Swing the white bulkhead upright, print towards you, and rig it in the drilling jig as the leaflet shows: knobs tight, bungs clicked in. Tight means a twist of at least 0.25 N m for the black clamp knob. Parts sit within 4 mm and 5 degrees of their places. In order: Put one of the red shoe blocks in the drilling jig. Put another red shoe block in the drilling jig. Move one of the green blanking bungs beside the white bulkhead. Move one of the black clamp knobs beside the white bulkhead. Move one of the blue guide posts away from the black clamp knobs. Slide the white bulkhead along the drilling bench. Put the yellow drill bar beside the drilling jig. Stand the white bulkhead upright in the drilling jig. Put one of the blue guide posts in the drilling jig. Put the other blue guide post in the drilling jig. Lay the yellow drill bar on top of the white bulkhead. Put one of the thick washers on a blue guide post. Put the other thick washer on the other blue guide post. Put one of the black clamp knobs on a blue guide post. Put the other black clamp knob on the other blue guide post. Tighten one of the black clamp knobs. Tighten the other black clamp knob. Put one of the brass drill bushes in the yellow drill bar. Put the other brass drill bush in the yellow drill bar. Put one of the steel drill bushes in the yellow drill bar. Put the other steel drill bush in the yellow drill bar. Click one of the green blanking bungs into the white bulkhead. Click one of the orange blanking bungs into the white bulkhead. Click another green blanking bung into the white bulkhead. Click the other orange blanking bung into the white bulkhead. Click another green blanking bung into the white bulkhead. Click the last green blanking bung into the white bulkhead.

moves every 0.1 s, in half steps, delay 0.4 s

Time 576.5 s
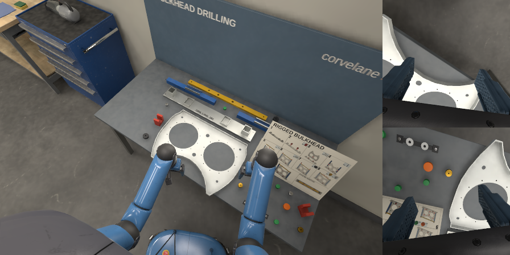C559 R566728320500600500401500515094e545694247 L474738331500600500401500515094e440695260

hold
R528514493504508500500 L478510501500484500500
R570536481512522498500 L440524504502458499500
R595550474516530496500 L420532504502444499500
R604552469515532494500 L415534504502440499500
R606548468514532492500 L415534504502438499500
R606548468512532493500 L416534502500438500500
R608546467512532493500 L417534503501440502500
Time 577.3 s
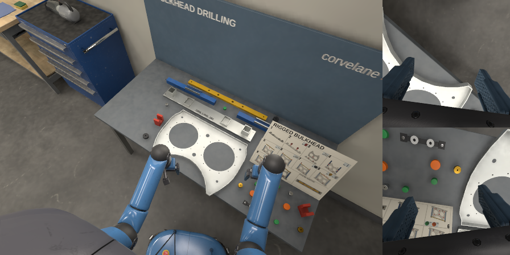C559 R576733318501600506403500526094e545695244 L465742332500600500400500494094e438695258

R608544464511532491500 L417534503501440502500
R608544460510530490500 L416534502500440500500
R607542458510528490500 L416532502500440500500
R606540456508528491500 L418532501499440503500
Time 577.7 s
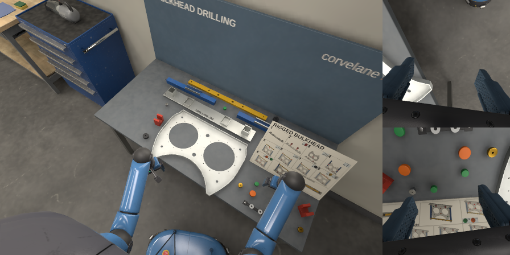C559 R599744310508599515412500548094e547695239 L446749332501600501414501449094e434696253

R607540453507528492500 L419532502499440503500
R601540452507526492500 L419532502500440500500
R596538450505524493500 L422530500500444500500
R578530458503520494500 L438524500498456501500
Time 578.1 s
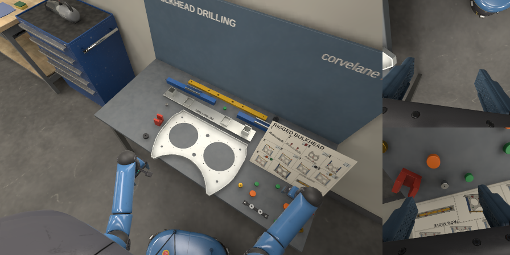C559 R623754302517596520425500567094e551695238 L428757333501600501446501416094e432696252

R554520470502514495500 L457516501499470503500
R530512483501508497500 L477508499501484502500
R512504493
L498500501
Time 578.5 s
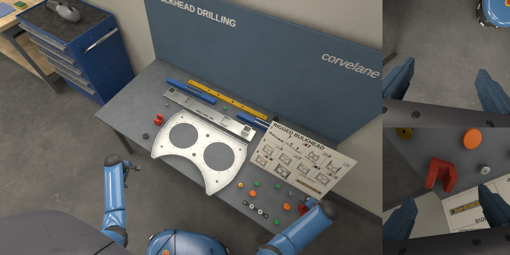C559 R645763291526595520439500579094e560693240 L410764333501600500487500401094e430696255

L500500500500500500500
hold
B501501499
B505503496
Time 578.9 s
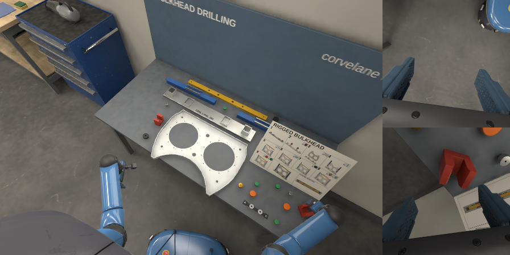C559 R650765288528594519443500582094e565692241 L406766333500600500498500400094e429695257

B510507491
B514510487
B519513483
B523516480
B527519476
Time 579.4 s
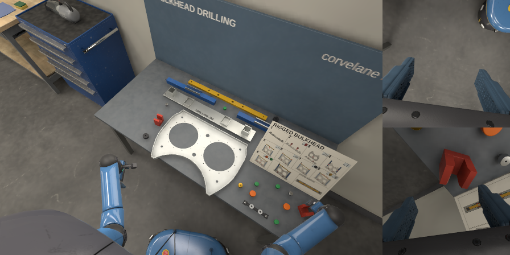C559 R650765288528594519444500583094e564692242 L406766334500600500498500400094e428695258

B530521473
B533523470
B535525468
B537526467
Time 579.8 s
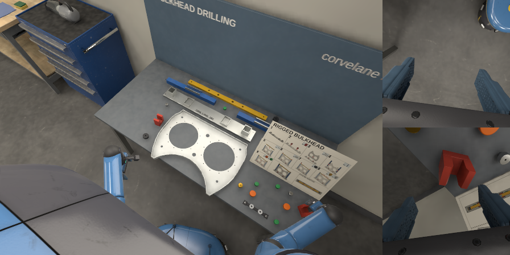C559 R649765288529594518448500585094e561692246 L408766347500600500493500400094e426695270

B539526466
B540526465
B539527465
B539527465
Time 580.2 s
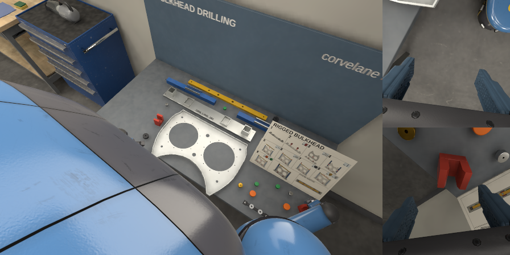C559 R647765289531594515456500590094e556692255 L413766369500600500483500401094e424695291

B538526466
B536524468
B533523470
B531521472
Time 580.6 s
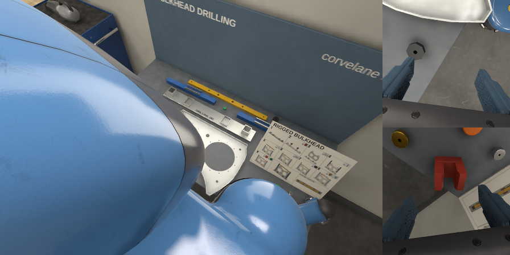C559 R646765290532594512466500594094e551692266 L421766395500600500473500404094e423695316

B528519475
B524517478
B519514482
B515511486
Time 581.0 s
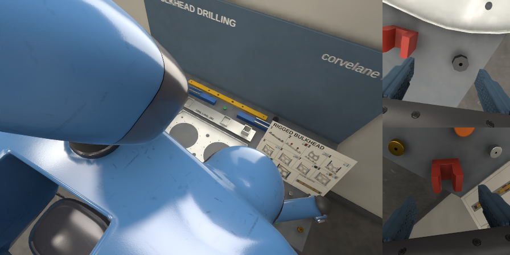C559 R644765291533594508476500597094e548692277 L431766418500600500463500407094e426695339

B511508490
B506505494
hold
hold
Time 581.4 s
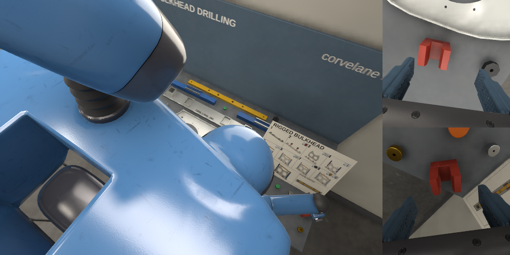C559 R643765292533594506482500598094e546692284 L439766433500600500457500410094e429695355

R511528498500504500488 L498520496500500500488
R522556501501506498500 L495544497
R522558503501504498500 L497550500
R517546504500504500500 L499546502
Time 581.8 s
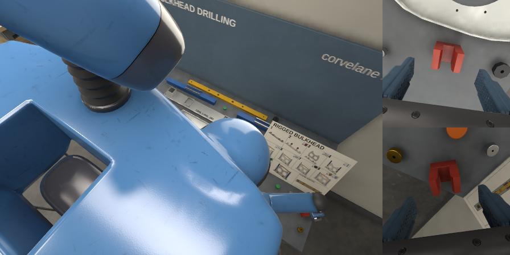C559 R643765292534594505484500599094e545692286 L442766438500600500455500411094e429695359

R509530501 L500538500
R503516500 L498528499
L498518499
L498510499
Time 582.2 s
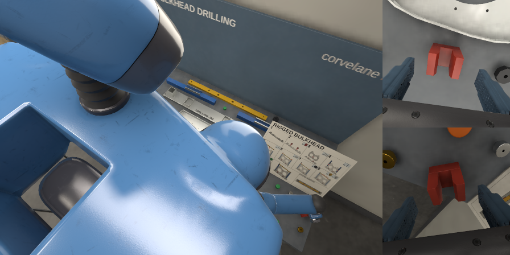C559 R646775292534594505487499599087e552689286 L441774437500600500455500411093e430695360

hold
hold
hold
R501500498500500500468 L500500500500500500468
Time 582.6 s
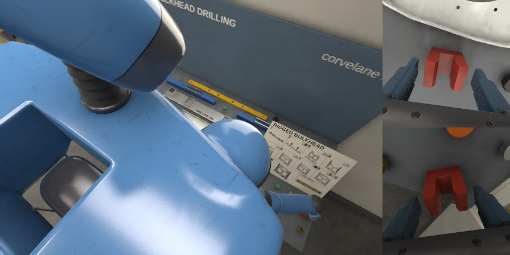C559 R648779292534594504488500599082e557687287 L441781437500600500455500411082e430695363

hold
hold
hold
hold
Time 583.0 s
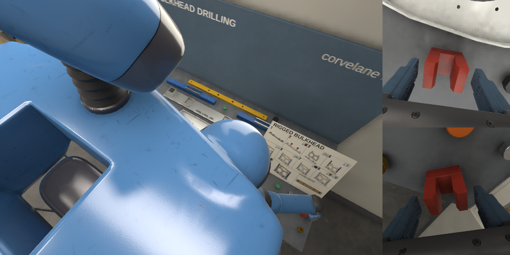C559 R648779292534594504488500599082e557687287 L441781437500600500455500411082e430695363

hold
hold
hold
R499500502500500500492 L500500500500500500492
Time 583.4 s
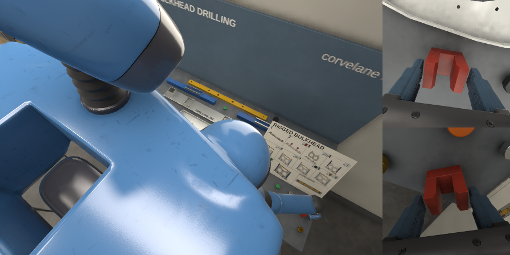C559 R648779292534594504488500599061e557687287 L441781437500600500455500411061e430695363

hold
R500500500
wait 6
R499470502 L503462502
R493440507500496500500 L510422510503502500500
R482428526500488500500 L524404524506504499500
R471434548500478500500 L541404536506506499500
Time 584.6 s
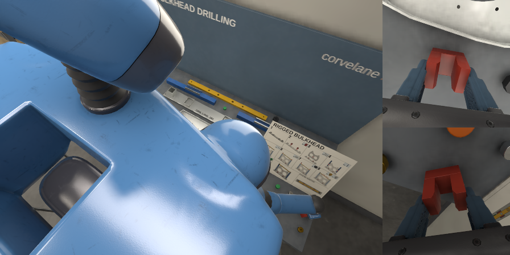C559 R648779292534594504488500599056e557687287 L441781437500600500455500411056e430695363

R462442576497466500500 L555406551508506499500
R454452597498456503500 L564410559510508497500
R450456606498452503500 L569412558508508496500
R447456607499450504500 L570410557508506496500
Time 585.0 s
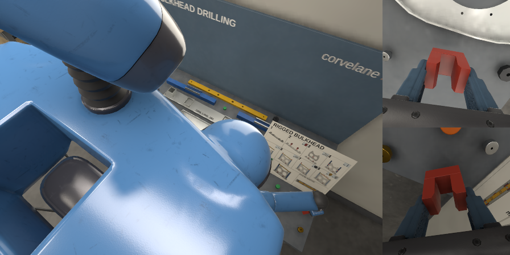C559 R645767296533594506482500598056e550690287 L445765440500600503454503412056e430695361

R439458604499448504500 L571408552507506497500
R436456602499446504500 L569406548504506498500
R433456599499444504500 L568406545502504497500
R432454597499444504500 L568408543501504498500
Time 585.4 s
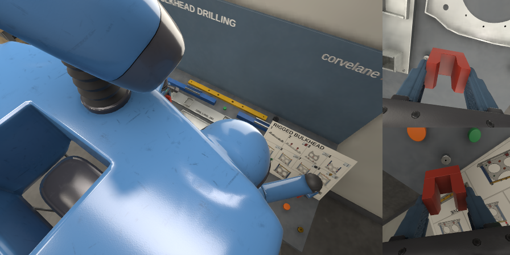C559 R634757317528595514451501587056e541693290 L459745453503600509449509415056e434693369

R428454596498444506500 L566410539
R427452593498442506500 L562414534498502499500
R430450593500442503500 L547432523
R435450593503444500500 L530454513498502499500
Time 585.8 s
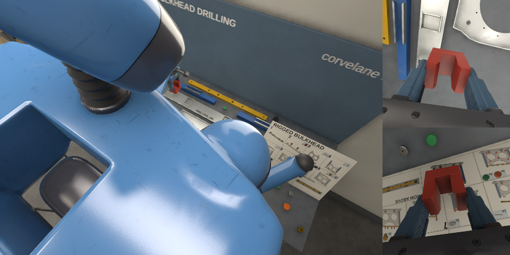C559 R620747339517596522420500560056e537694294 L475725464505599512446512417056e442687383

R441448598507446497500 L511476505
R448444603508448496500 L502490501500500500500
R449444604509450494500
R449446604510452492500
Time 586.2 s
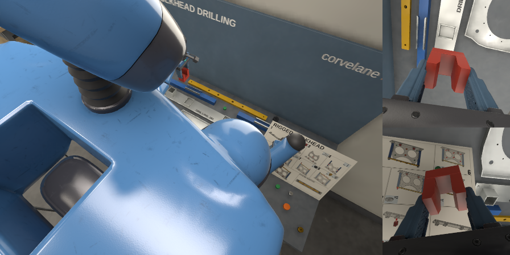C559 R605738360504597526402499522056e537693299 L487709470505599510444511418056e451678395

R446446601510452492500
R446444599509454494500
R443444595509454494500
R440444592509454494500
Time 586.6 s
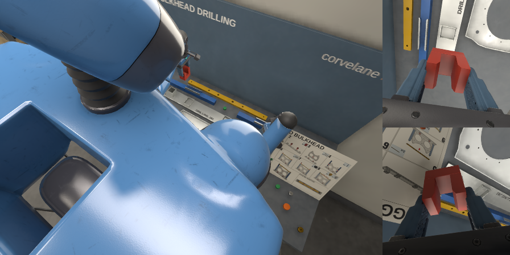C559 R593726382497595531402503483056e540690307 L488707471505599510444511418056e452676397

R438444588508456496500
R444448580507460497500
R456462559504470501500
R470474535503480500500
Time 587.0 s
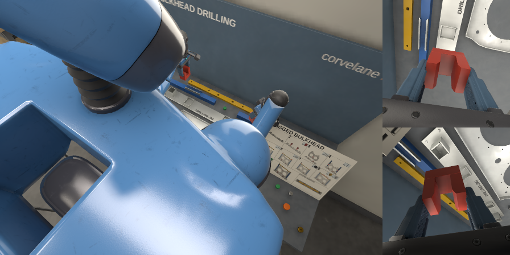C559 R581715404490593535414509449056e542685320 L488707471505599510444511418056e452676397

R487486515
R496492502
hold
hold
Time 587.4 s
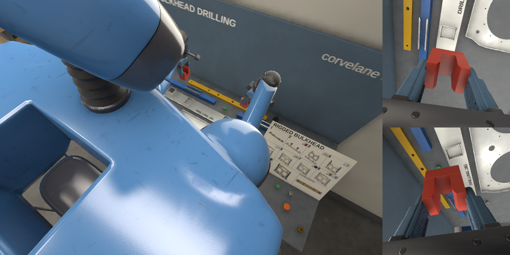C559 R569706420482592534431513429056e543678333 L488707471505599510444511418056e452676397

hold
hold
R500500497 L498500499
R500508497e502510501 L498508499e500510500
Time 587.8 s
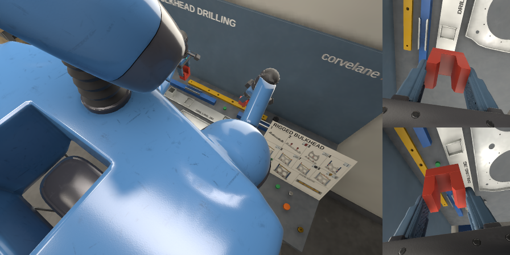C559 R568704421481592534433514427056e543677335 L488707471505599510444511418056e452676397

R501518498e502520501 L500518497e500522500
R500528500e502532501 L500526497e502532501
R500536500e500538500 L500536500e500538500
R498546499e500542497 L500546500e500542500
R500548497e500542497 L498548499e500542497
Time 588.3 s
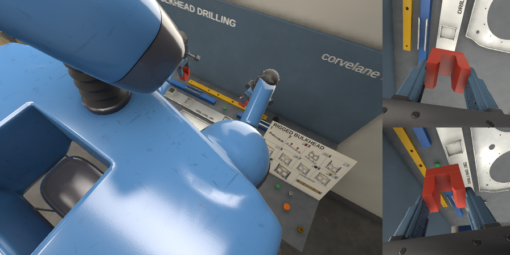C559 R568706421481592534433513427056e543678334 L488709471505599510444511418056e452677397

R500540497e501540498 L500540497e500540500
R500534497e502538501 L500536497e500538500
R498532499e502538501 L500532497e502538501
R498534499e502538501 L498534499e502540501
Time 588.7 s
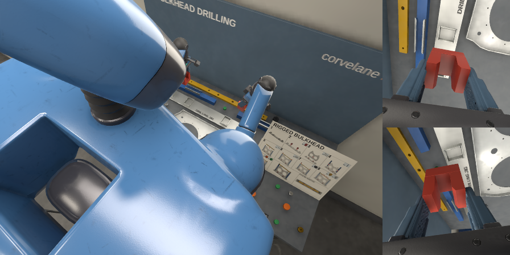C559 R568716421481592534433513427056e543686334 L488719471505599510444511418056e452685397

R500538500e502540501 L500538500e500540500
R500536500e502540501 L500536500e502540501
R500536497e502540501 L498536499e500540500
R500536497e500540500 L498536499e500540500
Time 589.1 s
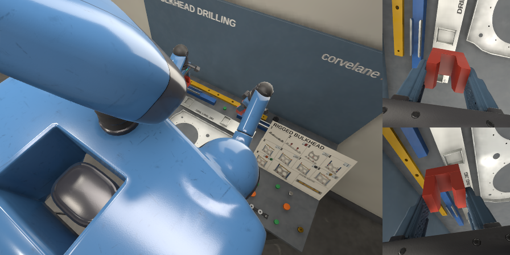C559 R568725421481592534433513427056e543695334 L488727471505599510444511418056e452694397

R500538497e500540500 L500538497e500540500
R498538499e502540501 L500538497e500540500
R500536500e502540501 L498536499e500540500
R500536500e502540501 L498536499e500540500
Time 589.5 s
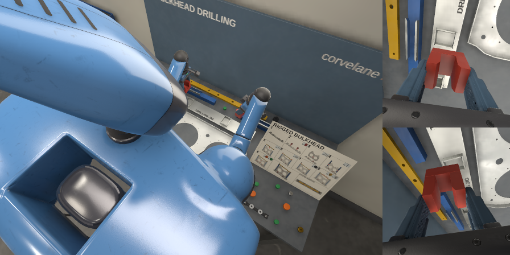C559 R568734421481592534433513427056e543704334 L488737471505599510444511418056e452703397

R500536497e500540500 L500536500e502540501
R500538497e500540500 L501536498e502540501
R500536497e502540501 L500536497e502540501
R498532499e502538501 L498532499e502540501
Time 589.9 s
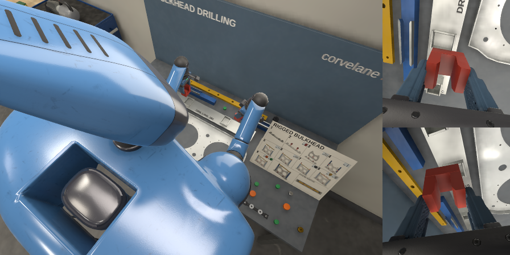C559 R568743421481592534433513427056e543713334 L488746471505599510444511418056e452712397

R500526500e502536504 L498526499e502536504
R500516500e503526502 L500516500e502526504
hold
R500498497
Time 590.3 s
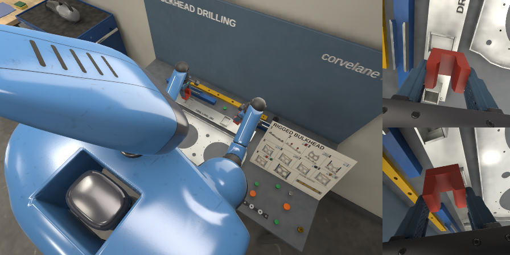C559 R568752421481592534433513427056e543722334 L488755471505599510444511418056e452721397

hold
hold
hold
R459520506495492504500 L491530484492500504500
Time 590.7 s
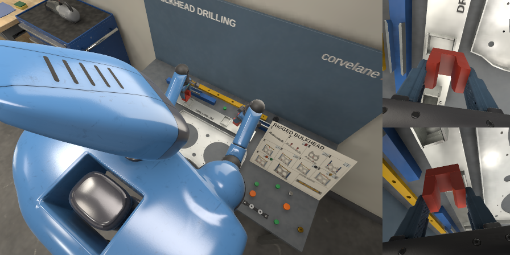C559 R568755421481592534432513427056e543728335 L488758471505599510444511418056e452727397

R420540510488484506500 L486556471485500507500
R412544511487482505500 L486550475487500505500
R424536508488484506500 L490530483492500504500
R444524503491488506500 L494512491496500502500
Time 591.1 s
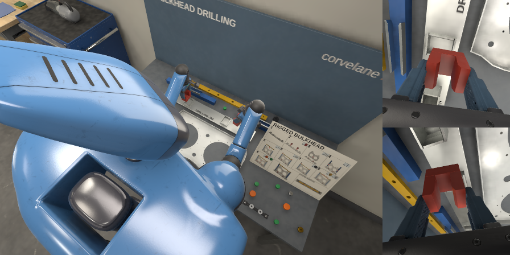C559 R568756421481592534433513427056e543728335 L488758471504599509444510418056e452727397

R466514500493494503500
R484506499 L501496498
hold
R498498499502498501500
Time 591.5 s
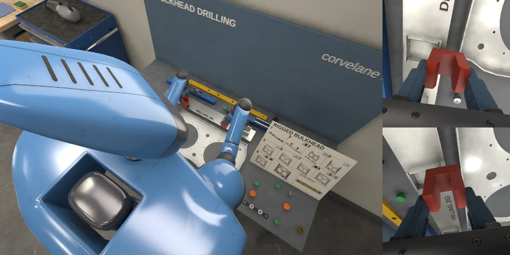C559 R550765424473594522442502418056e538727338 L485769466500600500444500417056e451728395

hold
R500496500500500500500
R502496501 L502498501
R511498515498500499500 L511498515
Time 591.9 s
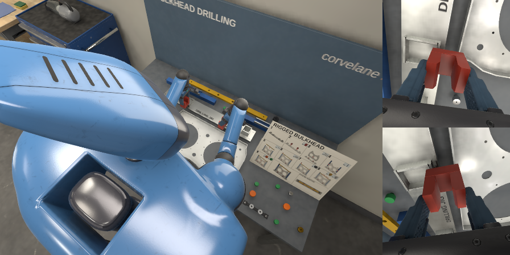C559 R546767424472594519444500417056e536727339 L485769466500600500444500417056e451728395

R520500531498502499500 L521500529
R525500537500502497500 L524500536
R526502536498502496500 L522502535
R521502529 L519500525501500498500
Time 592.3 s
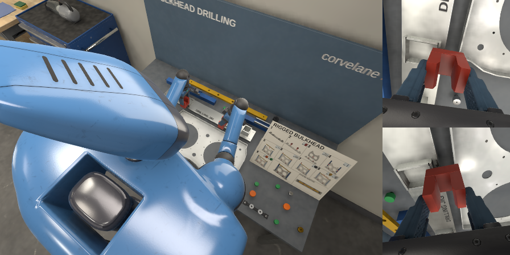C559 R547767424471594519444500417056e536727339 L486769466500600500444500417056e451728396

R513502519 L513500516
R506500509 L506500509
R503500502 L503500502
hold
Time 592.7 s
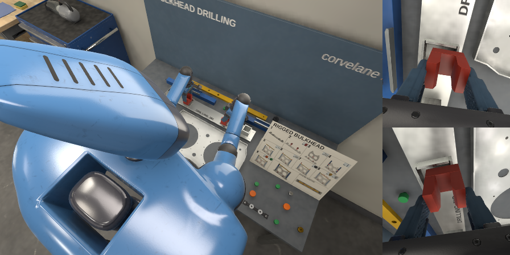C559 R552768433473595518443499418056e539719346 L491770474500600500444500417056e455722402

R500498500498500499500 L500498500
hold
hold
hold
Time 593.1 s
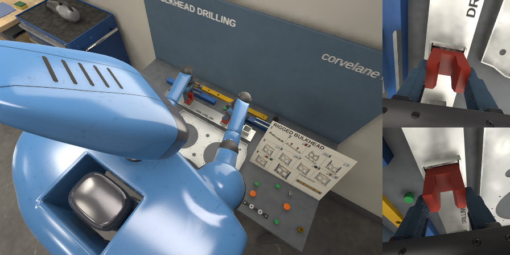C559 R554769435474595518443500418056e541716349 L492771476501600500444500417056e456719404

hold
R500496497 L500496497
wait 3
L500500497
L501506498
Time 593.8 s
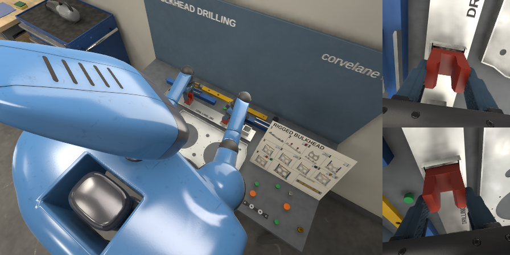C559 R554769435474595517443499418056e541715350 L492771476501600500444500417056e456719404

R498502499 L500508500
R498506499 L500506500
R500508497 L498506499
R502510497 L500508497
R501508496 L500508497
R500506497 L498508499
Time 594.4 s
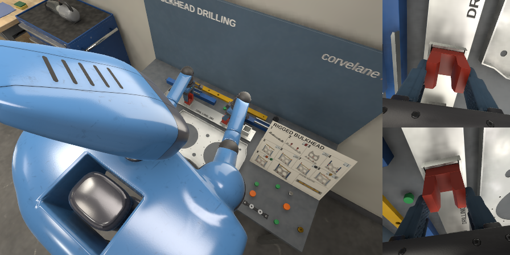C559 R553769435474595517443499418056e541716350 L492772476500600500444500417056e456719404

R500508497 L498508499
R502510497 L500506497
R502508497
R501510496
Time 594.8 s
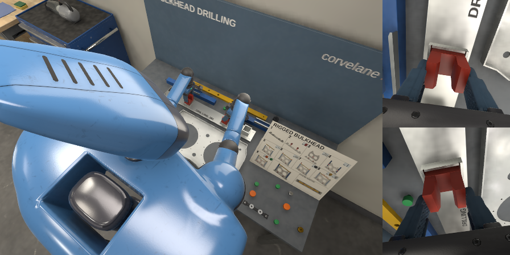C559 R553771435474595518443500418056e541716349 L492774476501600500444501417056e456720404

R500512497
R500498500500500500500 L500498500500500500500
R501498498498500499500
hold
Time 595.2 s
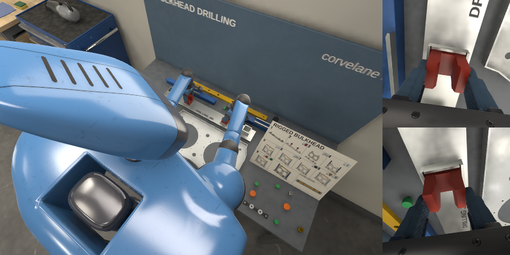C559 R553773435473595518443500418056e541716349 L492776476501600501444501417056e456720404

L500498500
hold
hold
R501500498498502499500
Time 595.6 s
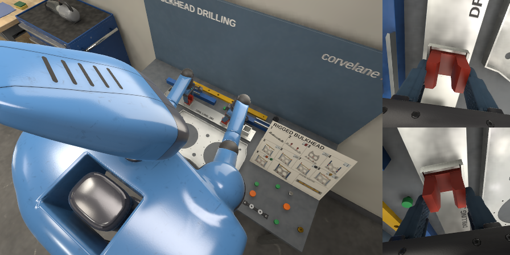C559 R553773435473595518444500417056e541716349 L492776476501600501444501417056e456720404

R503502500
hold
R500504500498502499500
hold
R500504497
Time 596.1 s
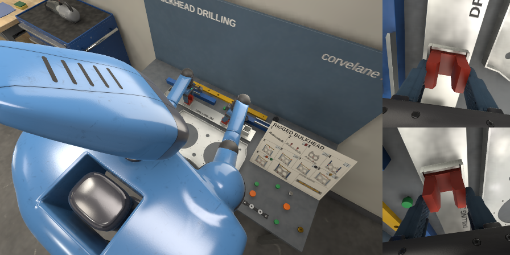C559 R553773435474595518443500418056e541716349 L492776476501600501444501417056e456720404

hold
hold
R501502496
hold
hold
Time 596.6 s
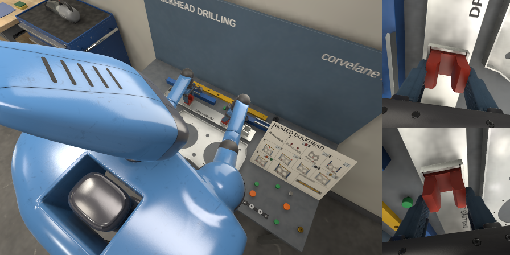C559 R553773435474595518443500418056e541716349 L492776476501600501444501417056e456720404

R503502495
hold
R504502498
R503502500
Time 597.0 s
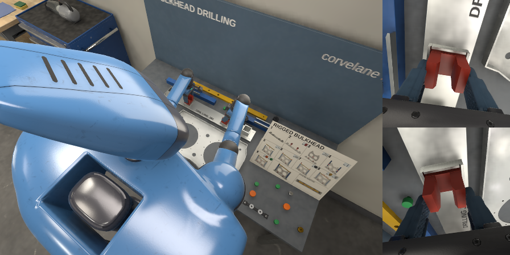C559 R553773435474595518443500418056e541716349 L492776476501600501444501417056e456720404

hold
hold
R501502498
hold
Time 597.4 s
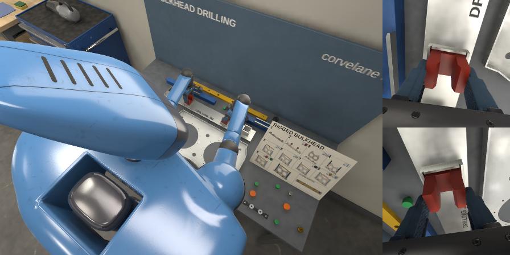C559 R553773435473595518443500418056e541716349 L492776476501600501444501417056e456720404

hold
R501504498
R501508498
R501510498
R502514497
hold
R502500501500500500500
R500500500498500499500
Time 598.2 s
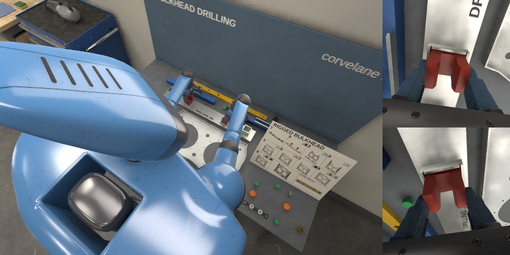C559 R553773435473595518443500418056e541716349 L492776476501600501444501417056e456720404

hold
hold
hold
hold
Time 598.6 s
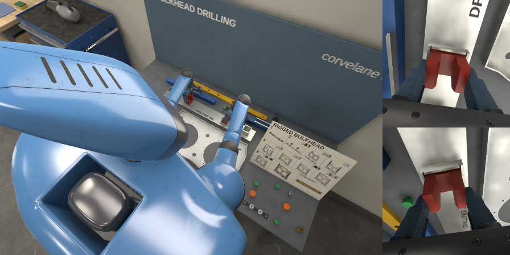C559 R554773435473595518443500418056e541716349 L492776476501600501444501417056e456720404

R500498500500500500500
hold
hold
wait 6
R500498500500500500516 L500500500501500498516
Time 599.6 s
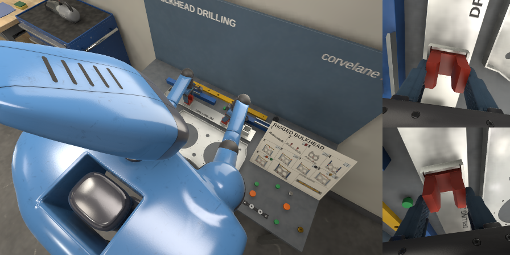C559 R553773435474595518443500418056e541716349 L492776476501600501444501417056e456720404

hold
hold
L500500500500500500500
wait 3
R500500497
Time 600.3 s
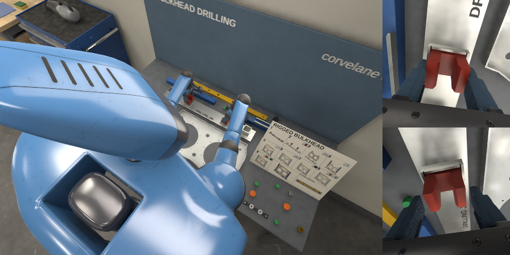C559 R553773435474595518443500418072e541716350 L492776476501600501444501417063e456720404

hold
R500500500
hold
hold
R511466495500502497500 L506466499
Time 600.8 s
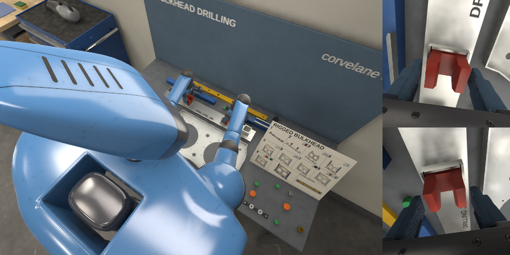C559 R553773435474595518443500418072e541716349 L492776476501600501444501417072e456720404

R523432492502502497500 L513434499501498498500
R533414499508502496500 L536428498503492492500
R540408509513504495500 L561440494502486490500
R548404522519506491500 L586452492500480486500
R555404526522506489500 L604462487501476481500
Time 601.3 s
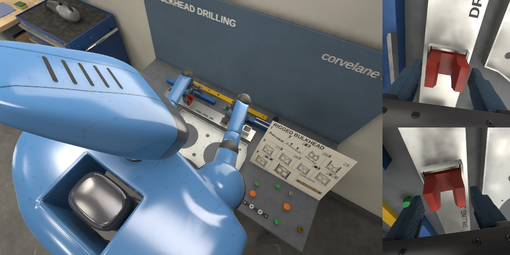C559 R554770435475595518443500418072e541716349 L493773476501600501444501417072e456720404

R555402526522506489500 L609466484499476480500
R554398523521506491500 L610464479495476479500
R554398521521508491500 L608460475492474480500
R553398518520508489500 L606460471489474480500
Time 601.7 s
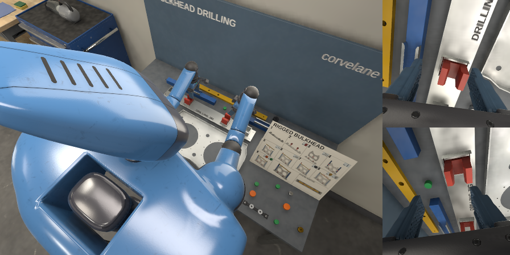C559 R563750436480594528440511420072e544715349 L505760475509600503453507412072e461716405

R550404513517506490500 L601462468487474484500
R545412509516506491500 L591466468486476485500
R534434507512504494500 L566474475488482489500
R521456505508502496500 L540482484492488494500
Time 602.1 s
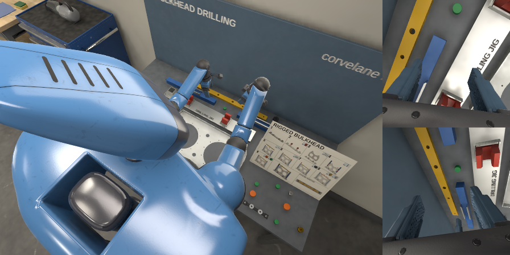C559 R575728442489589545438529427072e550710351 L530752471523597503472510404072e470710405

R509478501 L520490492496494495500
hold
hold
hold
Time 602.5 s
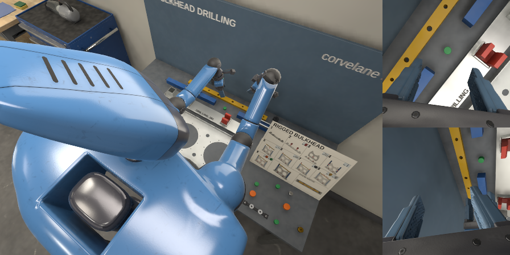C559 R585709444497584555437541434072e555703353 L549745464532595499490502400072e479702405

hold
R500500500
hold
L498502499
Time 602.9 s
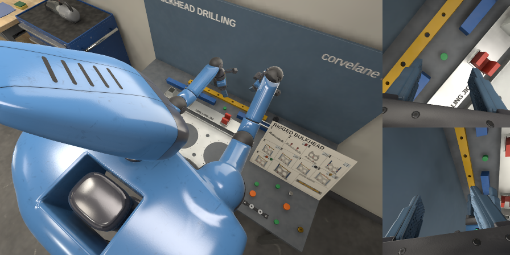C559 R587706444498583556437543435072e555702354 L552744463534594498493500400072e480701405

hold
hold
L500498500
hold
R500502500 L500502500
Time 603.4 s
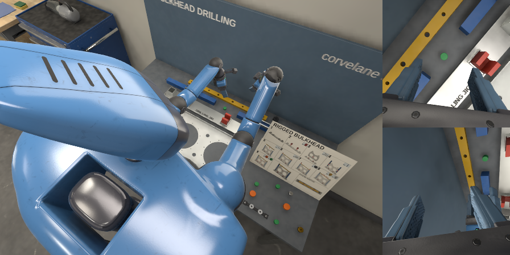C559 R587706444498583556437542435072e555702354 L552744463534594498493500400072e479701405

R500514500e500516500 L500514500e502510501
R498528499e500532500 L500528500e502528501
R500540500e500542500 L500540500e500540500
R500548500e498546499 L500548500e500542500
R500548500e498546496 L500548500e500540500
R500542500e498542499 L498542499e500538500
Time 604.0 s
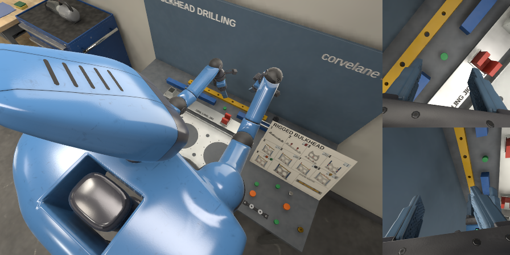C559 R587709444498583556437542435072e555703353 L552746463534594498493500400072e479702405

R500534500e500536500 L498534499500500500500e500536500
R498532499e500538500 L500534500e502536501
R498536499e500540500 L500538500e502538501
R500538500e500540500 L500538500e500540500
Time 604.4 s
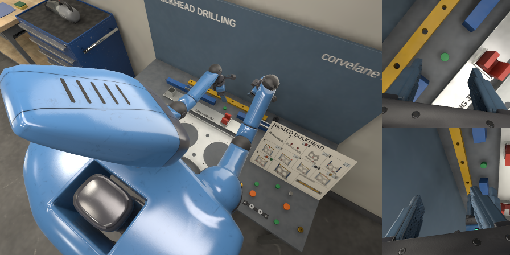C559 R587719444498583556437542435072e555713353 L552757463534594498493500400072e479711405

R500538500e500540500 L500536500e500540500
R500540500e500542500 L500538500e500540500
R500536500e500540500 L498536499e500540500
R500524500e502532504 L498524499e502534501
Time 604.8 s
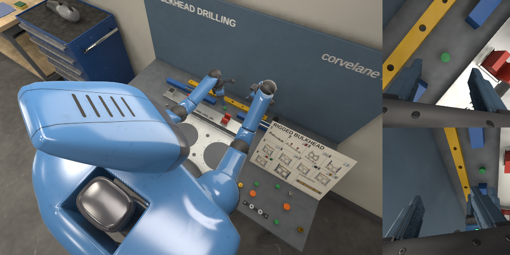C559 R586728444498583556437542435072e555721353 L552765463534594498493500400072e479720405

hold
L500500500
hold
R500502497
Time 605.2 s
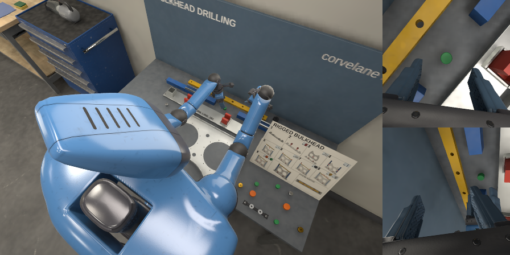C559 R587736444498583556437542435072e555730353 L552773463534594498493500400072e479729405

hold
L503506500500500500478
L512528496
L521552495
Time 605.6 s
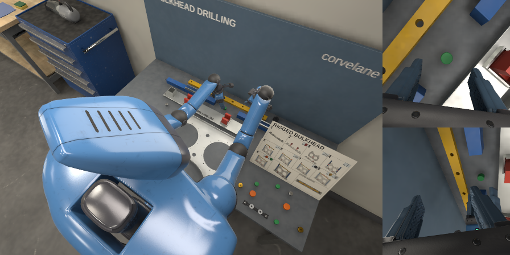C559 R587736444498583556437543435072e555732354 L552774463534594498493500400072e480731405

L521556495
L517546497
L511530498
L506516499
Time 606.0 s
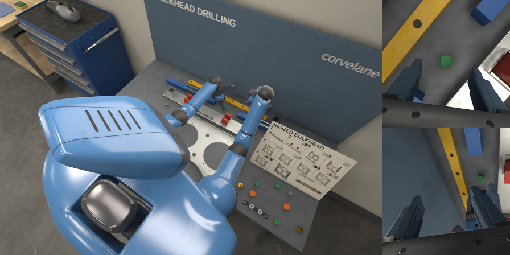C559 R587736444498583556437543435072e555732354 L554778463534594497493500400072e480731405

L503506500
hold
hold
hold
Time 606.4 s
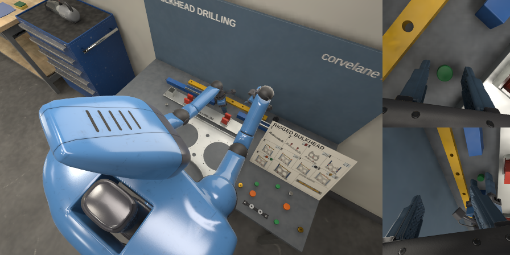C559 R587736444498583556437542435072e555732354 L557787462534594497493500400050e482728405

L500500500500500500466
hold
hold
L498498499
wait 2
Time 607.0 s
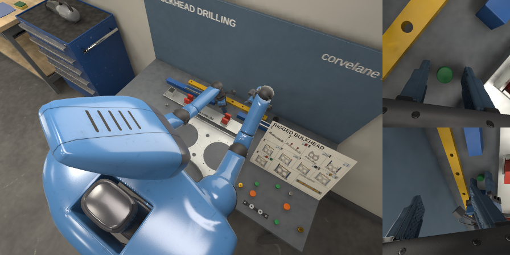C559 R587736444498583556437542435072e555732354 L557788462534594498493500400050e483727405

hold
hold
L500500500500500500490
hold
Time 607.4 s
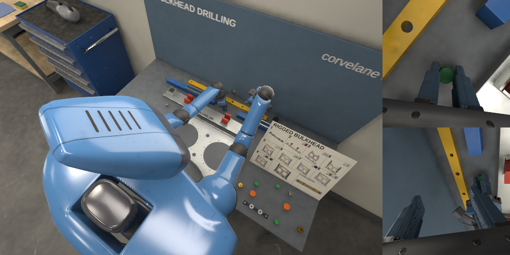C559 R587736444498583556437542435072e555732354 L557788462534594498493500400023e483727405

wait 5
L499464502
L498426506502500497500
L504406512507502493500
L509400519510502492500
L517400524512500489500
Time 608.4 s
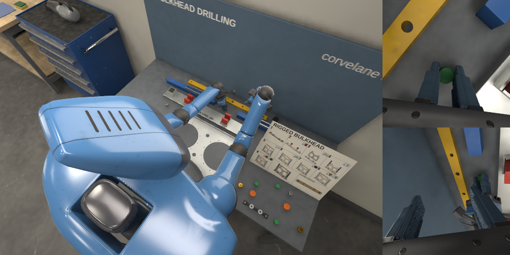C559 R587736444498583556437542435072e555732354 L557788462534594498493500400023e483727405

L523408526514500488500
L519430518510500490500
L512452511507500493500
L505478506
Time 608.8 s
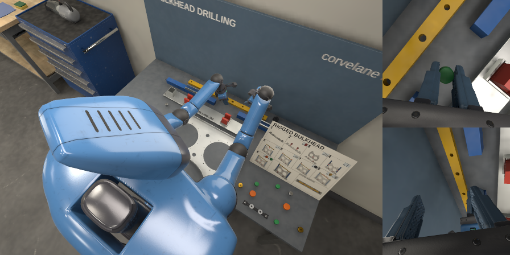C559 R587736444498583556437542435072e555732354 L558769465538592502492505400023e482727406

hold
hold
hold
B500500503
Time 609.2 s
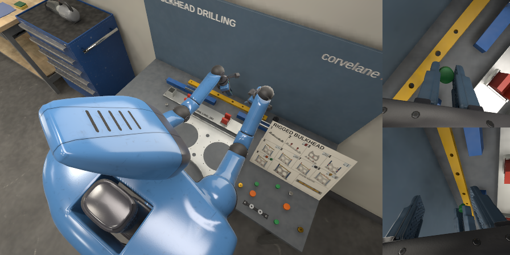C559 R587736444498583556437542435072e555732354 L562753469545589509493514401023e483723407

B499500514
B498501528
B498501541
B497501552
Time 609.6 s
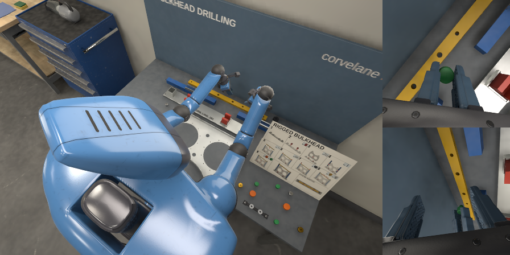C559 R587736444498583556437542435072e555732354 L562753470545589510493514401023e484723407

B496501562
B496502568
B496501571
B496501571
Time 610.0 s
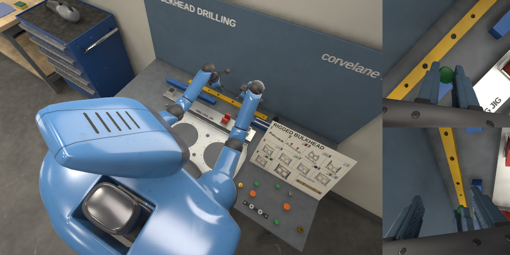C559 R571736456492583556444542429072e550732360 L544753478544589514503514401023e474723408

B496501567
B496502560
B497501551
B498501539
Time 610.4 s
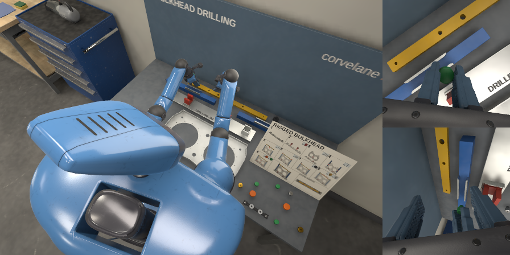C559 R534737474480583552461542418072e534732376 L502753491540589523524514404023e450723408

B499500526
B499500511
hold
hold
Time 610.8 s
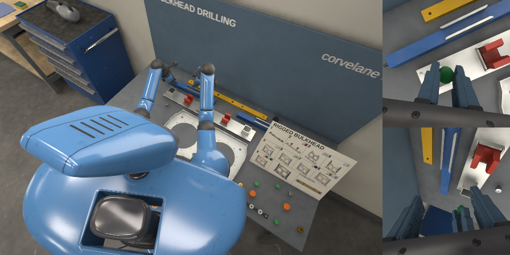C559 R501736483472583548475542413072e517732387 L467753494536589530540514410023e429723403

hold
hold
L492532460496508502500
L488564417493518503500
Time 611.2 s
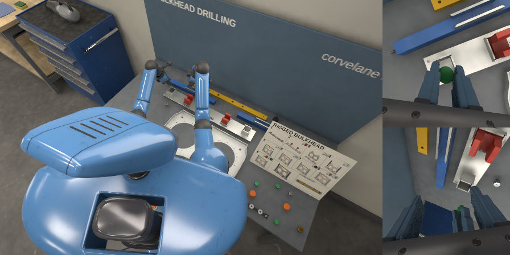C559 R495736484470583547478542412072e513732390 L461753494534589531543514411023e424723401

L485576399489520505500
L483574398486520504500
L483574398485520505500
L481572403483518506500
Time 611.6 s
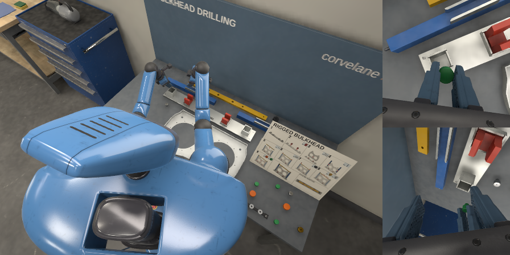C559 R495737484470583547478542412072e513732390 L460757488535590528539513409023e423727399

L486566423486514504500
L489562448490510502500
L494550474494506501500
L498536492
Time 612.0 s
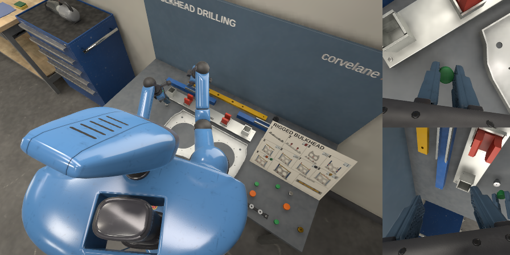C559 R495736484470583547478542412072e513732390 L456773466534593514525506403023e420746386

L499522498
L500510500
hold
hold
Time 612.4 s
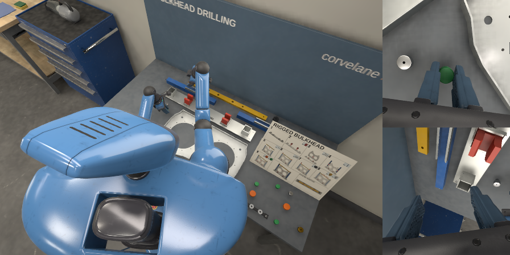C559 R495736484470583547478542412072e513732390 L455786457534594506519500402023e418754379

hold
L499498498500500500513
hold
L500500500
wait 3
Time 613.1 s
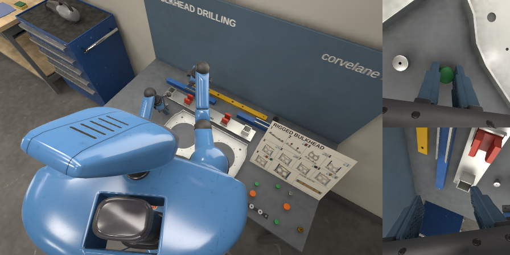C559 R495736484470583547478542412072e513732390 L455788456534594506519500402023e418755378

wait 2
R556516498504502485491 L487464506500500500513
R613532495508506470500 L475434518
R632536489506506466500 L474436543
R630534485504506467500 L478456561500500500500
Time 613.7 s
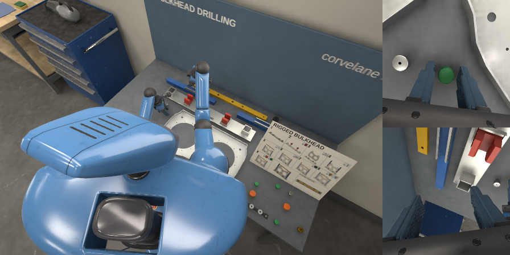C559 R495736484470583547478542412072e513732390 L455788457534594506519500402036e418755378

R628534482502506466500 L483472559
R628532480498508468500 L490486540
R628532475497508470500 L496492520
R629532473496508473500
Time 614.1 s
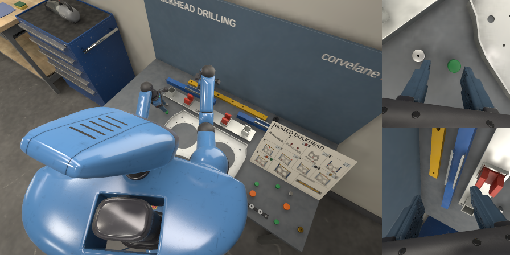C559 R514742483486585551484549414068e518737387 L450778461534594506519500402049e417750384

R625532470494506474500
R623530466491506476500
R622532463489506476500
R620532459487506477500
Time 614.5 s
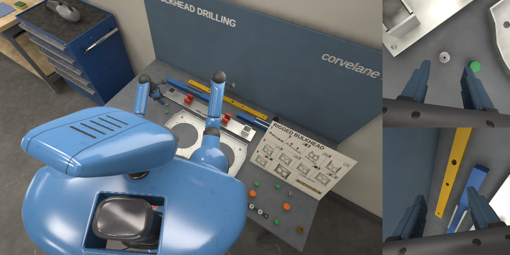C559 R543750479509585551492552415063e526742382 L448774471534594506519500402049e416741391

R619532453484504476500
R619532448483504477500
R616532445479504479500
R613532440477502480500
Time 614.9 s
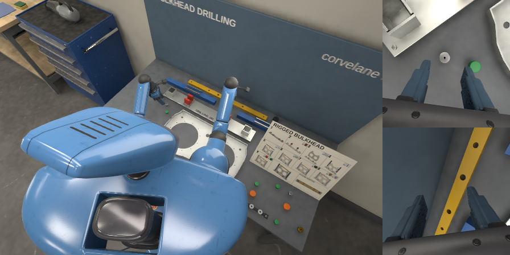C559 R571757471527585545497547412063e534745378 L448773471534594507519500402049e416741391

R612532436475502481500
R609532435472502482500
R604530434469500486500
R595528433470498488500
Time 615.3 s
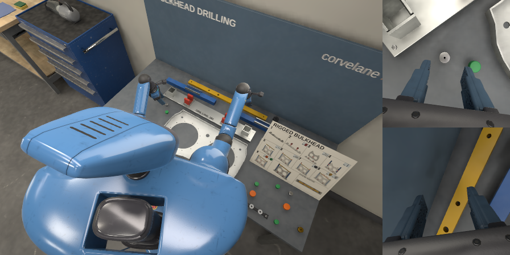C559 R598764460543584532501535406063e542745374 L448773471534594507519500402049e416741391

R571520449476498491500
R544512466484498494500
R519504484492500497500
hold
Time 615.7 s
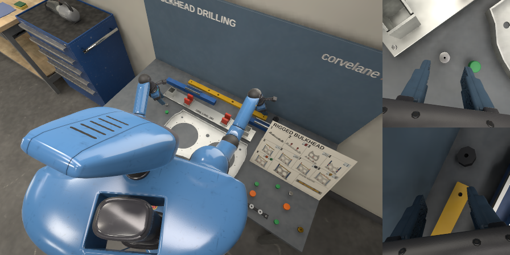C559 R622772446554583514504514401063e550743372 L448774471534594507519500402049e416741391

R500498500500500500500
hold
R502504499 L500502500
R519524502 L508520503
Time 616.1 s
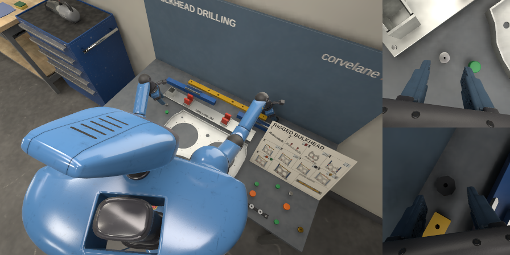C559 R633775438557582503506500400063e555741371 L448774471534594507519500402049e416741391

R535546503 L517540508499500503500
R537550504 L519546509
R530542503 L518542505
R519526502 L512536503
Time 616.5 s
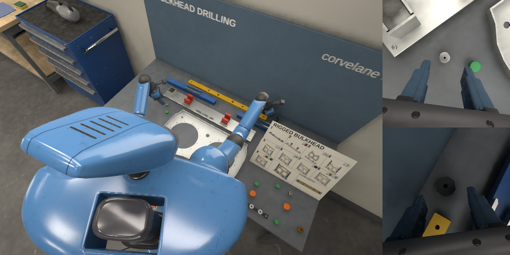C559 R633776438557582503506500400063e555741371 L448774471534594507519500402049e416741391

R509512500 L509528500
R504504498 L504516500
L504510500
R500500500500498500500 L503504501
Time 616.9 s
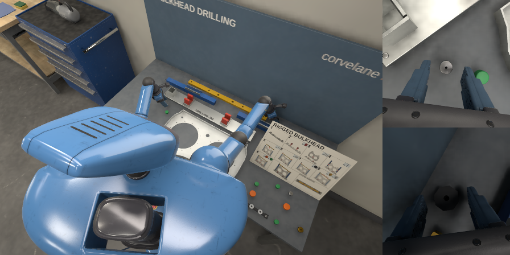C559 R641786438557582503506500400063e559735373 L452783472533594506519500402049e418741391

hold
hold
hold
hold
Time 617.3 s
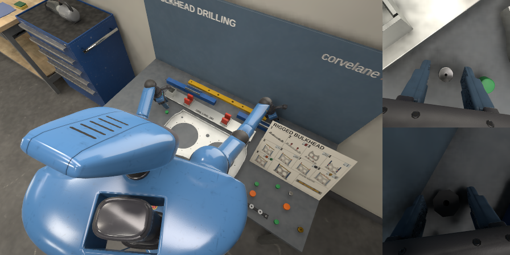C559 R642788438557582503506500400063e560733373 L453788473533594506519500402049e419741391

hold
R498500501
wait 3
R500500500500500500468 L500498500500500500467
hold
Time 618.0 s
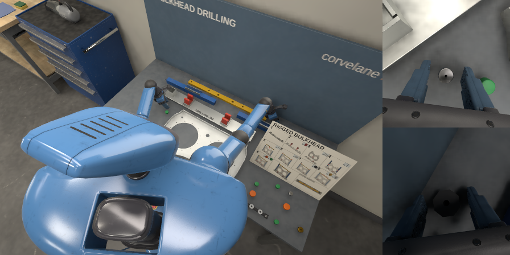C559 R642788439557582504506500400063e560733373 L453788473533594506519500402049e419741391

R500498500
hold
hold
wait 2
R500500500500500500492
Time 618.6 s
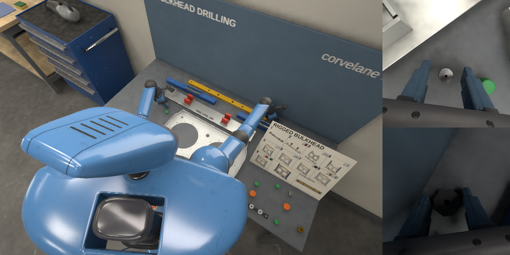C559 R642788439557582504507500400041e560733373 L453788473533594506519500402042e419741391

L499500498500500500493
L499500498500500500504
L500500500
hold
hold
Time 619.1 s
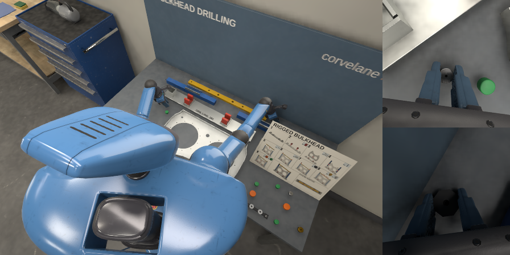C559 R642788439557582504507500400036e560733373 L453788473533594506519500402021e419741391

hold
hold
hold
R493468499 L492468497
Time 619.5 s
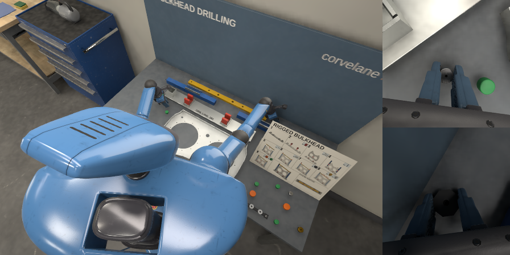C559 R642788439557582504507500400036e560733373 L453788473533594506519500402021e419741391

R488440499 L479440492
R487442500 L455450484
R488460499 L440482475
R493480499 L445514477
L459536484
R502500499 L478540491
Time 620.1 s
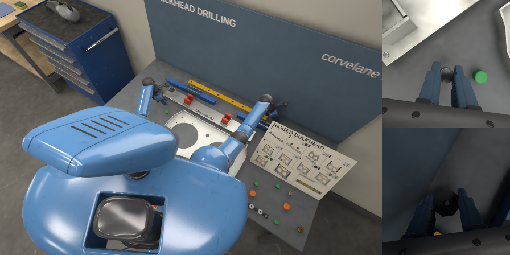C559 R640780439557582504507500400036e559735372 L450780472533594507519500402021e418741391

L494530496
L499518498
L500508500
L500504500
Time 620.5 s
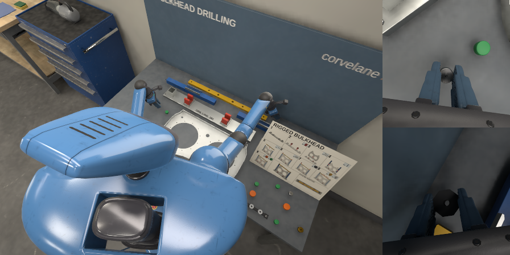C559 R639776439557582504507500400036e558736372 L439784467533594506519500402021e412747387

hold
hold
L500500500500500500513
hold
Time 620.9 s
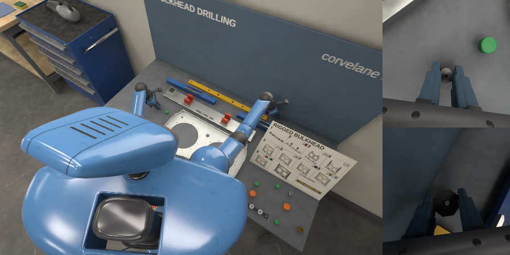C559 R639776439557582504507500400036e558736372 L439788467533594506519500402021e412748385

hold
hold
hold
hold
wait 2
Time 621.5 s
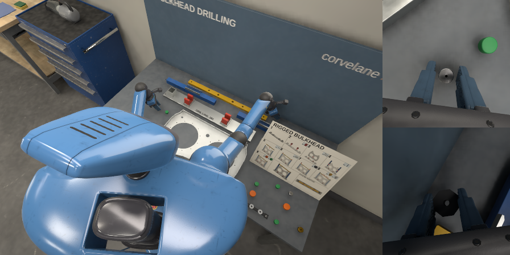C559 R639776439557582504507500400036e558736372 L439788467533594506519500402034e412748385

R511458490505504473500 L486472498500498500500
R520414482511508444500 L469448499
R511390471510510433500 L448450502500494500500
R497378466511510433500 L432464506499490498500
R481374465510508436500 L425482509497486499500
R467374471510506436500 L425494511498486501500
R455382493512498441500 L440498508498490501500
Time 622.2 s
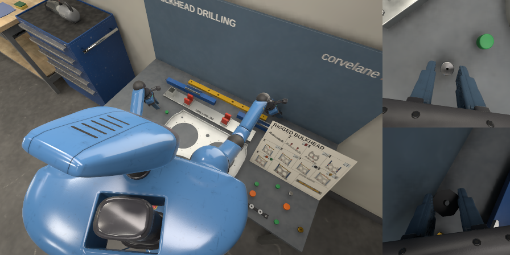C559 R642767437572569505504503400036e554743369 L436782467533594507520500402034e411748386

R445390519515486447500 L461498505498492501500
R436398548516474450500 L481500502
R426408568516466455500
R416418575515462457500
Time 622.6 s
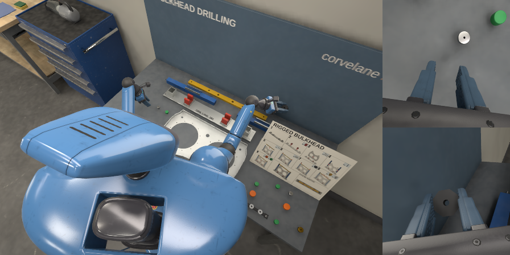C559 R638740430596527504501510401036e544754363 L420777469532594509529499404034e403746388

R407424575513460461500
R397432573510458464500
R390440567509458467500
R384450564507458468500
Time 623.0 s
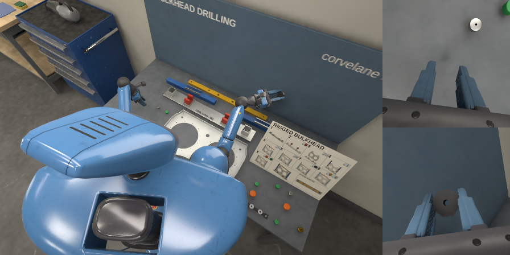C559 R624718438597489522523518404036e536759360 L414777470532594509532498405034e401746388

R380456561503458470500
R376464556502458472500
R372472552501458473500
R367480547497458475500
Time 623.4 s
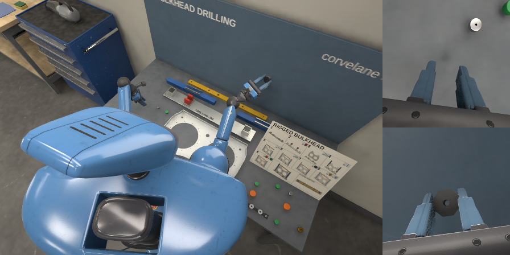C559 R602703454580462547555515418036e531761359 L415777470532594509532498405034e401746388

R367488543495458476500
R367496536493458477500
R363502533492458477500
R363510529490458478500
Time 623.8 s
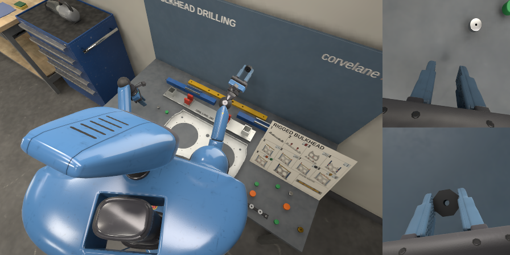C559 R575695466552447567579502439036e526763358 L415777470532594509532498405034e401746388

R363520523488458479500
R363528518484460481500
R365534513482460480500
R367542508481460478500
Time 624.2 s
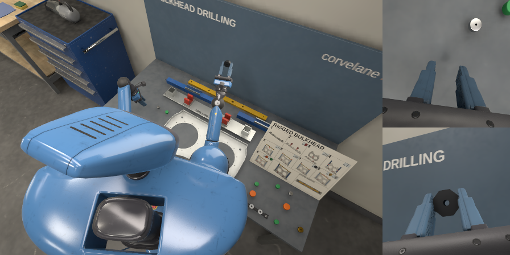C559 R545694475519444580593484467036e521764358 L415777470532594509532498405034e401746388

R368548502479462479500
R372556496477462480500
R376562490475462479500
R380568484472464478500
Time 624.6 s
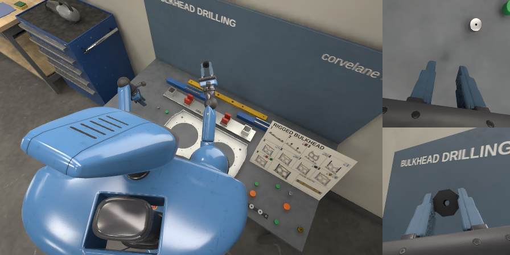C559 R516700479486453587595468498036e517764357 L415777470532594509532498405034e401746388

R382574478470466479500
R387582471467466478500
R398588466466466474500
R405592458463468473500
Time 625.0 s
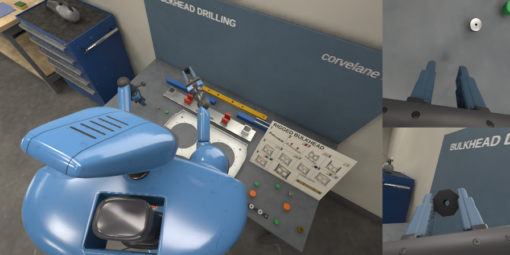C559 R488712478455472585585456530036e513765357 L415777470532594509532498405034e401746388

R413596451460472472500
R423602444457474469500
R433604437454474469500
R445604431451476466500
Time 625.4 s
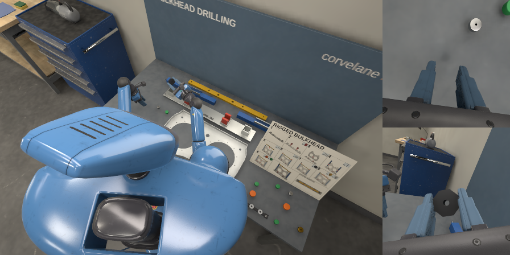C559 R463730473432501574565454560036e509764358 L415777470532594509532498405034e401746388

R458600425451480461500
R472594422451484461500
R486588423453488462500
R496576440465492468500
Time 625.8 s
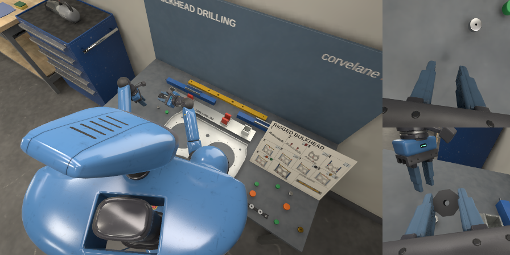C559 R445753460424539552541466585036e504763358 L415777470532594509532498405034e401746388

R501564460476494478500
R503550479488498488500
R501536493496500495500
R499522498
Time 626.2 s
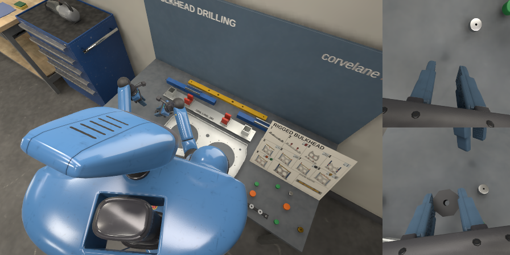C559 R439774443436573522523491597036e498762360 L415777470532594509532498405034e401746388

R500510500
hold
hold
hold
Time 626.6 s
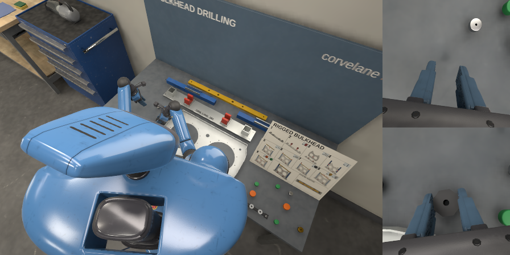C559 R439786438444582512520500598036e497762359 L415777470532594509532498405034e401746388

R500500500500500500513
hold
hold
hold
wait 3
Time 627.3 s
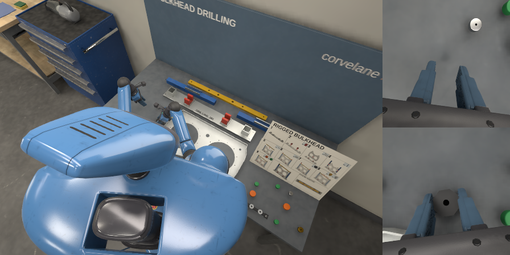C559 R439788438444582512520500598036e497762358 L415777470532594509532498405034e401746388

hold
R518468500504500503509
R533436509508502507500
R529422533517508518500
R516418557528512531500
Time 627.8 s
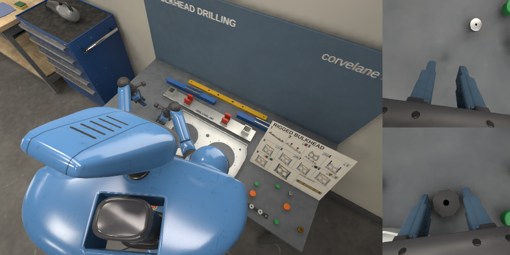C559 R439788438444582512520500598049e497762358 L415777470532594509532498405034e401746388

R512412578536516538500
R517408587541522540500
R528400587541524540500
R540396581540526539500
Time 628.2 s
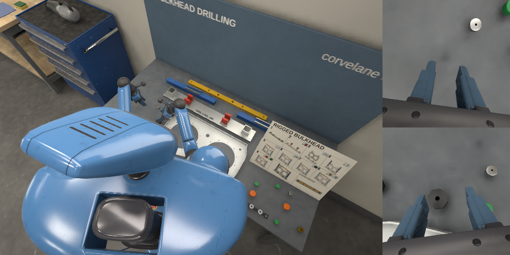C559 R444774443437574522525492597058e500762359 L415777470532594509532498405034e401746388

R555396574539528537500
R565400567537528536500
R574402558534530535500
R582406552533532533500
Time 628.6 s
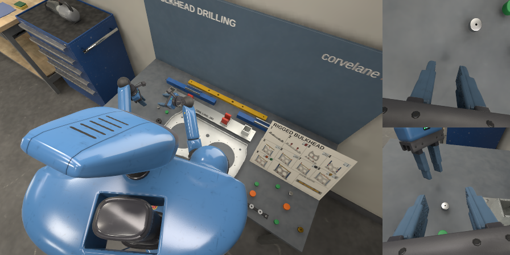C559 R449753462425542551544475586058e504762360 L415777470532594509532498405034e401746388

R590410546531532532500
R598414540528532531500
R607420534527532529500
R612426527527534529500
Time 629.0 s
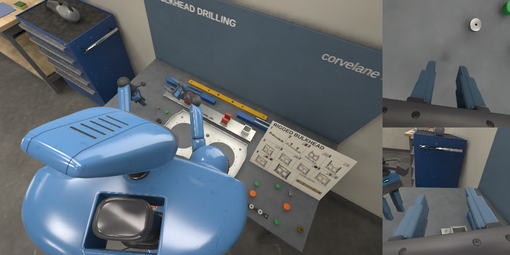C559 R464731476432506573569469566058e509762361 L415777470532594509532498405034e401746388

R615434519523534529500
R619440513520534528500
R625446507520536528500
R627454502520538528500
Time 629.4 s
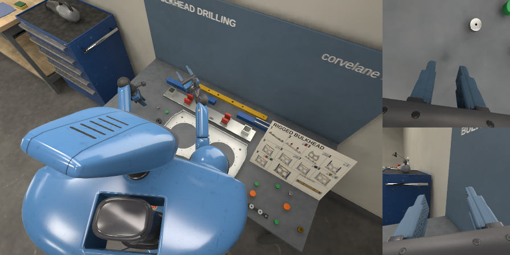C559 R486712484454476585588476541058e513762362 L415777470532594509532498405034e401746388

R629462497517538527500
R631470491515536528500
R632478484514536529500
R632486480511538528500
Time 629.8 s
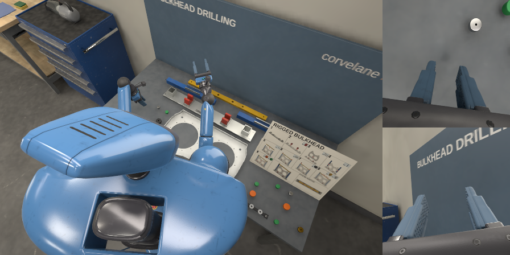C559 R513700486484455588599492514058e517761363 L415777470532594509532498405034e401746388

R634494474509540529500
R631504469507540530500
R629514464507540530500
R627520460506540531500
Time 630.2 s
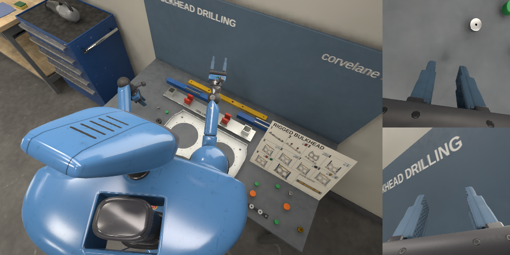C559 R542694484519446582598513486058e520760364 L415777470532594509532498405034e401746388

R623528455504540531500
R618538451500540533500
R613550449499540536500
R608558447498538538500
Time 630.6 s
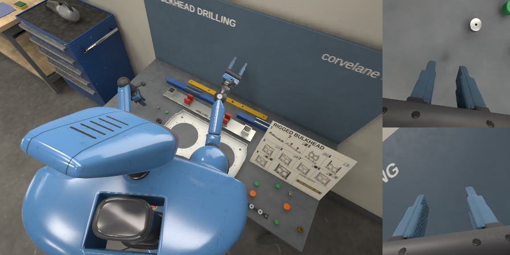C559 R572695477553450568585535460058e524758366 L415777470532594509532498405034e401746388

R601570446494538543500
R593584445490536545500
R581592442489534547500
R569600441486534551500
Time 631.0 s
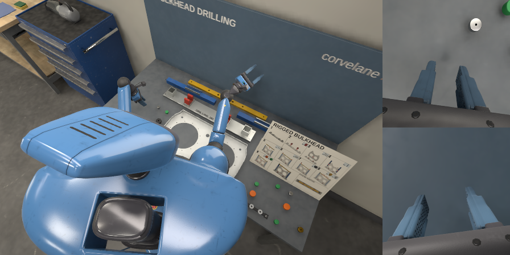C559 R598704466581467548558554439058e529756367 L415777470532594509532498405034e401746388

R554604441483532552500
R540606439480530556500
R523602441478528557500
R508598441476526558500
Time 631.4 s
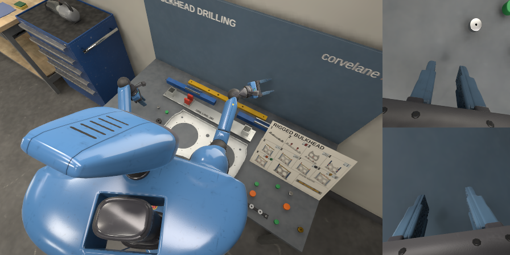C559 R617724454597501524519563424058e534753369 L415777470532594509532498405034e401746388

R492590442476524558500
R478582444476520558500
R469568448476516558500
R463554454476514553500
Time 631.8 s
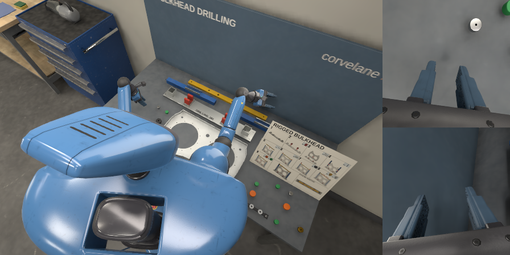C559 R625747440590543499477548416058e540748372 L415777470532594509532498405034e401746388

R468536464482510542500
R476518478489506527500
R489508490493502514500
R496500497
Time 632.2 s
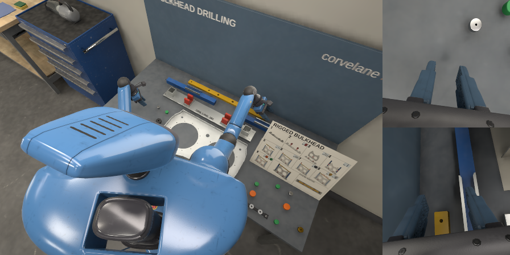C559 R620764429563574477450516415058e546743374 L415777470532594509532498405034e401746388

hold
hold
R515524491502502499500
R529548482
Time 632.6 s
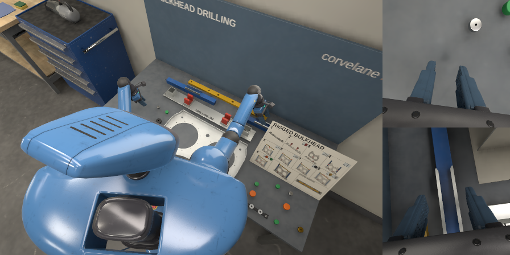C559 R616768424548582469446500416058e549739375 L415777470532594509532498405034e401746388

R530552479500502500500
R525542484
R517526490
R508514494
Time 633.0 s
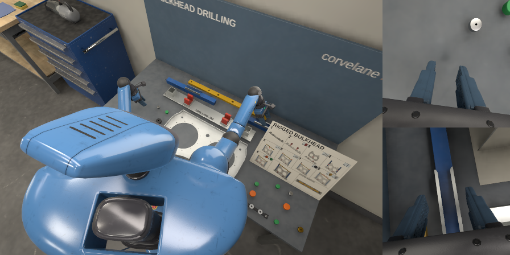C559 R618772423548582469445500417058e550740375 L414777470532594509532498405034e401746388

hold
hold
hold
R500500500500500500469
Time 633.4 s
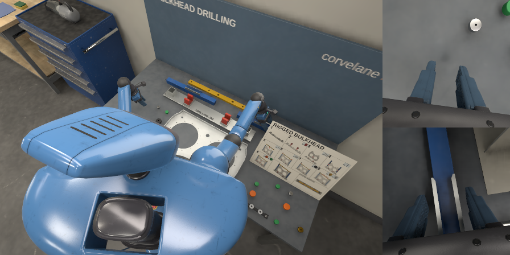C559 R623780420548582468444500417058e552742372 L415777470532594509532498405034e401746388

hold
hold
hold
hold
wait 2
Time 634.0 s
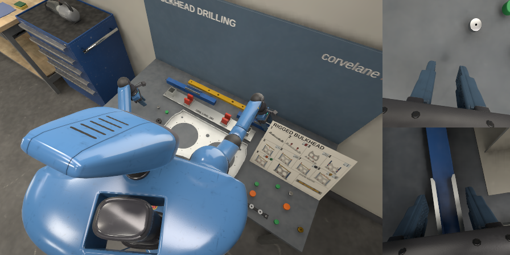C559 R623781420548582468444500417058e552742372 L415777470532594509532498405034e401746388

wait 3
R495470503500498500500 L516454519513504499500
R485442511500496500500 L531408538524506500500
R470430530501492497500 L537390542527506501500
R450432544501488497500 L536390538525506501500
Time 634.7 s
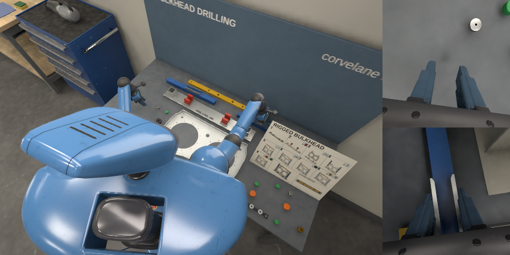C559 R623780420548582468444500417036e552742372 L415777470532594509532498405034e401746388

R433440554500484500500 L536390534524508500500
R426448559500482500500 L537390531522508499500
R423456561499482498500 L538390529520506500500
R419460558499482498500 L541390525520506500500
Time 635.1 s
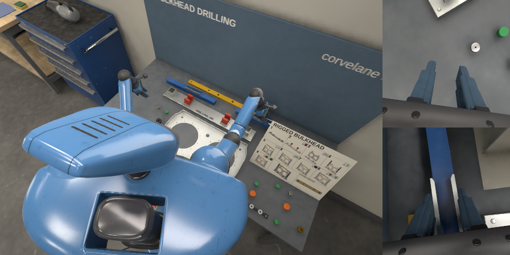C559 R618770424549582471449500414036e550741373 L421758477532592523528514405034e403742392

R414466556500480500500 L542388522520508500500
R413470554502480499500 L542388520517508499500
R410472553502480499500 L540394514514506498500
R409474552500480500500 L536404512513506499500
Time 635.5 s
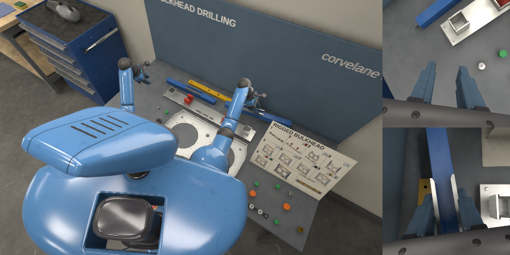C559 R601760438553582477461500408036e543738380 L430734485534587536523529407034e407732398

R407476546500480500500 L528426507510506498500
R405480543500480500500 L517450503506504499500
R402484540500480500500 L507476501
R400486536500480500500
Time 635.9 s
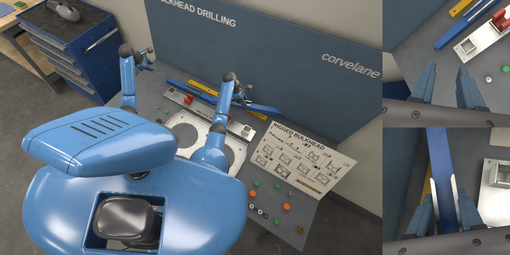C559 R582755450556582487476501403036e532736385 L439710489536582544518540410034e412719404

R398490533500480500500 L499498498
R399490530500480500500
R397490526502480499500
R398492522502480499500
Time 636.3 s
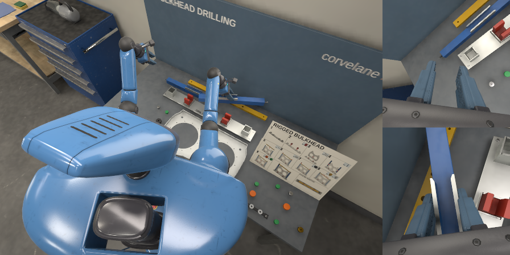C559 R560752459557582495491500400036e522734388 L443701490538580546516544411034e415711407

R396496518500480500500
R394496515500480500500
R393496513500478500500
R394498510500478500500
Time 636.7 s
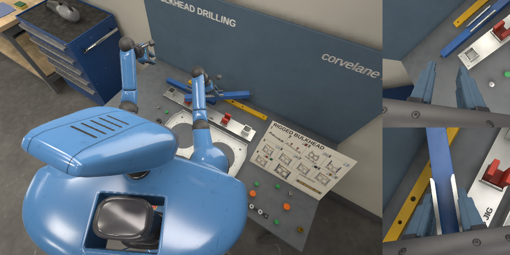C559 R538751466557582505507501400036e510732389 L443701490538580546516544412034e415711407

R394498506500480500500
R394498501500480500500
R397498498500480500500
R406498498500482500500
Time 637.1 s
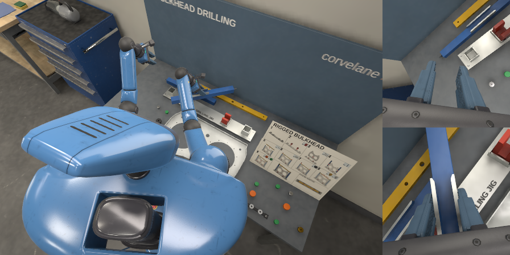C559 R514751470556582513523500403036e498731389 L443701490538580546516544412034e415711407

R428496497500488500500
R454496497500492500500
R479496497
L501498497
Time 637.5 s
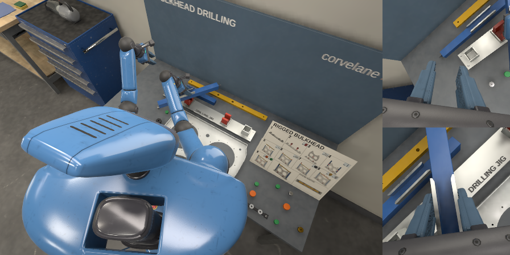C559 R491752470553582522538500407036e487730387 L443702490538580546516544412034e415711407

hold
hold
hold
R499494498502500499500
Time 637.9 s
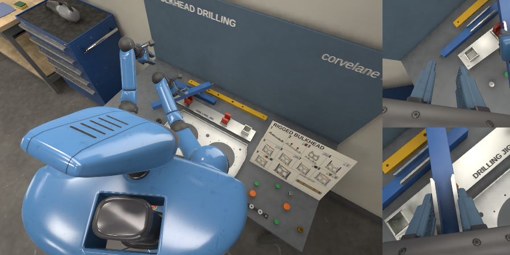C559 R483752470552582524543500410036e482728385 L443701490538580546516544412034e415711407

hold
R499496498 L498496496
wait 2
L501498497
hold
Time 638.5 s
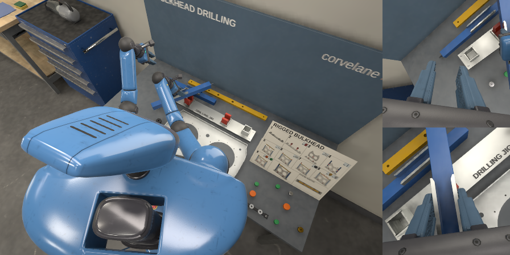C559 R483752470552582525543500409036e482728385 L443702490538580546516544412034e415711407

R499494498 B500502500
B500508500
B501518500
B501527500
B501536500
B501543500
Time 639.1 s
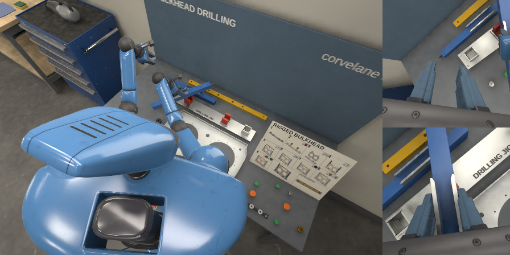C559 R483752470552582525543500409036e481728385 L442701490538580546516544412034e414711407

B502550500
B502555500
B502559500
B502562500
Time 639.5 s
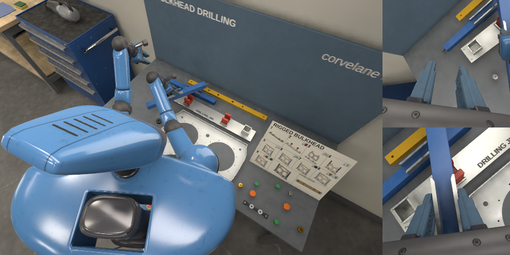C559 R472752471552582525543500409036e470728387 L432701491537580546516544412034e403711408

B503564500
B503564499
B502563499
B502561500
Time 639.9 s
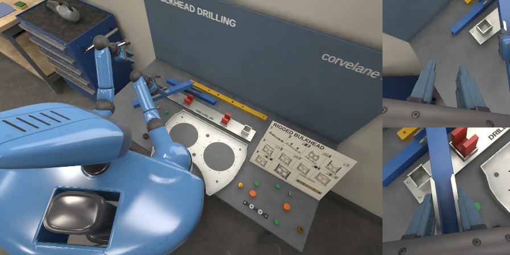C559 R447752474552582525543500409036e446728389 L407701494538580546516544412034e379711410

B502557500
B502551500
B502545500
B501538500
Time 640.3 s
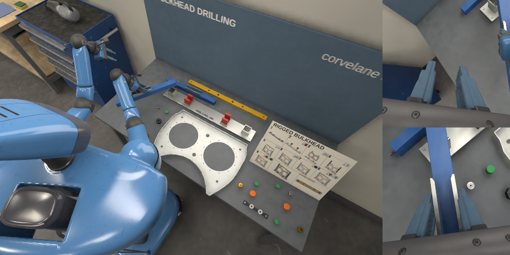C559 R419752477552582524542500409036e418728393 L379701497538580546516544411034e351711414

B501530500
B501521500
B501512500
hold
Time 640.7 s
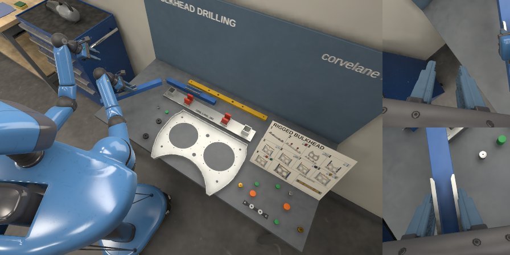C559 R395752480552582525542500409036e395728395 L355701500538580546516544411034e328711417

hold
hold
hold
hold
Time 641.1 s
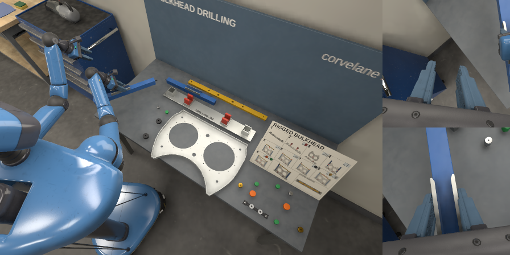C559 R385752481552582524542500409036e385728397 L345701501538580546516544411034e318711418

hold
hold
hold
R493534494
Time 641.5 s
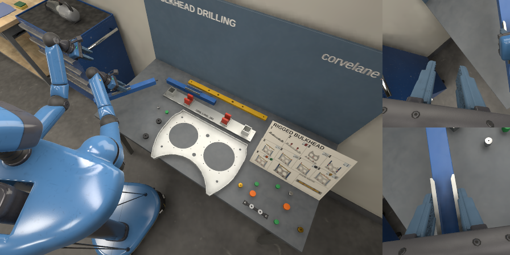C559 R387752481552582524542500409036e385728397 L347701501538580546516544411034e318711418

R483574492500498500500
R482588491
R486576493
R491564495500498500500
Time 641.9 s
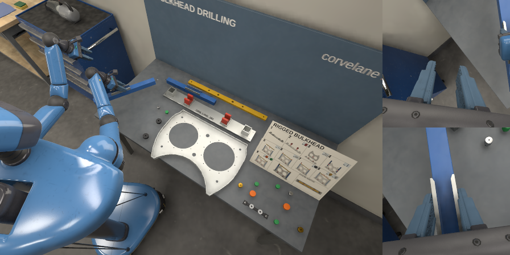C559 R386752481552582524542500409036e385728397 L346701501538580546516544411034e318711418

R496552495
R497536495
R496522497
R497510499
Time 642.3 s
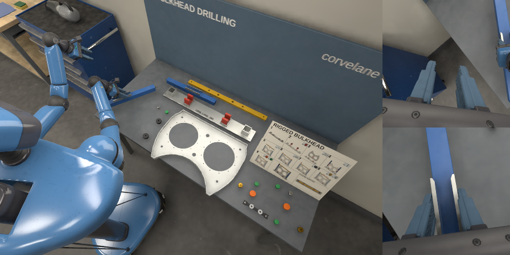C559 R383770480552582525543500410036e385734393 L346701501538580546516544411034e318711418

R499502498
hold
hold
R502500499500500500514
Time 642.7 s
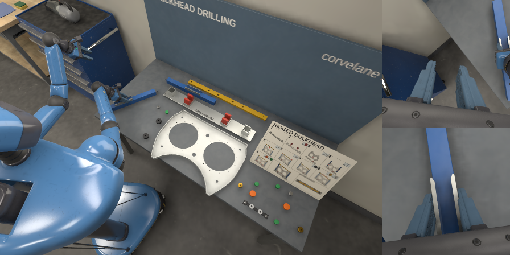C559 R382780480552582525544500410036e385735392 L346701501538580546516544411034e318711418

hold
hold
hold
hold
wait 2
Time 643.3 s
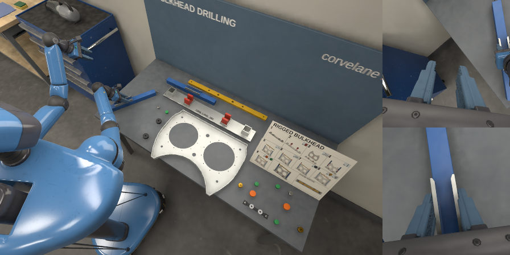C559 R382780480551582525544500410036e385735392 L346701501538580546516544412034e318711418

hold
hold
R487472491
R482446484503502501500
R507448488509508505500
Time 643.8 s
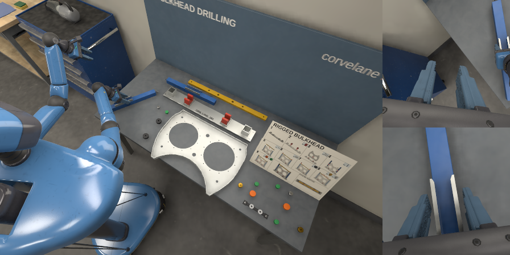C559 R383781480551582525544500410050e385736392 L346701501538580546516544412034e318711418

R547466491512512506500
R584484496514516507500
R609494497516520506500
R619498495515522504500
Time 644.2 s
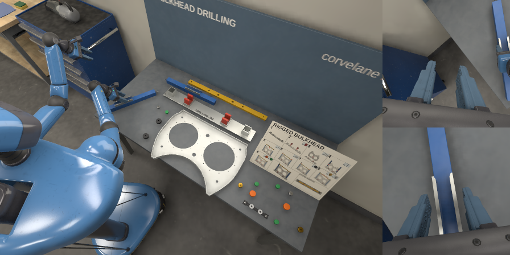C559 R380773478551582526543502410050e384736391 L346701501538580546516544412034e318711418

R618496488512522503500
R618496484510522502500
R618496482509522500500
R616498478507522501500
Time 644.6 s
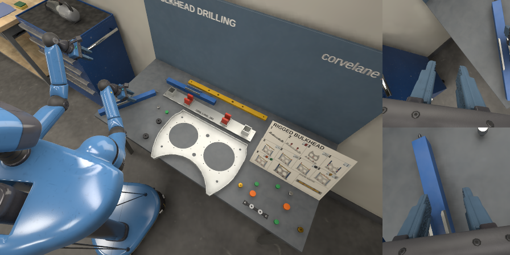C559 R400770477551581529530515406050e393745388 L346701501538580546516544411034e318711418

R617498476504522500500
R612498474504522498500
R601496474504520498500
R576496479502514499500
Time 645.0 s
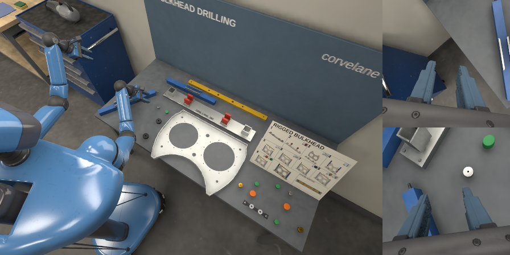C559 R427769473554580526513523404050e405751385 L346701501538580546516544412034e318711418

R549498486500510500500
R523500493
hold
hold
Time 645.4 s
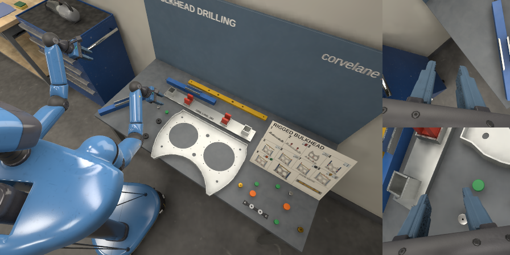C559 R450769468557579520498525403050e415754383 L346701501538580546516544412034e318711418

hold
hold
R499498498
R499490498e499494498 L500492500e500492500
R500478500e500480500 L500478500e500478500
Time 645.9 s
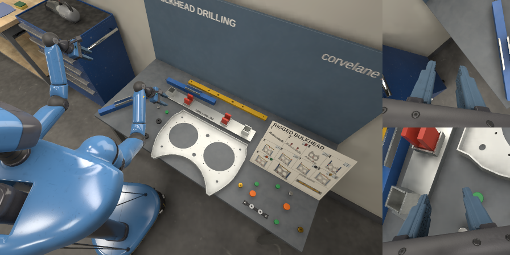C559 R455769467558580518495525403050e418754383 L346701501538580546516544412034e318711418

R500464500e500466500 L499464498e500466500
R499454498e500458500 L499454498e500456500
R499448498e501456502 L499448498e501450502
R500450500e501458502 L499450498e501452502
R502458499e500460500 L500458500e500458500
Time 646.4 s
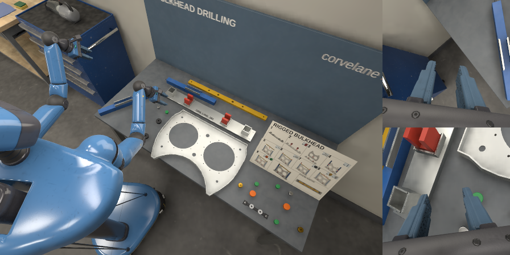C559 R455767467558579518495525403050e418752383 L346699501538580546516544412034e318709418

R502462499e499460498 L500462500e500462500
R500460500e500460500 L502460499e500460500
R500460500e500462500 L502460499e500462500
R500462500e500462500 L499462498e500462500
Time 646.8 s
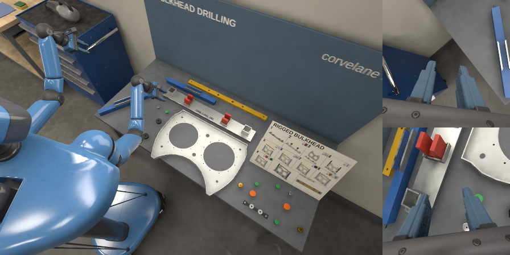C559 R454756466558579518496525403050e418742383 L346688501538580546516544412034e318699418

R500462500e499462498 L499462498e500462500
R499462498e499462498 L500462500e500462500
R499472498e500464496 L500470500e499470498
R500486500e500478496 Le499484498
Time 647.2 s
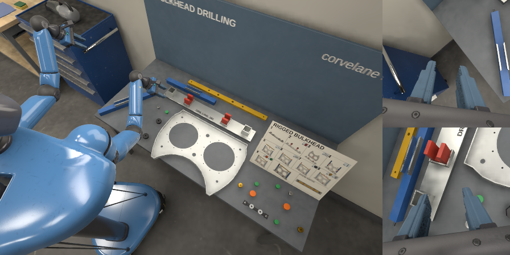C559 R455747466558579518495525403050e418734383 L346679501538580546516544412034e318690418

R500496500
L500500500
hold
hold
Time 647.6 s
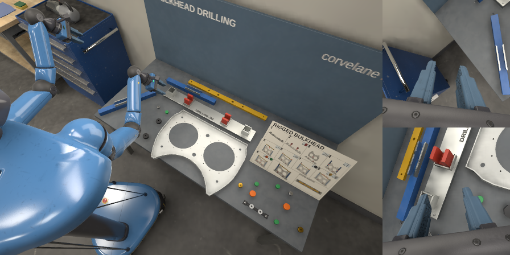C559 R455739466558579518495525403050e418725383 L346672501538580546516544412034e318682418

R524514458502504504480
R547532416503508507500
R555540401502508508500
R554538399499510507500
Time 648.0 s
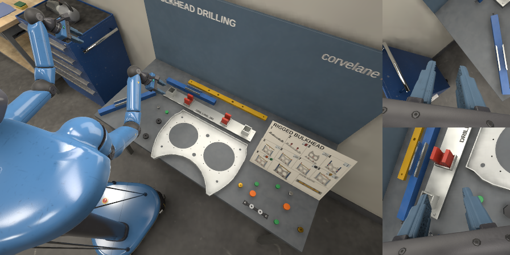C559 R455739467558580518495525403050e418724383 L346672501538580546516544412034e318682418

R551538398496512506500
R547538398496512506500
R544538397494512507500
R543538395493514508500
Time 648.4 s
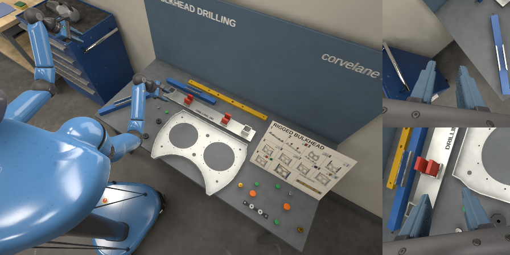C559 R463745452555582517490527404040e422733371 L346671501538580546516544411034e318681418

R543538394493516508500
R540538393492516511500
R537536392492516511500 L500498500
R533536392492518511500
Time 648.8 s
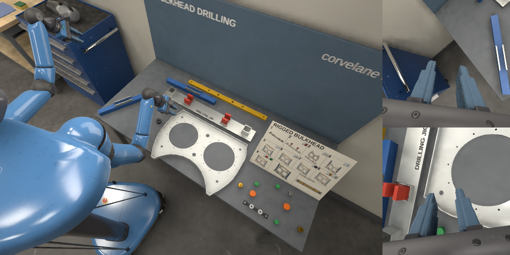C559 R473754429552585510481523405030e425741355 L346672501538580546516544411034e318681418

R530536391490520511500
R527536390491522513500
R522534392491522513500
R518532403493520512500
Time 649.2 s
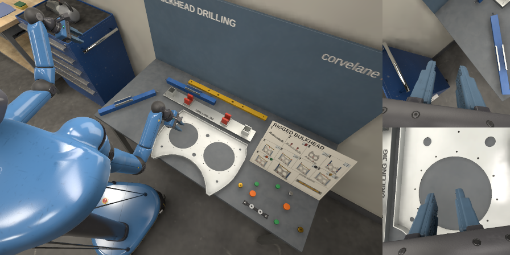C559 R483762405546589500468516407030e425745341 L346671501538580546516544412034e318681418

R512522428494516510500
R506514453494512507500
R502506477
hold
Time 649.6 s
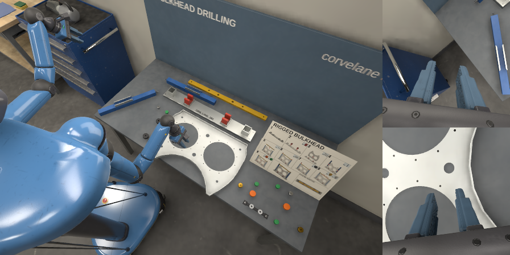C559 R489770381535593487452506412030e423747330 L346671501538580546516544412034e318681418

hold
hold
R509522496
R518542491500502500500
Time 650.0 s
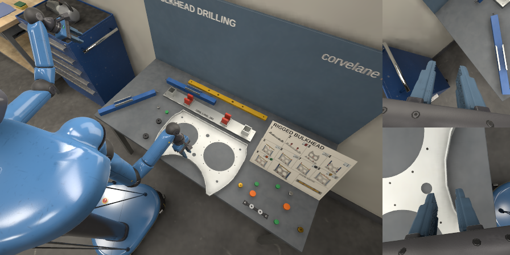C559 R490774370528594482444500417030e421747327 L346671501538580546516544412034e318681418

R517546490
R514542491
R510534493
R508526494
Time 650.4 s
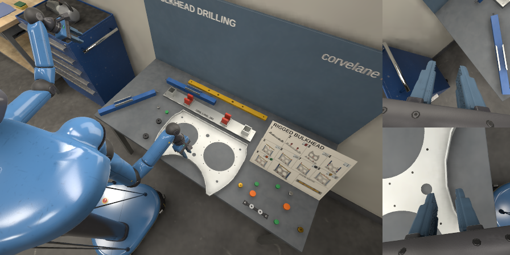C559 R491776369529594481445500417030e421747327 L346671501538580546516544412034e318681418

R505516496
R503510496
R502504499
hold
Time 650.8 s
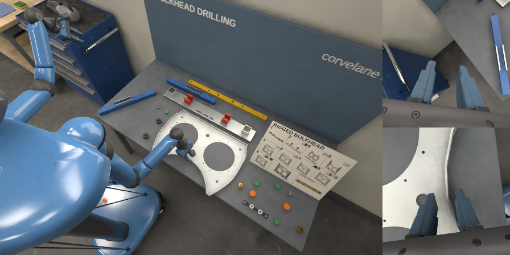C559 R495785367528594481444500417030e420747326 L346671501538580546516544412034e318681418

hold
hold
R500498500500500500470
hold
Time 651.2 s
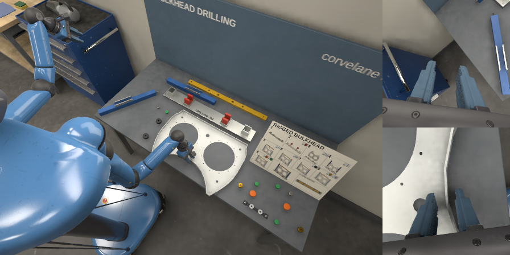C559 R495788367528594481444500417030e420747326 L346671501538580546516544412034e318681418

hold
hold
hold
hold
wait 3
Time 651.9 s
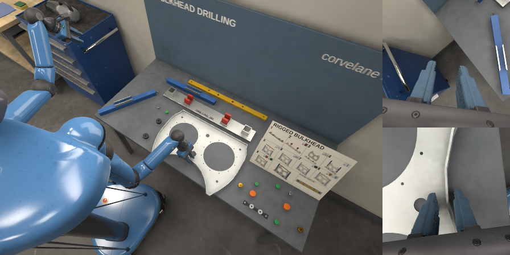C559 R495788367529594481444500417019e420747326 L346671501538580546516544412034e318681418

hold
R490500485
R478500468
R468500455
R466500452
R469500453
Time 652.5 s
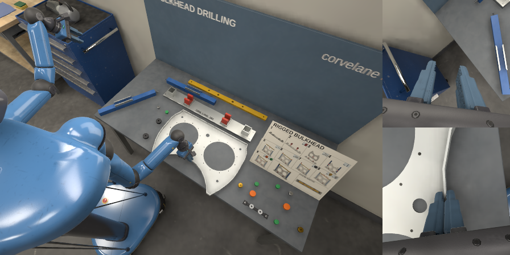C559 R495788367528594481443500418005e420747326 L346671501538580546516544412034e318681418

R472500460
R480500472
R490500483
R495500489
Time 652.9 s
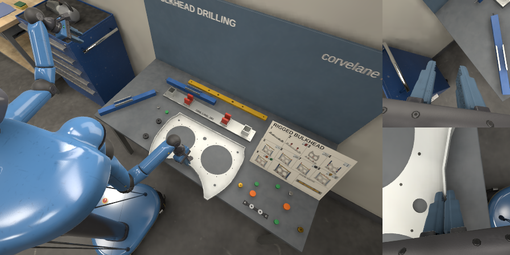C559 R490788359529594482444501417005e413747319 L346671501538580546516544412034e318681418

hold
hold
hold
R500500500498500501520
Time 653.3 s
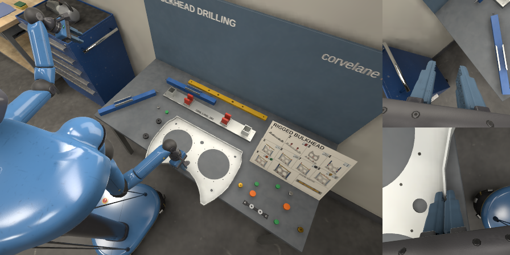C559 R486788353529594482444501417005e407746315 L346671501538580546516544412034e318681418

hold
hold
hold
R500498500
hold
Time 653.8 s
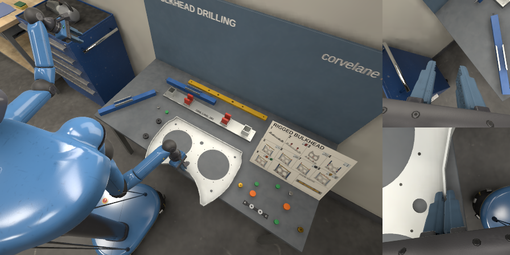C559 R486788352529594481444500417005e407746315 L346671501538580546516544412034e318681418

hold
hold
R492468511504504498500
R487436524507510497500
R496436539515520495500
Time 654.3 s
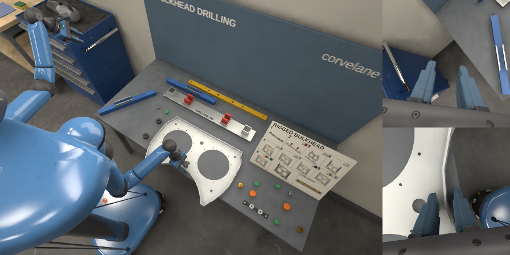C559 R486788352529594481444500417025e407746315 L346671501538580546516544412034e318681418

R509448551525532493500
R518456562533542491500
R524462569538548491500
R524464570539550493500
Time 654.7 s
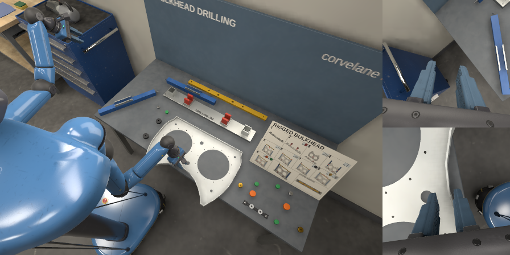C559 R484779356529594483439505421025e408747315 L346671501538580547516544412034e318681418

R524462569539550495500
R521460568541550498500
R520458570543550502500
R520456570542550504500
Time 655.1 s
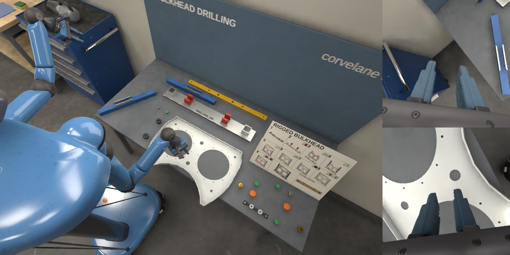C559 R488770370533594497418527449025e415747321 L346671501538580546516544412034e318681418

R518456567541550507500
R516454566542550509500
R514452567541550512500
R511452566541548516500
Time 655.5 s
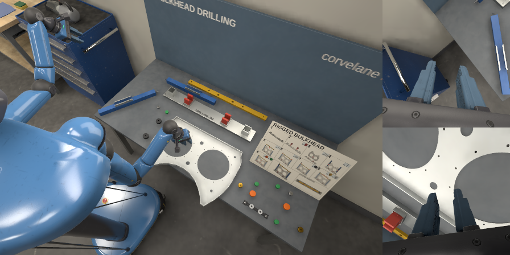C559 R493761386535593514407536494025e422747328 L346671501538580547516544412034e318681418

R511452566542546518500
R510450564541546521500
R508448563541546525500
R507448561540544528500
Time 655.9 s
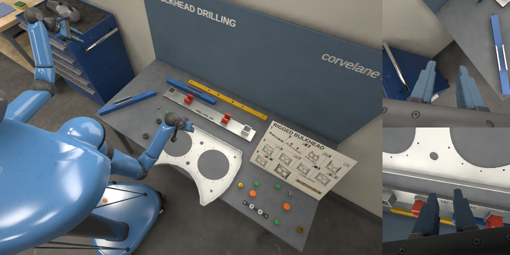C559 R496751401536589529411523539025e429745336 L346671501538580547516544412034e318681418

R506450559538544529500
R503448558535544532500
R502448556534542535500
R501448555535542537500
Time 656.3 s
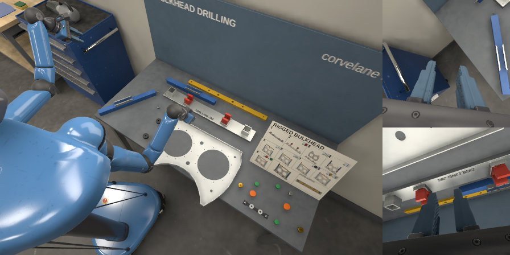C559 R498739415534584543430492571025e436742344 L346671501538580546516544412034e318681418

R500448555533542537500
R499448554532540540500
R498448552531538543500
R496448548528536544500
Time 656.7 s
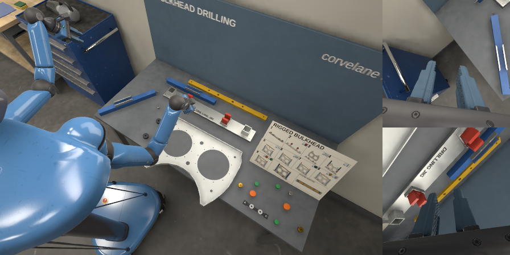C559 R499728428529578555463457582025e443738352 L346671501538580546516544412034e318681418

R495448546526536545500
R495450545524536546500
R496454542523532544500
R497464530516522534500
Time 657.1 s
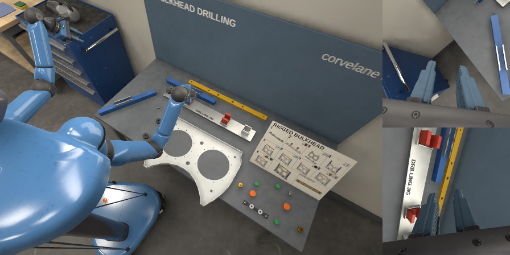C559 R499717440523573565505433574025e448733360 L346671501538580547516544412034e318681418

R497478517510514522500
R497490508505508511500
hold
hold
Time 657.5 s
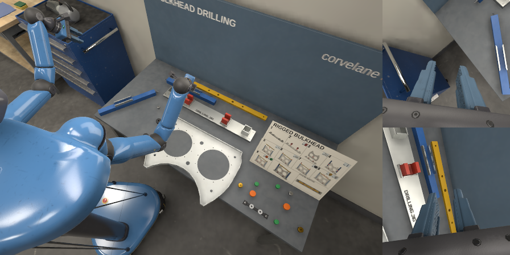C559 R498706450517568572546430555025e453727366 L346671501538580546516544412034e318681418

hold
R502502499 L500502500
R502512499e500512500 L500514500e500514500
R499528498e500528500 L499528498e500530500
R500542500e499540498 L500540500e500542500
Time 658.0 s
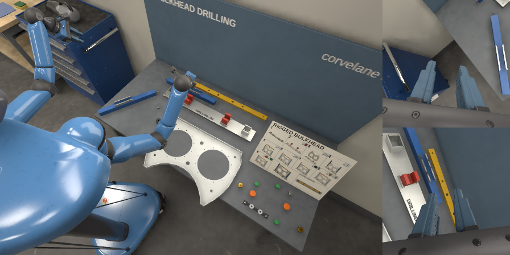C559 R497704451515567573553432551025e454725368 L346671501538580546516544412034e318681418

R500550500e496544497 L500550500e499548498
R500548500e496544497 L500548500e501548497
R500540500e500540500 L500540500e500542500
R499536498e501538502 L499536498e500538500
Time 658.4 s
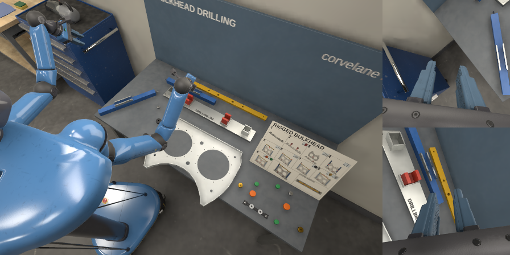C559 R497709451515567573553432551025e454728368 L346676501538580547516544412034e318685418

R499536498e501538502 L499536498e500538500
R500540500e500540500 L500540500e500540500
R500540500e500540500 L500540500e500540500
R500540500e500540500 L500540500e500540500
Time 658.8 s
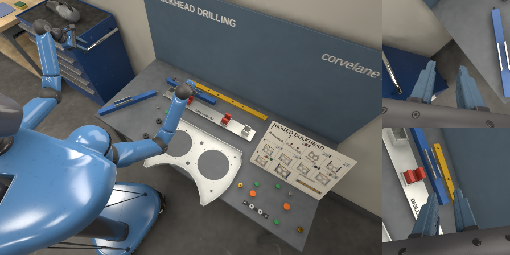C559 R497719451515567573553432551025e454738367 L346686501538580547516544412034e318695417

R500538500e501540502 L500538500e500540500
R499532498e504536505 L501532497e501534502
R499518498e505526506 L501518497e501522502
hold
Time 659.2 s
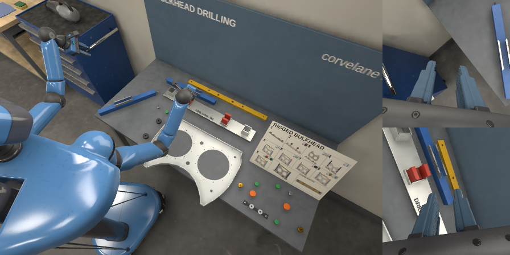C559 R497728451515567573553432551025e454747367 L346695501538580546516544412034e318704417

hold
hold
hold
hold
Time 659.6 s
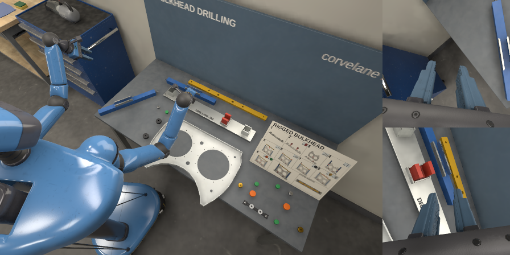C559 R497734451515567573553432551025e454755368 L346701501538580546516544412034e318711418

B500498502
B499492507
B497481515
L504498498 B495470523
B494460530
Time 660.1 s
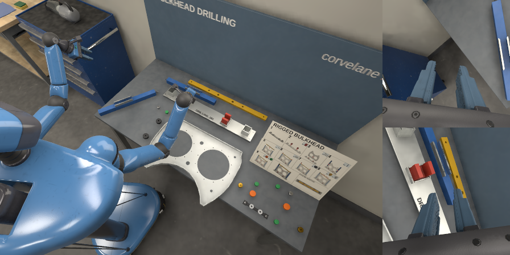C559 R497734451515567573553432551025e454755368 L346701501538580546516544412034e318711418

B494454535
B494451538
B494450539
B494451538
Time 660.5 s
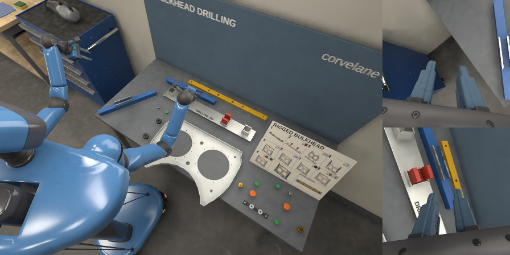C559 R497734456512567574551432553025e459755370 L344701498536580548520543412034e321711414

B494456535
B495463529
B496472522
B497483514
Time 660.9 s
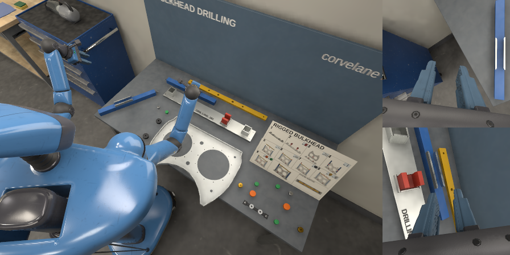C559 R502734466503567574544432559025e473755377 L345701491530580552530544415034e330711405

B499493506
B498494505
B494487512
B489476520
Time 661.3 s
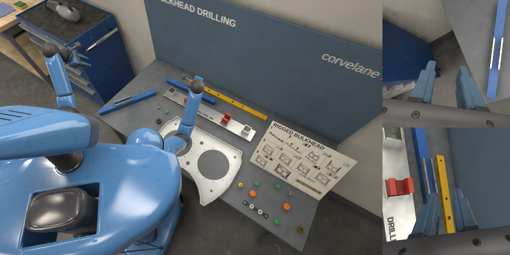C559 R504734475496567574539432562025e482755384 L345701486525580554537544418034e338711398

B486468526
B484461531
B482457535
B482456537
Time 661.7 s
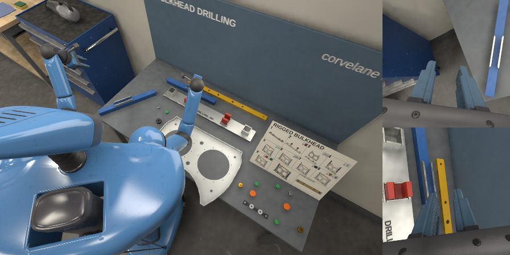C559 R502734477495567574537432564025e485755385 L343702483524580555540543419034e340711396

B482456538
B483457536
B484462532
B487468527
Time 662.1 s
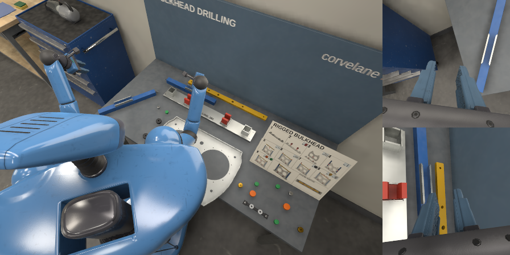C559 R504734481488567574531432567025e494755388 L345701473518580557547544423034e349711385

B490476521
B493485513
B497494505
hold
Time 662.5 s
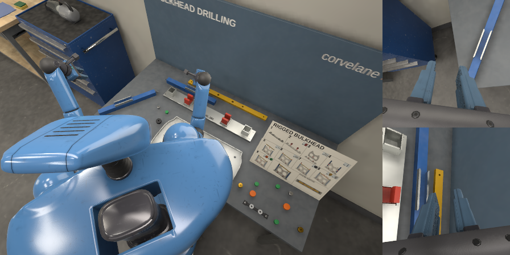C559 R503734487479567572524432570025e504755393 L347701461512580559555544429034e360711375

hold
hold
R502500500
hold
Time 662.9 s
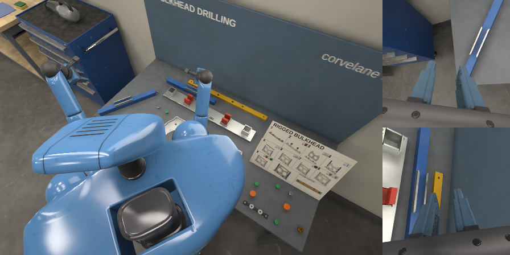C559 R503734489476567571521432571025e508755396 L348701456509580559558544432034e365711371

hold
hold
hold
R546528504490508501533
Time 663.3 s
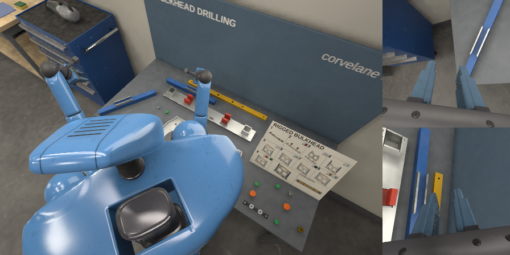C559 R503734489477567571520432571025e507755396 L347701456509580559558544432034e364711371

R590556507480516504500
R606566507475518506500
R604566505475518506500
R600566500473516506500
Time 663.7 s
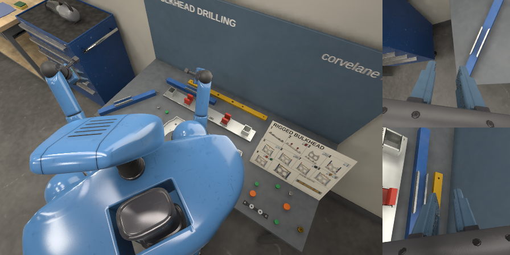C559 R503734489477567571520432571025e508755396 L347701456509580559558544432034e364711371

R597564496473516508500
R595564492471516510500
R593564490469516511500
R586562485469514513500
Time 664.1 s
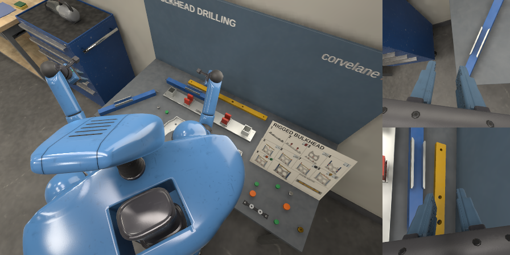C559 R524748491482577561532446578040e516753396 L347701457509580559558544432034e364711371

R574554482469514513500
R558544481469512513500
R544534480473508514500
R530522482481506510500
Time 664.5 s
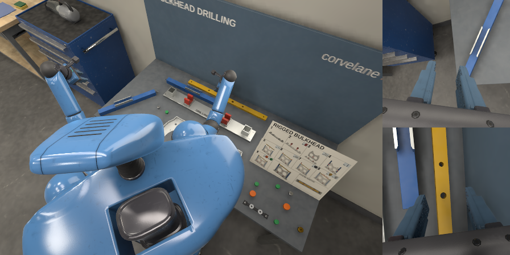C559 R545763490482588544545468583058e526746399 L347701456509580559558544432034e364711371

R517512487488504505500
R507506493494502502500
R502500498498500500500
hold
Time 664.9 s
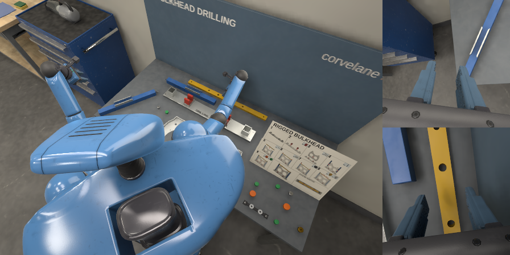C559 R559773486474593524554493584058e535735404 L347701456509580559558544432034e364711371

hold
R494528505500498500500
R487556509502496500500
R485558509
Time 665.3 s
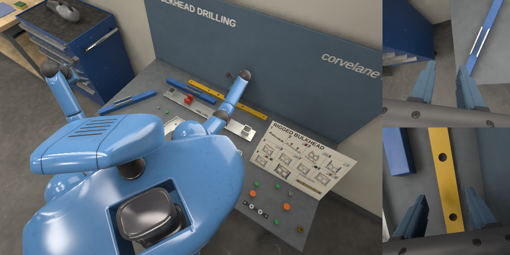C559 R561775484472594519556500583058e538732405 L347701456509580559558544432034e364711371

R487546509500500500500
R492530505
R496516504
R498506502
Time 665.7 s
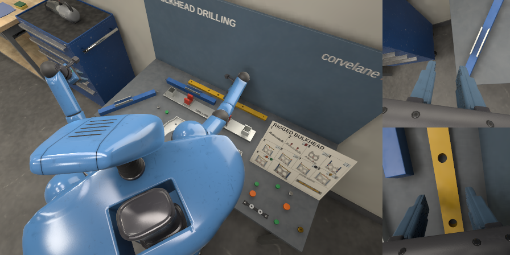C559 R560781485471594519555500584058e537732405 L347701456509580559558544432034e364711371

hold
hold
R500500498500500500470
hold
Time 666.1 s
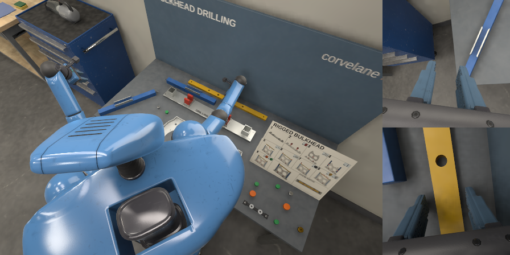C559 R558789487471594519555500584058e536731406 L347701456509580559558544432034e364711371

hold
hold
hold
hold
hold
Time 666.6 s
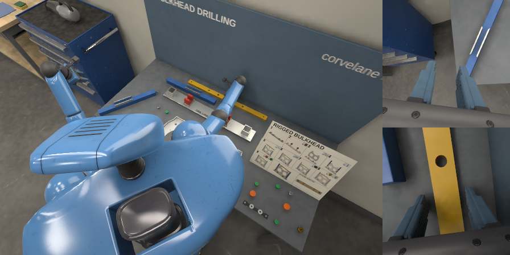C559 R558789487471594519555500584058e536732406 L347701456509580559558544432034e364711371

hold
hold
hold
R500476494
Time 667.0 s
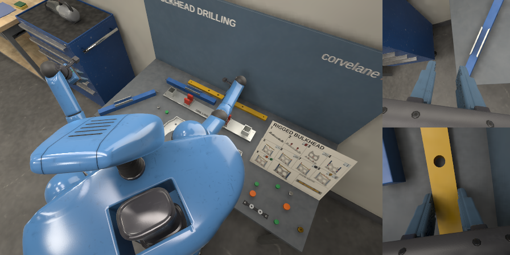C559 R558789487472594519555500583036e536732406 L347701457509580559558544432034e364711371

R505454488
R514448479502500500500
R519452463502502500500
R519470461
R514486471500502500500
R507494485
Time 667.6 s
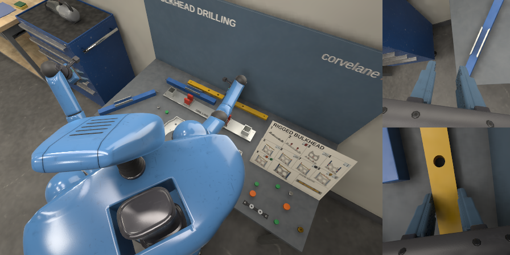C559 R558786485471594518554500584036e536733405 L347701457509580559558544431034e364711371

hold
hold
hold
hold
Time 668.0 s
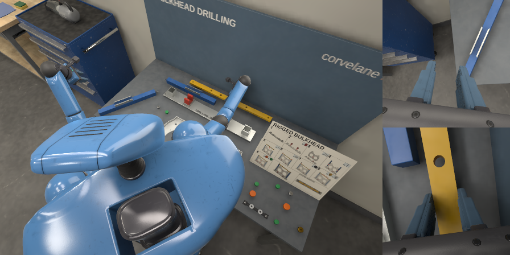C559 R562781478471594519555500583036e537738400 L347701456509580559558544432034e364711371

hold
R500492496
R500490496
hold
hold
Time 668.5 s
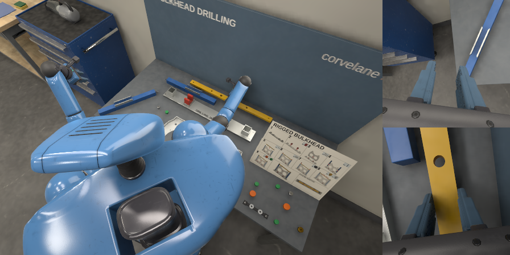C559 R562781478472594519556500583036e537739400 L347701457509580559558544432034e364711371

hold
R500492498
R500486498e502494500 L498492498e500494500
R500476498e502482500 L498482498e500482500
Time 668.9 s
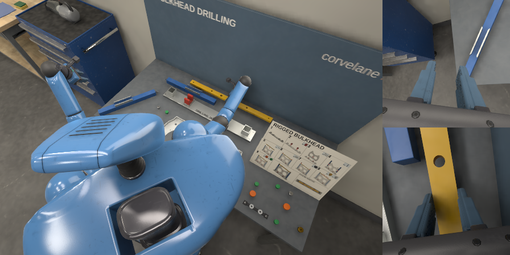C559 R562780478472594519556500583036e537739400 L347701457509580559558544432034e364711371

R500464498e502470500 L498470496e500472500
R500454496e502462500 L500460496e500462500
R500444496e502458500 L500450496e500454502
R500442498e502456500 L498448496e500452502
R500450498e502458500 L498456498e500458500
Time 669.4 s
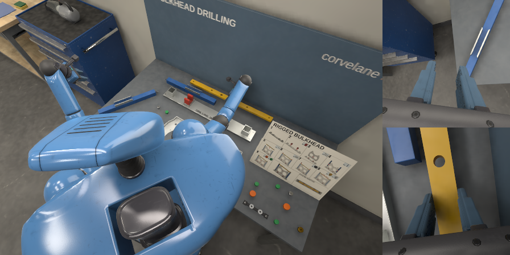C559 R562778478472594519556500583036e537737400 L347698457509580559558544431034e364709371

R500454498e500460500 L498460498e500460500
R500454498e500460500 L498460498e500460500
R500452498e500460500 L498458498e500460500
R498454498e500460500 L498460496e500462500
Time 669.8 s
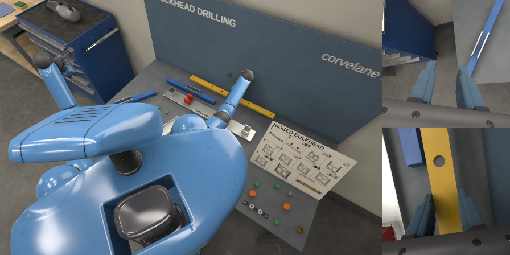C559 R562767478472594519556500583036e537728400 L347688457509580559558544432034e364700371

R498452498e500460500 L498460496e500462500
R500456498e500460500 L498462498e500462500
R500456498e502460500 L500460498e500462500
R500454498e502460500 L500460496e500462500
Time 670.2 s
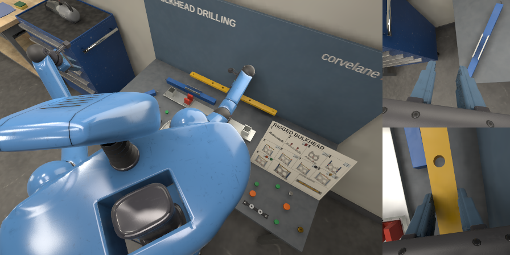C559 R562759478472594519556500583036e537720400 L347679457509580559558544431034e364691371

R500454498e502460500 L498460496e500462500
R500454498e502460500 L498460496e500462500
R500454498e500462500 L498462498e500462500
R500454498e500462500 L498462498e500464500
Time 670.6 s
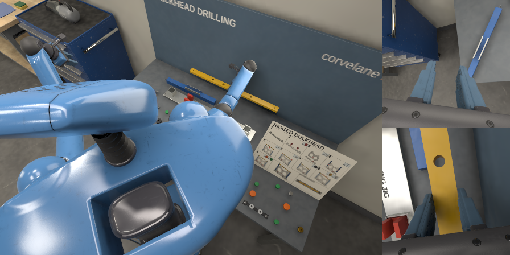C559 R562750478472594519556500583036e537711400 L347671457509580559558544431034e364682371

R498456498e500462500 L498462498e500464500
R498462498e500462498 L498466496e500468498
R500472496e500468498 L498478496e502476496
R500484496
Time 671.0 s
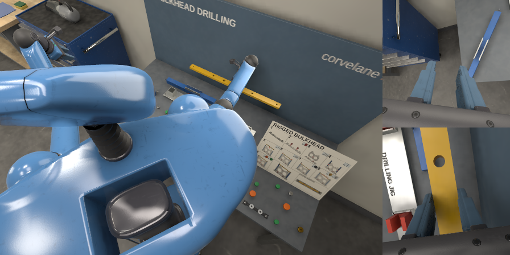C559 R562741478472594519556500583036e537702400 L347662457509580559558544431034e364674371

hold
hold
hold
hold
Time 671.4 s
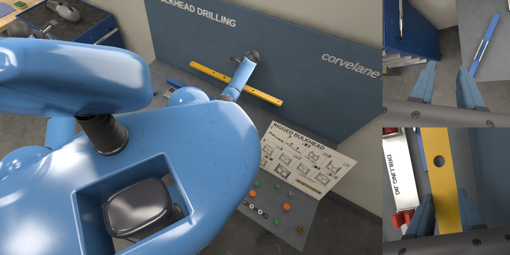C559 R562736478472594519556500583036e537694400 L347656457509580559558544432034e364667371

R461506481502500500500
R423520466
R403530458
R405528458
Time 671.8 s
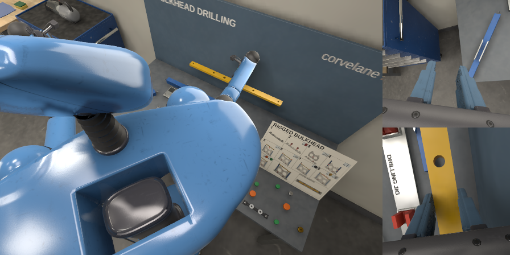C559 R562736478472594519556500583036e537694400 L347657457509580559558544431034e364667371

R407532454
R412532453
R420538447 L502496496
R427544442
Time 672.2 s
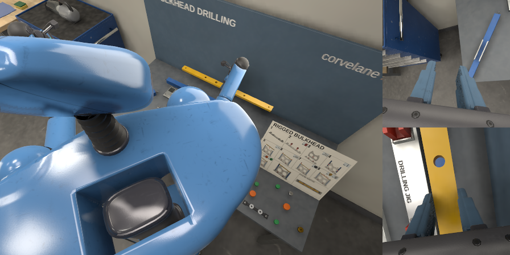C559 R546742471472594520556499583036e528706393 L347657457509580559558544432034e364666371

R433548434
R439550431
R445556433
R451560436
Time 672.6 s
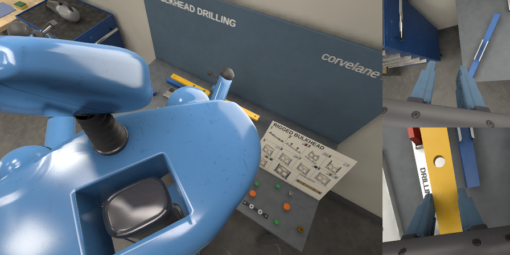C559 R528751460472594520556499583036e516719380 L347656457509580559558544431034e364666371

R463568443
R474574452
R485572467
R494564479
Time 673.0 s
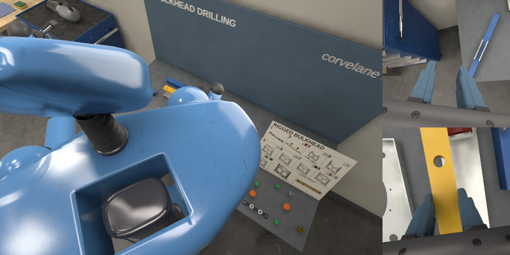C559 R514765446472594520556499583036e507728363 L347656457509580559558544432034e364666371

R499548490
R500530496
R500514498
R500504498
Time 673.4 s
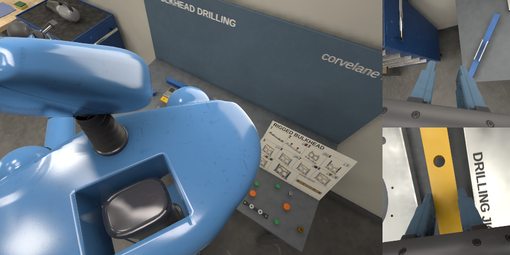C559 R509782437471594520556500583036e502731350 L347656457509580559558544432034e364666371

hold
hold
hold
R498500498500500500514
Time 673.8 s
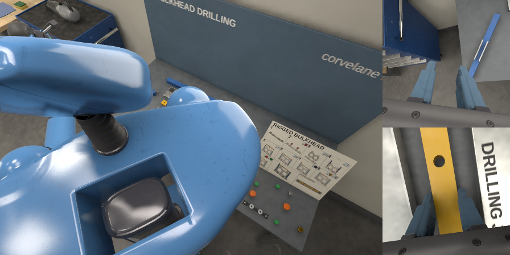C559 R509789437472594519556500583036e501731349 L347656457509580559558544432034e364666371

hold
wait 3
R500500500
hold
L500498500
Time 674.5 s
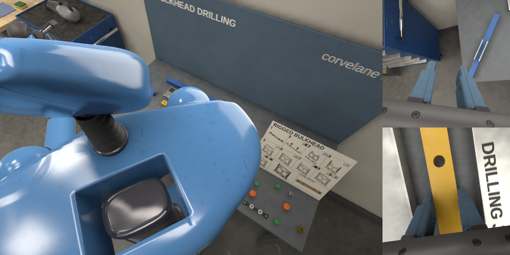C559 R509789437472594519556500583036e501731349 L347656456509580559558544432034e364666371

hold
hold
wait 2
R500500500
R500502500
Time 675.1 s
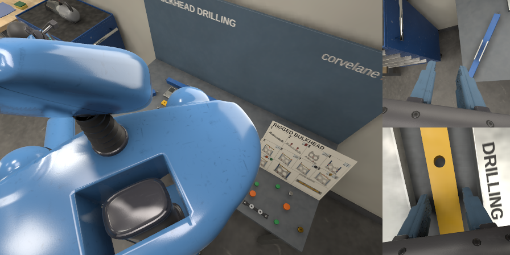C559 R509789437472594519556500583050e501731349 L347656456509580559558544432034e364666371

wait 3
E509500
E531500
E558500
E575500
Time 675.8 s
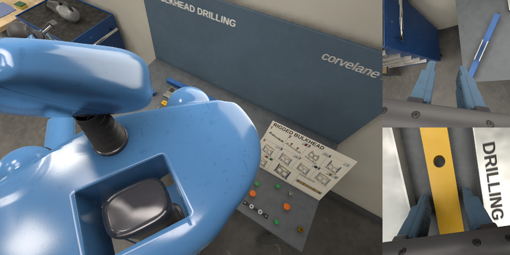C559 R509790437472594519556500583050e501731349 L347656456509580559558544432034e364666371

E570500
E546500
hold
hold
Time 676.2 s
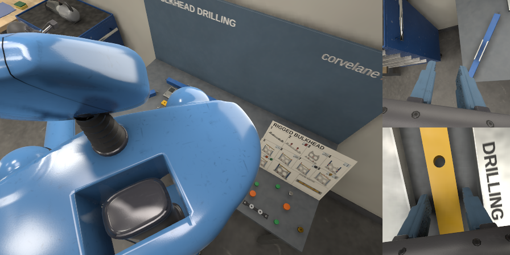C559 R509790437472594519556500583050e501731349 L347656456509580559558544432034e364666371

hold
hold
hold
hold
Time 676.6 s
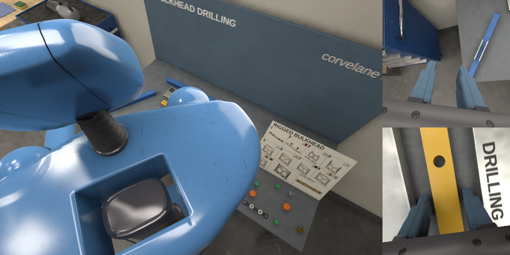C559 R509790437472594519556500583050e501731349 L347656456509580559558544432034e364666371

R511464496502500501500 L498542472508520511500
R520428494504500500500 L494584442516538523500
R522414504508500497500 L492600428515542525500
R522416515513500495500 L494598424514542522500
R517436521513500495500 L498600424510538520500
R510458520511500496500 L501602423507536519500
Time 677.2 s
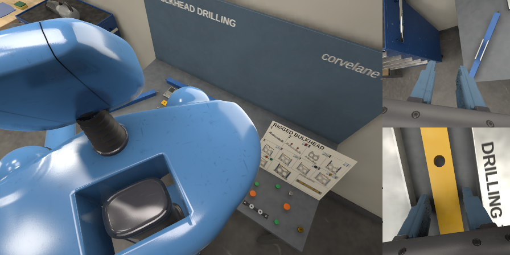C559 R510787436472594520556499583050e501731349 L347660454510579561552547429034e364671369

R505478513 L504600422506536516500
L505598420504534515500
L505598418503532512500
L506596417503530508500
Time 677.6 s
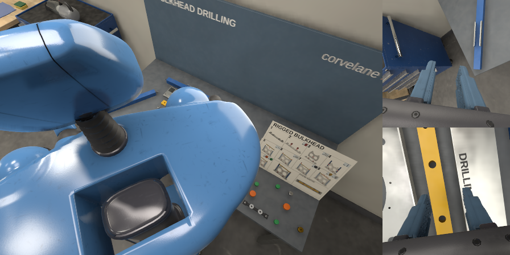C559 R514769439475593528556490582050e502731349 L346682438516574565520562424034e364697353

L509594416502530505500
L513594417502528505500
L513594417504528502500
L513592416504526500500
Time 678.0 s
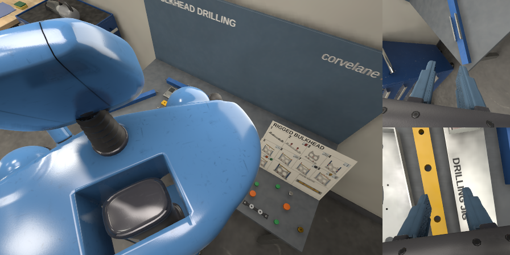C559 R515767441475592530556488582050e502731350 L347704421524574563493566425034e368713336

L516590415506524496500
L516590415507524494500
L515590416511522492500
L515588416514520489500
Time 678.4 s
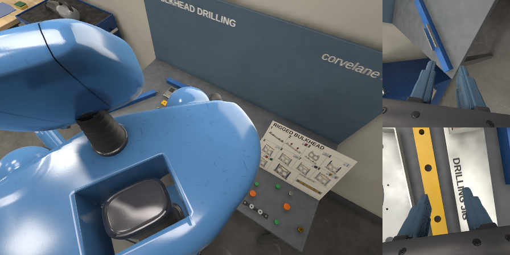C559 R515767440475592530556488582050e502731350 L349725402535573558475567431034e375724318

L512586419519516489500
L508584422526512488500
L499582427533506487500
L488578432537500487500
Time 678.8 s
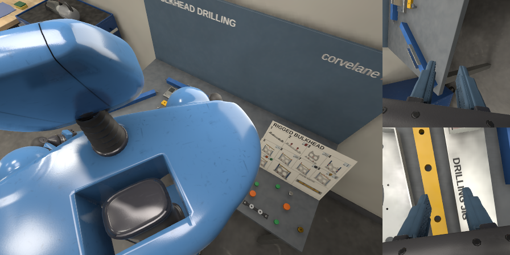C559 R515767440475592530556488582050e502731350 L353745383548568556466573441034e384730303

L477568441538494489500
L468558451537488491500
L462546460532484493500
L459536465528482493500
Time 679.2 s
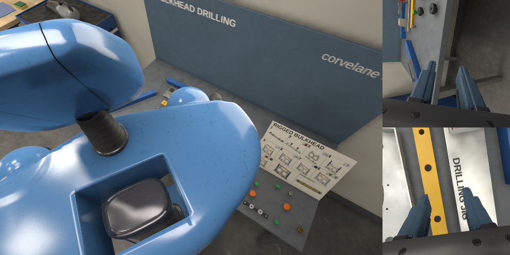C559 R515767440475592530556488582050e502731350 L354764366559550563469586460034e392732294

L459530470525482494500
L459524474521484492500
L467516480514488493500
L477508487509490495500
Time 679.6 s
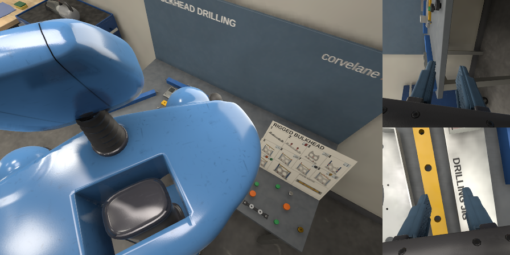C559 R515767440475592530556488582050e502731350 L348777354556524579479597485034e387731293

L490504493
hold
hold
hold
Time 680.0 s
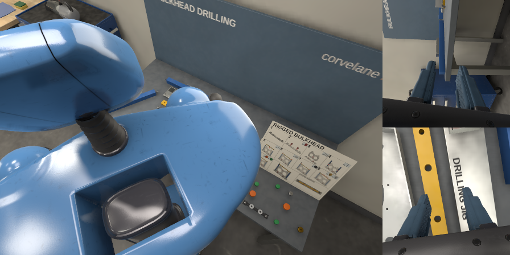C559 R515767440475592530556488582050e502731350 L339782348547507588486599500034e375729292

hold
L499502502
L499502502501500498500
hold
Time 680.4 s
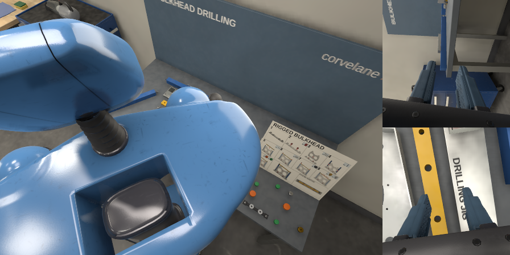C559 R515767440475592530556488582050e502731350 L338783347545505589486599501034e373728292

hold
hold
R500496500 L500496500e502496501
R500490500e499490497 L502490501e502490501
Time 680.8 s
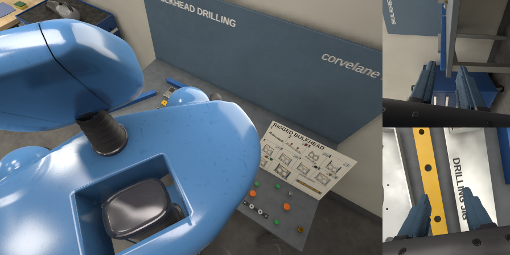C559 R515767440475592530556488582050e502731350 L338783348545505589487599501034e372728292

Re499490497 L502490501e500490500
R501498498 L500496500
hold
R500498500
L500500500
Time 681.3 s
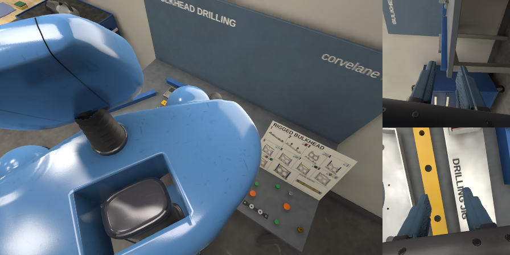C559 R515765441475592530556488582050e502730350 L338782348545505589487599501034e372727292

hold
B499501497
B497504486
B493509472
B490514459
B487518448
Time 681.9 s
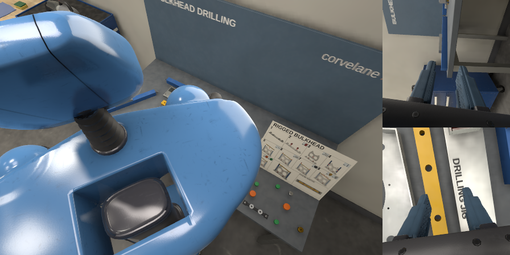C559 R515765440475592530556488582050e502730350 L338782348545505589487599501034e372726292

B485521438
B484523432
B484524429
B484523430
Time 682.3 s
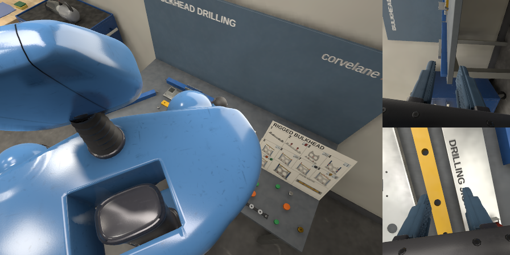C559 R524766432478592532562488578050e504730342 L341782353552505585487599502034e370726295

B485522434
B486520441
B488516450
B491512462
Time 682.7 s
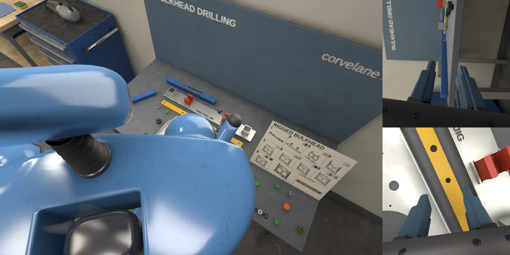C559 R544765404485592536577488563050e506730321 L348782365568505573488599505034e365726302

B494508476
B497503489
B497501491
B493503480
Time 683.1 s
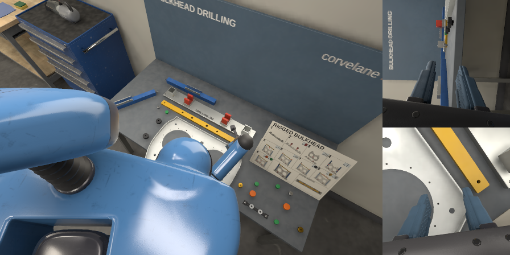C559 R557765377492592538587488548050e504730303 L357782375580505559489599507034e362726310

B487506465
B482508453
B478510443
B475512436
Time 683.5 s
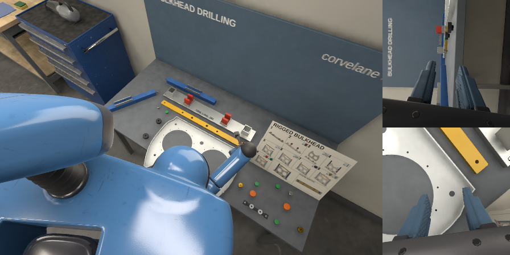C559 R560765369494592539589488543050e503730297 L360782377583505555490599507034e362726312

B474513431
B474513430
B475512432
B477511437
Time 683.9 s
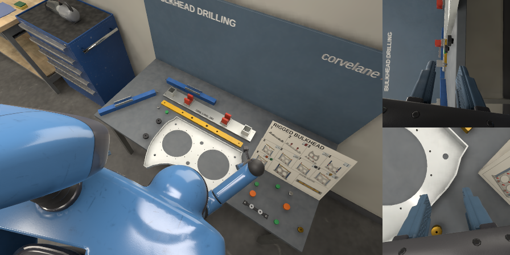C559 R568765344499592539594488531050e502730281 L372782380590505543491599509034e364726315

B481509445
B485507457
B489505470
B494503485
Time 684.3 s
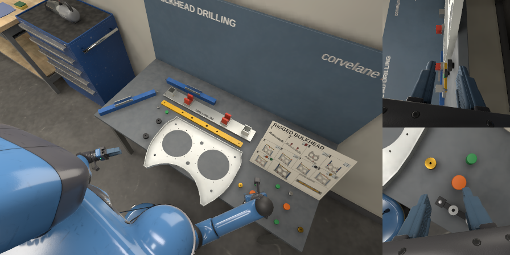C559 R573765304507592538599488510050e495730256 L389782381597505523493599511034e368726319

hold
hold
hold
hold
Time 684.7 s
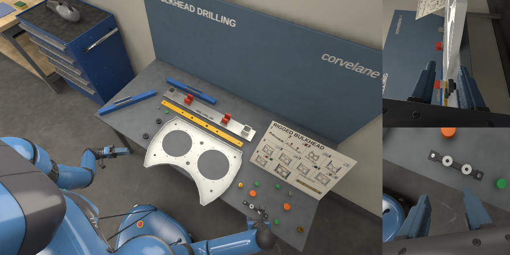C559 R572765279513592537599488496050e489730242 L400782379599505509494599512034e371726322

hold
R493502500500496500495 L504502495500502500512
R465524508506472501500 L530512469494506499500
R434548516512444504500 L556524440490512495500
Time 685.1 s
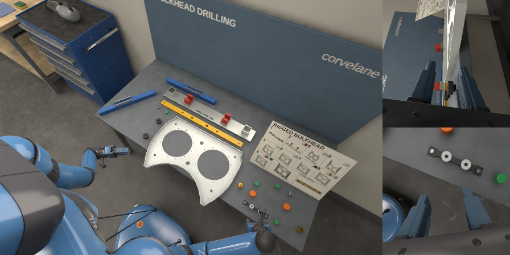C559 R572766278513592537599488496050e488730241 L400782380600505509494599511034e371726322

R421554518517434504500 L564526430488514493500
R419550519520434501500 L557522434487514494500
R419544519525438498500 L541516449491512497500
R422538520531440496500 L524510468493508497500
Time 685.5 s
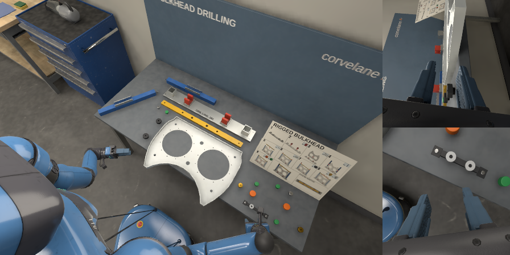C559 R569768278509592539599488505050e487730241 L403783377600505506495599510034e372727320

R425534520536442493500 L512504485
R429530520539444491500 L504500495500502500500
R433524518544448491500 L500500500
R437520517547452488500
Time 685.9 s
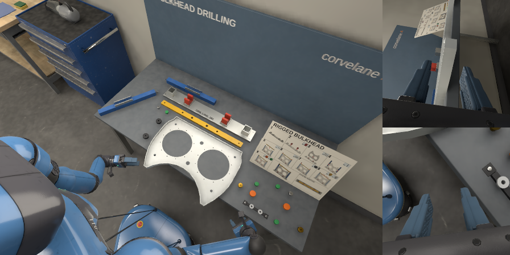C559 R551779283486585551585484550045e481730239 L415788363600501496500600502046e377728315

R443516518551458483500
R449512517555464481500
R455506515556470480500
R462502515560474478500
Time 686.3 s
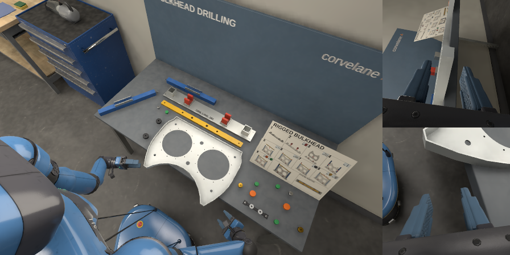C559 R535786287465568564556461573045e478731239 L417788361600500494500600500046e377729315

R470502512561482477500
R479500511560490475500
R487496509557498475500
R493496507554502477500
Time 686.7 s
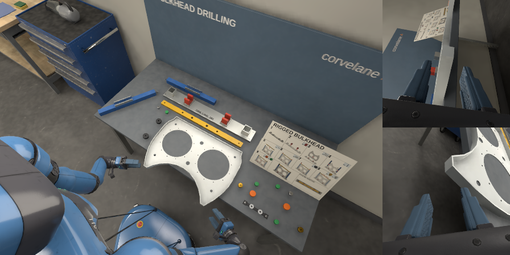C559 R523789291453545576529426561045e478731239 L417788361600500494500600500046e377729315

R501496504541504483500
R504496502525506491500
R503498501512504497500
hold
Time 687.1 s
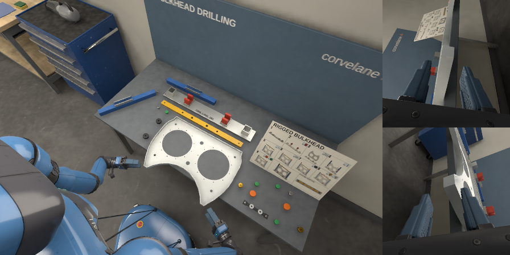C559 R518789294452516586508403522045e484730239 L417788361600500494500600500046e377729315

hold
hold
R488500522 L526500495
R477500546 L551500493
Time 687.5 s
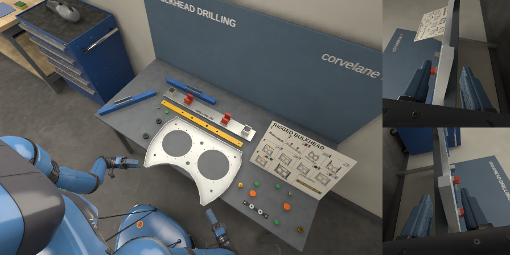C559 R518788294455500589500400500045e491729239 L417788361600500494500600500046e377729315

R476500547 L552498492
R481500536 L541498497
R486500523 L527500497
R492500513 L513500498
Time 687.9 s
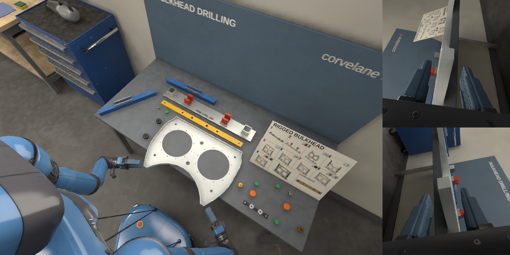C559 R516788298455500589500400500045e490729240 L421789360600500494500600500046e378729314

L507498500
hold
L500500500
hold
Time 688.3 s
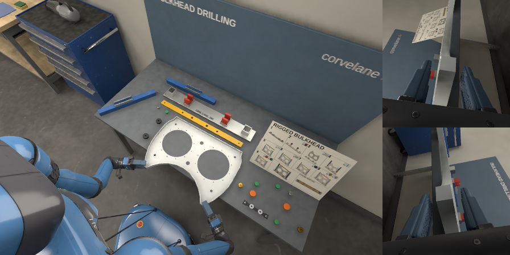C559 R513788305455500589500400500045e486730241 L429789360600500494500600500046e381730311

R500500500500500500468 L500500500500498500468
hold
hold
hold
hold
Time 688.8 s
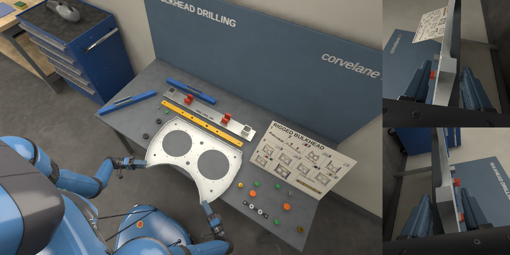C559 R513788305455500589500400500045e486730241 L429788360600500494500600500046e381730310

hold
hold
hold
hold
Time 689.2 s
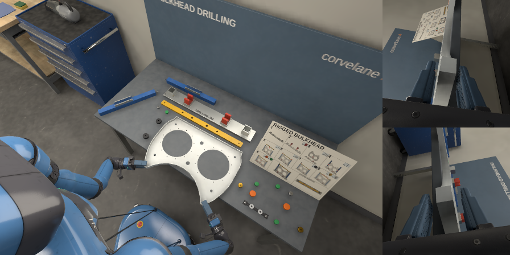C559 R513788305455500589500400500045e486730241 L429788360600500495500600500027e382730310

R500498500
hold
hold
R501480502495500503500 L498480501495500503500
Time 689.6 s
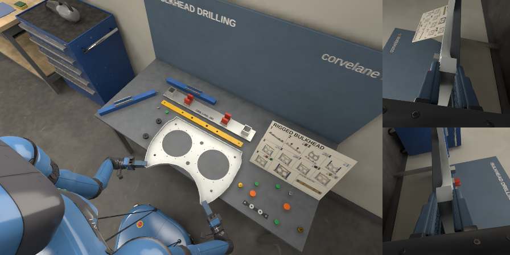C559 R513788305455500589500400500022e486730241 L429788360600500495500600500022e382730310

R502458503490500507500 L499460503490500507500
R502446503487500509500 L501448502488500508500
R505438504485500510500 L502440503487500509500
R507428507483500511500 L505430508483500511500
R509418513483500514500 L509420513482502512500
R512412518481500515500 L510414520480502513500
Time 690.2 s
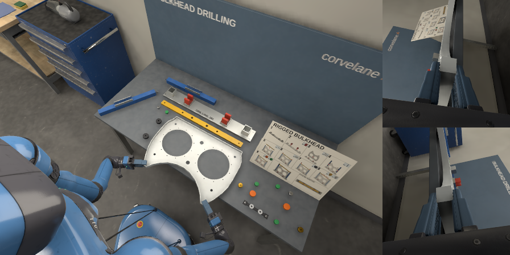C559 R513784306455503589503400504022e480730240 L429784360600503495497600496022e383730304

R515408523479500516500 L515410523477500512500
R520406527478500517500 L519408529477500512500
R523408532478500517500 L521408532477500515500
R527410537478498517500 L524412537477502515500
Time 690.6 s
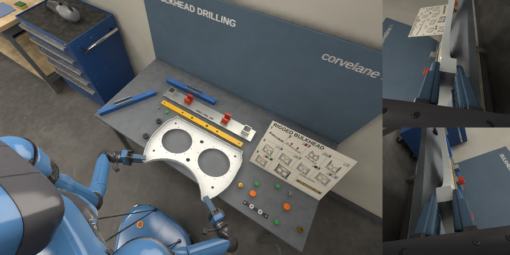C559 R514769308454511588511402518022e470730237 L431769362599511494488598482022e385731293

R529412541478500517500 L527414542475502514500
R531416544478500517500 L531418547475502514500
R534420549478500517500 L533420550477502515500
R537422553478500517500 L535424554477500515500
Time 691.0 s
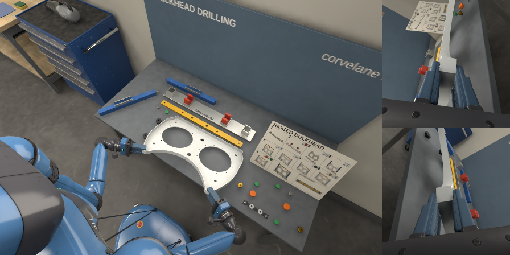C559 R518748314453522585523410536022e471731237 L435749368597522491476590464022e384731294

R539426556478500517500 L537428557477500515500
R542432561478500517500 L538432561477500515500
R543436563478500517500 L540436565477500515500
R545440566475500516500 L544440567477500515500
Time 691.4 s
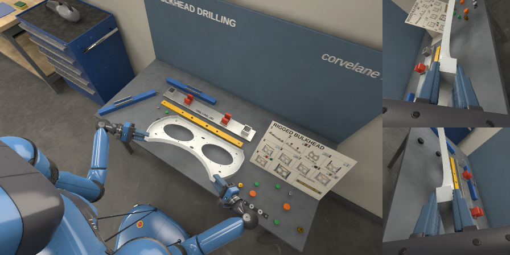C559 R525730324449532580534422552022e484730243 L441730378594531486466578448022e384730309

R547444569475500516500 L546444570477500515500
R549450571477500515500 L547450572477500515500
R550456573477502515500 L548456574477500515500
R549462571478502514500 L547462572478500514500
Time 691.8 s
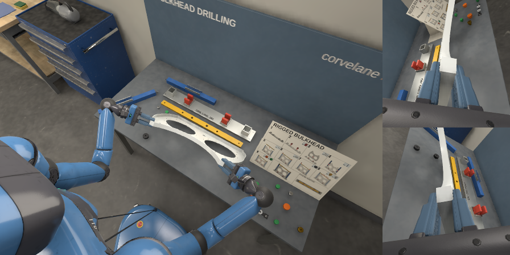C559 R533715337444539573542438566022e504724256 L450715391589540479457562434022e388724331

R546468568478502514500 L544468572480498513500
R543474563480502513500 L540474565482498512500
R539478556482502512500 L535478558483498511500
R532478546483502511500 L531476547484498513500
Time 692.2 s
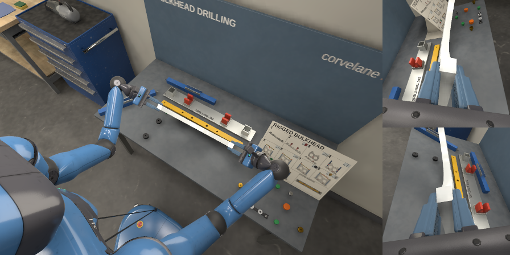C559 R544704353439545565549458576022e521710272 L460704407584545470450542424022e396710353

R525472534482502512500 L523472535483498514500
R516464521479502511500 L514464525483498514500
R509462511480502510500 L506462513483500514500
R504472502487500509500 L503468505488500510500
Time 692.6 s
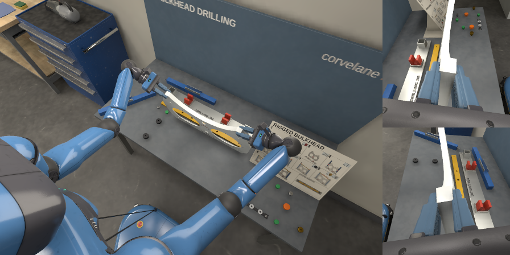C559 R553698367433548557552476582022e532692285 L470698421579548462447524419022e403692369

R502480499492500505500 L500478500493498507500
L497488499
R499494498
hold
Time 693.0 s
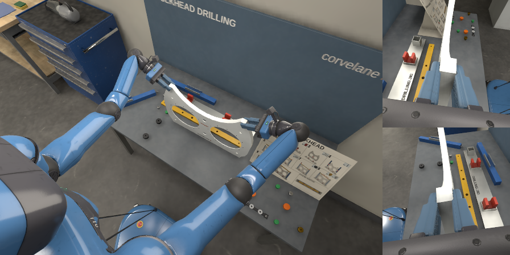C559 R557691373429550549554495584022e539676293 L474692428574549454445505417022e408674378

hold
hold
R501490497e500490500 L499488498e500492500
R501476497e500478500 L499476498e500478500
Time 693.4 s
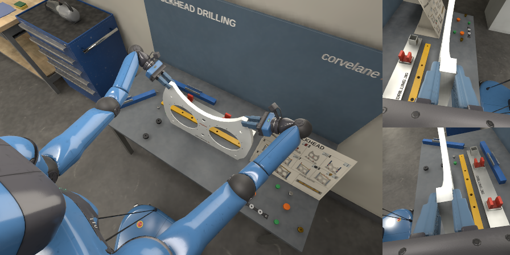C559 R557689373427549547554500584022e540672294 L474690428572550452445500416022e408670379

R499462496e500466500 L499462498e500466500
R499452496e500458500 L496452498e500456500
R498442497e501452502 L496442498e501452502
R498438497e501452502 L497440499e501452502
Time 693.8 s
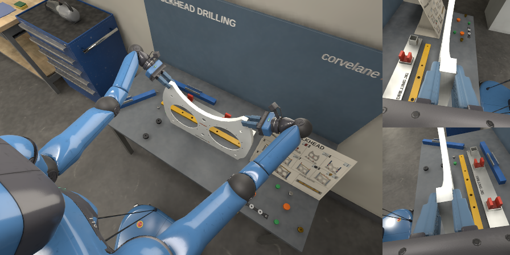C559 R557688373427549547554500584022e539671294 L474688428572550452445500416022e408670379

R501448497e501454502 L497448499e501454502
R501454497e500456500 L499454498e500458500
R501454497e500456500 L499456498e500458500
R501452497e500456500 L497452499e500454500
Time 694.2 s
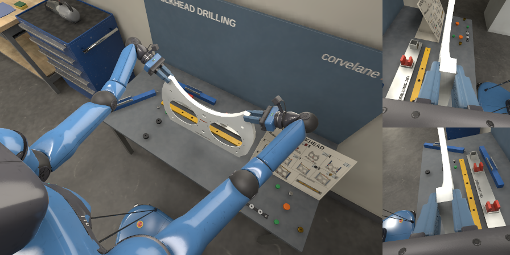C559 R557677373427550547554500584022e540662294 L474678428572550452445500416022e408661379

R498452497e500456500 L497452499e500454500
R498452497e500456500 L497452499e500456500
R499458496e500456500 L497458499e500458500
R501470497e500462500 L499470498e499464498
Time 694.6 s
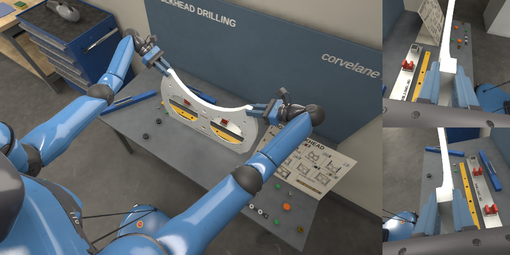C559 R557667373427550547554500584022e540652294 L474667428573550452445500416022e408650379

R501484497 L499484498
R501494497497500499500
R499496498
L498494501
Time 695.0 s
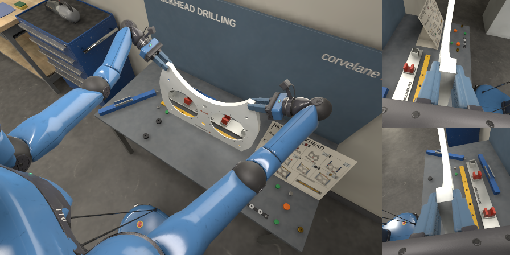C559 R557658373427549548554499584022e540642294 L474658428573550452445500417022e408640379

hold
hold
B501501500
B503502499
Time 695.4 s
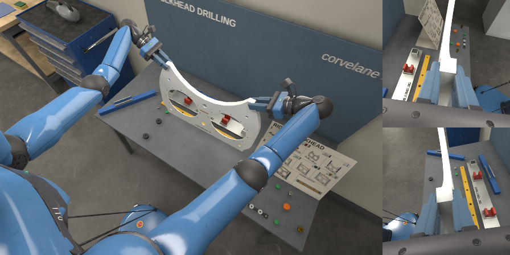C559 R557657373427550547554500584022e540639294 L474658428572550452445500416022e408638379

B507503499
R500498500 B510504500
B512506500
B515508499
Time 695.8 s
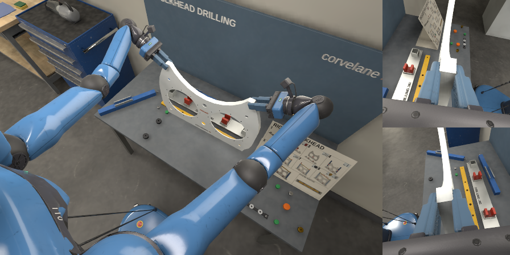C559 R557657373427550547554500584022e540639294 L474657428572550452445500416022e408638379

B518509498
B520510499
B522511499
B523512498
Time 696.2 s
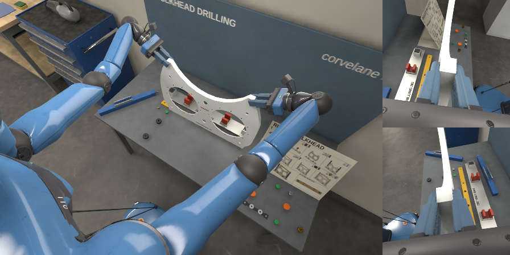C559 R558657378427550547555500584022e540639298 L475657433572550452445500417022e409638384

B525512498
B526513499
B527514499
B527514498
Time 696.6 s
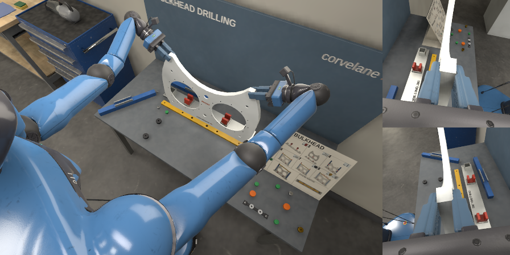C559 R560657388427550548555500584022e541639308 L477657443572550452445500417022e411638394

B528514498
B528514498
B527513498
B526513499
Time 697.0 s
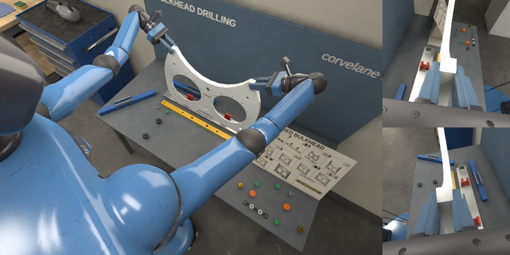C559 R562657401428550548555500583022e543639320 L479657456572550451444500417022e413638406

B524512499
B523511498
B521511498
B519510499
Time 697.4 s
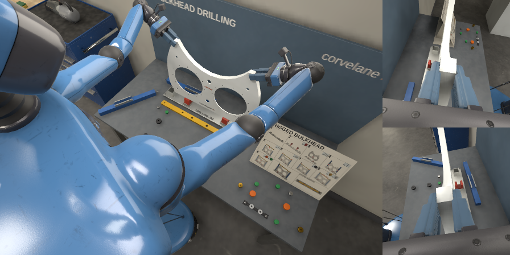C559 R564657414428550549556500583022e545639333 L482658469572550451444500417022e415638420

B517508499
B515507499
B512506499
B509505500
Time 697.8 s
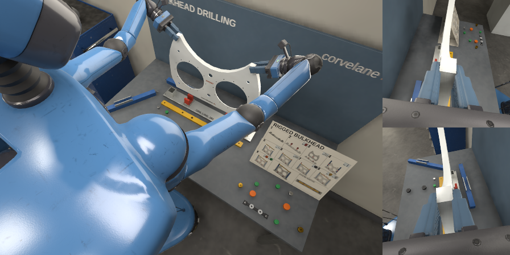C559 R566657424428550549556500583022e547639344 L484658480571550451443500418022e417638432

B506503500
hold
hold
hold
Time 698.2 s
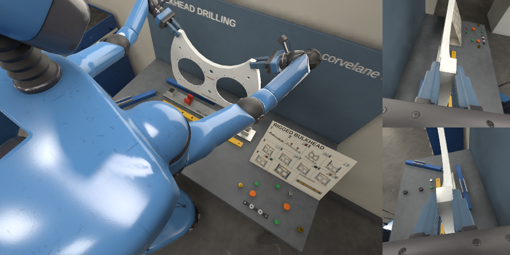C559 R568657431428550549556500583022e548639351 L485658487571550450443500418022e419638439

hold
hold
hold
R493524493500500500500 L493526493500500500500
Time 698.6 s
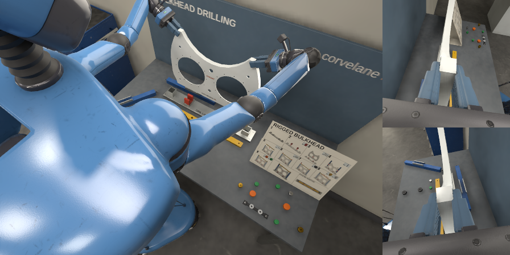C559 R567657431428550549556500583022e548639352 L485657488571550451443500418022e419638441

R487548485 L484552484
R486558483 L482560481
R487550485 L485550481500498500500
R490538485 L487538485
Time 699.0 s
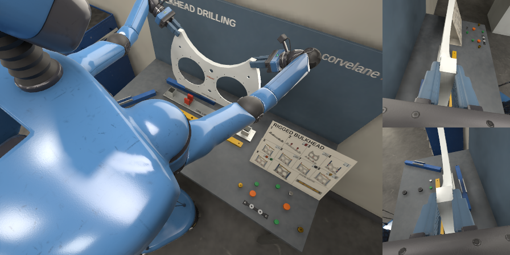C559 R568657431428550549556500583022e548639352 L485658487571550451443500418022e419638441

R493522490498500501500 L490526490
R497510495
L496502498
hold
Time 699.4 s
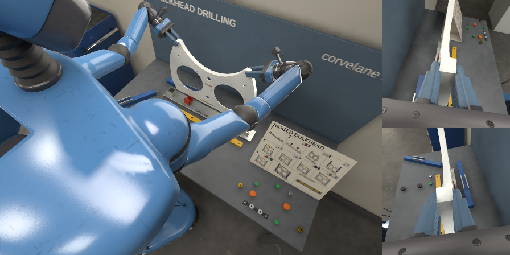C559 R565670428428550549556499583022e545648350 L482671484572550451444500417022e417649437

R499494498500500500500 L499496498500500500500
hold
R498496497
hold
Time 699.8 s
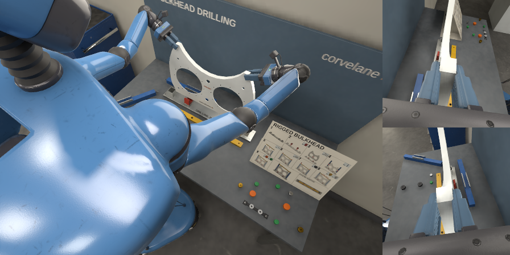C559 R564673428428550548556500583022e544651349 L482674483572550451444500417022e416651436

L498498497
R499500496 L498500497
R499504496 L498504497
R499508496 L498506497
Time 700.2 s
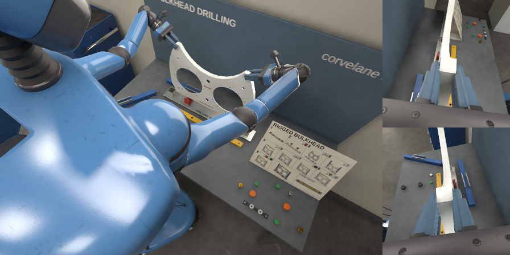C559 R564673428428550548556500583022e544650349 L482674483572549451444500417022e416651436

R499508496 L498506497
R499506496 L498506497
R501506497 L498506497
R499506498 L499506498
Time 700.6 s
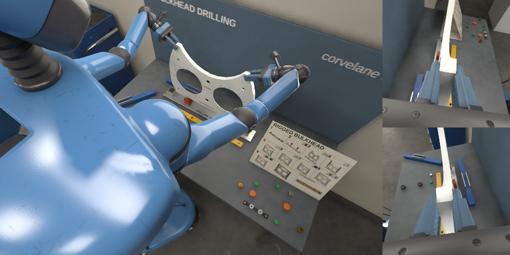C559 R564674427428550548556500583022e544651349 L482675483572550451444500417022e416652435

R499506498 L499506498
R498508497 L499506498
R498508497 L498508497
R499506498 L498508497
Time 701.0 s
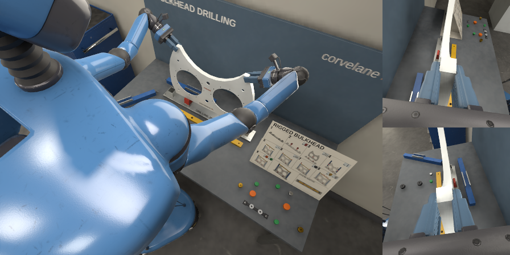C559 R564676427428550548556500583022e544651348 L482677483572550451444500417022e416652435

R499506498 L499506498
R498506497 L499506498
R498508497 L498506497
R499506498 L498508497
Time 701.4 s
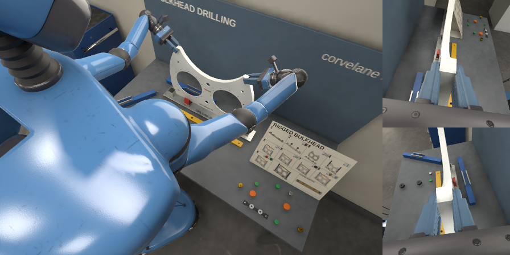C559 R564679427428550548556500583022e544652348 L482680483572550451444500417022e416652435

R499506498 L499508498
R499506498 L499506498
R498508497 L499506498
R498508497 L498508497
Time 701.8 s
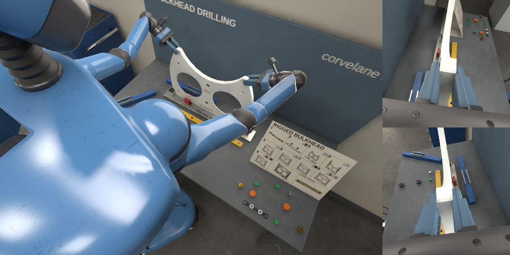C559 R564681427428550548556500583022e544652348 L482682483572550451444500417022e416653435

R499508498 L498506497
R499506498 L499506498
R499504498 L499506498
R498504497 L499504498
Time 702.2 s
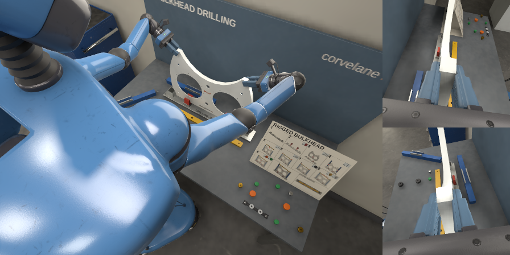C559 R564684427428550548556500583022e544651348 L482684483572550451444500417022e416652435

R499506498 L499506498
hold
R501498502 L501500502
hold
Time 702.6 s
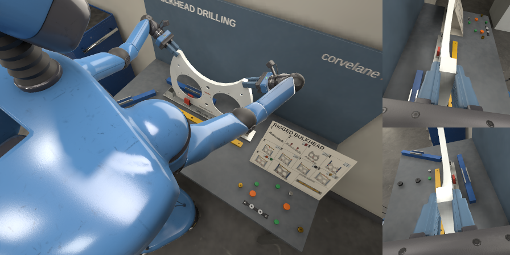C559 R564685427428550549556500583022e544651349 L482686483572550451444500417022e416652435

hold
hold
hold
hold
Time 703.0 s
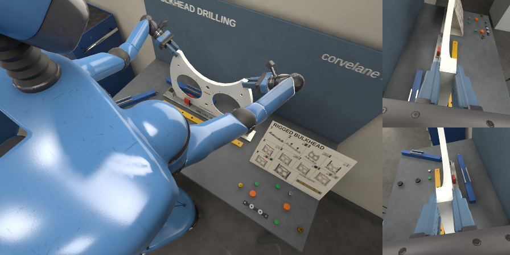C559 R564685427428550549556500583022e544651348 L482686483572550451444500417022e416652435

R500496500
hold
hold
hold
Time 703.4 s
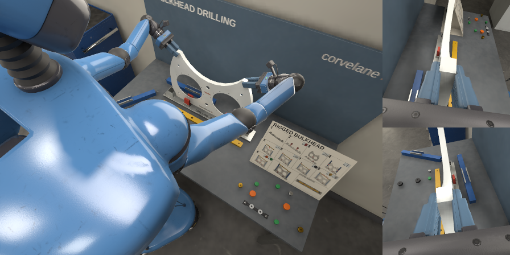C559 R564685427428550549556500583022e544651348 L482686483572550451444500417022e416652435

hold
hold
hold
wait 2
R499498498500500500518 L499500498500500500518
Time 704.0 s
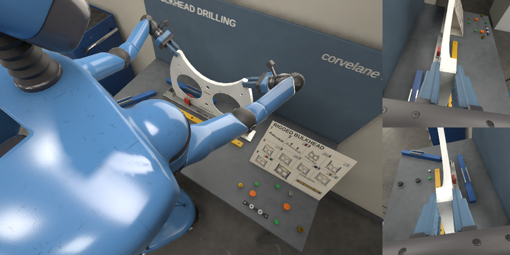C559 R564685427428550548556500583022e544651349 L482686483572549451444500417022e416652435

hold
hold
hold
L500500500
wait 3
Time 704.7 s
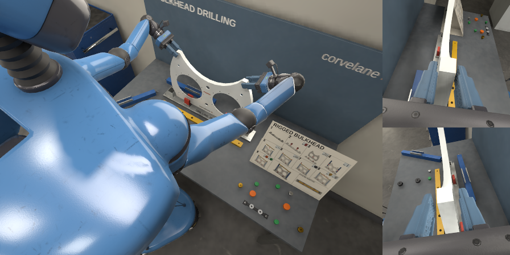C559 R564685427428550549556500583040e544651348 L482686482572550451444500417036e416652435

hold
hold
R500500500
L499498498
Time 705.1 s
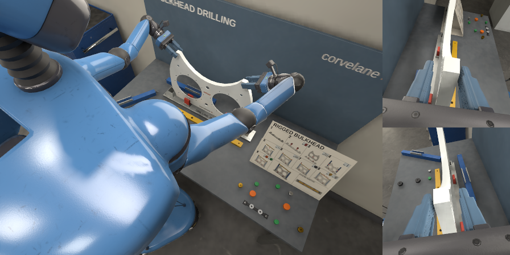C559 R564685427428550548556500583040e544651348 L482686483572549451444500417040e416652435

hold
L499498498
hold
hold
R522484483 L475486520503498501500
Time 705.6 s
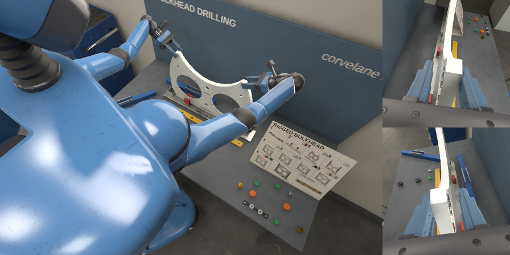C559 R564685427428550548556500583040e544651349 L482686483572550451444500417040e416652435

R545470467 L451476541506494498500
R543470468 L449486557514484495500
R527478479 L458506565522474493500
R512488489 L457522575528462491500
L454528585532452490500
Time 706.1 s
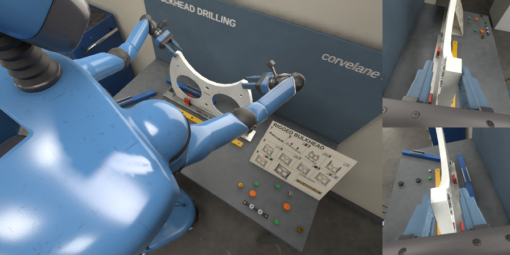C559 R566684426428550548556500583040e545650348 L479684484572550452444500417040e415652436

R500498500 L443528587532446490500
L432522588531444489500
L420516581526446489500
L416510572523450491500
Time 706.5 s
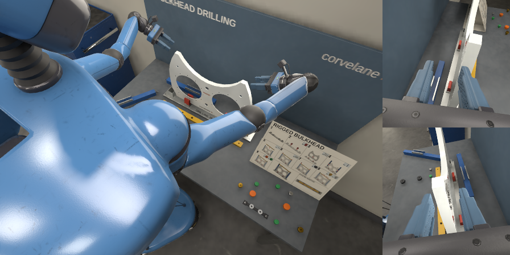C559 R573679421428550549556500583040e550644346 L469685499582552475461516409040e407656435

L432506554517462493500
L454504532509476496500
L477502516506488498500
L495502503502496499500
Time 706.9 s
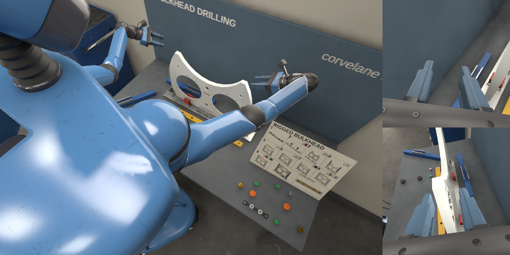C559 R573679421428550548556500583040e550644346 L454690518586546520501538408040e398669426

hold
L502498499
hold
hold
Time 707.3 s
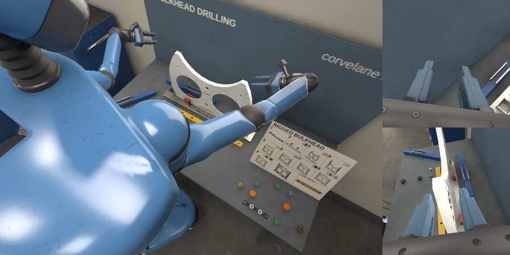C559 R573679421428550548556500583040e550644346 L443691526582540541521546414040e394673422

B500502497
B499506487
B498513472
B497520458
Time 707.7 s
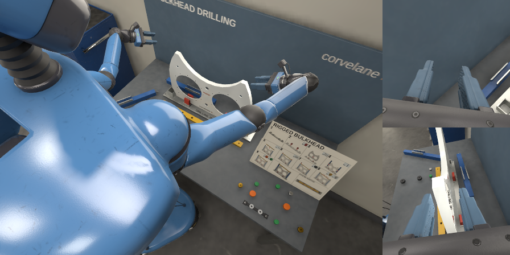C559 R573679421428550548556500583040e550644346 L443691526582540541521546414040e394673422

B496525447
B496529439
B496532433
B496533430
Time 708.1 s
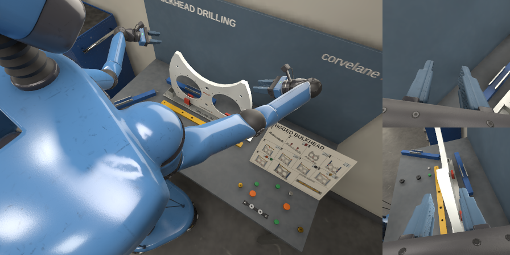C559 R576679413431550553561500579040e549644342 L453691526584540536516546413040e396673425

B496533430
B496531433
B497528439
B497523449
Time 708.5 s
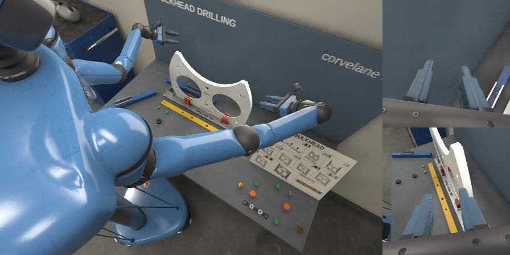C559 R581679389443550565575500566040e541644325 L482691523590540519499546411040e406673434

B497518461
B498512475
B499505489
hold
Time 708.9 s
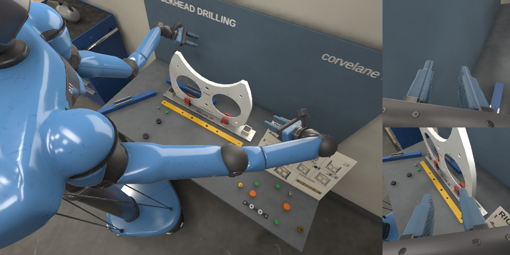C559 R581679364457550575587500550040e529644308 L511691515592540501481546413040e419673443

hold
hold
hold
hold
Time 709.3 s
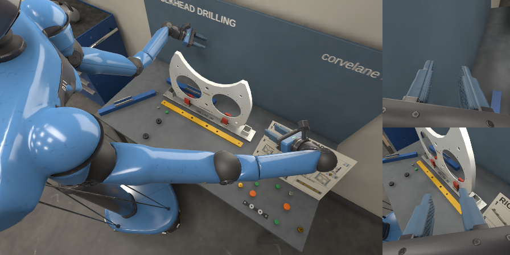C559 R580679356462550578590500545040e523644302 L519691511591540496476546414040e425673445

L463538513497490512516
L429578523494480522500
L414590527492474525500
L413586524492474525500
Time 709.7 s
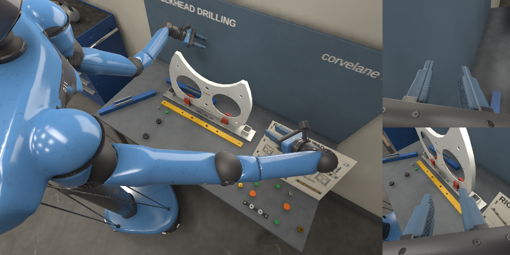C559 R580679355461550578590500545040e524644302 L520691511591540496476546415040e425673445

L409584522492474525500
L408582520490474526500
L407580513488474525500
L406580505489474523500
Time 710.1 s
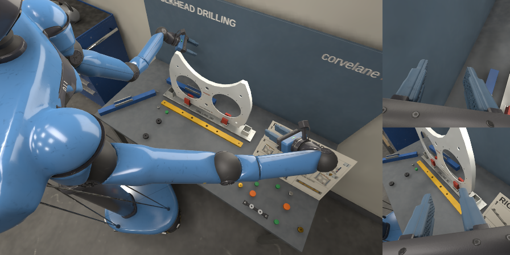C559 R580679356461550578589500545040e524644302 L504707516584554507483538409056e420678441

L405580494488476521500
L405576485486476520500
L407576477483474521500
L407574472483474521500
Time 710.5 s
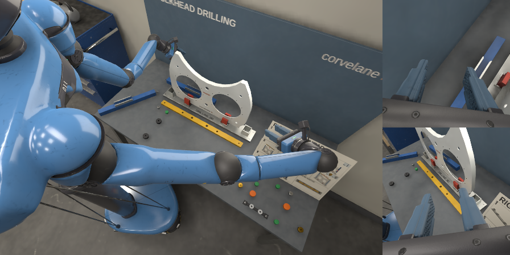C559 R580679356461550578589500545040e524644302 L484726519570570517495528404056e413684436

L405574471483476521500
L404572469481476520500
L404570464481474520500
L403568462482474518500
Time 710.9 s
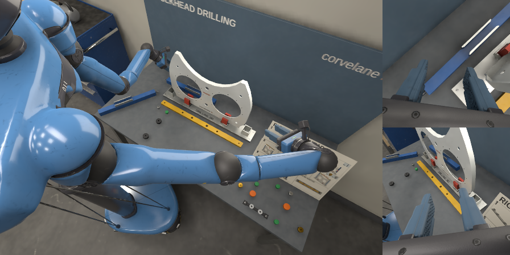C559 R580679356461550578589500545040e524644302 L463743515554582520510517402056e406689429

L407562459482474518500
L415556459484476519500
L437542469489482514500
L459526480491488509500
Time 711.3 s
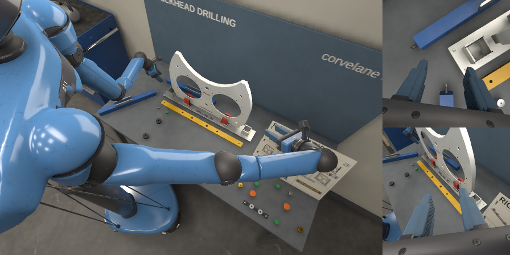C559 R580679356461550578589500545040e524644302 L441759508538591517528506404056e401693422

L480512490496494505500
hold
hold
L500498500
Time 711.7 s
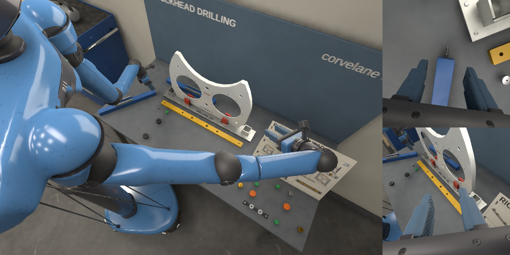C559 R580679355461550578589500545040e524644302 L425770500525596512542500409056e398695417

hold
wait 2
L503500499
hold
L500500500
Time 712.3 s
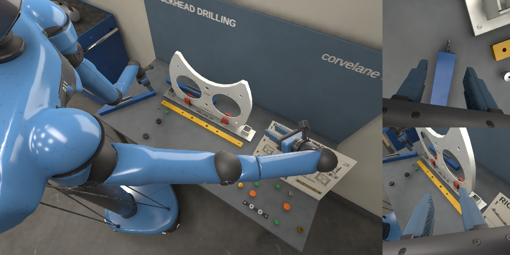C559 R580679356461550578589500545040e524644302 L423771499524597511544500410056e397695416

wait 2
L505528503
L513556506502498501500
L514558507
L512548508
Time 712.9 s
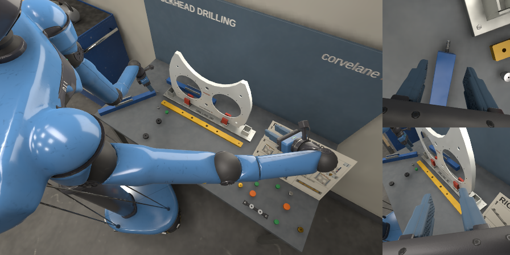C559 R580679356461550578589500545040e524644302 L424771499524597511544500410056e397695416

L507532504
L503516499
L500506500500500500500
L500500500
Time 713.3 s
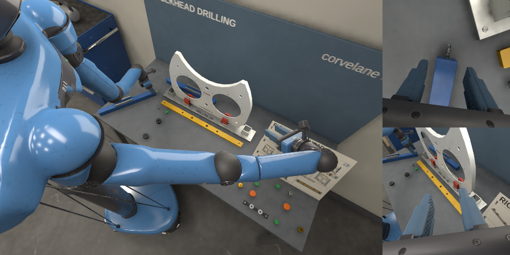C559 R580679355461550578589500545040e524644302 L426780501523597512544500410056e399693421

hold
hold
L500500500499500502476
hold
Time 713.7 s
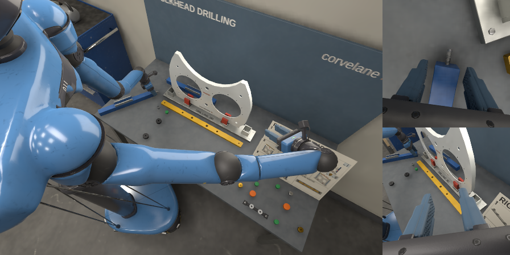C559 R580679356461550578589500545040e524644302 L427785501523597512545500410056e400692424

hold
hold
hold
hold
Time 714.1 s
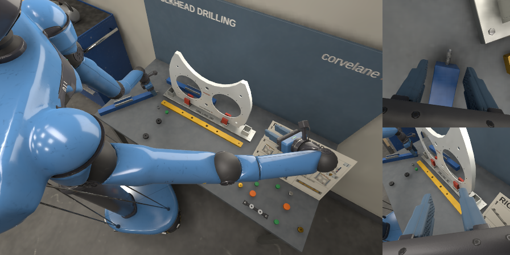C559 R580679356461550578589500545040e524644302 L427785501523597512545500410056e400692425

hold
L500500500501500498494
hold
L498500499500498500500
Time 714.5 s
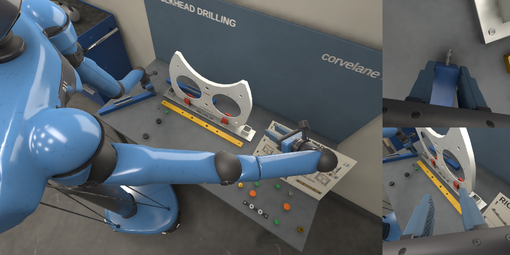C559 R580679356461550578589500545040e524644302 L427785501522597511544500410036e400692425

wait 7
L498466499501498498500
L498432499503498495500
L499414502504498493500
L500412500503500495500
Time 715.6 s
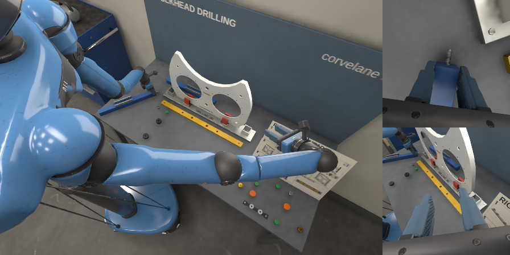C559 R580679356461550578589500545040e524644302 L427785501523597512544500410036e400692425

L502404501503500495500
L502396501504500493500
L503390504504500493500
L503386504504502493500
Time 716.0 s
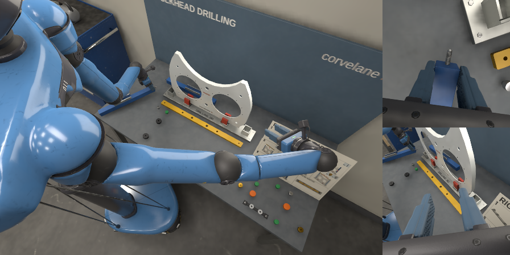C559 R580679356461550578589500545040e524644302 L426771501527595514545500411036e398694418

L501382503504502491500
L499380502504502491500
L502380501505502489500
L503384504505502489506
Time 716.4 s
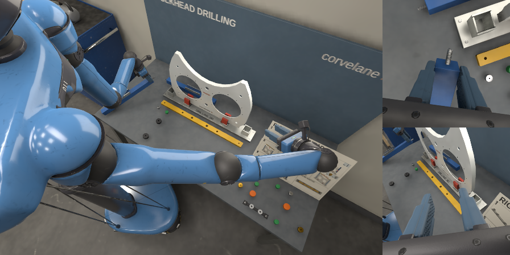C559 R580679356461550578589500545040e524644302 L427749501532593516545500411036e396696412

L501380503505500489504
L501376503508500488500
L503380504510502485500
L502388501509502482500
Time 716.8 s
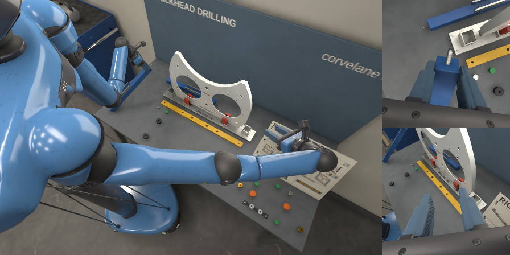C559 R580679356461550578589500545040e524644302 L427723501539590520545500411036e396696413

L500418500508502484500
L499452502508500488500
L500478500
L500490500
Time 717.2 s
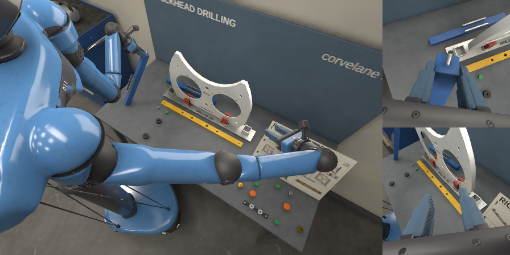C559 R580679356461550578589500545040e524644302 L427698501549584524545500411036e395694420

hold
hold
hold
hold
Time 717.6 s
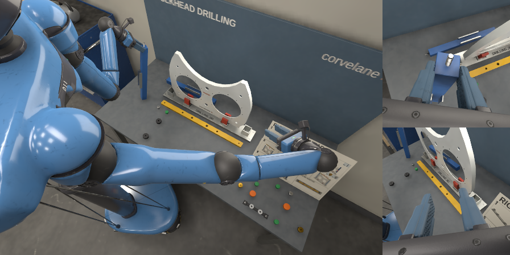C559 R580679356461550578589500545040e524644302 L427689501555579528545500411036e394693422

hold
L499494497
hold
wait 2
R506540521495512488500 L498478499503500495490
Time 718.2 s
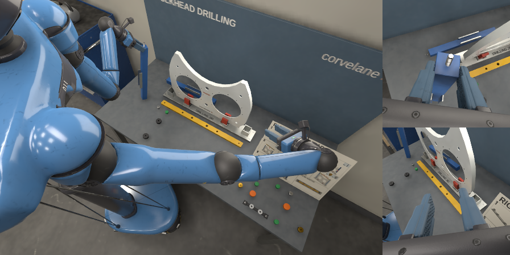C559 R580679356461550578589500545040e524644302 L427689502555579528545500411036e394693423

R509580545491526478500 L499460497506500487500
R506598556490532475500 L501456498511500481500
R502598559491536478500 L508458502513502478500
R495600560491538482500 L530456508511502481500
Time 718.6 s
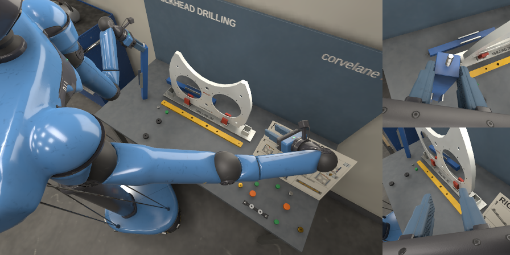C559 R580679356461550578589500545040e524644302 L428689501555579528545500411036e394693423

R489600559493538483500 L556454514506500487500
R483600558494538486500 L578454518504500493500
R476598557495538487500 L593452523
R470592552495534487500 L600452524503502499500
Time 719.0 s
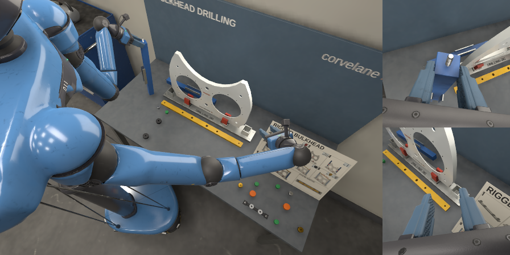C559 R582698367488560579596487524040e510665307 L429681502565568533545500410036e392693422

R465582545496528489500 L598456519
R470560534497520492500 L598464508
R477538520499512493500 L602474496
R488520507 L605484485
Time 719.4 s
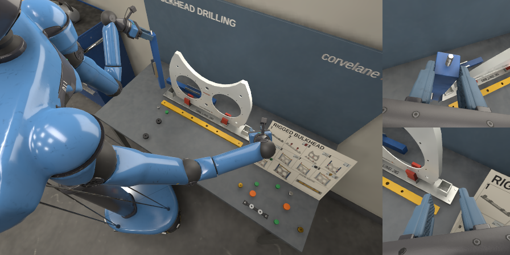C559 R578720380517564575597477498040e493680311 L445671506569564534544500410036e398690429

L607492477
L608494475
L606496474
L604492469499504497500
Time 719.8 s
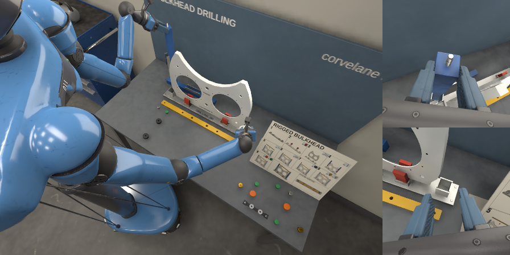C559 R572734389532564570594471483040e482686313 L468665509569564534544501410036e409685436

R498498499500502500500 L599488461501508498500
L590480448500512500500
L585474435500516500500
L584472428501518498500
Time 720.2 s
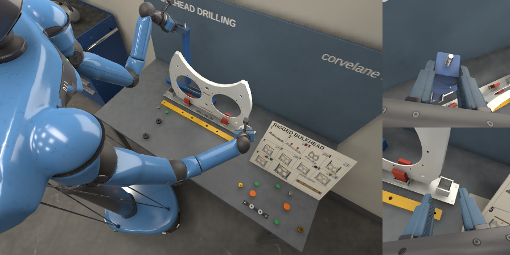C559 R572735389533564570594470483040e481687313 L492664504569563534544501410036e421682435

L583472425502520496500
L582470424501522498500
R498498499 L582470424501522498500
L582470427501522498500
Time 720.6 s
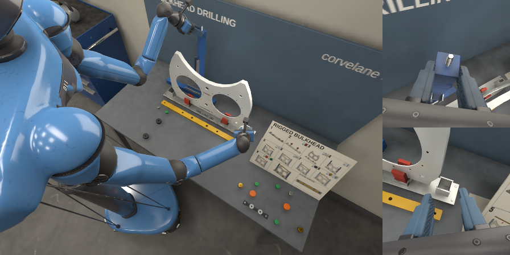C559 R572735389534564569594470482040e481687314 L514661494572564527535500406036e432678434

L581470426501520498500
L581470426501520498500
L581470426501522498500
L581470426498522499500
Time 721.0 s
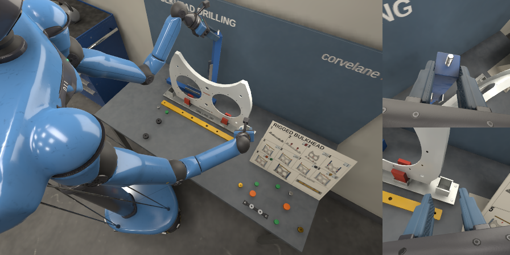C559 R572735389534564569594470482040e481687313 L533656477576564516520500402036e442673431

L579470425498520499500
L579470425501520498500
L581468426501520498500
L580468428501520498500
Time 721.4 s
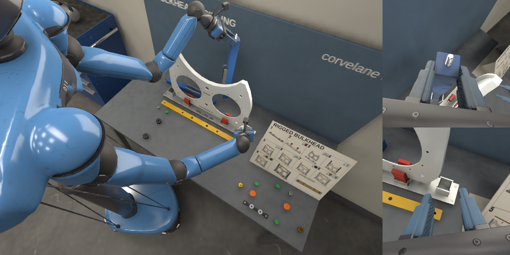C559 R572735389534564569594470482040e481687314 L552651461577563503504500400036e454665427

L577468429501520498500
L574470431501520498500
L567472435500520500500
L549478440500520500500
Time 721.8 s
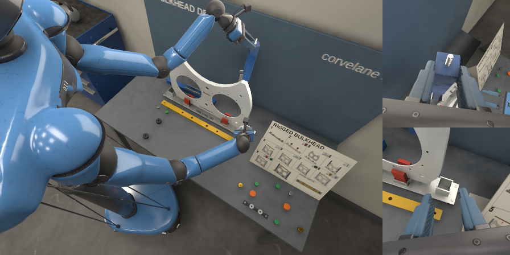C559 R572735389534564569594470482040e481687314 L571646444577563491488500401036e465653423

L527484444500522500500
L498492441500528500500
L473498440500534500500
L467504453498530499500
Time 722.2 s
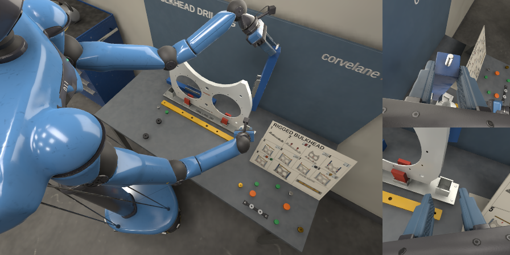C559 R572735389533564569594470482040e481687314 L589641429575563479472500404036e475636418

L473500469499522497500
L485498486501512498500
hold
hold
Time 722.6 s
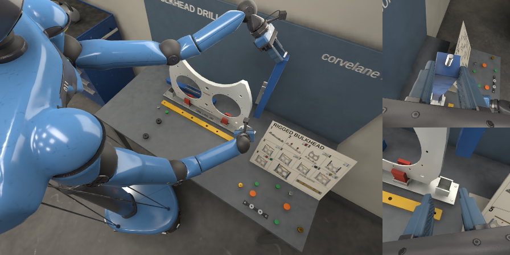C559 R572735389533564569594470482040e481687313 L590640415568564463453500412036e478630416

L496494500
L496494500499500497500
hold
hold
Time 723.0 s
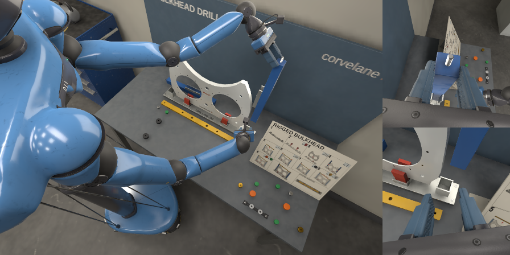C559 R572735389533564569594470482040e481687314 L587641411564564457444500417036e477631416

hold
L496494498
hold
hold
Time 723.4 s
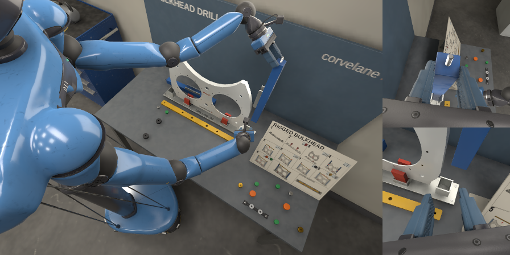C559 R572735389533564569594470482040e481687314 L587641411564563456444500417036e477632416

L496494500
hold
hold
L496504503
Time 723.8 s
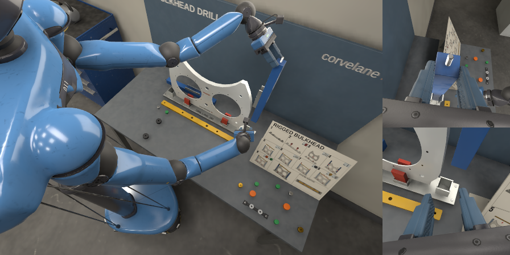C559 R572735389533564569594470482040e481687313 L587641411564563457444500417036e477632416

L496516505498498499500
L494522504
L493518501
L494516499
L496514500
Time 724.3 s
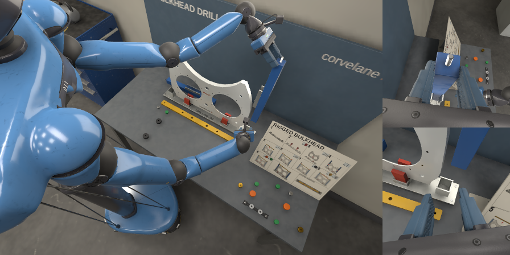C559 R572735389533564569594470482040e481687313 L587641411564563456444500417036e477632416

L495514502
L495514502
L496514503
L496512503
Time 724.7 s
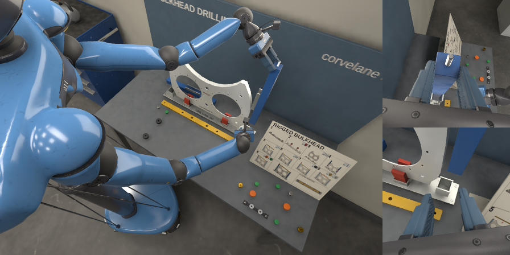C559 R572735389533564569594470482040e481687313 L586647412564563457444500417036e476637416

L496514505
L495514502
L495514502
L494514504
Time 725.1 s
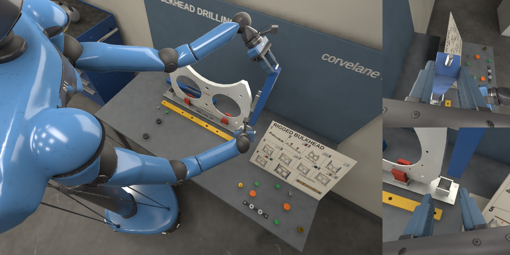C559 R572735389533564569594470482040e481687313 L586651412565563457444500417036e475639416

L494514504
L494514504
L495514502
L493514501
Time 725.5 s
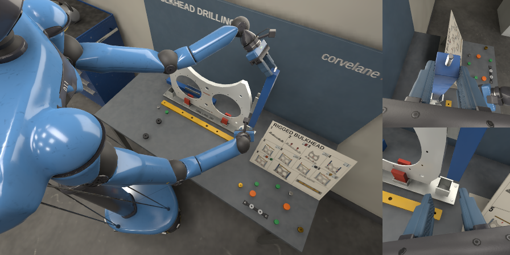C559 R572735389533564569594470482040e481687313 L586656413565562456444500417036e474641416

L491514500
L492514498
L494512499
L494512499
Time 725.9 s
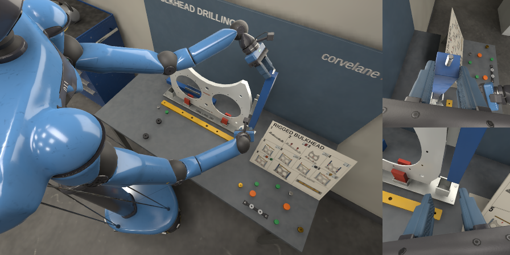C559 R572735389533564569594470482040e481687313 L586660414565562456444500417036e473643416

L491514500
L491514500
L495510502
L496506503
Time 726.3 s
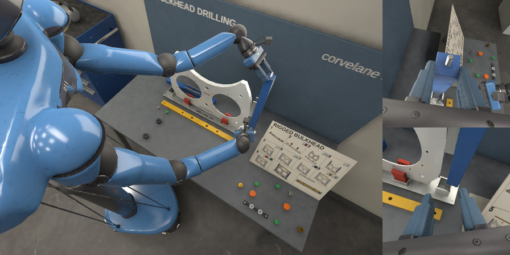C559 R572735389533564569594470482040e481687313 L585664413565562456444500417036e472645416

L495504502
L495500502
hold
hold
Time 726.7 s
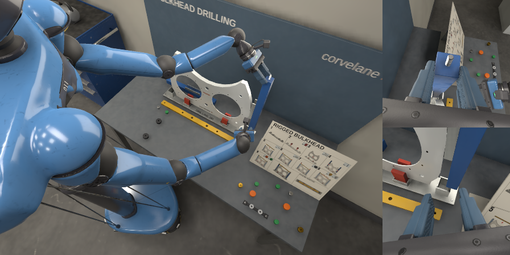C559 R572735389533564569594470482040e481687313 L584668413565562456444500417036e471647416

hold
L496496500503500504500
hold
L495494502504502506500
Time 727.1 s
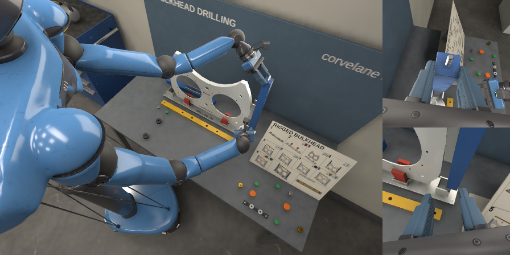C559 R572735389533564569594470482040e481687313 L584669414565562456444500417036e471648416

hold
L495494502503500504500
L496496500503500504500
L496496500503500504500
hold
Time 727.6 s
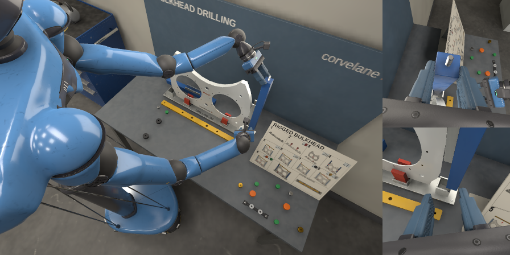C559 R572735389533564569594470482040e481687313 L584669414563564457444499417036e472646416

hold
L498468499
L502442496
R496496498 L503428495
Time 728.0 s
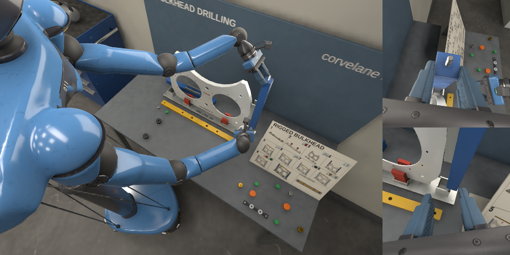C559 R572735389533564569594470482040e481687313 L584669414562566458444499417036e472645416

L504434493
L505434494
L505434494
L504438495
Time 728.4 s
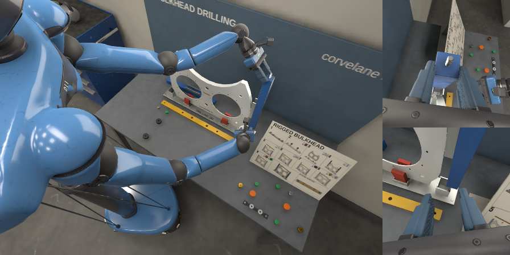C559 R572735389533564569594470482040e481687314 L584664414561568458444499417036e474641416

L504442495
L502456496
R498498499 L499470497
L498484499
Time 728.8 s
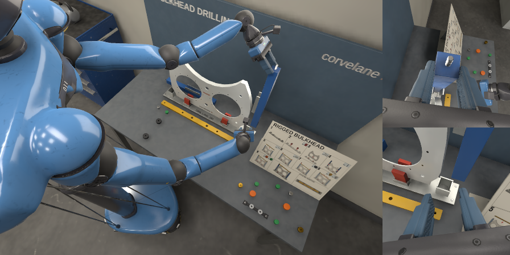C559 R572735389533564569594470482040e481687313 L586650413560568458444499417036e477634416

L498490499
hold
L498494499499500497500
L498496499
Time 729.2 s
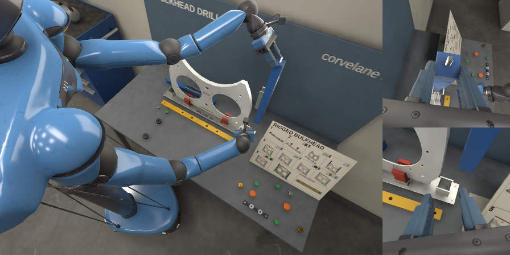C559 R572735389533564569594470482040e481687313 L587641412561568458444499417036e478628415

L496506498501500503500
L493516496504500506500
L493518496505500504500
L495518497500500500500
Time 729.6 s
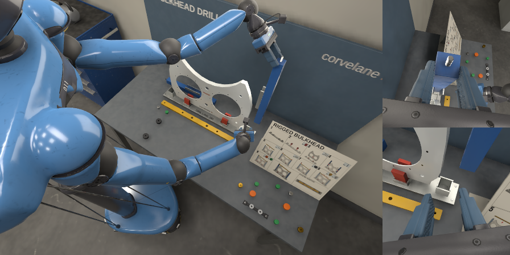C559 R572735389533564569594470482040e481687313 L587641412561567458444500417036e478628415

L494518499
L495518502
L496514505
L496512505
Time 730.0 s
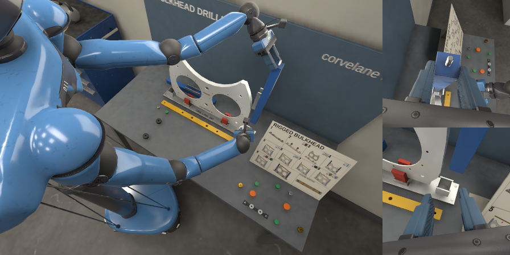C559 R572735389533564569594470482040e481687313 L586645412558571460444500417036e479628415

L496514503500500500500
L496514503
L496512503
L496514503
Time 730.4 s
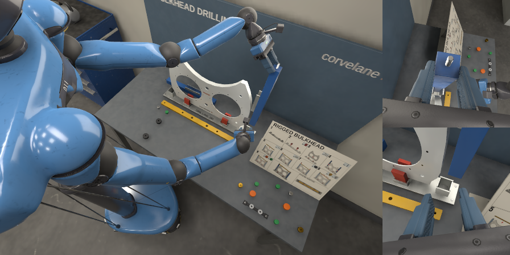C559 R572735389533564569594470482040e481687313 L586650412559570460444499417036e478631415

L496512505
L496514505
L496514505
L494514504
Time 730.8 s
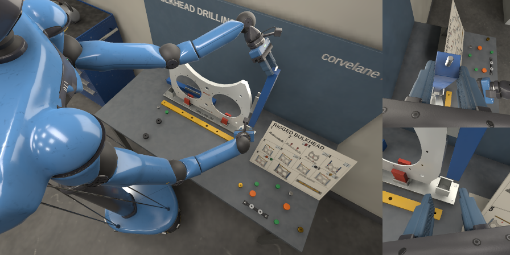C559 R572735389533564569594470482040e481687313 L586654413559570460444499417036e477633415

L495514502
L493514501
L492512498
L492512498
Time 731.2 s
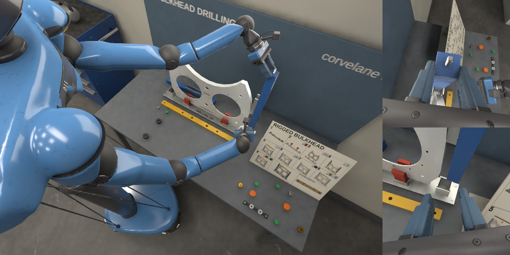C559 R572735389533564569594470482040e481687313 L586658414559570460444499417036e476635415

L490512497
L490514497
L492514498
L494512499
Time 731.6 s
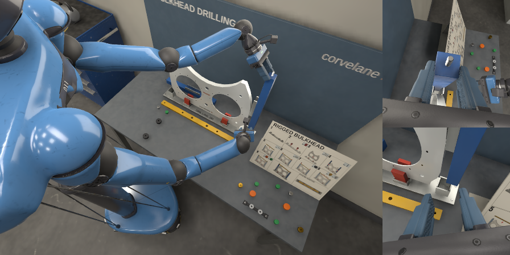C559 R572735389533564569594470482040e481687313 L585663414559570460444499417036e475638415

L495508502
L496506505
L496504505
hold
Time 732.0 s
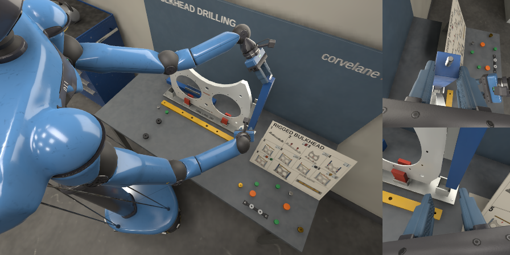C559 R572735389533564569594470482040e481687313 L584667413559570460444499417036e474641415

L496498500
L496496500
hold
hold
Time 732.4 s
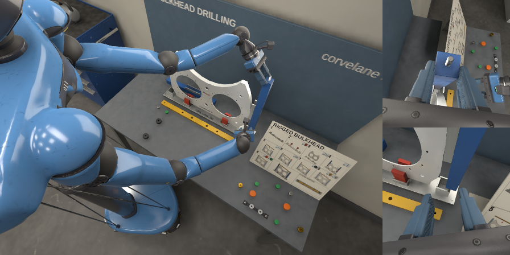C559 R572735389533564569594470482040e481687313 L584669414559570459444499417036e474642415

L496494500503500504500
L495494502504502506500
L493494501504502506500
L493494501505500504500
hold
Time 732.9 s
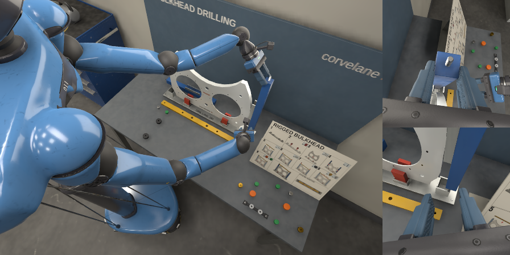C559 R572735389533564569594470482040e481687313 L584669414559570460444499417036e474642415

hold
L496494500501500503500
hold
L496494500
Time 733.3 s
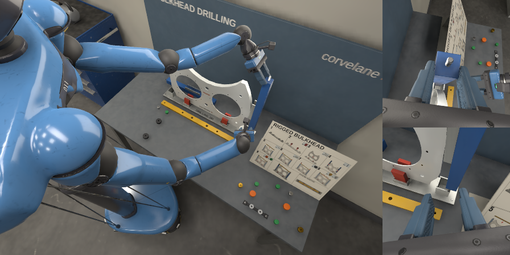C559 R572735389533564569594470482040e481687313 L584669414556573461444499417036e475640415

hold
L496490500
L498468499
L502444496
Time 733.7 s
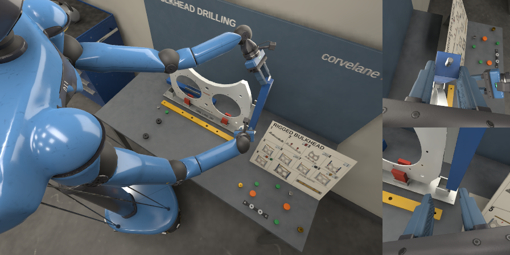C559 R572735389533564569594470482040e481687313 L584669414555574462444499417036e475639415

L503432495
L504432493
L505432494
L505434494498500495500
L504438495
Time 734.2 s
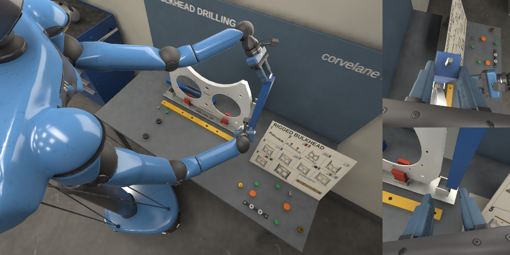C559 R572735389533564569594470482040e481687313 L584664414554575462444499417036e477635415

L504442495
L502456496
L501470498
hold
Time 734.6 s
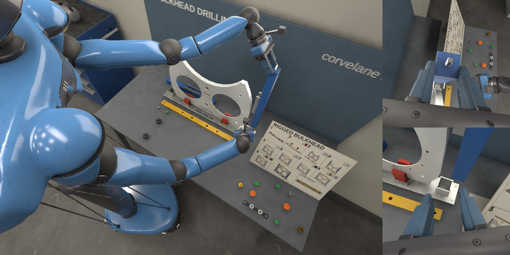C559 R572735389533564569594470482040e481687313 L586650412555574462444499417036e479627414

L498490499
hold
hold
L496504498503500504500
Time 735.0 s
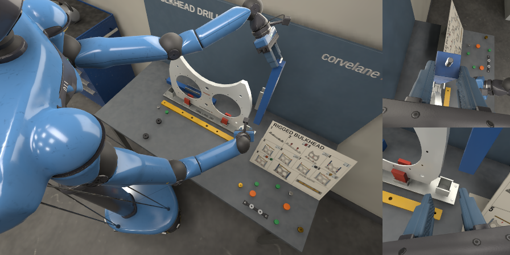C559 R572735389533564569594470482040e481687313 L587642412555574462444499417036e480621414

L493512496505500507500
L491516496505500504500
L493516496
L494518499
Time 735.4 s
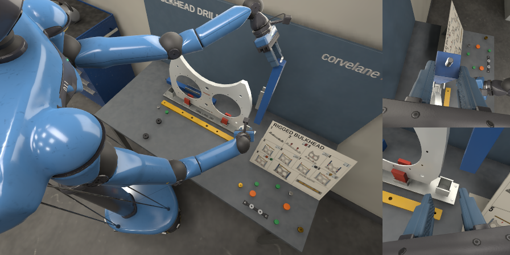C559 R572735389533564569594470482040e481687313 L587641412555574462444499417036e480621414

L495518502
L497514505
L497514505500500500500
L496512503
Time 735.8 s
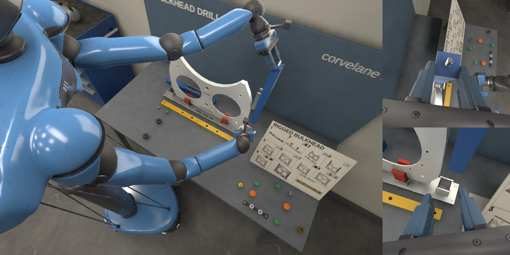C559 R572735388533564569594470482040e481687313 L586646411552577465444500417036e480622413

L496512503
L497512505
L496514507
L495516506501500503500
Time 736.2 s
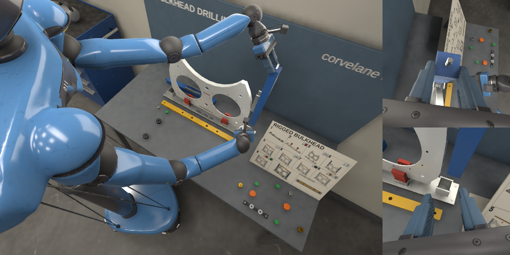C559 R572735389533564569594470482040e481687313 L586650412552577464444500417036e480625413

L495514506
L496512505
L494514504
L493516501
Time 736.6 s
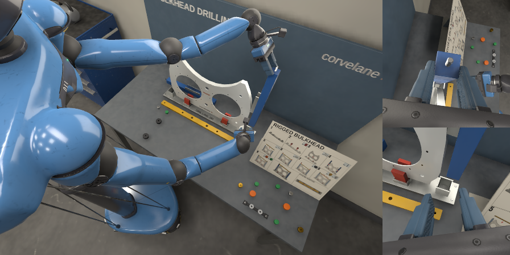C559 R572735388533564569594470482040e481687313 L586654413553577464444500417036e479626414

L493512501
L492512498
L490514497
L491514496
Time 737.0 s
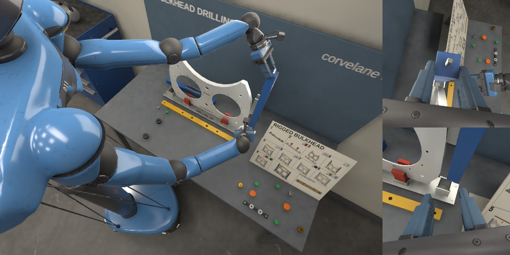C559 R572735389533564569594470482040e481687313 L586659414552577464444500417036e479627414

L491512496
L490512497
L491512500
L495510502
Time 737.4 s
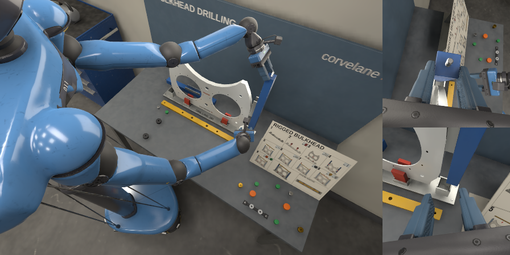C559 R572735389533564569594470482040e481687313 L585663414552577464444500417036e478631414

L496506503
L496502503
L496500503
hold
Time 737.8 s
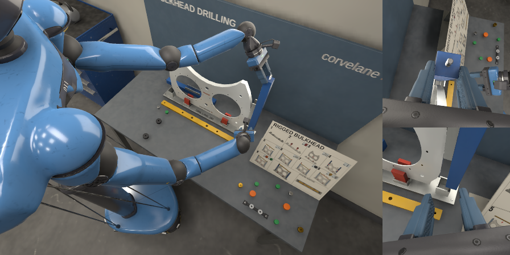C559 R572735389533564569594470482040e481687313 L584667413552577464444500417036e477635414

hold
hold
L495492502502500501500
L495492502503500504500
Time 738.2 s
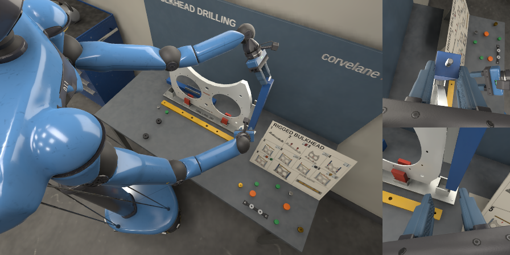C559 R572735389533564569594470482040e481687313 L584669414552578464444499417036e477635414

L495494502505500504500
L496494500505500504500
L496494500505500504500
hold
L495494502
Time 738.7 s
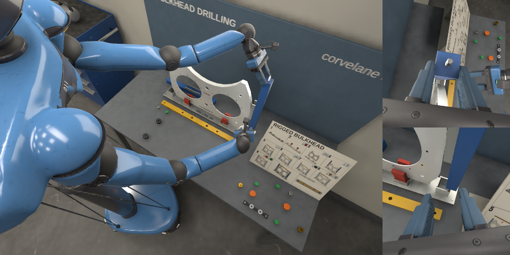C559 R572735389533564569594470482040e481687313 L584669414551578465444499417036e477634414

hold
hold
L496494500
L496490500
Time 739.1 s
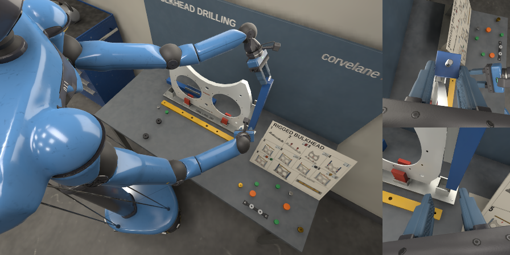C559 R572735389533564569594470482040e481687313 L584669414549580467444500417036e478632413

L499468497
L502444496
L503432495
L505434494
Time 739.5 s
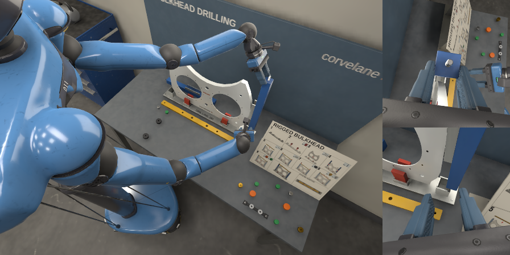C559 R572735389533564569594470482040e481687313 L584669414549580467444500417036e478632413

L506432492
L505432494
L506438496
L506444496
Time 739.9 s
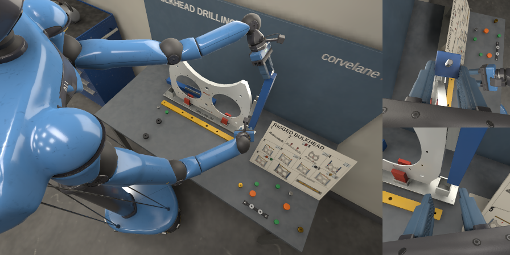C559 R572735389533564569594470482040e481687313 L584659413548581467444500417036e479626413

L503454495
L499468497
L498482499499500497500
L500490500
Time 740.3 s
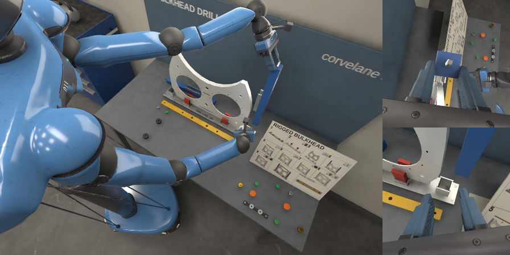C559 R572735389533564569594470482040e481687313 L586646412548581467444500417036e481615413

hold
hold
hold
hold
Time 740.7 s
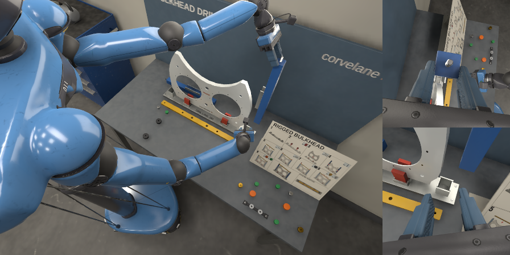C559 R572735389533564569594470482040e481687313 L586641412549581467444500417036e482610413

R496498500 L496494500 B500499500
R492498503 L492494503 B501497500
R488498507 L488494507 B503495500
R485498508 L485494508 B505493499
R481498511 L483496512 B506490499
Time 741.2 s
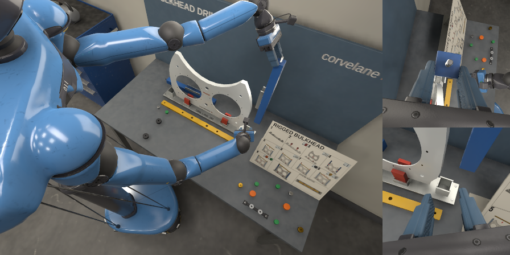C559 R572735389533564569594470482040e481687313 L587641412549581467444500417036e482609413

R480498513 L482496514 B506488500
R478500514 L479496512 B506488501
R476498513 L475496510 B507489500
R476496513 L475494515 B506489500
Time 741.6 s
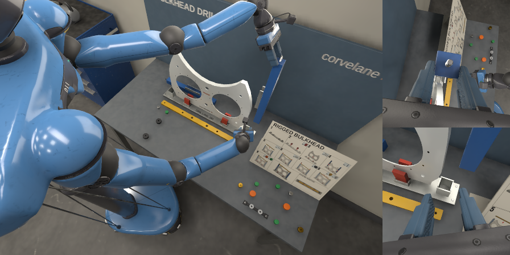C559 R571735389534564569594470482040e481688312 L586640412549581467444500417036e483615412

R480496513 L480492515 B505490500
R482498509 L482494509 B504492500
R487498505 L487494505 B504495500
R492498503
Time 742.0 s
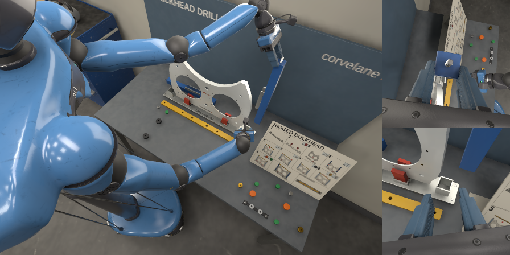C559 R572735388534564569594470482040e483689309 L587641411549581467444500417036e486623411

L495494502
hold
hold
hold
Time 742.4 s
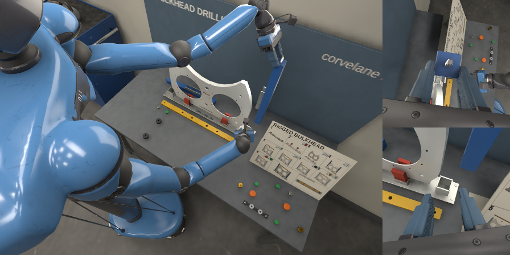C559 R572735388533564569594470482040e484690307 L587641411549581467444500417036e488627410

hold
hold
hold
hold
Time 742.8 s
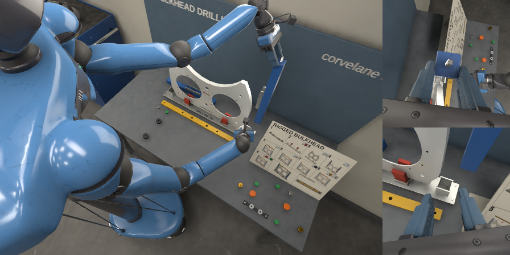C559 R572735389533564569594470482040e484690307 L587641412549581467444500417036e488627410

hold
L491494496501500498500
L487496489503500499500
L487496485504500500500
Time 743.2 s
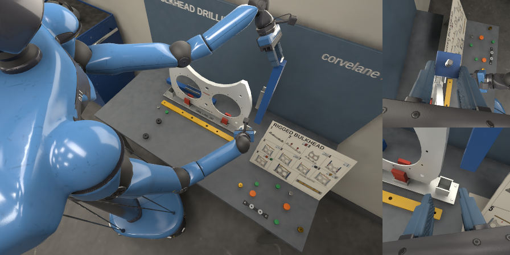C559 R572735388533564569594470482040e484690307 L587641412549581467444500417036e489627410

L487494485504500500500
L486496487504500502500
L490496488502500501500
L492502494501500498500
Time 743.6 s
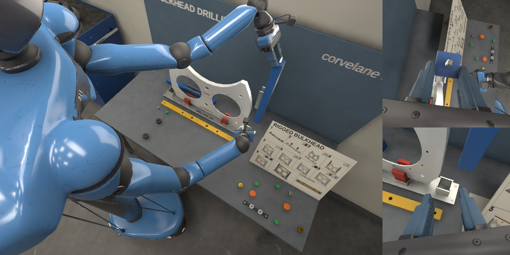C559 R572735389533564569594470482040e484690307 L586641411549582468444501417036e488629409

L494510499
L493516501
L493518501
L494518499
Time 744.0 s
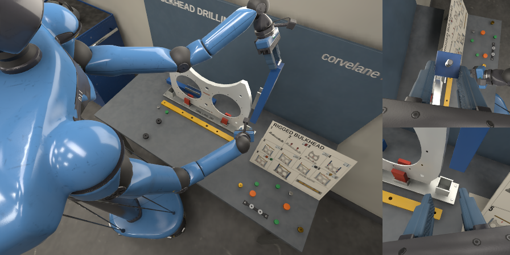C559 R572735388533564569594470482040e484690307 L584641408547584471444503417036e488631407

L496518500
L496514503
L496514503
L496512503
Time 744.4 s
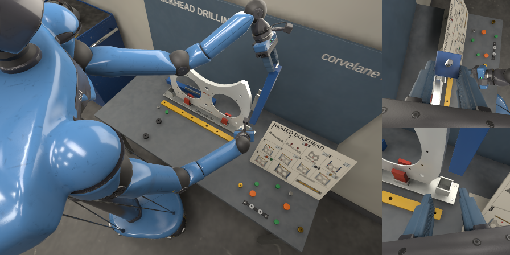C559 R572735389533564569594470482040e484690307 L583645408548583471444503417036e487635407

L496512505
L496514505502500501500
L496514503
L496514503
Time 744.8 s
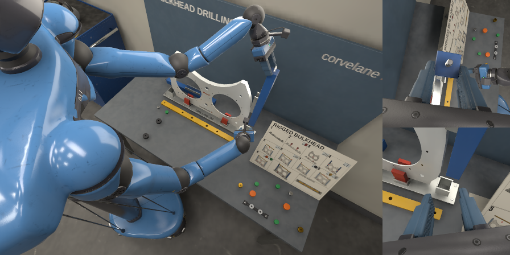C559 R572735388533564569594470482040e484690307 L583650409548583471444503417036e486638407

L497512501
L496514503
L496512503
L495512502
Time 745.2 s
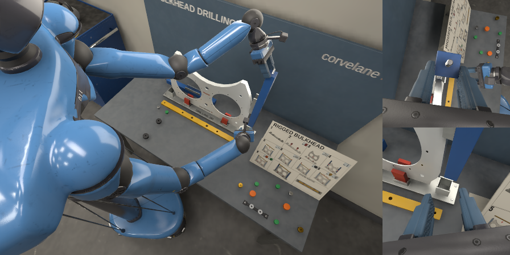C559 R572735388533564569594470482040e484690307 L582655410547584472444504417036e485640407

L495514502
L496514500
L494512499
L494512499
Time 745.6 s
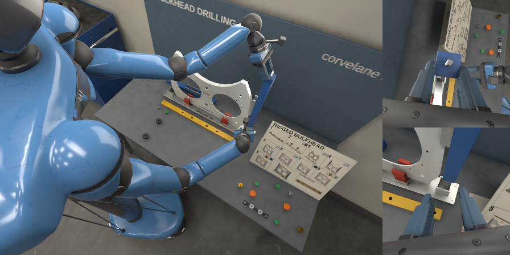C559 R572735388533564569594470482040e484690307 L582659410547584472444504417036e484642407

L494514499
L494514499
L496512500
L496510500
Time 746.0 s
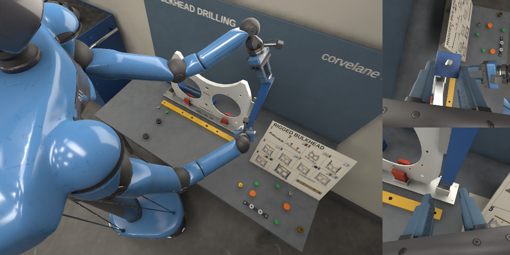C559 R572735388533564569594470482040e484690307 L582663411547584472444504417036e483645407

L496508500
L497502501
L497498501
L497496501
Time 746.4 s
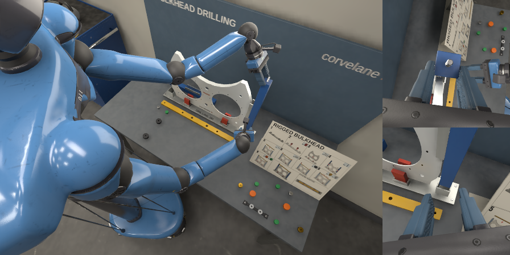C559 R572735388533564569594470482040e484690307 L581667411547584472444504417036e482648407

hold
hold
hold
L501494503498500499500
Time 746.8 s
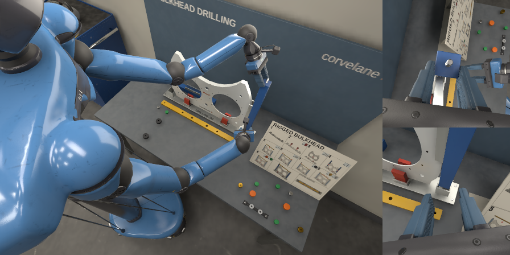C559 R572735388533564569594470482040e484690307 L581669411547584472444504417036e481649407

L504494506
L505494509497500501500
L504494511497500501500
L505492509
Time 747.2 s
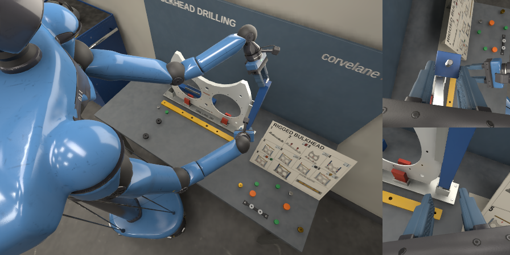C559 R572735388533564569594470482040e484690307 L581669411547584472444503417036e481649407

L505494509498500499500
L502494505
L501492503498500499500
hold
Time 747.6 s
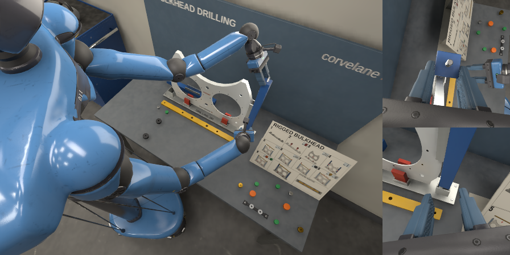C559 R572735388533564569594470482040e484690307 L583669413546584470444501417036e483645408

hold
L496496498500500500500
hold
hold
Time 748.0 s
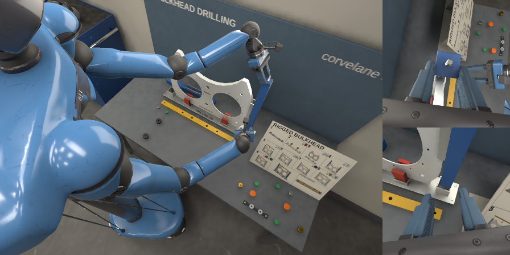C559 R572735388533564569594470482040e484690307 L584669414546583469444500417036e483643409

hold
hold
hold
L496496500
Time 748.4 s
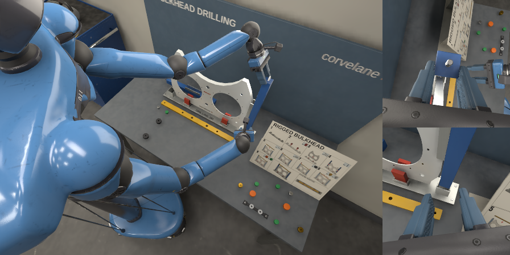C559 R572735388533564569594470482040e484690307 L584669414545584469444500417036e484642409

L494496499
L494496499
hold
L496496498
L496500498497502501500
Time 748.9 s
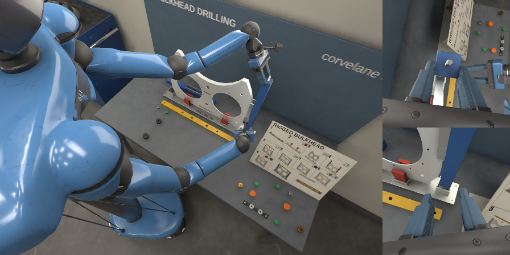C559 R572735388533564569594470482040e484690307 L583670414545584469444500417036e483643409

L498504499
L498506499
L496508498
L496508500
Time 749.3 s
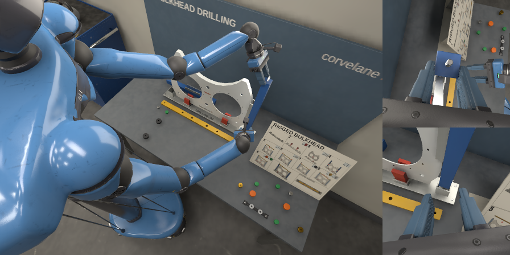C559 R572735388533564569594470482040e484690307 L583670414545584469444500417036e483644409

L496512498
L498516499
L502498501
L503498499
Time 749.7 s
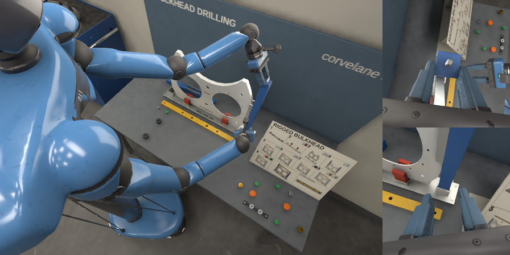C559 R572735388534564569594470482040e484690307 L583671414545584468443500418036e483643409

hold
hold
hold
hold
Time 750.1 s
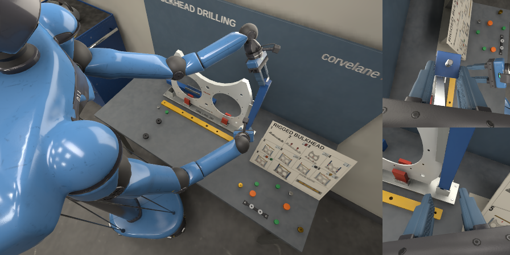C559 R572735388534564569594470482040e484690307 L583671415545583468443499418036e483644410

L496490498500498500500
L498486499
L501484498
hold
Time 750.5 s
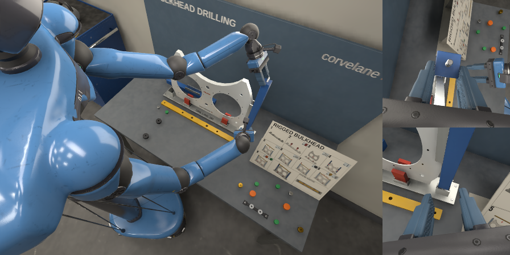C559 R572735388534564569594470482040e484690307 L583671414545584468443499418036e483643409

hold
hold
hold
hold
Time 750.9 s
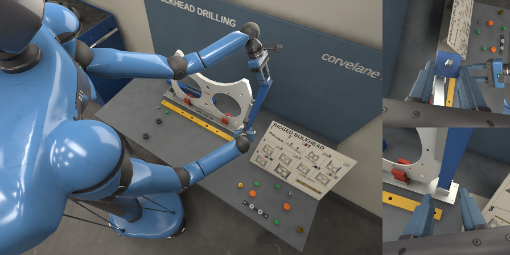C559 R572735389533564569594470482040e484690307 L583670414545584469444499417036e483643409

hold
L502494501
L502492501
hold
L496496498
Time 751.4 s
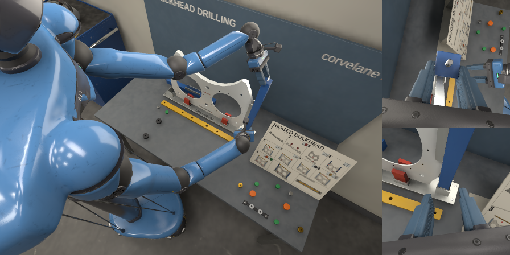C559 R572735388533564569594470482040e484690307 L583670414545584469444499417036e483643409

L498500499
L498504499
L497506501
L497506501
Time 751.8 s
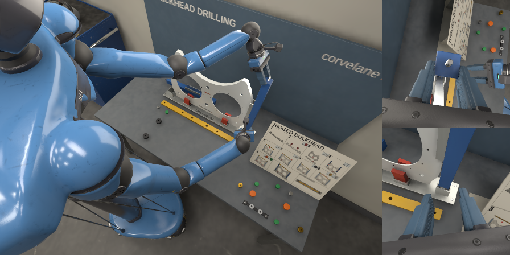C559 R572735388533564569594470482040e484690307 L584670414545584469444499417036e484642409

L498506499
L496506498
L496506498501500498500
L498504499
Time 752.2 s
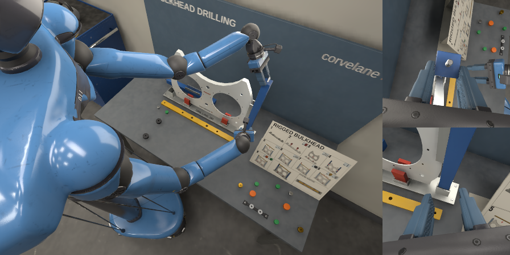C559 R572735388533564569594470482040e484690307 L584672414545584469444499417036e483643409

L497502501
L497502501
L497504501
L498506499
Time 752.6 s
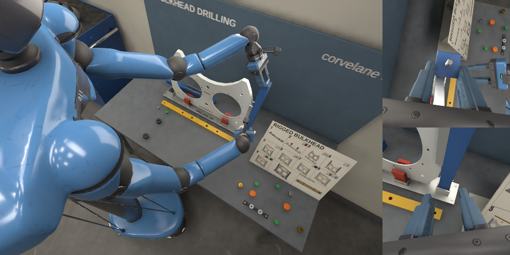C559 R572735388533564569594470482040e484690307 L584674414545584469444500417036e483644409

L498506499
L496504498
L496504500
L497504501
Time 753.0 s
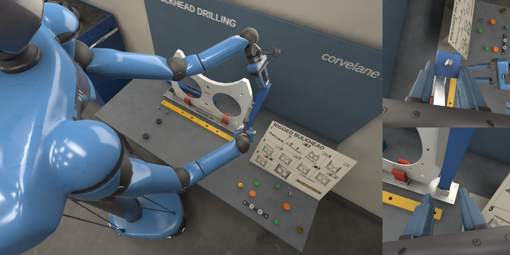C559 R572735388533564569594470482040e484690307 L584676415545584469444500417036e483645409

L497504501
L497504501
L498504499
L498504499
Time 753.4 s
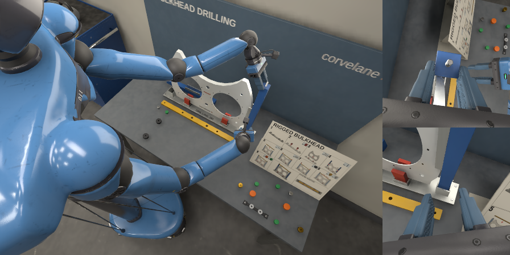C559 R572735388533564569594470482040e484690307 L583679414545584469444500417036e482646409

L498504499
L497504501
L497504501
L497502501
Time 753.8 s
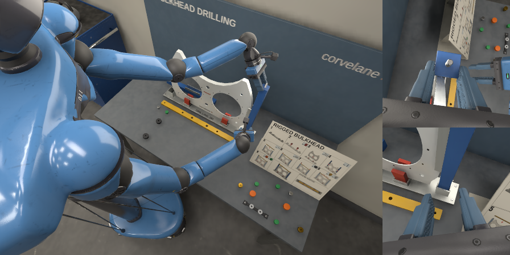C559 R572735388533564569594470482040e484690307 L583681415545584469444500417036e482646409

hold
hold
hold
L500496500
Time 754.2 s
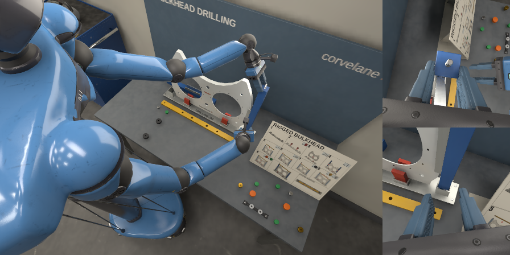C559 R572735388533564569594470482040e484690307 L583683415545584469444500417036e482647409

hold
hold
hold
hold
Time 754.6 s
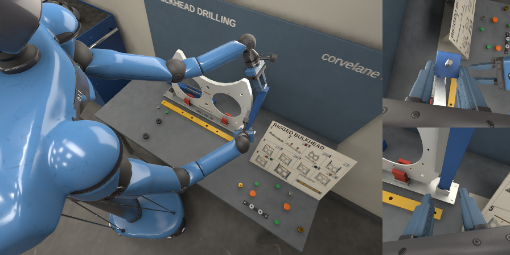C559 R572735388534564569594470482040e484690307 L583683415545584469444500417036e482647409

hold
hold
hold
hold
L498498499500500500516
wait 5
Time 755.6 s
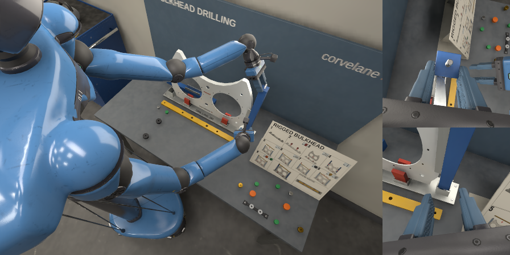C559 R572735388533564569594470482040e484690307 L583683415545584469444500417036e482647409

hold
hold
hold
hold
L499500502
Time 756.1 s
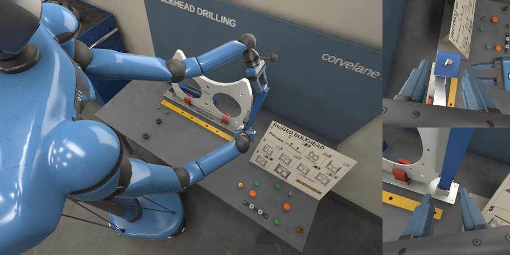C559 R572735388534564569594470482040e484690307 L583682415545584469444500417052e482647409

hold
L500500500
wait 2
R458490482504498493500 L483476507
R415480465508498488500 L464454514499502497500
R394482457508498488500 L451460501497504492500
R396482458506496492500 L443478481495508488500
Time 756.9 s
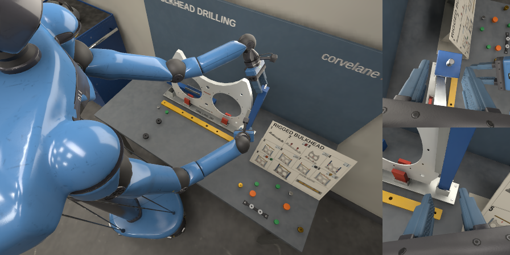C559 R572735388534564569594470482040e484690307 L583683415545584469444500417052e482647409

R416490466504496495500 L435504460492512489500
R447496476 L430526448489514490500
R477500489 L426548446489512495500
R495502497500498500500 L423564452491510500500
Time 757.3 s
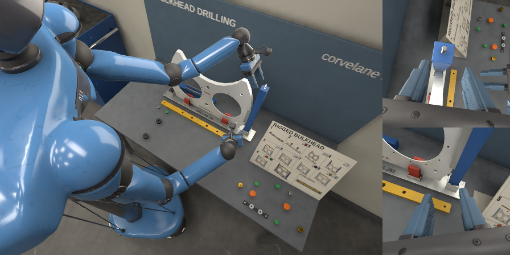C559 R554731381537558572592464482040e468696298 L576676415548581467442501418052e478653410

R499502502 L424580461495506506500
L425592470497502510500
L425596475498500513500
L425594477498500517500
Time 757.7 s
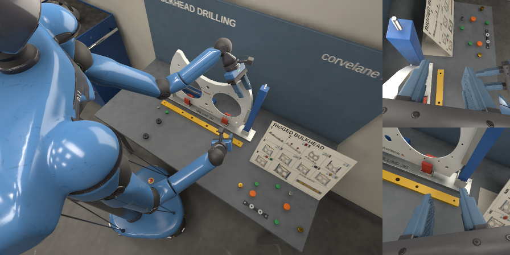C559 R544730377537557574591463483040e456698290 L559682405549576458435499424052e465671406

L423594476499500520500
L423594476499500520500
L421590475498500519500
L419588474498500519500
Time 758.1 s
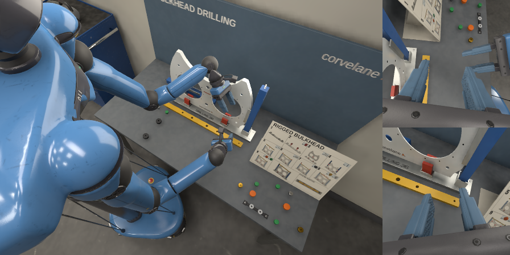C559 R544730377536557574591463483040e456698290 L543702398543579456435493424052e449684400

L417588475498500521500
L415586474498500523500
L413584473498502523500
L412580475498502523500
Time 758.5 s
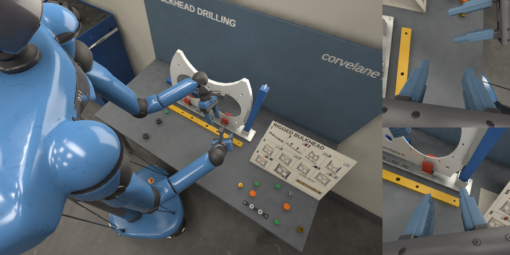C559 R544731377536557574591463483040e456698290 L525723393531583455437482424052e435692395

L410578474497502525500
L407578472497502525500
L404576473498502526500
L404572473498502528500
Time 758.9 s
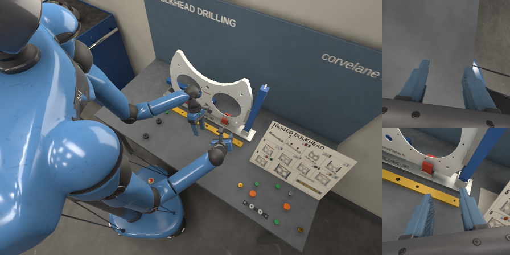C559 R544730377536557574591463483040e456698290 L506742387516587453440471425052e423696390

L406566474496502527500
L413558478497502525500
L435544484499502520500
L457528488498502513500
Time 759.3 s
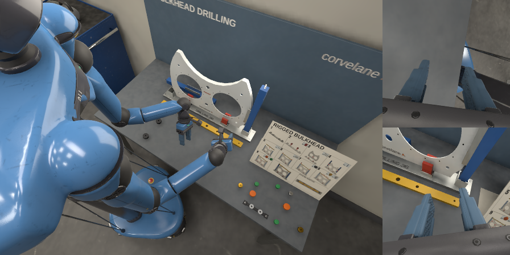C559 R544730377536557574591463483040e456698290 L485759381498587451447458427052e412698387

L480512495499502506500
hold
L500500500
hold
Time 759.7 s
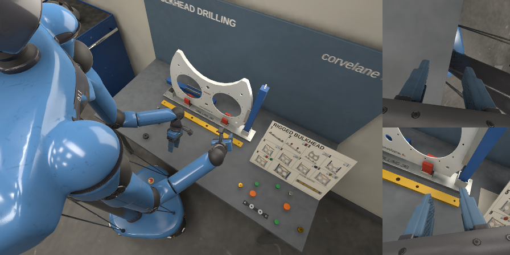C559 R544730377536557574591463483040e456698290 L469771376483584449454448428052e405698385

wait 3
R501500503
hold
R500500500
hold
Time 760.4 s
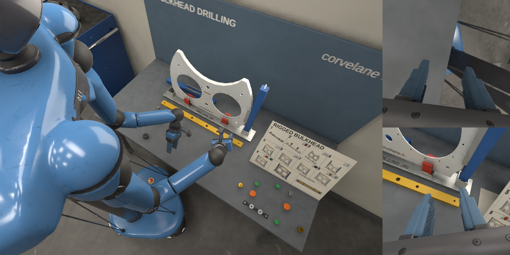C559 R544730377536557574591463483040e456698290 L467772376481584449454447429052e405698384

hold
B500501503
B500502510
B499504521
B499507532
B499510542
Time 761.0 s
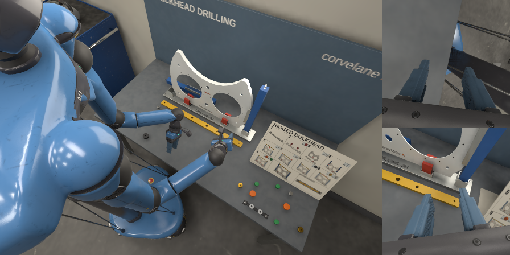C559 R544731377536557574591463483040e456698290 L467772376481584449454447429052e405698384

B499511552
B498513560
B498514566
B497515571
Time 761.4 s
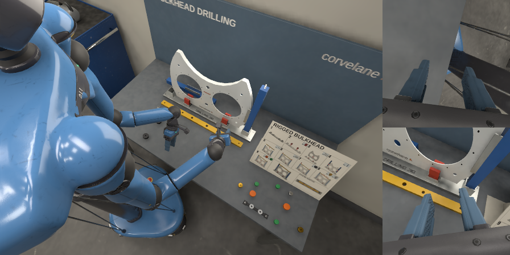C559 R540731386532556576592463489040e457698295 L463772381484584448459447426052e400698386

B497516574
B497516576
B497516576
B497516575
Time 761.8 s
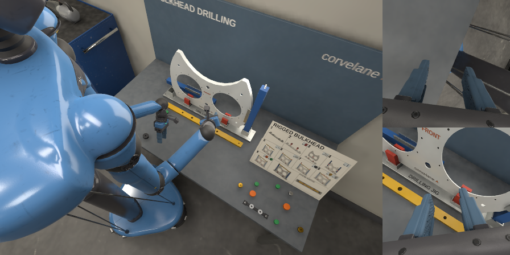C559 R524731414517557581593463506040e459698309 L449772394494584446472447420052e387698388

B498515571
B498514566
B498512559
B498511552
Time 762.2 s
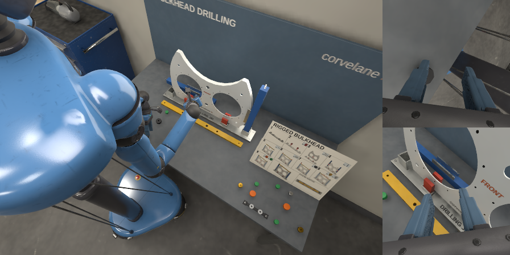C559 R496731444498557582589463527040e457698326 L427772407507584446492447416052e369698386

B499509543
B499507532
B500504521
B500502510
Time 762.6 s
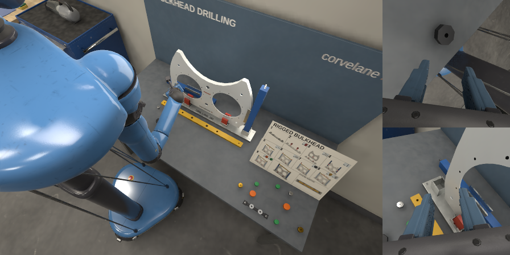C559 R466731464482557580581463545040e452698341 L407772415518584449509447416052e353698382

B501501506
B501502512
B503504524
B505506535
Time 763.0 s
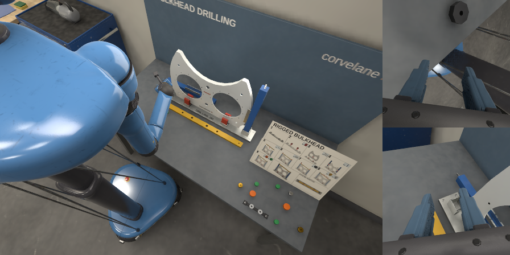C559 R449731472473557578576463553040e449698348 L396772416523584451518447417052e346698378

B506508544
B506510553
B508511561
B509511568
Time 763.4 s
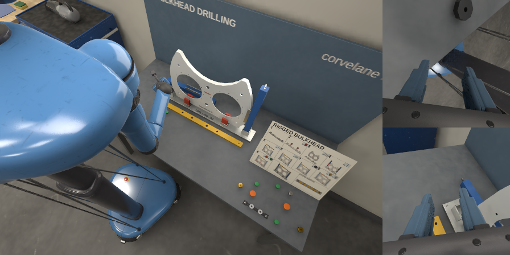C559 R444731475470556577574463556040e448698351 L392772417525584452522447418052e344698377

B509512572
B509513575
B509514576
B509513576
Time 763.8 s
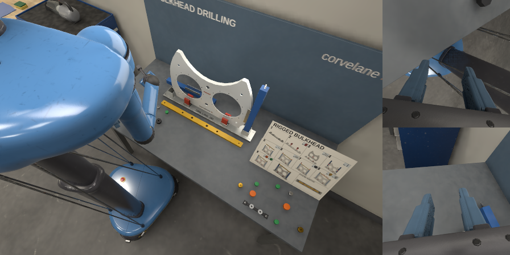C559 R418731486458557571564463568040e442698365 L376772421532584456534447423052e335698374

B509513574
B508512570
B507511563
B507509556
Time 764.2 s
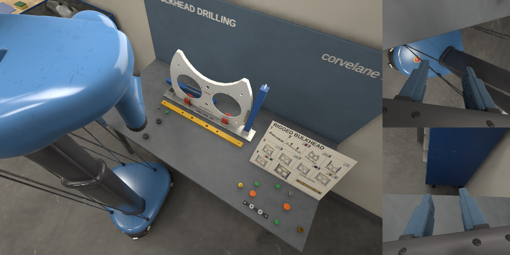C559 R380731494443557559547463580040e431698382 L354772421541584465551447433052e325698366

B506508547
B505507538
B504505528
B502502516
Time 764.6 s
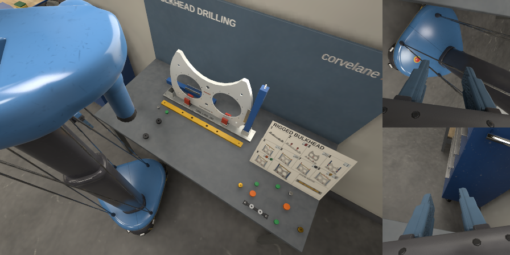C559 R342731494431557546528463589040e417698394 L333772417548584475564447445052e317698356

hold
hold
hold
hold
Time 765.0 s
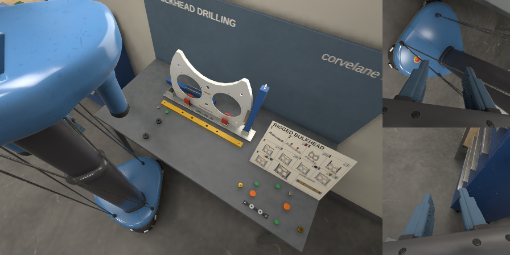C559 R322731490426557537517463591040e408698400 L322772412551584481571447453052e313698350

hold
hold
R500504500 L500504500
R500512500e500512500 L500512500e500512500
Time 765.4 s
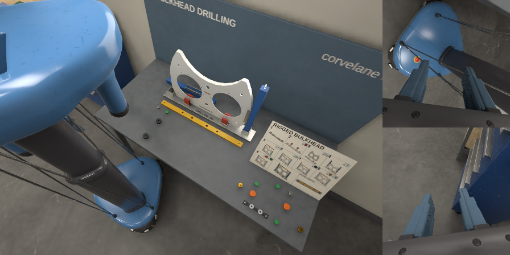C559 R321731489426557536517463591040e407698401 L322772412551584481571447454052e313698350

R502522501e500526500 L500522500e501526498
R500532500e500538500 L500532500e501538498
R500542500e500542500 L500542500e500542500
R500550500e500542500 L500550500e499542502
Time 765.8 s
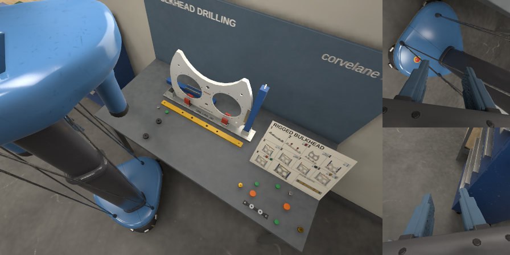C559 R321731489426557536516463591040e407698401 L322773412551584481571447454052e313698350

R500552500e500540500 L500552500e498540504
R500546500e500540500 L500546500e499540502
R501540498e500540500 L500540500e500540500
R501536498e500540500 L500536500e501540498
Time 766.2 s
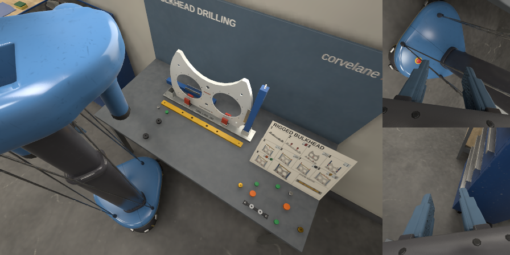C559 R321738489426557536517463591040e407706401 L322780412551584481571447454052e313706350

R500538500e500540500 L500536500e501540498
R500540500e500540500 L500540500e500540500
R500538500e500540500 L500538500e500540500
R500538500e500540500 L500538500e500540500
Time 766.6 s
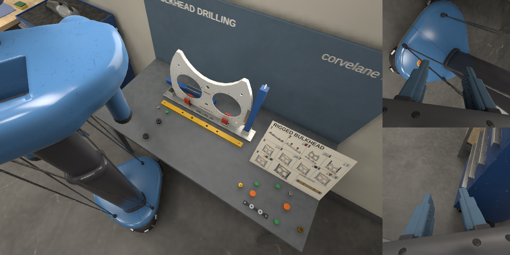C559 R321749489426557536517463591040e407715401 L322791412551584481571447454052e313715350

R500538500e500540500 L501540498e500540500
R500538500e500540500 L501540498e500540500
R500538500e500540500 L500538500e500540500
R500540500e500540500 L500538500e500540500
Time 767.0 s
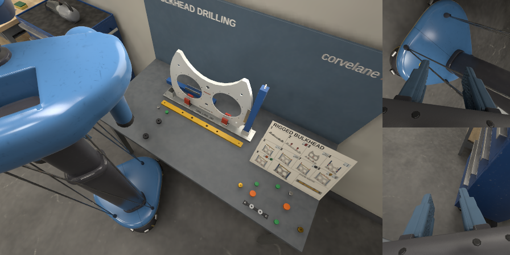C559 R321758489426557536517463591040e407724401 L322799412551584481571447454052e313724350

R500538500e500540500 L500538500e500540500
R500538500e500540500 L500540500e500540500
R500540500e500540500 L500540500e500540500
R501534498e500540500 L500534500e501540498
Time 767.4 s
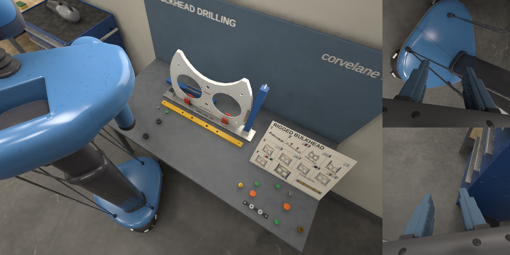C559 R321767489426557536517463591040e407733401 L322808412551584481571447454052e313733350

R501524498e500538500 L500522500e502538496
R500512500e500522500 L500512500e502522496
hold
hold
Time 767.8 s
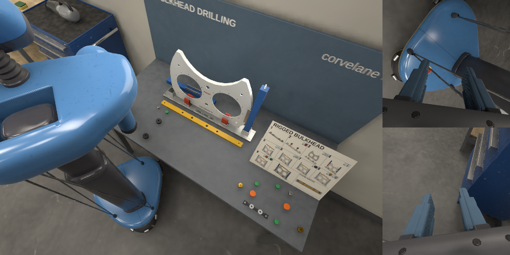C559 R321776489426557536517463591040e407742401 L322817412551584481571447454052e313742350

hold
hold
R538500536519494485516 L500500500
R577498575536488467500
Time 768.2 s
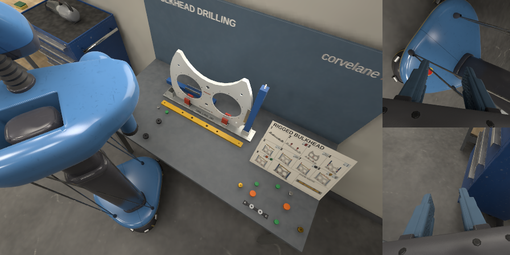C559 R321779489426557536517463591040e407747401 L322820412551584481571447454052e313747350

R591496587539484461500
R595498584538482458500
R598500581534482457500
R598498577531480455500
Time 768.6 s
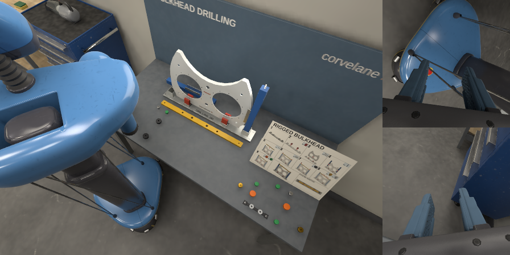C559 R327779495430559540510453588040e407746401 L322820412551584481571447454052e313747350

R600498573528478451500
R604498570524476451500
R607498568520474450500
R609498564518472449500
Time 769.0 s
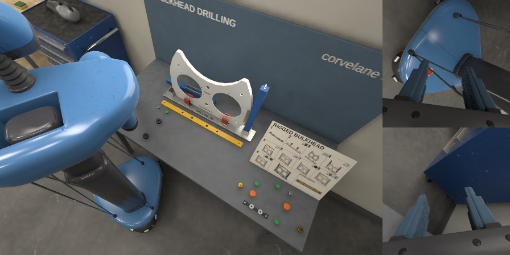C559 R348778513443567548480432571056e406746408 L322820412551584481571447454052e313747350

R609498560512468448500
R611498556507466450500
R611498550502464450500
R610498543498462450500
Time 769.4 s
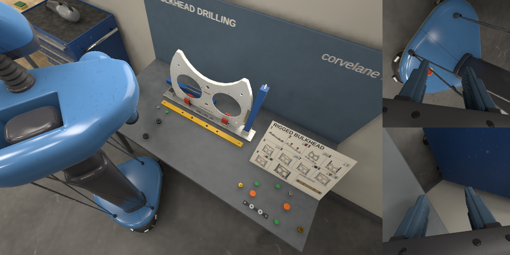C559 R371778529460576552443435551056e406744418 L322820412551584481571447454052e313747350

R604498533494458453500
R597498520489456454500
R587500509484454459500
R577500497483452463500
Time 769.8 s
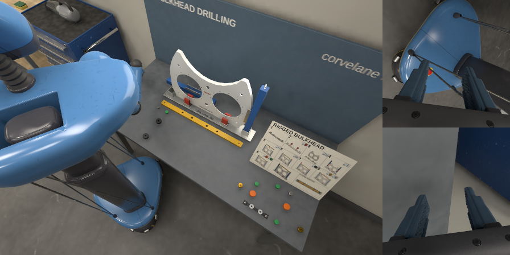C559 R395778540478586547412462528056e409739432 L322820412551584481571447454052e313747350

R570500489480450464500
R567498486476450466500
R566494483475450470500
R565492481471450473500
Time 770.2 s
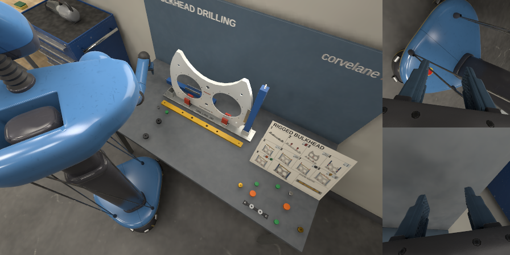C559 R416778544493594533400494496056e414732444 L322820412551584481571447454052e313747350

R561490479468450478500
R561486476467450482500
R557482474465452485500
R550480475465456490500
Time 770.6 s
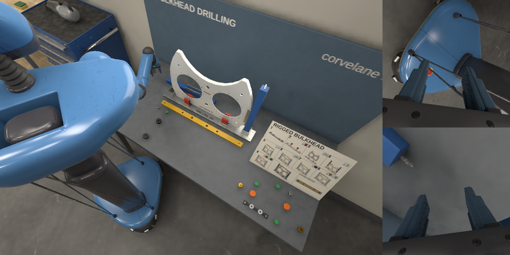C559 R431777541507598516411514457056e417727452 L322820412551584481571447454052e313747350

R536484480472468493500
R522490486482480496500
R511494492492490498500
hold
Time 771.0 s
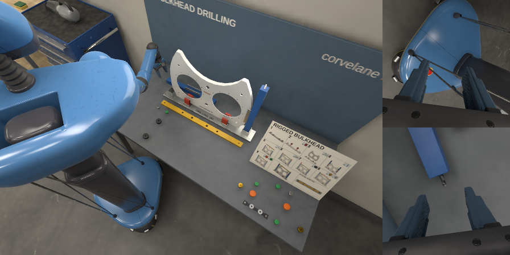C559 R444774536518598495435508424056e421720459 L322820412551584481571447454052e313747350

R500500500500500500500
hold
hold
hold
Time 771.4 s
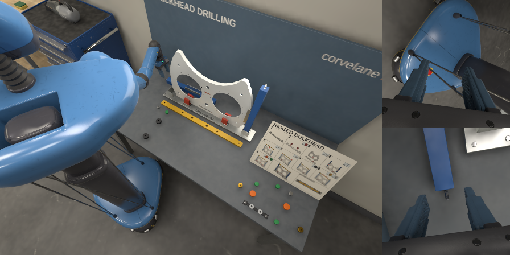C559 R449772533522597486446500416056e422716462 L322820412551584481571447454052e313747350

hold
R510526498
R518554495
R517560493
R512548493500502500500
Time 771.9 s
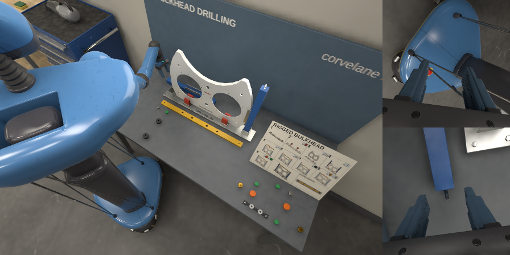C559 R449772533522597486446500416056e422716463 L322820412551584481571447454052e313747350

R509532495
R504516497500500500500
R501506498
hold
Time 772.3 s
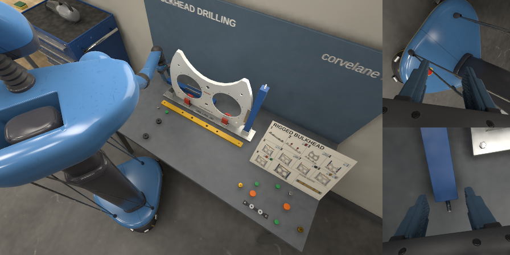C559 R452783532522597486446500416056e424716463 L322820412551584481571447454052e313747350

hold
R500500500500500500476
hold
hold
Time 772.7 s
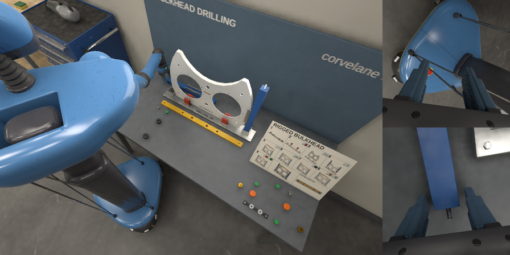C559 R453786532522597486446500416056e424715463 L322820412551584481571447454052e313747350

hold
hold
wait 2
R501500498500500500494
hold
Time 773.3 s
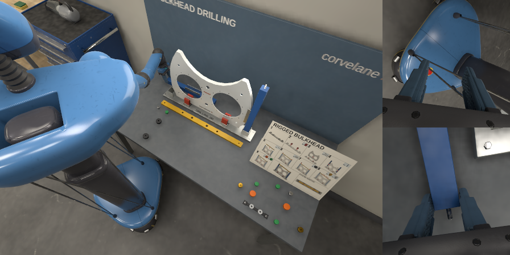C559 R453787532522597486446500416036e424715463 L322820412551584481571447454052e313747350

hold
R500496500 L500496500
R500490500e500490500 L500488500e500490500
R500476500e500476500 L501478498e500476500
R500462500e499464502 L501468498e500464500
R499454497e499460502 L499460497e500460500
R498444499e498460499 L498450499e501458498
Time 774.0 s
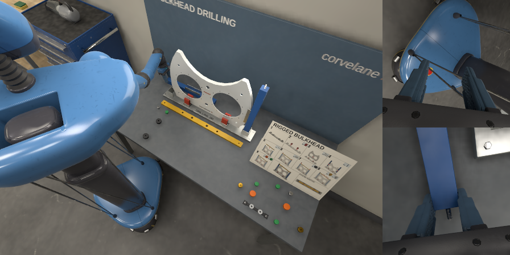C559 R453786532522597486446500416036e424715463 L322820412551584481571447454052e313747350

R498442499e498460499 L500448500e501460498
R500450500e499458502 L501456498e501460498
R500456500e499458502 L501460498e500460500
R500458500e499458502 L500464500e499460502
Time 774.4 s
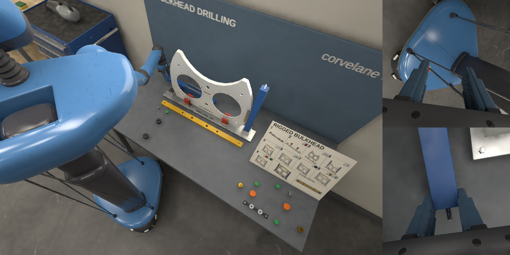C559 R453778532521597486446500416036e424709463 L322812412551584481571447454052e313740350

R498458499e499458502 L500462500e499460502
R498456499e499458502 L498458499e500460500
R500458500e499458502 L498460499e500460500
R501458498e499458502 L501462498e500460500
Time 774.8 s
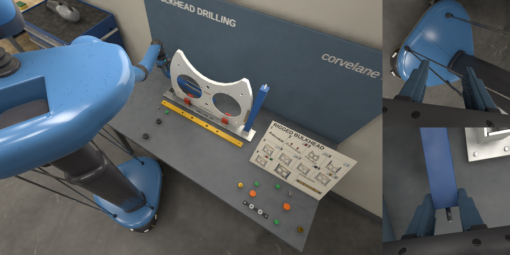C559 R453768532521597486446500416035e424700462 L322802412551584481571447454052e314731349

R501456498e499458502 L501460498e500460500
R499456497e499458502 L498458499e500460500
R498456499e499458502 L498460499e500460500
R498456499e499458502 L500460500e500460500
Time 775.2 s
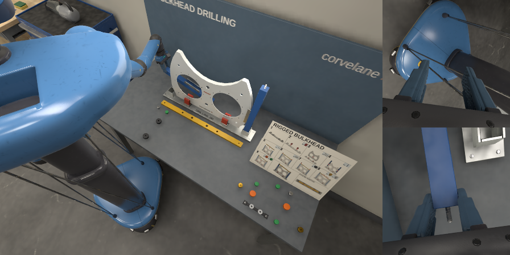C559 R453759532521597486445500416036e424691463 L322793412551584481571447454052e313722349

R500456500497500496500e499458502 L500460500e500460500
R500458500e499460502 L500462500e500462500
R498460499e500462500 L501464498e500462500
R499462497e500462500 L499466497e500462500
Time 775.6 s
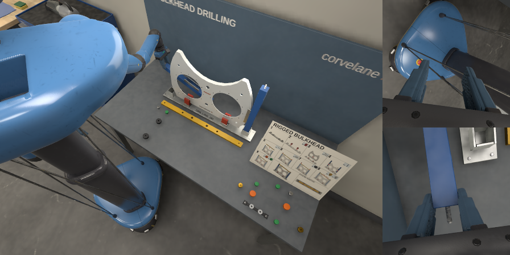C559 R453750532521597486446500416035e424682462 L322784412551584481571447454052e313713349

R499468497e502460501 L499470497e499462502
R500476500e501464503 L500480500e498468504
Re501480503 L500492500e498484504
Le500496500
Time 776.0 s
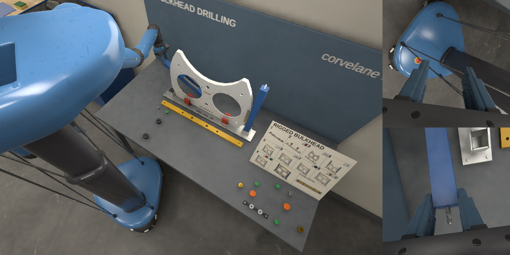C559 R453742532522596486446500416036e424674463 L322776412551584481571447454052e313705349

hold
R501494498500500500500
R499494497
R499492497
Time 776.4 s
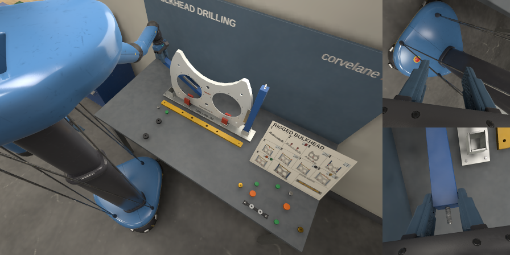C559 R453738532522596486446500416036e424667463 L322772412551584481571447454052e313698350

R499472497504500506500
R499446497510500516500
R498432499513500520500
R498426499514500522500
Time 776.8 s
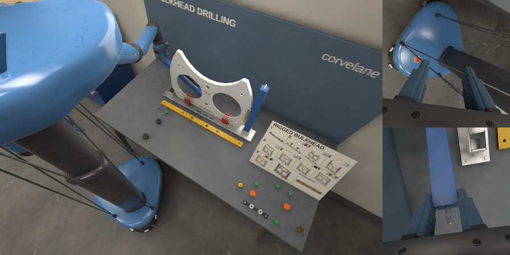C559 R453738532522596486446500416036e424667463 L322772412551584481571447454052e313698350

R498418499516500526500
R500416500518500527500
R499416502519498529500
R499416502519498529500
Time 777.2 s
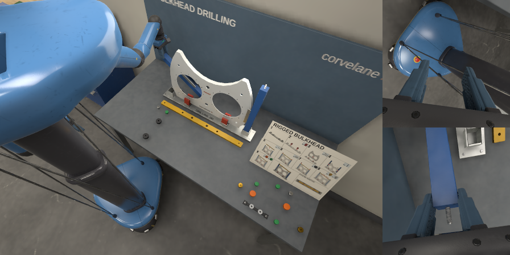C559 R453727532510599493445500416036e426671459 L322772412551584481571447454052e313698350

R499422502521500530500
R500430500521500530500
R498438499521498530500
R499446502521500530500
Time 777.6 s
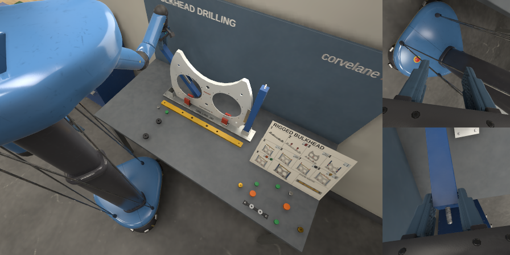C559 R452709532488599507445500416036e432673455 L322772412551584481571447454052e313698350

R500456500519500529500
R500466500516500526500
R498476499513500520500
R498484499509500513500
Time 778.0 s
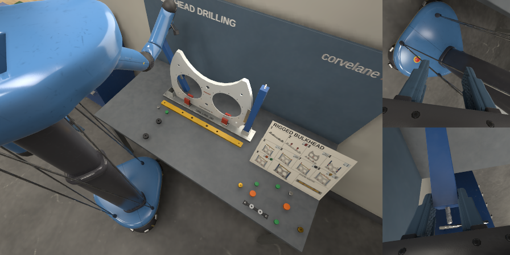C559 R452695532465591523446500416036e438672453 L322772412551584481571447454052e313698350

hold
L498498499
hold
hold
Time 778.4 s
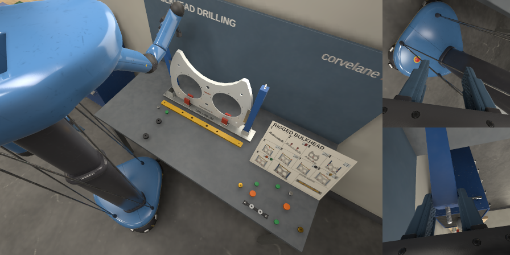C559 R452689532449580533445500416036e443673450 L322772412551584481571447454052e313698350

R501478498505500504490 L509502527521518493500
R496460498508500511500 L518504553543536485500
R486458497511498514500 L523504562550542484500
R469464496510496516500 L523502562550542484500
R439470493508492511500 L519500565551542487500
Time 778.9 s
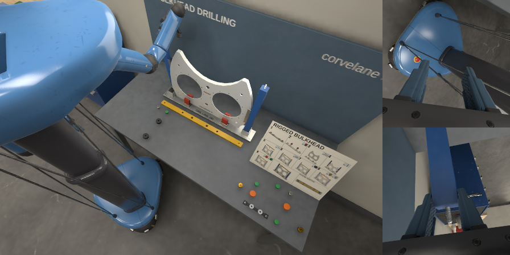C559 R452688532448579533445500416036e444673449 L322772412551584481571447454052e313698350

R413478491505488504500 L518498564554540489500
R396484489502486501500 L518496564555538491500
R391484487502486501500 L517496566556538494500
R391484487501486503500 L517494566557538497500
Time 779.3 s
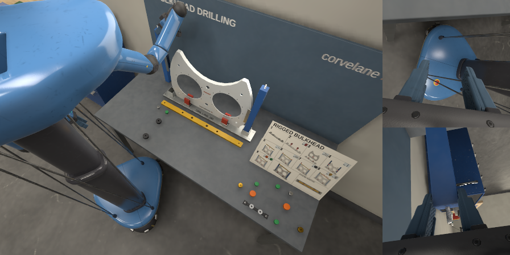C559 R448681532440570538447500415036e444673448 L327773425557582494546462420052e312698355

R393484488501484503500 L516494568556536499500
R395484487502484501500 L516494568556534503500
R393482486500484500500 L512492571559532507500
R392480485500484500500 L508492571560532509500
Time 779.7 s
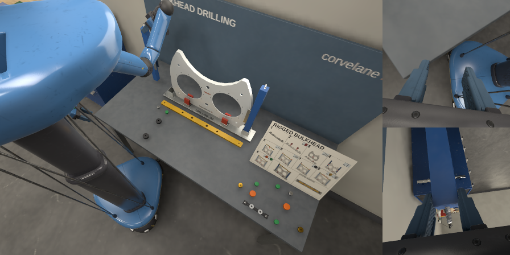C559 R427678530435569533455501411036e435678448 L331773440563577509517498401052e311697362

R393478486502484501500 L504492569558532513500
R393480486502484501500 L502494570558530517500
R393480486502484501500 L502496570557528519500
R393478486502484501500 L499498566554526522500
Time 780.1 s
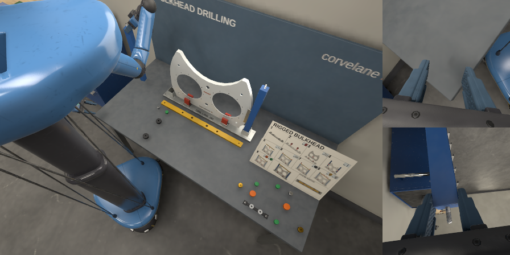C559 R402675527432569525466500406036e425680449 L334772456566571525490541409052e309696370

R396478485502484501500 L494500562549522524500
R399480484499484502500 L493502546536516522500
R407482486499484502500 L494502526523510516500
R430484488502488501500 L497500510512506508500
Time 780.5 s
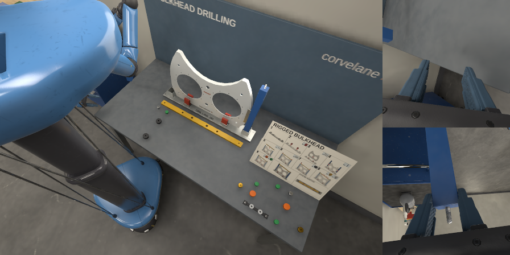C559 R378672525429569516478500402036e415679451 L335771472566564540465572441052e308692380

R457488492502494501500
R480490495 L501498498
hold
R505496498500500500500
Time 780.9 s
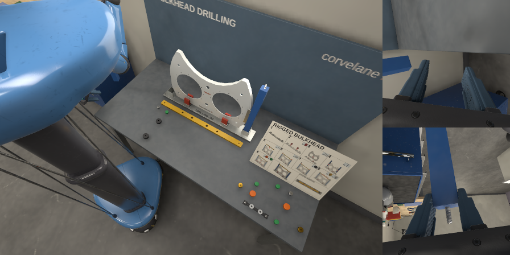C559 R355668522427568507490500400036e405677454 L334771482562562549447579468052e308688389

hold
hold
R499496497501500503500 B496498493
B490496480
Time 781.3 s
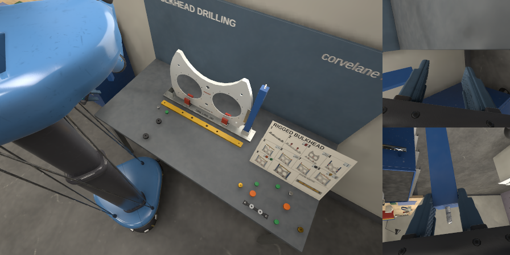C559 R349667521427568505493500400036e402676455 L334771483562561549446578470052e307688390

B484494465
B478491453
B472489443
B469488435
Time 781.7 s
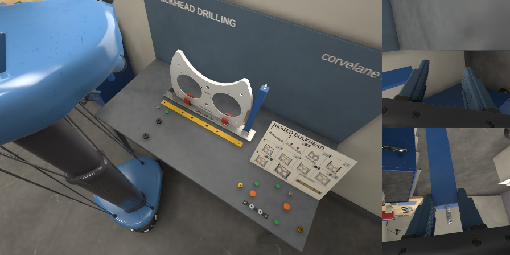C559 R350668521427568506492500400036e403676454 L335771483562561549446579470052e308688390

B467488430
B466488428
B467489430
B469489435
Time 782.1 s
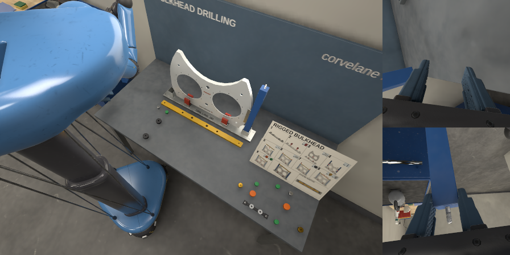C559 R381668515428568516479500402036e424676442 L361772480568561540442579478052e321688391

B473490443
B478491453
B484494465
B491496479
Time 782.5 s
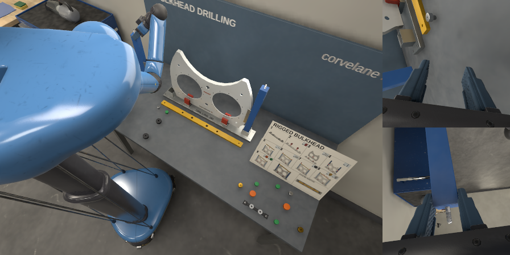C559 R428668497433568531458500409036e453676417 L399771467575562524438578491052e341688390

hold
hold
hold
hold
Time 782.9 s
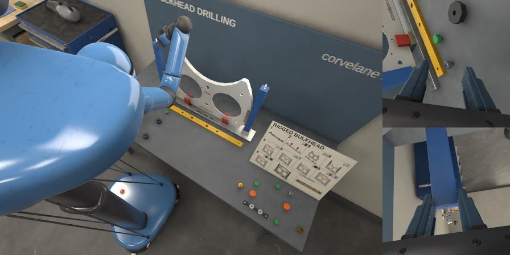C559 R456667479439568541445500416036e469676397 L424771454578562513438578500052e354688386

hold
hold
hold
hold
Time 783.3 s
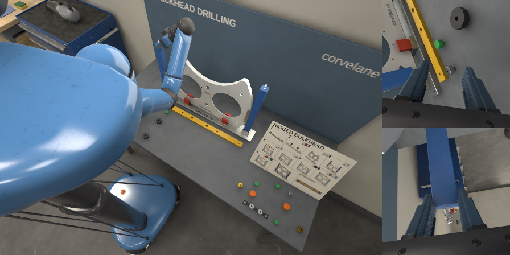C559 R457668479439568541444500417036e470676395 L425772453578561512438578501052e356688386

hold
R486462531 L503462542510498495500
R478428560 L508424580520496493500
R475414572 L507412590522496492500
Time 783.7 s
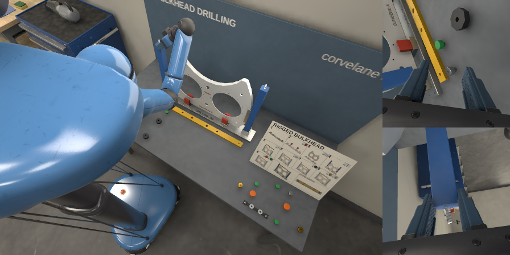C559 R458667478439568541444500417036e470676395 L425771453578562512438578501052e356688386

R473420570 L504420582520496493500
R473416570 L503438562514498495500
R473416568 L501458540508498497500
R473416568 L499478518504498498500
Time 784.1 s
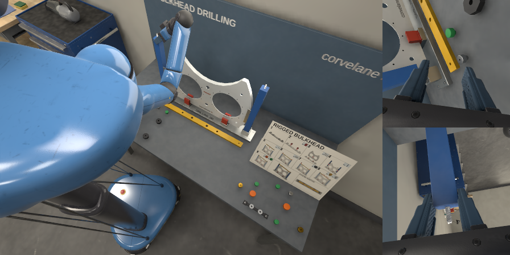C559 R455660485439568540444500417036e470669402 L426763462579558517440580506052e356687388

R475418566
R482430553
R495450534
R516486499
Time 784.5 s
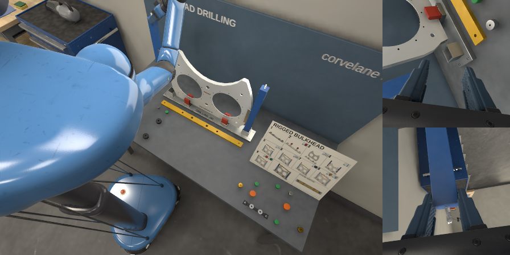C559 R449643501439568540444500417036e469652416 L427750476581553524443581513052e356684393

R536520465
R548544442
R550548438
R538540449
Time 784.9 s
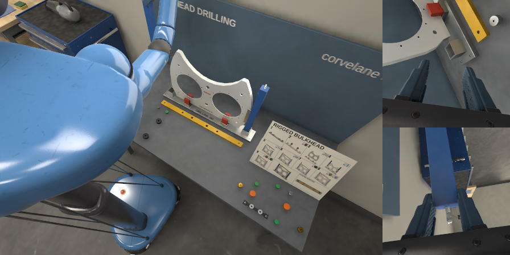C559 R445629514439568541444500417036e467634424 L427749477581552525443581513052e356684393

R524524466 L500498498
R509510483
hold
hold
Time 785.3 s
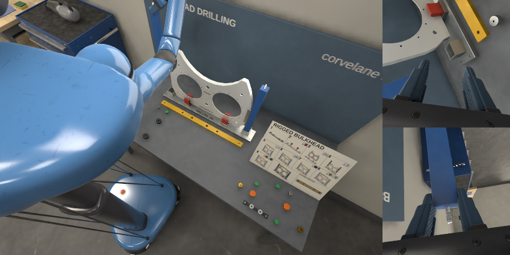C559 R455638504439568542444500417036e472646418 L427749477581552525443581513052e356684393

hold
hold
R502494496500500500500
hold
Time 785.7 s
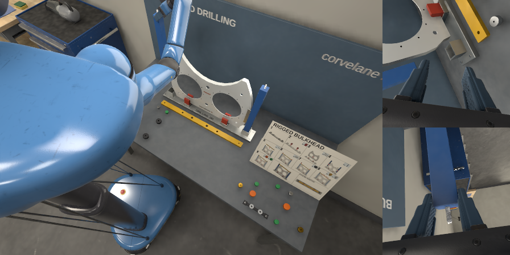C559 R458642500439568541444500417036e473650415 L427749477581552525443581513052e356684393

L500496496
hold
L500498498
R500496496
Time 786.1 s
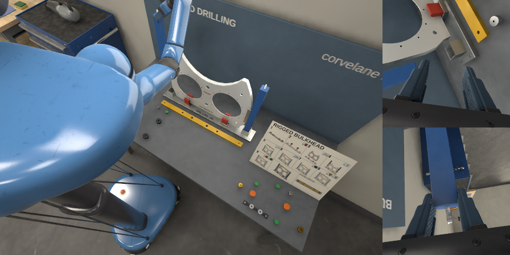C559 R458642500439568541444500417036e473650415 L427749477581552525443581513052e356684393

hold
R502500494
R503510490
R503518490500500502500
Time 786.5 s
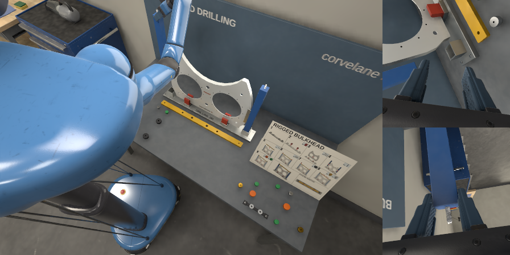C559 R458642500439568541444500417036e473650415 L427749477581552525443581513052e356684393

R501518492
R502516494
R502516494
R502516496
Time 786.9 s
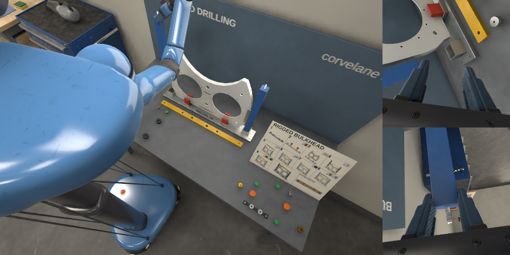C559 R458644499439568541444500417036e473652414 L427749477581552525443581513052e356684393

R504516498
R504514498
R504512496
R506514496
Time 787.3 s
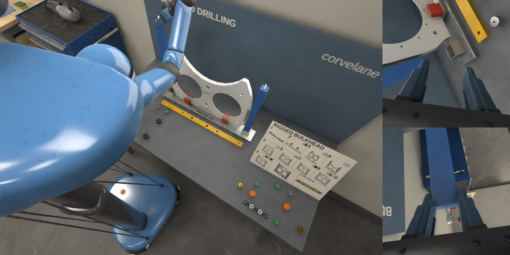C559 R459649498439568541444500417036e473655412 L427749477581552525443581513052e356684393

R506514496
R506514496
R504514498
R504514498
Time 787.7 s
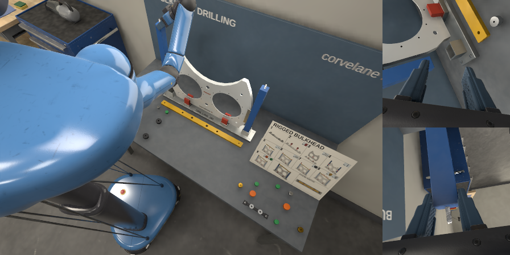C559 R459653498438567541444500417036e473657411 L427749477581552525443581513052e356684393

R502512498
R502512496
R502514496
R502514494
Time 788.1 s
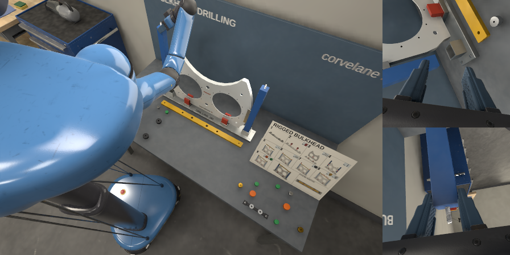C559 R460657498439568541444500417036e473659410 L427749477581552525443581513052e356684393

R502514494
R502512494
R500512494
R500514494
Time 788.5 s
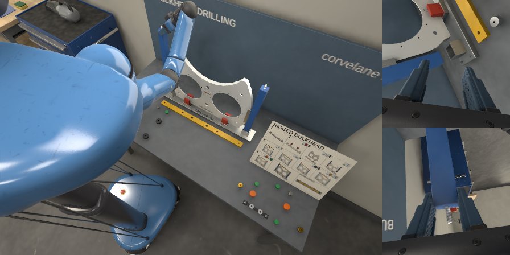C559 R461662498439568541444500417036e473661409 L427749477581552525443581513052e356684393

R500514494
R500510494
R502508496
R502506498
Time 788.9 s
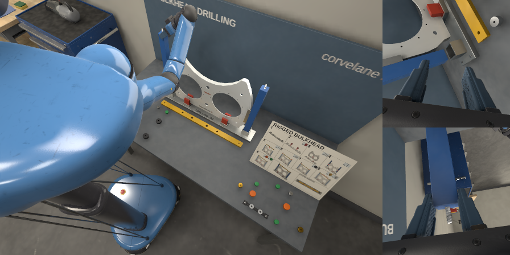C559 R461666497439568541444500417036e472663407 L427749477581552525443581513052e356684393

R502502498
hold
hold
hold
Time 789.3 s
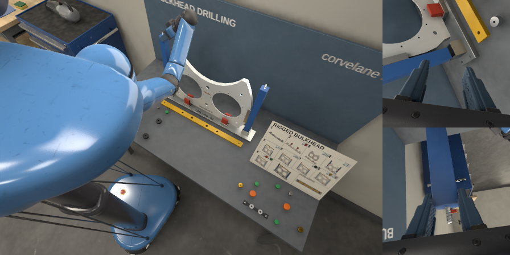C559 R461669497439568541444500417036e472665406 L427749477581552525443581513052e356684393

hold
hold
R500494494
hold
R500494496
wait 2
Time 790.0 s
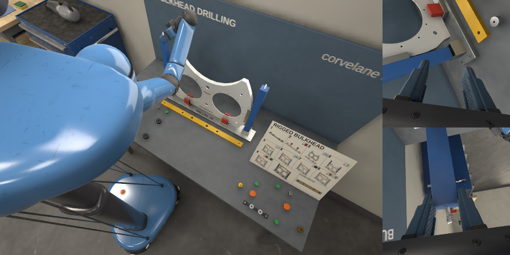C559 R461670497439568541444500417036e472665405 L427749477581552525443581513052e356684393

R498496498
R498496498498500500500
hold
hold
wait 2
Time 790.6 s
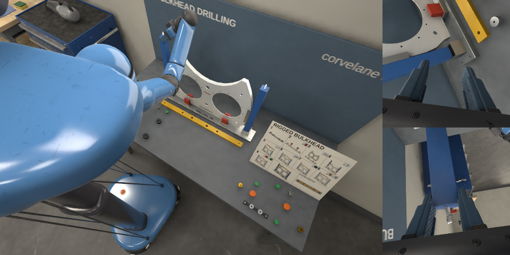C559 R461670497439568541444500417036e472665405 L427749477581552525443581513052e356684393

R502496496
hold
R500496496
R500498496
R500502496
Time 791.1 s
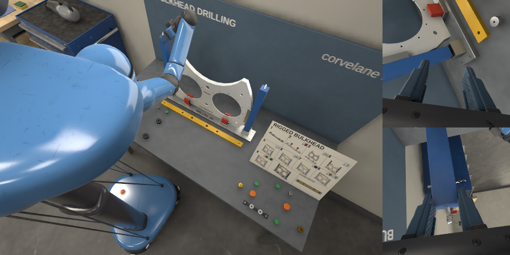C559 R461670497440569541444500417036e472665406 L427749477581552525443581513052e356684393

R500506496
R500506496
R500506496498500502500
R500506498
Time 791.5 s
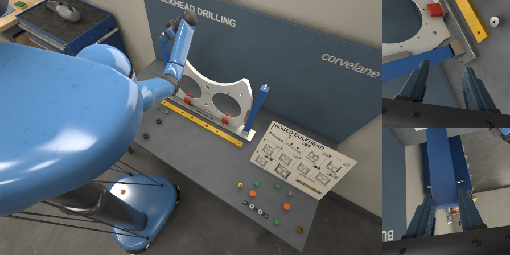C559 R462670497440569541444500417036e472665405 L427749477581552525443581513052e356684393

R498512498
R498516498
R500498500498500502500
hold
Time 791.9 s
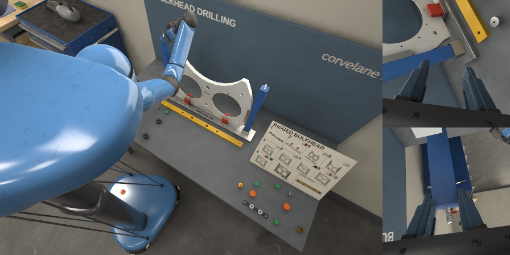C559 R462672496440568541444500417036e472666405 L427749477581552525443581513052e356684393

hold
hold
hold
hold
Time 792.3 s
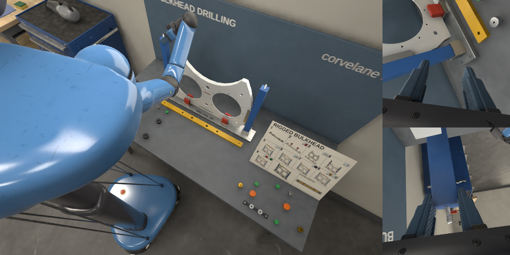C559 R462672496439568541444500417036e472666405 L427749476581552525443581513052e356684393

R498490496
R498484498498500500500
R500484498
R500488496
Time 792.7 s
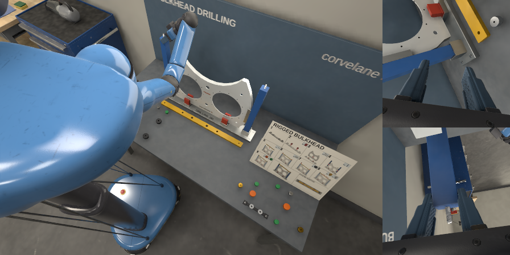C559 R462672496439568541444500417036e472666405 L427749477581552525443581513052e356684393

hold
hold
hold
R500496498
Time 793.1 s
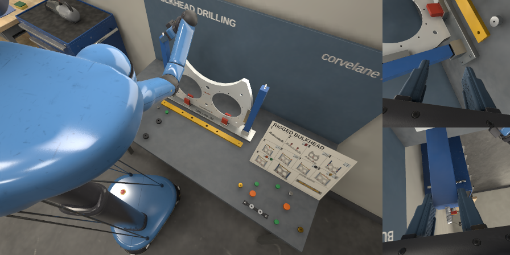C559 R462670497440569540444499417036e472665405 L427749477581552525443581513052e356684393

R502496500
R502496502
R502496500
R500496498
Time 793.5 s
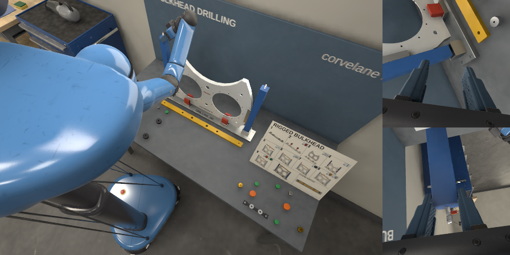C559 R461670496440569541444500417036e472665405 L427749477581552525443581513052e356684393

R500500498
R500504498
R500506498
R500506496
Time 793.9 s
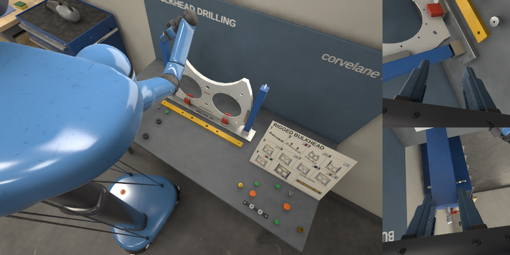C559 R462670497439569540444499417036e472664406 L427749477581552525443581513052e356684393

R500508496
R500512498
R500496500
hold
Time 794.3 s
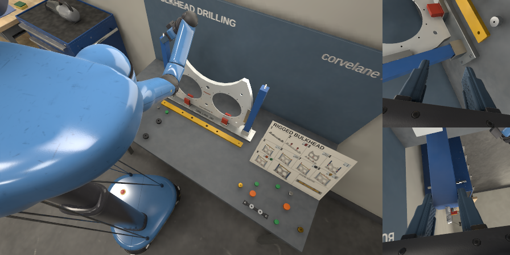C559 R462672497440569540444499417036e472665405 L427749477581552525443581513052e356684393

hold
hold
R500496496
hold
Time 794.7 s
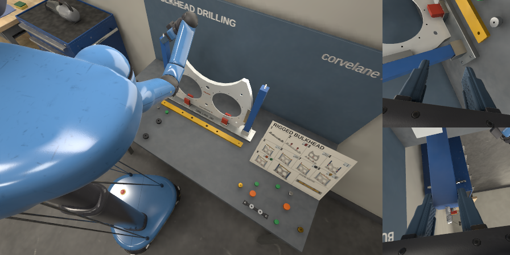C559 R462672497439569540444499417036e472665405 L427749476581552525443581513052e356684393

R500494498
R500490500502500498500
R500486500
R502488498
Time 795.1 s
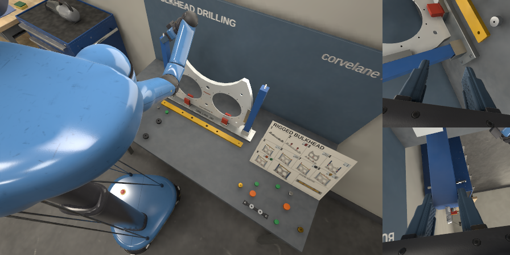C559 R462672497439569540444499417036e472665405 L427749477581552525443581513052e356684393

hold
hold
R500494496502500498500
hold
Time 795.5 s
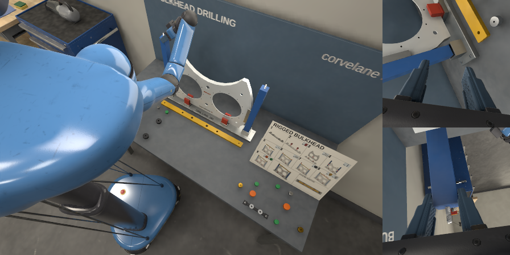C559 R462671497440569540444500417036e472665406 L427749477581552525443581513052e356684393

hold
hold
hold
R502496498
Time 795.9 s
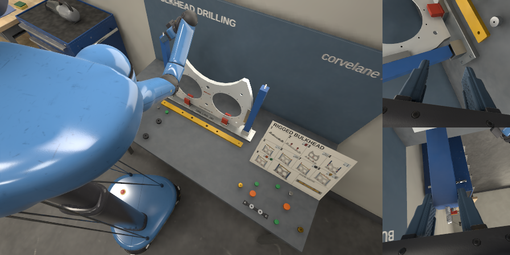C559 R462670497440569541444500417036e472665405 L427749477581552525443581513052e356684393

R502496500
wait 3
R500494498
R500490496
R498490496
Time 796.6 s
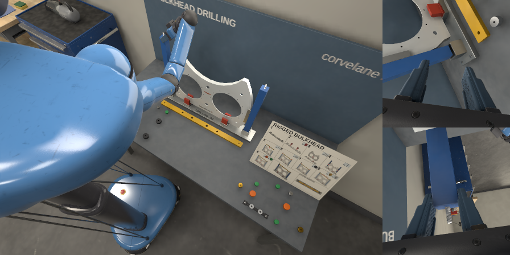C559 R462671497440569541444500417036e472665406 L427749477581552525443581513052e356684393

hold
R500498498
R502504498
R502506498
R502506498
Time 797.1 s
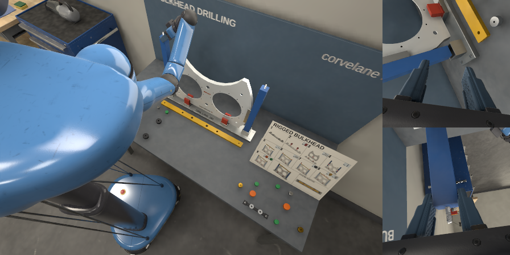C559 R461670497440569541444500417036e472665406 L427749477581552525443581513052e356684393

R500506498
R500508498
R500506498
R500506498
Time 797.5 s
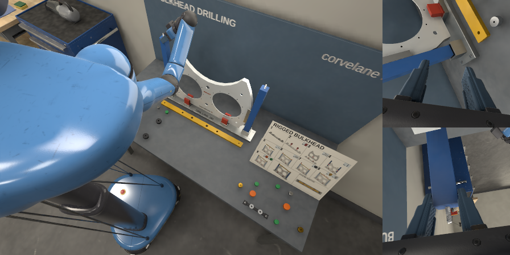C559 R462672497440569541444500417036e472665405 L427749477581552525443581513052e356684393

R502506496
R502504496
R502504498
R500506498
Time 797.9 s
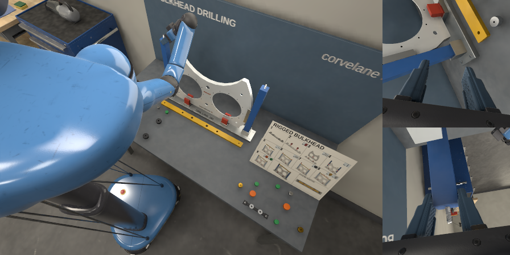C559 R461674497440569541444500417036e472666405 L427749477581552525443581513052e356684393

R500506498
R500504498
R502504496
R502506496
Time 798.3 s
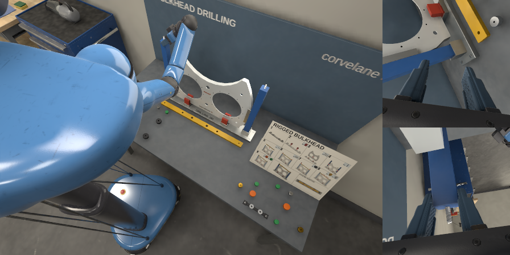C559 R462676497440569541444500417036e472667404 L427749477581552525443581513052e356684393

R502506498
R500504498
R500504498
R500506496
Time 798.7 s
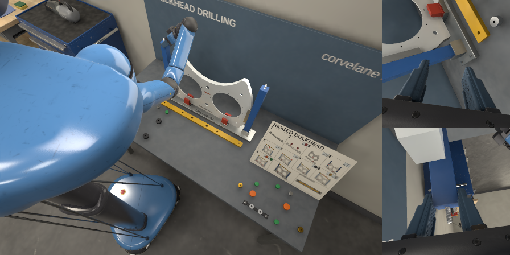C559 R462679497440569541444500417036e471668403 L427749477581552525443581513052e356684393

R502506496
R502504498
R502504498
R500506496
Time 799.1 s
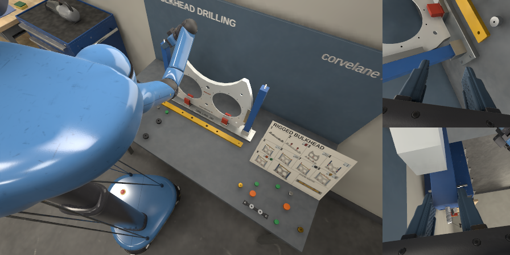C559 R462681497440569541444500417036e471668403 L427749477581552525443581513052e356684393

R500504496
hold
hold
hold
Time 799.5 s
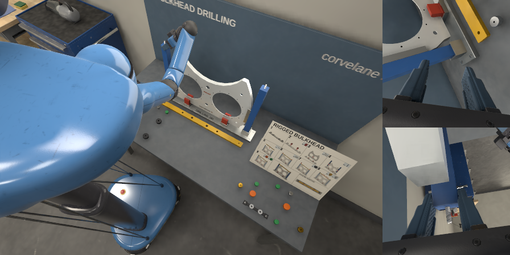C559 R462683497440569541444500417036e471669402 L427749477581552525443581513052e356684393

R500498500
hold
hold
hold
hold
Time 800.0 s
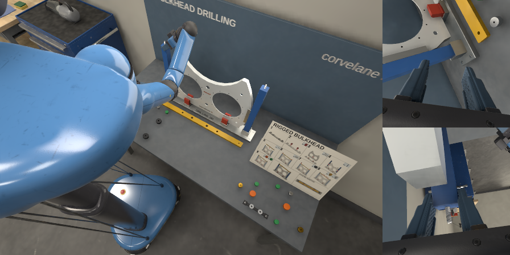C559 R462683496440569541444501417036e471669402 L427749476581552525443581513052e356684393

R500496498
hold
hold
hold
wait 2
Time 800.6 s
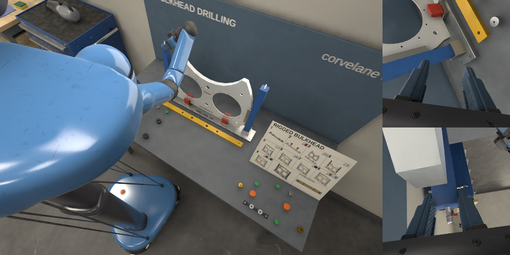C559 R462683497440569541444501417036e471669402 L427749477581552525443581513052e356684393

hold
hold
R500498498500500500516
hold
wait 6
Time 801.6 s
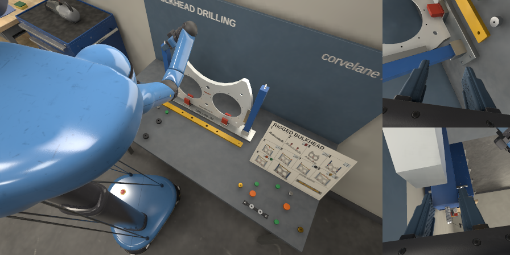C559 R462683497440569541444501417046e471669402 L427749477581552525443581513052e356684393

hold
hold
R498500500
hold
R500500500
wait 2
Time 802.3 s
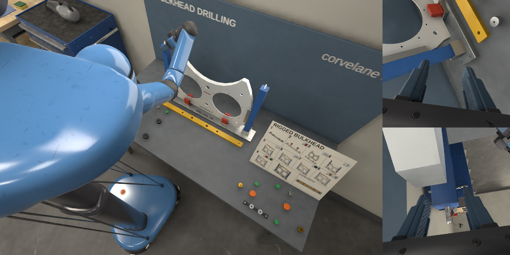C559 R462683496440569541444501417052e471669402 L427749477581552525443581513052e356684393

R504496496 L494498498496498498500
R519478483 L466494497477488494500
R536462467504502498500 L436490497457476489500
R531462456510502493500 L423488494447472488500
R516472449515504489500 L423490492445470488500
R502482442519506487500 L423494492445470490500
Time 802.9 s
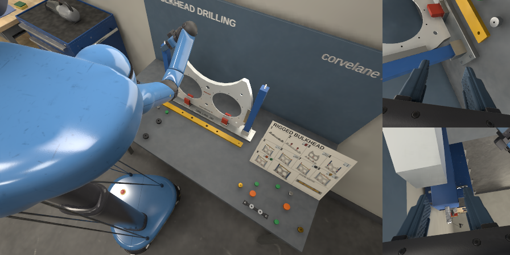C559 R462683496440569541444501417052e471669402 L427749476581552525444582512052e356684393

R491490436521506484500 L423496492443470490500
R487494433519506483500 L423496492443470492500
R493502430517508481500 L425496491445470494500
R514528441509510481500 L427498491446470496500
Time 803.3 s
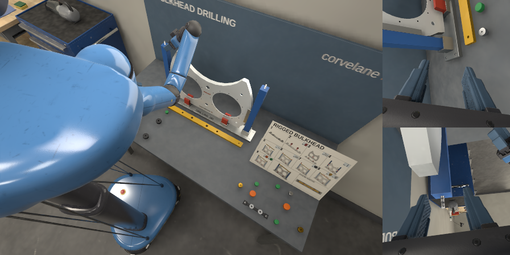C559 R468676487445569547442509419052e473674396 L411746475581554522453583470052e349688389

R539556453497510482500 L429498489446468496500
R559580464489510483500 L429498491446468498500
R572596469483510481500 L431500489446468498500
R576602466477508482500 L435498489448470498500
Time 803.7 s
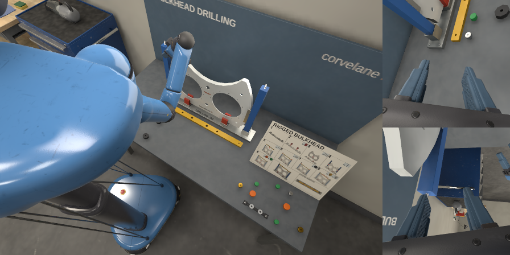C559 R467674473457567560440529425052e467686381 L394746474580558517470563429052e342689387

R573600461477506482500 L439496488452472500500
R571598455475506482500 L453496491462478501500
R568598449473504482500 L469498492476486500500
R568596443473502482500 L486498495488494501500
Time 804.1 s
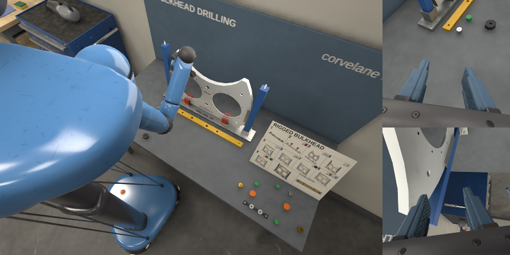C559 R479691464472576558439532428052e464691371 L378745471578562512492528404052e337689387

R568594439471500484500
R565592433469498486500
R563588429467498486500
R557584428467494488500
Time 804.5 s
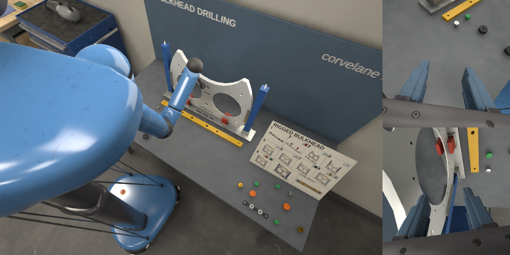C559 R495713454485589543440526425052e465693366 L367745469577564507509499400052e334688388

R551574430467492490500 L500500500
R538554443473494492500
R523534462482496495500
R511516483
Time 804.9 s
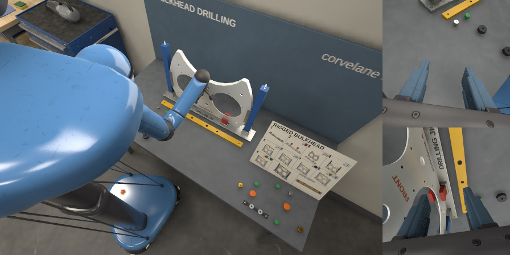C559 R509734439495598521443514419052e466693364 L367745469576564506510497401052e334688389

hold
R500498500
hold
hold
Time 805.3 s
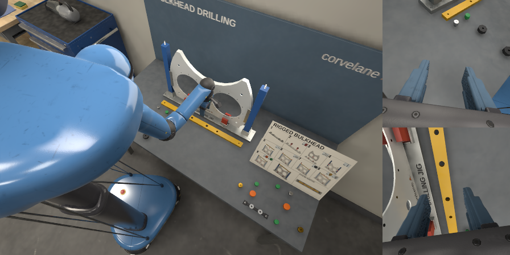C559 R518747427499600501448500415052e468692364 L367745469576564506510497401052e334688389

hold
L500500500
L498502502
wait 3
B501501497
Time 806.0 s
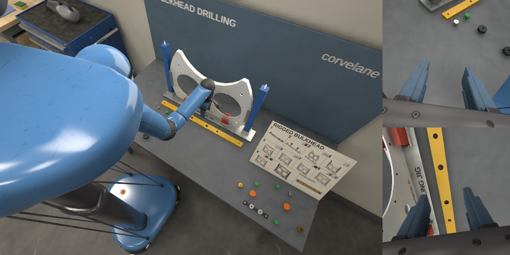C559 R518747426499600500448500415052e468692364 L367745469576564506510497401052e334688389

B506505487
B512511472
B518516459
B523520448
B528523439
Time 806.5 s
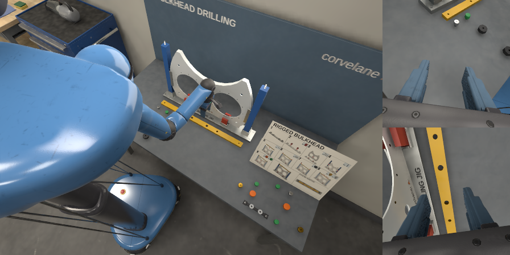C559 R519747426499600500447500415052e468692364 L367745470576564505509498400052e334688390

B530525432
B531526429
B531526429
B530525432
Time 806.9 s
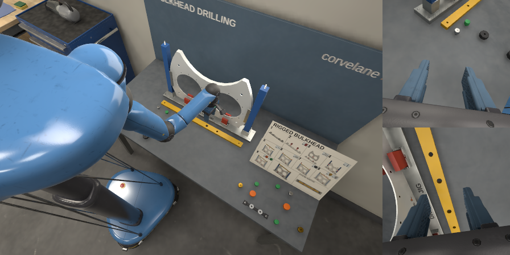C559 R525747417499600500436500423052e467692363 L381745481576564495495498400052e336688404

B527523438
B523519447
B518515459
B512511472
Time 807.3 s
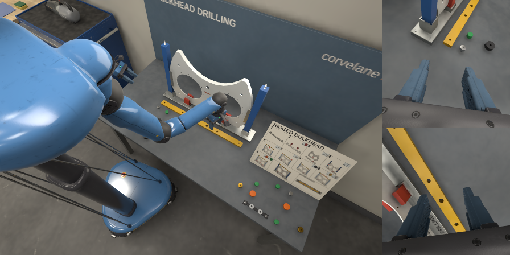C559 R532747401500600500421500439052e464692361 L406745495574564478474497404052e345688429

B506506486
hold
hold
hold
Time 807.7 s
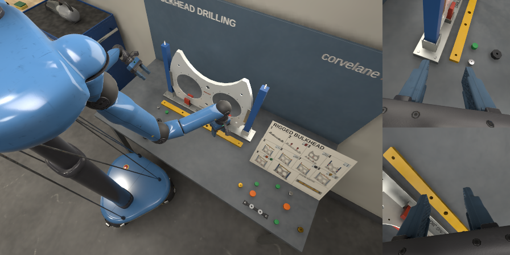C559 R535747390500600500413500452052e461692360 L424745502569564467460497409052e356688447

hold
hold
hold
hold
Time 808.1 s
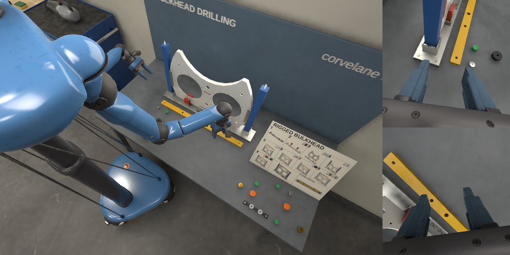C559 R535747388500600501412500453052e461692360 L426745502569564467458498409052e357688449

hold
hold
R500504500 L500504500
R500516500e500516500 L500516500e500516500
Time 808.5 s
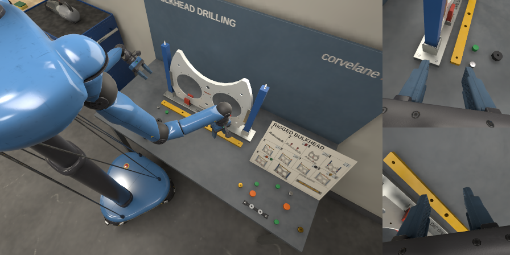C559 R535747389500600500412500453052e461692360 L426745502569564467458497409052e357688449

R500528500e500532500 L500528500e499534498
R500540500e500540500 L500540500e500542500
R500550500e500540500 L500550500e502538503
R500550500e500540500 L500548500e502538503
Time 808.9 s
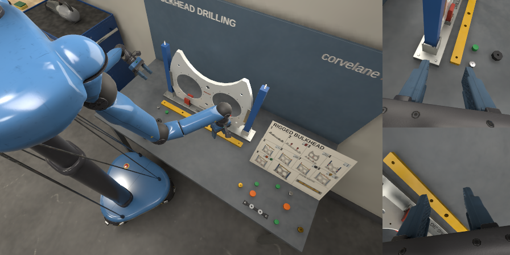C559 R535748389500600501412500453052e461692360 L426746502569564467458498409052e357688450

R500542500e500540500 L500540500e501540502
R500536500e500540500 L500538500e500540500
R500536500e500540500 L500538500e500540500
R499538498e500540500 L500538500e500540500
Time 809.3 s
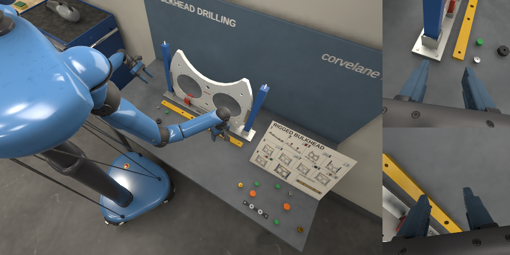C559 R535758389499600500412500453052e461700360 L426756502569564466458497409052e357695450

R499540498e500540500 L500540500e500540500
R500538500e500540500 L500538500e499540498
R500538500e500540500 L500538500e499542498
R500540500e500540500 L499540498e500542500
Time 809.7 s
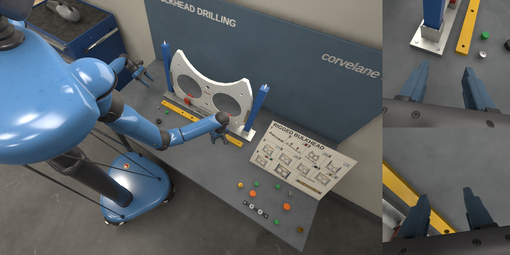C559 R536767389500600500412500453052e461709360 L426765502569564467458497409052e357704450

R500536500e500540500 L499536498e499542498
R500524500e500540500 L500526500e498542497
R500510500
hold
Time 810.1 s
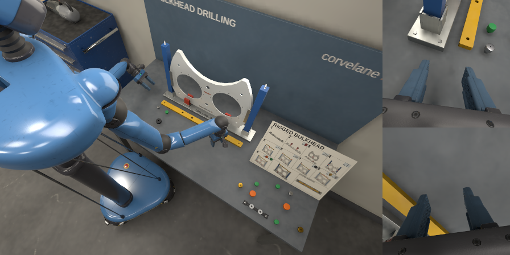C559 R535776389500600500412500453052e461718360 L426774502569564467458498409052e357713450

hold
L499502498
hold
R500502500499500498504 L502500499500500500504
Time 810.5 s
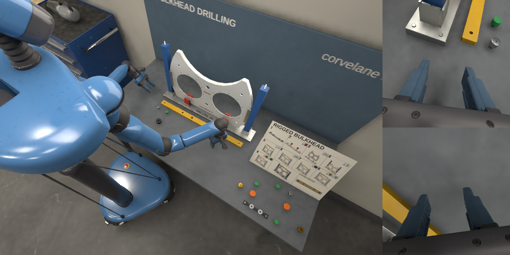C559 R536780389500600500412500453052e461726360 L426778502569564467458498409052e357721449

R515506504487494487500 L521500474502506499500
R536508510470484474500 L547500441503516498500
R545504516460478467500 L555500431502518499500
R549498522461476464500 L551500436502516499500
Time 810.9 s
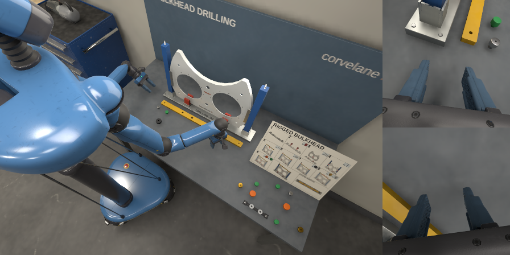C559 R536781389500600500412500453052e461726360 L426778502569564467458497409052e357721449

R548494530462474466500 L537500451502512499500
R545488537463470467500 L523500467500508500500
R541484545465468470500 L511498485500506500500
R537482550467470474500 L502498496
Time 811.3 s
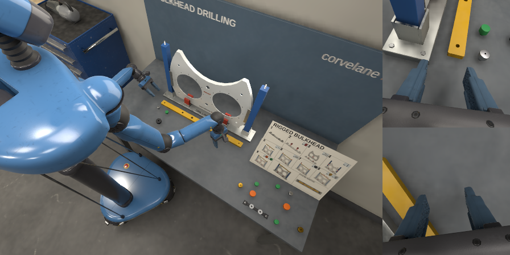C559 R543782391521596479419505442056e461725364 L436778490566564460449499414056e360722445

R529484543476476480500
R518488529484484487500
R507494514491490494500
hold
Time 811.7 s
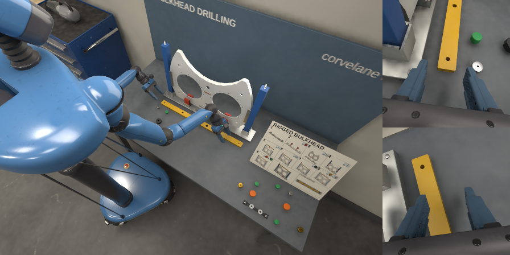C559 R553779400548579463435503424056e462723372 L440778484563565457444500417056e362723443

R500500500
L500500500
L502502499
R512516489502500499500 L510512490
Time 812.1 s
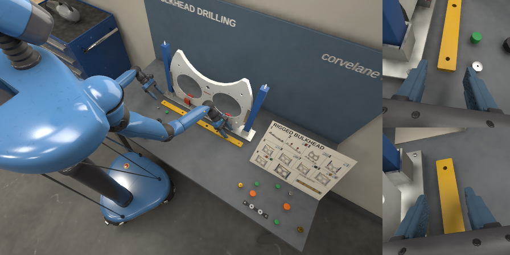C559 R556777406559571460444499417056e463721377 L440778484563564457444500417056e362723443

R529536475 L523524477499498498500
R534544472 L530530472
R530538477 L530530477
R521526485 L525524483
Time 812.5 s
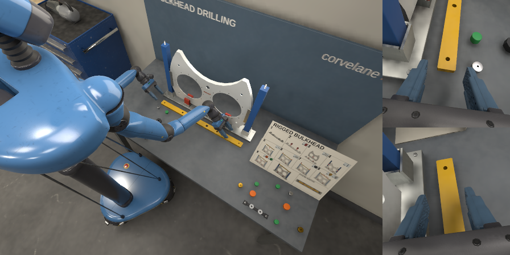C559 R557778406559571461444500417056e463721377 L441779484563564457444500417056e362723443

R512514492 L517520486
R505504497 L512512492
L507506495
R499500498 L503502498
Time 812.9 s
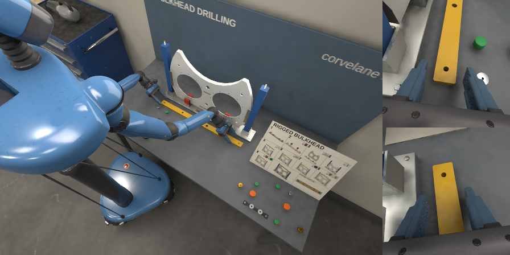C559 R564786400559571461444500417056e468718378 L447785478564564457444500417056e365722442

hold
hold
hold
R498500501500500500472 L499500498500500500472
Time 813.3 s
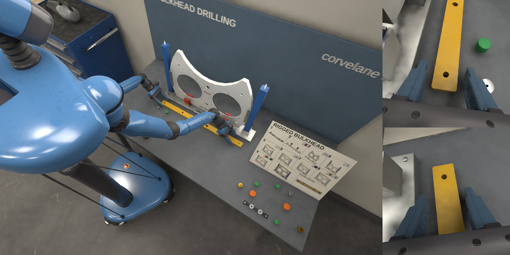C559 R565788399559571461444500417056e470717378 L449788477564564457445500417056e366722442

hold
hold
hold
hold
hold
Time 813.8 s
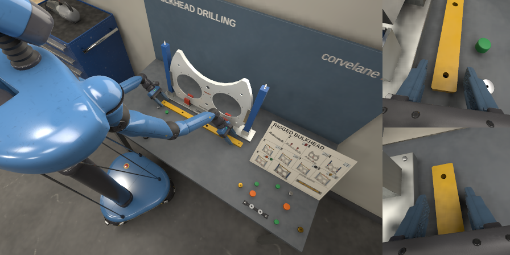C559 R565788400559571461444500417056e470717378 L449788477564564457445500417056e366722442

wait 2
R500498500500500500490
hold
R500494500 L500494500
R500484500e500486500 L500484500e500486500
R500468500e501470502 L501470502e501470502
R500456500e500460500 L498458501e500460500
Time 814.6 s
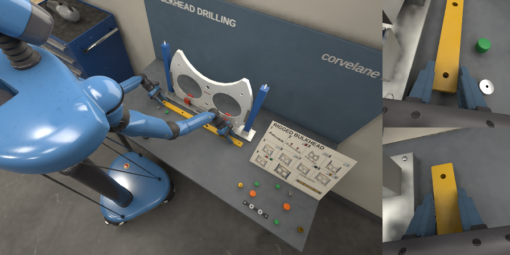C559 R565788399559571461444500417036e470717378 L449788477564564457445500417036e366722442

R497446499e496462498 L497450499e498462497
R499444498e495464496 L497446499e497462495
R497450499e496462498 L497450499e498462497
R500454500e500460500 L498456501e499460498
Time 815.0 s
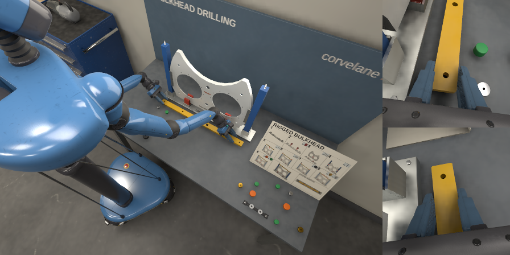C559 R565784400559571461444500417036e470714378 L450784477564564457444500417036e366719442

R500456500e500460500 L498458501e499460498
R499458498e500460500 L498460501e500460500
R499458498e500458500 L497458499e500460500
R499456498e501458502 L497458499e499460498
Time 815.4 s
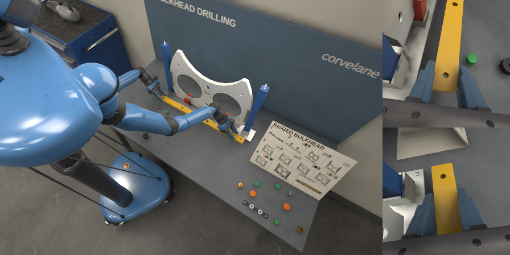C559 R565773399559571461444500417036e469706377 L449773477564564457444500417036e366710442

R500456500e500458500 L497456499e499460498
R499454498e500460500 L498456501e499460498
R499456498e500460500 L498458501e500460500
R499456498e500460500 L498456501e499460498
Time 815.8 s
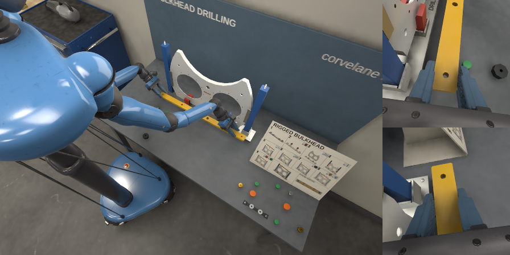C559 R565764399559571461444500417036e469697377 L449764477564564457444500417036e366701442

R500456500e500460500 L497456499e499462498
R500456500e500460500 L497458499e499462498
R497462499e501460502 L497464499e500460500
R497470499e505456504 L498470501e503458505
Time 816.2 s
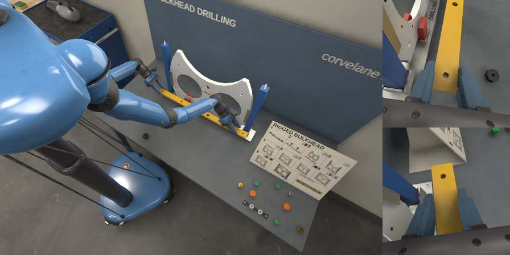C559 R565755399559571461444500417036e469688377 L449755477564564457444500417036e366692442

R499482498e505470504 L498482501e502474503
hold
R499498498
hold
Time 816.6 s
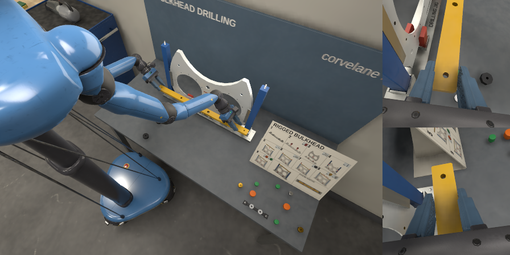C559 R565747399559571461444500417036e470679378 L449747477564564457444500417036e366683442

hold
hold
R497462499 L496462501
R497426502 L495426503
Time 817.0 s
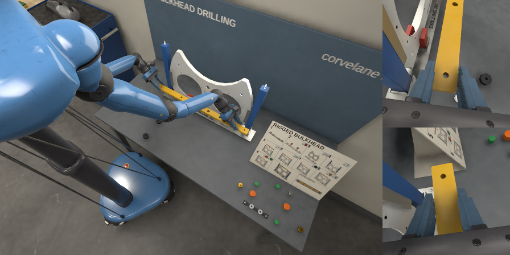C559 R565746399559571461444500417036e470675378 L450746477564564457444500417036e367679442

R495408503 L493408505
R493402505 L492402506
R493396507 L494398509
R491396508499502498500 L492396510
R492398510 L492396510500500500500
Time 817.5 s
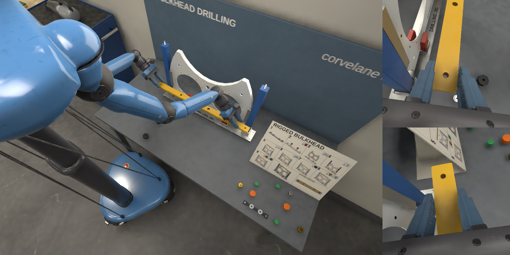C559 R565738400558571461444500417036e468677376 L449738477564564457444500417036e365681440

R492396510 L493394512
R492394510 L492394510
R492394510 L492394510
R491394508 L494394509
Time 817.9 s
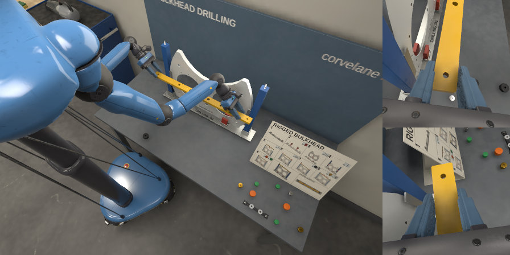C559 R563717401558572461444501417036e465678375 L448717479563565457444500417036e363682439

R492396510 L493396512
R497404517 L497406517
R501418526 L503418525
R509438538 L509440538
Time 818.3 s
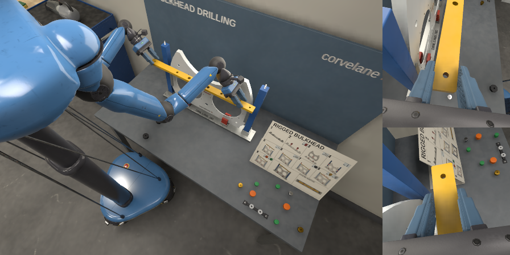C559 R562695404558572461444501417036e468676378 L447694481563565458444500417036e365679443

R513458544 L513460544
R510474536 L512476535
R507484524 L507484524
R502490511 L502490511
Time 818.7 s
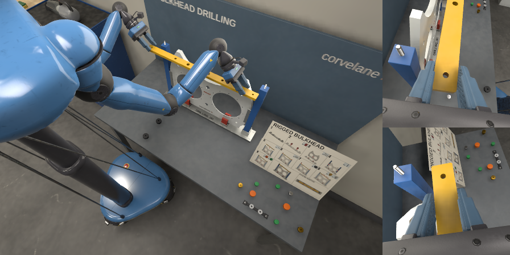C559 R561675407558572461444501417036e473671385 L446674485563565458444500417036e370674452

L500494500501500497500
hold
hold
hold
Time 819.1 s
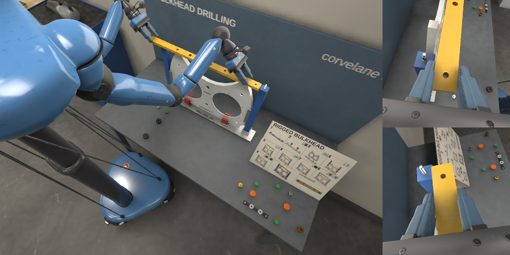C559 R564669416558571461444500417036e477664391 L449669494563565457444499417036e374668459

L497496499
R508496502 L508496502
R529494504 L529496504
R543494507 L543496507
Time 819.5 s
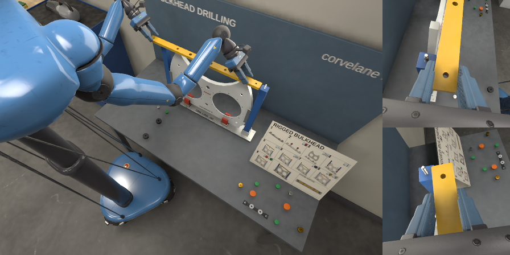C559 R564669416558571461444501417036e477664391 L449668494563565457444500417036e374668459

R546496507 L546498507
R539496507 L539500504
R528496505 L527500504
R514498503 L514500503
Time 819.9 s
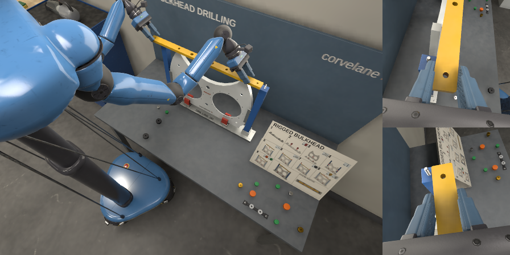C559 R567669417558571461444501417036e479662392 L452668494563565457444500417036e375666460

R503496501 L503498501
R497496499 L496498498
hold
hold
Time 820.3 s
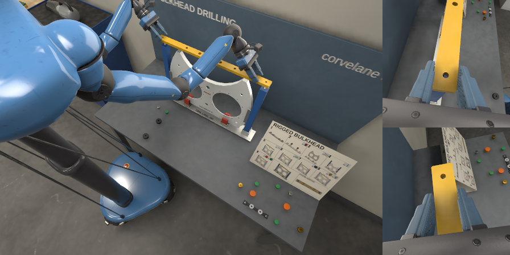C559 R577670418558571461444500417036e485657393 L462669496563564457444500417036e380662462

L499496498
hold
hold
hold
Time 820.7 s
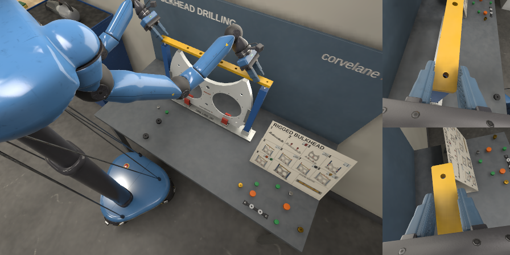C559 R577670419559571461444501417036e485656394 L462670496564564457444500417036e380662462

R493492497 L495494496
hold
hold
hold
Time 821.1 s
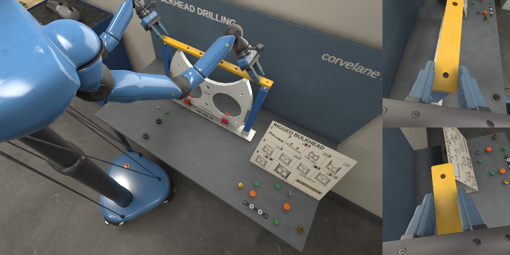C559 R578670419559571461444501417036e485656394 L463670496564564457444500417036e381662462

hold
R497496499 L499498498
R497496499
R497498499 L499500498
R497502499 L499504498
R496504498 L496506498
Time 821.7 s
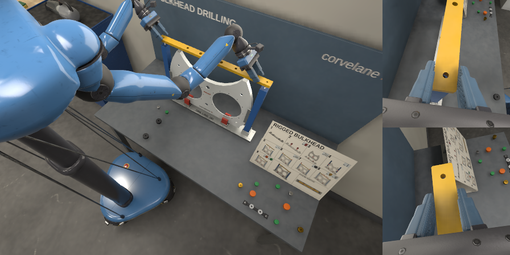C559 R577670418559571461444501417036e485656394 L462669496564564457444500417036e380662462

R496504498 L496504498
R497502499 L497504499
R497502499 L499504498
R496504498 L496506498
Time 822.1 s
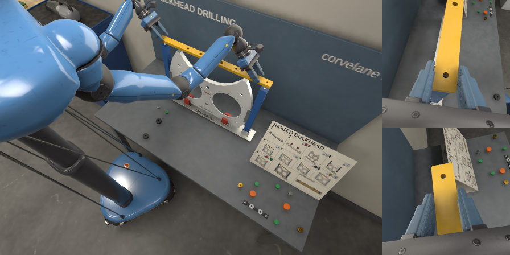C559 R578670419559571461444501417036e485656394 L462670496564564457444500417036e380662461

R496504498 L496506498
R497504499 L497504499
R497504499 L499504498
R496504498 L498504497
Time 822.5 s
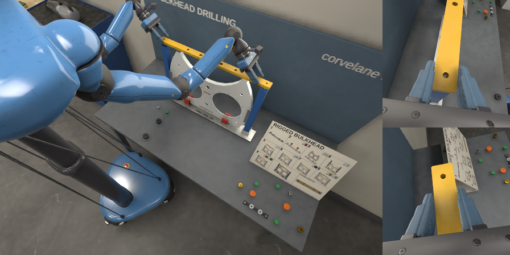C559 R578672418559571461444501417036e485657393 L462672496564564457444500417036e380663461

R496504498 L498506497
R497502499 L497504499
R497502499 L497504499
R496500498 L496502498
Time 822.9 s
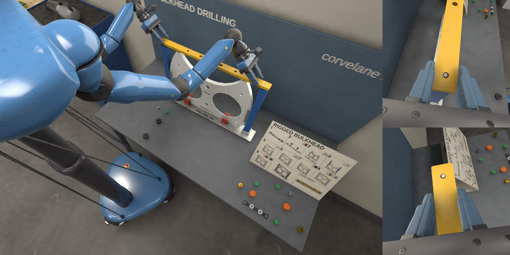C559 R578674419559571461444501417036e484657393 L462674496564564457444500417036e380663461

R496502498 L496502498
hold
hold
hold
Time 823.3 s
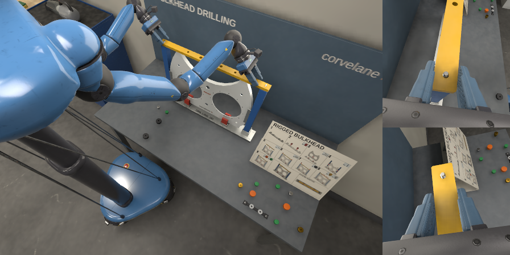C559 R578676419559571461444501417036e484658393 L463676496564564457444500417036e380664460

R497500499500500500516 L499500498500500500516
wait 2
L499498498
hold
R499498498
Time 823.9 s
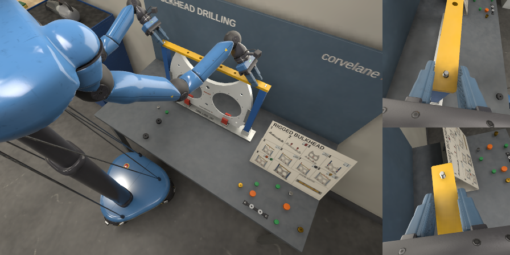C559 R577677418559571461444501417036e484658393 L462677496564564457444500417036e379664460

hold
hold
hold
hold
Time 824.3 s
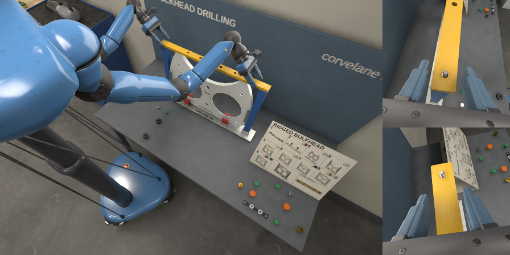C559 R577677418559571461444501417052e484658393 L462677496564564457444500417052e379664460

R502500499 L500500500
R503502501 L501502502
hold
L500498500
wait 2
R480474506501500497500 L476476511
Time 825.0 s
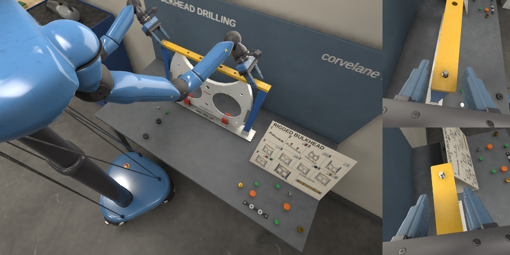C559 R577677418559571461444501417052e484658393 L462677496564564457444500417052e379664460

R468454510503498493500 L458450524502500499500
R485456493507494485500 L463436530507500495500
R516466467509492474500 L476432529510500493500
R544476433510490464500 L492442520508500494500
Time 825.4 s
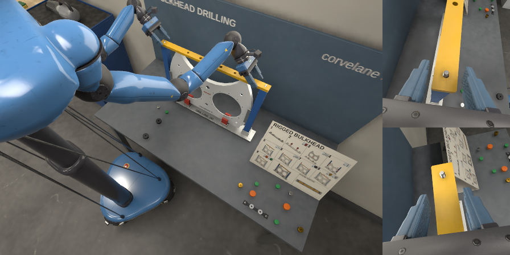C559 R578677418559571461444501417052e484658393 L462677496564564457444500417052e380664460

R560484408510488462500 L502458511507500495500
R550502403506488467500 L507478503
R528524410503490476500 L504492499502500499500
R501554427500494493500
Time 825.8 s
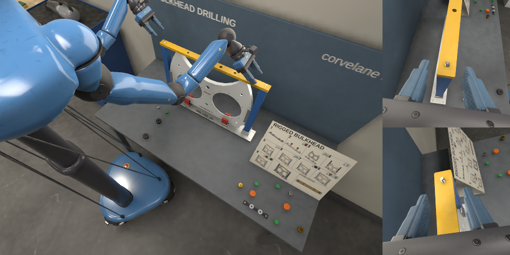C559 R575668417568565467448511415052e480663389 L455664502566564460445505417052e378661465

R479582441498496508500
R469598448499496516500
R465604449498496518500
R462608448497498521500
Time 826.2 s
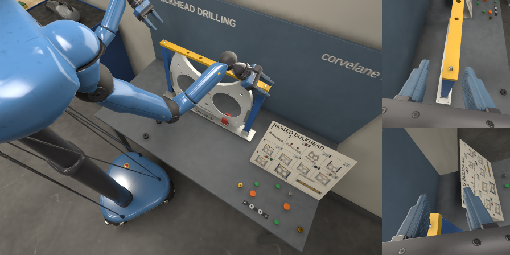C559 R586669397584549476460527412052e474675374 L456659503567564462445509417052e378659467

R461608447499498523500
R458606446500500524500
R455604448501500523500
R453602450501500523500
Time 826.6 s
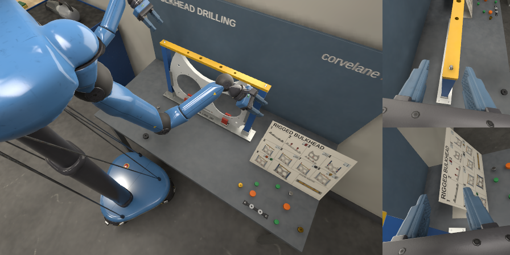C559 R580689385580556478461522411052e464682365 L455659504567564462445509417052e378659467

R452602451501502523500
R447600451501504523500
R444600451504504524500
R444600451505504525500
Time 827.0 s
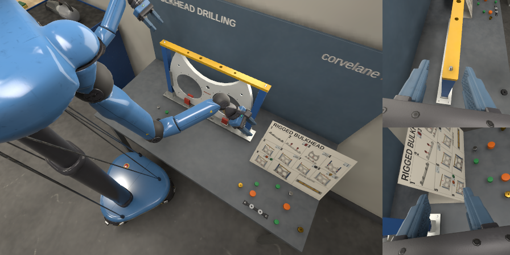C559 R571713373569569479458514410052e456685358 L456659504567564462445509417052e378659467

R441600453505504525500
R440598454507506524500
R436596456508508526500
R436590459508508526500
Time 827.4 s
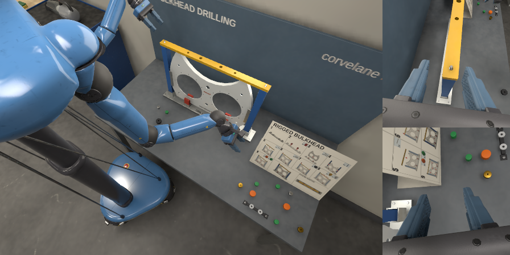C559 R559736362555581479454508412052e450687354 L455659504567564462445509417052e378659467

R439582464509508523500
R453562474508508519500
R470538484505506514500
R486518490
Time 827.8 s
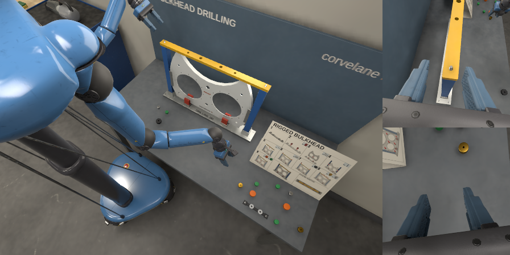C559 R546759351537591482449503414052e447688351 L456659504567564462445509417052e378659467

hold
R498498501
hold
hold
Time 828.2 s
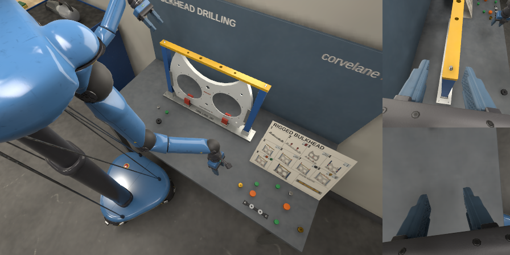C559 R535773345522596485444500417052e448688350 L456659504567564463445509417052e378659467

B499496500
B498489500
B497482500
B495475500
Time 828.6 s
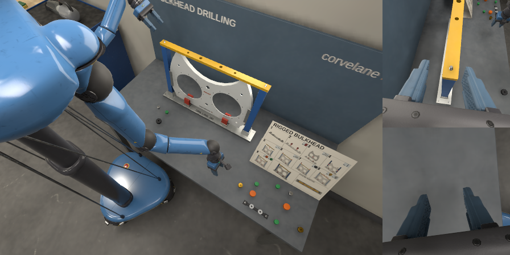C559 R535774345522597485444500417052e448688350 L456659504567564462445509417052e378659467

B494468500
B493463500
B492459501
B491455501
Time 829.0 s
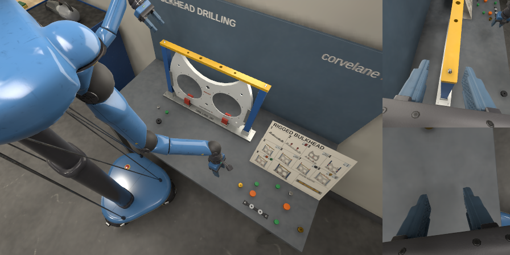C559 R537773342522596485444500417052e451688347 L458659502567564462445509417052e381659464

B490452500
B490451500
B491451501
B491451501
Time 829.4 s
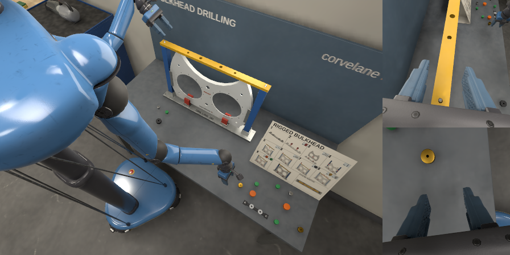C559 R549774331522596485444500417052e462688335 L470659489567564462445509417052e393659452

R500500500 B491453500
B491456500
B492461500
B493466500
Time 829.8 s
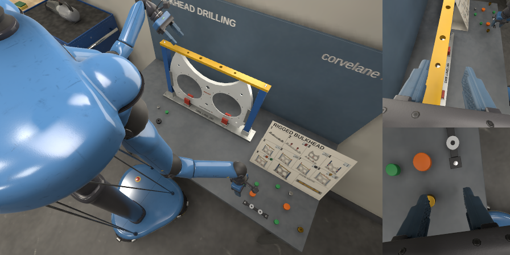C559 R565773315522596485444500417052e478688320 L485659473567564463445509417052e408659436

B495472500
L495500503 B496478500
B497485500
B498492500
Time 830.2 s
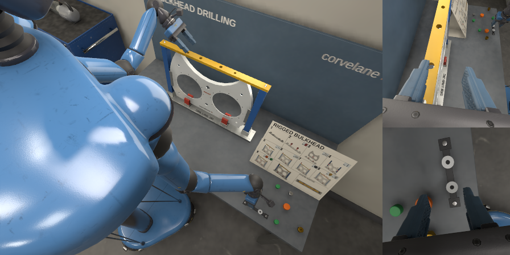C559 R579774301521597485444500417052e492688305 L500659459567564463445509417052e422659422

hold
hold
hold
hold
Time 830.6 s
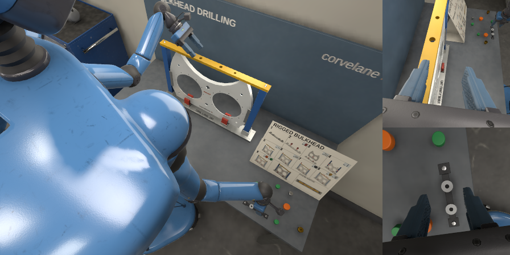C559 R587774293521597485444500417052e499688298 L507659452567564463445509417052e429659415

hold
R503506498
R507530495
R510556493
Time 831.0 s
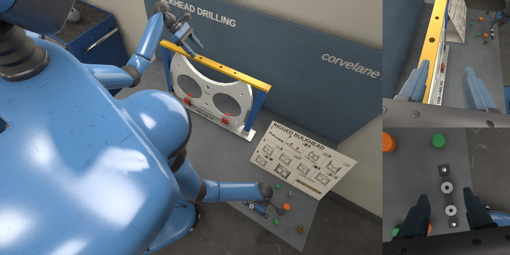C559 R587773293522596485444500417052e500688297 L507659452567564463445509417052e430659414

R510560493
R508548494
R505532494
R502516496
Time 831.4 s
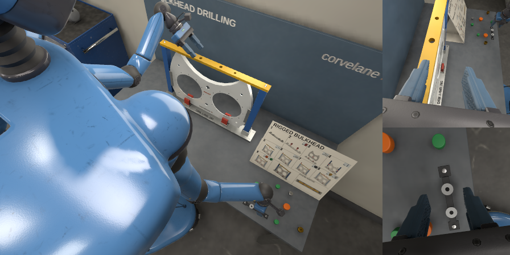C559 R588777293522597485444500417052e502687297 L507659451567564463445509417052e430659414

hold
R500500500
hold
hold
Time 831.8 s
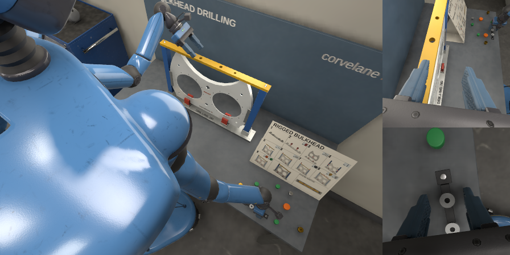C559 R590788291522597485444500417052e512685298 L507659452567564463445509417052e430659414

R500500500501500502466
hold
hold
hold
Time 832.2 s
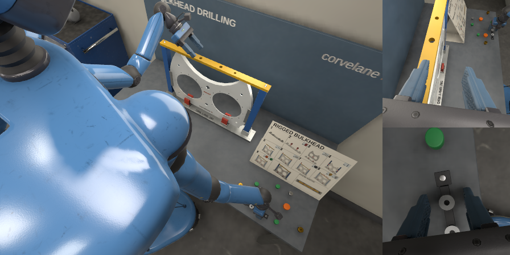C559 R590788291522596485444500417052e513684298 L507659452567564463445509417052e430659414

hold
hold
hold
hold
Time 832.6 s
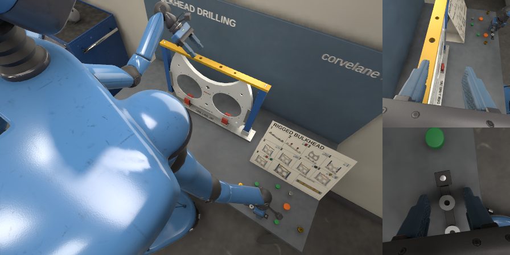C559 R590789291521597486444500417051e513684297 L507659452567564463445509417052e430659414

R500498500500500500493
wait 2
R500500500
R500500500500500500504
hold
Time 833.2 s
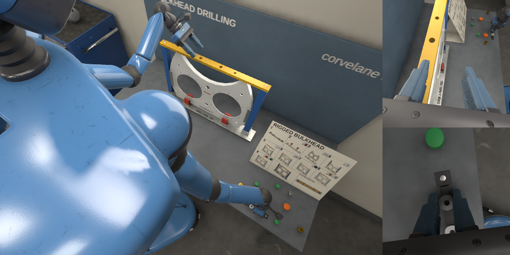C559 R590788291521597486444500417023e513684297 L507659452567564463445509417052e430659414

hold
R499468503501500497500
R500436507501498497500
R504422524499492496500
R516418542500488493500
R528418563502480489500
R538418581503474486500
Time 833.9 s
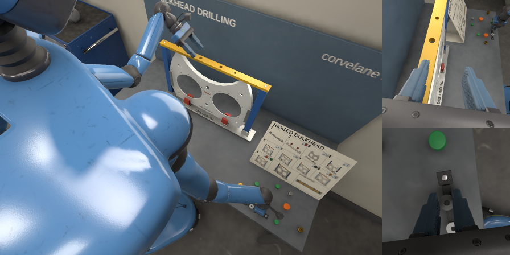C559 R590784292522597486444500417023e510685297 L507659452567564463445509417052e430659414

R542418590502474484500
R539418592502474484500
R534416593503474486500
R530416593504474488500
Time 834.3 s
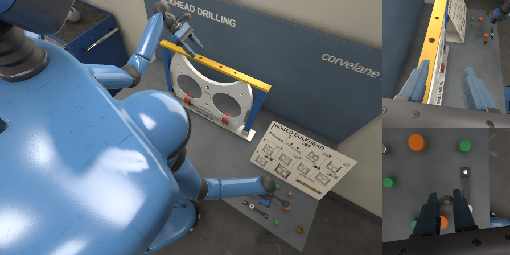C559 R594765303530595489455505411023e501688299 L507659452567564463445509417052e430659414

R528416595504474488500
R526416596504474488500
R524418595504476488500
R521418595504476488500
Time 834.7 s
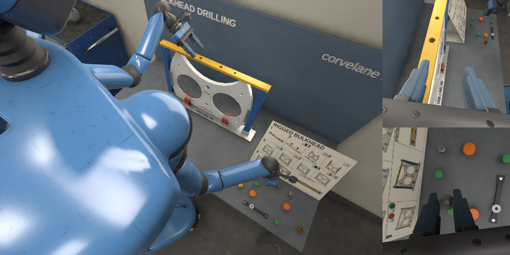C559 R602747323542591498474509404023e501687302 L507659452567564463445509417052e430659414

R518416597503476491500
R515416596503478491500
R512416596503478491500
R510416597502478492500
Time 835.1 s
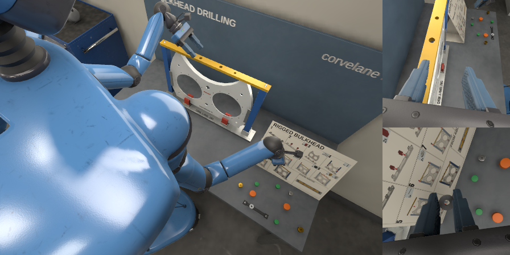C559 R608728345550586509494513401023e505686306 L507659452567564463445509417052e430659414

R508414596501478494500
R505416596501478494500
R502416595501478494500
R499416595499478496500
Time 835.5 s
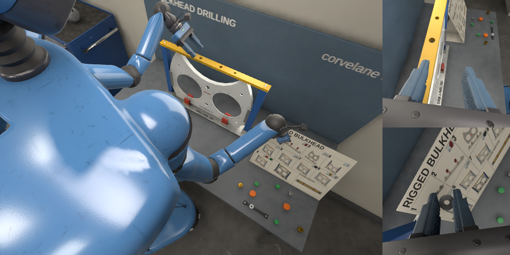C559 R611710366554582519513515402023e512683314 L507659452567564463445509417052e430659414

R496416594499478498500
R492418595497478499500
R478432588492478506500
R459448579483478514500
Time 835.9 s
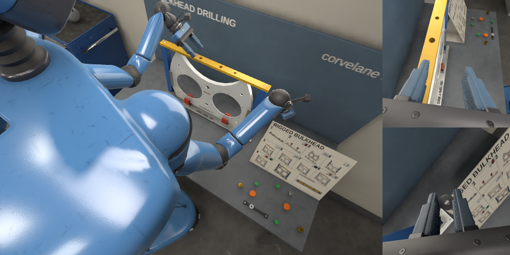C559 R612691388553580528530514406023e521676325 L507659452567564463445509417052e430659414

R435468561472476524500
R420484542465476531500
R432490525470482527500
R453490510480488521500
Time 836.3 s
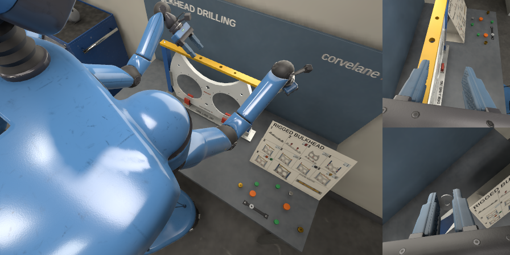C559 R608675408546583532545510411023e529665339 L507659452567564463445509417052e430659414

R477494501491494511500
hold
R501500497498500501500
hold
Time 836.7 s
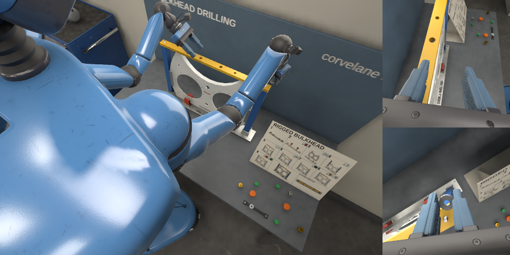C559 R593671417524595518557501418023e532652352 L507659452567564463445509417052e430659414

hold
hold
hold
R500500500
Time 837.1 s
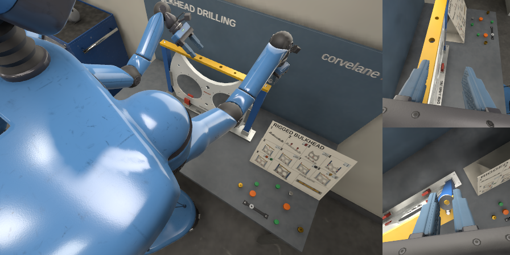C559 R592671417521597515559500419023e532649354 L507659451567564463445509417052e430659414

R500500500
hold
hold
hold
R483504490
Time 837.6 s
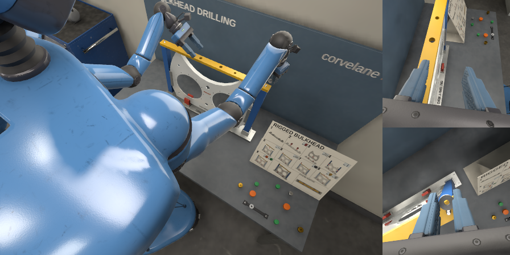C559 R592671417521597515559500419023e532649354 L507659452567564463445509417052e430659414

R469508483
R473508485
R487504492
R495502496500500500500
hold
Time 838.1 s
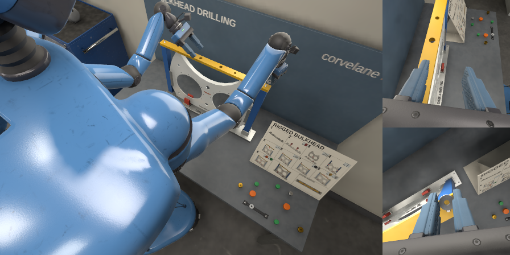C559 R589672416521597515559500419023e531650353 L507659452567564463445509417052e430659414

hold
hold
hold
hold
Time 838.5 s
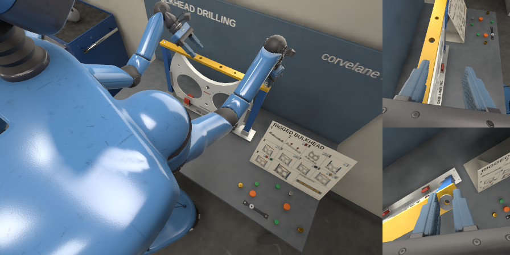C559 R586673414521597515559500419023e529654351 L507659452567564463445509417052e430659414

R502500499
R502504499
R500506500
R500508500
R500508500
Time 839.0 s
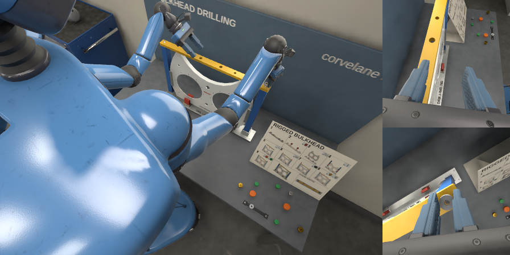C559 R586673414521597515559500419023e529654351 L507659452567564463445509417052e430659414

R500510500
R500508500
hold
hold
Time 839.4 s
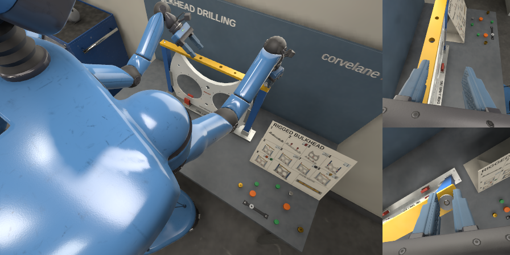C559 R587674414521597515559500419023e529655351 L507659452567564463445509417052e430659414

R500502500500500500512
hold
hold
hold
hold
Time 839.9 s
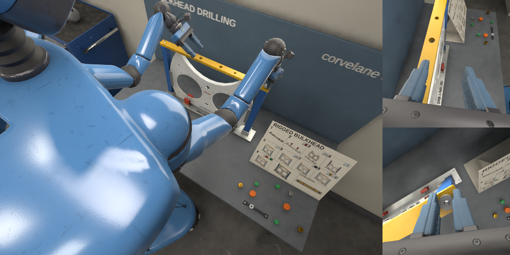C559 R587676414521597515559500419023e529655351 L507659452567564463445509417052e430659414

hold
hold
hold
R503474491505502497515 L478544486496478505511
R513450477510506490500 L455590473491456511500
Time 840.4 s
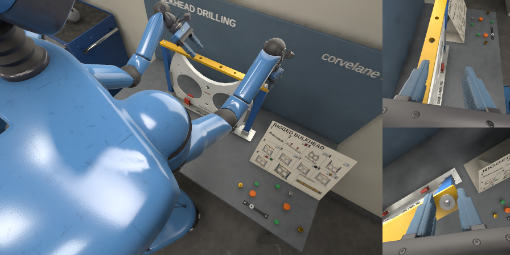C559 R587676414521597515559500419035e529655351 L507659452567564463445509417052e430659414

R541458460519512482500 L443608469487450513500
R567478445528518474500 L443608473487452516500
R584492428532522469500 L449612486487458521500
R592498418531524467500 L454618500490462524500
R586506413526524470500 L453622505491466526500
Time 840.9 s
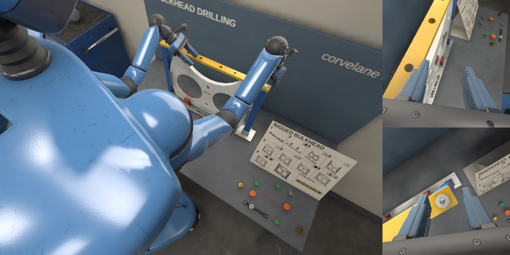C559 R590669411527594520556502417050e529656349 L501672448570566474464503407059e424669406

R572514410520522477500 L450622505489468527500
R544536412513520487500 L443620502489470527500
R517558416506520498500 L437618500492470527500
R497580417501520509500 L433614495495472528500
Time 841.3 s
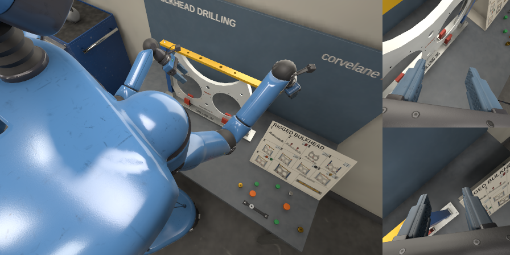C559 R608668394551579534543511410050e528667336 L489697446565576490496491401063e413681390

R485592418499518513500 L431612491496474529500
R482596420498518516500 L429610488494476531500
R479598423498518518500 L428606486495478532500
R476600422498518518500 L424606484497480531500
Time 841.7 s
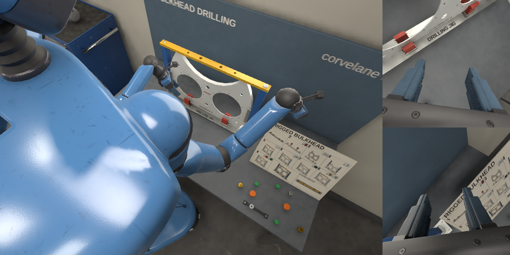C559 R616678375561573531529516406050e523676322 L476724446549587497521485403063e408685381

R473596421498518518500 L422602481497482531500
R470594421496520519500 L420596479498484533500
R469596422496520519500 L425586479499486530500
R465596424497520521500 L442566482499490523500
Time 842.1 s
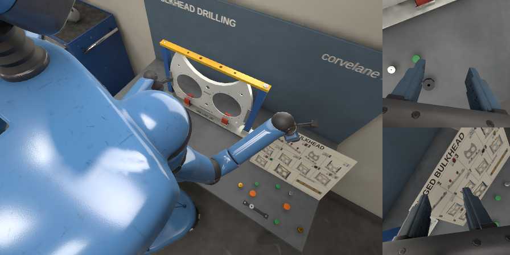C559 R612699357555580522513518403050e514682313 L460749444528596500541488410063e404687375

R463594424497522521500 L462542487500494517500
R461592425497524521500 L481518494
R459592426499524523500 L494504499
R457592426499524523500
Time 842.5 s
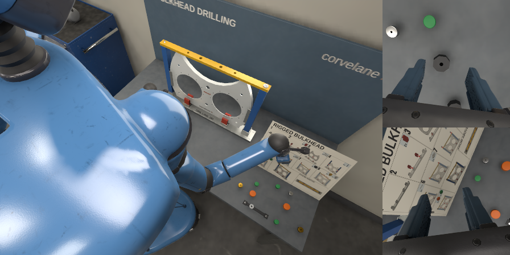C559 R605721340545588513496517401050e506686306 L444769439506600500553497415063e402688372

R453592428499524523500
R449590428500524524500
R447588429500526524500
R446586435500526524500
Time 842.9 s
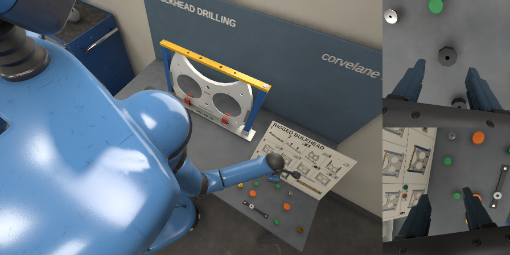C559 R596742323531595506476513404050e501687301 L440773438500600500555500416063e402688372

R449578443500524524500
R459558458499518520500
R472536473499512513500
R485516486499506506500
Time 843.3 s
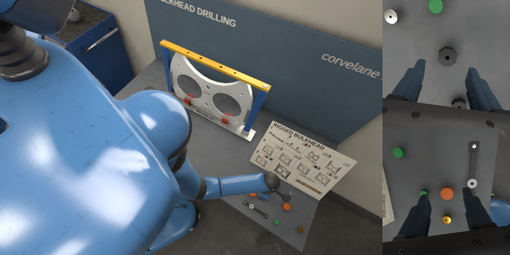C559 R585762307513599501456507411050e499688299 L440773438500600500554500416063e402688372

hold
hold
hold
hold
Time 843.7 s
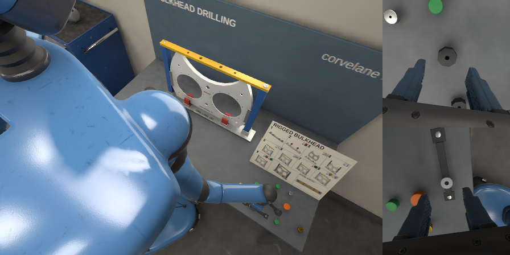C559 R577774299500600500445501417050e502687297 L440773438500600500554500416063e402688372

hold
hold
hold
R502500499
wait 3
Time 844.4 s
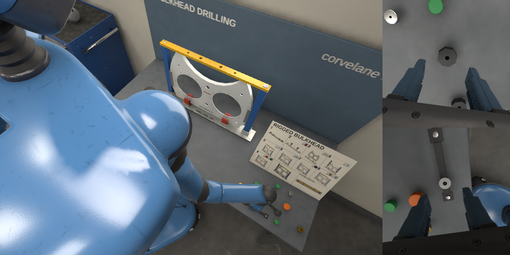C559 R577774299500600500444500417050e502687297 L440773438500600500554500416063e402688372

R503522501 L502532499
R506542501 L503562498
R504548502 L504562499500502500500
R503544501500502500500 L503550501
R500536500 L500532500
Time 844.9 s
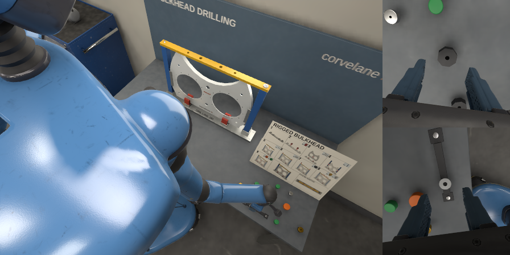C559 R577774299500600500444500417050e502687297 L440773438500600500554500416063e402688372

R500526500500500500500 L499516498500500500500
R499516498 L499506498
R499508498
R500504500
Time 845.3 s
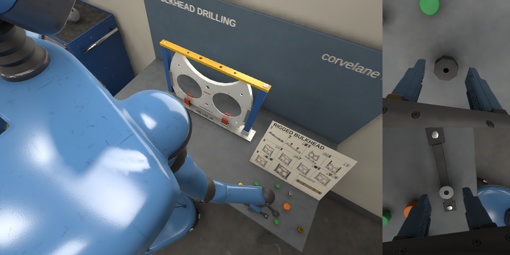C559 R578784299500600500444500417050e509686297 L441786438500600500554500416063e406686378

hold
hold
hold
R499500498500500500468 L500500500500500500468
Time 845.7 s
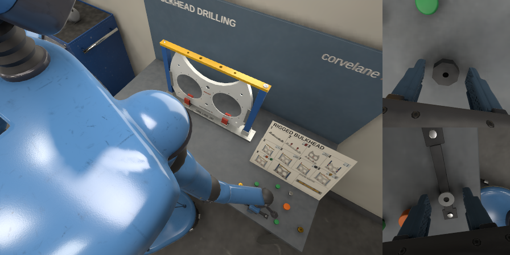C559 R578789299500600500444500417050e512684297 L441788437500600500554500416063e407685380

hold
R500498500
hold
hold
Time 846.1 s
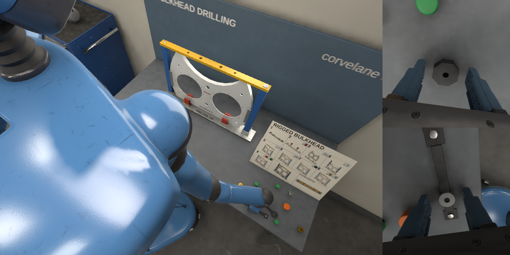C559 R578789299500600500444500417050e513684297 L441788437500600500554500416063e407685380

hold
hold
hold
R498500501500500500493 L500498500500500500492
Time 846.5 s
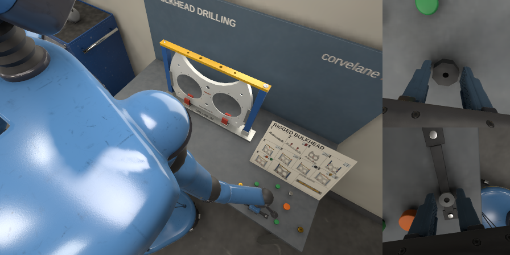C559 R578789299500600500444500417025e513684297 L441788437500600500554500416039e407685380

hold
hold
hold
R500500500500500500504
hold
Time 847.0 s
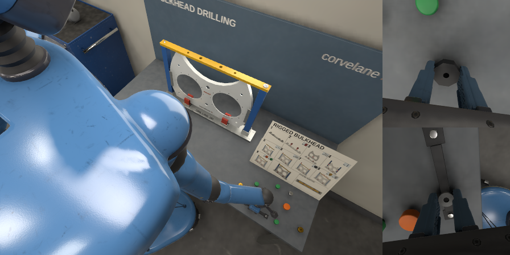C559 R578789299500600500444500417023e513684297 L441788437500600500554500416036e407685380

L500500500
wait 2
R503468501 L500466500
R505434507502500499500 L500436500
R505422528507496495500 L499440498
R509422552512492492500 L497460499
R511424577517488489500 L497480499
R513426598520486486500 L501494502
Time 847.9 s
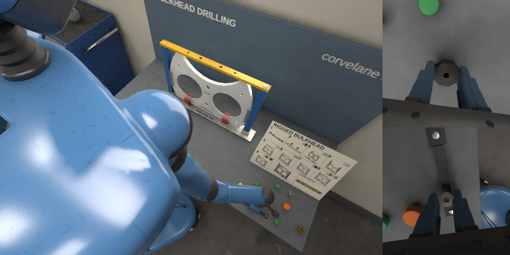C559 R579784299500600500444500417023e510685297 L441783438500600500554500416036e406686378

R512426606520484486500
R508426608523482487500
R500424607525480490500
R494422605523478491500 L499498498
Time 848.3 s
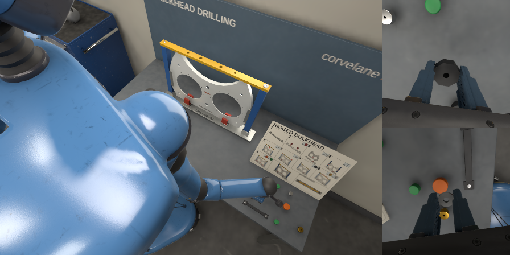C559 R581766313508599510450512414023e501688298 L440776437500600500554500416036e403687373

R489420604523478491500
R486418604524478493500
R482418602523476494500
R479418601523476494500
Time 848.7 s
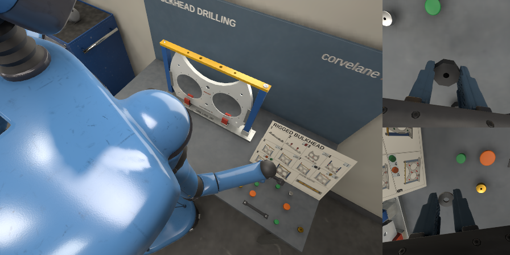C559 R582750336514595527464530412023e497688300 L441776438500600500554500416036e403687374

R474416600523474494500
R469414596521474495500
R466412593522474497500
R463412591522472497500
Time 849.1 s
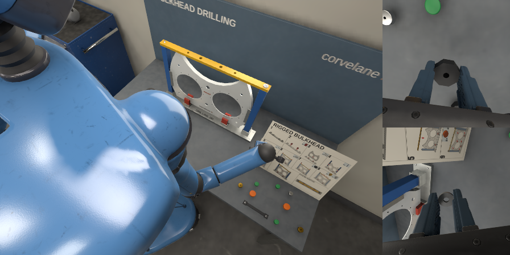C559 R578732359513589545482546413023e497688302 L441776437500600500554500416036e403687373

R460412590521472498500
R455412586521472498500
R453410583521470498500
R448408579519470499500
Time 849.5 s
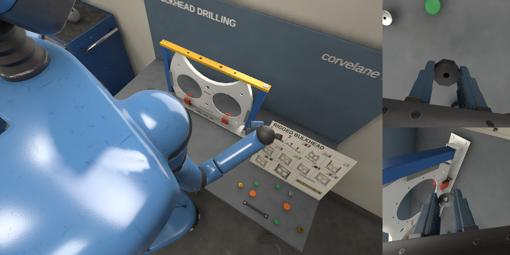C559 R571713380505580560500560420023e500687306 L441776437500600500554500416036e403687374

R445408576519470499500
R443408573518470498500
R444410570515470497500
R452418569508470497500
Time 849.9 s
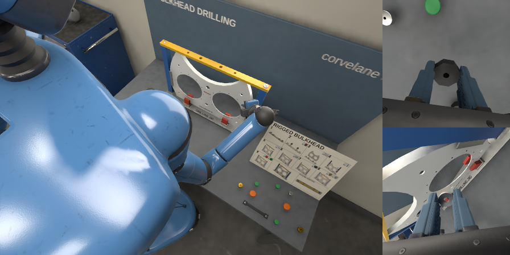C559 R561693399492570571518571432023e506685313 L441776437500600500554500416036e403687374

R480442574493480490500
R511466580476492482500
R542484576460502477500
R563492568450512473500
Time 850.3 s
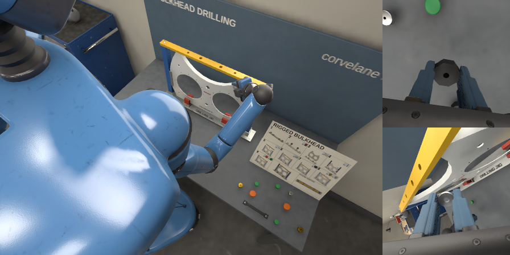C559 R548674415476562575533577446023e512680323 L441776437500600500554500416036e403687374

R564490551449516474500
R557484534448516477500
R547478516450516481500
R537474501455514484500
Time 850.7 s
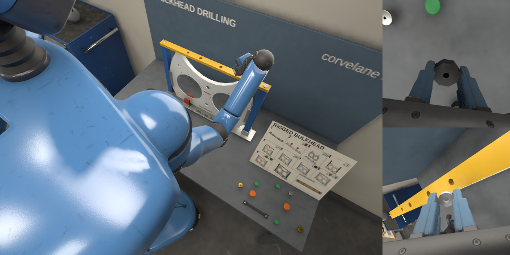C559 R553667432482580558546558433023e521667343 L441776437500600500554500416036e403687373

R525478495466510489500
R514484495478506493500
R507492495
R502498496497500499500
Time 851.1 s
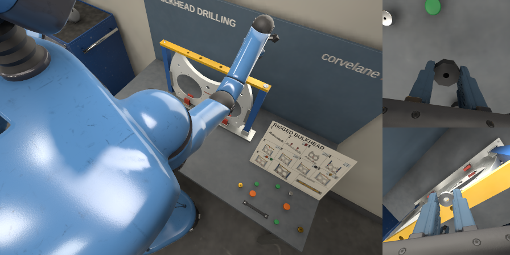C559 R564663439501597524543521412023e525644362 L441776438500600500554500416036e403687374

hold
hold
B500501501
B500506504
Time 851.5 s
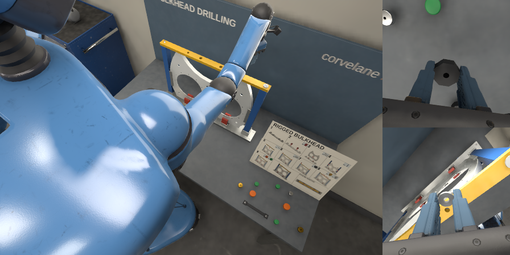C559 R567661438505599510540507409023e526633369 L441776438500600500554500416036e403687373

B500516510
B499527518
B498536525
B497544530
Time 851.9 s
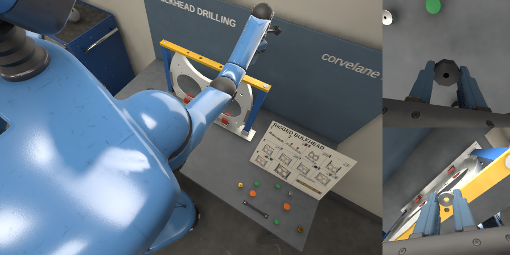C559 R567661438505599510541507409023e526633369 L440776438500600500554500416036e403687374

B497550534
R494496501499502498500 B497553536
B497553536
B497551535
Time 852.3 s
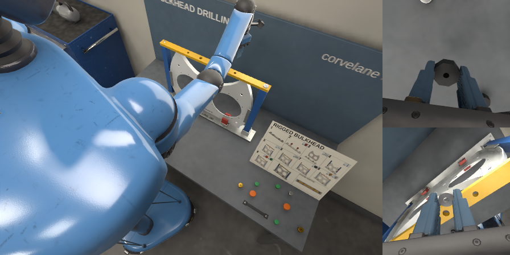C559 R548661453504599511546508412023e514633379 L422776445499600500559500419036e390687378

B497547532
B498541528
B498532523
R505500496 B499522516
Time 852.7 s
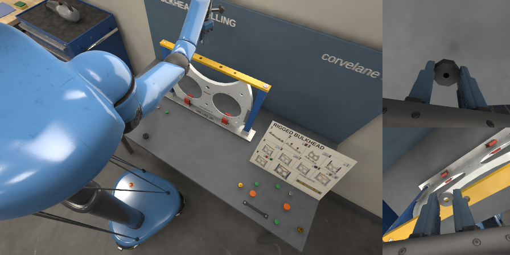C559 R510661478504599510555506417023e485633400 L385776455500600500568500426036e363687385

B500511508
hold
hold
hold
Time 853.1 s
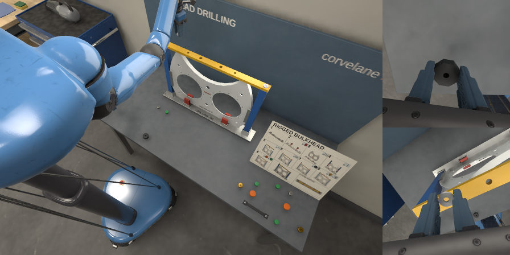C559 R480660493504599510562506421023e461633414 L359776460501600500573499432036e341687388

hold
hold
hold
hold
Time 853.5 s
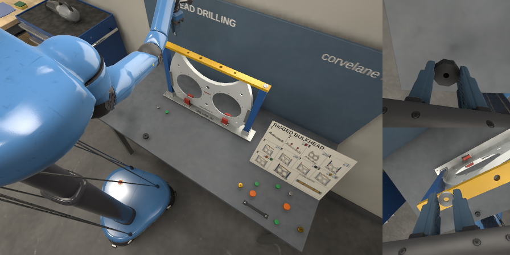C559 R480661493503599511562507422023e457633416 L357776460500600500574500433036e338687388

hold
hold
R464520500496494501500
R422538502491486503500
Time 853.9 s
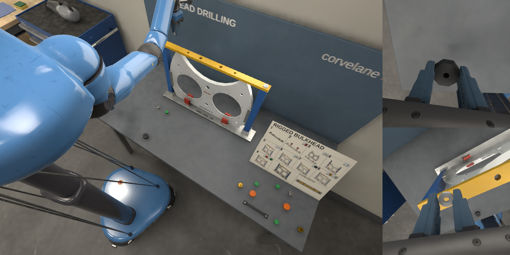C559 R478661494503599511562506422023e457633416 L357776460500600500574500433036e338687388

R411540501488484502500
R422534500488486502500
R442526497490490501500
R467516497494494502500
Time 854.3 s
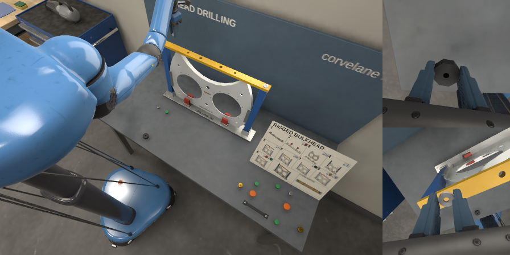C559 R474664493502600509565506424023e456634416 L358776460500600500574500433036e338687389

R490506495
hold
hold
R498500501
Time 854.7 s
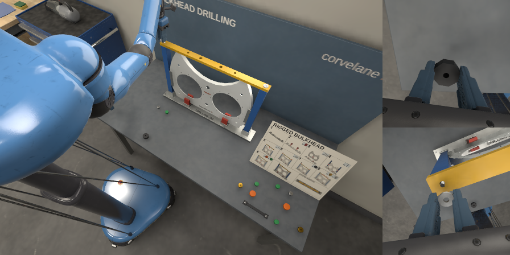C559 R458671493500600500572500430023e448635417 L357776460500600500574500433036e338687389

R499500504
R509502514
R519506523
R517508519
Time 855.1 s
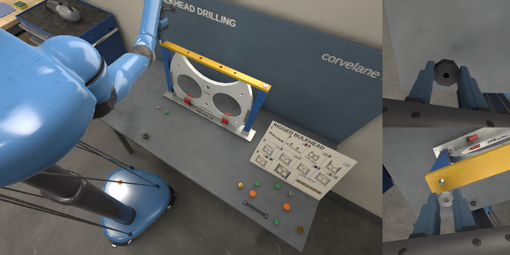C559 R458671493499600500572501430023e447635417 L357776460500600500574500433036e338687389

R510506509499500498500
R503502503
hold
hold
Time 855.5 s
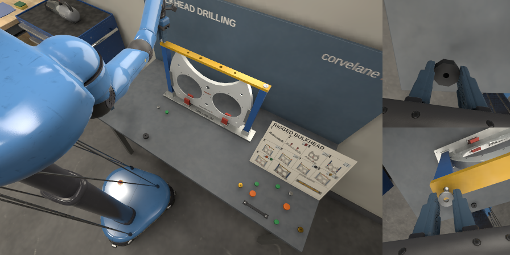C559 R460672497500600500572500431023e448631419 L357776460500600500574500433036e338687389

hold
hold
R502500499
hold
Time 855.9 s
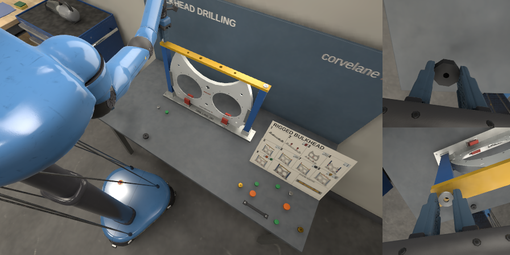C559 R461673497500600499572499430023e448628420 L357776460500600500574500433036e338687389

R502498499
R502500499
R501504497
R501508497
R500510500
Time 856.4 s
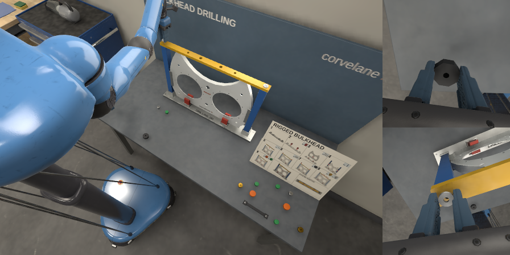C559 R461673497500600499572499431023e448628420 L357776460500600500574500433036e338687389

R500510500
R500508500
R499506498
R499502498
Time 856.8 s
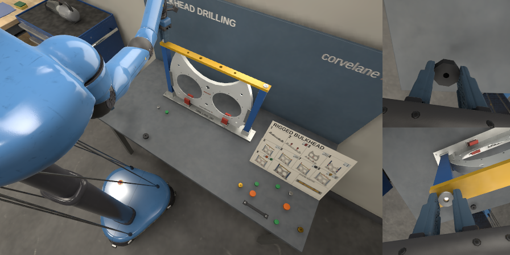C559 R461674497500600499572499431023e448629420 L357776460500600500574500433036e338687389

hold
hold
hold
hold
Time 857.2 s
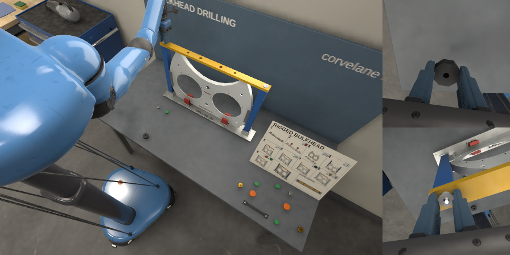C559 R461676497500600499572499431023e448629419 L357776460500600500574500433036e338687389

hold
R497498499
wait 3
R500500500501500502512
hold
R500498500500500500500
hold
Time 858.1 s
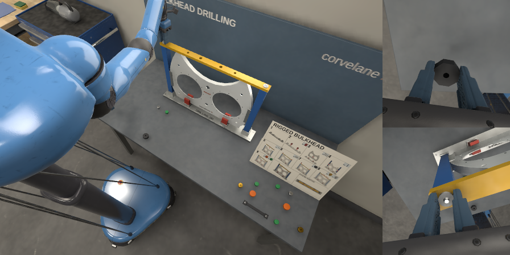C559 R461676497500600499572499430023e448629419 L357776460500600500574500433036e338687389

hold
R499500498
hold
hold
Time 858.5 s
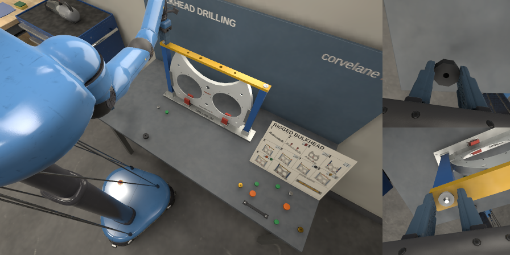C559 R461676497500600500572500431035e448629419 L357776460500600500574500433036e338687389

hold
R498470501504500499528
R497446503506500498500
R491456503512498498500
R484480501520498497500
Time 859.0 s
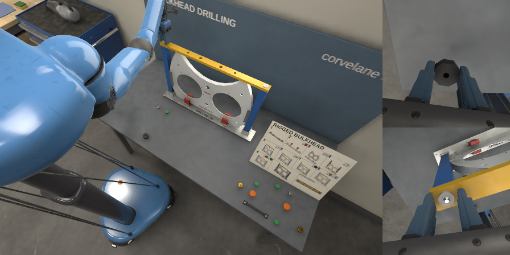C559 R461676497500600500572500431035e448629419 L357776460500600500574500433036e338687389

R477500493522496497500
R472508486524496496500
R466516476525496498500
R461524467523496498500
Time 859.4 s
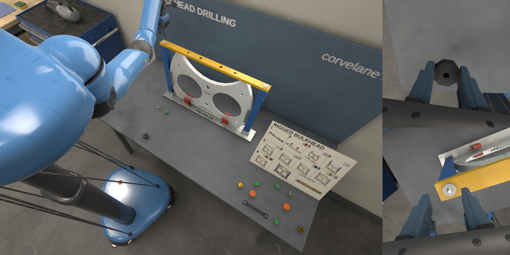C559 R460668498501600507572504431053e448631419 L357776460500600500574500433036e338687389

R461544461519496500500
R463566456515496499500
R468584450511496501500
R468596445509496501500
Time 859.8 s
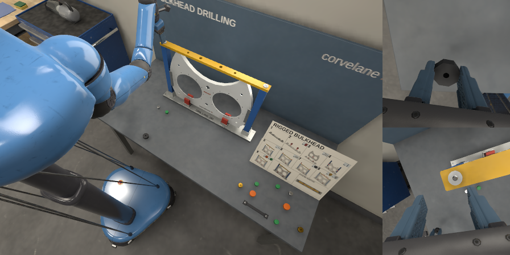C559 R453670494503597526575515435063e444649410 L357776460500600500574500433036e338687389

R469600441
R470598438
R471596436498498501500
R472596431496496501500
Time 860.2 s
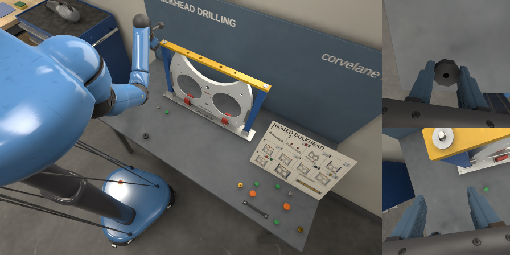C559 R445685483502593536577522439063e439667395 L357776460500600500574500433036e338687389

R473594429492498503500
R473592427490498501500
R474590424488498502500
R475590422488498502500
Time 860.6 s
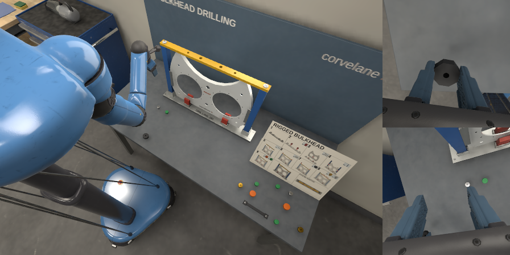C559 R439708470502593537577522441063e436680375 L357776460500600500574500433036e338687389

R474590420487496500500
R476590417485496501500
R476588417484496501500
R477586417483496500500
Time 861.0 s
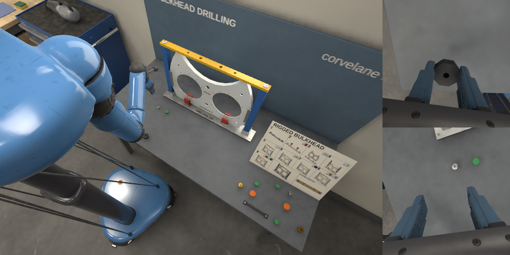C559 R433728453500596529578519440063e434686359 L357776460500600500574500433036e338687389

R479584414483496500500
R481582414483496500500
R481580415485494499500
R484572423485494499500
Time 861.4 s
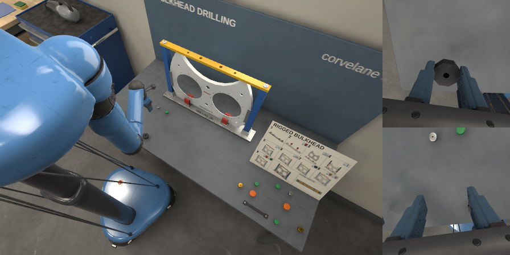C559 R427748435499598518580512441063e434689346 L357776460500600500574500433036e338687389

R490554440487496498500
R493534460491498499500
R496516482
hold
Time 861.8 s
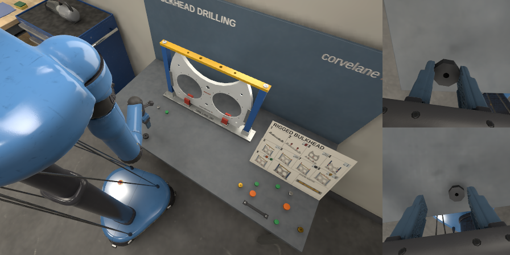C559 R423767416499600506582504443063e434689336 L357776460500600500574500433036e338687389

R500498500
hold
R500504500
R498530501
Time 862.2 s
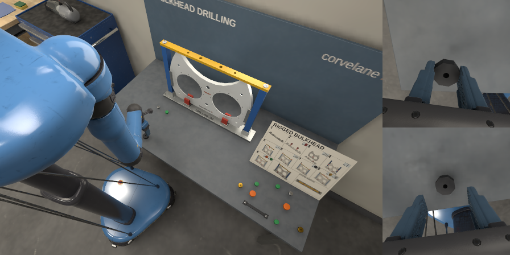C559 R422773409500600500583500444063e435689334 L357776460500600500574500433036e338687389

R499556503
R499560503500502500500
R498550501
R500532500
R500516500
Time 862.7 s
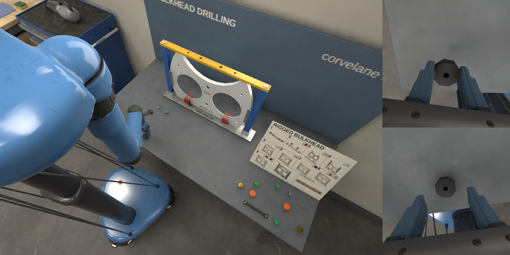C559 R421778409500600500583500444063e434689335 L357776460500600500574500433036e338687389

hold
hold
hold
hold
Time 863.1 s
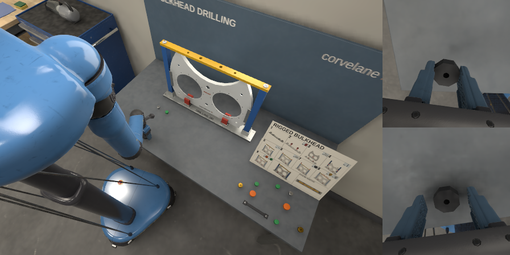C559 R421788409500600500582500443063e433689341 L357776460500600500574500433036e338687388

R500500500500500500468
hold
hold
hold
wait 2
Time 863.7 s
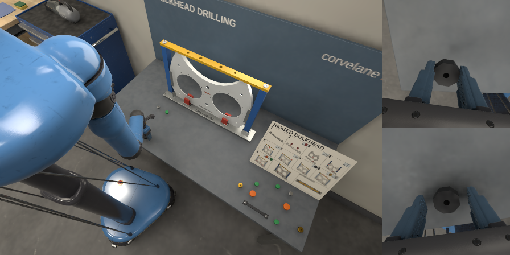C559 R421788409500600500582500443063e433689341 L357776460500600500574500433036e338687389

hold
R500500500500500500492
hold
hold
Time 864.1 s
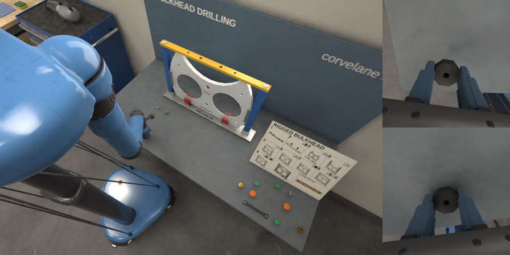C559 R421788409500600500582500443036e433689341 L357776460500600500574500433036e338687389

R499462503501500502500 L500460536502496499500
R499424509501502504500 L497420571504490499500
R498408526506508511500 L497404582504488499500
R497404546510510518500 L496406580502490499500
R496402563514512523500 L497406577498490501500
R498402573517512526500 L495404576498490501500
R500400578519510525500 L493402572496490501500
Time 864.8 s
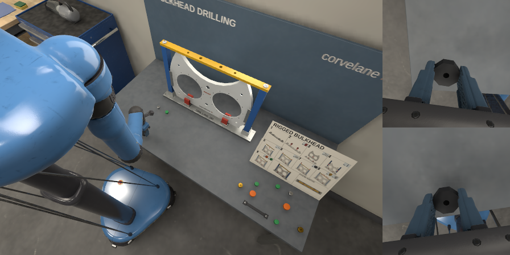C559 R421777411497600502582503442036e434689337 L357765470501600502577501436036e338686392

R502398578521506523500 L493400566492490503500
R505396576521504523500 L492396562491490503500
R508396573521502523500 L491396558488490502500
R512394570522500520500 L490398550486492503500
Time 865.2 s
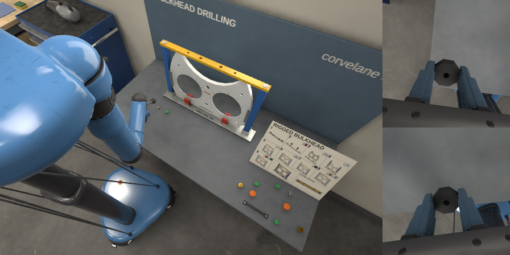C559 R421755425481597514574524437036e434689336 L356743487501600501582500442036e340682406

R511392568523498517500 L491402541484492503500
R512392566522496516500 L493424530486494503500
R513392561520494516500 L495448517490496501500
R516390558522492514500 L498474505494498502500
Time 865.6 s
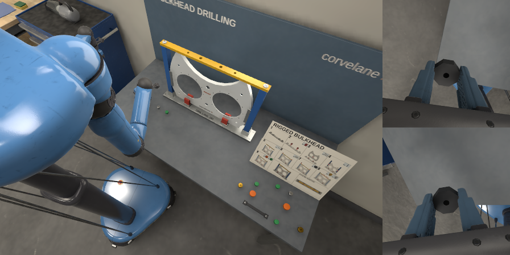C559 R422732441465589530566546441036e435689344 L354720501499600493586497449036e341671424

R517388555524492513500
R518388551521490512500
R519386548520488510500
R522388545520486510500
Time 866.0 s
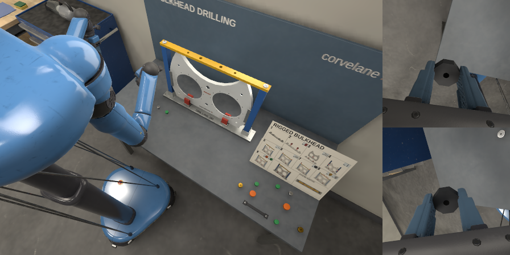C559 R425708456454578542562563452036e438687354 L352706506498599484588494453036e342660437

R528394543519488506500
R547416543512494498500
R570442543506502492500
R595472541497512484500
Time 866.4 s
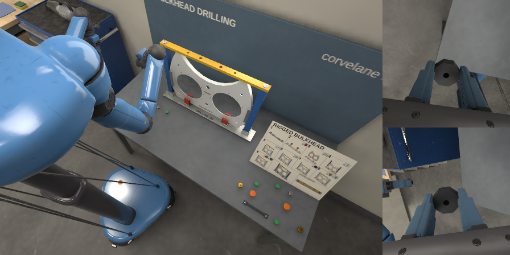C559 R429683467444566550559574469036e443683368 L352705506497599484588495453036e342659437

R613492539490522478500
R623498536485524476500
R624498529483524474500
R625498520479524476500
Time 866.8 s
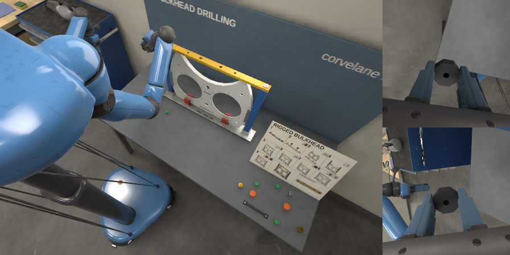C559 R442667477444564553562574475036e451675382 L352706506497599484588495453036e342659437

R627496513477526476500
R628492504475526477500
R630490495471524476500
R626486486465524478500
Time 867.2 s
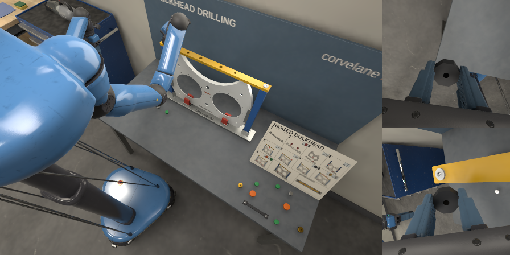C559 R469666484466578552568559456036e460665392 L352706506497599484588495453036e342659437

R621480475462524481500
R606478465463520485500
R590476460464518487500
R562480466471514491500
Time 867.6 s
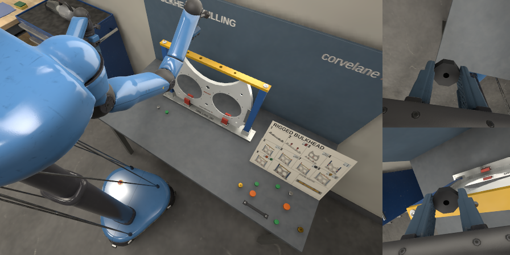C559 R497664485489592538566536434036e469652400 L352706506497599484588495453036e342659437

R535486477481508494500
R515494488489504498500
hold
hold
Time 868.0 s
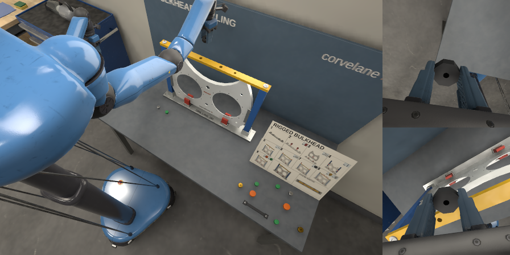C559 R519660478502599513557509419036e478633407 L353706506497599484588495453036e342659437

R497500499
hold
hold
hold
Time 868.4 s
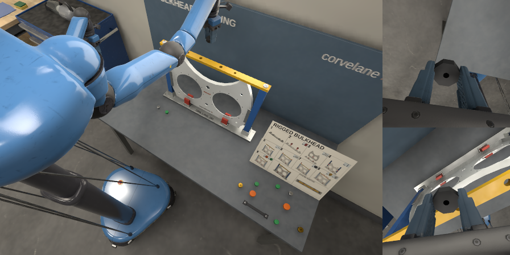C559 R522658476504600506555503417036e480626408 L352706506497599484588495453036e342659437

B499494493
B497482480
B495469468
B493460459
B491455452
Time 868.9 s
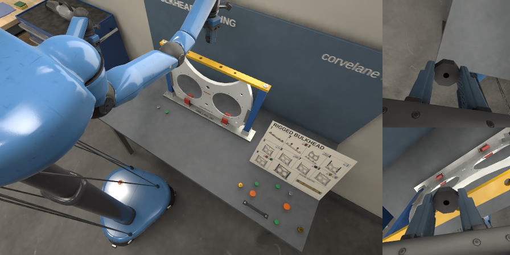C559 R522659476504600506555503417036e480627408 L352706506497599484588495453036e342659437

B491453450
B492456453
B493463460
B495473470
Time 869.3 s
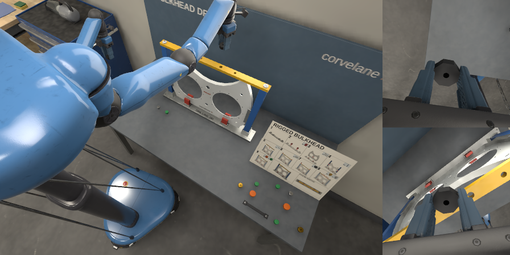C559 R543658457505600505548502412036e497627393 L377706503497599483583494445036e362659434

B497485483
hold
hold
hold
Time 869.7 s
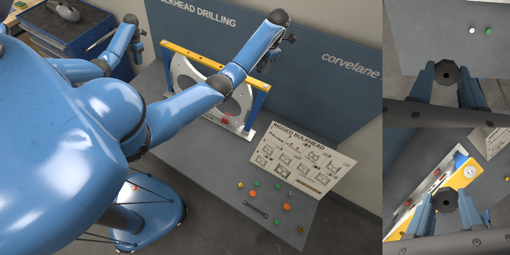C559 R580659419504600505534504406036e522627365 L421705488493599485575496434036e394659425

hold
hold
hold
L502496496
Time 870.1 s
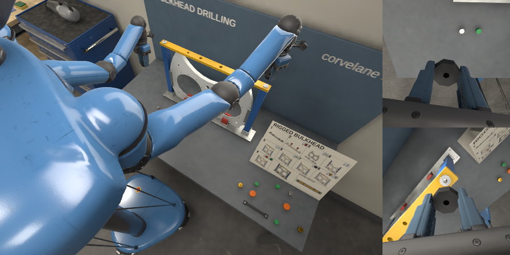C559 R583658412505600505532503405036e525627358 L428705486493599485573495431036e400659422

hold
hold
hold
R491528494495500503500 L520460523511502495500
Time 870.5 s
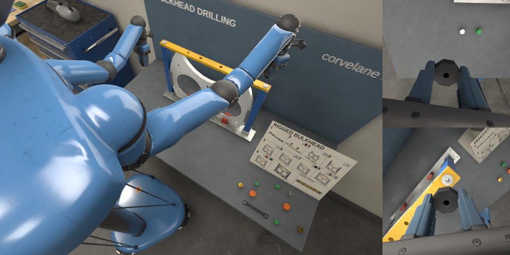C559 R584659413505600504532503405036e526627359 L428706486493599485573495431036e400659422

R485554486493500507500 L544416540520504491500
R488550486495500506500 L552398544522506490500
R493530490496500505500 L551400540520506491500
R495512496 L552406534518506490500
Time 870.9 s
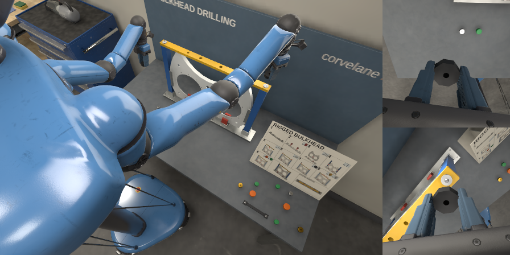C559 R583658413505600504532503405036e526627358 L427706486493599485573495431036e400659422

L554416526512508492500
L560436510502510499500
L563456496495510503500
L549474491493508505500
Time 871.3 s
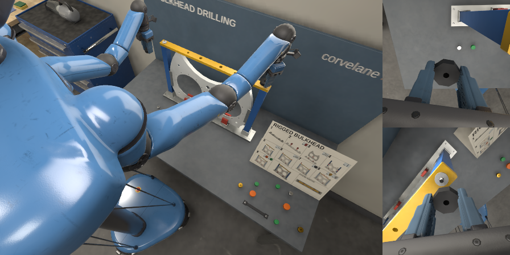C559 R581668410500600500532500405036e524631358 L438686496500600501570501428036e405651427

L532486490492506503500
L515494494
R499498498
L497498499
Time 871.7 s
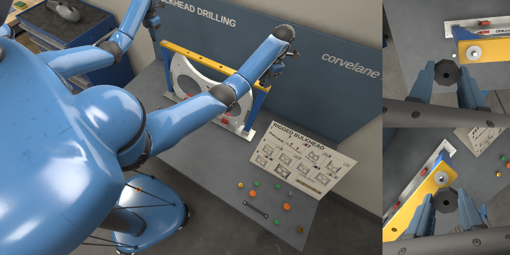C559 R580668411500600500532500405036e524631358 L451671499502600503565501424036e413639431

hold
hold
hold
R502500499 L502500499
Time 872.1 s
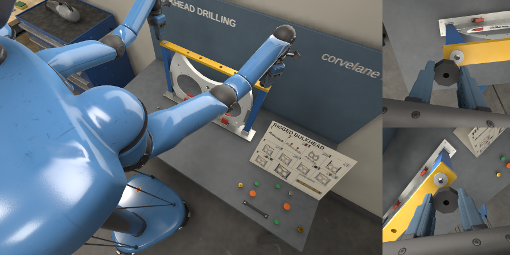C559 R581669410500600500532500405036e524631358 L456669497500600500562500422036e416634432

R502500496 L503500498
hold
hold
hold
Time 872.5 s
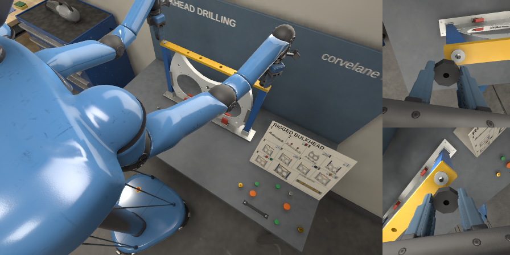C559 R581669410500600500532500405036e524631358 L455669497500600500563500422036e416634432

R513500508502500499500 L516500499
R523504516 L532504497501502502500
R522504514 L528504498
R516504509 L516502499
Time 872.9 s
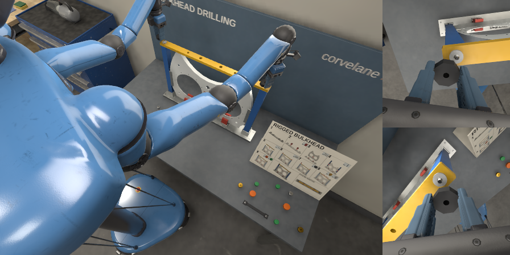C559 R581669410500600500532500405036e524631357 L456669497500600500563500422036e416634432

R508502504
R501500502 L499500498
hold
hold
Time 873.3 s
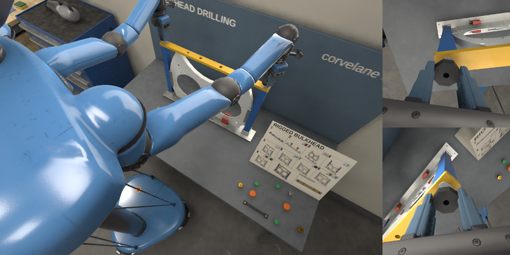C559 R585670413500600500532500405036e526624359 L461670497499600500562501421036e419631432

hold
hold
hold
hold
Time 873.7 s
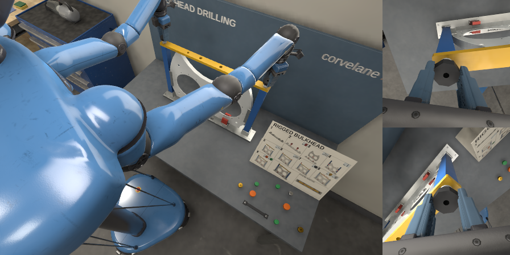C559 R586670413501600500532500405036e527621359 L461670497500600500562500421036e419630431

R499500498
R499502498 L500502500
R499504498 L500504500
R500504500 L499504498
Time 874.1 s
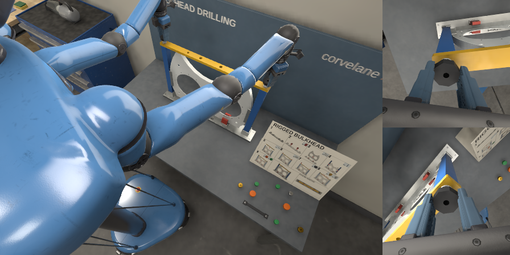C559 R586670413500600500532500405036e527622359 L461671497500600500562500421036e419630431

R500504500 L499506498
R500502500
R499498498 L500496500
R501498497
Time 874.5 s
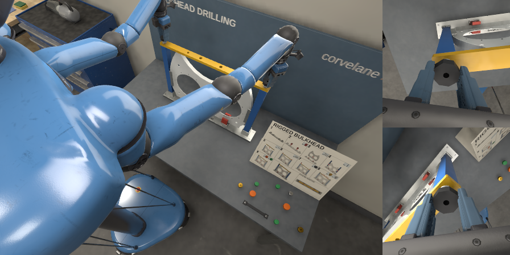C559 R586671413501600500532500405036e527622359 L461671497500600500562500421036e419630431

hold
hold
hold
hold
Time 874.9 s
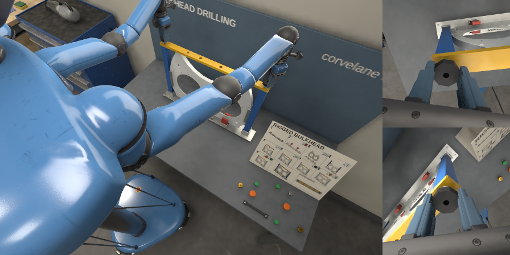C559 R586671413500600500532500405036e527622359 L461672497500600500562500421036e419631431

R501500497500548500500 L499496498500548500500
R502500499500596500500 L499498498500598500500
R501500497500610500500 L499498498500614500500
R501500497500612500500 L501498497500614500500
R501500497500614500500 L499498498500614500500
R499500498500614500500 L499498498500616500500
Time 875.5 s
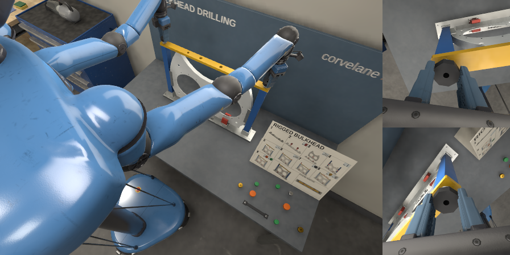C559 R586671413500600500517500401036e527622359 L462672497500600500549500413036e419631431

R499500498500612500500 L499498498500616500500
R497500499500612500500 L497498499500614500500
R497500499500614500500 L497498499500614500500
R498500501500614500500 L497498499501616502500
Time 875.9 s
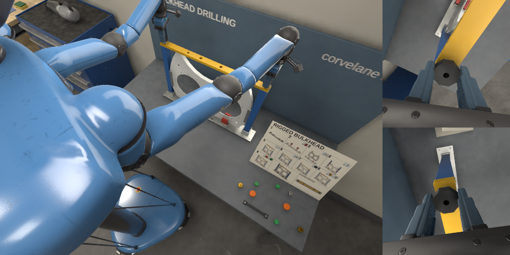C559 R586671413500600500436500423036e527621359 L462672497500600500465500406036e419631431

R500500500500612500500 L500498500501616502500
R500500500500612500500 L500498500501614502500
R500500500500614500500 L500498500501614502500
R503500501500614500500 L501498502501616502500
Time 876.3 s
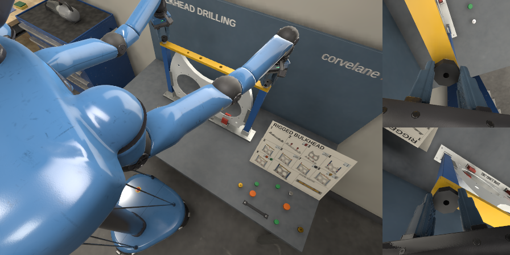C559 R585671413500600500400500499036e527622359 L461672497500600500405500468036e419631431

R503500501500612500500 L501498502501616502500
R502500499499612498500 L500498500501614502500
R502500499499614498500 L502498499501614502500
R502500496500614500500 L502498499501616502500
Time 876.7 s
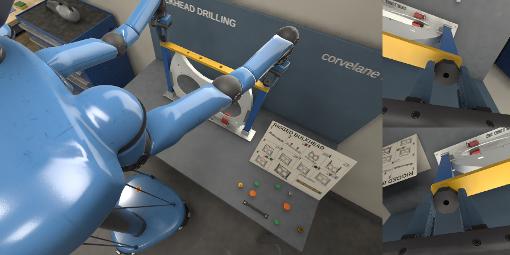C559 R585671413500600500435500576036e527622359 L461672497500600500415500553036e419631431

R501500497500614500500 L502500499500616500500
R501500497499614498500 L499500498500614500500
R499500498499612498500 L499500498503614501500
R499502498500612500500 L500500500503616501500
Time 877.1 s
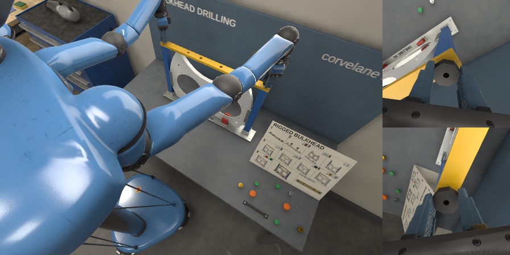C559 R586671413500600500515500599036e527621359 L461672497500600500487500599036e419630432

R500502500500614500500 L500500500500616500500
R500502500500614500500 L500500500501614502500
R500502500500612500500 L500500500501614502500
R499500498500604500500 L500500500500606500500
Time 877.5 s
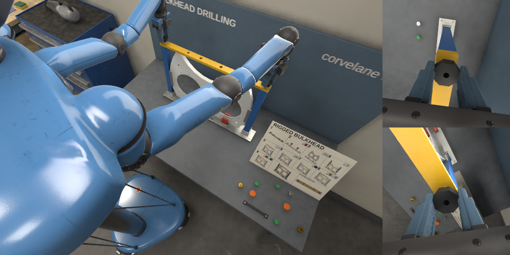C559 R586672413500600501585499552036e527622359 L461672497500600500568500573036e419631431

R500498500500566500500 L500496500500566500500
R500496500 L500494500
R500494500 L500492500500504500500
R499492498500500500500 L499490498
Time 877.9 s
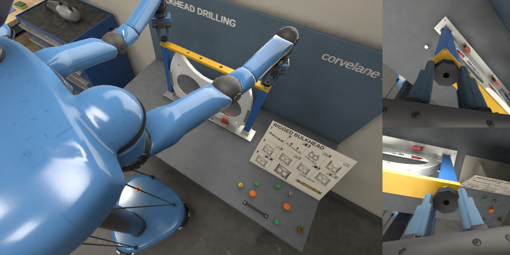C559 R586672413500600500595500468036e527622359 L461672497500600500600500493036e419631431

hold
hold
hold
R497496495 L497496495
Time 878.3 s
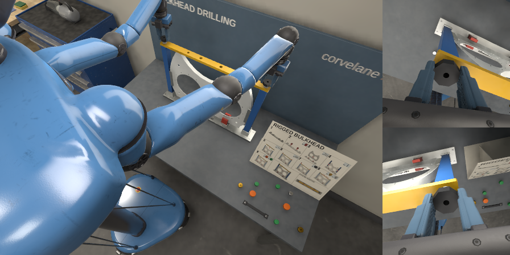C559 R586672413500600500582500442036e527622359 L462672497500600500594500465036e419631431

hold
R498496497
hold
hold
R499498498 L499498498
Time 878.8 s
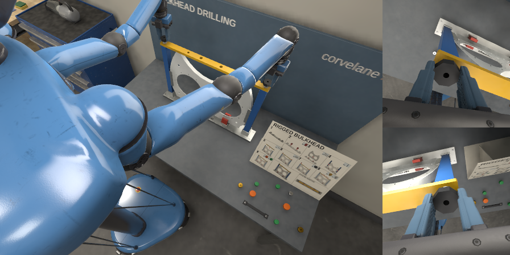C559 R586672413500600500582500442036e527622359 L462672497500600500594500465036e419631431

hold
hold
hold
hold
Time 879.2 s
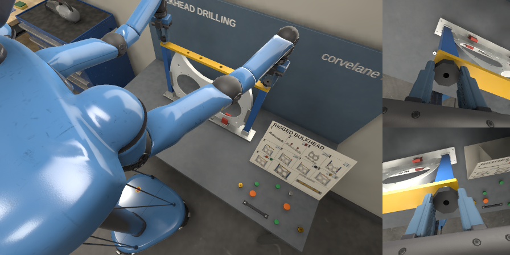C559 R586672413500600500582500442036e527622359 L461672497500600500594500465036e419631431

hold
hold
hold
R499498498500500500511 L499498498500500500511
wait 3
R499500498500498500500 L499500498500498500500
R500498500500466500500 L500498500500466500500
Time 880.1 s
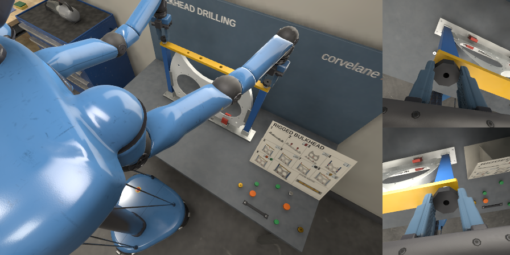C559 R586672413500600500582500442036e527622359 L461672497500600500594500465036e419631431

R500494500500422500500 L500494500500422500500
R500494500500398500500 L500492500500398500500
R499498498500392500500 L500496500500392500500
R499498498500390500500 L500498500500390500500
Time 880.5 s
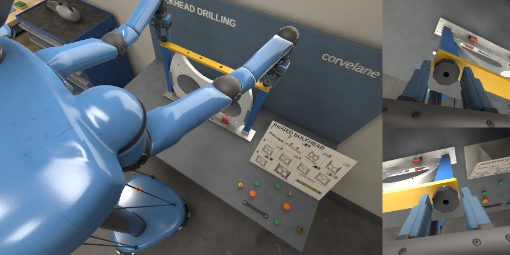C559 R586672413500600500584500446047e527622359 L461672497500600500595500469047e419631431

R499500498500390500500 L499500498500390500500
R500498500500390500500 L499500498500390500500
R500500500500390500500 L500500500500390500500
R500500500500390500500 L500500500500390500500
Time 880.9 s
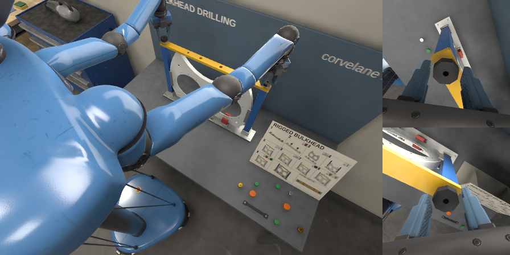C559 R586671413500600500598500520047e527622359 L461671497500600500590500544047e419630431

R499500498500390500500 L499500498500390500500
R499498498500390500500 L499498498500390500500
R499500498500390500500 L500498500500390500500
R500500500500390500500 L500500500500390500500
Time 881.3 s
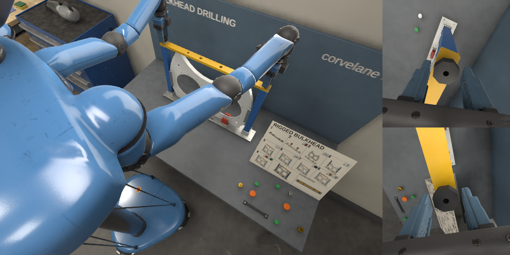C559 R586671413501600500550499587047e527622359 L461671497500600500527500596047e419630431

R500500500500390500500 L499500498500390500500
R500498500500390500500 L499500498502390499500
R499498498500392500500 L500500500502392499500
R499498498499390498500 L500500500500390500500
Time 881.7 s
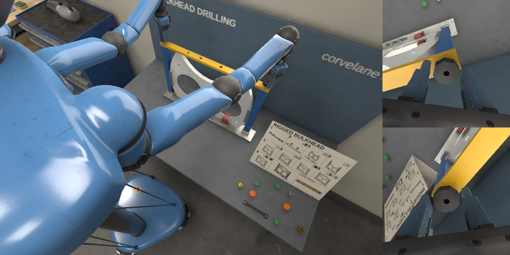C559 R586671413500600501468500595047e527622359 L461671497500600500445500584047e419630432

R499500498499390498500 L500498500500390500500
R500500500500390500500 L499500498500390500500
R500500500500390500500 L499500498499390498500
R500500500500390500500 L500500500500390500500
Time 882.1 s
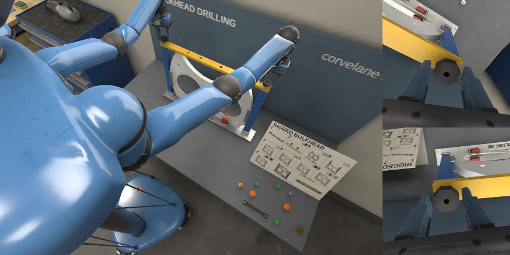C559 R586671413500600501408500539047e527622359 L461671497500600500401500515047e419631431

R499500498500390500500 L498500501500390500500
R499498498500390500500 L500498500502390499500
R499500498500390500500 L499498498502390499500
R500500500500392500500 L499500498500392500500
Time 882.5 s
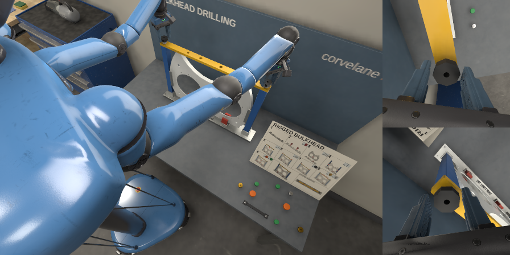C559 R586671413500600500410501457047e527622359 L461671497500600500423500436047e419631431

R500500500500392500500 L499500498500392500500
R500498500500424500500 L500498500500424500500
R500498500500470500500 L500500500500470500500
R500500500502494499500
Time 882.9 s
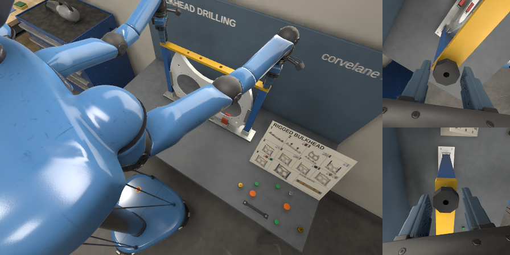C559 R586671413500600500473500404047e527622359 L461671497500600500497500400047e419631431

hold
R499500498500500500500 L499498498500500500500
hold
hold
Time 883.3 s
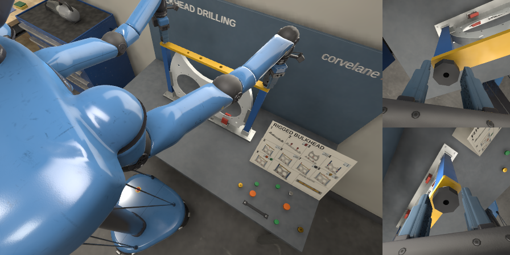C559 R586671413500600500517500401047e527621359 L461672497500600500541500409047e419630431

L500500500
R498498501
R497498502
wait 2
R499498498500500500485 L499498498500500500485
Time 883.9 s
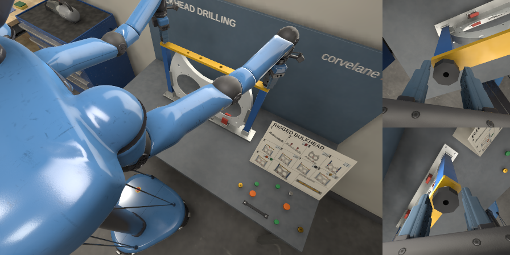C559 R586671413500600500517500401047e527622359 L461672497500600500541500409047e419630431

hold
hold
L500500500
hold
hold
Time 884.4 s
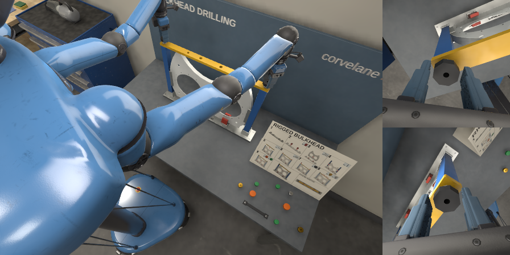C559 R585671413500600500517500401047e527622359 L461671497500600500541500409047e419630431

R500500500500502500494 L500500500500502500494
R500500500500534500500 L500500500500534500500
R500500500500578500500 L500500500500578500500
R500500500500604500500 L500500500500602500500
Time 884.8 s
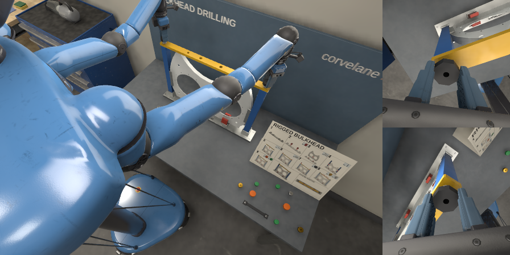C559 R585671413500600500517500401037e527622359 L461671497499600500541500409037e419630431

R500500500500610500500 L500500500500610500500
R500500500500610500500 L500500500500610500500
R500500500500610500500 L500500500500610500500
R500500500500610500500 L500500500500610500500
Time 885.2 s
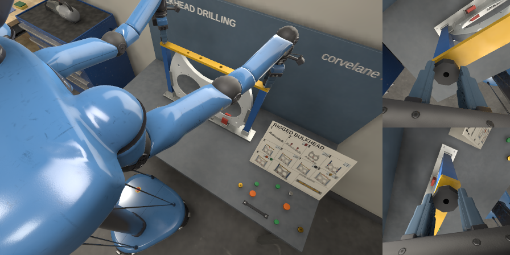C559 R585671413500600500488501401036e527622359 L461671497499600500513500401036e419630431

R500500500500610500500 L500500500500610500500
R499500498500610500500 L500500500500610500500
R499500498500610500500 L499500498500610500500
R500500500500610500500 L499500498500610500500
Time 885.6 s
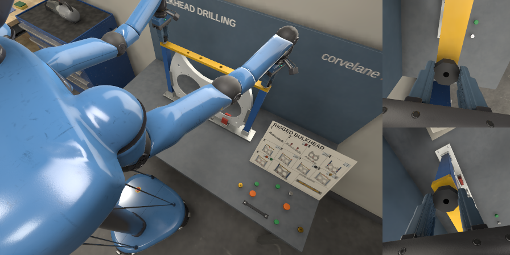C559 R585671413500600500418501443036e527622359 L461671497500600500435500424036e419631431

R500500500500610500500 L500500500500610500500
R500500500500610500500 L500500500500610500500
R498500501500610500500 L500500500500610500500
R497500499500610500500 L500500500501610502500
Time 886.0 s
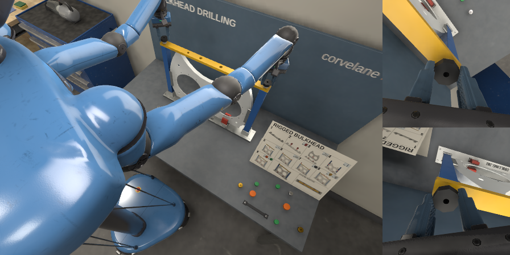C559 R585671413501600500403500524036e527622359 L461672497500600500400500499036e419631431

R497500499500610500500 L500500500501610502500
R500500500500610500500 L500500500500610500500
R500500500500608500500 L500500500500608500500
R500500500500588500500 L500500500501588502500
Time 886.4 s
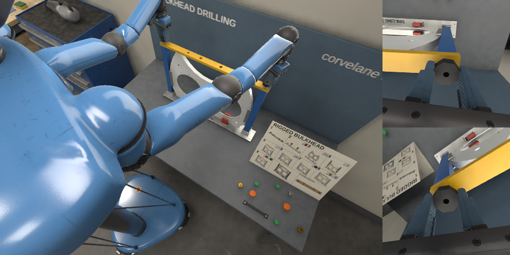C559 R586671413500600500454500589036e527621359 L461672497500600500433500574036e419631431

R500500500500558500500 L500500500501558502500
R500500500500540500500 L500500500500542500500
R498500501500536500500 L500500500500538500500
R498500501500536500500 L500500500500536500500
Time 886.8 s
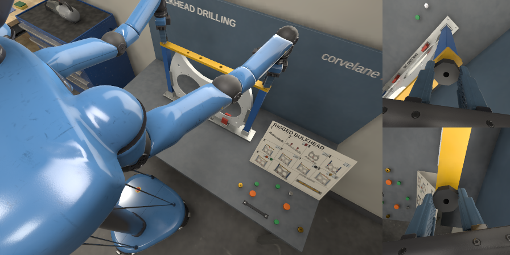C559 R585671413500600500535500594036e527621359 L461672497500600500510500599036e419630432

R500500500500538500500 L500500500500536500500
R500500500500560500500 L500500500500558500500
R500500500502588499500 L500500500500588500500
R500500500502604499500 L500500500500604500500
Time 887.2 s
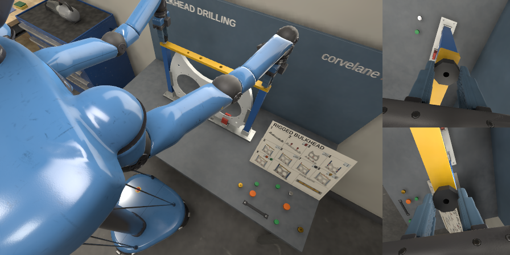C559 R585671413500600500567500574036e527621359 L461672497500600500547500588036e419630431

R500500500500610500500 L500500500500610500500
R500500500500610500500 L500500500500610500500
R500500500500608500500 L500500500500608500500
R500500500500576500500 L500500500500576500500
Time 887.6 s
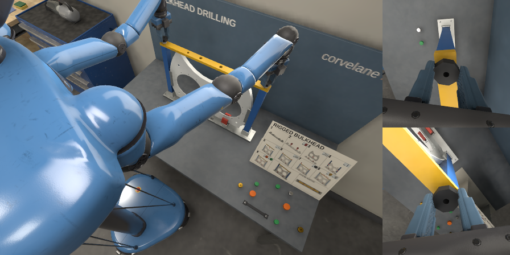C559 R585671413500600500594500535036e527622359 L461672497500600500582500558036e419630432

R500500500500532500500 L500500500500532500500
hold
hold
hold
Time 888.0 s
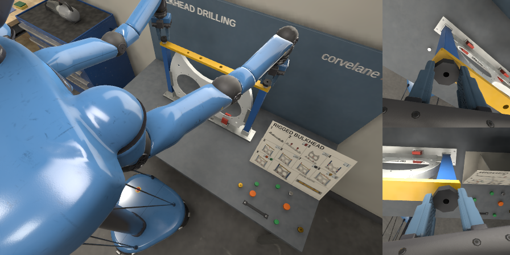C559 R585671413500600500589500454036e527621359 L461672497500600500598500478036e419630431

hold
L497500499
L496500501
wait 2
R500500500500500500511 L498500501500500500511
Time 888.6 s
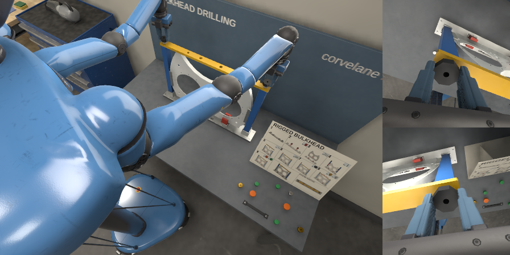C559 R585671413500600500582500442036e527621359 L462672497500600500593500464036e419630431

hold
hold
hold
hold
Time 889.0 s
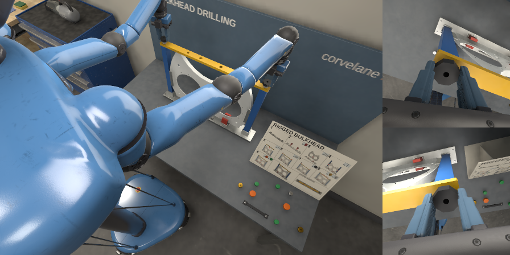C559 R585671413500600500582500442036e527621359 L461672497500600500593500464036e419631431

R499498498500466500500 L499500498500466500500
R499498498500420500500 L501500497500420500500
R499498498500398500500 L499498498500398500500
R500498500500392500500 L500498500500392500500
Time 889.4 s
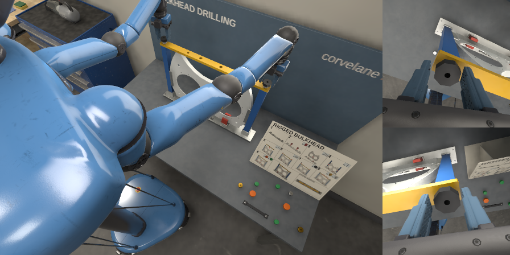C559 R585672413500600500582500442047e527621359 L461672497500600500594500465047e419631432

R500500500500390500500 L500500500500390500500
R500500500500390500500 L500500500500390500500
R499500498500390500500 L499500498500390500500
R499498498500390500500 L499498498500390500500
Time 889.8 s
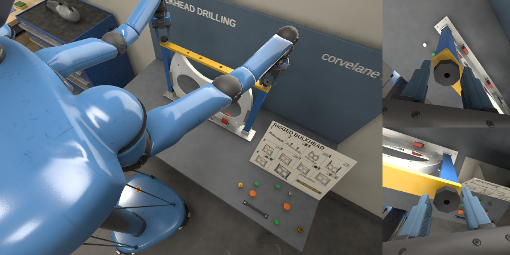C559 R585671413500600500600500499047e527621359 L461672497500600500597500524047e419631432

R499498498500390500500 L499498498500390500500
R500498500500390500500 L500498500500390500500
R500500500500390500500 L500500500500390500500
R500500500500390500500 L500500500500390500500
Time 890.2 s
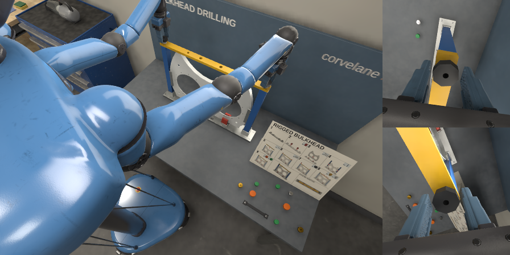C559 R585672413501600500567500574047e527622359 L461672497500600500546500589047e419631431

R499500498500390500500 L499500498500390500500
R499498498500390500500 L499498498500390500500
R499498498498392501500 L499498498500392500500
R499500498498392501500 L500500500500392500500
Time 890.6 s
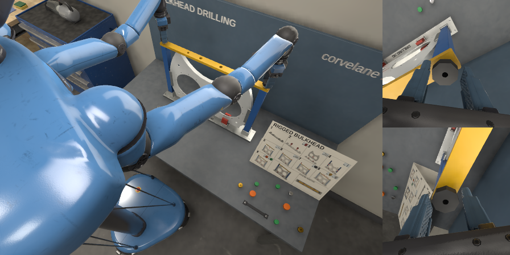C559 R585672413501600500489500599047e527622359 L461672497500600500464500593047e419631431

R500500500500390500500 L500500500500390500500
R500500500500390500500 L500498500500390500500
R500498500500390500500 L500498500502390499500
R500498500500390500500 L499500498502390499500
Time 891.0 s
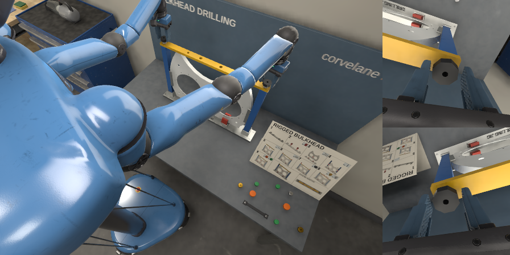C559 R585672413500600500419500558047e527622359 L461672497500600500407500536047e419631431

R499498498500390500500 L499500498500390500500
R499498498500390500500 L500498500499390498500
R500500500500390500500 L500498500502390499500
R500500500500392500500 L499500498500392500500
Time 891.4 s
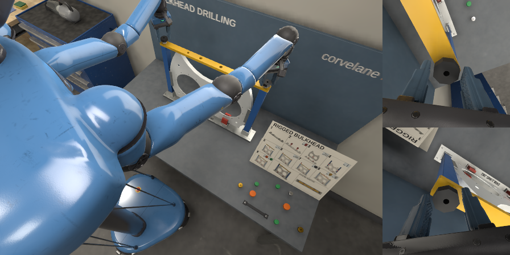C559 R586672413500600500403500477047e527621359 L461672497500600501412500453047e419631431

R497498499500390500500 L499500498500390500500
R497500499500392500500 L498498501500392500500
R500500500500424500500 L500500500500424500500
R500498500500468500500 L500500500502468499500
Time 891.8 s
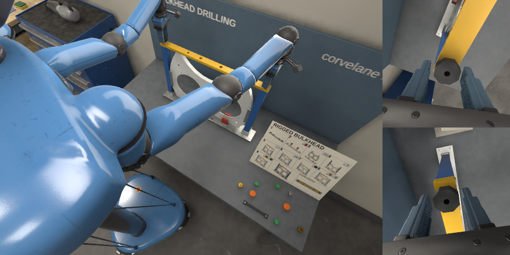C559 R586672413500600500453500412047e527621359 L461672497500600500476500403047e419631431

L499498498
hold
R499500498500502500484 L500500500500502500484
L500500500
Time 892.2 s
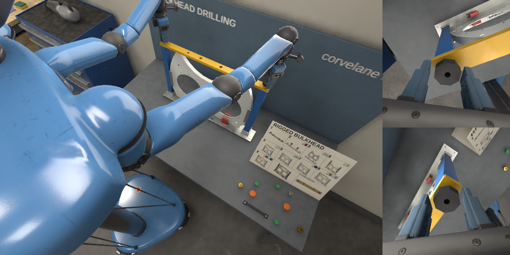C559 R585672413500600500516500401047e527621359 L461672497500600500541500409047e419630432

hold
hold
hold
hold
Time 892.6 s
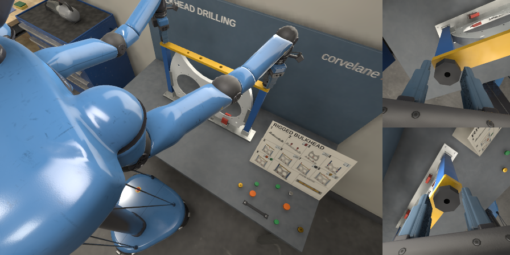C559 R585672413500600500517500401047e527621359 L461672497500600501541500409047e419631431

L498498501500500500494
R500498500500534500494 L498498501500534500500
R500500500502580499500 L498500501500580500500
R500500500502602499500 L499500498500602500500
R500500500500608500500 L499500498500608500500
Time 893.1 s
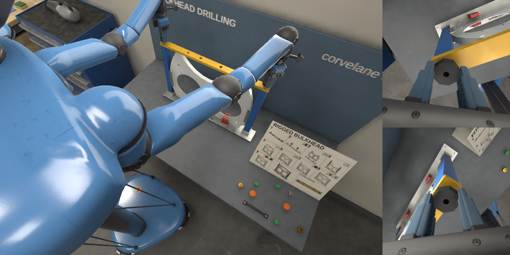C559 R585672413500600500516500401037e527622359 L461672497500600500541500409037e419631431

R500500500500610500500 L500500500499610503500
R500500500500610500500 L498500501499610503500
R500500500500610500500 L498500501500610500500
R500498500500610500500 L497500499500610500500
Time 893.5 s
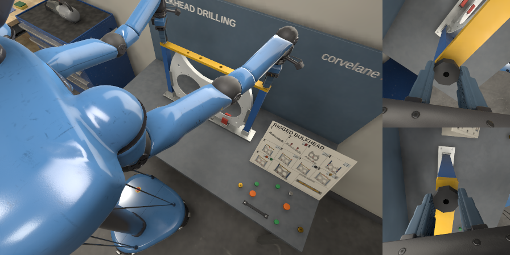C559 R585672413500600500458500409036e527622359 L461672497500600500482501402036e419631431

R500498500500610500500 L499500498501610502500
R500498500500610500500 L500500500501610502500
R497500499500610500500 L498500501499610503500
R497500499500610500500 L497500499499610503500
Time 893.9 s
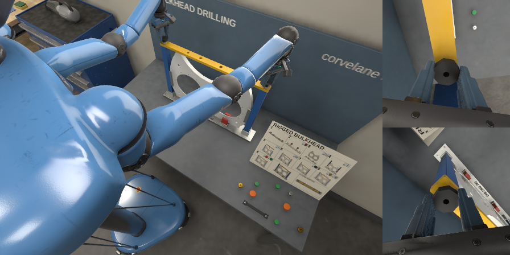C559 R585672413500600500404500472036e527621359 L461672497500600500414500449036e419631431

R498500501500610500500 L497500499501610502500
R500500500500610500500 L499500498501610502500
R497500499500610500500 L498500501501610502500
R497500499500612500500 L498500501501610502500
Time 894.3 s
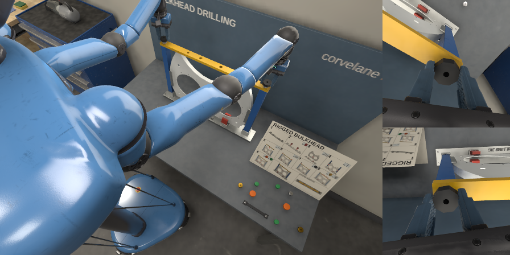C559 R585672413500600500415500553036e527622359 L461672497500600500405500530036e419631431

R498500501500610500500 L498500501501610502500
R500500500500610500500 L498500501501612502500
R500500500500610500500 L498500501501610502500
R498500501500610500500 L498500501501610502500
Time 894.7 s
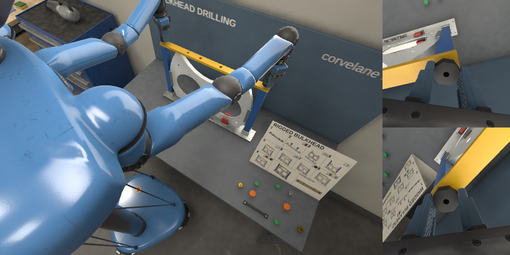C559 R585672413500600500484500599036e527622359 L461672497500600500459501591036e419631432

R498500501500610500500 L498500501501610502500
R500500500500610500500 L498500501501610502500
R500500500500610500500 L500500500500610500500
R500500500500610500500 L500500500500610500500
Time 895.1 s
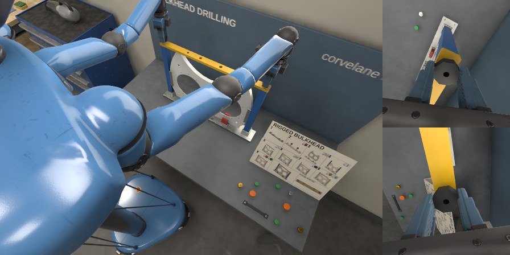C559 R585672413500600500563499578036e527622359 L461672497500600500541500591036e419630432

R500500500500610500500 L498500501500610500500
R498500501500608500500 L497500499500608500500
R498500501500576500500 L497500499500576500500
R500498500500532500500 L500498500500532500500
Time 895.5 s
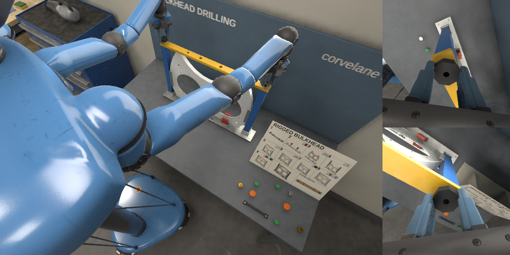C559 R585672413500600500600500504036e527622359 L461672497500600500596500529036e419630432

hold
hold
hold
hold
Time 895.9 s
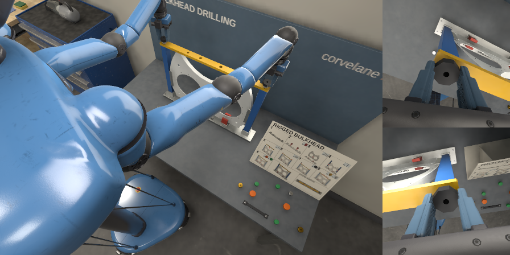C559 R585672413500600500582500443036e527622359 L461672497500600500594500465036e419631431

hold
L497498499
hold
hold
R497498499500500500511 L499496498500500500511
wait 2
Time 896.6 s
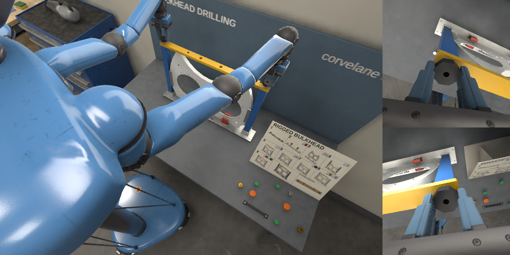C559 R586672413500600500581500442036e527621359 L461672497500600500593500464036e419631431

hold
R499500498
hold
R500500500500498500500 L500500500500498500500
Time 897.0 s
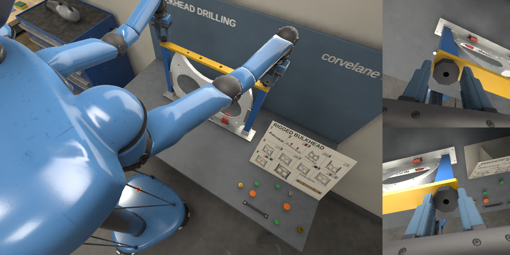C559 R586672413500600500581500442037e527622359 L461672497500600500593500464047e419631431

R500500500500466500500 L500500500500466500500
R500498500500422500500 L500500500500422500500
R499498498500398500500 L500500500500396500500
R499498498500390500500 L499500498500390500500
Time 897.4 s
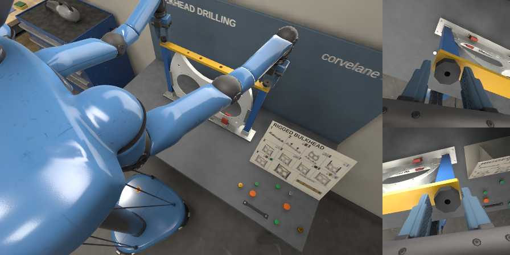C559 R585672413500600500581500442047e527622359 L461672497500600500593500464047e419631431

R499500498500390500500 L499498498500390500500
R500500500500390500500 L499498498500390500500
R500500500500390500500 L500500500500392500500
R500498500500390500500 L500500500500392500500
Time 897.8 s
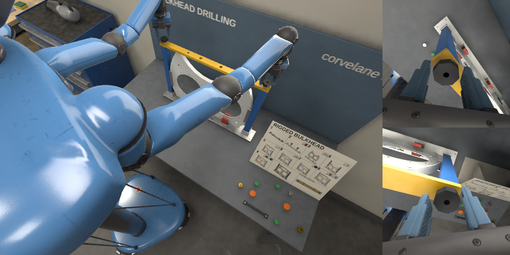C559 R585672413501600500600499498047e527622359 L461672497500600500597500524047e419631431

R499498498500392500500 L500498500500390500500
R499498498500392500500 L499498498500390500500
R499500498498390501500 L499500498500390500500
R499500498498390501500 L499500498500390500500
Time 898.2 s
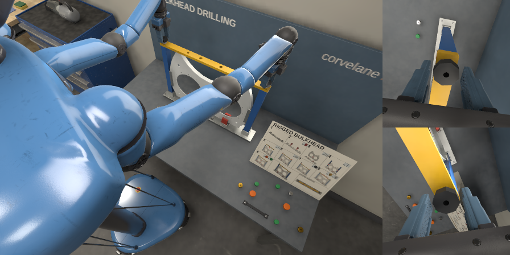C559 R585672413501600500567499574047e527622359 L461672497500600500547500588047e419631431

R500498500500390500500 L498500501500390500500
R500500500500390500500 L500500500500390500500
R500500500500390500500 L500498500500390500500
R499498498500390500500 L499498498500390500500
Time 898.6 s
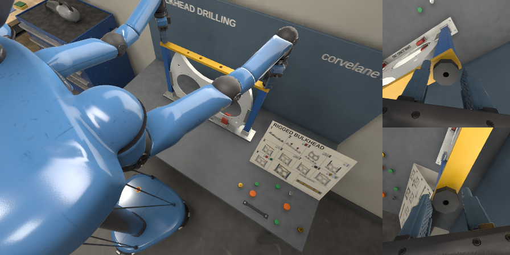C559 R585672413500600500490500599047e527622359 L461672497500600500465500594047e419631431

R499498498500390500500 L499498498502390499500
R499500498500390500500 L499500498502392499500
R500498500500390500500 L500500500499392498500
R500498500500390500500 L500498500499390498500
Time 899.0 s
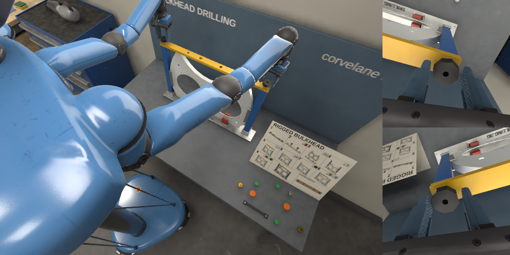C559 R585672413500600500418500558047e527622359 L461672497499600500406499535047e419631431

R500498500500392500500 L498498501500390500500
R499500498500392500500 L499500498500390500500
R500500500500390500500 L499500498500390500500
R500500500500390500500 L499500498500390500500
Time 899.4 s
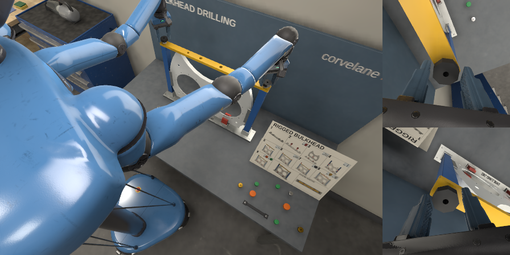C559 R585672413500600500403500477047e527622359 L461672497500600500411500454047e419631431

R500498500500390500500 L500498500500390500500
R499498498500392500500 L500498500500392500500
R499498498502424499500 L500498500502424499500
R499500498502468499500 L500500500502468499500
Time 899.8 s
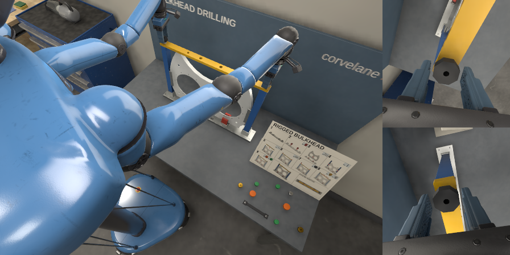C559 R585672413500600500452500412047e527621359 L461672497500600500476500403047e419631431

R500500500500494500500 L499500498500494500500
hold
hold
R499498498500500500484 L500500500500500500484
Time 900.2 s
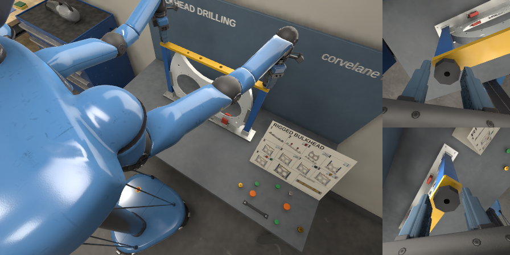C559 R585672413500600501516500401047e527622359 L461672497500600500540500408047e419631431

hold
hold
R500500500
hold
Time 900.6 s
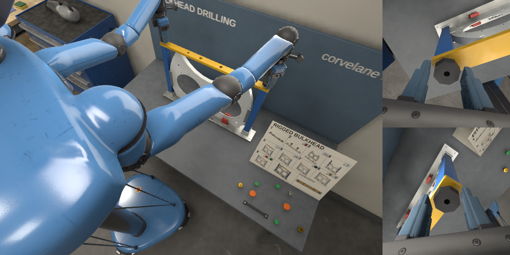C559 R585672413500600500516500401047e527622359 L461672497500600500541500409047e419631431

hold
R500500500500502500500 L500498500500502500500
R498500501500534500494 L498498501500534500494
R498500501500578500500 L498498501500580500500
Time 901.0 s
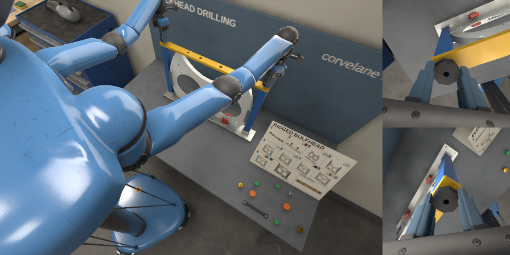C559 R585672413500600500517500401037e527622359 L461672497500600500541500409037e419631431

R499500498500604500500 L499498498500604500500
R499500498500610500500 L499498498501608502500
R500500500500610500500 L500498500501610502500
R500500500500610500500 L500498500500610500500
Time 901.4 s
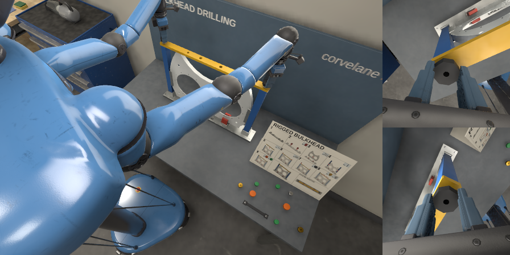C559 R585672413500600500497500400036e527621359 L461672497500600500522500403036e419631431

R497500499500610500500 L499498498500610500500
R497500499500610500500 L499498498500610500500
R500500500500610500500 L500498500501610502500
R500500500500608500500 L500498500501610502500
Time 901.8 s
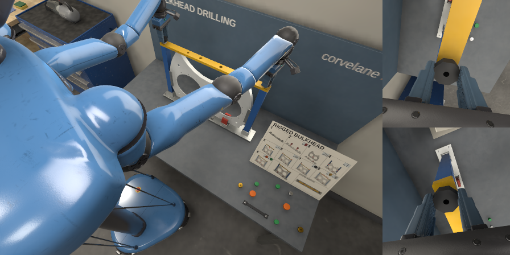C559 R586672413500600500424500435036e527622359 L461672497500600500443500418036e419631431

R499500498500610500500 L499498498501610502500
R497500499500610500500 L497498499501610502500
R498500501500610500500 L497498499501610502500
R500500500500610500500 L498498501501610502500
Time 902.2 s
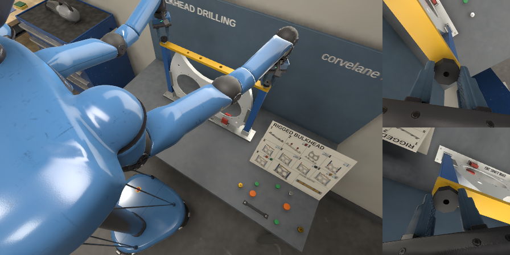C559 R586672413500600500401500514036e527622359 L461672497500600500401500488036e419631431

R499500498500610500500 L498498501501610502500
R499500498500610500500 L498498501501610502500
R500500500500610500500 L497498499501610502500
R500500500500610500500 L497498499501610502500
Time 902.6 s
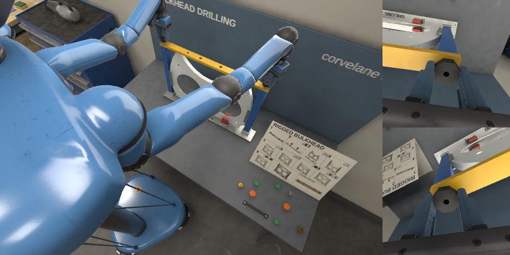C559 R585672413500600500445500583036e527622359 L461672497501600500426500567036e419632431

R499500498500610500500 L498498501501610502500
R499500498500610500500 L498498501501610502500
R499500498500610500500 L497498499503610501500
R500500500500610500500 L497498499503610501500
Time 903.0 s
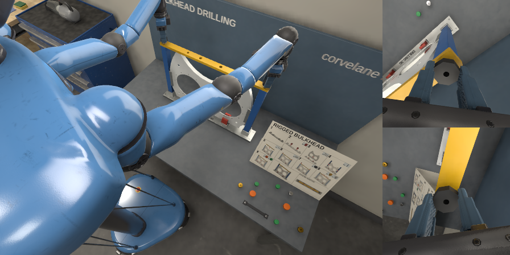C559 R586672413500600500526500597036e527622359 L461672497501600500501500600036e419631431

R500500500500610500500 L498498501501610502500
R499500498500610500500 L500498500501608502500
R499500498500610500500 L500498500501610502500
R497500499500608500500 L500498500500610500500
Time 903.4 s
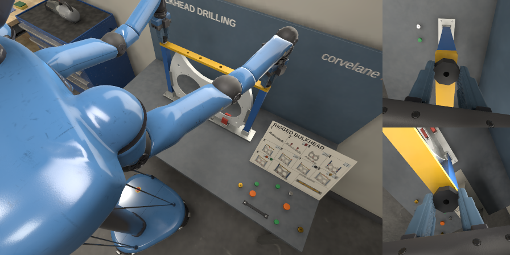C559 R585672413500600500589500545036e527622359 L461672497500600500575500566036e419631431

R498500501500576500500 L497498499500576500500
R498500501500532500500 L499498498500532500500
hold
L500498500
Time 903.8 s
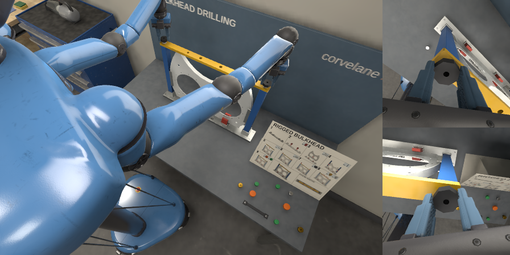C559 R586672413500600500593500463036e527622359 L461672497500600500599500488036e419631431

hold
R500500500500500500511 L500498500500500500511
hold
hold
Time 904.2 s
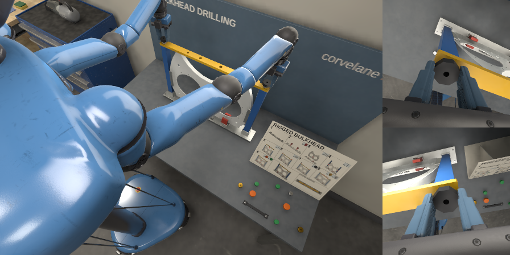C559 R585672413500600500581500442036e527622359 L461672497500600500593500464036e419631431

hold
R499498498
hold
R499498498500498500500 L499500498500498500500
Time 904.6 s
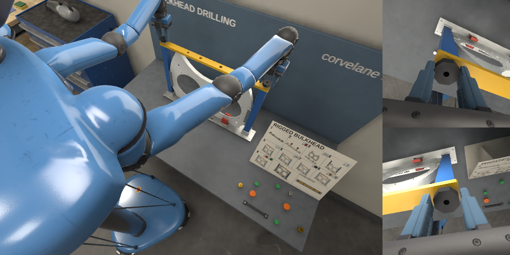C559 R585672413500600500581500442047e527621359 L461672497500600500593500464036e419631432

R500498500500466500500 L499500498500466500500
R500498500500420500500 L499500498500420500500
R500500500500396500500 L499500498500396500500
R499500498500390500500 L500500500500390500500
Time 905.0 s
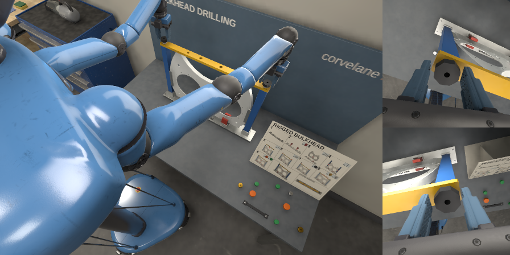C559 R585672413500600500581500442047e527622359 L461672497500600500593500464047e419631432

R499498498500388500500 L500500500500388500500
R500498500500388500500 L499498498500388500500
R500500500500388500500 L499498498500388500500
R499500498500388500500 L500500500500388500500
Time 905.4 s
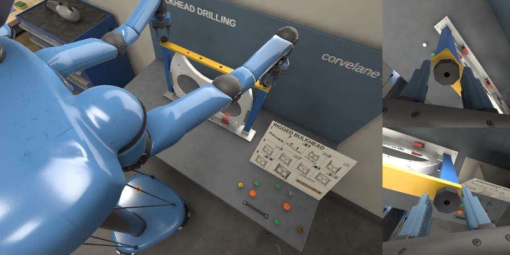C559 R585672413500600500600500499047e527621359 L461672497500600500597500524047e419631431

R499500498500390500500 L500500500500390500500
R500498500500390500500 L499498498500390500500
R500498500500388500500 L499498498500388500500
R499498498500388500500 L500500500500388500500
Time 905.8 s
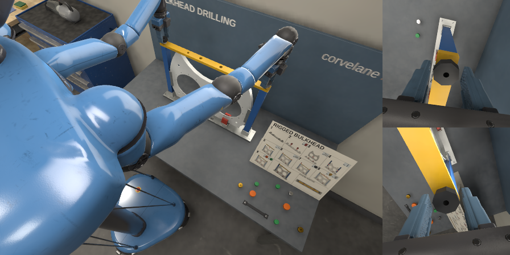C559 R585672413501600500565500576047e527622359 L461672497500600500545500590047e419631431

R499500498498390501500 L500500500500390500500
R500500500498390501500 L499498498500390500500
R500498500500388500500 L499498498500388500500
R499498498500388500500 L500500500500388500500
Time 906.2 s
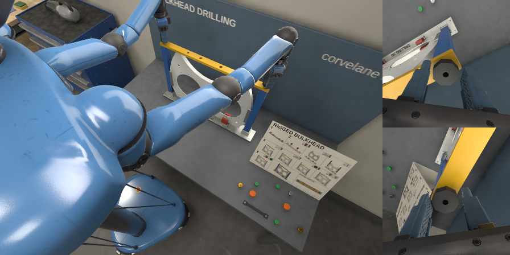C559 R585672413501600500486500599047e527622359 L461672497500600500462500592047e419631431

R499500498500390500500 L500500500500390500500
R500500500500390500500 L499498498502390499500
R500500500500388500500 L499498498502388499500
R499498498500388500500 L499500498499388498500
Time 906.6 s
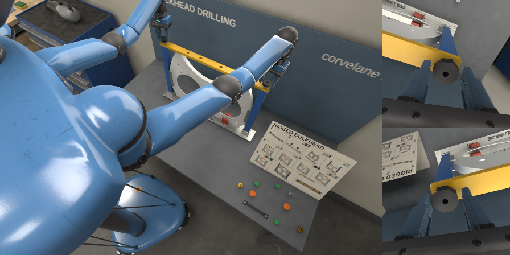C559 R585672413500600500416500554047e527622359 L461672497499600500405499531047e419631431

R499498498500390500500 L500498500499390498500
R500498500500390500500 L498498501500390500500
R500498500500422500500 L500500500500422500500
R500500500500468500500 L500500500500468500500
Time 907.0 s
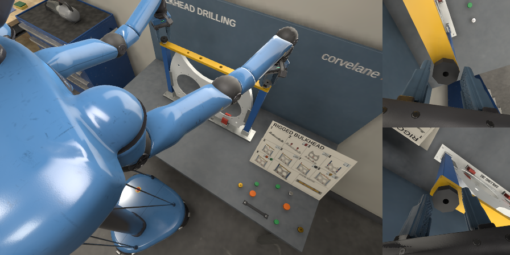C559 R585672413500600500404500472047e527622359 L461672497500600500414500449047e419631431

hold
hold
R499498498500502500484 L499500498500500500484
hold
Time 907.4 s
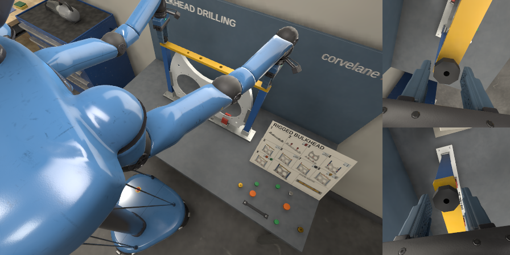C559 R585672413500600500442500419047e527622359 L461672497500600500464500407047e419631431

R499498498500500500500
hold
R500500500
hold
R498500501500502500494 L500498500500502500500
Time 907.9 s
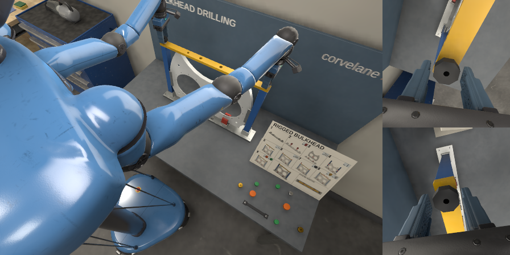C559 R585672413500600500442500419040e527622359 L461672497500600500465500406047e419631431

R500500500500532500500 L500498500500530500494
R500500500500572500500 L500498500500570500500
R500500500500596500500 L500498500500594500500
R499500498500602500500 L499498498500598500500
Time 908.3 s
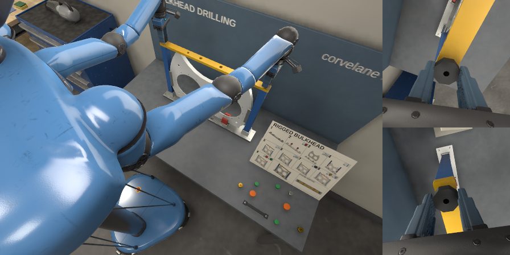C559 R585672413500600500442500419036e527621359 L461672497500600500464500407037e419631431

R499500498500602500500 L499498498500598500500
R499500498500602500500 L499498498500598500500
R499500498500602500500 L499498498500598500500
R499500498500602500500 L499498498500598500500
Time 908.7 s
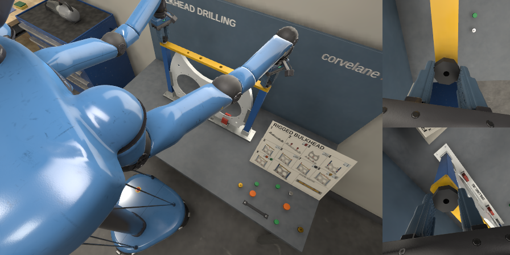C559 R585672413500600500407500462036e527621359 L461672497500600500421500439036e419631431

R499500498500604500500 L499498498500600500500
R499500498500604500500 L499498498500598500500
R499500498500602500500 L499498498501598502500
R497500499500600500500 L499498498501598502500
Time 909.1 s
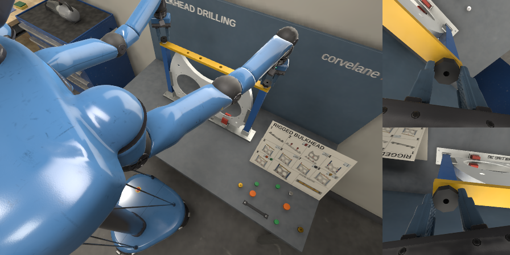C559 R586672413500600500408500539036e527622359 L461672497500600500400500509036e419631431

R497500499500572500500 L498498501501568502500
R498500501500530500500 L498498501501528502500
hold
hold
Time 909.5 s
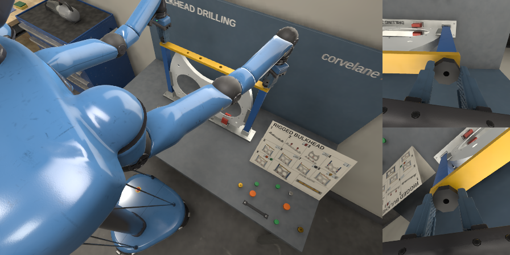C559 R586672413500600500462500593036e527622359 L461672497500600500434500575036e419632431

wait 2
R499500498500516500500 L497498499501516502500
R499500498500530500500 L497498499501530502500
R499500498500534500500 L497498499501534502500
R497500499500536500500 L497498499501536502500
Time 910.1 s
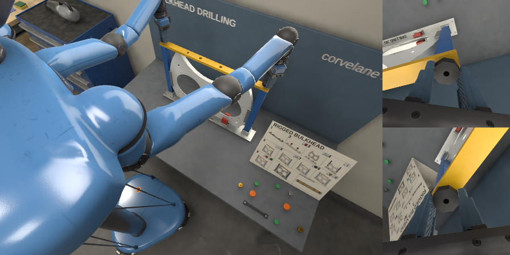C559 R586672413500600500484500599036e527622359 L461672497500600500452500588036e419631431

R498500501500536500500 L497498499501536502500
R498500501500536500500 L498498501501536502500
R497500499500536500500 L498498501501536502500
R497500499500534500500 L497498499501536502500
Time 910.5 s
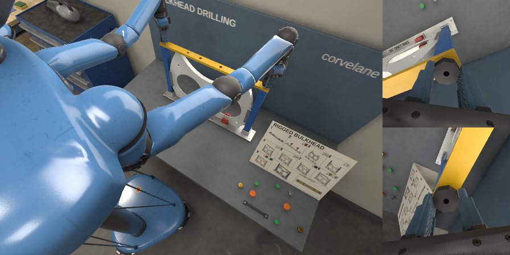C559 R586672413500600500502500600036e527622359 L461672497500600500468500595036e419632431

R498500501500534500500 L497498499501536502500
R498500501500536500500 L496498501501536502500
R498500501500536500500 L496498501500536500500
R498500501500536500500 L496498501500536500500
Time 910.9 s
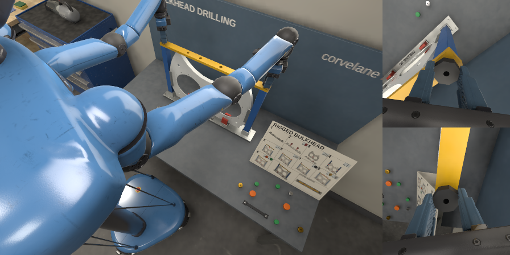C559 R586672413500600500530499595036e527622359 L461672497500600500495500600036e419631431

R498500501500536500500 L496498501501536502500
R498500501500534500500 L496498501501536502500
R498500501500526500500 L496498501500528500500
R497500502500518500500 L497498502500518500500
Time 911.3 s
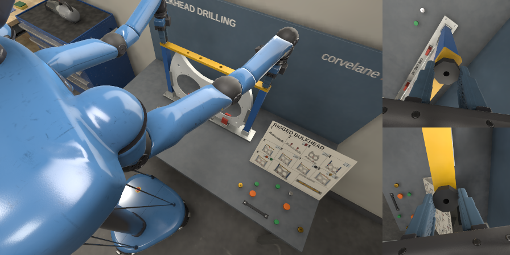C559 R586672413500600500554500584036e527622359 L461672497500600500522500598037e419631431

R497500502500516500500 L497498502500514500500
R497500502500514500500 L496498501500514500500
R497500502500514500500 L496498501501516502500
R497500502500514500500 L496498501501514502500
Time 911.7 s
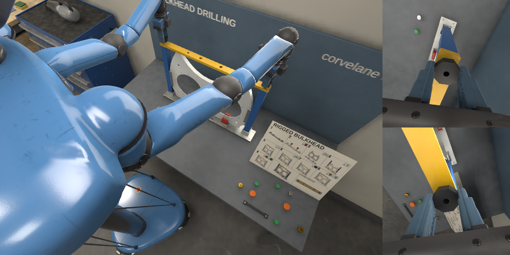C559 R586672413500600500572500570036e527622359 L461672497500600500544500590037e419632431

L496498501500510500500
hold
hold
R498498501500500500500 L498500501500500500500
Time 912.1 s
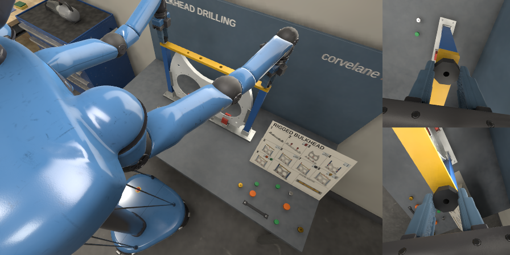C559 R586672413500600500578500562037e527622359 L461672497500600500552500585037e419631431

hold
hold
hold
hold
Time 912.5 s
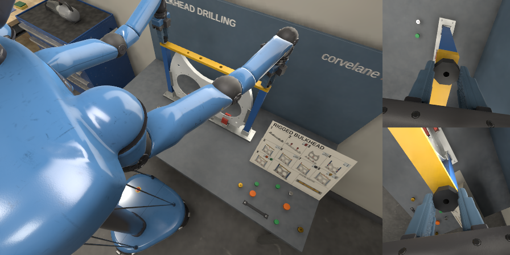C559 R586672413500600500580500560036e527622359 L461672497500600500555500584037e419632431

hold
hold
hold
R498498501500500500512 L498500501500500500512
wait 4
R499500498
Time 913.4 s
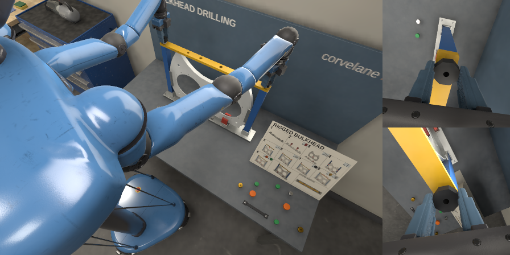C559 R586672413500600500580500560036e527621359 L461672497500600500555500584037e419631431

hold
hold
hold
hold
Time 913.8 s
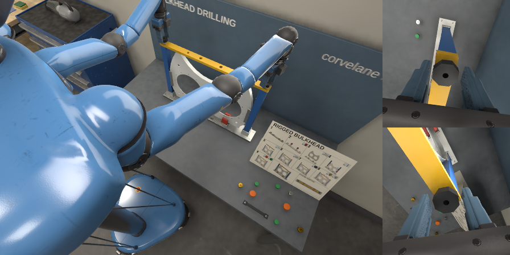C559 R585672413500600500580500560048e527621359 L461673497500600500555500584049e419631431

hold
hold
R502494499 L501494497
R507470500505504497500 L507468495501496497500
R518446498513504494500 L516448492503488493500
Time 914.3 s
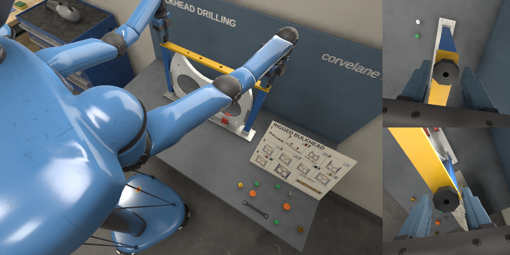C559 R586672413500600500580500560048e527622359 L461673497500600500555500584049e419631431

R537454487523504491500 L535458476504472485500
R557478473534506489500 L552484462504456478500
R562504456538506489500 L563502447501446473500
R557526445538504491500 L569510438494442470500
R528560442530502501500 L569512431487440470500
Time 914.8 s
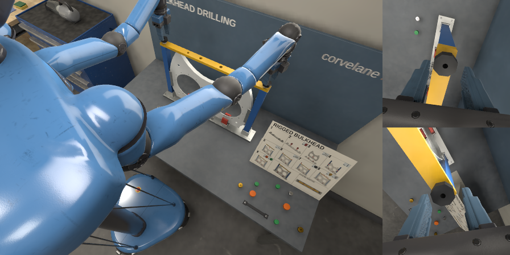C559 R587666413503600504581495559048e528623358 L463667496503600501551498586049e420630431

R497586446520500511500 L564510427483440471500
R476602451514500517500 L560510421476444472500
R465606452512500521500 L556510418470444474500
R459606450510502525500 L552508414465446478500
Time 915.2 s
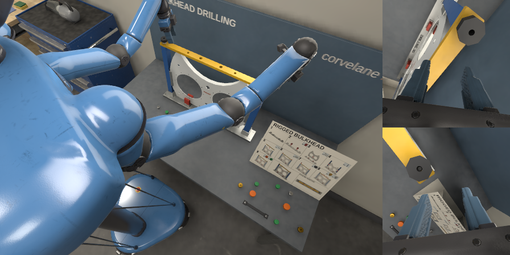C559 R600666405511595531582474551048e531637345 L476666486521598506513491599049e421642424

R460604448511504527500 L549510409462448480500
R460600448511504531500 L542520413458450485500
R460592452511504531500 L533534420454452493500
R468568464509504523500 L519554439452452504500
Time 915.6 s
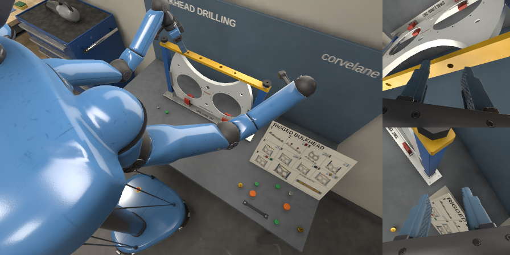C559 R596687393500591542585478548048e527653333 L490668468538592503469510594049e421653414

R477544477504504517500 L507572457451454514500
R489518491501502509500 L498580465452456518500
R494504499 L496582469454456522500
L496578469455458526500
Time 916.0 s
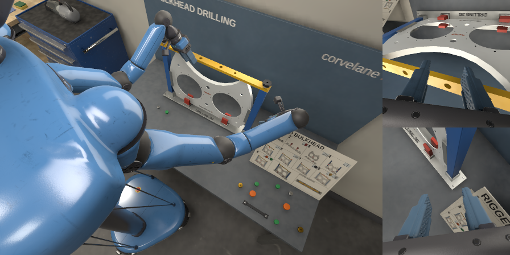C559 R587709382482585550589493544048e524661324 L500673449549587493438540568049e421661406

L494574466456458528500
L494570466458456531500
L492566467459458533500
L490558468462460533500
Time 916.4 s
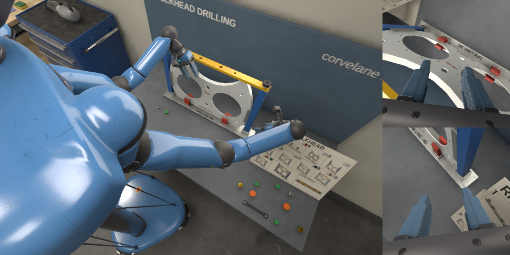C559 R584715379476582552590500543048e523662321 L500690440542588477416547525049e420664403

L489552469466464533500
L491538477475472527500
L494522485484482518500
L497510492492492510500
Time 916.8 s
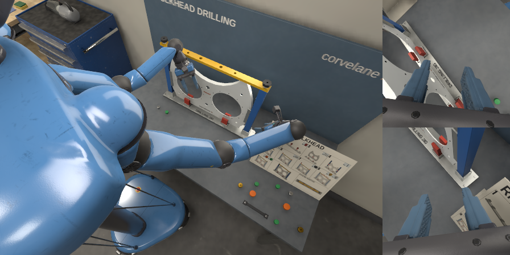C559 R584715379476582552590500543048e523662321 L499706433532586460405527482049e421662403

L498502497
L499498498500500500500
hold
hold
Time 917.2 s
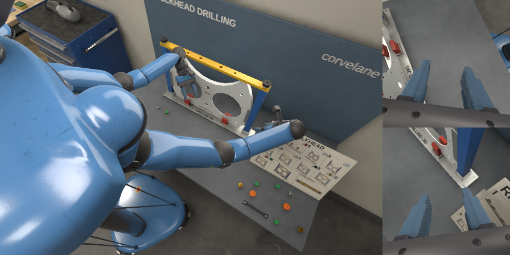C559 R584715379476582552590500543048e523662321 L497715428525582449409501458049e423660405

hold
L499500503
hold
hold
hold
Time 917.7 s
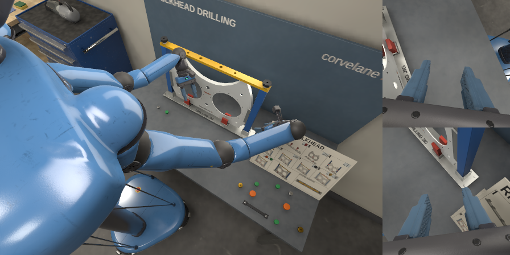C559 R584715379476582552590500543048e523662321 L497715427524582448410500457049e423659405

B500499499
B498494497
B496487494
B494481491
B492476488
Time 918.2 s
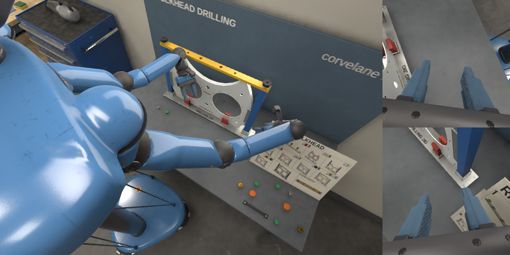C559 R584715379476582552590500543048e523662321 L497715428524582448409500457049e424659405

B490470485
B489465483
R500500497 B488461481
B486458479
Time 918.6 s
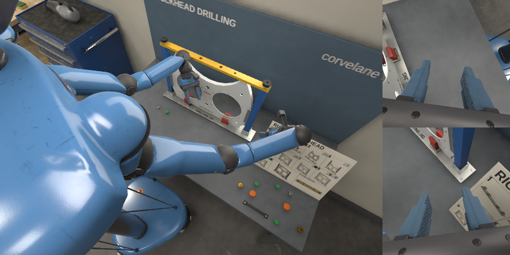C559 R589715370477582552591499541048e527662315 L503716421523582447409500459049e428659401

B485456477
B485455477
B485454477
B485454477
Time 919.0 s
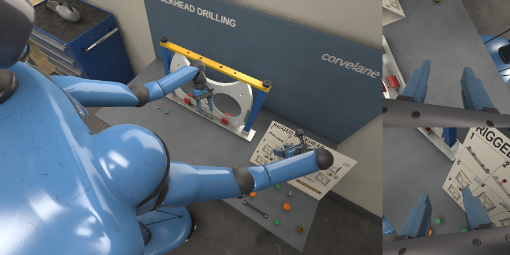C559 R603715346480582554594500535048e536662296 L520716401520582446406500465049e443659387

B485455477
B486457478
B487460480
B488464482
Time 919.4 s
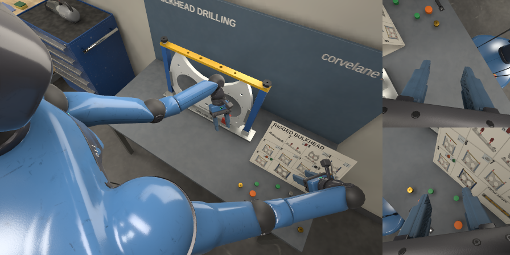C559 R618715314484582555596500529048e548662270 L539715376516582445404500472049e460659367

B490469484
B492474486
B493479489
B495485493
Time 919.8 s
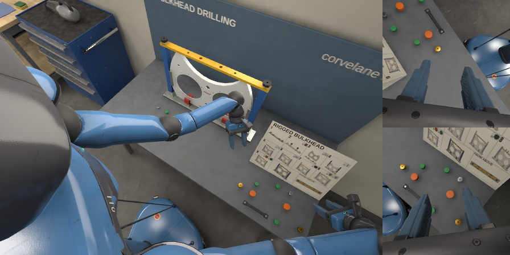C559 R630716285487582556597500522048e557662245 L555715351512582444402500478049e476659347

B498492496
hold
hold
hold
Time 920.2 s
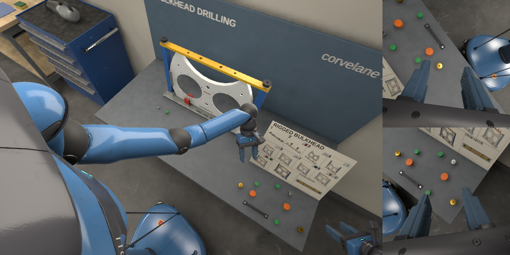C559 R635715267490582557598500518048e561662228 L563715336510582444402500482049e485659334

R499502502 L499504502
R500512497e500512500 L500510497e500512500
R501522496e500524500 L501520496e500526500
R500532497e500534500 L500532497e500536500
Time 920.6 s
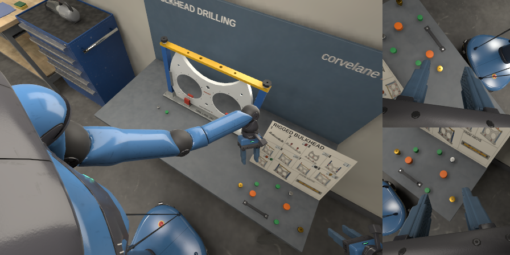C559 R636715265490582557598500518048e562662225 L564716335510582444402500482049e487659332

R500538500e500538500 L500540500e500538500
R500546503e500540500 L500548503e502538501
R499548502e502540501 L500548503e502538501
R500544500e500540500 L500544500e500540500
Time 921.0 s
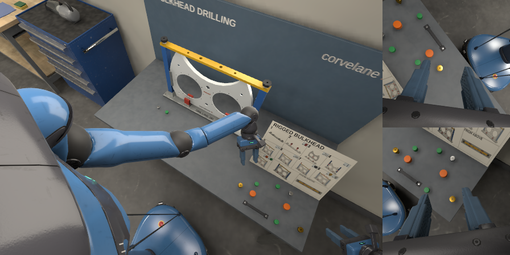C559 R636719265490582557598500518048e562665225 L564719334510582444402500482049e487662332

R500542497e500540500 L498540499e500542500
R500540497e500540500 L500538497e500540500
R500536500e500540500 L500536500e500540500
R499538502e500540500 L500538500e500540500
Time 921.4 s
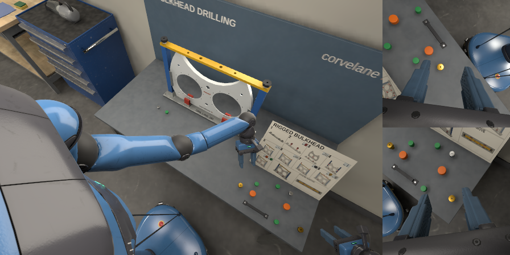C559 R636730266490582556598500518048e562673225 L564730335510582444402500482049e487670332

R499538502e500540500 L499538502e500540500
R500540500e500540500 L500540500e500540500
R500540500e500540500 L500542500e500540500
R500538500e500540500 L500538500e500540500
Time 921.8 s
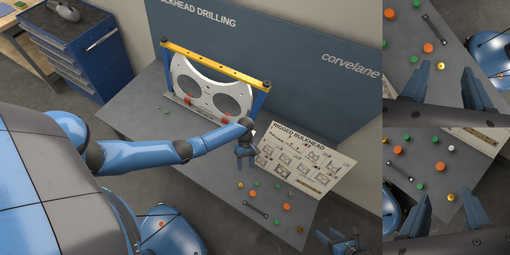C559 R636739265490582557598500518048e562682225 L564739335510582444402500482049e487679332

R500538500e500540500 L500538500e500540500
R498540499e500540500 L498540499e500540500
R498538499e500540500 L498538499e500540500
R500536500e500540500 L500536500e500540500
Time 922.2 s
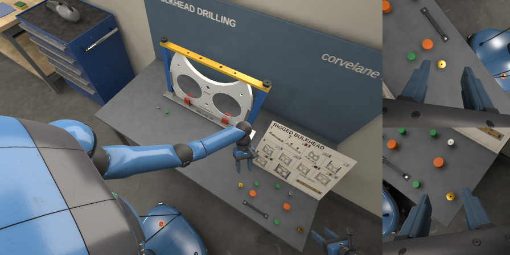C559 R636748265490582557598500518048e562691225 L564748335510582444402500482049e487688332

R500538500e500540500 L500538500e500540500
R500540500e500540500 L500540500e500540500
R500538500e500540500 L500538500e500540500
R500538500e500540500 L500538500e500540500
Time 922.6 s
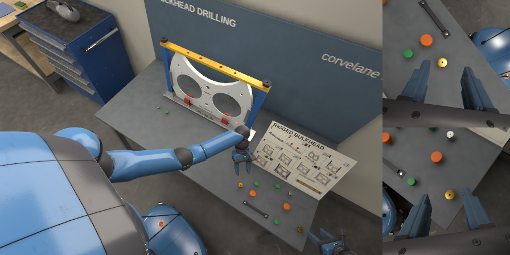C559 R636756265490582557598500518048e562700225 L564757335510582444402500482049e487697332

R500538500e500540500 L500538500e500540500
R498534499e498542499 L500534500e498542499
R498524499e497540500 L500524500e498540499
R499514502e500526500 L498514499e498526499
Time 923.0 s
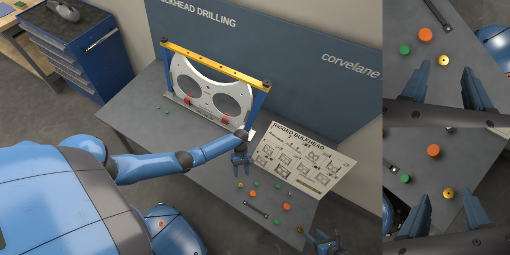C559 R636765265490582557598500518048e562709225 L564765335510582444402500482049e487706332

hold
hold
R498500499
hold
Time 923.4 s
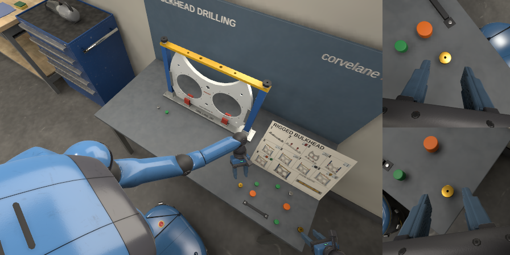C559 R636772265490582556598500518048e562718225 L564772335510582444402500482049e487715332

hold
R499528510 L503520487
R496554520 L508538472
R495552524 L509542468
R497540521500500500500 L508538472501498498500
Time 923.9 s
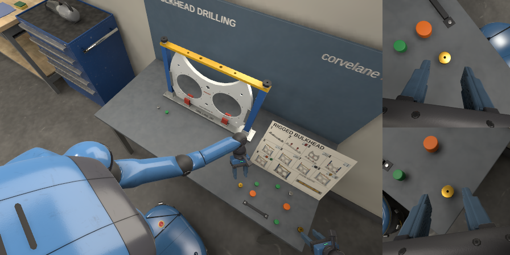C559 R636772265490582557598500518048e562719225 L564772335510582444402500482049e487716332

R497526516 L505532476
R496514510 L503526481
L502516489
L500510494
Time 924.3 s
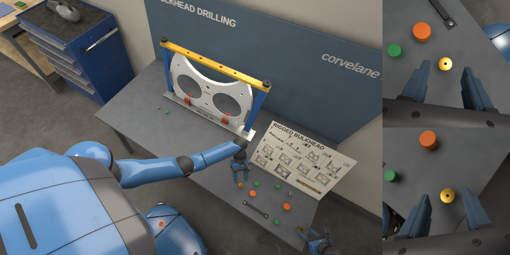C559 R635781269490582557598500518048e563718227 L565779330510582444402499482049e488716330

R500500500 L500504497
hold
hold
hold
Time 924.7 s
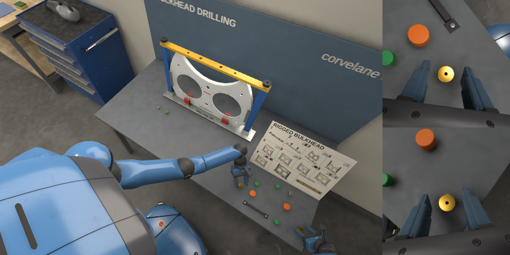C559 R635785272490582557598500518048e564717228 L566785326511582444402500481049e489716328

hold
hold
R501500498 L501500498
hold
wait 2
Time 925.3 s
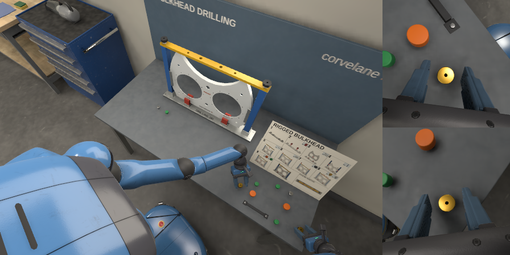C559 R635785272490582557598500518048e564717228 L566785325511582444402500481049e489716328

R498498499500500500471 L498498499500500500471
hold
R500500500
L500500500
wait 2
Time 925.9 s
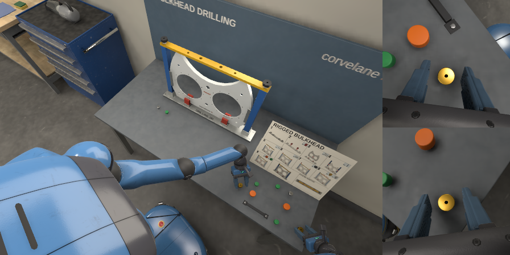C559 R635785271490582557598500518048e564717228 L566785325511582444402500481049e489716328

hold
R500500500500500500494
L500500500500500500493
L500500500500500500504
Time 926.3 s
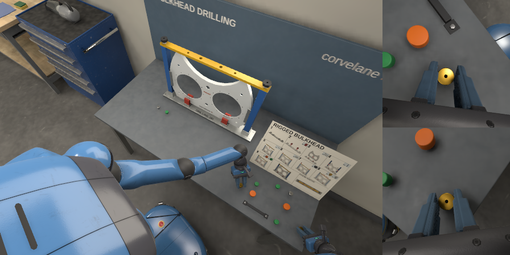C559 R635785271490582557598500518025e564717228 L566785325511582444402500481025e489716328

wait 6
R505466494500500497500 L499468507
R510432488500500494500 L497440513
R520412489502500489500 L495442512
R529408494503498484500 L495462509
R538410499503498479500 L498480506
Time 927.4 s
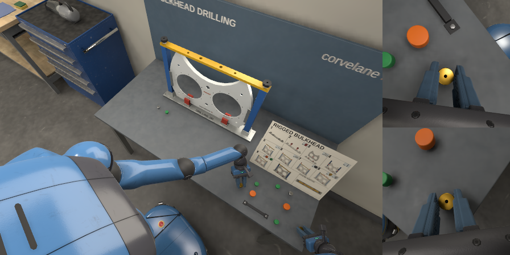C559 R635784271490582557598500518024e564716228 L566785325511582444402500481025e489716328

R541418501503500476500
R533436502503500481500
R521458503502500489500 L500498500
R509478502501500493500
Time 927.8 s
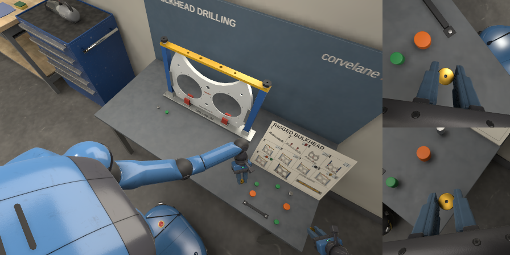C559 R640765269498582557598489519024e562719227 L566774328511582444402500481025e487718328

hold
hold
hold
hold
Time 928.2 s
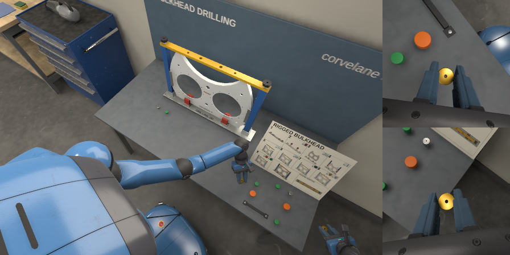C559 R647753270508581558596477518024e563718227 L566774328511582444402500481025e487718328

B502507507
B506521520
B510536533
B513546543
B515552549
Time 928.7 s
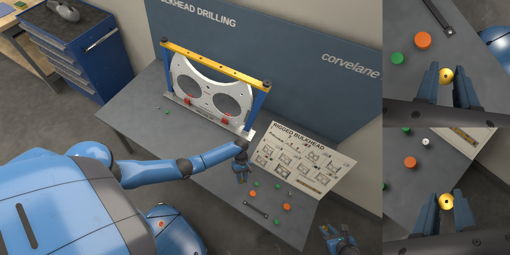C559 R647753270509581559595476519024e563718227 L565774328511582444402500481025e487718328

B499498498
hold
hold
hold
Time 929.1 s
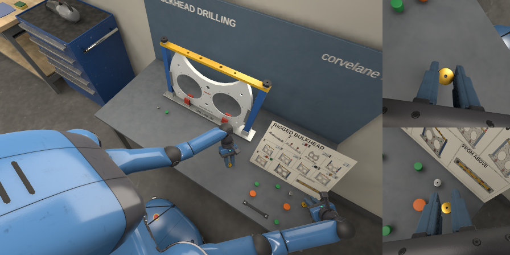C559 R635753308502581559593476529019e558718251 L548774357517582446405500470025e473718344

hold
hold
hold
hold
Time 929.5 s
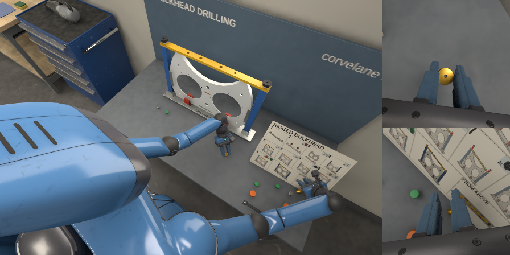C559 R640756314501582557593478530019e559718265 L552776362516581444405499470025e469718354

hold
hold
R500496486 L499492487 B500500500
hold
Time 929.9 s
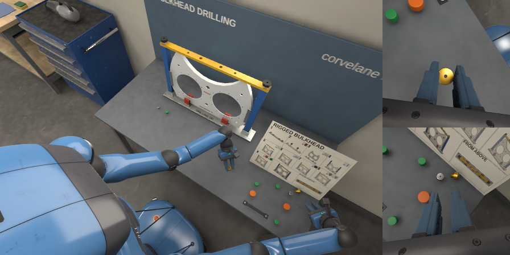C559 R635750296505580560593475527019e558718247 L550772347517583446404502473025e473718341

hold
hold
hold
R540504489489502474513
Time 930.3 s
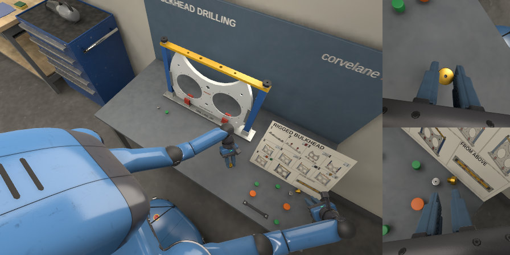C559 R639753300503581559593477527019e559718250 L552774350515582445404500472025e473718344

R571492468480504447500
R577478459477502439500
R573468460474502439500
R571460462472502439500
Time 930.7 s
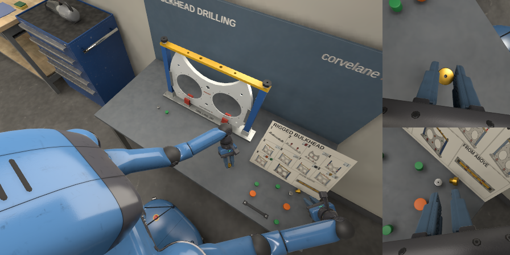C559 R639753300506581558593474527019e558718250 L551774351516582445404500472025e472718343

R570452460469500439500
R563442459467500440500
R555430459466500441500
R546422458463500444500
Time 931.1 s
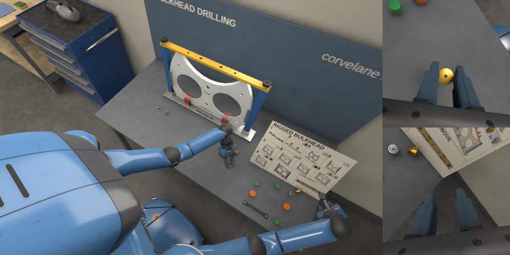C559 R655748291544579543573441534032e555721250 L551774350516582445404500472025e473718343

R542416460462502445500
R539418460460504447500
R535422458459506448500
R531422460457506450500
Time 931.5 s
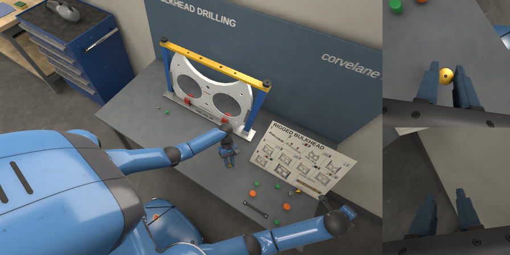C559 R669735283576561525543426551032e551724250 L551774350516582445404500472025e473718343

R525422465456506451500
R516422476454504452500
R509422489453502454500
R500424503451498455500
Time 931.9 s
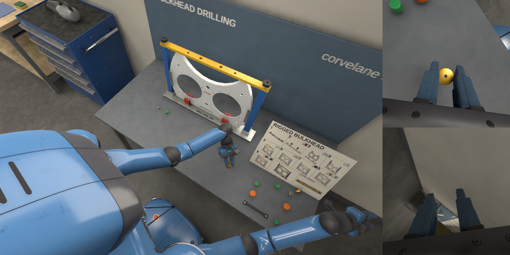C559 R677717274595531508516434573032e549726251 L551774350516582445404500472025e473718343

R494430514450496457500
R488438525449494458500
R482446536447492462500
R476454548447492465500
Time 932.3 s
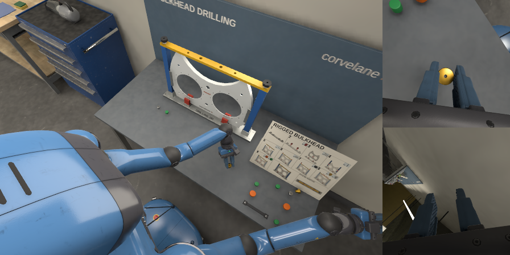C559 R680699270600497501498461592032e548727250 L551774350516582445404500472025e473718343

R472464555446490464500
R469480563444486468500
R469494569444484471500
R466508574443482475500
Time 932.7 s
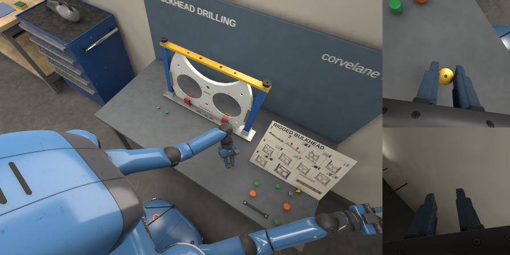C559 R677686277594469513487503599032e548727250 L551774350516582445404500472025e473718343

R465520573443482475500
R465536573442480478500
R463548571441480479500
R460564566440478483500
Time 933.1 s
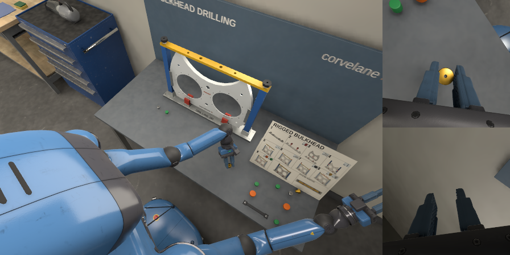C559 R671683291583459539484548586032e547728250 L551774350516582445404500472025e473718343

R462576559439476486500
R461588549439476489500
R460598539439476492500
R458606526439474495500
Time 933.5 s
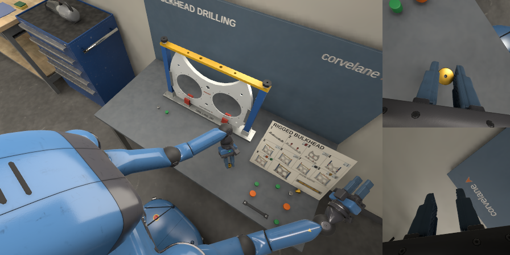C559 R662693308569470566485583553032e547728250 L551774350516582445404500472025e473718343

R459612515439474497500
R456618501439474500500
R454620486441474504500
R452618471439476509500
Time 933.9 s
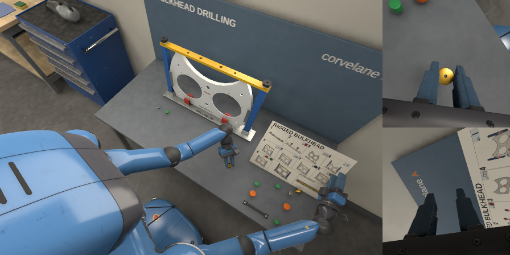C559 R653714318553501585486599507032e546728249 L551774350516582445404500472025e473718343

R450614457439476511500
R447610442439476514500
R446604430442476517500
R445590420444478520500
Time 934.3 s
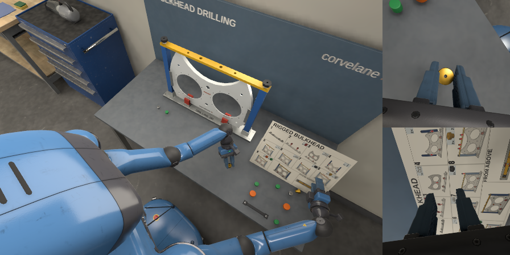C559 R644740317536542583489591459032e546729249 L551774350516582445404500472025e473718343

R448574417447482520500
R459550434459488518500
R471528456473494512500
R485510478487496507500
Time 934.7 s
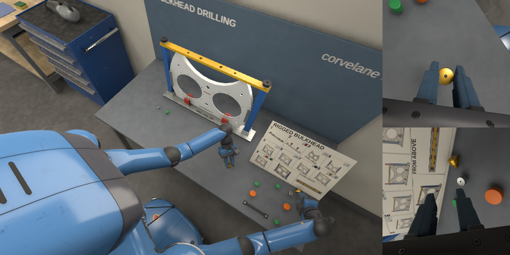C559 R632764303516578561491562422032e546729249 L551774350516582445404500472025e473718343

R496502496
hold
hold
R500498500
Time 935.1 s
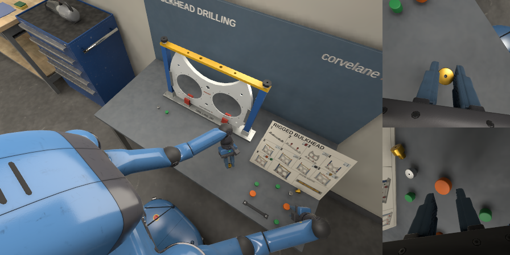C559 R624774290502592538492538408032e546729249 L551774350516582445404500472025e473718343

hold
hold
R499500501
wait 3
B502496503
B507486512
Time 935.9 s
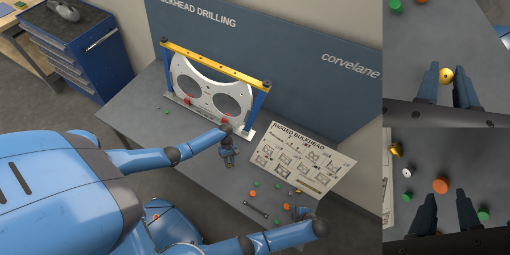C559 R624774290501593538492538408032e546729249 L551774350516582445404500472025e473718343

B515472523
B522461532
R509508498499500501500 L510504499 B525456537
B524457536
B521463531
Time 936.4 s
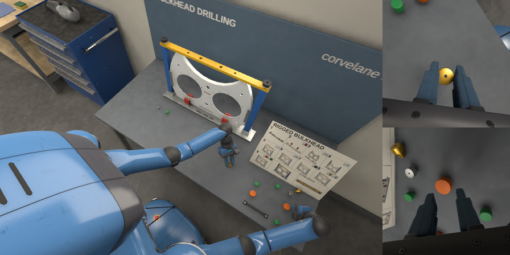C559 R625774292501593538494538408032e549729250 L552773351517582446404501471025e474718343

B514475522
B506489511
hold
hold
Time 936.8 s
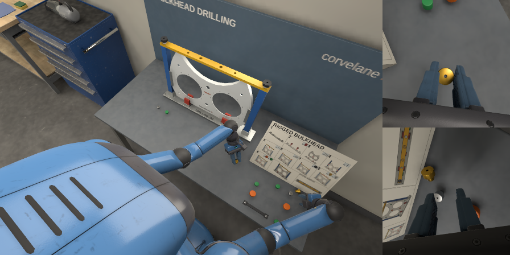C559 R643775306497593537504537407032e569729257 L564774358522582448408500461025e485718341

hold
R503502501
hold
hold
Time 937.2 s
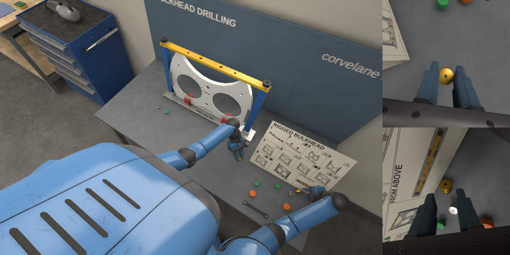C559 R648775313495593537508537407032e577729260 L566774361524582449410500457025e490718341

hold
hold
R493494497
R489492495502500499500
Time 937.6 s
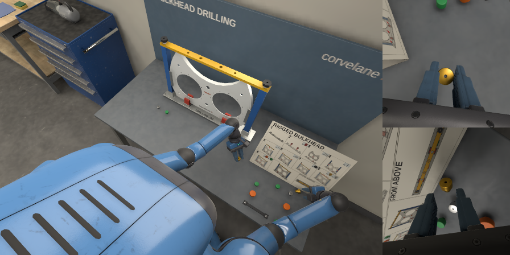C559 R647775313495593537508537407032e577729260 L566774361524582449410500457025e489718341

hold
hold
hold
hold
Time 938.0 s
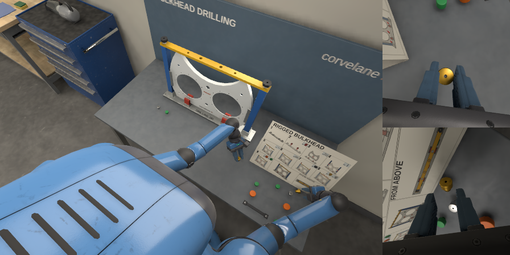C559 R647774313496593537508537407032e577729260 L566774361525582449410500457025e489718341

hold
hold
R501500502
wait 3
R501522509499502503500
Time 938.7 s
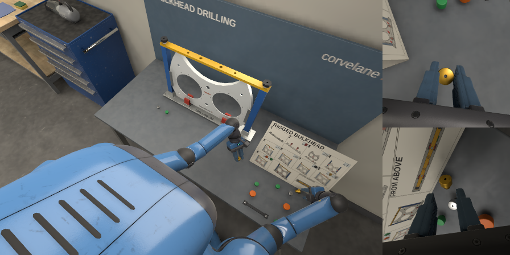C559 R646773312496593538508538408032e575730259 L566774361524582449410500457025e489718341

R502546518501502504500
R501548519
R499538516
R498528511
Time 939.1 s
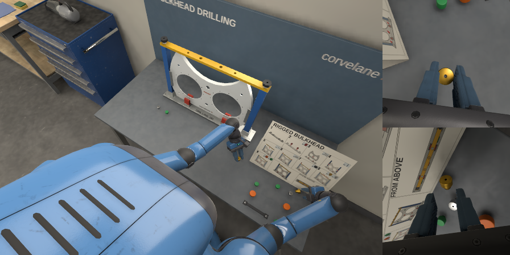C559 R646774313496593538508538408032e576730260 L566774361524582449410500457025e489718341

R498520508
R499512506
R499508503
R499506503
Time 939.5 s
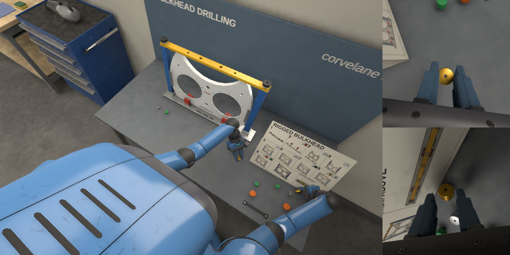C559 R646784317494592538506538408032e577728261 L566774361524582449410500457025e489718341

R499504503
hold
hold
hold
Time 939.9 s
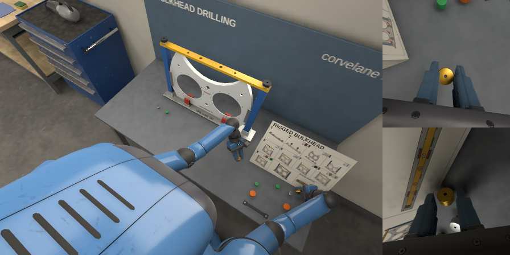C559 R646787318494592538506538408032e577728262 L566774361524582449410500457025e489718341

hold
R500502500
hold
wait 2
R500498500500500500488
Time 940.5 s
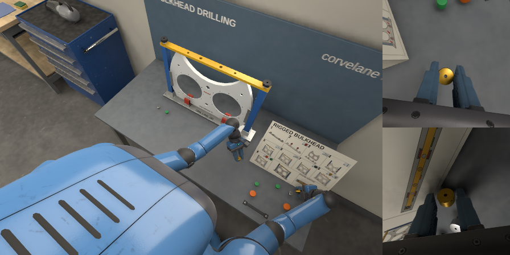C559 R646787318494592538506538408032e577728262 L566774361524582449410500457025e489718341

hold
hold
hold
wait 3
R499500498500500500493
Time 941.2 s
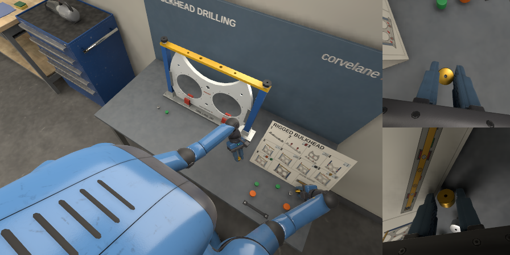C559 R646788318494592538506538408032e577728262 L566774361524582449410500457025e489718341

R499500498500500500504
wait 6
R499480496
R500460490
R504452488
R502456489
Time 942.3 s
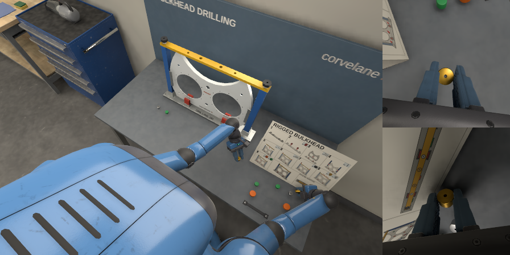C559 R646788318494592538506538408025e577728262 L566774361525582449410500457025e489718341

R500466490
R500478493
R501490497
hold
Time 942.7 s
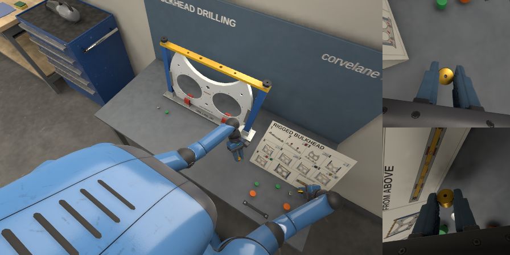C559 R647780316495592538506538408025e577728261 L566774361524582449410500457025e489718341

hold
R474502530512482482500 L489482537507492493500
R445506562523462463500 L479466572513486484500
R425506574525456456500 L474462579515486483500
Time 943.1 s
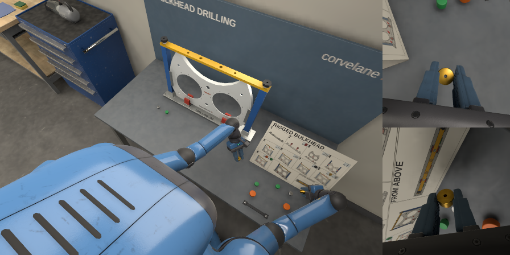C559 R647776315494592538506538408025e577728261 L566774361524582449410500457025e489718341

R417502574525456456500 L474466569513486487500
R409502570527454457500 L481476550509490492500
R401502568526454460500 L489484530504494495500
R394500565523456463500 L496492512
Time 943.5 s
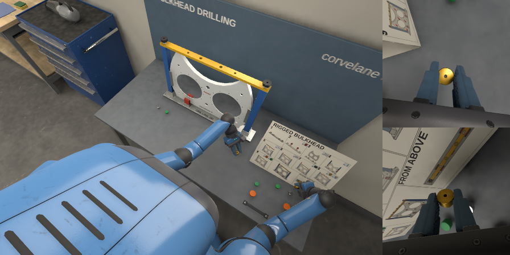C559 R639777324503588547530544416025e569733260 L563769371534583456413510451025e485721342

R389498561521458464500
R384498558521458464500
R382498554521458466500
R380500548517460469500
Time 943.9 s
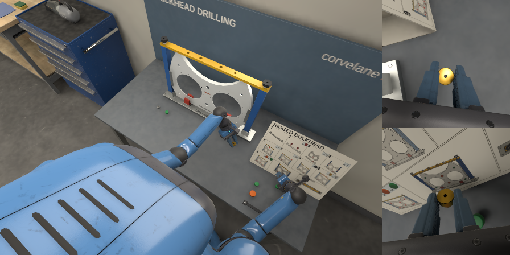C559 R618777339510575565570541441025e550742255 L560764381542583463417518446025e480723344

R380500544517462471500
R377500541518464473500
R381504536516464474500
R396514528514470478500
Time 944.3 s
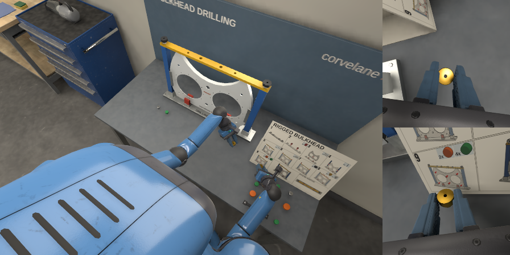C559 R592777352506562578593525473025e536746248 L559764381542583463417518447025e480722345

R420524521510478483500
R455530512506486491500
R482532505503494498500
R496524501502498499500
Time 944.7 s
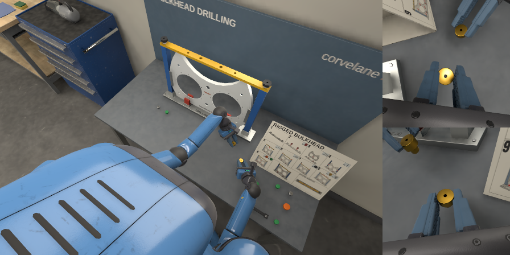C559 R566778361496552585600506501025e529746242 L560765381542583463417518447025e480722345

R499512498
hold
R500500500
hold
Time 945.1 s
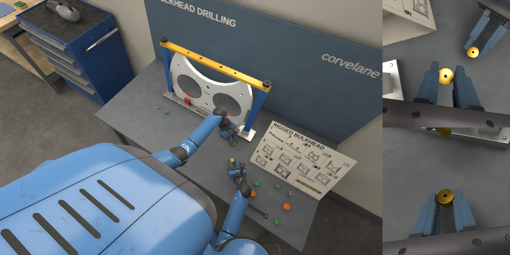C559 R557784363492549587599499510025e528747240 L560765381542583463417518447025e480722345

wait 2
R500502500
R500506500
R499508498
R499508498
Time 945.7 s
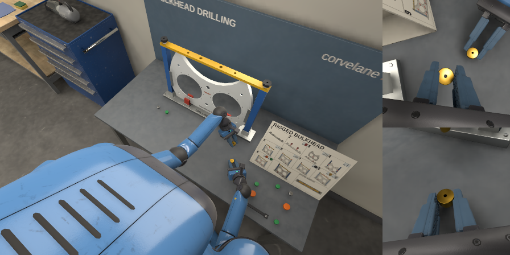C559 R557785363492549587599499510025e528747240 L560765381542583463417518447025e480722345

hold
R500498500
hold
hold
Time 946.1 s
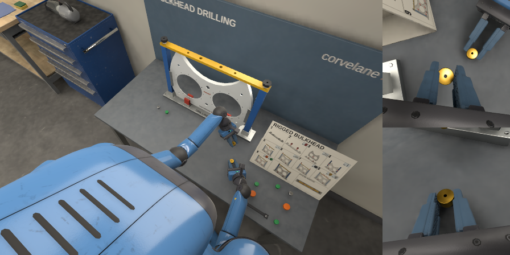C559 R557787363492549587599499510025e528747241 L560765381542583463417518447025e480722345

hold
hold
hold
R500500500500500500513
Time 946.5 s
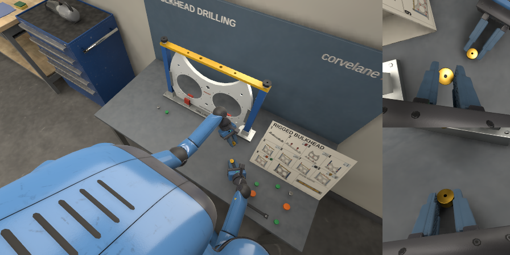C559 R557787363492549587599499510025e528747241 L560765381542583463417518447025e480722345

hold
hold
hold
hold
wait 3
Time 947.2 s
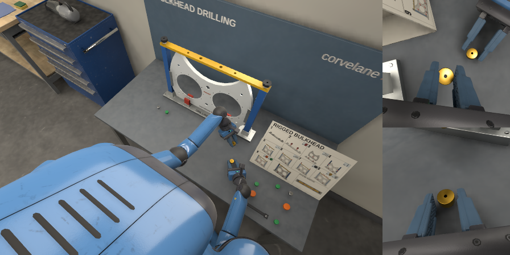C559 R557787363492549587599499510038e528747241 L560765381542583463417518447025e480722345

R510484469499500498500
R524468440496498498500
R549466437491496494500
R576470448488492489500
R598478455482488488500
R606484456475486488500
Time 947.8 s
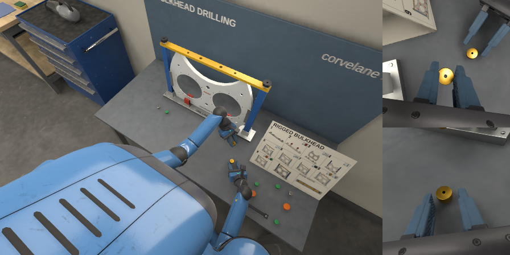C559 R559784358492550586599498510038e527747239 L560765381542583463417517446025e480722345

R607484451472482490500
R604482443470480492500
R598480438468478495500
R585480437470476502500
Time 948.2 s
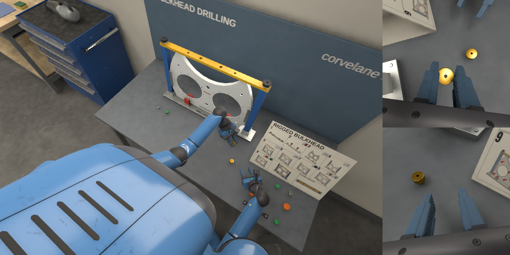C559 R576779347490560580598492518038e527747239 L559764381542583463417518446025e480722345

R561482448476480504500
R538486464482486502500
R516492481489494502500
R504496495
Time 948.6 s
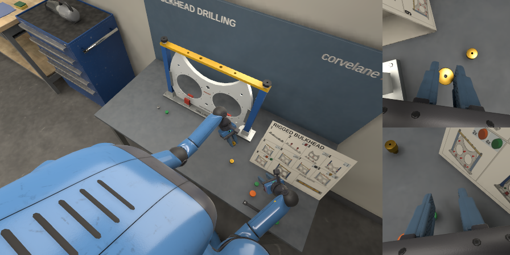C559 R598775334482576562594494535038e543744251 L560764381542583463417518446025e480722345

hold
hold
B500501500
B500507500
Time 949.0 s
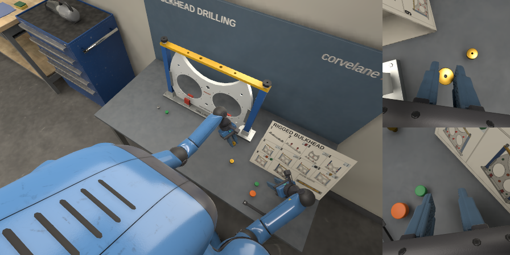C559 R605773328475582552590500543038e554741255 L560765381542583463417518447025e480722345

B499519500
B499532500
R492496503 B499543500
B499551501
B498556501
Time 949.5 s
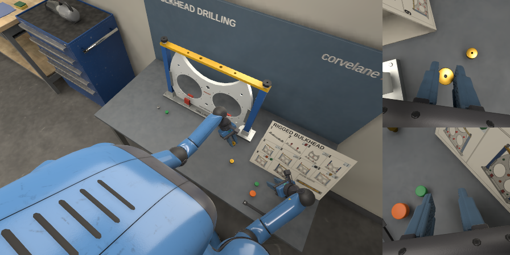C559 R605773328475582552590501543038e553741256 L559765381541583463417517447025e479722345

B498557500
B498556499
B498550500
B499543500
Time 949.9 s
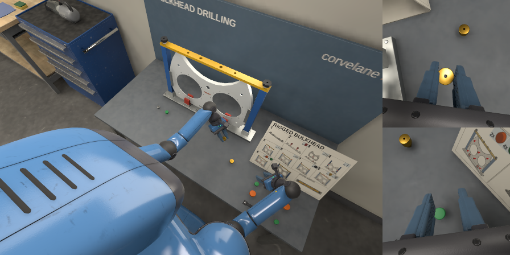C559 R589773338475582552590500543038e538741266 L543764391542583463417518446025e464722355

B499533500
B499520500
hold
hold
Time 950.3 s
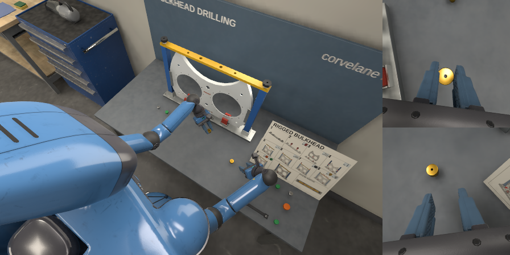C559 R568772351475582552590500543038e517741279 L522764404542583463417518446025e444722368

hold
hold
hold
hold
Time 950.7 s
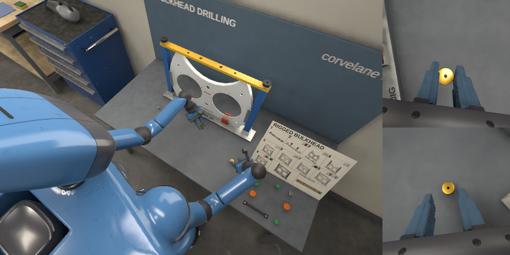C559 R560772357475582552590500543038e509741284 L514765410542583463418518446025e435722373

hold
hold
R501504502500500500515
R492524517
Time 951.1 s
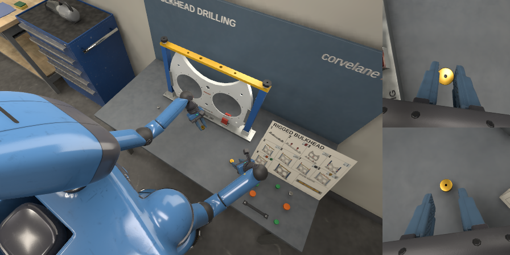C559 R561773356475582552590500543038e509741284 L515765409542583463417518446025e436722373

R484546530
R483550531
R486542526
R492526517
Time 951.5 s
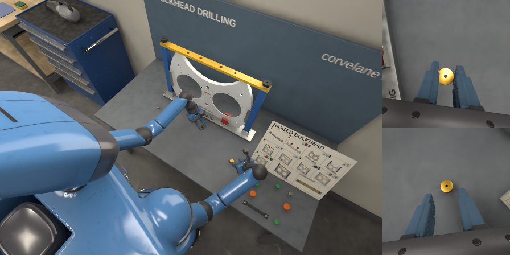C559 R561773356475582552590500543038e509741284 L515765409542583463417518446025e435722373

R496514508
hold
R498500501
hold
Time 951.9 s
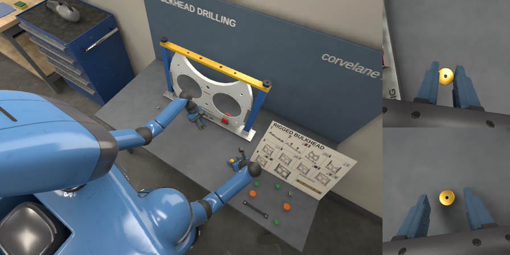C559 R557783363475582552590501543053e508741286 L515765409542583463417518446025e435722373

hold
R502500499500500500467
hold
hold
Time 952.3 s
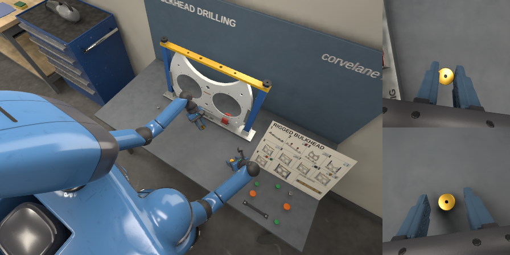C559 R557785364475582552590500543053e507741286 L515765409542583463417518446025e435722373

hold
hold
hold
hold
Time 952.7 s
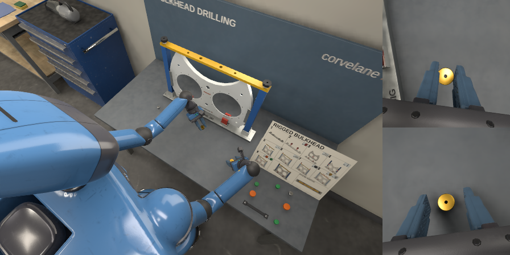C559 R557785364475582552590500543049e508741286 L515765409542583463417518446025e435722373

hold
R499498498500500500493
R499492498500500500504 L501492504502498499500
R503462498502500499500 L501452523505488497500
R506428498502498496500 L503410544509478492500
R502408511503496493500 L503392551509474492500
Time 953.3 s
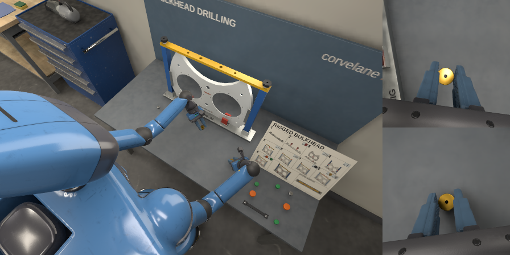C559 R557785364475582552590500543025e508741286 L515765409542583463417518446025e435722373

R500400529506496491500 L501390550507472493500
R498398547508496490500 L499390552506472491500
R495398559509494489500 L498392550506474491500
R493398563511494488500 L495390549504474492500
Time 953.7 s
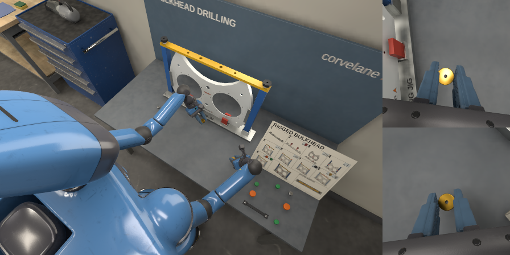C559 R558774364477582552590498544025e508741286 L515751416549583472425523438025e435722374

R490398563511494488500 L493388546502472492500
R487396562509494489500 L491388543500472490500
R487394562509496492500 L489388544500474490500
R486396561509496492500 L486388543499474491500
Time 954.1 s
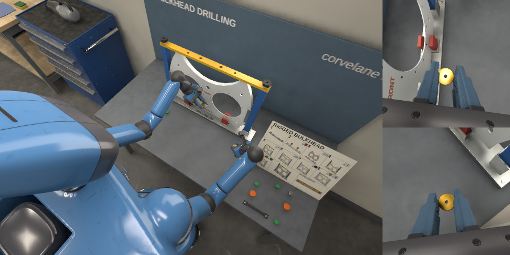C559 R557752375482580557588487546025e512738293 L515727427558580487441531425025e436718379

R485396559510496493500 L485388542497474492500
R481396557508496494500 L482390541497474492500
R478396556507496495500 L479394541494472495500
R478396556506498498500 L477412545484470499500
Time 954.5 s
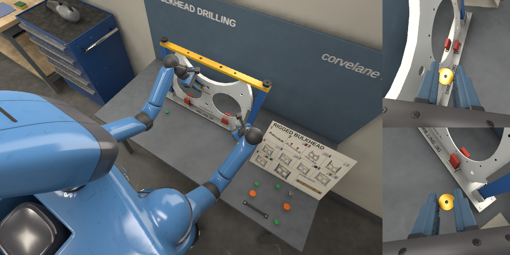C559 R554729389486578561585477548025e518731304 L513702437565576500460534415025e437709387

R477396555504498499500 L475432551475466503500
R472398555503498501500 L474454554467464508500
R472402558499500503500 L475472551464466510500
R474414564496502508500 L479484536471474510500
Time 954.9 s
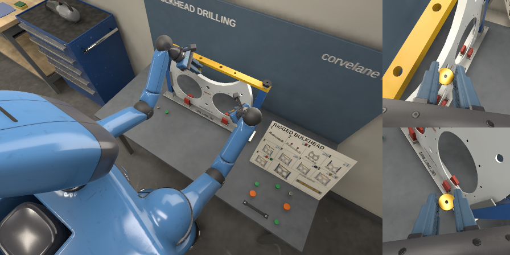C559 R550706402487575565582471549025e522720317 L509678447567573511481531407025e439697395

R474426569492504513500 L485488520481484508500
R474440569490508517500 L493494507492492503500
R478454566485510517500
R480466555484510516500 L499498498500500500500
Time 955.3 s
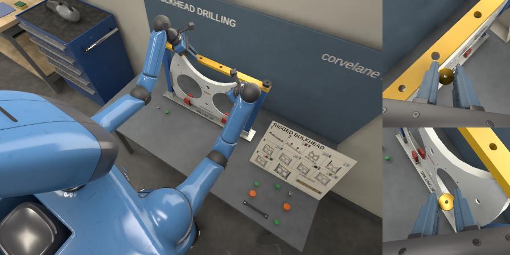C559 R544684415485574565582473550025e525704332 L503670458559580508505506400025e439679403

R482472544484510516500 L500498500
R486480529486508512500
R491488516493504507500
R496496505498502504500
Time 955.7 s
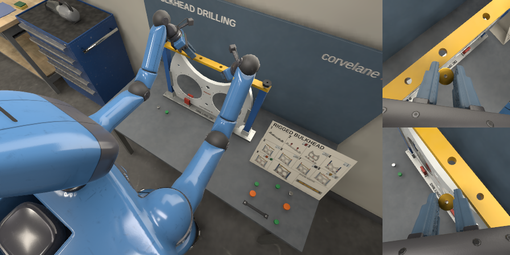C559 R539672430479579558587489547025e524683344 L502669460557582506510500401025e438674405

R500498500498500501500
hold
hold
hold
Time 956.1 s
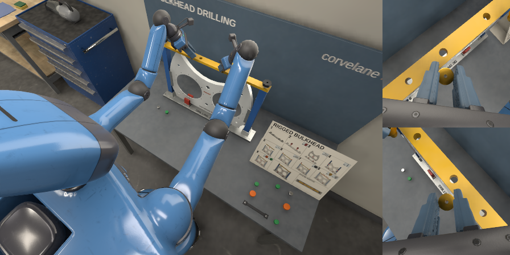C559 R536668436475582552590500544025e522669348 L502669460557582506510500401025e438674405

hold
R499500498 L499498498
L497498499
hold
R499498498
L499498498
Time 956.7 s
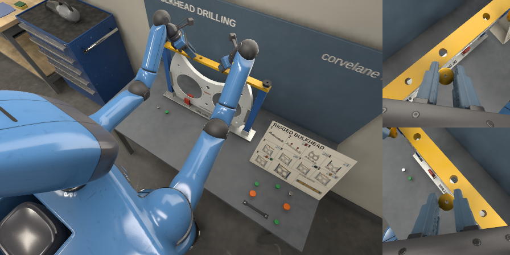C559 R536668436475582552590500544025e522668348 L502669460557582506510500401025e438674405

hold
R498498511 L511500502
R497500534 L532500507
R497500546 L544500511
R498502543502502499500 L541504511
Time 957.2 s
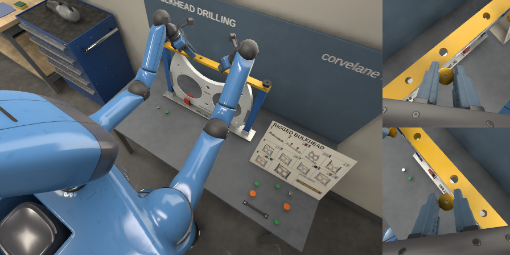C559 R536668436475582552590500544025e522668348 L502669460557582506510500401025e438674405

R497502531 L532504507
R497502517 L518502505
R499500506500500500500 L507498500
L502498499
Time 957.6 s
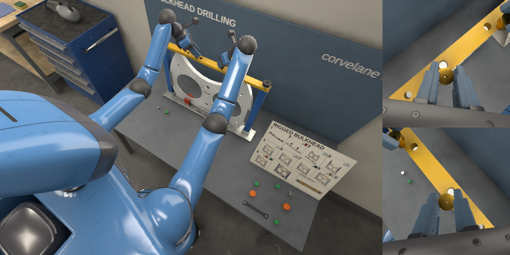C559 R536669443475582551590500544025e521661350 L509669462557582505510500400025e441669405

R500498500
hold
hold
L499502498
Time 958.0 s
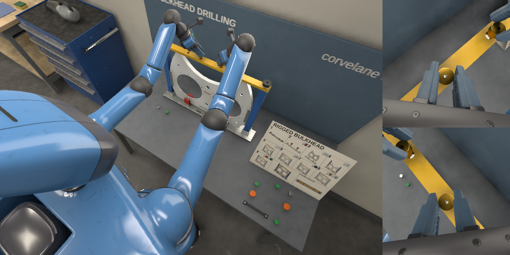C559 R535670447475582552590500543025e520655350 L513670463557582506510500400025e443666404

L499504498
R499500498 L499506498
R499504498 L499508498
R500508500 L499510498
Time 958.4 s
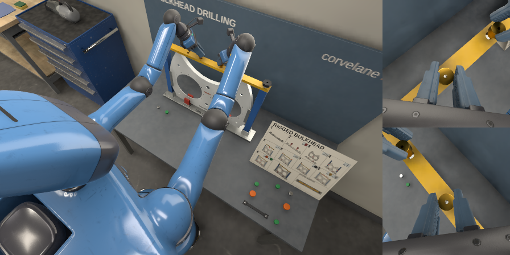C559 R535670447475582552590500543025e520654350 L513670463557582506510500401025e443666404

R500508500 L499510498
R499508498 L499506498
R499508498 L499506498
R499508498 L499506498
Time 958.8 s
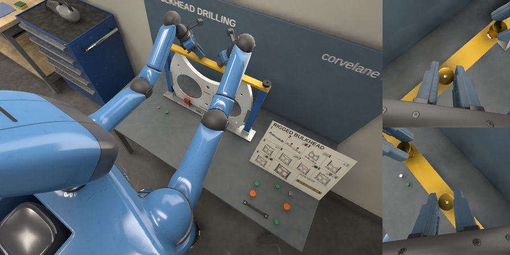C559 R535670447475582552590500543025e520655350 L512672463557582506510500401025e442668404

R499508498
R499506498
hold
hold
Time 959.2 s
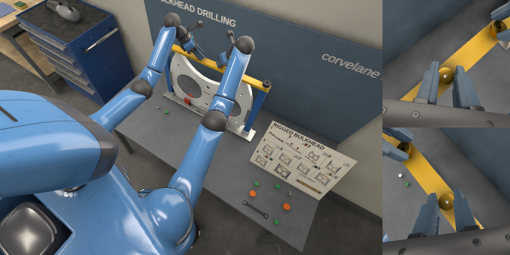C559 R535673447475582552590500543025e520657350 L513674463557582506510500401025e442669403

R499500498500500500512 L499500498500500500512
hold
hold
hold
R500498500
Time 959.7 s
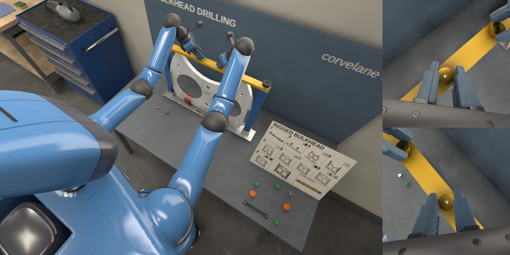C559 R535674447475582552590500543025e520659350 L513674463557582506510500401025e442670403

hold
hold
hold
R510474483503500498511 L481476496501504497512
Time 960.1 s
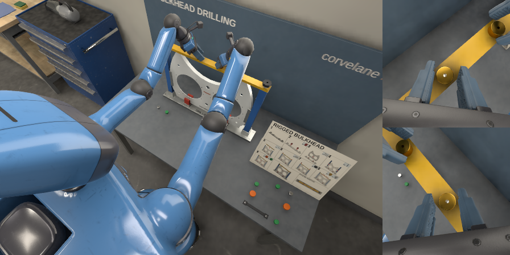C559 R535674447475582552590500543037e520659350 L512674463557582506510500401037e442670403

R521450471509500499500 L464456493503512491500
R526456470518500498500 L459466489508522480500
R526474475527500496500 L463488484514534471500
R532488473531500496500 L463504482518540463500
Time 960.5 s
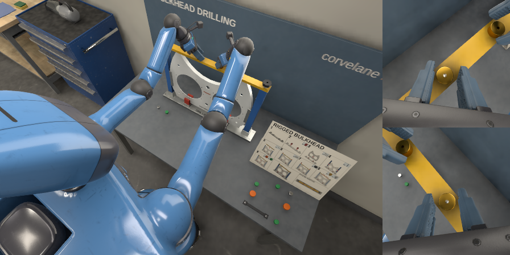C559 R535673447475582552590500543037e520659350 L512674463557582506509500400037e442670403

R538496467535498495500 L460510477519542458500
R542500452538500496500 L451510475520542455500
R544502433539500497500 L443508474520540455500
R549504416539500497500 L439518481517528461500
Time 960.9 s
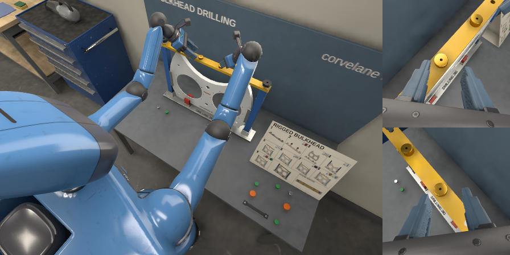C559 R542665440478573565590490542048e524668347 L503668460571570500491509401049e435676406

R553508403535504498500 L437538497514516474500
R557518403529506500500 L445568516508502490500
R562528407523510501500 L451592531502488503500
R570546418513516501500 L453604537499482513500
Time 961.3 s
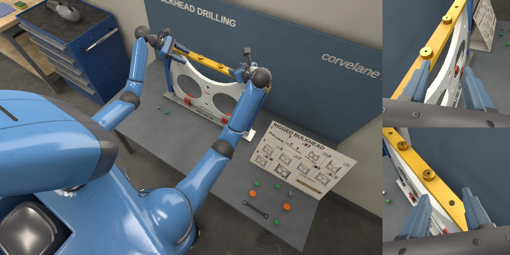C559 R551665428480552583590475537048e530690337 L492670455588545485469531410049e422693406

R575562429501520502500 L450608537497482517500
R576572434495522503500 L447610532495482518500
R577576435492526506500 L444610528495484518500
R576580434490526507500 L444608524494484519500
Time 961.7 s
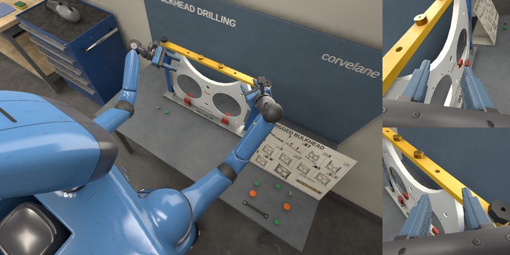C559 R564670407487534593592468525048e535709319 L480687460590541489473537411049e412705402

R572578431489524505500 L441608521492484520500
R571580430489524505500 L441608516492486520500
R568580429490526507500 L439606513492488520500
R564580427488524508500 L435606508489488520500
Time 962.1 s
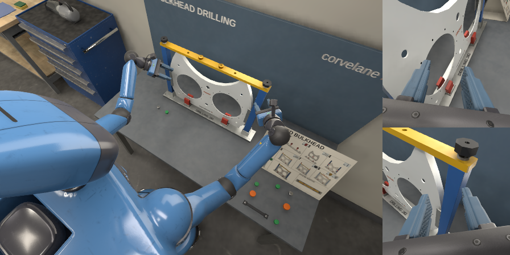C559 R581686392502538593596472509048e534720306 L468711467585553499480530407049e406714397

R562580424487524509500 L433606505488488521500
R558582422487524509500 L434606499488490521500
R555582421487524509500 L433604495488492521500
R553584418488522511500 L434600489485492520500
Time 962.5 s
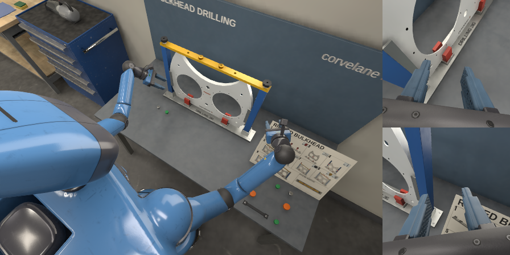C559 R597704376517545587597477493048e532726296 L455735470576565503486521403049e401719393

R550584417486522512500 L438590487485494520500
R547582417486522512500 L454568486489496515500
R543582415487522513500 L469542490492498510500
R539584412487522513500 L484520494
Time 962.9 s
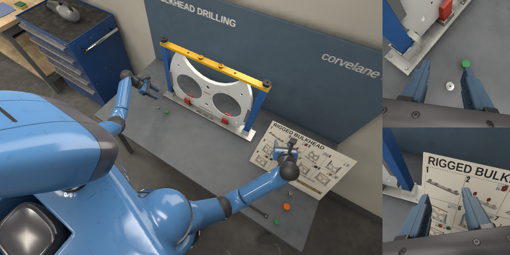C559 R610722359528555579596483478048e530730288 L440759470565576501490509401049e397722390

R537584412486520515500
R531584411486520515500 L500500500498500501500
R528584410486520515500 L502498499
R523582414487518516500
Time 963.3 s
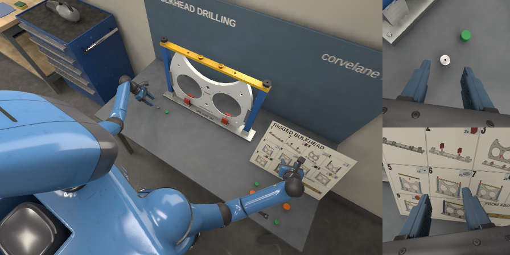C559 R620741340534565567592489463048e529733281 L430772467558582496492500400049e395723389

R518576420487516516500
R511558439490514514500
R506536459494510509500
R502516482
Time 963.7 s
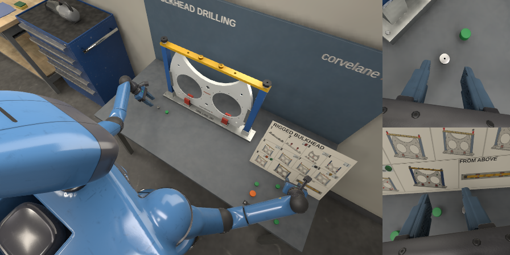C559 R627760320535576555587495451048e529733276 L430773467557582495492499400049e395722390

hold
hold
hold
hold
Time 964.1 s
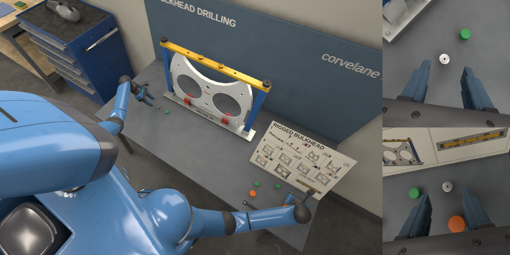C559 R629772308532582547582500443048e531732272 L431772467557582495492499400049e395722390

R502500499
hold
hold
hold
R506518513 L517526500
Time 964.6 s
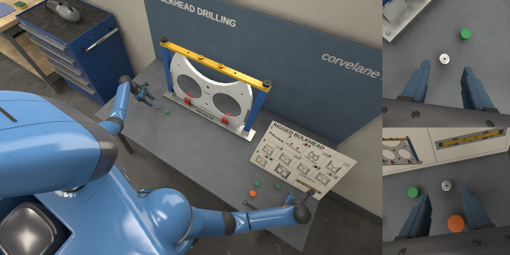C559 R629772308533582547582500443048e531732272 L430772467557582495492499400049e395722390

R515536526 L534550501502500499500
R518542529 L539552500
R517538525 L532542500
R512532518 L519528499
R509522513 L509514499
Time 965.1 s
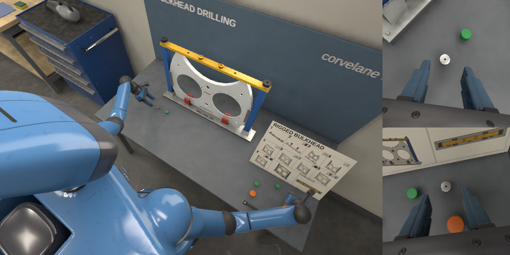C559 R630774309533582547582500443048e532732273 L432775467557582495492499400049e395722390

R503514508
R503508505
hold
hold
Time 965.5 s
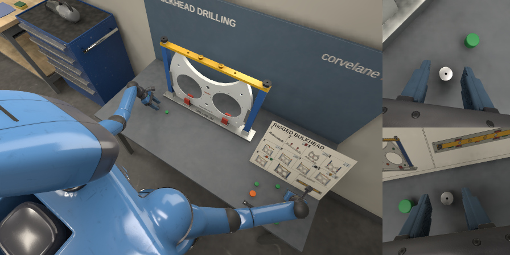C559 R634782315532582547582500443048e536729275 L439784467558582495492500400049e398721391

hold
R497498499500500500468 L499500498501500502467
hold
R500500500
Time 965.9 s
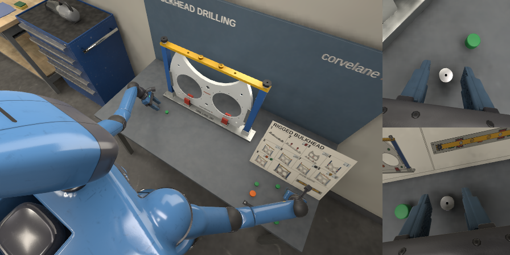C559 R635785316533582547582500443048e537728276 L439785467558582496492500400049e399721391

hold
hold
hold
L500500500
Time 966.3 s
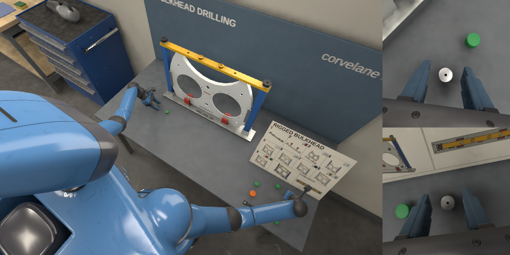C559 R634785316533582547582500443045e537728276 L439785467557582496492501400049e399721391

R500500500500500500493
R500500500500500500504 L500500500500500500493
L500500500500500500504
hold
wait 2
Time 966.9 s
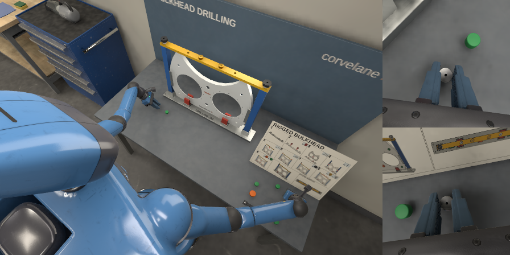C559 R635785316533582547582500443021e537728276 L439785467557582496492500400021e399721391

hold
R496462498502498499500 L497462502501500497500
R491424501 L495424506502498496500
R485408520505494494500 L505404511505498494500
R477408545509490492500 L522398514507500488500
R475408566512488489500 L539394517508500483500
R472410580515486490500 L548392518508500480500
R468414585515484490500 L553390514508502480500
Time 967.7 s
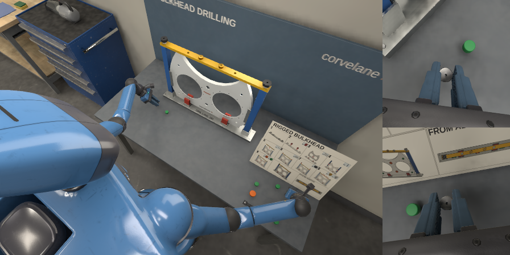C559 R633774317533581549583499444021e535729276 L439774468558581498494502400021e398723390

R464412583515482490500 L552388508508504480500
R461412580515482490500 L548386503508504480500
R457412578513482491500 L548386499505504479500
R452414579514482493500 L548386496504506481500
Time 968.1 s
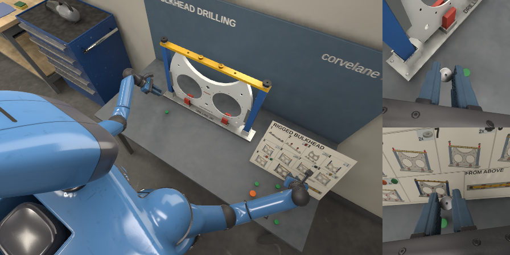C559 R627754332534573559588497453021e532731279 L448751471568573503494509401021e399721391

R449416578513480494500 L544388494502508482500
R448414577513478494500 L544386489500510483500
R444414575514478495500 L542386483500510483500
R440416572512478497500 L540386480499510484500
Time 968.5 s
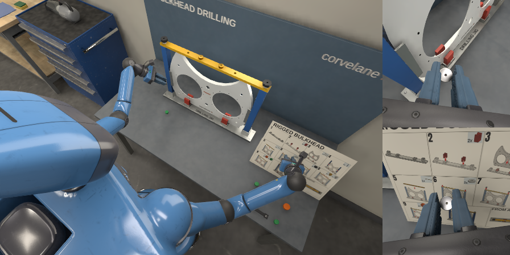C559 R618735350531564570593495465021e532730284 L459725472578562504493515401021e402717395

R439416571511478495500 L536386478497512485500
R435416569511478495500 L535388476497514485500
R432418566511478498500 L535394476495512489500
R429418566509476499500 L536416485494504502500
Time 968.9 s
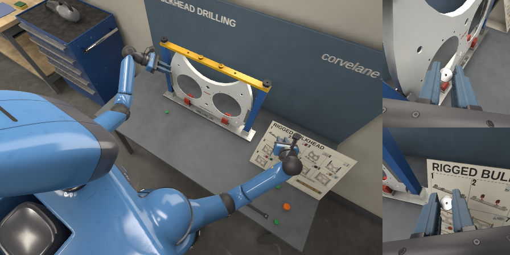C559 R606716367521556580598493479021e533728290 L468700469586552498488517402021e405709400

R428420564509476499500 L539442497492496517500
R425420561509476499500 L541468513492484534500
R423422558506474498500 L535486527493472546500
R423424558504474499500 L525492529494466548500
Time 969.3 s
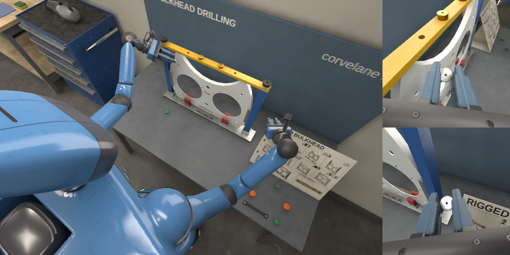C559 R591698382508549587600491496021e535723299 L476676465589544489481515403021e410699407

R425430561500478500500 L515490526492466544500
R432446571487482499500 L507490517494474533500
R442462581476488497500 L501492509496482522500
R451478587465494495500 L497496507498490511500
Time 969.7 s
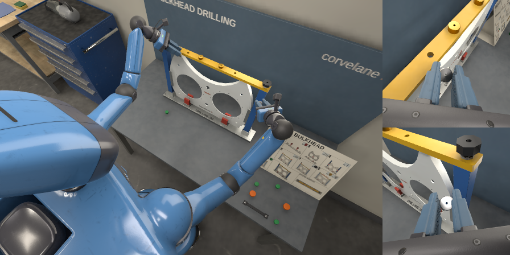C559 R574680396492545589598490514021e537715309 L485670468575566498493504400021e419684411

R460488583458500495500
R466492567456504496500 L498500501
R472494548460504498500
R481494525470502499500
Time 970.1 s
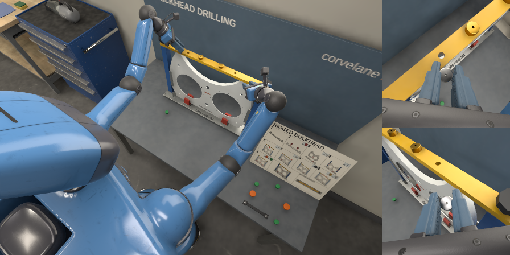C559 R560670413482556581596492527021e537701325 L487668471558581506510500400021e428671411

R490496510482502498500
R497498502492502498500
hold
hold
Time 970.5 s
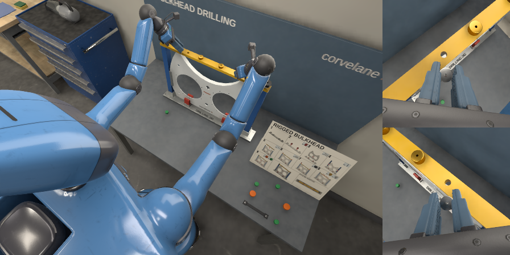C559 R553668427483578560596499528021e531678341 L486669472557582506510500401021e428671411

hold
R500502517 L518500505
R499502537 L538502510
R498502540500500500500 L541502511501500502500
R499504530 L531502510
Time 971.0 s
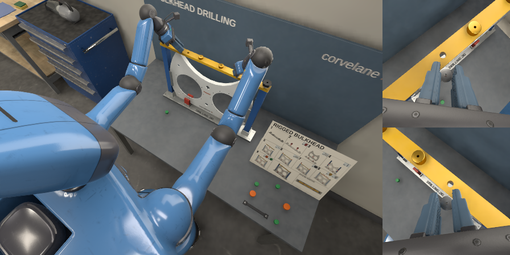C559 R552668427485582555596500527021e529672343 L486669472557582506510500401021e428671411

R498502518 L519502506
R498500508 L508500502
R499498503
hold
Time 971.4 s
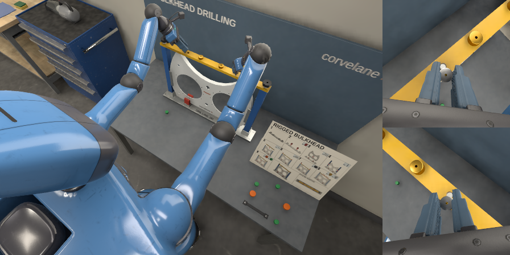C559 R552669434484582555596500527021e528667345 L493669473557582506510500400021e431666410

L500500500
hold
hold
R499504498 L499502498
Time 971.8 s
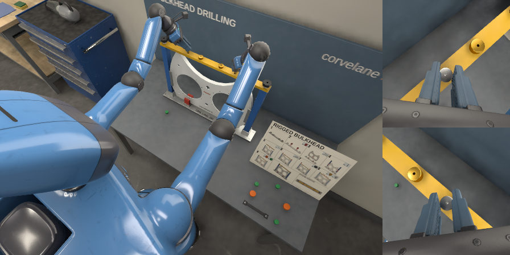C559 R552670437484582555596500527021e527665346 L496670474557582506510500401021e433664410

R499506498 L499506498
R499508498 L499508498
R500508500 L499508498
R502510499 L500508500
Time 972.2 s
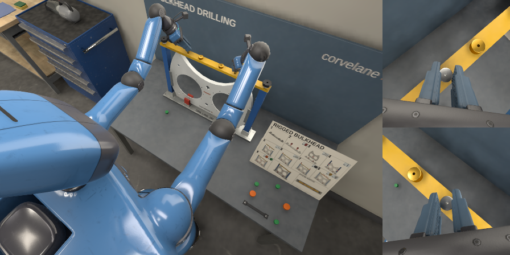C559 R552670437484582555596500527021e527665346 L496670475557582506510500401021e433664410

R501510497 L500508500
R501508497 L499508498
R500506500 L499508498
R499504498 L499504498
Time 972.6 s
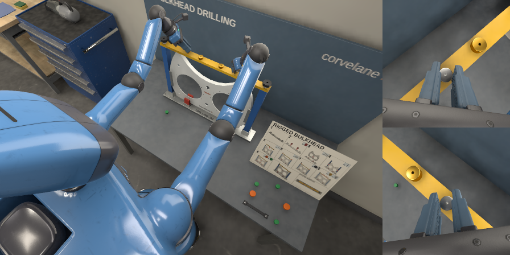C559 R552671437484582555596500527021e527666346 L496672474557582506510501401021e433666410

R499502498
hold
hold
R502502499498500501512 L500500500500500500512
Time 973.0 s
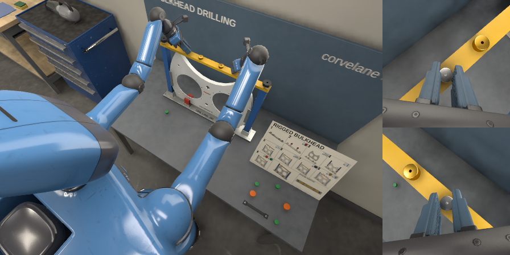C559 R552673437484582555596500527021e527668345 L496674474557582506510500401021e432667409

hold
hold
hold
hold
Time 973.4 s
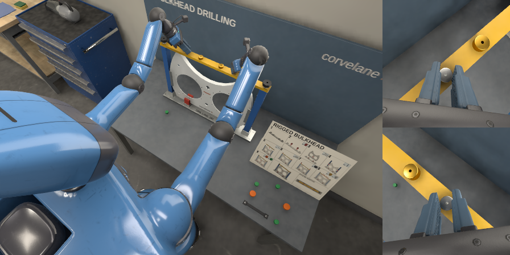C559 R552673436484582555596500527021e527668345 L495674474557582506510501401021e432667409

hold
hold
hold
hold
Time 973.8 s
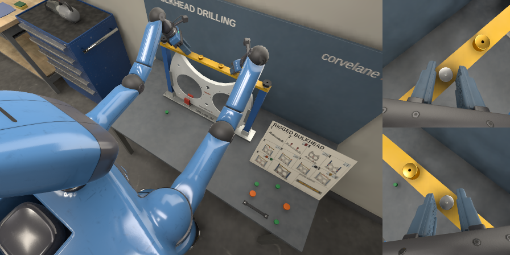C559 R552674436484582555596501527033e527668345 L495674474557582506510501401033e432668409

hold
R497498499
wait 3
R510474479503500498527 L484476494501504497517
R522452461508502494500 L472456490504512492500
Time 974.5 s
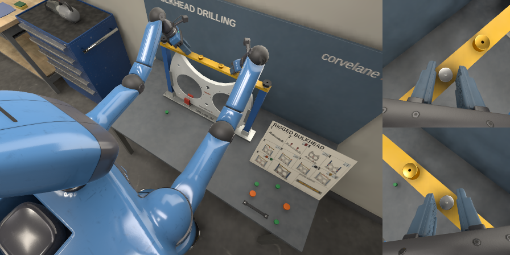C559 R552674436484582555596501527033e527668345 L496674474557582506510501401033e432667409

R533456456515504490500 L476460483510524483500
R542472455521504485500 L487480475514536474500
R554486448528508481500 L495494472516544467500
R562494443530510480500 L498498470520546462500
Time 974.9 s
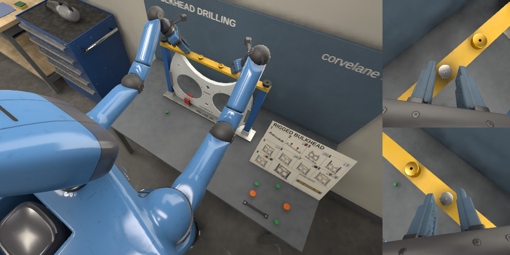C559 R554670434485581557596499527033e528669345 L493671474558581505508501400034e432667410

R568498429529512478500 L493496466522546458500
R570502415526514477500 L487492463522544458500
R567516410519516482500 L478486461523540455500
R563534411513516487500 L472486463523536453500
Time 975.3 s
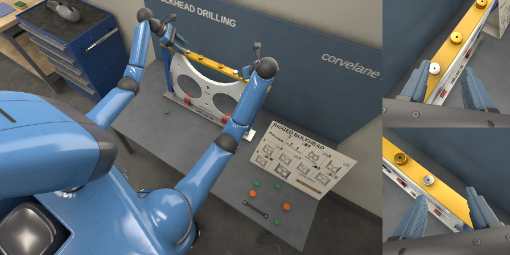C559 R563664422498570571596482520060e533680339 L491667468574567495481514403050e425673411

R558556414506514491500 L469500473521528459500
R556570418502514496500 L470520484516518470500
R554576419499516498500 L474556501508504487500
R550576417496516501500 L479590515501492504500
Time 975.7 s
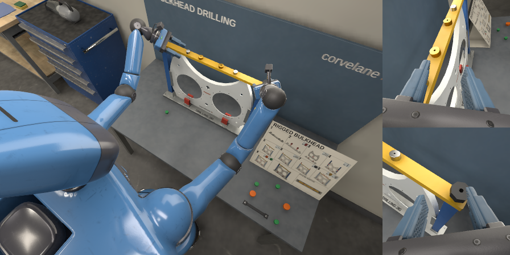C559 R579667404517556581594465505060e537698326 L487665460588542479461541418050e418685411

R547576417497516502500 L479608522497486517500
R546578415496516505500 L476618521496484522500
R543580415495516506500 L474622518494484523500
R540580414495516506500 L472622516493484525500
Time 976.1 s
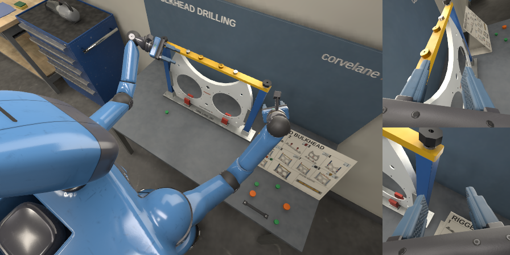C559 R591682385528554579592462493060e537713311 L481673459592529474462556426050e412696408

R538582414495516506500 L469622514491484526500
R535582413494516509500 L464620510491486526500
R533582414492516510500 L460618506491486526500
R530582414492516510500 L458618502489488527500
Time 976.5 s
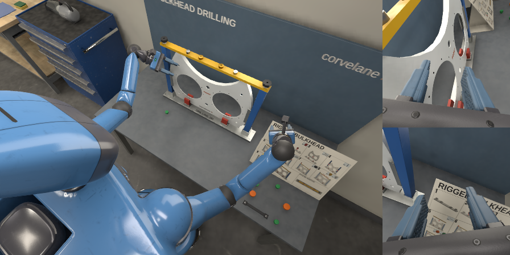C559 R601700366535558574592465483060e534724298 L476699463589543484463547420050e409706402

R529584412493516512500 L456618496488490525500
R527584411495516513500 L454616493486490526500
R525584413495516513500 L450616488486490529500
R523584414496516515500 L447612483486492529500
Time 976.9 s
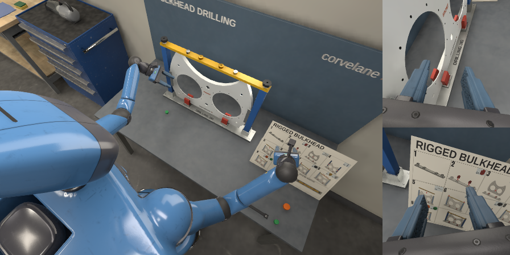C559 R609718347539564566592471474060e529731287 L467727465581558489464533413050e406714397

R519586412496518515500 L446606479486494526500
R517586411496518515500 L450596476485496525500
R515586412497516517500 L462572480488498521500
R514584415496516519500 L474546486493498515500
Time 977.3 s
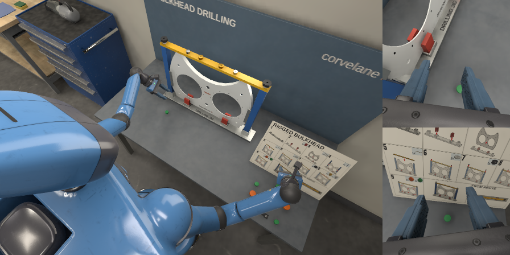C559 R615737328540570559591479463060e524735278 L457753463568572487466516407050e404719392

R511584417496516519500 L487522492
R508578424497514517500 L498506497499500503500
R504558442499510513500 L500498500
R501536463498508508500
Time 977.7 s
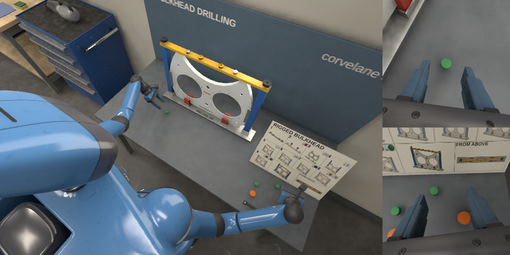C559 R619757308538577552587490453060e522738271 L447771459556581481467501406050e403721390

R500516483
R501504494
R500500500500500500500
R500498500
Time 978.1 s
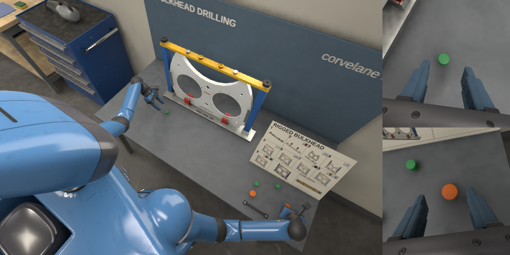C559 R620772293533581548583499445060e522737267 L446773458554582481467500406050e402722390

R502502503 L502502499
R510524515 L513518498
R516546528 L527534496
R518550529 L530540494
R515542526 L526538492
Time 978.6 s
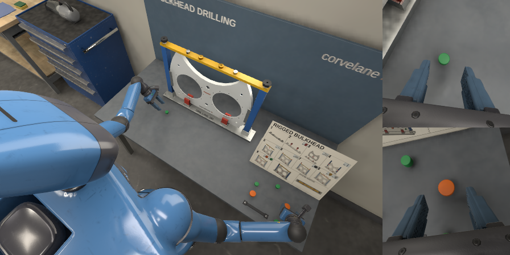C559 R620773292533582547583500444060e522737266 L446773458554582481467500406050e402722390

R509526516 L522530493
R503512508 L515522494
R502504503 L509514496
L505508497
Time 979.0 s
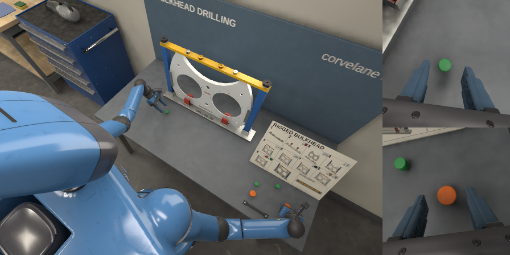C559 R624781297532582547583500444060e525736268 L451779457554582481467500406050e405721390

hold
R499500498501500502500
hold
hold
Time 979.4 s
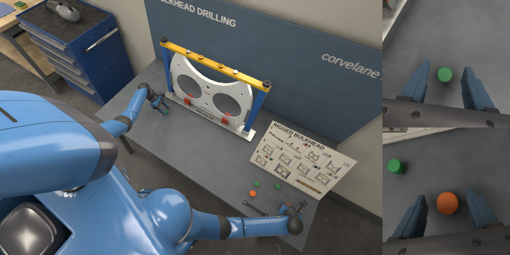C559 R625785299532582547583500444060e526735269 L454785456554582481467500406050e406721390

R498500501500500500466 L500500500500500500466
hold
hold
hold
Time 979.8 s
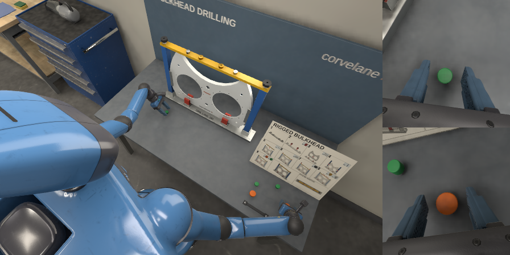C559 R625785299532582548583500444060e526735269 L455785456554582481467500406050e407721390

hold
hold
hold
hold
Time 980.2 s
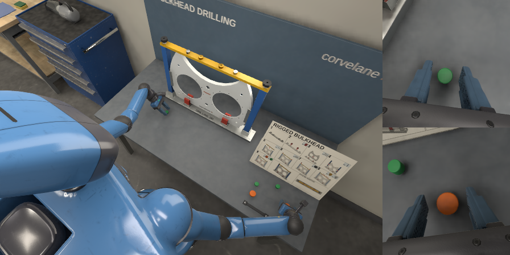C559 R625785299532582548583500444060e526735269 L455786456554582481467500406036e407721390

L500498500500500500490
hold
R500498500500500500490
hold
L500500500
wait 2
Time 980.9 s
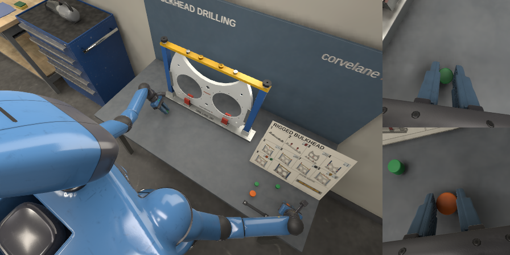C559 R625785299532582548583501444032e526735269 L455785456554582481467500406023e407721390

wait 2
R494466499501498497500 L495468503503502498500
R489432505500494493500 L491440508508504497500
R480428531498484482500 L495446513517512493500
R474438564498474472500 L506466520529520490500
R468450592498468465500 L515484526543526488500
R464458607499464460500 L524496527551530487500
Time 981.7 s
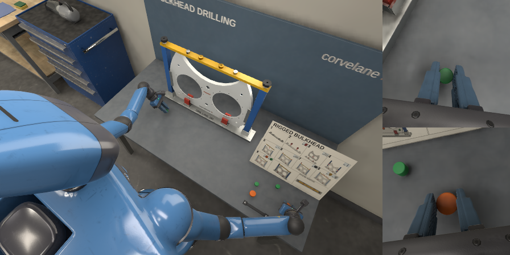C559 R624780300533581548583499445032e526736269 L454781456554582482466502406022e406721390

R458460612499462460500 L526498528553532488500
R452458610500462461500 L524494527554530490500
R448458608501464463500 L523492526556530493500
R444460606502466464500 L521490524557530495500
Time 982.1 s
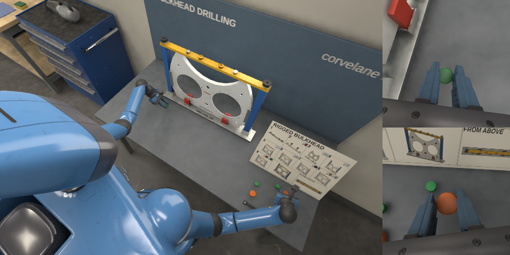C559 R618767315540574554590478463032e518739272 L456774461559581494452529417022e405724387

R441460606502466467500 L520488525557528498500
R437460606502466467500 L518486526558526499500
R435460603505468468500 L517484525560526503500
R432460602506468469500 L515482521559524505500
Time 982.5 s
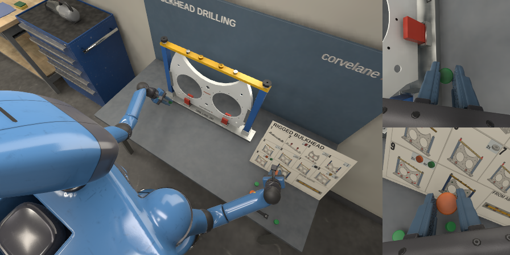C559 R607758340544562565586451488032e509742276 L462773467565575512438561450022e406727383

R430460599506468469500 L515480519559522508500
R427460596506470469500 L514478520557522509500
R425460595507470471500 L510480518556520510500
R425460595507470471500 L509478516552516513500
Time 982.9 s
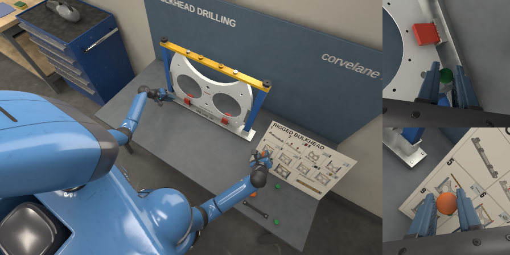C559 R593749363540550577572431507032e504743279 L466770473569566530432573495022e406731378

R421462593507472471500 L505484511541512511500
R420462591508474473500 L505488507526508506500
R419462590508474473500
R417462588510476472500 L500498500503500501500
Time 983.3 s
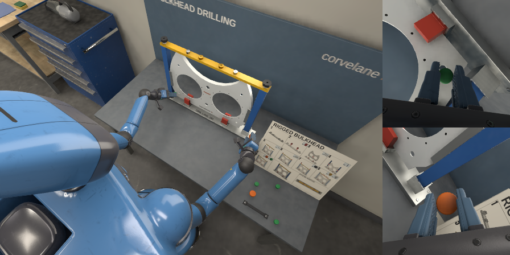C559 R576741385531538587551416519032e501743283 L468766477570555546429561536022e406733374

R415462588511476473500
R415462588509476474500
R416464587509478474500
R415466585512480475500
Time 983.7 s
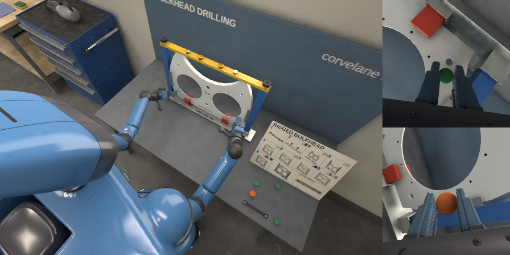C559 R558732406520527594527406521032e500742289 L469763478570550551429551548022e406734372

R417468581510482476500
R426470575509486477500
R445478557508490483500
R464486537505494489500
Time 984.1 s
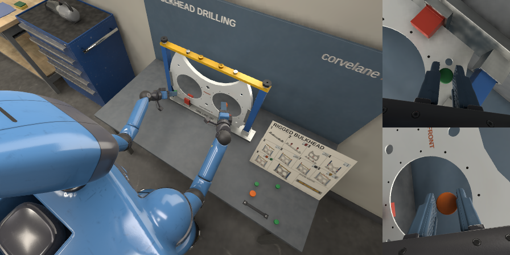C559 R539724425508517598504401517032e500739299 L469763478570550551428550548022e406735371

R482494517501496494500
R495498503
hold
hold
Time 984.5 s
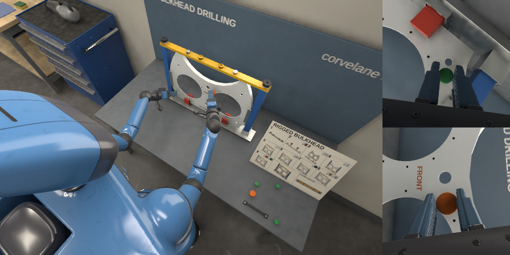C559 R524719440500510600487401510032e498735309 L469764478570550551429550548022e406735371

hold
hold
hold
hold
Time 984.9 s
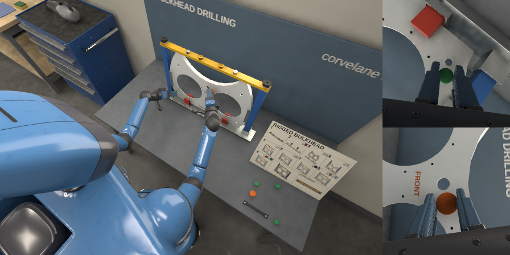C559 R523718441499510599486402510032e498734310 L469764478570550551429550548022e406735371

hold
R486506512 L507518500
R474510525 L514534500
R472512529 L515530504503500501500
R476510526500502500500 L512520507
R486504519 L510510508
R495502513 L507500507
R501502509 L505498507
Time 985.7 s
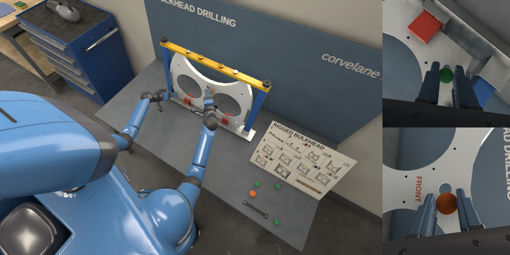C559 R520720444499510600486401510032e497733312 L471767478570550551429550549022e406734372

R505500507
R505500507
R503498505 L500498500
hold
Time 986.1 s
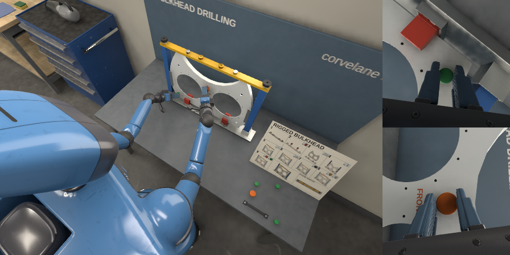C559 R517721449500510600486401510032e496732315 L473770480570549552428550549022e408733374

hold
hold
R500500500 L501500502
R502500503 L503500505
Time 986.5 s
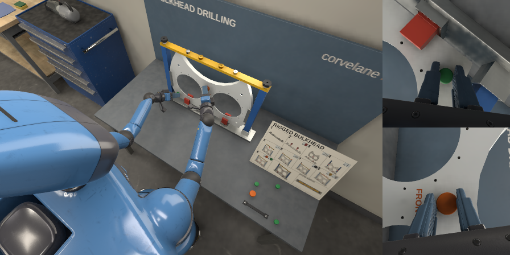C559 R518721450500510600486401510032e496731316 L473770481570549552428550549022e408732374

R505498507 L505498507
R506500508 L507498510
R507500510 L508498512
R509500513 L510498515
R510500515 L512498518
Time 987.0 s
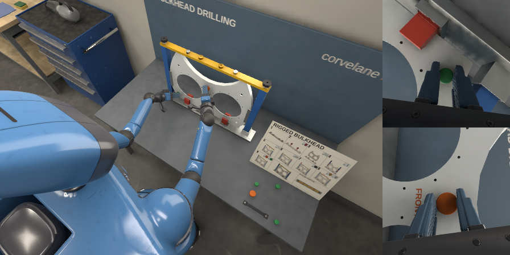C559 R518721451500510600486401510032e496731317 L474770481570550552428550549022e408732375

R512500518 L514500520
R515500521 L513500523
R516500523 L514500524
R517500525 L514500524
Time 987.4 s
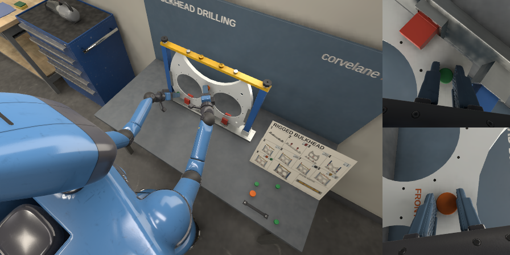C559 R518721451499510599486402510032e497730318 L474770481570550551428550549022e409731376

R519500528
R518500526
hold
hold
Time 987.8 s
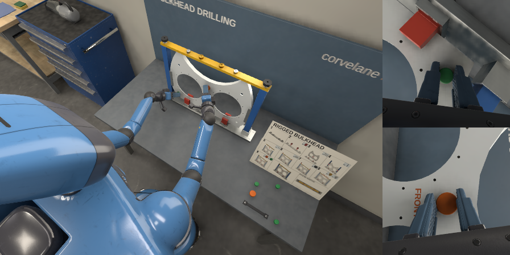C559 R519721452499511599486402510032e498729319 L474770482570550551428550549023e409730378

R512500514 L509500513
R506500505 L506500508
R502500499 L501500502
R498500494 L498500497
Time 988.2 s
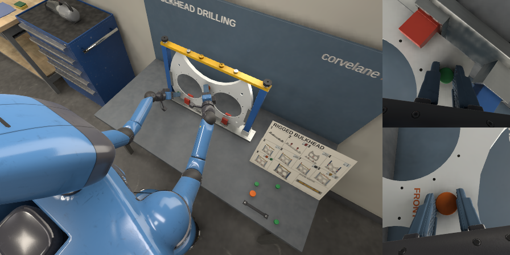C559 R519721453499510599486402510032e498728320 L475770482570550551428550549022e410730378

R498500494 L498500497
hold
hold
hold
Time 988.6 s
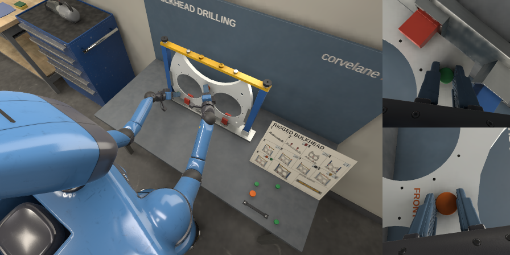C559 R519721452499510599486402510032e497729318 L475770482570550551429550549022e409731377

hold
hold
R501500497500500500512 L499500498500500500512
hold
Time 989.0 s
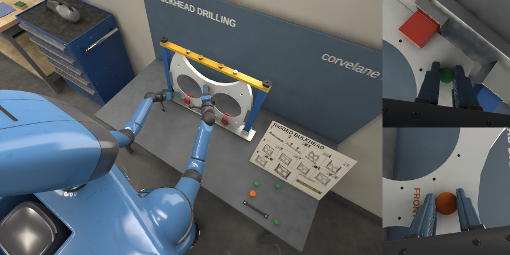C559 R519721452500509600485401509032e497730318 L474770482570549552429550549022e409732376

hold
hold
hold
hold
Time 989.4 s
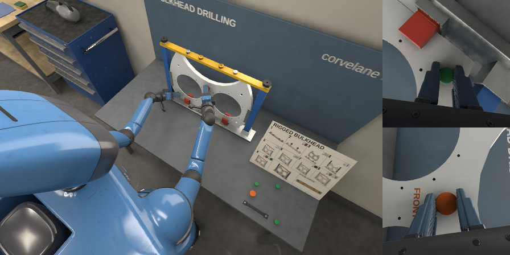C559 R519721452499509600485401509032e497730318 L474770482570549552429550549022e409731376

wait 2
R506486467505502504506 L481484486
R518472434511506509500 L464472472
R539452430522510519500 L466474472
R560432439534516528500 L478482481500500500500
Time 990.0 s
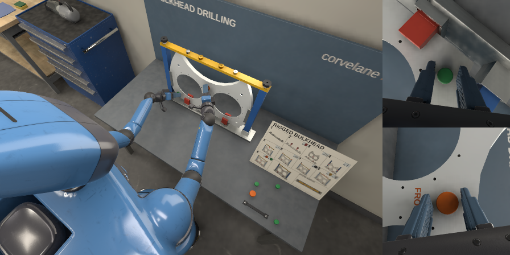C559 R519721451500509600485401509044e497730317 L474770482570549552429550549034e409732376

R581428445541522535500 L490492492
R595432444545524537500
R603440439543526538500
R601448431540526538500
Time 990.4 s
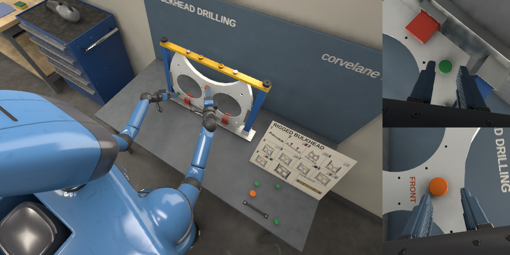C559 R523715441504500600493400501044e496735309 L468766477570549552428550549034e405735370

R584462435535522529500
R571474444529520524500
R564484449523518523500
R575490439525520526500
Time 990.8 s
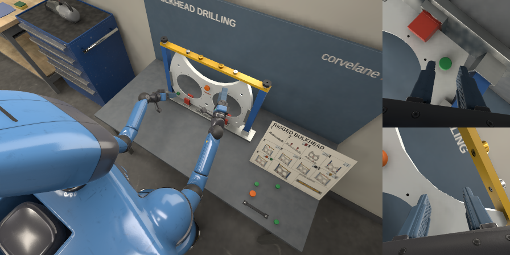C559 R543701428525473593518407469050e498738303 L467765477570550552428550549034e405736369

R591492423530526533500
R599498410531528535500
R597508404531528535500
R593520402532530536500
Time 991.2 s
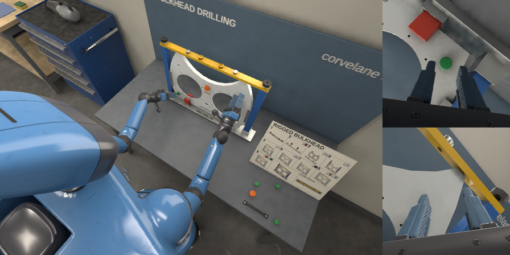C559 R560694415544461580530422445050e499739299 L467765476570549552428550549034e405736369

R589530403530530537500
R586540407529530538500
R587550411527530540500
R585562415526532541500
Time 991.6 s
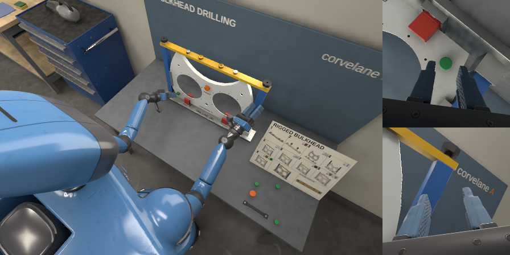C559 R581694396569459560534445423050e500740296 L467765477570549552428550549034e405736369

R577572418524534542500
R570582418525534543500
R562592421523534545500
R549598423523534547500
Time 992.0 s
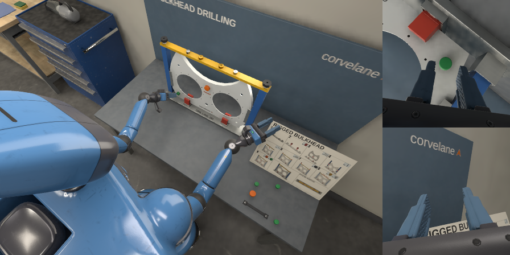C559 R601703375590472534527474407050e502740294 L467765477570549552428550549034e405736369

R537602424521536549500
R525606427520536550500
R511610432519536552500
R496608437518536555500
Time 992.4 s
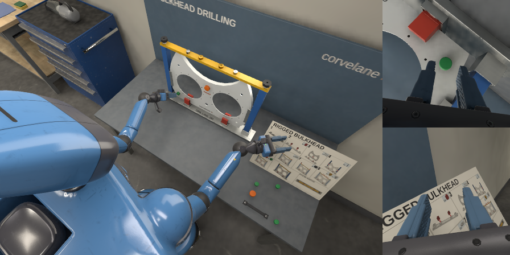C559 R617722357600500507507498400050e506739295 L467765477570549552428550549034e405736369

R483604446516534555500
R469596455513532554500
R461584461510532554500
R462562473508524543500
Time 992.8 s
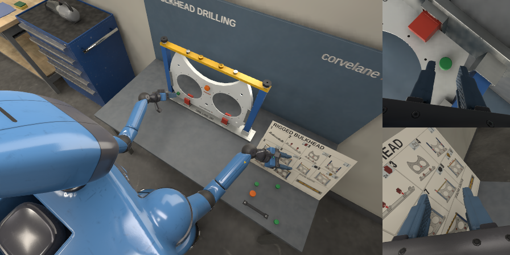C559 R623746341591538484478511403050e512736296 L467765477570549552428550549034e405736369

R469540483506516530500
R482520491502510518500 L499500498
hold
hold
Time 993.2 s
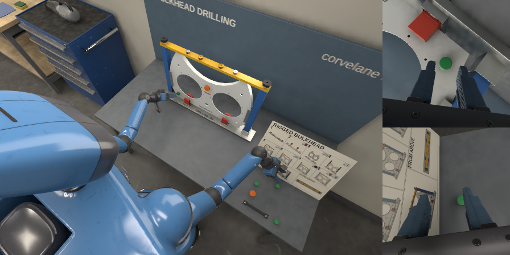C559 R617767331561573470451505413050e519733298 L467765477570549552428550549034e405736369

R513518494
R524536489
R525540487
R523536487503498501500
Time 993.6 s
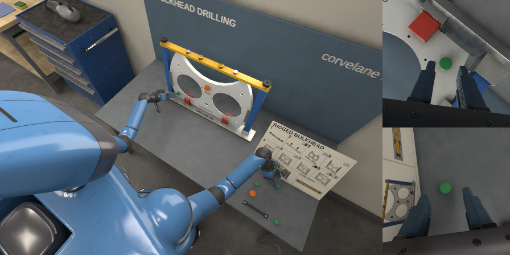C559 R612773328547582467443500418050e522731298 L467765476570549552428550549034e405736369

R518530488
R513522491
R508514494
R505508497
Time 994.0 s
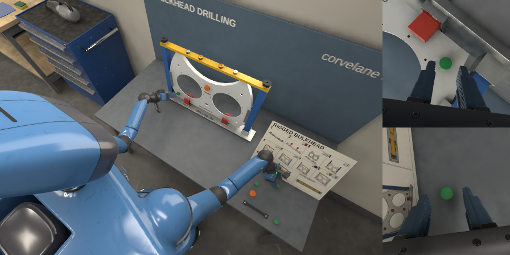C559 R616779326547582467443499418050e524730298 L467765476570549552428550549034e405736369

hold
hold
hold
R497500499500500500465
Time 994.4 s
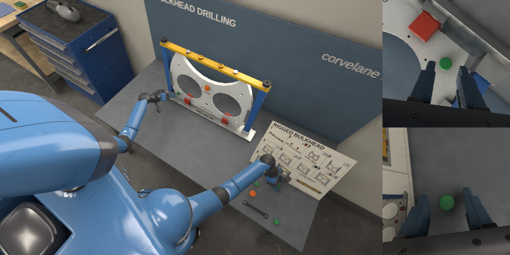C559 R620785324547582468444500417050e526729298 L467765476570549552428550549034e405736369

hold
R500500500
hold
hold
hold
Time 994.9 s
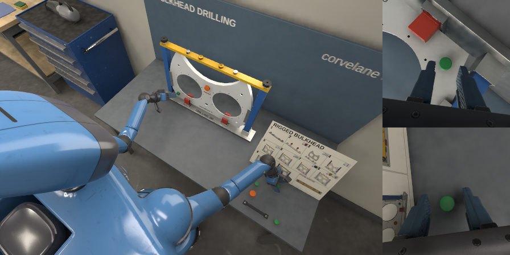C559 R620785324547582468444500417050e527729298 L467765476570549552428550549034e405736369

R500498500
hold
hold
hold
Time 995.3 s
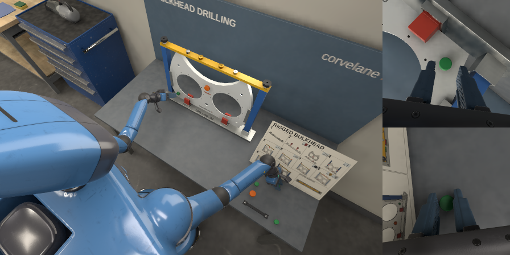C559 R620785324547582468444500417023e527729298 L467765476570549552428550549034e405736369

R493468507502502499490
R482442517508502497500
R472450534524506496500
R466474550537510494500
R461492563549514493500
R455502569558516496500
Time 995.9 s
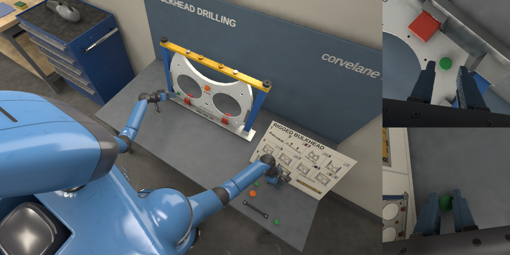C559 R619783325547582469444501417023e526729298 L467765476570549552428550549034e405736369

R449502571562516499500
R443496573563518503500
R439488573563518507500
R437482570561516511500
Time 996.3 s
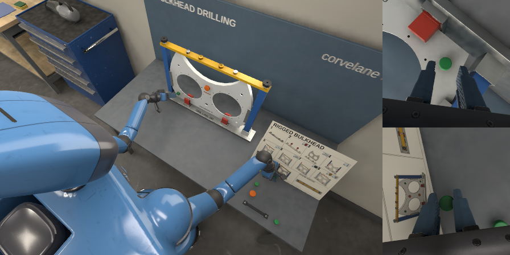C559 R612776335550586488438525425024e519734295 L467765476570549552428550549034e405736369

R432476566559516515500
R428472564560516520500
R428472564559516525500
R430476567556514532500
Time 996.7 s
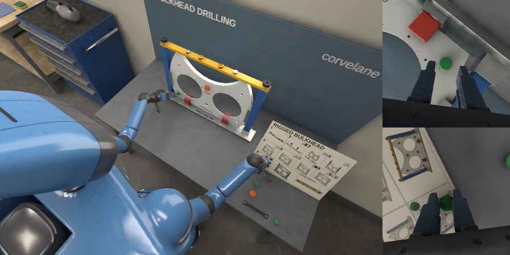C559 R600775351549585522429553454023e510739289 L467765476570549552428550549034e405736369

R435486579552514537500
R444496585547514540500
R450504586542514547500
R456506584539516551500
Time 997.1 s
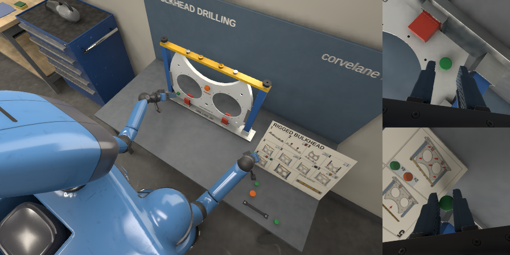C559 R584769366541574552417554488023e501743284 L467765476570549552428550549034e405736369

R459506579536516553500
R463506574533518552500
R469504568530520555500
R474504564527520554500
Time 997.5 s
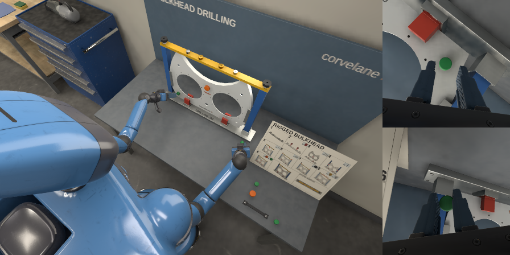C559 R571767384527562573404525514023e499743285 L467765476570549552428550549034e405736369

R479506561526520555500
R482508556524520556500
R488510550518520555500
R492510544515520550500
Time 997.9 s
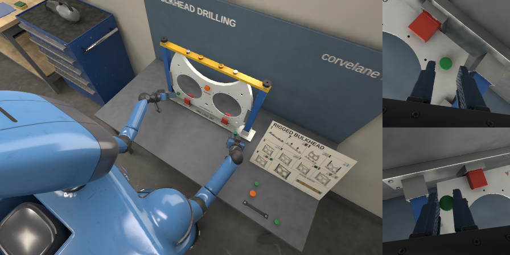C559 R562769400515550585406480528023e502742290 L467765476570549552428550549034e405736369

R495508532512516538500
R498506518505512525500
R498502508502506513500
hold
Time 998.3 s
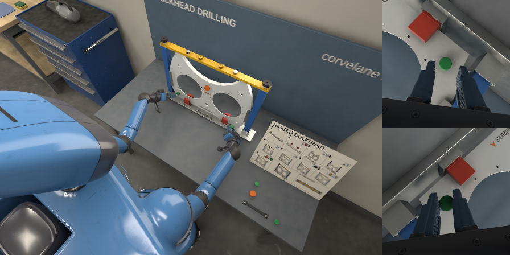C559 R558770413509540591429439534023e504739296 L467765476570549552428550549034e405736369

hold
R516492491501500497500
R530486487
R529486492
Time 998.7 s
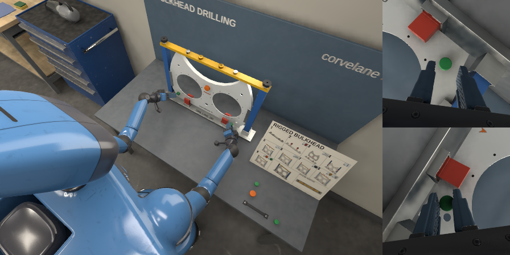C559 R558772418510537592447423536023e506737300 L467765476570549552428550549034e405736369

R522492500
R512496504
R507498507
R505500507
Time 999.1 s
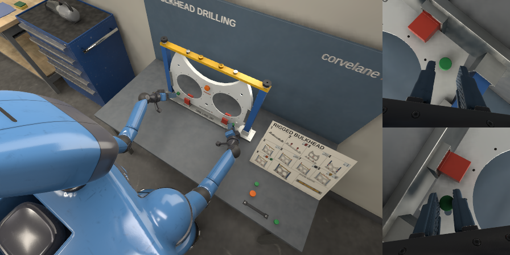C559 R561770417510537593447423536023e507737300 L467765476570549552428550549034e405736369

hold
R501498502
hold
hold
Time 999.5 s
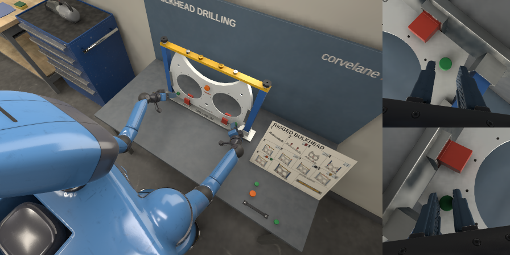C559 R564769417510537592447424536023e509736301 L467765476570549552428550549034e405736369

hold
R501500502
R502500503
R505500507
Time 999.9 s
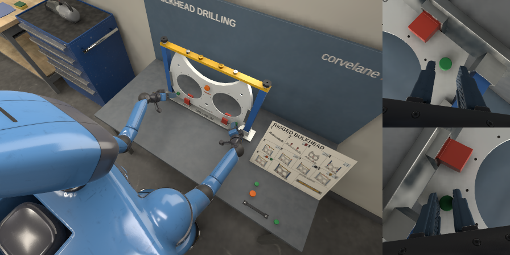C559 R565769418510537592447424536023e510735302 L467765476570549552428550549034e405736369

R505500507
R506498508
R506498508
R508498512
R510498515
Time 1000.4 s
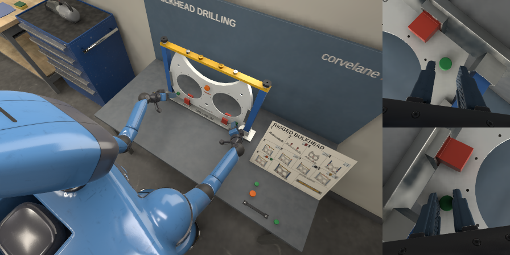C559 R565769419510537593447423536023e510734303 L467765476570549552428550549034e405736369

R511498516
R514498520
R514498520
hold
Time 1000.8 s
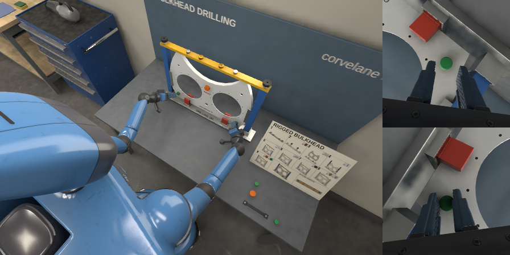C559 R566769419509537592447424536023e511734304 L467765476570549552428550549034e405736369

hold
R507498510
R503498505
R500498500
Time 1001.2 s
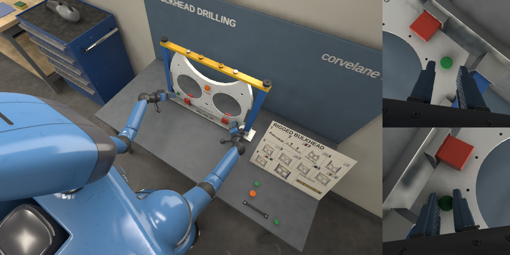C559 R566769420509537592447423536023e512733305 L467765476570549552429550549034e405736369

R498498497
R498498497
hold
hold
hold
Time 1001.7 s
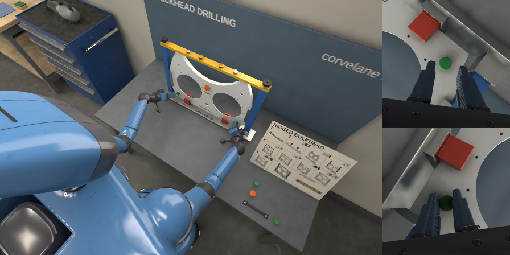C559 R566769420509537592447424536023e511734304 L467765477570549552428550549034e405736369

R499498498502500499512
hold
hold
hold
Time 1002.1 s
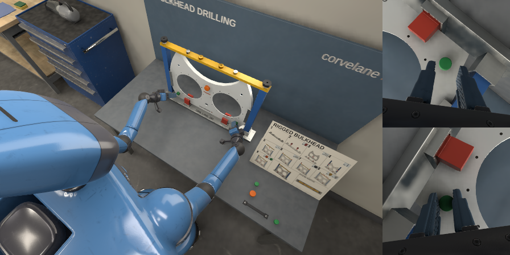C559 R566769420510537592447424536023e511734304 L467765476570549552428550549034e405736369

hold
hold
hold
hold
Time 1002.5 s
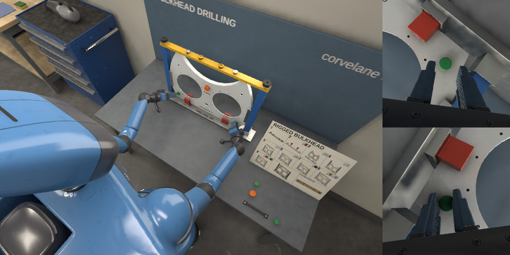C559 R566769420510537593446424536028e511734304 L467765476570549552428550549034e405736369

R498488462499500506525
R498478423498502511500
R507484401495508525500
R516494392492514542500
R523504385489518551500
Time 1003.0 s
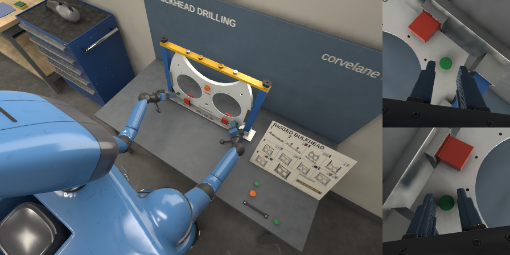C559 R566769420510536593446424536035e511734303 L467765476570549552428550549034e405736369

R528512381485522556500
R528514381482526558500
R529514383481530557500
R527514384481532554500
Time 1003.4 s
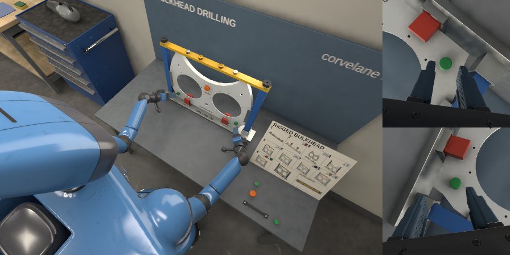C559 R567766399508541591464416541060e506740290 L467765476570549552428550549034e405736369

R526514385481534554500
R525514388480536552500
R522512388479538551500
R519510390479540551500
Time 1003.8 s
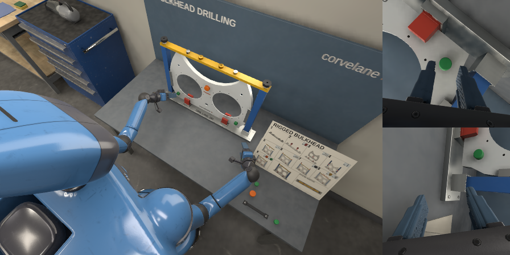C559 R573769373505555583510417554060e504743281 L467765476570549552428550549034e405736369

R517508391481540550500
R514506393480540548500
R512504397480540548500
R510502401481540547500
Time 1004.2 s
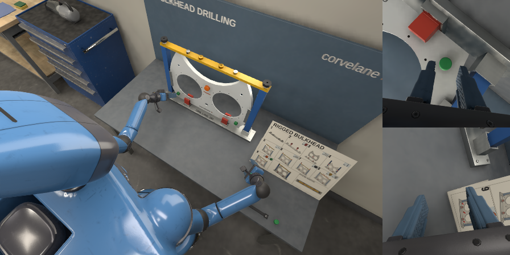C559 R579772348502568574555438556060e504743276 L467765476570549552428550549034e405736369

R505500409482538541500
R502500433485528532500
R501498456490518521500
R501498477493510512500
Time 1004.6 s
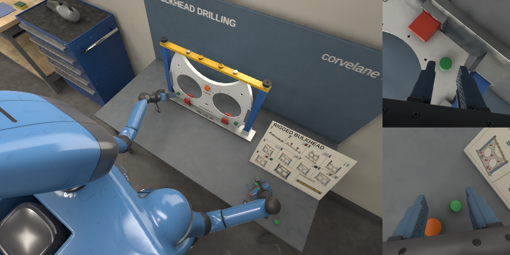C559 R582773325496577563587472540060e507743272 L467765476570549552428550549034e405736369

hold
hold
hold
R496526515
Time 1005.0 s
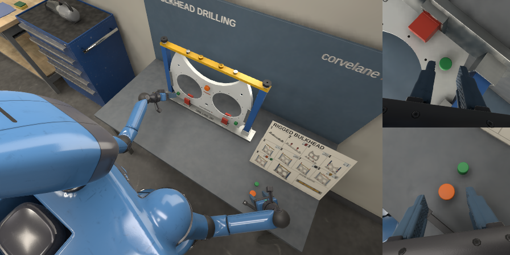C559 R583773310490581557598498520060e511742270 L467765476570549552428550549034e405736369

R493552532
R494554533
R495542528
R496526519
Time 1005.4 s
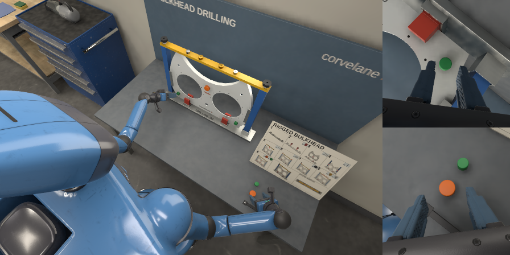C559 R583773309489582556598500519060e511742270 L467765476570549552428550549034e405736369

R498514508
R499504503
hold
hold
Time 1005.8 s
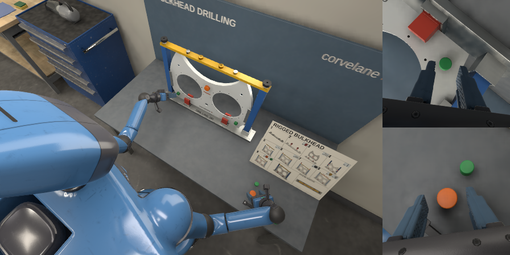C559 R581784316489582556598500519060e509742271 L467765476570549552428550549034e405736369

R500500500
R500500500502500499466
hold
hold
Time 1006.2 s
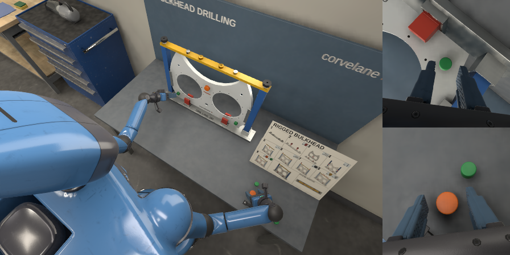C559 R581785317489582556598500519060e509742272 L467765476570549552428550549034e405736369

hold
hold
hold
hold
hold
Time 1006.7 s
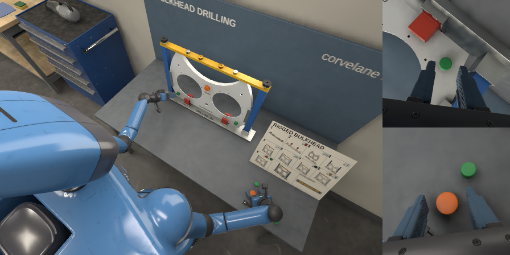C559 R581786317489582557598500519056e509743271 L467765476570549552428550549034e405736369

hold
R500500500500500500490
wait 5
R499468498501498497500
R498440504499494491500
R489448534500486478500
R479470568501476466500
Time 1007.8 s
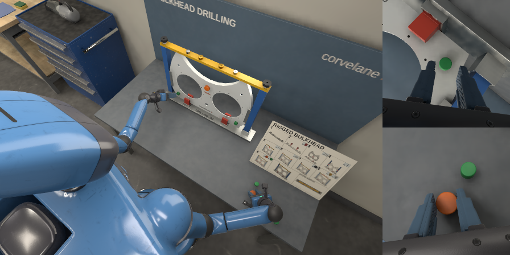C559 R581786317489582557598500519033e509742271 L467765476570549552428550549034e405736369

R470488594501468456500
R465496611502462450500
R462494618505460451500
R458490619506460452500
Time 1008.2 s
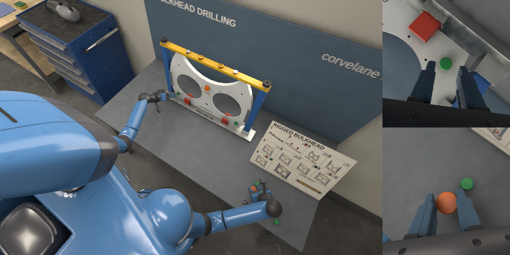C559 R580776322495583556596488527032e507743272 L467765476570549552428550549034e405736369

R455488618506460455500
R452486618507460457500
R451482616508462458500
R449480617508462458500
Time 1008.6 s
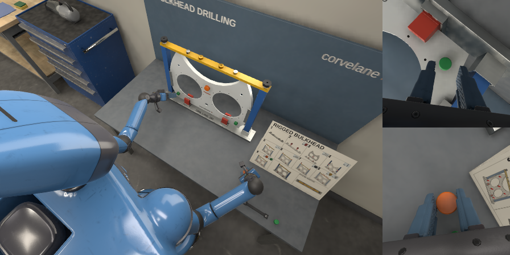C559 R572774347509581558573455551032e499745275 L467765476570549552428550549034e405736369

R447478617508464458500
R445476615509466460500
R444474613510466462500
R442474613511466463500
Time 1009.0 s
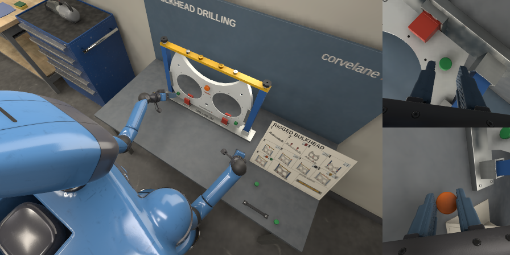C559 R561771373517574565537434566032e495745279 L467765476570549552428550549034e405736369

R439474612511468463500
R439472610510472462500
R437472609508472463500
R434474608510472464500
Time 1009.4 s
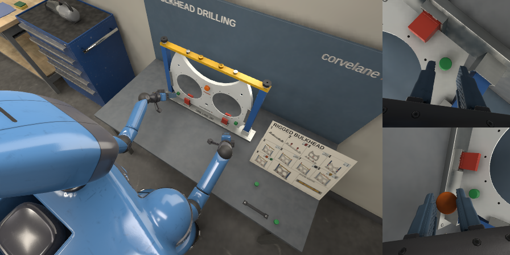C559 R549766398520564575497424565032e495743287 L467765476570549552428550549034e405736369

R435476603508474466500
R436478595507476468500
R450482573505482475500
R468488546503490483500
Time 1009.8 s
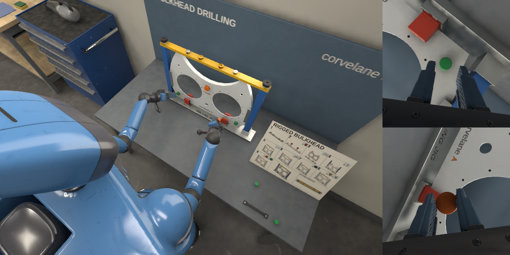C559 R534760423519553583462426555032e495740298 L467765476570549552428550549034e405736369

R486496522502494492500
hold
hold
hold
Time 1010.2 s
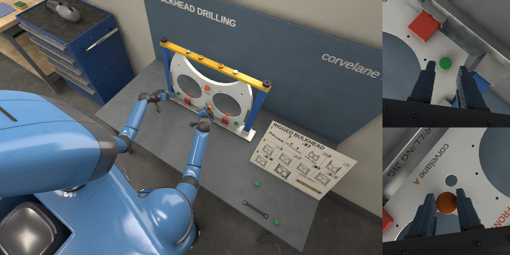C559 R522756441516545588439435545032e493734311 L467765476570549552428550549034e405736369

R491516511
R481532522
R484532526503502501500
R492524520
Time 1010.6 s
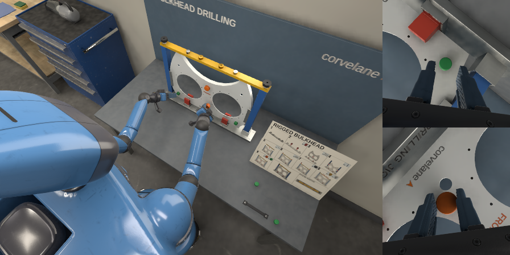C559 R521756443515544588436436543032e493733313 L467765476570549552428550549034e405736369

R500512514500500500500
R505502511
R505500507
R503498505
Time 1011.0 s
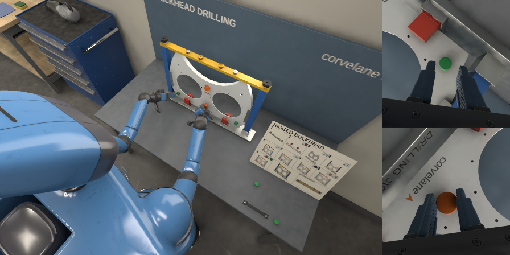C559 R518762448516543589437435543032e493731317 L467765476570549552428550549034e405736369

hold
hold
hold
R501498502
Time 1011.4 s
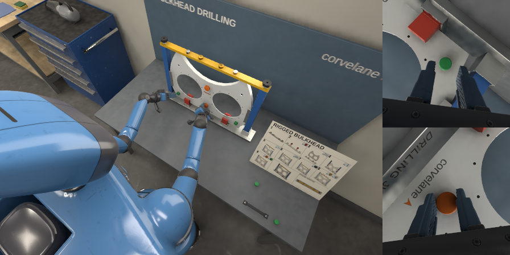C559 R519763450516544589437436543032e493729320 L467765476570549552428550549034e405736369

R503498505
R506498508
R507498510
R510498510
R512498514
R513498515
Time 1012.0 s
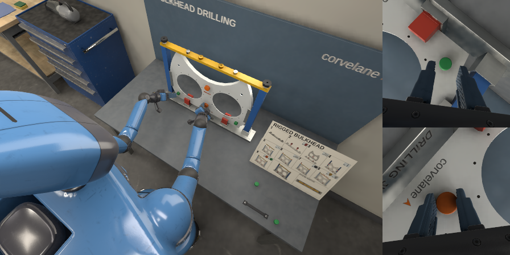C559 R519763450516544588437436543032e493728321 L467765476570549552428550549034e405736369

R514498517
R516498520
R519498524
R519498524
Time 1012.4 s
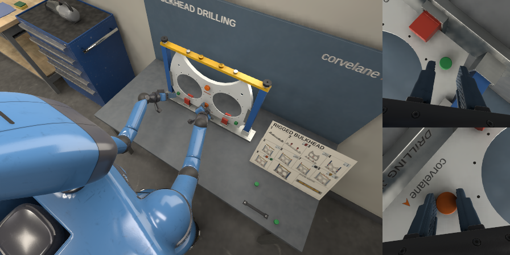C559 R519763451515544588437435543032e494727322 L467765476570549552428550549034e404736369

R519498524
hold
R503506505500500500500
hold
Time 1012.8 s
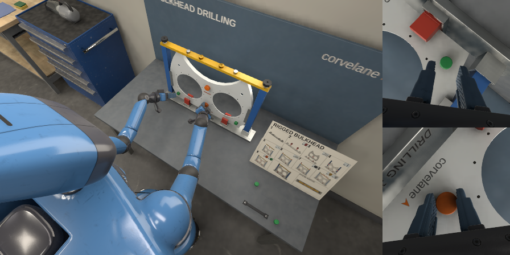C559 R520763451515545588437436543032e494727323 L467764476570549552429550549034e404736369

hold
hold
hold
hold
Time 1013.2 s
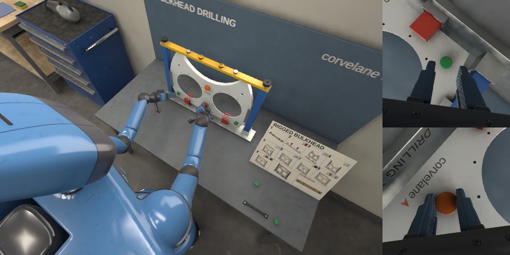C559 R520763452515544588437435543032e494727323 L467765476570549552428550549034e405736369

R501506502
R499506498
R497506495
R494506492499502498500
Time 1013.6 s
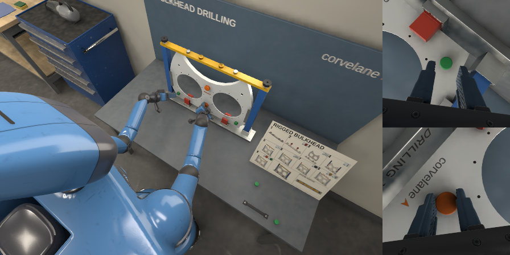C559 R520763452515544588437435543032e494727323 L467765476570549552428550549034e405736369

R494504492
hold
R495506493498500501500
hold
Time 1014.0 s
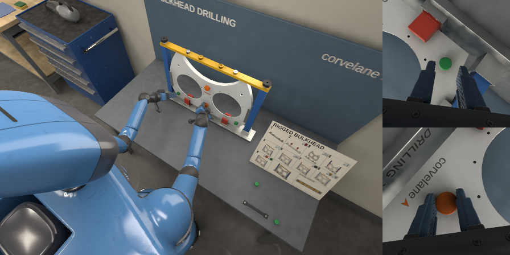C559 R520763451515544589437435542032e494728322 L467765476570549552428550549034e405736369

hold
hold
R499498498500500500500
hold
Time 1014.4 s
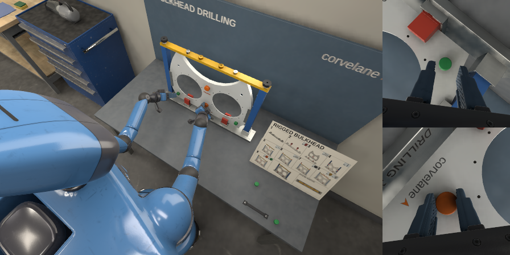C559 R519763451516544589437436543032e494728321 L467765477570549552428550549034e405736369

hold
hold
R499498498
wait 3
R500498500500500500512
hold
hold
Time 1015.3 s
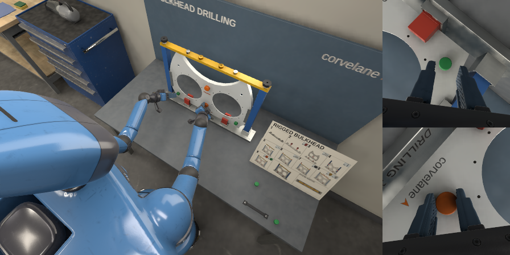C559 R519763451516544589437436543032e494728321 L467765476570549552428550549034e405736369

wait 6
R500498493500500500506
R497490468497500499500
R501484441495500496500
R526484429492502488500
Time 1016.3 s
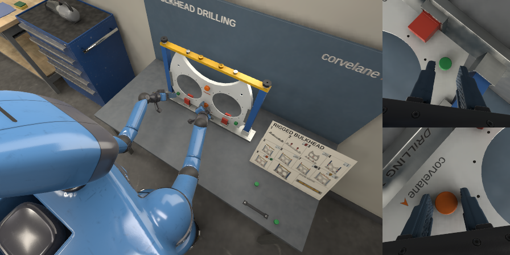C559 R519763451516544589437436543044e494728322 L467765476570549552428550549034e405736369

R556488425488504482500
R580496426483504478500
R596502424479504473500
R601504424476506473500
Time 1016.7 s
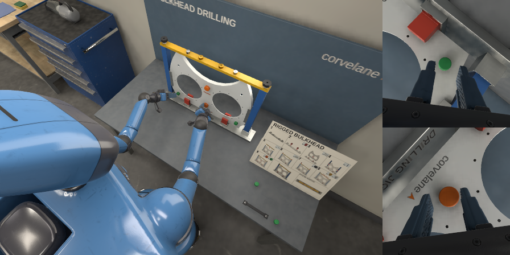C559 R519761445516545588436437544048e493732315 L467765477570549552428550549034e405736369

R600504419474506476500
R598506416473506478500
R595504413472508480500
R593504409470508482500
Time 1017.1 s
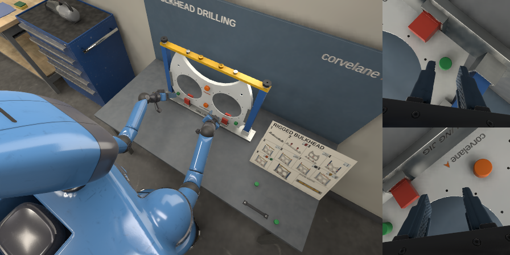C559 R536759428527552581428455553050e495738305 L467765476570549552428550549034e405736369

R590504409470508484500
R588504406469508487500
R585504401468508488500
R581504399466508489500
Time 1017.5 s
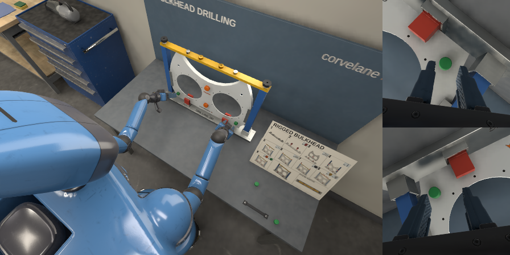C559 R557760410540561568425479563050e498739299 L467765476570549552428550549034e405736369

R577506396467508494500
R573512394464506498500
R567520393461506500500
R563528391459504504500
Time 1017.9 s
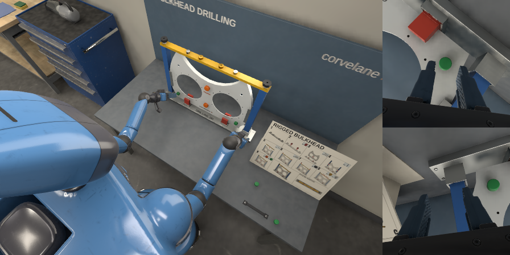C559 R576761389550570550428502569050e502740296 L467765476570549552428550549034e405736369

R560532389457502508500
R553532386456500511500
R546530383455500516500
R539526381457498522500
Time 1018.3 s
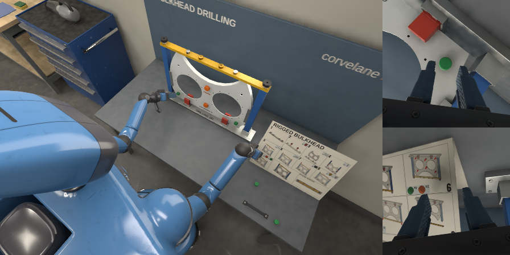C559 R592764366554580528431522569050e507739294 L467765476570549552428550549034e405736369

R534522380458496527500
R526520375457496532500
R519514375456496538500
R510506379460494544500
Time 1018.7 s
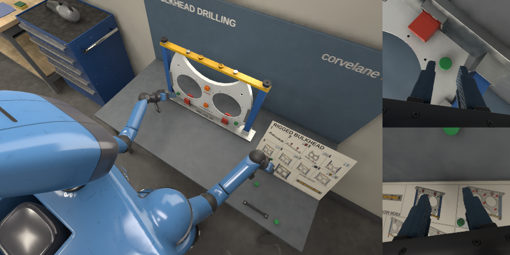C559 R604772340546589500429537559050e515737293 L467765476570549552428550549034e405736369

R501498385463494549500
R494490395469494553500
R489482410473496553500
R490482436481498540500
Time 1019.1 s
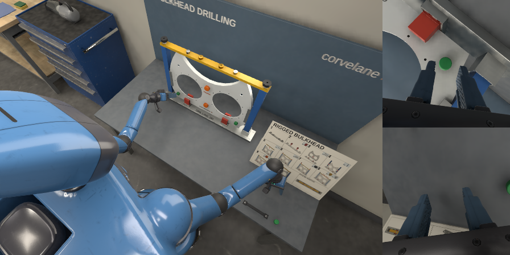C559 R610776313525593471418536544050e526731292 L467765476570549552428550549034e405736369

R491484462489498527500
R495490482495498513500
hold
hold
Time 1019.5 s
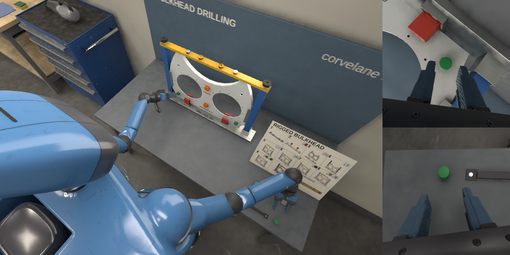C559 R609775290491586450407510534050e540722290 L467765476570549552428550549034e405736369

hold
R498520494
R497540485
R495546479502500499500
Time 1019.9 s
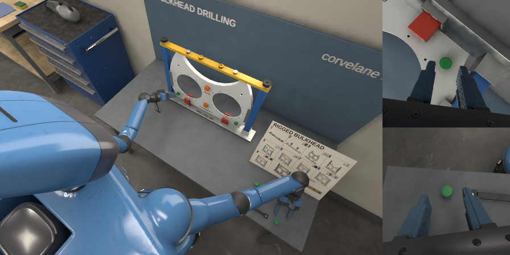C559 R608773284481581445406500533050e545718290 L467765476570549552428550549034e405736369

R494538480
R492530481
R494522485
R496514491
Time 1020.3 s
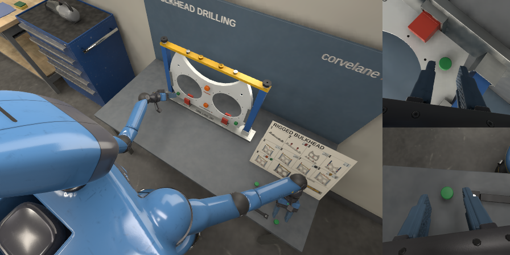C559 R608778282481581445406500533050e544718289 L467765476570549552428550549034e405736369

R498508494
hold
hold
hold
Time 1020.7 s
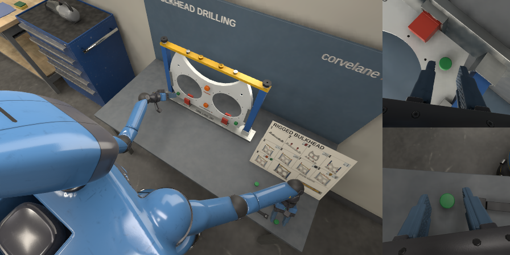C559 R606785279481582446406500533050e543720287 L467765476570549552428550549034e405736369

R500500500500500500466
hold
hold
hold
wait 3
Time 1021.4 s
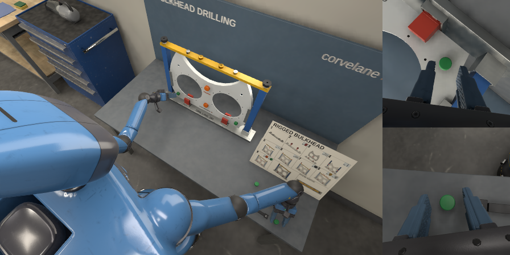C559 R606785278481582446406500533049e543721286 L467765476570549552428550549034e405736369

hold
R500498500500500500490
hold
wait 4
R502470506 L544500465478496489500
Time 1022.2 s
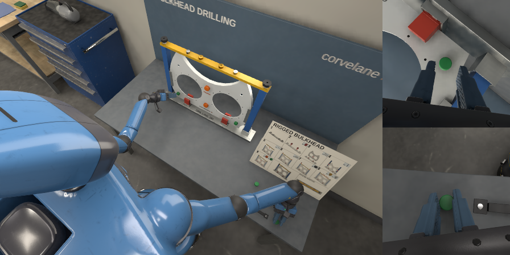C559 R606785278481582446406500533022e543721286 L467765476570549552428550549034e405736369

R503442512 L587502428454494478500
R503444512 L599504415445492477500
R501462509 L598504416443490481500
R502480506 L595506413441488485500
R501494502 L593504412438486487500
L589506410437484493500
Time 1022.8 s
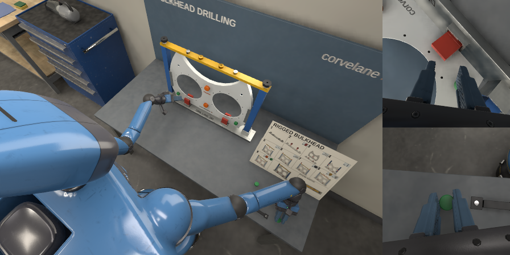C559 R607777280482582446406501533022e542721287 L479766466574553543433566533034e407737367

L586508410436482495500
L579510410437480500500
L575508412437478504500
L570510415439476510500
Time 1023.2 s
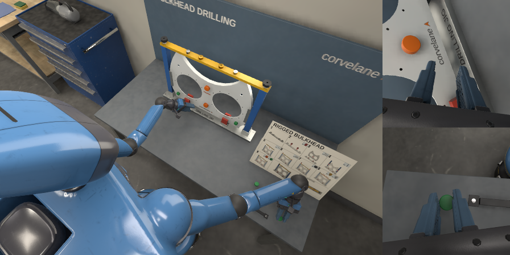C559 R607774281481582446406500533022e543721288 L501767447576560524440580492034e414736364

L566510416441474514500
L560510418444470517500
L555510421444470521500
L548508426448470523500
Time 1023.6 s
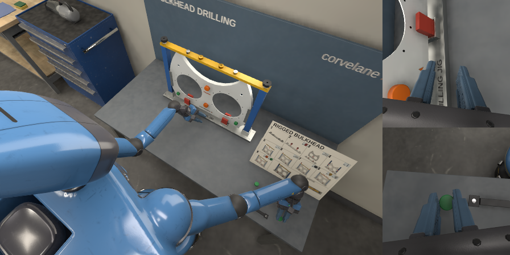C559 R607774281481582446406500533022e543721288 L518769427573568506444564447034e422734363

L540508434455470523500
L527506450468476520500
L517502469479484515500
L509500484488492508500
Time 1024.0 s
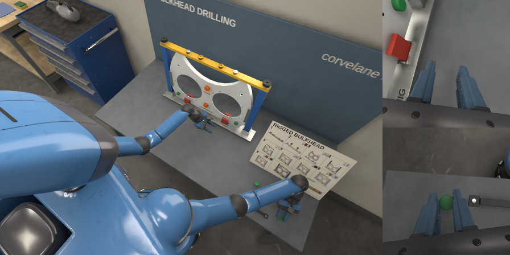C559 R607774281481582446406500533022e543721287 L532772409563577489454526415034e433730363

hold
hold
hold
B499498498
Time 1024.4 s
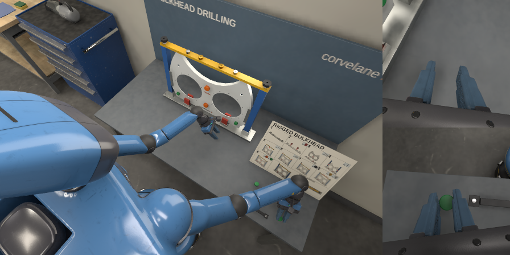C559 R607774281481582446406500533022e543721287 L537773400554582481466500406034e441725363

B496491490
B493481480
B490472471
B487466464
B484461459
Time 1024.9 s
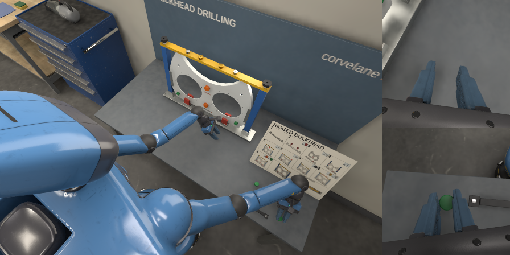C559 R607774280481582446406500533022e543721287 L538773399554582480466499406034e442724363

B483459457
B484460458
B485464461
B487469466
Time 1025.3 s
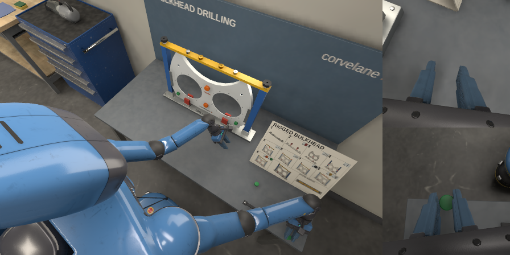C559 R613774255477582447409500541022e549721267 L554773379552582476459499409034e455724352

B491477474
B495485484
B498494493
hold
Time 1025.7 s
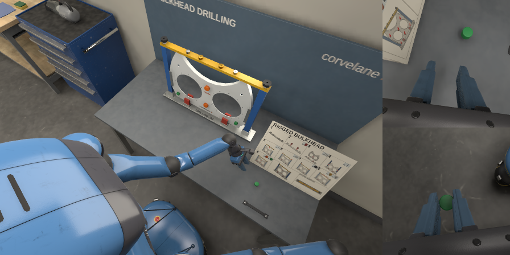C559 R619774215470582451415500552022e557721235 L576773345548582470447500415034e474724331

hold
hold
hold
L503502497500500500516
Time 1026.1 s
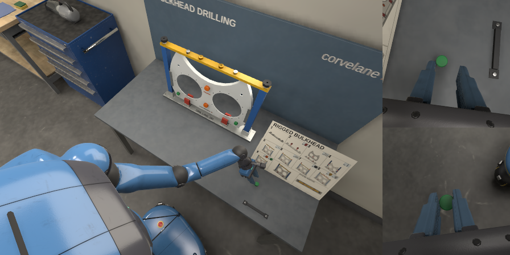C559 R619774198467582453418500557022e558721222 L583773331546582467443500418034e481724322

L512518495
L523534491501498498500
L526538488
L522536487
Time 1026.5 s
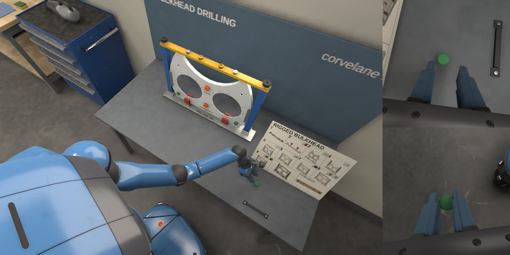C559 R619774199468582453418500557022e558721222 L583773332547582467443499418034e481724322

L517530489
L513524490
L508516494
L504508498
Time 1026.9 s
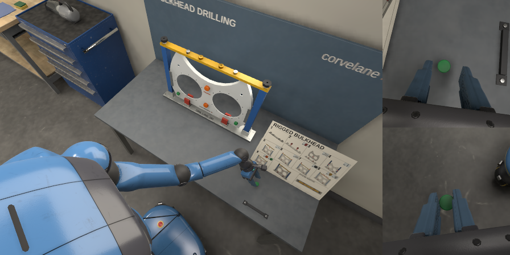C559 R619774199468582453418500557022e558721222 L587780330547582467443500418050e485721322

hold
hold
hold
L500500500500500500465
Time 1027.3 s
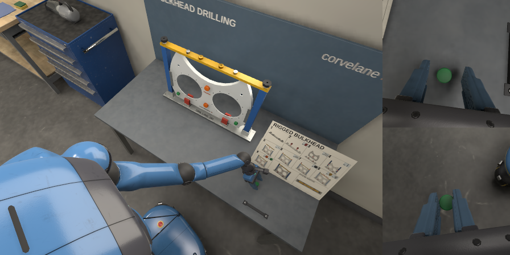C559 R619774199468582453418500557022e558721222 L590785327547582468443500418050e489717322

hold
L500498500
hold
hold
L498500499
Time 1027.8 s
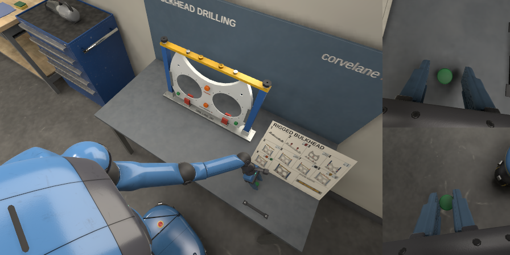C559 R619774199468582453418500557022e558721222 L591786327547582468443500418050e489716322

hold
hold
R523508551508498475500 L498468506501498498490
R546516601516496453500 L496434515500496494500
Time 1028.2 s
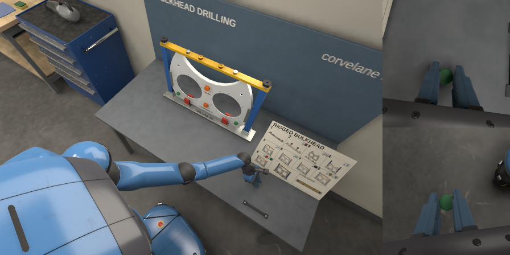C559 R619774199468582453418500557022e558721222 L591786327548582468443500418023e489716322

R546510622521494450500 L498418530496490483500
R542502627524496452500 L505414546495482469500
R535496629528496458500 L513410566494474458500
R530490629529496462500 L513404581490470450500
R524484630531498466500 L505402590490468450500
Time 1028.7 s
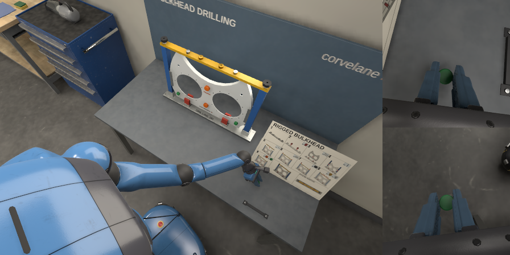C559 R624776209483589457418511556022e554724226 L590778329550581469445502417023e486720322

R517480632532498472500 L494402594492466451500
R510474631532496475500 L481402597490466453500
R503472630534496479500 L473406597489468457500
R496470630534498481500 L464410598489468460500
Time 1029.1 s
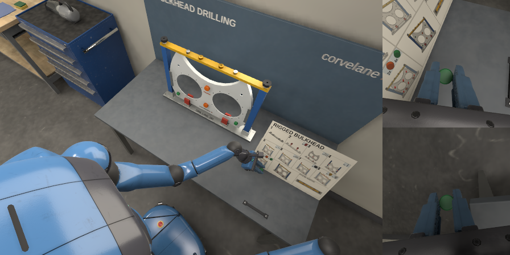C559 R632775238515596475423527557022e547729232 L592759342576561476462511408023e475728324

R491466629534498484500 L456414599491468461500
R487464627534496487500 L449418598491470464500
R482462626536496488500 L443422596491470467500
R477458624536496491500 L437426593491470467500
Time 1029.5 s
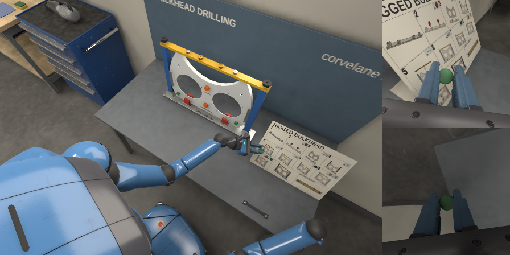C559 R634770266533594499427527562022e542731238 L589738363595530494490512401023e466733326

R471456622535496496500 L433430592491470467500
R466454621535496498500 L426434592493472468500
R463454618536496501500 L421438591492472469500
R457452616536496504500 L418442588492472469500
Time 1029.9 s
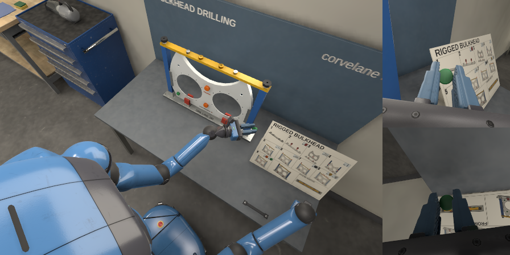C559 R632762295543587523428517567022e539731243 L578719385599504516516504401023e459736327

R453450615535496506500 L414446584493472471500
R450448612535496508500 L409450583492472472500
R445448608533496510500 L405452582492472472500
R442448606534496513500 L402456579492472472500
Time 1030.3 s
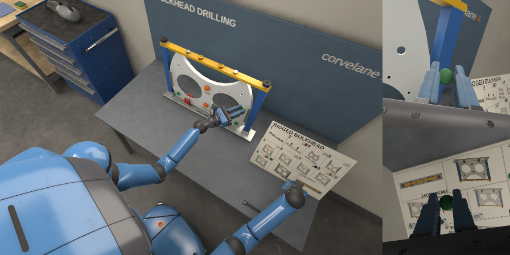C559 R624752322543577547426501567022e537730249 L561705405591483537536491407023e453737329

R439446603534496516500 L397460576492474472500
R438446599533496517500 L394464573492474472500
R435444599533496520500 L393470572492472472500
R432442597532496521500 L393480574486474470500
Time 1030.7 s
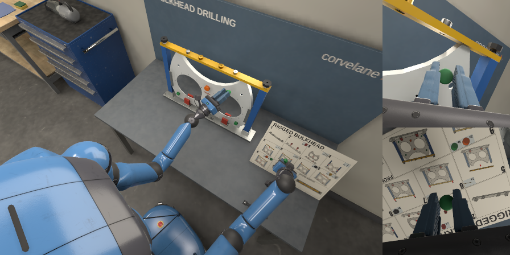C559 R613741347537565566425479563022e535728256 L541693424576467556551476417023e449738331

R431442594529496524500 L396494577481478466500
R430442593529494527500 L399510580478480464500
R428440591528494532500 L399522582473480461500
R427442587526496535500 L400534581469482459500
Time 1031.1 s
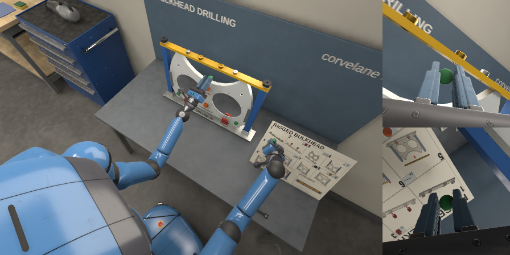C559 R599729369528551582428454552022e534724264 L518686441555457572560460431023e446738334

R427442587524496536500 L402546579469482459500
R429444584522496539500 L406550575471482460500
R434448578519498540500 L416552565471484463500
R450462557513498532500 L437544547476488472500
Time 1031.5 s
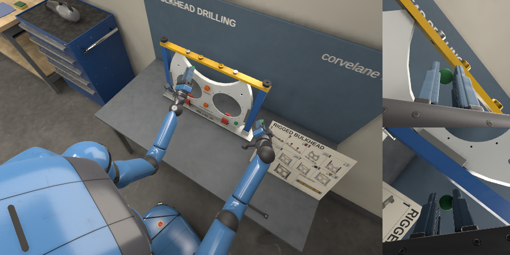C559 R583716390515536592439430537022e532719273 L494687458530458586554433449023e444736339

R468476535508500522500 L460532529483490483500
R487488515504500511500 L481514513492494491500
R497496503
hold
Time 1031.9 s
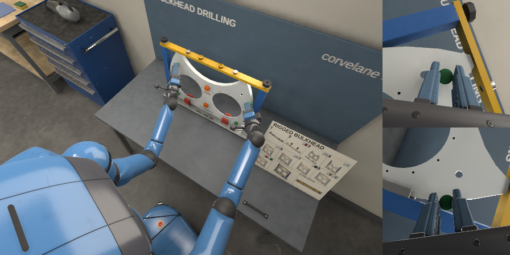C559 R568704409504523597463410523022e529710283 L473697475508473596535411472023e442733346

hold
L500500500
hold
R493504505 L508502496
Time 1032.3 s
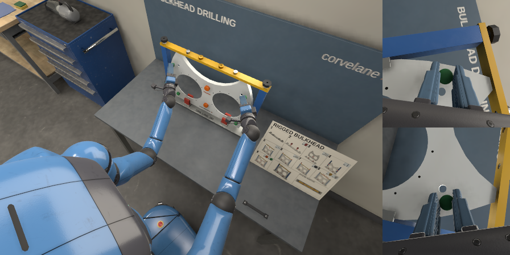C559 R563701414502520598472406519022e528706287 L468702479501480598528406480023e441732348

R482514519 L526508491
R479518524 L532510490498502499500
R486514522 L527508496
R493508518 L516504503
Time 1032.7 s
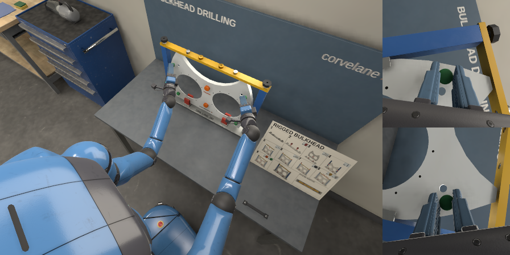C559 R563701414502520598472406519022e528706287 L468702479501480598528406480023e441732348

R501504511 L510500506
R505500507 L508498506
R505498504 L505498504
R503500503 L502498501
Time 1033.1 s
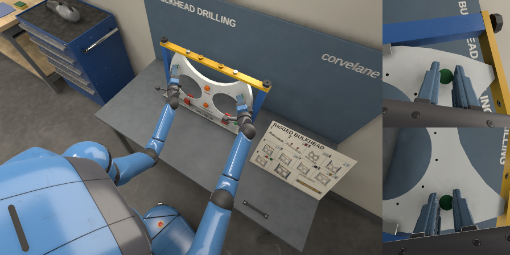C559 R560704419502520598472406519022e527704289 L474704477502481598528406481023e443732347

hold
hold
hold
R502498501 L502500501
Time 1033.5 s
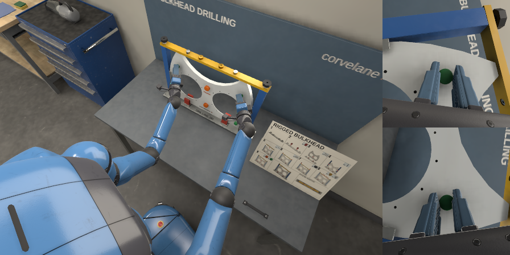C559 R560705421502520598472406519022e527701291 L475704479502481598528406481023e444731348

R503498505 L503500505
R505498507 L506498508
R506498508 L506500508
R506500508 L506500508
R506500508 L507500511
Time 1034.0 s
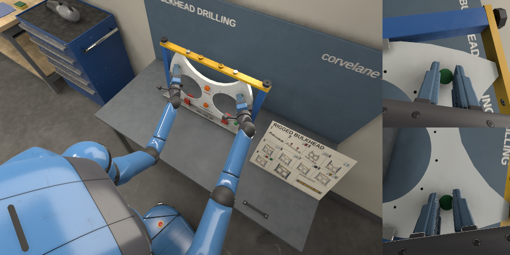C559 R561705421502520598472406519022e527700291 L475704479502481598528406481023e445731349

R508500512 L510500513
R510500516 L510500516
R511500517 L511500517
R513500519 L514500520
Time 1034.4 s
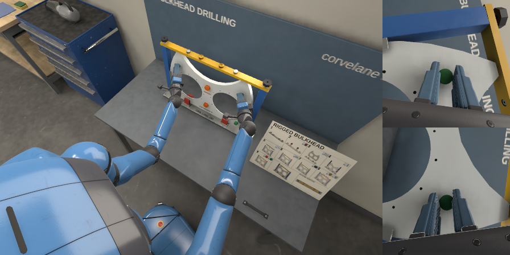C559 R562704422501520598472406519022e528697292 L476704480502481598528406481023e445730350

R516500521 L515500523
R515500523503502500500 L516500524
R513500522 L516500524
hold
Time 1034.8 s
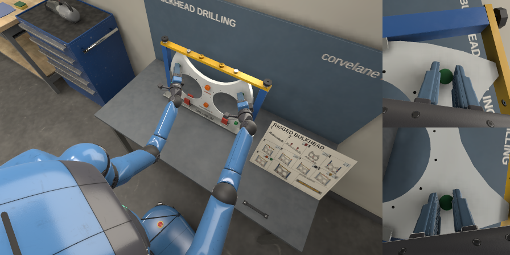C559 R562704423501520598472406520022e529694294 L477704480501481598528406481023e446729351

hold
hold
R507500511 L508500512
R502500504 L505500504
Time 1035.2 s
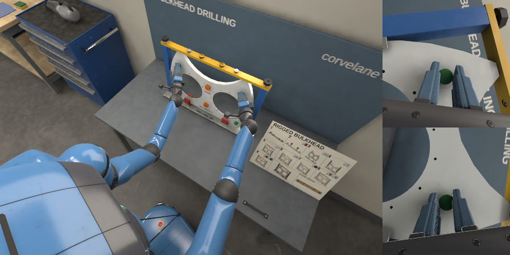C559 R563704424501520598472406519022e530689296 L477704481501481598528406481023e447728352

R497500497 L498500496
R495500493 L496500492
R497500495 L498500493
hold
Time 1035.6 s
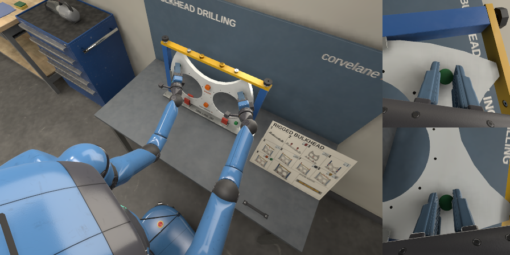C559 R563704424501520598472406519022e530690295 L477704482501481598528406481023e447728352

L500500497
hold
hold
hold
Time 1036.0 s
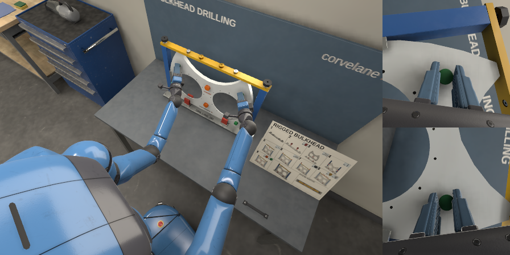C559 R562704423501519598472406519022e528697293 L477704481502480598528406481023e446730350

R500500500499500502512 L501498498499500502512
hold
L501498498500500500500
hold
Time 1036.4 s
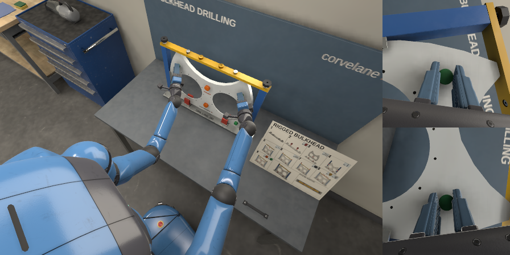C559 R562705423501519598471406518022e528697293 L476704480502480598528406480023e445730350

hold
hold
hold
hold
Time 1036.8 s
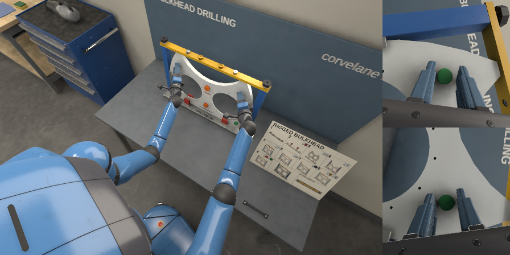C559 R562705423501519598472406519034e528697292 L477704480502480598528406481035e445730350

R501494474501500498536 L495500456500496497536
R504490449501502498500 L491498411501490493500
R518498432501504498500 L490486387500484487500
R536506423503506500500 L488472378498476480500
R557524417503512500500 L492474376493474474500
R572536417503514500500 L497482385489476473500
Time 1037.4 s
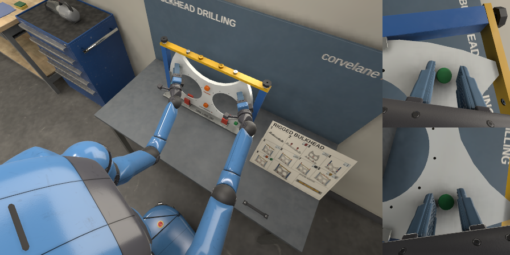C559 R562704421501519598472406519034e528700291 L476704477501481598527406481035e445732347

R578544417501516498500 L499492411490482478500
R576546415500516500500 L502498439492488485500
R575548414499516502500 L502500470496492492500
R575550414499518502500 L499500492
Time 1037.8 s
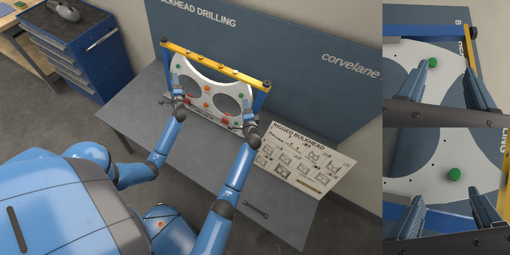C559 R570706405507518598472406519070e528715279 L474700450483484597516402487062e444739331

R575552414497518503500
R574552416495518503500
R573552413495518503500
R572556412495518506500
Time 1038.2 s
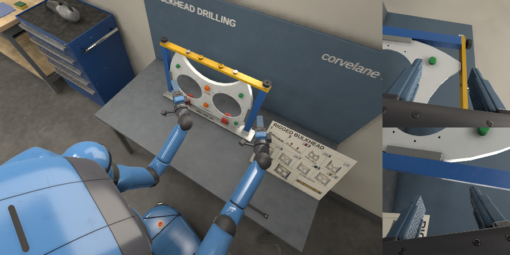C559 R587716386519518597475406522070e530725266 L475699436473493596505400494071e446741326

R569556412494518508500
R568556410494518508500
R565556414494518508500
R559552421494518508500
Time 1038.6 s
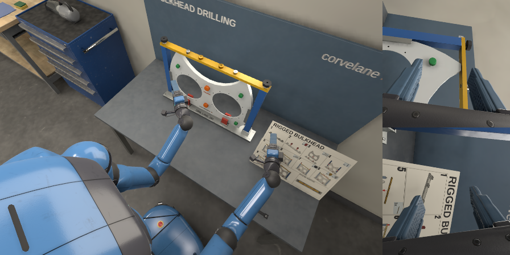C559 R604728366532521592480406528070e530731256 L474699436472493596505400494071e446741326

R544540438495514506500
R526524459497508503500
R512512479499504502500
hold
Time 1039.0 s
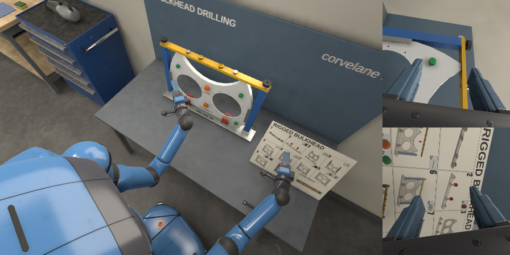C559 R619741347542528586490407535070e531734247 L474699436472493596505400494071e446741326

hold
hold
hold
hold
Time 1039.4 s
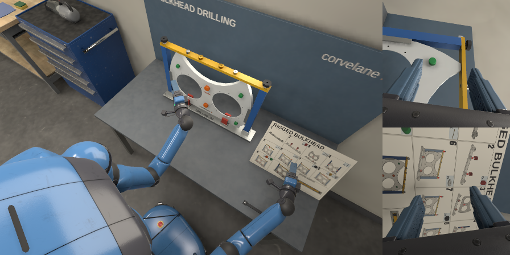C559 R626747337547531582496407537070e532735244 L474699436472493596505400494071e446741326

hold
hold
hold
hold
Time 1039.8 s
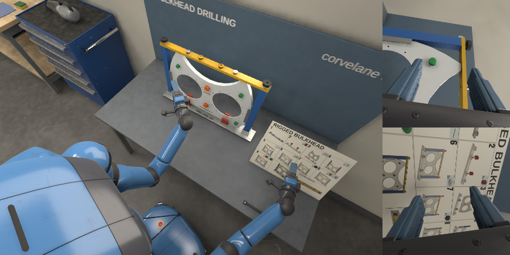C559 R626747337548531582496407538070e532735244 L474699436472493596505400494071e446741326

hold
hold
hold
hold
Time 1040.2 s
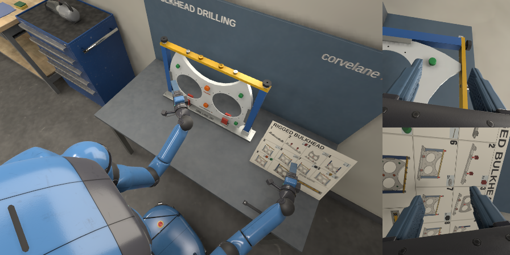C559 R626747337548531582496407538070e532735244 L474699436472493596505400494071e446741326

done
